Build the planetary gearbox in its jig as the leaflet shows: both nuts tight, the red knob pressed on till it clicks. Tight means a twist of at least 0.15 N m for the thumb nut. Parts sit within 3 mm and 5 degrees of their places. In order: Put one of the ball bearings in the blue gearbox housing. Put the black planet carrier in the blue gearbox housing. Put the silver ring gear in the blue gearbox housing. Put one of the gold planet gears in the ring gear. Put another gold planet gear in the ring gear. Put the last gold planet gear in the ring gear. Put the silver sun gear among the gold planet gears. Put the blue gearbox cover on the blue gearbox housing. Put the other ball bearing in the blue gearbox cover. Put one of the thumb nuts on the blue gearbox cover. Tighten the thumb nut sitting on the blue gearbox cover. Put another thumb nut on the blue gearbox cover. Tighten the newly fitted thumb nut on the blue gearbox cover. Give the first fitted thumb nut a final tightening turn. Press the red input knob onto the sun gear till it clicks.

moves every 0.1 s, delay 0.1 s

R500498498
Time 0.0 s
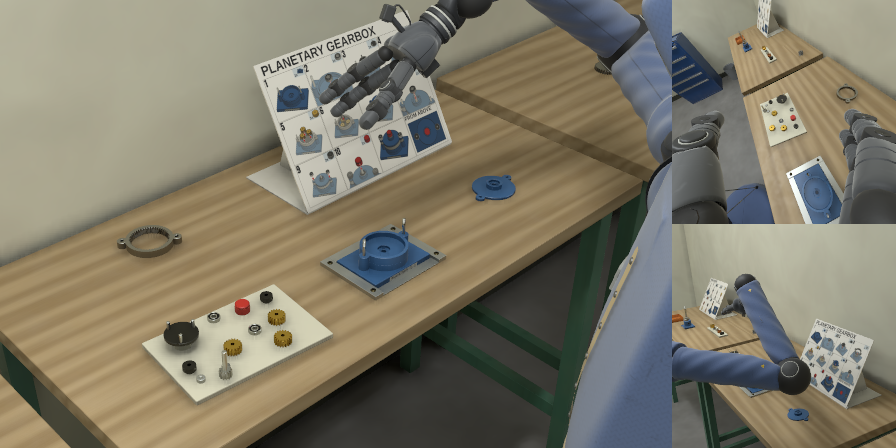C534 R506680603429557459470529591152t500408677i515590678m485590678e639690691

B501502496
R501499498 B504508486
B507517473
B511525460
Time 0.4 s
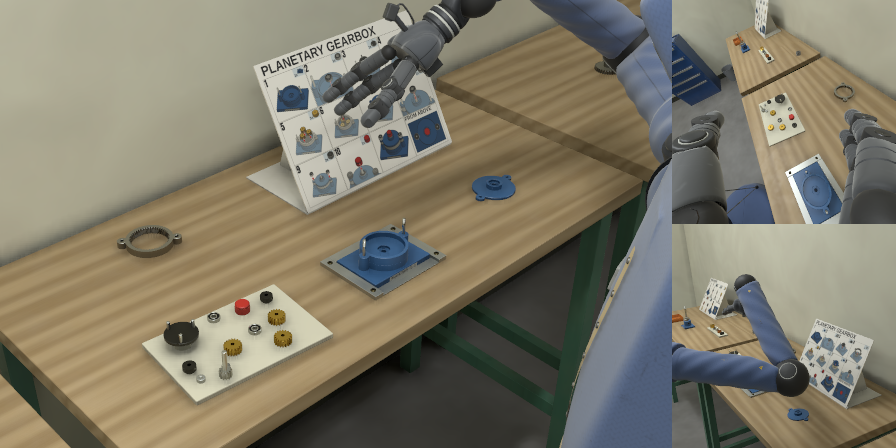C534 R507680605428557461473529592152t500408677i515590678m485590678e641690690

B515531448
R499498498 B518536438
B521541430
B522544426
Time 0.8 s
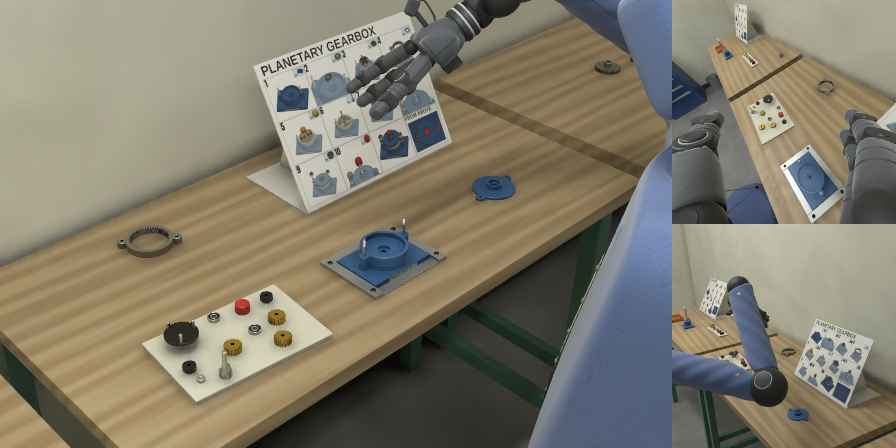C534 R515680613422557473488529595152t500408677i515590678m485590678e658690677

B522545424
B522544425
B522542428
B519539435
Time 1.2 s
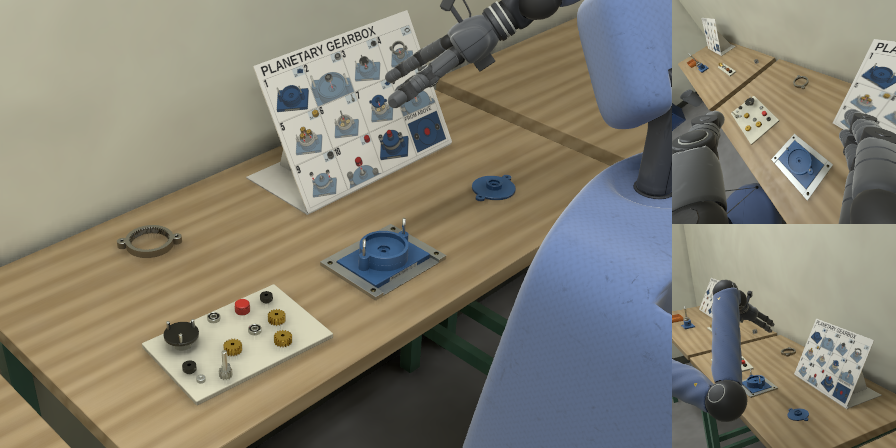C534 R527680622418557491509529595152t500408677i515590678m485590678e682690653

B516534444
B513527454
B509519467
B505511481
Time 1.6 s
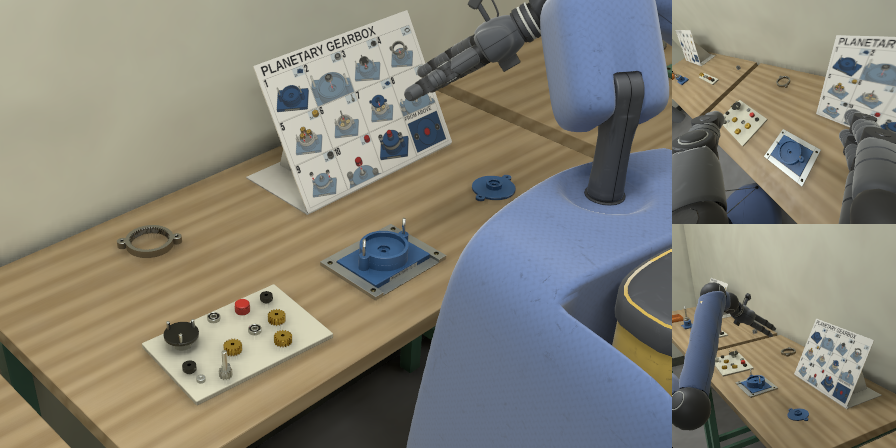C534 R537680626418557503524529593152t500408677i515590678m485590678e696690631

hold
hold
hold
hold
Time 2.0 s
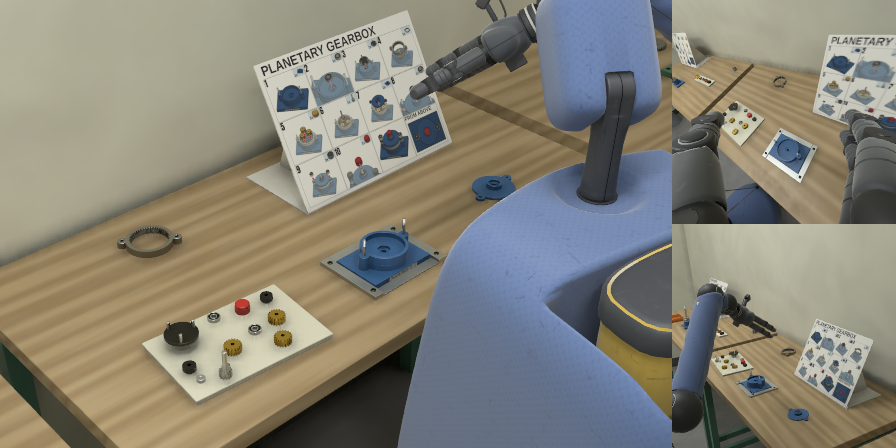C534 R539680627418557505526529592152t500408677i515590678m485590678e699690626

hold
hold
hold
hold
hold
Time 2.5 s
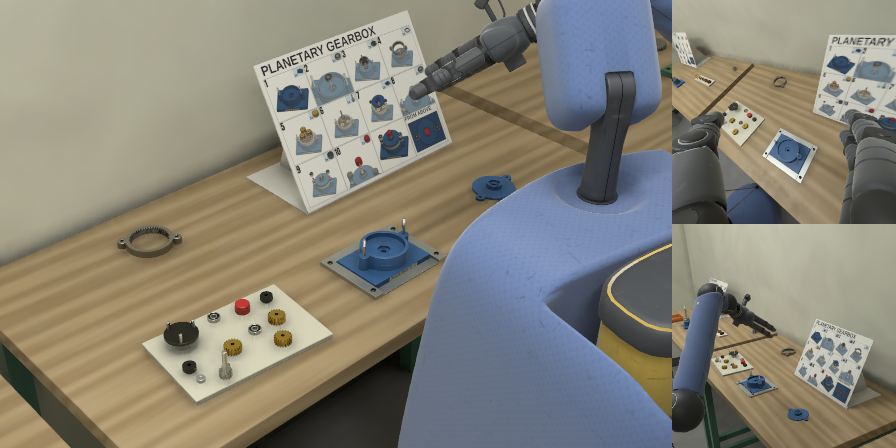C534 R539680627418557505526529592152t500408677i515590678m485590678e698690627

hold
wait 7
R493501492495501501500t500507500i500493500m500493500
R486504485490502501500t500512500i500488500m500488500
R481507479486502501500t500511500i500489500m500489500
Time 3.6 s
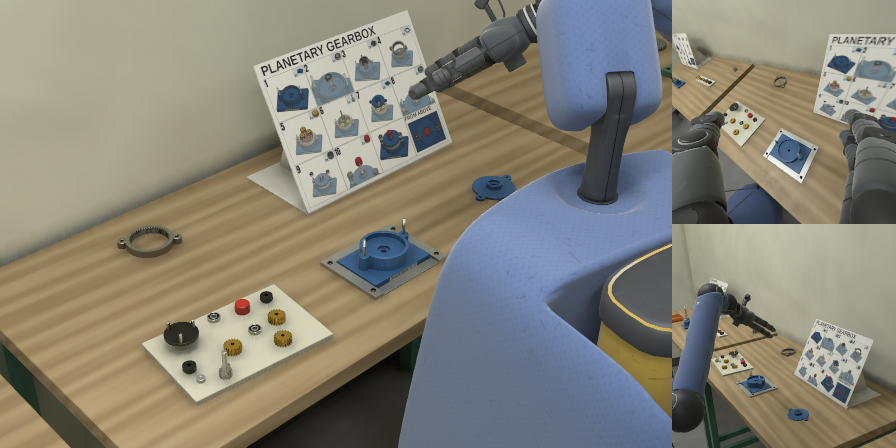C534 R538680626418557504526532591152t500410677i515589678m485589678e697690627

R478507477483502501500t500509499i500490499m500490499
R477508475482503501500t500507499i500489499m500489499
R477508474481503500500t500506500i500489500m500489500
R476508473481503498500t500506500i500488500m500488500
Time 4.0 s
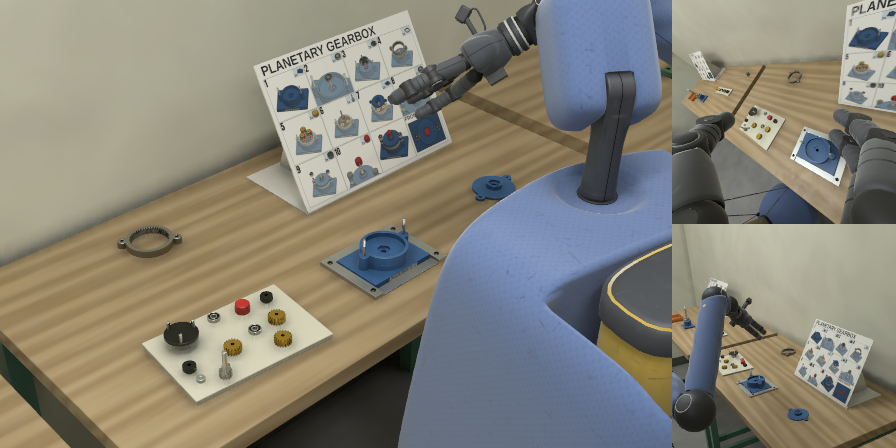C534 R529684617417556494529552580127t500424677i515573678m485573678e689695632

R475508473482503497500t500507500i500487500m500487500
R474509473483503495500t500508500i500488500m500488500
R475509472483503494500t500508500i500488500m500488500
R474508471483504493500t500509500i500488499m500488499
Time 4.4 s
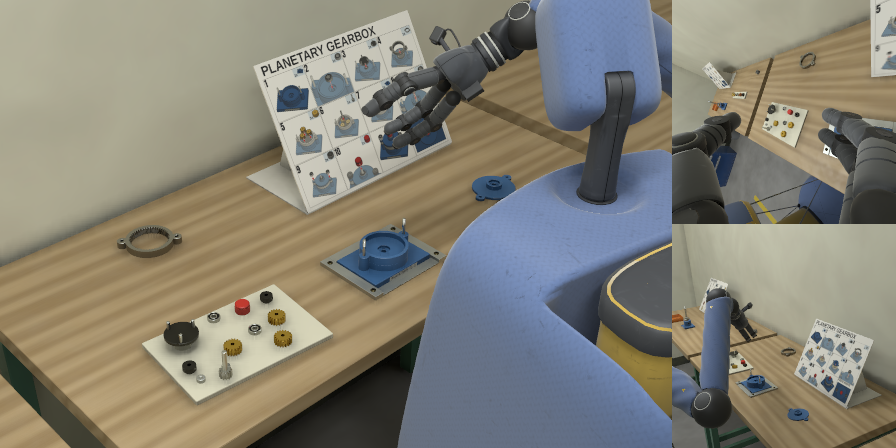C534 R519688606419556483536570562103t500432677i515558678m485558678e675700639

R474508471484504491500t500509500i500488494m500488494e460500516
R473508471485505490500t500510500i500488489m500488489e465487515
R473508471486506489500t500510500i500487484m500487484e467480514
R474508471487507489500t500510500i500489488m500489488e465473513
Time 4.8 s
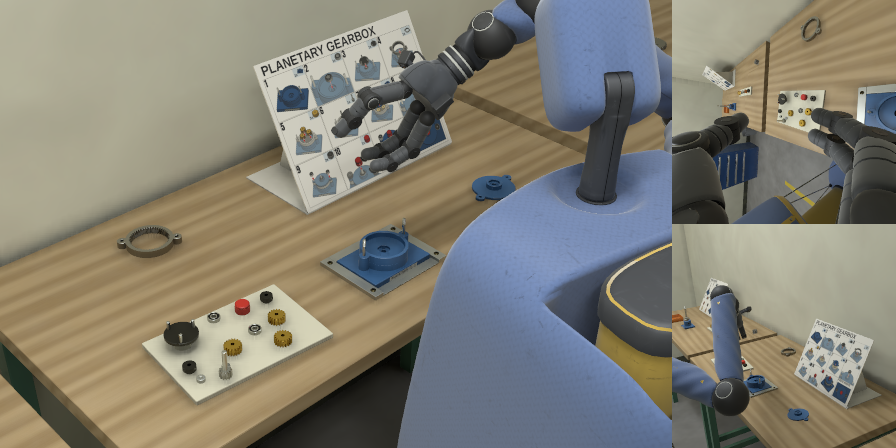C534 R509693594425561474549577541077t500443677i515542672m485542672e657699646

R474509471488508488500t500512492i500490493m500490493e464473512
R474508471490509487500t500512487i500490498m500490498e462467511
R473507470491509487500t500512483i500494499m500494499e456464510
R474508471492510487500t500511489i500495500m500495500
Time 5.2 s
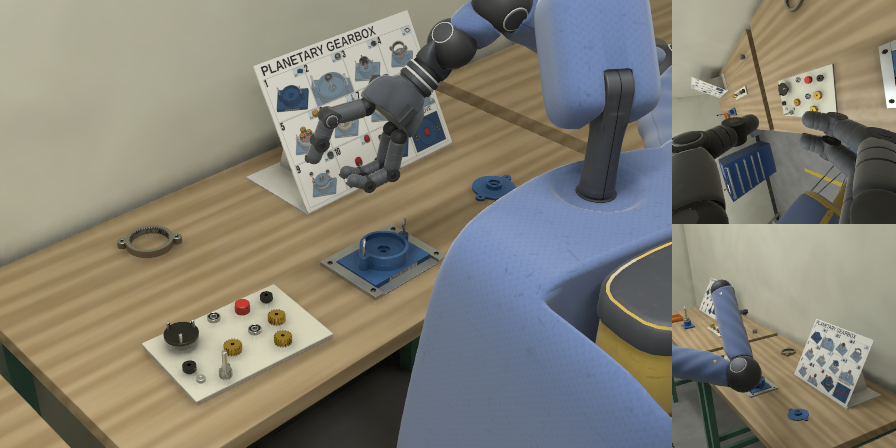C534 R498697581434569470566572520048t500458670i515529660m485529660e639686652

R475508471493512487500t500509494i500495500m500496500e454462505
R475507471495513487500t500507499i500496500m500496500e455447501
R475507472496513487500t500505500e453449498
R475507472497514488500t500505500e452449494
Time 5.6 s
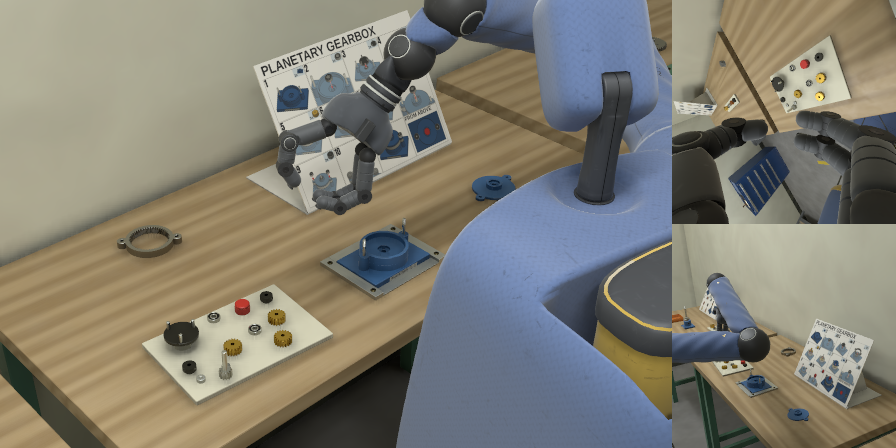C534 R487701570443578473580559501030t500470658i515522660m485523660e617668653

R476508473498515489500t500503499e450450489
R477507473499515489500t500505498i500497499m500497499e450446484
R477507473500516490500t500501500i500499500m500499500e449448480
R478506473501517491500t500503499i500497499m500497499e450445474
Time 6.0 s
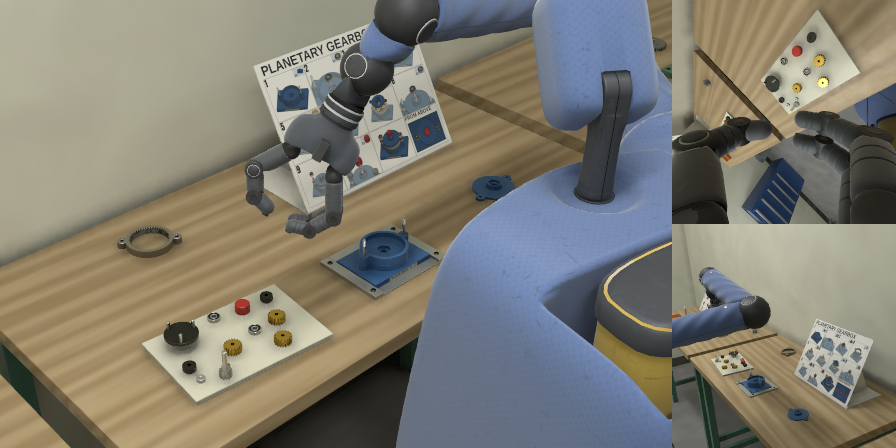C534 R477705559452586481587544480024t500475658i515521660m485521660e594645648

R478506474502517492500t500501501i500501500m500501500e450448470
R479506474502517493500e451445463
R479507475503517493500e451451461
R480506477503517495500e455455458
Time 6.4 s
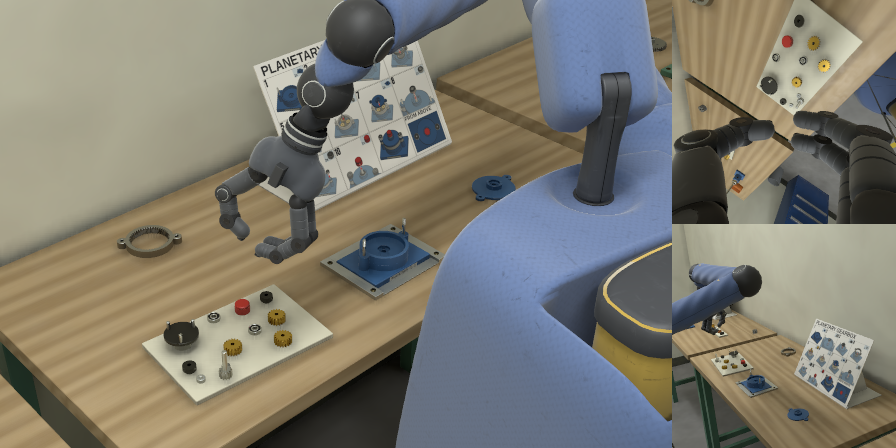C534 R468709548460591494585534459021t500477658i515520660m485520660e572622634

R482507478503516496500e459460457
R487504483503513497500e468472465
R491503487503509498500
R495501493502505500500
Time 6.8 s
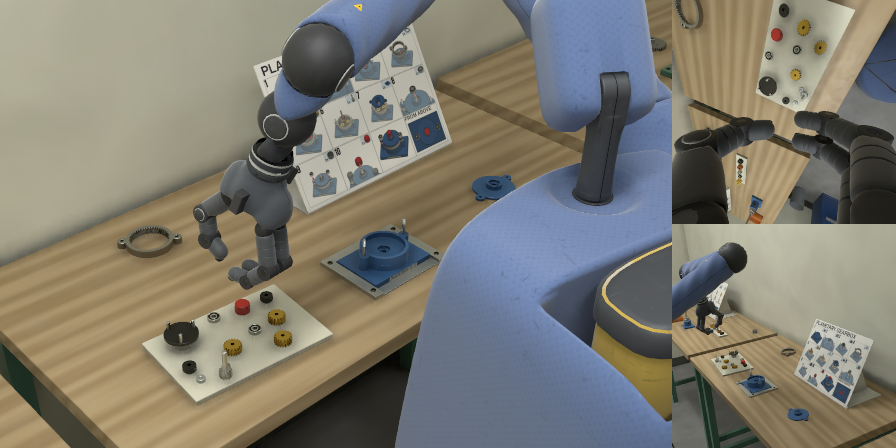C534 R461712540466594507575531442021t500477658i515521660m485521660e554605616

hold
R500499499500500500500
hold
hold
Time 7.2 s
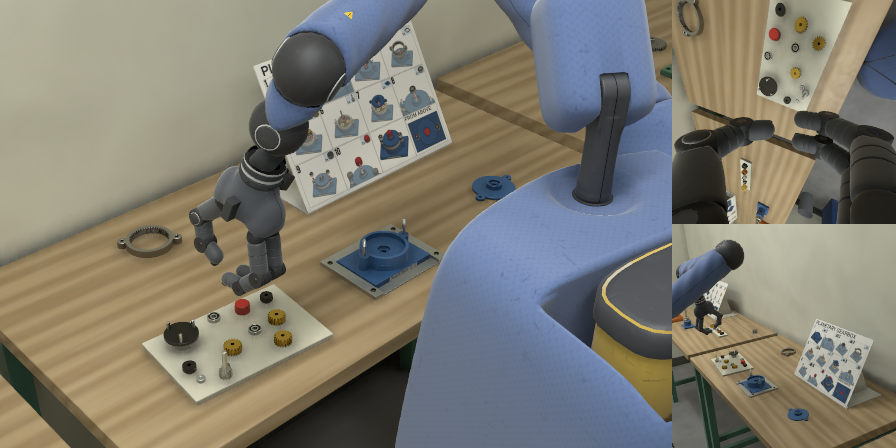C534 R460712539467594510573532439021t500477658i515521660m485521660e550603613

hold
hold
R499498497
hold
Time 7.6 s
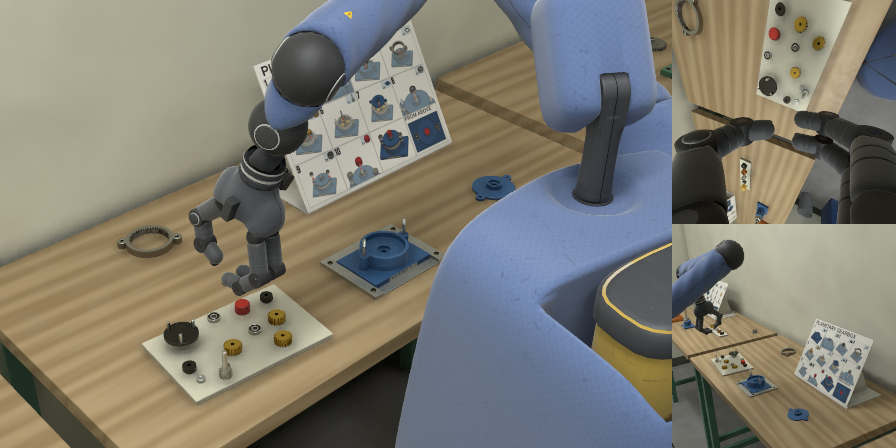C534 R460712539467594509573532439021t500477658i515521660m485521660e550603613

hold
hold
R498499505500500502500
R496500513501500505500
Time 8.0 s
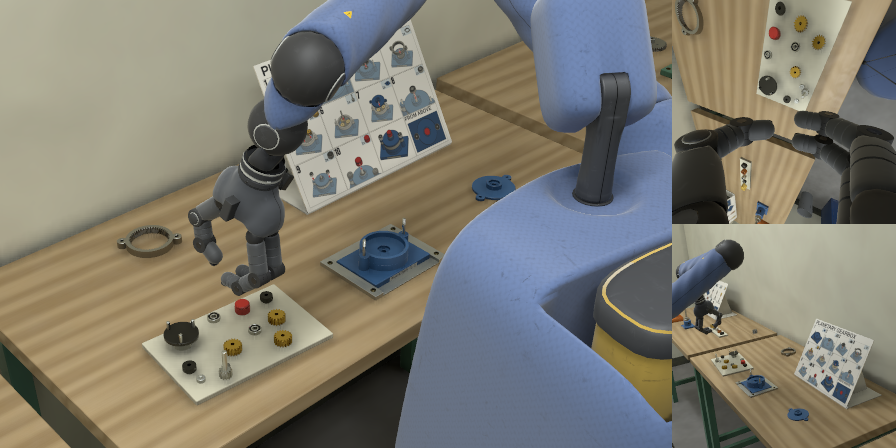C534 R460712539467594509573532439021t500477658i515521660m485521660e550603613

R493500524502500508500
R491500532502501509500
R488501540501502507500
R486505544501501504500e523518523
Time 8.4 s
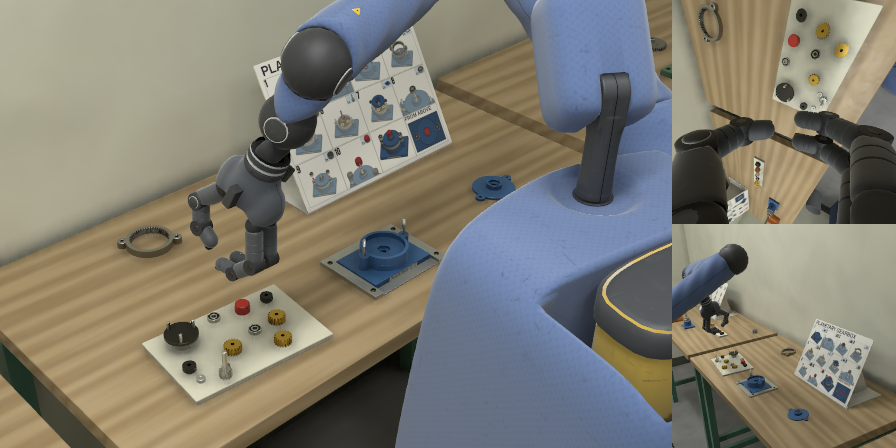C534 R456712550457590511568540439021t500477658i515521660m485521660e557607619

R486517541499501499500e513521519
R488528534498502494500
R491536523497502490500
R493540515496501487500
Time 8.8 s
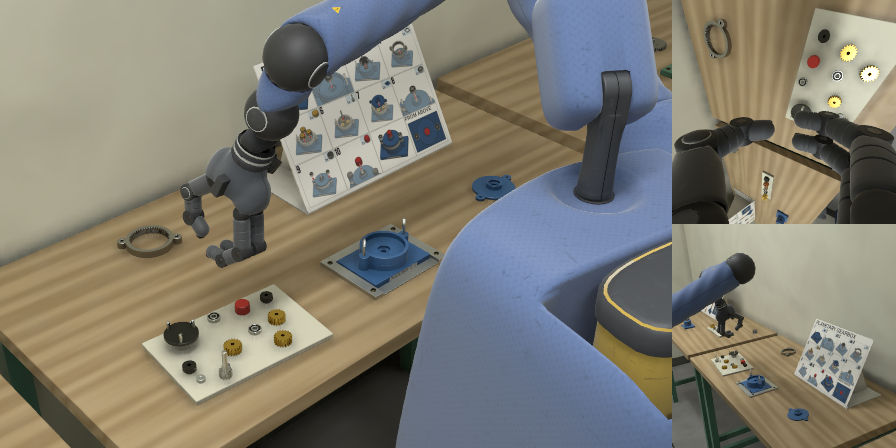C534 R451721567462592510569536437021t500477658i515521660m485521660e561615627

R495537508496501486500
R497533505496501485500
R497530502496501484500e469515489
R497529501496501484500e468504482
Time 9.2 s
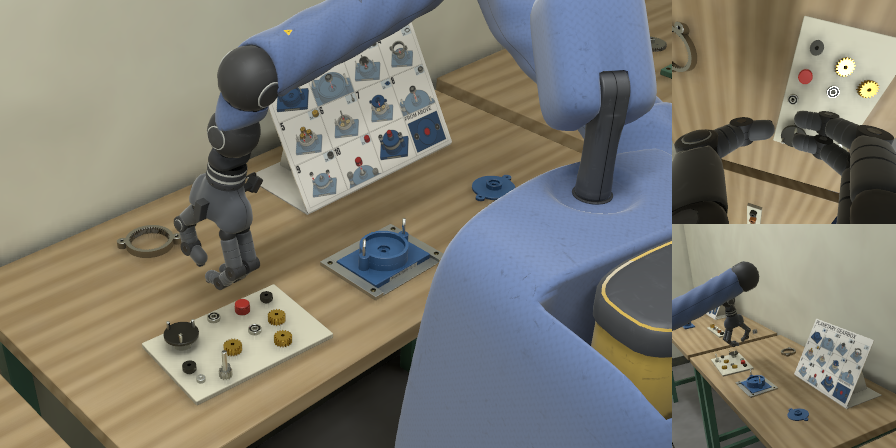C534 R449737571482598504574516434021t500477658i515521660m485521660e552625627

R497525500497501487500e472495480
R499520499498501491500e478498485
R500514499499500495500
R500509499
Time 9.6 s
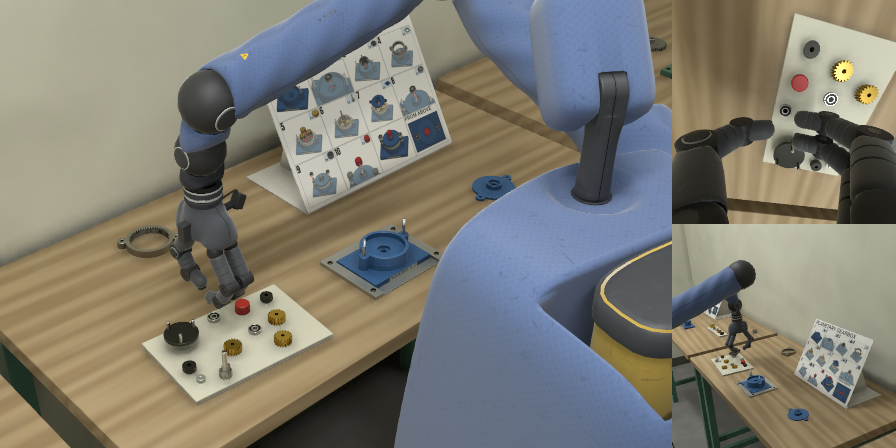C534 R449747571499600500574501433021t500477658i515521660m485521660e540625619

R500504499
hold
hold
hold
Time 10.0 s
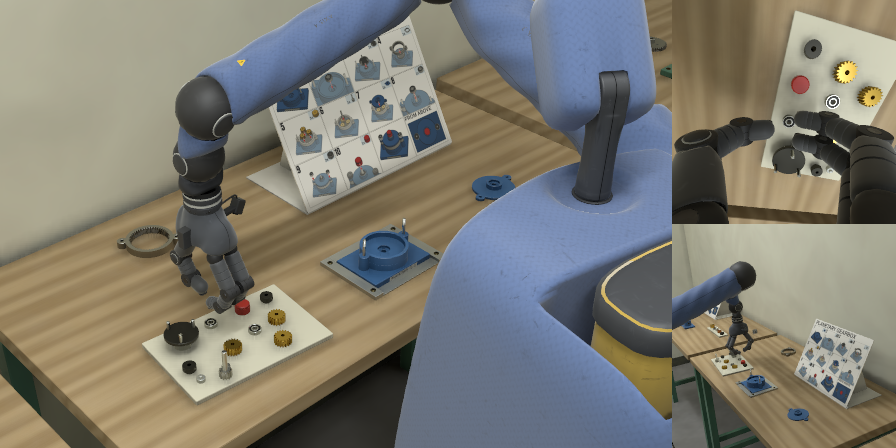C534 R449749571500600500575500433021t500477658i515521660m485521660e539626619

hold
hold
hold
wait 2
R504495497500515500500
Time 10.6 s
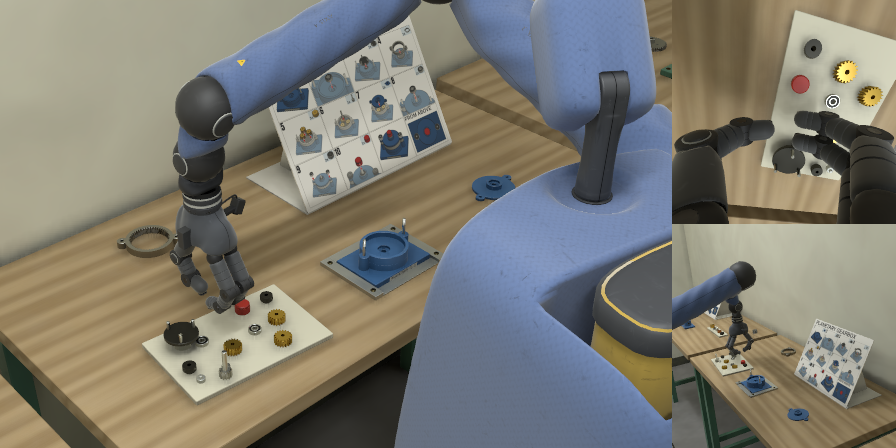C534 R449749571500600500575500433021t500477658i515521660m485521660e539626619

R509492495500530500500
R511493495500535500500e506498503
R510496494500536499500e505489498
R509497494500537499500e504496501
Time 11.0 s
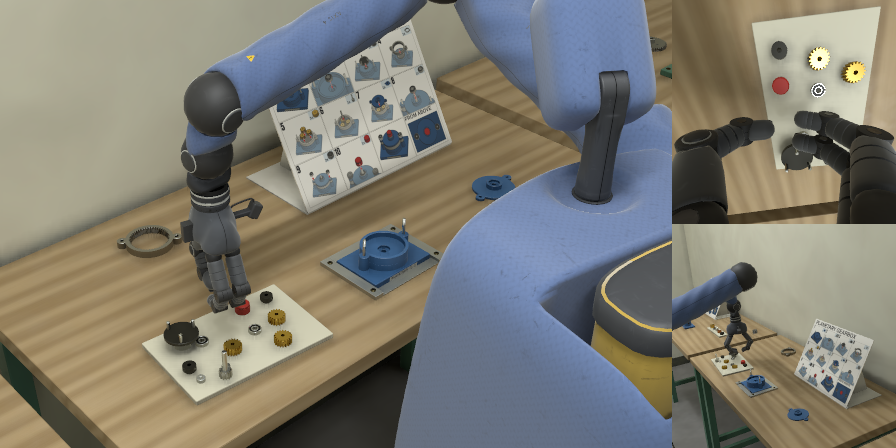C534 R452747570499600500542500409021t500477658i515521660m485521660e541627621

R510498494500537499500e505508507
R509498496500537500500e505501504
R509500496500536500500e504493499
R508499495500536500500e504498501
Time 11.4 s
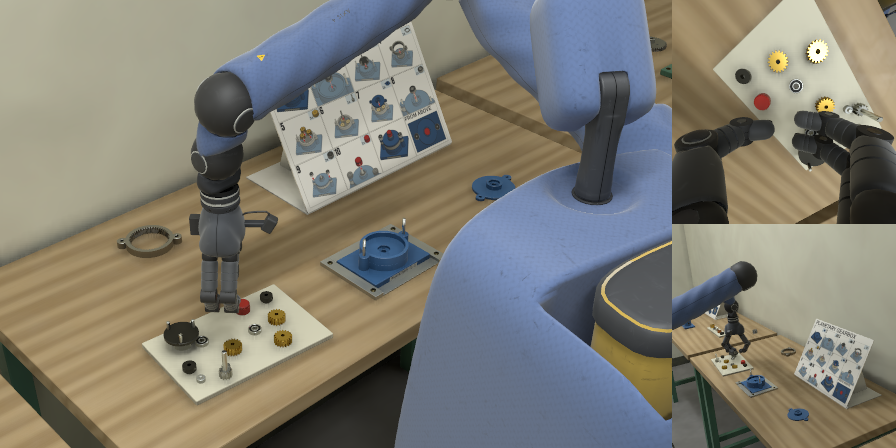C534 R456747568500600500489500401021t500477658i515521660m485521660e543626622

R508498494500537500500e504508506
R508499495500537499500e504509507
R509500496500536499500e503495500
R509500495500536500500e504493499
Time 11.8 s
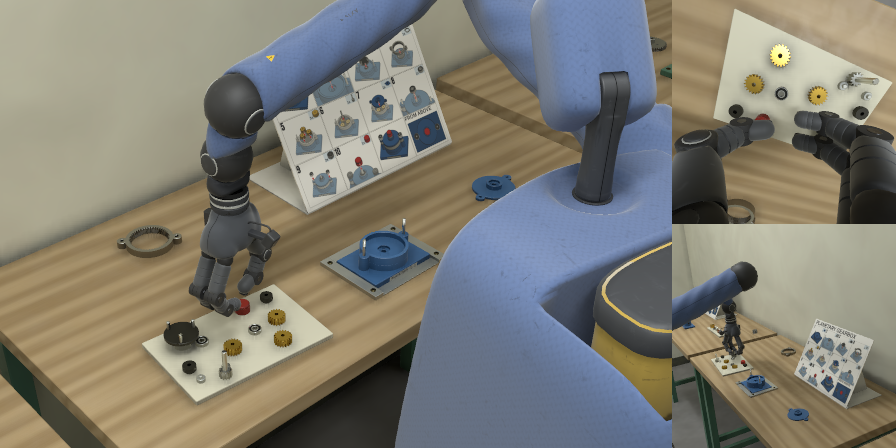C534 R460747567500600500439500421021t500477658i515521660m485521660e545626623

R509499494500537500500e505502504
R510501494499537500500e505512508
R510502495499536500500e505510507
R510505495500534500500e503496500
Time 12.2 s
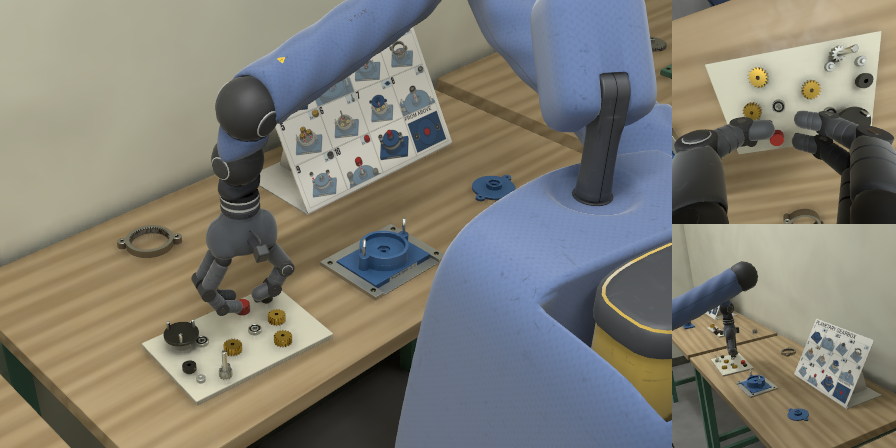C534 R464747565500600500407500464021t500477658i515521660m485521660e547625624

R509506494500531499500e501495498
R505504496500520499500
hold
R500499499
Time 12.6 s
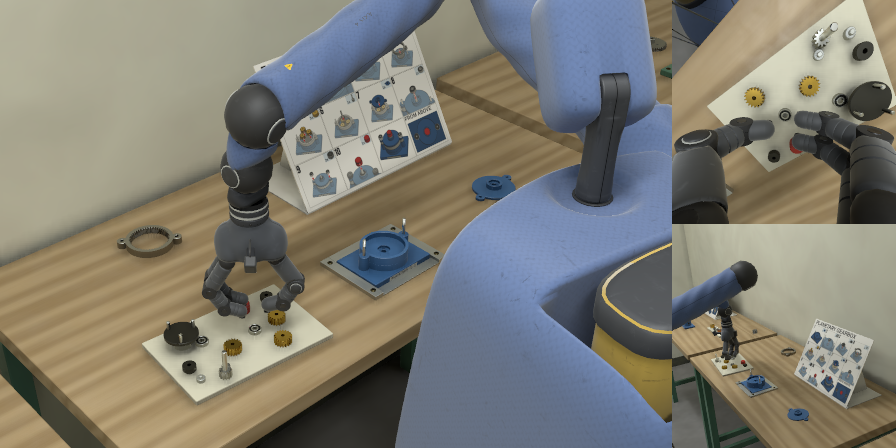C534 R467750564500600500400500500021t500477658i515521660m485521660e548625624

hold
hold
hold
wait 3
R499505499
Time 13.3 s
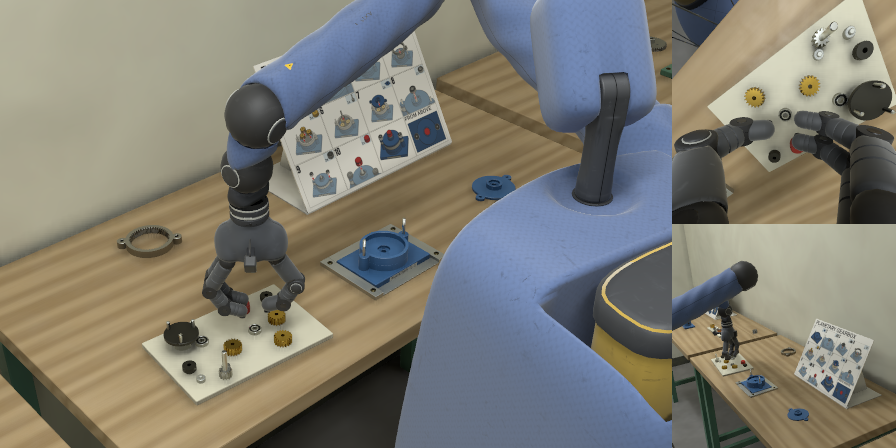C534 R468750564500600500400500499021t500477658i515521660m485521660e548625624

R499512499
R499517499
R500518499
R500516499
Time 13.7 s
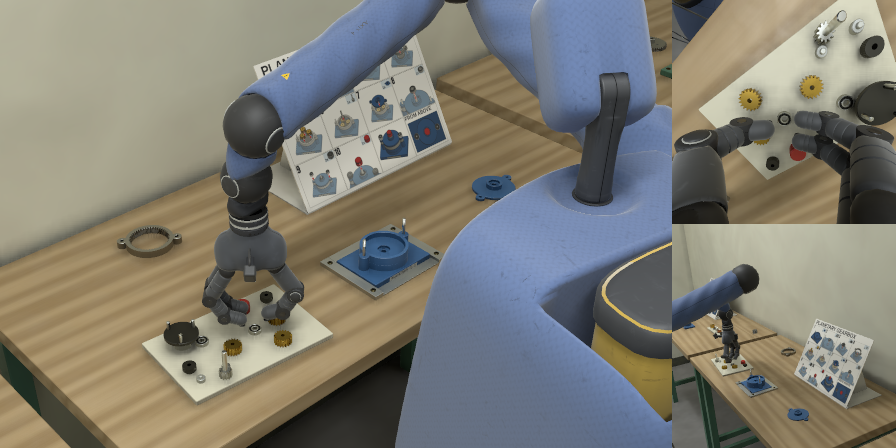C534 R467755564500600500400500499021t500477658i515521660m485521660e547628625

R500512499e497508502
R500507498e498503501
R500503498
hold
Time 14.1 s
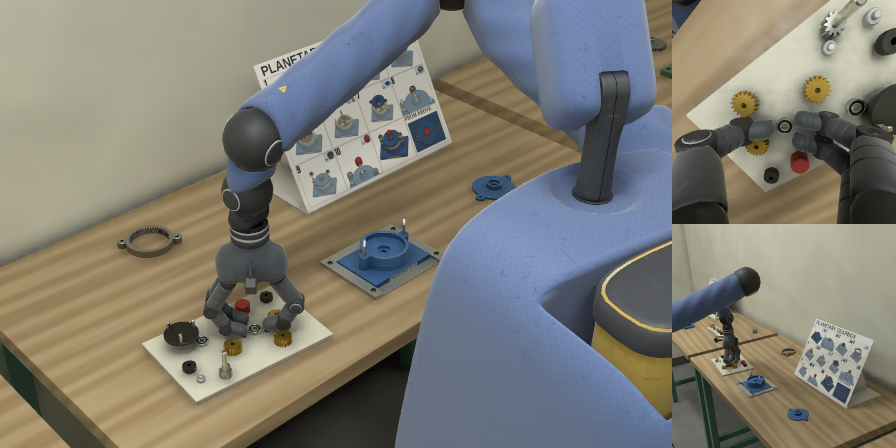C534 R467760564500600500400500499021t500477658i515521660m485521660e545631625

hold
Rt500505500i500495500m500495500
hold
Rt500505500
Rt500503500i500495500m500495500
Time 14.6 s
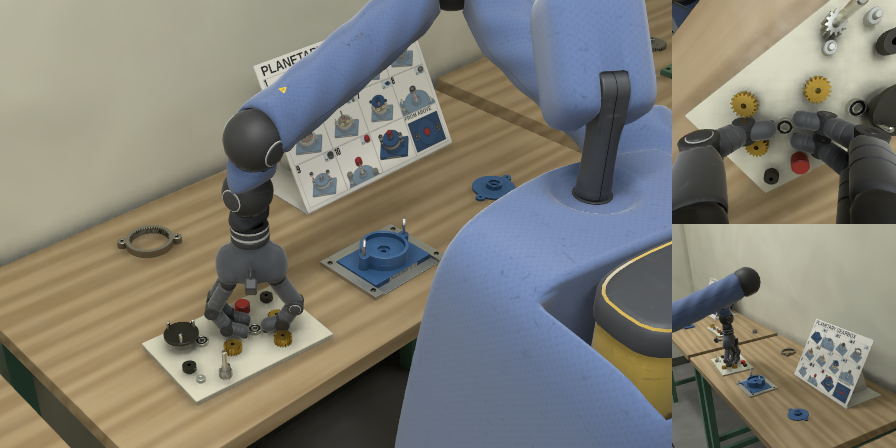C534 R467760564500600500400500499015t500481658i515518660m485518660e545631625

Rt500503500i500495500m500495500
Rt500499500
R500500499t500500499i500500499m500500499
Rt500502498i500499498m500499498
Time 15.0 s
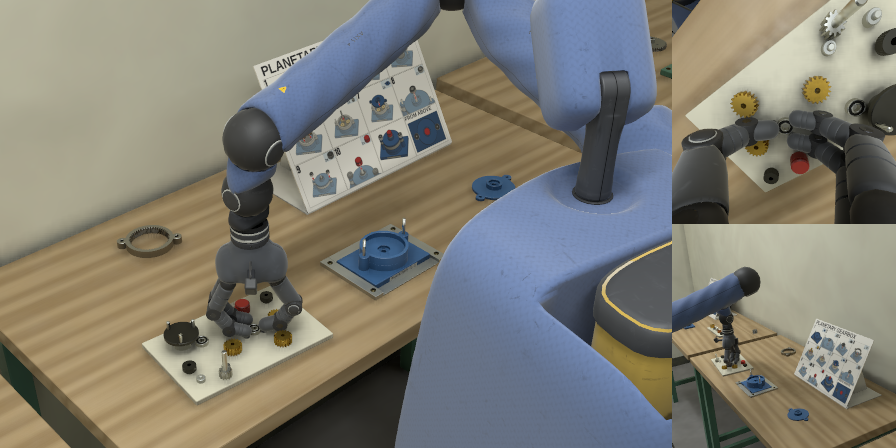C534 R467760564500600500400500499010t500482659i515515661m485515661e545631625

Rt500505497i500498498m500498498
Rt500504498
Ri500496499m500496499
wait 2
R500491499
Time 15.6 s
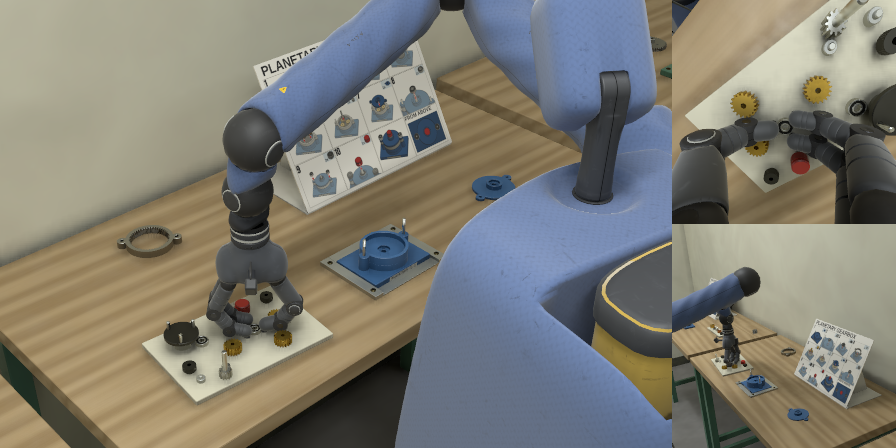C534 R467760564500600500400500499010t500482658i515515660m485515660e545631625

R500482499501499501500
R503473500503496505500
R506469502506491508500
R511471508507487509500e526473501
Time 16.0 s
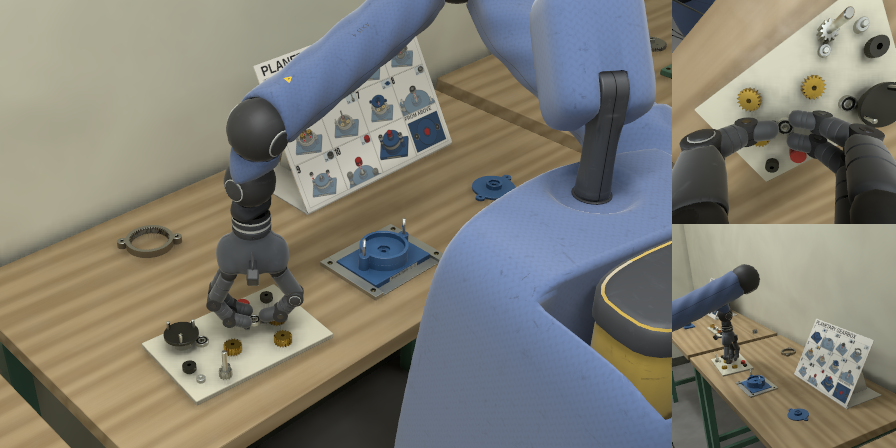C534 R468754564497600502400497497010t500482658i515515660m485515660e548627625

R515476511508486508500e530476504
R517481513508485507500e531483507
R518485515508484506500e532487508
R519489516508484504500
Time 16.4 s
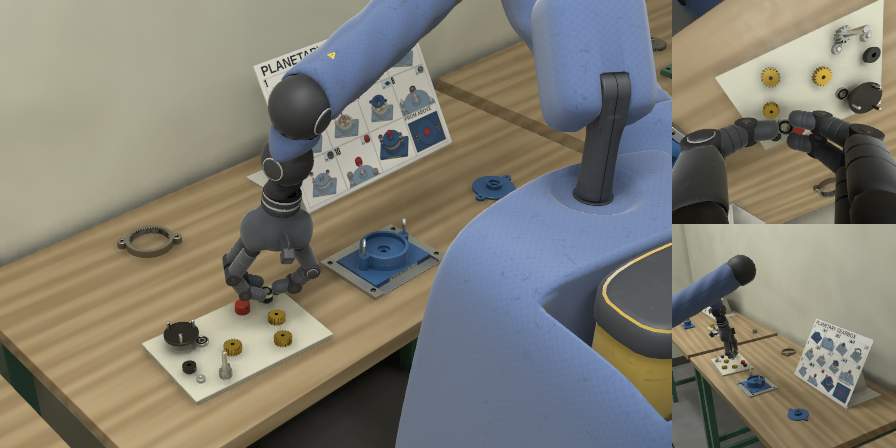C534 R473743569483598510404486476010t500482658i515515660m485515660e560617627

R519492516507484503500
R519493516507484502500
R519494516507484501500
R519495516507483499500e529497508
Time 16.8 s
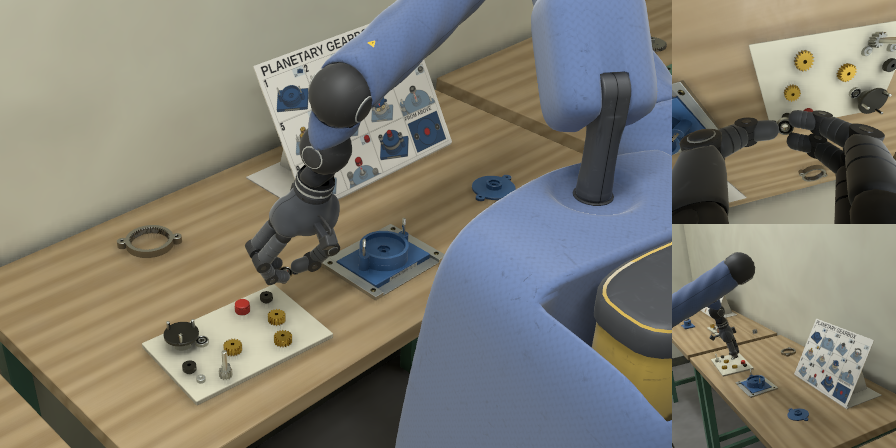C534 R481740577475595515414485452010t500482658i515514660m485515660e573613631

R518497516506483497500e528497507
R518497516505483496500e529500508
R518498516505483496500e530503509
R518498516505482497500e531503508
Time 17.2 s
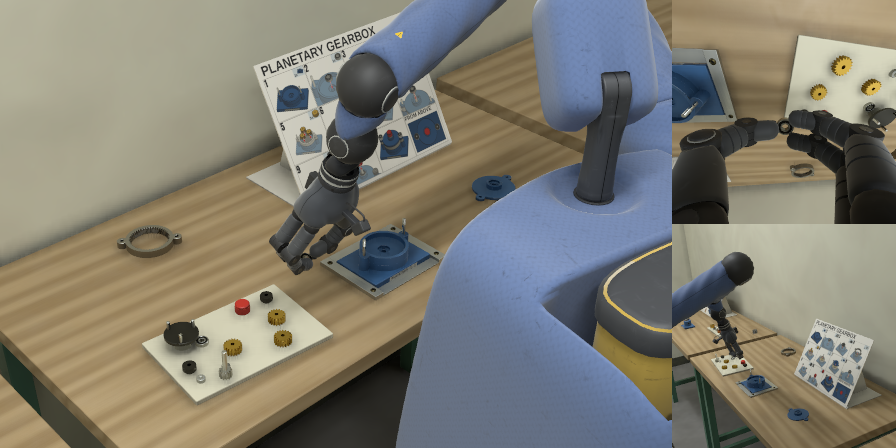C534 R489738584473595517428492431010t500482658i515514660m485514660e585612634

R518498516505483497500
R518498516505483497500
R518499515505483496500
R518499516505483495500
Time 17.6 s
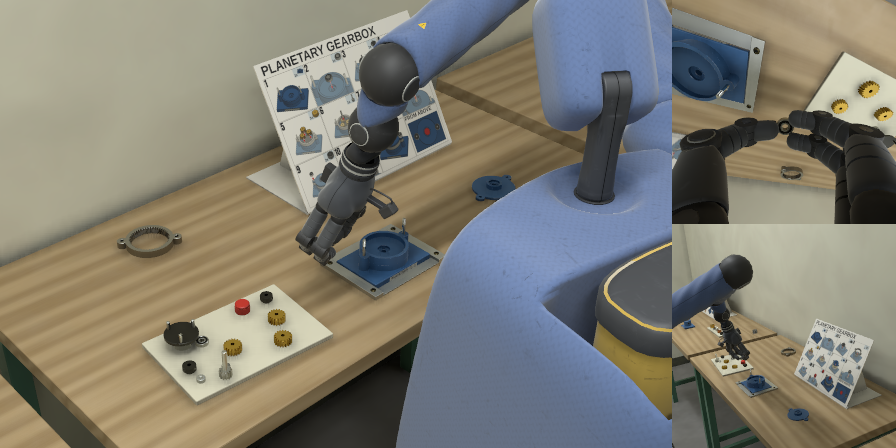C534 R497738592472595517449500414010t500482658i515514660m485514660e598613637

R518499516504483495500e529503504
R518499517503483494500e529503503
R519499517502483493500e527503502
R518498517500484491500e524503503
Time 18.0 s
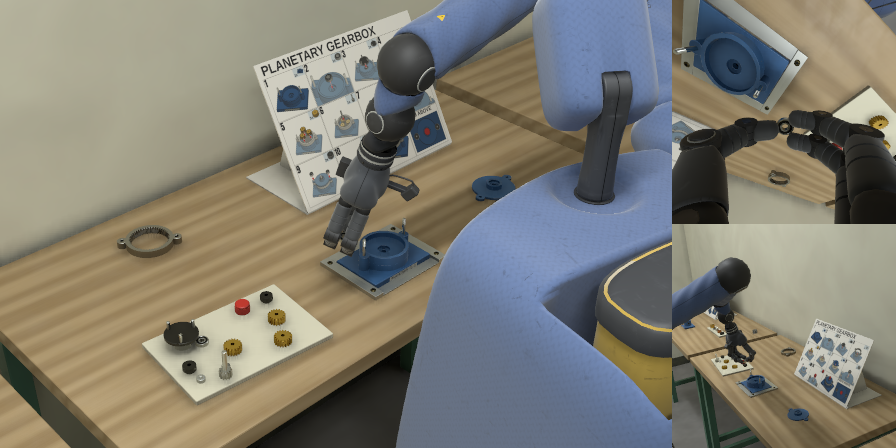C534 R505738599475596515473508404010t500482658i515514660m485514660e609613639

R518498518499484490500e521502502
R519499519498485490500e520502502
R520500519497486490500e515500500
R520503520496486489500
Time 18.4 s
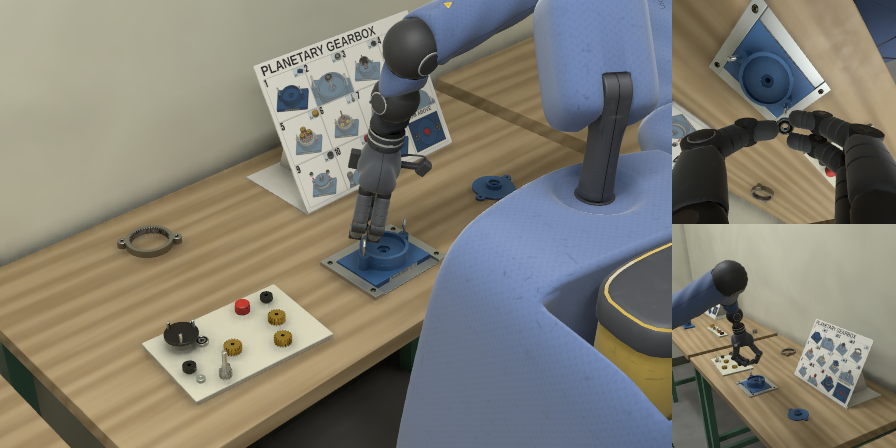C534 R513738608485598509497509400010t500482658i515514660m485514660e618614639

R519508519495487489500
R512514513496491492500t500504499i500496497m500496497
R506519506498495495500
R501517500499498497500
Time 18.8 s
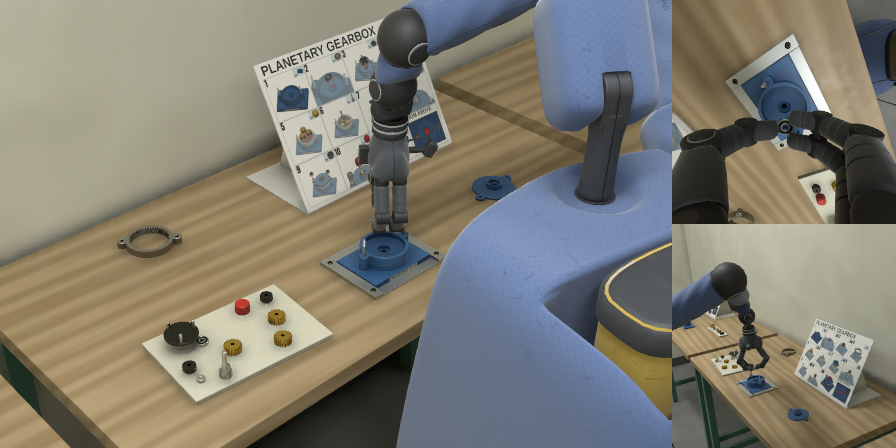C534 R521742615497600501516501401010t500482658i515514660m485514660e620616640

R500511498
R500504498
R500500499501500500500
hold
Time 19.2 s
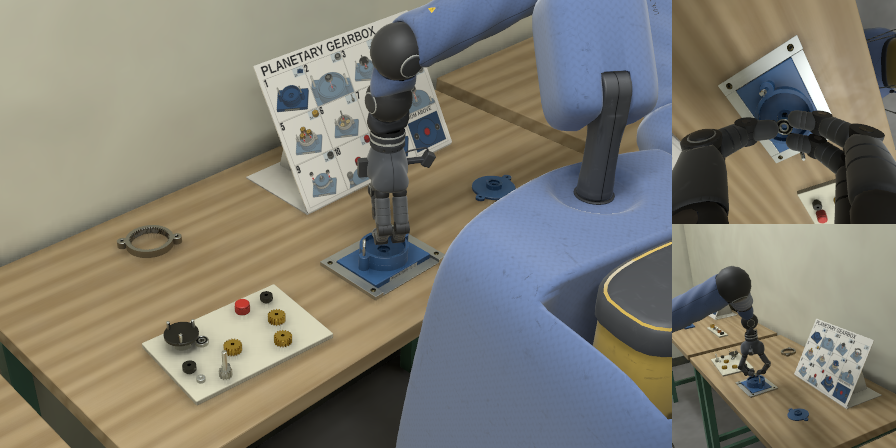C534 R521748616500600500518500402009t500482659i515514659m485514659e617619641

hold
hold
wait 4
R500501497
R500504497t500505497i500498499m500498499
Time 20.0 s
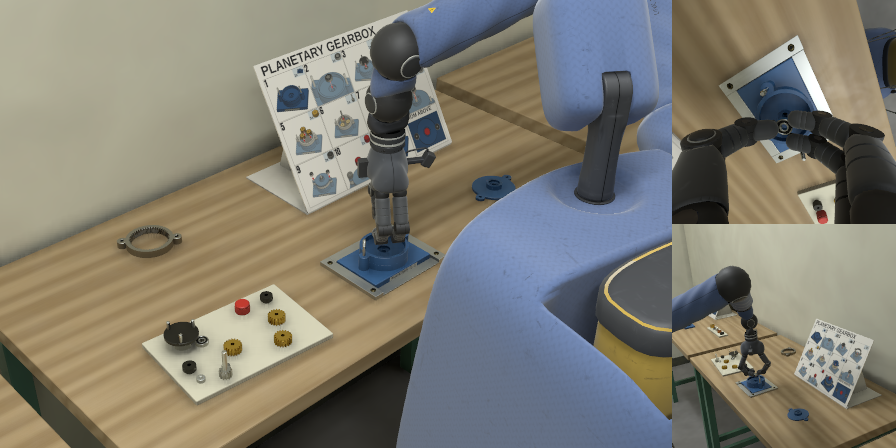C534 R521748616500600500518500402009t500482659i515514659m485514659e617619641

R500508498e499505502
R499509499e499506503
R499509498e500507504
R500508498e499506503
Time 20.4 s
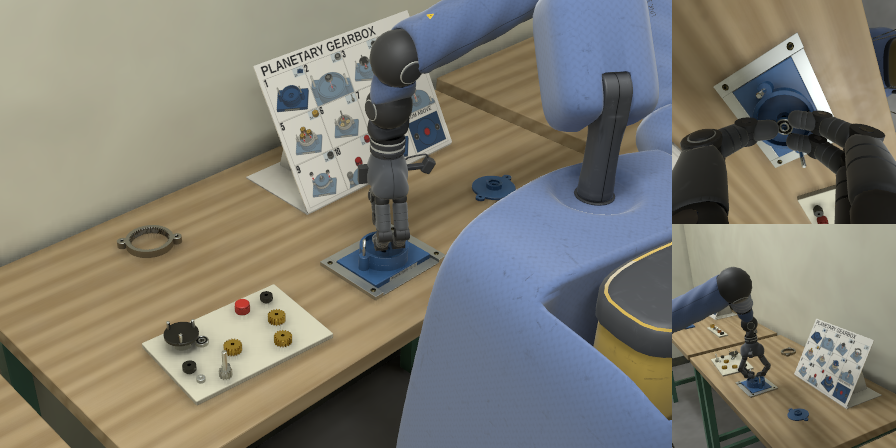C534 R521751616500600500518500402010t500482659i515514659m485514659e616620642

R500507498
R500504499
R500502499
hold
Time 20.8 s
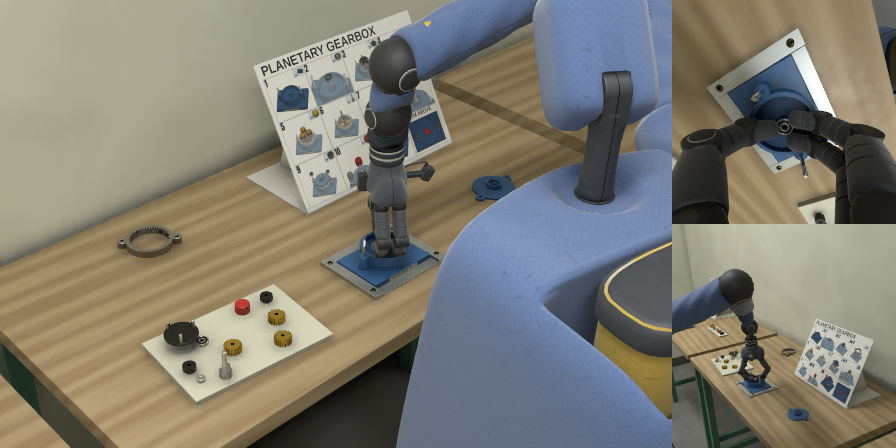C534 R521754615500600500518500402010t500482659i515514659m485514659e615622643

hold
Rt500502499i500499500m500499500
Rt500499500i500499500m500499500
Rt500498500i500502500m500502500
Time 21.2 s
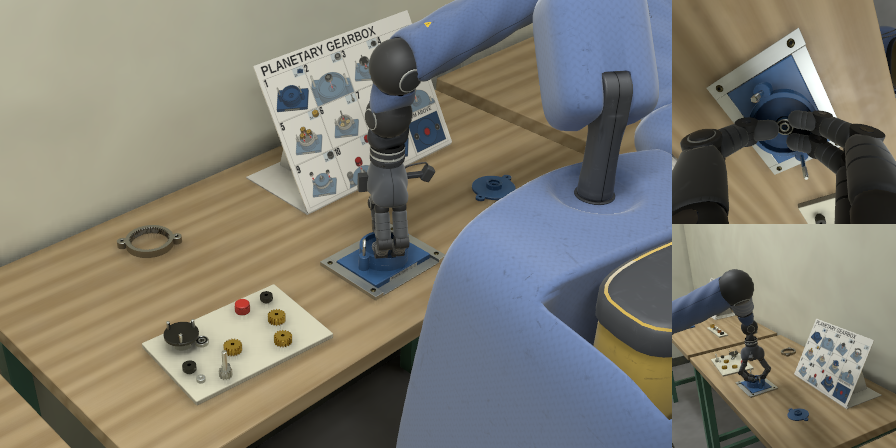C534 R521754615500600500518500402010t500482659i515514659m485514659e615622643

Rt500497500i500503500m500503500
Rt500496500i500505500m500505500
hold
Rt500497500
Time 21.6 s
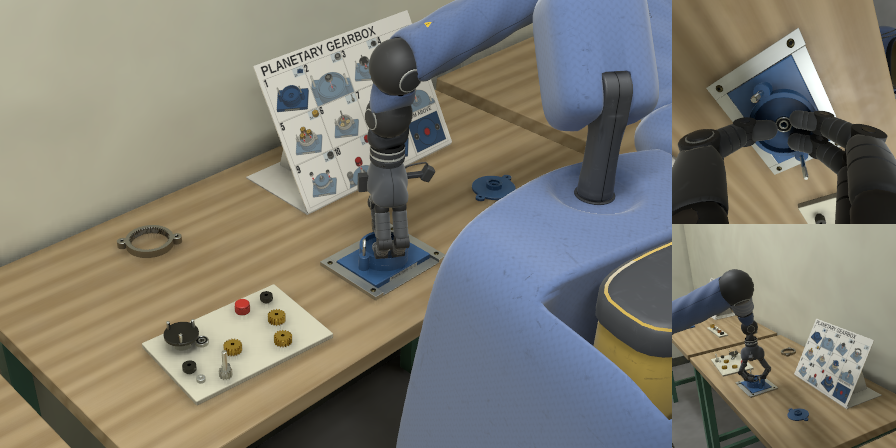C534 R521754615500600500518500402014t500480658i515516659m485516659e615622643

Rt500497500i500503500m500502500
Rt500497501m500502500
hold
Ri500502501
Ri500501501
hold
R499495499t500489501i500511501m500511501
R499487499t500483501i500517501m500514501
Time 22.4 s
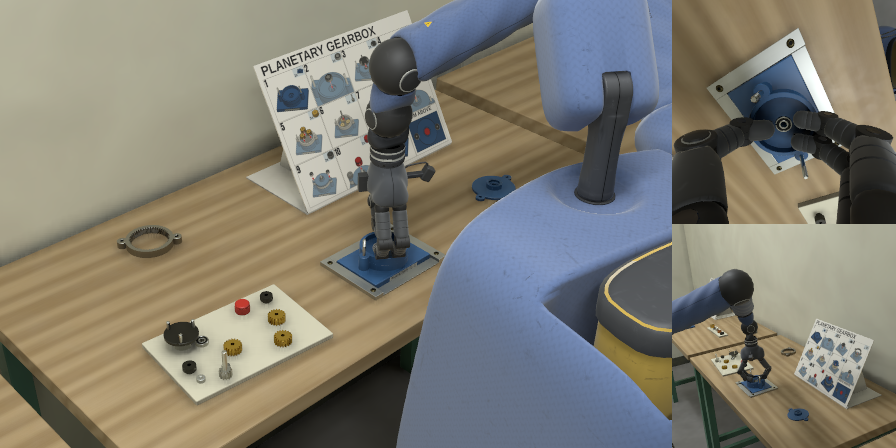C534 R521754615500600500518500402020t500477658i515520659m485520659e615622643

R498475498500499501500t500487501i500514501m500511501
R496464495502498503500t500496500i500506500
R487465488504496507500t500502500i500500499e510482491
R473477478506492510500t500503499i500498500
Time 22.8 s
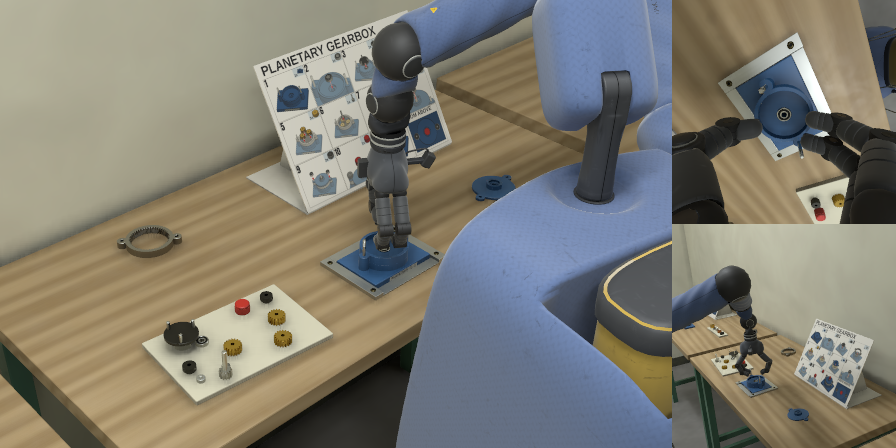C534 R520745615498600501520502402048t500462659i515535660m485532660e618617641

R462489471508489512500
R459496469509488511500e475499500
R458499469508487510500e468499498
R458499468508486509500e463499497
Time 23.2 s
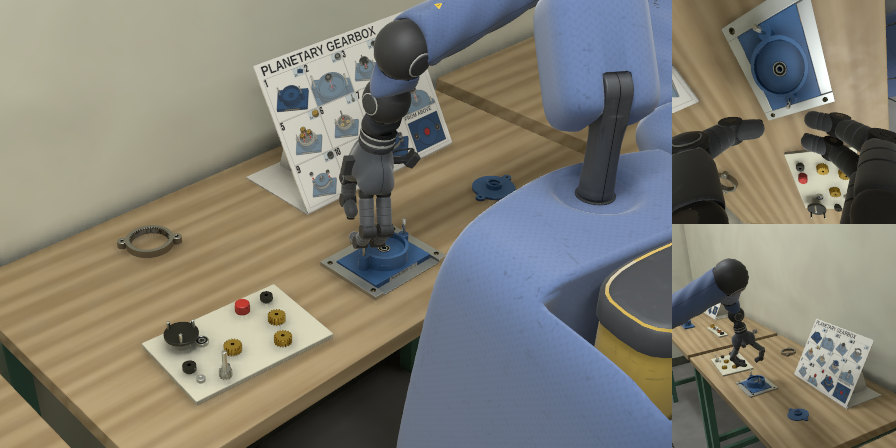C534 R506739605482598510532516407045t500465659i515533660m485532660e611613638

R457499467508485506500e456499495
R456499467507484502500e449497491
R454500467506482499500e446497488
R453499467505482498500e446496485
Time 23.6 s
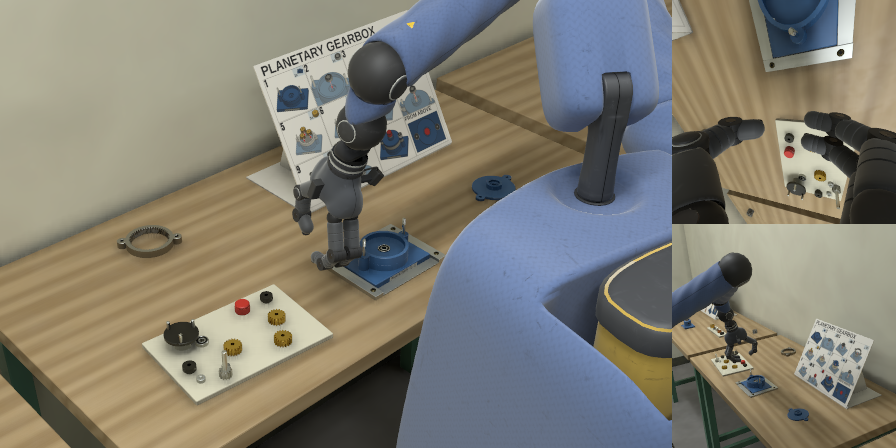C534 R488739591471595516550529418045t500465659i515533660m485532660e591610634

R454499467505483498500e448497482
R455499467504483497500e449498480
R455499467503483495500e450499478
R456498469500484492500e450501476
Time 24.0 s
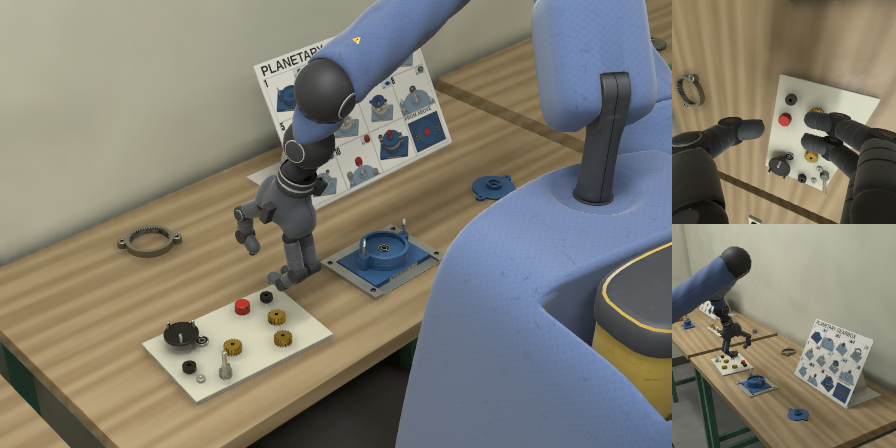C534 R469739578472595515570531436045t500465659i515533660m485532660e567608625

R457499470498486489500e451503475
R456498471497487488500e450505472
R459500472496488488500e453508472
R463500474495491489500e456509472
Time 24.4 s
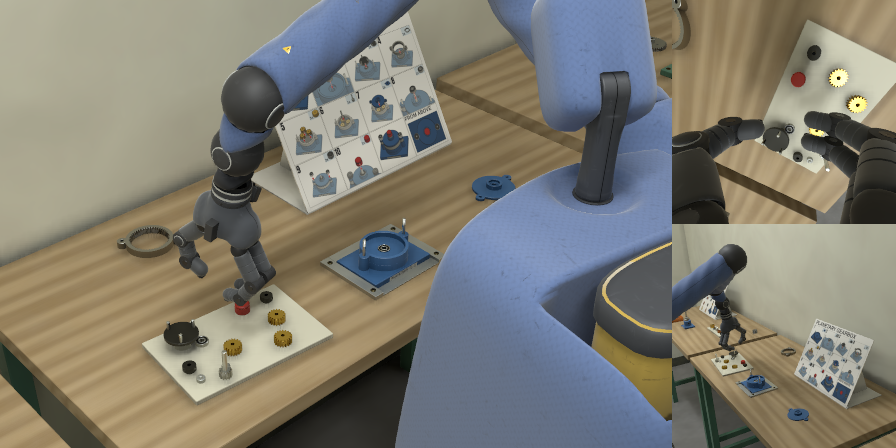C534 R451739565484598509586518453045t500465659i515533660m485532660e545608613

R470505480495493491500e463511477
R479511486496495493500
R489514492498497496500
R496511496499499499500
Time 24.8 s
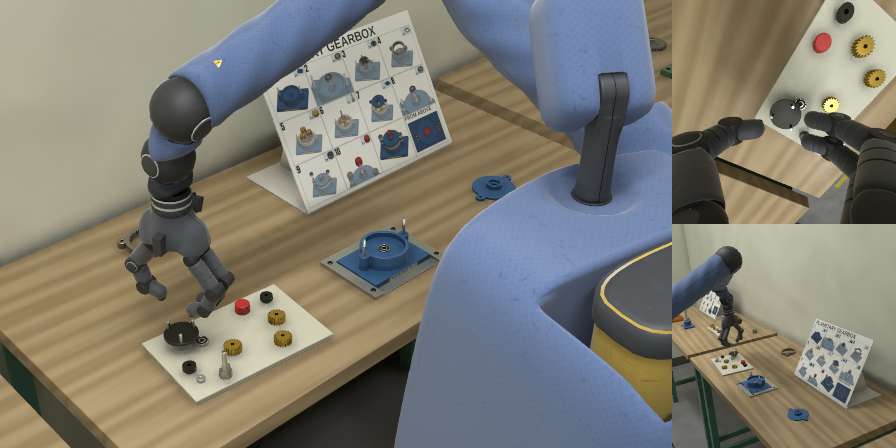C534 R438742556499600501593502462045t500465659i515533660m485532660e529612602

R500507499
hold
hold
hold
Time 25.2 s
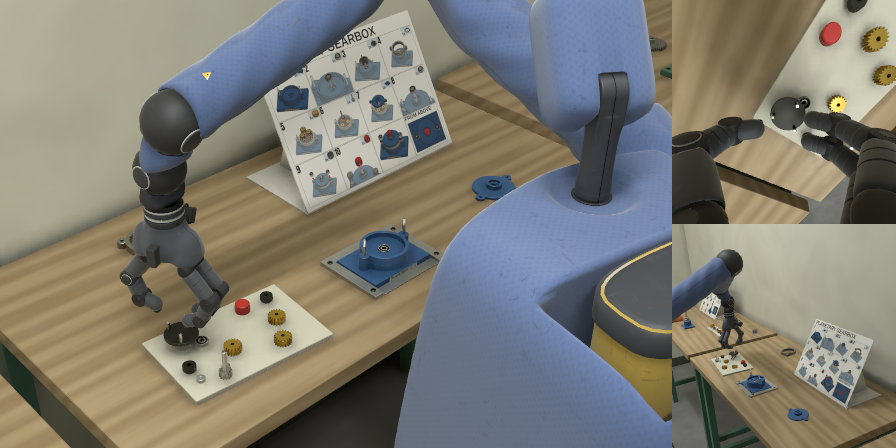C534 R437745555500600500593500463045t500465659i515533660m485532660e526615601

hold
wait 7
R501499500
hold
hold
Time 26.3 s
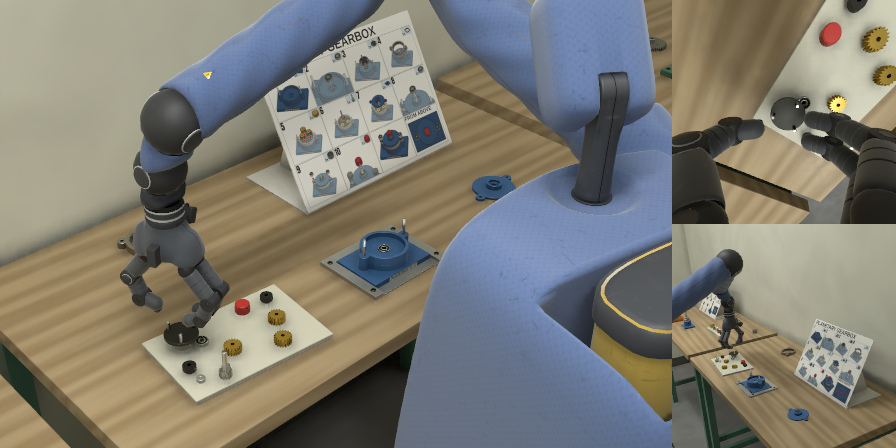C534 R437745555499600500593501463045t500465659i515533660m485532660e527615602

hold
R501504498
R502510498
R502515498
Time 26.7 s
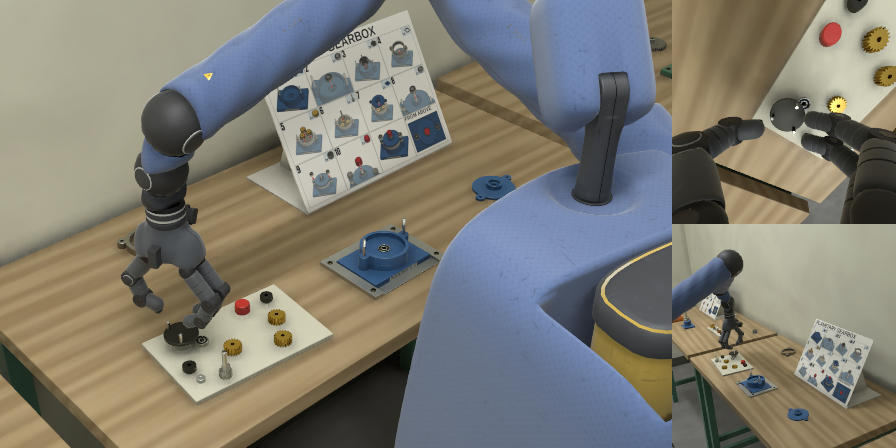C534 R438747555499600500593501463045t500465659i515533660m485532660e527615602

R501516499
R500514499
R500510499
R500506499
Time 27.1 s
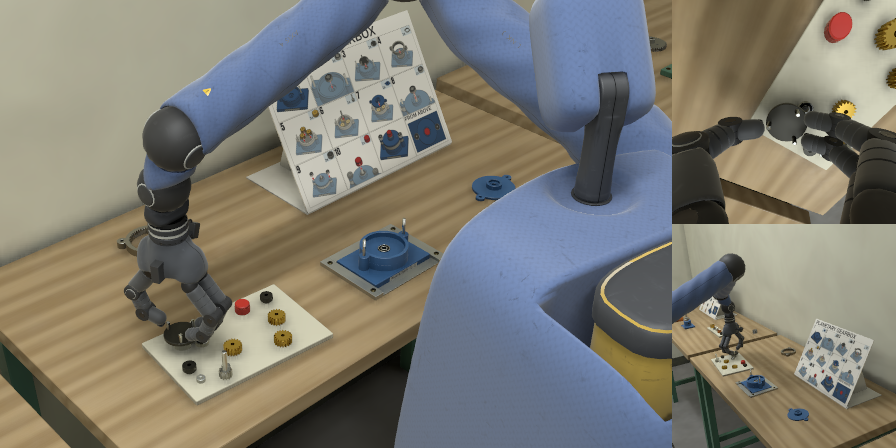C534 R438753555500600500593500463045t500465659i515533660m485532660e525619603

hold
R500501499
Rt500502500i500496500m500496500
Rt500503500i500495500m500495500
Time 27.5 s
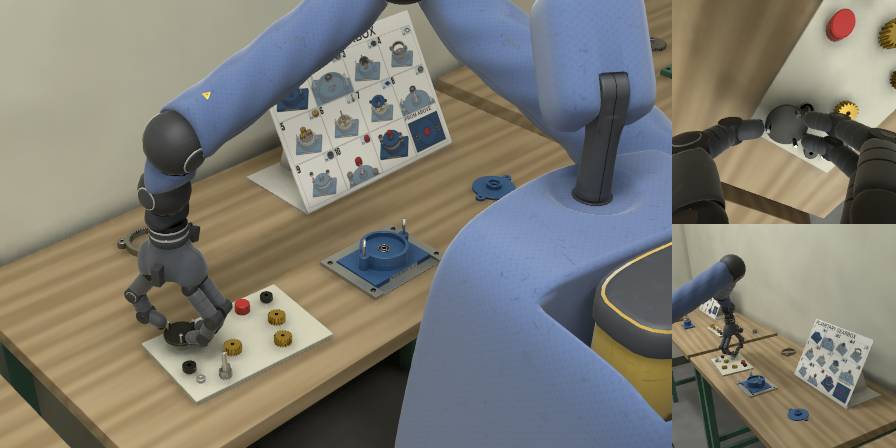C534 R438754555500600500593500463045t500465659i515532660m485532660e524620603

Rt500504500m500495500
Rt500506500i500495500m500495500
Rt500501500i500496500m500495500
Rt500499500i500499501m500500501
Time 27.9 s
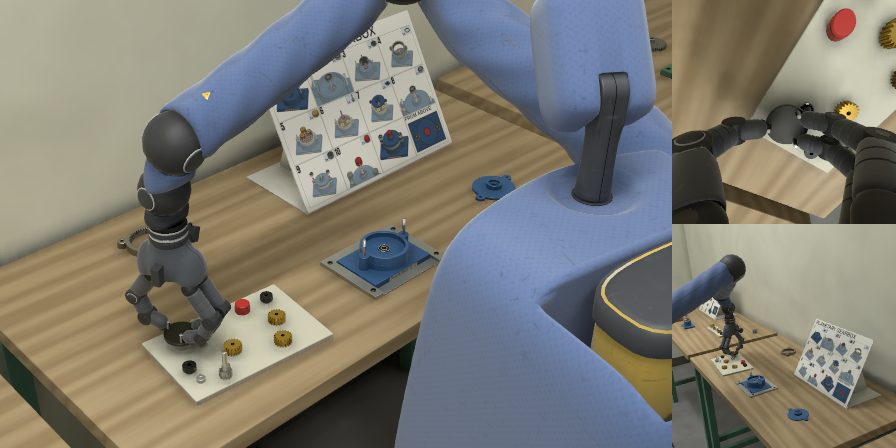C534 R438754555500600500593500463036t500469659i515527659m485527660e524620603

Rt500502498i500499500m500499500
Rt500506497i500498499m500498499
Rt500509497i500496499m500496499
hold
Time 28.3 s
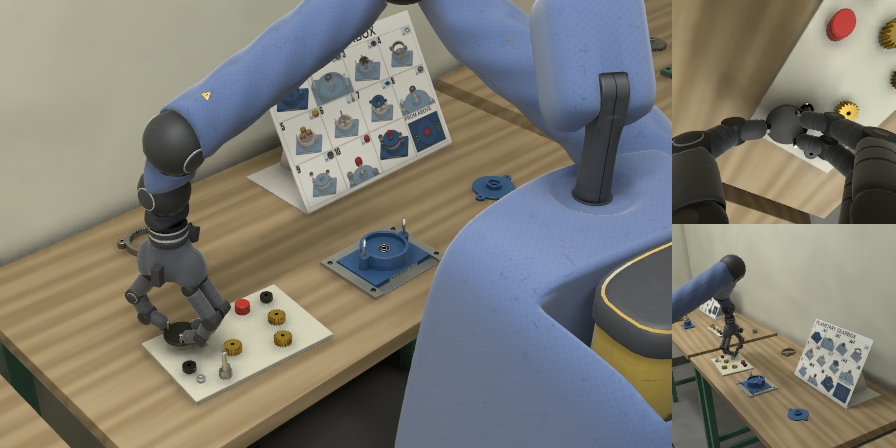C534 R438754555500600500593500463035t500469658i515527659m485527659e524621603

Ri500495499m500494499
Rt500508497
hold
R501500499i500495499
hold
R501499499
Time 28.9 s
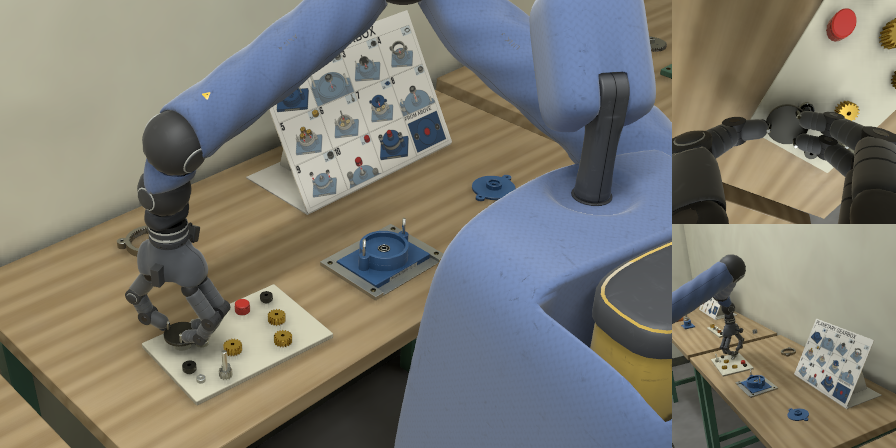C534 R438754555500600500593500463034t500469659i515526659m485526659e524620603

R501492499
R501482499
R505468501503500504500
R512459506505499508500e529468506
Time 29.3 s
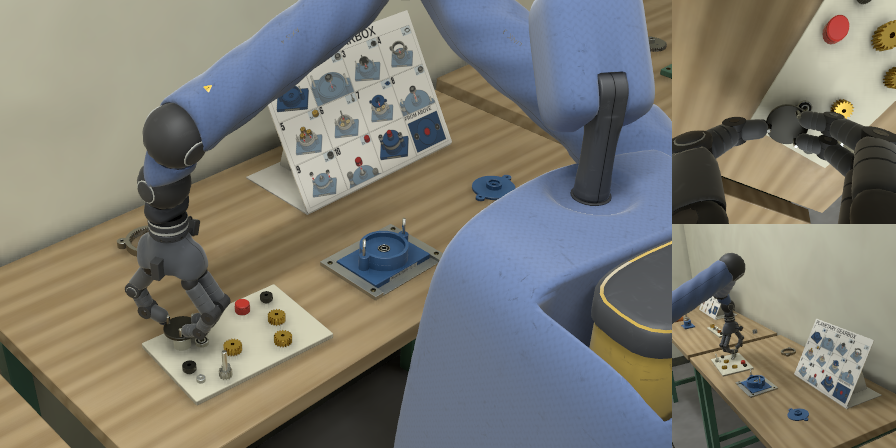C534 R438750556499600500593501463034t500469659i515526660m485526660e525619603

R525460515506499512500e545466516
R537468522507499513500
R544479528507499512500
R546487531506499511500
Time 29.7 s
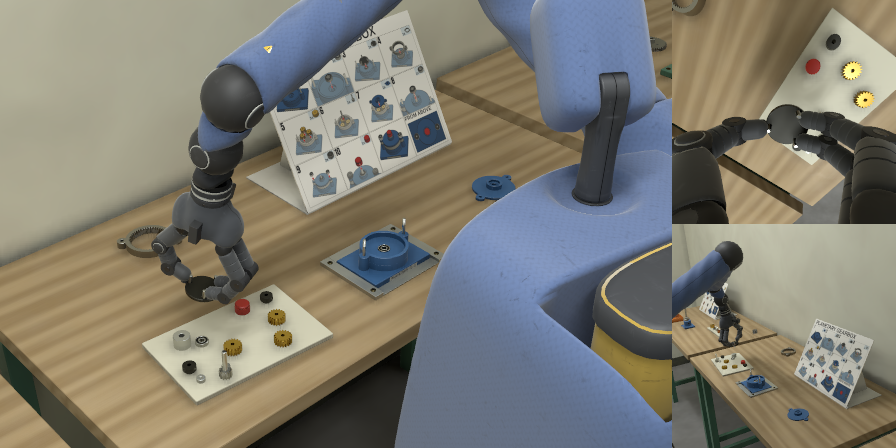C534 R449735563481598510592521466034t500469659i515526660m485526660e543605609

R546493531505499508500e556493527
R546496531503499504500e554495523
R545498530502499501500e554499523
R546499531501499500500e555503522
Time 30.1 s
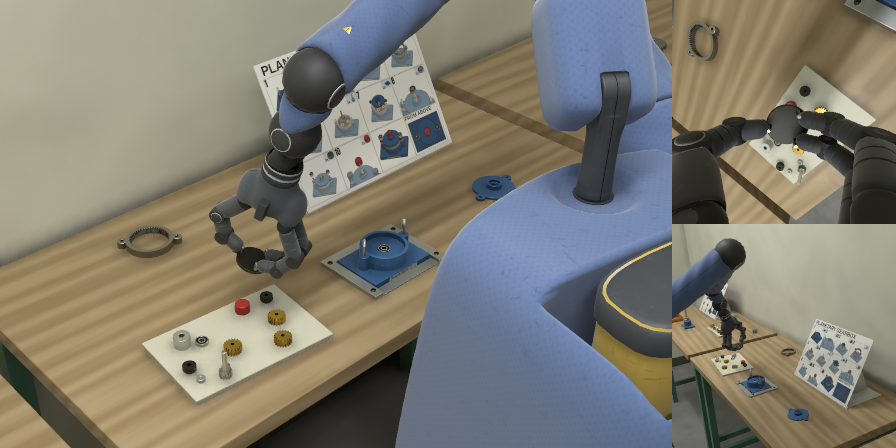C534 R468732577471594515589533469034t500469659i515526660m485526660e567601621

R546499532501498499500e557505521
R546499532e558506518
R545499531499499496500e556507515
R545498532498499494500e555506512
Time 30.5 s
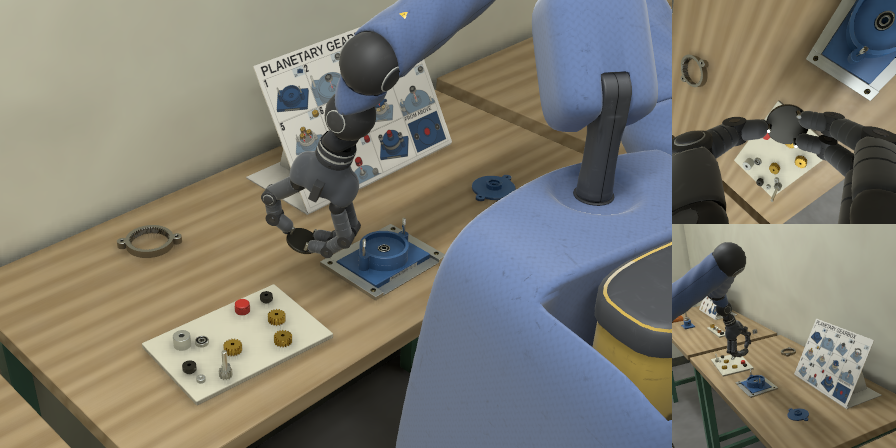C534 R488733592470594515590533471034t500470659i515526660m485526660e591602630

R544498532496499491500e549505508
R544498532495499489500e543504505
R543499532494499487500e535503503
R541501530493499486500e525503502
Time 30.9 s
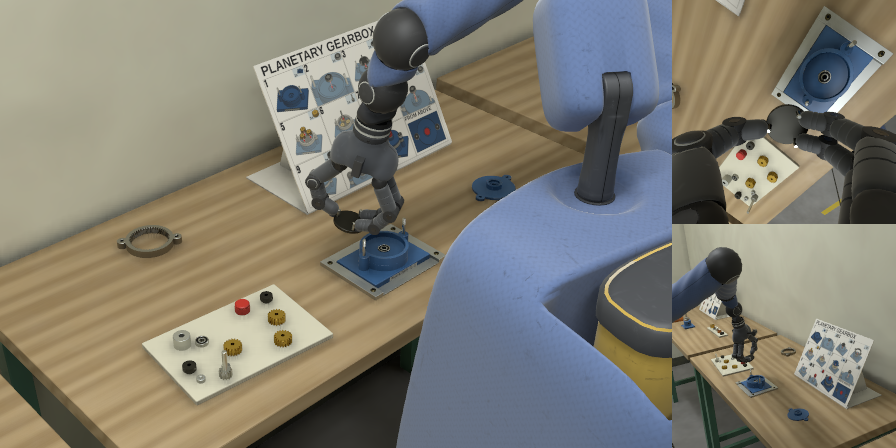C534 R507733606482598509594519471034t500470659i515526660m485526660e612604633

R532509524494499487500e510506503
R522518517495500489500e496510506
R511523509497500493500e490514508
R503523502e490514508
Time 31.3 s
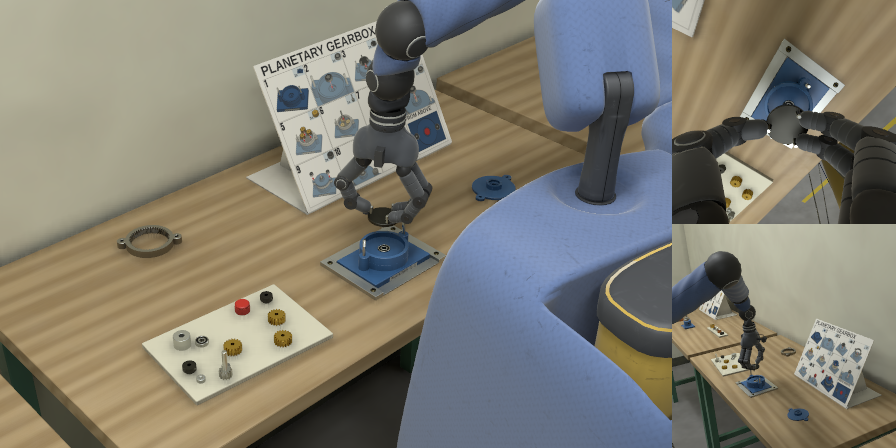C534 R520738616499600500596501471034t500470659i515526660m485526660e619606635

R500519498501500499500
R500511498
R500504498
hold
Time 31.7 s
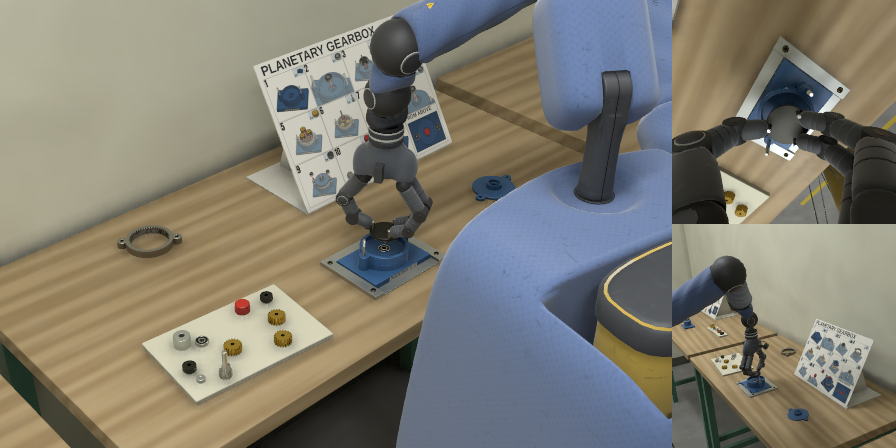C534 R521746616500600500596500471034t500469659i515526660m485526660e615611637

R499498499
hold
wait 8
R499498498
hold
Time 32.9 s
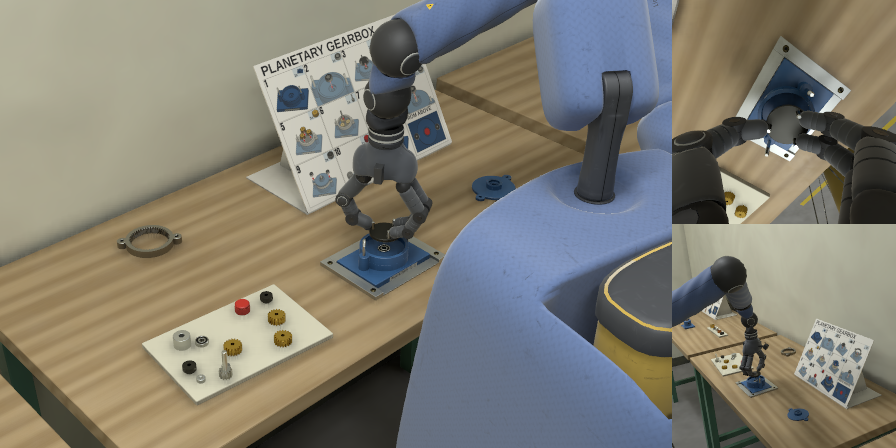C534 R520746616500600500596500471034t500469659i515526660m485526660e615611638

hold
hold
R500499499
R500501499499500501500
R500502499
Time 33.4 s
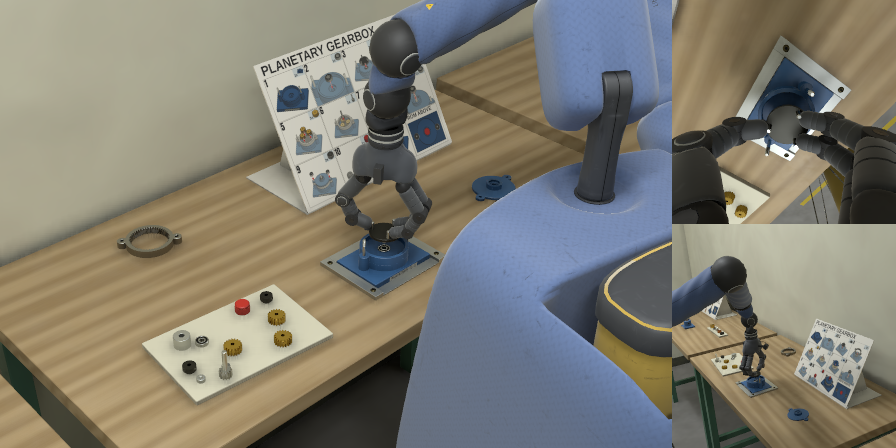C534 R520746616500600500596500472034t500469659i515526660m485526660e615611638

R500503499499500500500
R499503499
R499504499
R500503499
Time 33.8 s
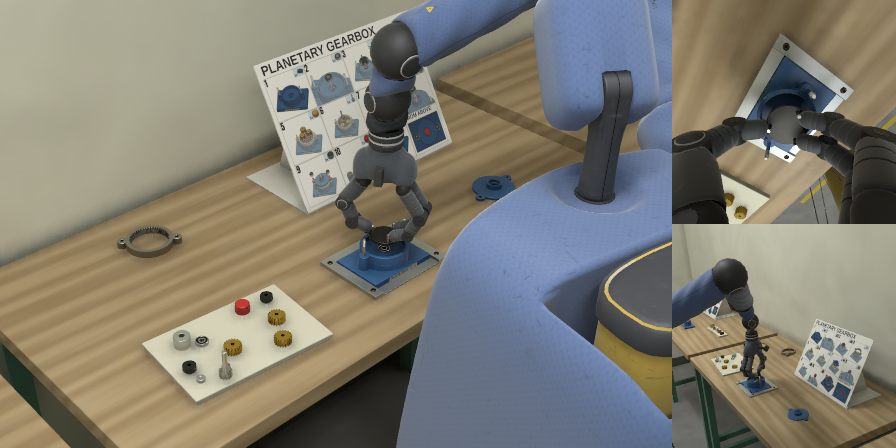C534 R520748616499600498596500471034t500469659i515526660m485526660e615613639

R500503499
R500503498
R499504498
R499504499
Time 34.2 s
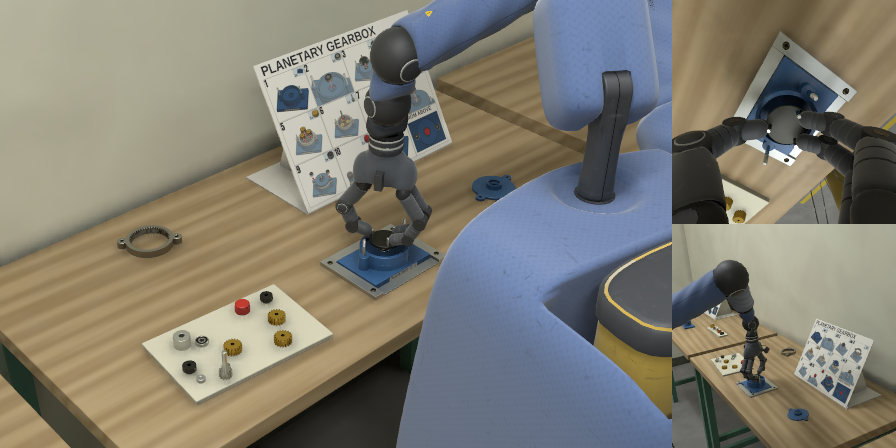C534 R520750616499600498596500471034t500469659i515526660m485526660e615614639

R500504499
R500503499
R500503498
R500502499
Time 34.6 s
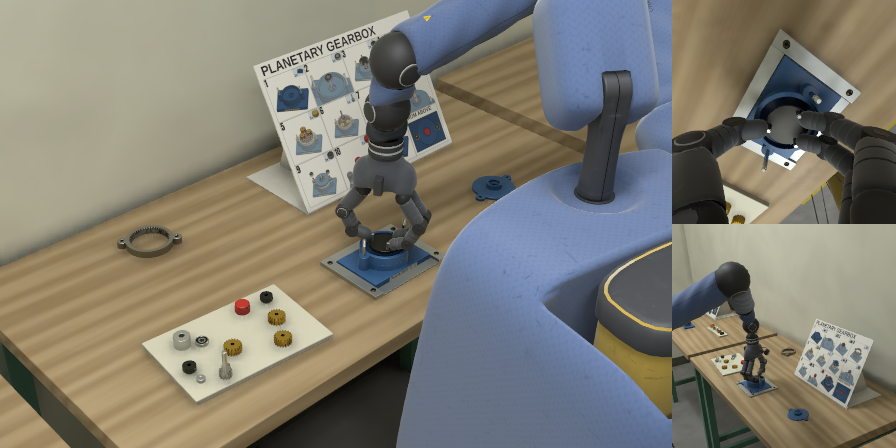C534 R520752616499600498596500472034t500469659i515526660m485526660e614616640

hold
hold
hold
R500499498t500504499i500497499m500497499
Rt500501500i500499500m500499500
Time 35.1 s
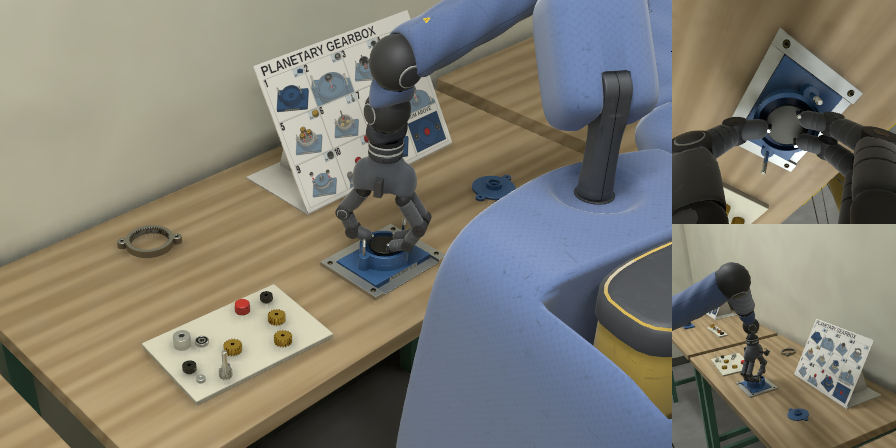C534 R520753616499600498596500472034t500469659i515526660m485526660e614616640

Rt500498500i500502500m500502500
R499499499t500497500i500503500m500503500
Rt500496500i500504500m500504500
Rt500496500
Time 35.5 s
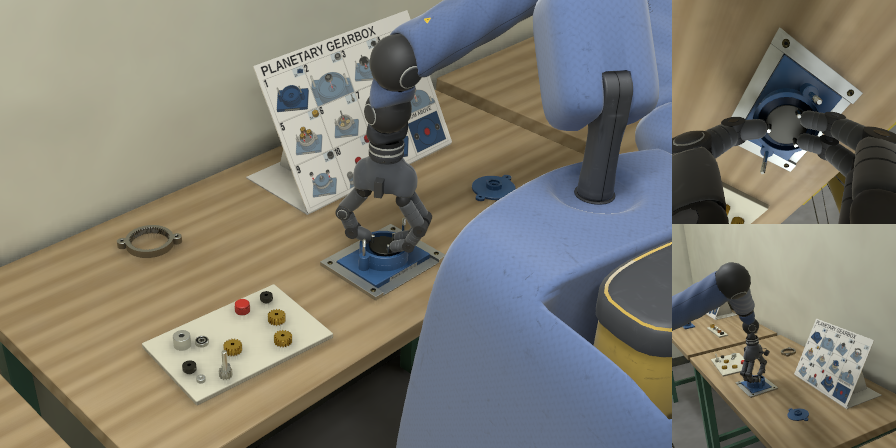C534 R521753616499600498596500471038t500468659i515528660m485528660e614616640

Rt500496500
hold
hold
Rt500498501
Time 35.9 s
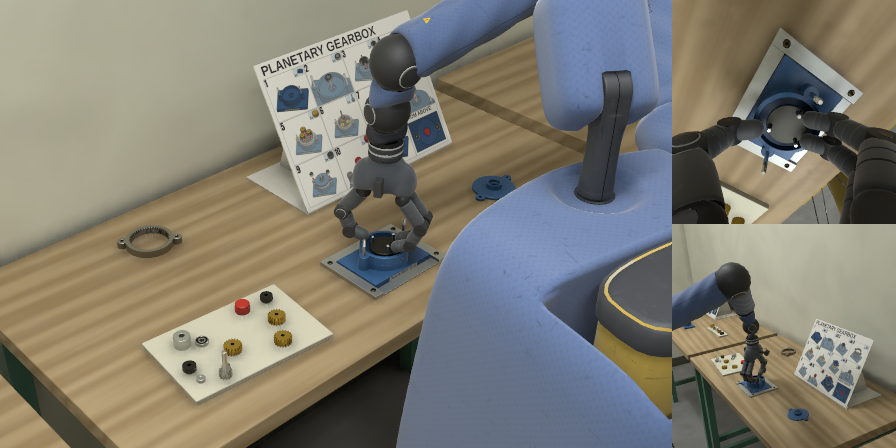C534 R520753616499600498596500471045t500464658i515531660m485531661e614616640

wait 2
R500491499t500494508i500510510m500510510
R499481499500500501500t500483517i500516517m500517517e509490495
R497468498502502503500t500477516i500524515m500524515e514483491
R492460498504504505500t500483510i500517508m500517508e517481490
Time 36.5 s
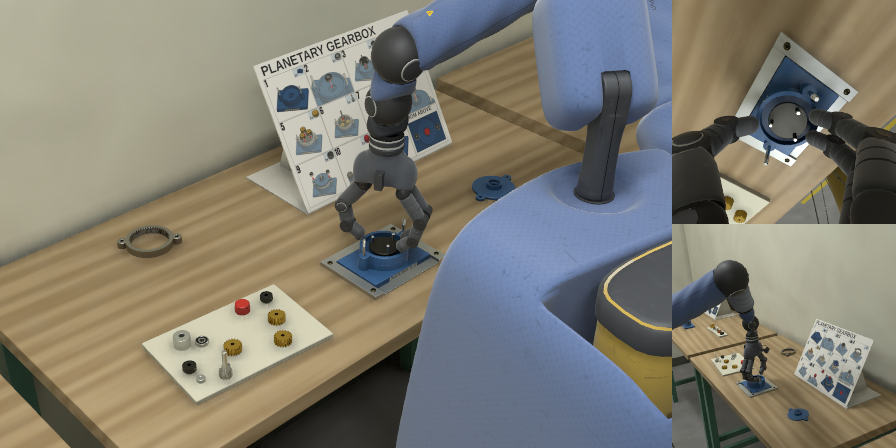C534 R520748616498600499596502471069t500452671i515544673m485544674e616614639

R478464500506507508500t500492502i500511502m500511502e508486492
R464475503507509511500t500498500e495493496
R454486504507511512500t500500499
R452494505506512512500
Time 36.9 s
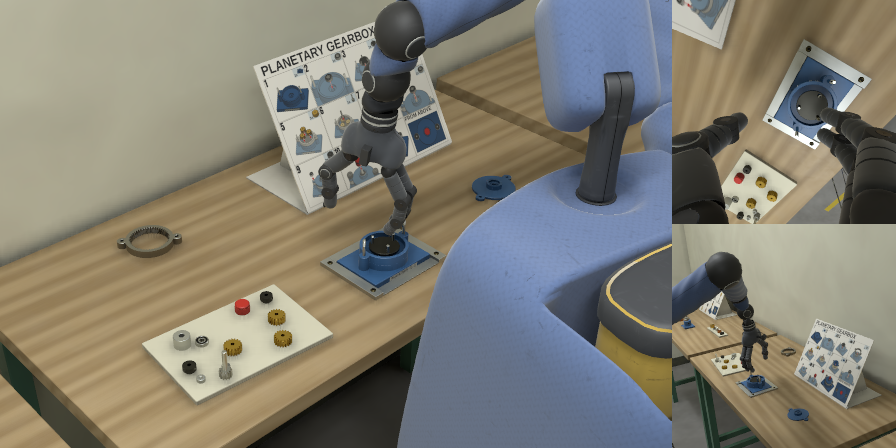C534 R509735617485599508591517462096t500440677i515558678m485558678e618607635

R451498504505514512500
R451499504503515511500e470508503
R449499504501516509500e464508501
R447499505499516507500e460509500
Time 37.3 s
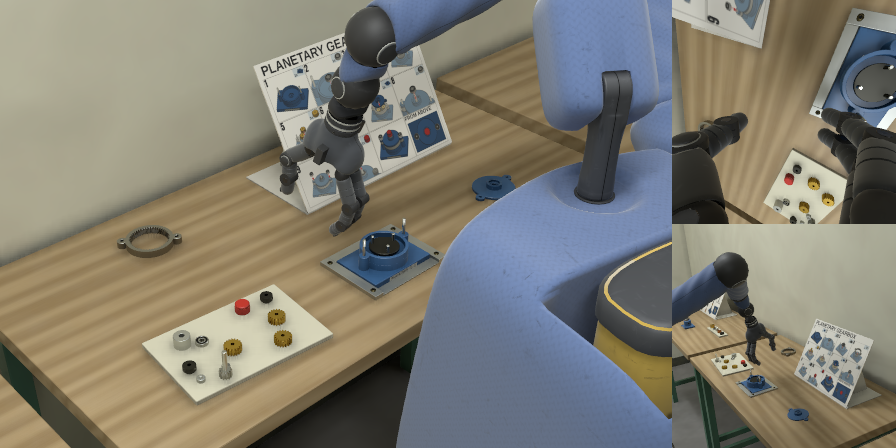C534 R488734620473595518577532445096t500440677i515559678m485559678e606609636

R446500505497517506500e458511500
R446499505496518505500e457512499
R447499505496518505500e457513497
R446500505495517504500e456514495
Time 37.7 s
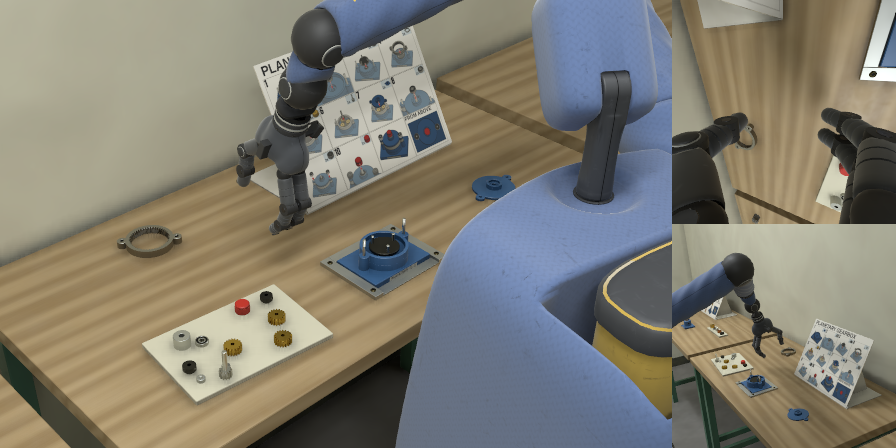C534 R465734622471594520558533426096t500440677i515559678m485559678e587612635

R446499506494517502500
R447499506493516500500
R448499506493515498500
R449500506492515495500
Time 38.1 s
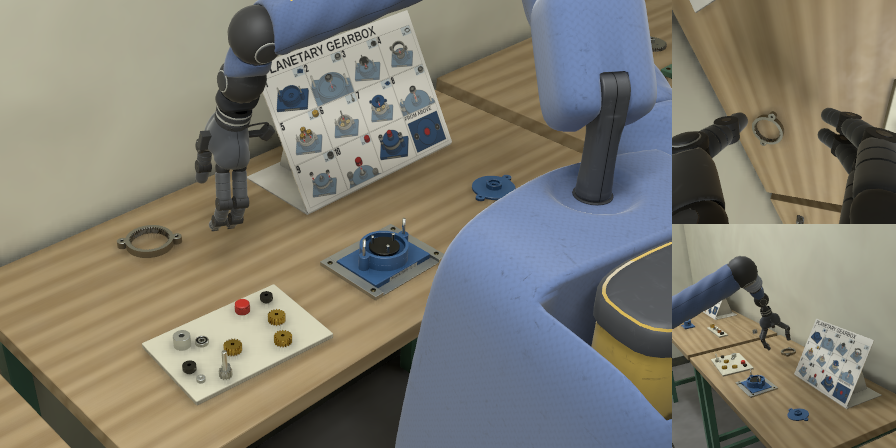C534 R442734625475595517538525411096t500440677i515559678m485559678e567617631

R450501505491513493500
R451505505491512491500e431521468
R457512505492510491500e431524464
R464517503494508491500
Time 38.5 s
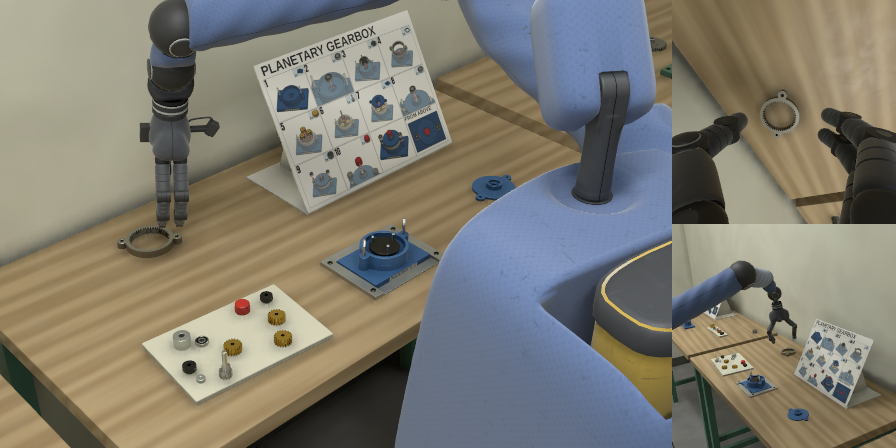C534 R422736627490599506522509403096t500440677i515559678m485559678e541625620

R478520501496506493500
R489520500497504495500
R498516500
R500511499
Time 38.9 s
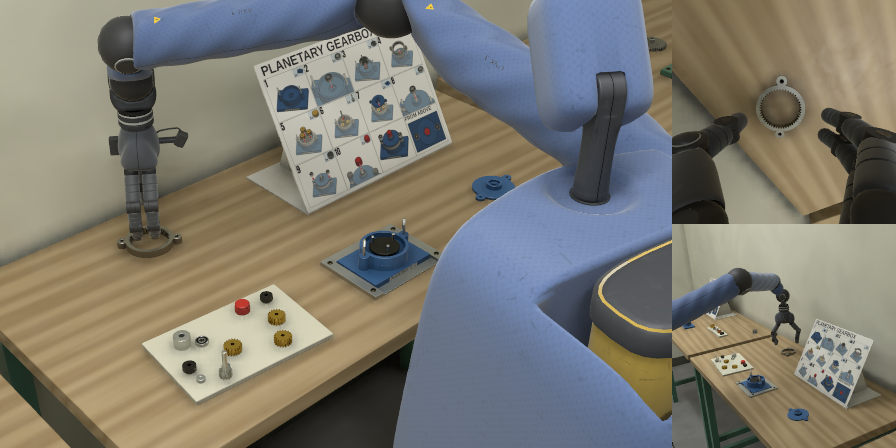C534 R413745628500600499514499401096t500440677i515559678m485559678e521635608

R501504499501500500500
R501501499
hold
hold
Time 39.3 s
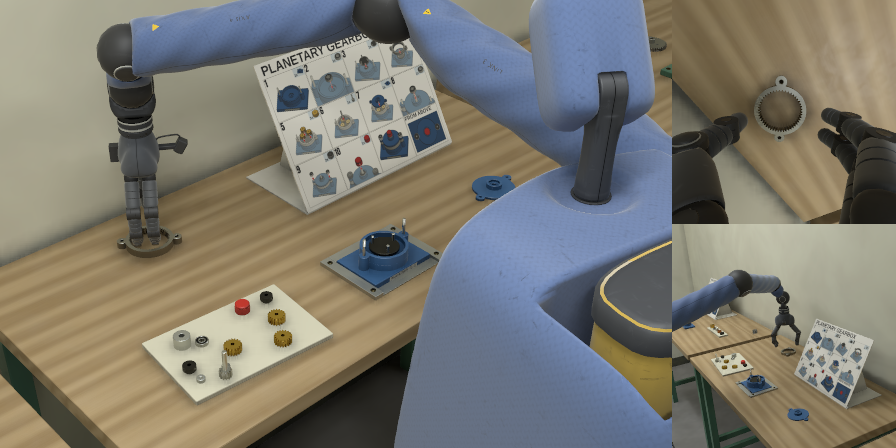C534 R413747628500600500514500401096t500440677i515559678m485559678e520638608

R500499499
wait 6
R501499499
hold
hold
hold
R500505500500499500500
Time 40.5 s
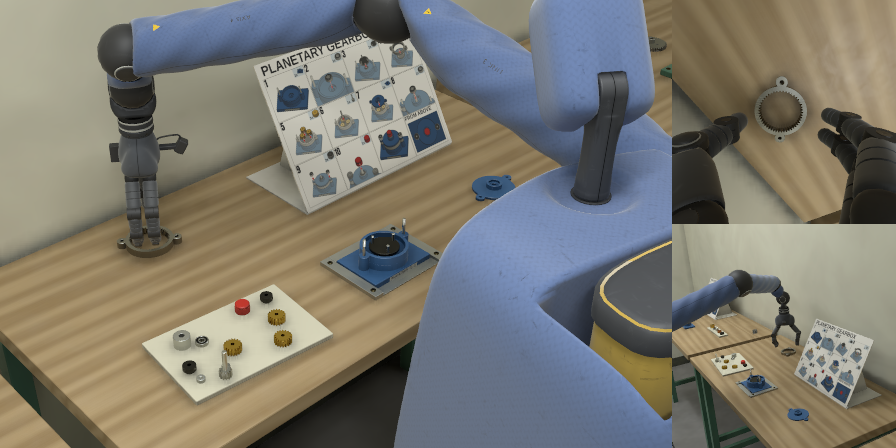C534 R414748628500600500514500401096t500440677i515559678m485559678e520638608

R500512501500498500500
R500518500
R500519500
R500516499
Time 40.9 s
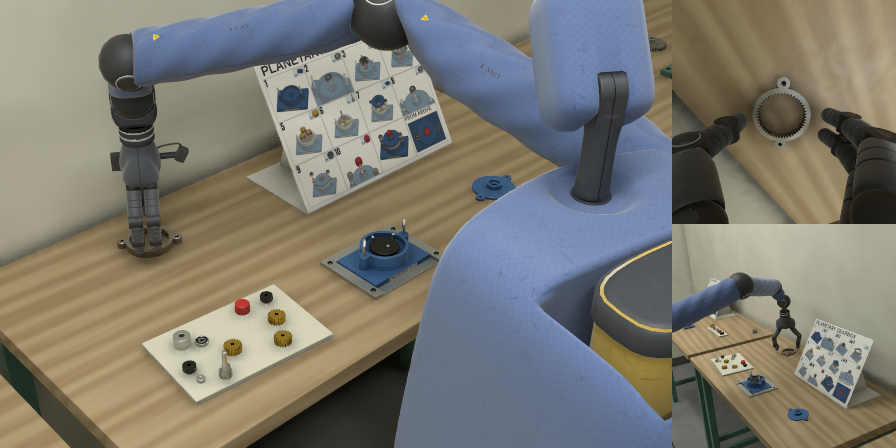C534 R413753628500600500516500401096t500440677i515559678m485559678e519641608

R501512499
R501506498
R501503499
hold
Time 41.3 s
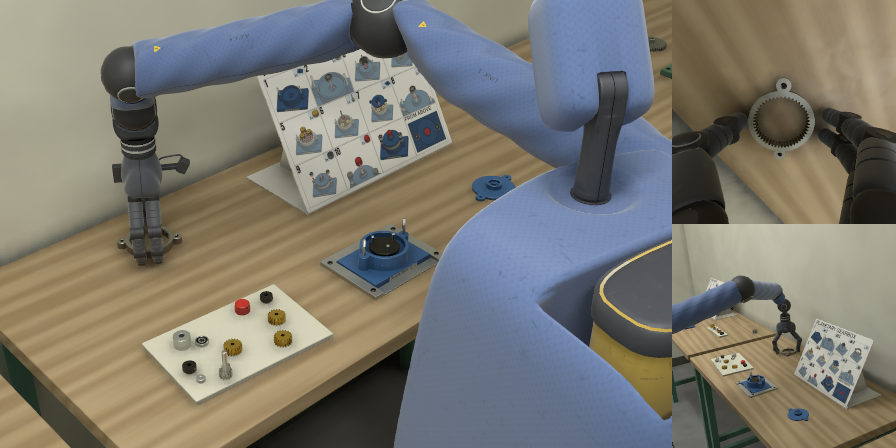C534 R413758628500600500516500401096t500440677i515559678m485559678e519644609

hold
R500500499
Rt500505500i500494501m500495501
hold
Rm500495500
Rt500498500i500495500m500495500
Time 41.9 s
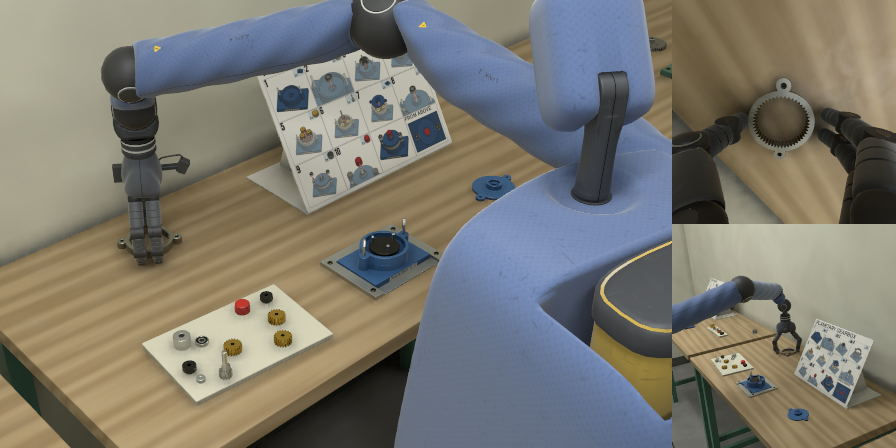C534 R413758628500600499516499401092t500442677i515557678m485558678e519644609

Ri500495500
Rm500495500
Ri500495500m500495500
Ri500495500m500495500
Ri500495500m500495500
Ri500495500m500495500
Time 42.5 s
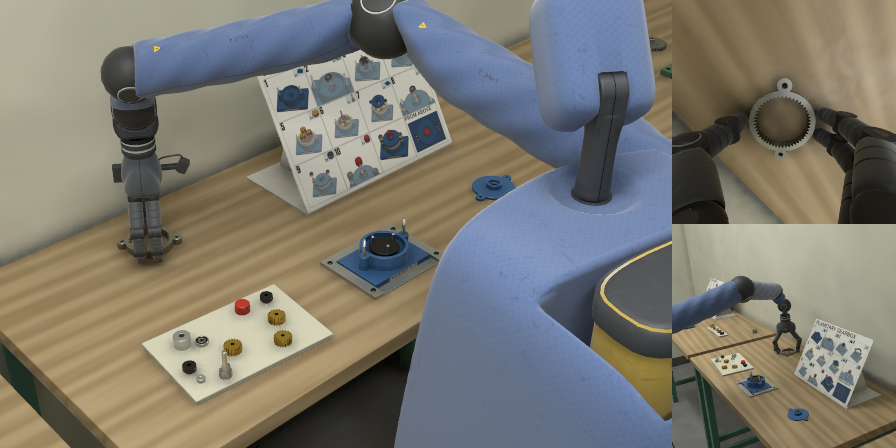C534 R413758628500600499516499401089t500441677i515552678m485551678e519645609

Ri500495500m500495499
Ri500495500m500495498
Ri500495499m500500501
Rm500501501
Ri500495497
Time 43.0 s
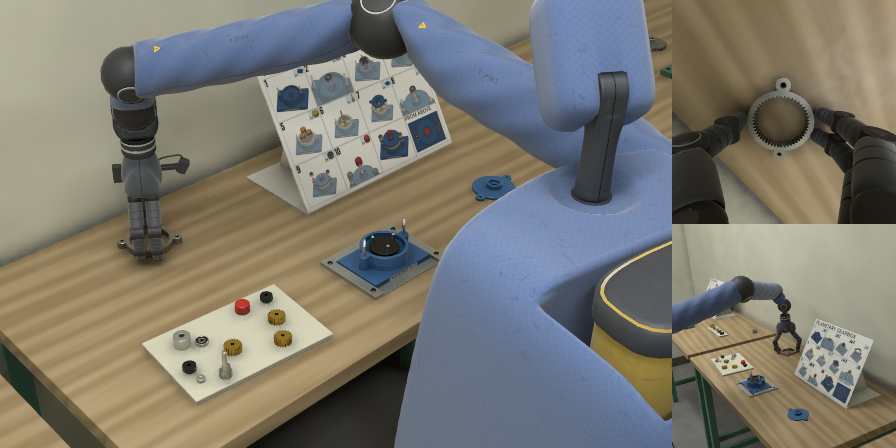C534 R413758628500600499516499401086t500440677i515550678m485548677e519645609

Rt500503500i500497500m500496500
Rt500509500i500493500m500492499
Rt500515499i500490500m500488498
Rt500516499i500488499m500488499
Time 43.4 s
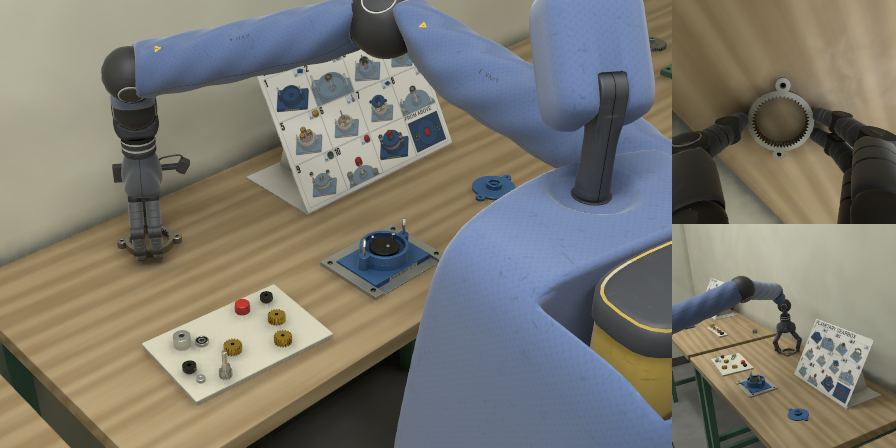C534 R413758628500600500516500401081t500443677i515546677m485546677e519645609

Ri500488498m500488498
Ri500488497m500488497
Rt500515499
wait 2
R500491499
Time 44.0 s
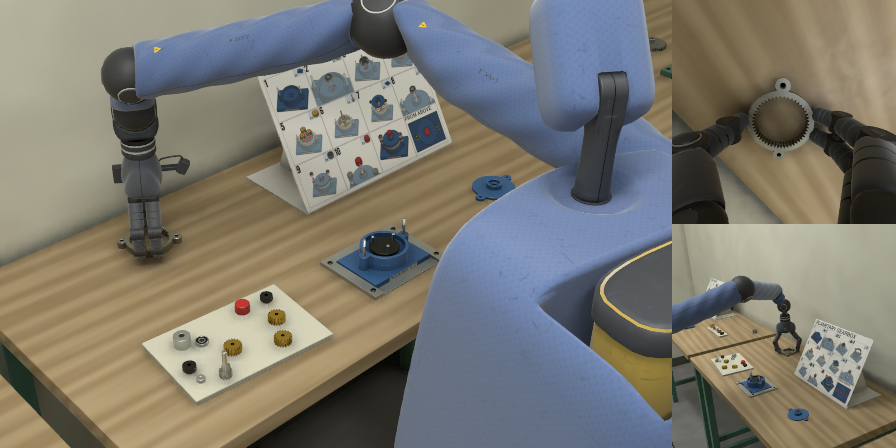C534 R413758628500600500516500401080t500443676i515545676m485546676e519644609

R501482499
R503468498502499503500
R508459497504498506500
R519457496507497509500e543465523
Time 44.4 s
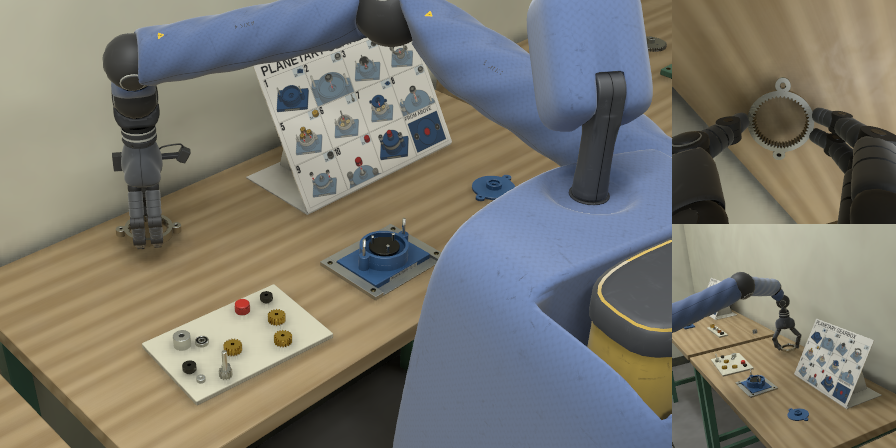C534 R414750628497600502517503402080t500443676i515545676m485546676e522640610

R530462494508495510500e555466529
R541469492508494510500e563470531
R548475491508493510500e567474530
R551484491508492509500
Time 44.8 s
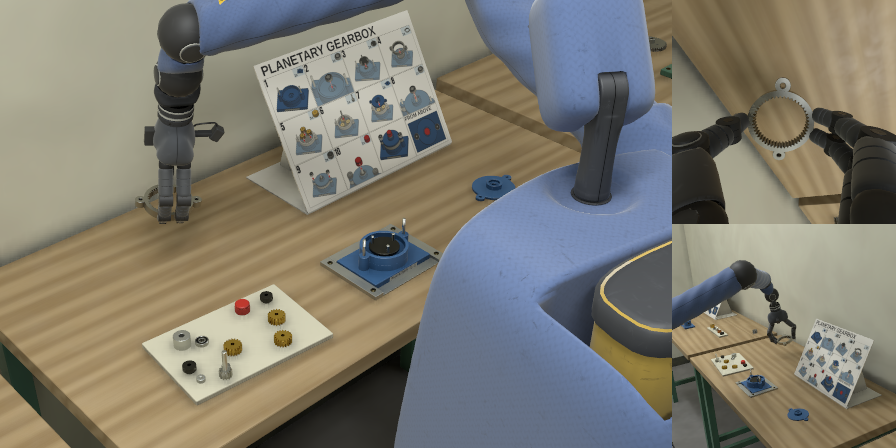C534 R428735627482597514523518404080t500443676i515545676m485546676e544624622

R553488490508492507500
R553493490506492503500
R553495491504492500500
R552497491502491498500e545492510
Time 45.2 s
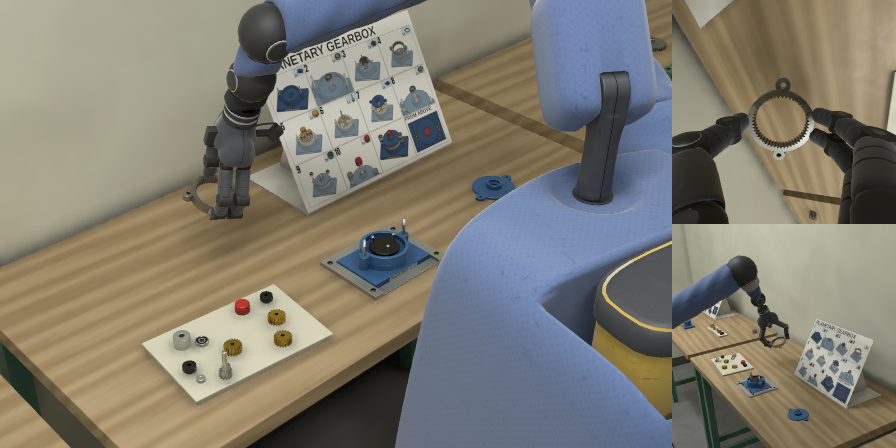C534 R450731623471593522532531410080t500443676i515545676m485546676e571616632

R552498491502491497500e544492508
R553498491502491497500e544494507
R553499491502492497500e544496506
R553499492500492495500e543496504
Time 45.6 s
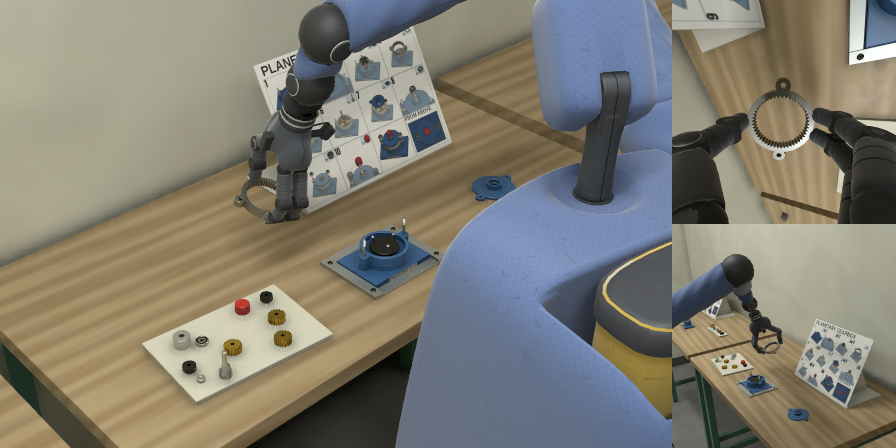C534 R473731620470593522544533417080t500443676i515545676m485546676e591612636

R553499492499491493500e540497503
R552498492497492491500e536497501
R551498492495492489500e534497500
R550498492493493488500e530498499
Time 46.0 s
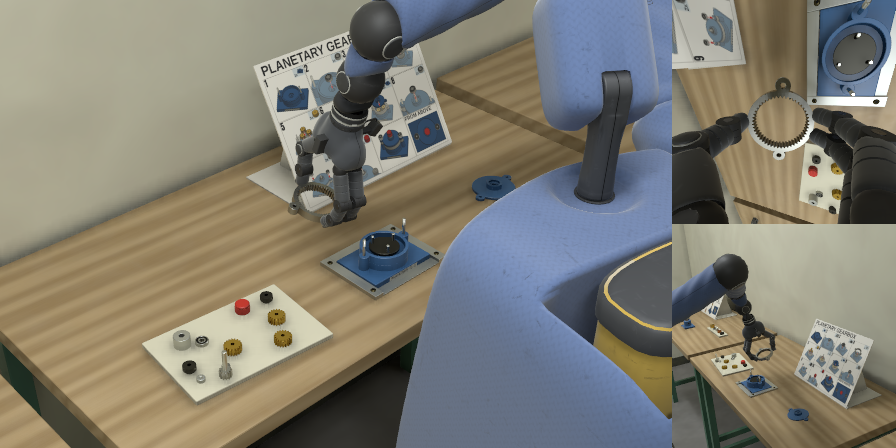C534 R496731617477596517556527422080t500443676i515545676m485546676e608610637

R548498493492494487500e525497498
R543500493492495487500
R537502494493496489500
R527507496494497491500
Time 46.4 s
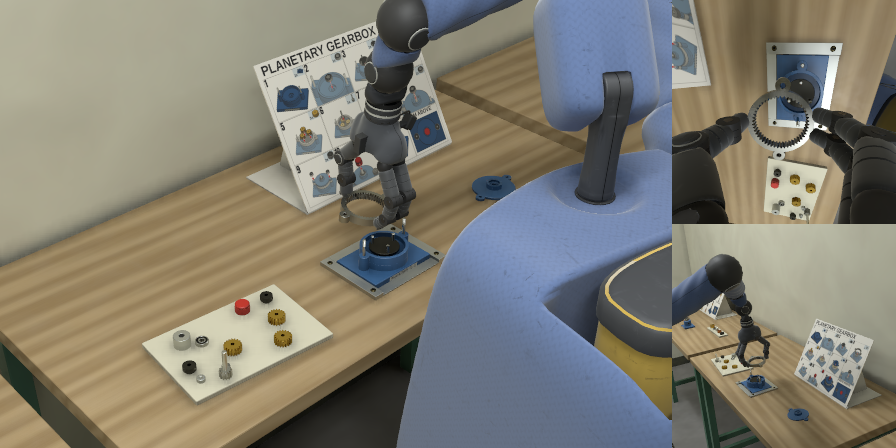C534 R516732615492599505566510426080t500443676i515545676m485546676e620609636

R517512498495498493500
R507513499497499495500
R501510499m500489499
R499505498
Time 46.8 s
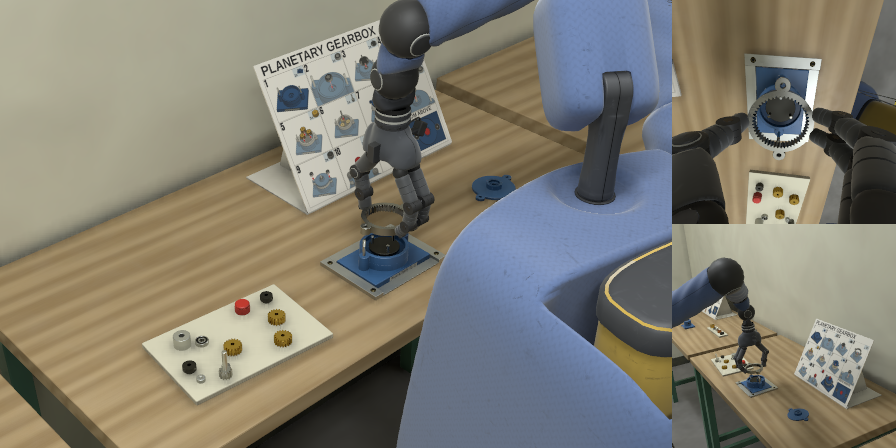C534 R523737614500600500569500427080t500443676i515545676m485546676e622611638

hold
hold
hold
hold
hold
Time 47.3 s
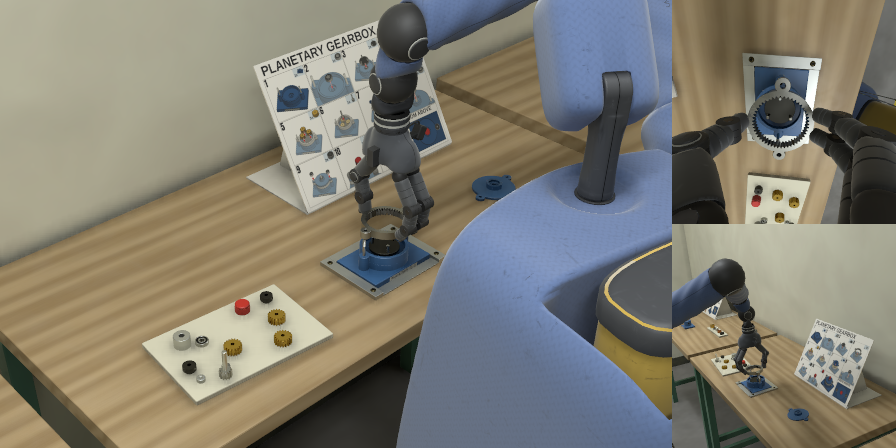C534 R523738614500600500569500427080t500443676i515545676m485546676e620612638

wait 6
R499498499
hold
hold
hold
hold
R499500500501500500500
R499501501e499500500
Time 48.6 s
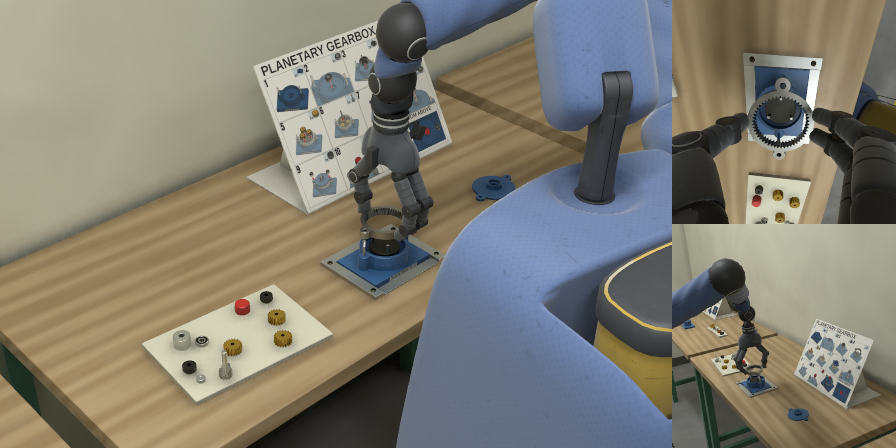C534 R522738614500600500569500427080t500443676i515545676m485546676e620612638

R499503500
R499503499
R500504499
R500503499
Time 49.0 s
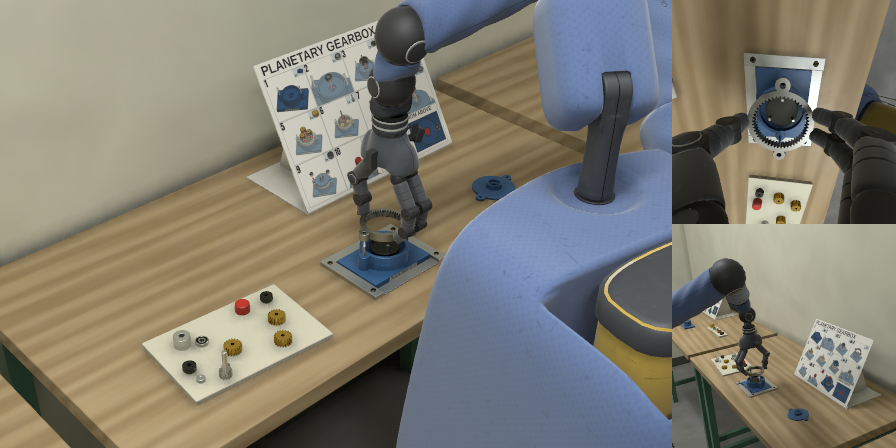C534 R522740615500600500569500427080t500443676i515545676m485546676e619612638

R500504499
R500504499
R500504498
R500504498
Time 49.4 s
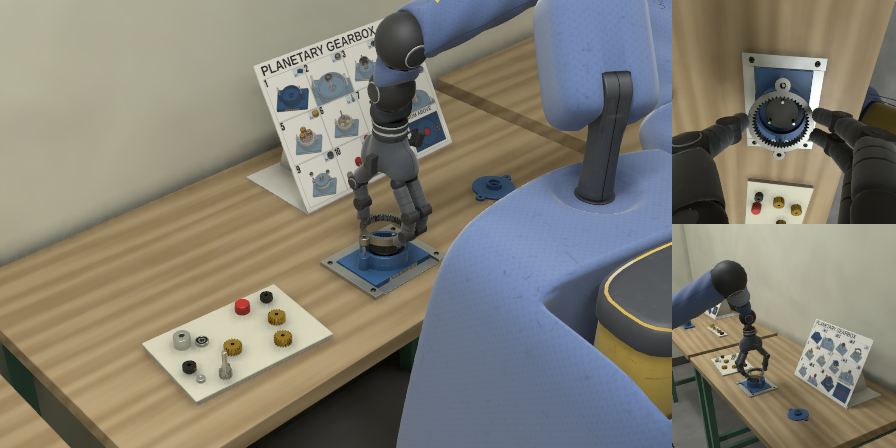C534 R522742615500600500569500427080t500443676i515545676m485546676e619614639

R500504499
R499503499
R499503499
R500503499
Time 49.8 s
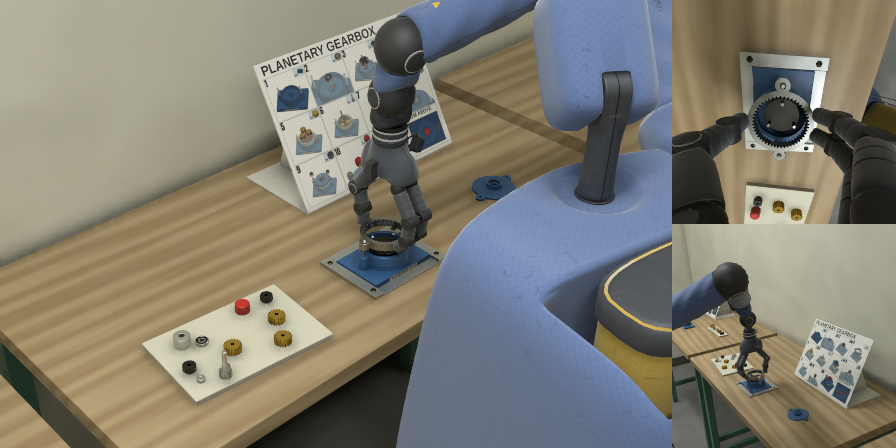C534 R522745615500600500569500427080t500443676i515545676m485546676e618616640

R500503499
R500504498
R499504498
R499503499
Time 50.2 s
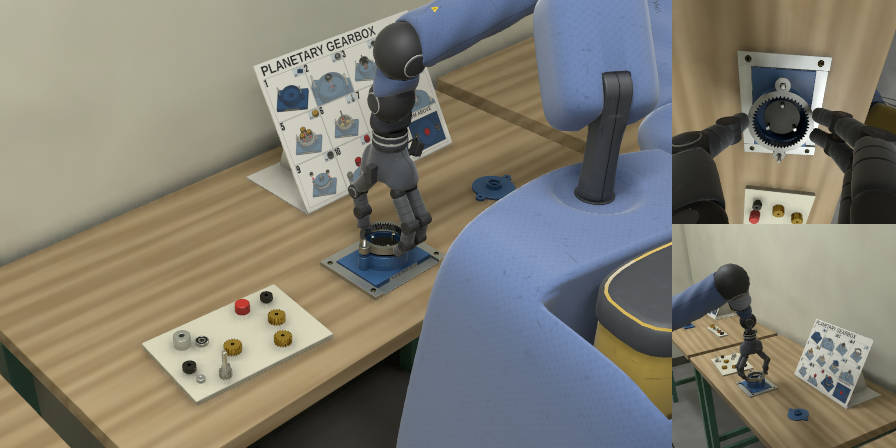C534 R522747615500600500569500427080t500443676i515545676m485546676e617617641

hold
hold
R500499498t500513499i500489498m500491499
Rt500505500i500496500m500496500
Rt500499500i500501501m500501501
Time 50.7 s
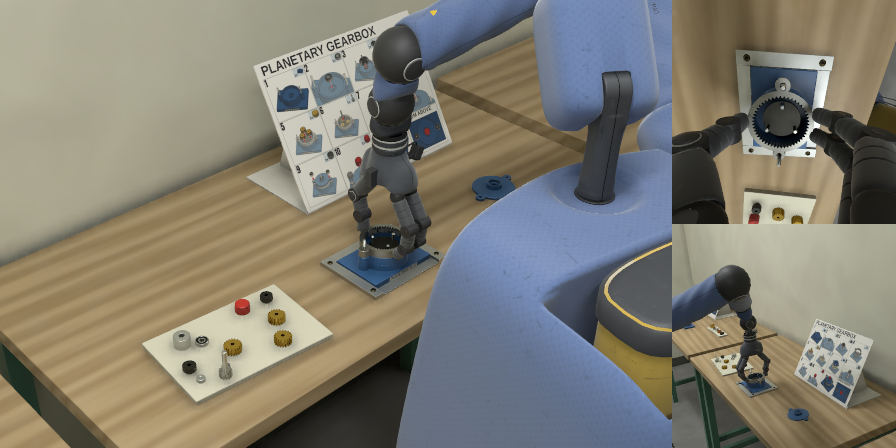C534 R522748615500600500569500427082t500442676i515546676m485546677e617618641

Rt500498500i500502502m500502501
Rt500498500i500503502m500503501
Rt500497500i500504501m500504501
Rt500493500i500512501m500512501
Rt500494500
Rt500499500
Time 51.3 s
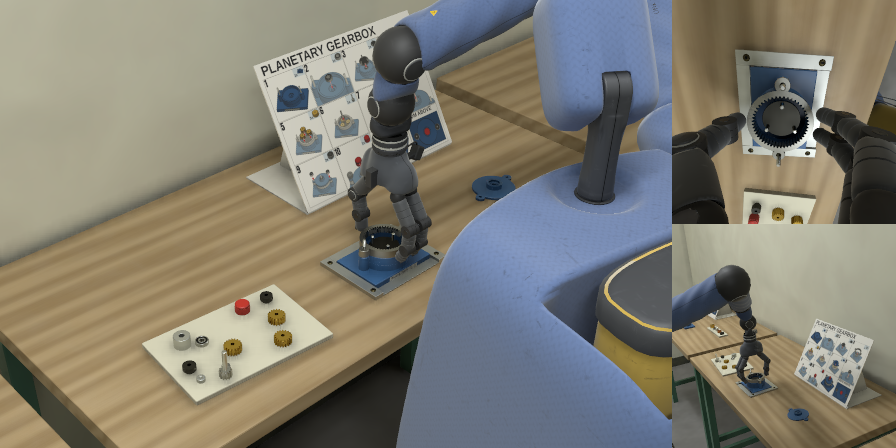C534 R522749615500600500569500427096t500436676i515555678m485555678e617618641

Rt500504500
hold
hold
R499491499e502494497
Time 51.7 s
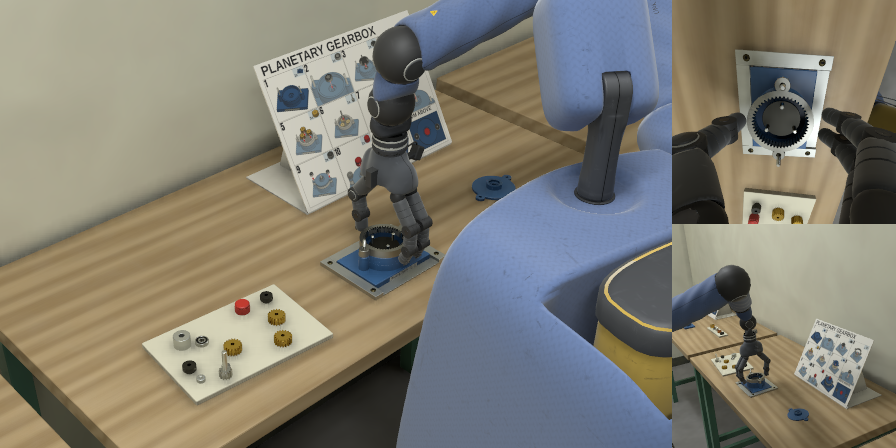C534 R522749615500600500569500427099t500438676i515559678m485560678e617618641

R499482499501500501500t500505500i500496499m500497499
R498471496502500503500t500513500i500489499m500489499
R496467491503500505500i500488500m500489500
R488473480506500509500i500487495m500488496
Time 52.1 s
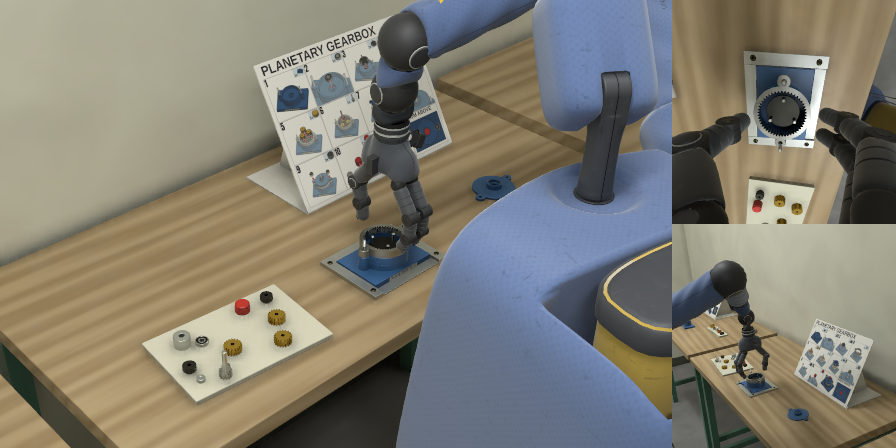C534 R521740614497600502569504427084t500446676i515553678m485553678e620614639

R478483469509499512500t500509492i500488488m500488489e498491496
R472493461509498513500t500511487i500487483m500487484e483492497
R469498458508498512500t500512484i500489488m500488487e472494498
R468500457506498509500t500511489i500489494m500489493e461494496
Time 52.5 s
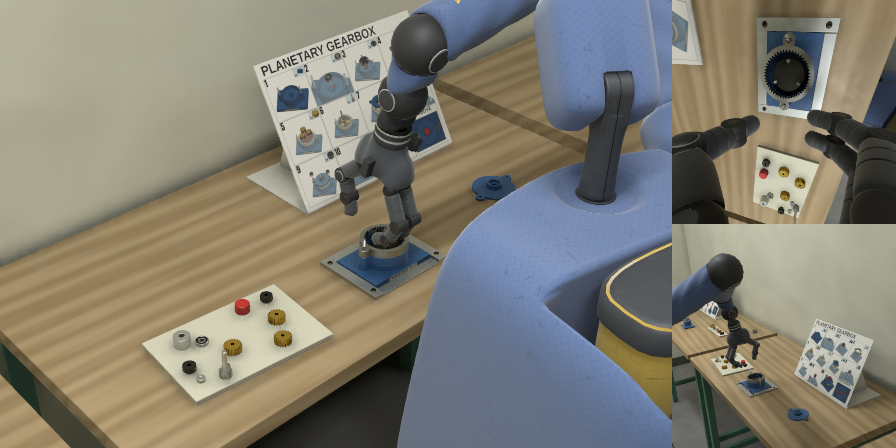C534 R512734601480597514568524430054t500459667i515536664m485536665e618608636

R468500457503497505500i500490498m500490497e452493493
R468499456501497502500i500494499m500494499e448492490
R467499456500497500500t500502499i500496499m500495499e446492487
R467500457499497497500t500505500e445495485
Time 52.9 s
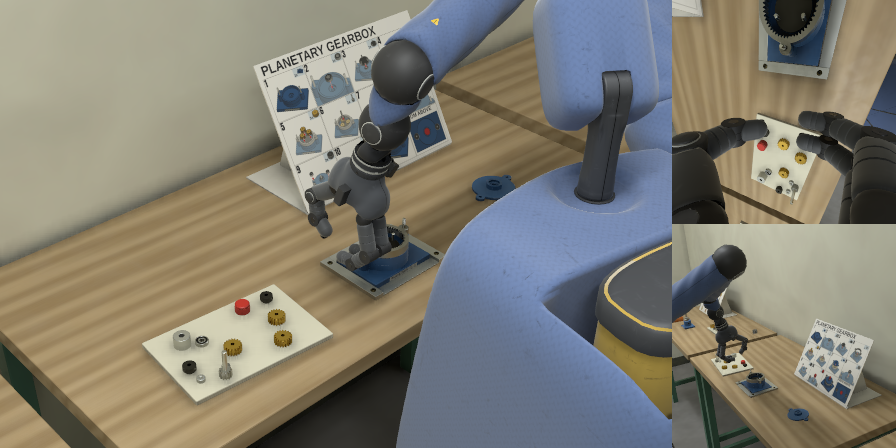C534 R499734583473595517568531434035t500468658i515526660m485526660e596604632

R468500459497498495500t500499500i500498500e448497484
R468504460494498491500t500501499i500496499m500496499e449503485
R470508463492498489500t500501500i500499500m500499500e451509487
R474514469492498488500t500505499i500498499m500497499
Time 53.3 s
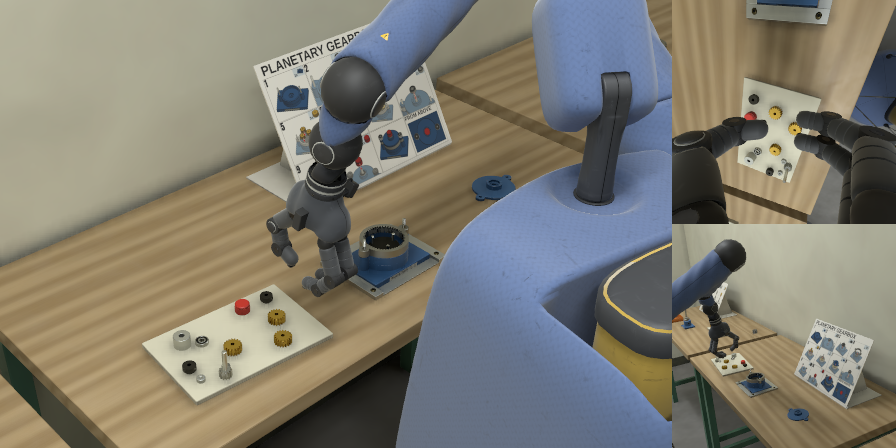C534 R486736566483598511573520435030t500470658i515523660m485523660e572601623

R481518477492498489500t500504501i500502501m500501501
R489521486493499491500
R494520494496500494500
R498515498498500497500m500501500
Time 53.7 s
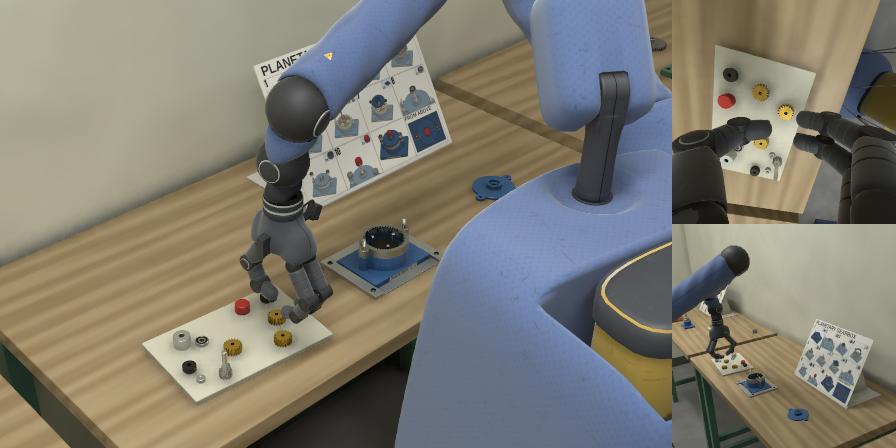C534 R479744558498600501576502435027t500474659i515524660m485523660e555608620

R500509498
R500504499
hold
hold
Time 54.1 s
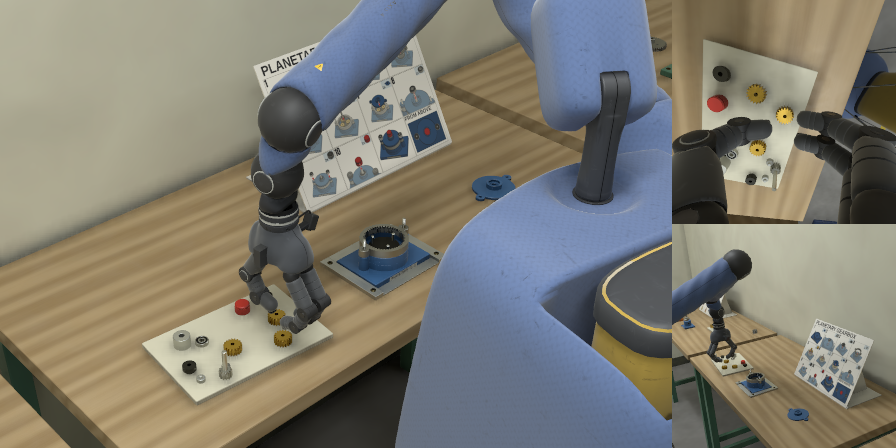C534 R479748558500600500576500435027t500474659i515524660m485524660e552613621

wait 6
R500505497
R499512496
R499517496e492511501
R499518497e493511502
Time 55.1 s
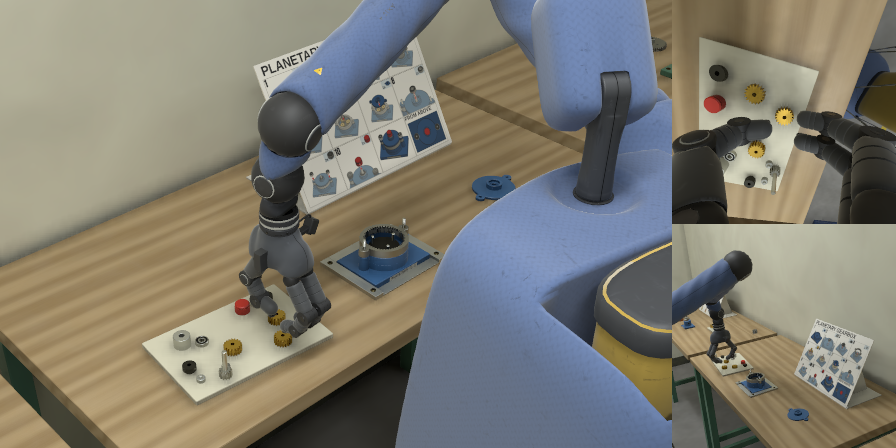C534 R479751557500600500576500435027t500474659i515524660m485524660e551614621

R500516498
R500511499
R500506499
R500503499
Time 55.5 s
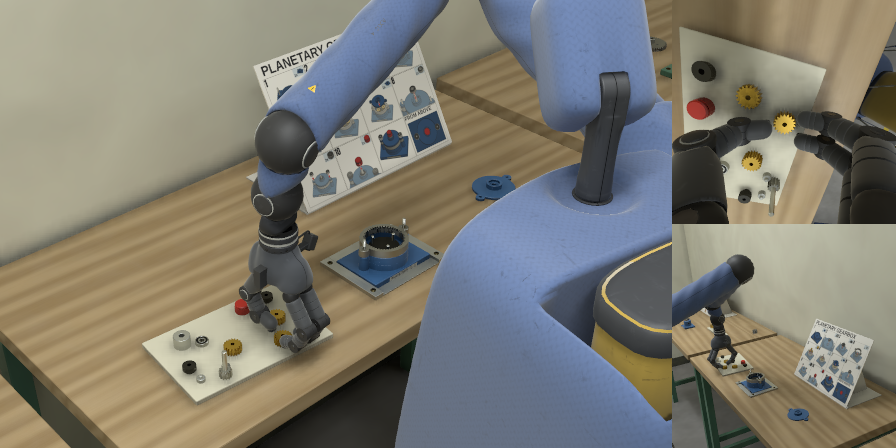C534 R479757557500600500576500435027t500474659i515524660m485524660e548618621

R500501499
hold
Rt500505500i500495500m500496500
Rm500495500
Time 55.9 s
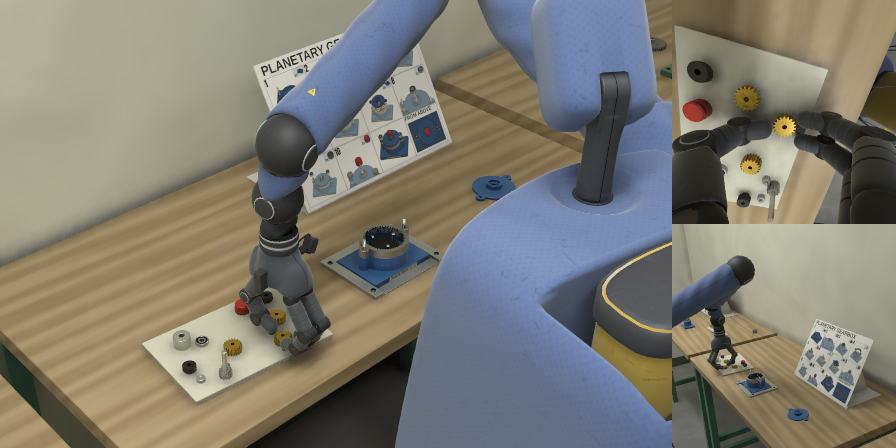C534 R479758557500600500576500435027t500475659i515524660m485524660e548619621

Rt500505500i500494500m500495500
Rt500498500i500499500m500495500
Rm500495500
Rt500501498i500498498m500499499
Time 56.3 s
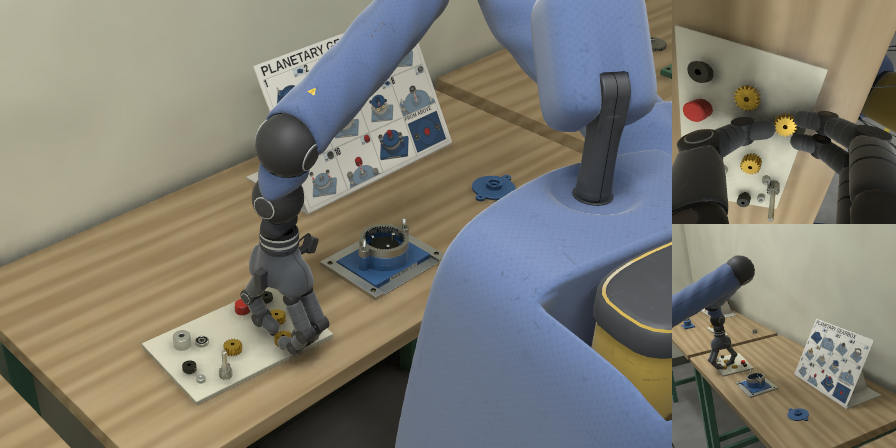C534 R479758557500600500576500435020t500477659i515520661m485518661e548619621

Rt500504498i500496498m500499498
Rt500503499i500497499m500500499
Rm500499499
Rt500502500m500498500
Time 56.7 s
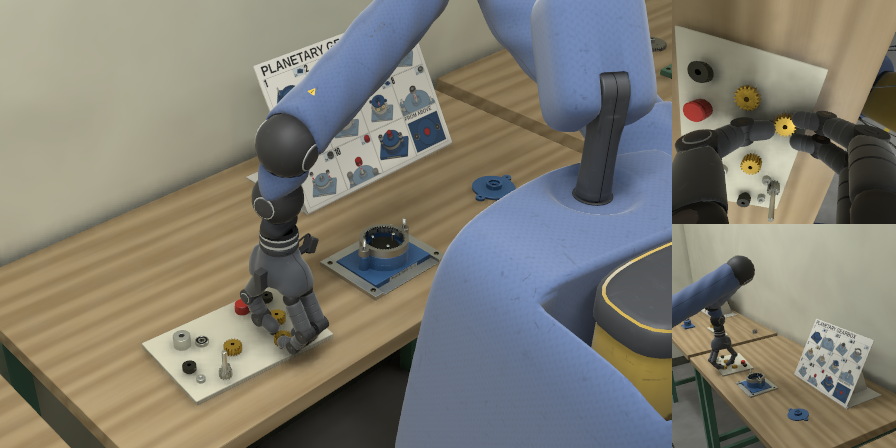C534 R479758557500600500576500435018t500478658i515518660m485518660e548619621

Ri500498499m500497499
Rt500503499
Ri500497499
R500499498
R500492498t500504499i500496499m500496499
R500483499501500501500m500496498
R504471503504500505500m500496499
R510464508507500510500i500497499m500497499e530470500
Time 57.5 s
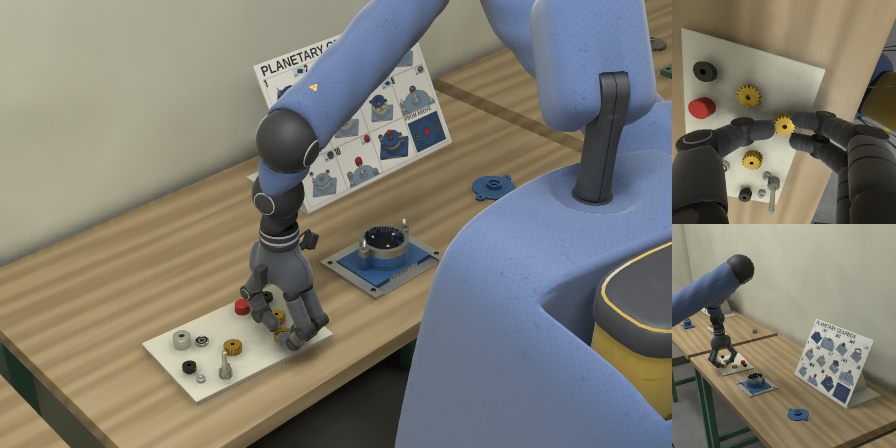C534 R479755557499600501576501435017t500478659i515518660m485518660e549617621

R518464518509500513500e544469505
R525468528509500513500i500497498m500496498e554475510
R530478536508500511500t500505497i500496498e559486516
R532485540506500509500e561494518
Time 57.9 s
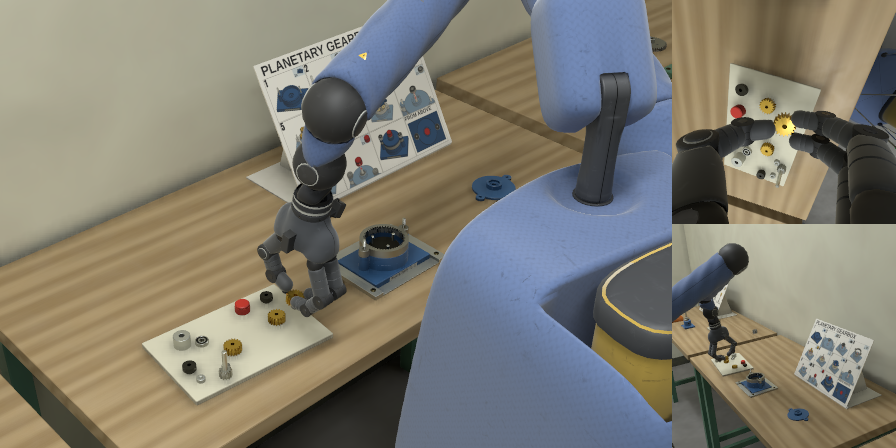C534 R485741565482598512574521436017t500478659i515518660m485517661e566605623

R532491540504500505500
R532494541
R532497541e562512518
R532498541500501499500e563512515
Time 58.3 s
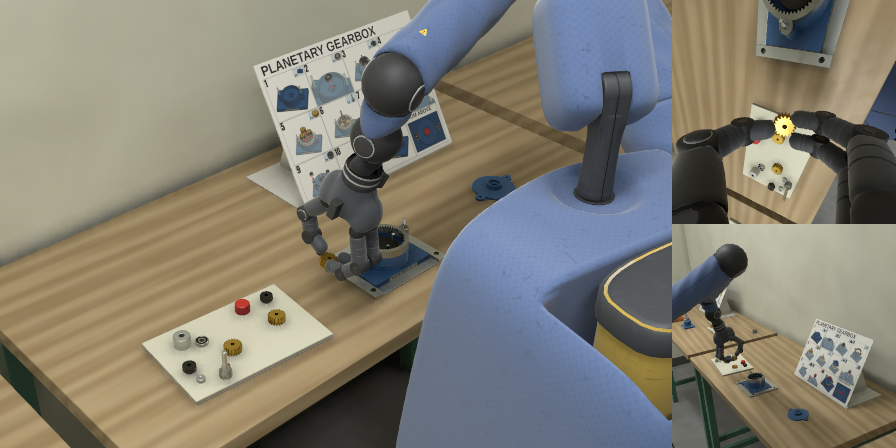C534 R499737583473595517572532438017t500478659i515518660m485517660e592604631

R532498541498501496500e559512511
R532498541496500493500e553512508
R530498541494500490500e543510505
R528499539493500488500e530508503
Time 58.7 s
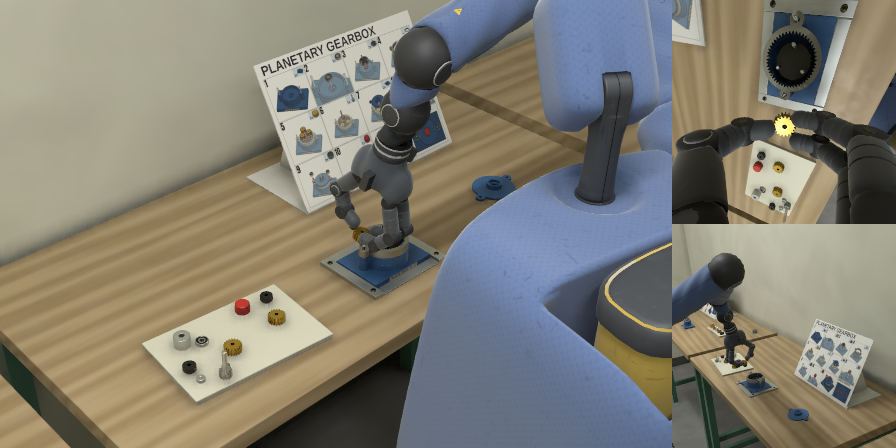C534 R512736602478596514573526437017t500478659i515518660m485517660e617609637

R524502535493500488500e517507502
R520506529493500488500e506506503
R513511518495501491500e496508504
R506516509497501494500e490509505
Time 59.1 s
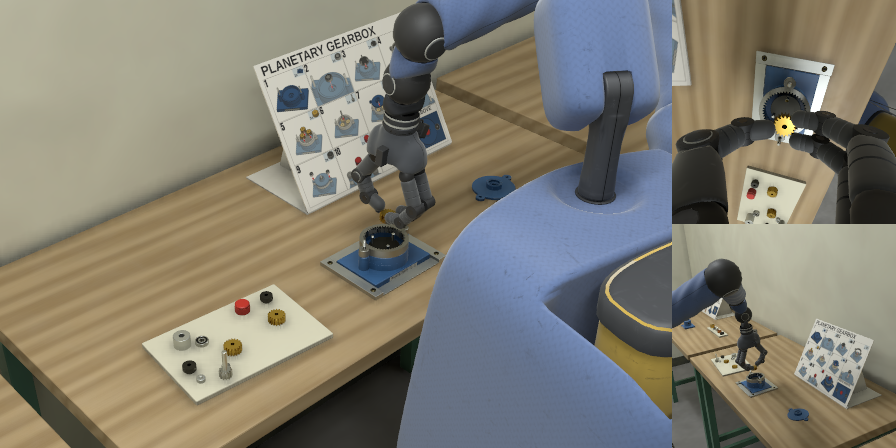C534 R523738617494600503576507435017t500478659i515518660m485517660e626612638

R501515502499500496500
R500510499t500504498i500497498m500497498
hold
R500500498m500497499
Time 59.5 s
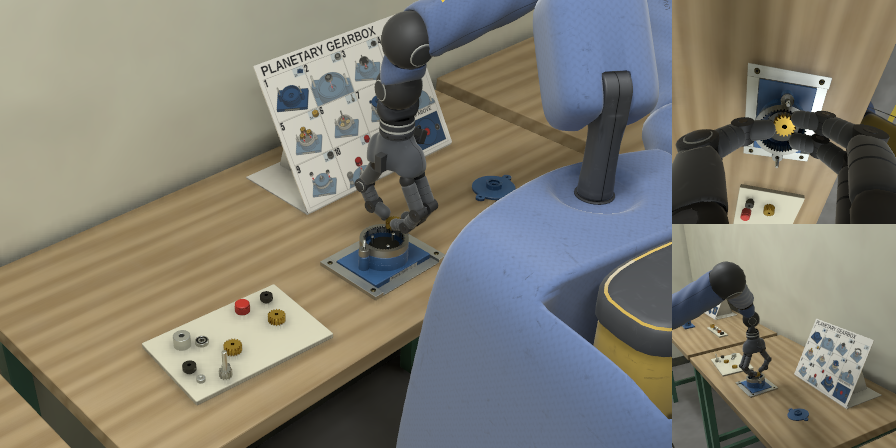C534 R525744620500600500576500435017t500478659i515518660m485517660e622615639

hold
hold
hold
hold
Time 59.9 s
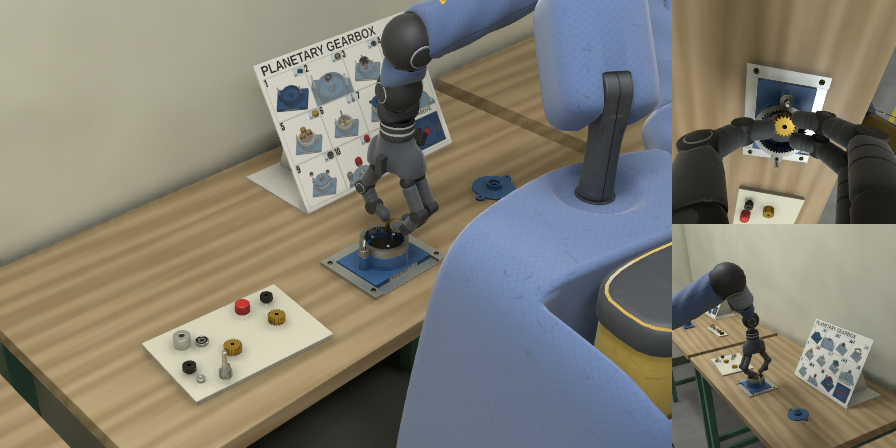C534 R525745619500600500576500435017t500478659i515518660m485518661e622615639

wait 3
R499499499500498500500
R499500499500494500500
R499502499500493500500
R499503499
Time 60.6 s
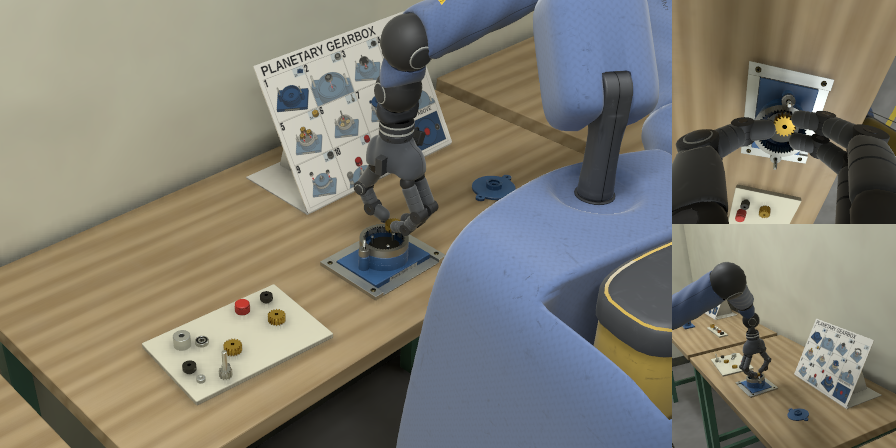C534 R525745620500600500579500439017t500478659i515518660m485518661e622615639

R499503499
R500503499
R500503498
R500503498
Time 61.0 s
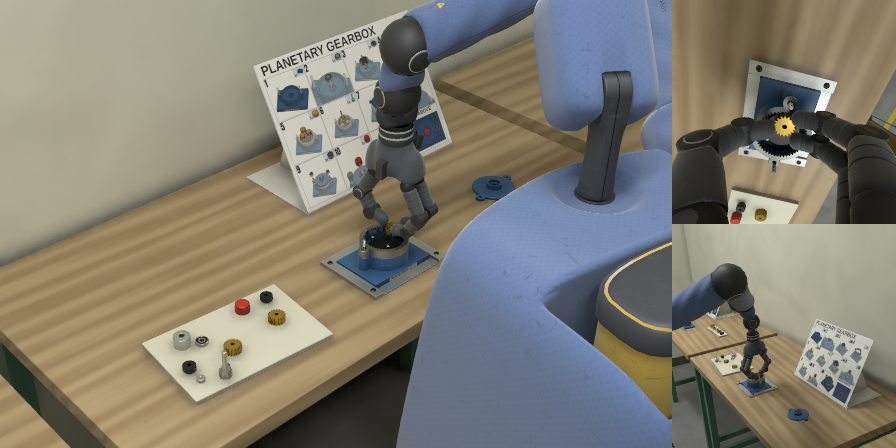C534 R525747620500600500580500440017t500478659i515518660m485518661e621616640

R499503499
R500504499500499500500
hold
R500500499
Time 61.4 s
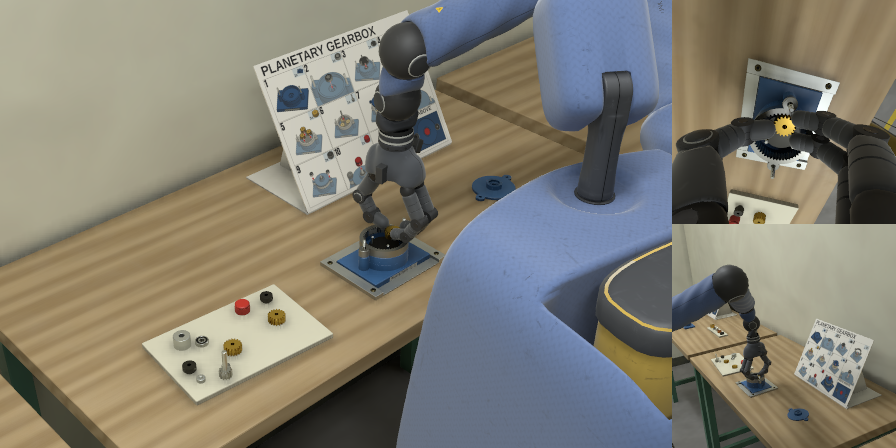C534 R525749619500600500581500441017t500478659i515518660m485518661e621617641

hold
hold
Rt500502499i500498499m500499499
Rt500501500i500499500m500499500
Rt500498500i500502500m500502500
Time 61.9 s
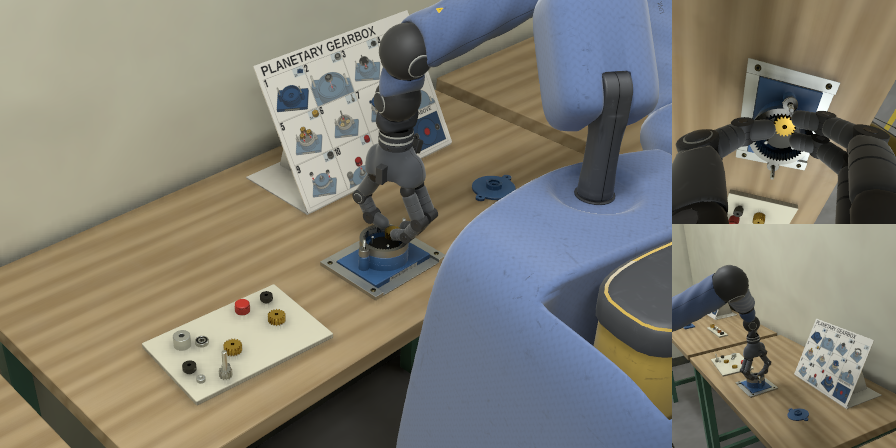C534 R525749619500600500581500441017t500478659i515518660m485518661e621618641

Rt500497500i500503500m500503500
Rt500496500i500504500m500504500
R499499498t500498500m500504500
Rt500500499
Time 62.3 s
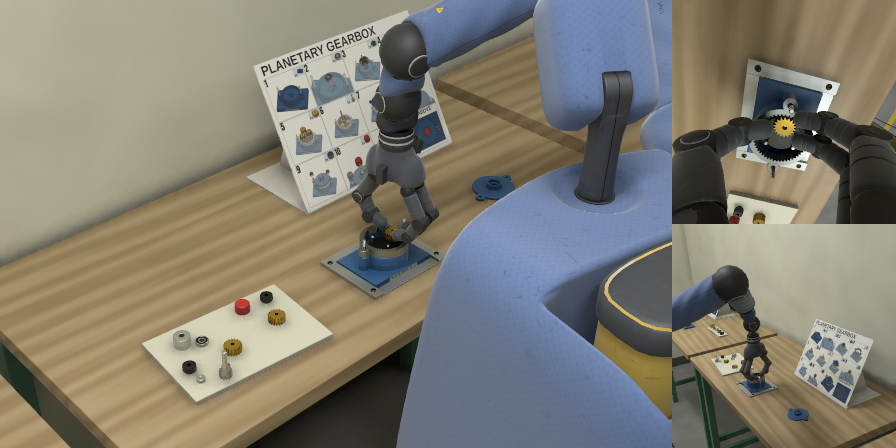C534 R525749620500600500581500441023t500475659i515521660m485521661e621618641

hold
Ri500501500
Rt500501500m500500499
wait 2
R500495499
R500493498
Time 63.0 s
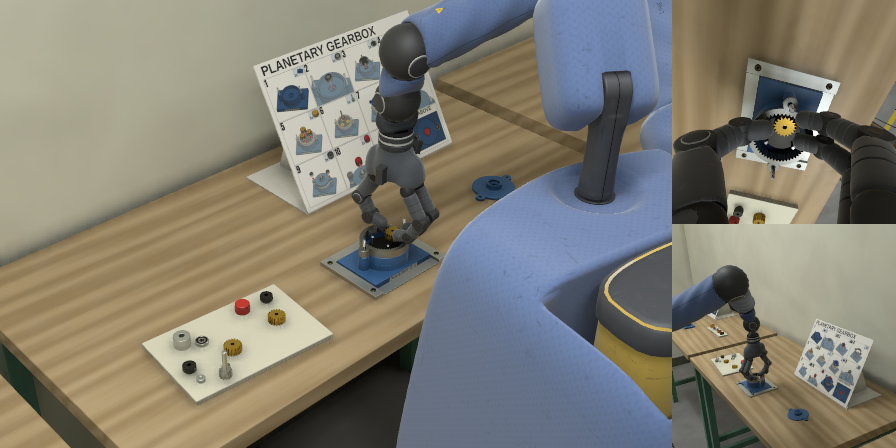C534 R525749620500600500581500441024t500476659i515522660m485522660e621618641

R499493496
R497496495t500504500i500496500m500496500
R496497494t500505500i500495500m500495500
R497498494
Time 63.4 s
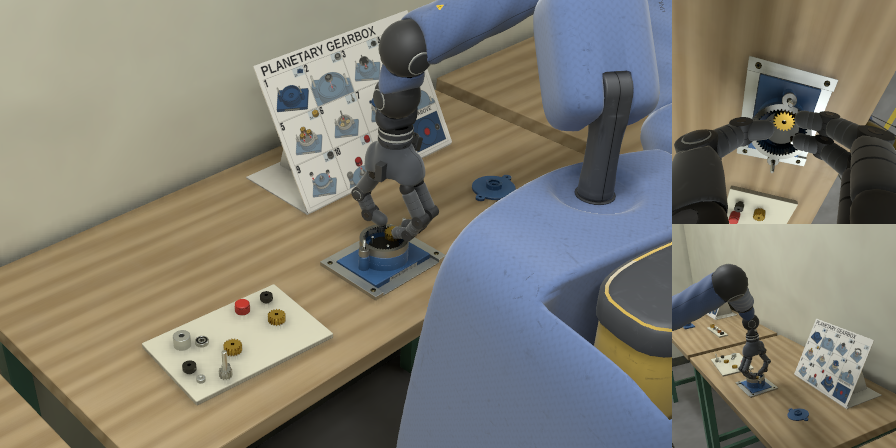C534 R524747618500600500581500441020t500478659i515521660m485521660e621617640

Rt500503500i500495500m500495500
R499499497t500503500i500495500m500495500
Rt500503500m500495500
Rt500504500i500495500m500495500
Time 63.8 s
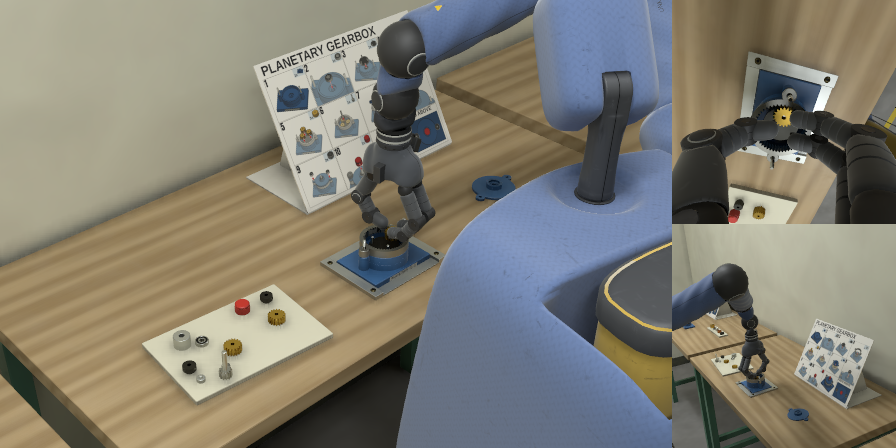C534 R524747617500600500581500441010t500482659i515515660m485515660e620616640

R500499499t500504500i500495500m500495500
Rt500504500i500495500m500495500
Rt500504500i500495500m500495500
Rt500504500
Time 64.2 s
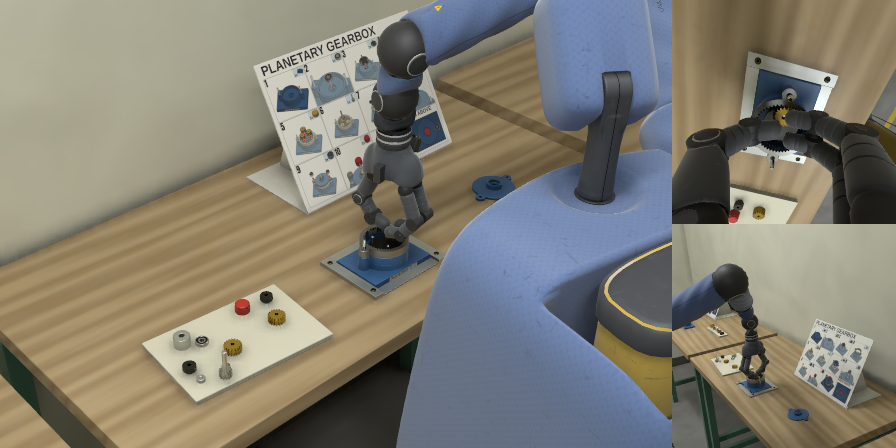C534 R524747617500600500581500441000t500487659i515510660m485509660e620616640

R500500499t500504500
R500502499t500501499
R500503499t500502498i500498499m500498499
R499503499t500502498i500497499
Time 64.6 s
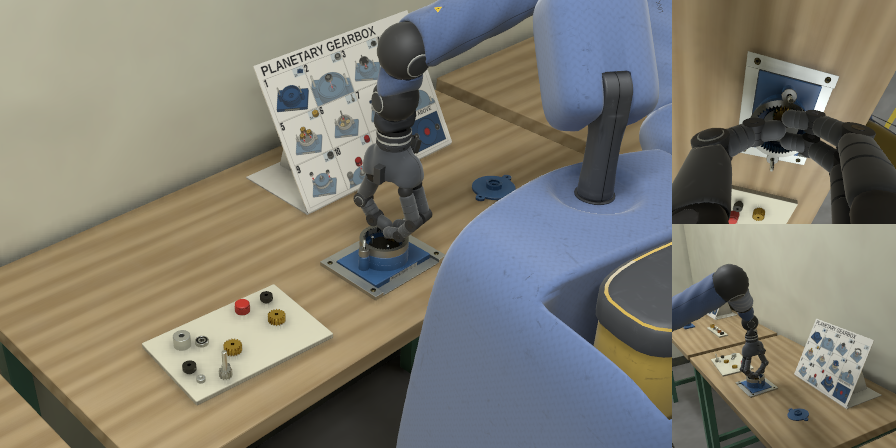C534 R524748617500600500581500441000t500490658i515507660m485506660e620617641

R499503498m500498499
R500502498e500501500
R500501498t500500501i500499500m500499500
R500500499t500501500i500500501
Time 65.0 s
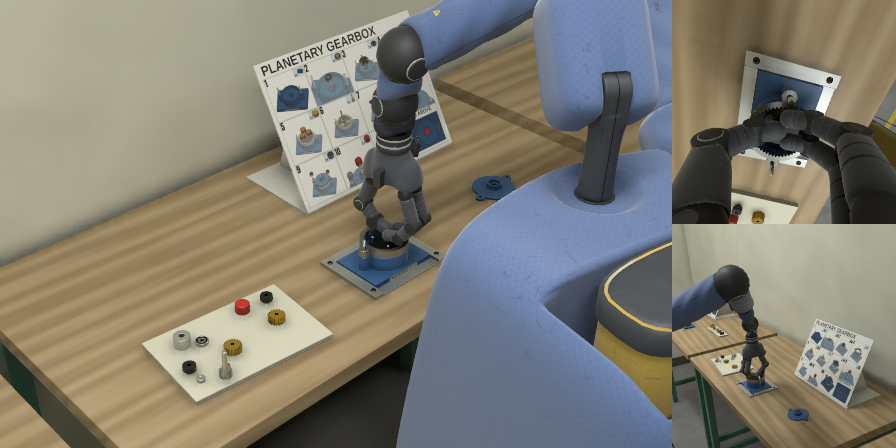C534 R524750617500600500581500441000t500491658i515505659m485505659e619618641

Rt500501500i500500499
Ri500500499
Ri500500499
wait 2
R500491499i500500501m500500499
R499483497501500501500t500496500i500504501m500504500
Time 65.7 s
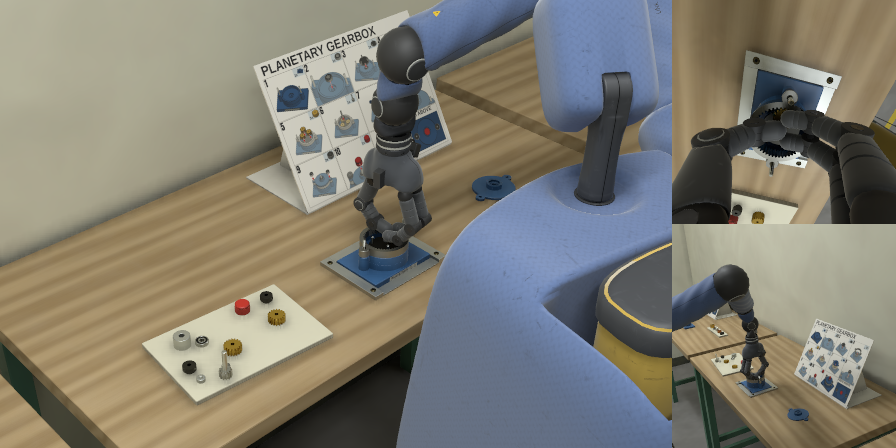C534 R524750617500600500581500441000t500491658i515506659m485505660e619617641

R493474491503500504500t500489502i500511501m500510500
R486472484505500508500t500485501i500516500m500516500
R476479473507500511500t500487500i500515500m500515500e502491497
R467490465508500513500t500492500e485493498
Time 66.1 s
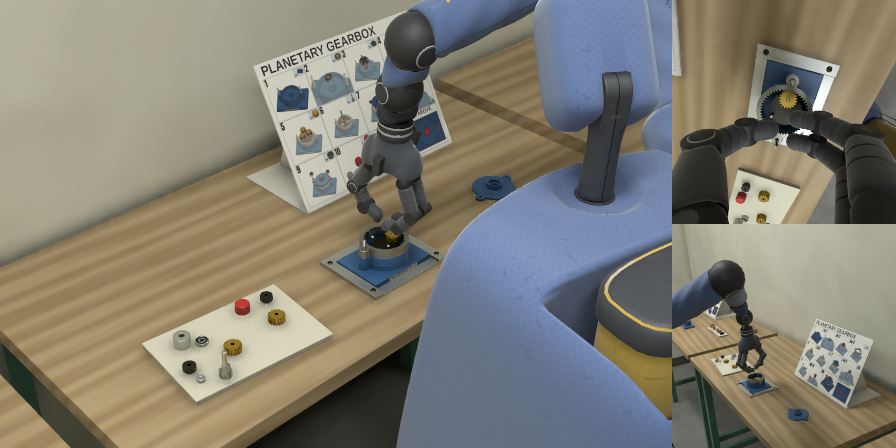C534 R520740613492600505580510441015t500479659i515517660m485517659e622613638

R462497461507500513500t500497500m500505501e473497499
R462500460506500512500t500499500e465499499
R462500460504500509500e457498497
R462499460502500505500e449496493
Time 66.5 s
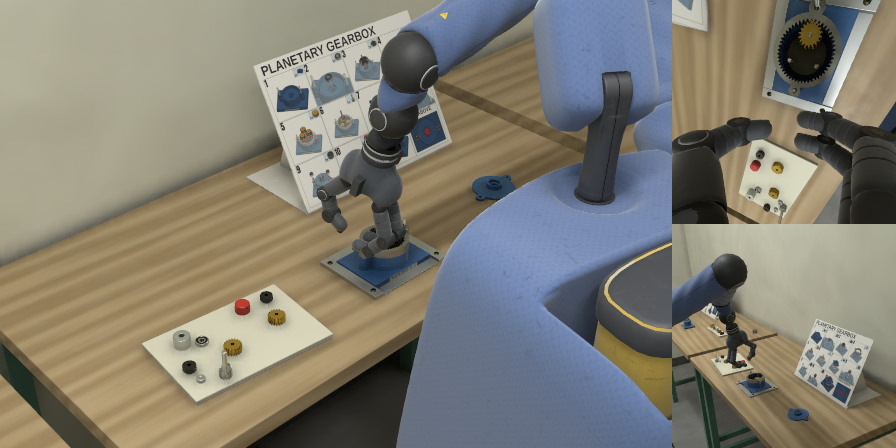C534 R504739597475596515577529443027t500474659i515524660m485524660e610610637

R462499461e446496490
R461499461500500501500e445496487
R461499461e446497485
R462500461499500500500e447498482
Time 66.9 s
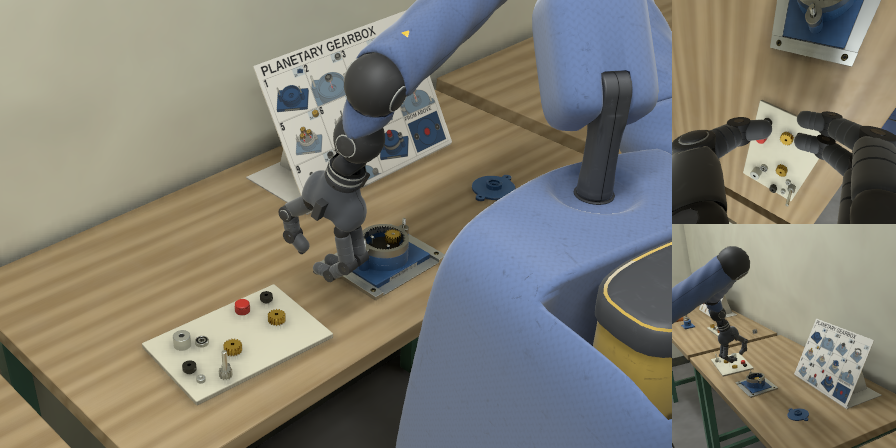C534 R488739581472595516576532443028t500474659i515524660m485524660e586606631

R462499462497500496500
R461499462495500493500
R461499463494500490500
R463500465493500489500e452507477
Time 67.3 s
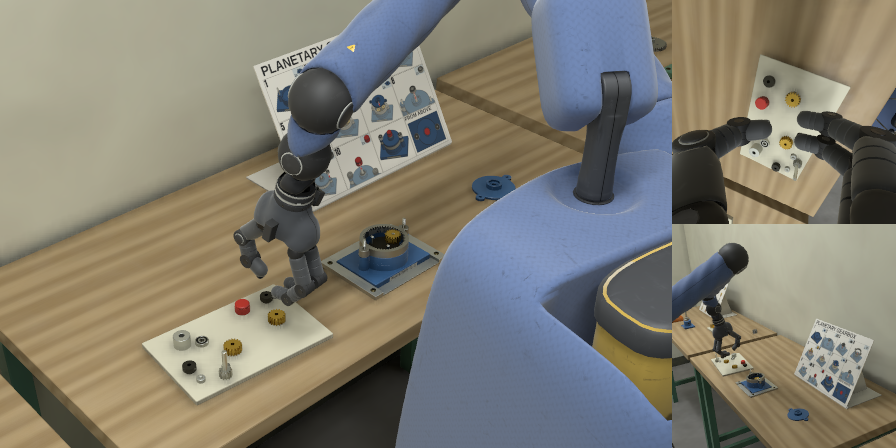C534 R472739565480597512578523442028t500474659i515524660m485524660e562605622

R467505469493499489500
R474510475494499490500
R483515483495500492500
R491517491496500495500
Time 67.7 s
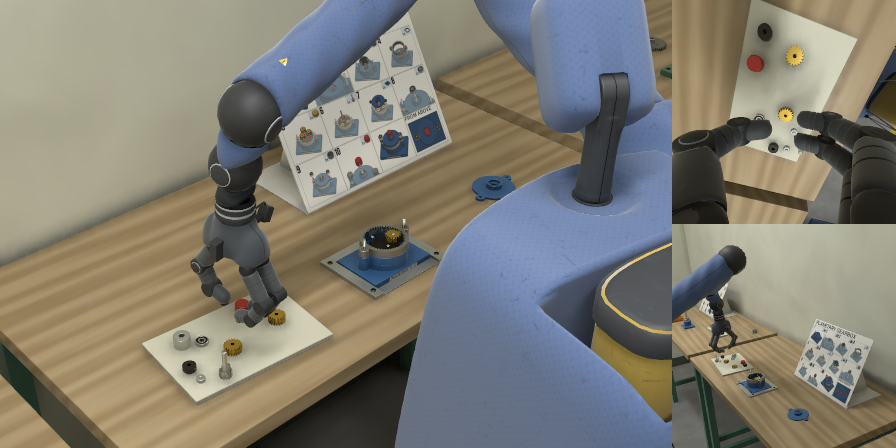C534 R460742553496600503580505441028t500474659i515524660m485524660e543609612

R497515496498500497500
R499510499
R500505499
hold
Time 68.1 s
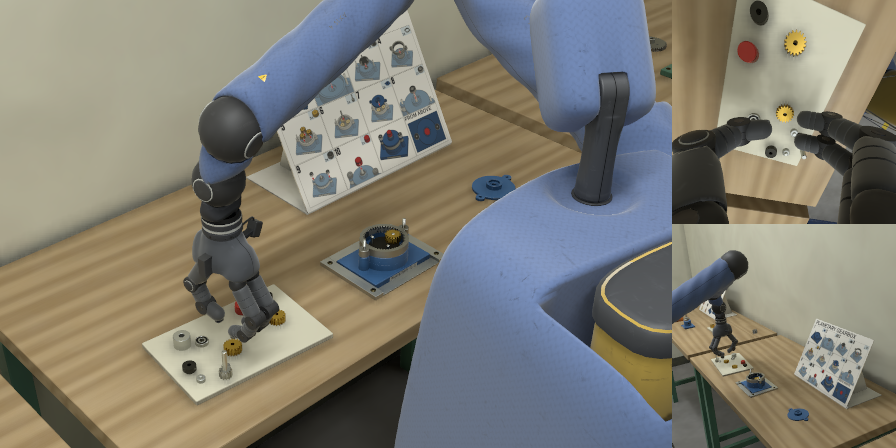C534 R459748552500600500580500441028t500474659i515524660m485524660e537615611

hold
hold
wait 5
R501505498
R501511498
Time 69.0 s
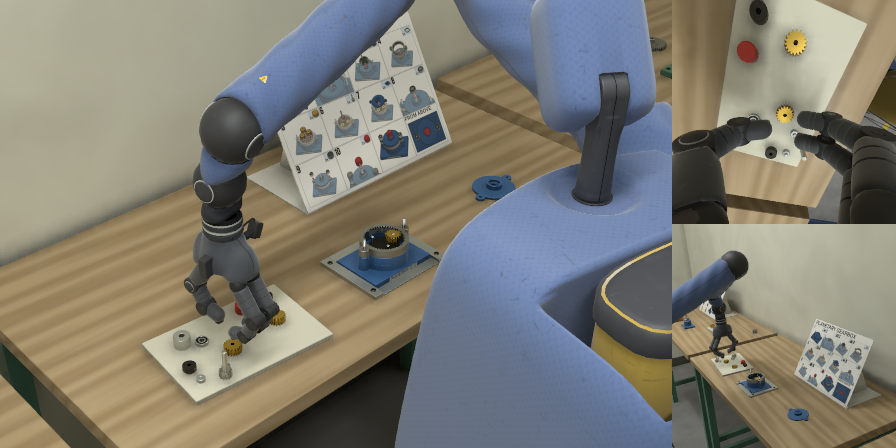C534 R459748552500600500580500441028t500474659i515524660m485524660e537615611

R500516498e495510502
R499517499e494510502
R500515499e495510502
R500511498
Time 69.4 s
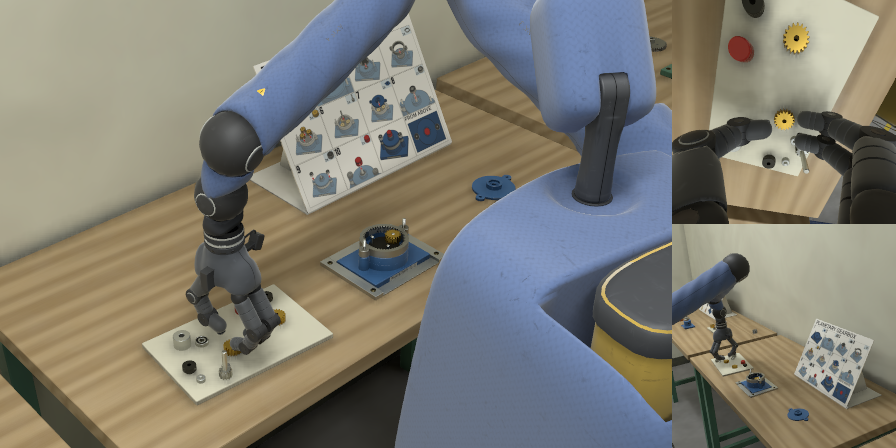C534 R459755552500600500580500440028t500474659i515524660m485524660e535619612

R500507498
R500503499
hold
hold
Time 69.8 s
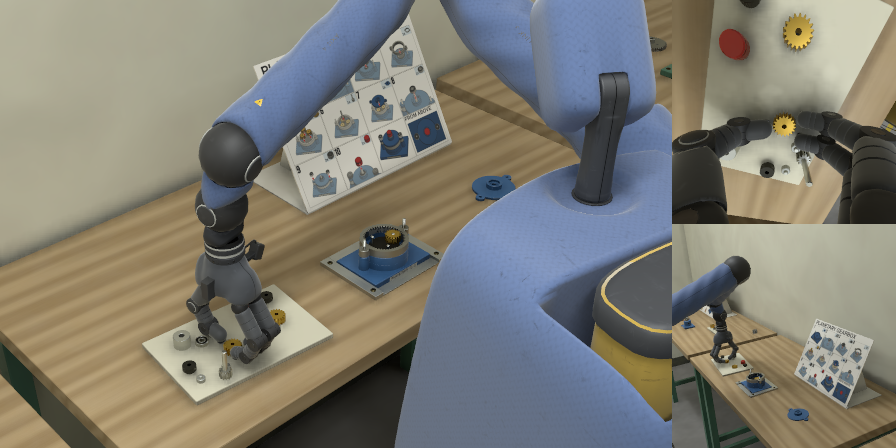C534 R459758551500600500580500441028t500474659i515524660m485524660e533621612

Rt500505500i500496500m500496500
Rt500506500i500495500m500495500
Rm500495500
Rt500500499i500495500m500495500
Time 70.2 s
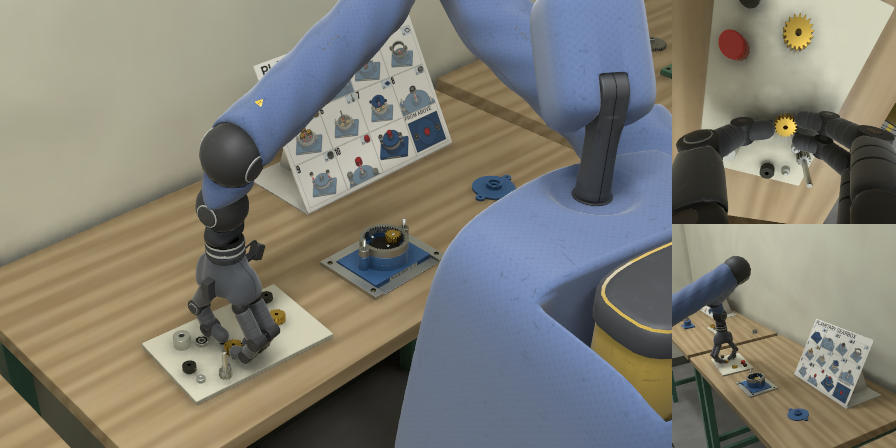C534 R459758552500600500580500441020t500478659i515521660m485521660e533621612

Ri500499499m500499499
Rt500501499i500498499m500498499
Rt500504498i500498498m500498498
Rm500497498
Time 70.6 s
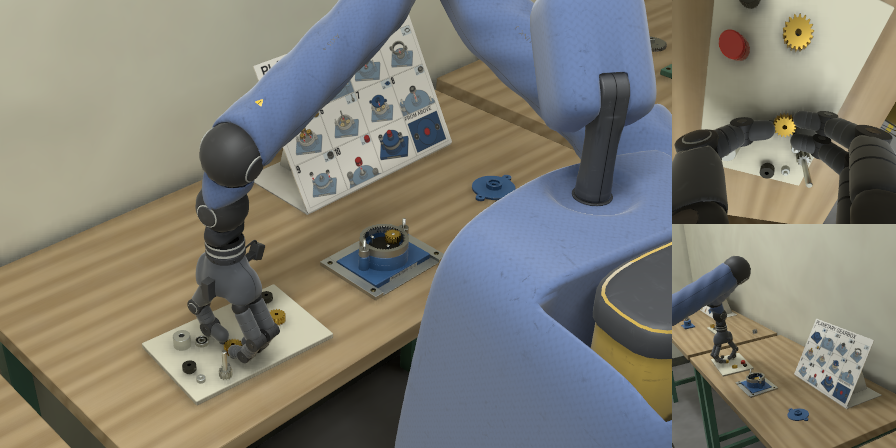C534 R459758552500600500580500441019t500478658i515520660m485519660e533621612

Rt500505498i500496498m500496498
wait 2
R500491499
R500481499
R500468499500500501500
R502460500501500502500
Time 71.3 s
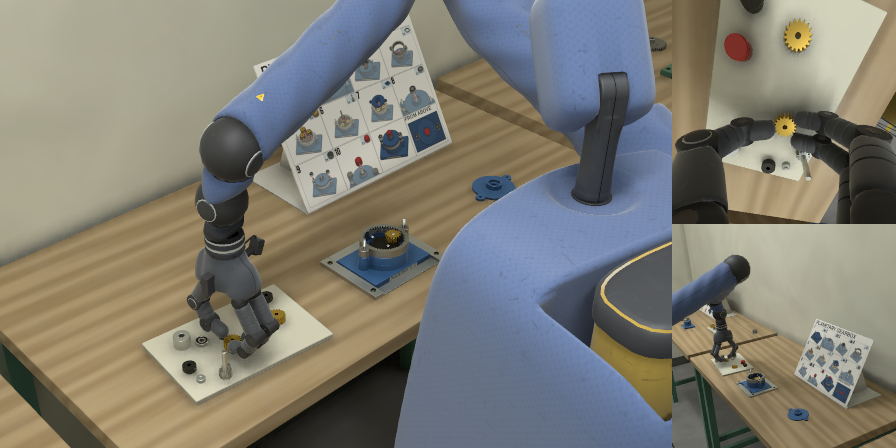C534 R459755552500600500580500440019t500478658i515520660m485519660e535619612

R511459509504501507500e531470504
R522465520507502512500
R532477531508502515500
R536489537508502514500
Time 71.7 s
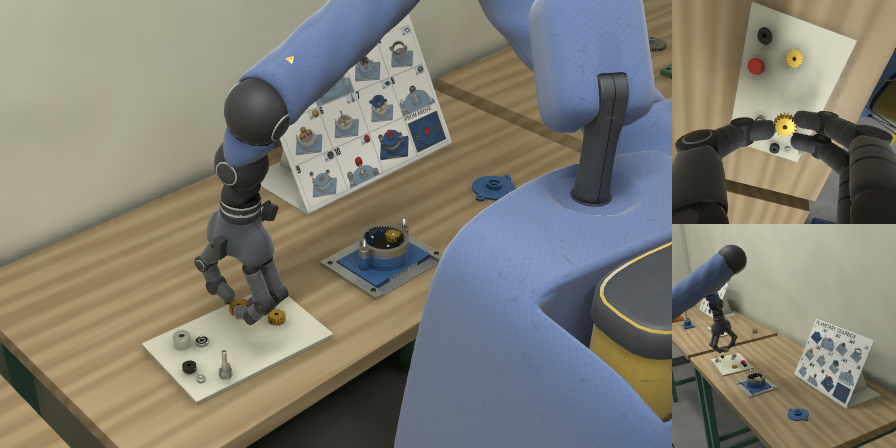C534 R463739556490599506579512440019t500478658i515520660m485519660e548607614

R537496539506503511500e556497526
R537498539504504508500e556500525
R536499539502504505500e557505524
R537500539501503502500e558508523
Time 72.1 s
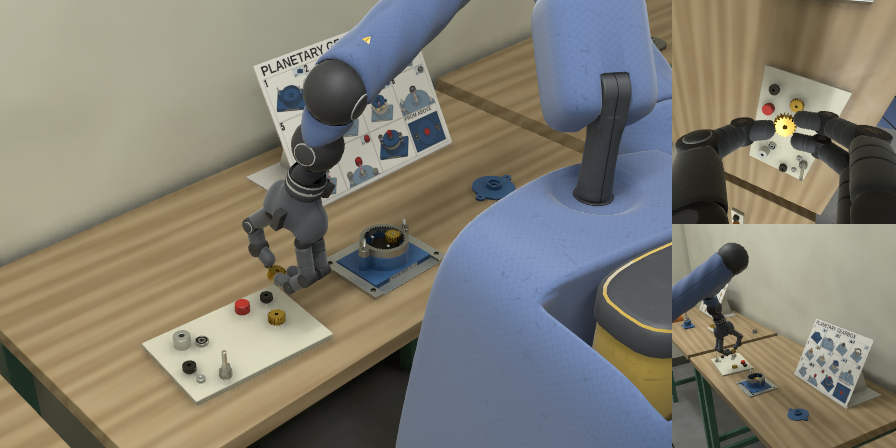C534 R478736573473595515573530438019t500478658i515520660m485519660e571605625

R536499539500503500500e559510522
R536499539499503499500e559510518
R535499540497504496500e556510514
R535499540495504493500e551509510
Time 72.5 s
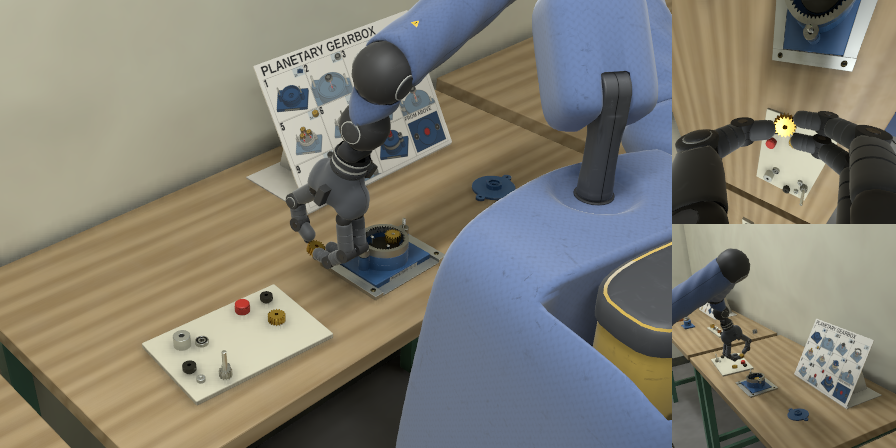C534 R493736591471595515569532435019t500478658i515520660m485519660e596608634

R533498539494503489500e541506507
R532499537493502487500e529505504
R528501534493502487500e518504502
R523505528494502488500
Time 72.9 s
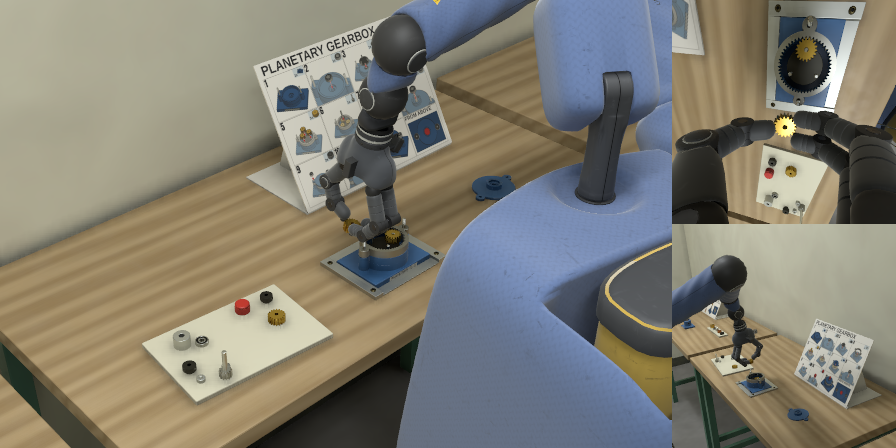C534 R508737608485599508570516430019t500478658i515520660m485519660e614611637

R515511518495502490500
R507516509497501493500
R502515503499500496500
R500510499
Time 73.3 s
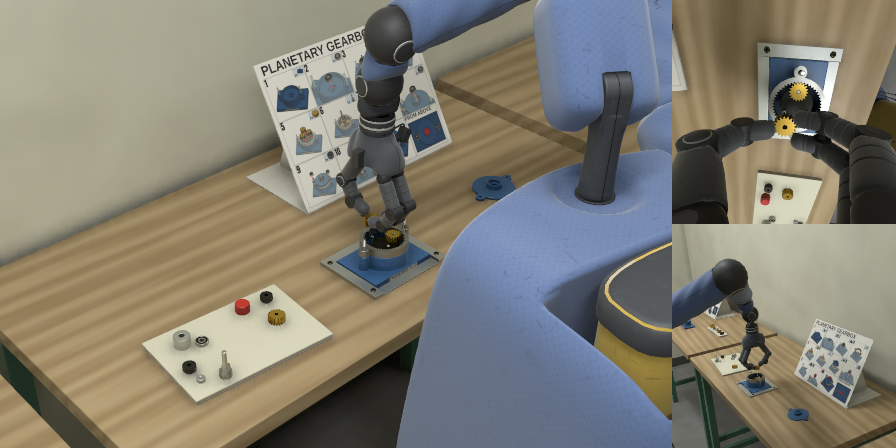C534 R516741617498600500569501428019t500478658i515520660m485519660e615614639

R499503498
R500500498
hold
hold
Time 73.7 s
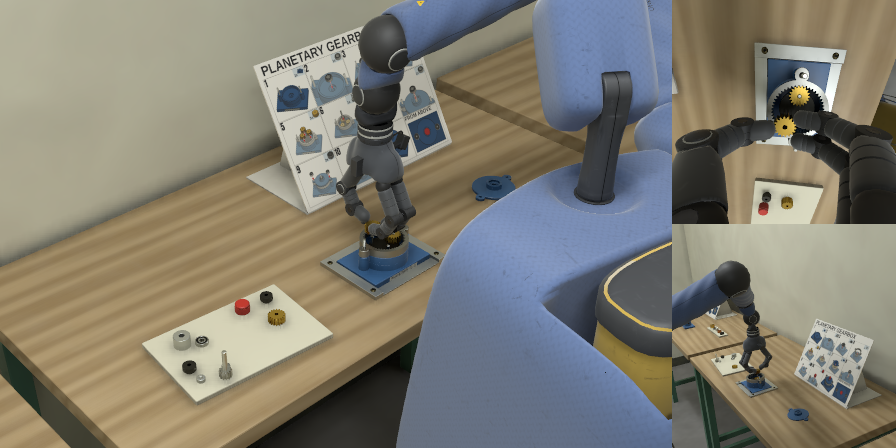C534 R516745617500600500569500428019t500478658i515520660m485519660e613615640

hold
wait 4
R499499499500498500500
R498501501500496500500
R498502501501495500500
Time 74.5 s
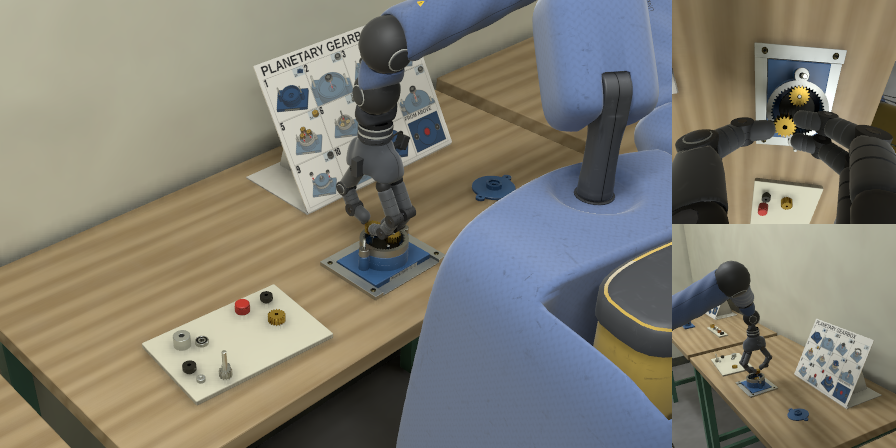C534 R516745617500600500570500429019t500478658i515520660m485519660e613615640

R499503500
R500503498
R500503498
R499503499
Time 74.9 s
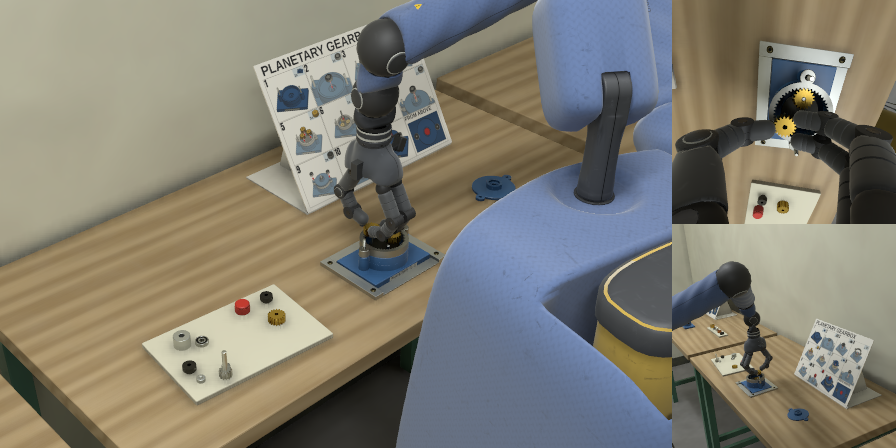C534 R515746618500600500573500432019t500478658i515520660m485519660e612616640

R499504499e498502501
R500504499
R500504499t500504499i500495498m500495498
R500503499
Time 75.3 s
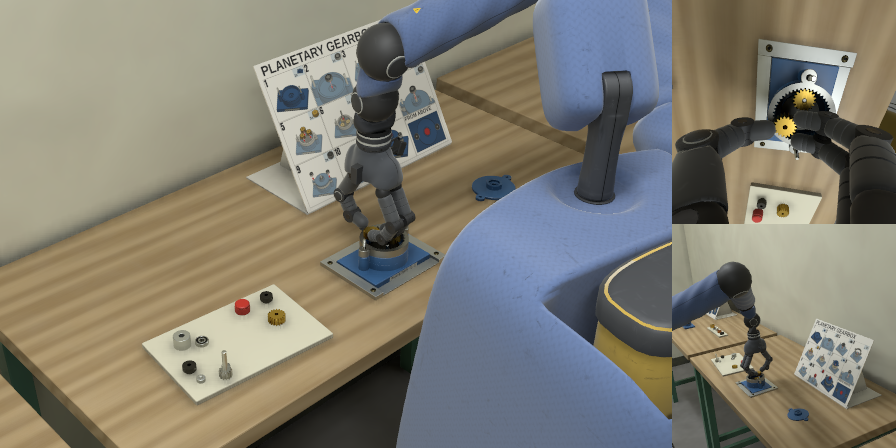C534 R515748617500600500573501432019t500478658i515520660m485519660e611616640

hold
hold
Rt500503499i500497498m500496498
Rt500501500i500499500m500499500
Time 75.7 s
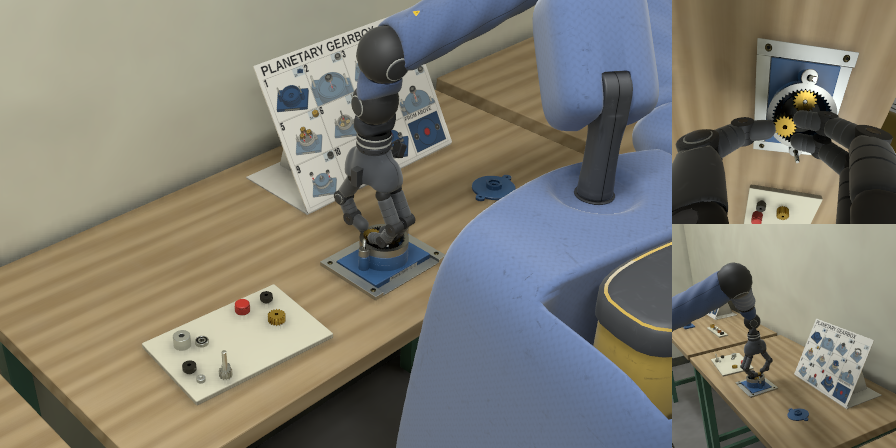C534 R515749617500600500573501432019t500478659i515520660m485519660e611617641

Rt500499500i500501500m500501500
Rt500498500i500503500m500503500
hold
Ri500501500
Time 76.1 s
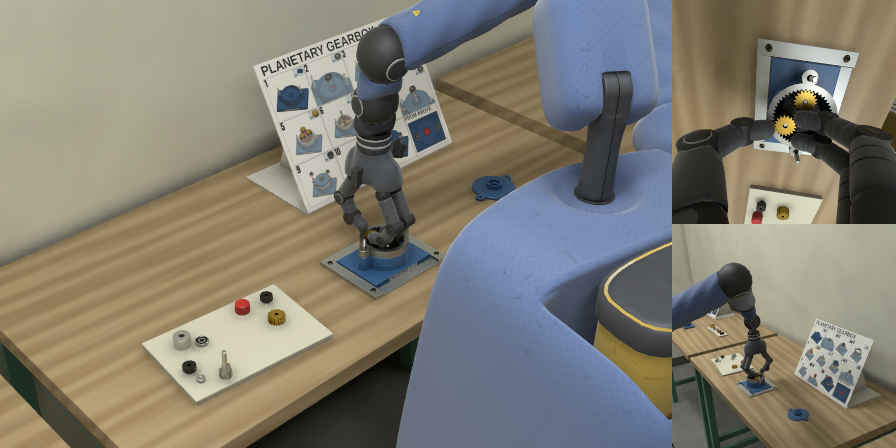C534 R515749618500600501573501432021t500478659i515521660m485520660e611617640

hold
hold
R500492498t500498500i500502500m500502500
R499484498i500502500
R496477493503500504500
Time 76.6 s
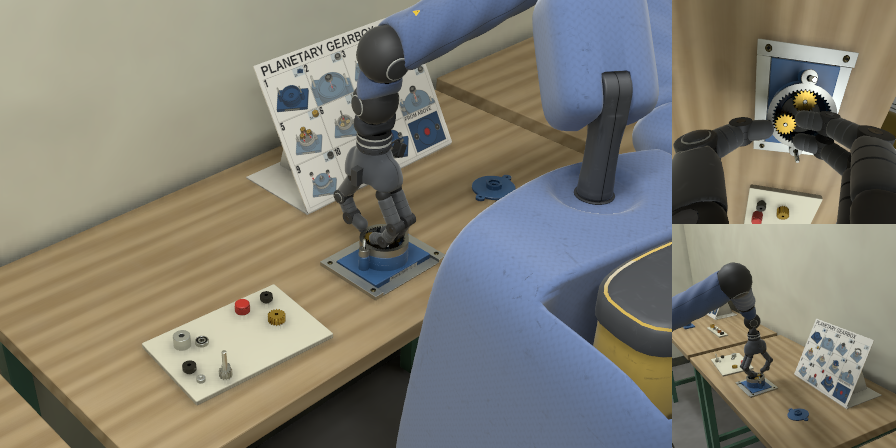C534 R515749618500600500573501432024t500476659i515522660m485522660e611617640

R491475487506500509500
R485480478508500512500e509491495
R478489471509501513500e497494497
R471496465509501513500e482498499
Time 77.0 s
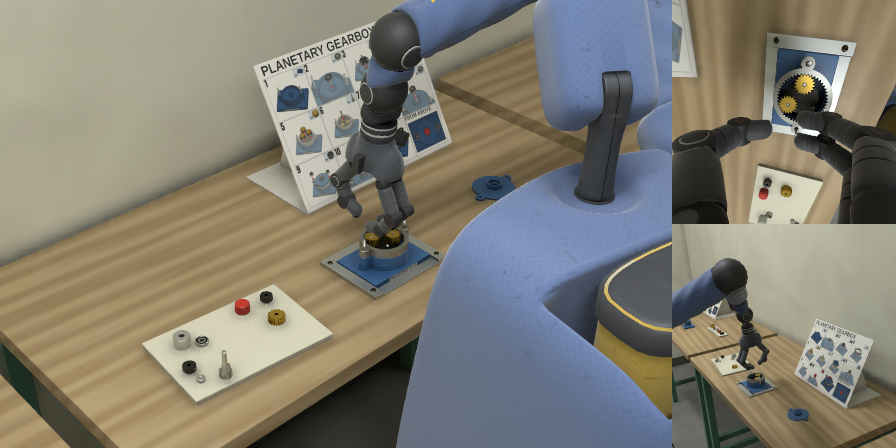C534 R512740613489599508572513432027t500475659i515524660m485524660e615612638

R468499462508500512500e470498498
R467499460504500507500e459496495
R467499459501501503500e451495492
R465499459499501500500e448495489
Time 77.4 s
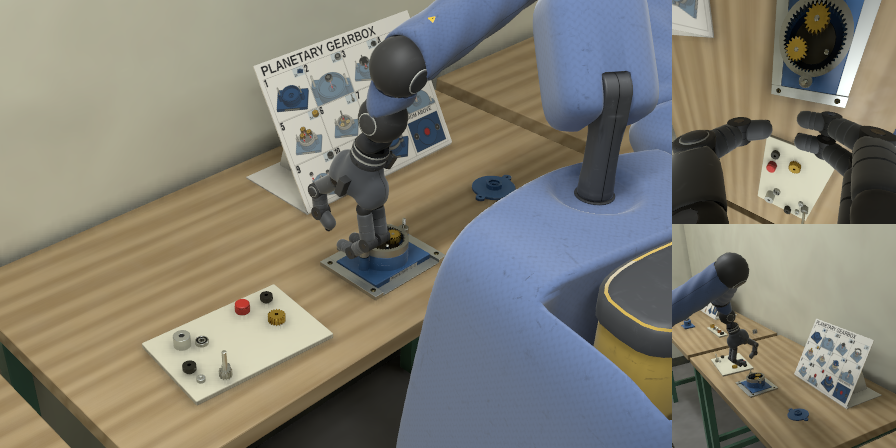C534 R499739598474595518568531434027t500475659i515524660m485524660e601609636

R466499460497501497500e448496487
R466500462494500493500e449499486
R468501465492500489500e451503486
R472505470490500487500e455509488
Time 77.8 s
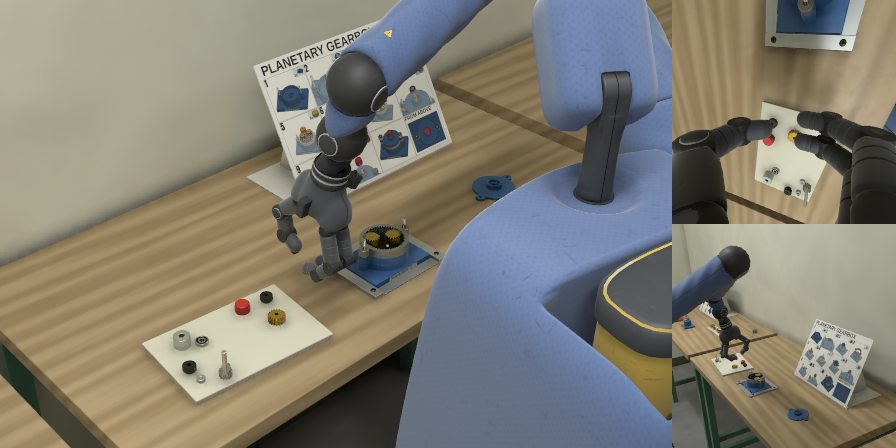C534 R485739582479597515568526432027t500475659i515524660m485524660e578606629

R477510476490500487500
R485515485492500490500
R493518492495500493500
R498514497498500496500
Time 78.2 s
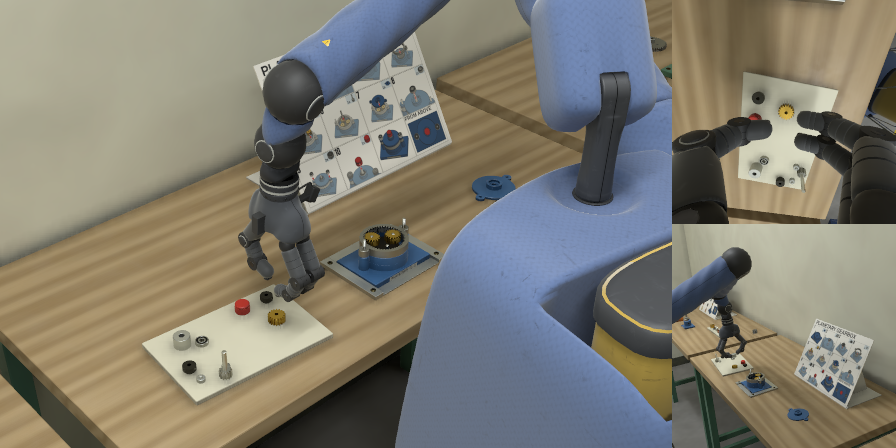C534 R476743571497600502571504430027t500475659i515524660m485524660e560611624

R499509498
R500504498
R500501499
hold
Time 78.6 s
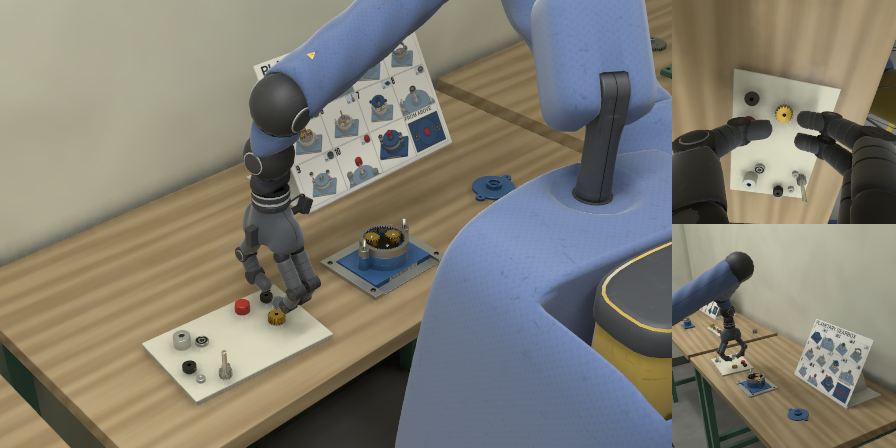C534 R476748570500600500571500430027t500475659i515524660m485524660e556614624

hold
hold
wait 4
R500505498
R500511498
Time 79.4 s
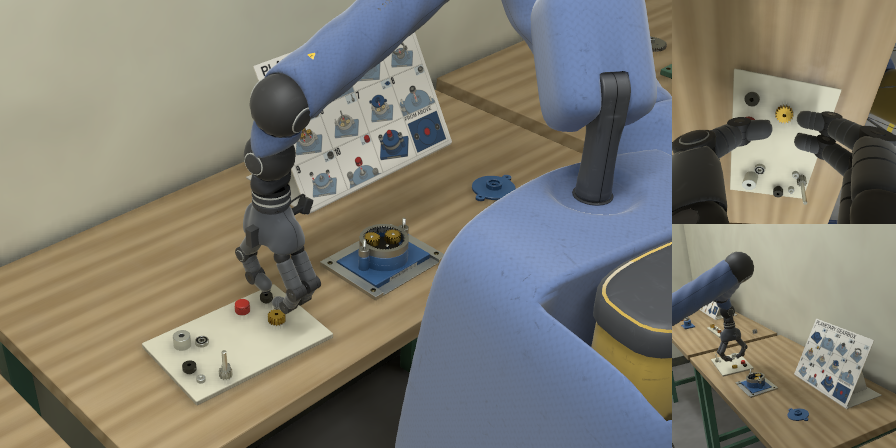C534 R475748571500600500571500430027t500475659i515524660m485524660e557614624

R500516498
R500517499
R500515499e496510503
R500511499e497507502
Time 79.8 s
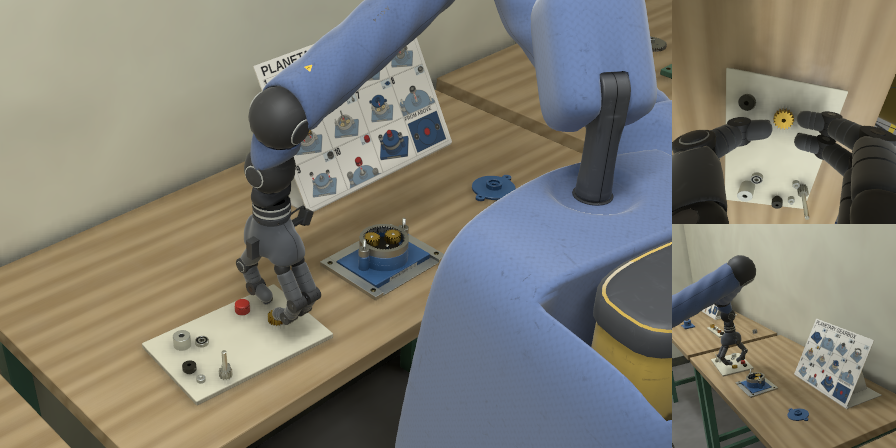C534 R475755570500600500571500430027t500475659i515524660m485524660e554619625

R500506498
R499503498
hold
hold
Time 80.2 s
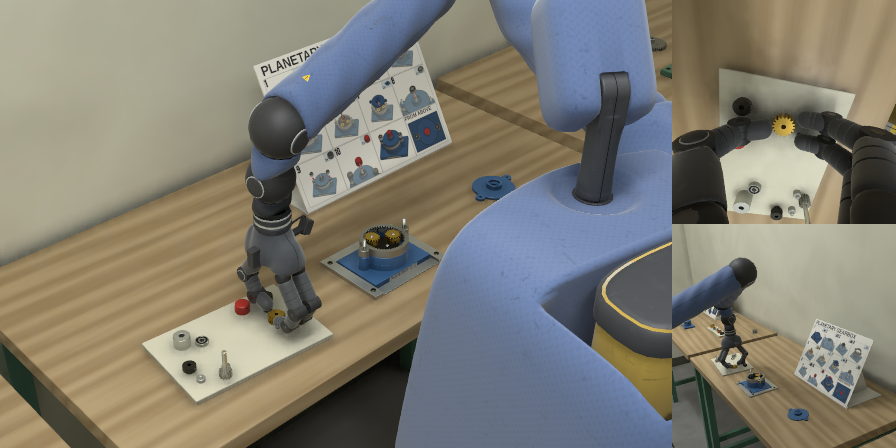C534 R476758570500600500571500430027t500475659i515524660m485524660e553621625

Rt500505500i500496500m500495500
Rt500506500i500495500
Ri500495500m500495500
Rt500498500i500495500m500495500
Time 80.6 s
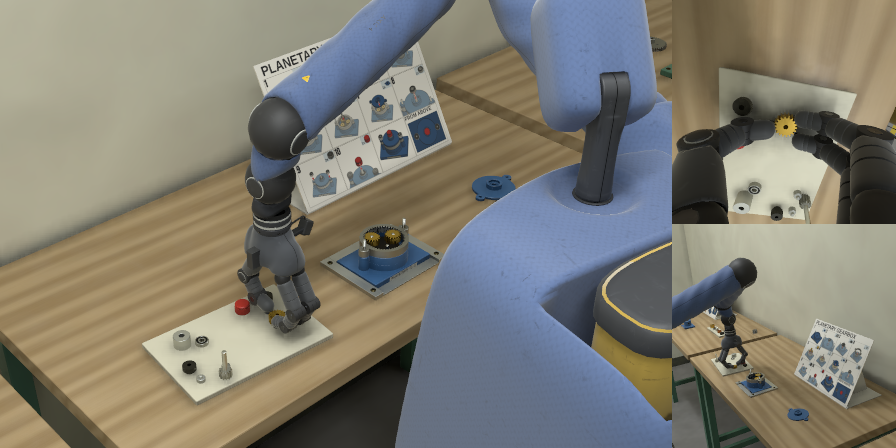C534 R475758570500600500571500430020t500479659i515521660m485520660e553621625

Rt500499499i500499499m500499499
Rt500502498i500498498m500498498
Rt500505498i500498498m500498498
hold
Rt500503499i500497499
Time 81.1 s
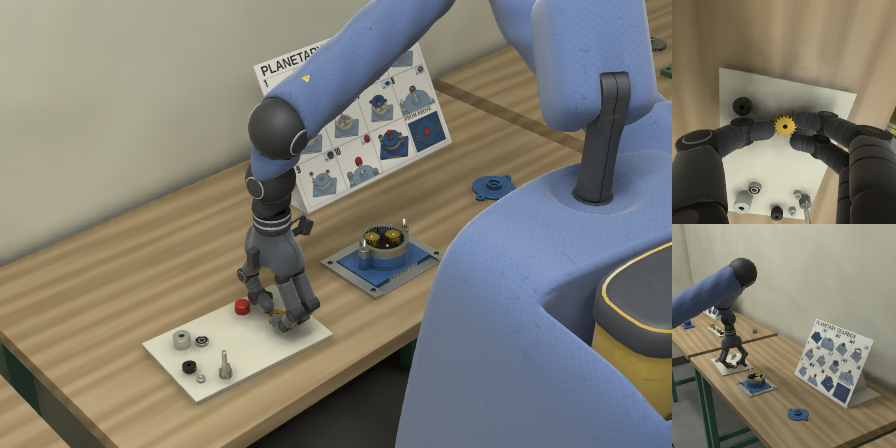C534 R475758570500600500571500430018t500478658i515520660m485518659e553621625

Rt500502499
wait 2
R500492499t500503499m500498500
R500483499500500501500
R503472500503500505500
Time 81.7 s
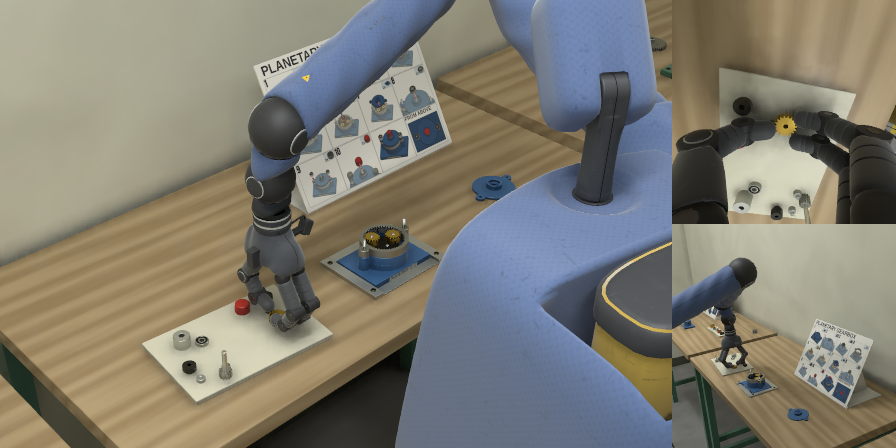C534 R476757570500600500571500430017t500479658i515520660m485517659e553620625

R508466503507500510500e527474500
R516465510509500513500e539471502
R524468516510500514500t500504499i500495499m500497499
R533476523508500512500m500497498
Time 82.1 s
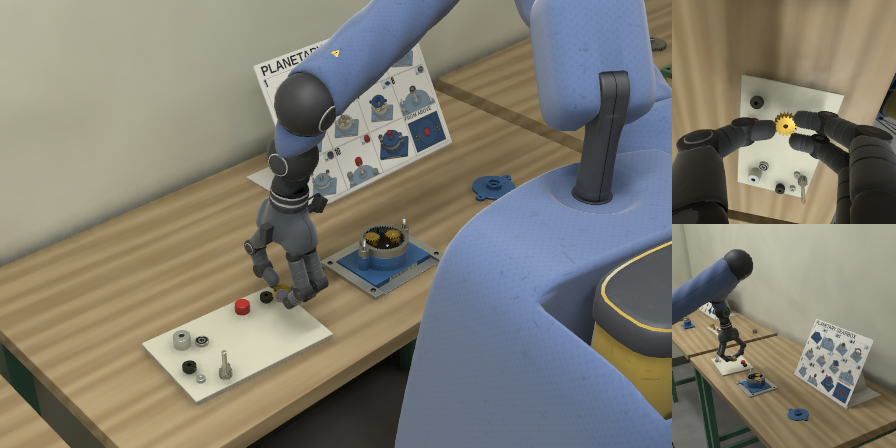C534 R479745573487599508570515430017t500479658i515520660m485517660e565610625

R538483528506500509500t500505498i500495498
R540490532504500505500m500497498e562499516
R540494532i500494497m500496498e561503514
R540497532499500498500e561507513
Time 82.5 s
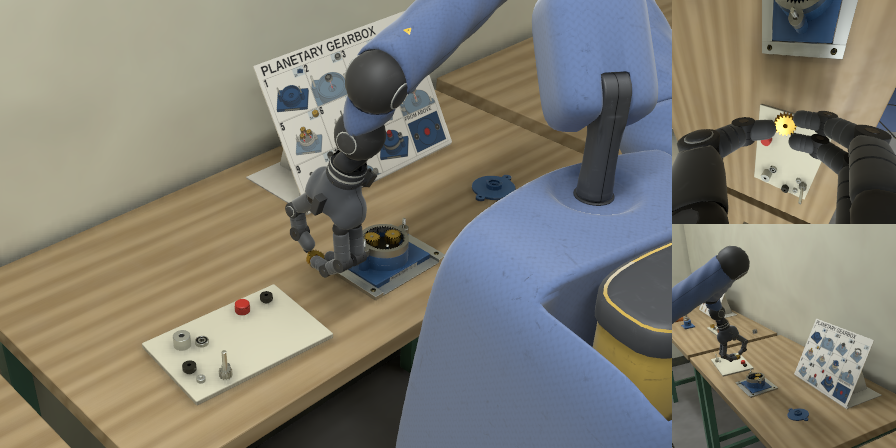C534 R493737585473595517567531432017t500479659i515520661m485517659e589606632

R539498532498500495500e559509512
R538498532495499491500e551509508
R536499531492499487500e540508505
R531502527491500486500e524506503
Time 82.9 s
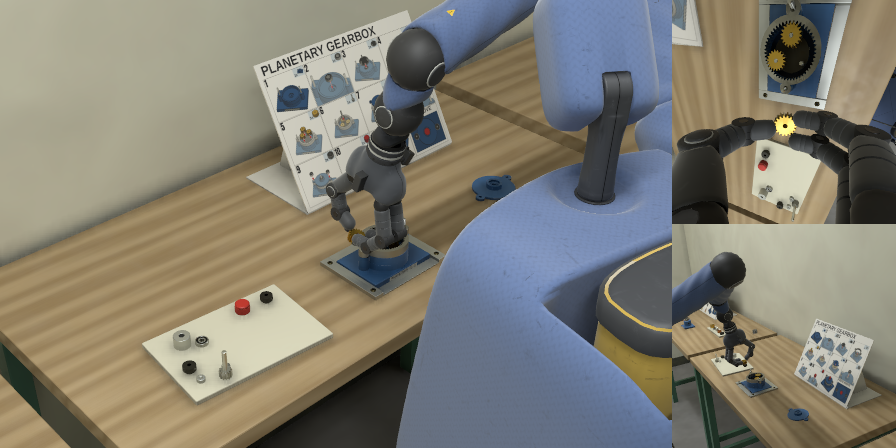C534 R510737600479597513569525432017t500479659i515520661m485517659e614609636

R525507521492501486500e511506504
R515512513494500489500e497508504
R507516506496500492500e491510506
R502514502i500495498m500497499e490509505
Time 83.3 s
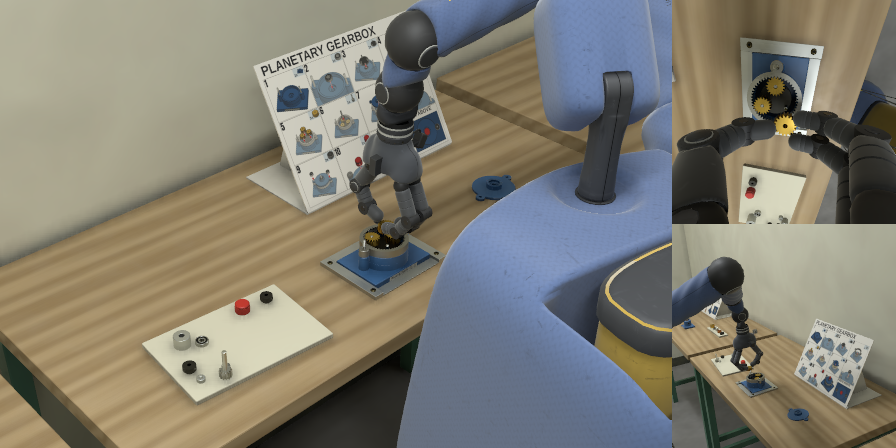C534 R522740609496600501572504430017t500479659i515520660m485517659e620611638

R500510499t500504498i500496498m500498499
R500504498
hold
hold
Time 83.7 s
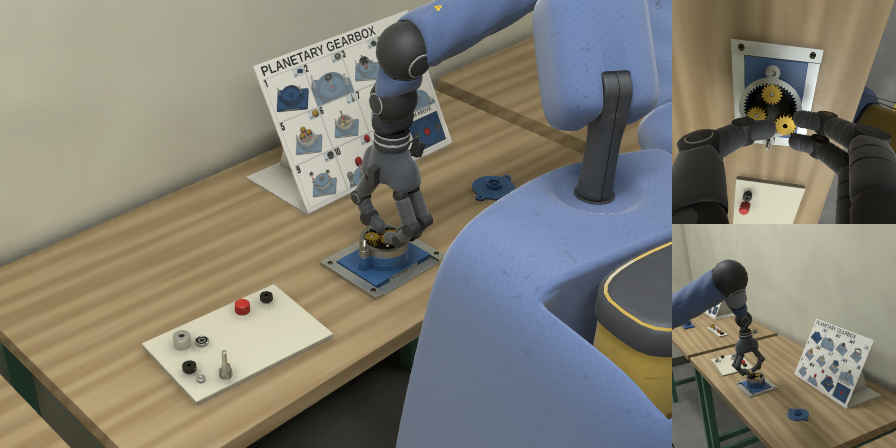C534 R523745610500600500572500430017t500479659i515520661m485517659e617614639

R499499499
hold
hold
hold
hold
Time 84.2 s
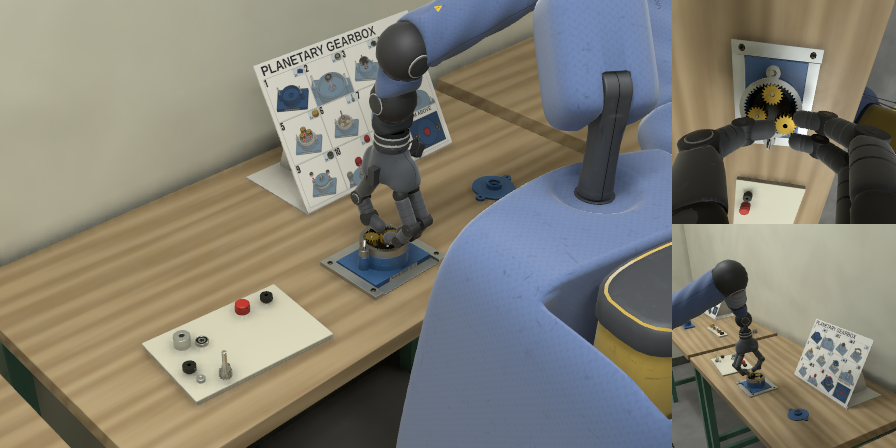C534 R523745610500600500572500430017t500479659i515520661m485517659e617614639

hold
R499499499500501500500
R498501499500503500500
R498502499500504500500
R499503499
R499503499
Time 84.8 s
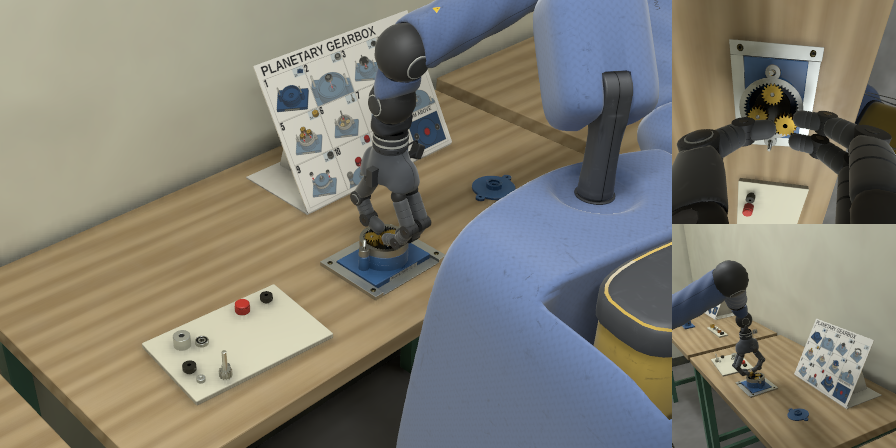C534 R522746610500600500569500428017t500479659i515520661m485517659e616615639

R500503499
R500503498
R500503498
R499503499
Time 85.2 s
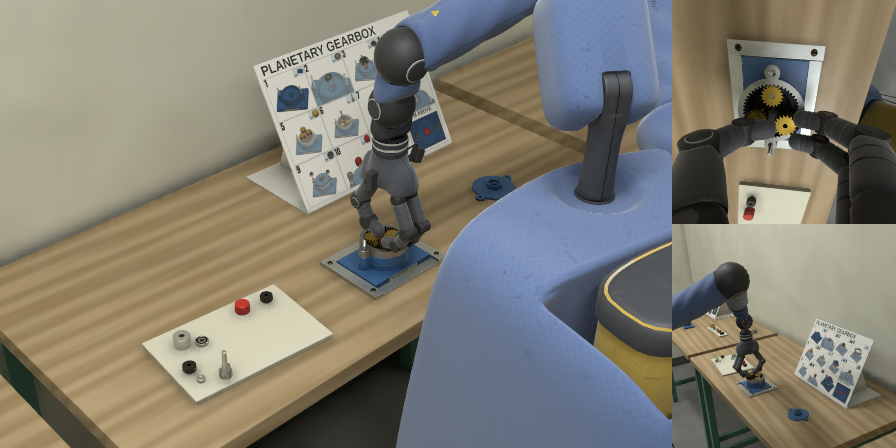C534 R522748610500600500569500427017t500479659i515520661m485517659e616616640

R499503499
R500502498
hold
R500499499
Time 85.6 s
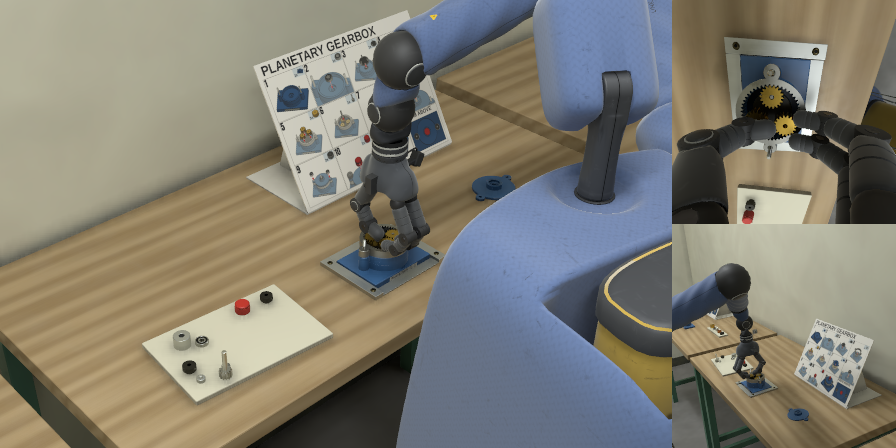C534 R522749610500600500569500427017t500479659i515520661m485517659e615617641

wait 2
Rt500502499i500498499m500499499
Rt500499500i500499500m500499500
Rt500498500i500502500m500502500
Rt500497500i500503500m500503500
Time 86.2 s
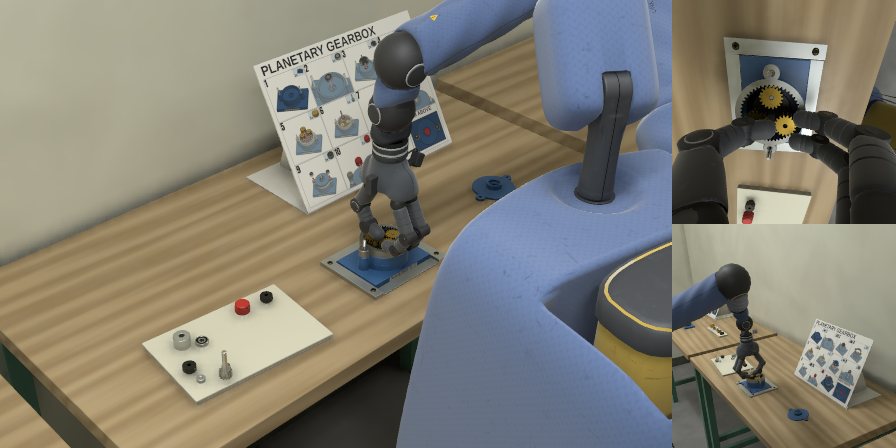C534 R522749610500600500569500427017t500479659i515520661m485517659e615617641

Rt500497500m500505500
hold
Rt500500499
Rm500502500
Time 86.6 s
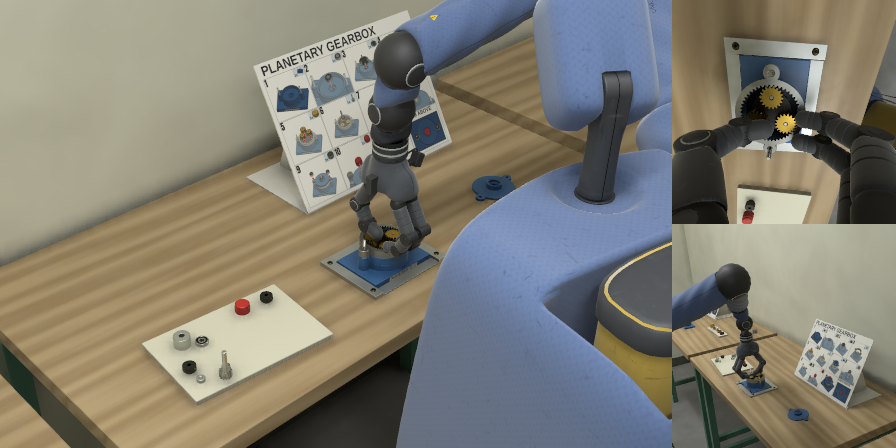C534 R522749610500600500569500427024t500475659i515522661m485521659e615617641

Rm500501501
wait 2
R499491498t500501500i500499499
R498483497t500503499i500497499m500498499
R492475490502499504500t500501500i500499500m500499500e508487493
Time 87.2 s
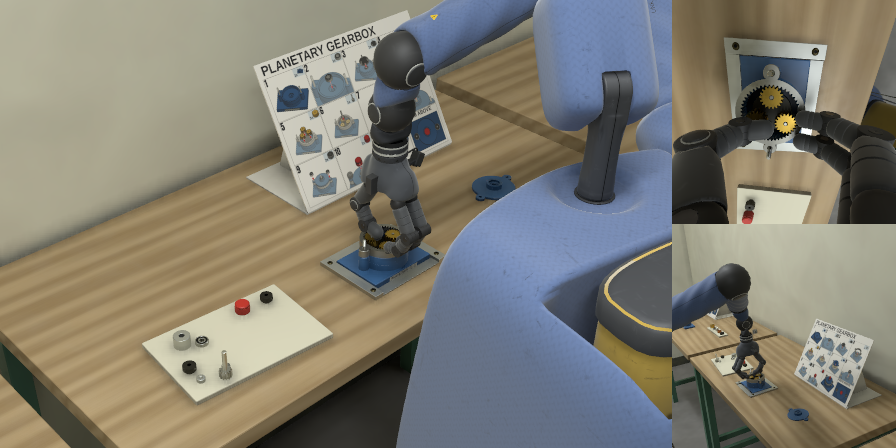C534 R522748610500600500569500427024t500476658i515522660m485522660e615617640

R485474480505498509500t500502499i500498499m500498499e508486493
R476481469507498512500t500503499i500497499m500497499e498491496
R468491461507498513500t500499500i500499500m500499500e483497499
R464499458506497513500t500501500i500499500m500499500e470499498
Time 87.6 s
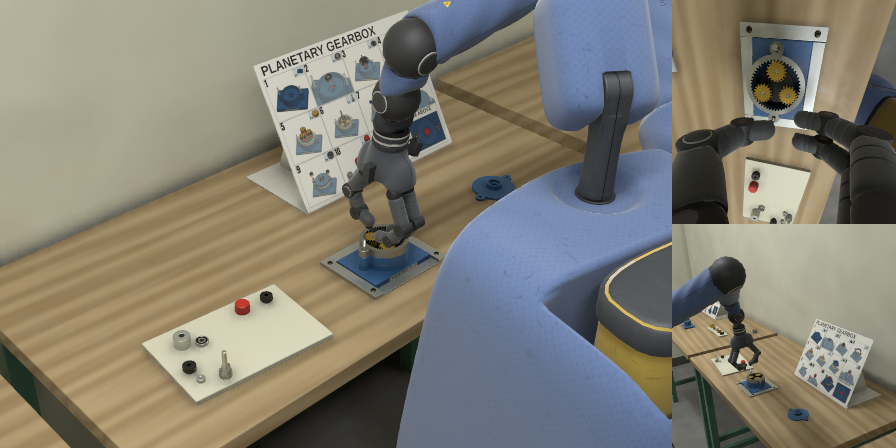C534 R516739603489599506570512429019t500479657i515520659m485520660e616611637

R463500457506496511500t500499501e461498497
R463499457504496508500t500502500i500499500m500499500e453496494
R463499457503496504500t500499501i500501501m500500501e447495490
R463499458502496502500t500501500i500499500m500499500e445495486
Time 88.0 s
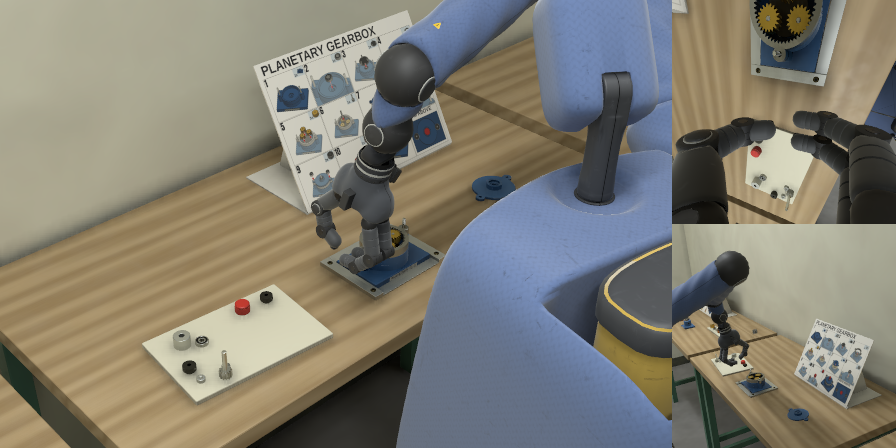C534 R500739586473596513570528434018t500479658i515519659m485520660e597608634

R463500457501496501500i500500501e444496483
R463499458500496500500t500501500e446496481
R463499458500496499500e447498478
R462499458499496496500e448500476
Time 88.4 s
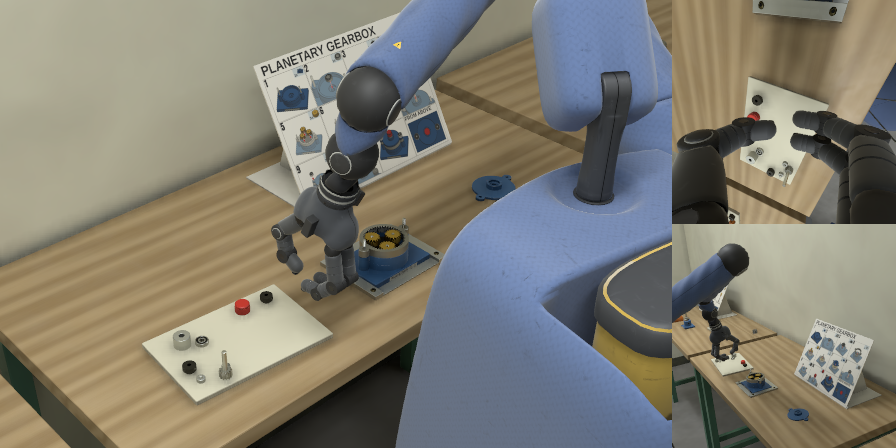C534 R485739568472595514573530439017t500480658i515519660m485519660e572604626

R463499458497496492500e449502475
R463498460495496489500e451504475
R464499462494497488500e454507476
R467500466494497488500e458510477
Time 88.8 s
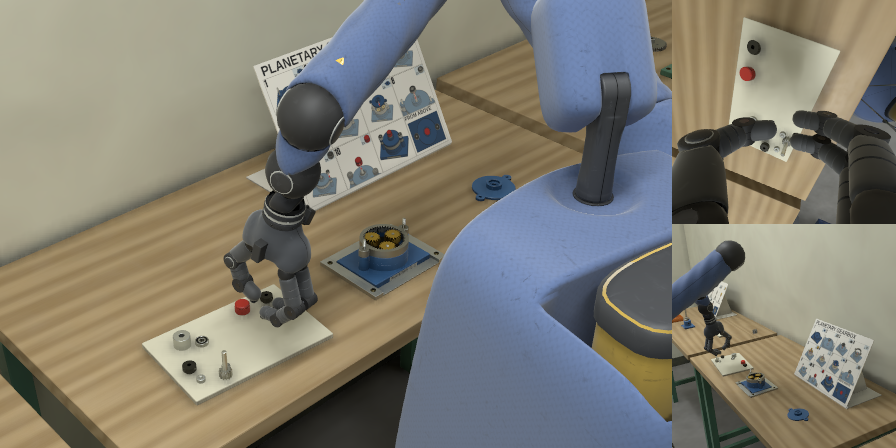C534 R470739551482598509579520442017t500480658i515519661m485519660e550604613

R472502470495498490500e463512479
R480507478496499492500e471514486
R488512486497499494500e478515492
R494513494498499497500e487513498
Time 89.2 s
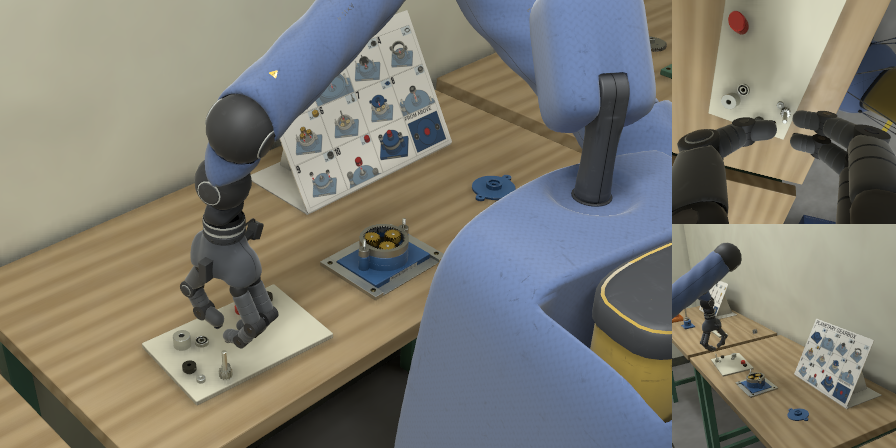C534 R459740538497600502583503444017t500480658i515519661m485519660e534608603

R498510498e495509502
R500505499e499505502
hold
hold
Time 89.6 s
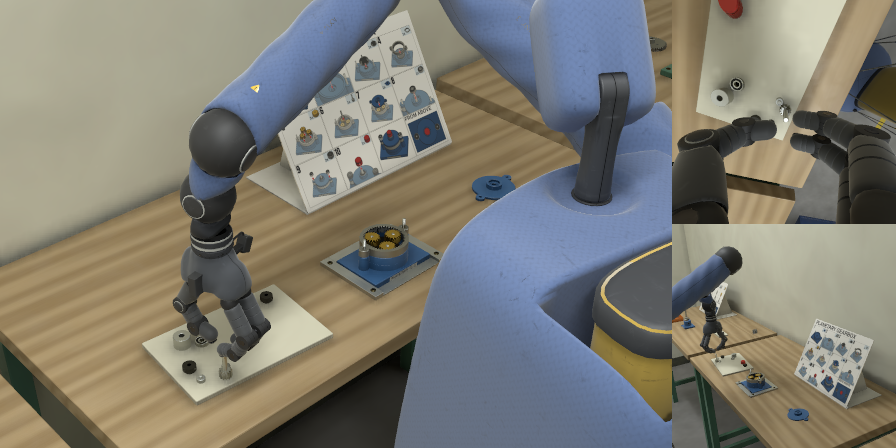C534 R457745537500600500583500444017t500480658i515519661m485519660e530611602

hold
hold
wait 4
R501502499500501500500
R502506500
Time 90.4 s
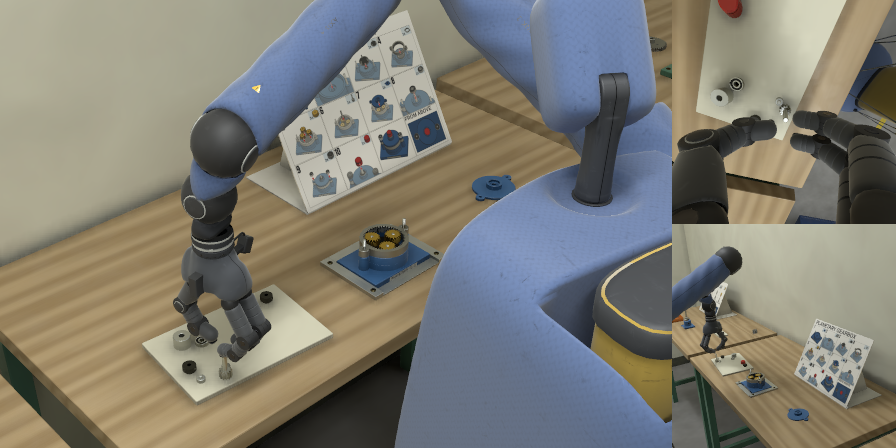C534 R457745537500600500583500444017t500480658i515519661m485519660e530611602

R502512500500501500500
R500515499
R500518499
R500519499
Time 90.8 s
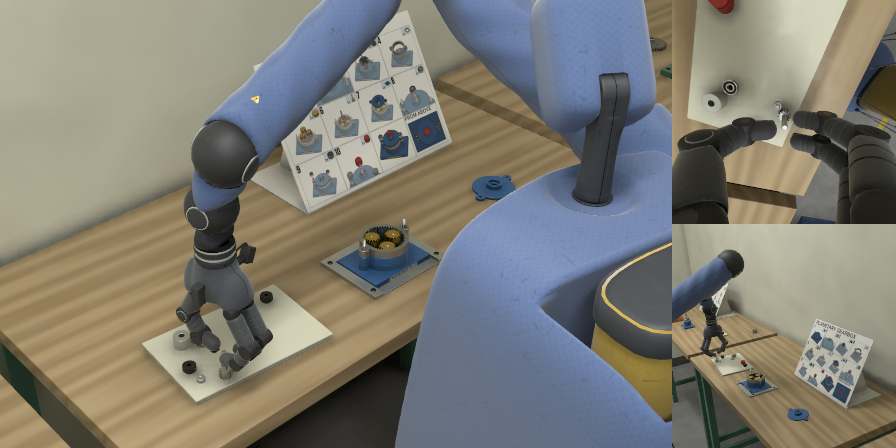C534 R457751537500600500582500443017t500480658i515519661m485519660e529615604

R500517499
R500513499
R501508499
R501505499
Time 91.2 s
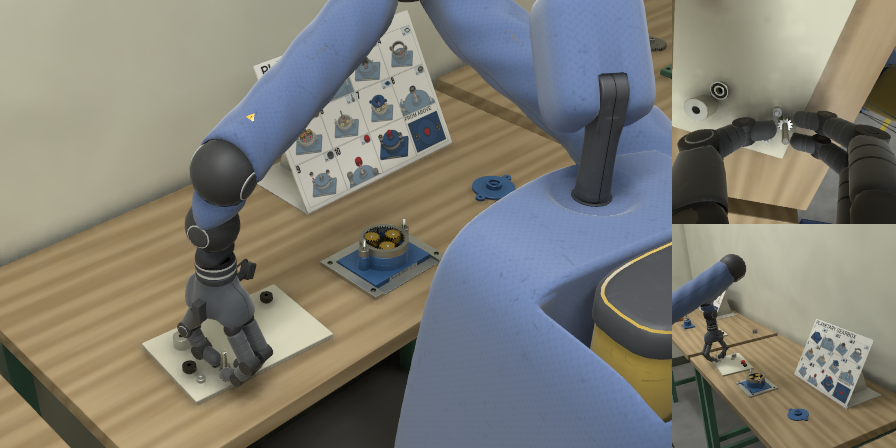C534 R458758537500600500582500443017t500480658i515519661m485519660e526620604

hold
hold
Rt500503500i500495499m500496500
Rt500504500i500494499
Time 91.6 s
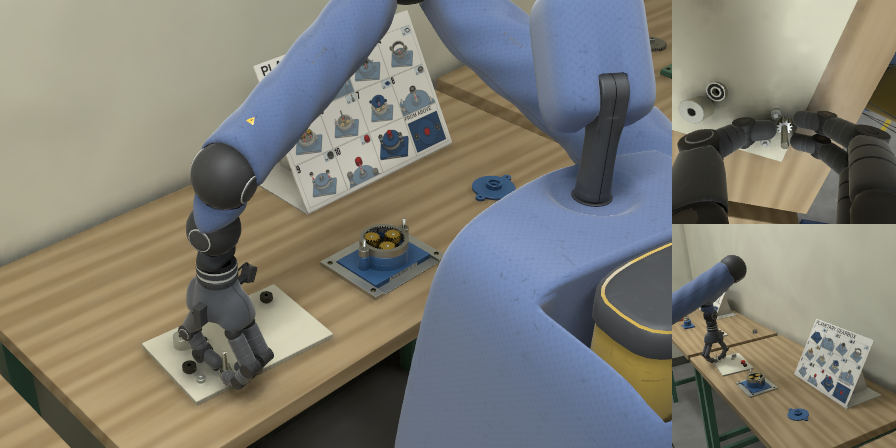C534 R458759537500600500582500443017t500480658i515519661m485519660e525621604

Rm500496501
Rt500499500i500495500m500495500
Ri500495500m500495500
Rm500495500
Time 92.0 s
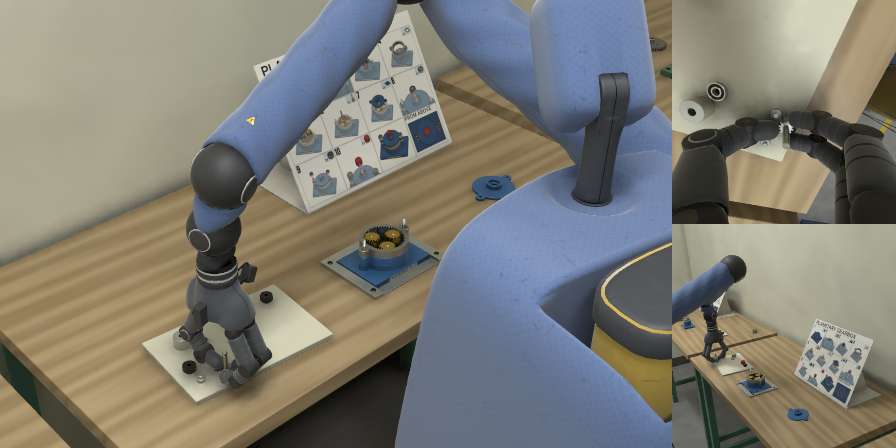C534 R458759537500600500582500443008t500482658i515513660m485513660e525621604

Ri500495500m500495500
Rt500501500i500499500m500500499
Rt500504499i500499499m500499499
Rt500505498
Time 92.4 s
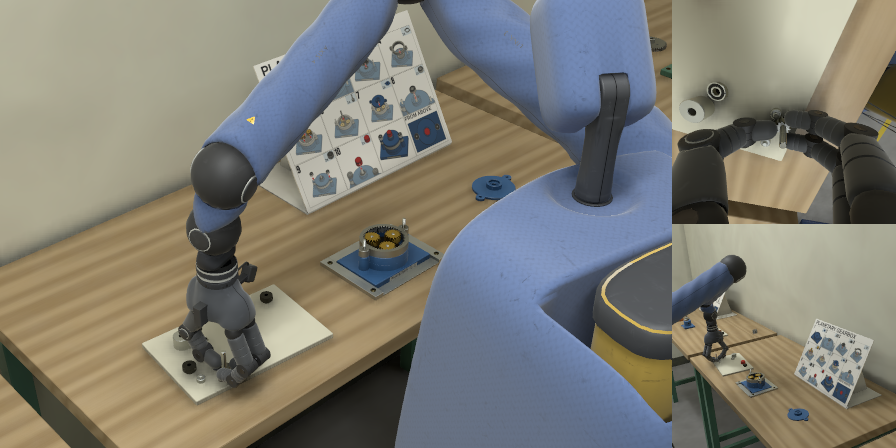C534 R458758537500600500582500443007t500481658i515510660m485510660e525621604

Ri500498498m500498499
Rm500497499
Rt500505498i500496498
Rm500496498
Ri500495498
R500499499
R500492499t500507497m500495497
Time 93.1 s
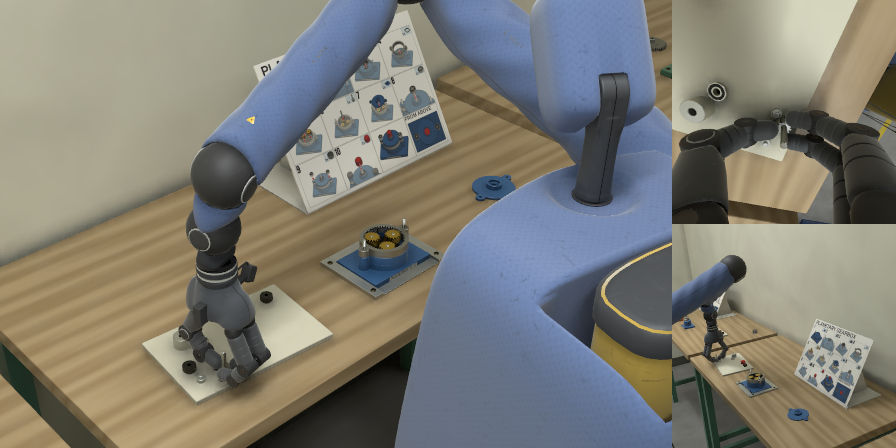C534 R458758537500600500582500443006t500482658i515511660m485511660e526621604

R501483500501500501500e506487498
R505471503503500505500i500494497e516476500
R510463508505500509500e528471507
R519463519506500511500e540471515
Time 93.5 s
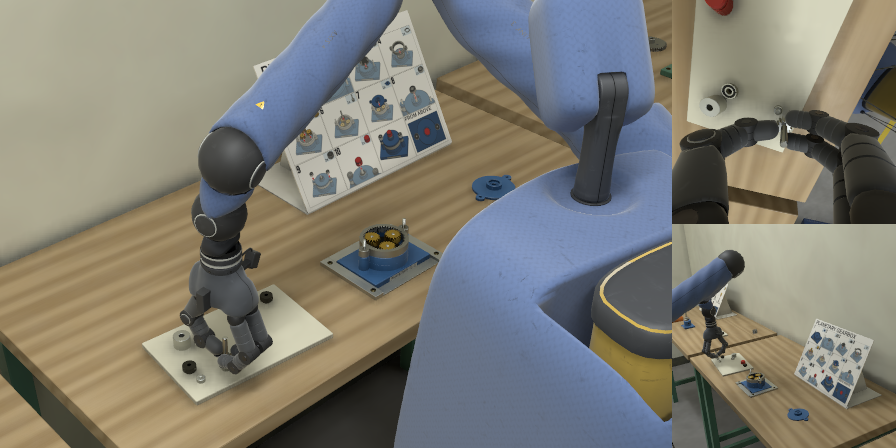C534 R459750538495600503582505443006t500482659i515511661m485511660e529615604

R527469529506500512500e549474520
R532478536506500512500t500505498i500495497m500496498e554480525
R535485538505500510500e555487527
R534491539504500507500e553494527
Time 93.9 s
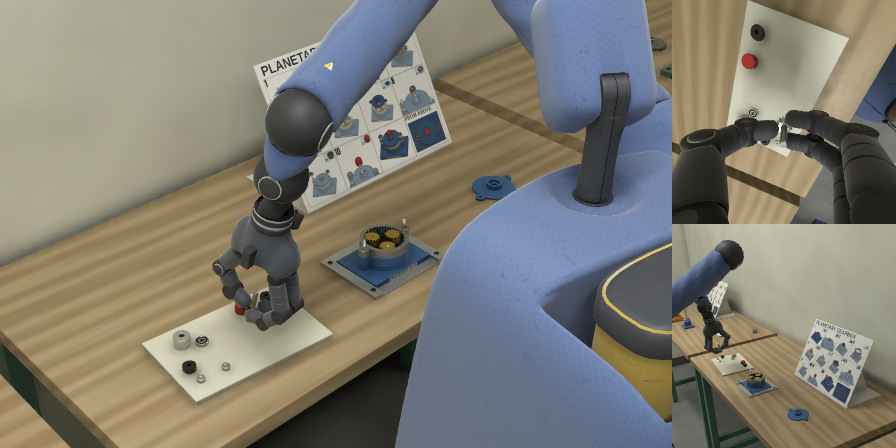C534 R470738552478597511580525445006t500482659i515511661m485511660e548604612

R534495539503500505500e553500527
R534497540502499502500e555504527
R534497540e556506525
R534499541e557509523
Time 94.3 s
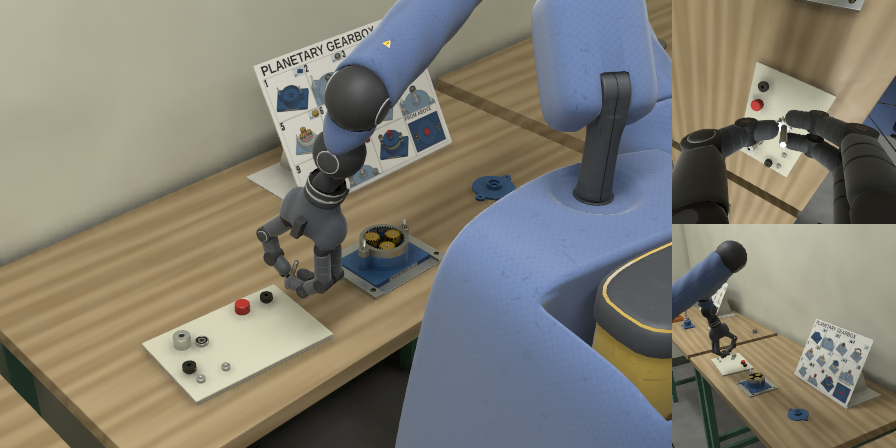C534 R484737569471595513578531446006t500482659i515511661m485511660e571602624

R534499540e557510520
R534499540500500498500e557510517
R534498540499500496500t500506497i500494497m500495498e557510515
R533499540497500493500e551510511
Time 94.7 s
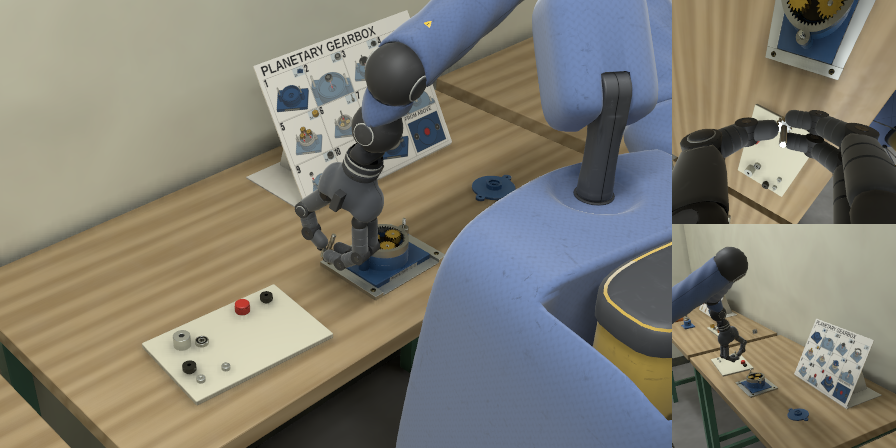C534 R499737587473595513579530446006t500482659i515511661m485511660e596606633

R532498541496500491500t500507496i500494496e545508507
R531499540495500489500e535506504
R530499538495500488500
R526502533495500488500
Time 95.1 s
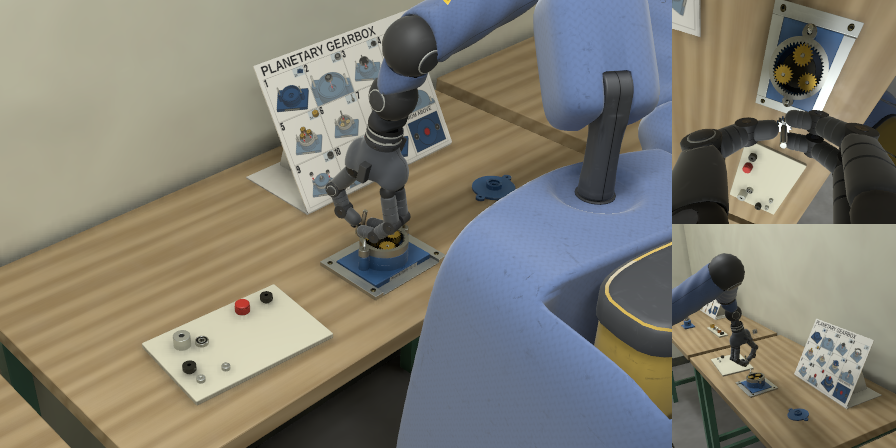C534 R513737605485599506582516445006t500482659i515511661m485511660e616609636

R522507527496500489500
R513513517497500492500
R506518508498500494500e490509505
R501516501e489507504
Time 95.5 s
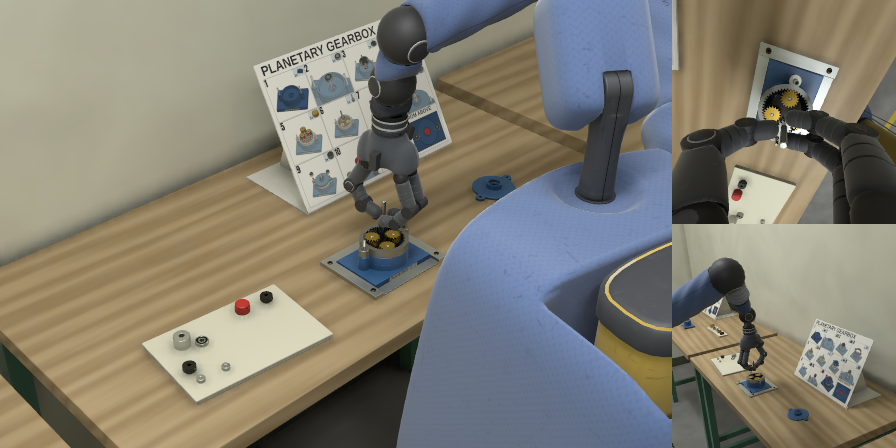C534 R521741615498600500583501445006t500482659i515511660m485511660e620612638

R499510499
R500504498
hold
hold
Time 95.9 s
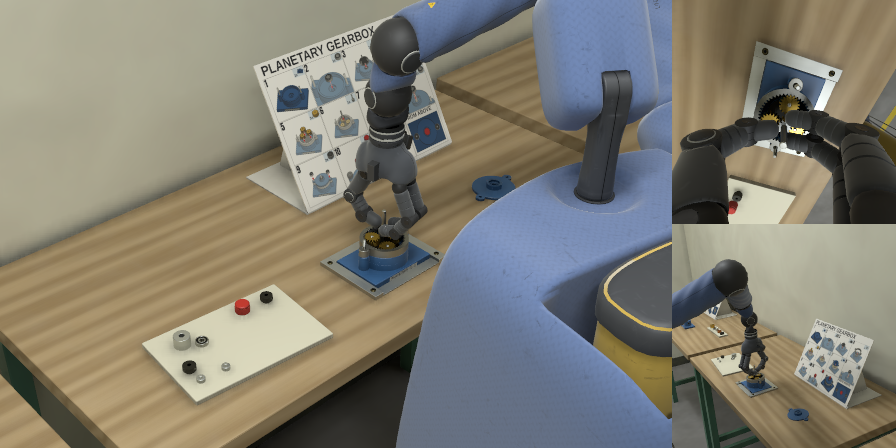C534 R521745616500600500583500445006t500482659i515511660m485511660e617614639

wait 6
R500499499
R501501499501502501500
R501502499
R500503499
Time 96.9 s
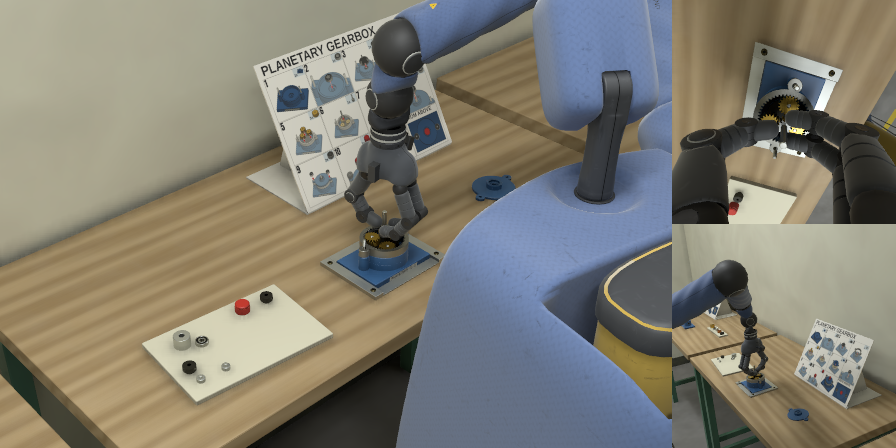C534 R521746616499600500582501443006t500482659i515511660m485511660e617614639

R500503499
R500503499
R500503498
R499503498
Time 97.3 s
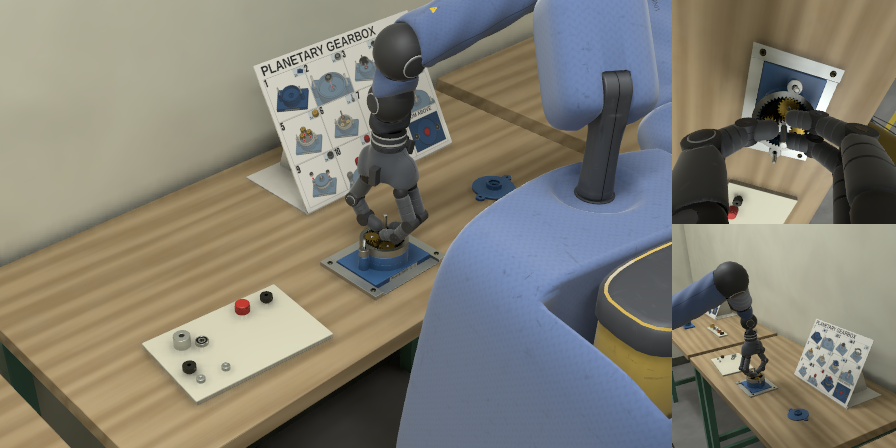C534 R521748616499600500582501443006t500482659i515511660m485511660e617615640

R499503499
R500503499
R500502499
hold
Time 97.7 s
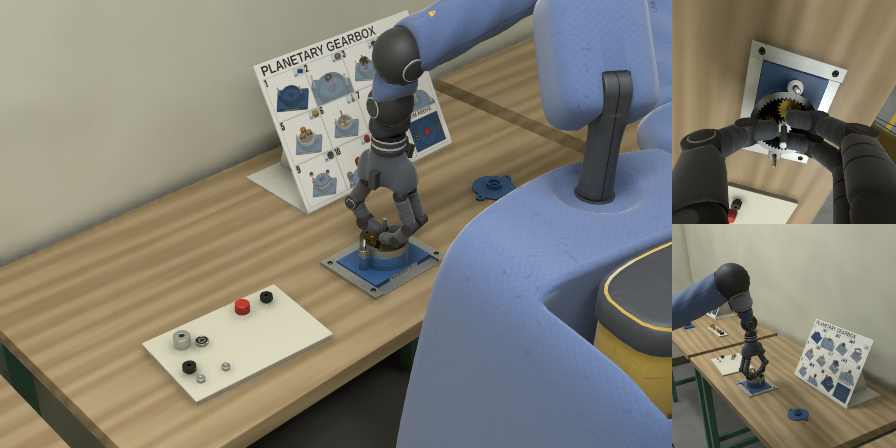C534 R521750616499600500582501443006t500482659i515511660m485511660e616616640

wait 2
Rt500504498i500497498m500497498
Rt500500501i500499500m500499500
Rt500498500i500502500m500502500
Rt500497500i500503500m500503500
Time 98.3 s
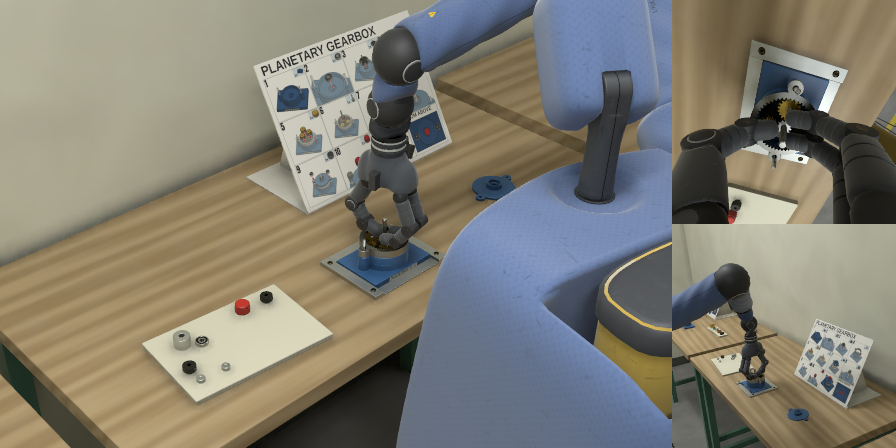C534 R521750616499600500582501443006t500482659i515511660m485511660e616617641

Rt500495499i500507500m500507500
Rt500498500i500507500m500507500
hold
Rt500501500
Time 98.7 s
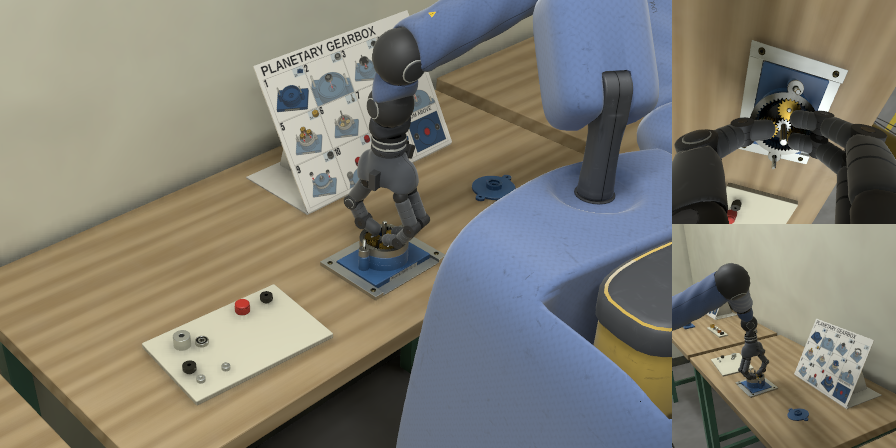C534 R521750616499600500582501443016t500478659i515517660m485517660e616617640

hold
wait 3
R500491498t500495500i500506500m500507500
R500482499
R502470501503500501500t500495500e513483491
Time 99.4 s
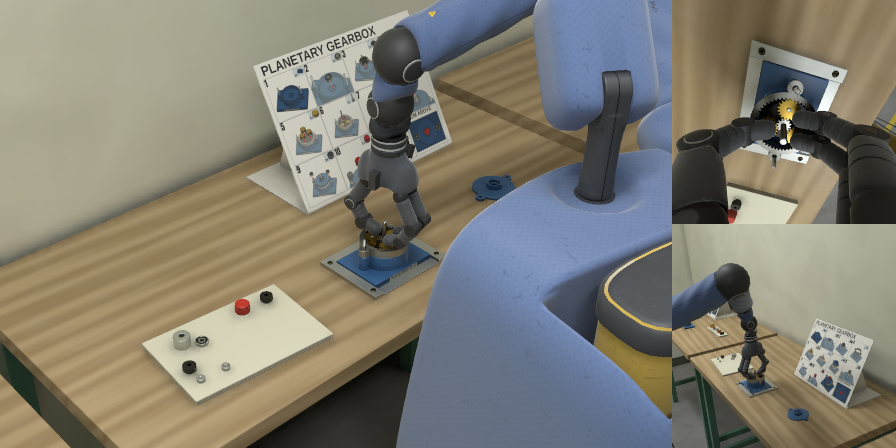C534 R521749616499600500582501443019t500478659i515520660m485520660e617616640

R507465505506500502500e520479488
R518471516510501505500e535485489
R530483528513501506500e548496493
R537494535514501507500e554506495
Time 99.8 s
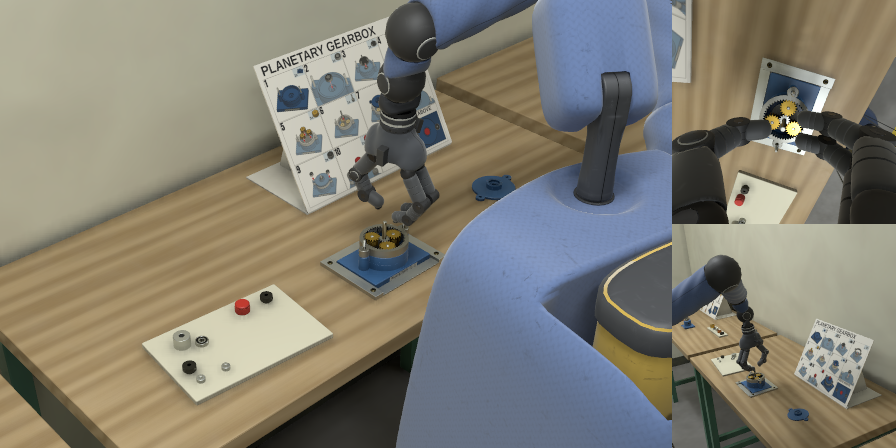C534 R525737619495599509582509443029t500473659i515524661m485525660e626608636

R537498537514502506500e555512496
R537499536511502505500e553517495
R536499537507502503500e554519494
R537499537504502501500e552522494
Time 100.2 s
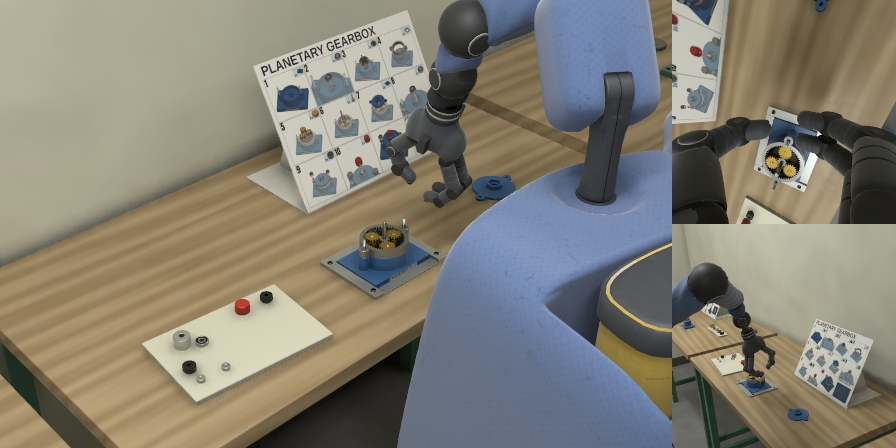C534 R540735636486595526579527445029t500473659i515525661m485525660e649612634

R536499538e549523493
R536498538501501500500
R536498538500502500500e545536494
R536500537496502498500
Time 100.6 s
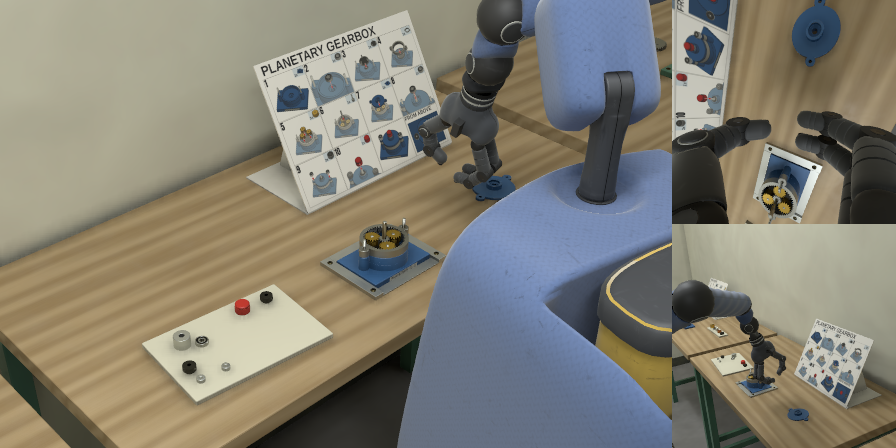C534 R555735653485594529578530444029t500473659i515525661m485525660e670621631

R536501538492502496500
R534503538490502494500
R531507535488502493500e499506503
R525514529488501494500e490503507
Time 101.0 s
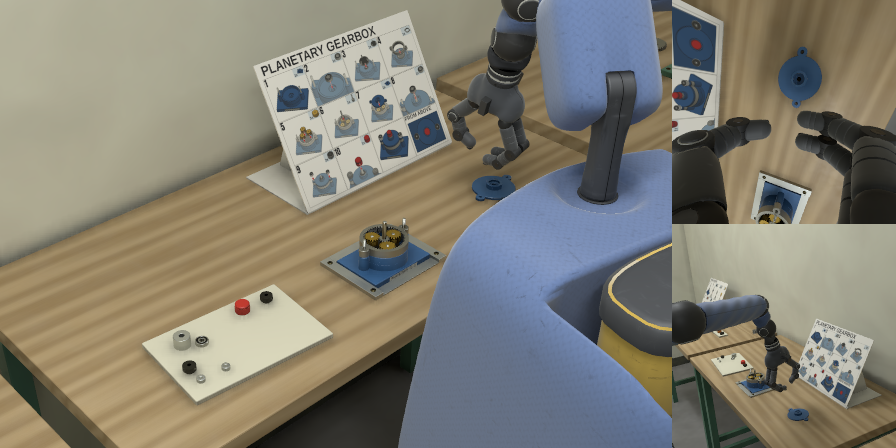C534 R570736670490598519577520440029t500473659i515525661m485525660e681631629

R519518522489501494500
R512521513492500495500
R505520505494500496500
R502515500
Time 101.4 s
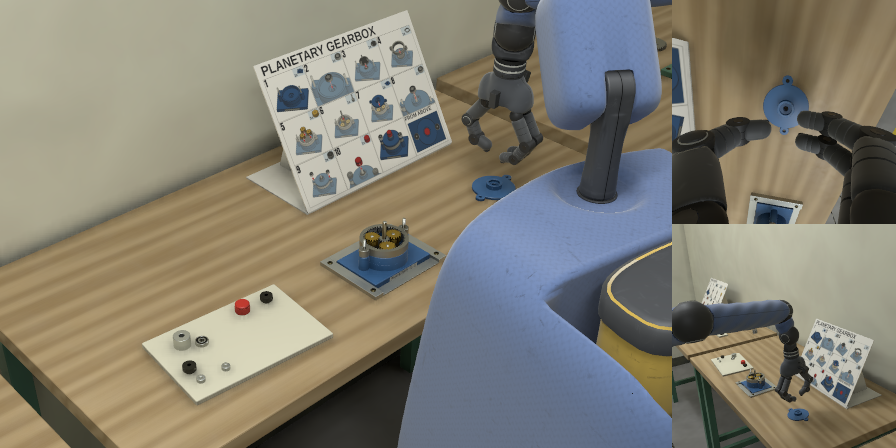C534 R579744680498600502578503437029t500473659i515525661m485525660e676632633

R500509499
R500504498
hold
hold
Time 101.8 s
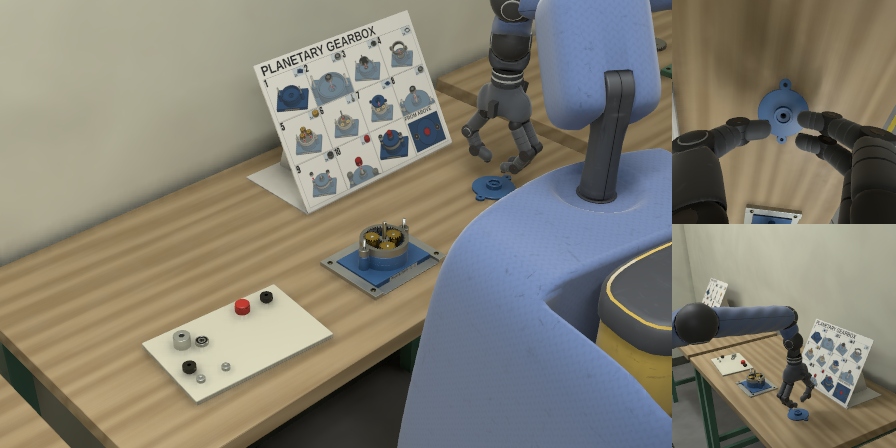C534 R580749680500600500578500437029t500473659i515525661m485525660e674634635

hold
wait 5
R498504498
R497511497500501500500
R497517497
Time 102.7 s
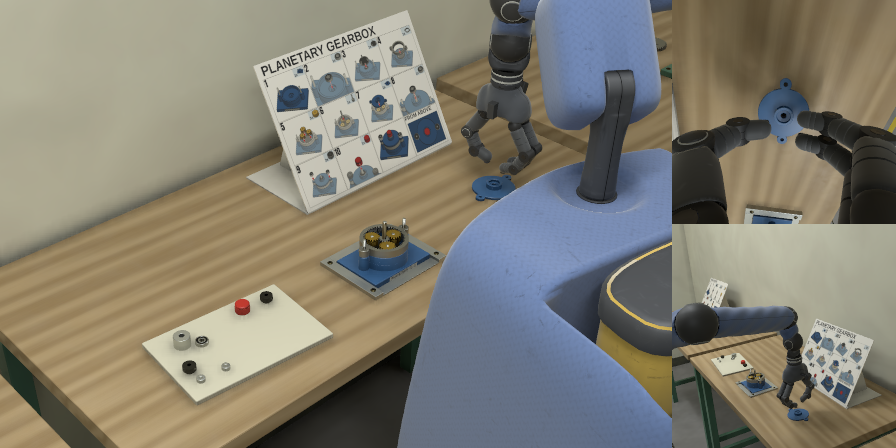C534 R580750680500600500578500437029t500473659i515525661m485525660e674635635

R499518498e496507504
R500516499
R499510499
R500506498
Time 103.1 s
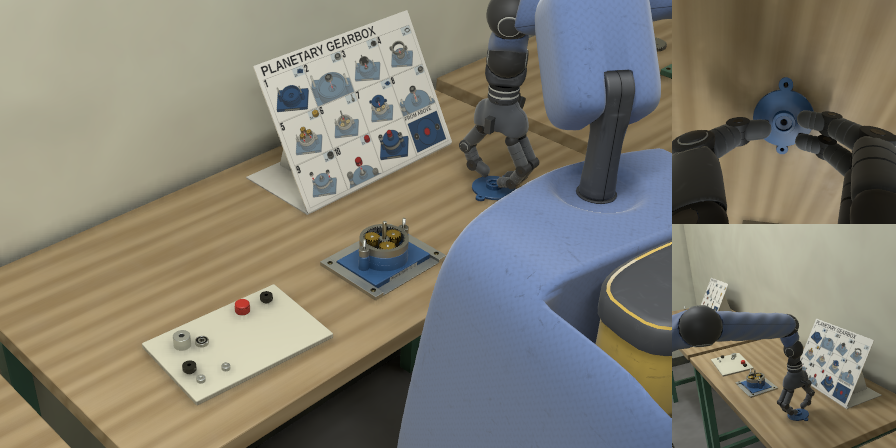C534 R579758679500600500577500436029t500473659i515525661m485525660e672637636

R500503498
hold
hold
Rt500506500i500495500m500495500
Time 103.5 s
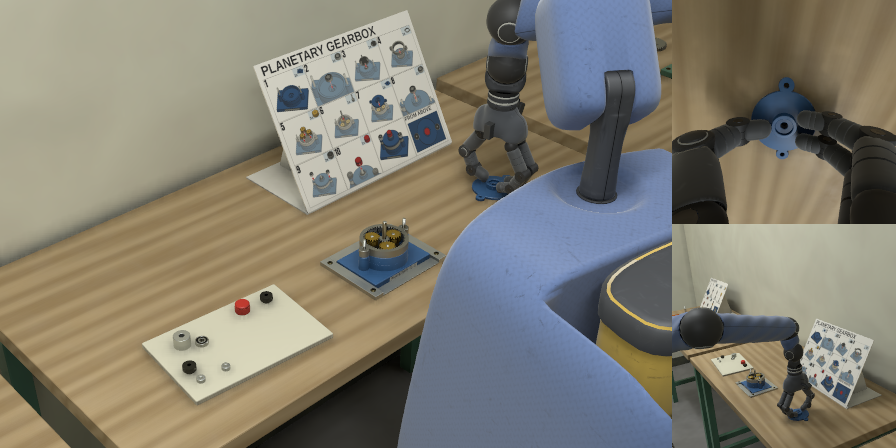C534 R579760679500600500577500436029t500473659i515525661m485525660e672638637

hold
Rt500506500i500494500m500495500
Rt500499500i500498500m500495500
Rt500500499i500498499m500498499
Rt500504497i500495497m500496498
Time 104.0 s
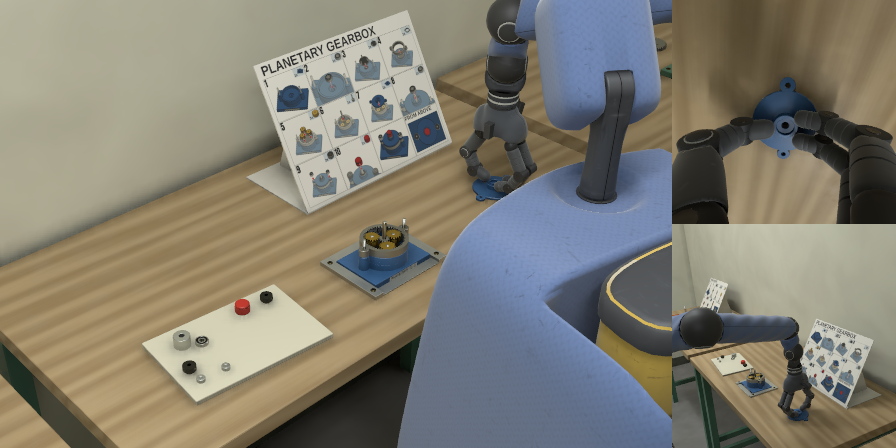C534 R579760679500600500577500436022t500477659i515521661m485521661e672638637

Rt500508495i500493496m500494496
Rt500506497i500494497m500495497
Rt500507497i500493497m500494497
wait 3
R500491499501500500500
R499481498502500501500
R497468495507500503500m500493497
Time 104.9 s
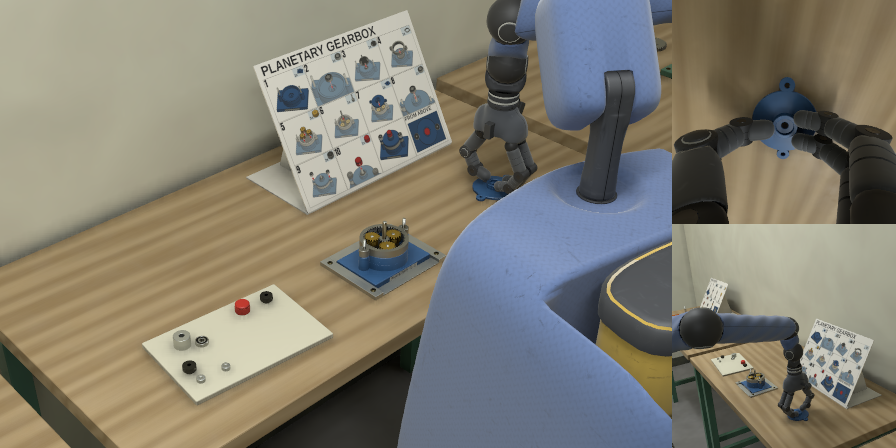C534 R579760679500600500577500436021t500477659i515520661m485520660e672638636

R494457491511501505500t500508496i500492496
R488453483513501507500t500509495i500491496m500492496e526490482
R481455476513502507500t500510495
R473463469512502506500
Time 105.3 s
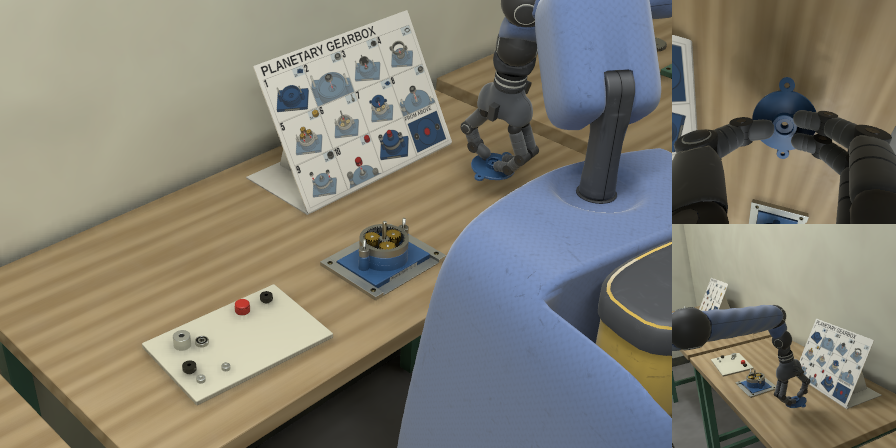C534 R576744676493599514576515437021t500477659i515520661m485520660e682634630

R469471465510502505500
R466479462506502504500e486486502
R464485460503502503500e476480505
R462489460e468481509
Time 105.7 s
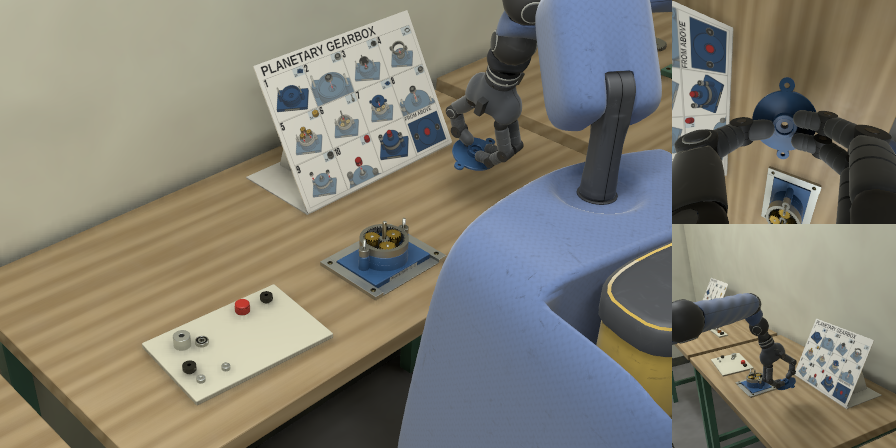C534 R564732663486595529572530438021t500477659i515520661m485520660e681629629

R462493459500502501500e463483511
R463496459499502501500e459482510
R463498459498502500500e456483510
R463498459494502499500e453483508
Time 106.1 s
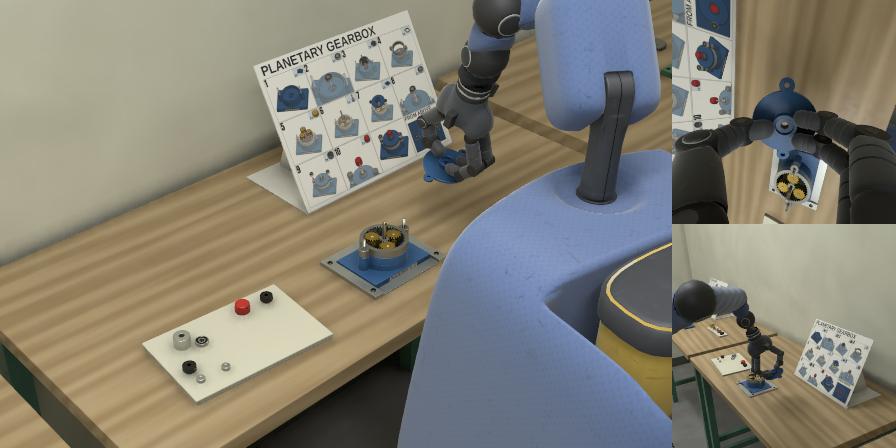C534 R549729646485594531569532436021t500477659i515520661m485520660e663619633

R462498460491501497500e451485507
R463497462488501496500e452488506
R463498463487501495500e453493506
R468499467487501495500e458497505
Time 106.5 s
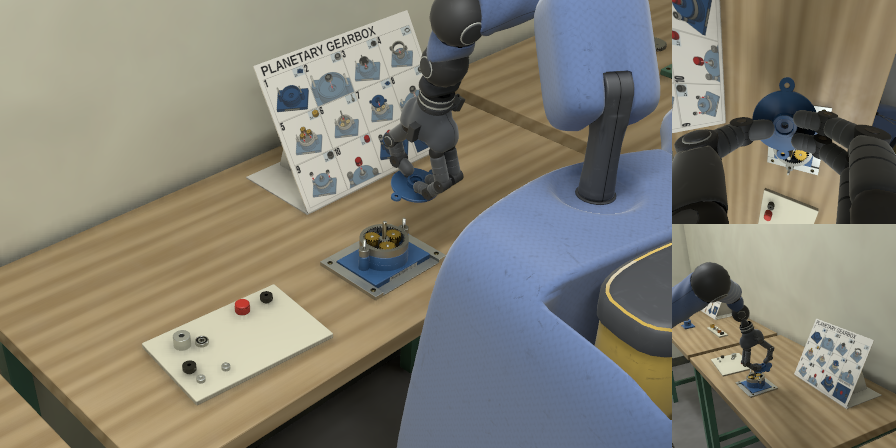C534 R533729629490597521569522431021t500477659i515520661m485520660e641611635

R473502472488501495500e464502506
R481508481491501496500e475507507
R488514489493500498500e484513508
R495512495496500499500
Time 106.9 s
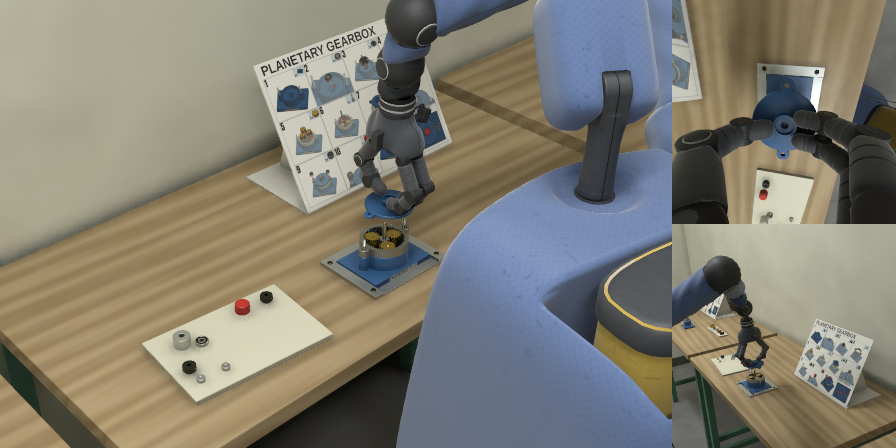C534 R522732617498600505569506427021t500477659i515520661m485520660e623610637

R499508498
R500503498
hold
hold
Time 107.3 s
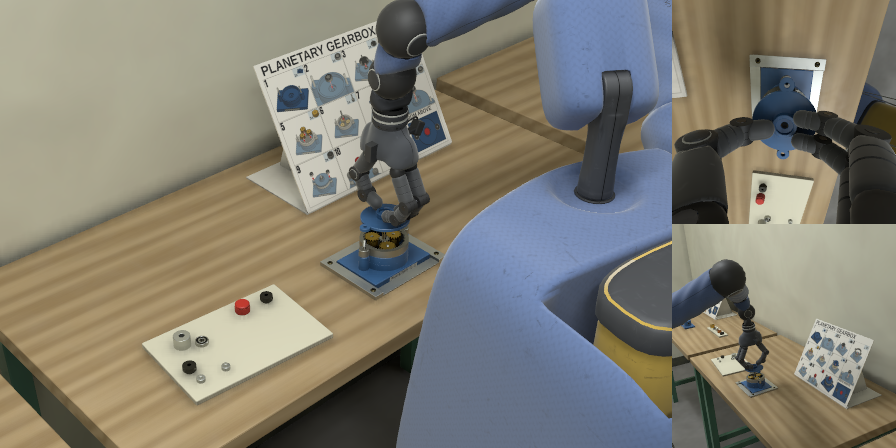C534 R521737615499600502569502427021t500477659i515520661m485520660e621613639

hold
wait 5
R500499499501500500500
R500500500502501500500
R500502499
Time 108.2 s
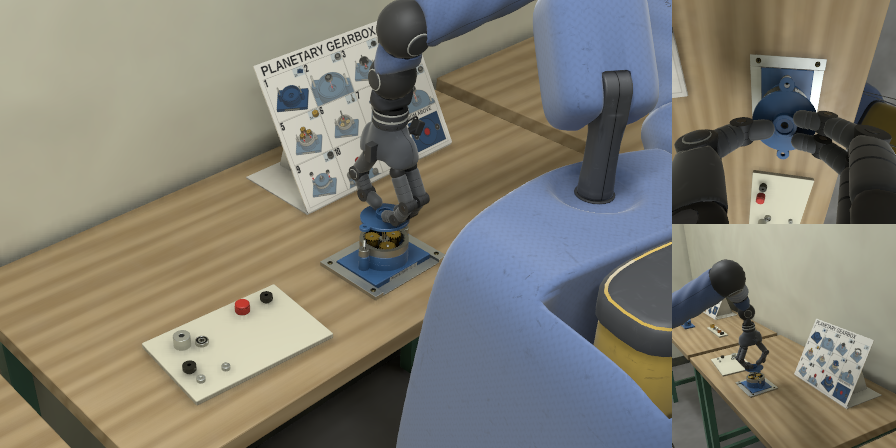C534 R521737616498600502569503427021t500477659i515520661m485520660e621613639

R499503499
R499503499
R500503499
R500503498
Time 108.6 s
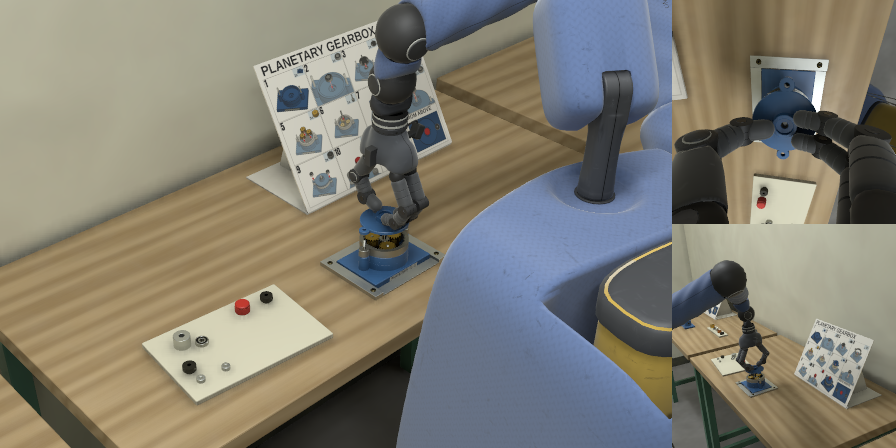C534 R521738616498600503568504427021t500477659i515520661m485520660e620614639

R500503498
R500503498
R500504499
R500504499
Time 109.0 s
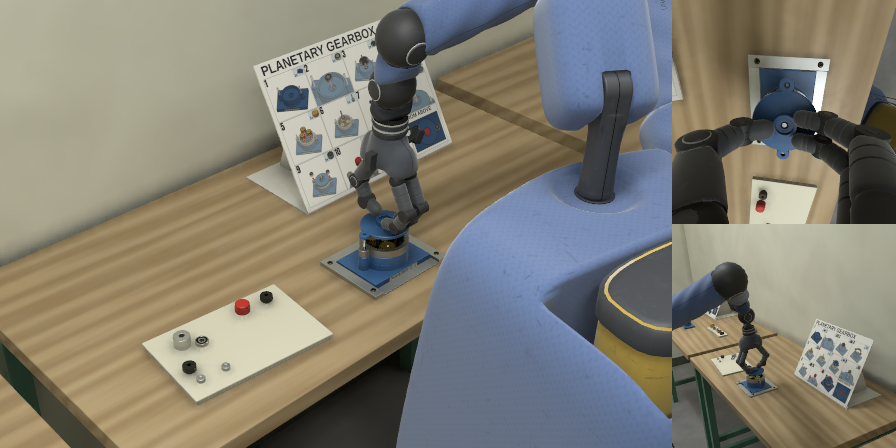C534 R521741616498600503568504427021t500477659i515520661m485520660e619615640

R500503499
R500503499
R500504499
R500504499
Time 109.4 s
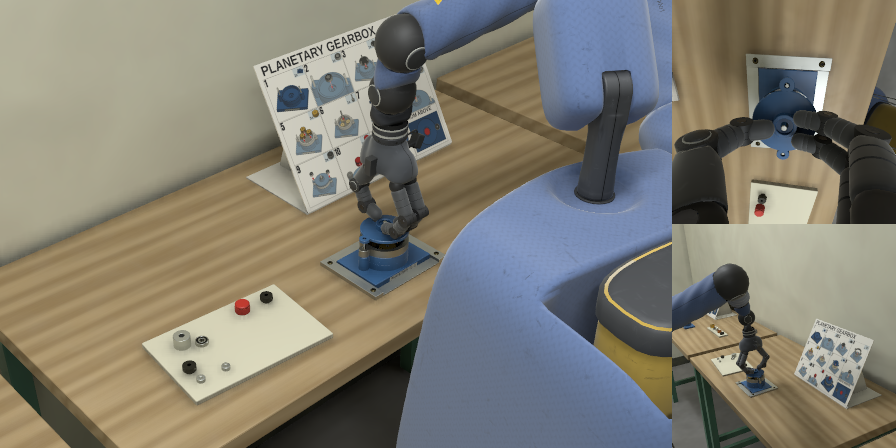C534 R521743616498600503568504427021t500477659i515520661m485520660e619617641

R500504499
R500503499
R499503499
R499502499
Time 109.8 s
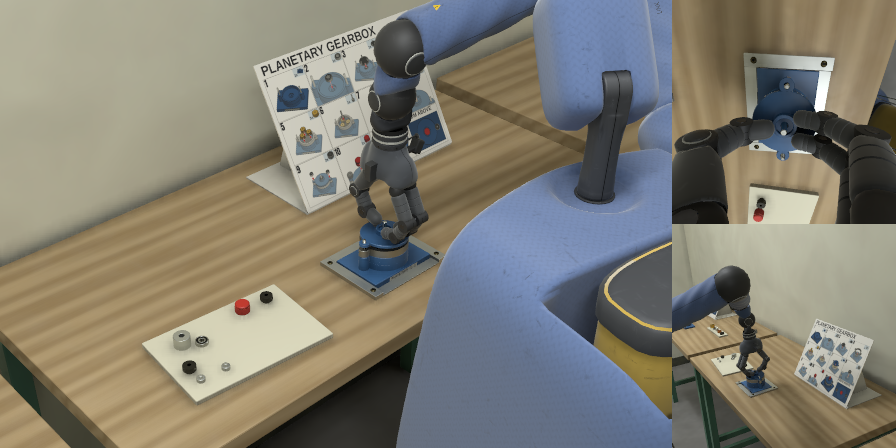C534 R521746616498600503568504427021t500477659i515520661m485520660e618619641

hold
R500498499501500500500
Re500499499
hold
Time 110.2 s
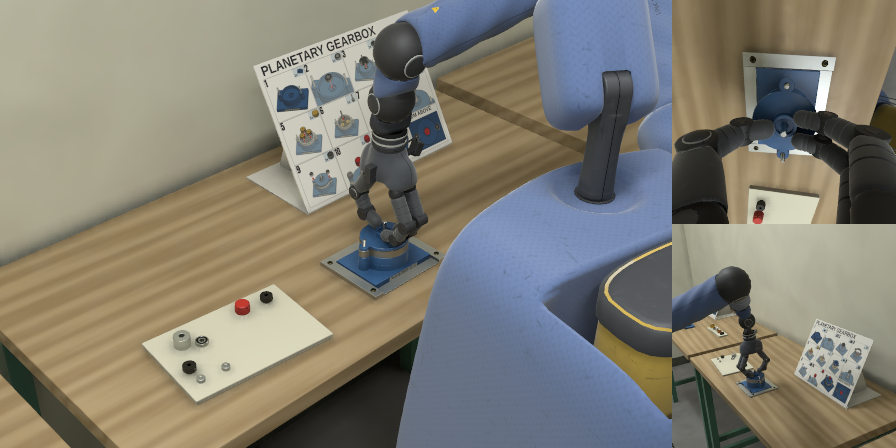C534 R521747616499600504568504427021t500477659i515520661m485520660e618619642

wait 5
R500499499t500506497i500494497m500495498
Rt500501500i500499500m500499500
Rt500499500i500501500m500501500
Rt500497500i500503500m500503500
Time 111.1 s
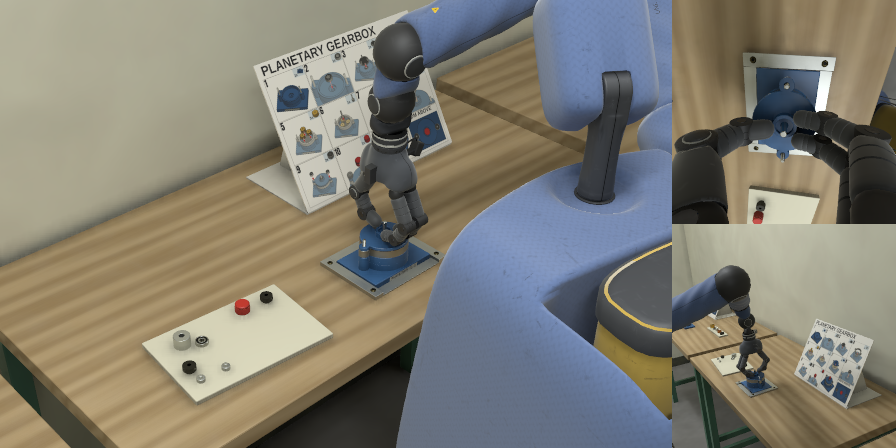C534 R521746616499600504568504427021t500477659i515520661m485520661e617618641

Rt500496500i500505500m500504500
Ri500505500m500504500
R499498498t500499500i500503500
Rt500500499i500501499
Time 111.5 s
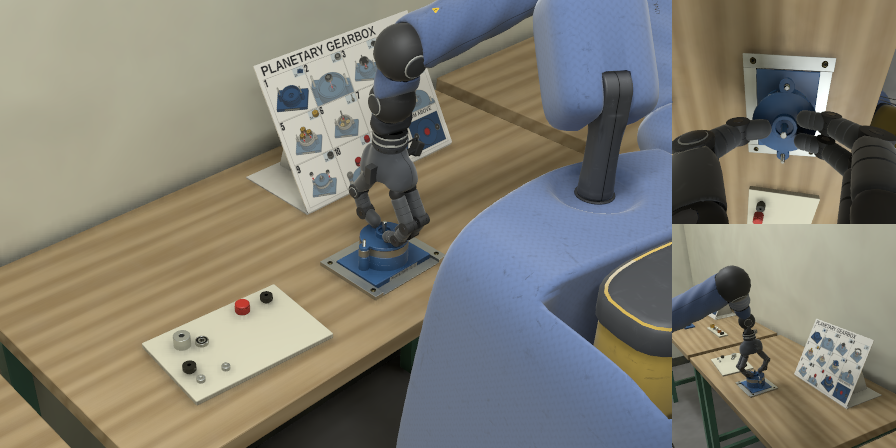C534 R521747616498600504568504427029t500473659i515525661m485524661e618618641

hold
hold
Rt500501500
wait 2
R500491499m500499499
R498482498t500503499i500498499m500497499
R491474491502501504500t500503500i500497500
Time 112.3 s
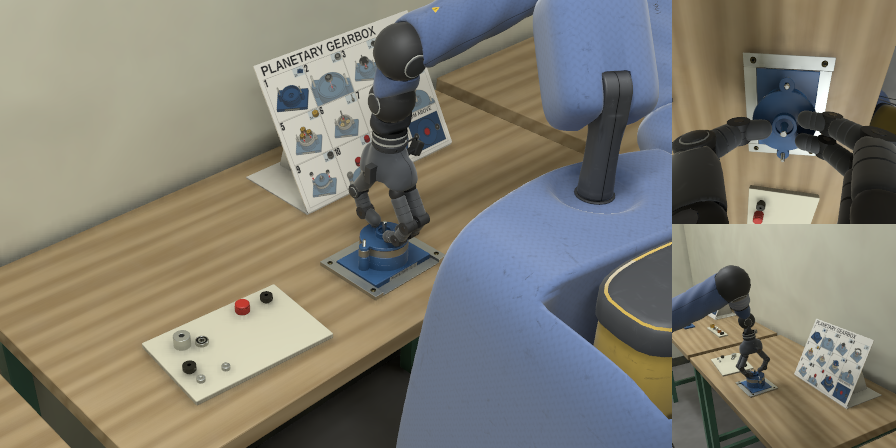C534 R521745616498600504568504427028t500474659i515525660m485525660e618618641

R483472483505501509500t500503499i500497499
R472480475507502512500t500501500i500498500e495492496
R462491468507503513500t500501499i500498499m500498499e479496499
R456498464505503513500t500500501i500499501m500499501e467500500
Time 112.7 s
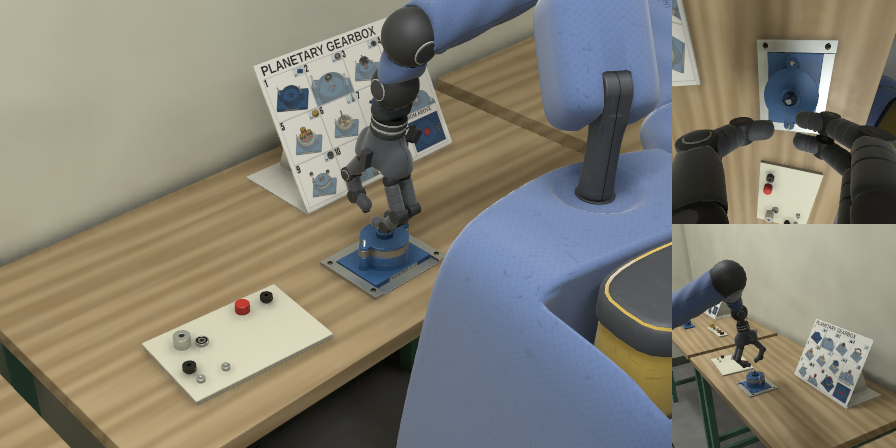C534 R514736610487599510565516426023t500477658i515522659m485522660e618613639

R455500464504503512500t500501500i500498500m500498500e462500499
R456500464503504509500t500499501i500501501m500501501e454499496
R457500464501504506500i500501500m500501500e448499492
R455499464499504503500i500501500m500501500e447499491
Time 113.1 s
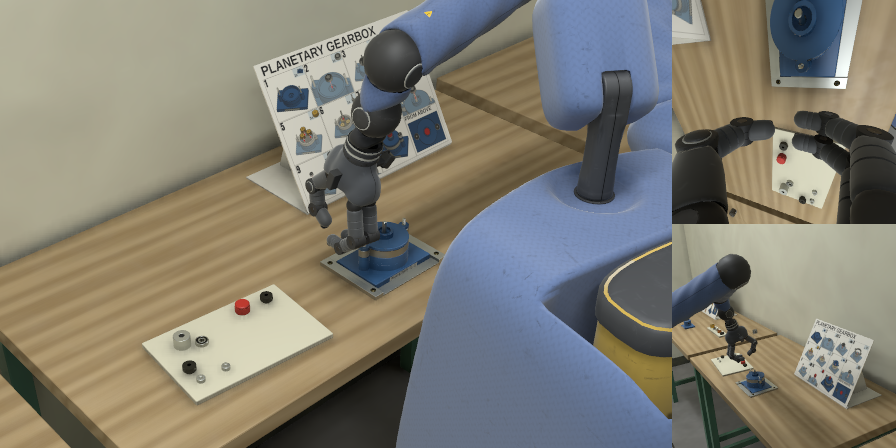C534 R496735596473595518558531424021t500478658i515521660m485521660e599611636

R456499465498504502500e447500488
R455499465497505501500e447500485
R455499465497505500500e448501483
R455499465496504497500e448504481
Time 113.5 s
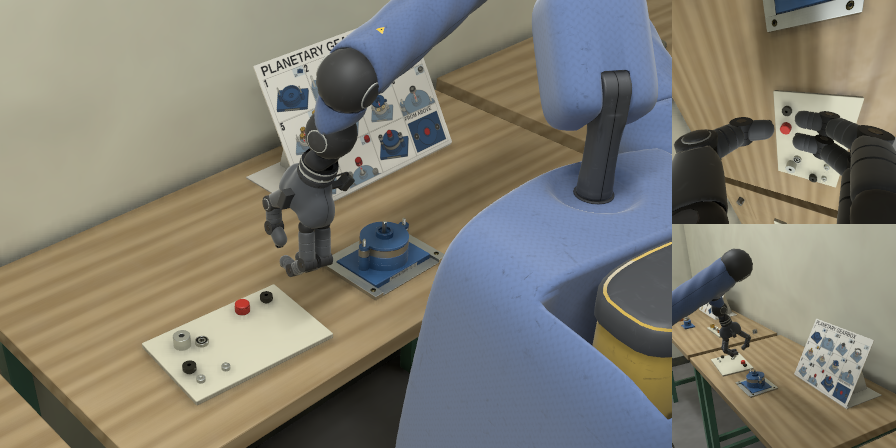C534 R477735581472594517552530420023t500477659i515522660m485522660e575609629

R455500465494503494500e448506479
R456503466492504491500e447510478
R458507469492504489500e448515478
R464514473493503489500e451521480
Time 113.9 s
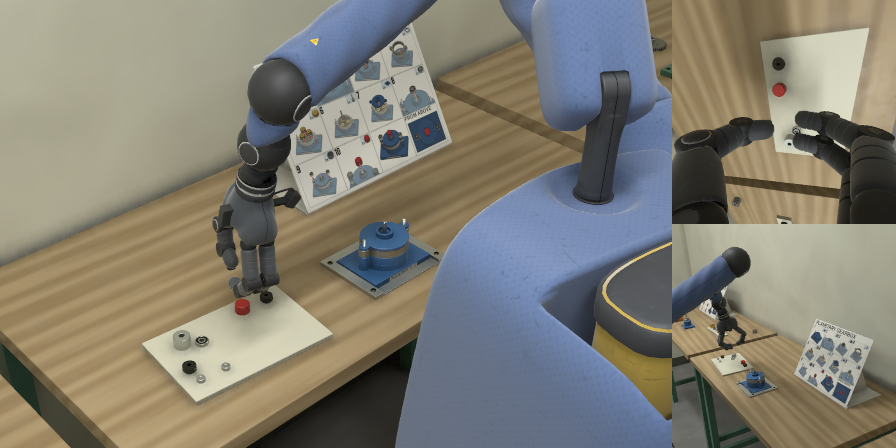C534 R458736566481598511549519415023t500477659i515522660m485522660e552610619

R471520479493502490500e458523483
R483523487495501492500
R492522493496500494500
R498517497498500497500
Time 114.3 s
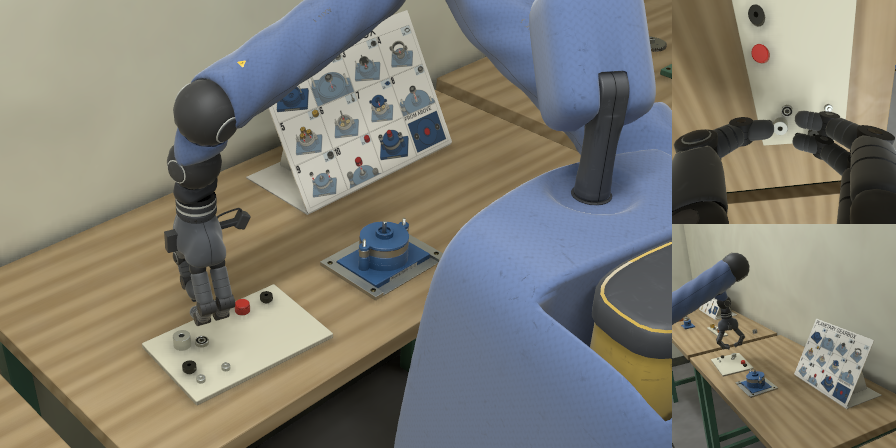C534 R446744557497600502547503412023t500477659i515522660m485522660e534619611

R500511500
R501505499
hold
hold
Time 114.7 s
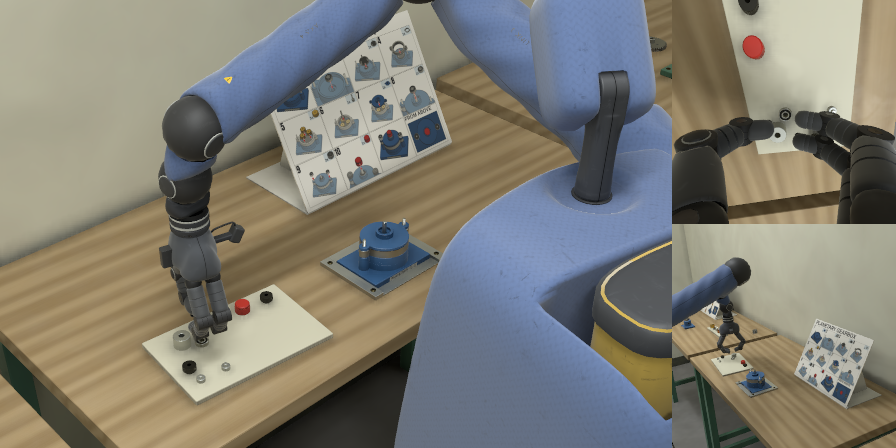C534 R446750556500600500547500412023t500477659i515522660m485522660e531623611

hold
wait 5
R500505499
R500511499
R500516499
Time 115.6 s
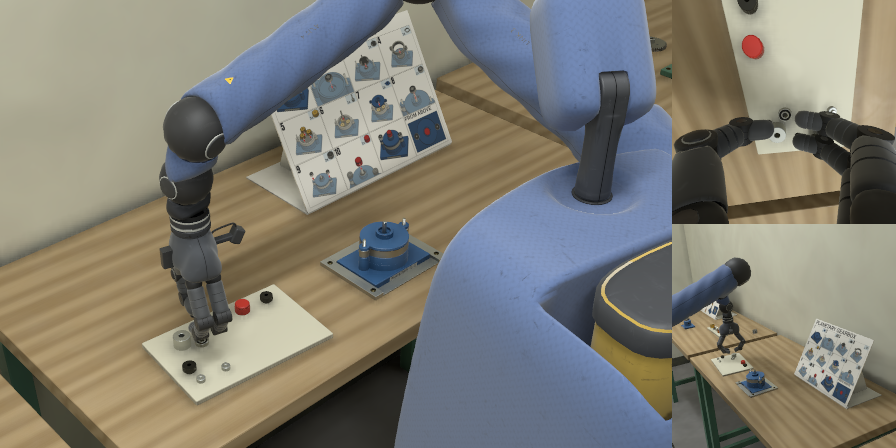C534 R446751556500600500547500412023t500477659i515522660m485522660e531624611

R500517499
R500515499
R500511499
R500506499
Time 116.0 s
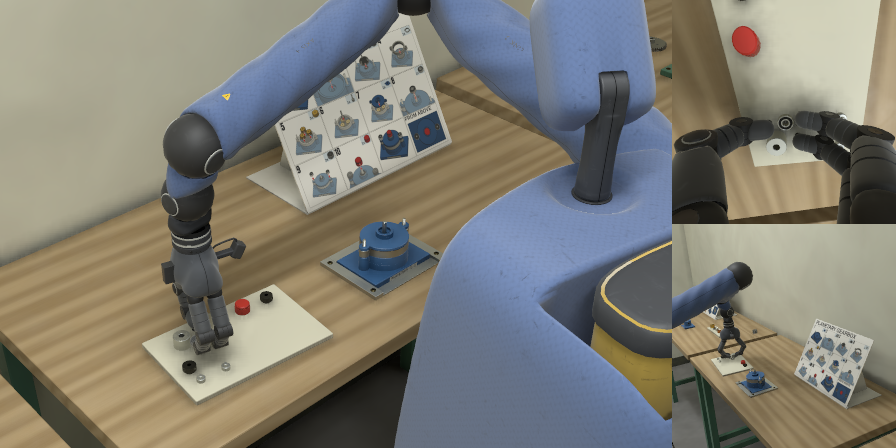C534 R446758557500600500547500412023t500477659i515522660m485522660e529629612

R500503499
R500501499
hold
Rt500505500i500496500m500496500
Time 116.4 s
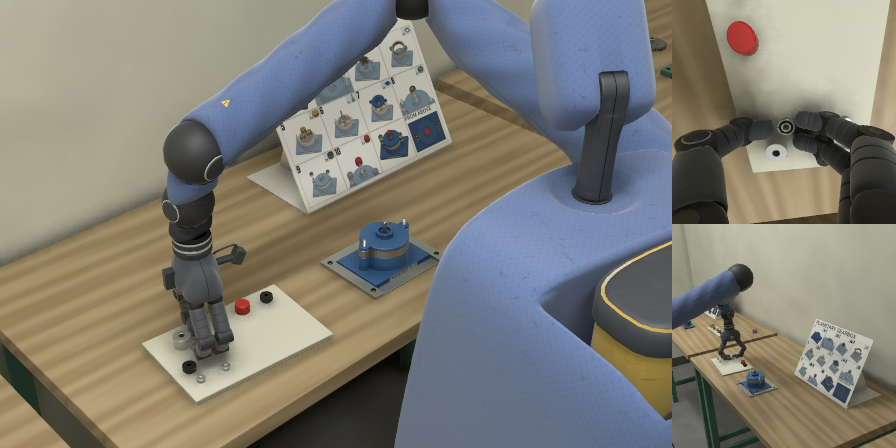C534 R446760557500600500547500412023t500477659i515522660m485522660e528630612

Ri500495500m500495500
Rt500505500m500495500
Rt500504500i500495500m500495500
Ri500495500m500495500
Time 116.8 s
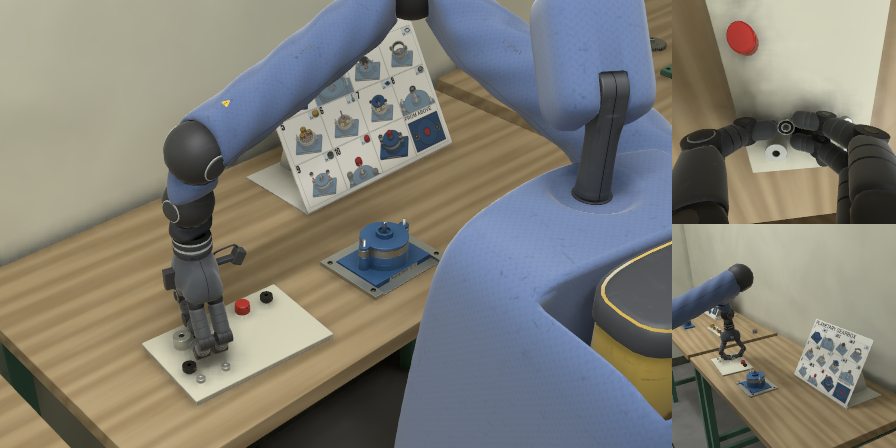C534 R446760557500600500547500412014t500481659i515518660m485518660e528630612

Rt500503500i500495500m500495500
Rt500498500i500501500m500495500
Rm500494499
Ri500501499m500494499
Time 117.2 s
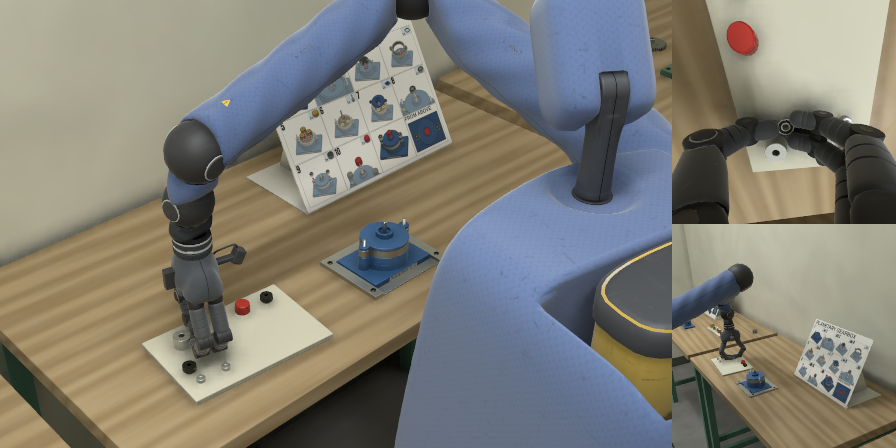C534 R446760557500600500547500412010t500482659i515515661m485514661e528630612

Rt500501499i500499499m500497499
Rt500503499i500497499m500499499
Rt500504498
Ri500497499
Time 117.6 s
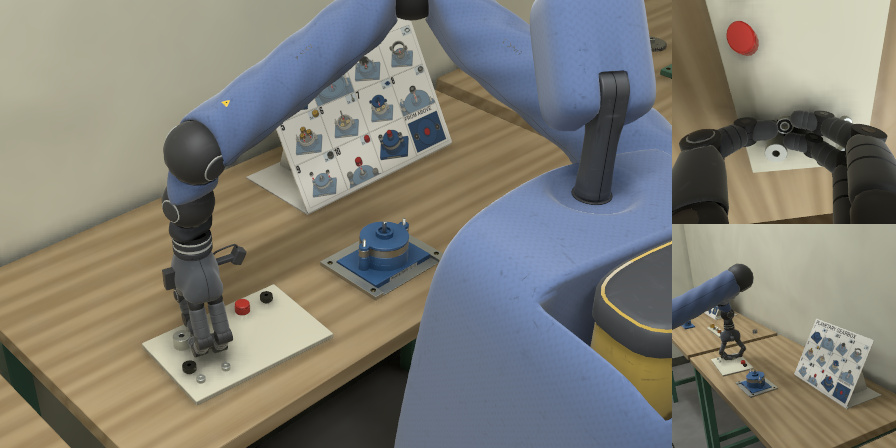C534 R446760557500600500547500412009t500481659i515516660m485510660e528630612

Ri500496498m500498498
Rt500504499
Rm500498499
hold
R500498499
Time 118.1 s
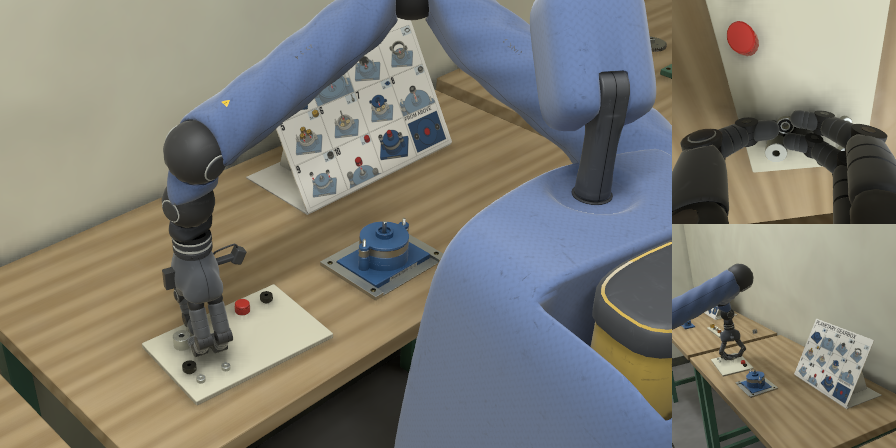C534 R446760557500600500547500412008t500483659i515517660m485510660e528630612

R500491499
R501481499e505488498
R504468501503500504500e515477501
R510460505505500509500e527470506
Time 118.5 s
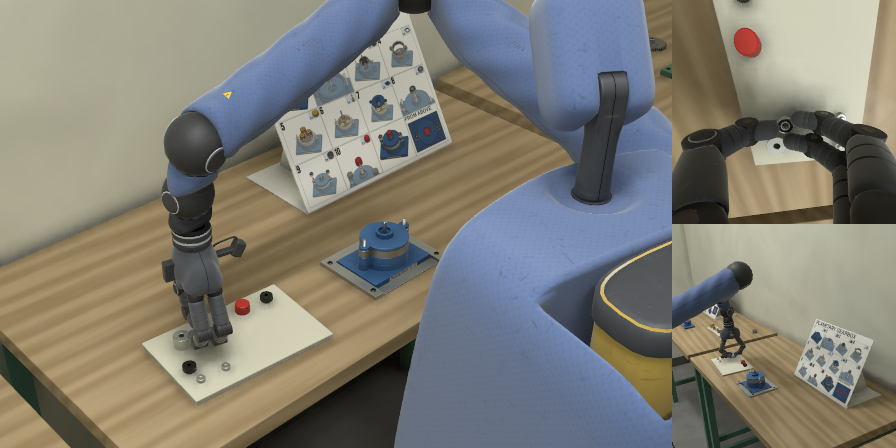C534 R446755557499600501547501412008t500483659i515517660m485510660e529627612

R522459513507500512500i500495497
R533464521508501513500
R540474528507501513500i500494497
R543482531506500511500e560487527
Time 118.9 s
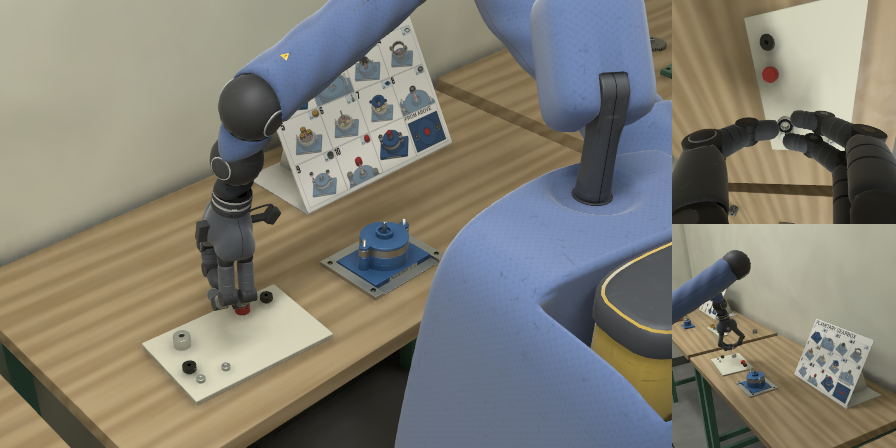C534 R456739564481598511545519413008t500483659i515517660m485509660e545614617

R544489532504500507500e559492525
R544492531502500504500t500504498e558497523
R544495532e558502522
R543497533e558505521
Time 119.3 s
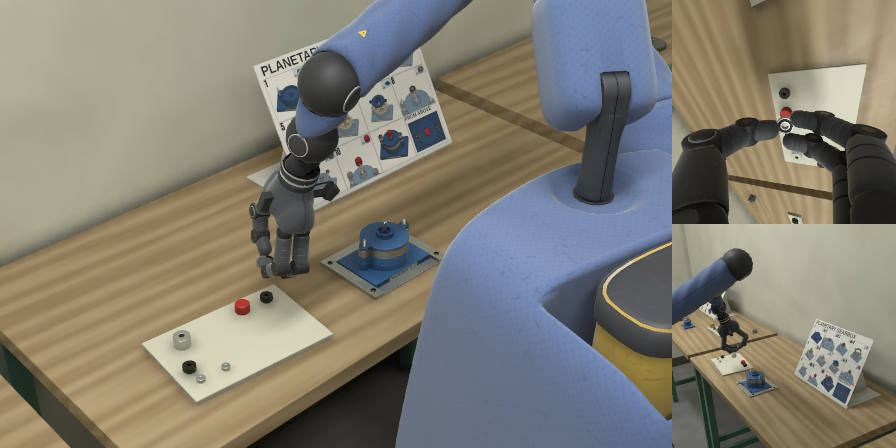C534 R475735579471594515543527414008t500483659i515517660m485509660e571610628

R544498533t500504497e560508519
R544499533500501498500e560508516
R544499533498501495500e556507511
R543499533496500491500i500493497e552507509
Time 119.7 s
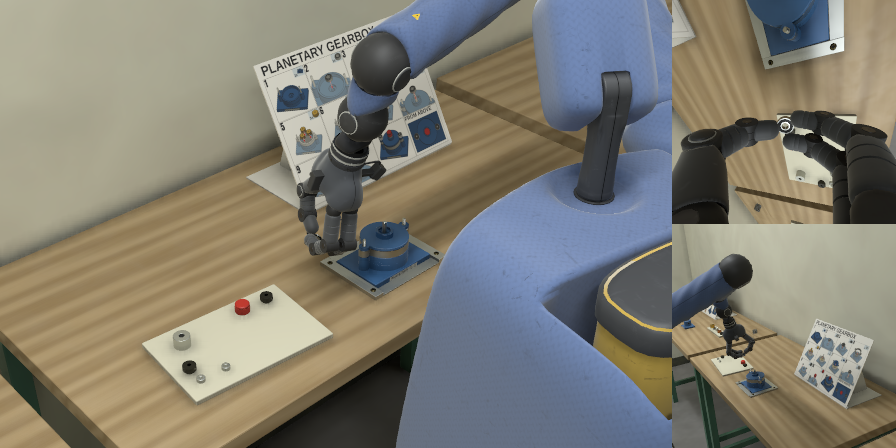C534 R493734594472595515542526413008t500483659i515517660m485509660e596612636

R541498532494500489500e544506506
R540499532493501487500e536504503
R536498529494501487500e526502501
R531500525494500488500e517502500
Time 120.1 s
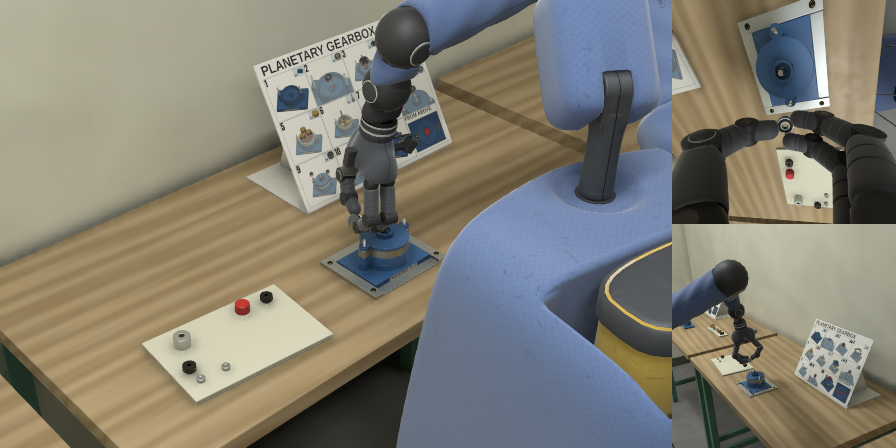C534 R511735608487599506545512412008t500483659i515516661m485509660e616614639

R523502519495500490500
R517506513497500492500
R508508506499500495500
R502508501
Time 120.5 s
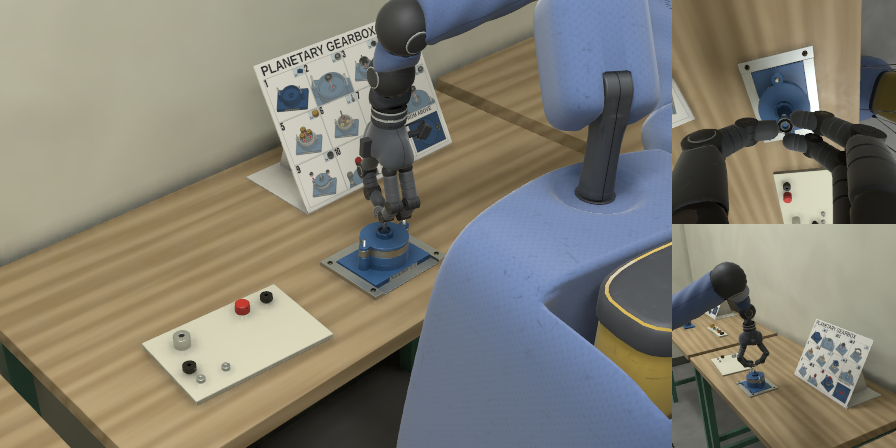C534 R521736616499600500546500411008t500483659i515516661m485509660e621615639

R500504499
hold
hold
hold
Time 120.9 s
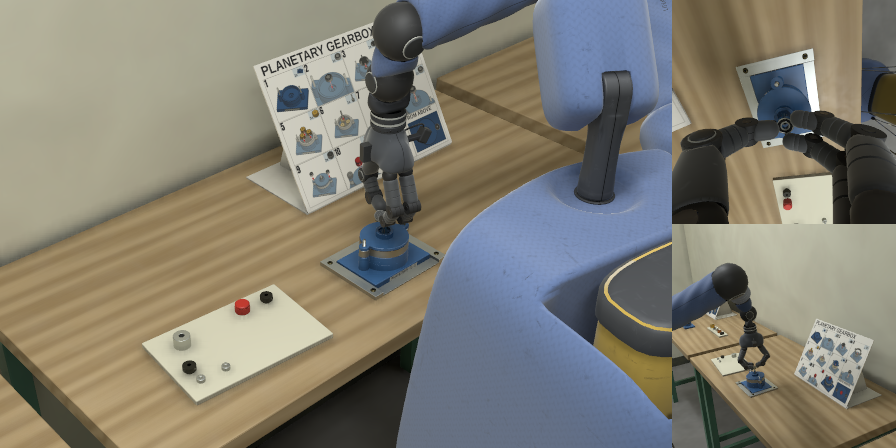C534 R521738616500600500546500411008t500483659i515516661m485509660e620616640

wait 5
R499500498
R498501498
R497502499i500493496m500500501
R498503499
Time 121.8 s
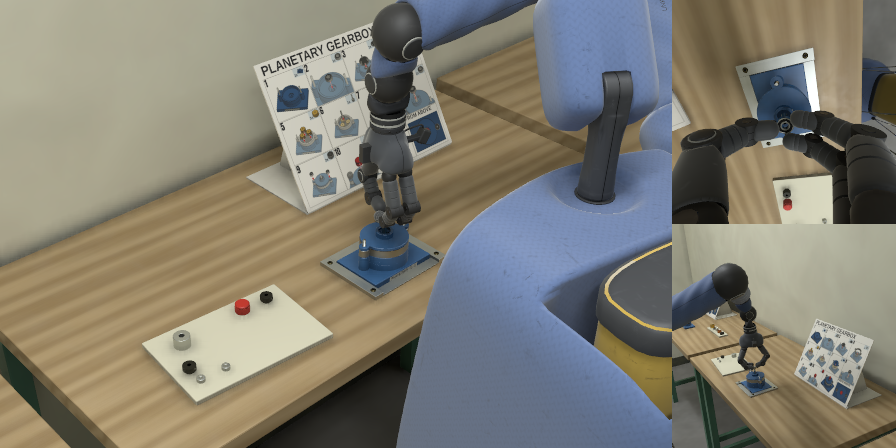C534 R521739616500600500546500411008t500483659i515516661m485509660e619616640

R499504499
R500504498
R500504498
R500504498
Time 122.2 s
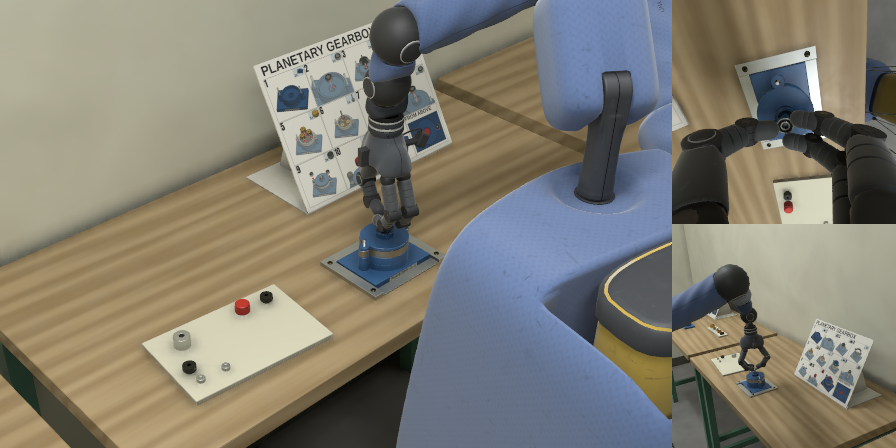C534 R521741616500600500546500411008t500483659i515516660m485509660e619617641

R500504499
R500504499
R500503498
R500503498
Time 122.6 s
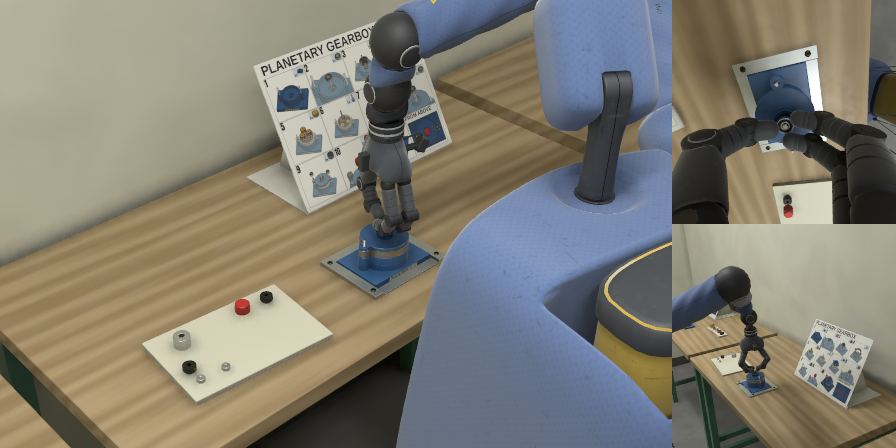C534 R521743616500600500546500411008t500483659i515516660m485509660e618619641

R499503499
R499504499
R500503499
R500501498
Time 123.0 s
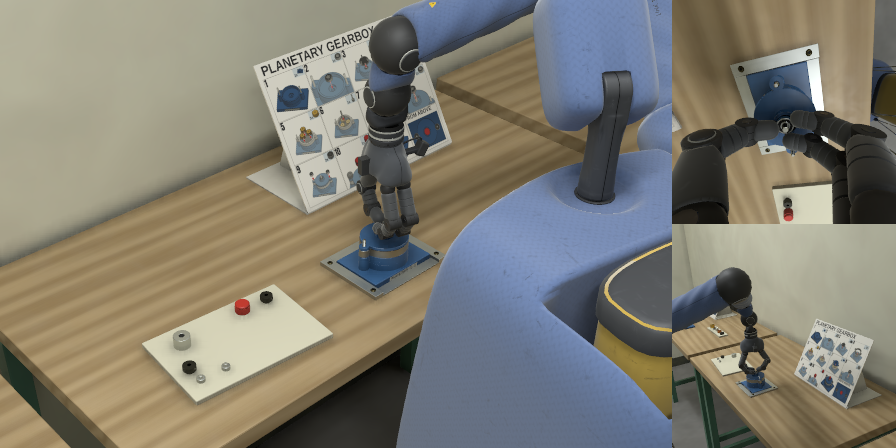C534 R521745616500600500546500411008t500483659i515516660m485509660e618620642

hold
hold
hold
Rt500502499i500496498
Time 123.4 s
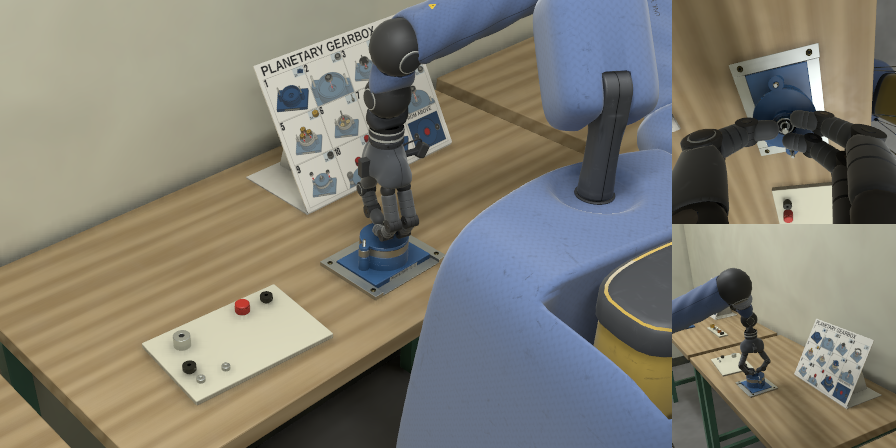C534 R521746616500600500546500411008t500483659i515516660m485509660e618620642

Rt500501500i500499500
Rt500498500i500502500m500502500
Rt500497500i500503500m500503500
Rt500495500i500505500m500505500
Rt500495500i500506500m500509500
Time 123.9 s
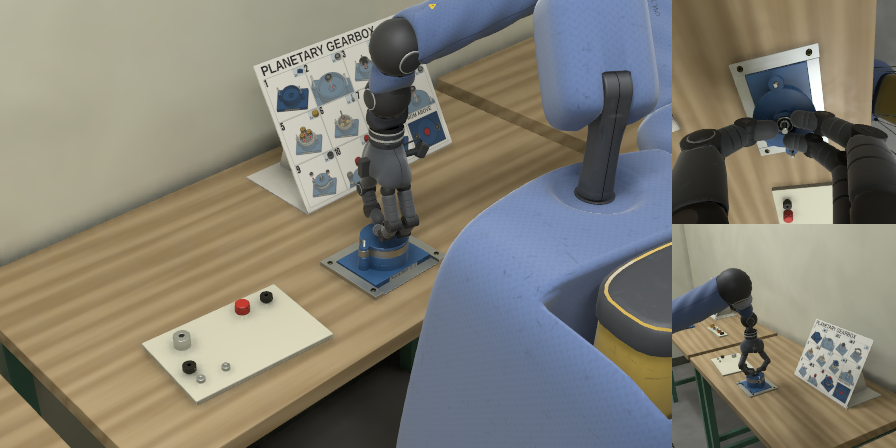C534 R521746616500600500546500411010t500481659i515517660m485510660e618620642

Rt500495500i500505500m500508500
Ri500504500m500506500
Rt500501500i500499500
Ri500497500
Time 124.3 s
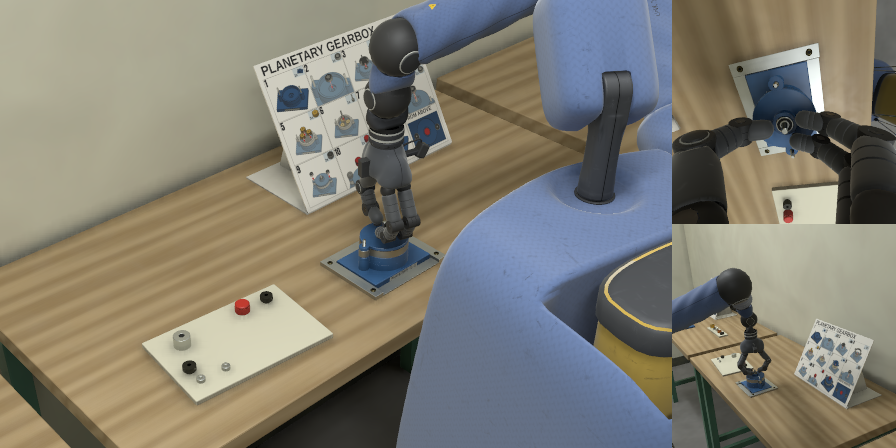C534 R521746616500600500546500411023t500476658i515523660m485519660e618621642

Rt500503500
hold
hold
R499490499m500501500e503495498
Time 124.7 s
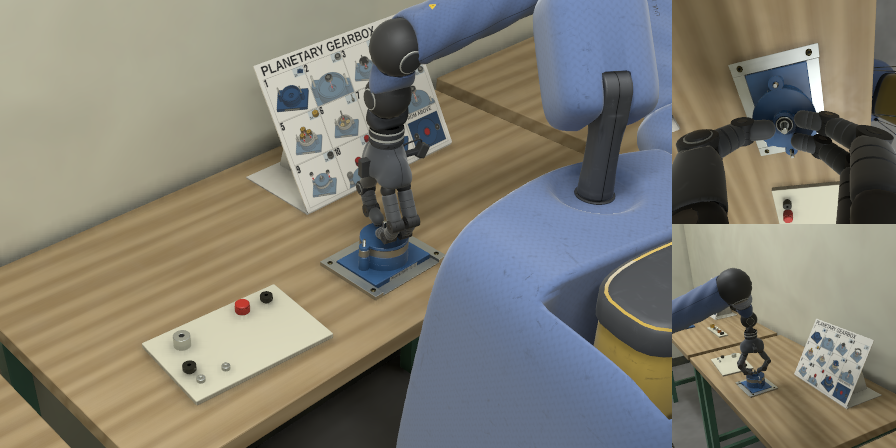C534 R521746616500600500546500411020t500478658i515521660m485520660e618621642

R498481498501500501500e506489495
R492475493504500506500t500499500e511488494
R484475487508499511500e512490495
R474483481511499514500e501494497
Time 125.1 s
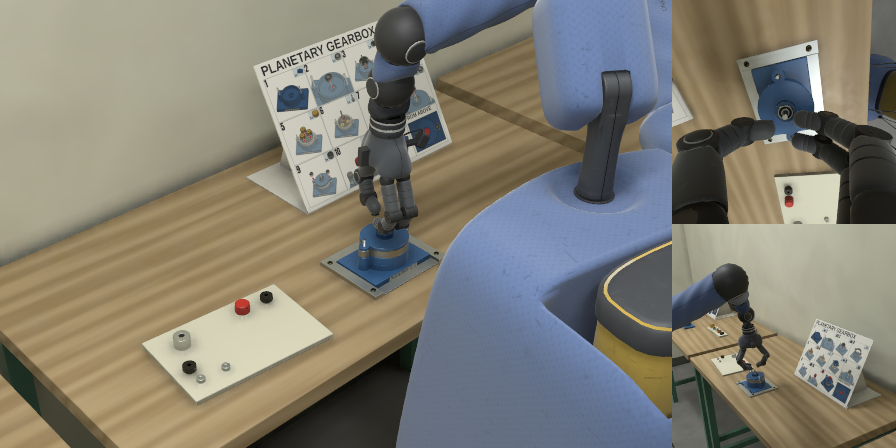C534 R518738614494600504546506411020t500478658i515520660m485521660e620616640

R465492475511499514500e486497500
R457498471509498512500e466498499
R453499469506498508500e453496497
R451499468503498504500e445496494
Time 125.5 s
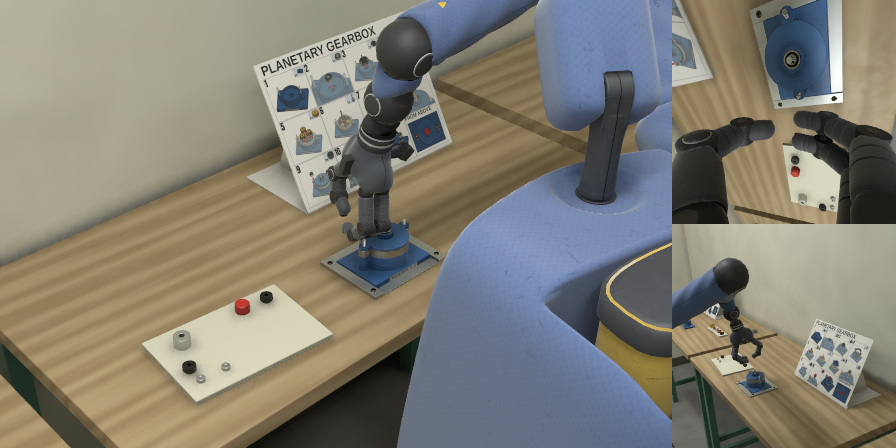C534 R503735604476596517545527415020t500478658i515520660m485521660e612613639

R451500468501498501500e442498491
R452501470497498496500e441500489
R454505472493498491500e440505488
R458510476491498487500e442511489
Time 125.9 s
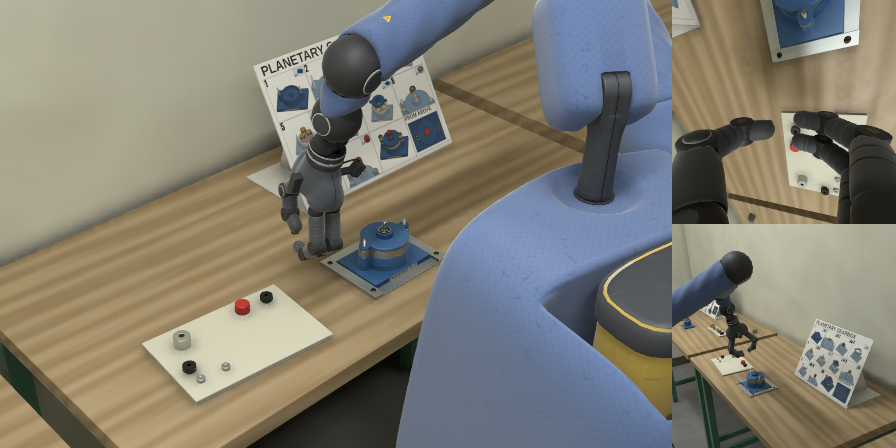C534 R482736591479596516548524415020t500478658i515520660m485521660e586610633

R466516481490498486500e449517491
R478521487490499488500e461520495
R489522493493499491500
R497517497
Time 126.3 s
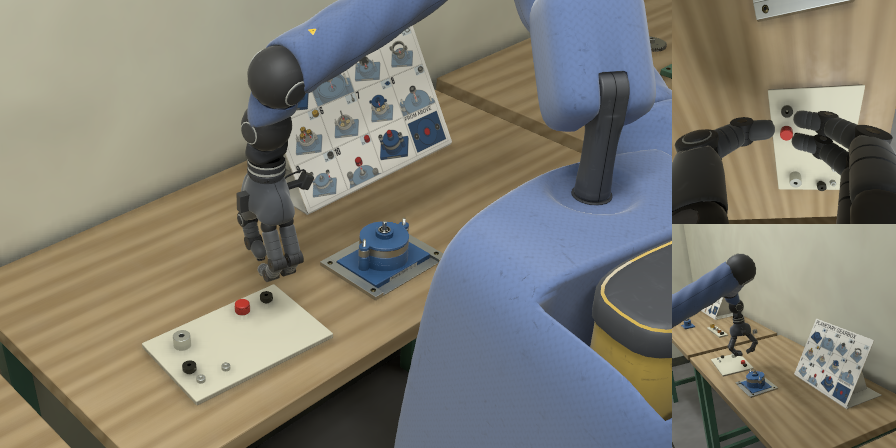C534 R471744584498600502552503415020t500478658i515520660m485521660e564616628

R499511499499500499500
hold
R500501498
hold
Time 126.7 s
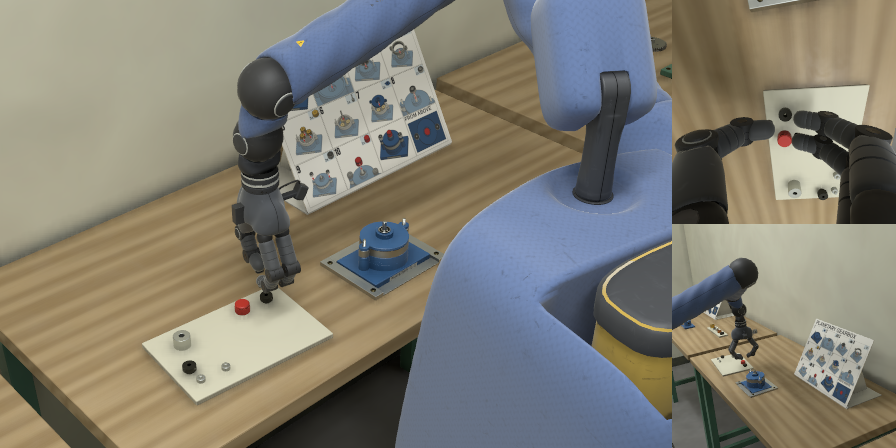C534 R470748584500600500552500415020t500478658i515520660m485521660e560620629

hold
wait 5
R500505499
R500512498
R500517498
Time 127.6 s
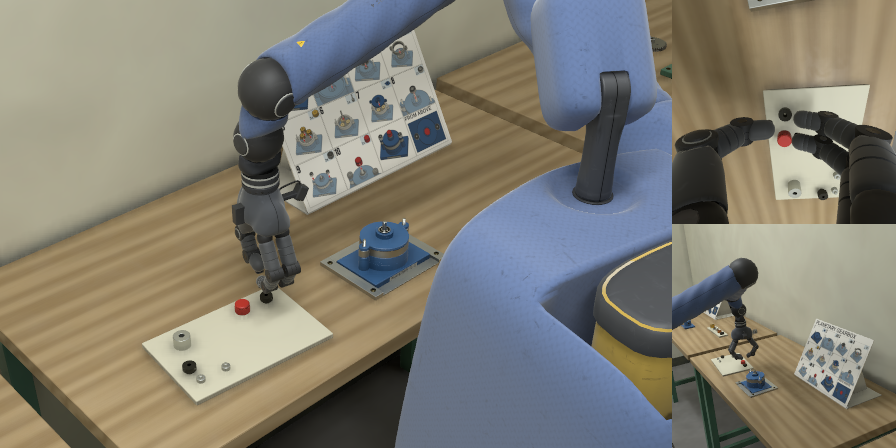C534 R470749584500600500552500415020t500478658i515520660m485521660e560621629

R499517499
R500515499
R500511499
R500506498
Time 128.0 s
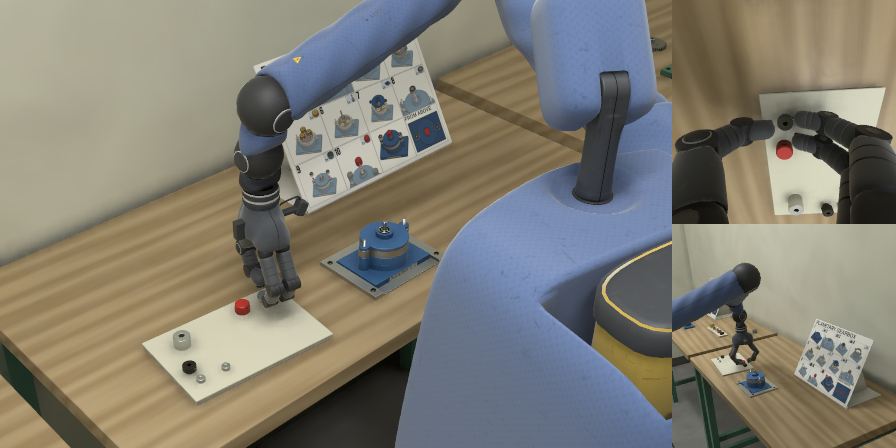C534 R470756584500600500552500415020t500478658i515520660m485521660e557626630

R500503498
hold
hold
Rt500504500i500496500m500495500
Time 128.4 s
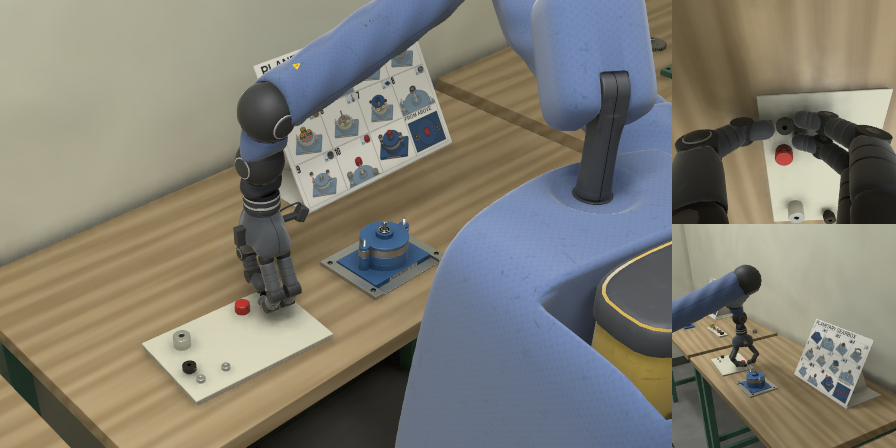C534 R470758584500600500552500415020t500478658i515520660m485521660e557627631

Rt500505500i500495500
Rt500505500i500495500m500495500
Rt500504500i500495500m500495500
Rt500503500i500495500m500495500
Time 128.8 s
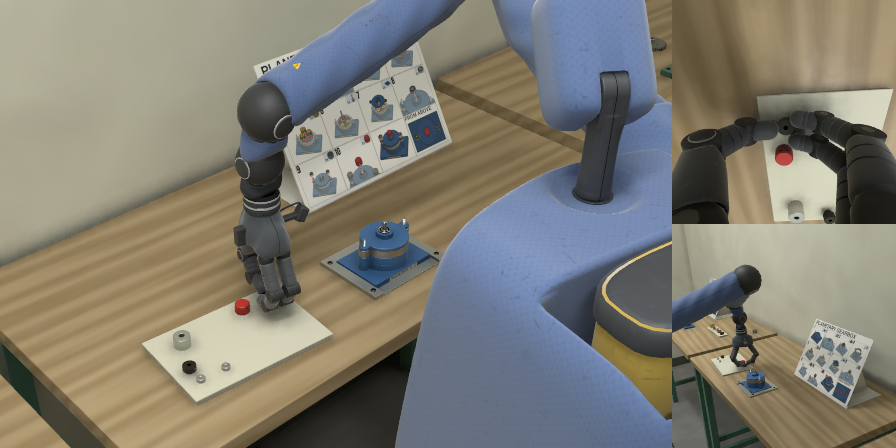C534 R470758584500600500552500415011t500482659i515516660m485516660e557627631

Rt500499499i500499499m500499499
Rt500501498i500498498m500498498
Rt500503497i500497497m500497497
Rt500504498
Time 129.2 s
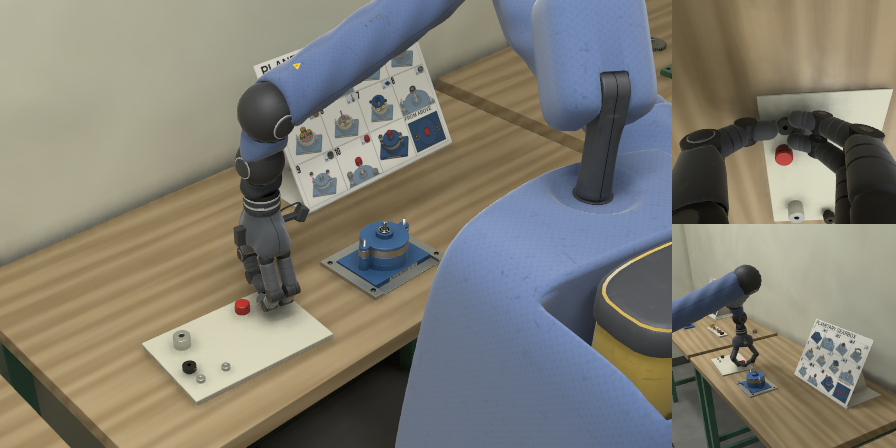C534 R470758584500600500552500415010t500482658i515514660m485515660e557627631

Rt500505498i500496498m500496498
hold
hold
R499491499
R500481499501499501500e505487497
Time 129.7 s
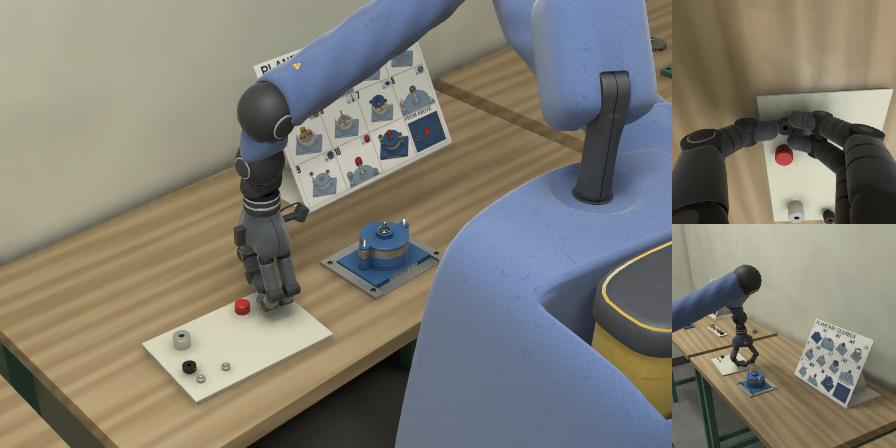C534 R470758584500600500552500415010t500483658i515514660m485515660e557627631

R503470500504496504500e514477496
R507464501508493508500e524471497
R513465505510490510500e532472500
R519468509510487509500e538475503
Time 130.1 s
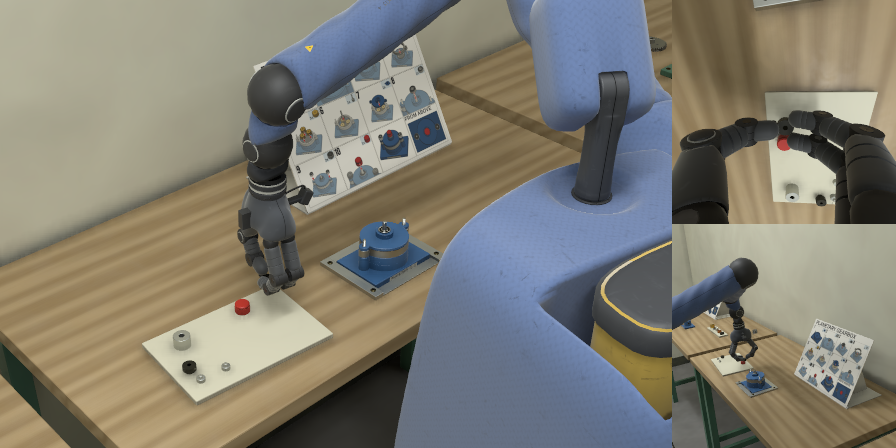C534 R472748584494600505557508418010t500483658i515514660m485515660e563618629

R524475513509486508500e541481504
R526480515509485506500
R528485517509485504500
R530488518508484502500
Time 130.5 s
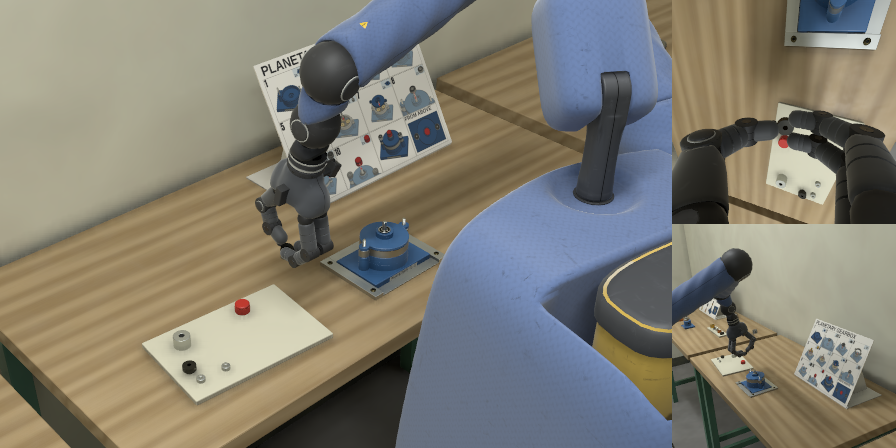C534 R481737590479596516570526433010t500483658i515514660m485515660e580608631

R531492519506483499500
R532494519505482496500e543499506
R531496519505482495500e541499505
R531497519505483496500e542502505
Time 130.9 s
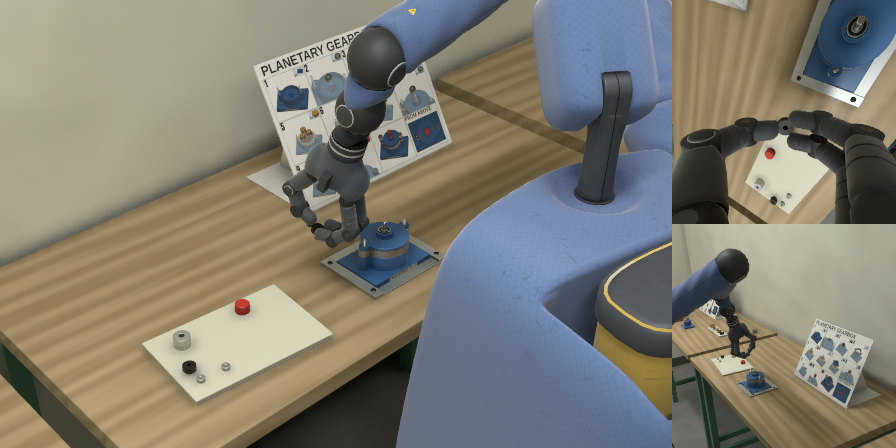C534 R494733599474595519584532456010t500483658i515514660m485515660e598607634

R532498520505483496500e543505505
R532499520504483495500e544507505
R531499519502483493500e540507503
R530499520499484490500e534506502
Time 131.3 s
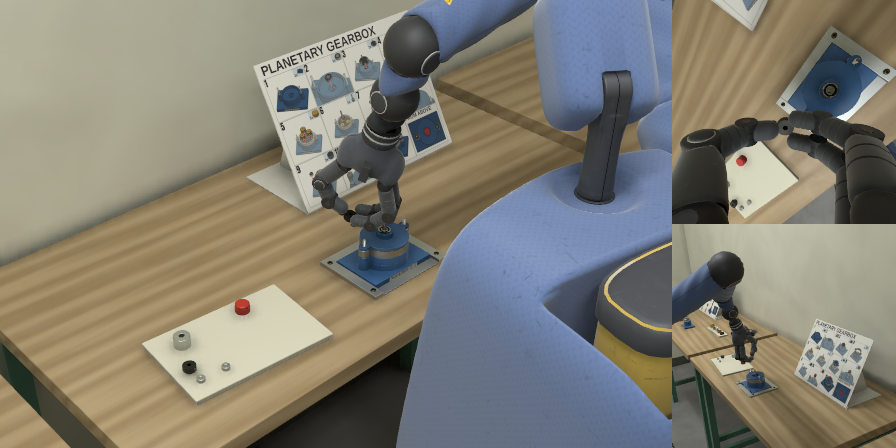C534 R507733608475595519594529481010t500483658i515514660m485515660e616608636

R529498520497485489500e529504500
R529498520495486488500e525503500
R530500520494487488500e519504500
R528503519493489488500e512504501
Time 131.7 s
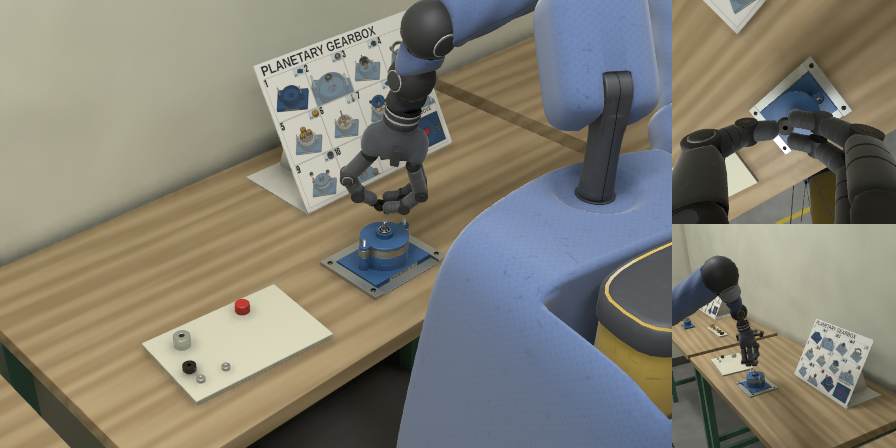C534 R520733617485598511599514503010t500483658i515514660m485515660e629609636

R520510514494492490500e500506503
R511515508495494492500e492508506
R505515503e491508506
R501511500
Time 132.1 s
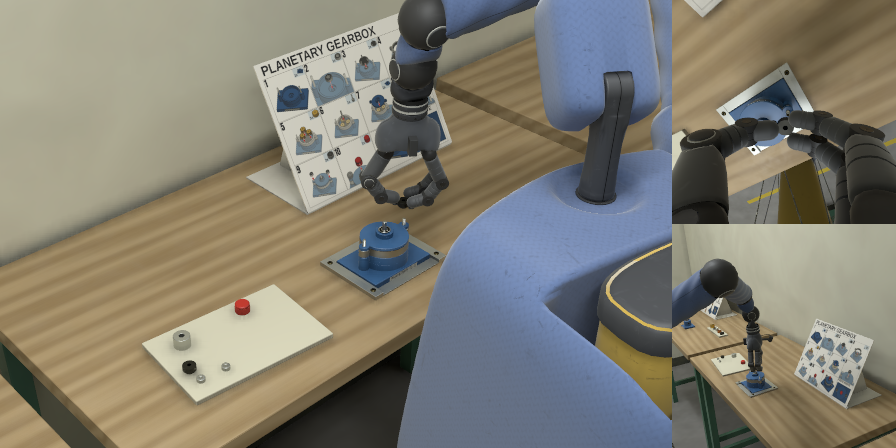C534 R530737624499600500599501515010t500483658i515514660m485515660e631611637

hold
R500500498
Rt500504499
hold
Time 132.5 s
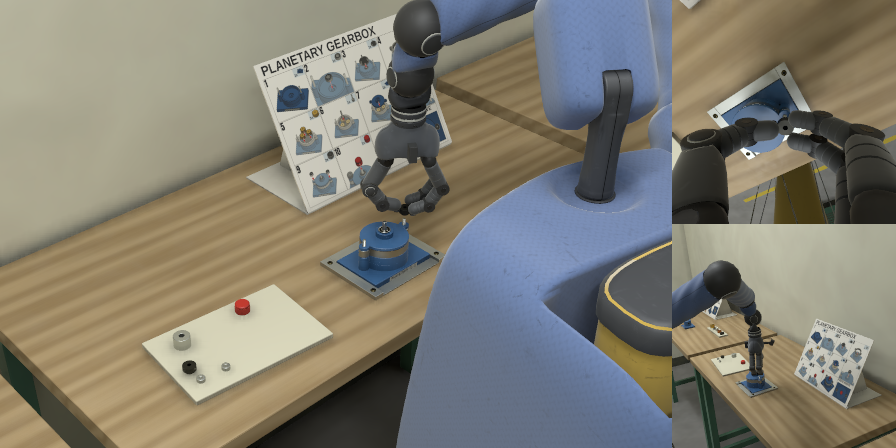C534 R530740624500600500599500516010t500483658i515514660m485515660e629612638

hold
hold
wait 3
R500499499
R500501500
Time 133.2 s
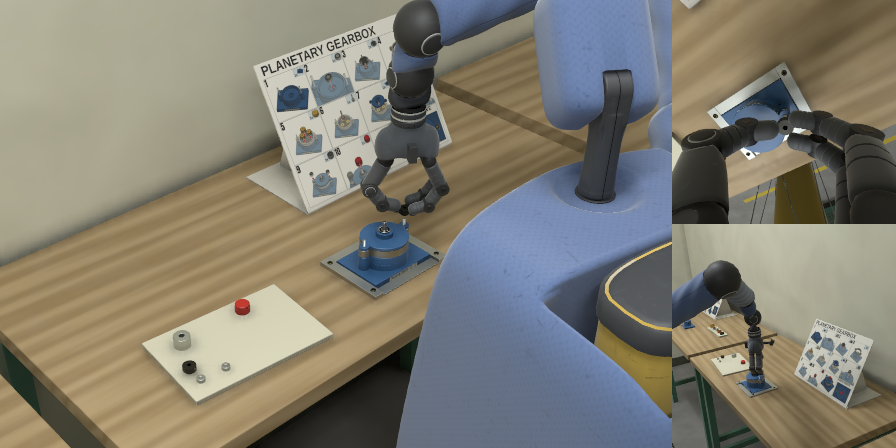C534 R530740624500600500599500516010t500483659i515514660m485515660e629612638

R500502500
R500503499
R499503498
R499503498
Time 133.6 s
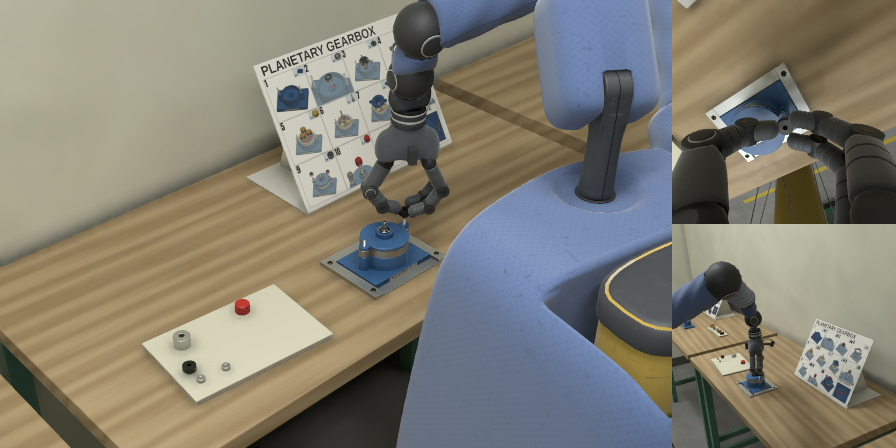C534 R530742624500600500599500516010t500483659i515514660m485515660e629613638

R500503498
R500504499
R500504499
R500504499
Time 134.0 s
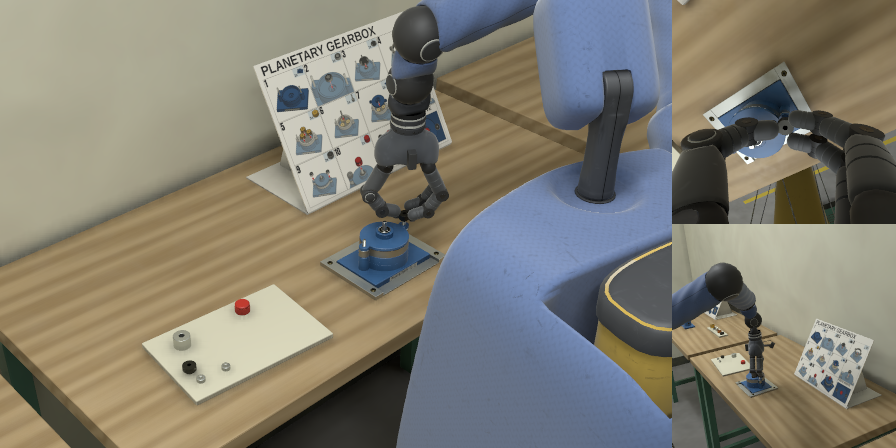C534 R530744624500600500599500516010t500483658i515514660m485515660e628614639

R500502499
hold
R500498499
hold
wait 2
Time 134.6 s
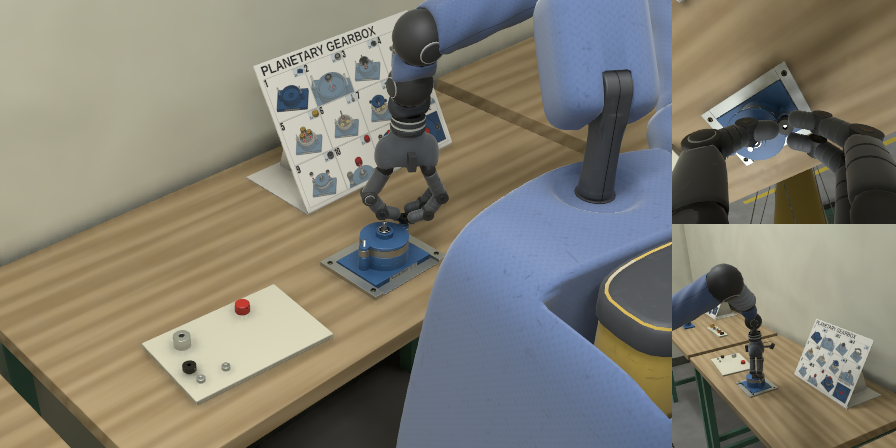C534 R530745624500600500599500516009t500483659i515514660m485514660e628615639

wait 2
R500499500500520500500
R500499500500541499500e502508504
R501499500500549499500
R501499500500550500500e503509503
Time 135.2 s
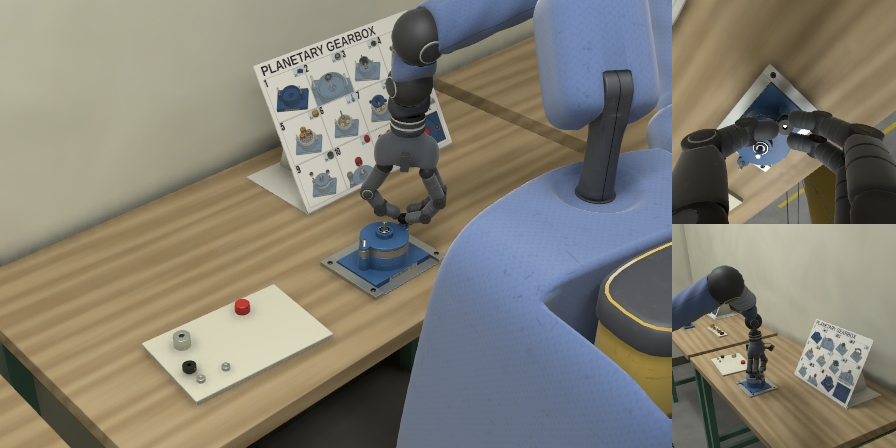C534 R530745624500600500598500478009t500483659i515514660m485515660e628617640

R501499500500551500500
R501499500500551500500e504508503
R501499500500550499500
R502499499500550499500i500496499m500495498
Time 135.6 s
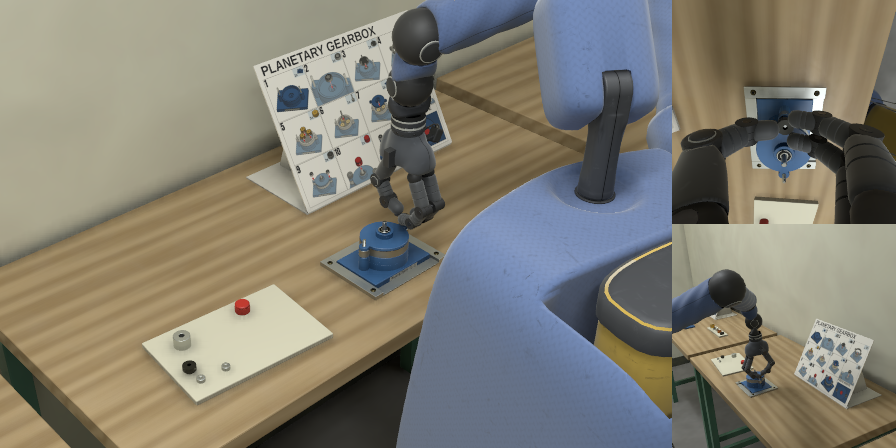C534 R530745624500600500558500419009t500483659i515514660m485515660e630620641

R502499499500538500500t500502499i500498499m500497499e505509503
R501499499500517500500t500499500i500501500m500500499
R501499499500500500500t500498500i500502500m500501500
R500499499500490500500t500496500i500504500m500503500
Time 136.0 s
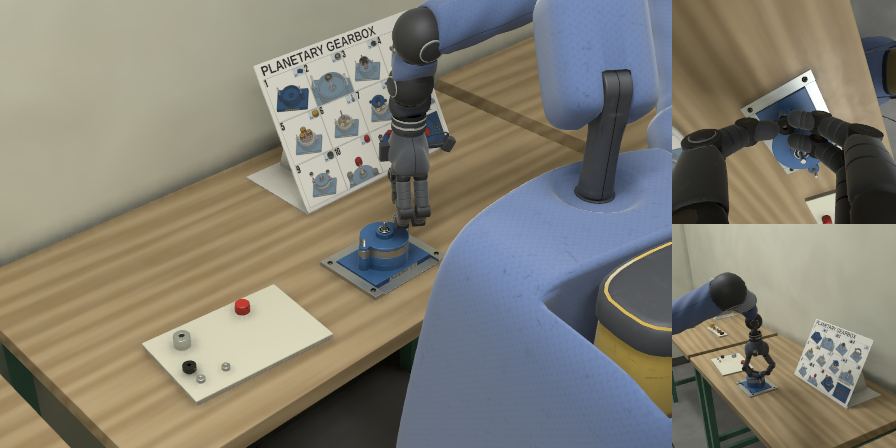C534 R530745625500600500519500402010t500483658i515514660m485515660e630622642

R499499499500483500500t500495500i500505500m500504500
R499499499500478500500t500492500i500510500m500510500e498497499
R499500499500478500500
R499502498500479500500
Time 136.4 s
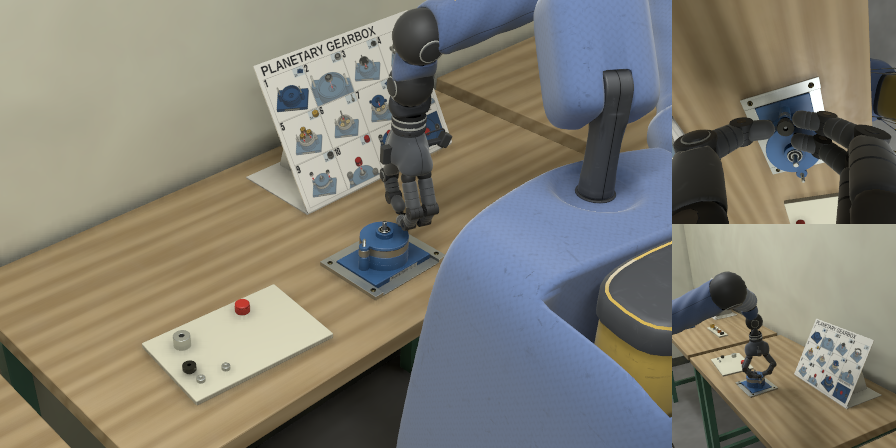C534 R531745625500600500543500410024t500476659i515521660m485522660e630621642

R499504498500480500500i500503500m500502500
R499504498501481500500
R495503493501487500500
R489501484500494500500
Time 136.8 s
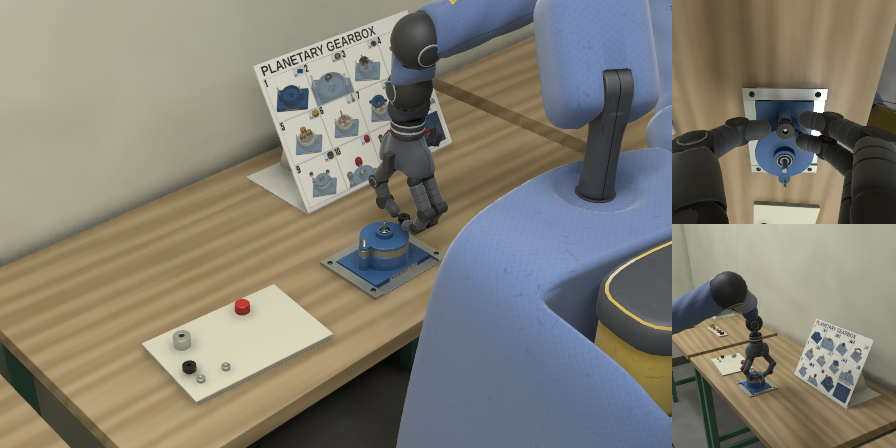C534 R530747624501600500567500426030t500473658i515525660m485526660e629621642

R495499479e492497499
R509498478
R513498488
R505498503
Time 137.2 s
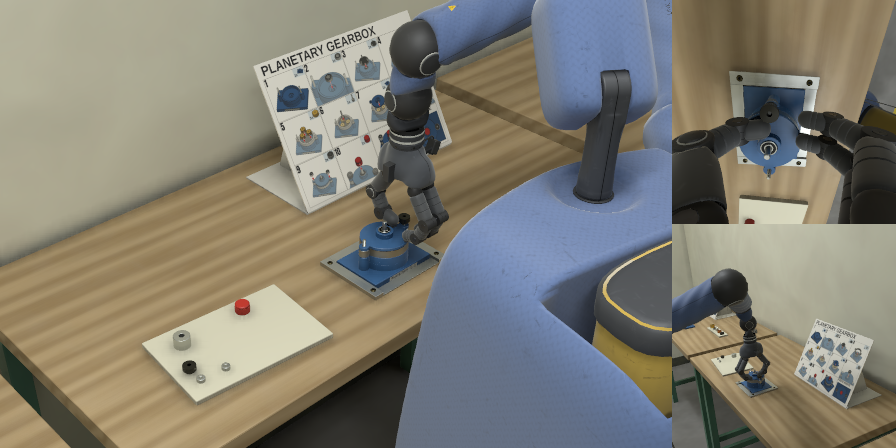C534 R531747617500600500569500427031t500472659i515526660m485526660e626620642

R500500514
R504500517
R511499514t500502499
R515499509
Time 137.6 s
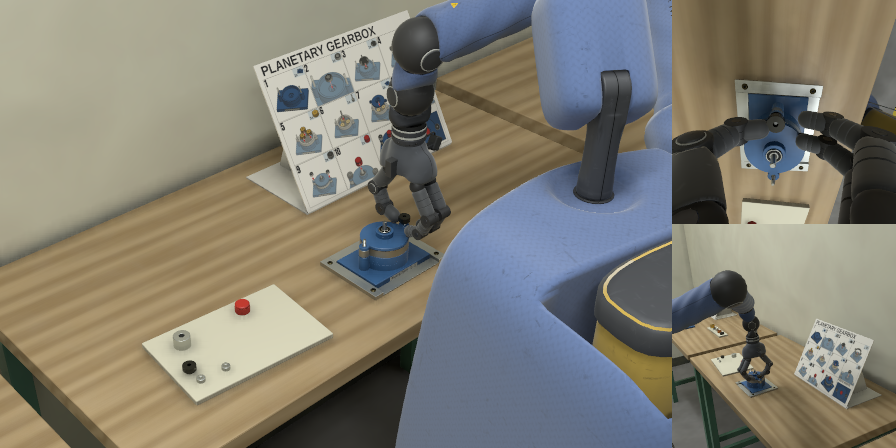C534 R531747622501600500569499428032t500471659i515526660m485526660e628621642

R517499502
R517499496t500504499
R508499499t500505499
R493499510e497500501
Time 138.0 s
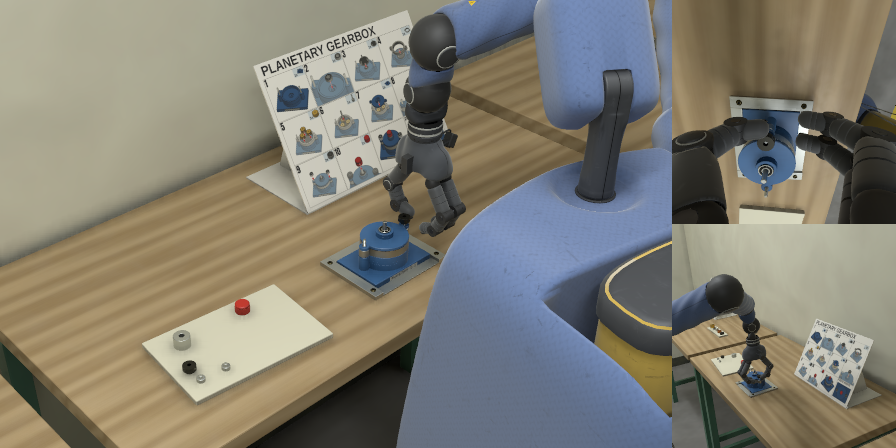C534 R538747623500600500569500427032t500471659i515526660m485526660e636622641

R478499505t500504499e480498502
R468499485t500500499e466497503
R478499472t500498500e474498502
R501498473e497499500
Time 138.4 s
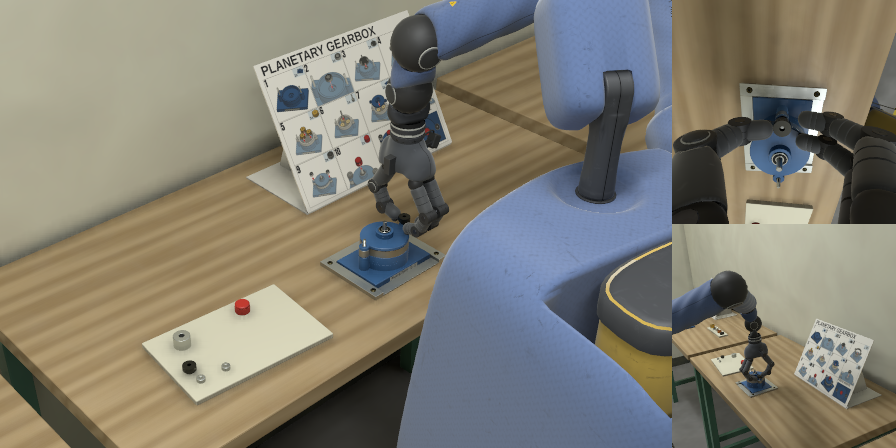C534 R529747621501600500569499427028t500475658i515526660m485526660e628621642

R512498486
R506499503
R500500514
R503500518
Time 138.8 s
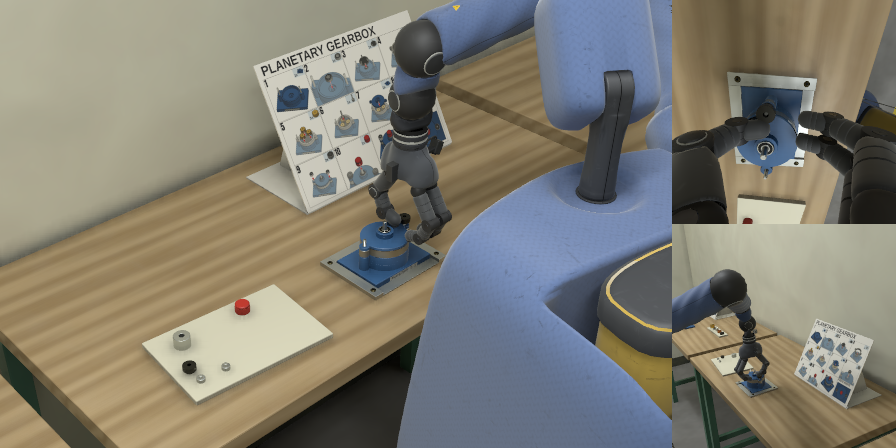C534 R531747618500600500569500428031t500472659i515526660m485526660e627620642

R510499515
R516499509t500502500
R518498502
R517499495t500504499
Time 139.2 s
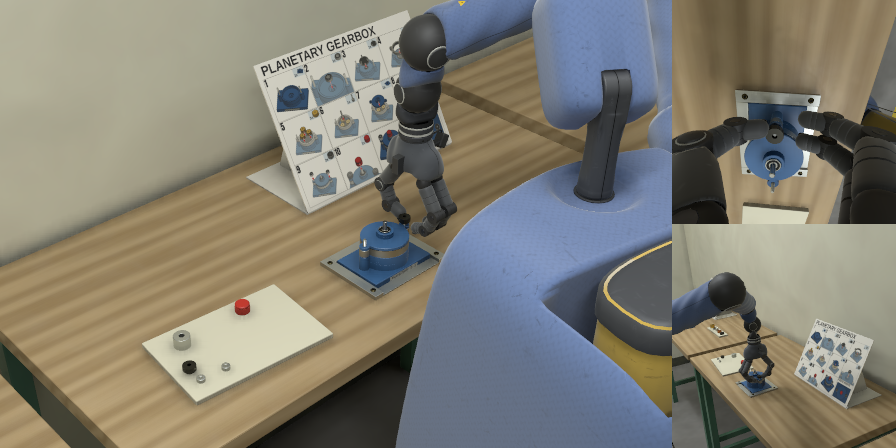C534 R535747624500600500569499427033t500470660i515526660m485526660e632621642

R507499499
R493499510t500505498e497500501
R483499510t500504498
R479499498t500501500
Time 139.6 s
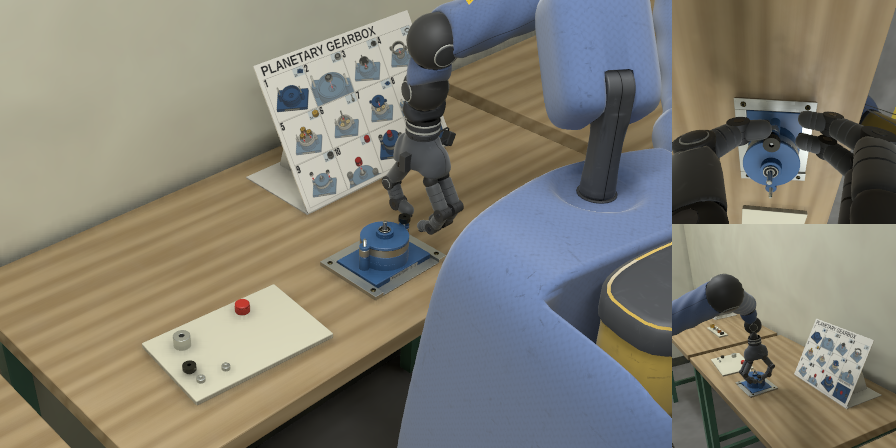C534 R536747626500600500569500427029t500474658i515526660m485526660e635622642

R484499490t500499500
hold
Rt500498500
hold
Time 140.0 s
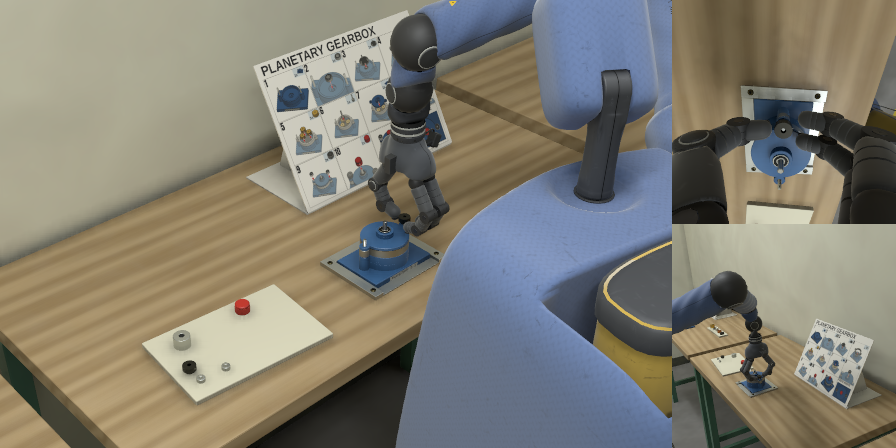C534 R531747624501600500569499427029t500474658i515526660m485526660e629621642

R499499499
R494499493
R488499485
R493498480
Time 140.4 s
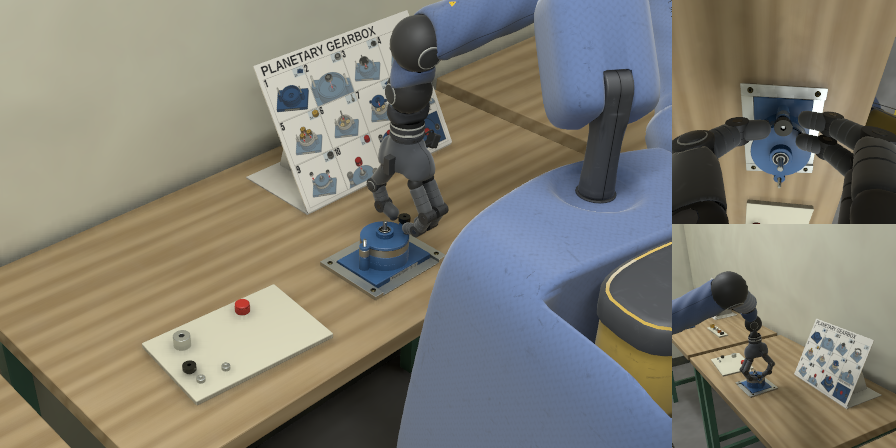C534 R529747622500600500569499427030t500473658i515526660m485526660e628621642

R508498480e506498499
R513499489
R505499503
R500500513t500501500
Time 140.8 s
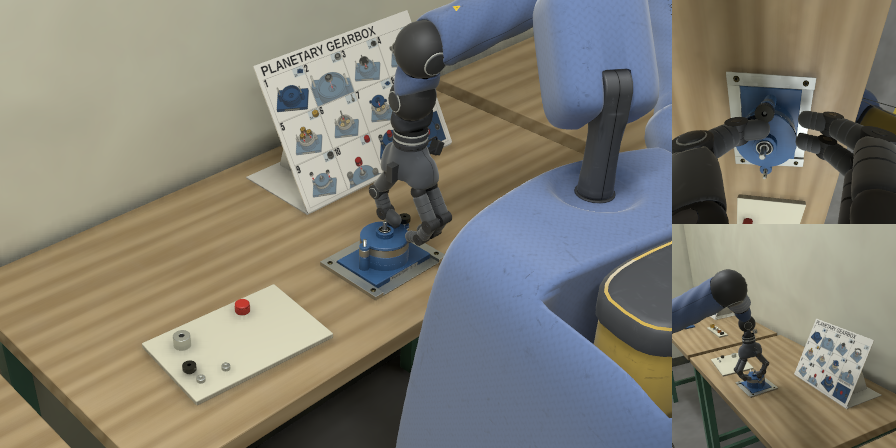C534 R531747617500600500569500428032t500471659i515526660m485526660e627620642

R503499517
R510499514t500502500
R515499509
R518499502
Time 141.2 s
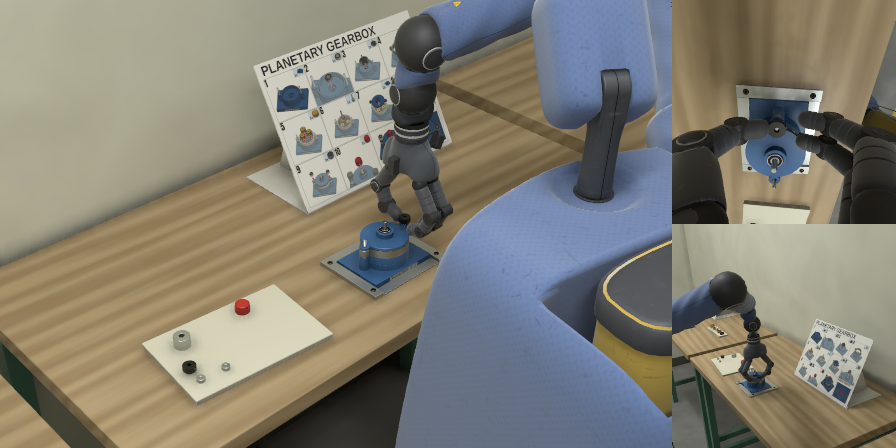C534 R533747623501600500569499428032t500471659i515526660m485526660e630621642

R517499495t500504499
R507499499e509501499
R494499510t500505498e497500500
R479499504t500504498e481501503
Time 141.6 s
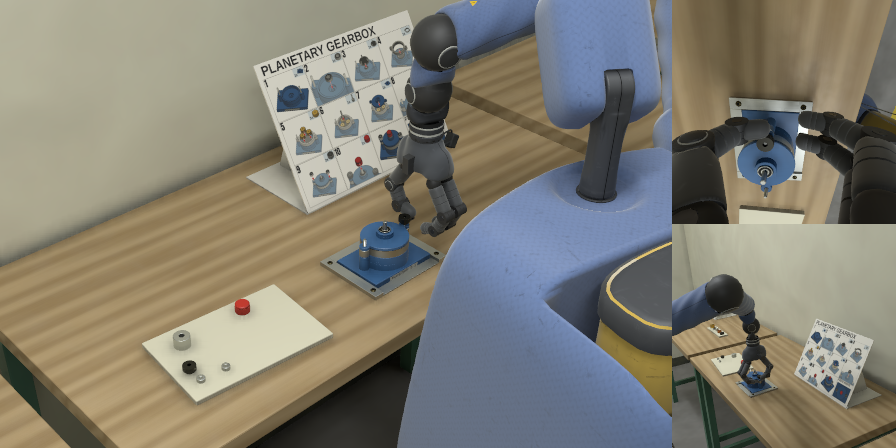C534 R538747624500600500569500427030t500473659i515526660m485526660e636622641

R468499485t500501500e467498504
R477499472t500499500
R500498473t500498501
R512498487
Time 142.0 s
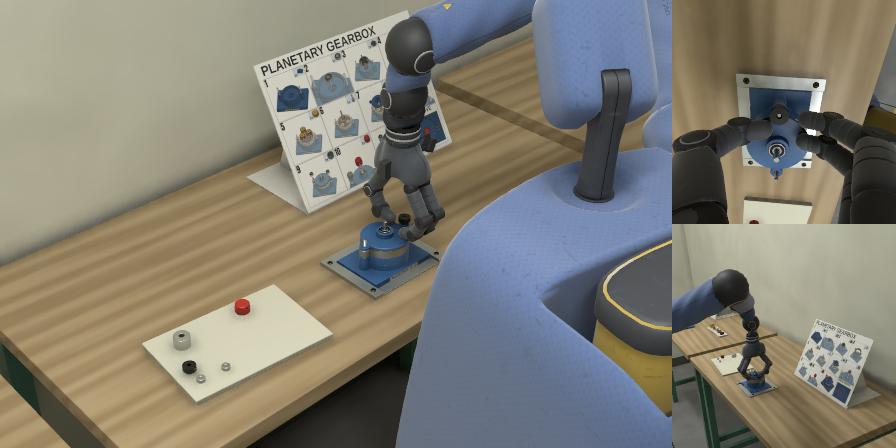C534 R529748618501600500569499427029t500474658i515526660m485526660e625620642

R506499504
R500500514
R503500517
R510499514t500501499
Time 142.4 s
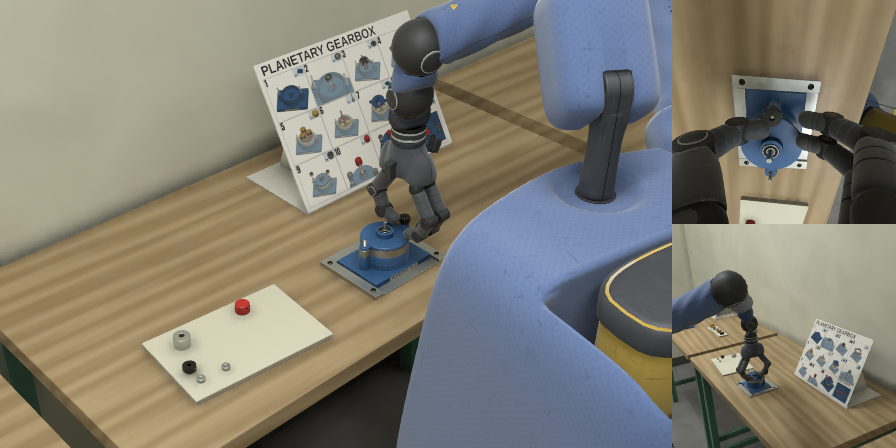C534 R530747620501600500569500428031t500472659i515526660m485526660e627621642

R516498510e520502498
R518498502
R517498495
R507499499t500504498
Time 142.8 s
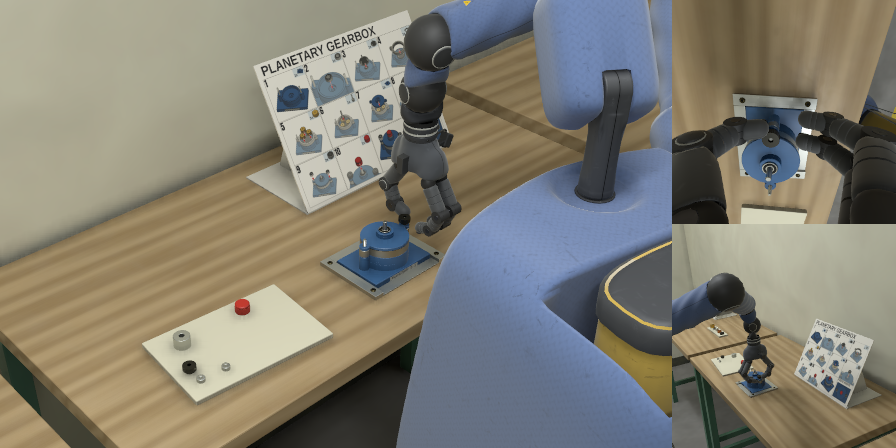C534 R537747624500600500569500427033t500470660i515526660m485526660e634621641

R493499510t500505498
R478499505t500504498
R468500485t500501500e467496503
R478500472t500499501
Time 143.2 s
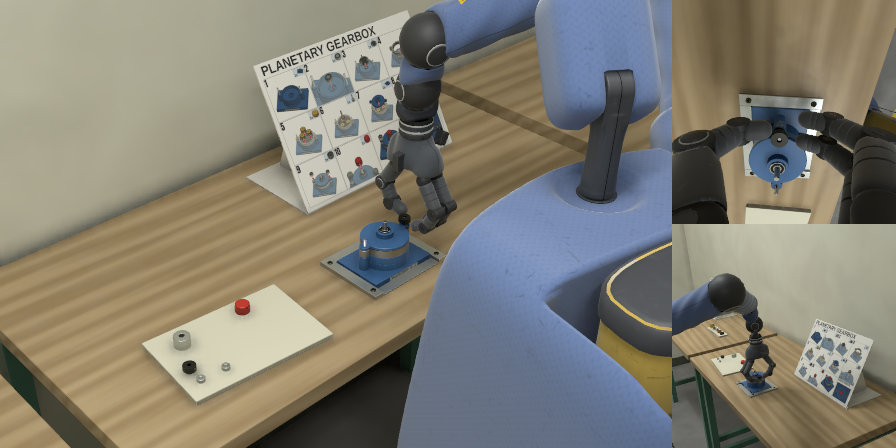C534 R532747625501600499569499427029t500474657i515526660m485526660e633622642

R501498473
R512498487
R506498503
R500499513
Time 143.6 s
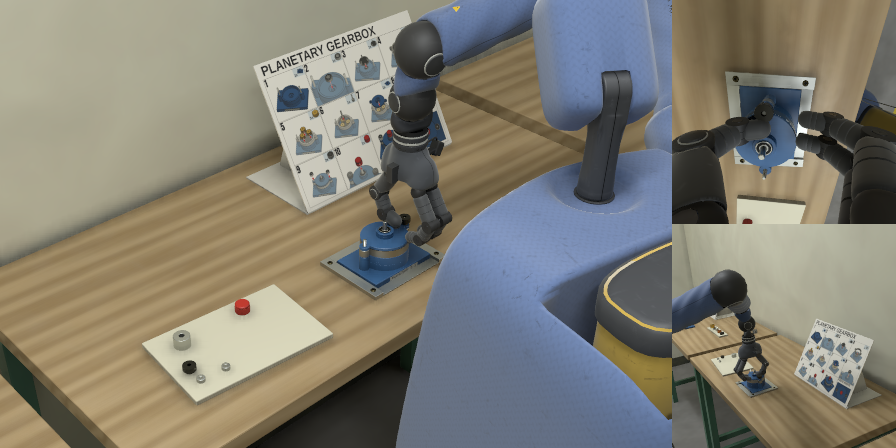C534 R531747617500600500569500428031t500472659i515526660m485526660e627620642

R503500517
R510500515
R516499510
R518498502
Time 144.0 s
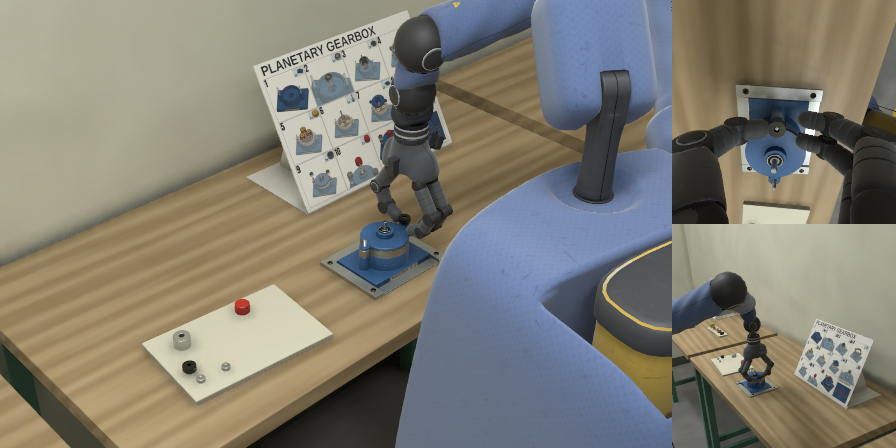C534 R533748623501600500569499428032t500471659i515526660m485526660e630621642

R517498495t500504499e518501498
R507499499t500505498e509500499
R493499510e497503502
R483499510t500504498e487502503
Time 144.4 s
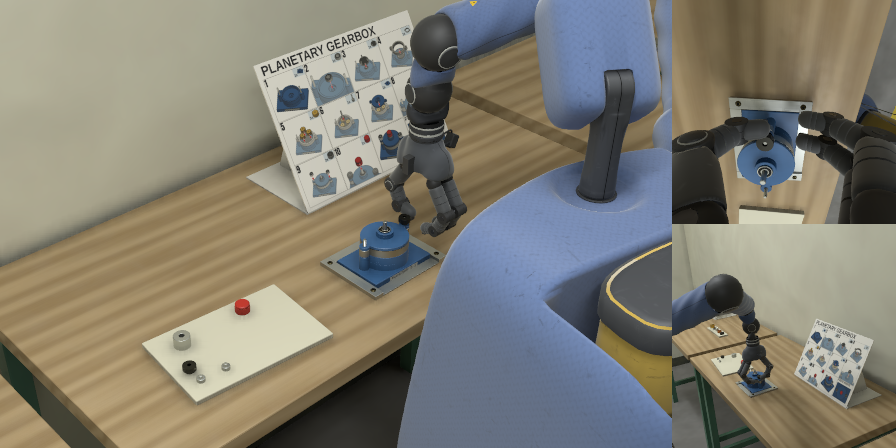C534 R538747624500600500569500427030t500473659i515526660m485526660e636622641

R479499498t500501500e481499503
R484499490t500499501
Rt500498501
hold
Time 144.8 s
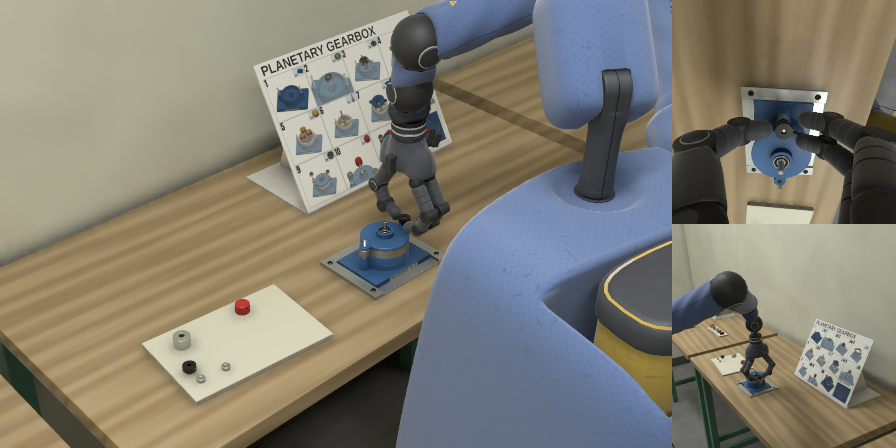C534 R530748624501600500569499427029t500474658i515526660m485526660e629621642

hold
R498499498
R492499491
R488499483
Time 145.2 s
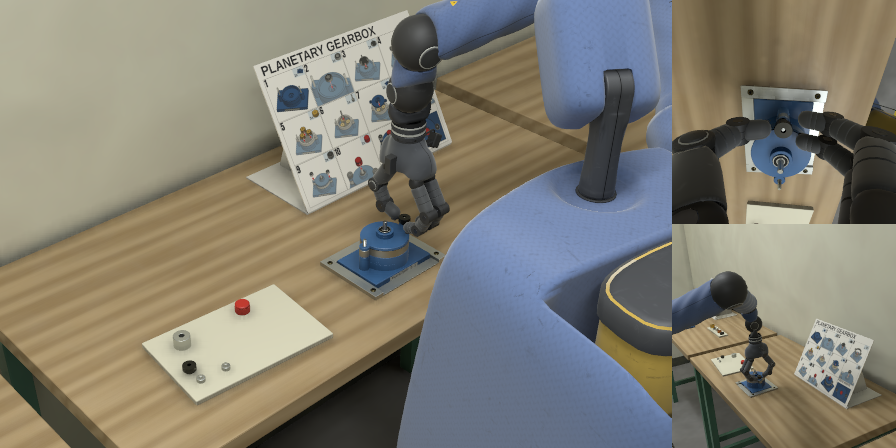C534 R530748624500600500569500427030t500473659i515526660m485526660e629621642

R499499479
R512498481
R511498494
R502499507e505501500
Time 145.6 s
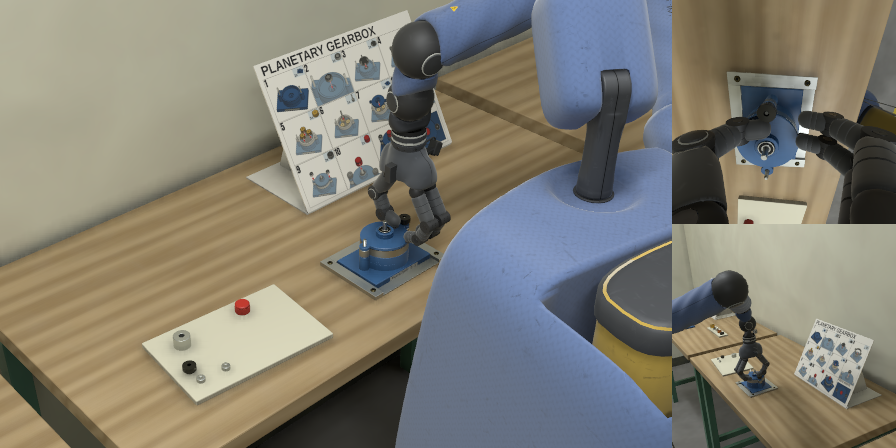C534 R531747616500600500569500427031t500472659i515526660m485526660e627621642

R500500515e506501500
R506499517t500501499
R513499513
R517499507t500503499
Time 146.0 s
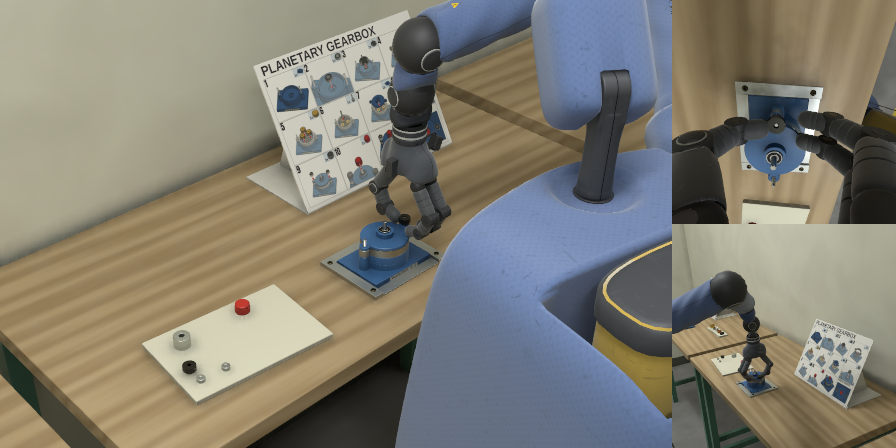C534 R532748622501600500569499428032t500471659i515526660m485526660e629621642

R517499499
R514498496t500505498
R502499503
R488499510t500505498
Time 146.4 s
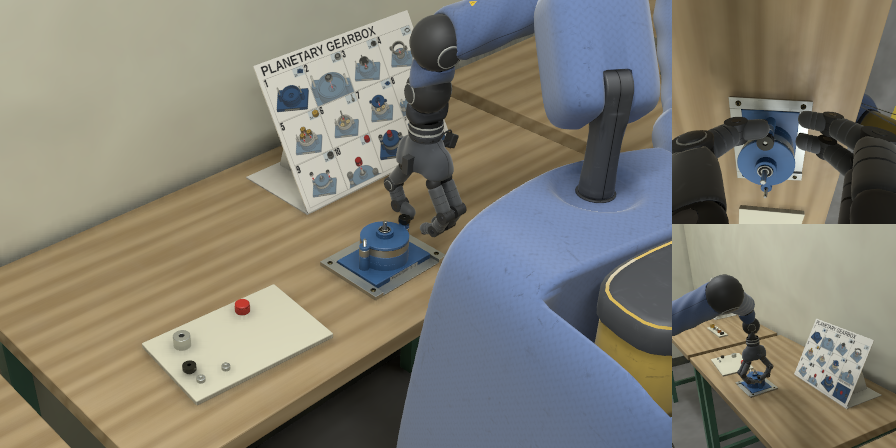C534 R538747624500600500569500427031t500472659i515526660m485526660e636622642

R473499497e474498503
R469499478t500499501e466495502
R486499471t500498501e482497501
R507498477e506501500
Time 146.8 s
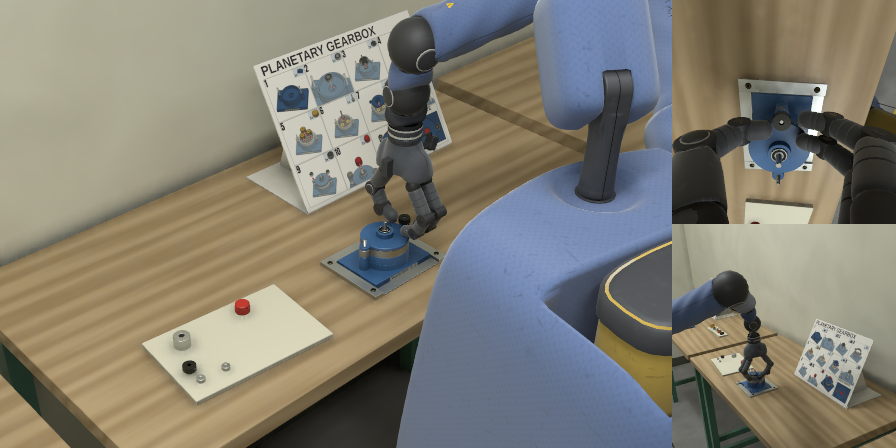C534 R528748620501600500569499427029t500475658i515526660m485526660e626621642

R511498494e513503500
R503499508e507504501
R501500516e506503501
R506500518
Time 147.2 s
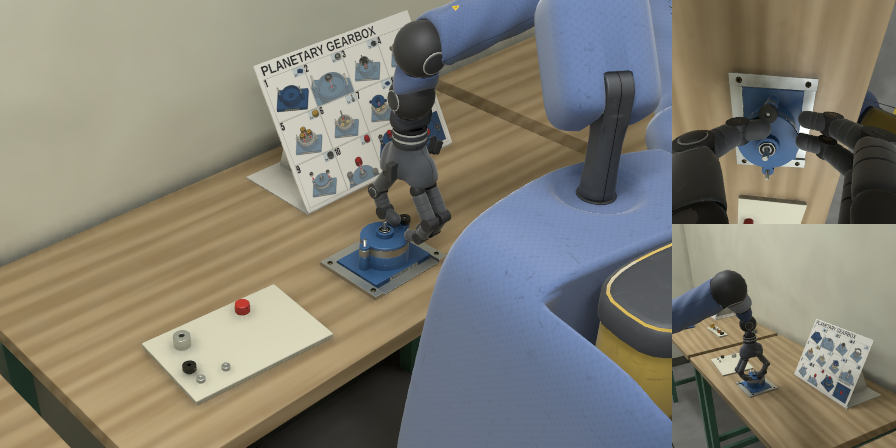C534 R530747619500600500569500428031t500473659i515526660m485526660e627621642

R513499513
R517499507
R518499499
R514499495t500504499
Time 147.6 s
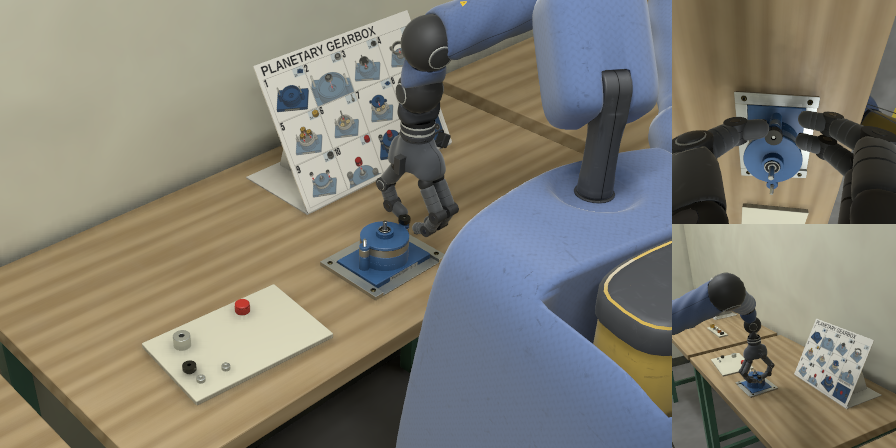C534 R536748624500600500569500427033t500470659i515526660m485526660e633621642

R502499503
R488499511t500505498
R474499497e475499503
R469499478t500499500e466497503
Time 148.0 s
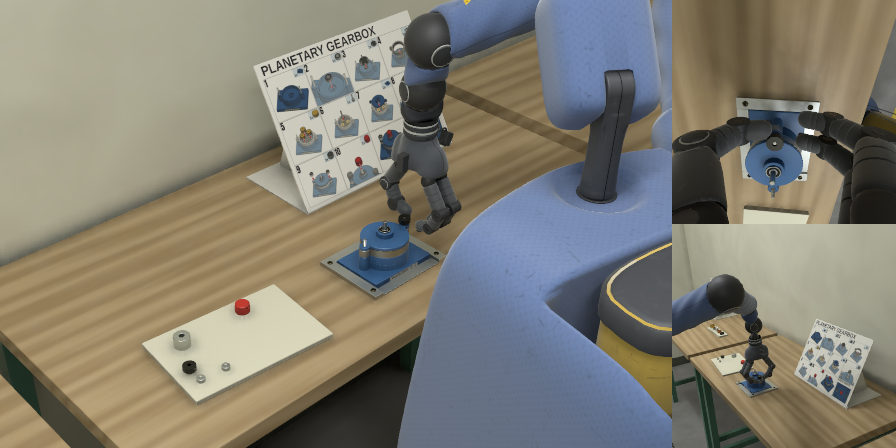C534 R535748626500600500569499427029t500474658i515526660m485526660e635622642

R486498471e482497501
R507498478e506500500
R511498494
R503499508
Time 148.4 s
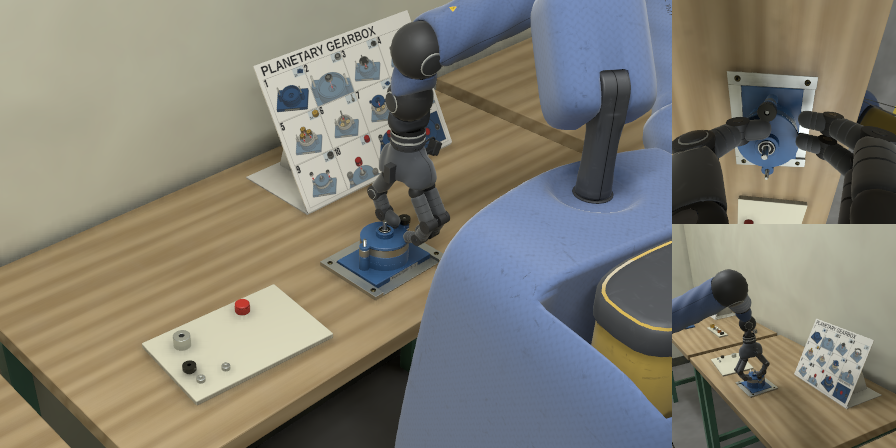C534 R531747616500600500569500427031t500473659i515526660m485526660e627620642

R501500516
R506500517
R513499512
R517498507t500502499
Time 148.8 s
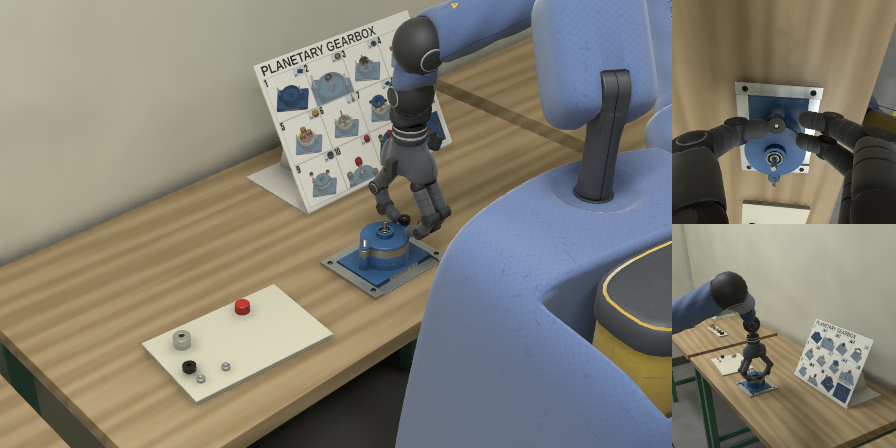C534 R532748622501600500569499428032t500471659i515526660m485526660e629621642

R517498499t500503499
R514499496t500505499
R502499503e504500499
R489499512t500505498e493499501
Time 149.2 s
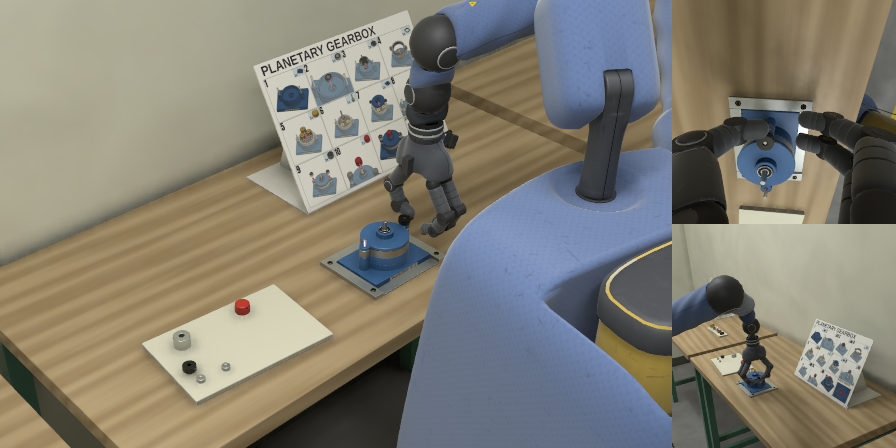C534 R538748624500600500569500427032t500472659i515526660m485526660e636623642

R480499506
R480499493t500499500
R488499490
hold
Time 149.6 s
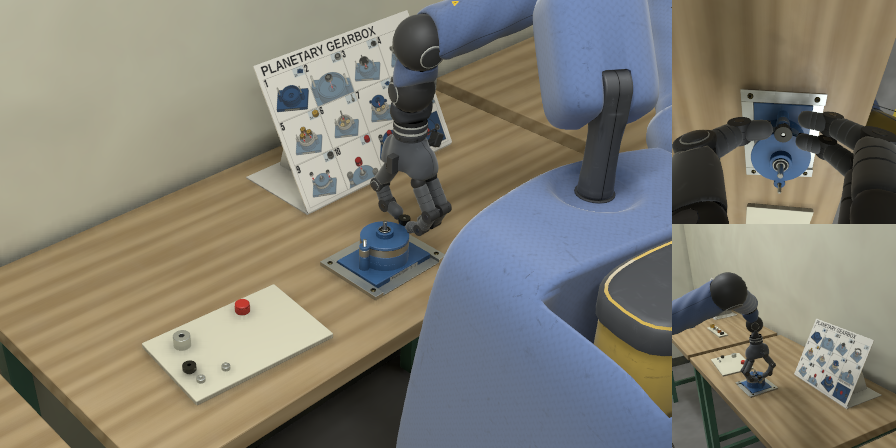C534 R531748624501600500569499427029t500474658i515526660m485526660e630622642

hold
hold
R492499491
R487499483
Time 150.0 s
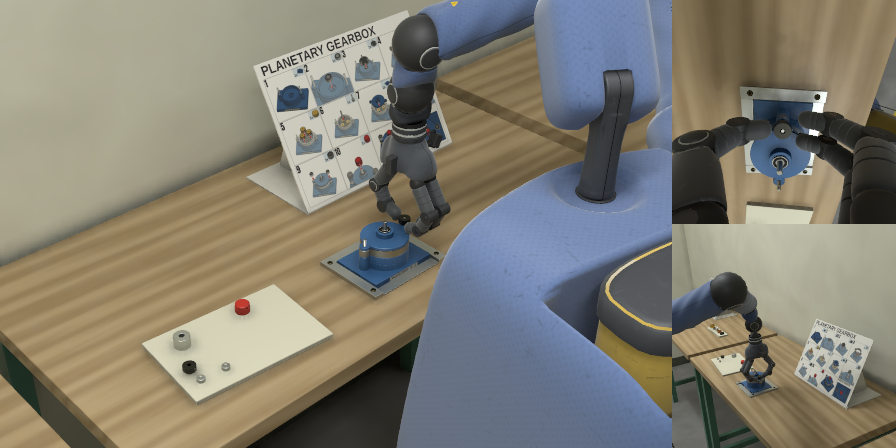C534 R531748624500600500569500427030t500474658i515526660m485526660e629622642

R497498479
R511498481e510499499
R511499492e512500499
R502499505
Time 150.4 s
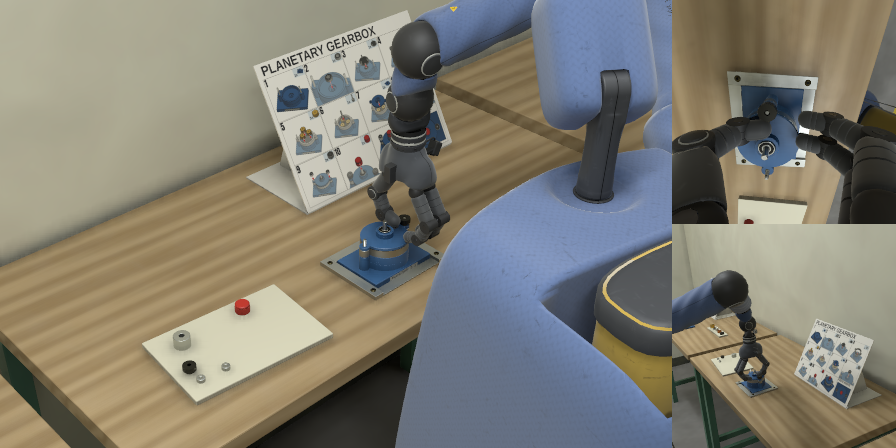C534 R531748616500600500569500427030t500473659i515526660m485526660e627621642

R499499513
R503499515
R509499513
R512499510
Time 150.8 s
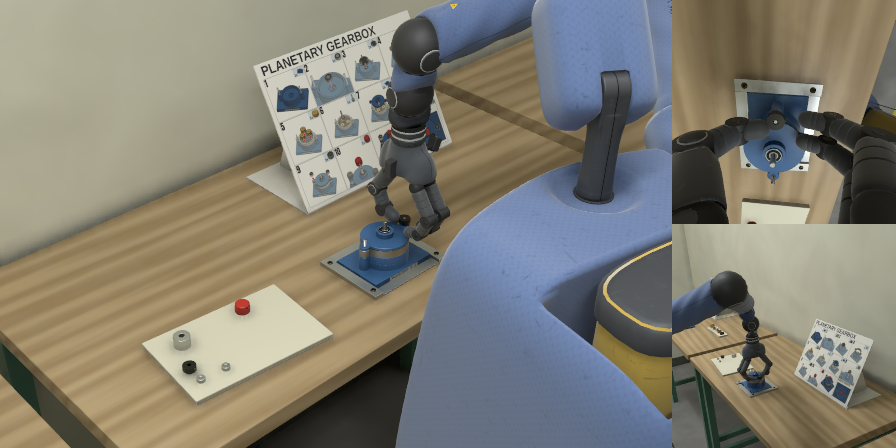C534 R531748621501600500569499428032t500472659i515526660m485526660e628621642

R514499505
R513499501t500503499
R505499505
R495499508t500504499e498501501
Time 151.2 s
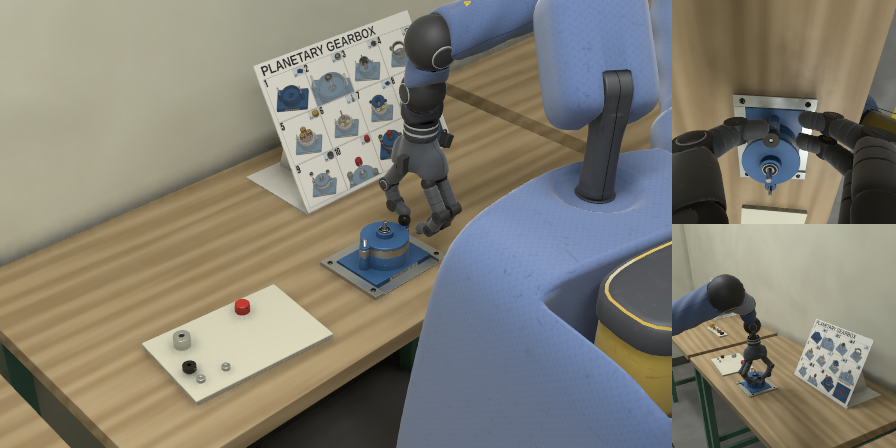C534 R536748624500600500569500427032t500471659i515526660m485526660e634622642

R486499502e489499502
R483499493t500500499e483499502
R488499492t500499500e489500502
hold
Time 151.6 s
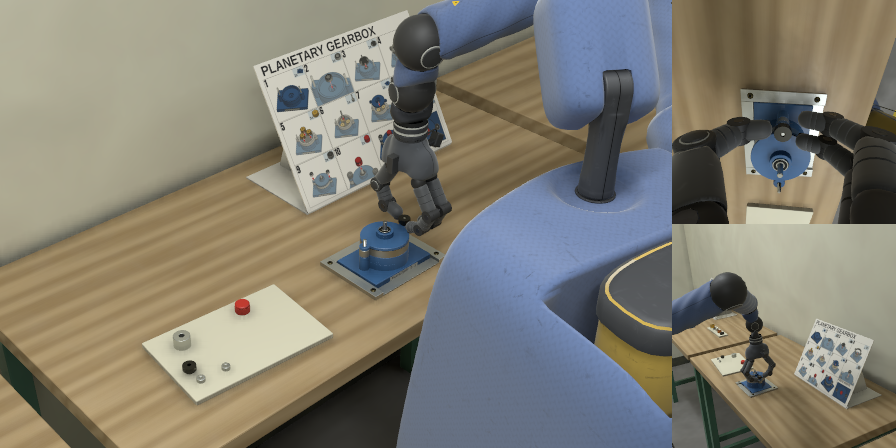C534 R531748624501600500569499427029t500474658i515526660m485526660e630622642

hold
hold
R500490498t500504500i500496500m500495500
R498480497t500501499i500499499m500498499
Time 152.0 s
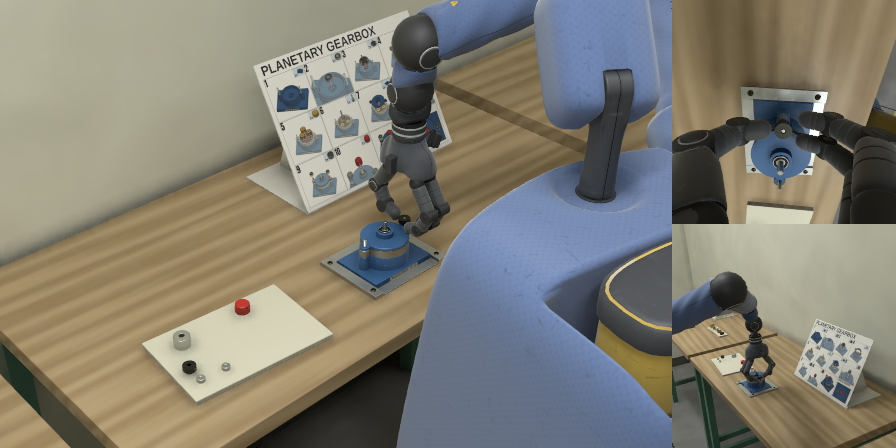C534 R531748624500600500569499427030t500473658i515526660m485526660e629621642

R492471491502500503500t500503499i500497499m500497499
R485469484504500507500t500499500i500500501
R475477473505500510500t500501500i500499500m500498500e500490495
R465489464506500511500t500502501i500498501e485494499
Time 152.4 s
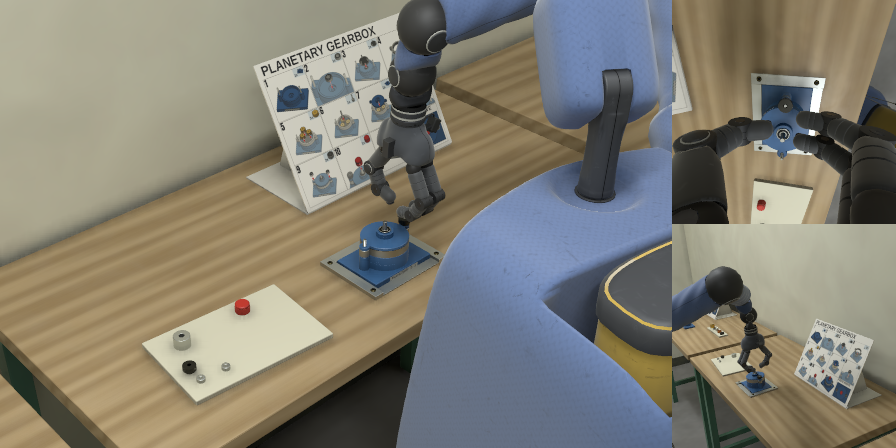C534 R526736620493600504568507427025t500475658i515523660m485522660e631617640

R460497460506499511500t500501500i500499500m500499500e473498501
R459499459505499511500t500502499i500497499m500498499e466499500
R459500459505500510500t500500499i500499500m500499500e461498500
R460500459504500508500t500502499i500498499m500498499e455498499
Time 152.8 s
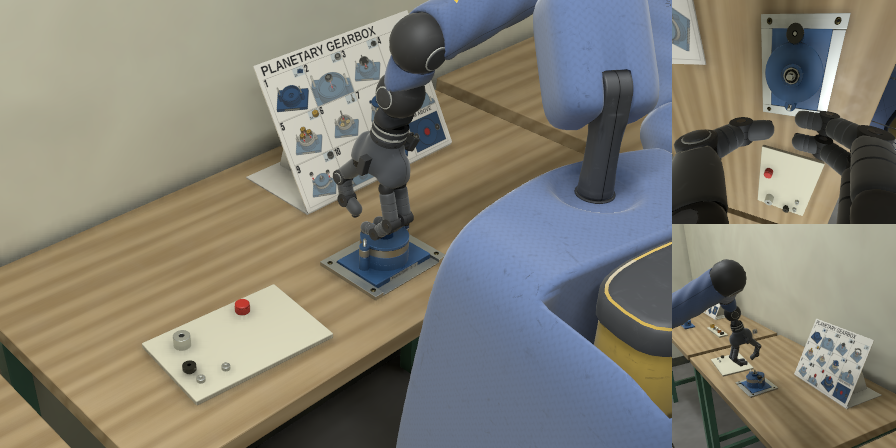C534 R510735604478597512566523429021t500477658i515521660m485521659e619613639

R459499459502500506500t500501501i500499500m500500501e449496495
R458499459t500501501e444494492
R458499459t500499501i500501501m500501501e442495488
R459499459500499501500t500500501i500500501e443496485
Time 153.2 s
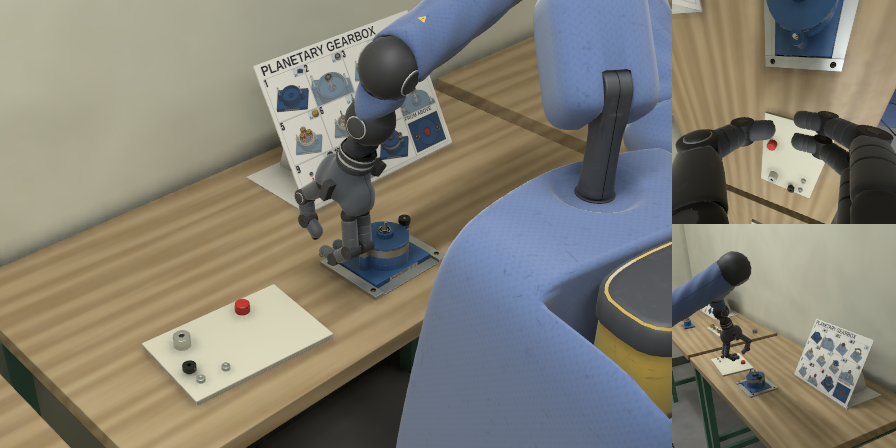C534 R492735587472595515564530430020t500478658i515520660m485520660e596610635

R459499460e445498483
R459499460e444499480
R458499460499500498500e445500479
R458499460498500496500e446501476
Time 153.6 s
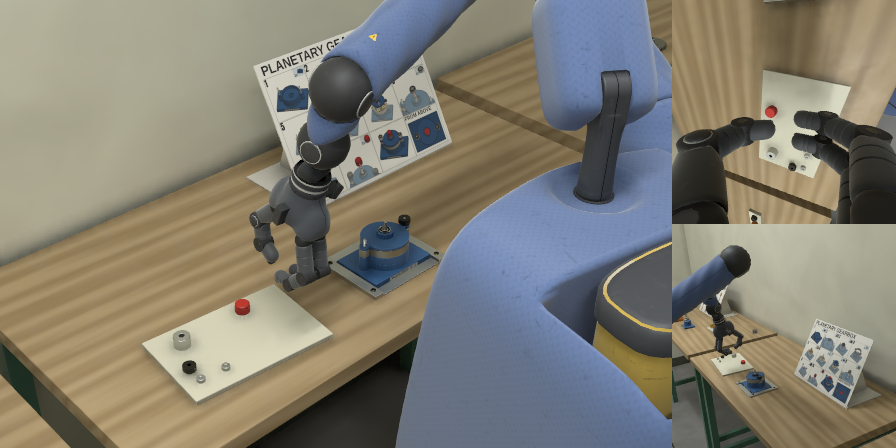C534 R475735570472595515565530430020t500478659i515520660m485521660e570607626

R458499460496500494500e449504475
R458499460495500492500e451506475
R458501461494499491500e450510473
R460505463494499490500e451513473
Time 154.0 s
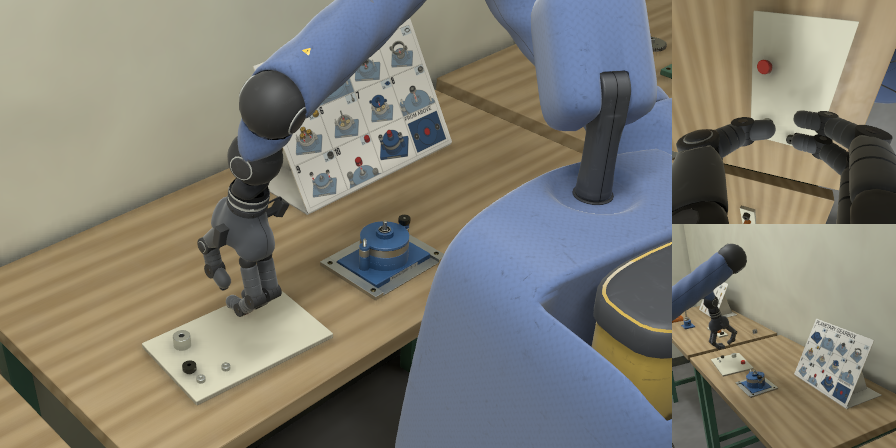C534 R458735553483598509567519428020t500478659i515520660m485521660e547607614

R466512468495500491500e455518475
R473517474495500492500e462521480
R483521483496500493500
R491521492497500495500
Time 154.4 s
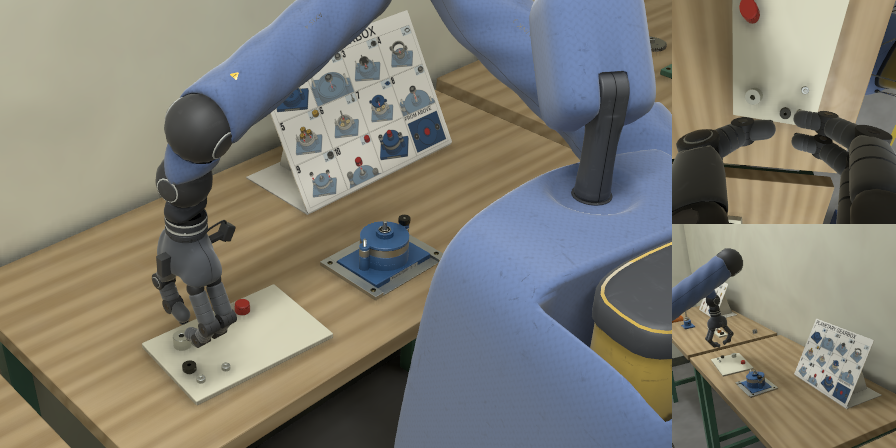C534 R445741540497600502569503428020t500478659i515520660m485521660e528614602

R497518497
R500511499
R501505499
hold
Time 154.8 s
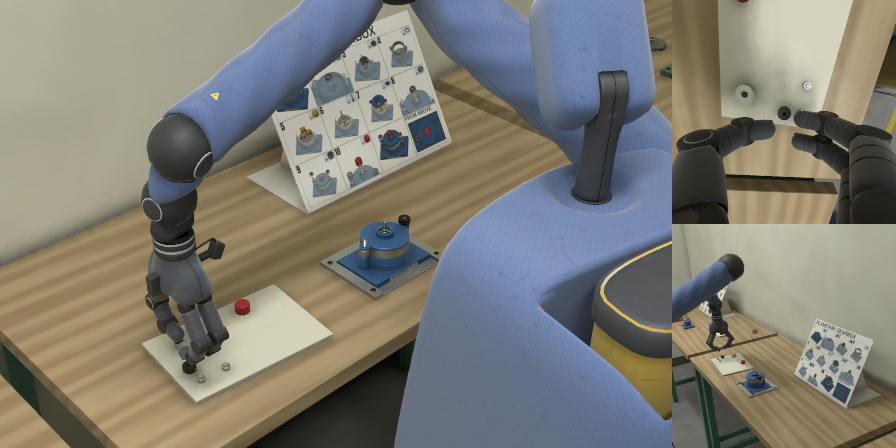C534 R443748539500600500569500428020t500478659i515520660m485521660e522620601

hold
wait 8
R501499500
hold
hold
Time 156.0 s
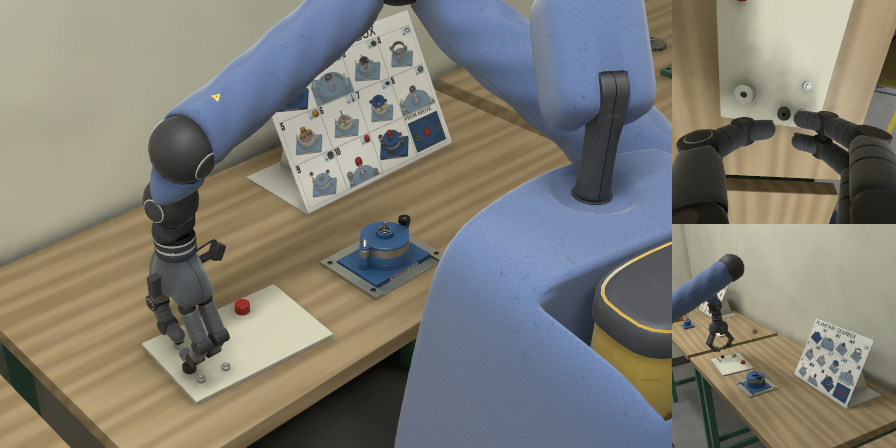C534 R443748539500600500569500428020t500478659i515520660m485521660e522620601

hold
R501505499
R501511500
R500516500
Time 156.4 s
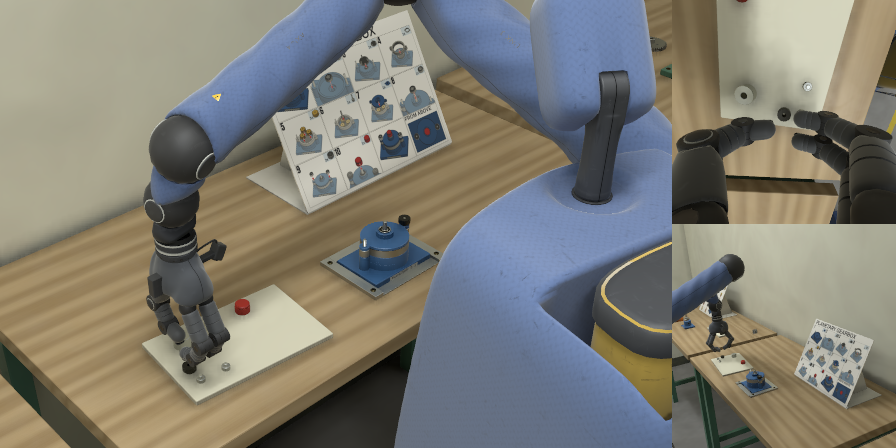C534 R444749539500600500569500428020t500478659i515520660m485521660e522621601

R500517500
R501515499
R501511499
R500506499
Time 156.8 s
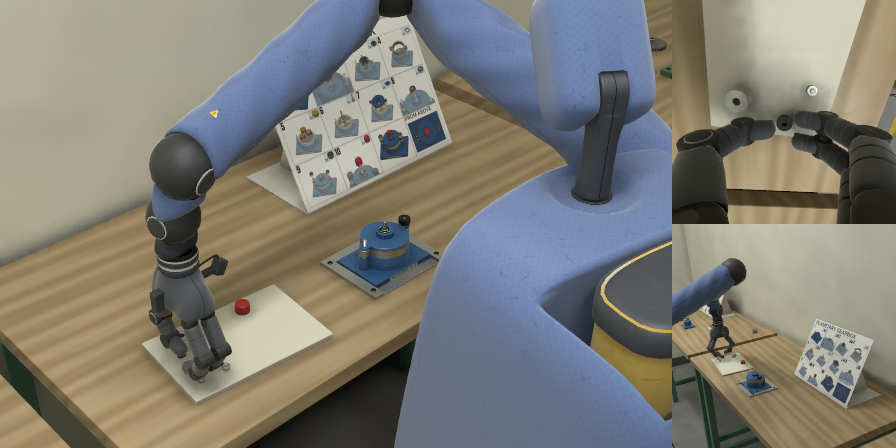C534 R444756540500600500569500428020t500478659i515520660m485521660e520626602

R500503499
hold
hold
Rt500504500i500495500m500496500
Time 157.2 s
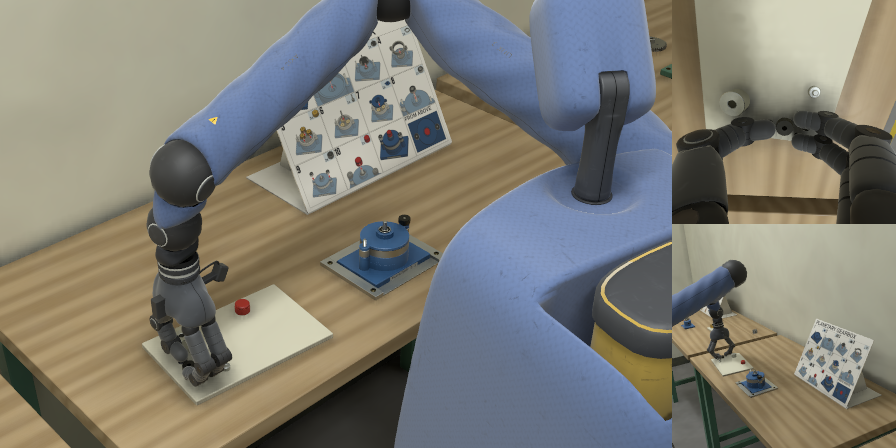C534 R444758540500600500569500428020t500478659i515520660m485521660e520627602

Rt500505500m500495500
Rt500505500i500494500m500495500
Rt500504500i500494500m500495500
Rt500499500i500495500m500499500
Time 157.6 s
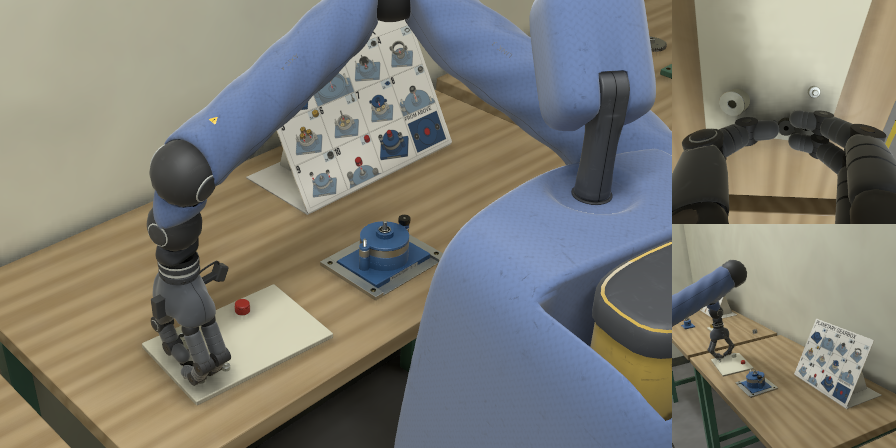C534 R444758540500600500569500428011t500483659i515515661m485517660e520627602

Rt500500499i500499499m500499499
Rt500502497i500498497m500498498
Rt500503498i500499498
hold
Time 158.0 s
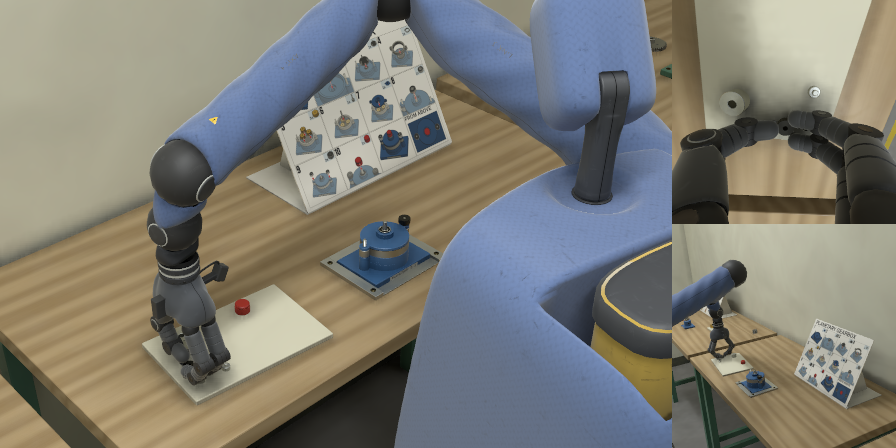C534 R444758540500600500569500428010t500482658i515514660m485516660e520627602

Rt500503499i500498499m500497499
hold
Rm500496499
Ri500497499m500496498
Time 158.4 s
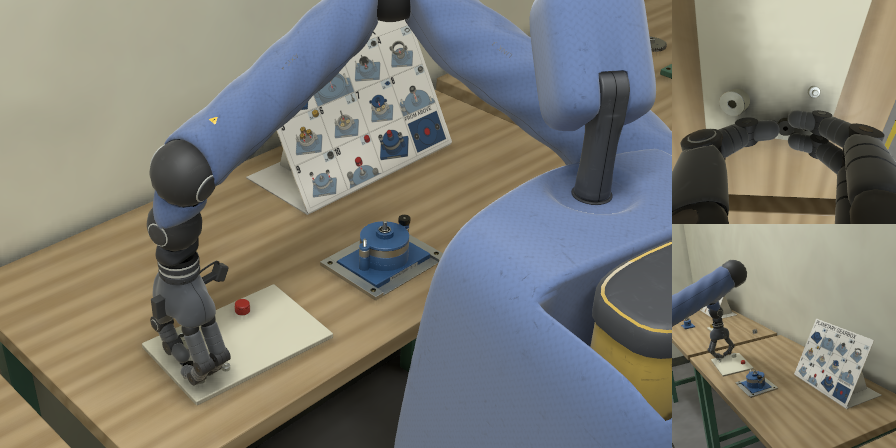C534 R444758540500600500569500428010t500483658i515514660m485516660e520627602

R500498499
R500492499
R501483500e505488499
R503471501502499504500
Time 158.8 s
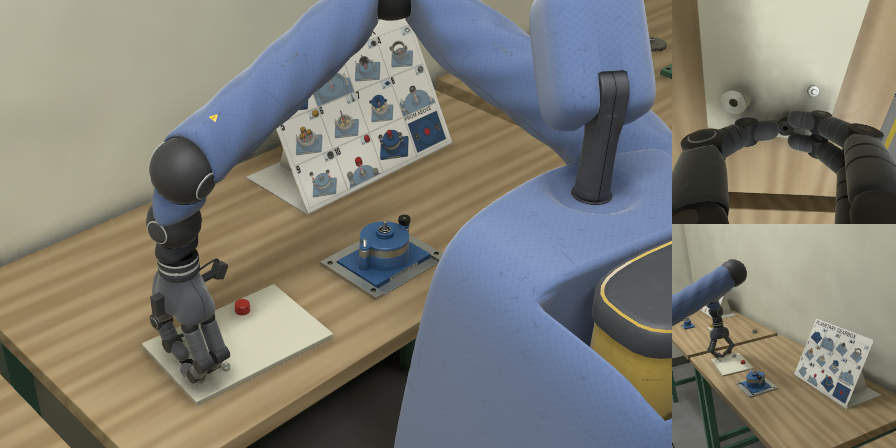C534 R444756539500600500569500428010t500483658i515514660m485516660e520626602

R507462504504497508500m500496498
R517461513505495511500
R526464522506494512500t500504498
R533472529507493512500i500497498m500495497e552474525
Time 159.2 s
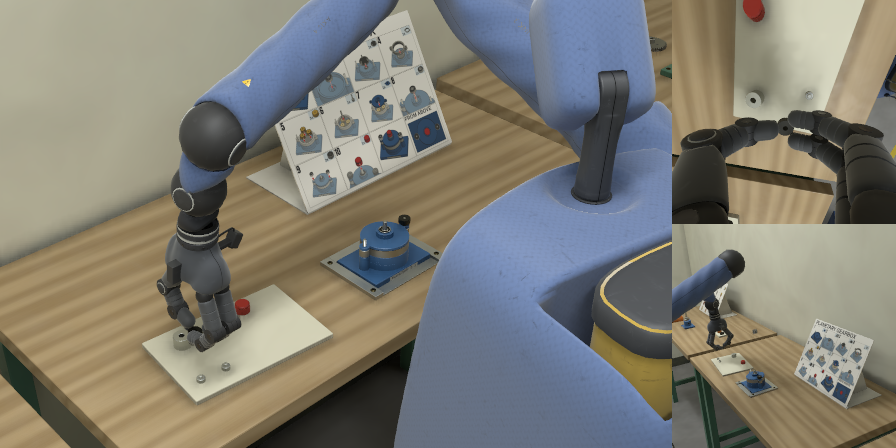C534 R448742544487599505572513432010t500483658i515514660m485516660e530615605

R537480531507492511500e554479525
R538486533506492508500e554486526
R538490534505492505500e553493527
R538494535504491501500e552498526
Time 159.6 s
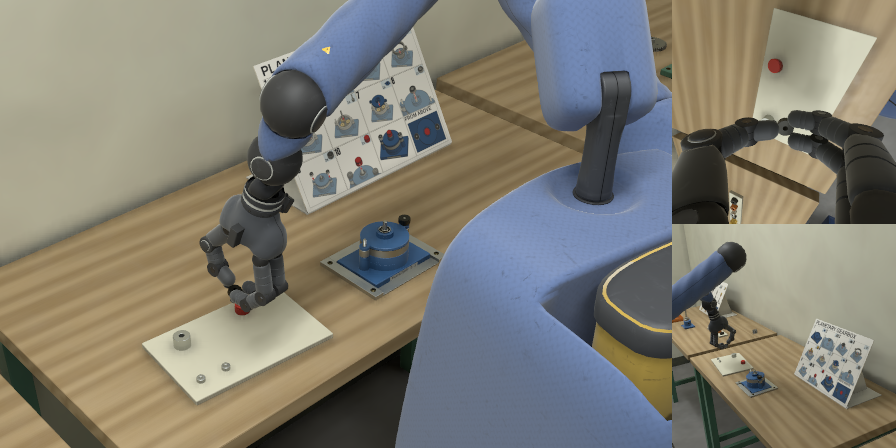C534 R463734558472595512576530442010t500483658i515514660m485516660e552605616

R538497536504491499500e552500524
R537498535503491498500e552502522
R538499535503491498500e554504522
R537499534502491497500e553506519
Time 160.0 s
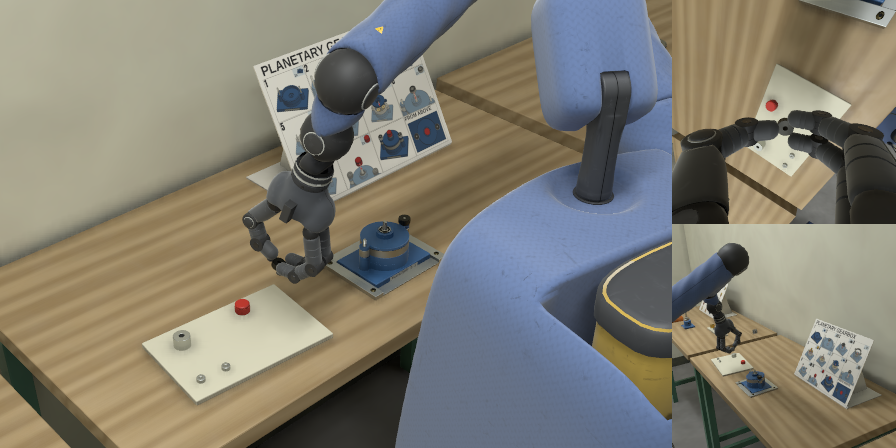C534 R479733574470595512583532455010t500483658i515514660m485516660e574604626

R537499535502491495500e552506516
R537498536500491492500e549506512
R536498535498492489500e543504509
R535499534497493487500e535503506
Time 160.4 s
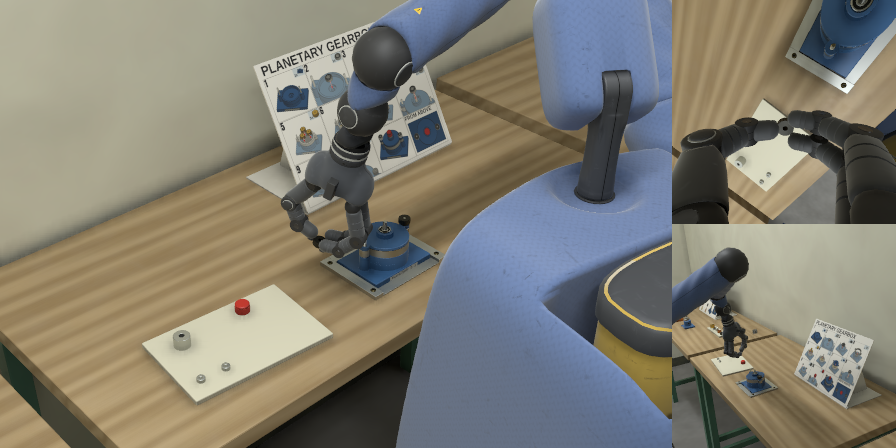C534 R495733590476597510591526467010t500483658i515514660m485516660e596606633

R533499533496494487500e527502503
R529501529496495488500e518502502
R523505524496496489500e509502502
R515511516497497491500e498506503
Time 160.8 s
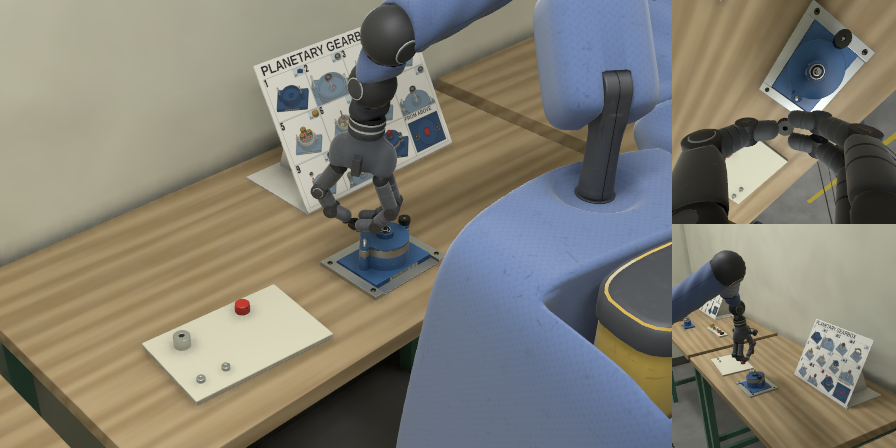C534 R509733603492600502596508475010t500483658i515514660m485516660e609607635

R508515508498498493500
R503514502
R501510500
hold
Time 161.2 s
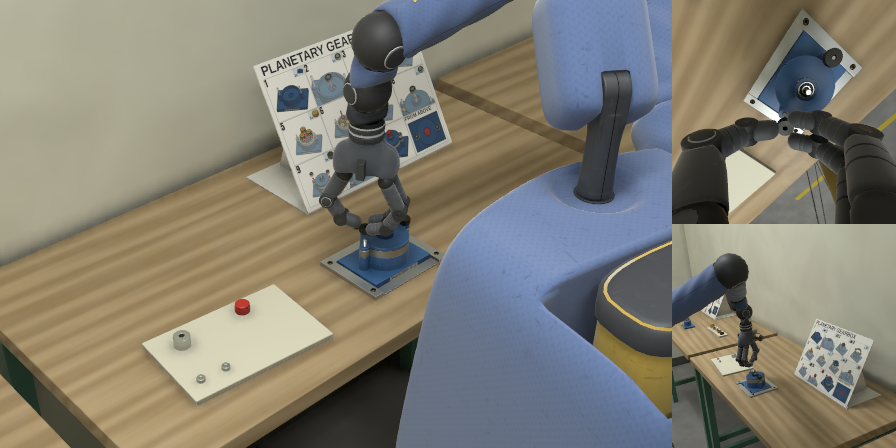C534 R512740607500600499597500477010t500483658i515514660m485516660e608610637

hold
R499499498
hold
hold
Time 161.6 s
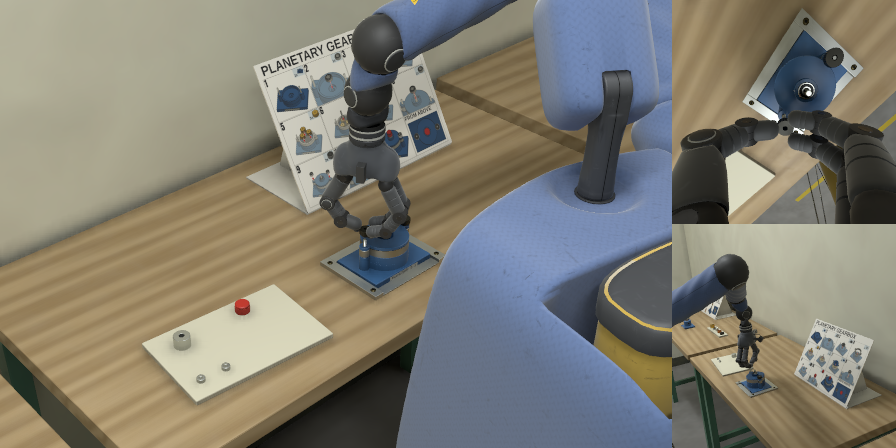C534 R512740607500600500597500477010t500483658i515514660m485516660e607610637

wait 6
R499498498
hold
hold
hold
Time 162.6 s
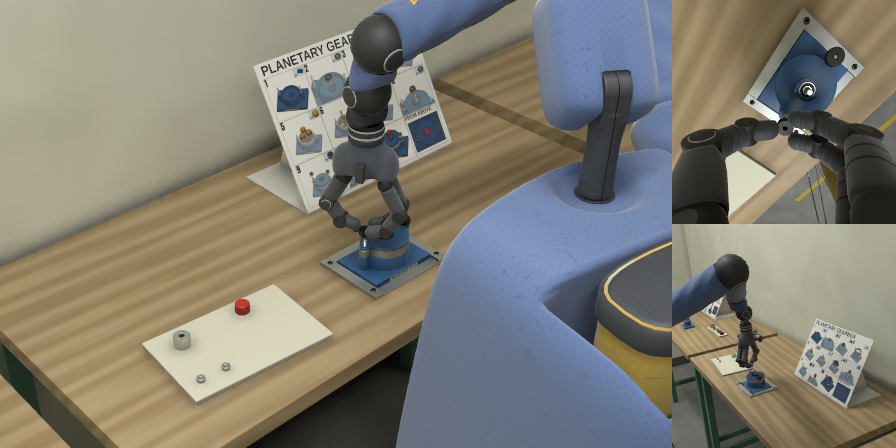C534 R512740607500600500597500477010t500483658i515514660m485516660e607610637

R499500500
R499501501
R499502501
R500503500
R500503499
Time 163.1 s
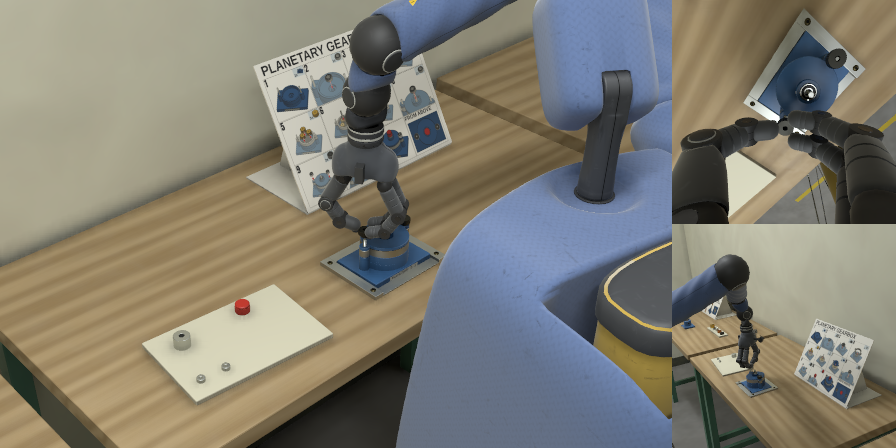C534 R512741608500600499597500477010t500483658i515514660m485516660e607611637

R500503499
R499503499
R499503499
R500503499
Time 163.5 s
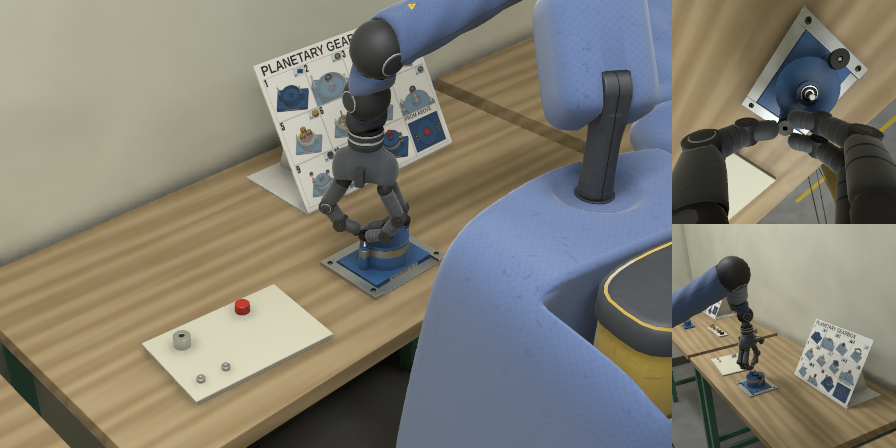C534 R512743608500600499597500477010t500483658i515514660m485516660e606612638

R500504499
R499503499
hold
Rt500503499m500493496
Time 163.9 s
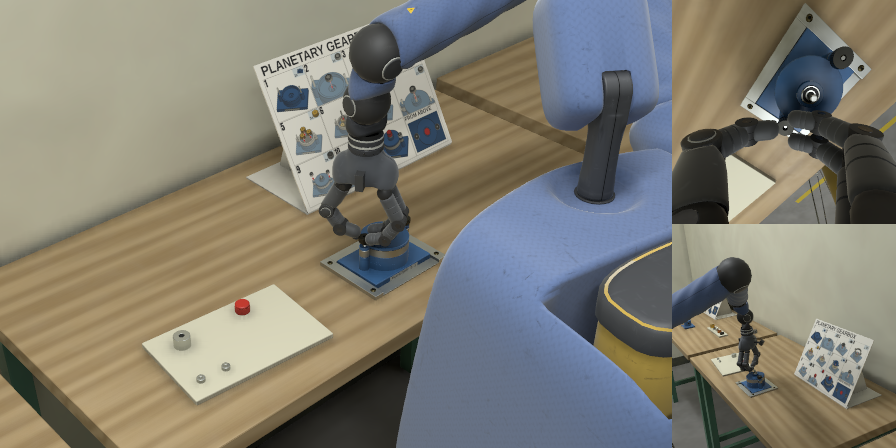C534 R512745608500600499597500477009t500483658i515514660m485516660e606614638

hold
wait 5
R500499499501520500500
R500499499501540500500
R500499499500548500500e503508504
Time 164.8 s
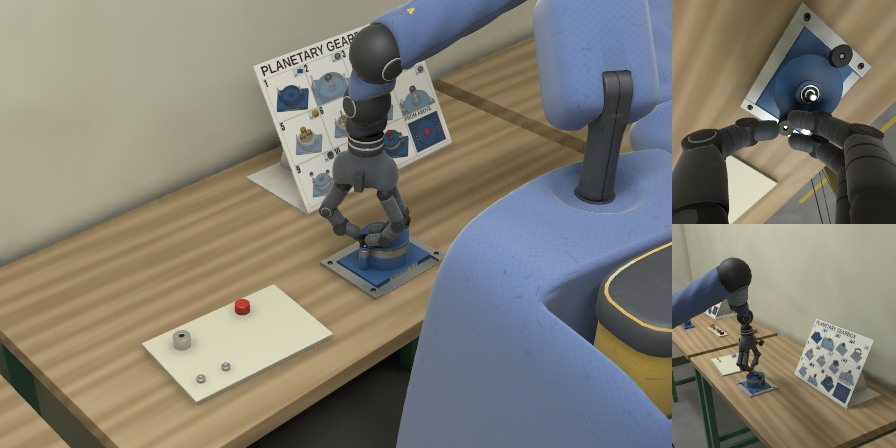C534 R512745608500600500594500467009t500483658i515514660m485516660e606614639

R501499499500548500500
R501499499500549499500
R501499499500549499500e503510505
R500499498500548500500
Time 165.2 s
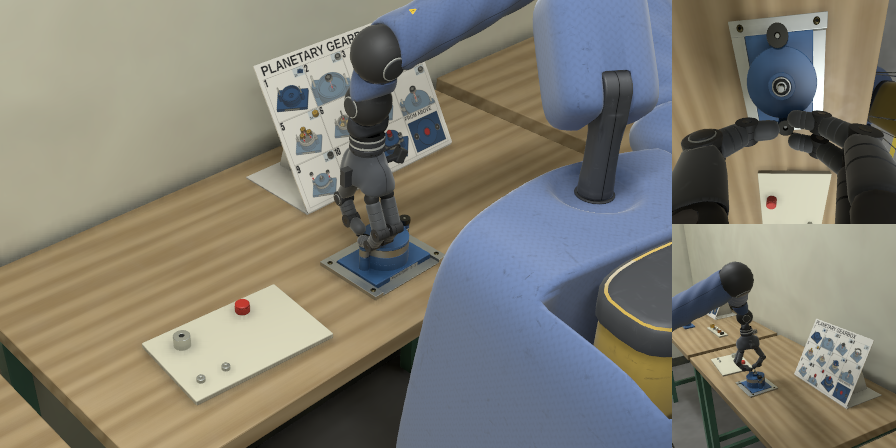C534 R512745608500600500550500413009t500483658i515513660m485516660e607618641

R500499498500548500500e503509504
R500499498500542500500t500502499i500498499m500495497
R500499498500524500500t500501500i500499500m500499500
R499499498500506500500t500499500i500501500m500501500
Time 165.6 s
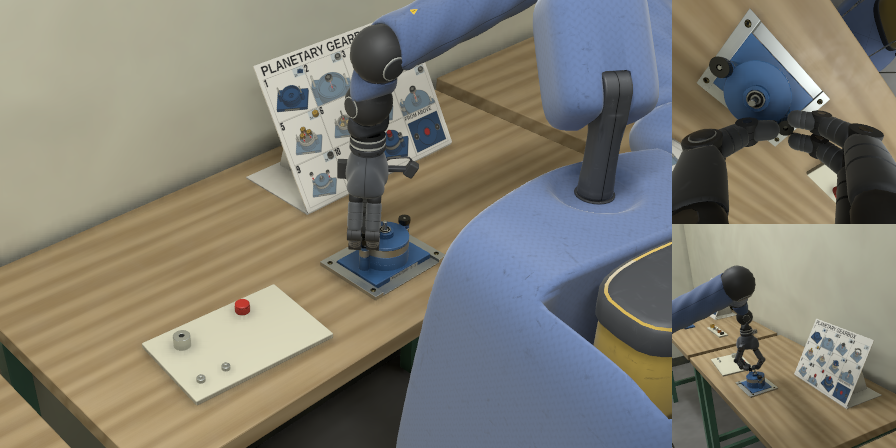C534 R513745608500600501484501401010t500483658i515513660m485516660e607621642

R498499499500493500500t500497500i500503500m500503500
R498499499500484500500t500496500i500505500m500504500
R497499499500473500500t500494500i500508500m500506500e498496498
R498499499500464499500t500493500i500511500m500507500
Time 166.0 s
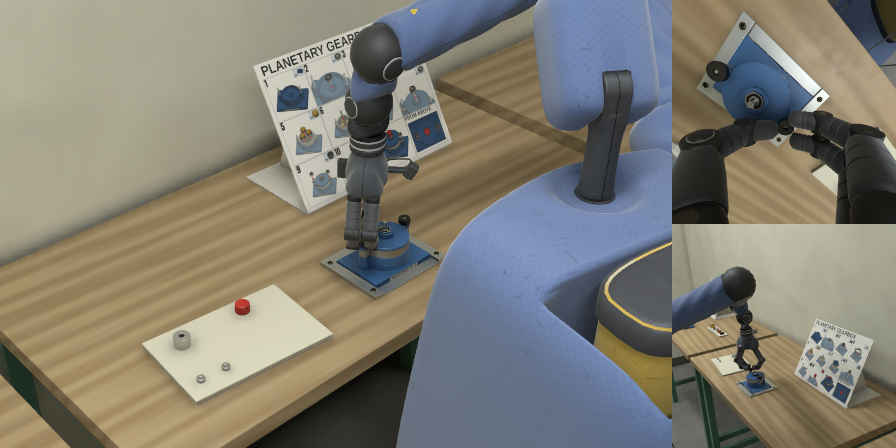C534 R513745608500600500489500401014t500480658i515516660m485519660e607621642

R499499499500461500500t500494500i500508500
R499500499500463500500e500495498
R500501499500471500500
R499502498500478500500
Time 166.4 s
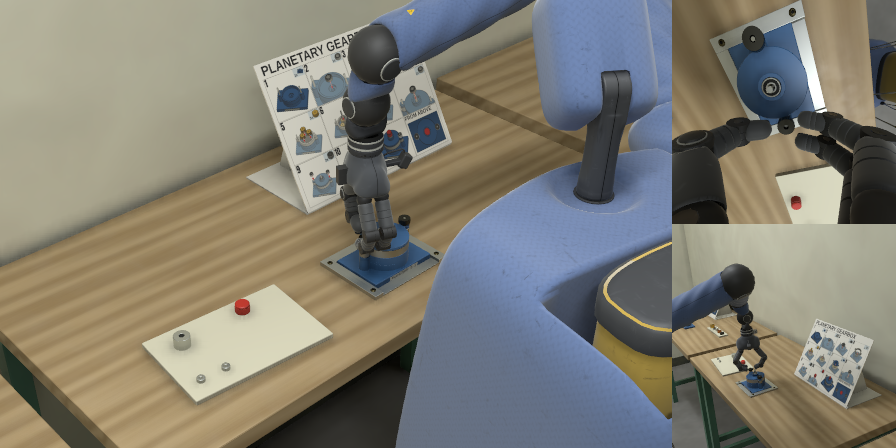C534 R512745608500600500541500409029t500473658i515525660m485525660e606618641

R499504498500481500500
R497503496500484500500
R492501488500491500500
R491500481
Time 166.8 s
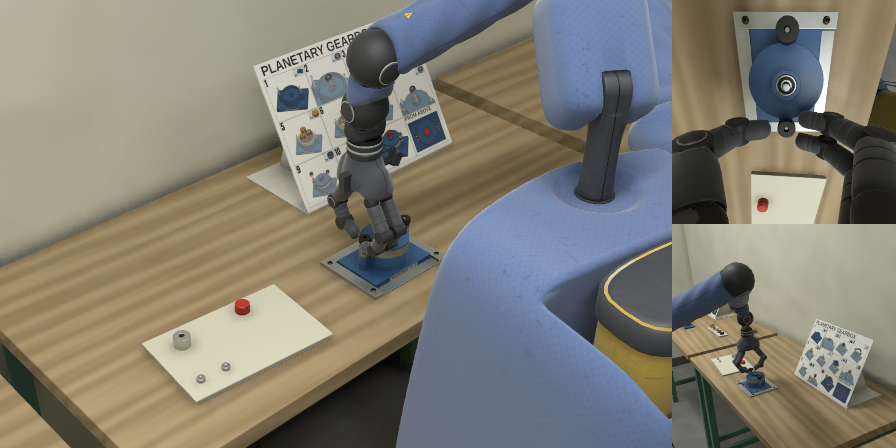C534 R511747607501600500566500425030t500473658i515526660m485525660e604618640

R502499478
R512499483e507498500
R509499497
R502499509
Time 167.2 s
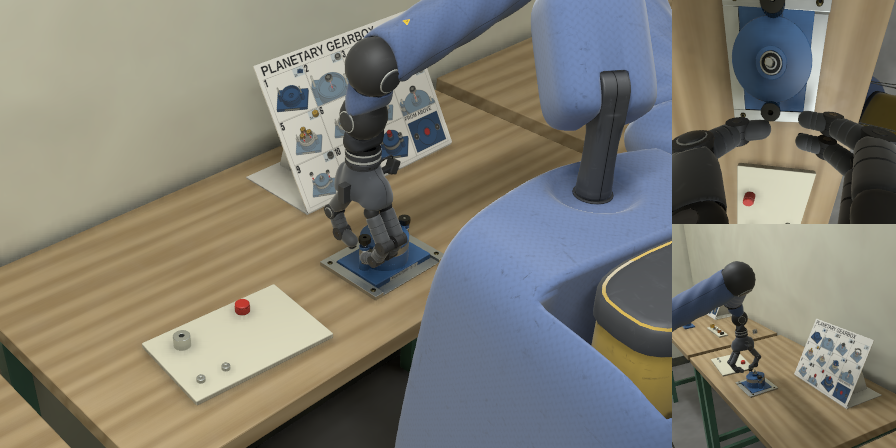C534 R512747600500600500568500426030t500473658i515526660m485525660e602617640

R502499515500500500500
R507499515
R513499511
R517499505t500502500
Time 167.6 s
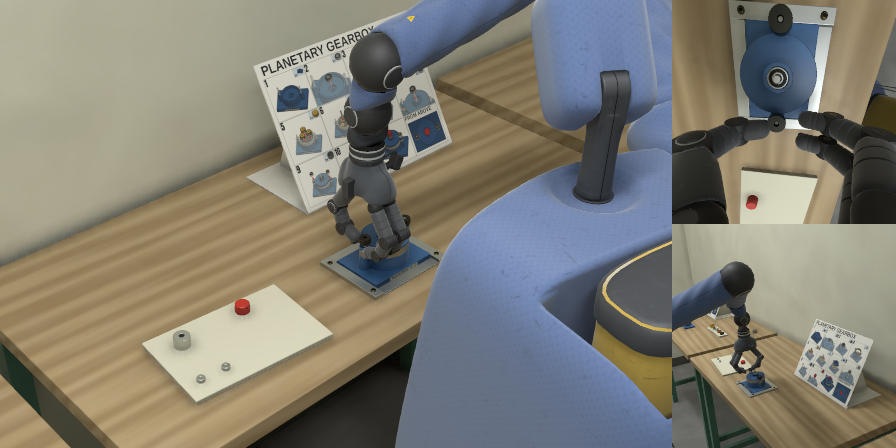C534 R513747605500600500568500427032t500472659i515526660m485525660e605617640

R517499498
R512499497t500504499
R499499506t500505498
R487499511t500505498e493501500
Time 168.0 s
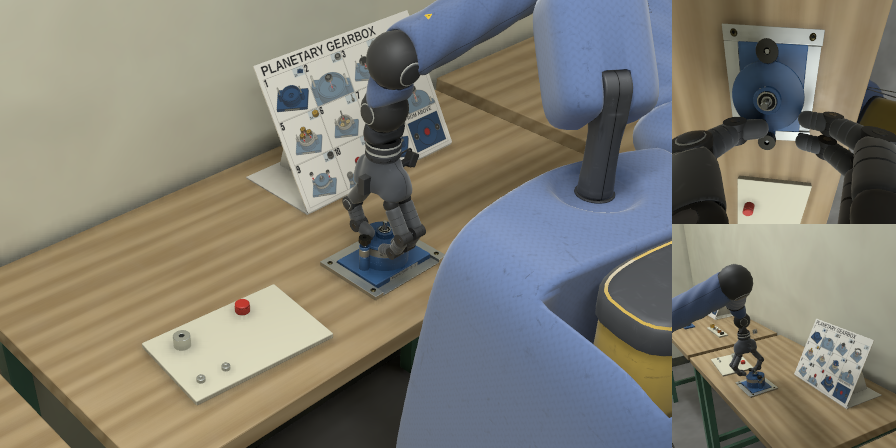C534 R520747607500600500568500426033t500470660i515526660m485525660e612618641

R480499503t500502499e483499499
R481499492t500499500
R489499491
hold
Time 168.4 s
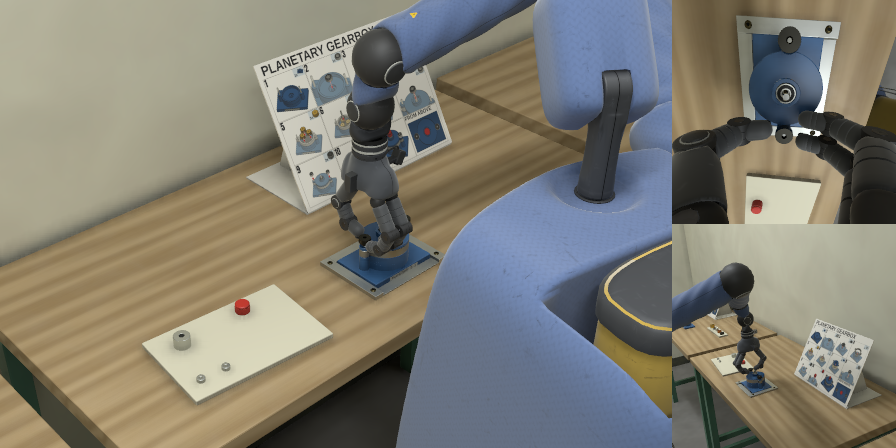C534 R513747608500600500568500427029t500475658i515526660m485525660e606618641

hold
hold
R492499491
R487499482
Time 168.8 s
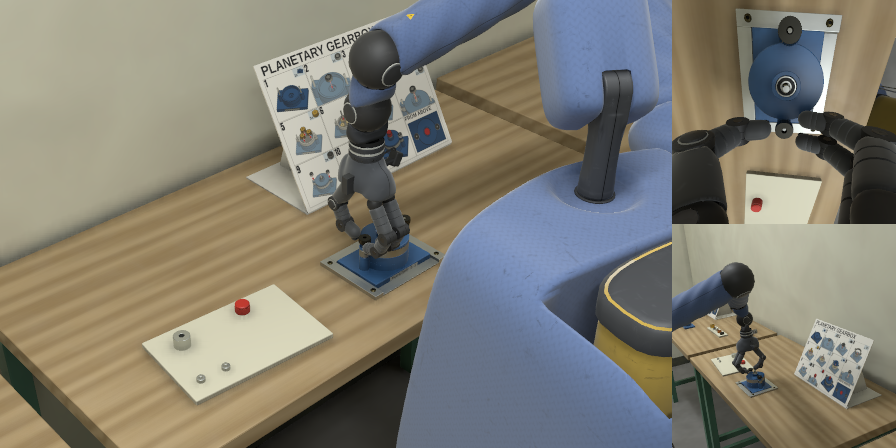C534 R512747607500600500568500427030t500473658i515526660m485525660e605618641

R498499478
R511498481
R511498494
R502499508e507500501
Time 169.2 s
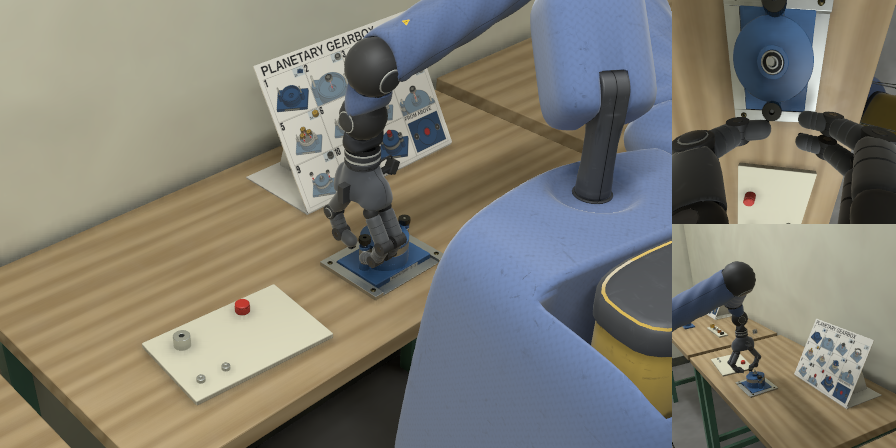C534 R512747600500600501568500427030t500473658i515526660m485525660e602618640

R500500516
R506499516
R512499512
R516499507t500501500
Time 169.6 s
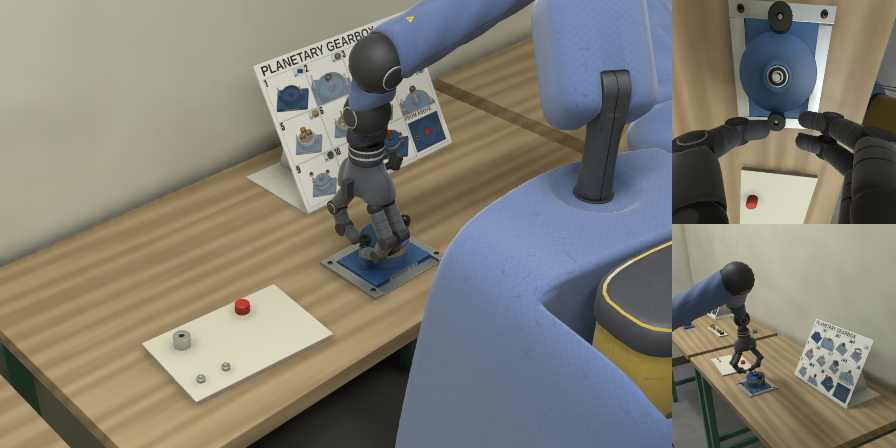C534 R513747605500600500568500427031t500472659i515526660m485525660e605617640

R517499499t500502500
R514499495t500503500
R502499503t500504499
R488499511
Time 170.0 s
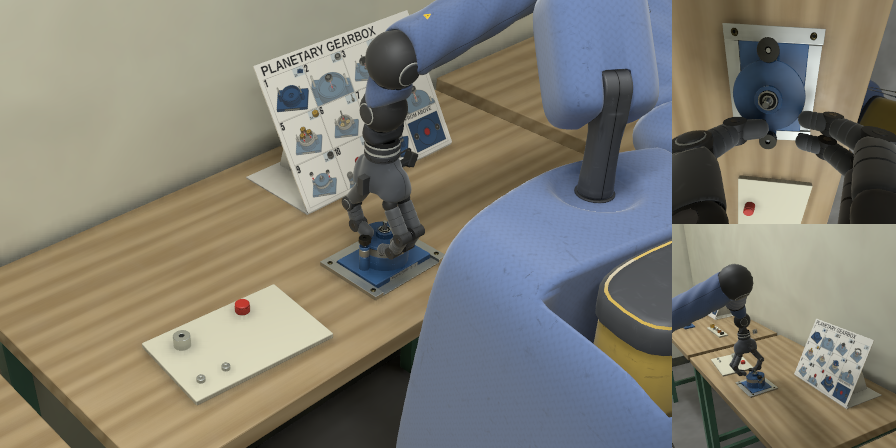C534 R519747606500600500568500426033t500470660i515526660m485525660e612618641

R474499498t500503499e475499498
R469500478t500500499e463497496
R486499471t500499500
R506498477
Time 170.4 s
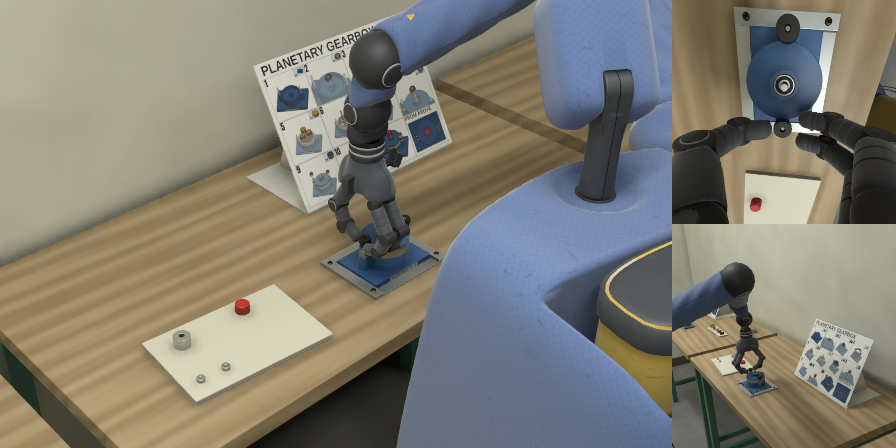C534 R511747605500600500568500427029t500474658i515526660m485525660e603617640

R511498494
R503499508
R501500515
R506500516
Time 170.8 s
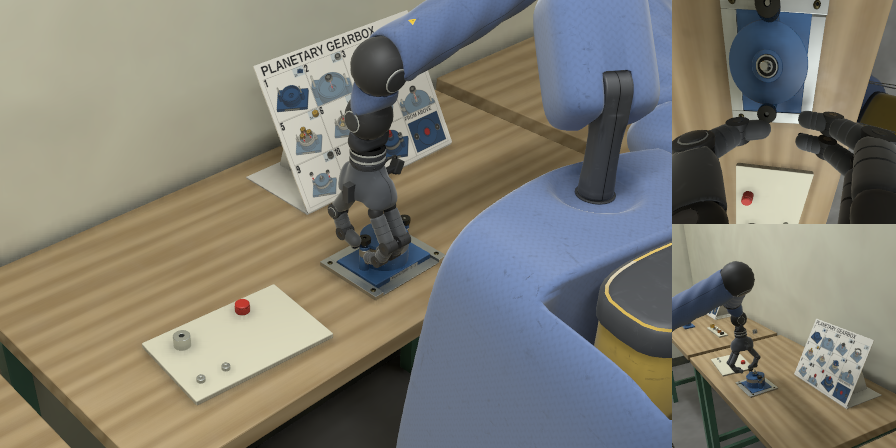C534 R512747601500600500568500427030t500473659i515526660m485525660e603617640

R512499512
R516499507
R517499500t500502499e517500500
R514499496t500503499
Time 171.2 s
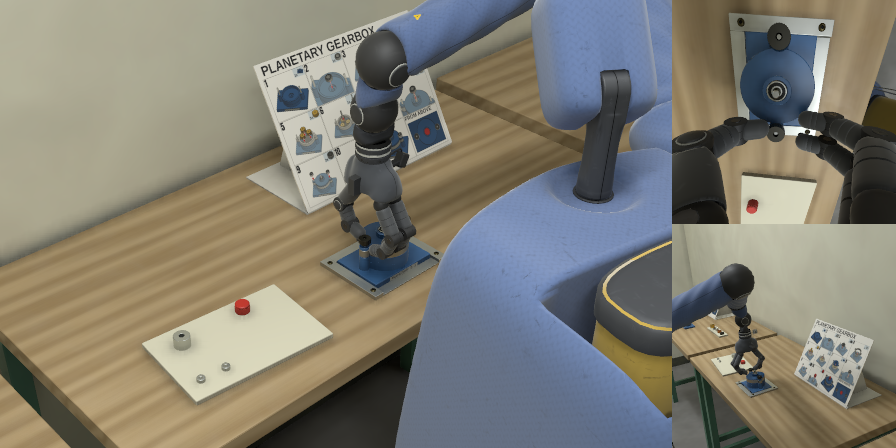C534 R516747607500600500568500427033t500471659i515526660m485525660e609618641

R502498503t500504499
R488498510t500505498
R474499498
R469500479t500500499
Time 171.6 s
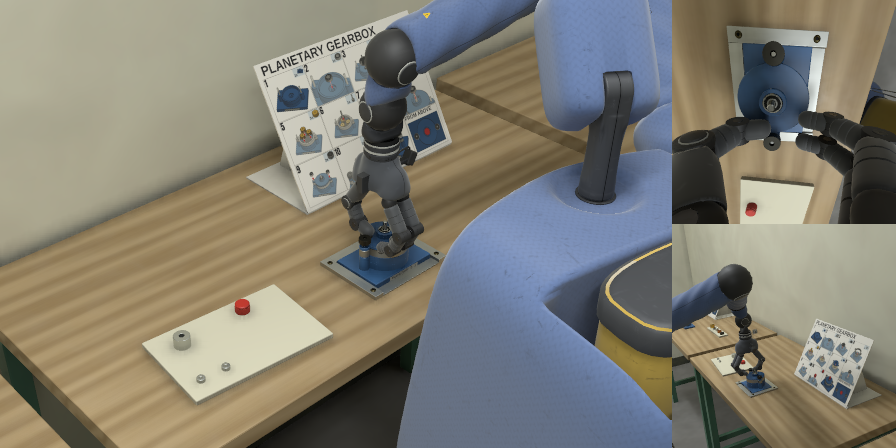C534 R517747609500600500568500427030t500474659i515526660m485525660e611618641

R486499471t500499501e477498497
R507498477e499496498
R511498493t500499501e510500501
R503499508
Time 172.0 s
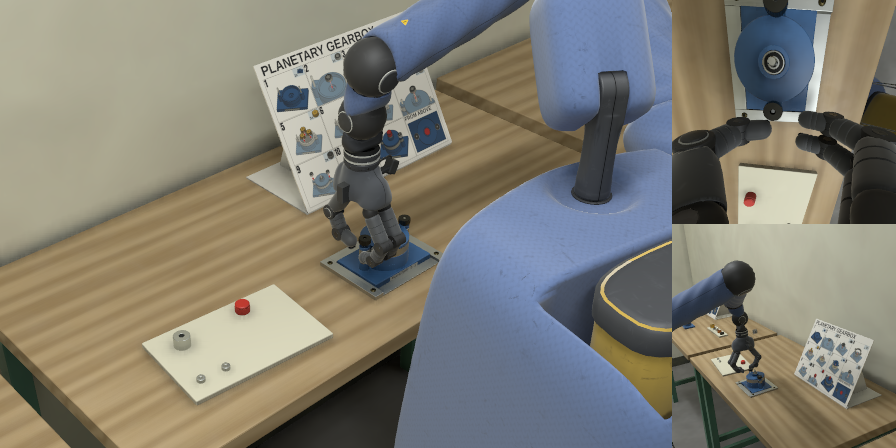C534 R512747600501600501568500426030t500474658i515526660m485525660e602617640

R501500516
R506500517
R512499512
R516498506t500501499
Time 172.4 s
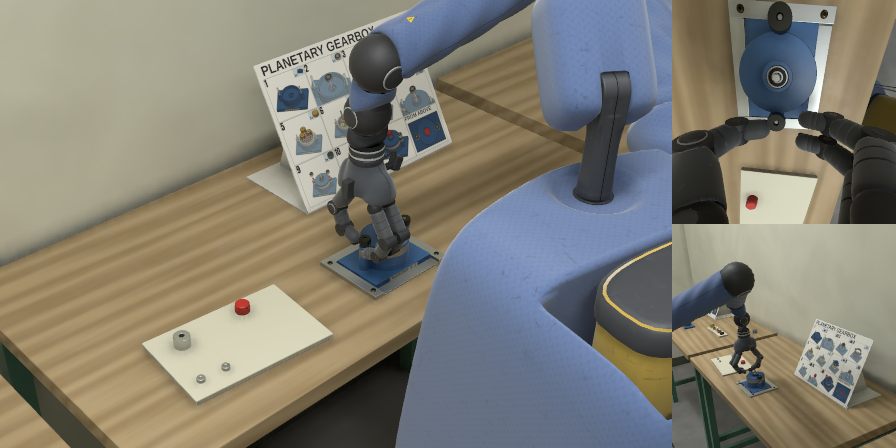C534 R513747605500600500568500427031t500472659i515526660m485526660e605618640

R517498499t500502499
R514499496
R502499503t500504498
R489499512t500505498e494501500
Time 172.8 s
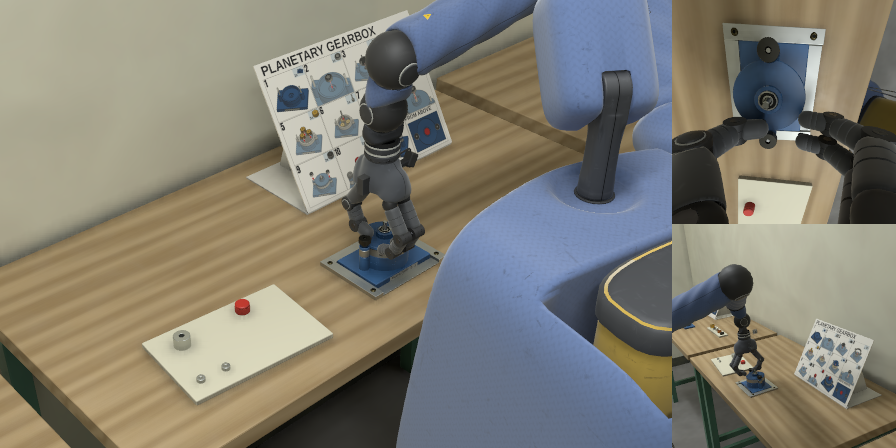C534 R519747606500600500568500426033t500470660i515526660m485526660e612618641

R481499506
R480499494t500500501
R488499490t500499501
R496499495
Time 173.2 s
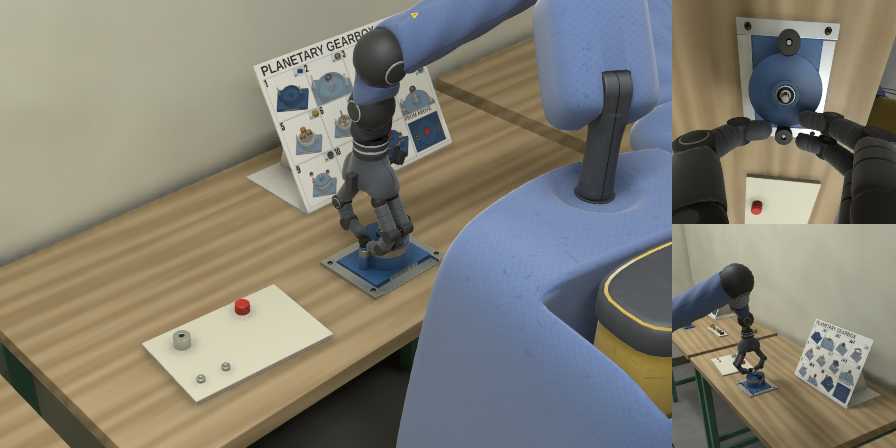C534 R513747608500600500568500427029t500474658i515526660m485526660e606618641

hold
hold
R492499491
R487499482
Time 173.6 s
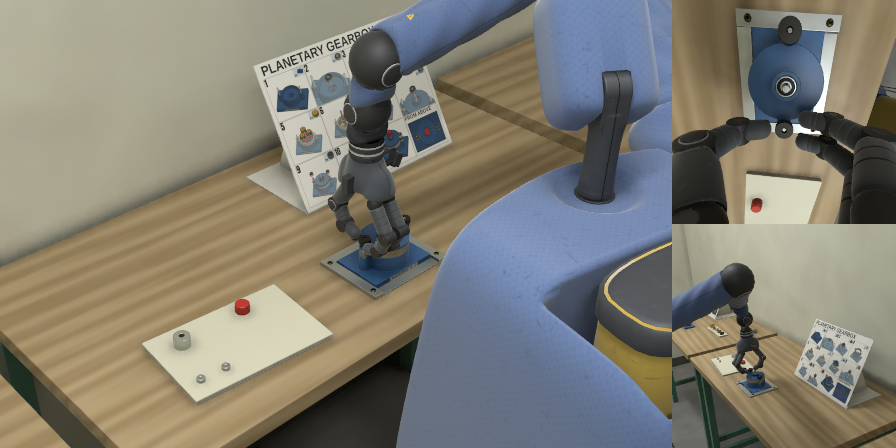C534 R512747607500600500568500427030t500473659i515526660m485526660e605618641

R497499478
R511499481e505498500
R511498494
R502498508
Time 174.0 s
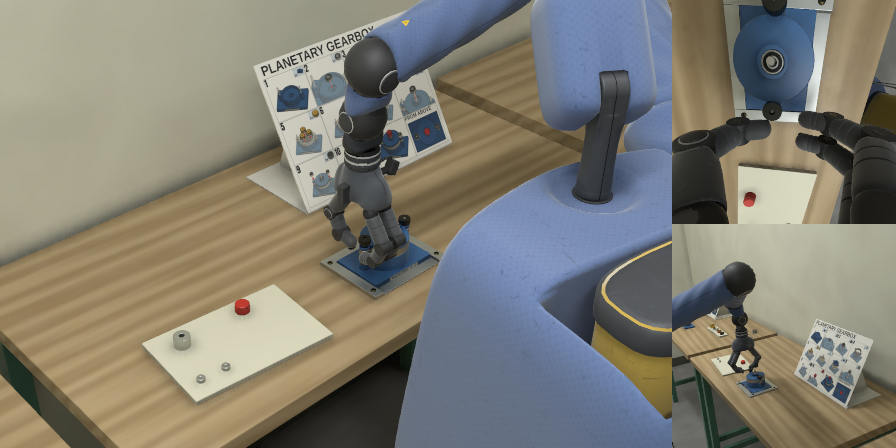C534 R512748600500600501568500427030t500473659i515526660m485526660e602618640

R501500515
R506500516
R512499513
R516498507
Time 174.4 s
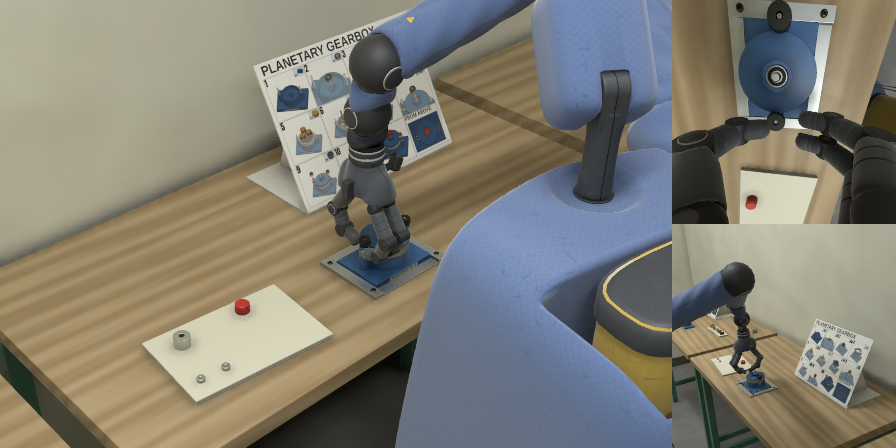C534 R513748605500600500568500427032t500472659i515526660m485526660e605618641

R517498499t500502499
R514499495t500503498
R502499503t500504498
R488499511t500505498e494501500
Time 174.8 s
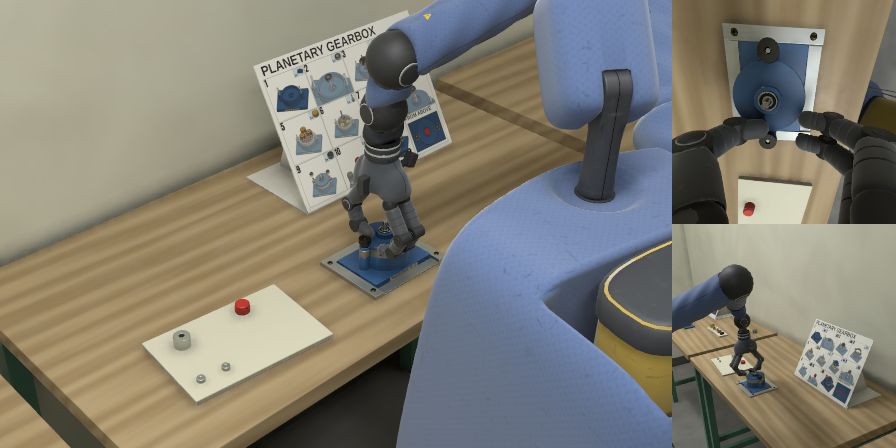C534 R519747606500600500568500426033t500470660i515526660m485526660e612619641

R473499498e474499498
R468500478t500500501e463499497
R486500470t500499501e477500498
R507498477
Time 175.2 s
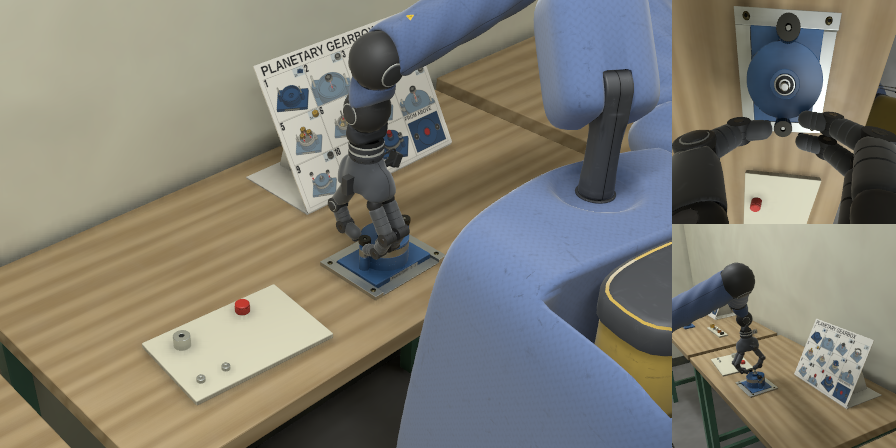C534 R511748605500600500568500427029t500475658i515526660m485526660e602618640

R511498494t500499500
R503499509
R501500516
R506499516
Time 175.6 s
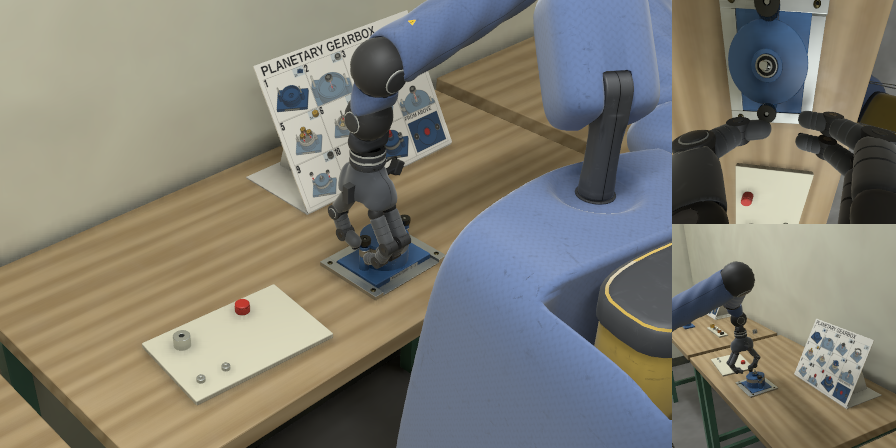C534 R512747601500600500568501427030t500473659i515526660m485526660e603618640

R512499512
R516499507
R517499499
R514498495t500503499e513499500
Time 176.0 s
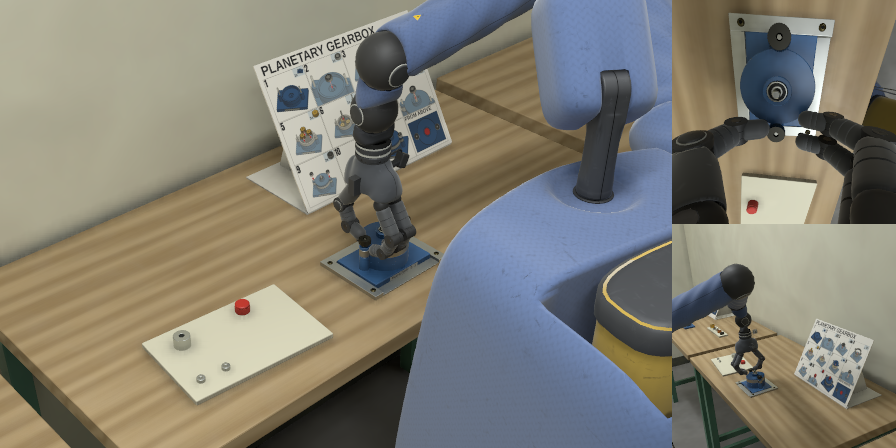C534 R516748607500600500568500427032t500471659i515526660m485526660e609619641

R502498503e504499499
R488499510t500504498
R474500498t500503499
R469500479t500501500
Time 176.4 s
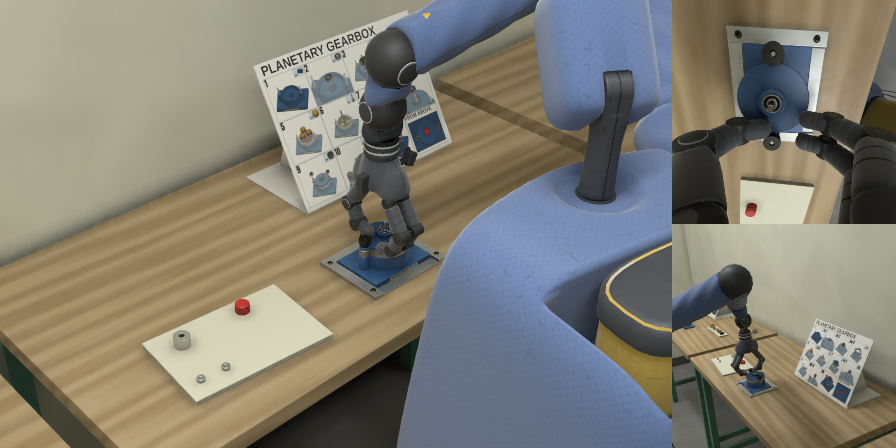C534 R517747609500600500568500427030t500473658i515526660m485526660e611618641

R486499471t500499501e477498497
R507498477
R511498493t500499500
R503499508
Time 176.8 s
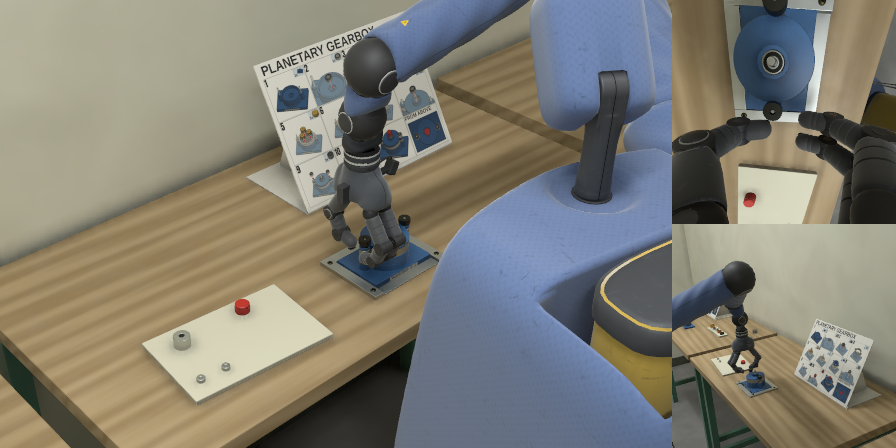C534 R512748600500600501568500426030t500473659i515526660m485526660e602617640

R500499516
R506499517
R512499512
R516499507
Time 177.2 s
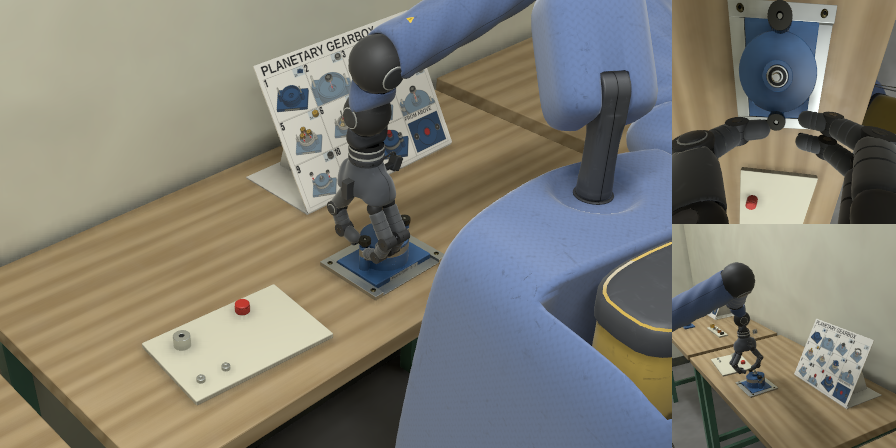C534 R513747605500600500568500427031t500472659i515526660m485526660e605618641

R517499499
R514499495t500503499
R502499503t500504499e505499500
R489499512t500505498
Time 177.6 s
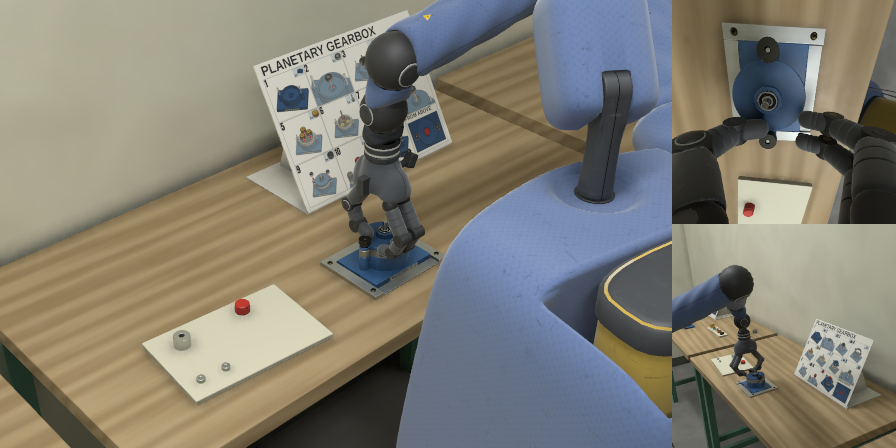C534 R519748606500600500568500426033t500470659i515526660m485526660e612619642

R481499506
R481499494t500501500
R488499491t500499501
R495498495
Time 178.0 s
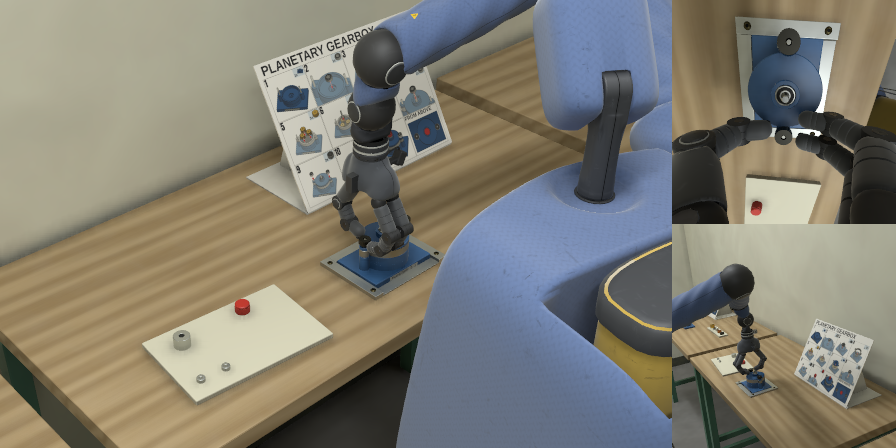C534 R513748608500600500568500427029t500474658i515526660m485526660e606619641

hold
Rt500499500
R499499497
R492499491
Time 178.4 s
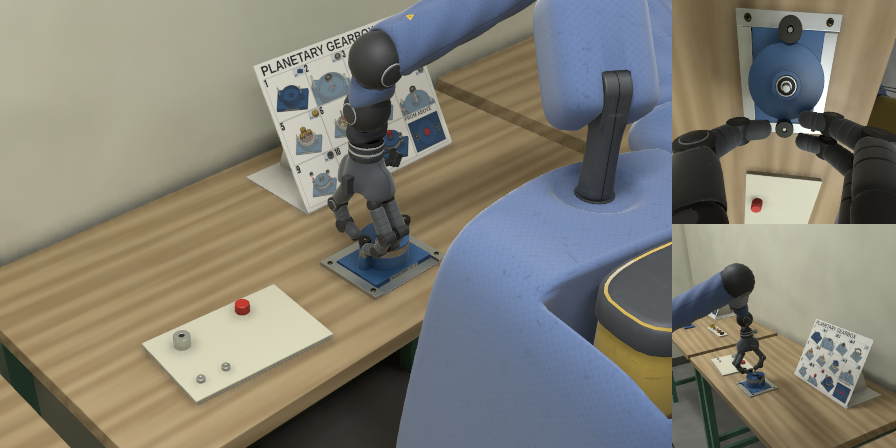C534 R512747607500600500568500427030t500473659i515526660m485526660e605618641

R488499483
R498499479
R512499481e506499500
R511498494e509499500
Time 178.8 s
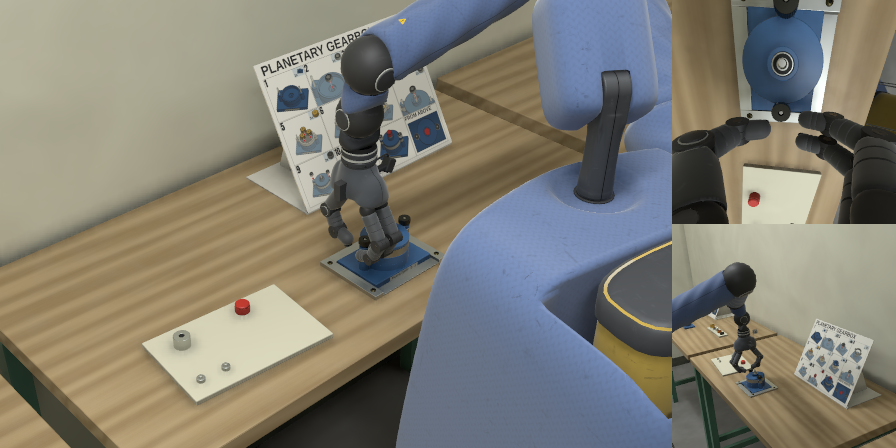C534 R510748602500600500568500427030t500473659i515526660m485526660e601618640

R502498508e506501501
R500500516
R506500517
R512499512
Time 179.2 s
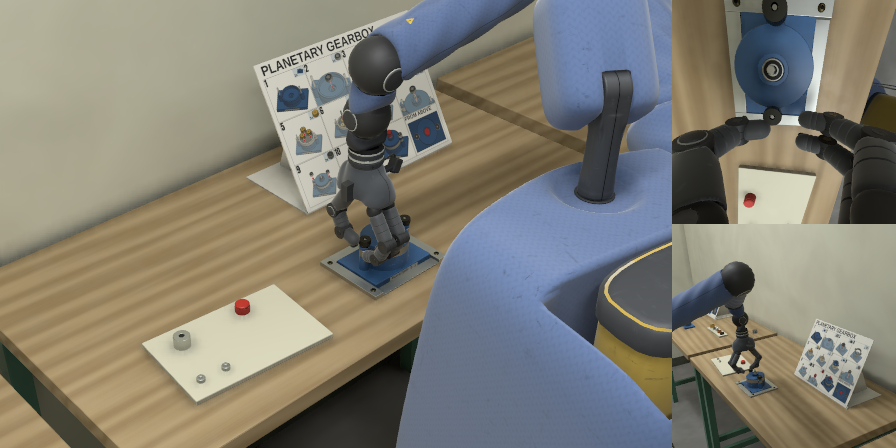C534 R512747603500600500568500427031t500472659i515526660m485526660e603618640

R516499506t500502499
R517499499
R514499496
R502499503t500504499
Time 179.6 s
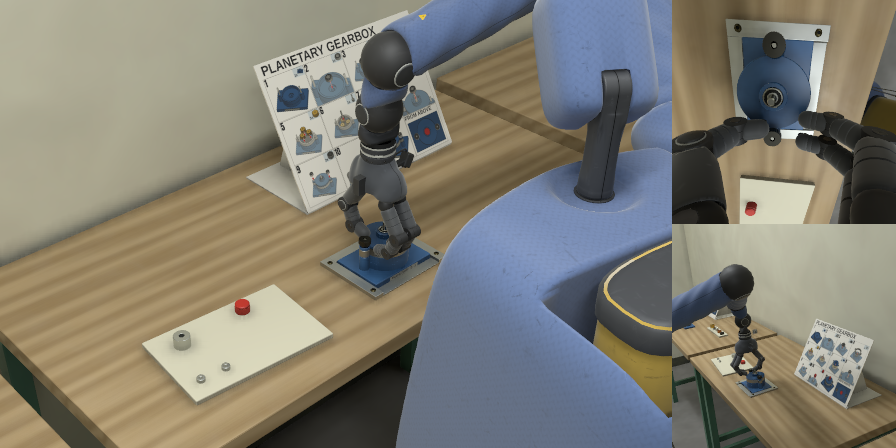C534 R518748607500600500568500427033t500470659i515526660m485526660e611619641

R488499510t500505499
R474499497t500503499e475499498
R469500478t500499500e463497496
R485499471
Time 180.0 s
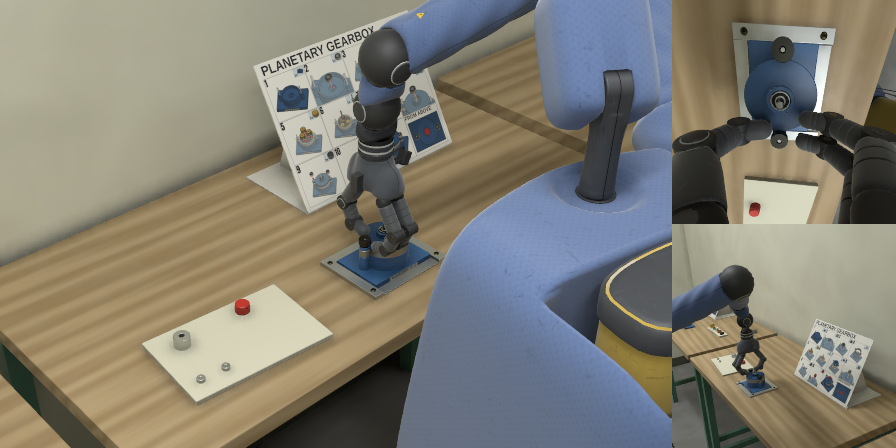C534 R514748608500600500568500427029t500475658i515526660m485526660e607619641

R506498478
R511498494
R504499508
R500500515
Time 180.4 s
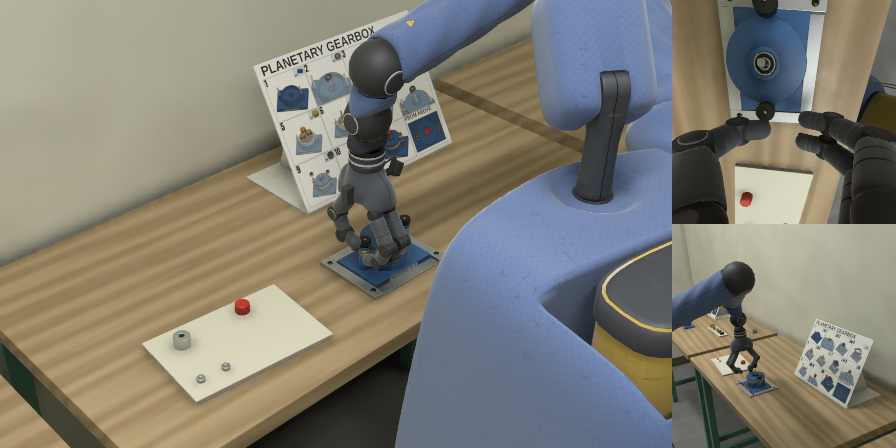C534 R513747600500600501568501427030t500473658i515526660m485526660e603618640

R505500516
R511499512t500501500
R514498508
R507498508
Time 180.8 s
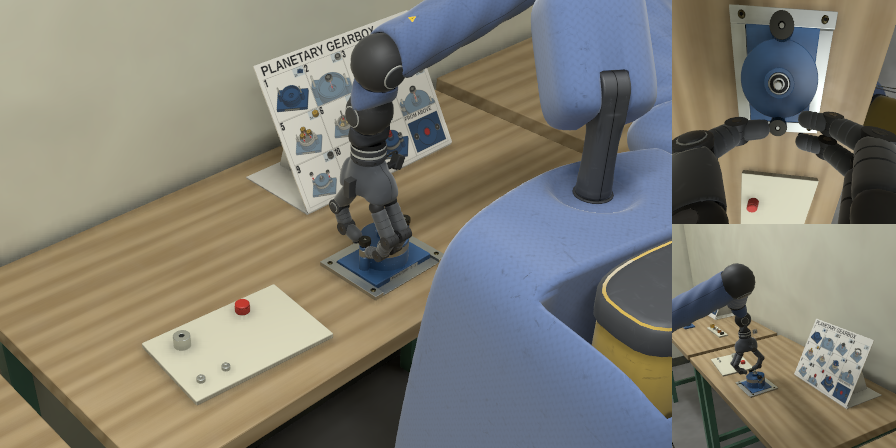C534 R514748606500600500568500427032t500471659i515526660m485526660e607619641

R496499508t500503499e500500500
R489499502
R488499493t500501500
R493499492t500499500
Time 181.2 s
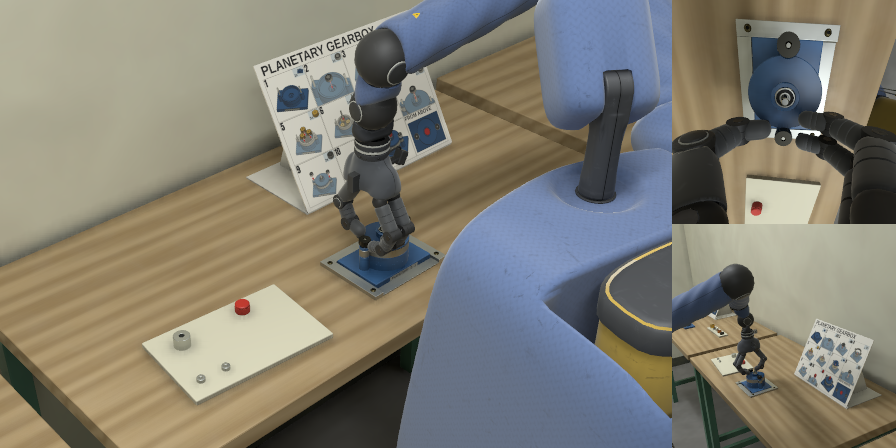C534 R514748609500600500568500427030t500473658i515526660m485526660e607618641

R497499496t500499500
hold
hold
R499499500500492500500t500505500i500495500m500495500
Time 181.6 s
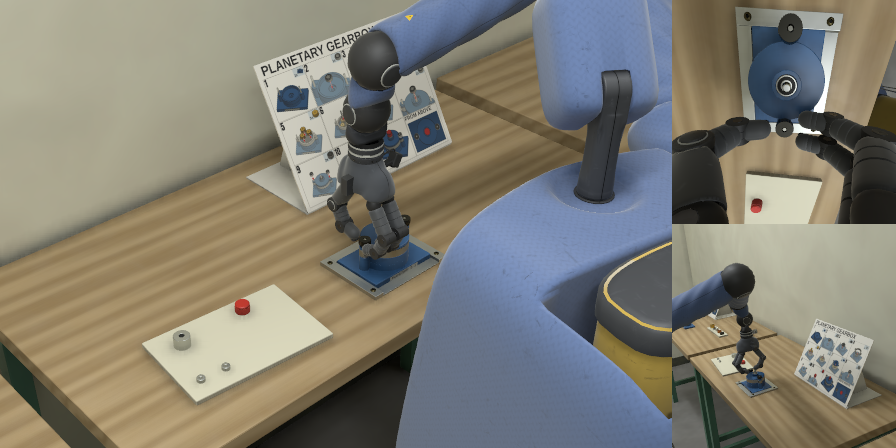C534 R512748607500600500568500427030t500473658i515526660m485526660e605619641

R498499500500484500500
R498499499500477500500i500495500m500495500
R499499499500473500500t500499500i500499500m500499500e499496498
R500499498500471500500t500502499i500498499m500497499
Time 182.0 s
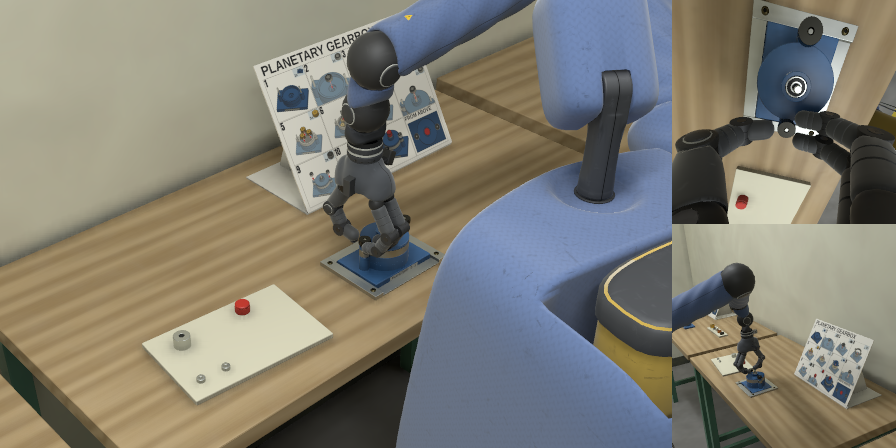C534 R512748607500600500581500442021t500477658i515521660m485521660e605618641

R500499498500472500500t500501500i500497500m500496500
R499499498500483500500t500504500i500495500m500495500
Rt500504500m500495500
Rt500504500i500495500m500495500
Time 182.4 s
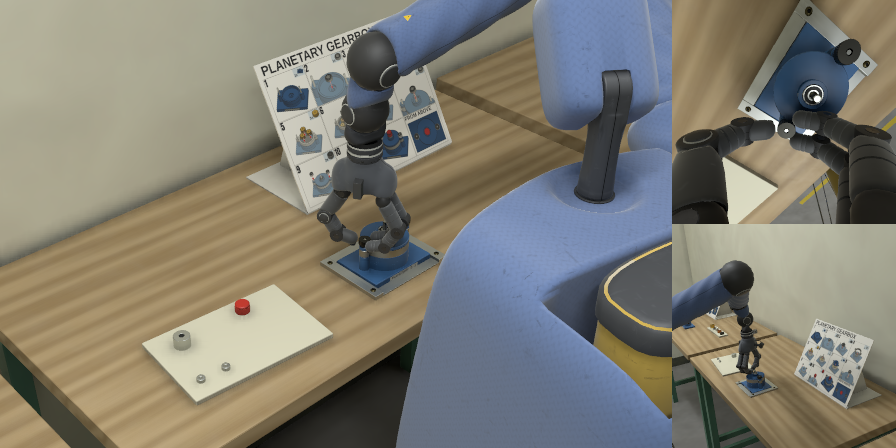C534 R512748607500600500597500475017t500479658i515518660m485517660e604616640

R500499499501504500500t500504500i500501500m500499500
R500499499501521500500t500499500i500499500e503503502
R500499499500539500500t500504497i500496498m500495497
R500499500500548500500t500508495i500491496m500491495e504510505
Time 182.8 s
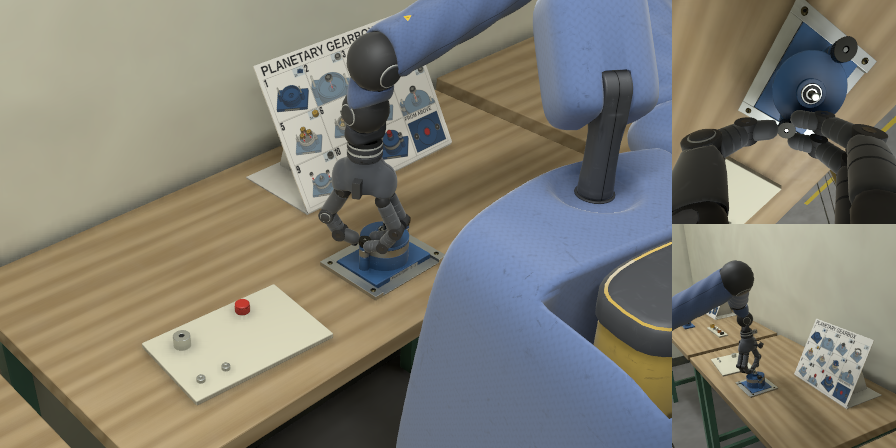C534 R512748607500600501593500463012t500482659i515517660m485516661e604616640

R501499500500549500500t500512493i500490495m500489494
R501498499500550500500e504509504
R501498499500551500500t500512494i500490495m500490495
R501498499500550500500e503509503
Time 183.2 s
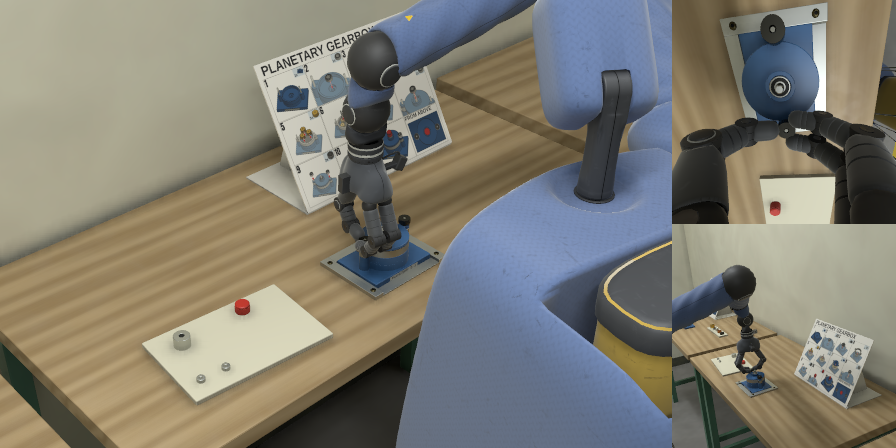C534 R512748608500600500546500411008t500483657i515514659m485513659e605620642

R501498498500550500500t500511494i500491496m500491496
R500498498500536500500t500505497i500496498m500495498
R500498498500516500500t500499500i500501500m500500499
Rt500498500i500502500m500501500
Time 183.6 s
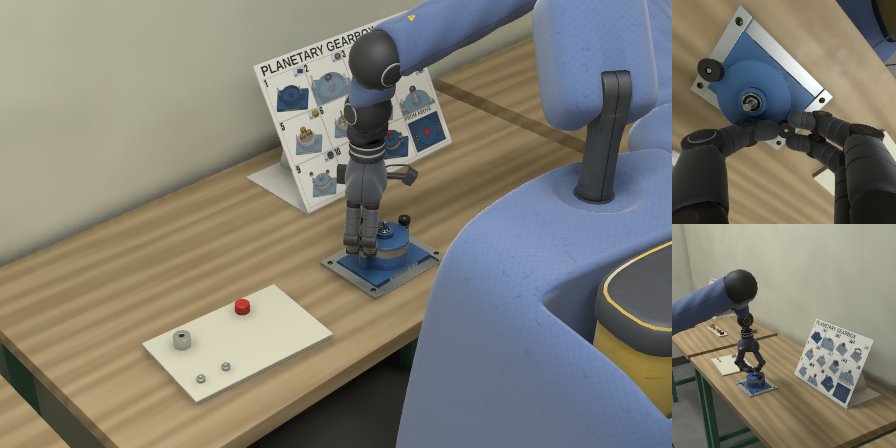C534 R512748608500600500481500402008t500483658i515514659m485513660e607624643

Rt500497500i500503500m500503500
R499499499500487500500i500503500
R499499499500467500500m500502499e498494497
R499499499501454500500
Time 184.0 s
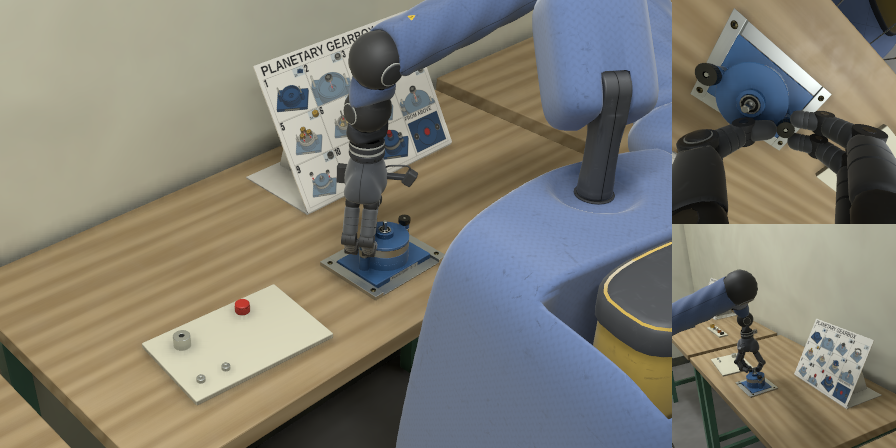C534 R512748608500600500484500401015t500479658i515517660m485516660e607624643

R498498498501450500500t500501500m500501500
R499499498500450500500m500501500e498494497
R499499499500450500500m500502501
R499499498500451500500i500501500m500502500
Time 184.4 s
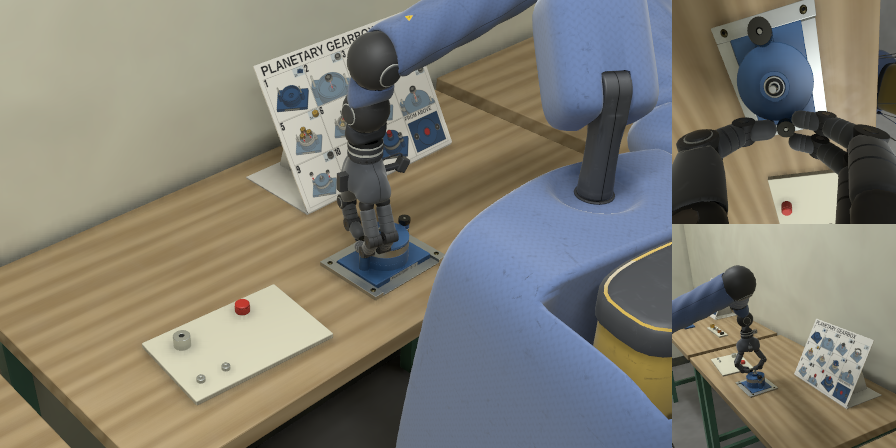C534 R512748608500600500552500415015t500480658i515518660m485517659e605620641

R499498498500451500500t500499500e498492496
R499498498500456500500t500505500i500495500m500496500
R499498498500475500500t500505501m500496501
R500499498m500496501
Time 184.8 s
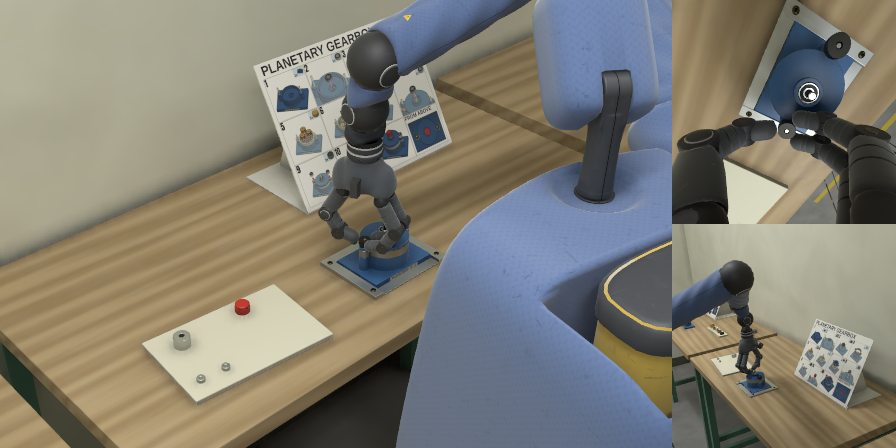C534 R512748607500600500595500469015t500481658i515518660m485518659e604616640

Rt500500499i500499499m500500499
Rt500505496i500496497m500496497
Rt500510493i500492495m500493495
Rt500512493i500490495m500491495
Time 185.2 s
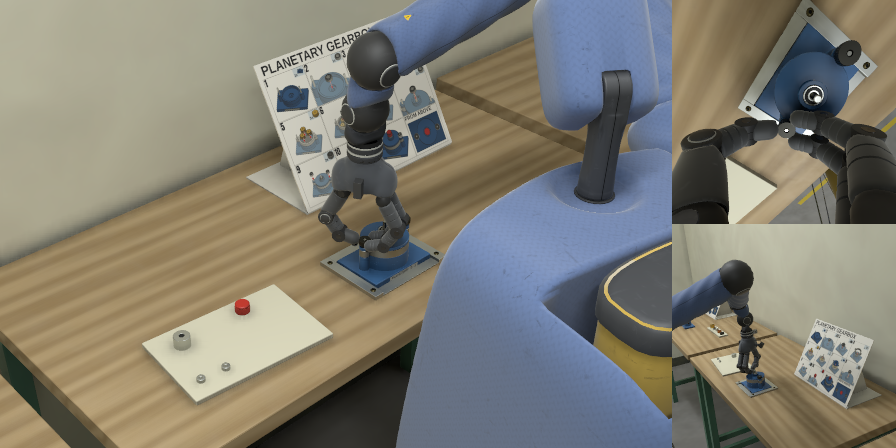C534 R512748607500600500597500475011t500482658i515516660m485516660e604616640

Rm500492496
Rt500511494m500492497
Rt500508496i500494497m500494498
Rt500509495i500493497
R500498499500504500500t500511494i500491496m500492496
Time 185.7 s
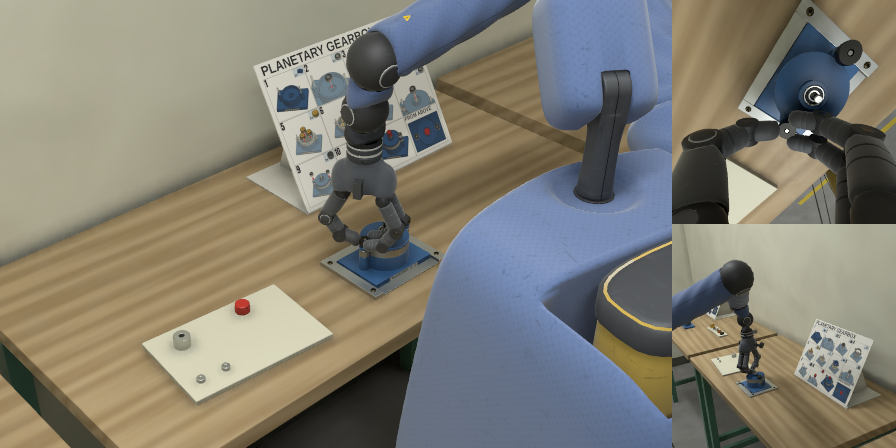C534 R512748607500600500597500475008t500484658i515515659m485514659e604616640

R500498499500517500500t500512493
R500498499501529500500i500490496m500491496
R500499499501534500500e503506503
R500499499500535500500
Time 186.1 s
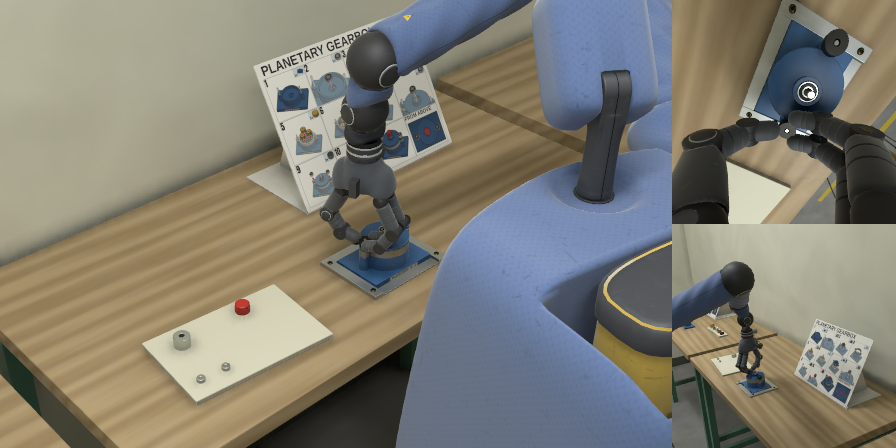C534 R512748608500600500589500454008t500484658i515514659m485515659e604618640

R500498499500535500500
R500498498500535500500e503507504
R500498498500534500500
R500498498500534500500
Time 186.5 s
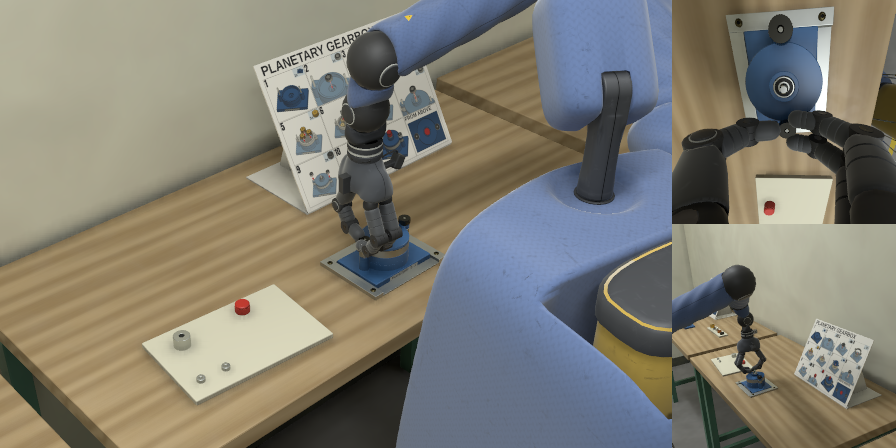C534 R512748608500600500554500416008t500484658i515514660m485514659e605620641

R500499498501535500500e503507503
R500499498501535500500
R500498498500535500500
R500498498500530500500e502505502
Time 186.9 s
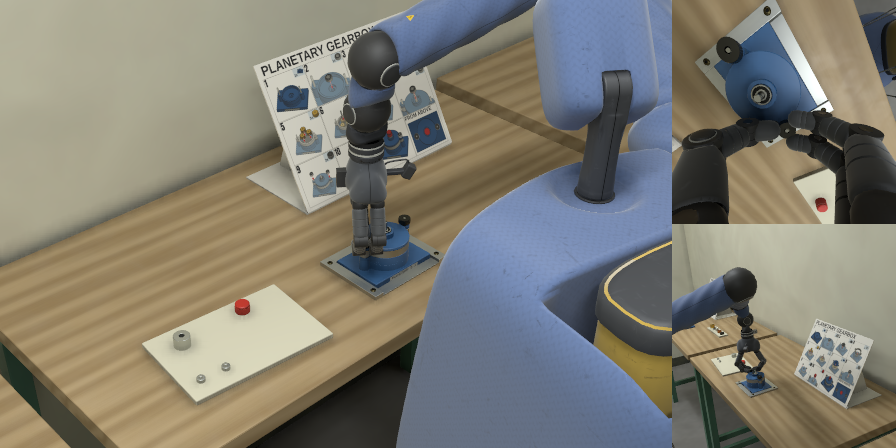C534 R512748608500600500505500400007t500484658i515514660m485514659e606622642

R499499498500518500500
hold
R499498498
hold
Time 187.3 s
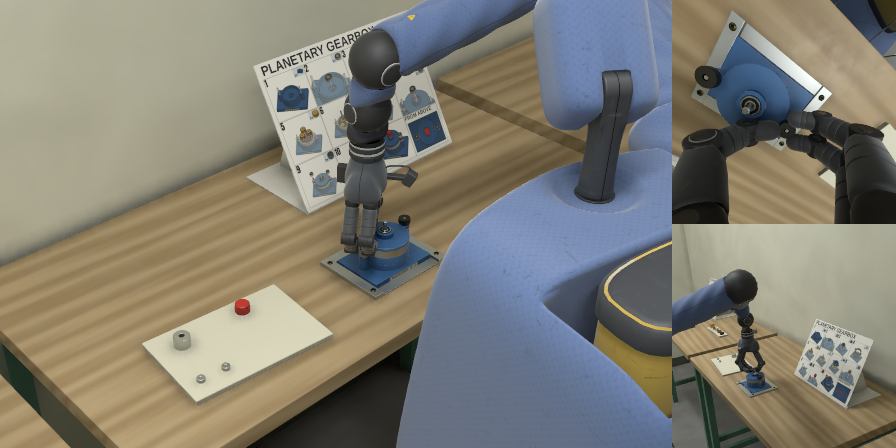C534 R513748608500600500477500403007t500484658i515514660m485514659e607623643

R500499499500500500500
hold
hold
hold
R499498498t500509495i500493496m500494497
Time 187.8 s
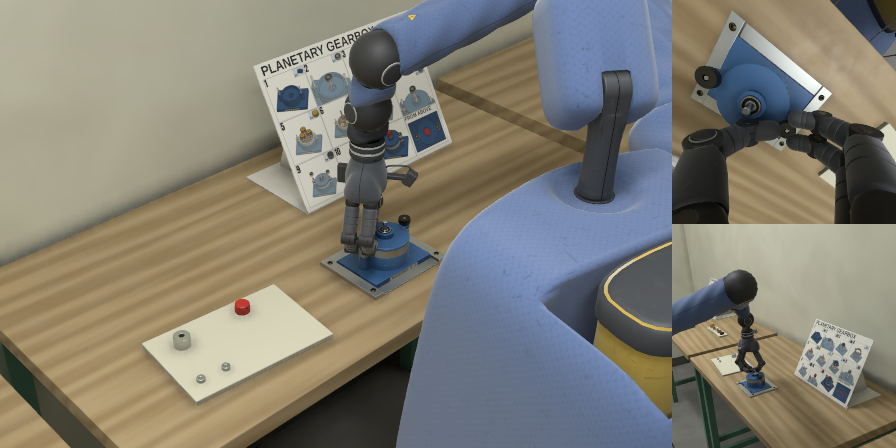C534 R513748608500600499477499403007t500484658i515514660m485514659e607624643

R498498497501499500500t500503498i500497499m500498499
Rt500499500i500501500m500501500
R499498498501496500500t500498500i500502500m500502500
R499499498501479500500t500498500i500503500m500503500
R498499498500461500500t500498500i500503500m500503500e498495498
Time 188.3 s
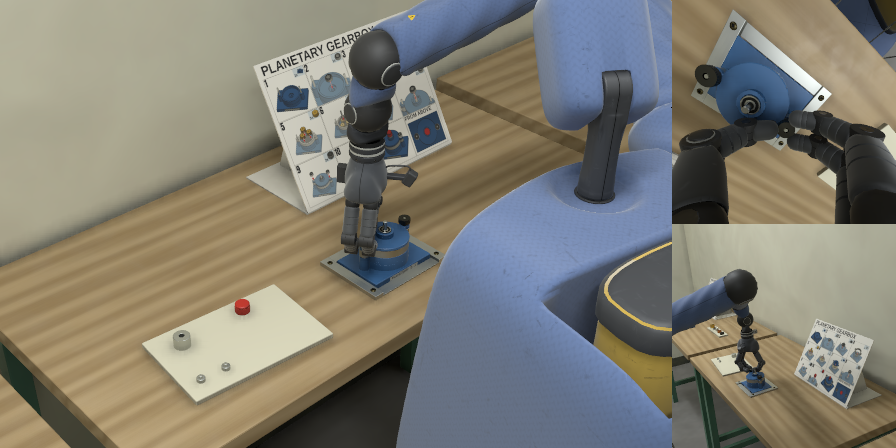C534 R512748608500600500479500402011t500481658i515515660m485515659e607623643

R498499499500452500500t500498499i500503500m500503500
R498498499500450500500
R499499498500450500500t500500499m500501500e498494497
R499499498500451500500
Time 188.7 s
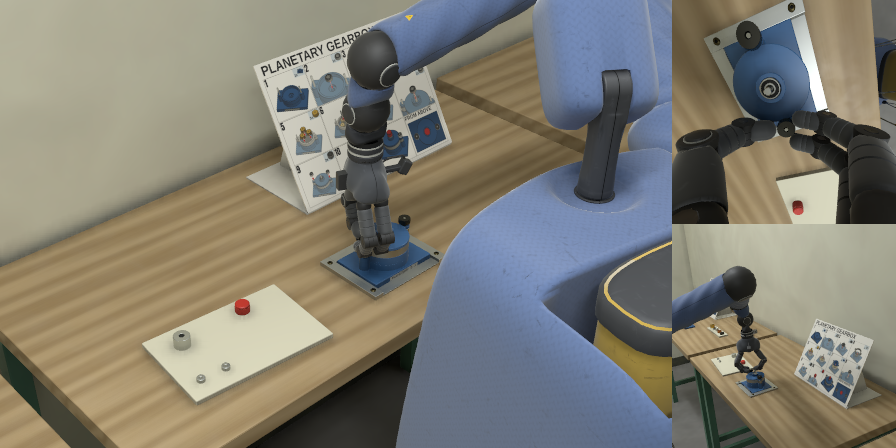C534 R512748608500600500543500409017t500479658i515519660m485518659e605621642

R499499498501451500500
R500498498501451500500t500501502i500499500m500500501e499492496
R500498498500463500500t500505502i500495500m500496501
R500499498500482500500
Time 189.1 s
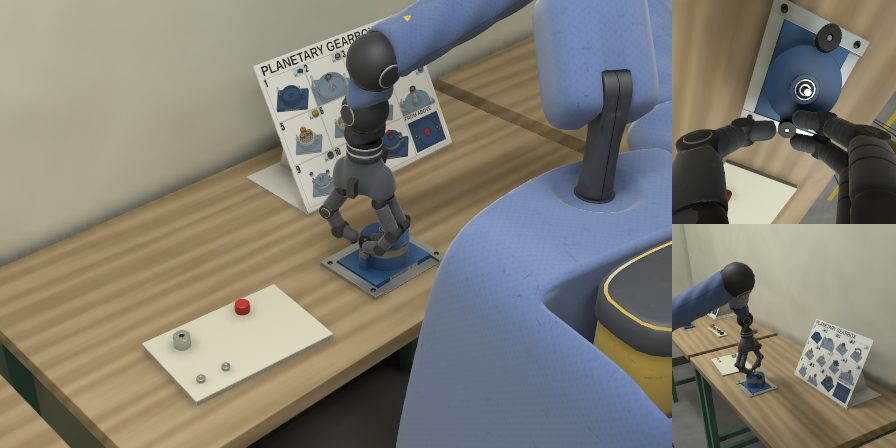C534 R512748607500600501592500460017t500480657i515519660m485519660e604617640

R499499499t500505500i500495500m500495500
R499499499500501500500t500500499i500499499m500499499
Rt500505496i500495497m500496497
Rt500509494i500491495m500492495
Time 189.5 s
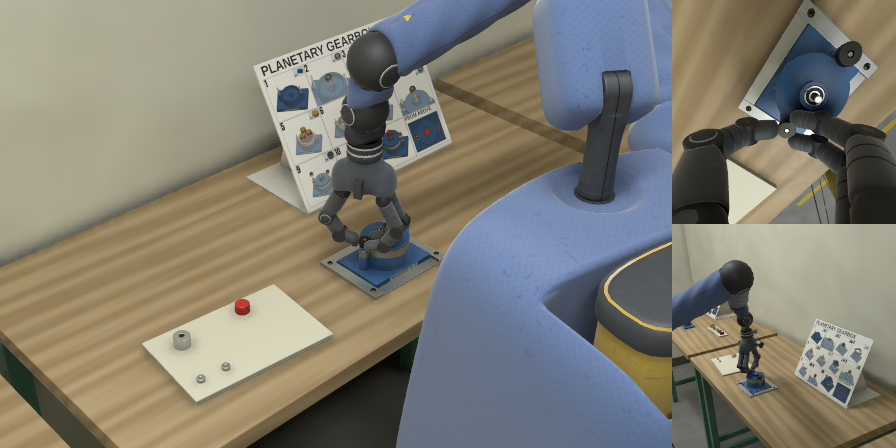C534 R512748607500600500597500475011t500483659i515516661m485516661e604616640

Rt500512492i500489494m500490494
Rt500511494
Rt500511494i500490495m500490496
Rt500511494
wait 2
R500498499500515500500
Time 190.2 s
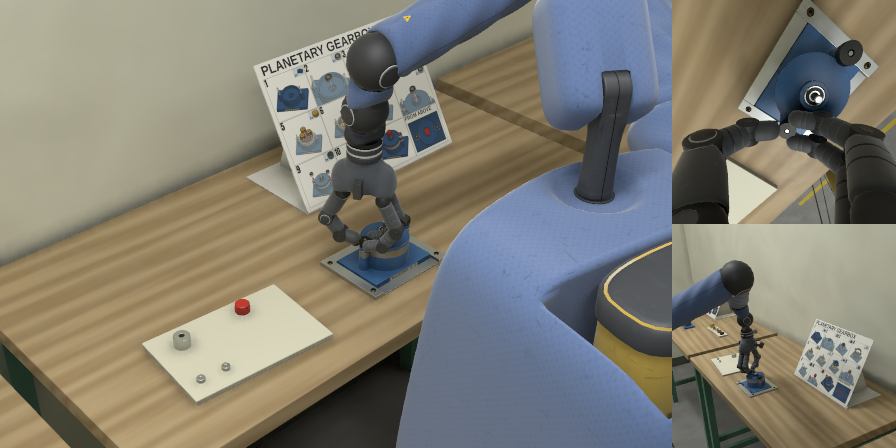C534 R512748607500600500597500475008t500484658i515514659m485514659e604616640

R500498499500529500500e503505503
R500498499500534500500
R500498499500535500500
R500498499500535500500e503507503
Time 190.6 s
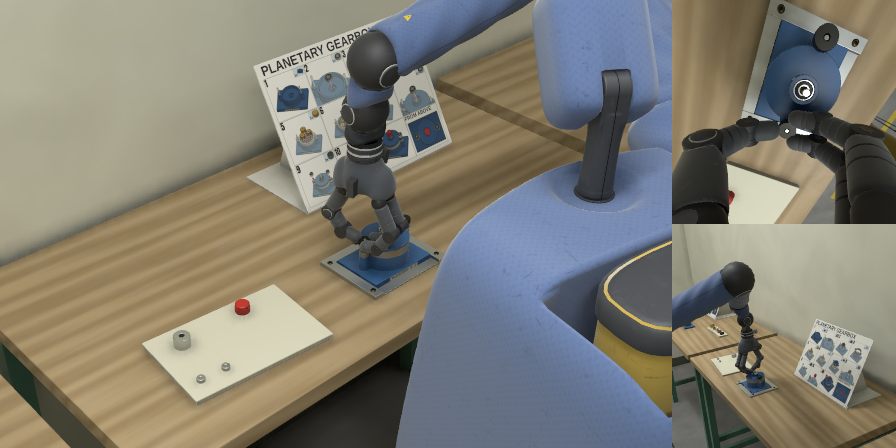C534 R512748608500600500583500445008t500484658i515514659m485514660e604618640

R500498498501535500500
R500498498501535500500
R500498498500535500500
R500498498500535500500e503505502
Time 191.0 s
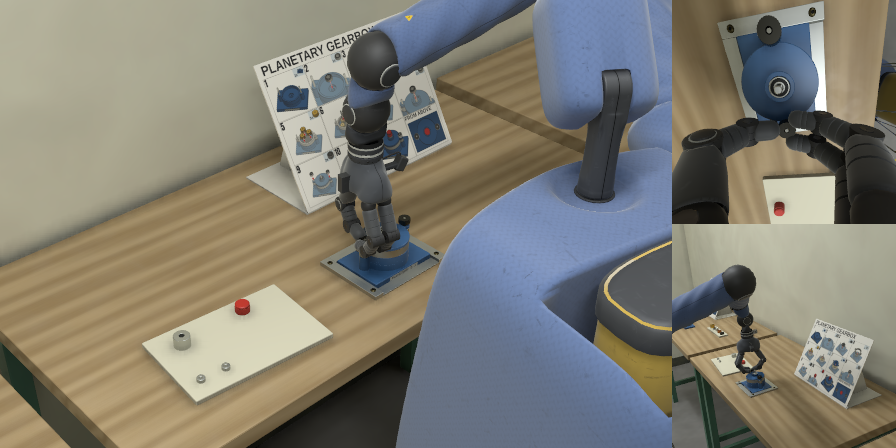C534 R512748608500600500545500411008t500484658i515514659m485513659e605620642

R500498498500535500500
R500498498500535499500
R500498498500533499500
R499498498501521500500
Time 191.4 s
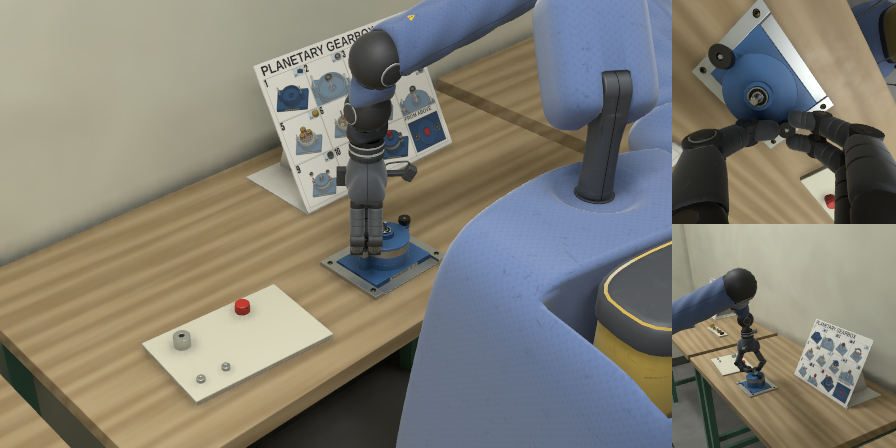C534 R512748608500600500495500400008t500483658i515514659m485514660e606623643

hold
Rt500512493i500494496m500490494
hold
R500499499
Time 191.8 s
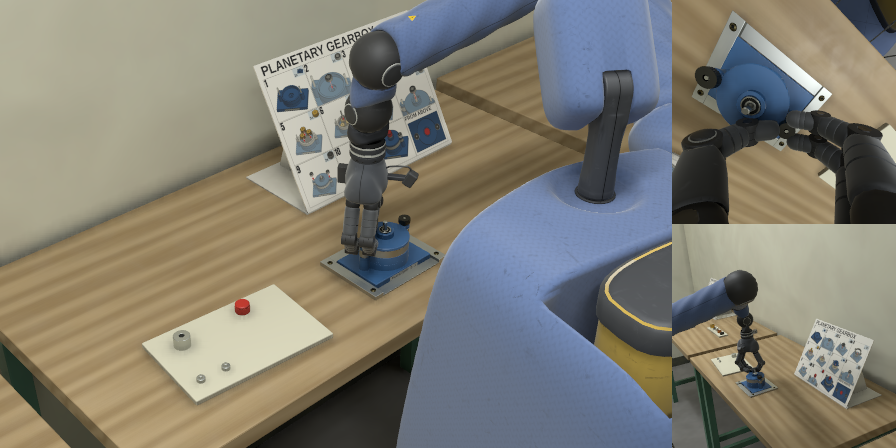C534 R513748608500600500477500403007t500484658i515512659m485514660e607624643

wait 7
Rt500511494i500494497
R499498498t500505497i500497499m500495498
R498498498t500499500i500500501m500499500
R498498498500500500500t500498500i500502500m500501500
R498498498500496500500t500498500i500503500m500503500
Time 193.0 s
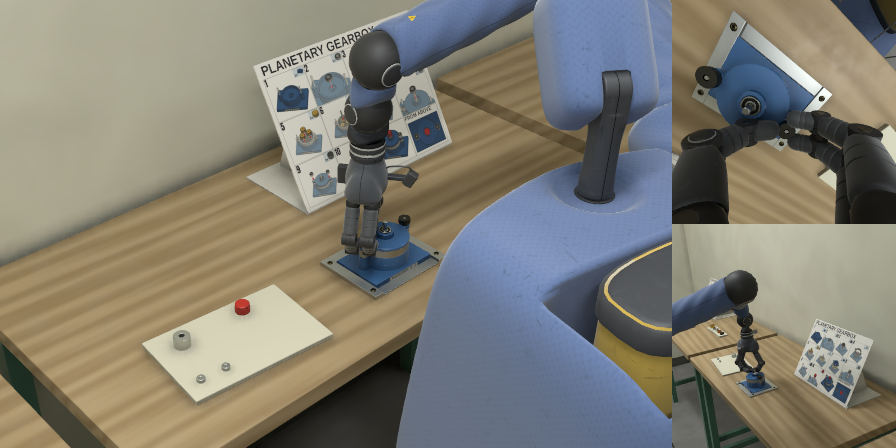C534 R513748608500600500478500403009t500483658i515512659m485515660e607624643

R498499499500479500500t500498499i500504499m500503499
R498499499500461500500e499495498
R498498499500452500500t500499499m500501500
R499498498500450500500t500499500
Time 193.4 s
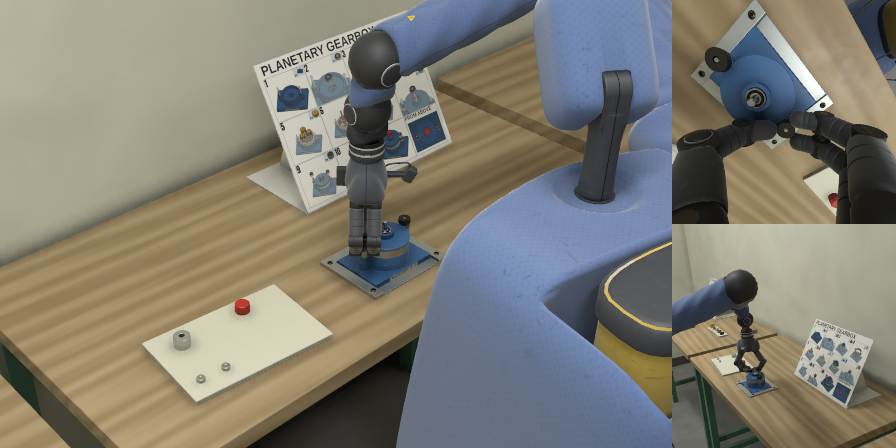C534 R512748608500600500507500400015t500480658i515517659m485518659e606623643

R499499498500450500500e498494497
R499499499500451500500
R499499498500451500500
R499499498500450500500t500501501i500501501e498492496
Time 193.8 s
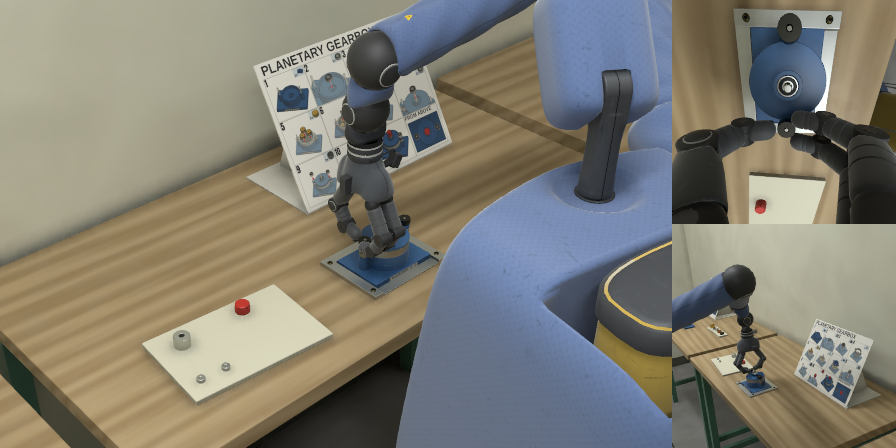C534 R512748608500600500572500430017t500479658i515518659m485519660e605619641

R499498498501463500500t500505501m500496501
R500498498501483500500
R500499498t500505500m500495500
Rt500500499m500499499
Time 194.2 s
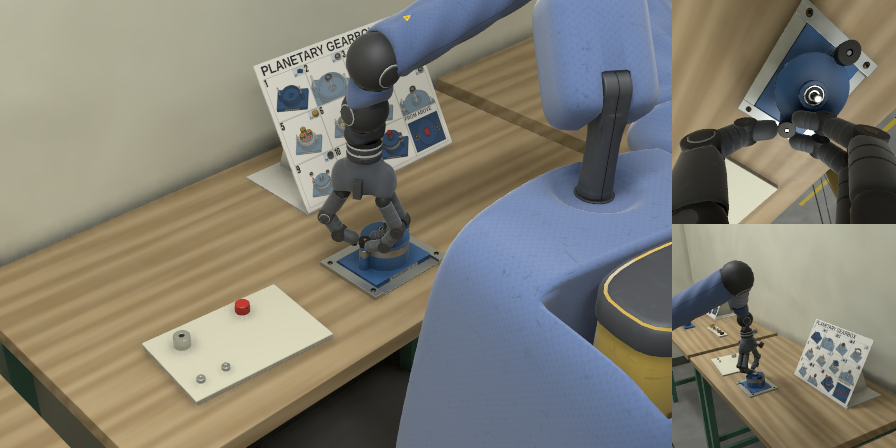C534 R512748607500600501597500475013t500482659i515518660m485517661e604616640

Rt500504496i500496498m500496497
R500499499500501500500t500509494i500492496m500493495
Rt500507496i500494497m500495497
Rt500505498i500497499m500496498
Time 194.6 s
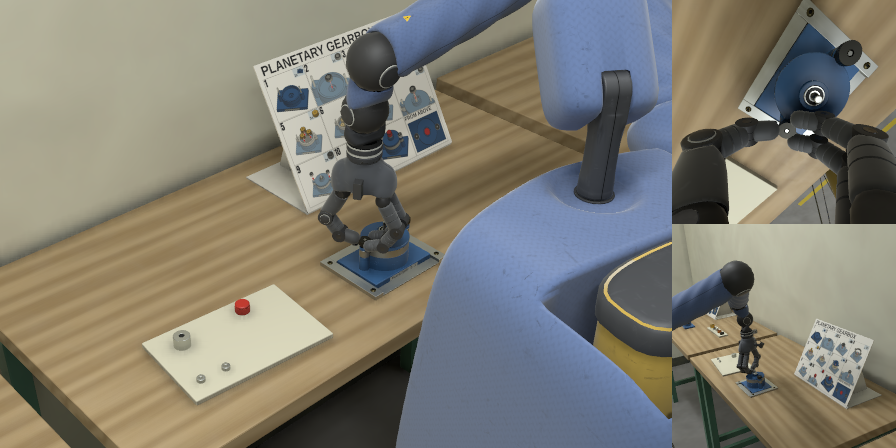C534 R512748607500600500597500475010t500483657i515516659m485515659e604617640

Rt500506497i500497499m500495498
Rt500507496i500496498
Rt500508496i500495498m500493497
R500498499500509500500t500509495i500493497m500492496
R500498499500523500500t500511494i500492497m500491496
R500498499500532500500
R501498499500535500500t500508496i500494498m500493498e504507503
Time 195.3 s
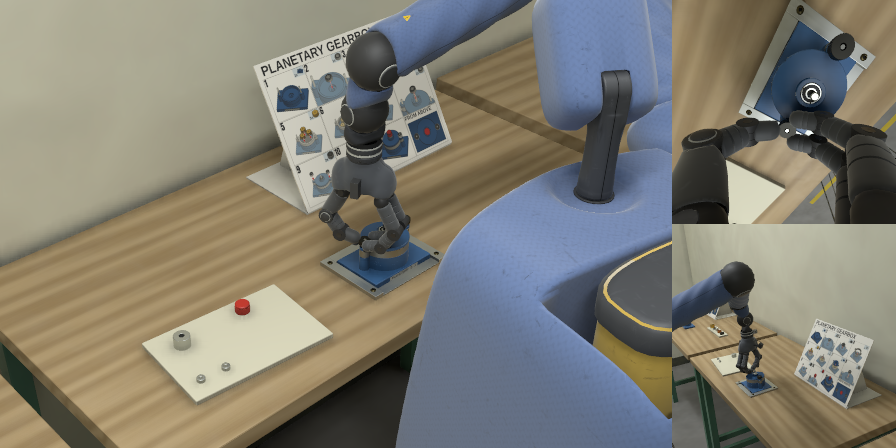C534 R512748607500600500592500460008t500484657i515515659m485514659e604618640

R501499499500535500500t500509495i500494497m500493497
R501499498500535500500t500511495i500494497m500491496
R500499498500535500500t500512494i500494497m500489494e502507503
R500499498501535500500i500494497
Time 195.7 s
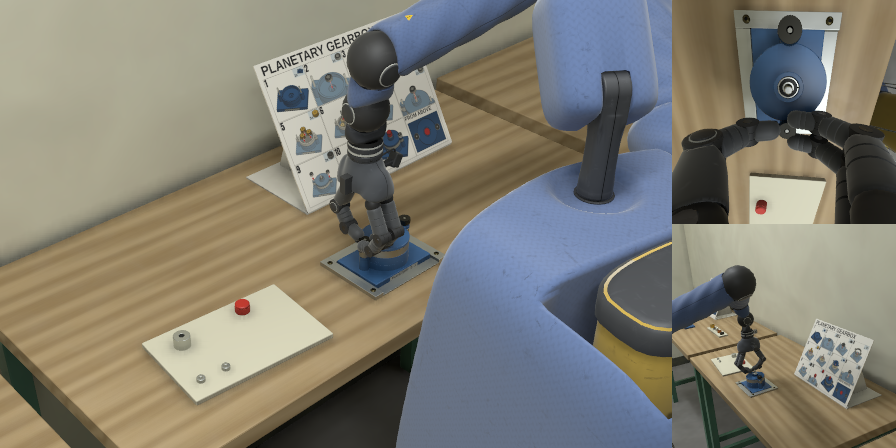C534 R512748608500600500560500420008t500484658i515513658m485515660e606621642

R500498497501535500500
R500499497500535500500e502507503
R499499497500529500500
R498498497500520500500
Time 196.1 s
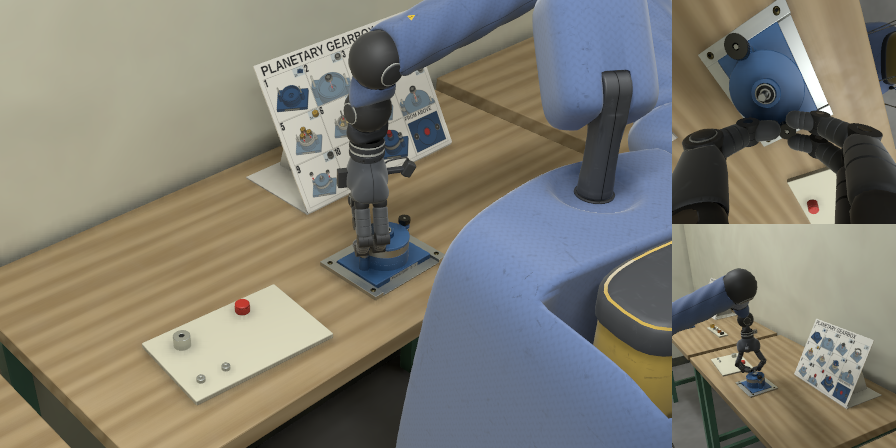C534 R513748608500600500514500401007t500484658i515511658m485516660e607623643

R497498497501514500500
R497498498501512500500t500512493i500499499m500487494
R498498498500512499500
R500499499500496500500
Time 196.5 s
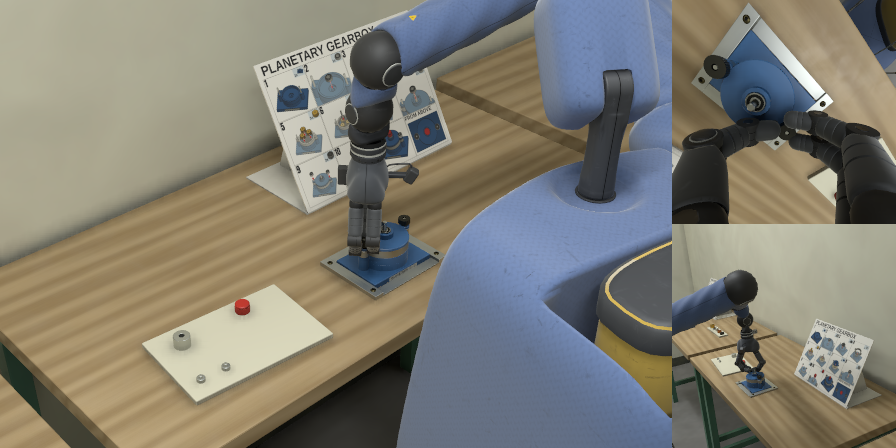C534 R513748608500600500490500401006t500484658i515509657m485517660e607624643

hold
hold
hold
hold
R498498497500500499500t500506497m500493497
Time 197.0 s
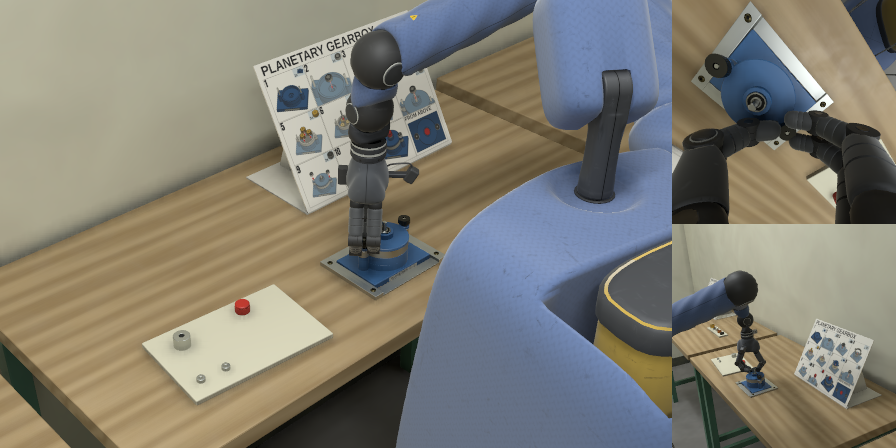C534 R513748608499600500493500400006t500485658i515509657m485517660e608624644

Rt500499500i500499500m500499500
R497499497501499499500t500499500i500502500m500501500
Rt500498500i500503500m500503500
Rt500497500i500505500m500504500
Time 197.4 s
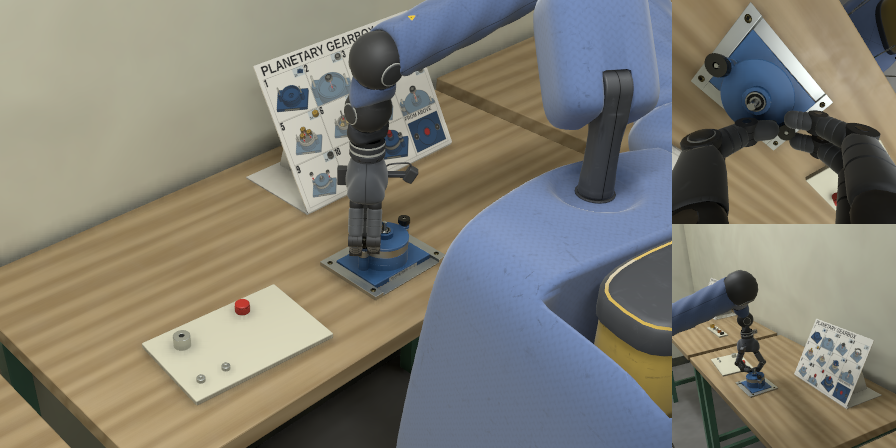C534 R513748608500600500494500400009t500482658i515510658m485518660e607624643

R498498498t500496500i500509501m500505500
Rt500496500i500510502m500502500
Ri500509502m500499500
Rt500499500i500504501
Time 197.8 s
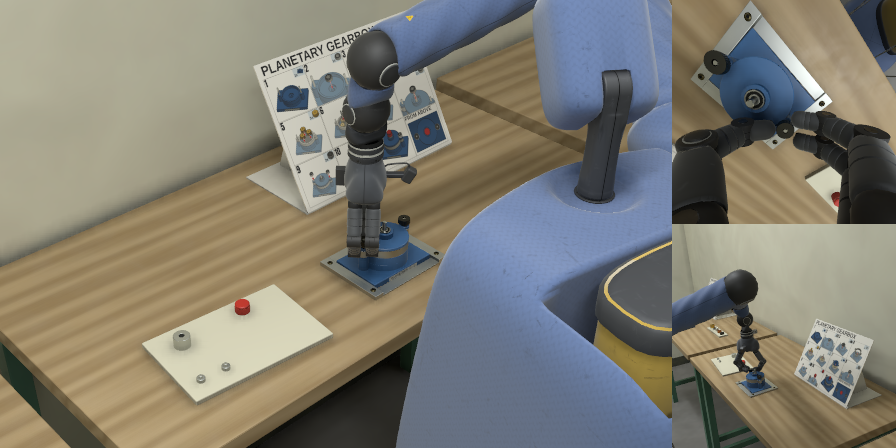C534 R512748607501600500494500400020t500478658i515519659m485522660e606624643

Ri500500501
Rt500501500
hold
R499495499
R499486499
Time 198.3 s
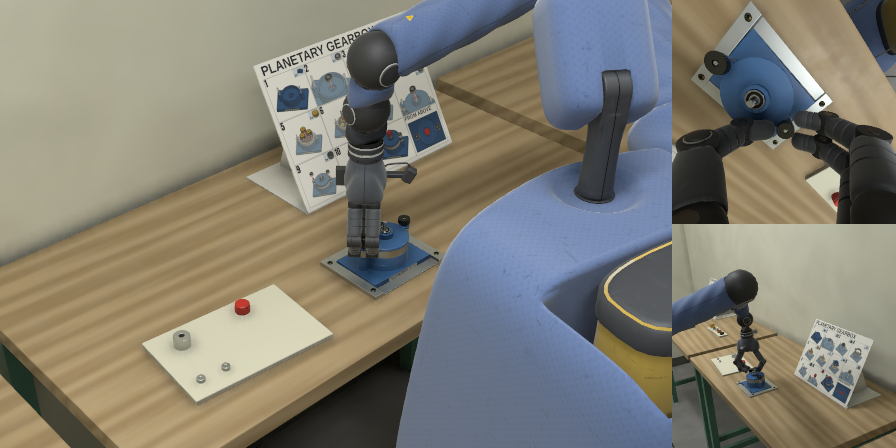C534 R512748608501600500494500400020t500478658i515520660m485520660e606624643

R501480499500497500500e508488496
R503478500500492500500e511486495
R505483503500487500500e512490496
R506489505500484500500
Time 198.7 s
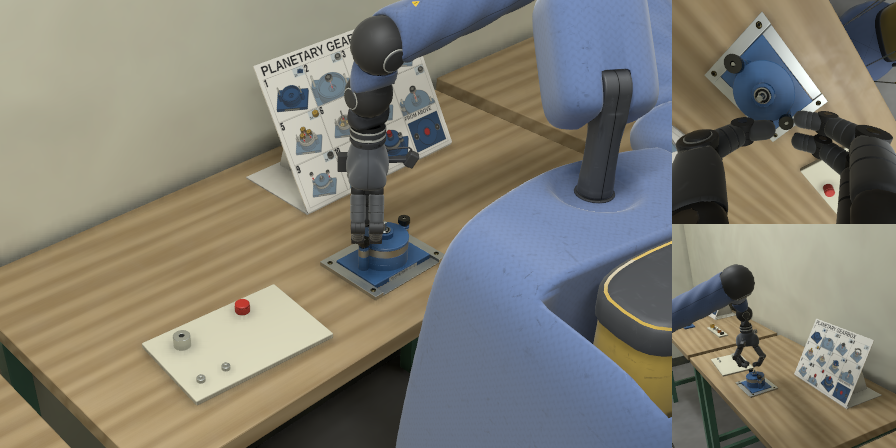C534 R513740608500600501502501400020t500478658i515520660m485520660e608619641

R507495506500482500500
R507497506500481500500
R507498505500481499500
R506498504500481499500
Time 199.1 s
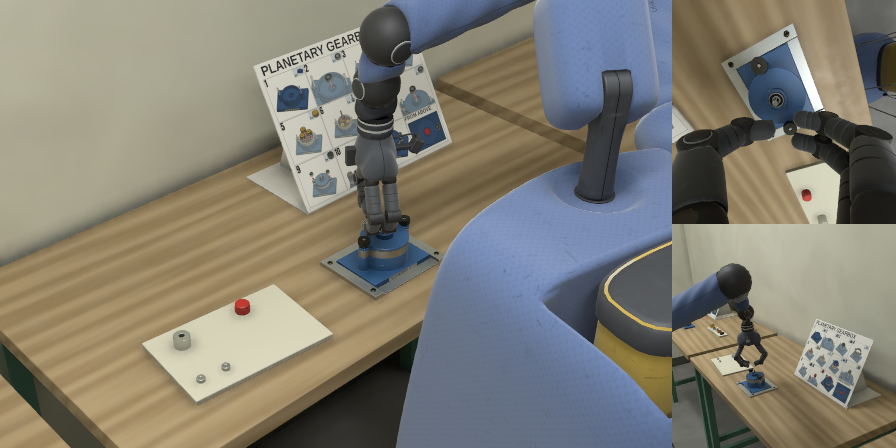C534 R516738611500600500529500404020t500478658i515520660m485520660e613617641

R505498504500481500500e508498499
R506498504500482500500e509497499
R506498504500482500500e509499499
R506499504500482500500e509500500
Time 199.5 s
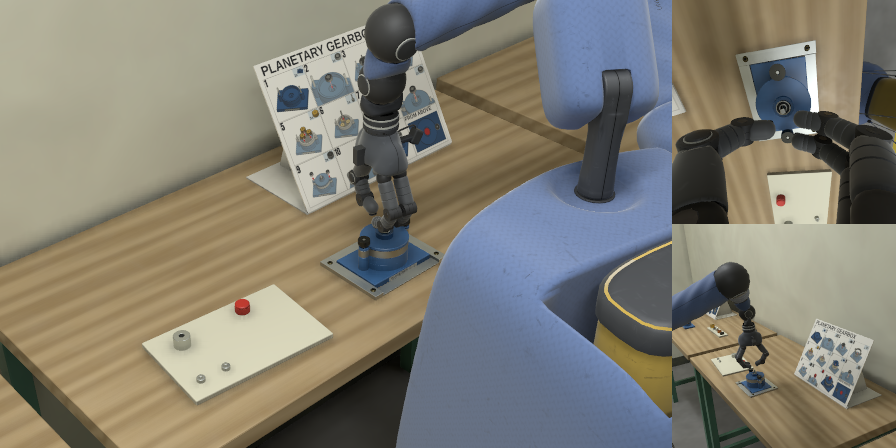C534 R519738613501600500554500416020t500478658i515520660m485520660e616616640

R506499504500481500500
R506498504501481500500
R505499504501481500500
R505498504500482500500
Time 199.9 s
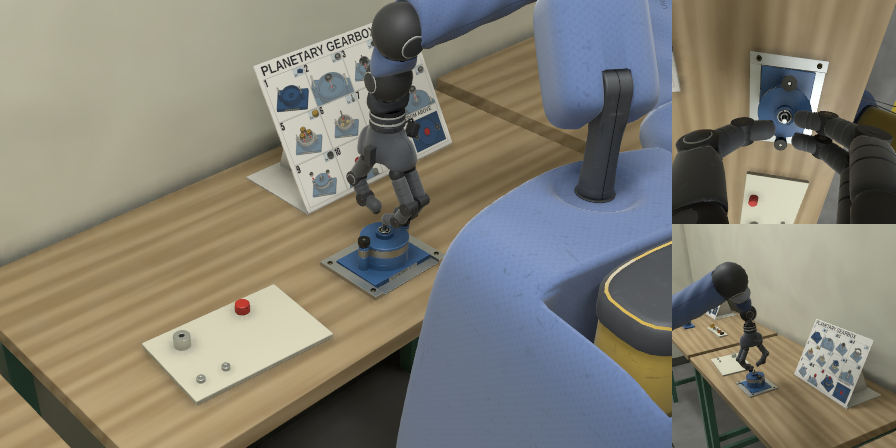C534 R521738616500600500575500434020t500478658i515520660m485520660e619615640

R505498504500482500500
R506499504500482500500
R506499503500481500500e507498498
R506499503500481500500
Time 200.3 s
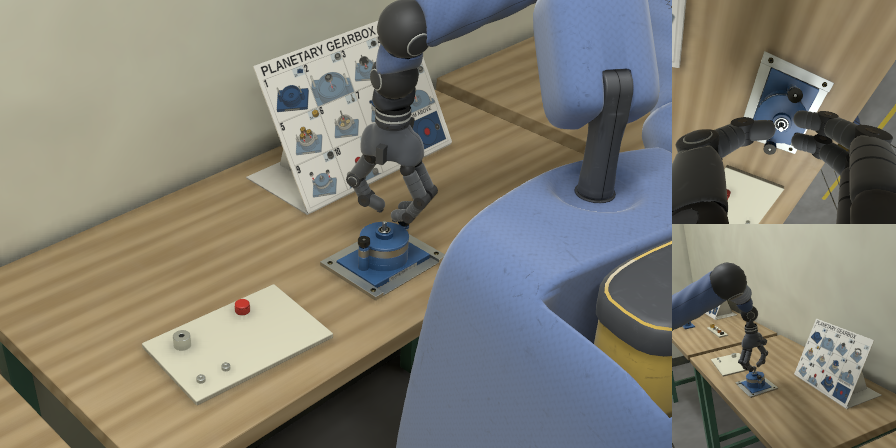C534 R524738618500600500590500457020t500478658i515520660m485520660e622615640

R505499504500481500500
R506500505500482500500
R507500505501482500500
R507500505501482500500
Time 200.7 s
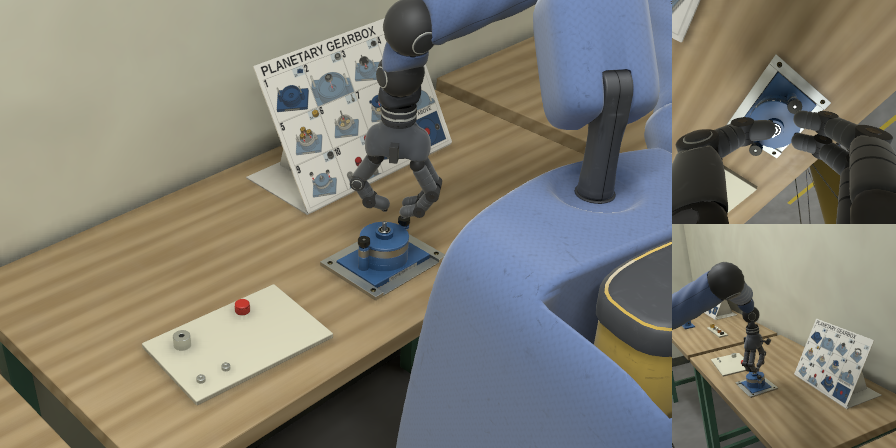C534 R526738621500600500599500483020t500478658i515520660m485520660e625614639

R507501505500481500500e507500499
R507504506500481500500
R506510504500485500500
R503517501500492500500
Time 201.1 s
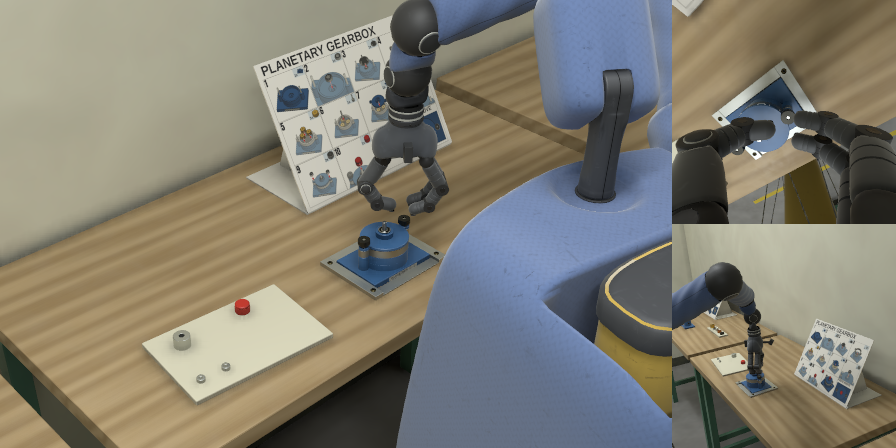C534 R529740623500600500599500511020t500478658i515520660m485520660e629614639

R501519500
R500514499
R499508498501500500500
hold
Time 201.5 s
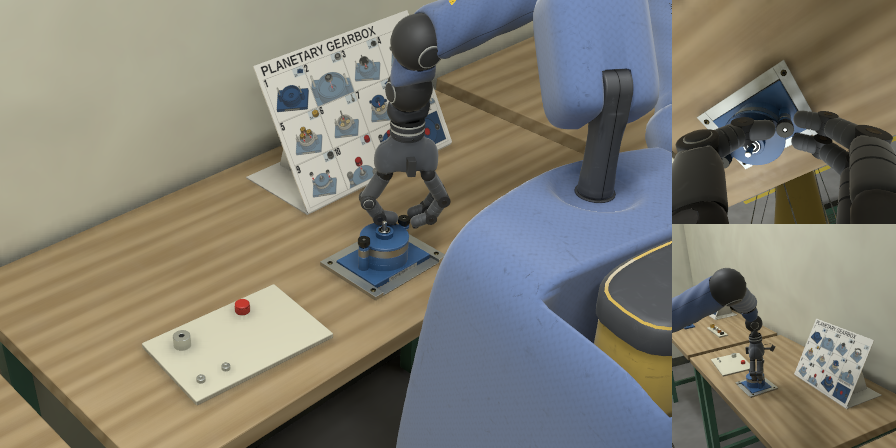C534 R530748624500600500599500515020t500478658i515520660m485520660e628619641

Rt500504500i500495500m500495500
R500498499
Rt500504501i500495500m500494500
R500499499500501500500t500498500i500495500m500494500
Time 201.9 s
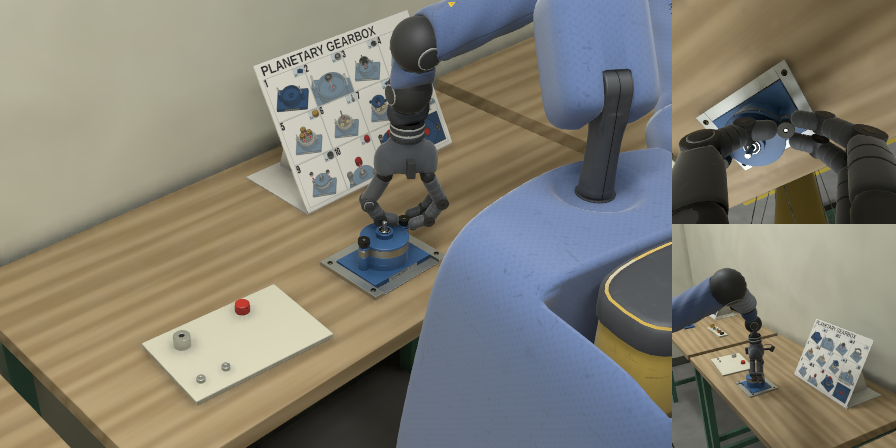C534 R530748624500600500599500515013t500481659i515517660m485517660e627619641

Ri500498500m500499500
Rt500504497i500497498m500497497
Rt500511495i500494496m500494496
Rt500514493i500491495m500490495
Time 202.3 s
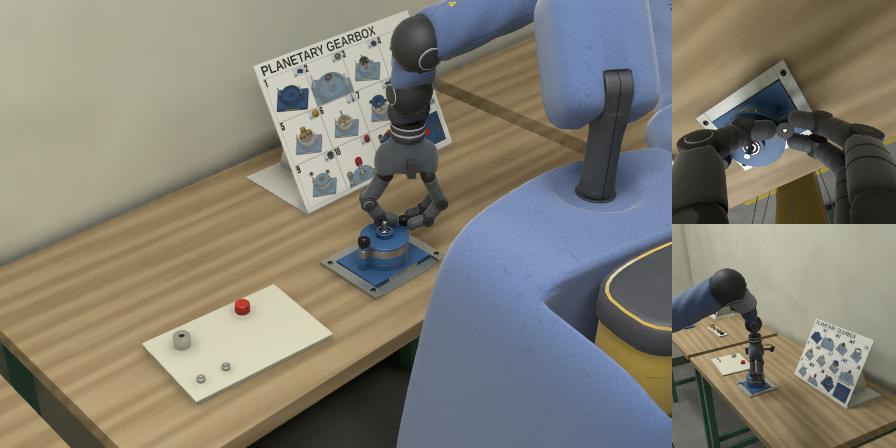C534 R530748624500600500599500515011t500480658i515514660m485514660e628619641

Rm500491495
Rt500512494i500490496m500489495
hold
hold
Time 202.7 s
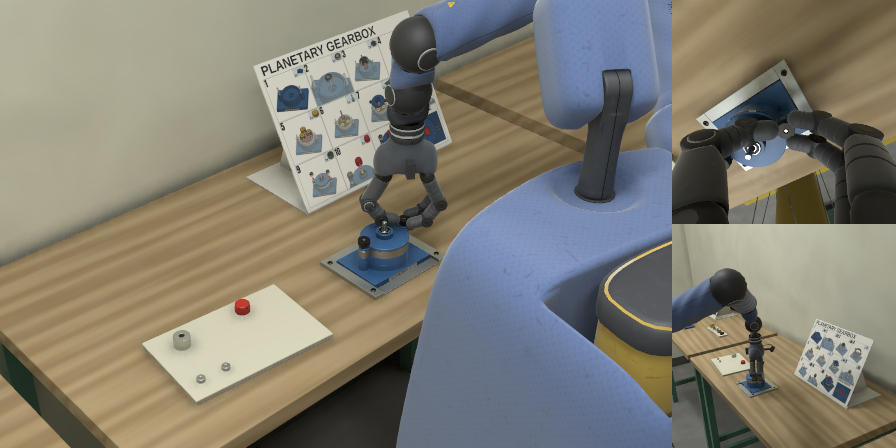C534 R530748624500600500599500515008t500483658i515513659m485513659e627619641

R500498499500514500500m500490495e501502500
R500498499500529500500
R500498499500535500500
R500499500500535500500e504507503
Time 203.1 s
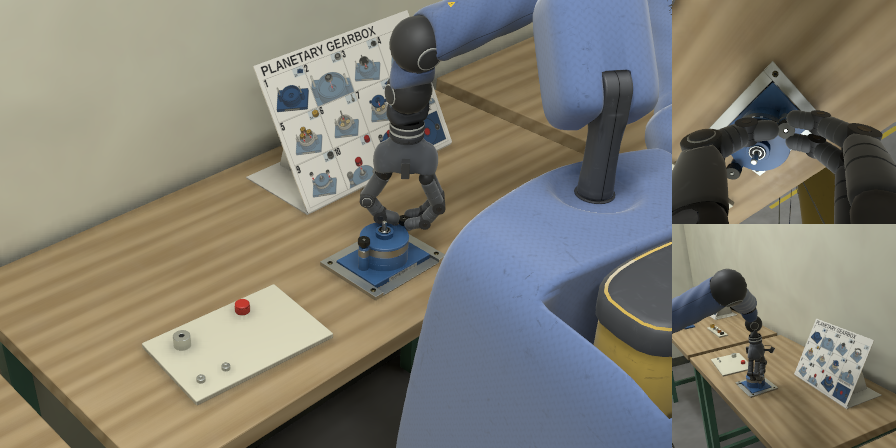C534 R530748624500600500599500488008t500483658i515512660m485513660e627619641

R500499500500535500500t500511494i500493496m500491496
R500498499501535500500t500509496i500494497m500493497
R501498499500535500500t500509495i500494496m500492496e503507502
R501499499500534500500
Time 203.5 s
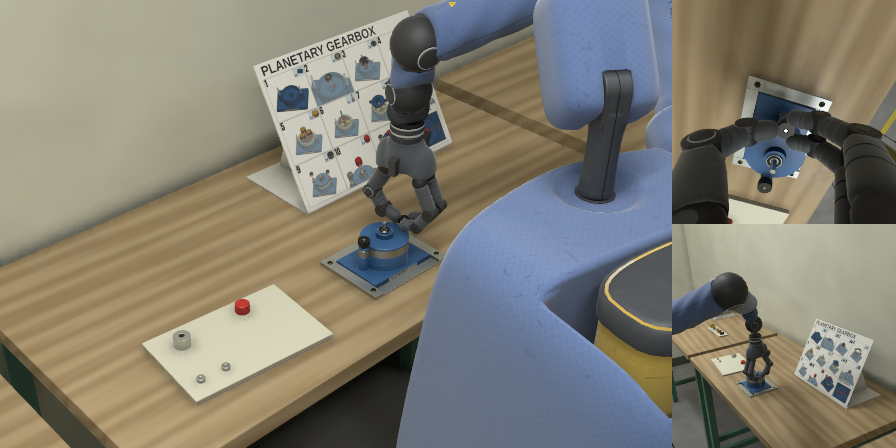C534 R530748624500600500580500440008t500483658i515512660m485513660e628622642

R501499499500535500500t500511494i500493496m500491495
R501498499500535500500t500512493i500492496m500490495e502505501
R501498499500535500500i500491495
R500498499501532500500
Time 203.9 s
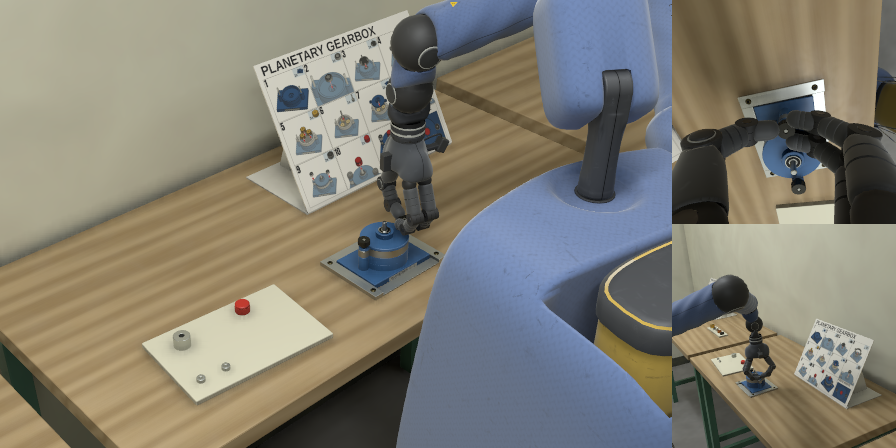C534 R530748624500600500541500409007t500483658i515512659m485513660e629624643

R500499499501521500500
hold
hold
hold
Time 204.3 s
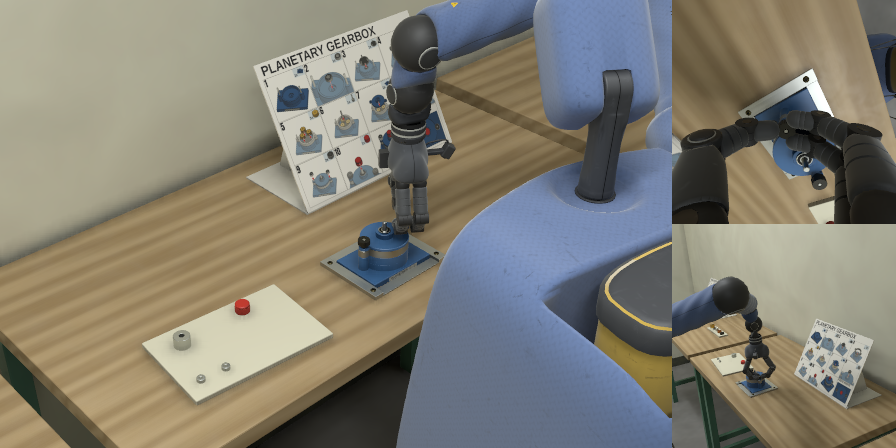C534 R530748625500600501517501401007t500483658i515512659m485513660e630625644

Rt500506497i500496498m500495498
Rt500500501i500499500m500499500
R500498499500499500500t500498500i500501500m500501500
R500498499500496500500t500497500i500502500m500502500
R499499499500479500500t500497499i500504499m500503499e499497499
R499499498500461500500t500497499m500503499
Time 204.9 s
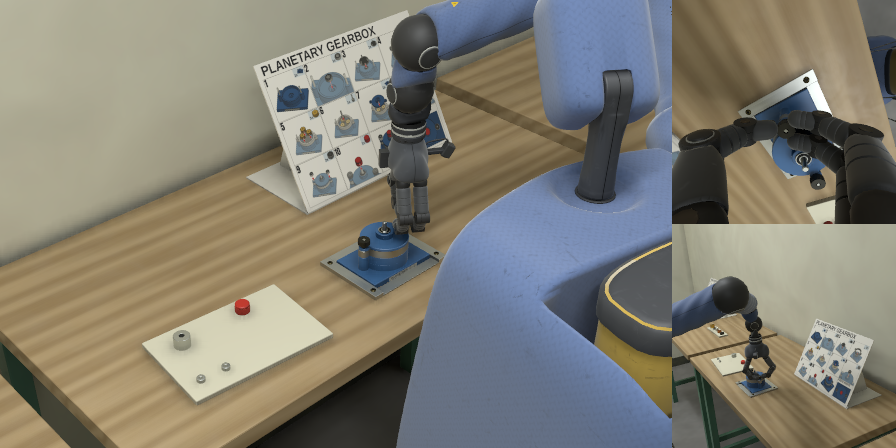C534 R530748625500600500520500402012t500481659i515514660m485515660e630625644

R499498498500452500500t500499500
R499499498500451500500i500501500e498494497
R499499498500450500500i500502500m500502500
R499498497500450500500i500502500
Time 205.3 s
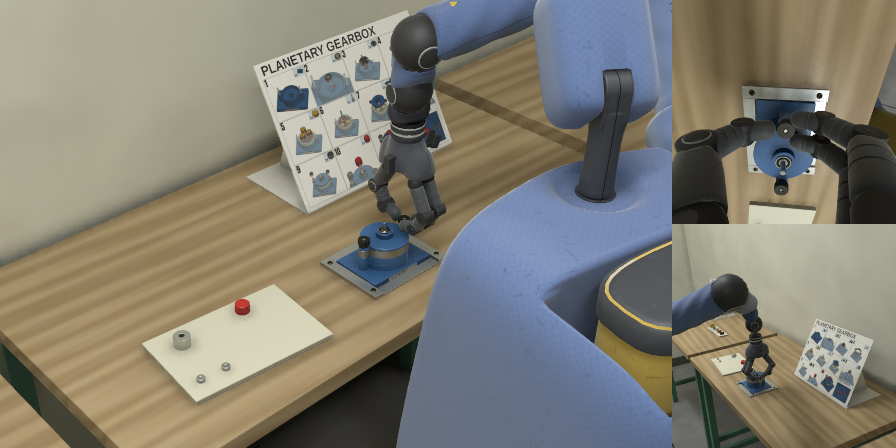C534 R530748624500600500574500433017t500478658i515517659m485518660e629622642

R500498498500450500500i500502501e499495498
R500499498500451500500t500501500i500500501m500500501
R500499498500463500500t500506500i500496501m500496500
R499499498500483500500
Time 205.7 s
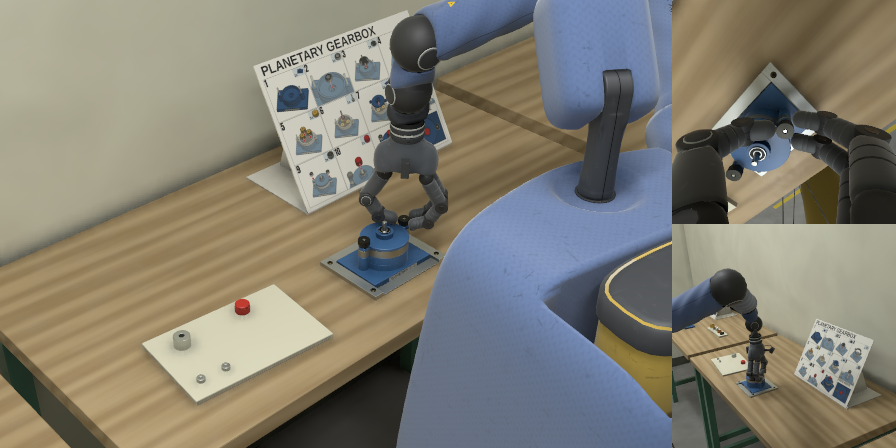C534 R530748624501600500600499500018t500479658i515519660m485520660e627619641

Rt500499500i500495500m500495500
Rt500498500i500498500m500499500
Rt500504497i500496498m500497498
Rt500511495i500493496m500494496
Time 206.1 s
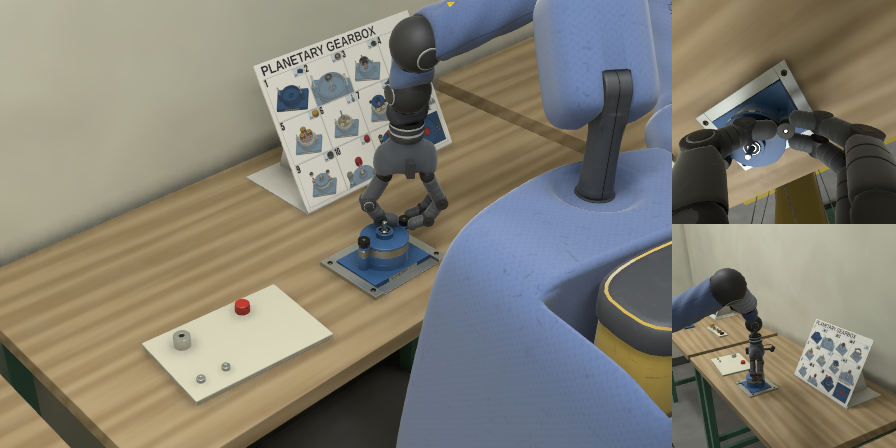C534 R530748624501600500599499515013t500480659i515515660m485516660e627619641

Rt500514492i500491494m500491495
Rt500512493
Rt500512494i500491496m500491496
hold
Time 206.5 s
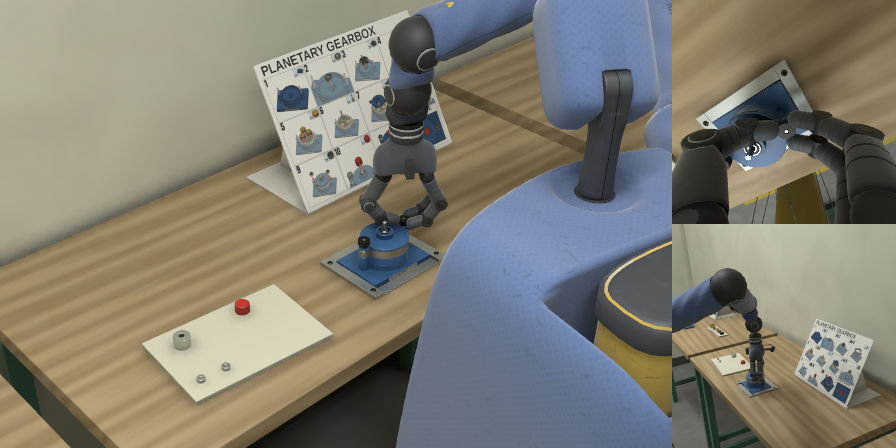C534 R530748624501600500599499515008t500483658i515513659m485514659e627619641

hold
R501498499501509500500
R501498499501523500500e503503501
R501498499500533500500
R501498499500536500500
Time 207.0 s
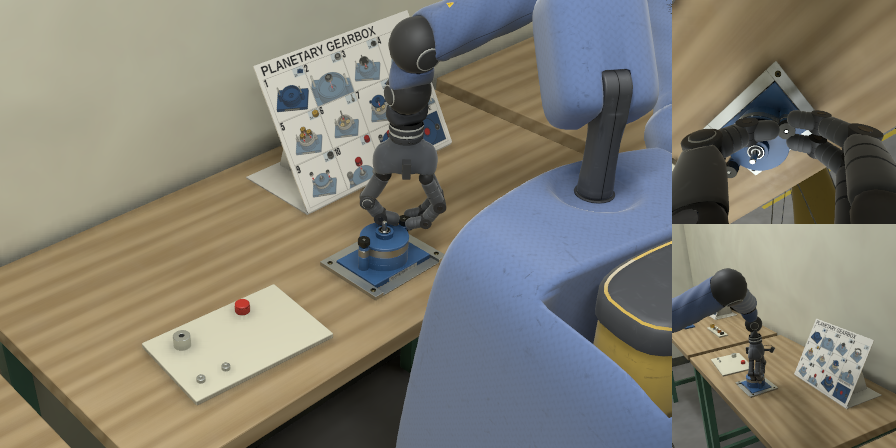C534 R530748624501600500600499494008t500483658i515513659m485514659e627619641

R501498499500536500500e503506502
R501498499500536500500
R501498499501536500500
R501498499501536500500
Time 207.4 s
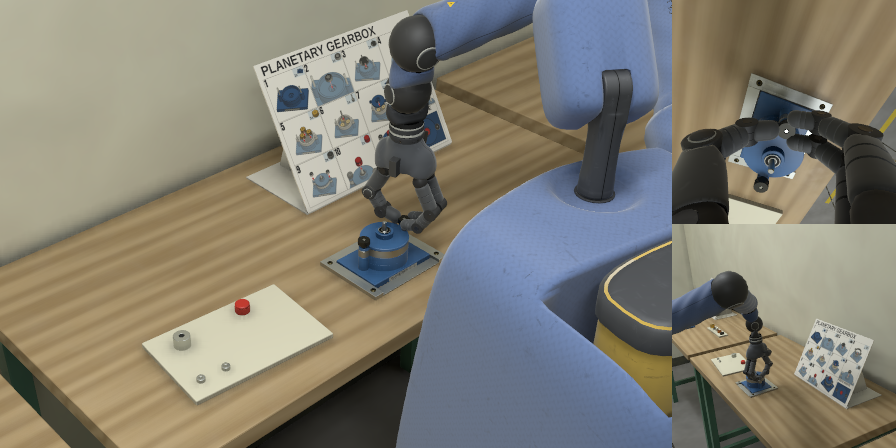C534 R530748624501600500584499445008t500483658i515513659m485514659e628621642

R501498498500536500500e504506502
R500498498500536500500
R500498498501536500500
R500498498501535500500e503506502
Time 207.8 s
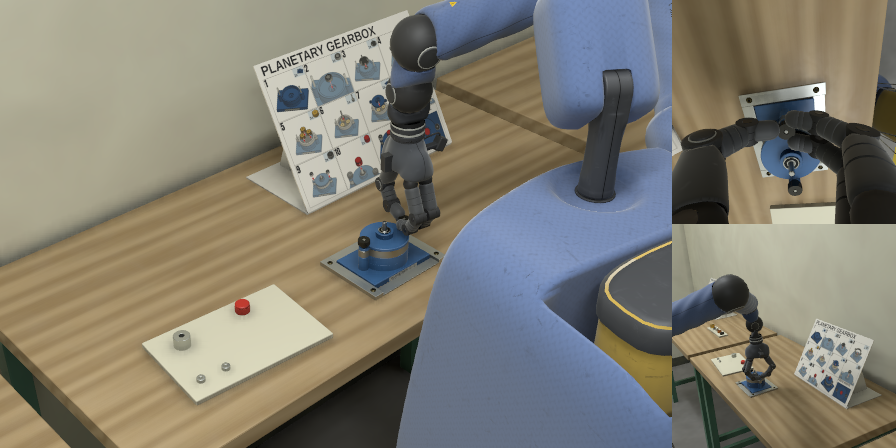C534 R530748625500600500546500411007t500483658i515510659m485516659e629623643

R500498498500527500500
R499498498500513500500t500512493i500497498m500489495
hold
hold
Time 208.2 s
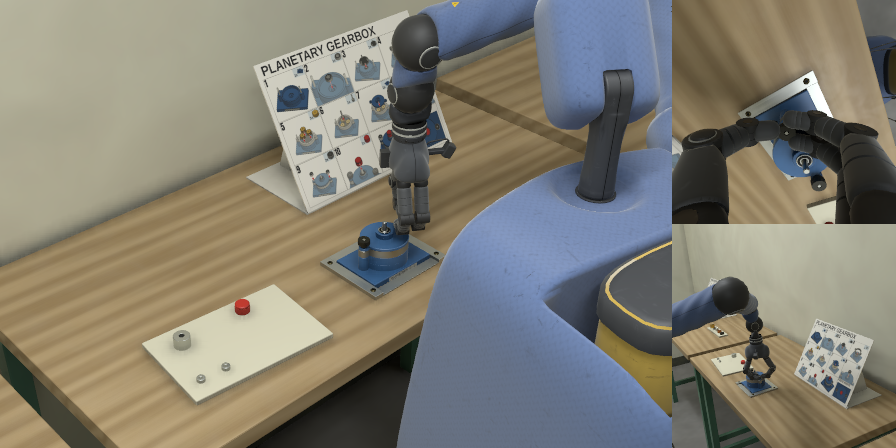C534 R531748625500600500518500402006t500484658i515508658m485516660e630625644

R499499499500500500500
hold
hold
R499498498t500511494i500499499m500487494
R500499499500500500500
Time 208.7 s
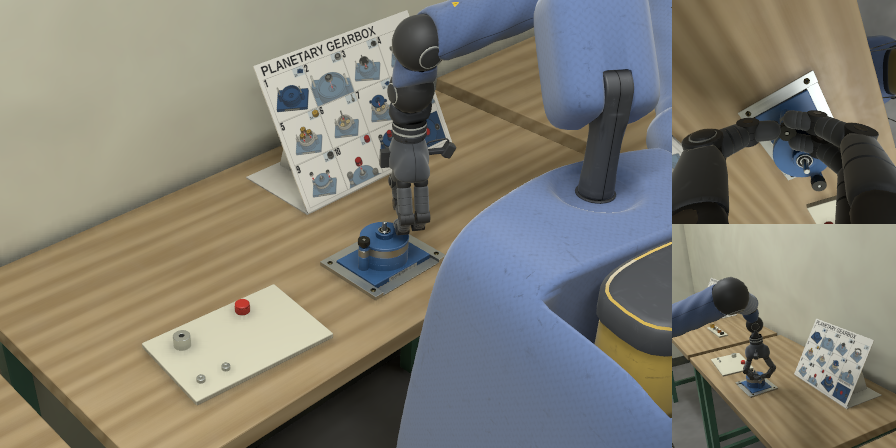C534 R531748625500600499518499402006t500484657i515508658m485517660e630625644

hold
hold
hold
R499498498t500510495m500488494
R498497497501501499500t500504498i500499500m500494498
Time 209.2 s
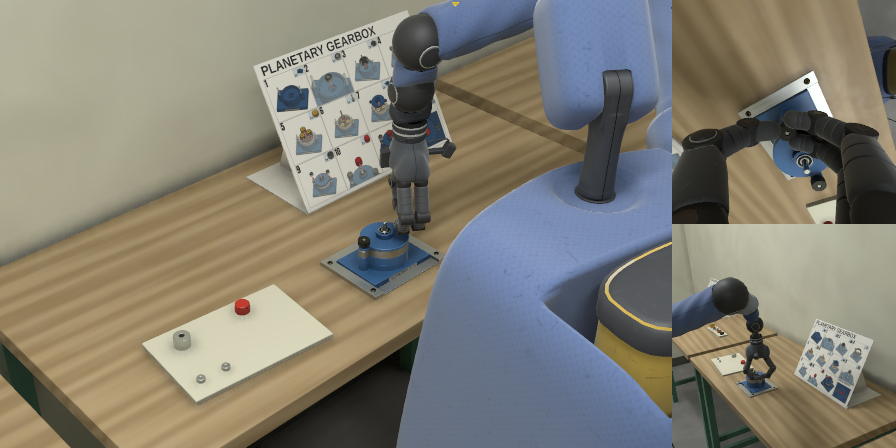C534 R531748625500600499519499402006t500484657i515509658m485517660e631626644

Rt500499500i500501500m500500501
R498498497501497500500t500498500i500502500m500501500
R498498497501479500500t500498499i500504499m500503499
R498498498500461500500t500497499i500505499m500504499e498497499
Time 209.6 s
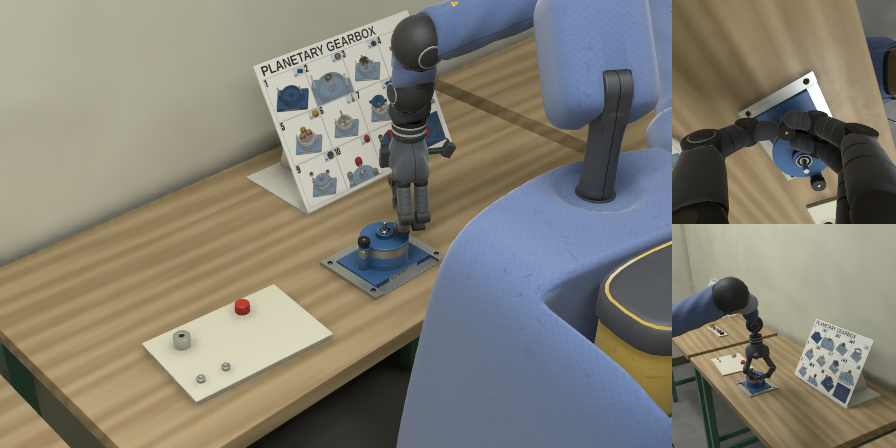C534 R531748625500600500520500402009t500482658i515509659m485518660e630625644

R497498498500452500500i500504500
R498498497500450500500i500503500m500501500e498494498
R499499497500450500500m500498500
R499499498500450500500e499495498
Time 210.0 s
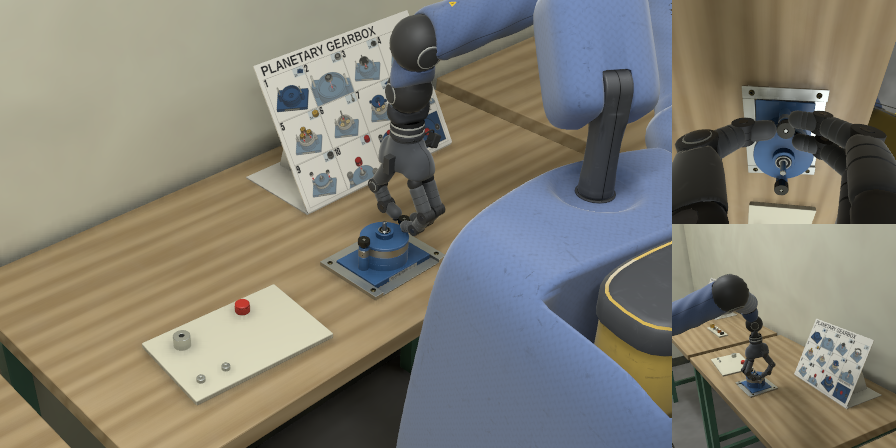C534 R530748624501600500574499433016t500479657i515515659m485521659e629623643

R499499498500451500500
R500498498500451500500t500501502i500502502m500500501e500493497
R500498498500464500500t500505502m500496501
R500498498500483500500t500505501
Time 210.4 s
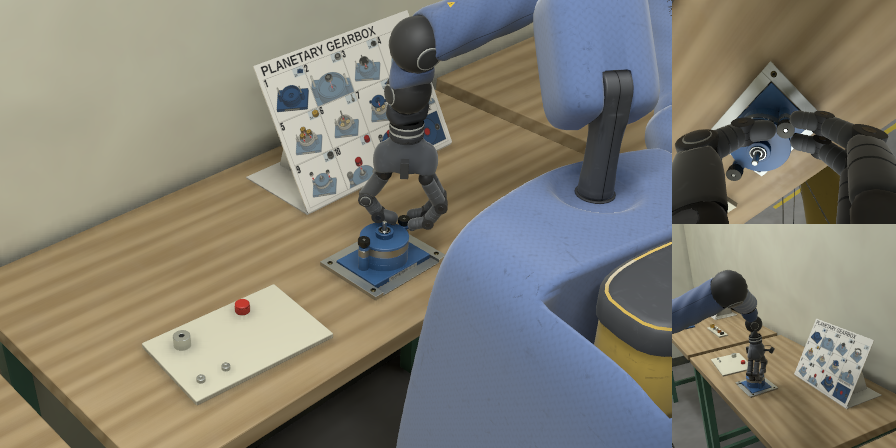C534 R530748624501600500600499500016t500479658i515516659m485519660e627620641

Rt500500499m500495500
Rt500498499m500495500
Rt500503498i500498499m500498499
Rt500509496i500494497m500496497
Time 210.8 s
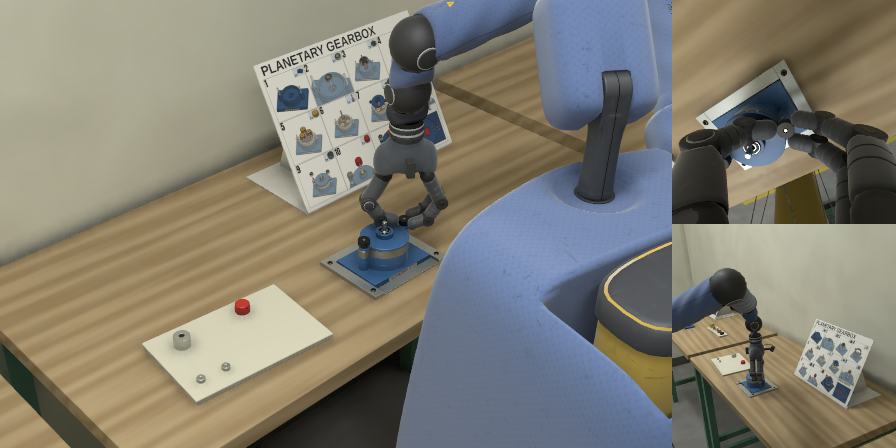C534 R530748624501600500599499515014t500480659i515517660m485515660e627619641

R499499499t500510496m500496497
Rt500508497m500497498
Rt500508496m500495497
Rt500509495i500495498m500494497
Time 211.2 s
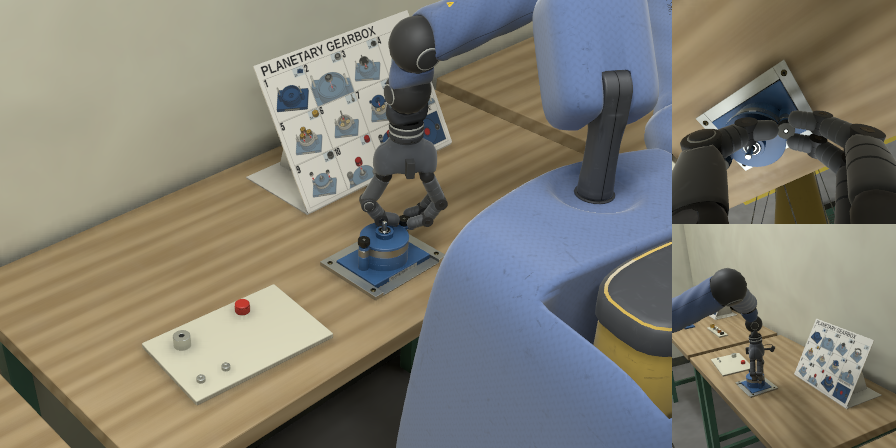C534 R530748624501600500599499515010t500482658i515514659m485515660e627619641

Rt500510494i500494497m500492496
R500499499500510500500t500512494i500493497m500491496
R500499499500523500500t500512493i500493496m500491495
R501498499501532500500t500513493i500492496m500490495e504505502
R501498499501535500500
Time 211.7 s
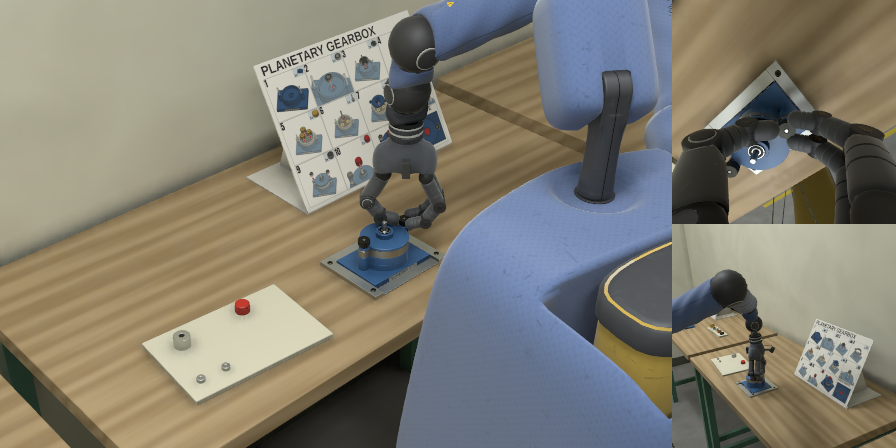C534 R530748624501600500600499494008t500483658i515513658m485514659e627620642

R501498499500536500500i500493497
R501498499500536500500e505507503
R501498499501530500500
R501498498501521500500
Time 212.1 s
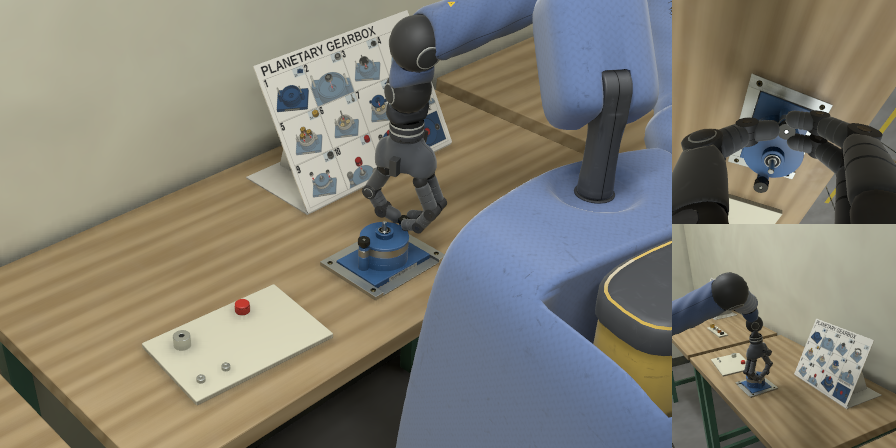C534 R530748625501600500584499446007t500483658i515511658m485515660e628622642

R500499497500514500500
R500499497500512500500i500497498m500487494
R500498497501512500500e501501500
R500499498500500500500
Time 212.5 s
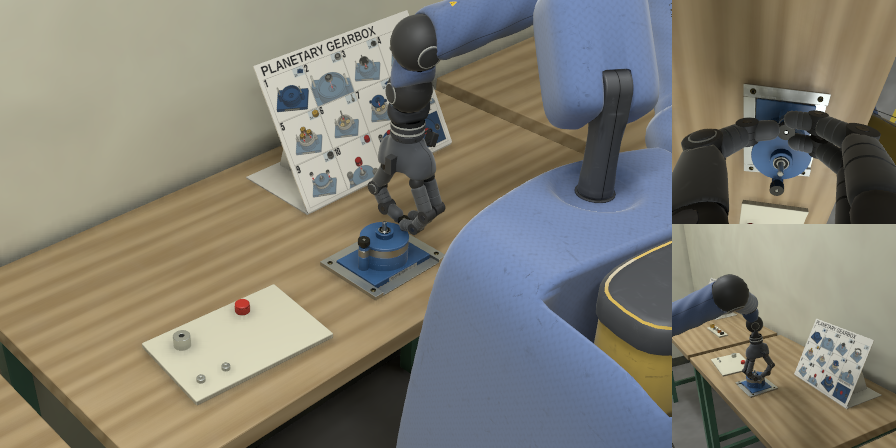C534 R530748625500600500571500430007t500483658i515509658m485516660e629623643

hold
hold
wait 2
R500499498501502500500
R499499498501507500500
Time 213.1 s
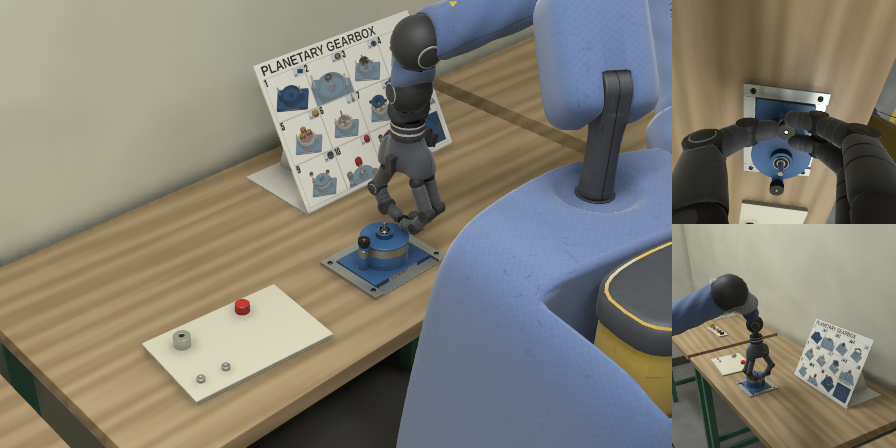C534 R530748625500600499573499432007t500483658i515510658m485516660e629623643

R499499497501514500500
R500499497501517500500
R500499497501518500500
R500498497500518500500
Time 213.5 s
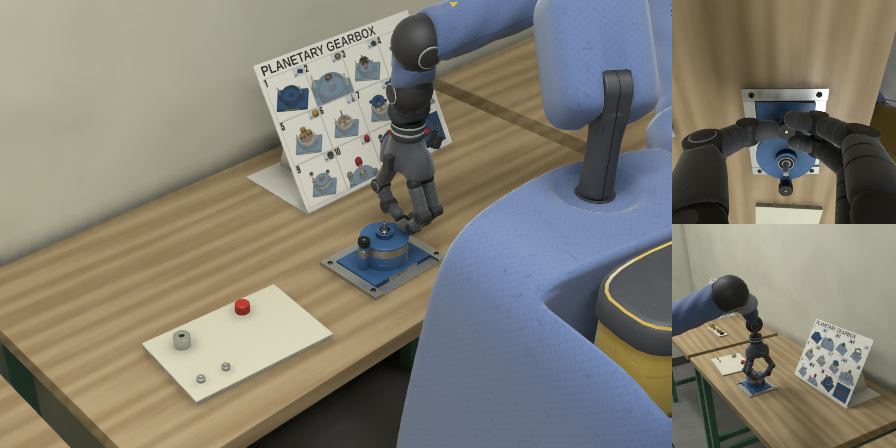C534 R530748625500600500561500421007t500484658i515510657m485516660e629624643

R500498497500518500500i500499499m500487493
R499499497501514500500
R499499497501509500500i500501501m500486493
R498498497500506500500
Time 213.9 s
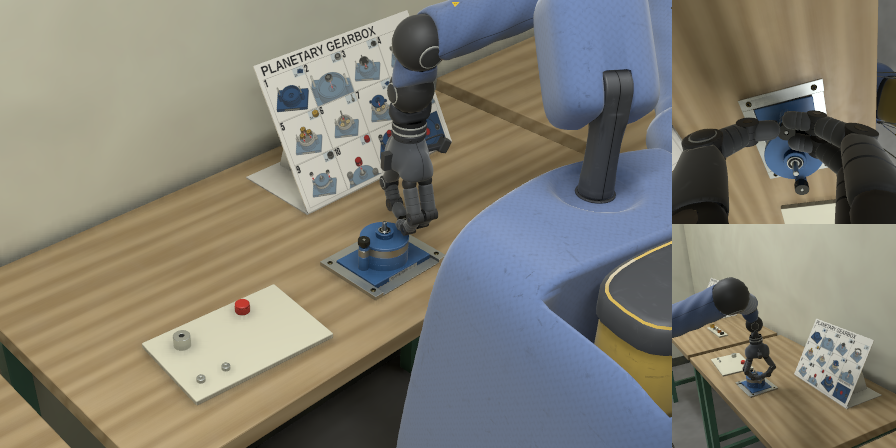C534 R531748625500600500541500409006t500484658i515507656m485516660e630626644

R498499497500506500500
R500499499500499500500
hold
hold
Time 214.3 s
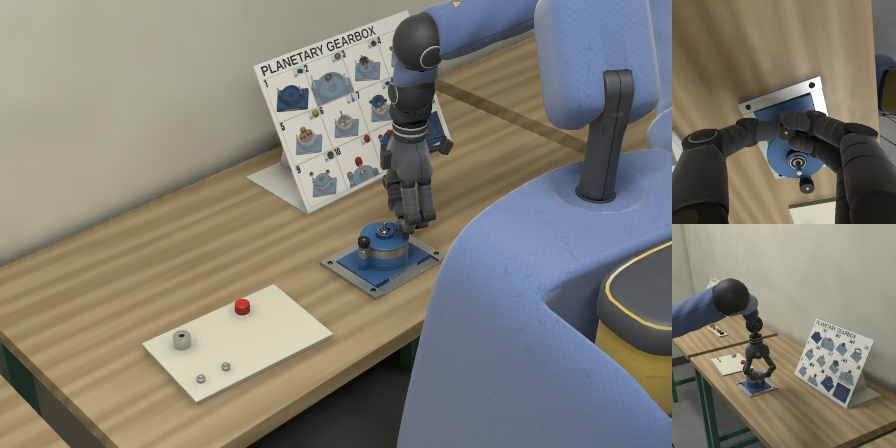C534 R531748625500600500537500407005t500484658i515507656m485516660e631626644

R499499498501501500500i500502502m500485492
hold
Rt500509495m500488494
R498499497t500503498i500501500m500496498
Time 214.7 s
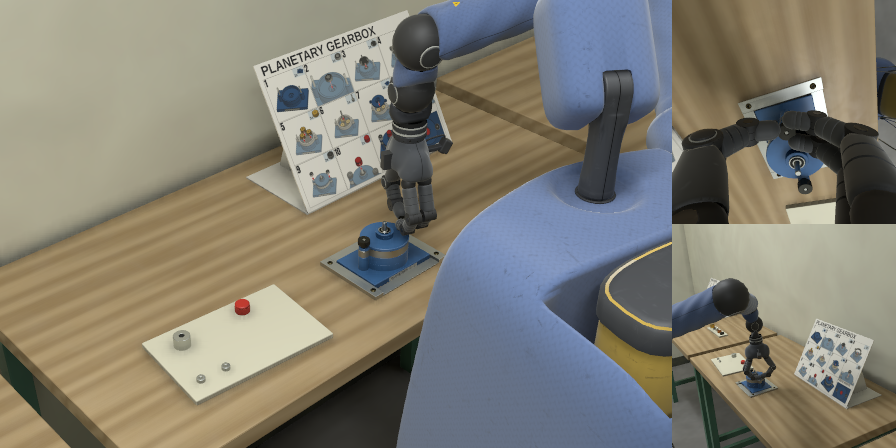C534 R531748625500600500538500408006t500484658i515508657m485517660e631626644

Rt500499500m500501500
R498499497501500500500t500498500i500502500m500502500
Rt500497500i500504501m500503500
Rt500496500i500506501m500504500
Rt500496501i500513503m500504500
Rt500498500i500516504
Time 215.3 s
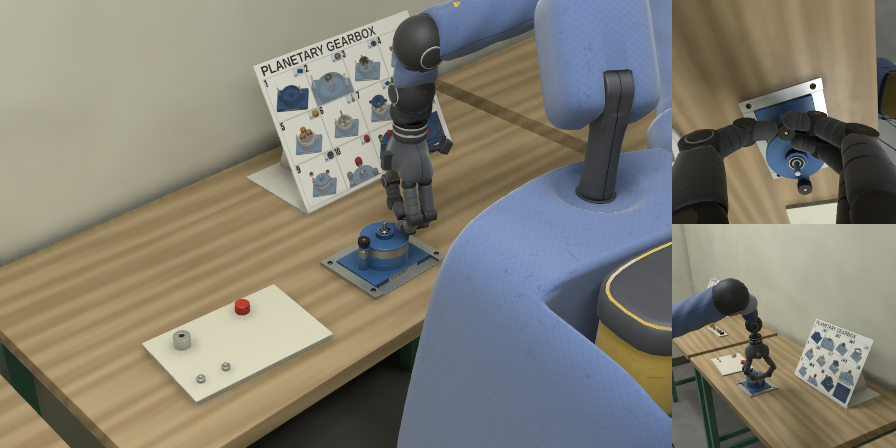C534 R531748625500600501538501408012t500480658i515508656m485520660e631626644

Ri500516505
R499499498500499499500i500507503m500499500
Ri500500501m500498500
R500499499500500500500i500496499
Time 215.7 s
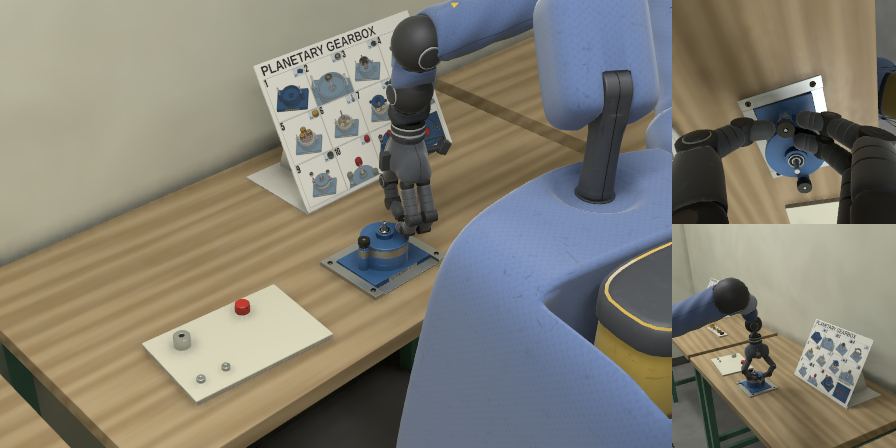C534 R530748624500600500539500408023t500478658i515524660m485523660e630626644

R500497499t500498500i500499499m500501499
R500490499m500502500
R498481498501500501500
R493472493503500504500
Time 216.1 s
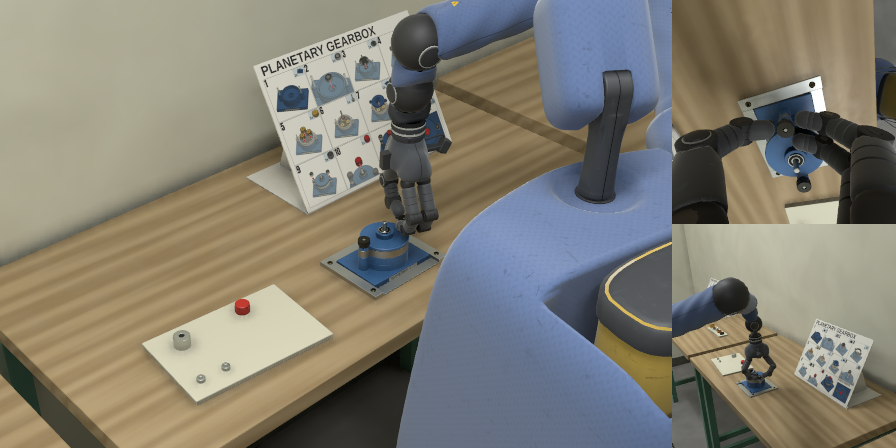C534 R530747624500600500539500408023t500477658i515522660m485522660e630625644

R486468487506500507500e509485493
R473477479509500511500e497487495
R461488472510499513500e483493499
R455497468509499513500e469498501
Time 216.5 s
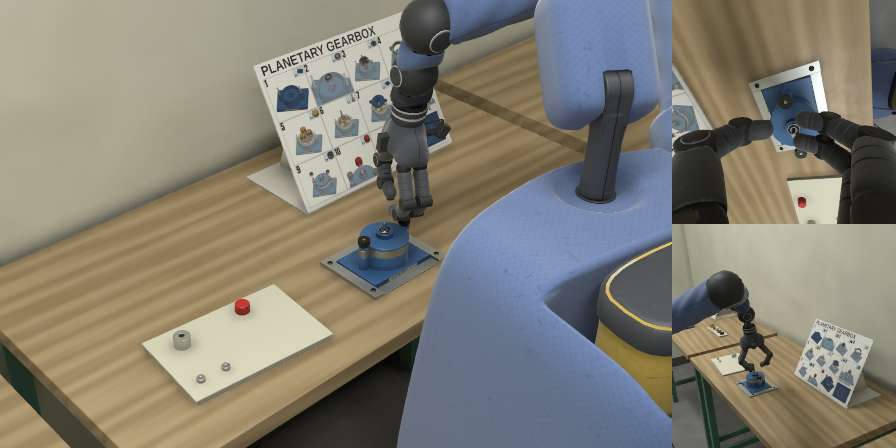C534 R524736620490599508538512408024t500476658i515523660m485523660e631619641

R453499467508499511500
R452500467505499507500
R452500466502499504500e444496497
R453500467501499502500e443494493
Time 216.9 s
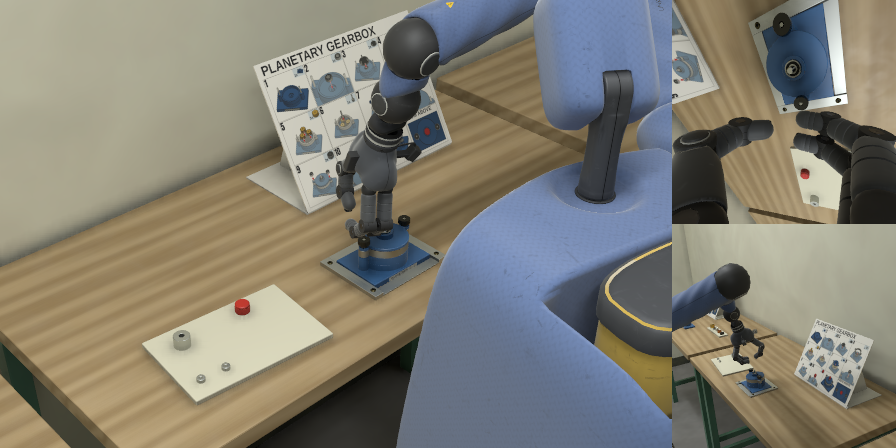C534 R504735607475595519536527411025t500476658i515523660m485523660e612617640

R453499468e443496491
R452499468498499498500e443498489
R452499468496499495500e442500486
R453502470494499492500e442504485
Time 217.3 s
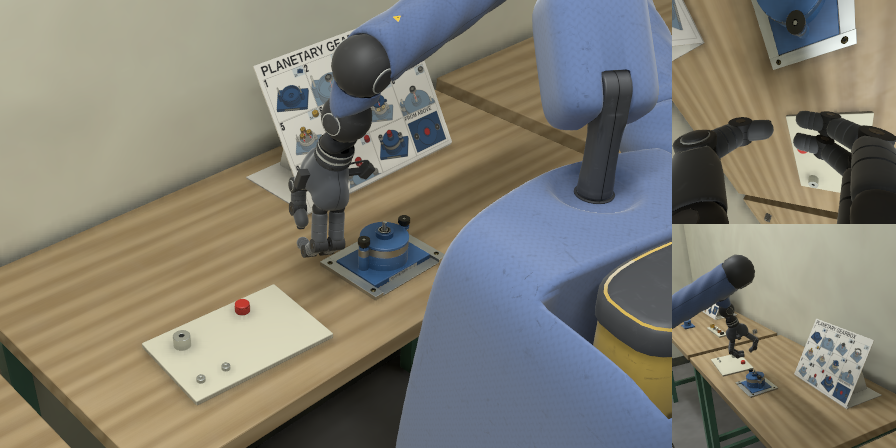C534 R484735593475595519537527411025t500476658i515523660m485523660e586613635

R454504471492499490500e442508484
R460510475491500489500e448513486
R469516480492500489500
R481521488493500491500
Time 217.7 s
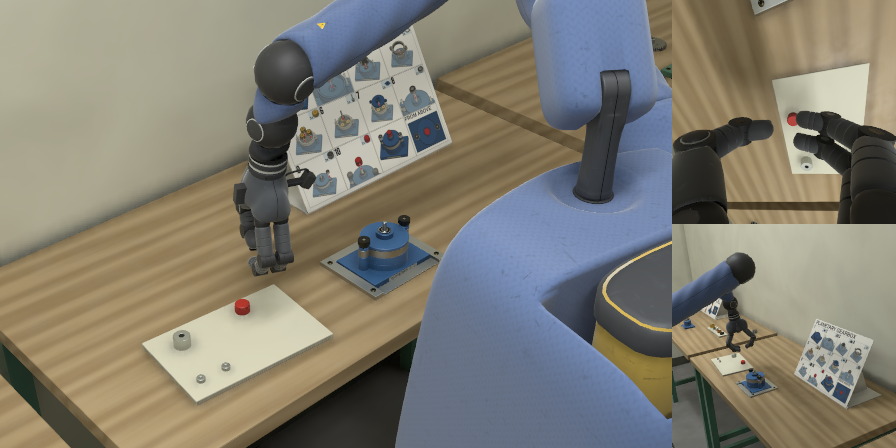C534 R466738581490599508541512409025t500476658i515523660m485523660e561615627

R490521494495500494500
R497517497497500497500
R499511498
R499505498
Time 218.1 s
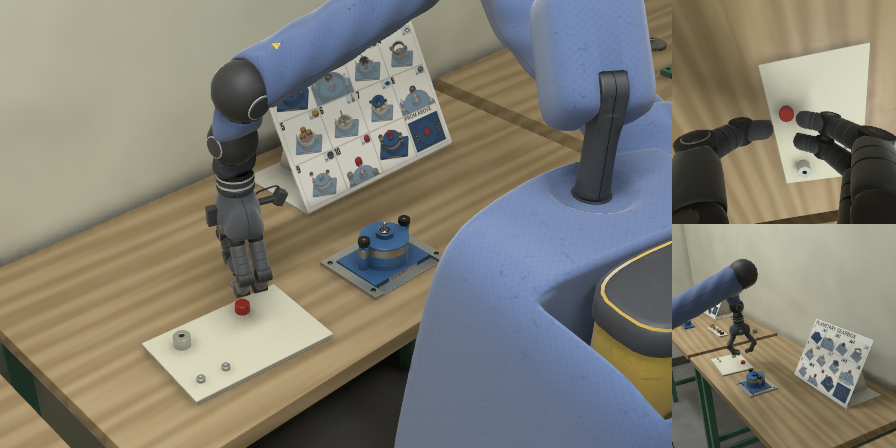C534 R461746578500600501541500409025t500476658i515523660m485523660e551623625

hold
hold
R500499499
hold
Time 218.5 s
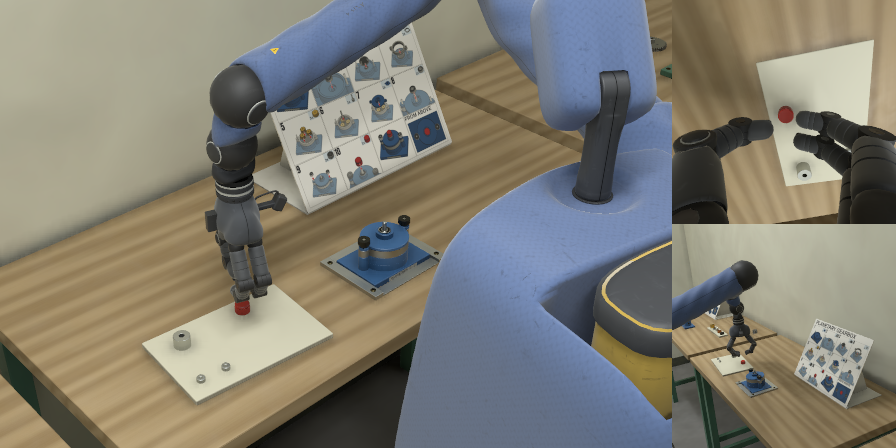C534 R461748578500600500541500409025t500476658i515523660m485523660e550624625

hold
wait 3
R499505498
R499511497
R499516497
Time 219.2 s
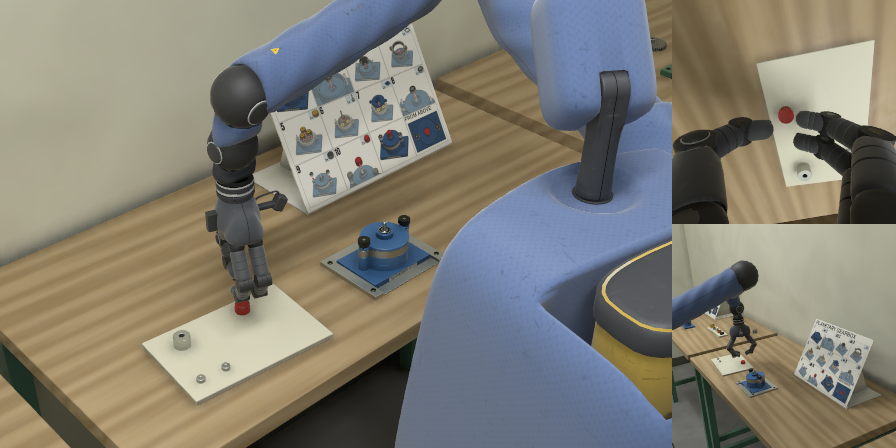C534 R461749578500600501541501409025t500476658i515523660m485523660e550624626

R500517498
R501515499
R500510499e497506501
R500505498
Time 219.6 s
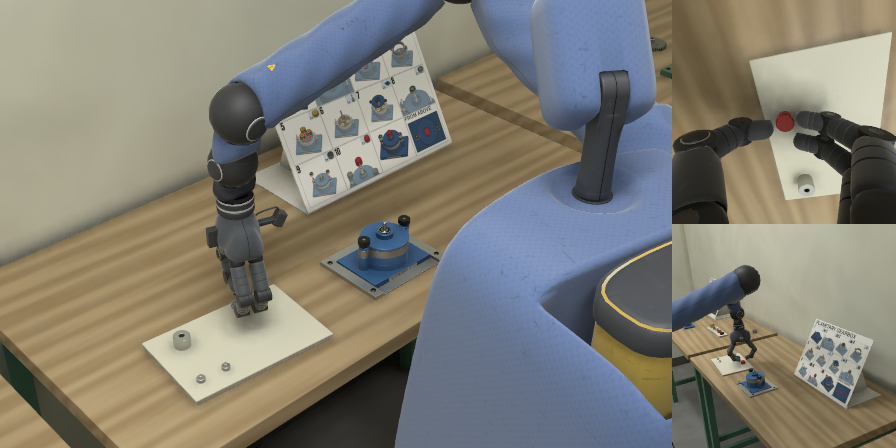C534 R461756577500600500541500409025t500476658i515523660m485523660e548629627

R500502498
R500501499
hold
Rt500505500i500496500m500496500
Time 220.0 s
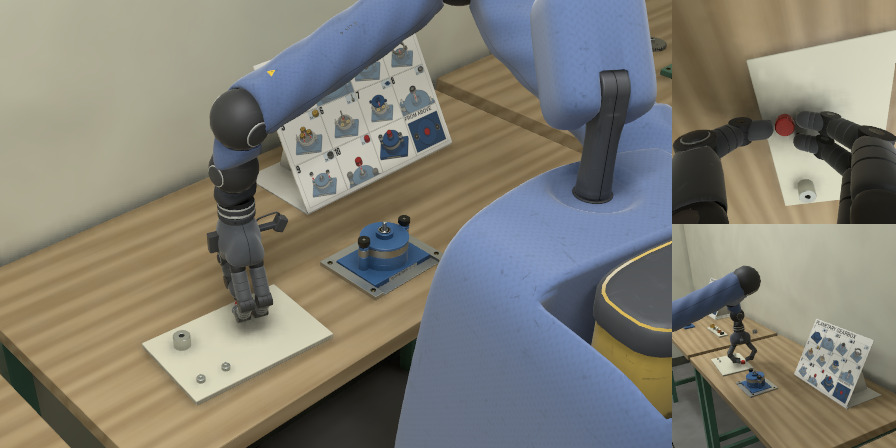C534 R461758577500600501541501409025t500476658i515523660m485523660e547630626

Ri500495500m500495500
Rt500505500m500495500
Rt500503500i500495500m500495500
Rt500503500i500495500m500495500
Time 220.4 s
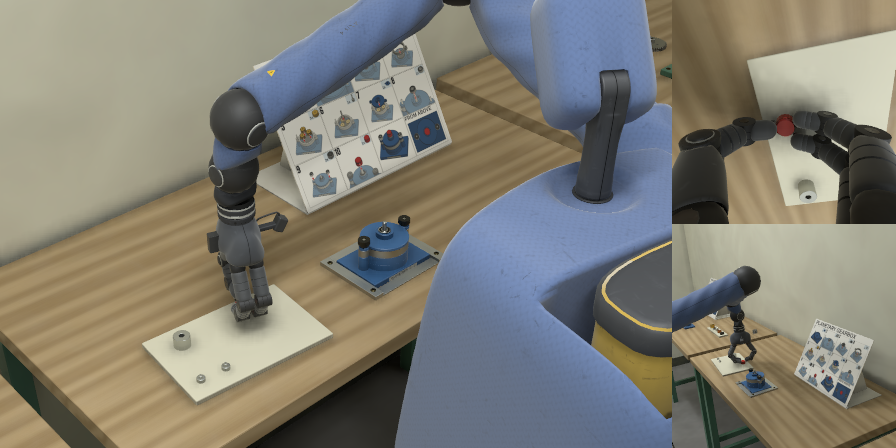C534 R461758577500600500541501409016t500481658i515519660m485519660e548630626

Rt500500499i500499499m500498499
Rt500504497i500496498m500495497
Rt500509494i500492495m500492495
Rt500511494m500491495
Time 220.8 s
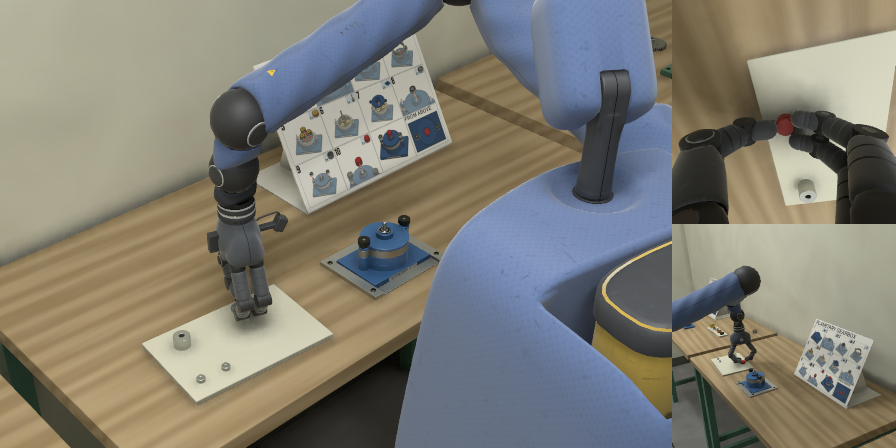C534 R461758577500600501541501409014t500480658i515517660m485517661e548630626

Rt500512494i500490496m500489495
hold
Ri500490495
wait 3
R500491498501500501500
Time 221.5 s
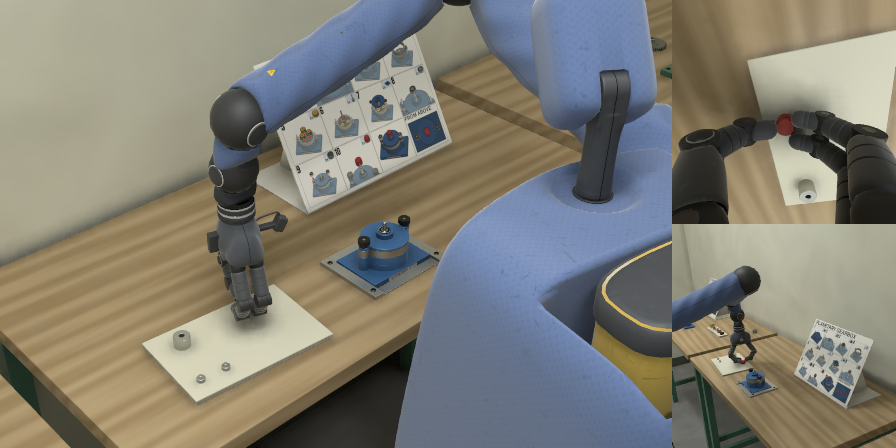C534 R461758577500600501541501409014t500481659i515517660m485517661e548630626

R501482499503500503500
R505469501506499508500
R512460504508499512500
R523458510509500514500e546469507
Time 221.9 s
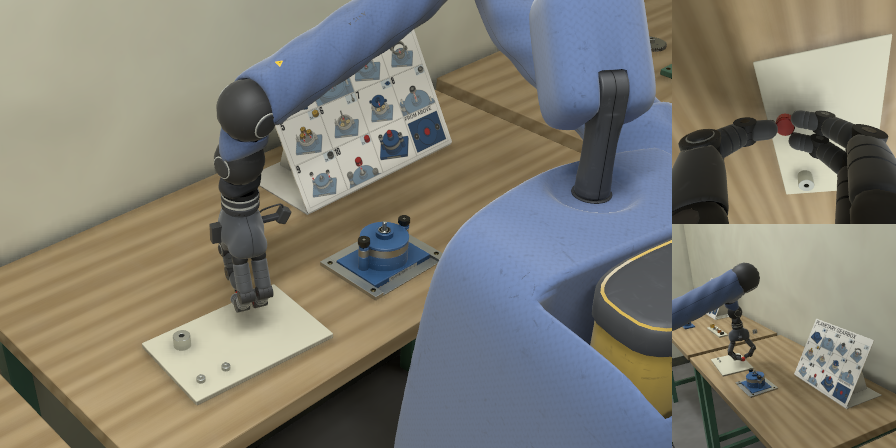C534 R461751578494600505542507409014t500481659i515517660m485517661e552625627

R533462516509500514500
R540471521508499510500
R544480525505499506500
R545488527e562497515
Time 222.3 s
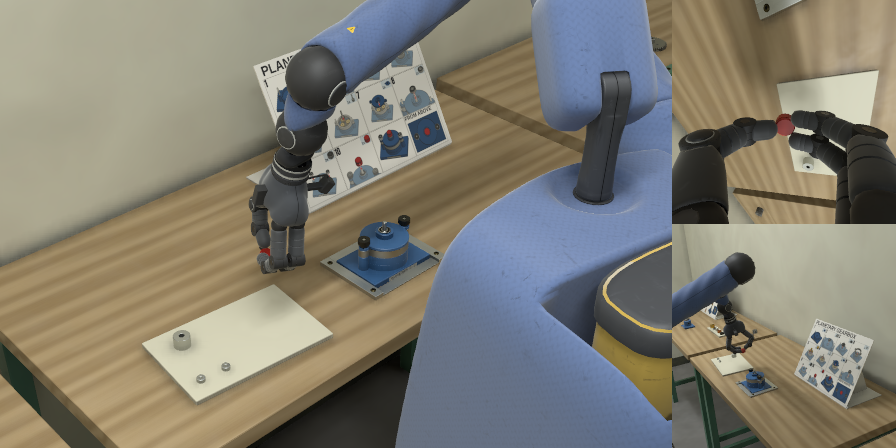C534 R474735585475595517539526412014t500481659i515517660m485517661e574613631

R547493528e562501514
R547496528499499497500e561505513
R547497528498499495500e559507510
R546499528495499491500e552507506
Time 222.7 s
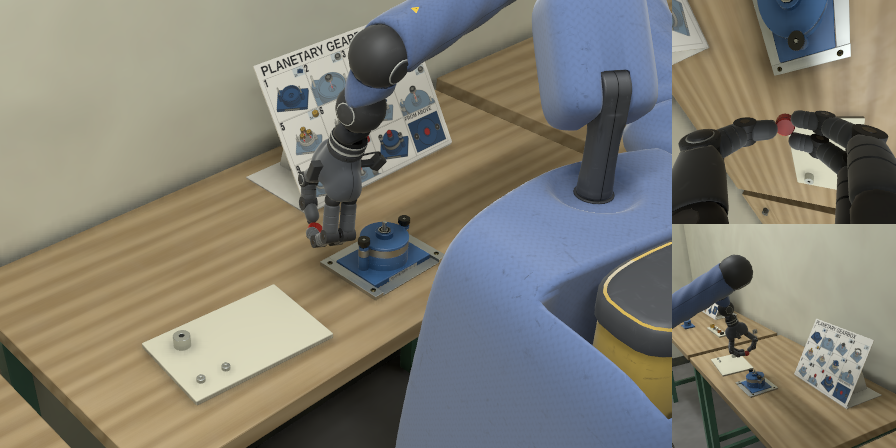C534 R494732598473595518540528413014t500481659i515517660m485517661e600613638

R543499527493499488500e542506504
R539498525491500486500e531504502
R533499521491500486500e519503501
R525502517493500488500e509504502
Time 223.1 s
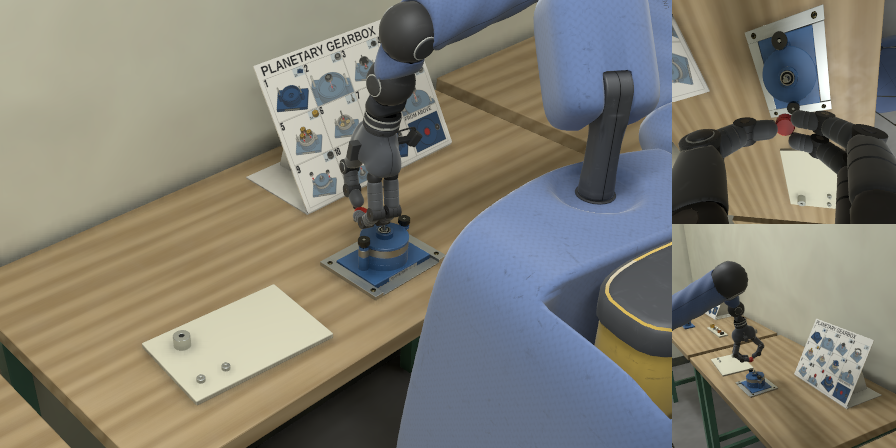C534 R513732610487599508544513411014t500481659i515517660m485517661e619615640

R518506512495500491500e502504502
R509508505
R502508501
R500505499
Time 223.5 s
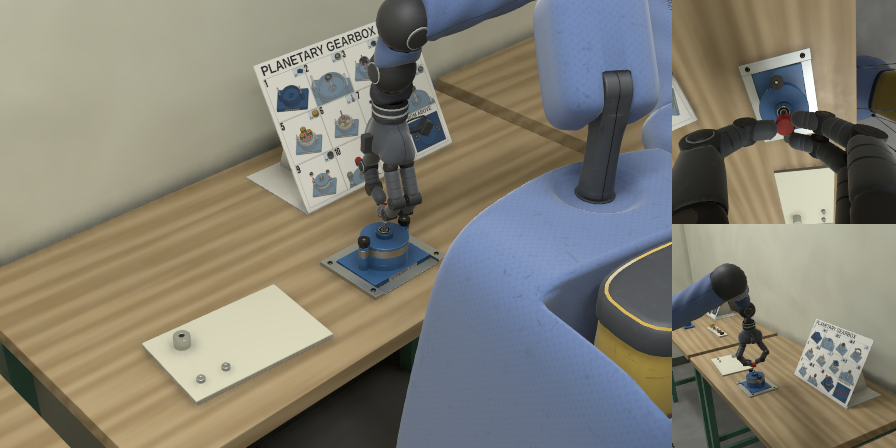C534 R521734615499600500545501411014t500481659i515517660m485517661e622616640

R500501498500500499500
hold
hold
hold
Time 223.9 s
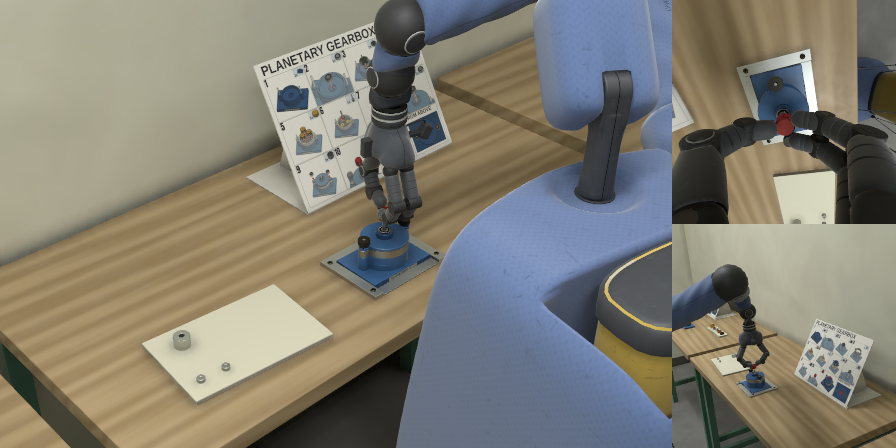C534 R521736615500600500545500411014t500481659i515517660m485517661e621617640

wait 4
R499499499501500501500
R499501501501500503500
R499502501501500503500
R500503500
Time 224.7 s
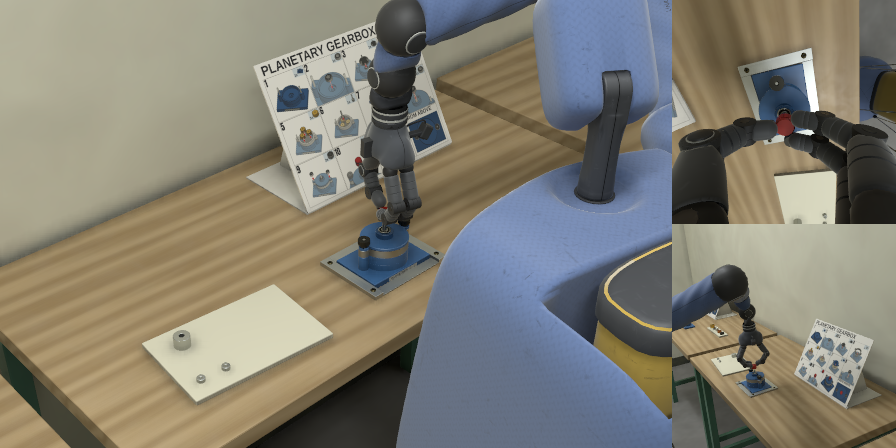C534 R521736616498600501545502411014t500481659i515517660m485517661e622617641

R499504498
R499504498
R500503499
R500503499
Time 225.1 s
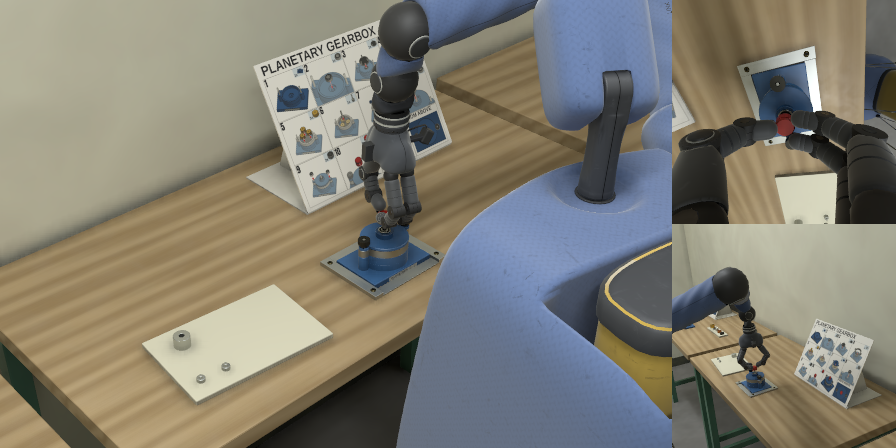C534 R521738616497600501545502411014t500481659i515517660m485517661e623619641

R500502499
hold
hold
hold
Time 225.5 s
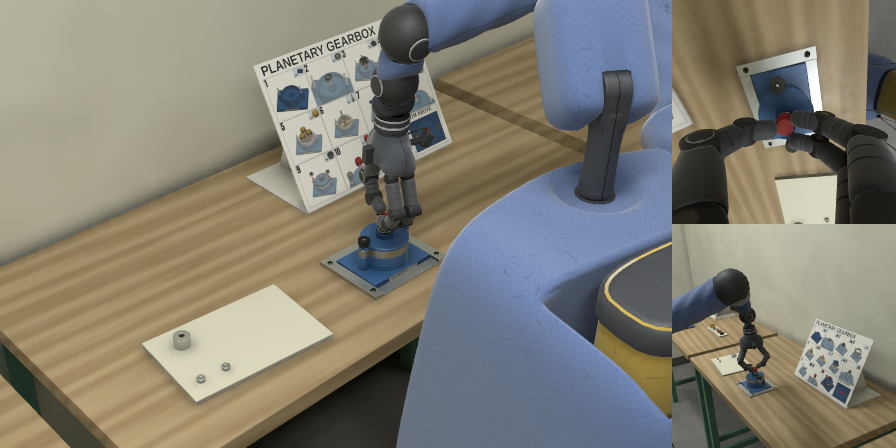C534 R521740616497600501545503411014t500481659i515517660m485517661e623620642

R499501498
R499503498500500499500
R500504499
R500504499500500499500
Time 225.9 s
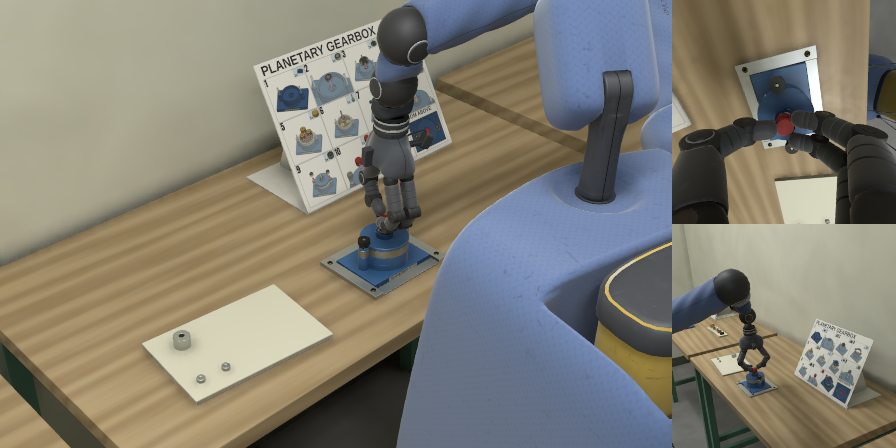C534 R521741616498600501545502411014t500481659i515517660m485517661e622620642

R500504498500500499500
R500506499
R500507499499500499500
R500507499
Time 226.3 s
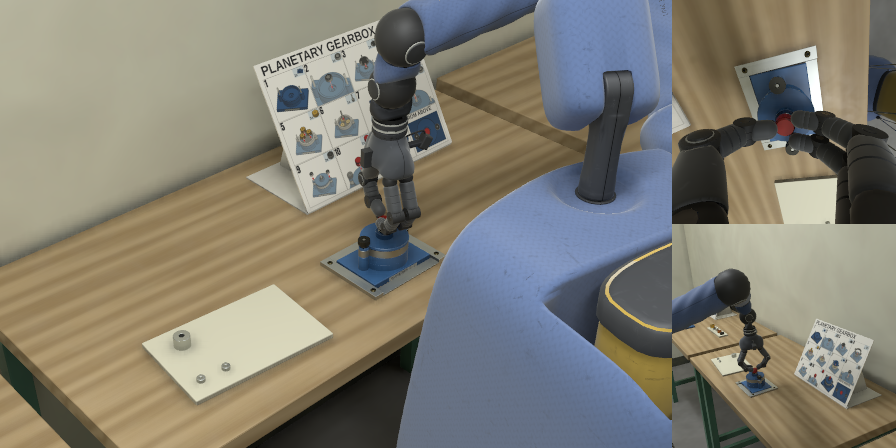C534 R521741616498600501545502411014t500481659i515517660m485517660e621621642

hold
hold
R500499499
hold
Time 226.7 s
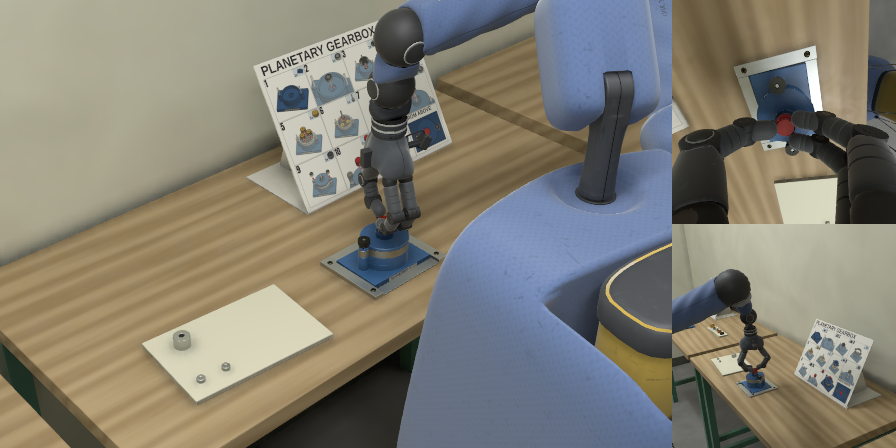C534 R521741616499600500545501411014t500481658i515517660m485517660e621621642

hold
hold
R500498498
hold
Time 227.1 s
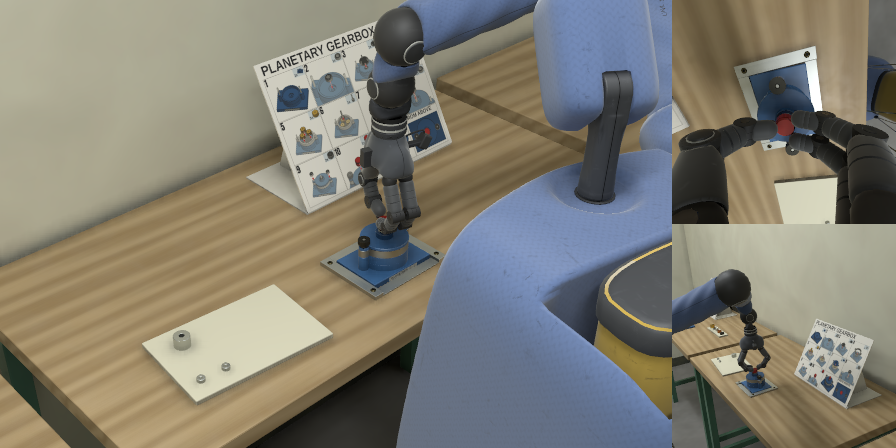C534 R521741616499600500545501411014t500481659i515517660m485517661e621621642

hold
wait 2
Rt500506497i500495498m500494498
Rt500500499i500499500m500499500
Rt500498500i500502500m500502500
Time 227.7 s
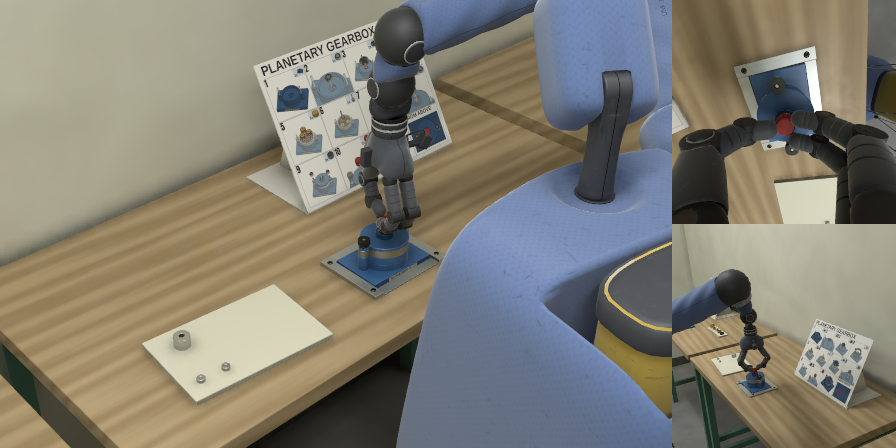C534 R521741616499600500545501411014t500481659i515517660m485517661e621621642

Rt500497500i500503500m500503500
Rt500495501i500505500m500505500
Rt500493500i500507500m500508500
hold
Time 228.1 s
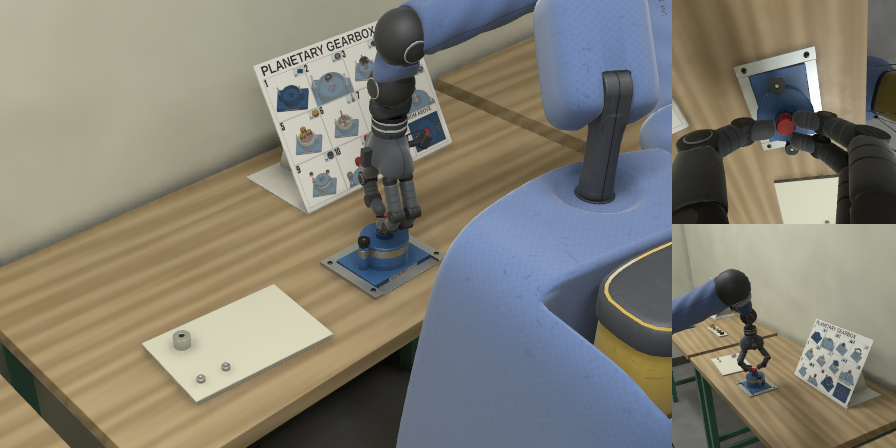C534 R521741616499600500545501411019t500478659i515520660m485520661e621621642

hold
Rt500499500m500501499
Rm500500499
hold
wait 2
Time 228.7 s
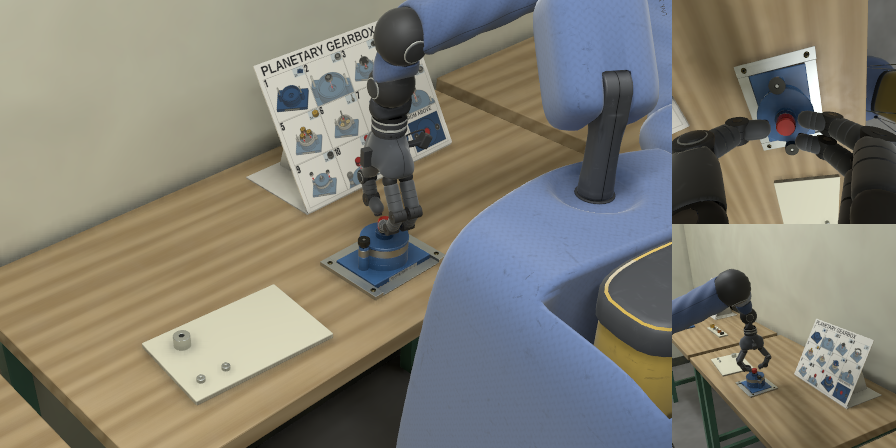C534 R521741616499600500545501411030t500472659i515525660m485525660e621621642

R500495499t500492500i500508500m500508500
R500489498501500500500t500491501i500510501m500510501
R500474498503500502500
R501459497506500505500
R503450495509500508500m500502501e529475485
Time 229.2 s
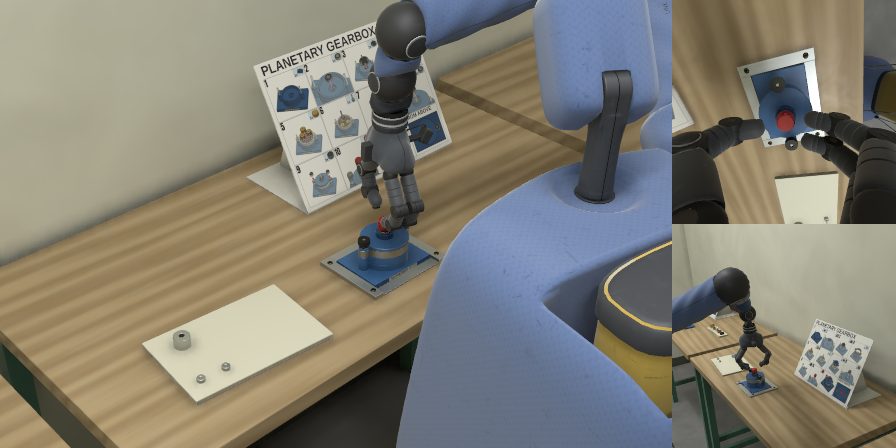C534 R521736616498600502545503411047t500465659i515534661m485534661e623618641

R505449492511500510500e532474482
R508454489512500510500e532478483
R511465486510500508500e529485486
R513480483507500506500e523492491
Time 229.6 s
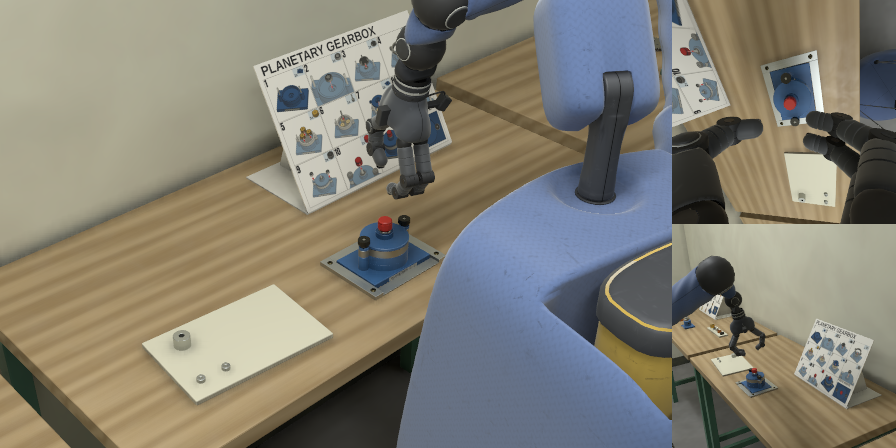C534 R523716614484597517543522413049t500463660i515535661m485535662e635607634

R514493482505500504500e518498495
R511498485503500502500e513500498
R508499489501500501500e509501498
hold
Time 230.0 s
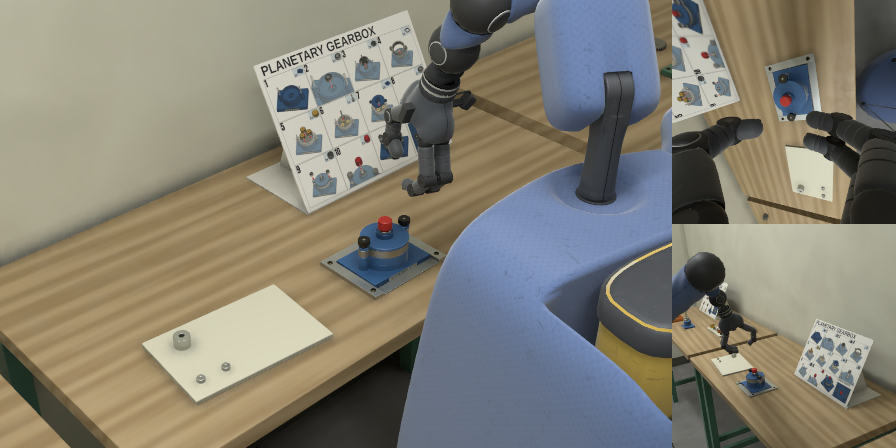C534 R529711608477594525541533415049t500463660i515535661m485536662e642604631

R501500497500500500500
hold
hold
hold
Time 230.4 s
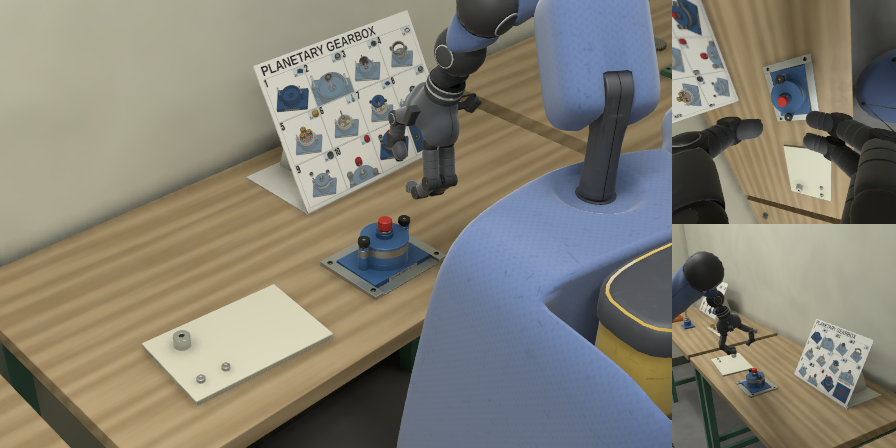C534 R530711607477594525541533415049t500463660i515535661m485536662e643603630

hold
hold
hold
hold
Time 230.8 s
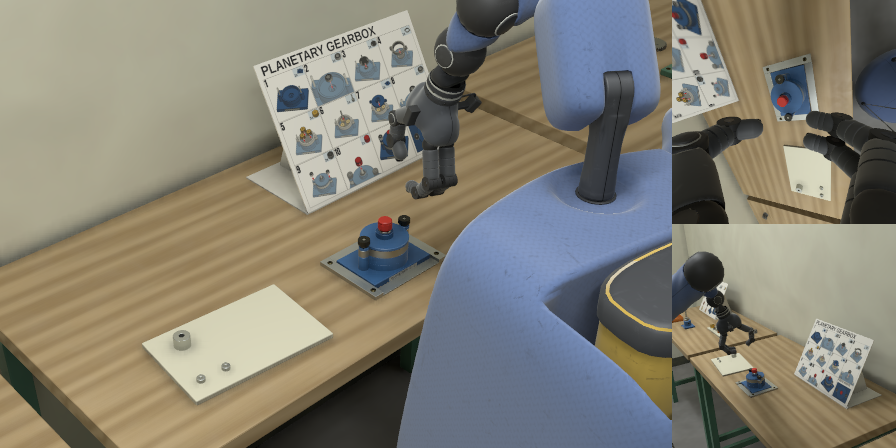C534 R530711607477594525541533415049t500463660i515535661m485536662e643603630

hold
hold
hold
hold
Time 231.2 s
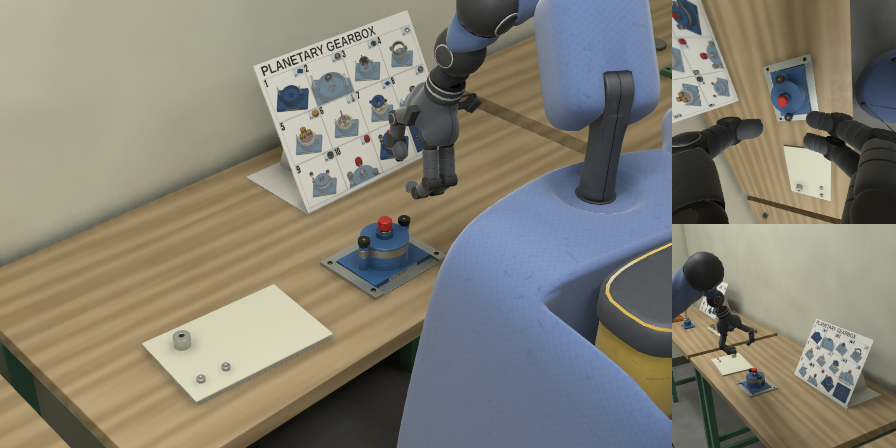C534 R530711607477594525541533415049t500463660i515535661m485536662e643603630

done
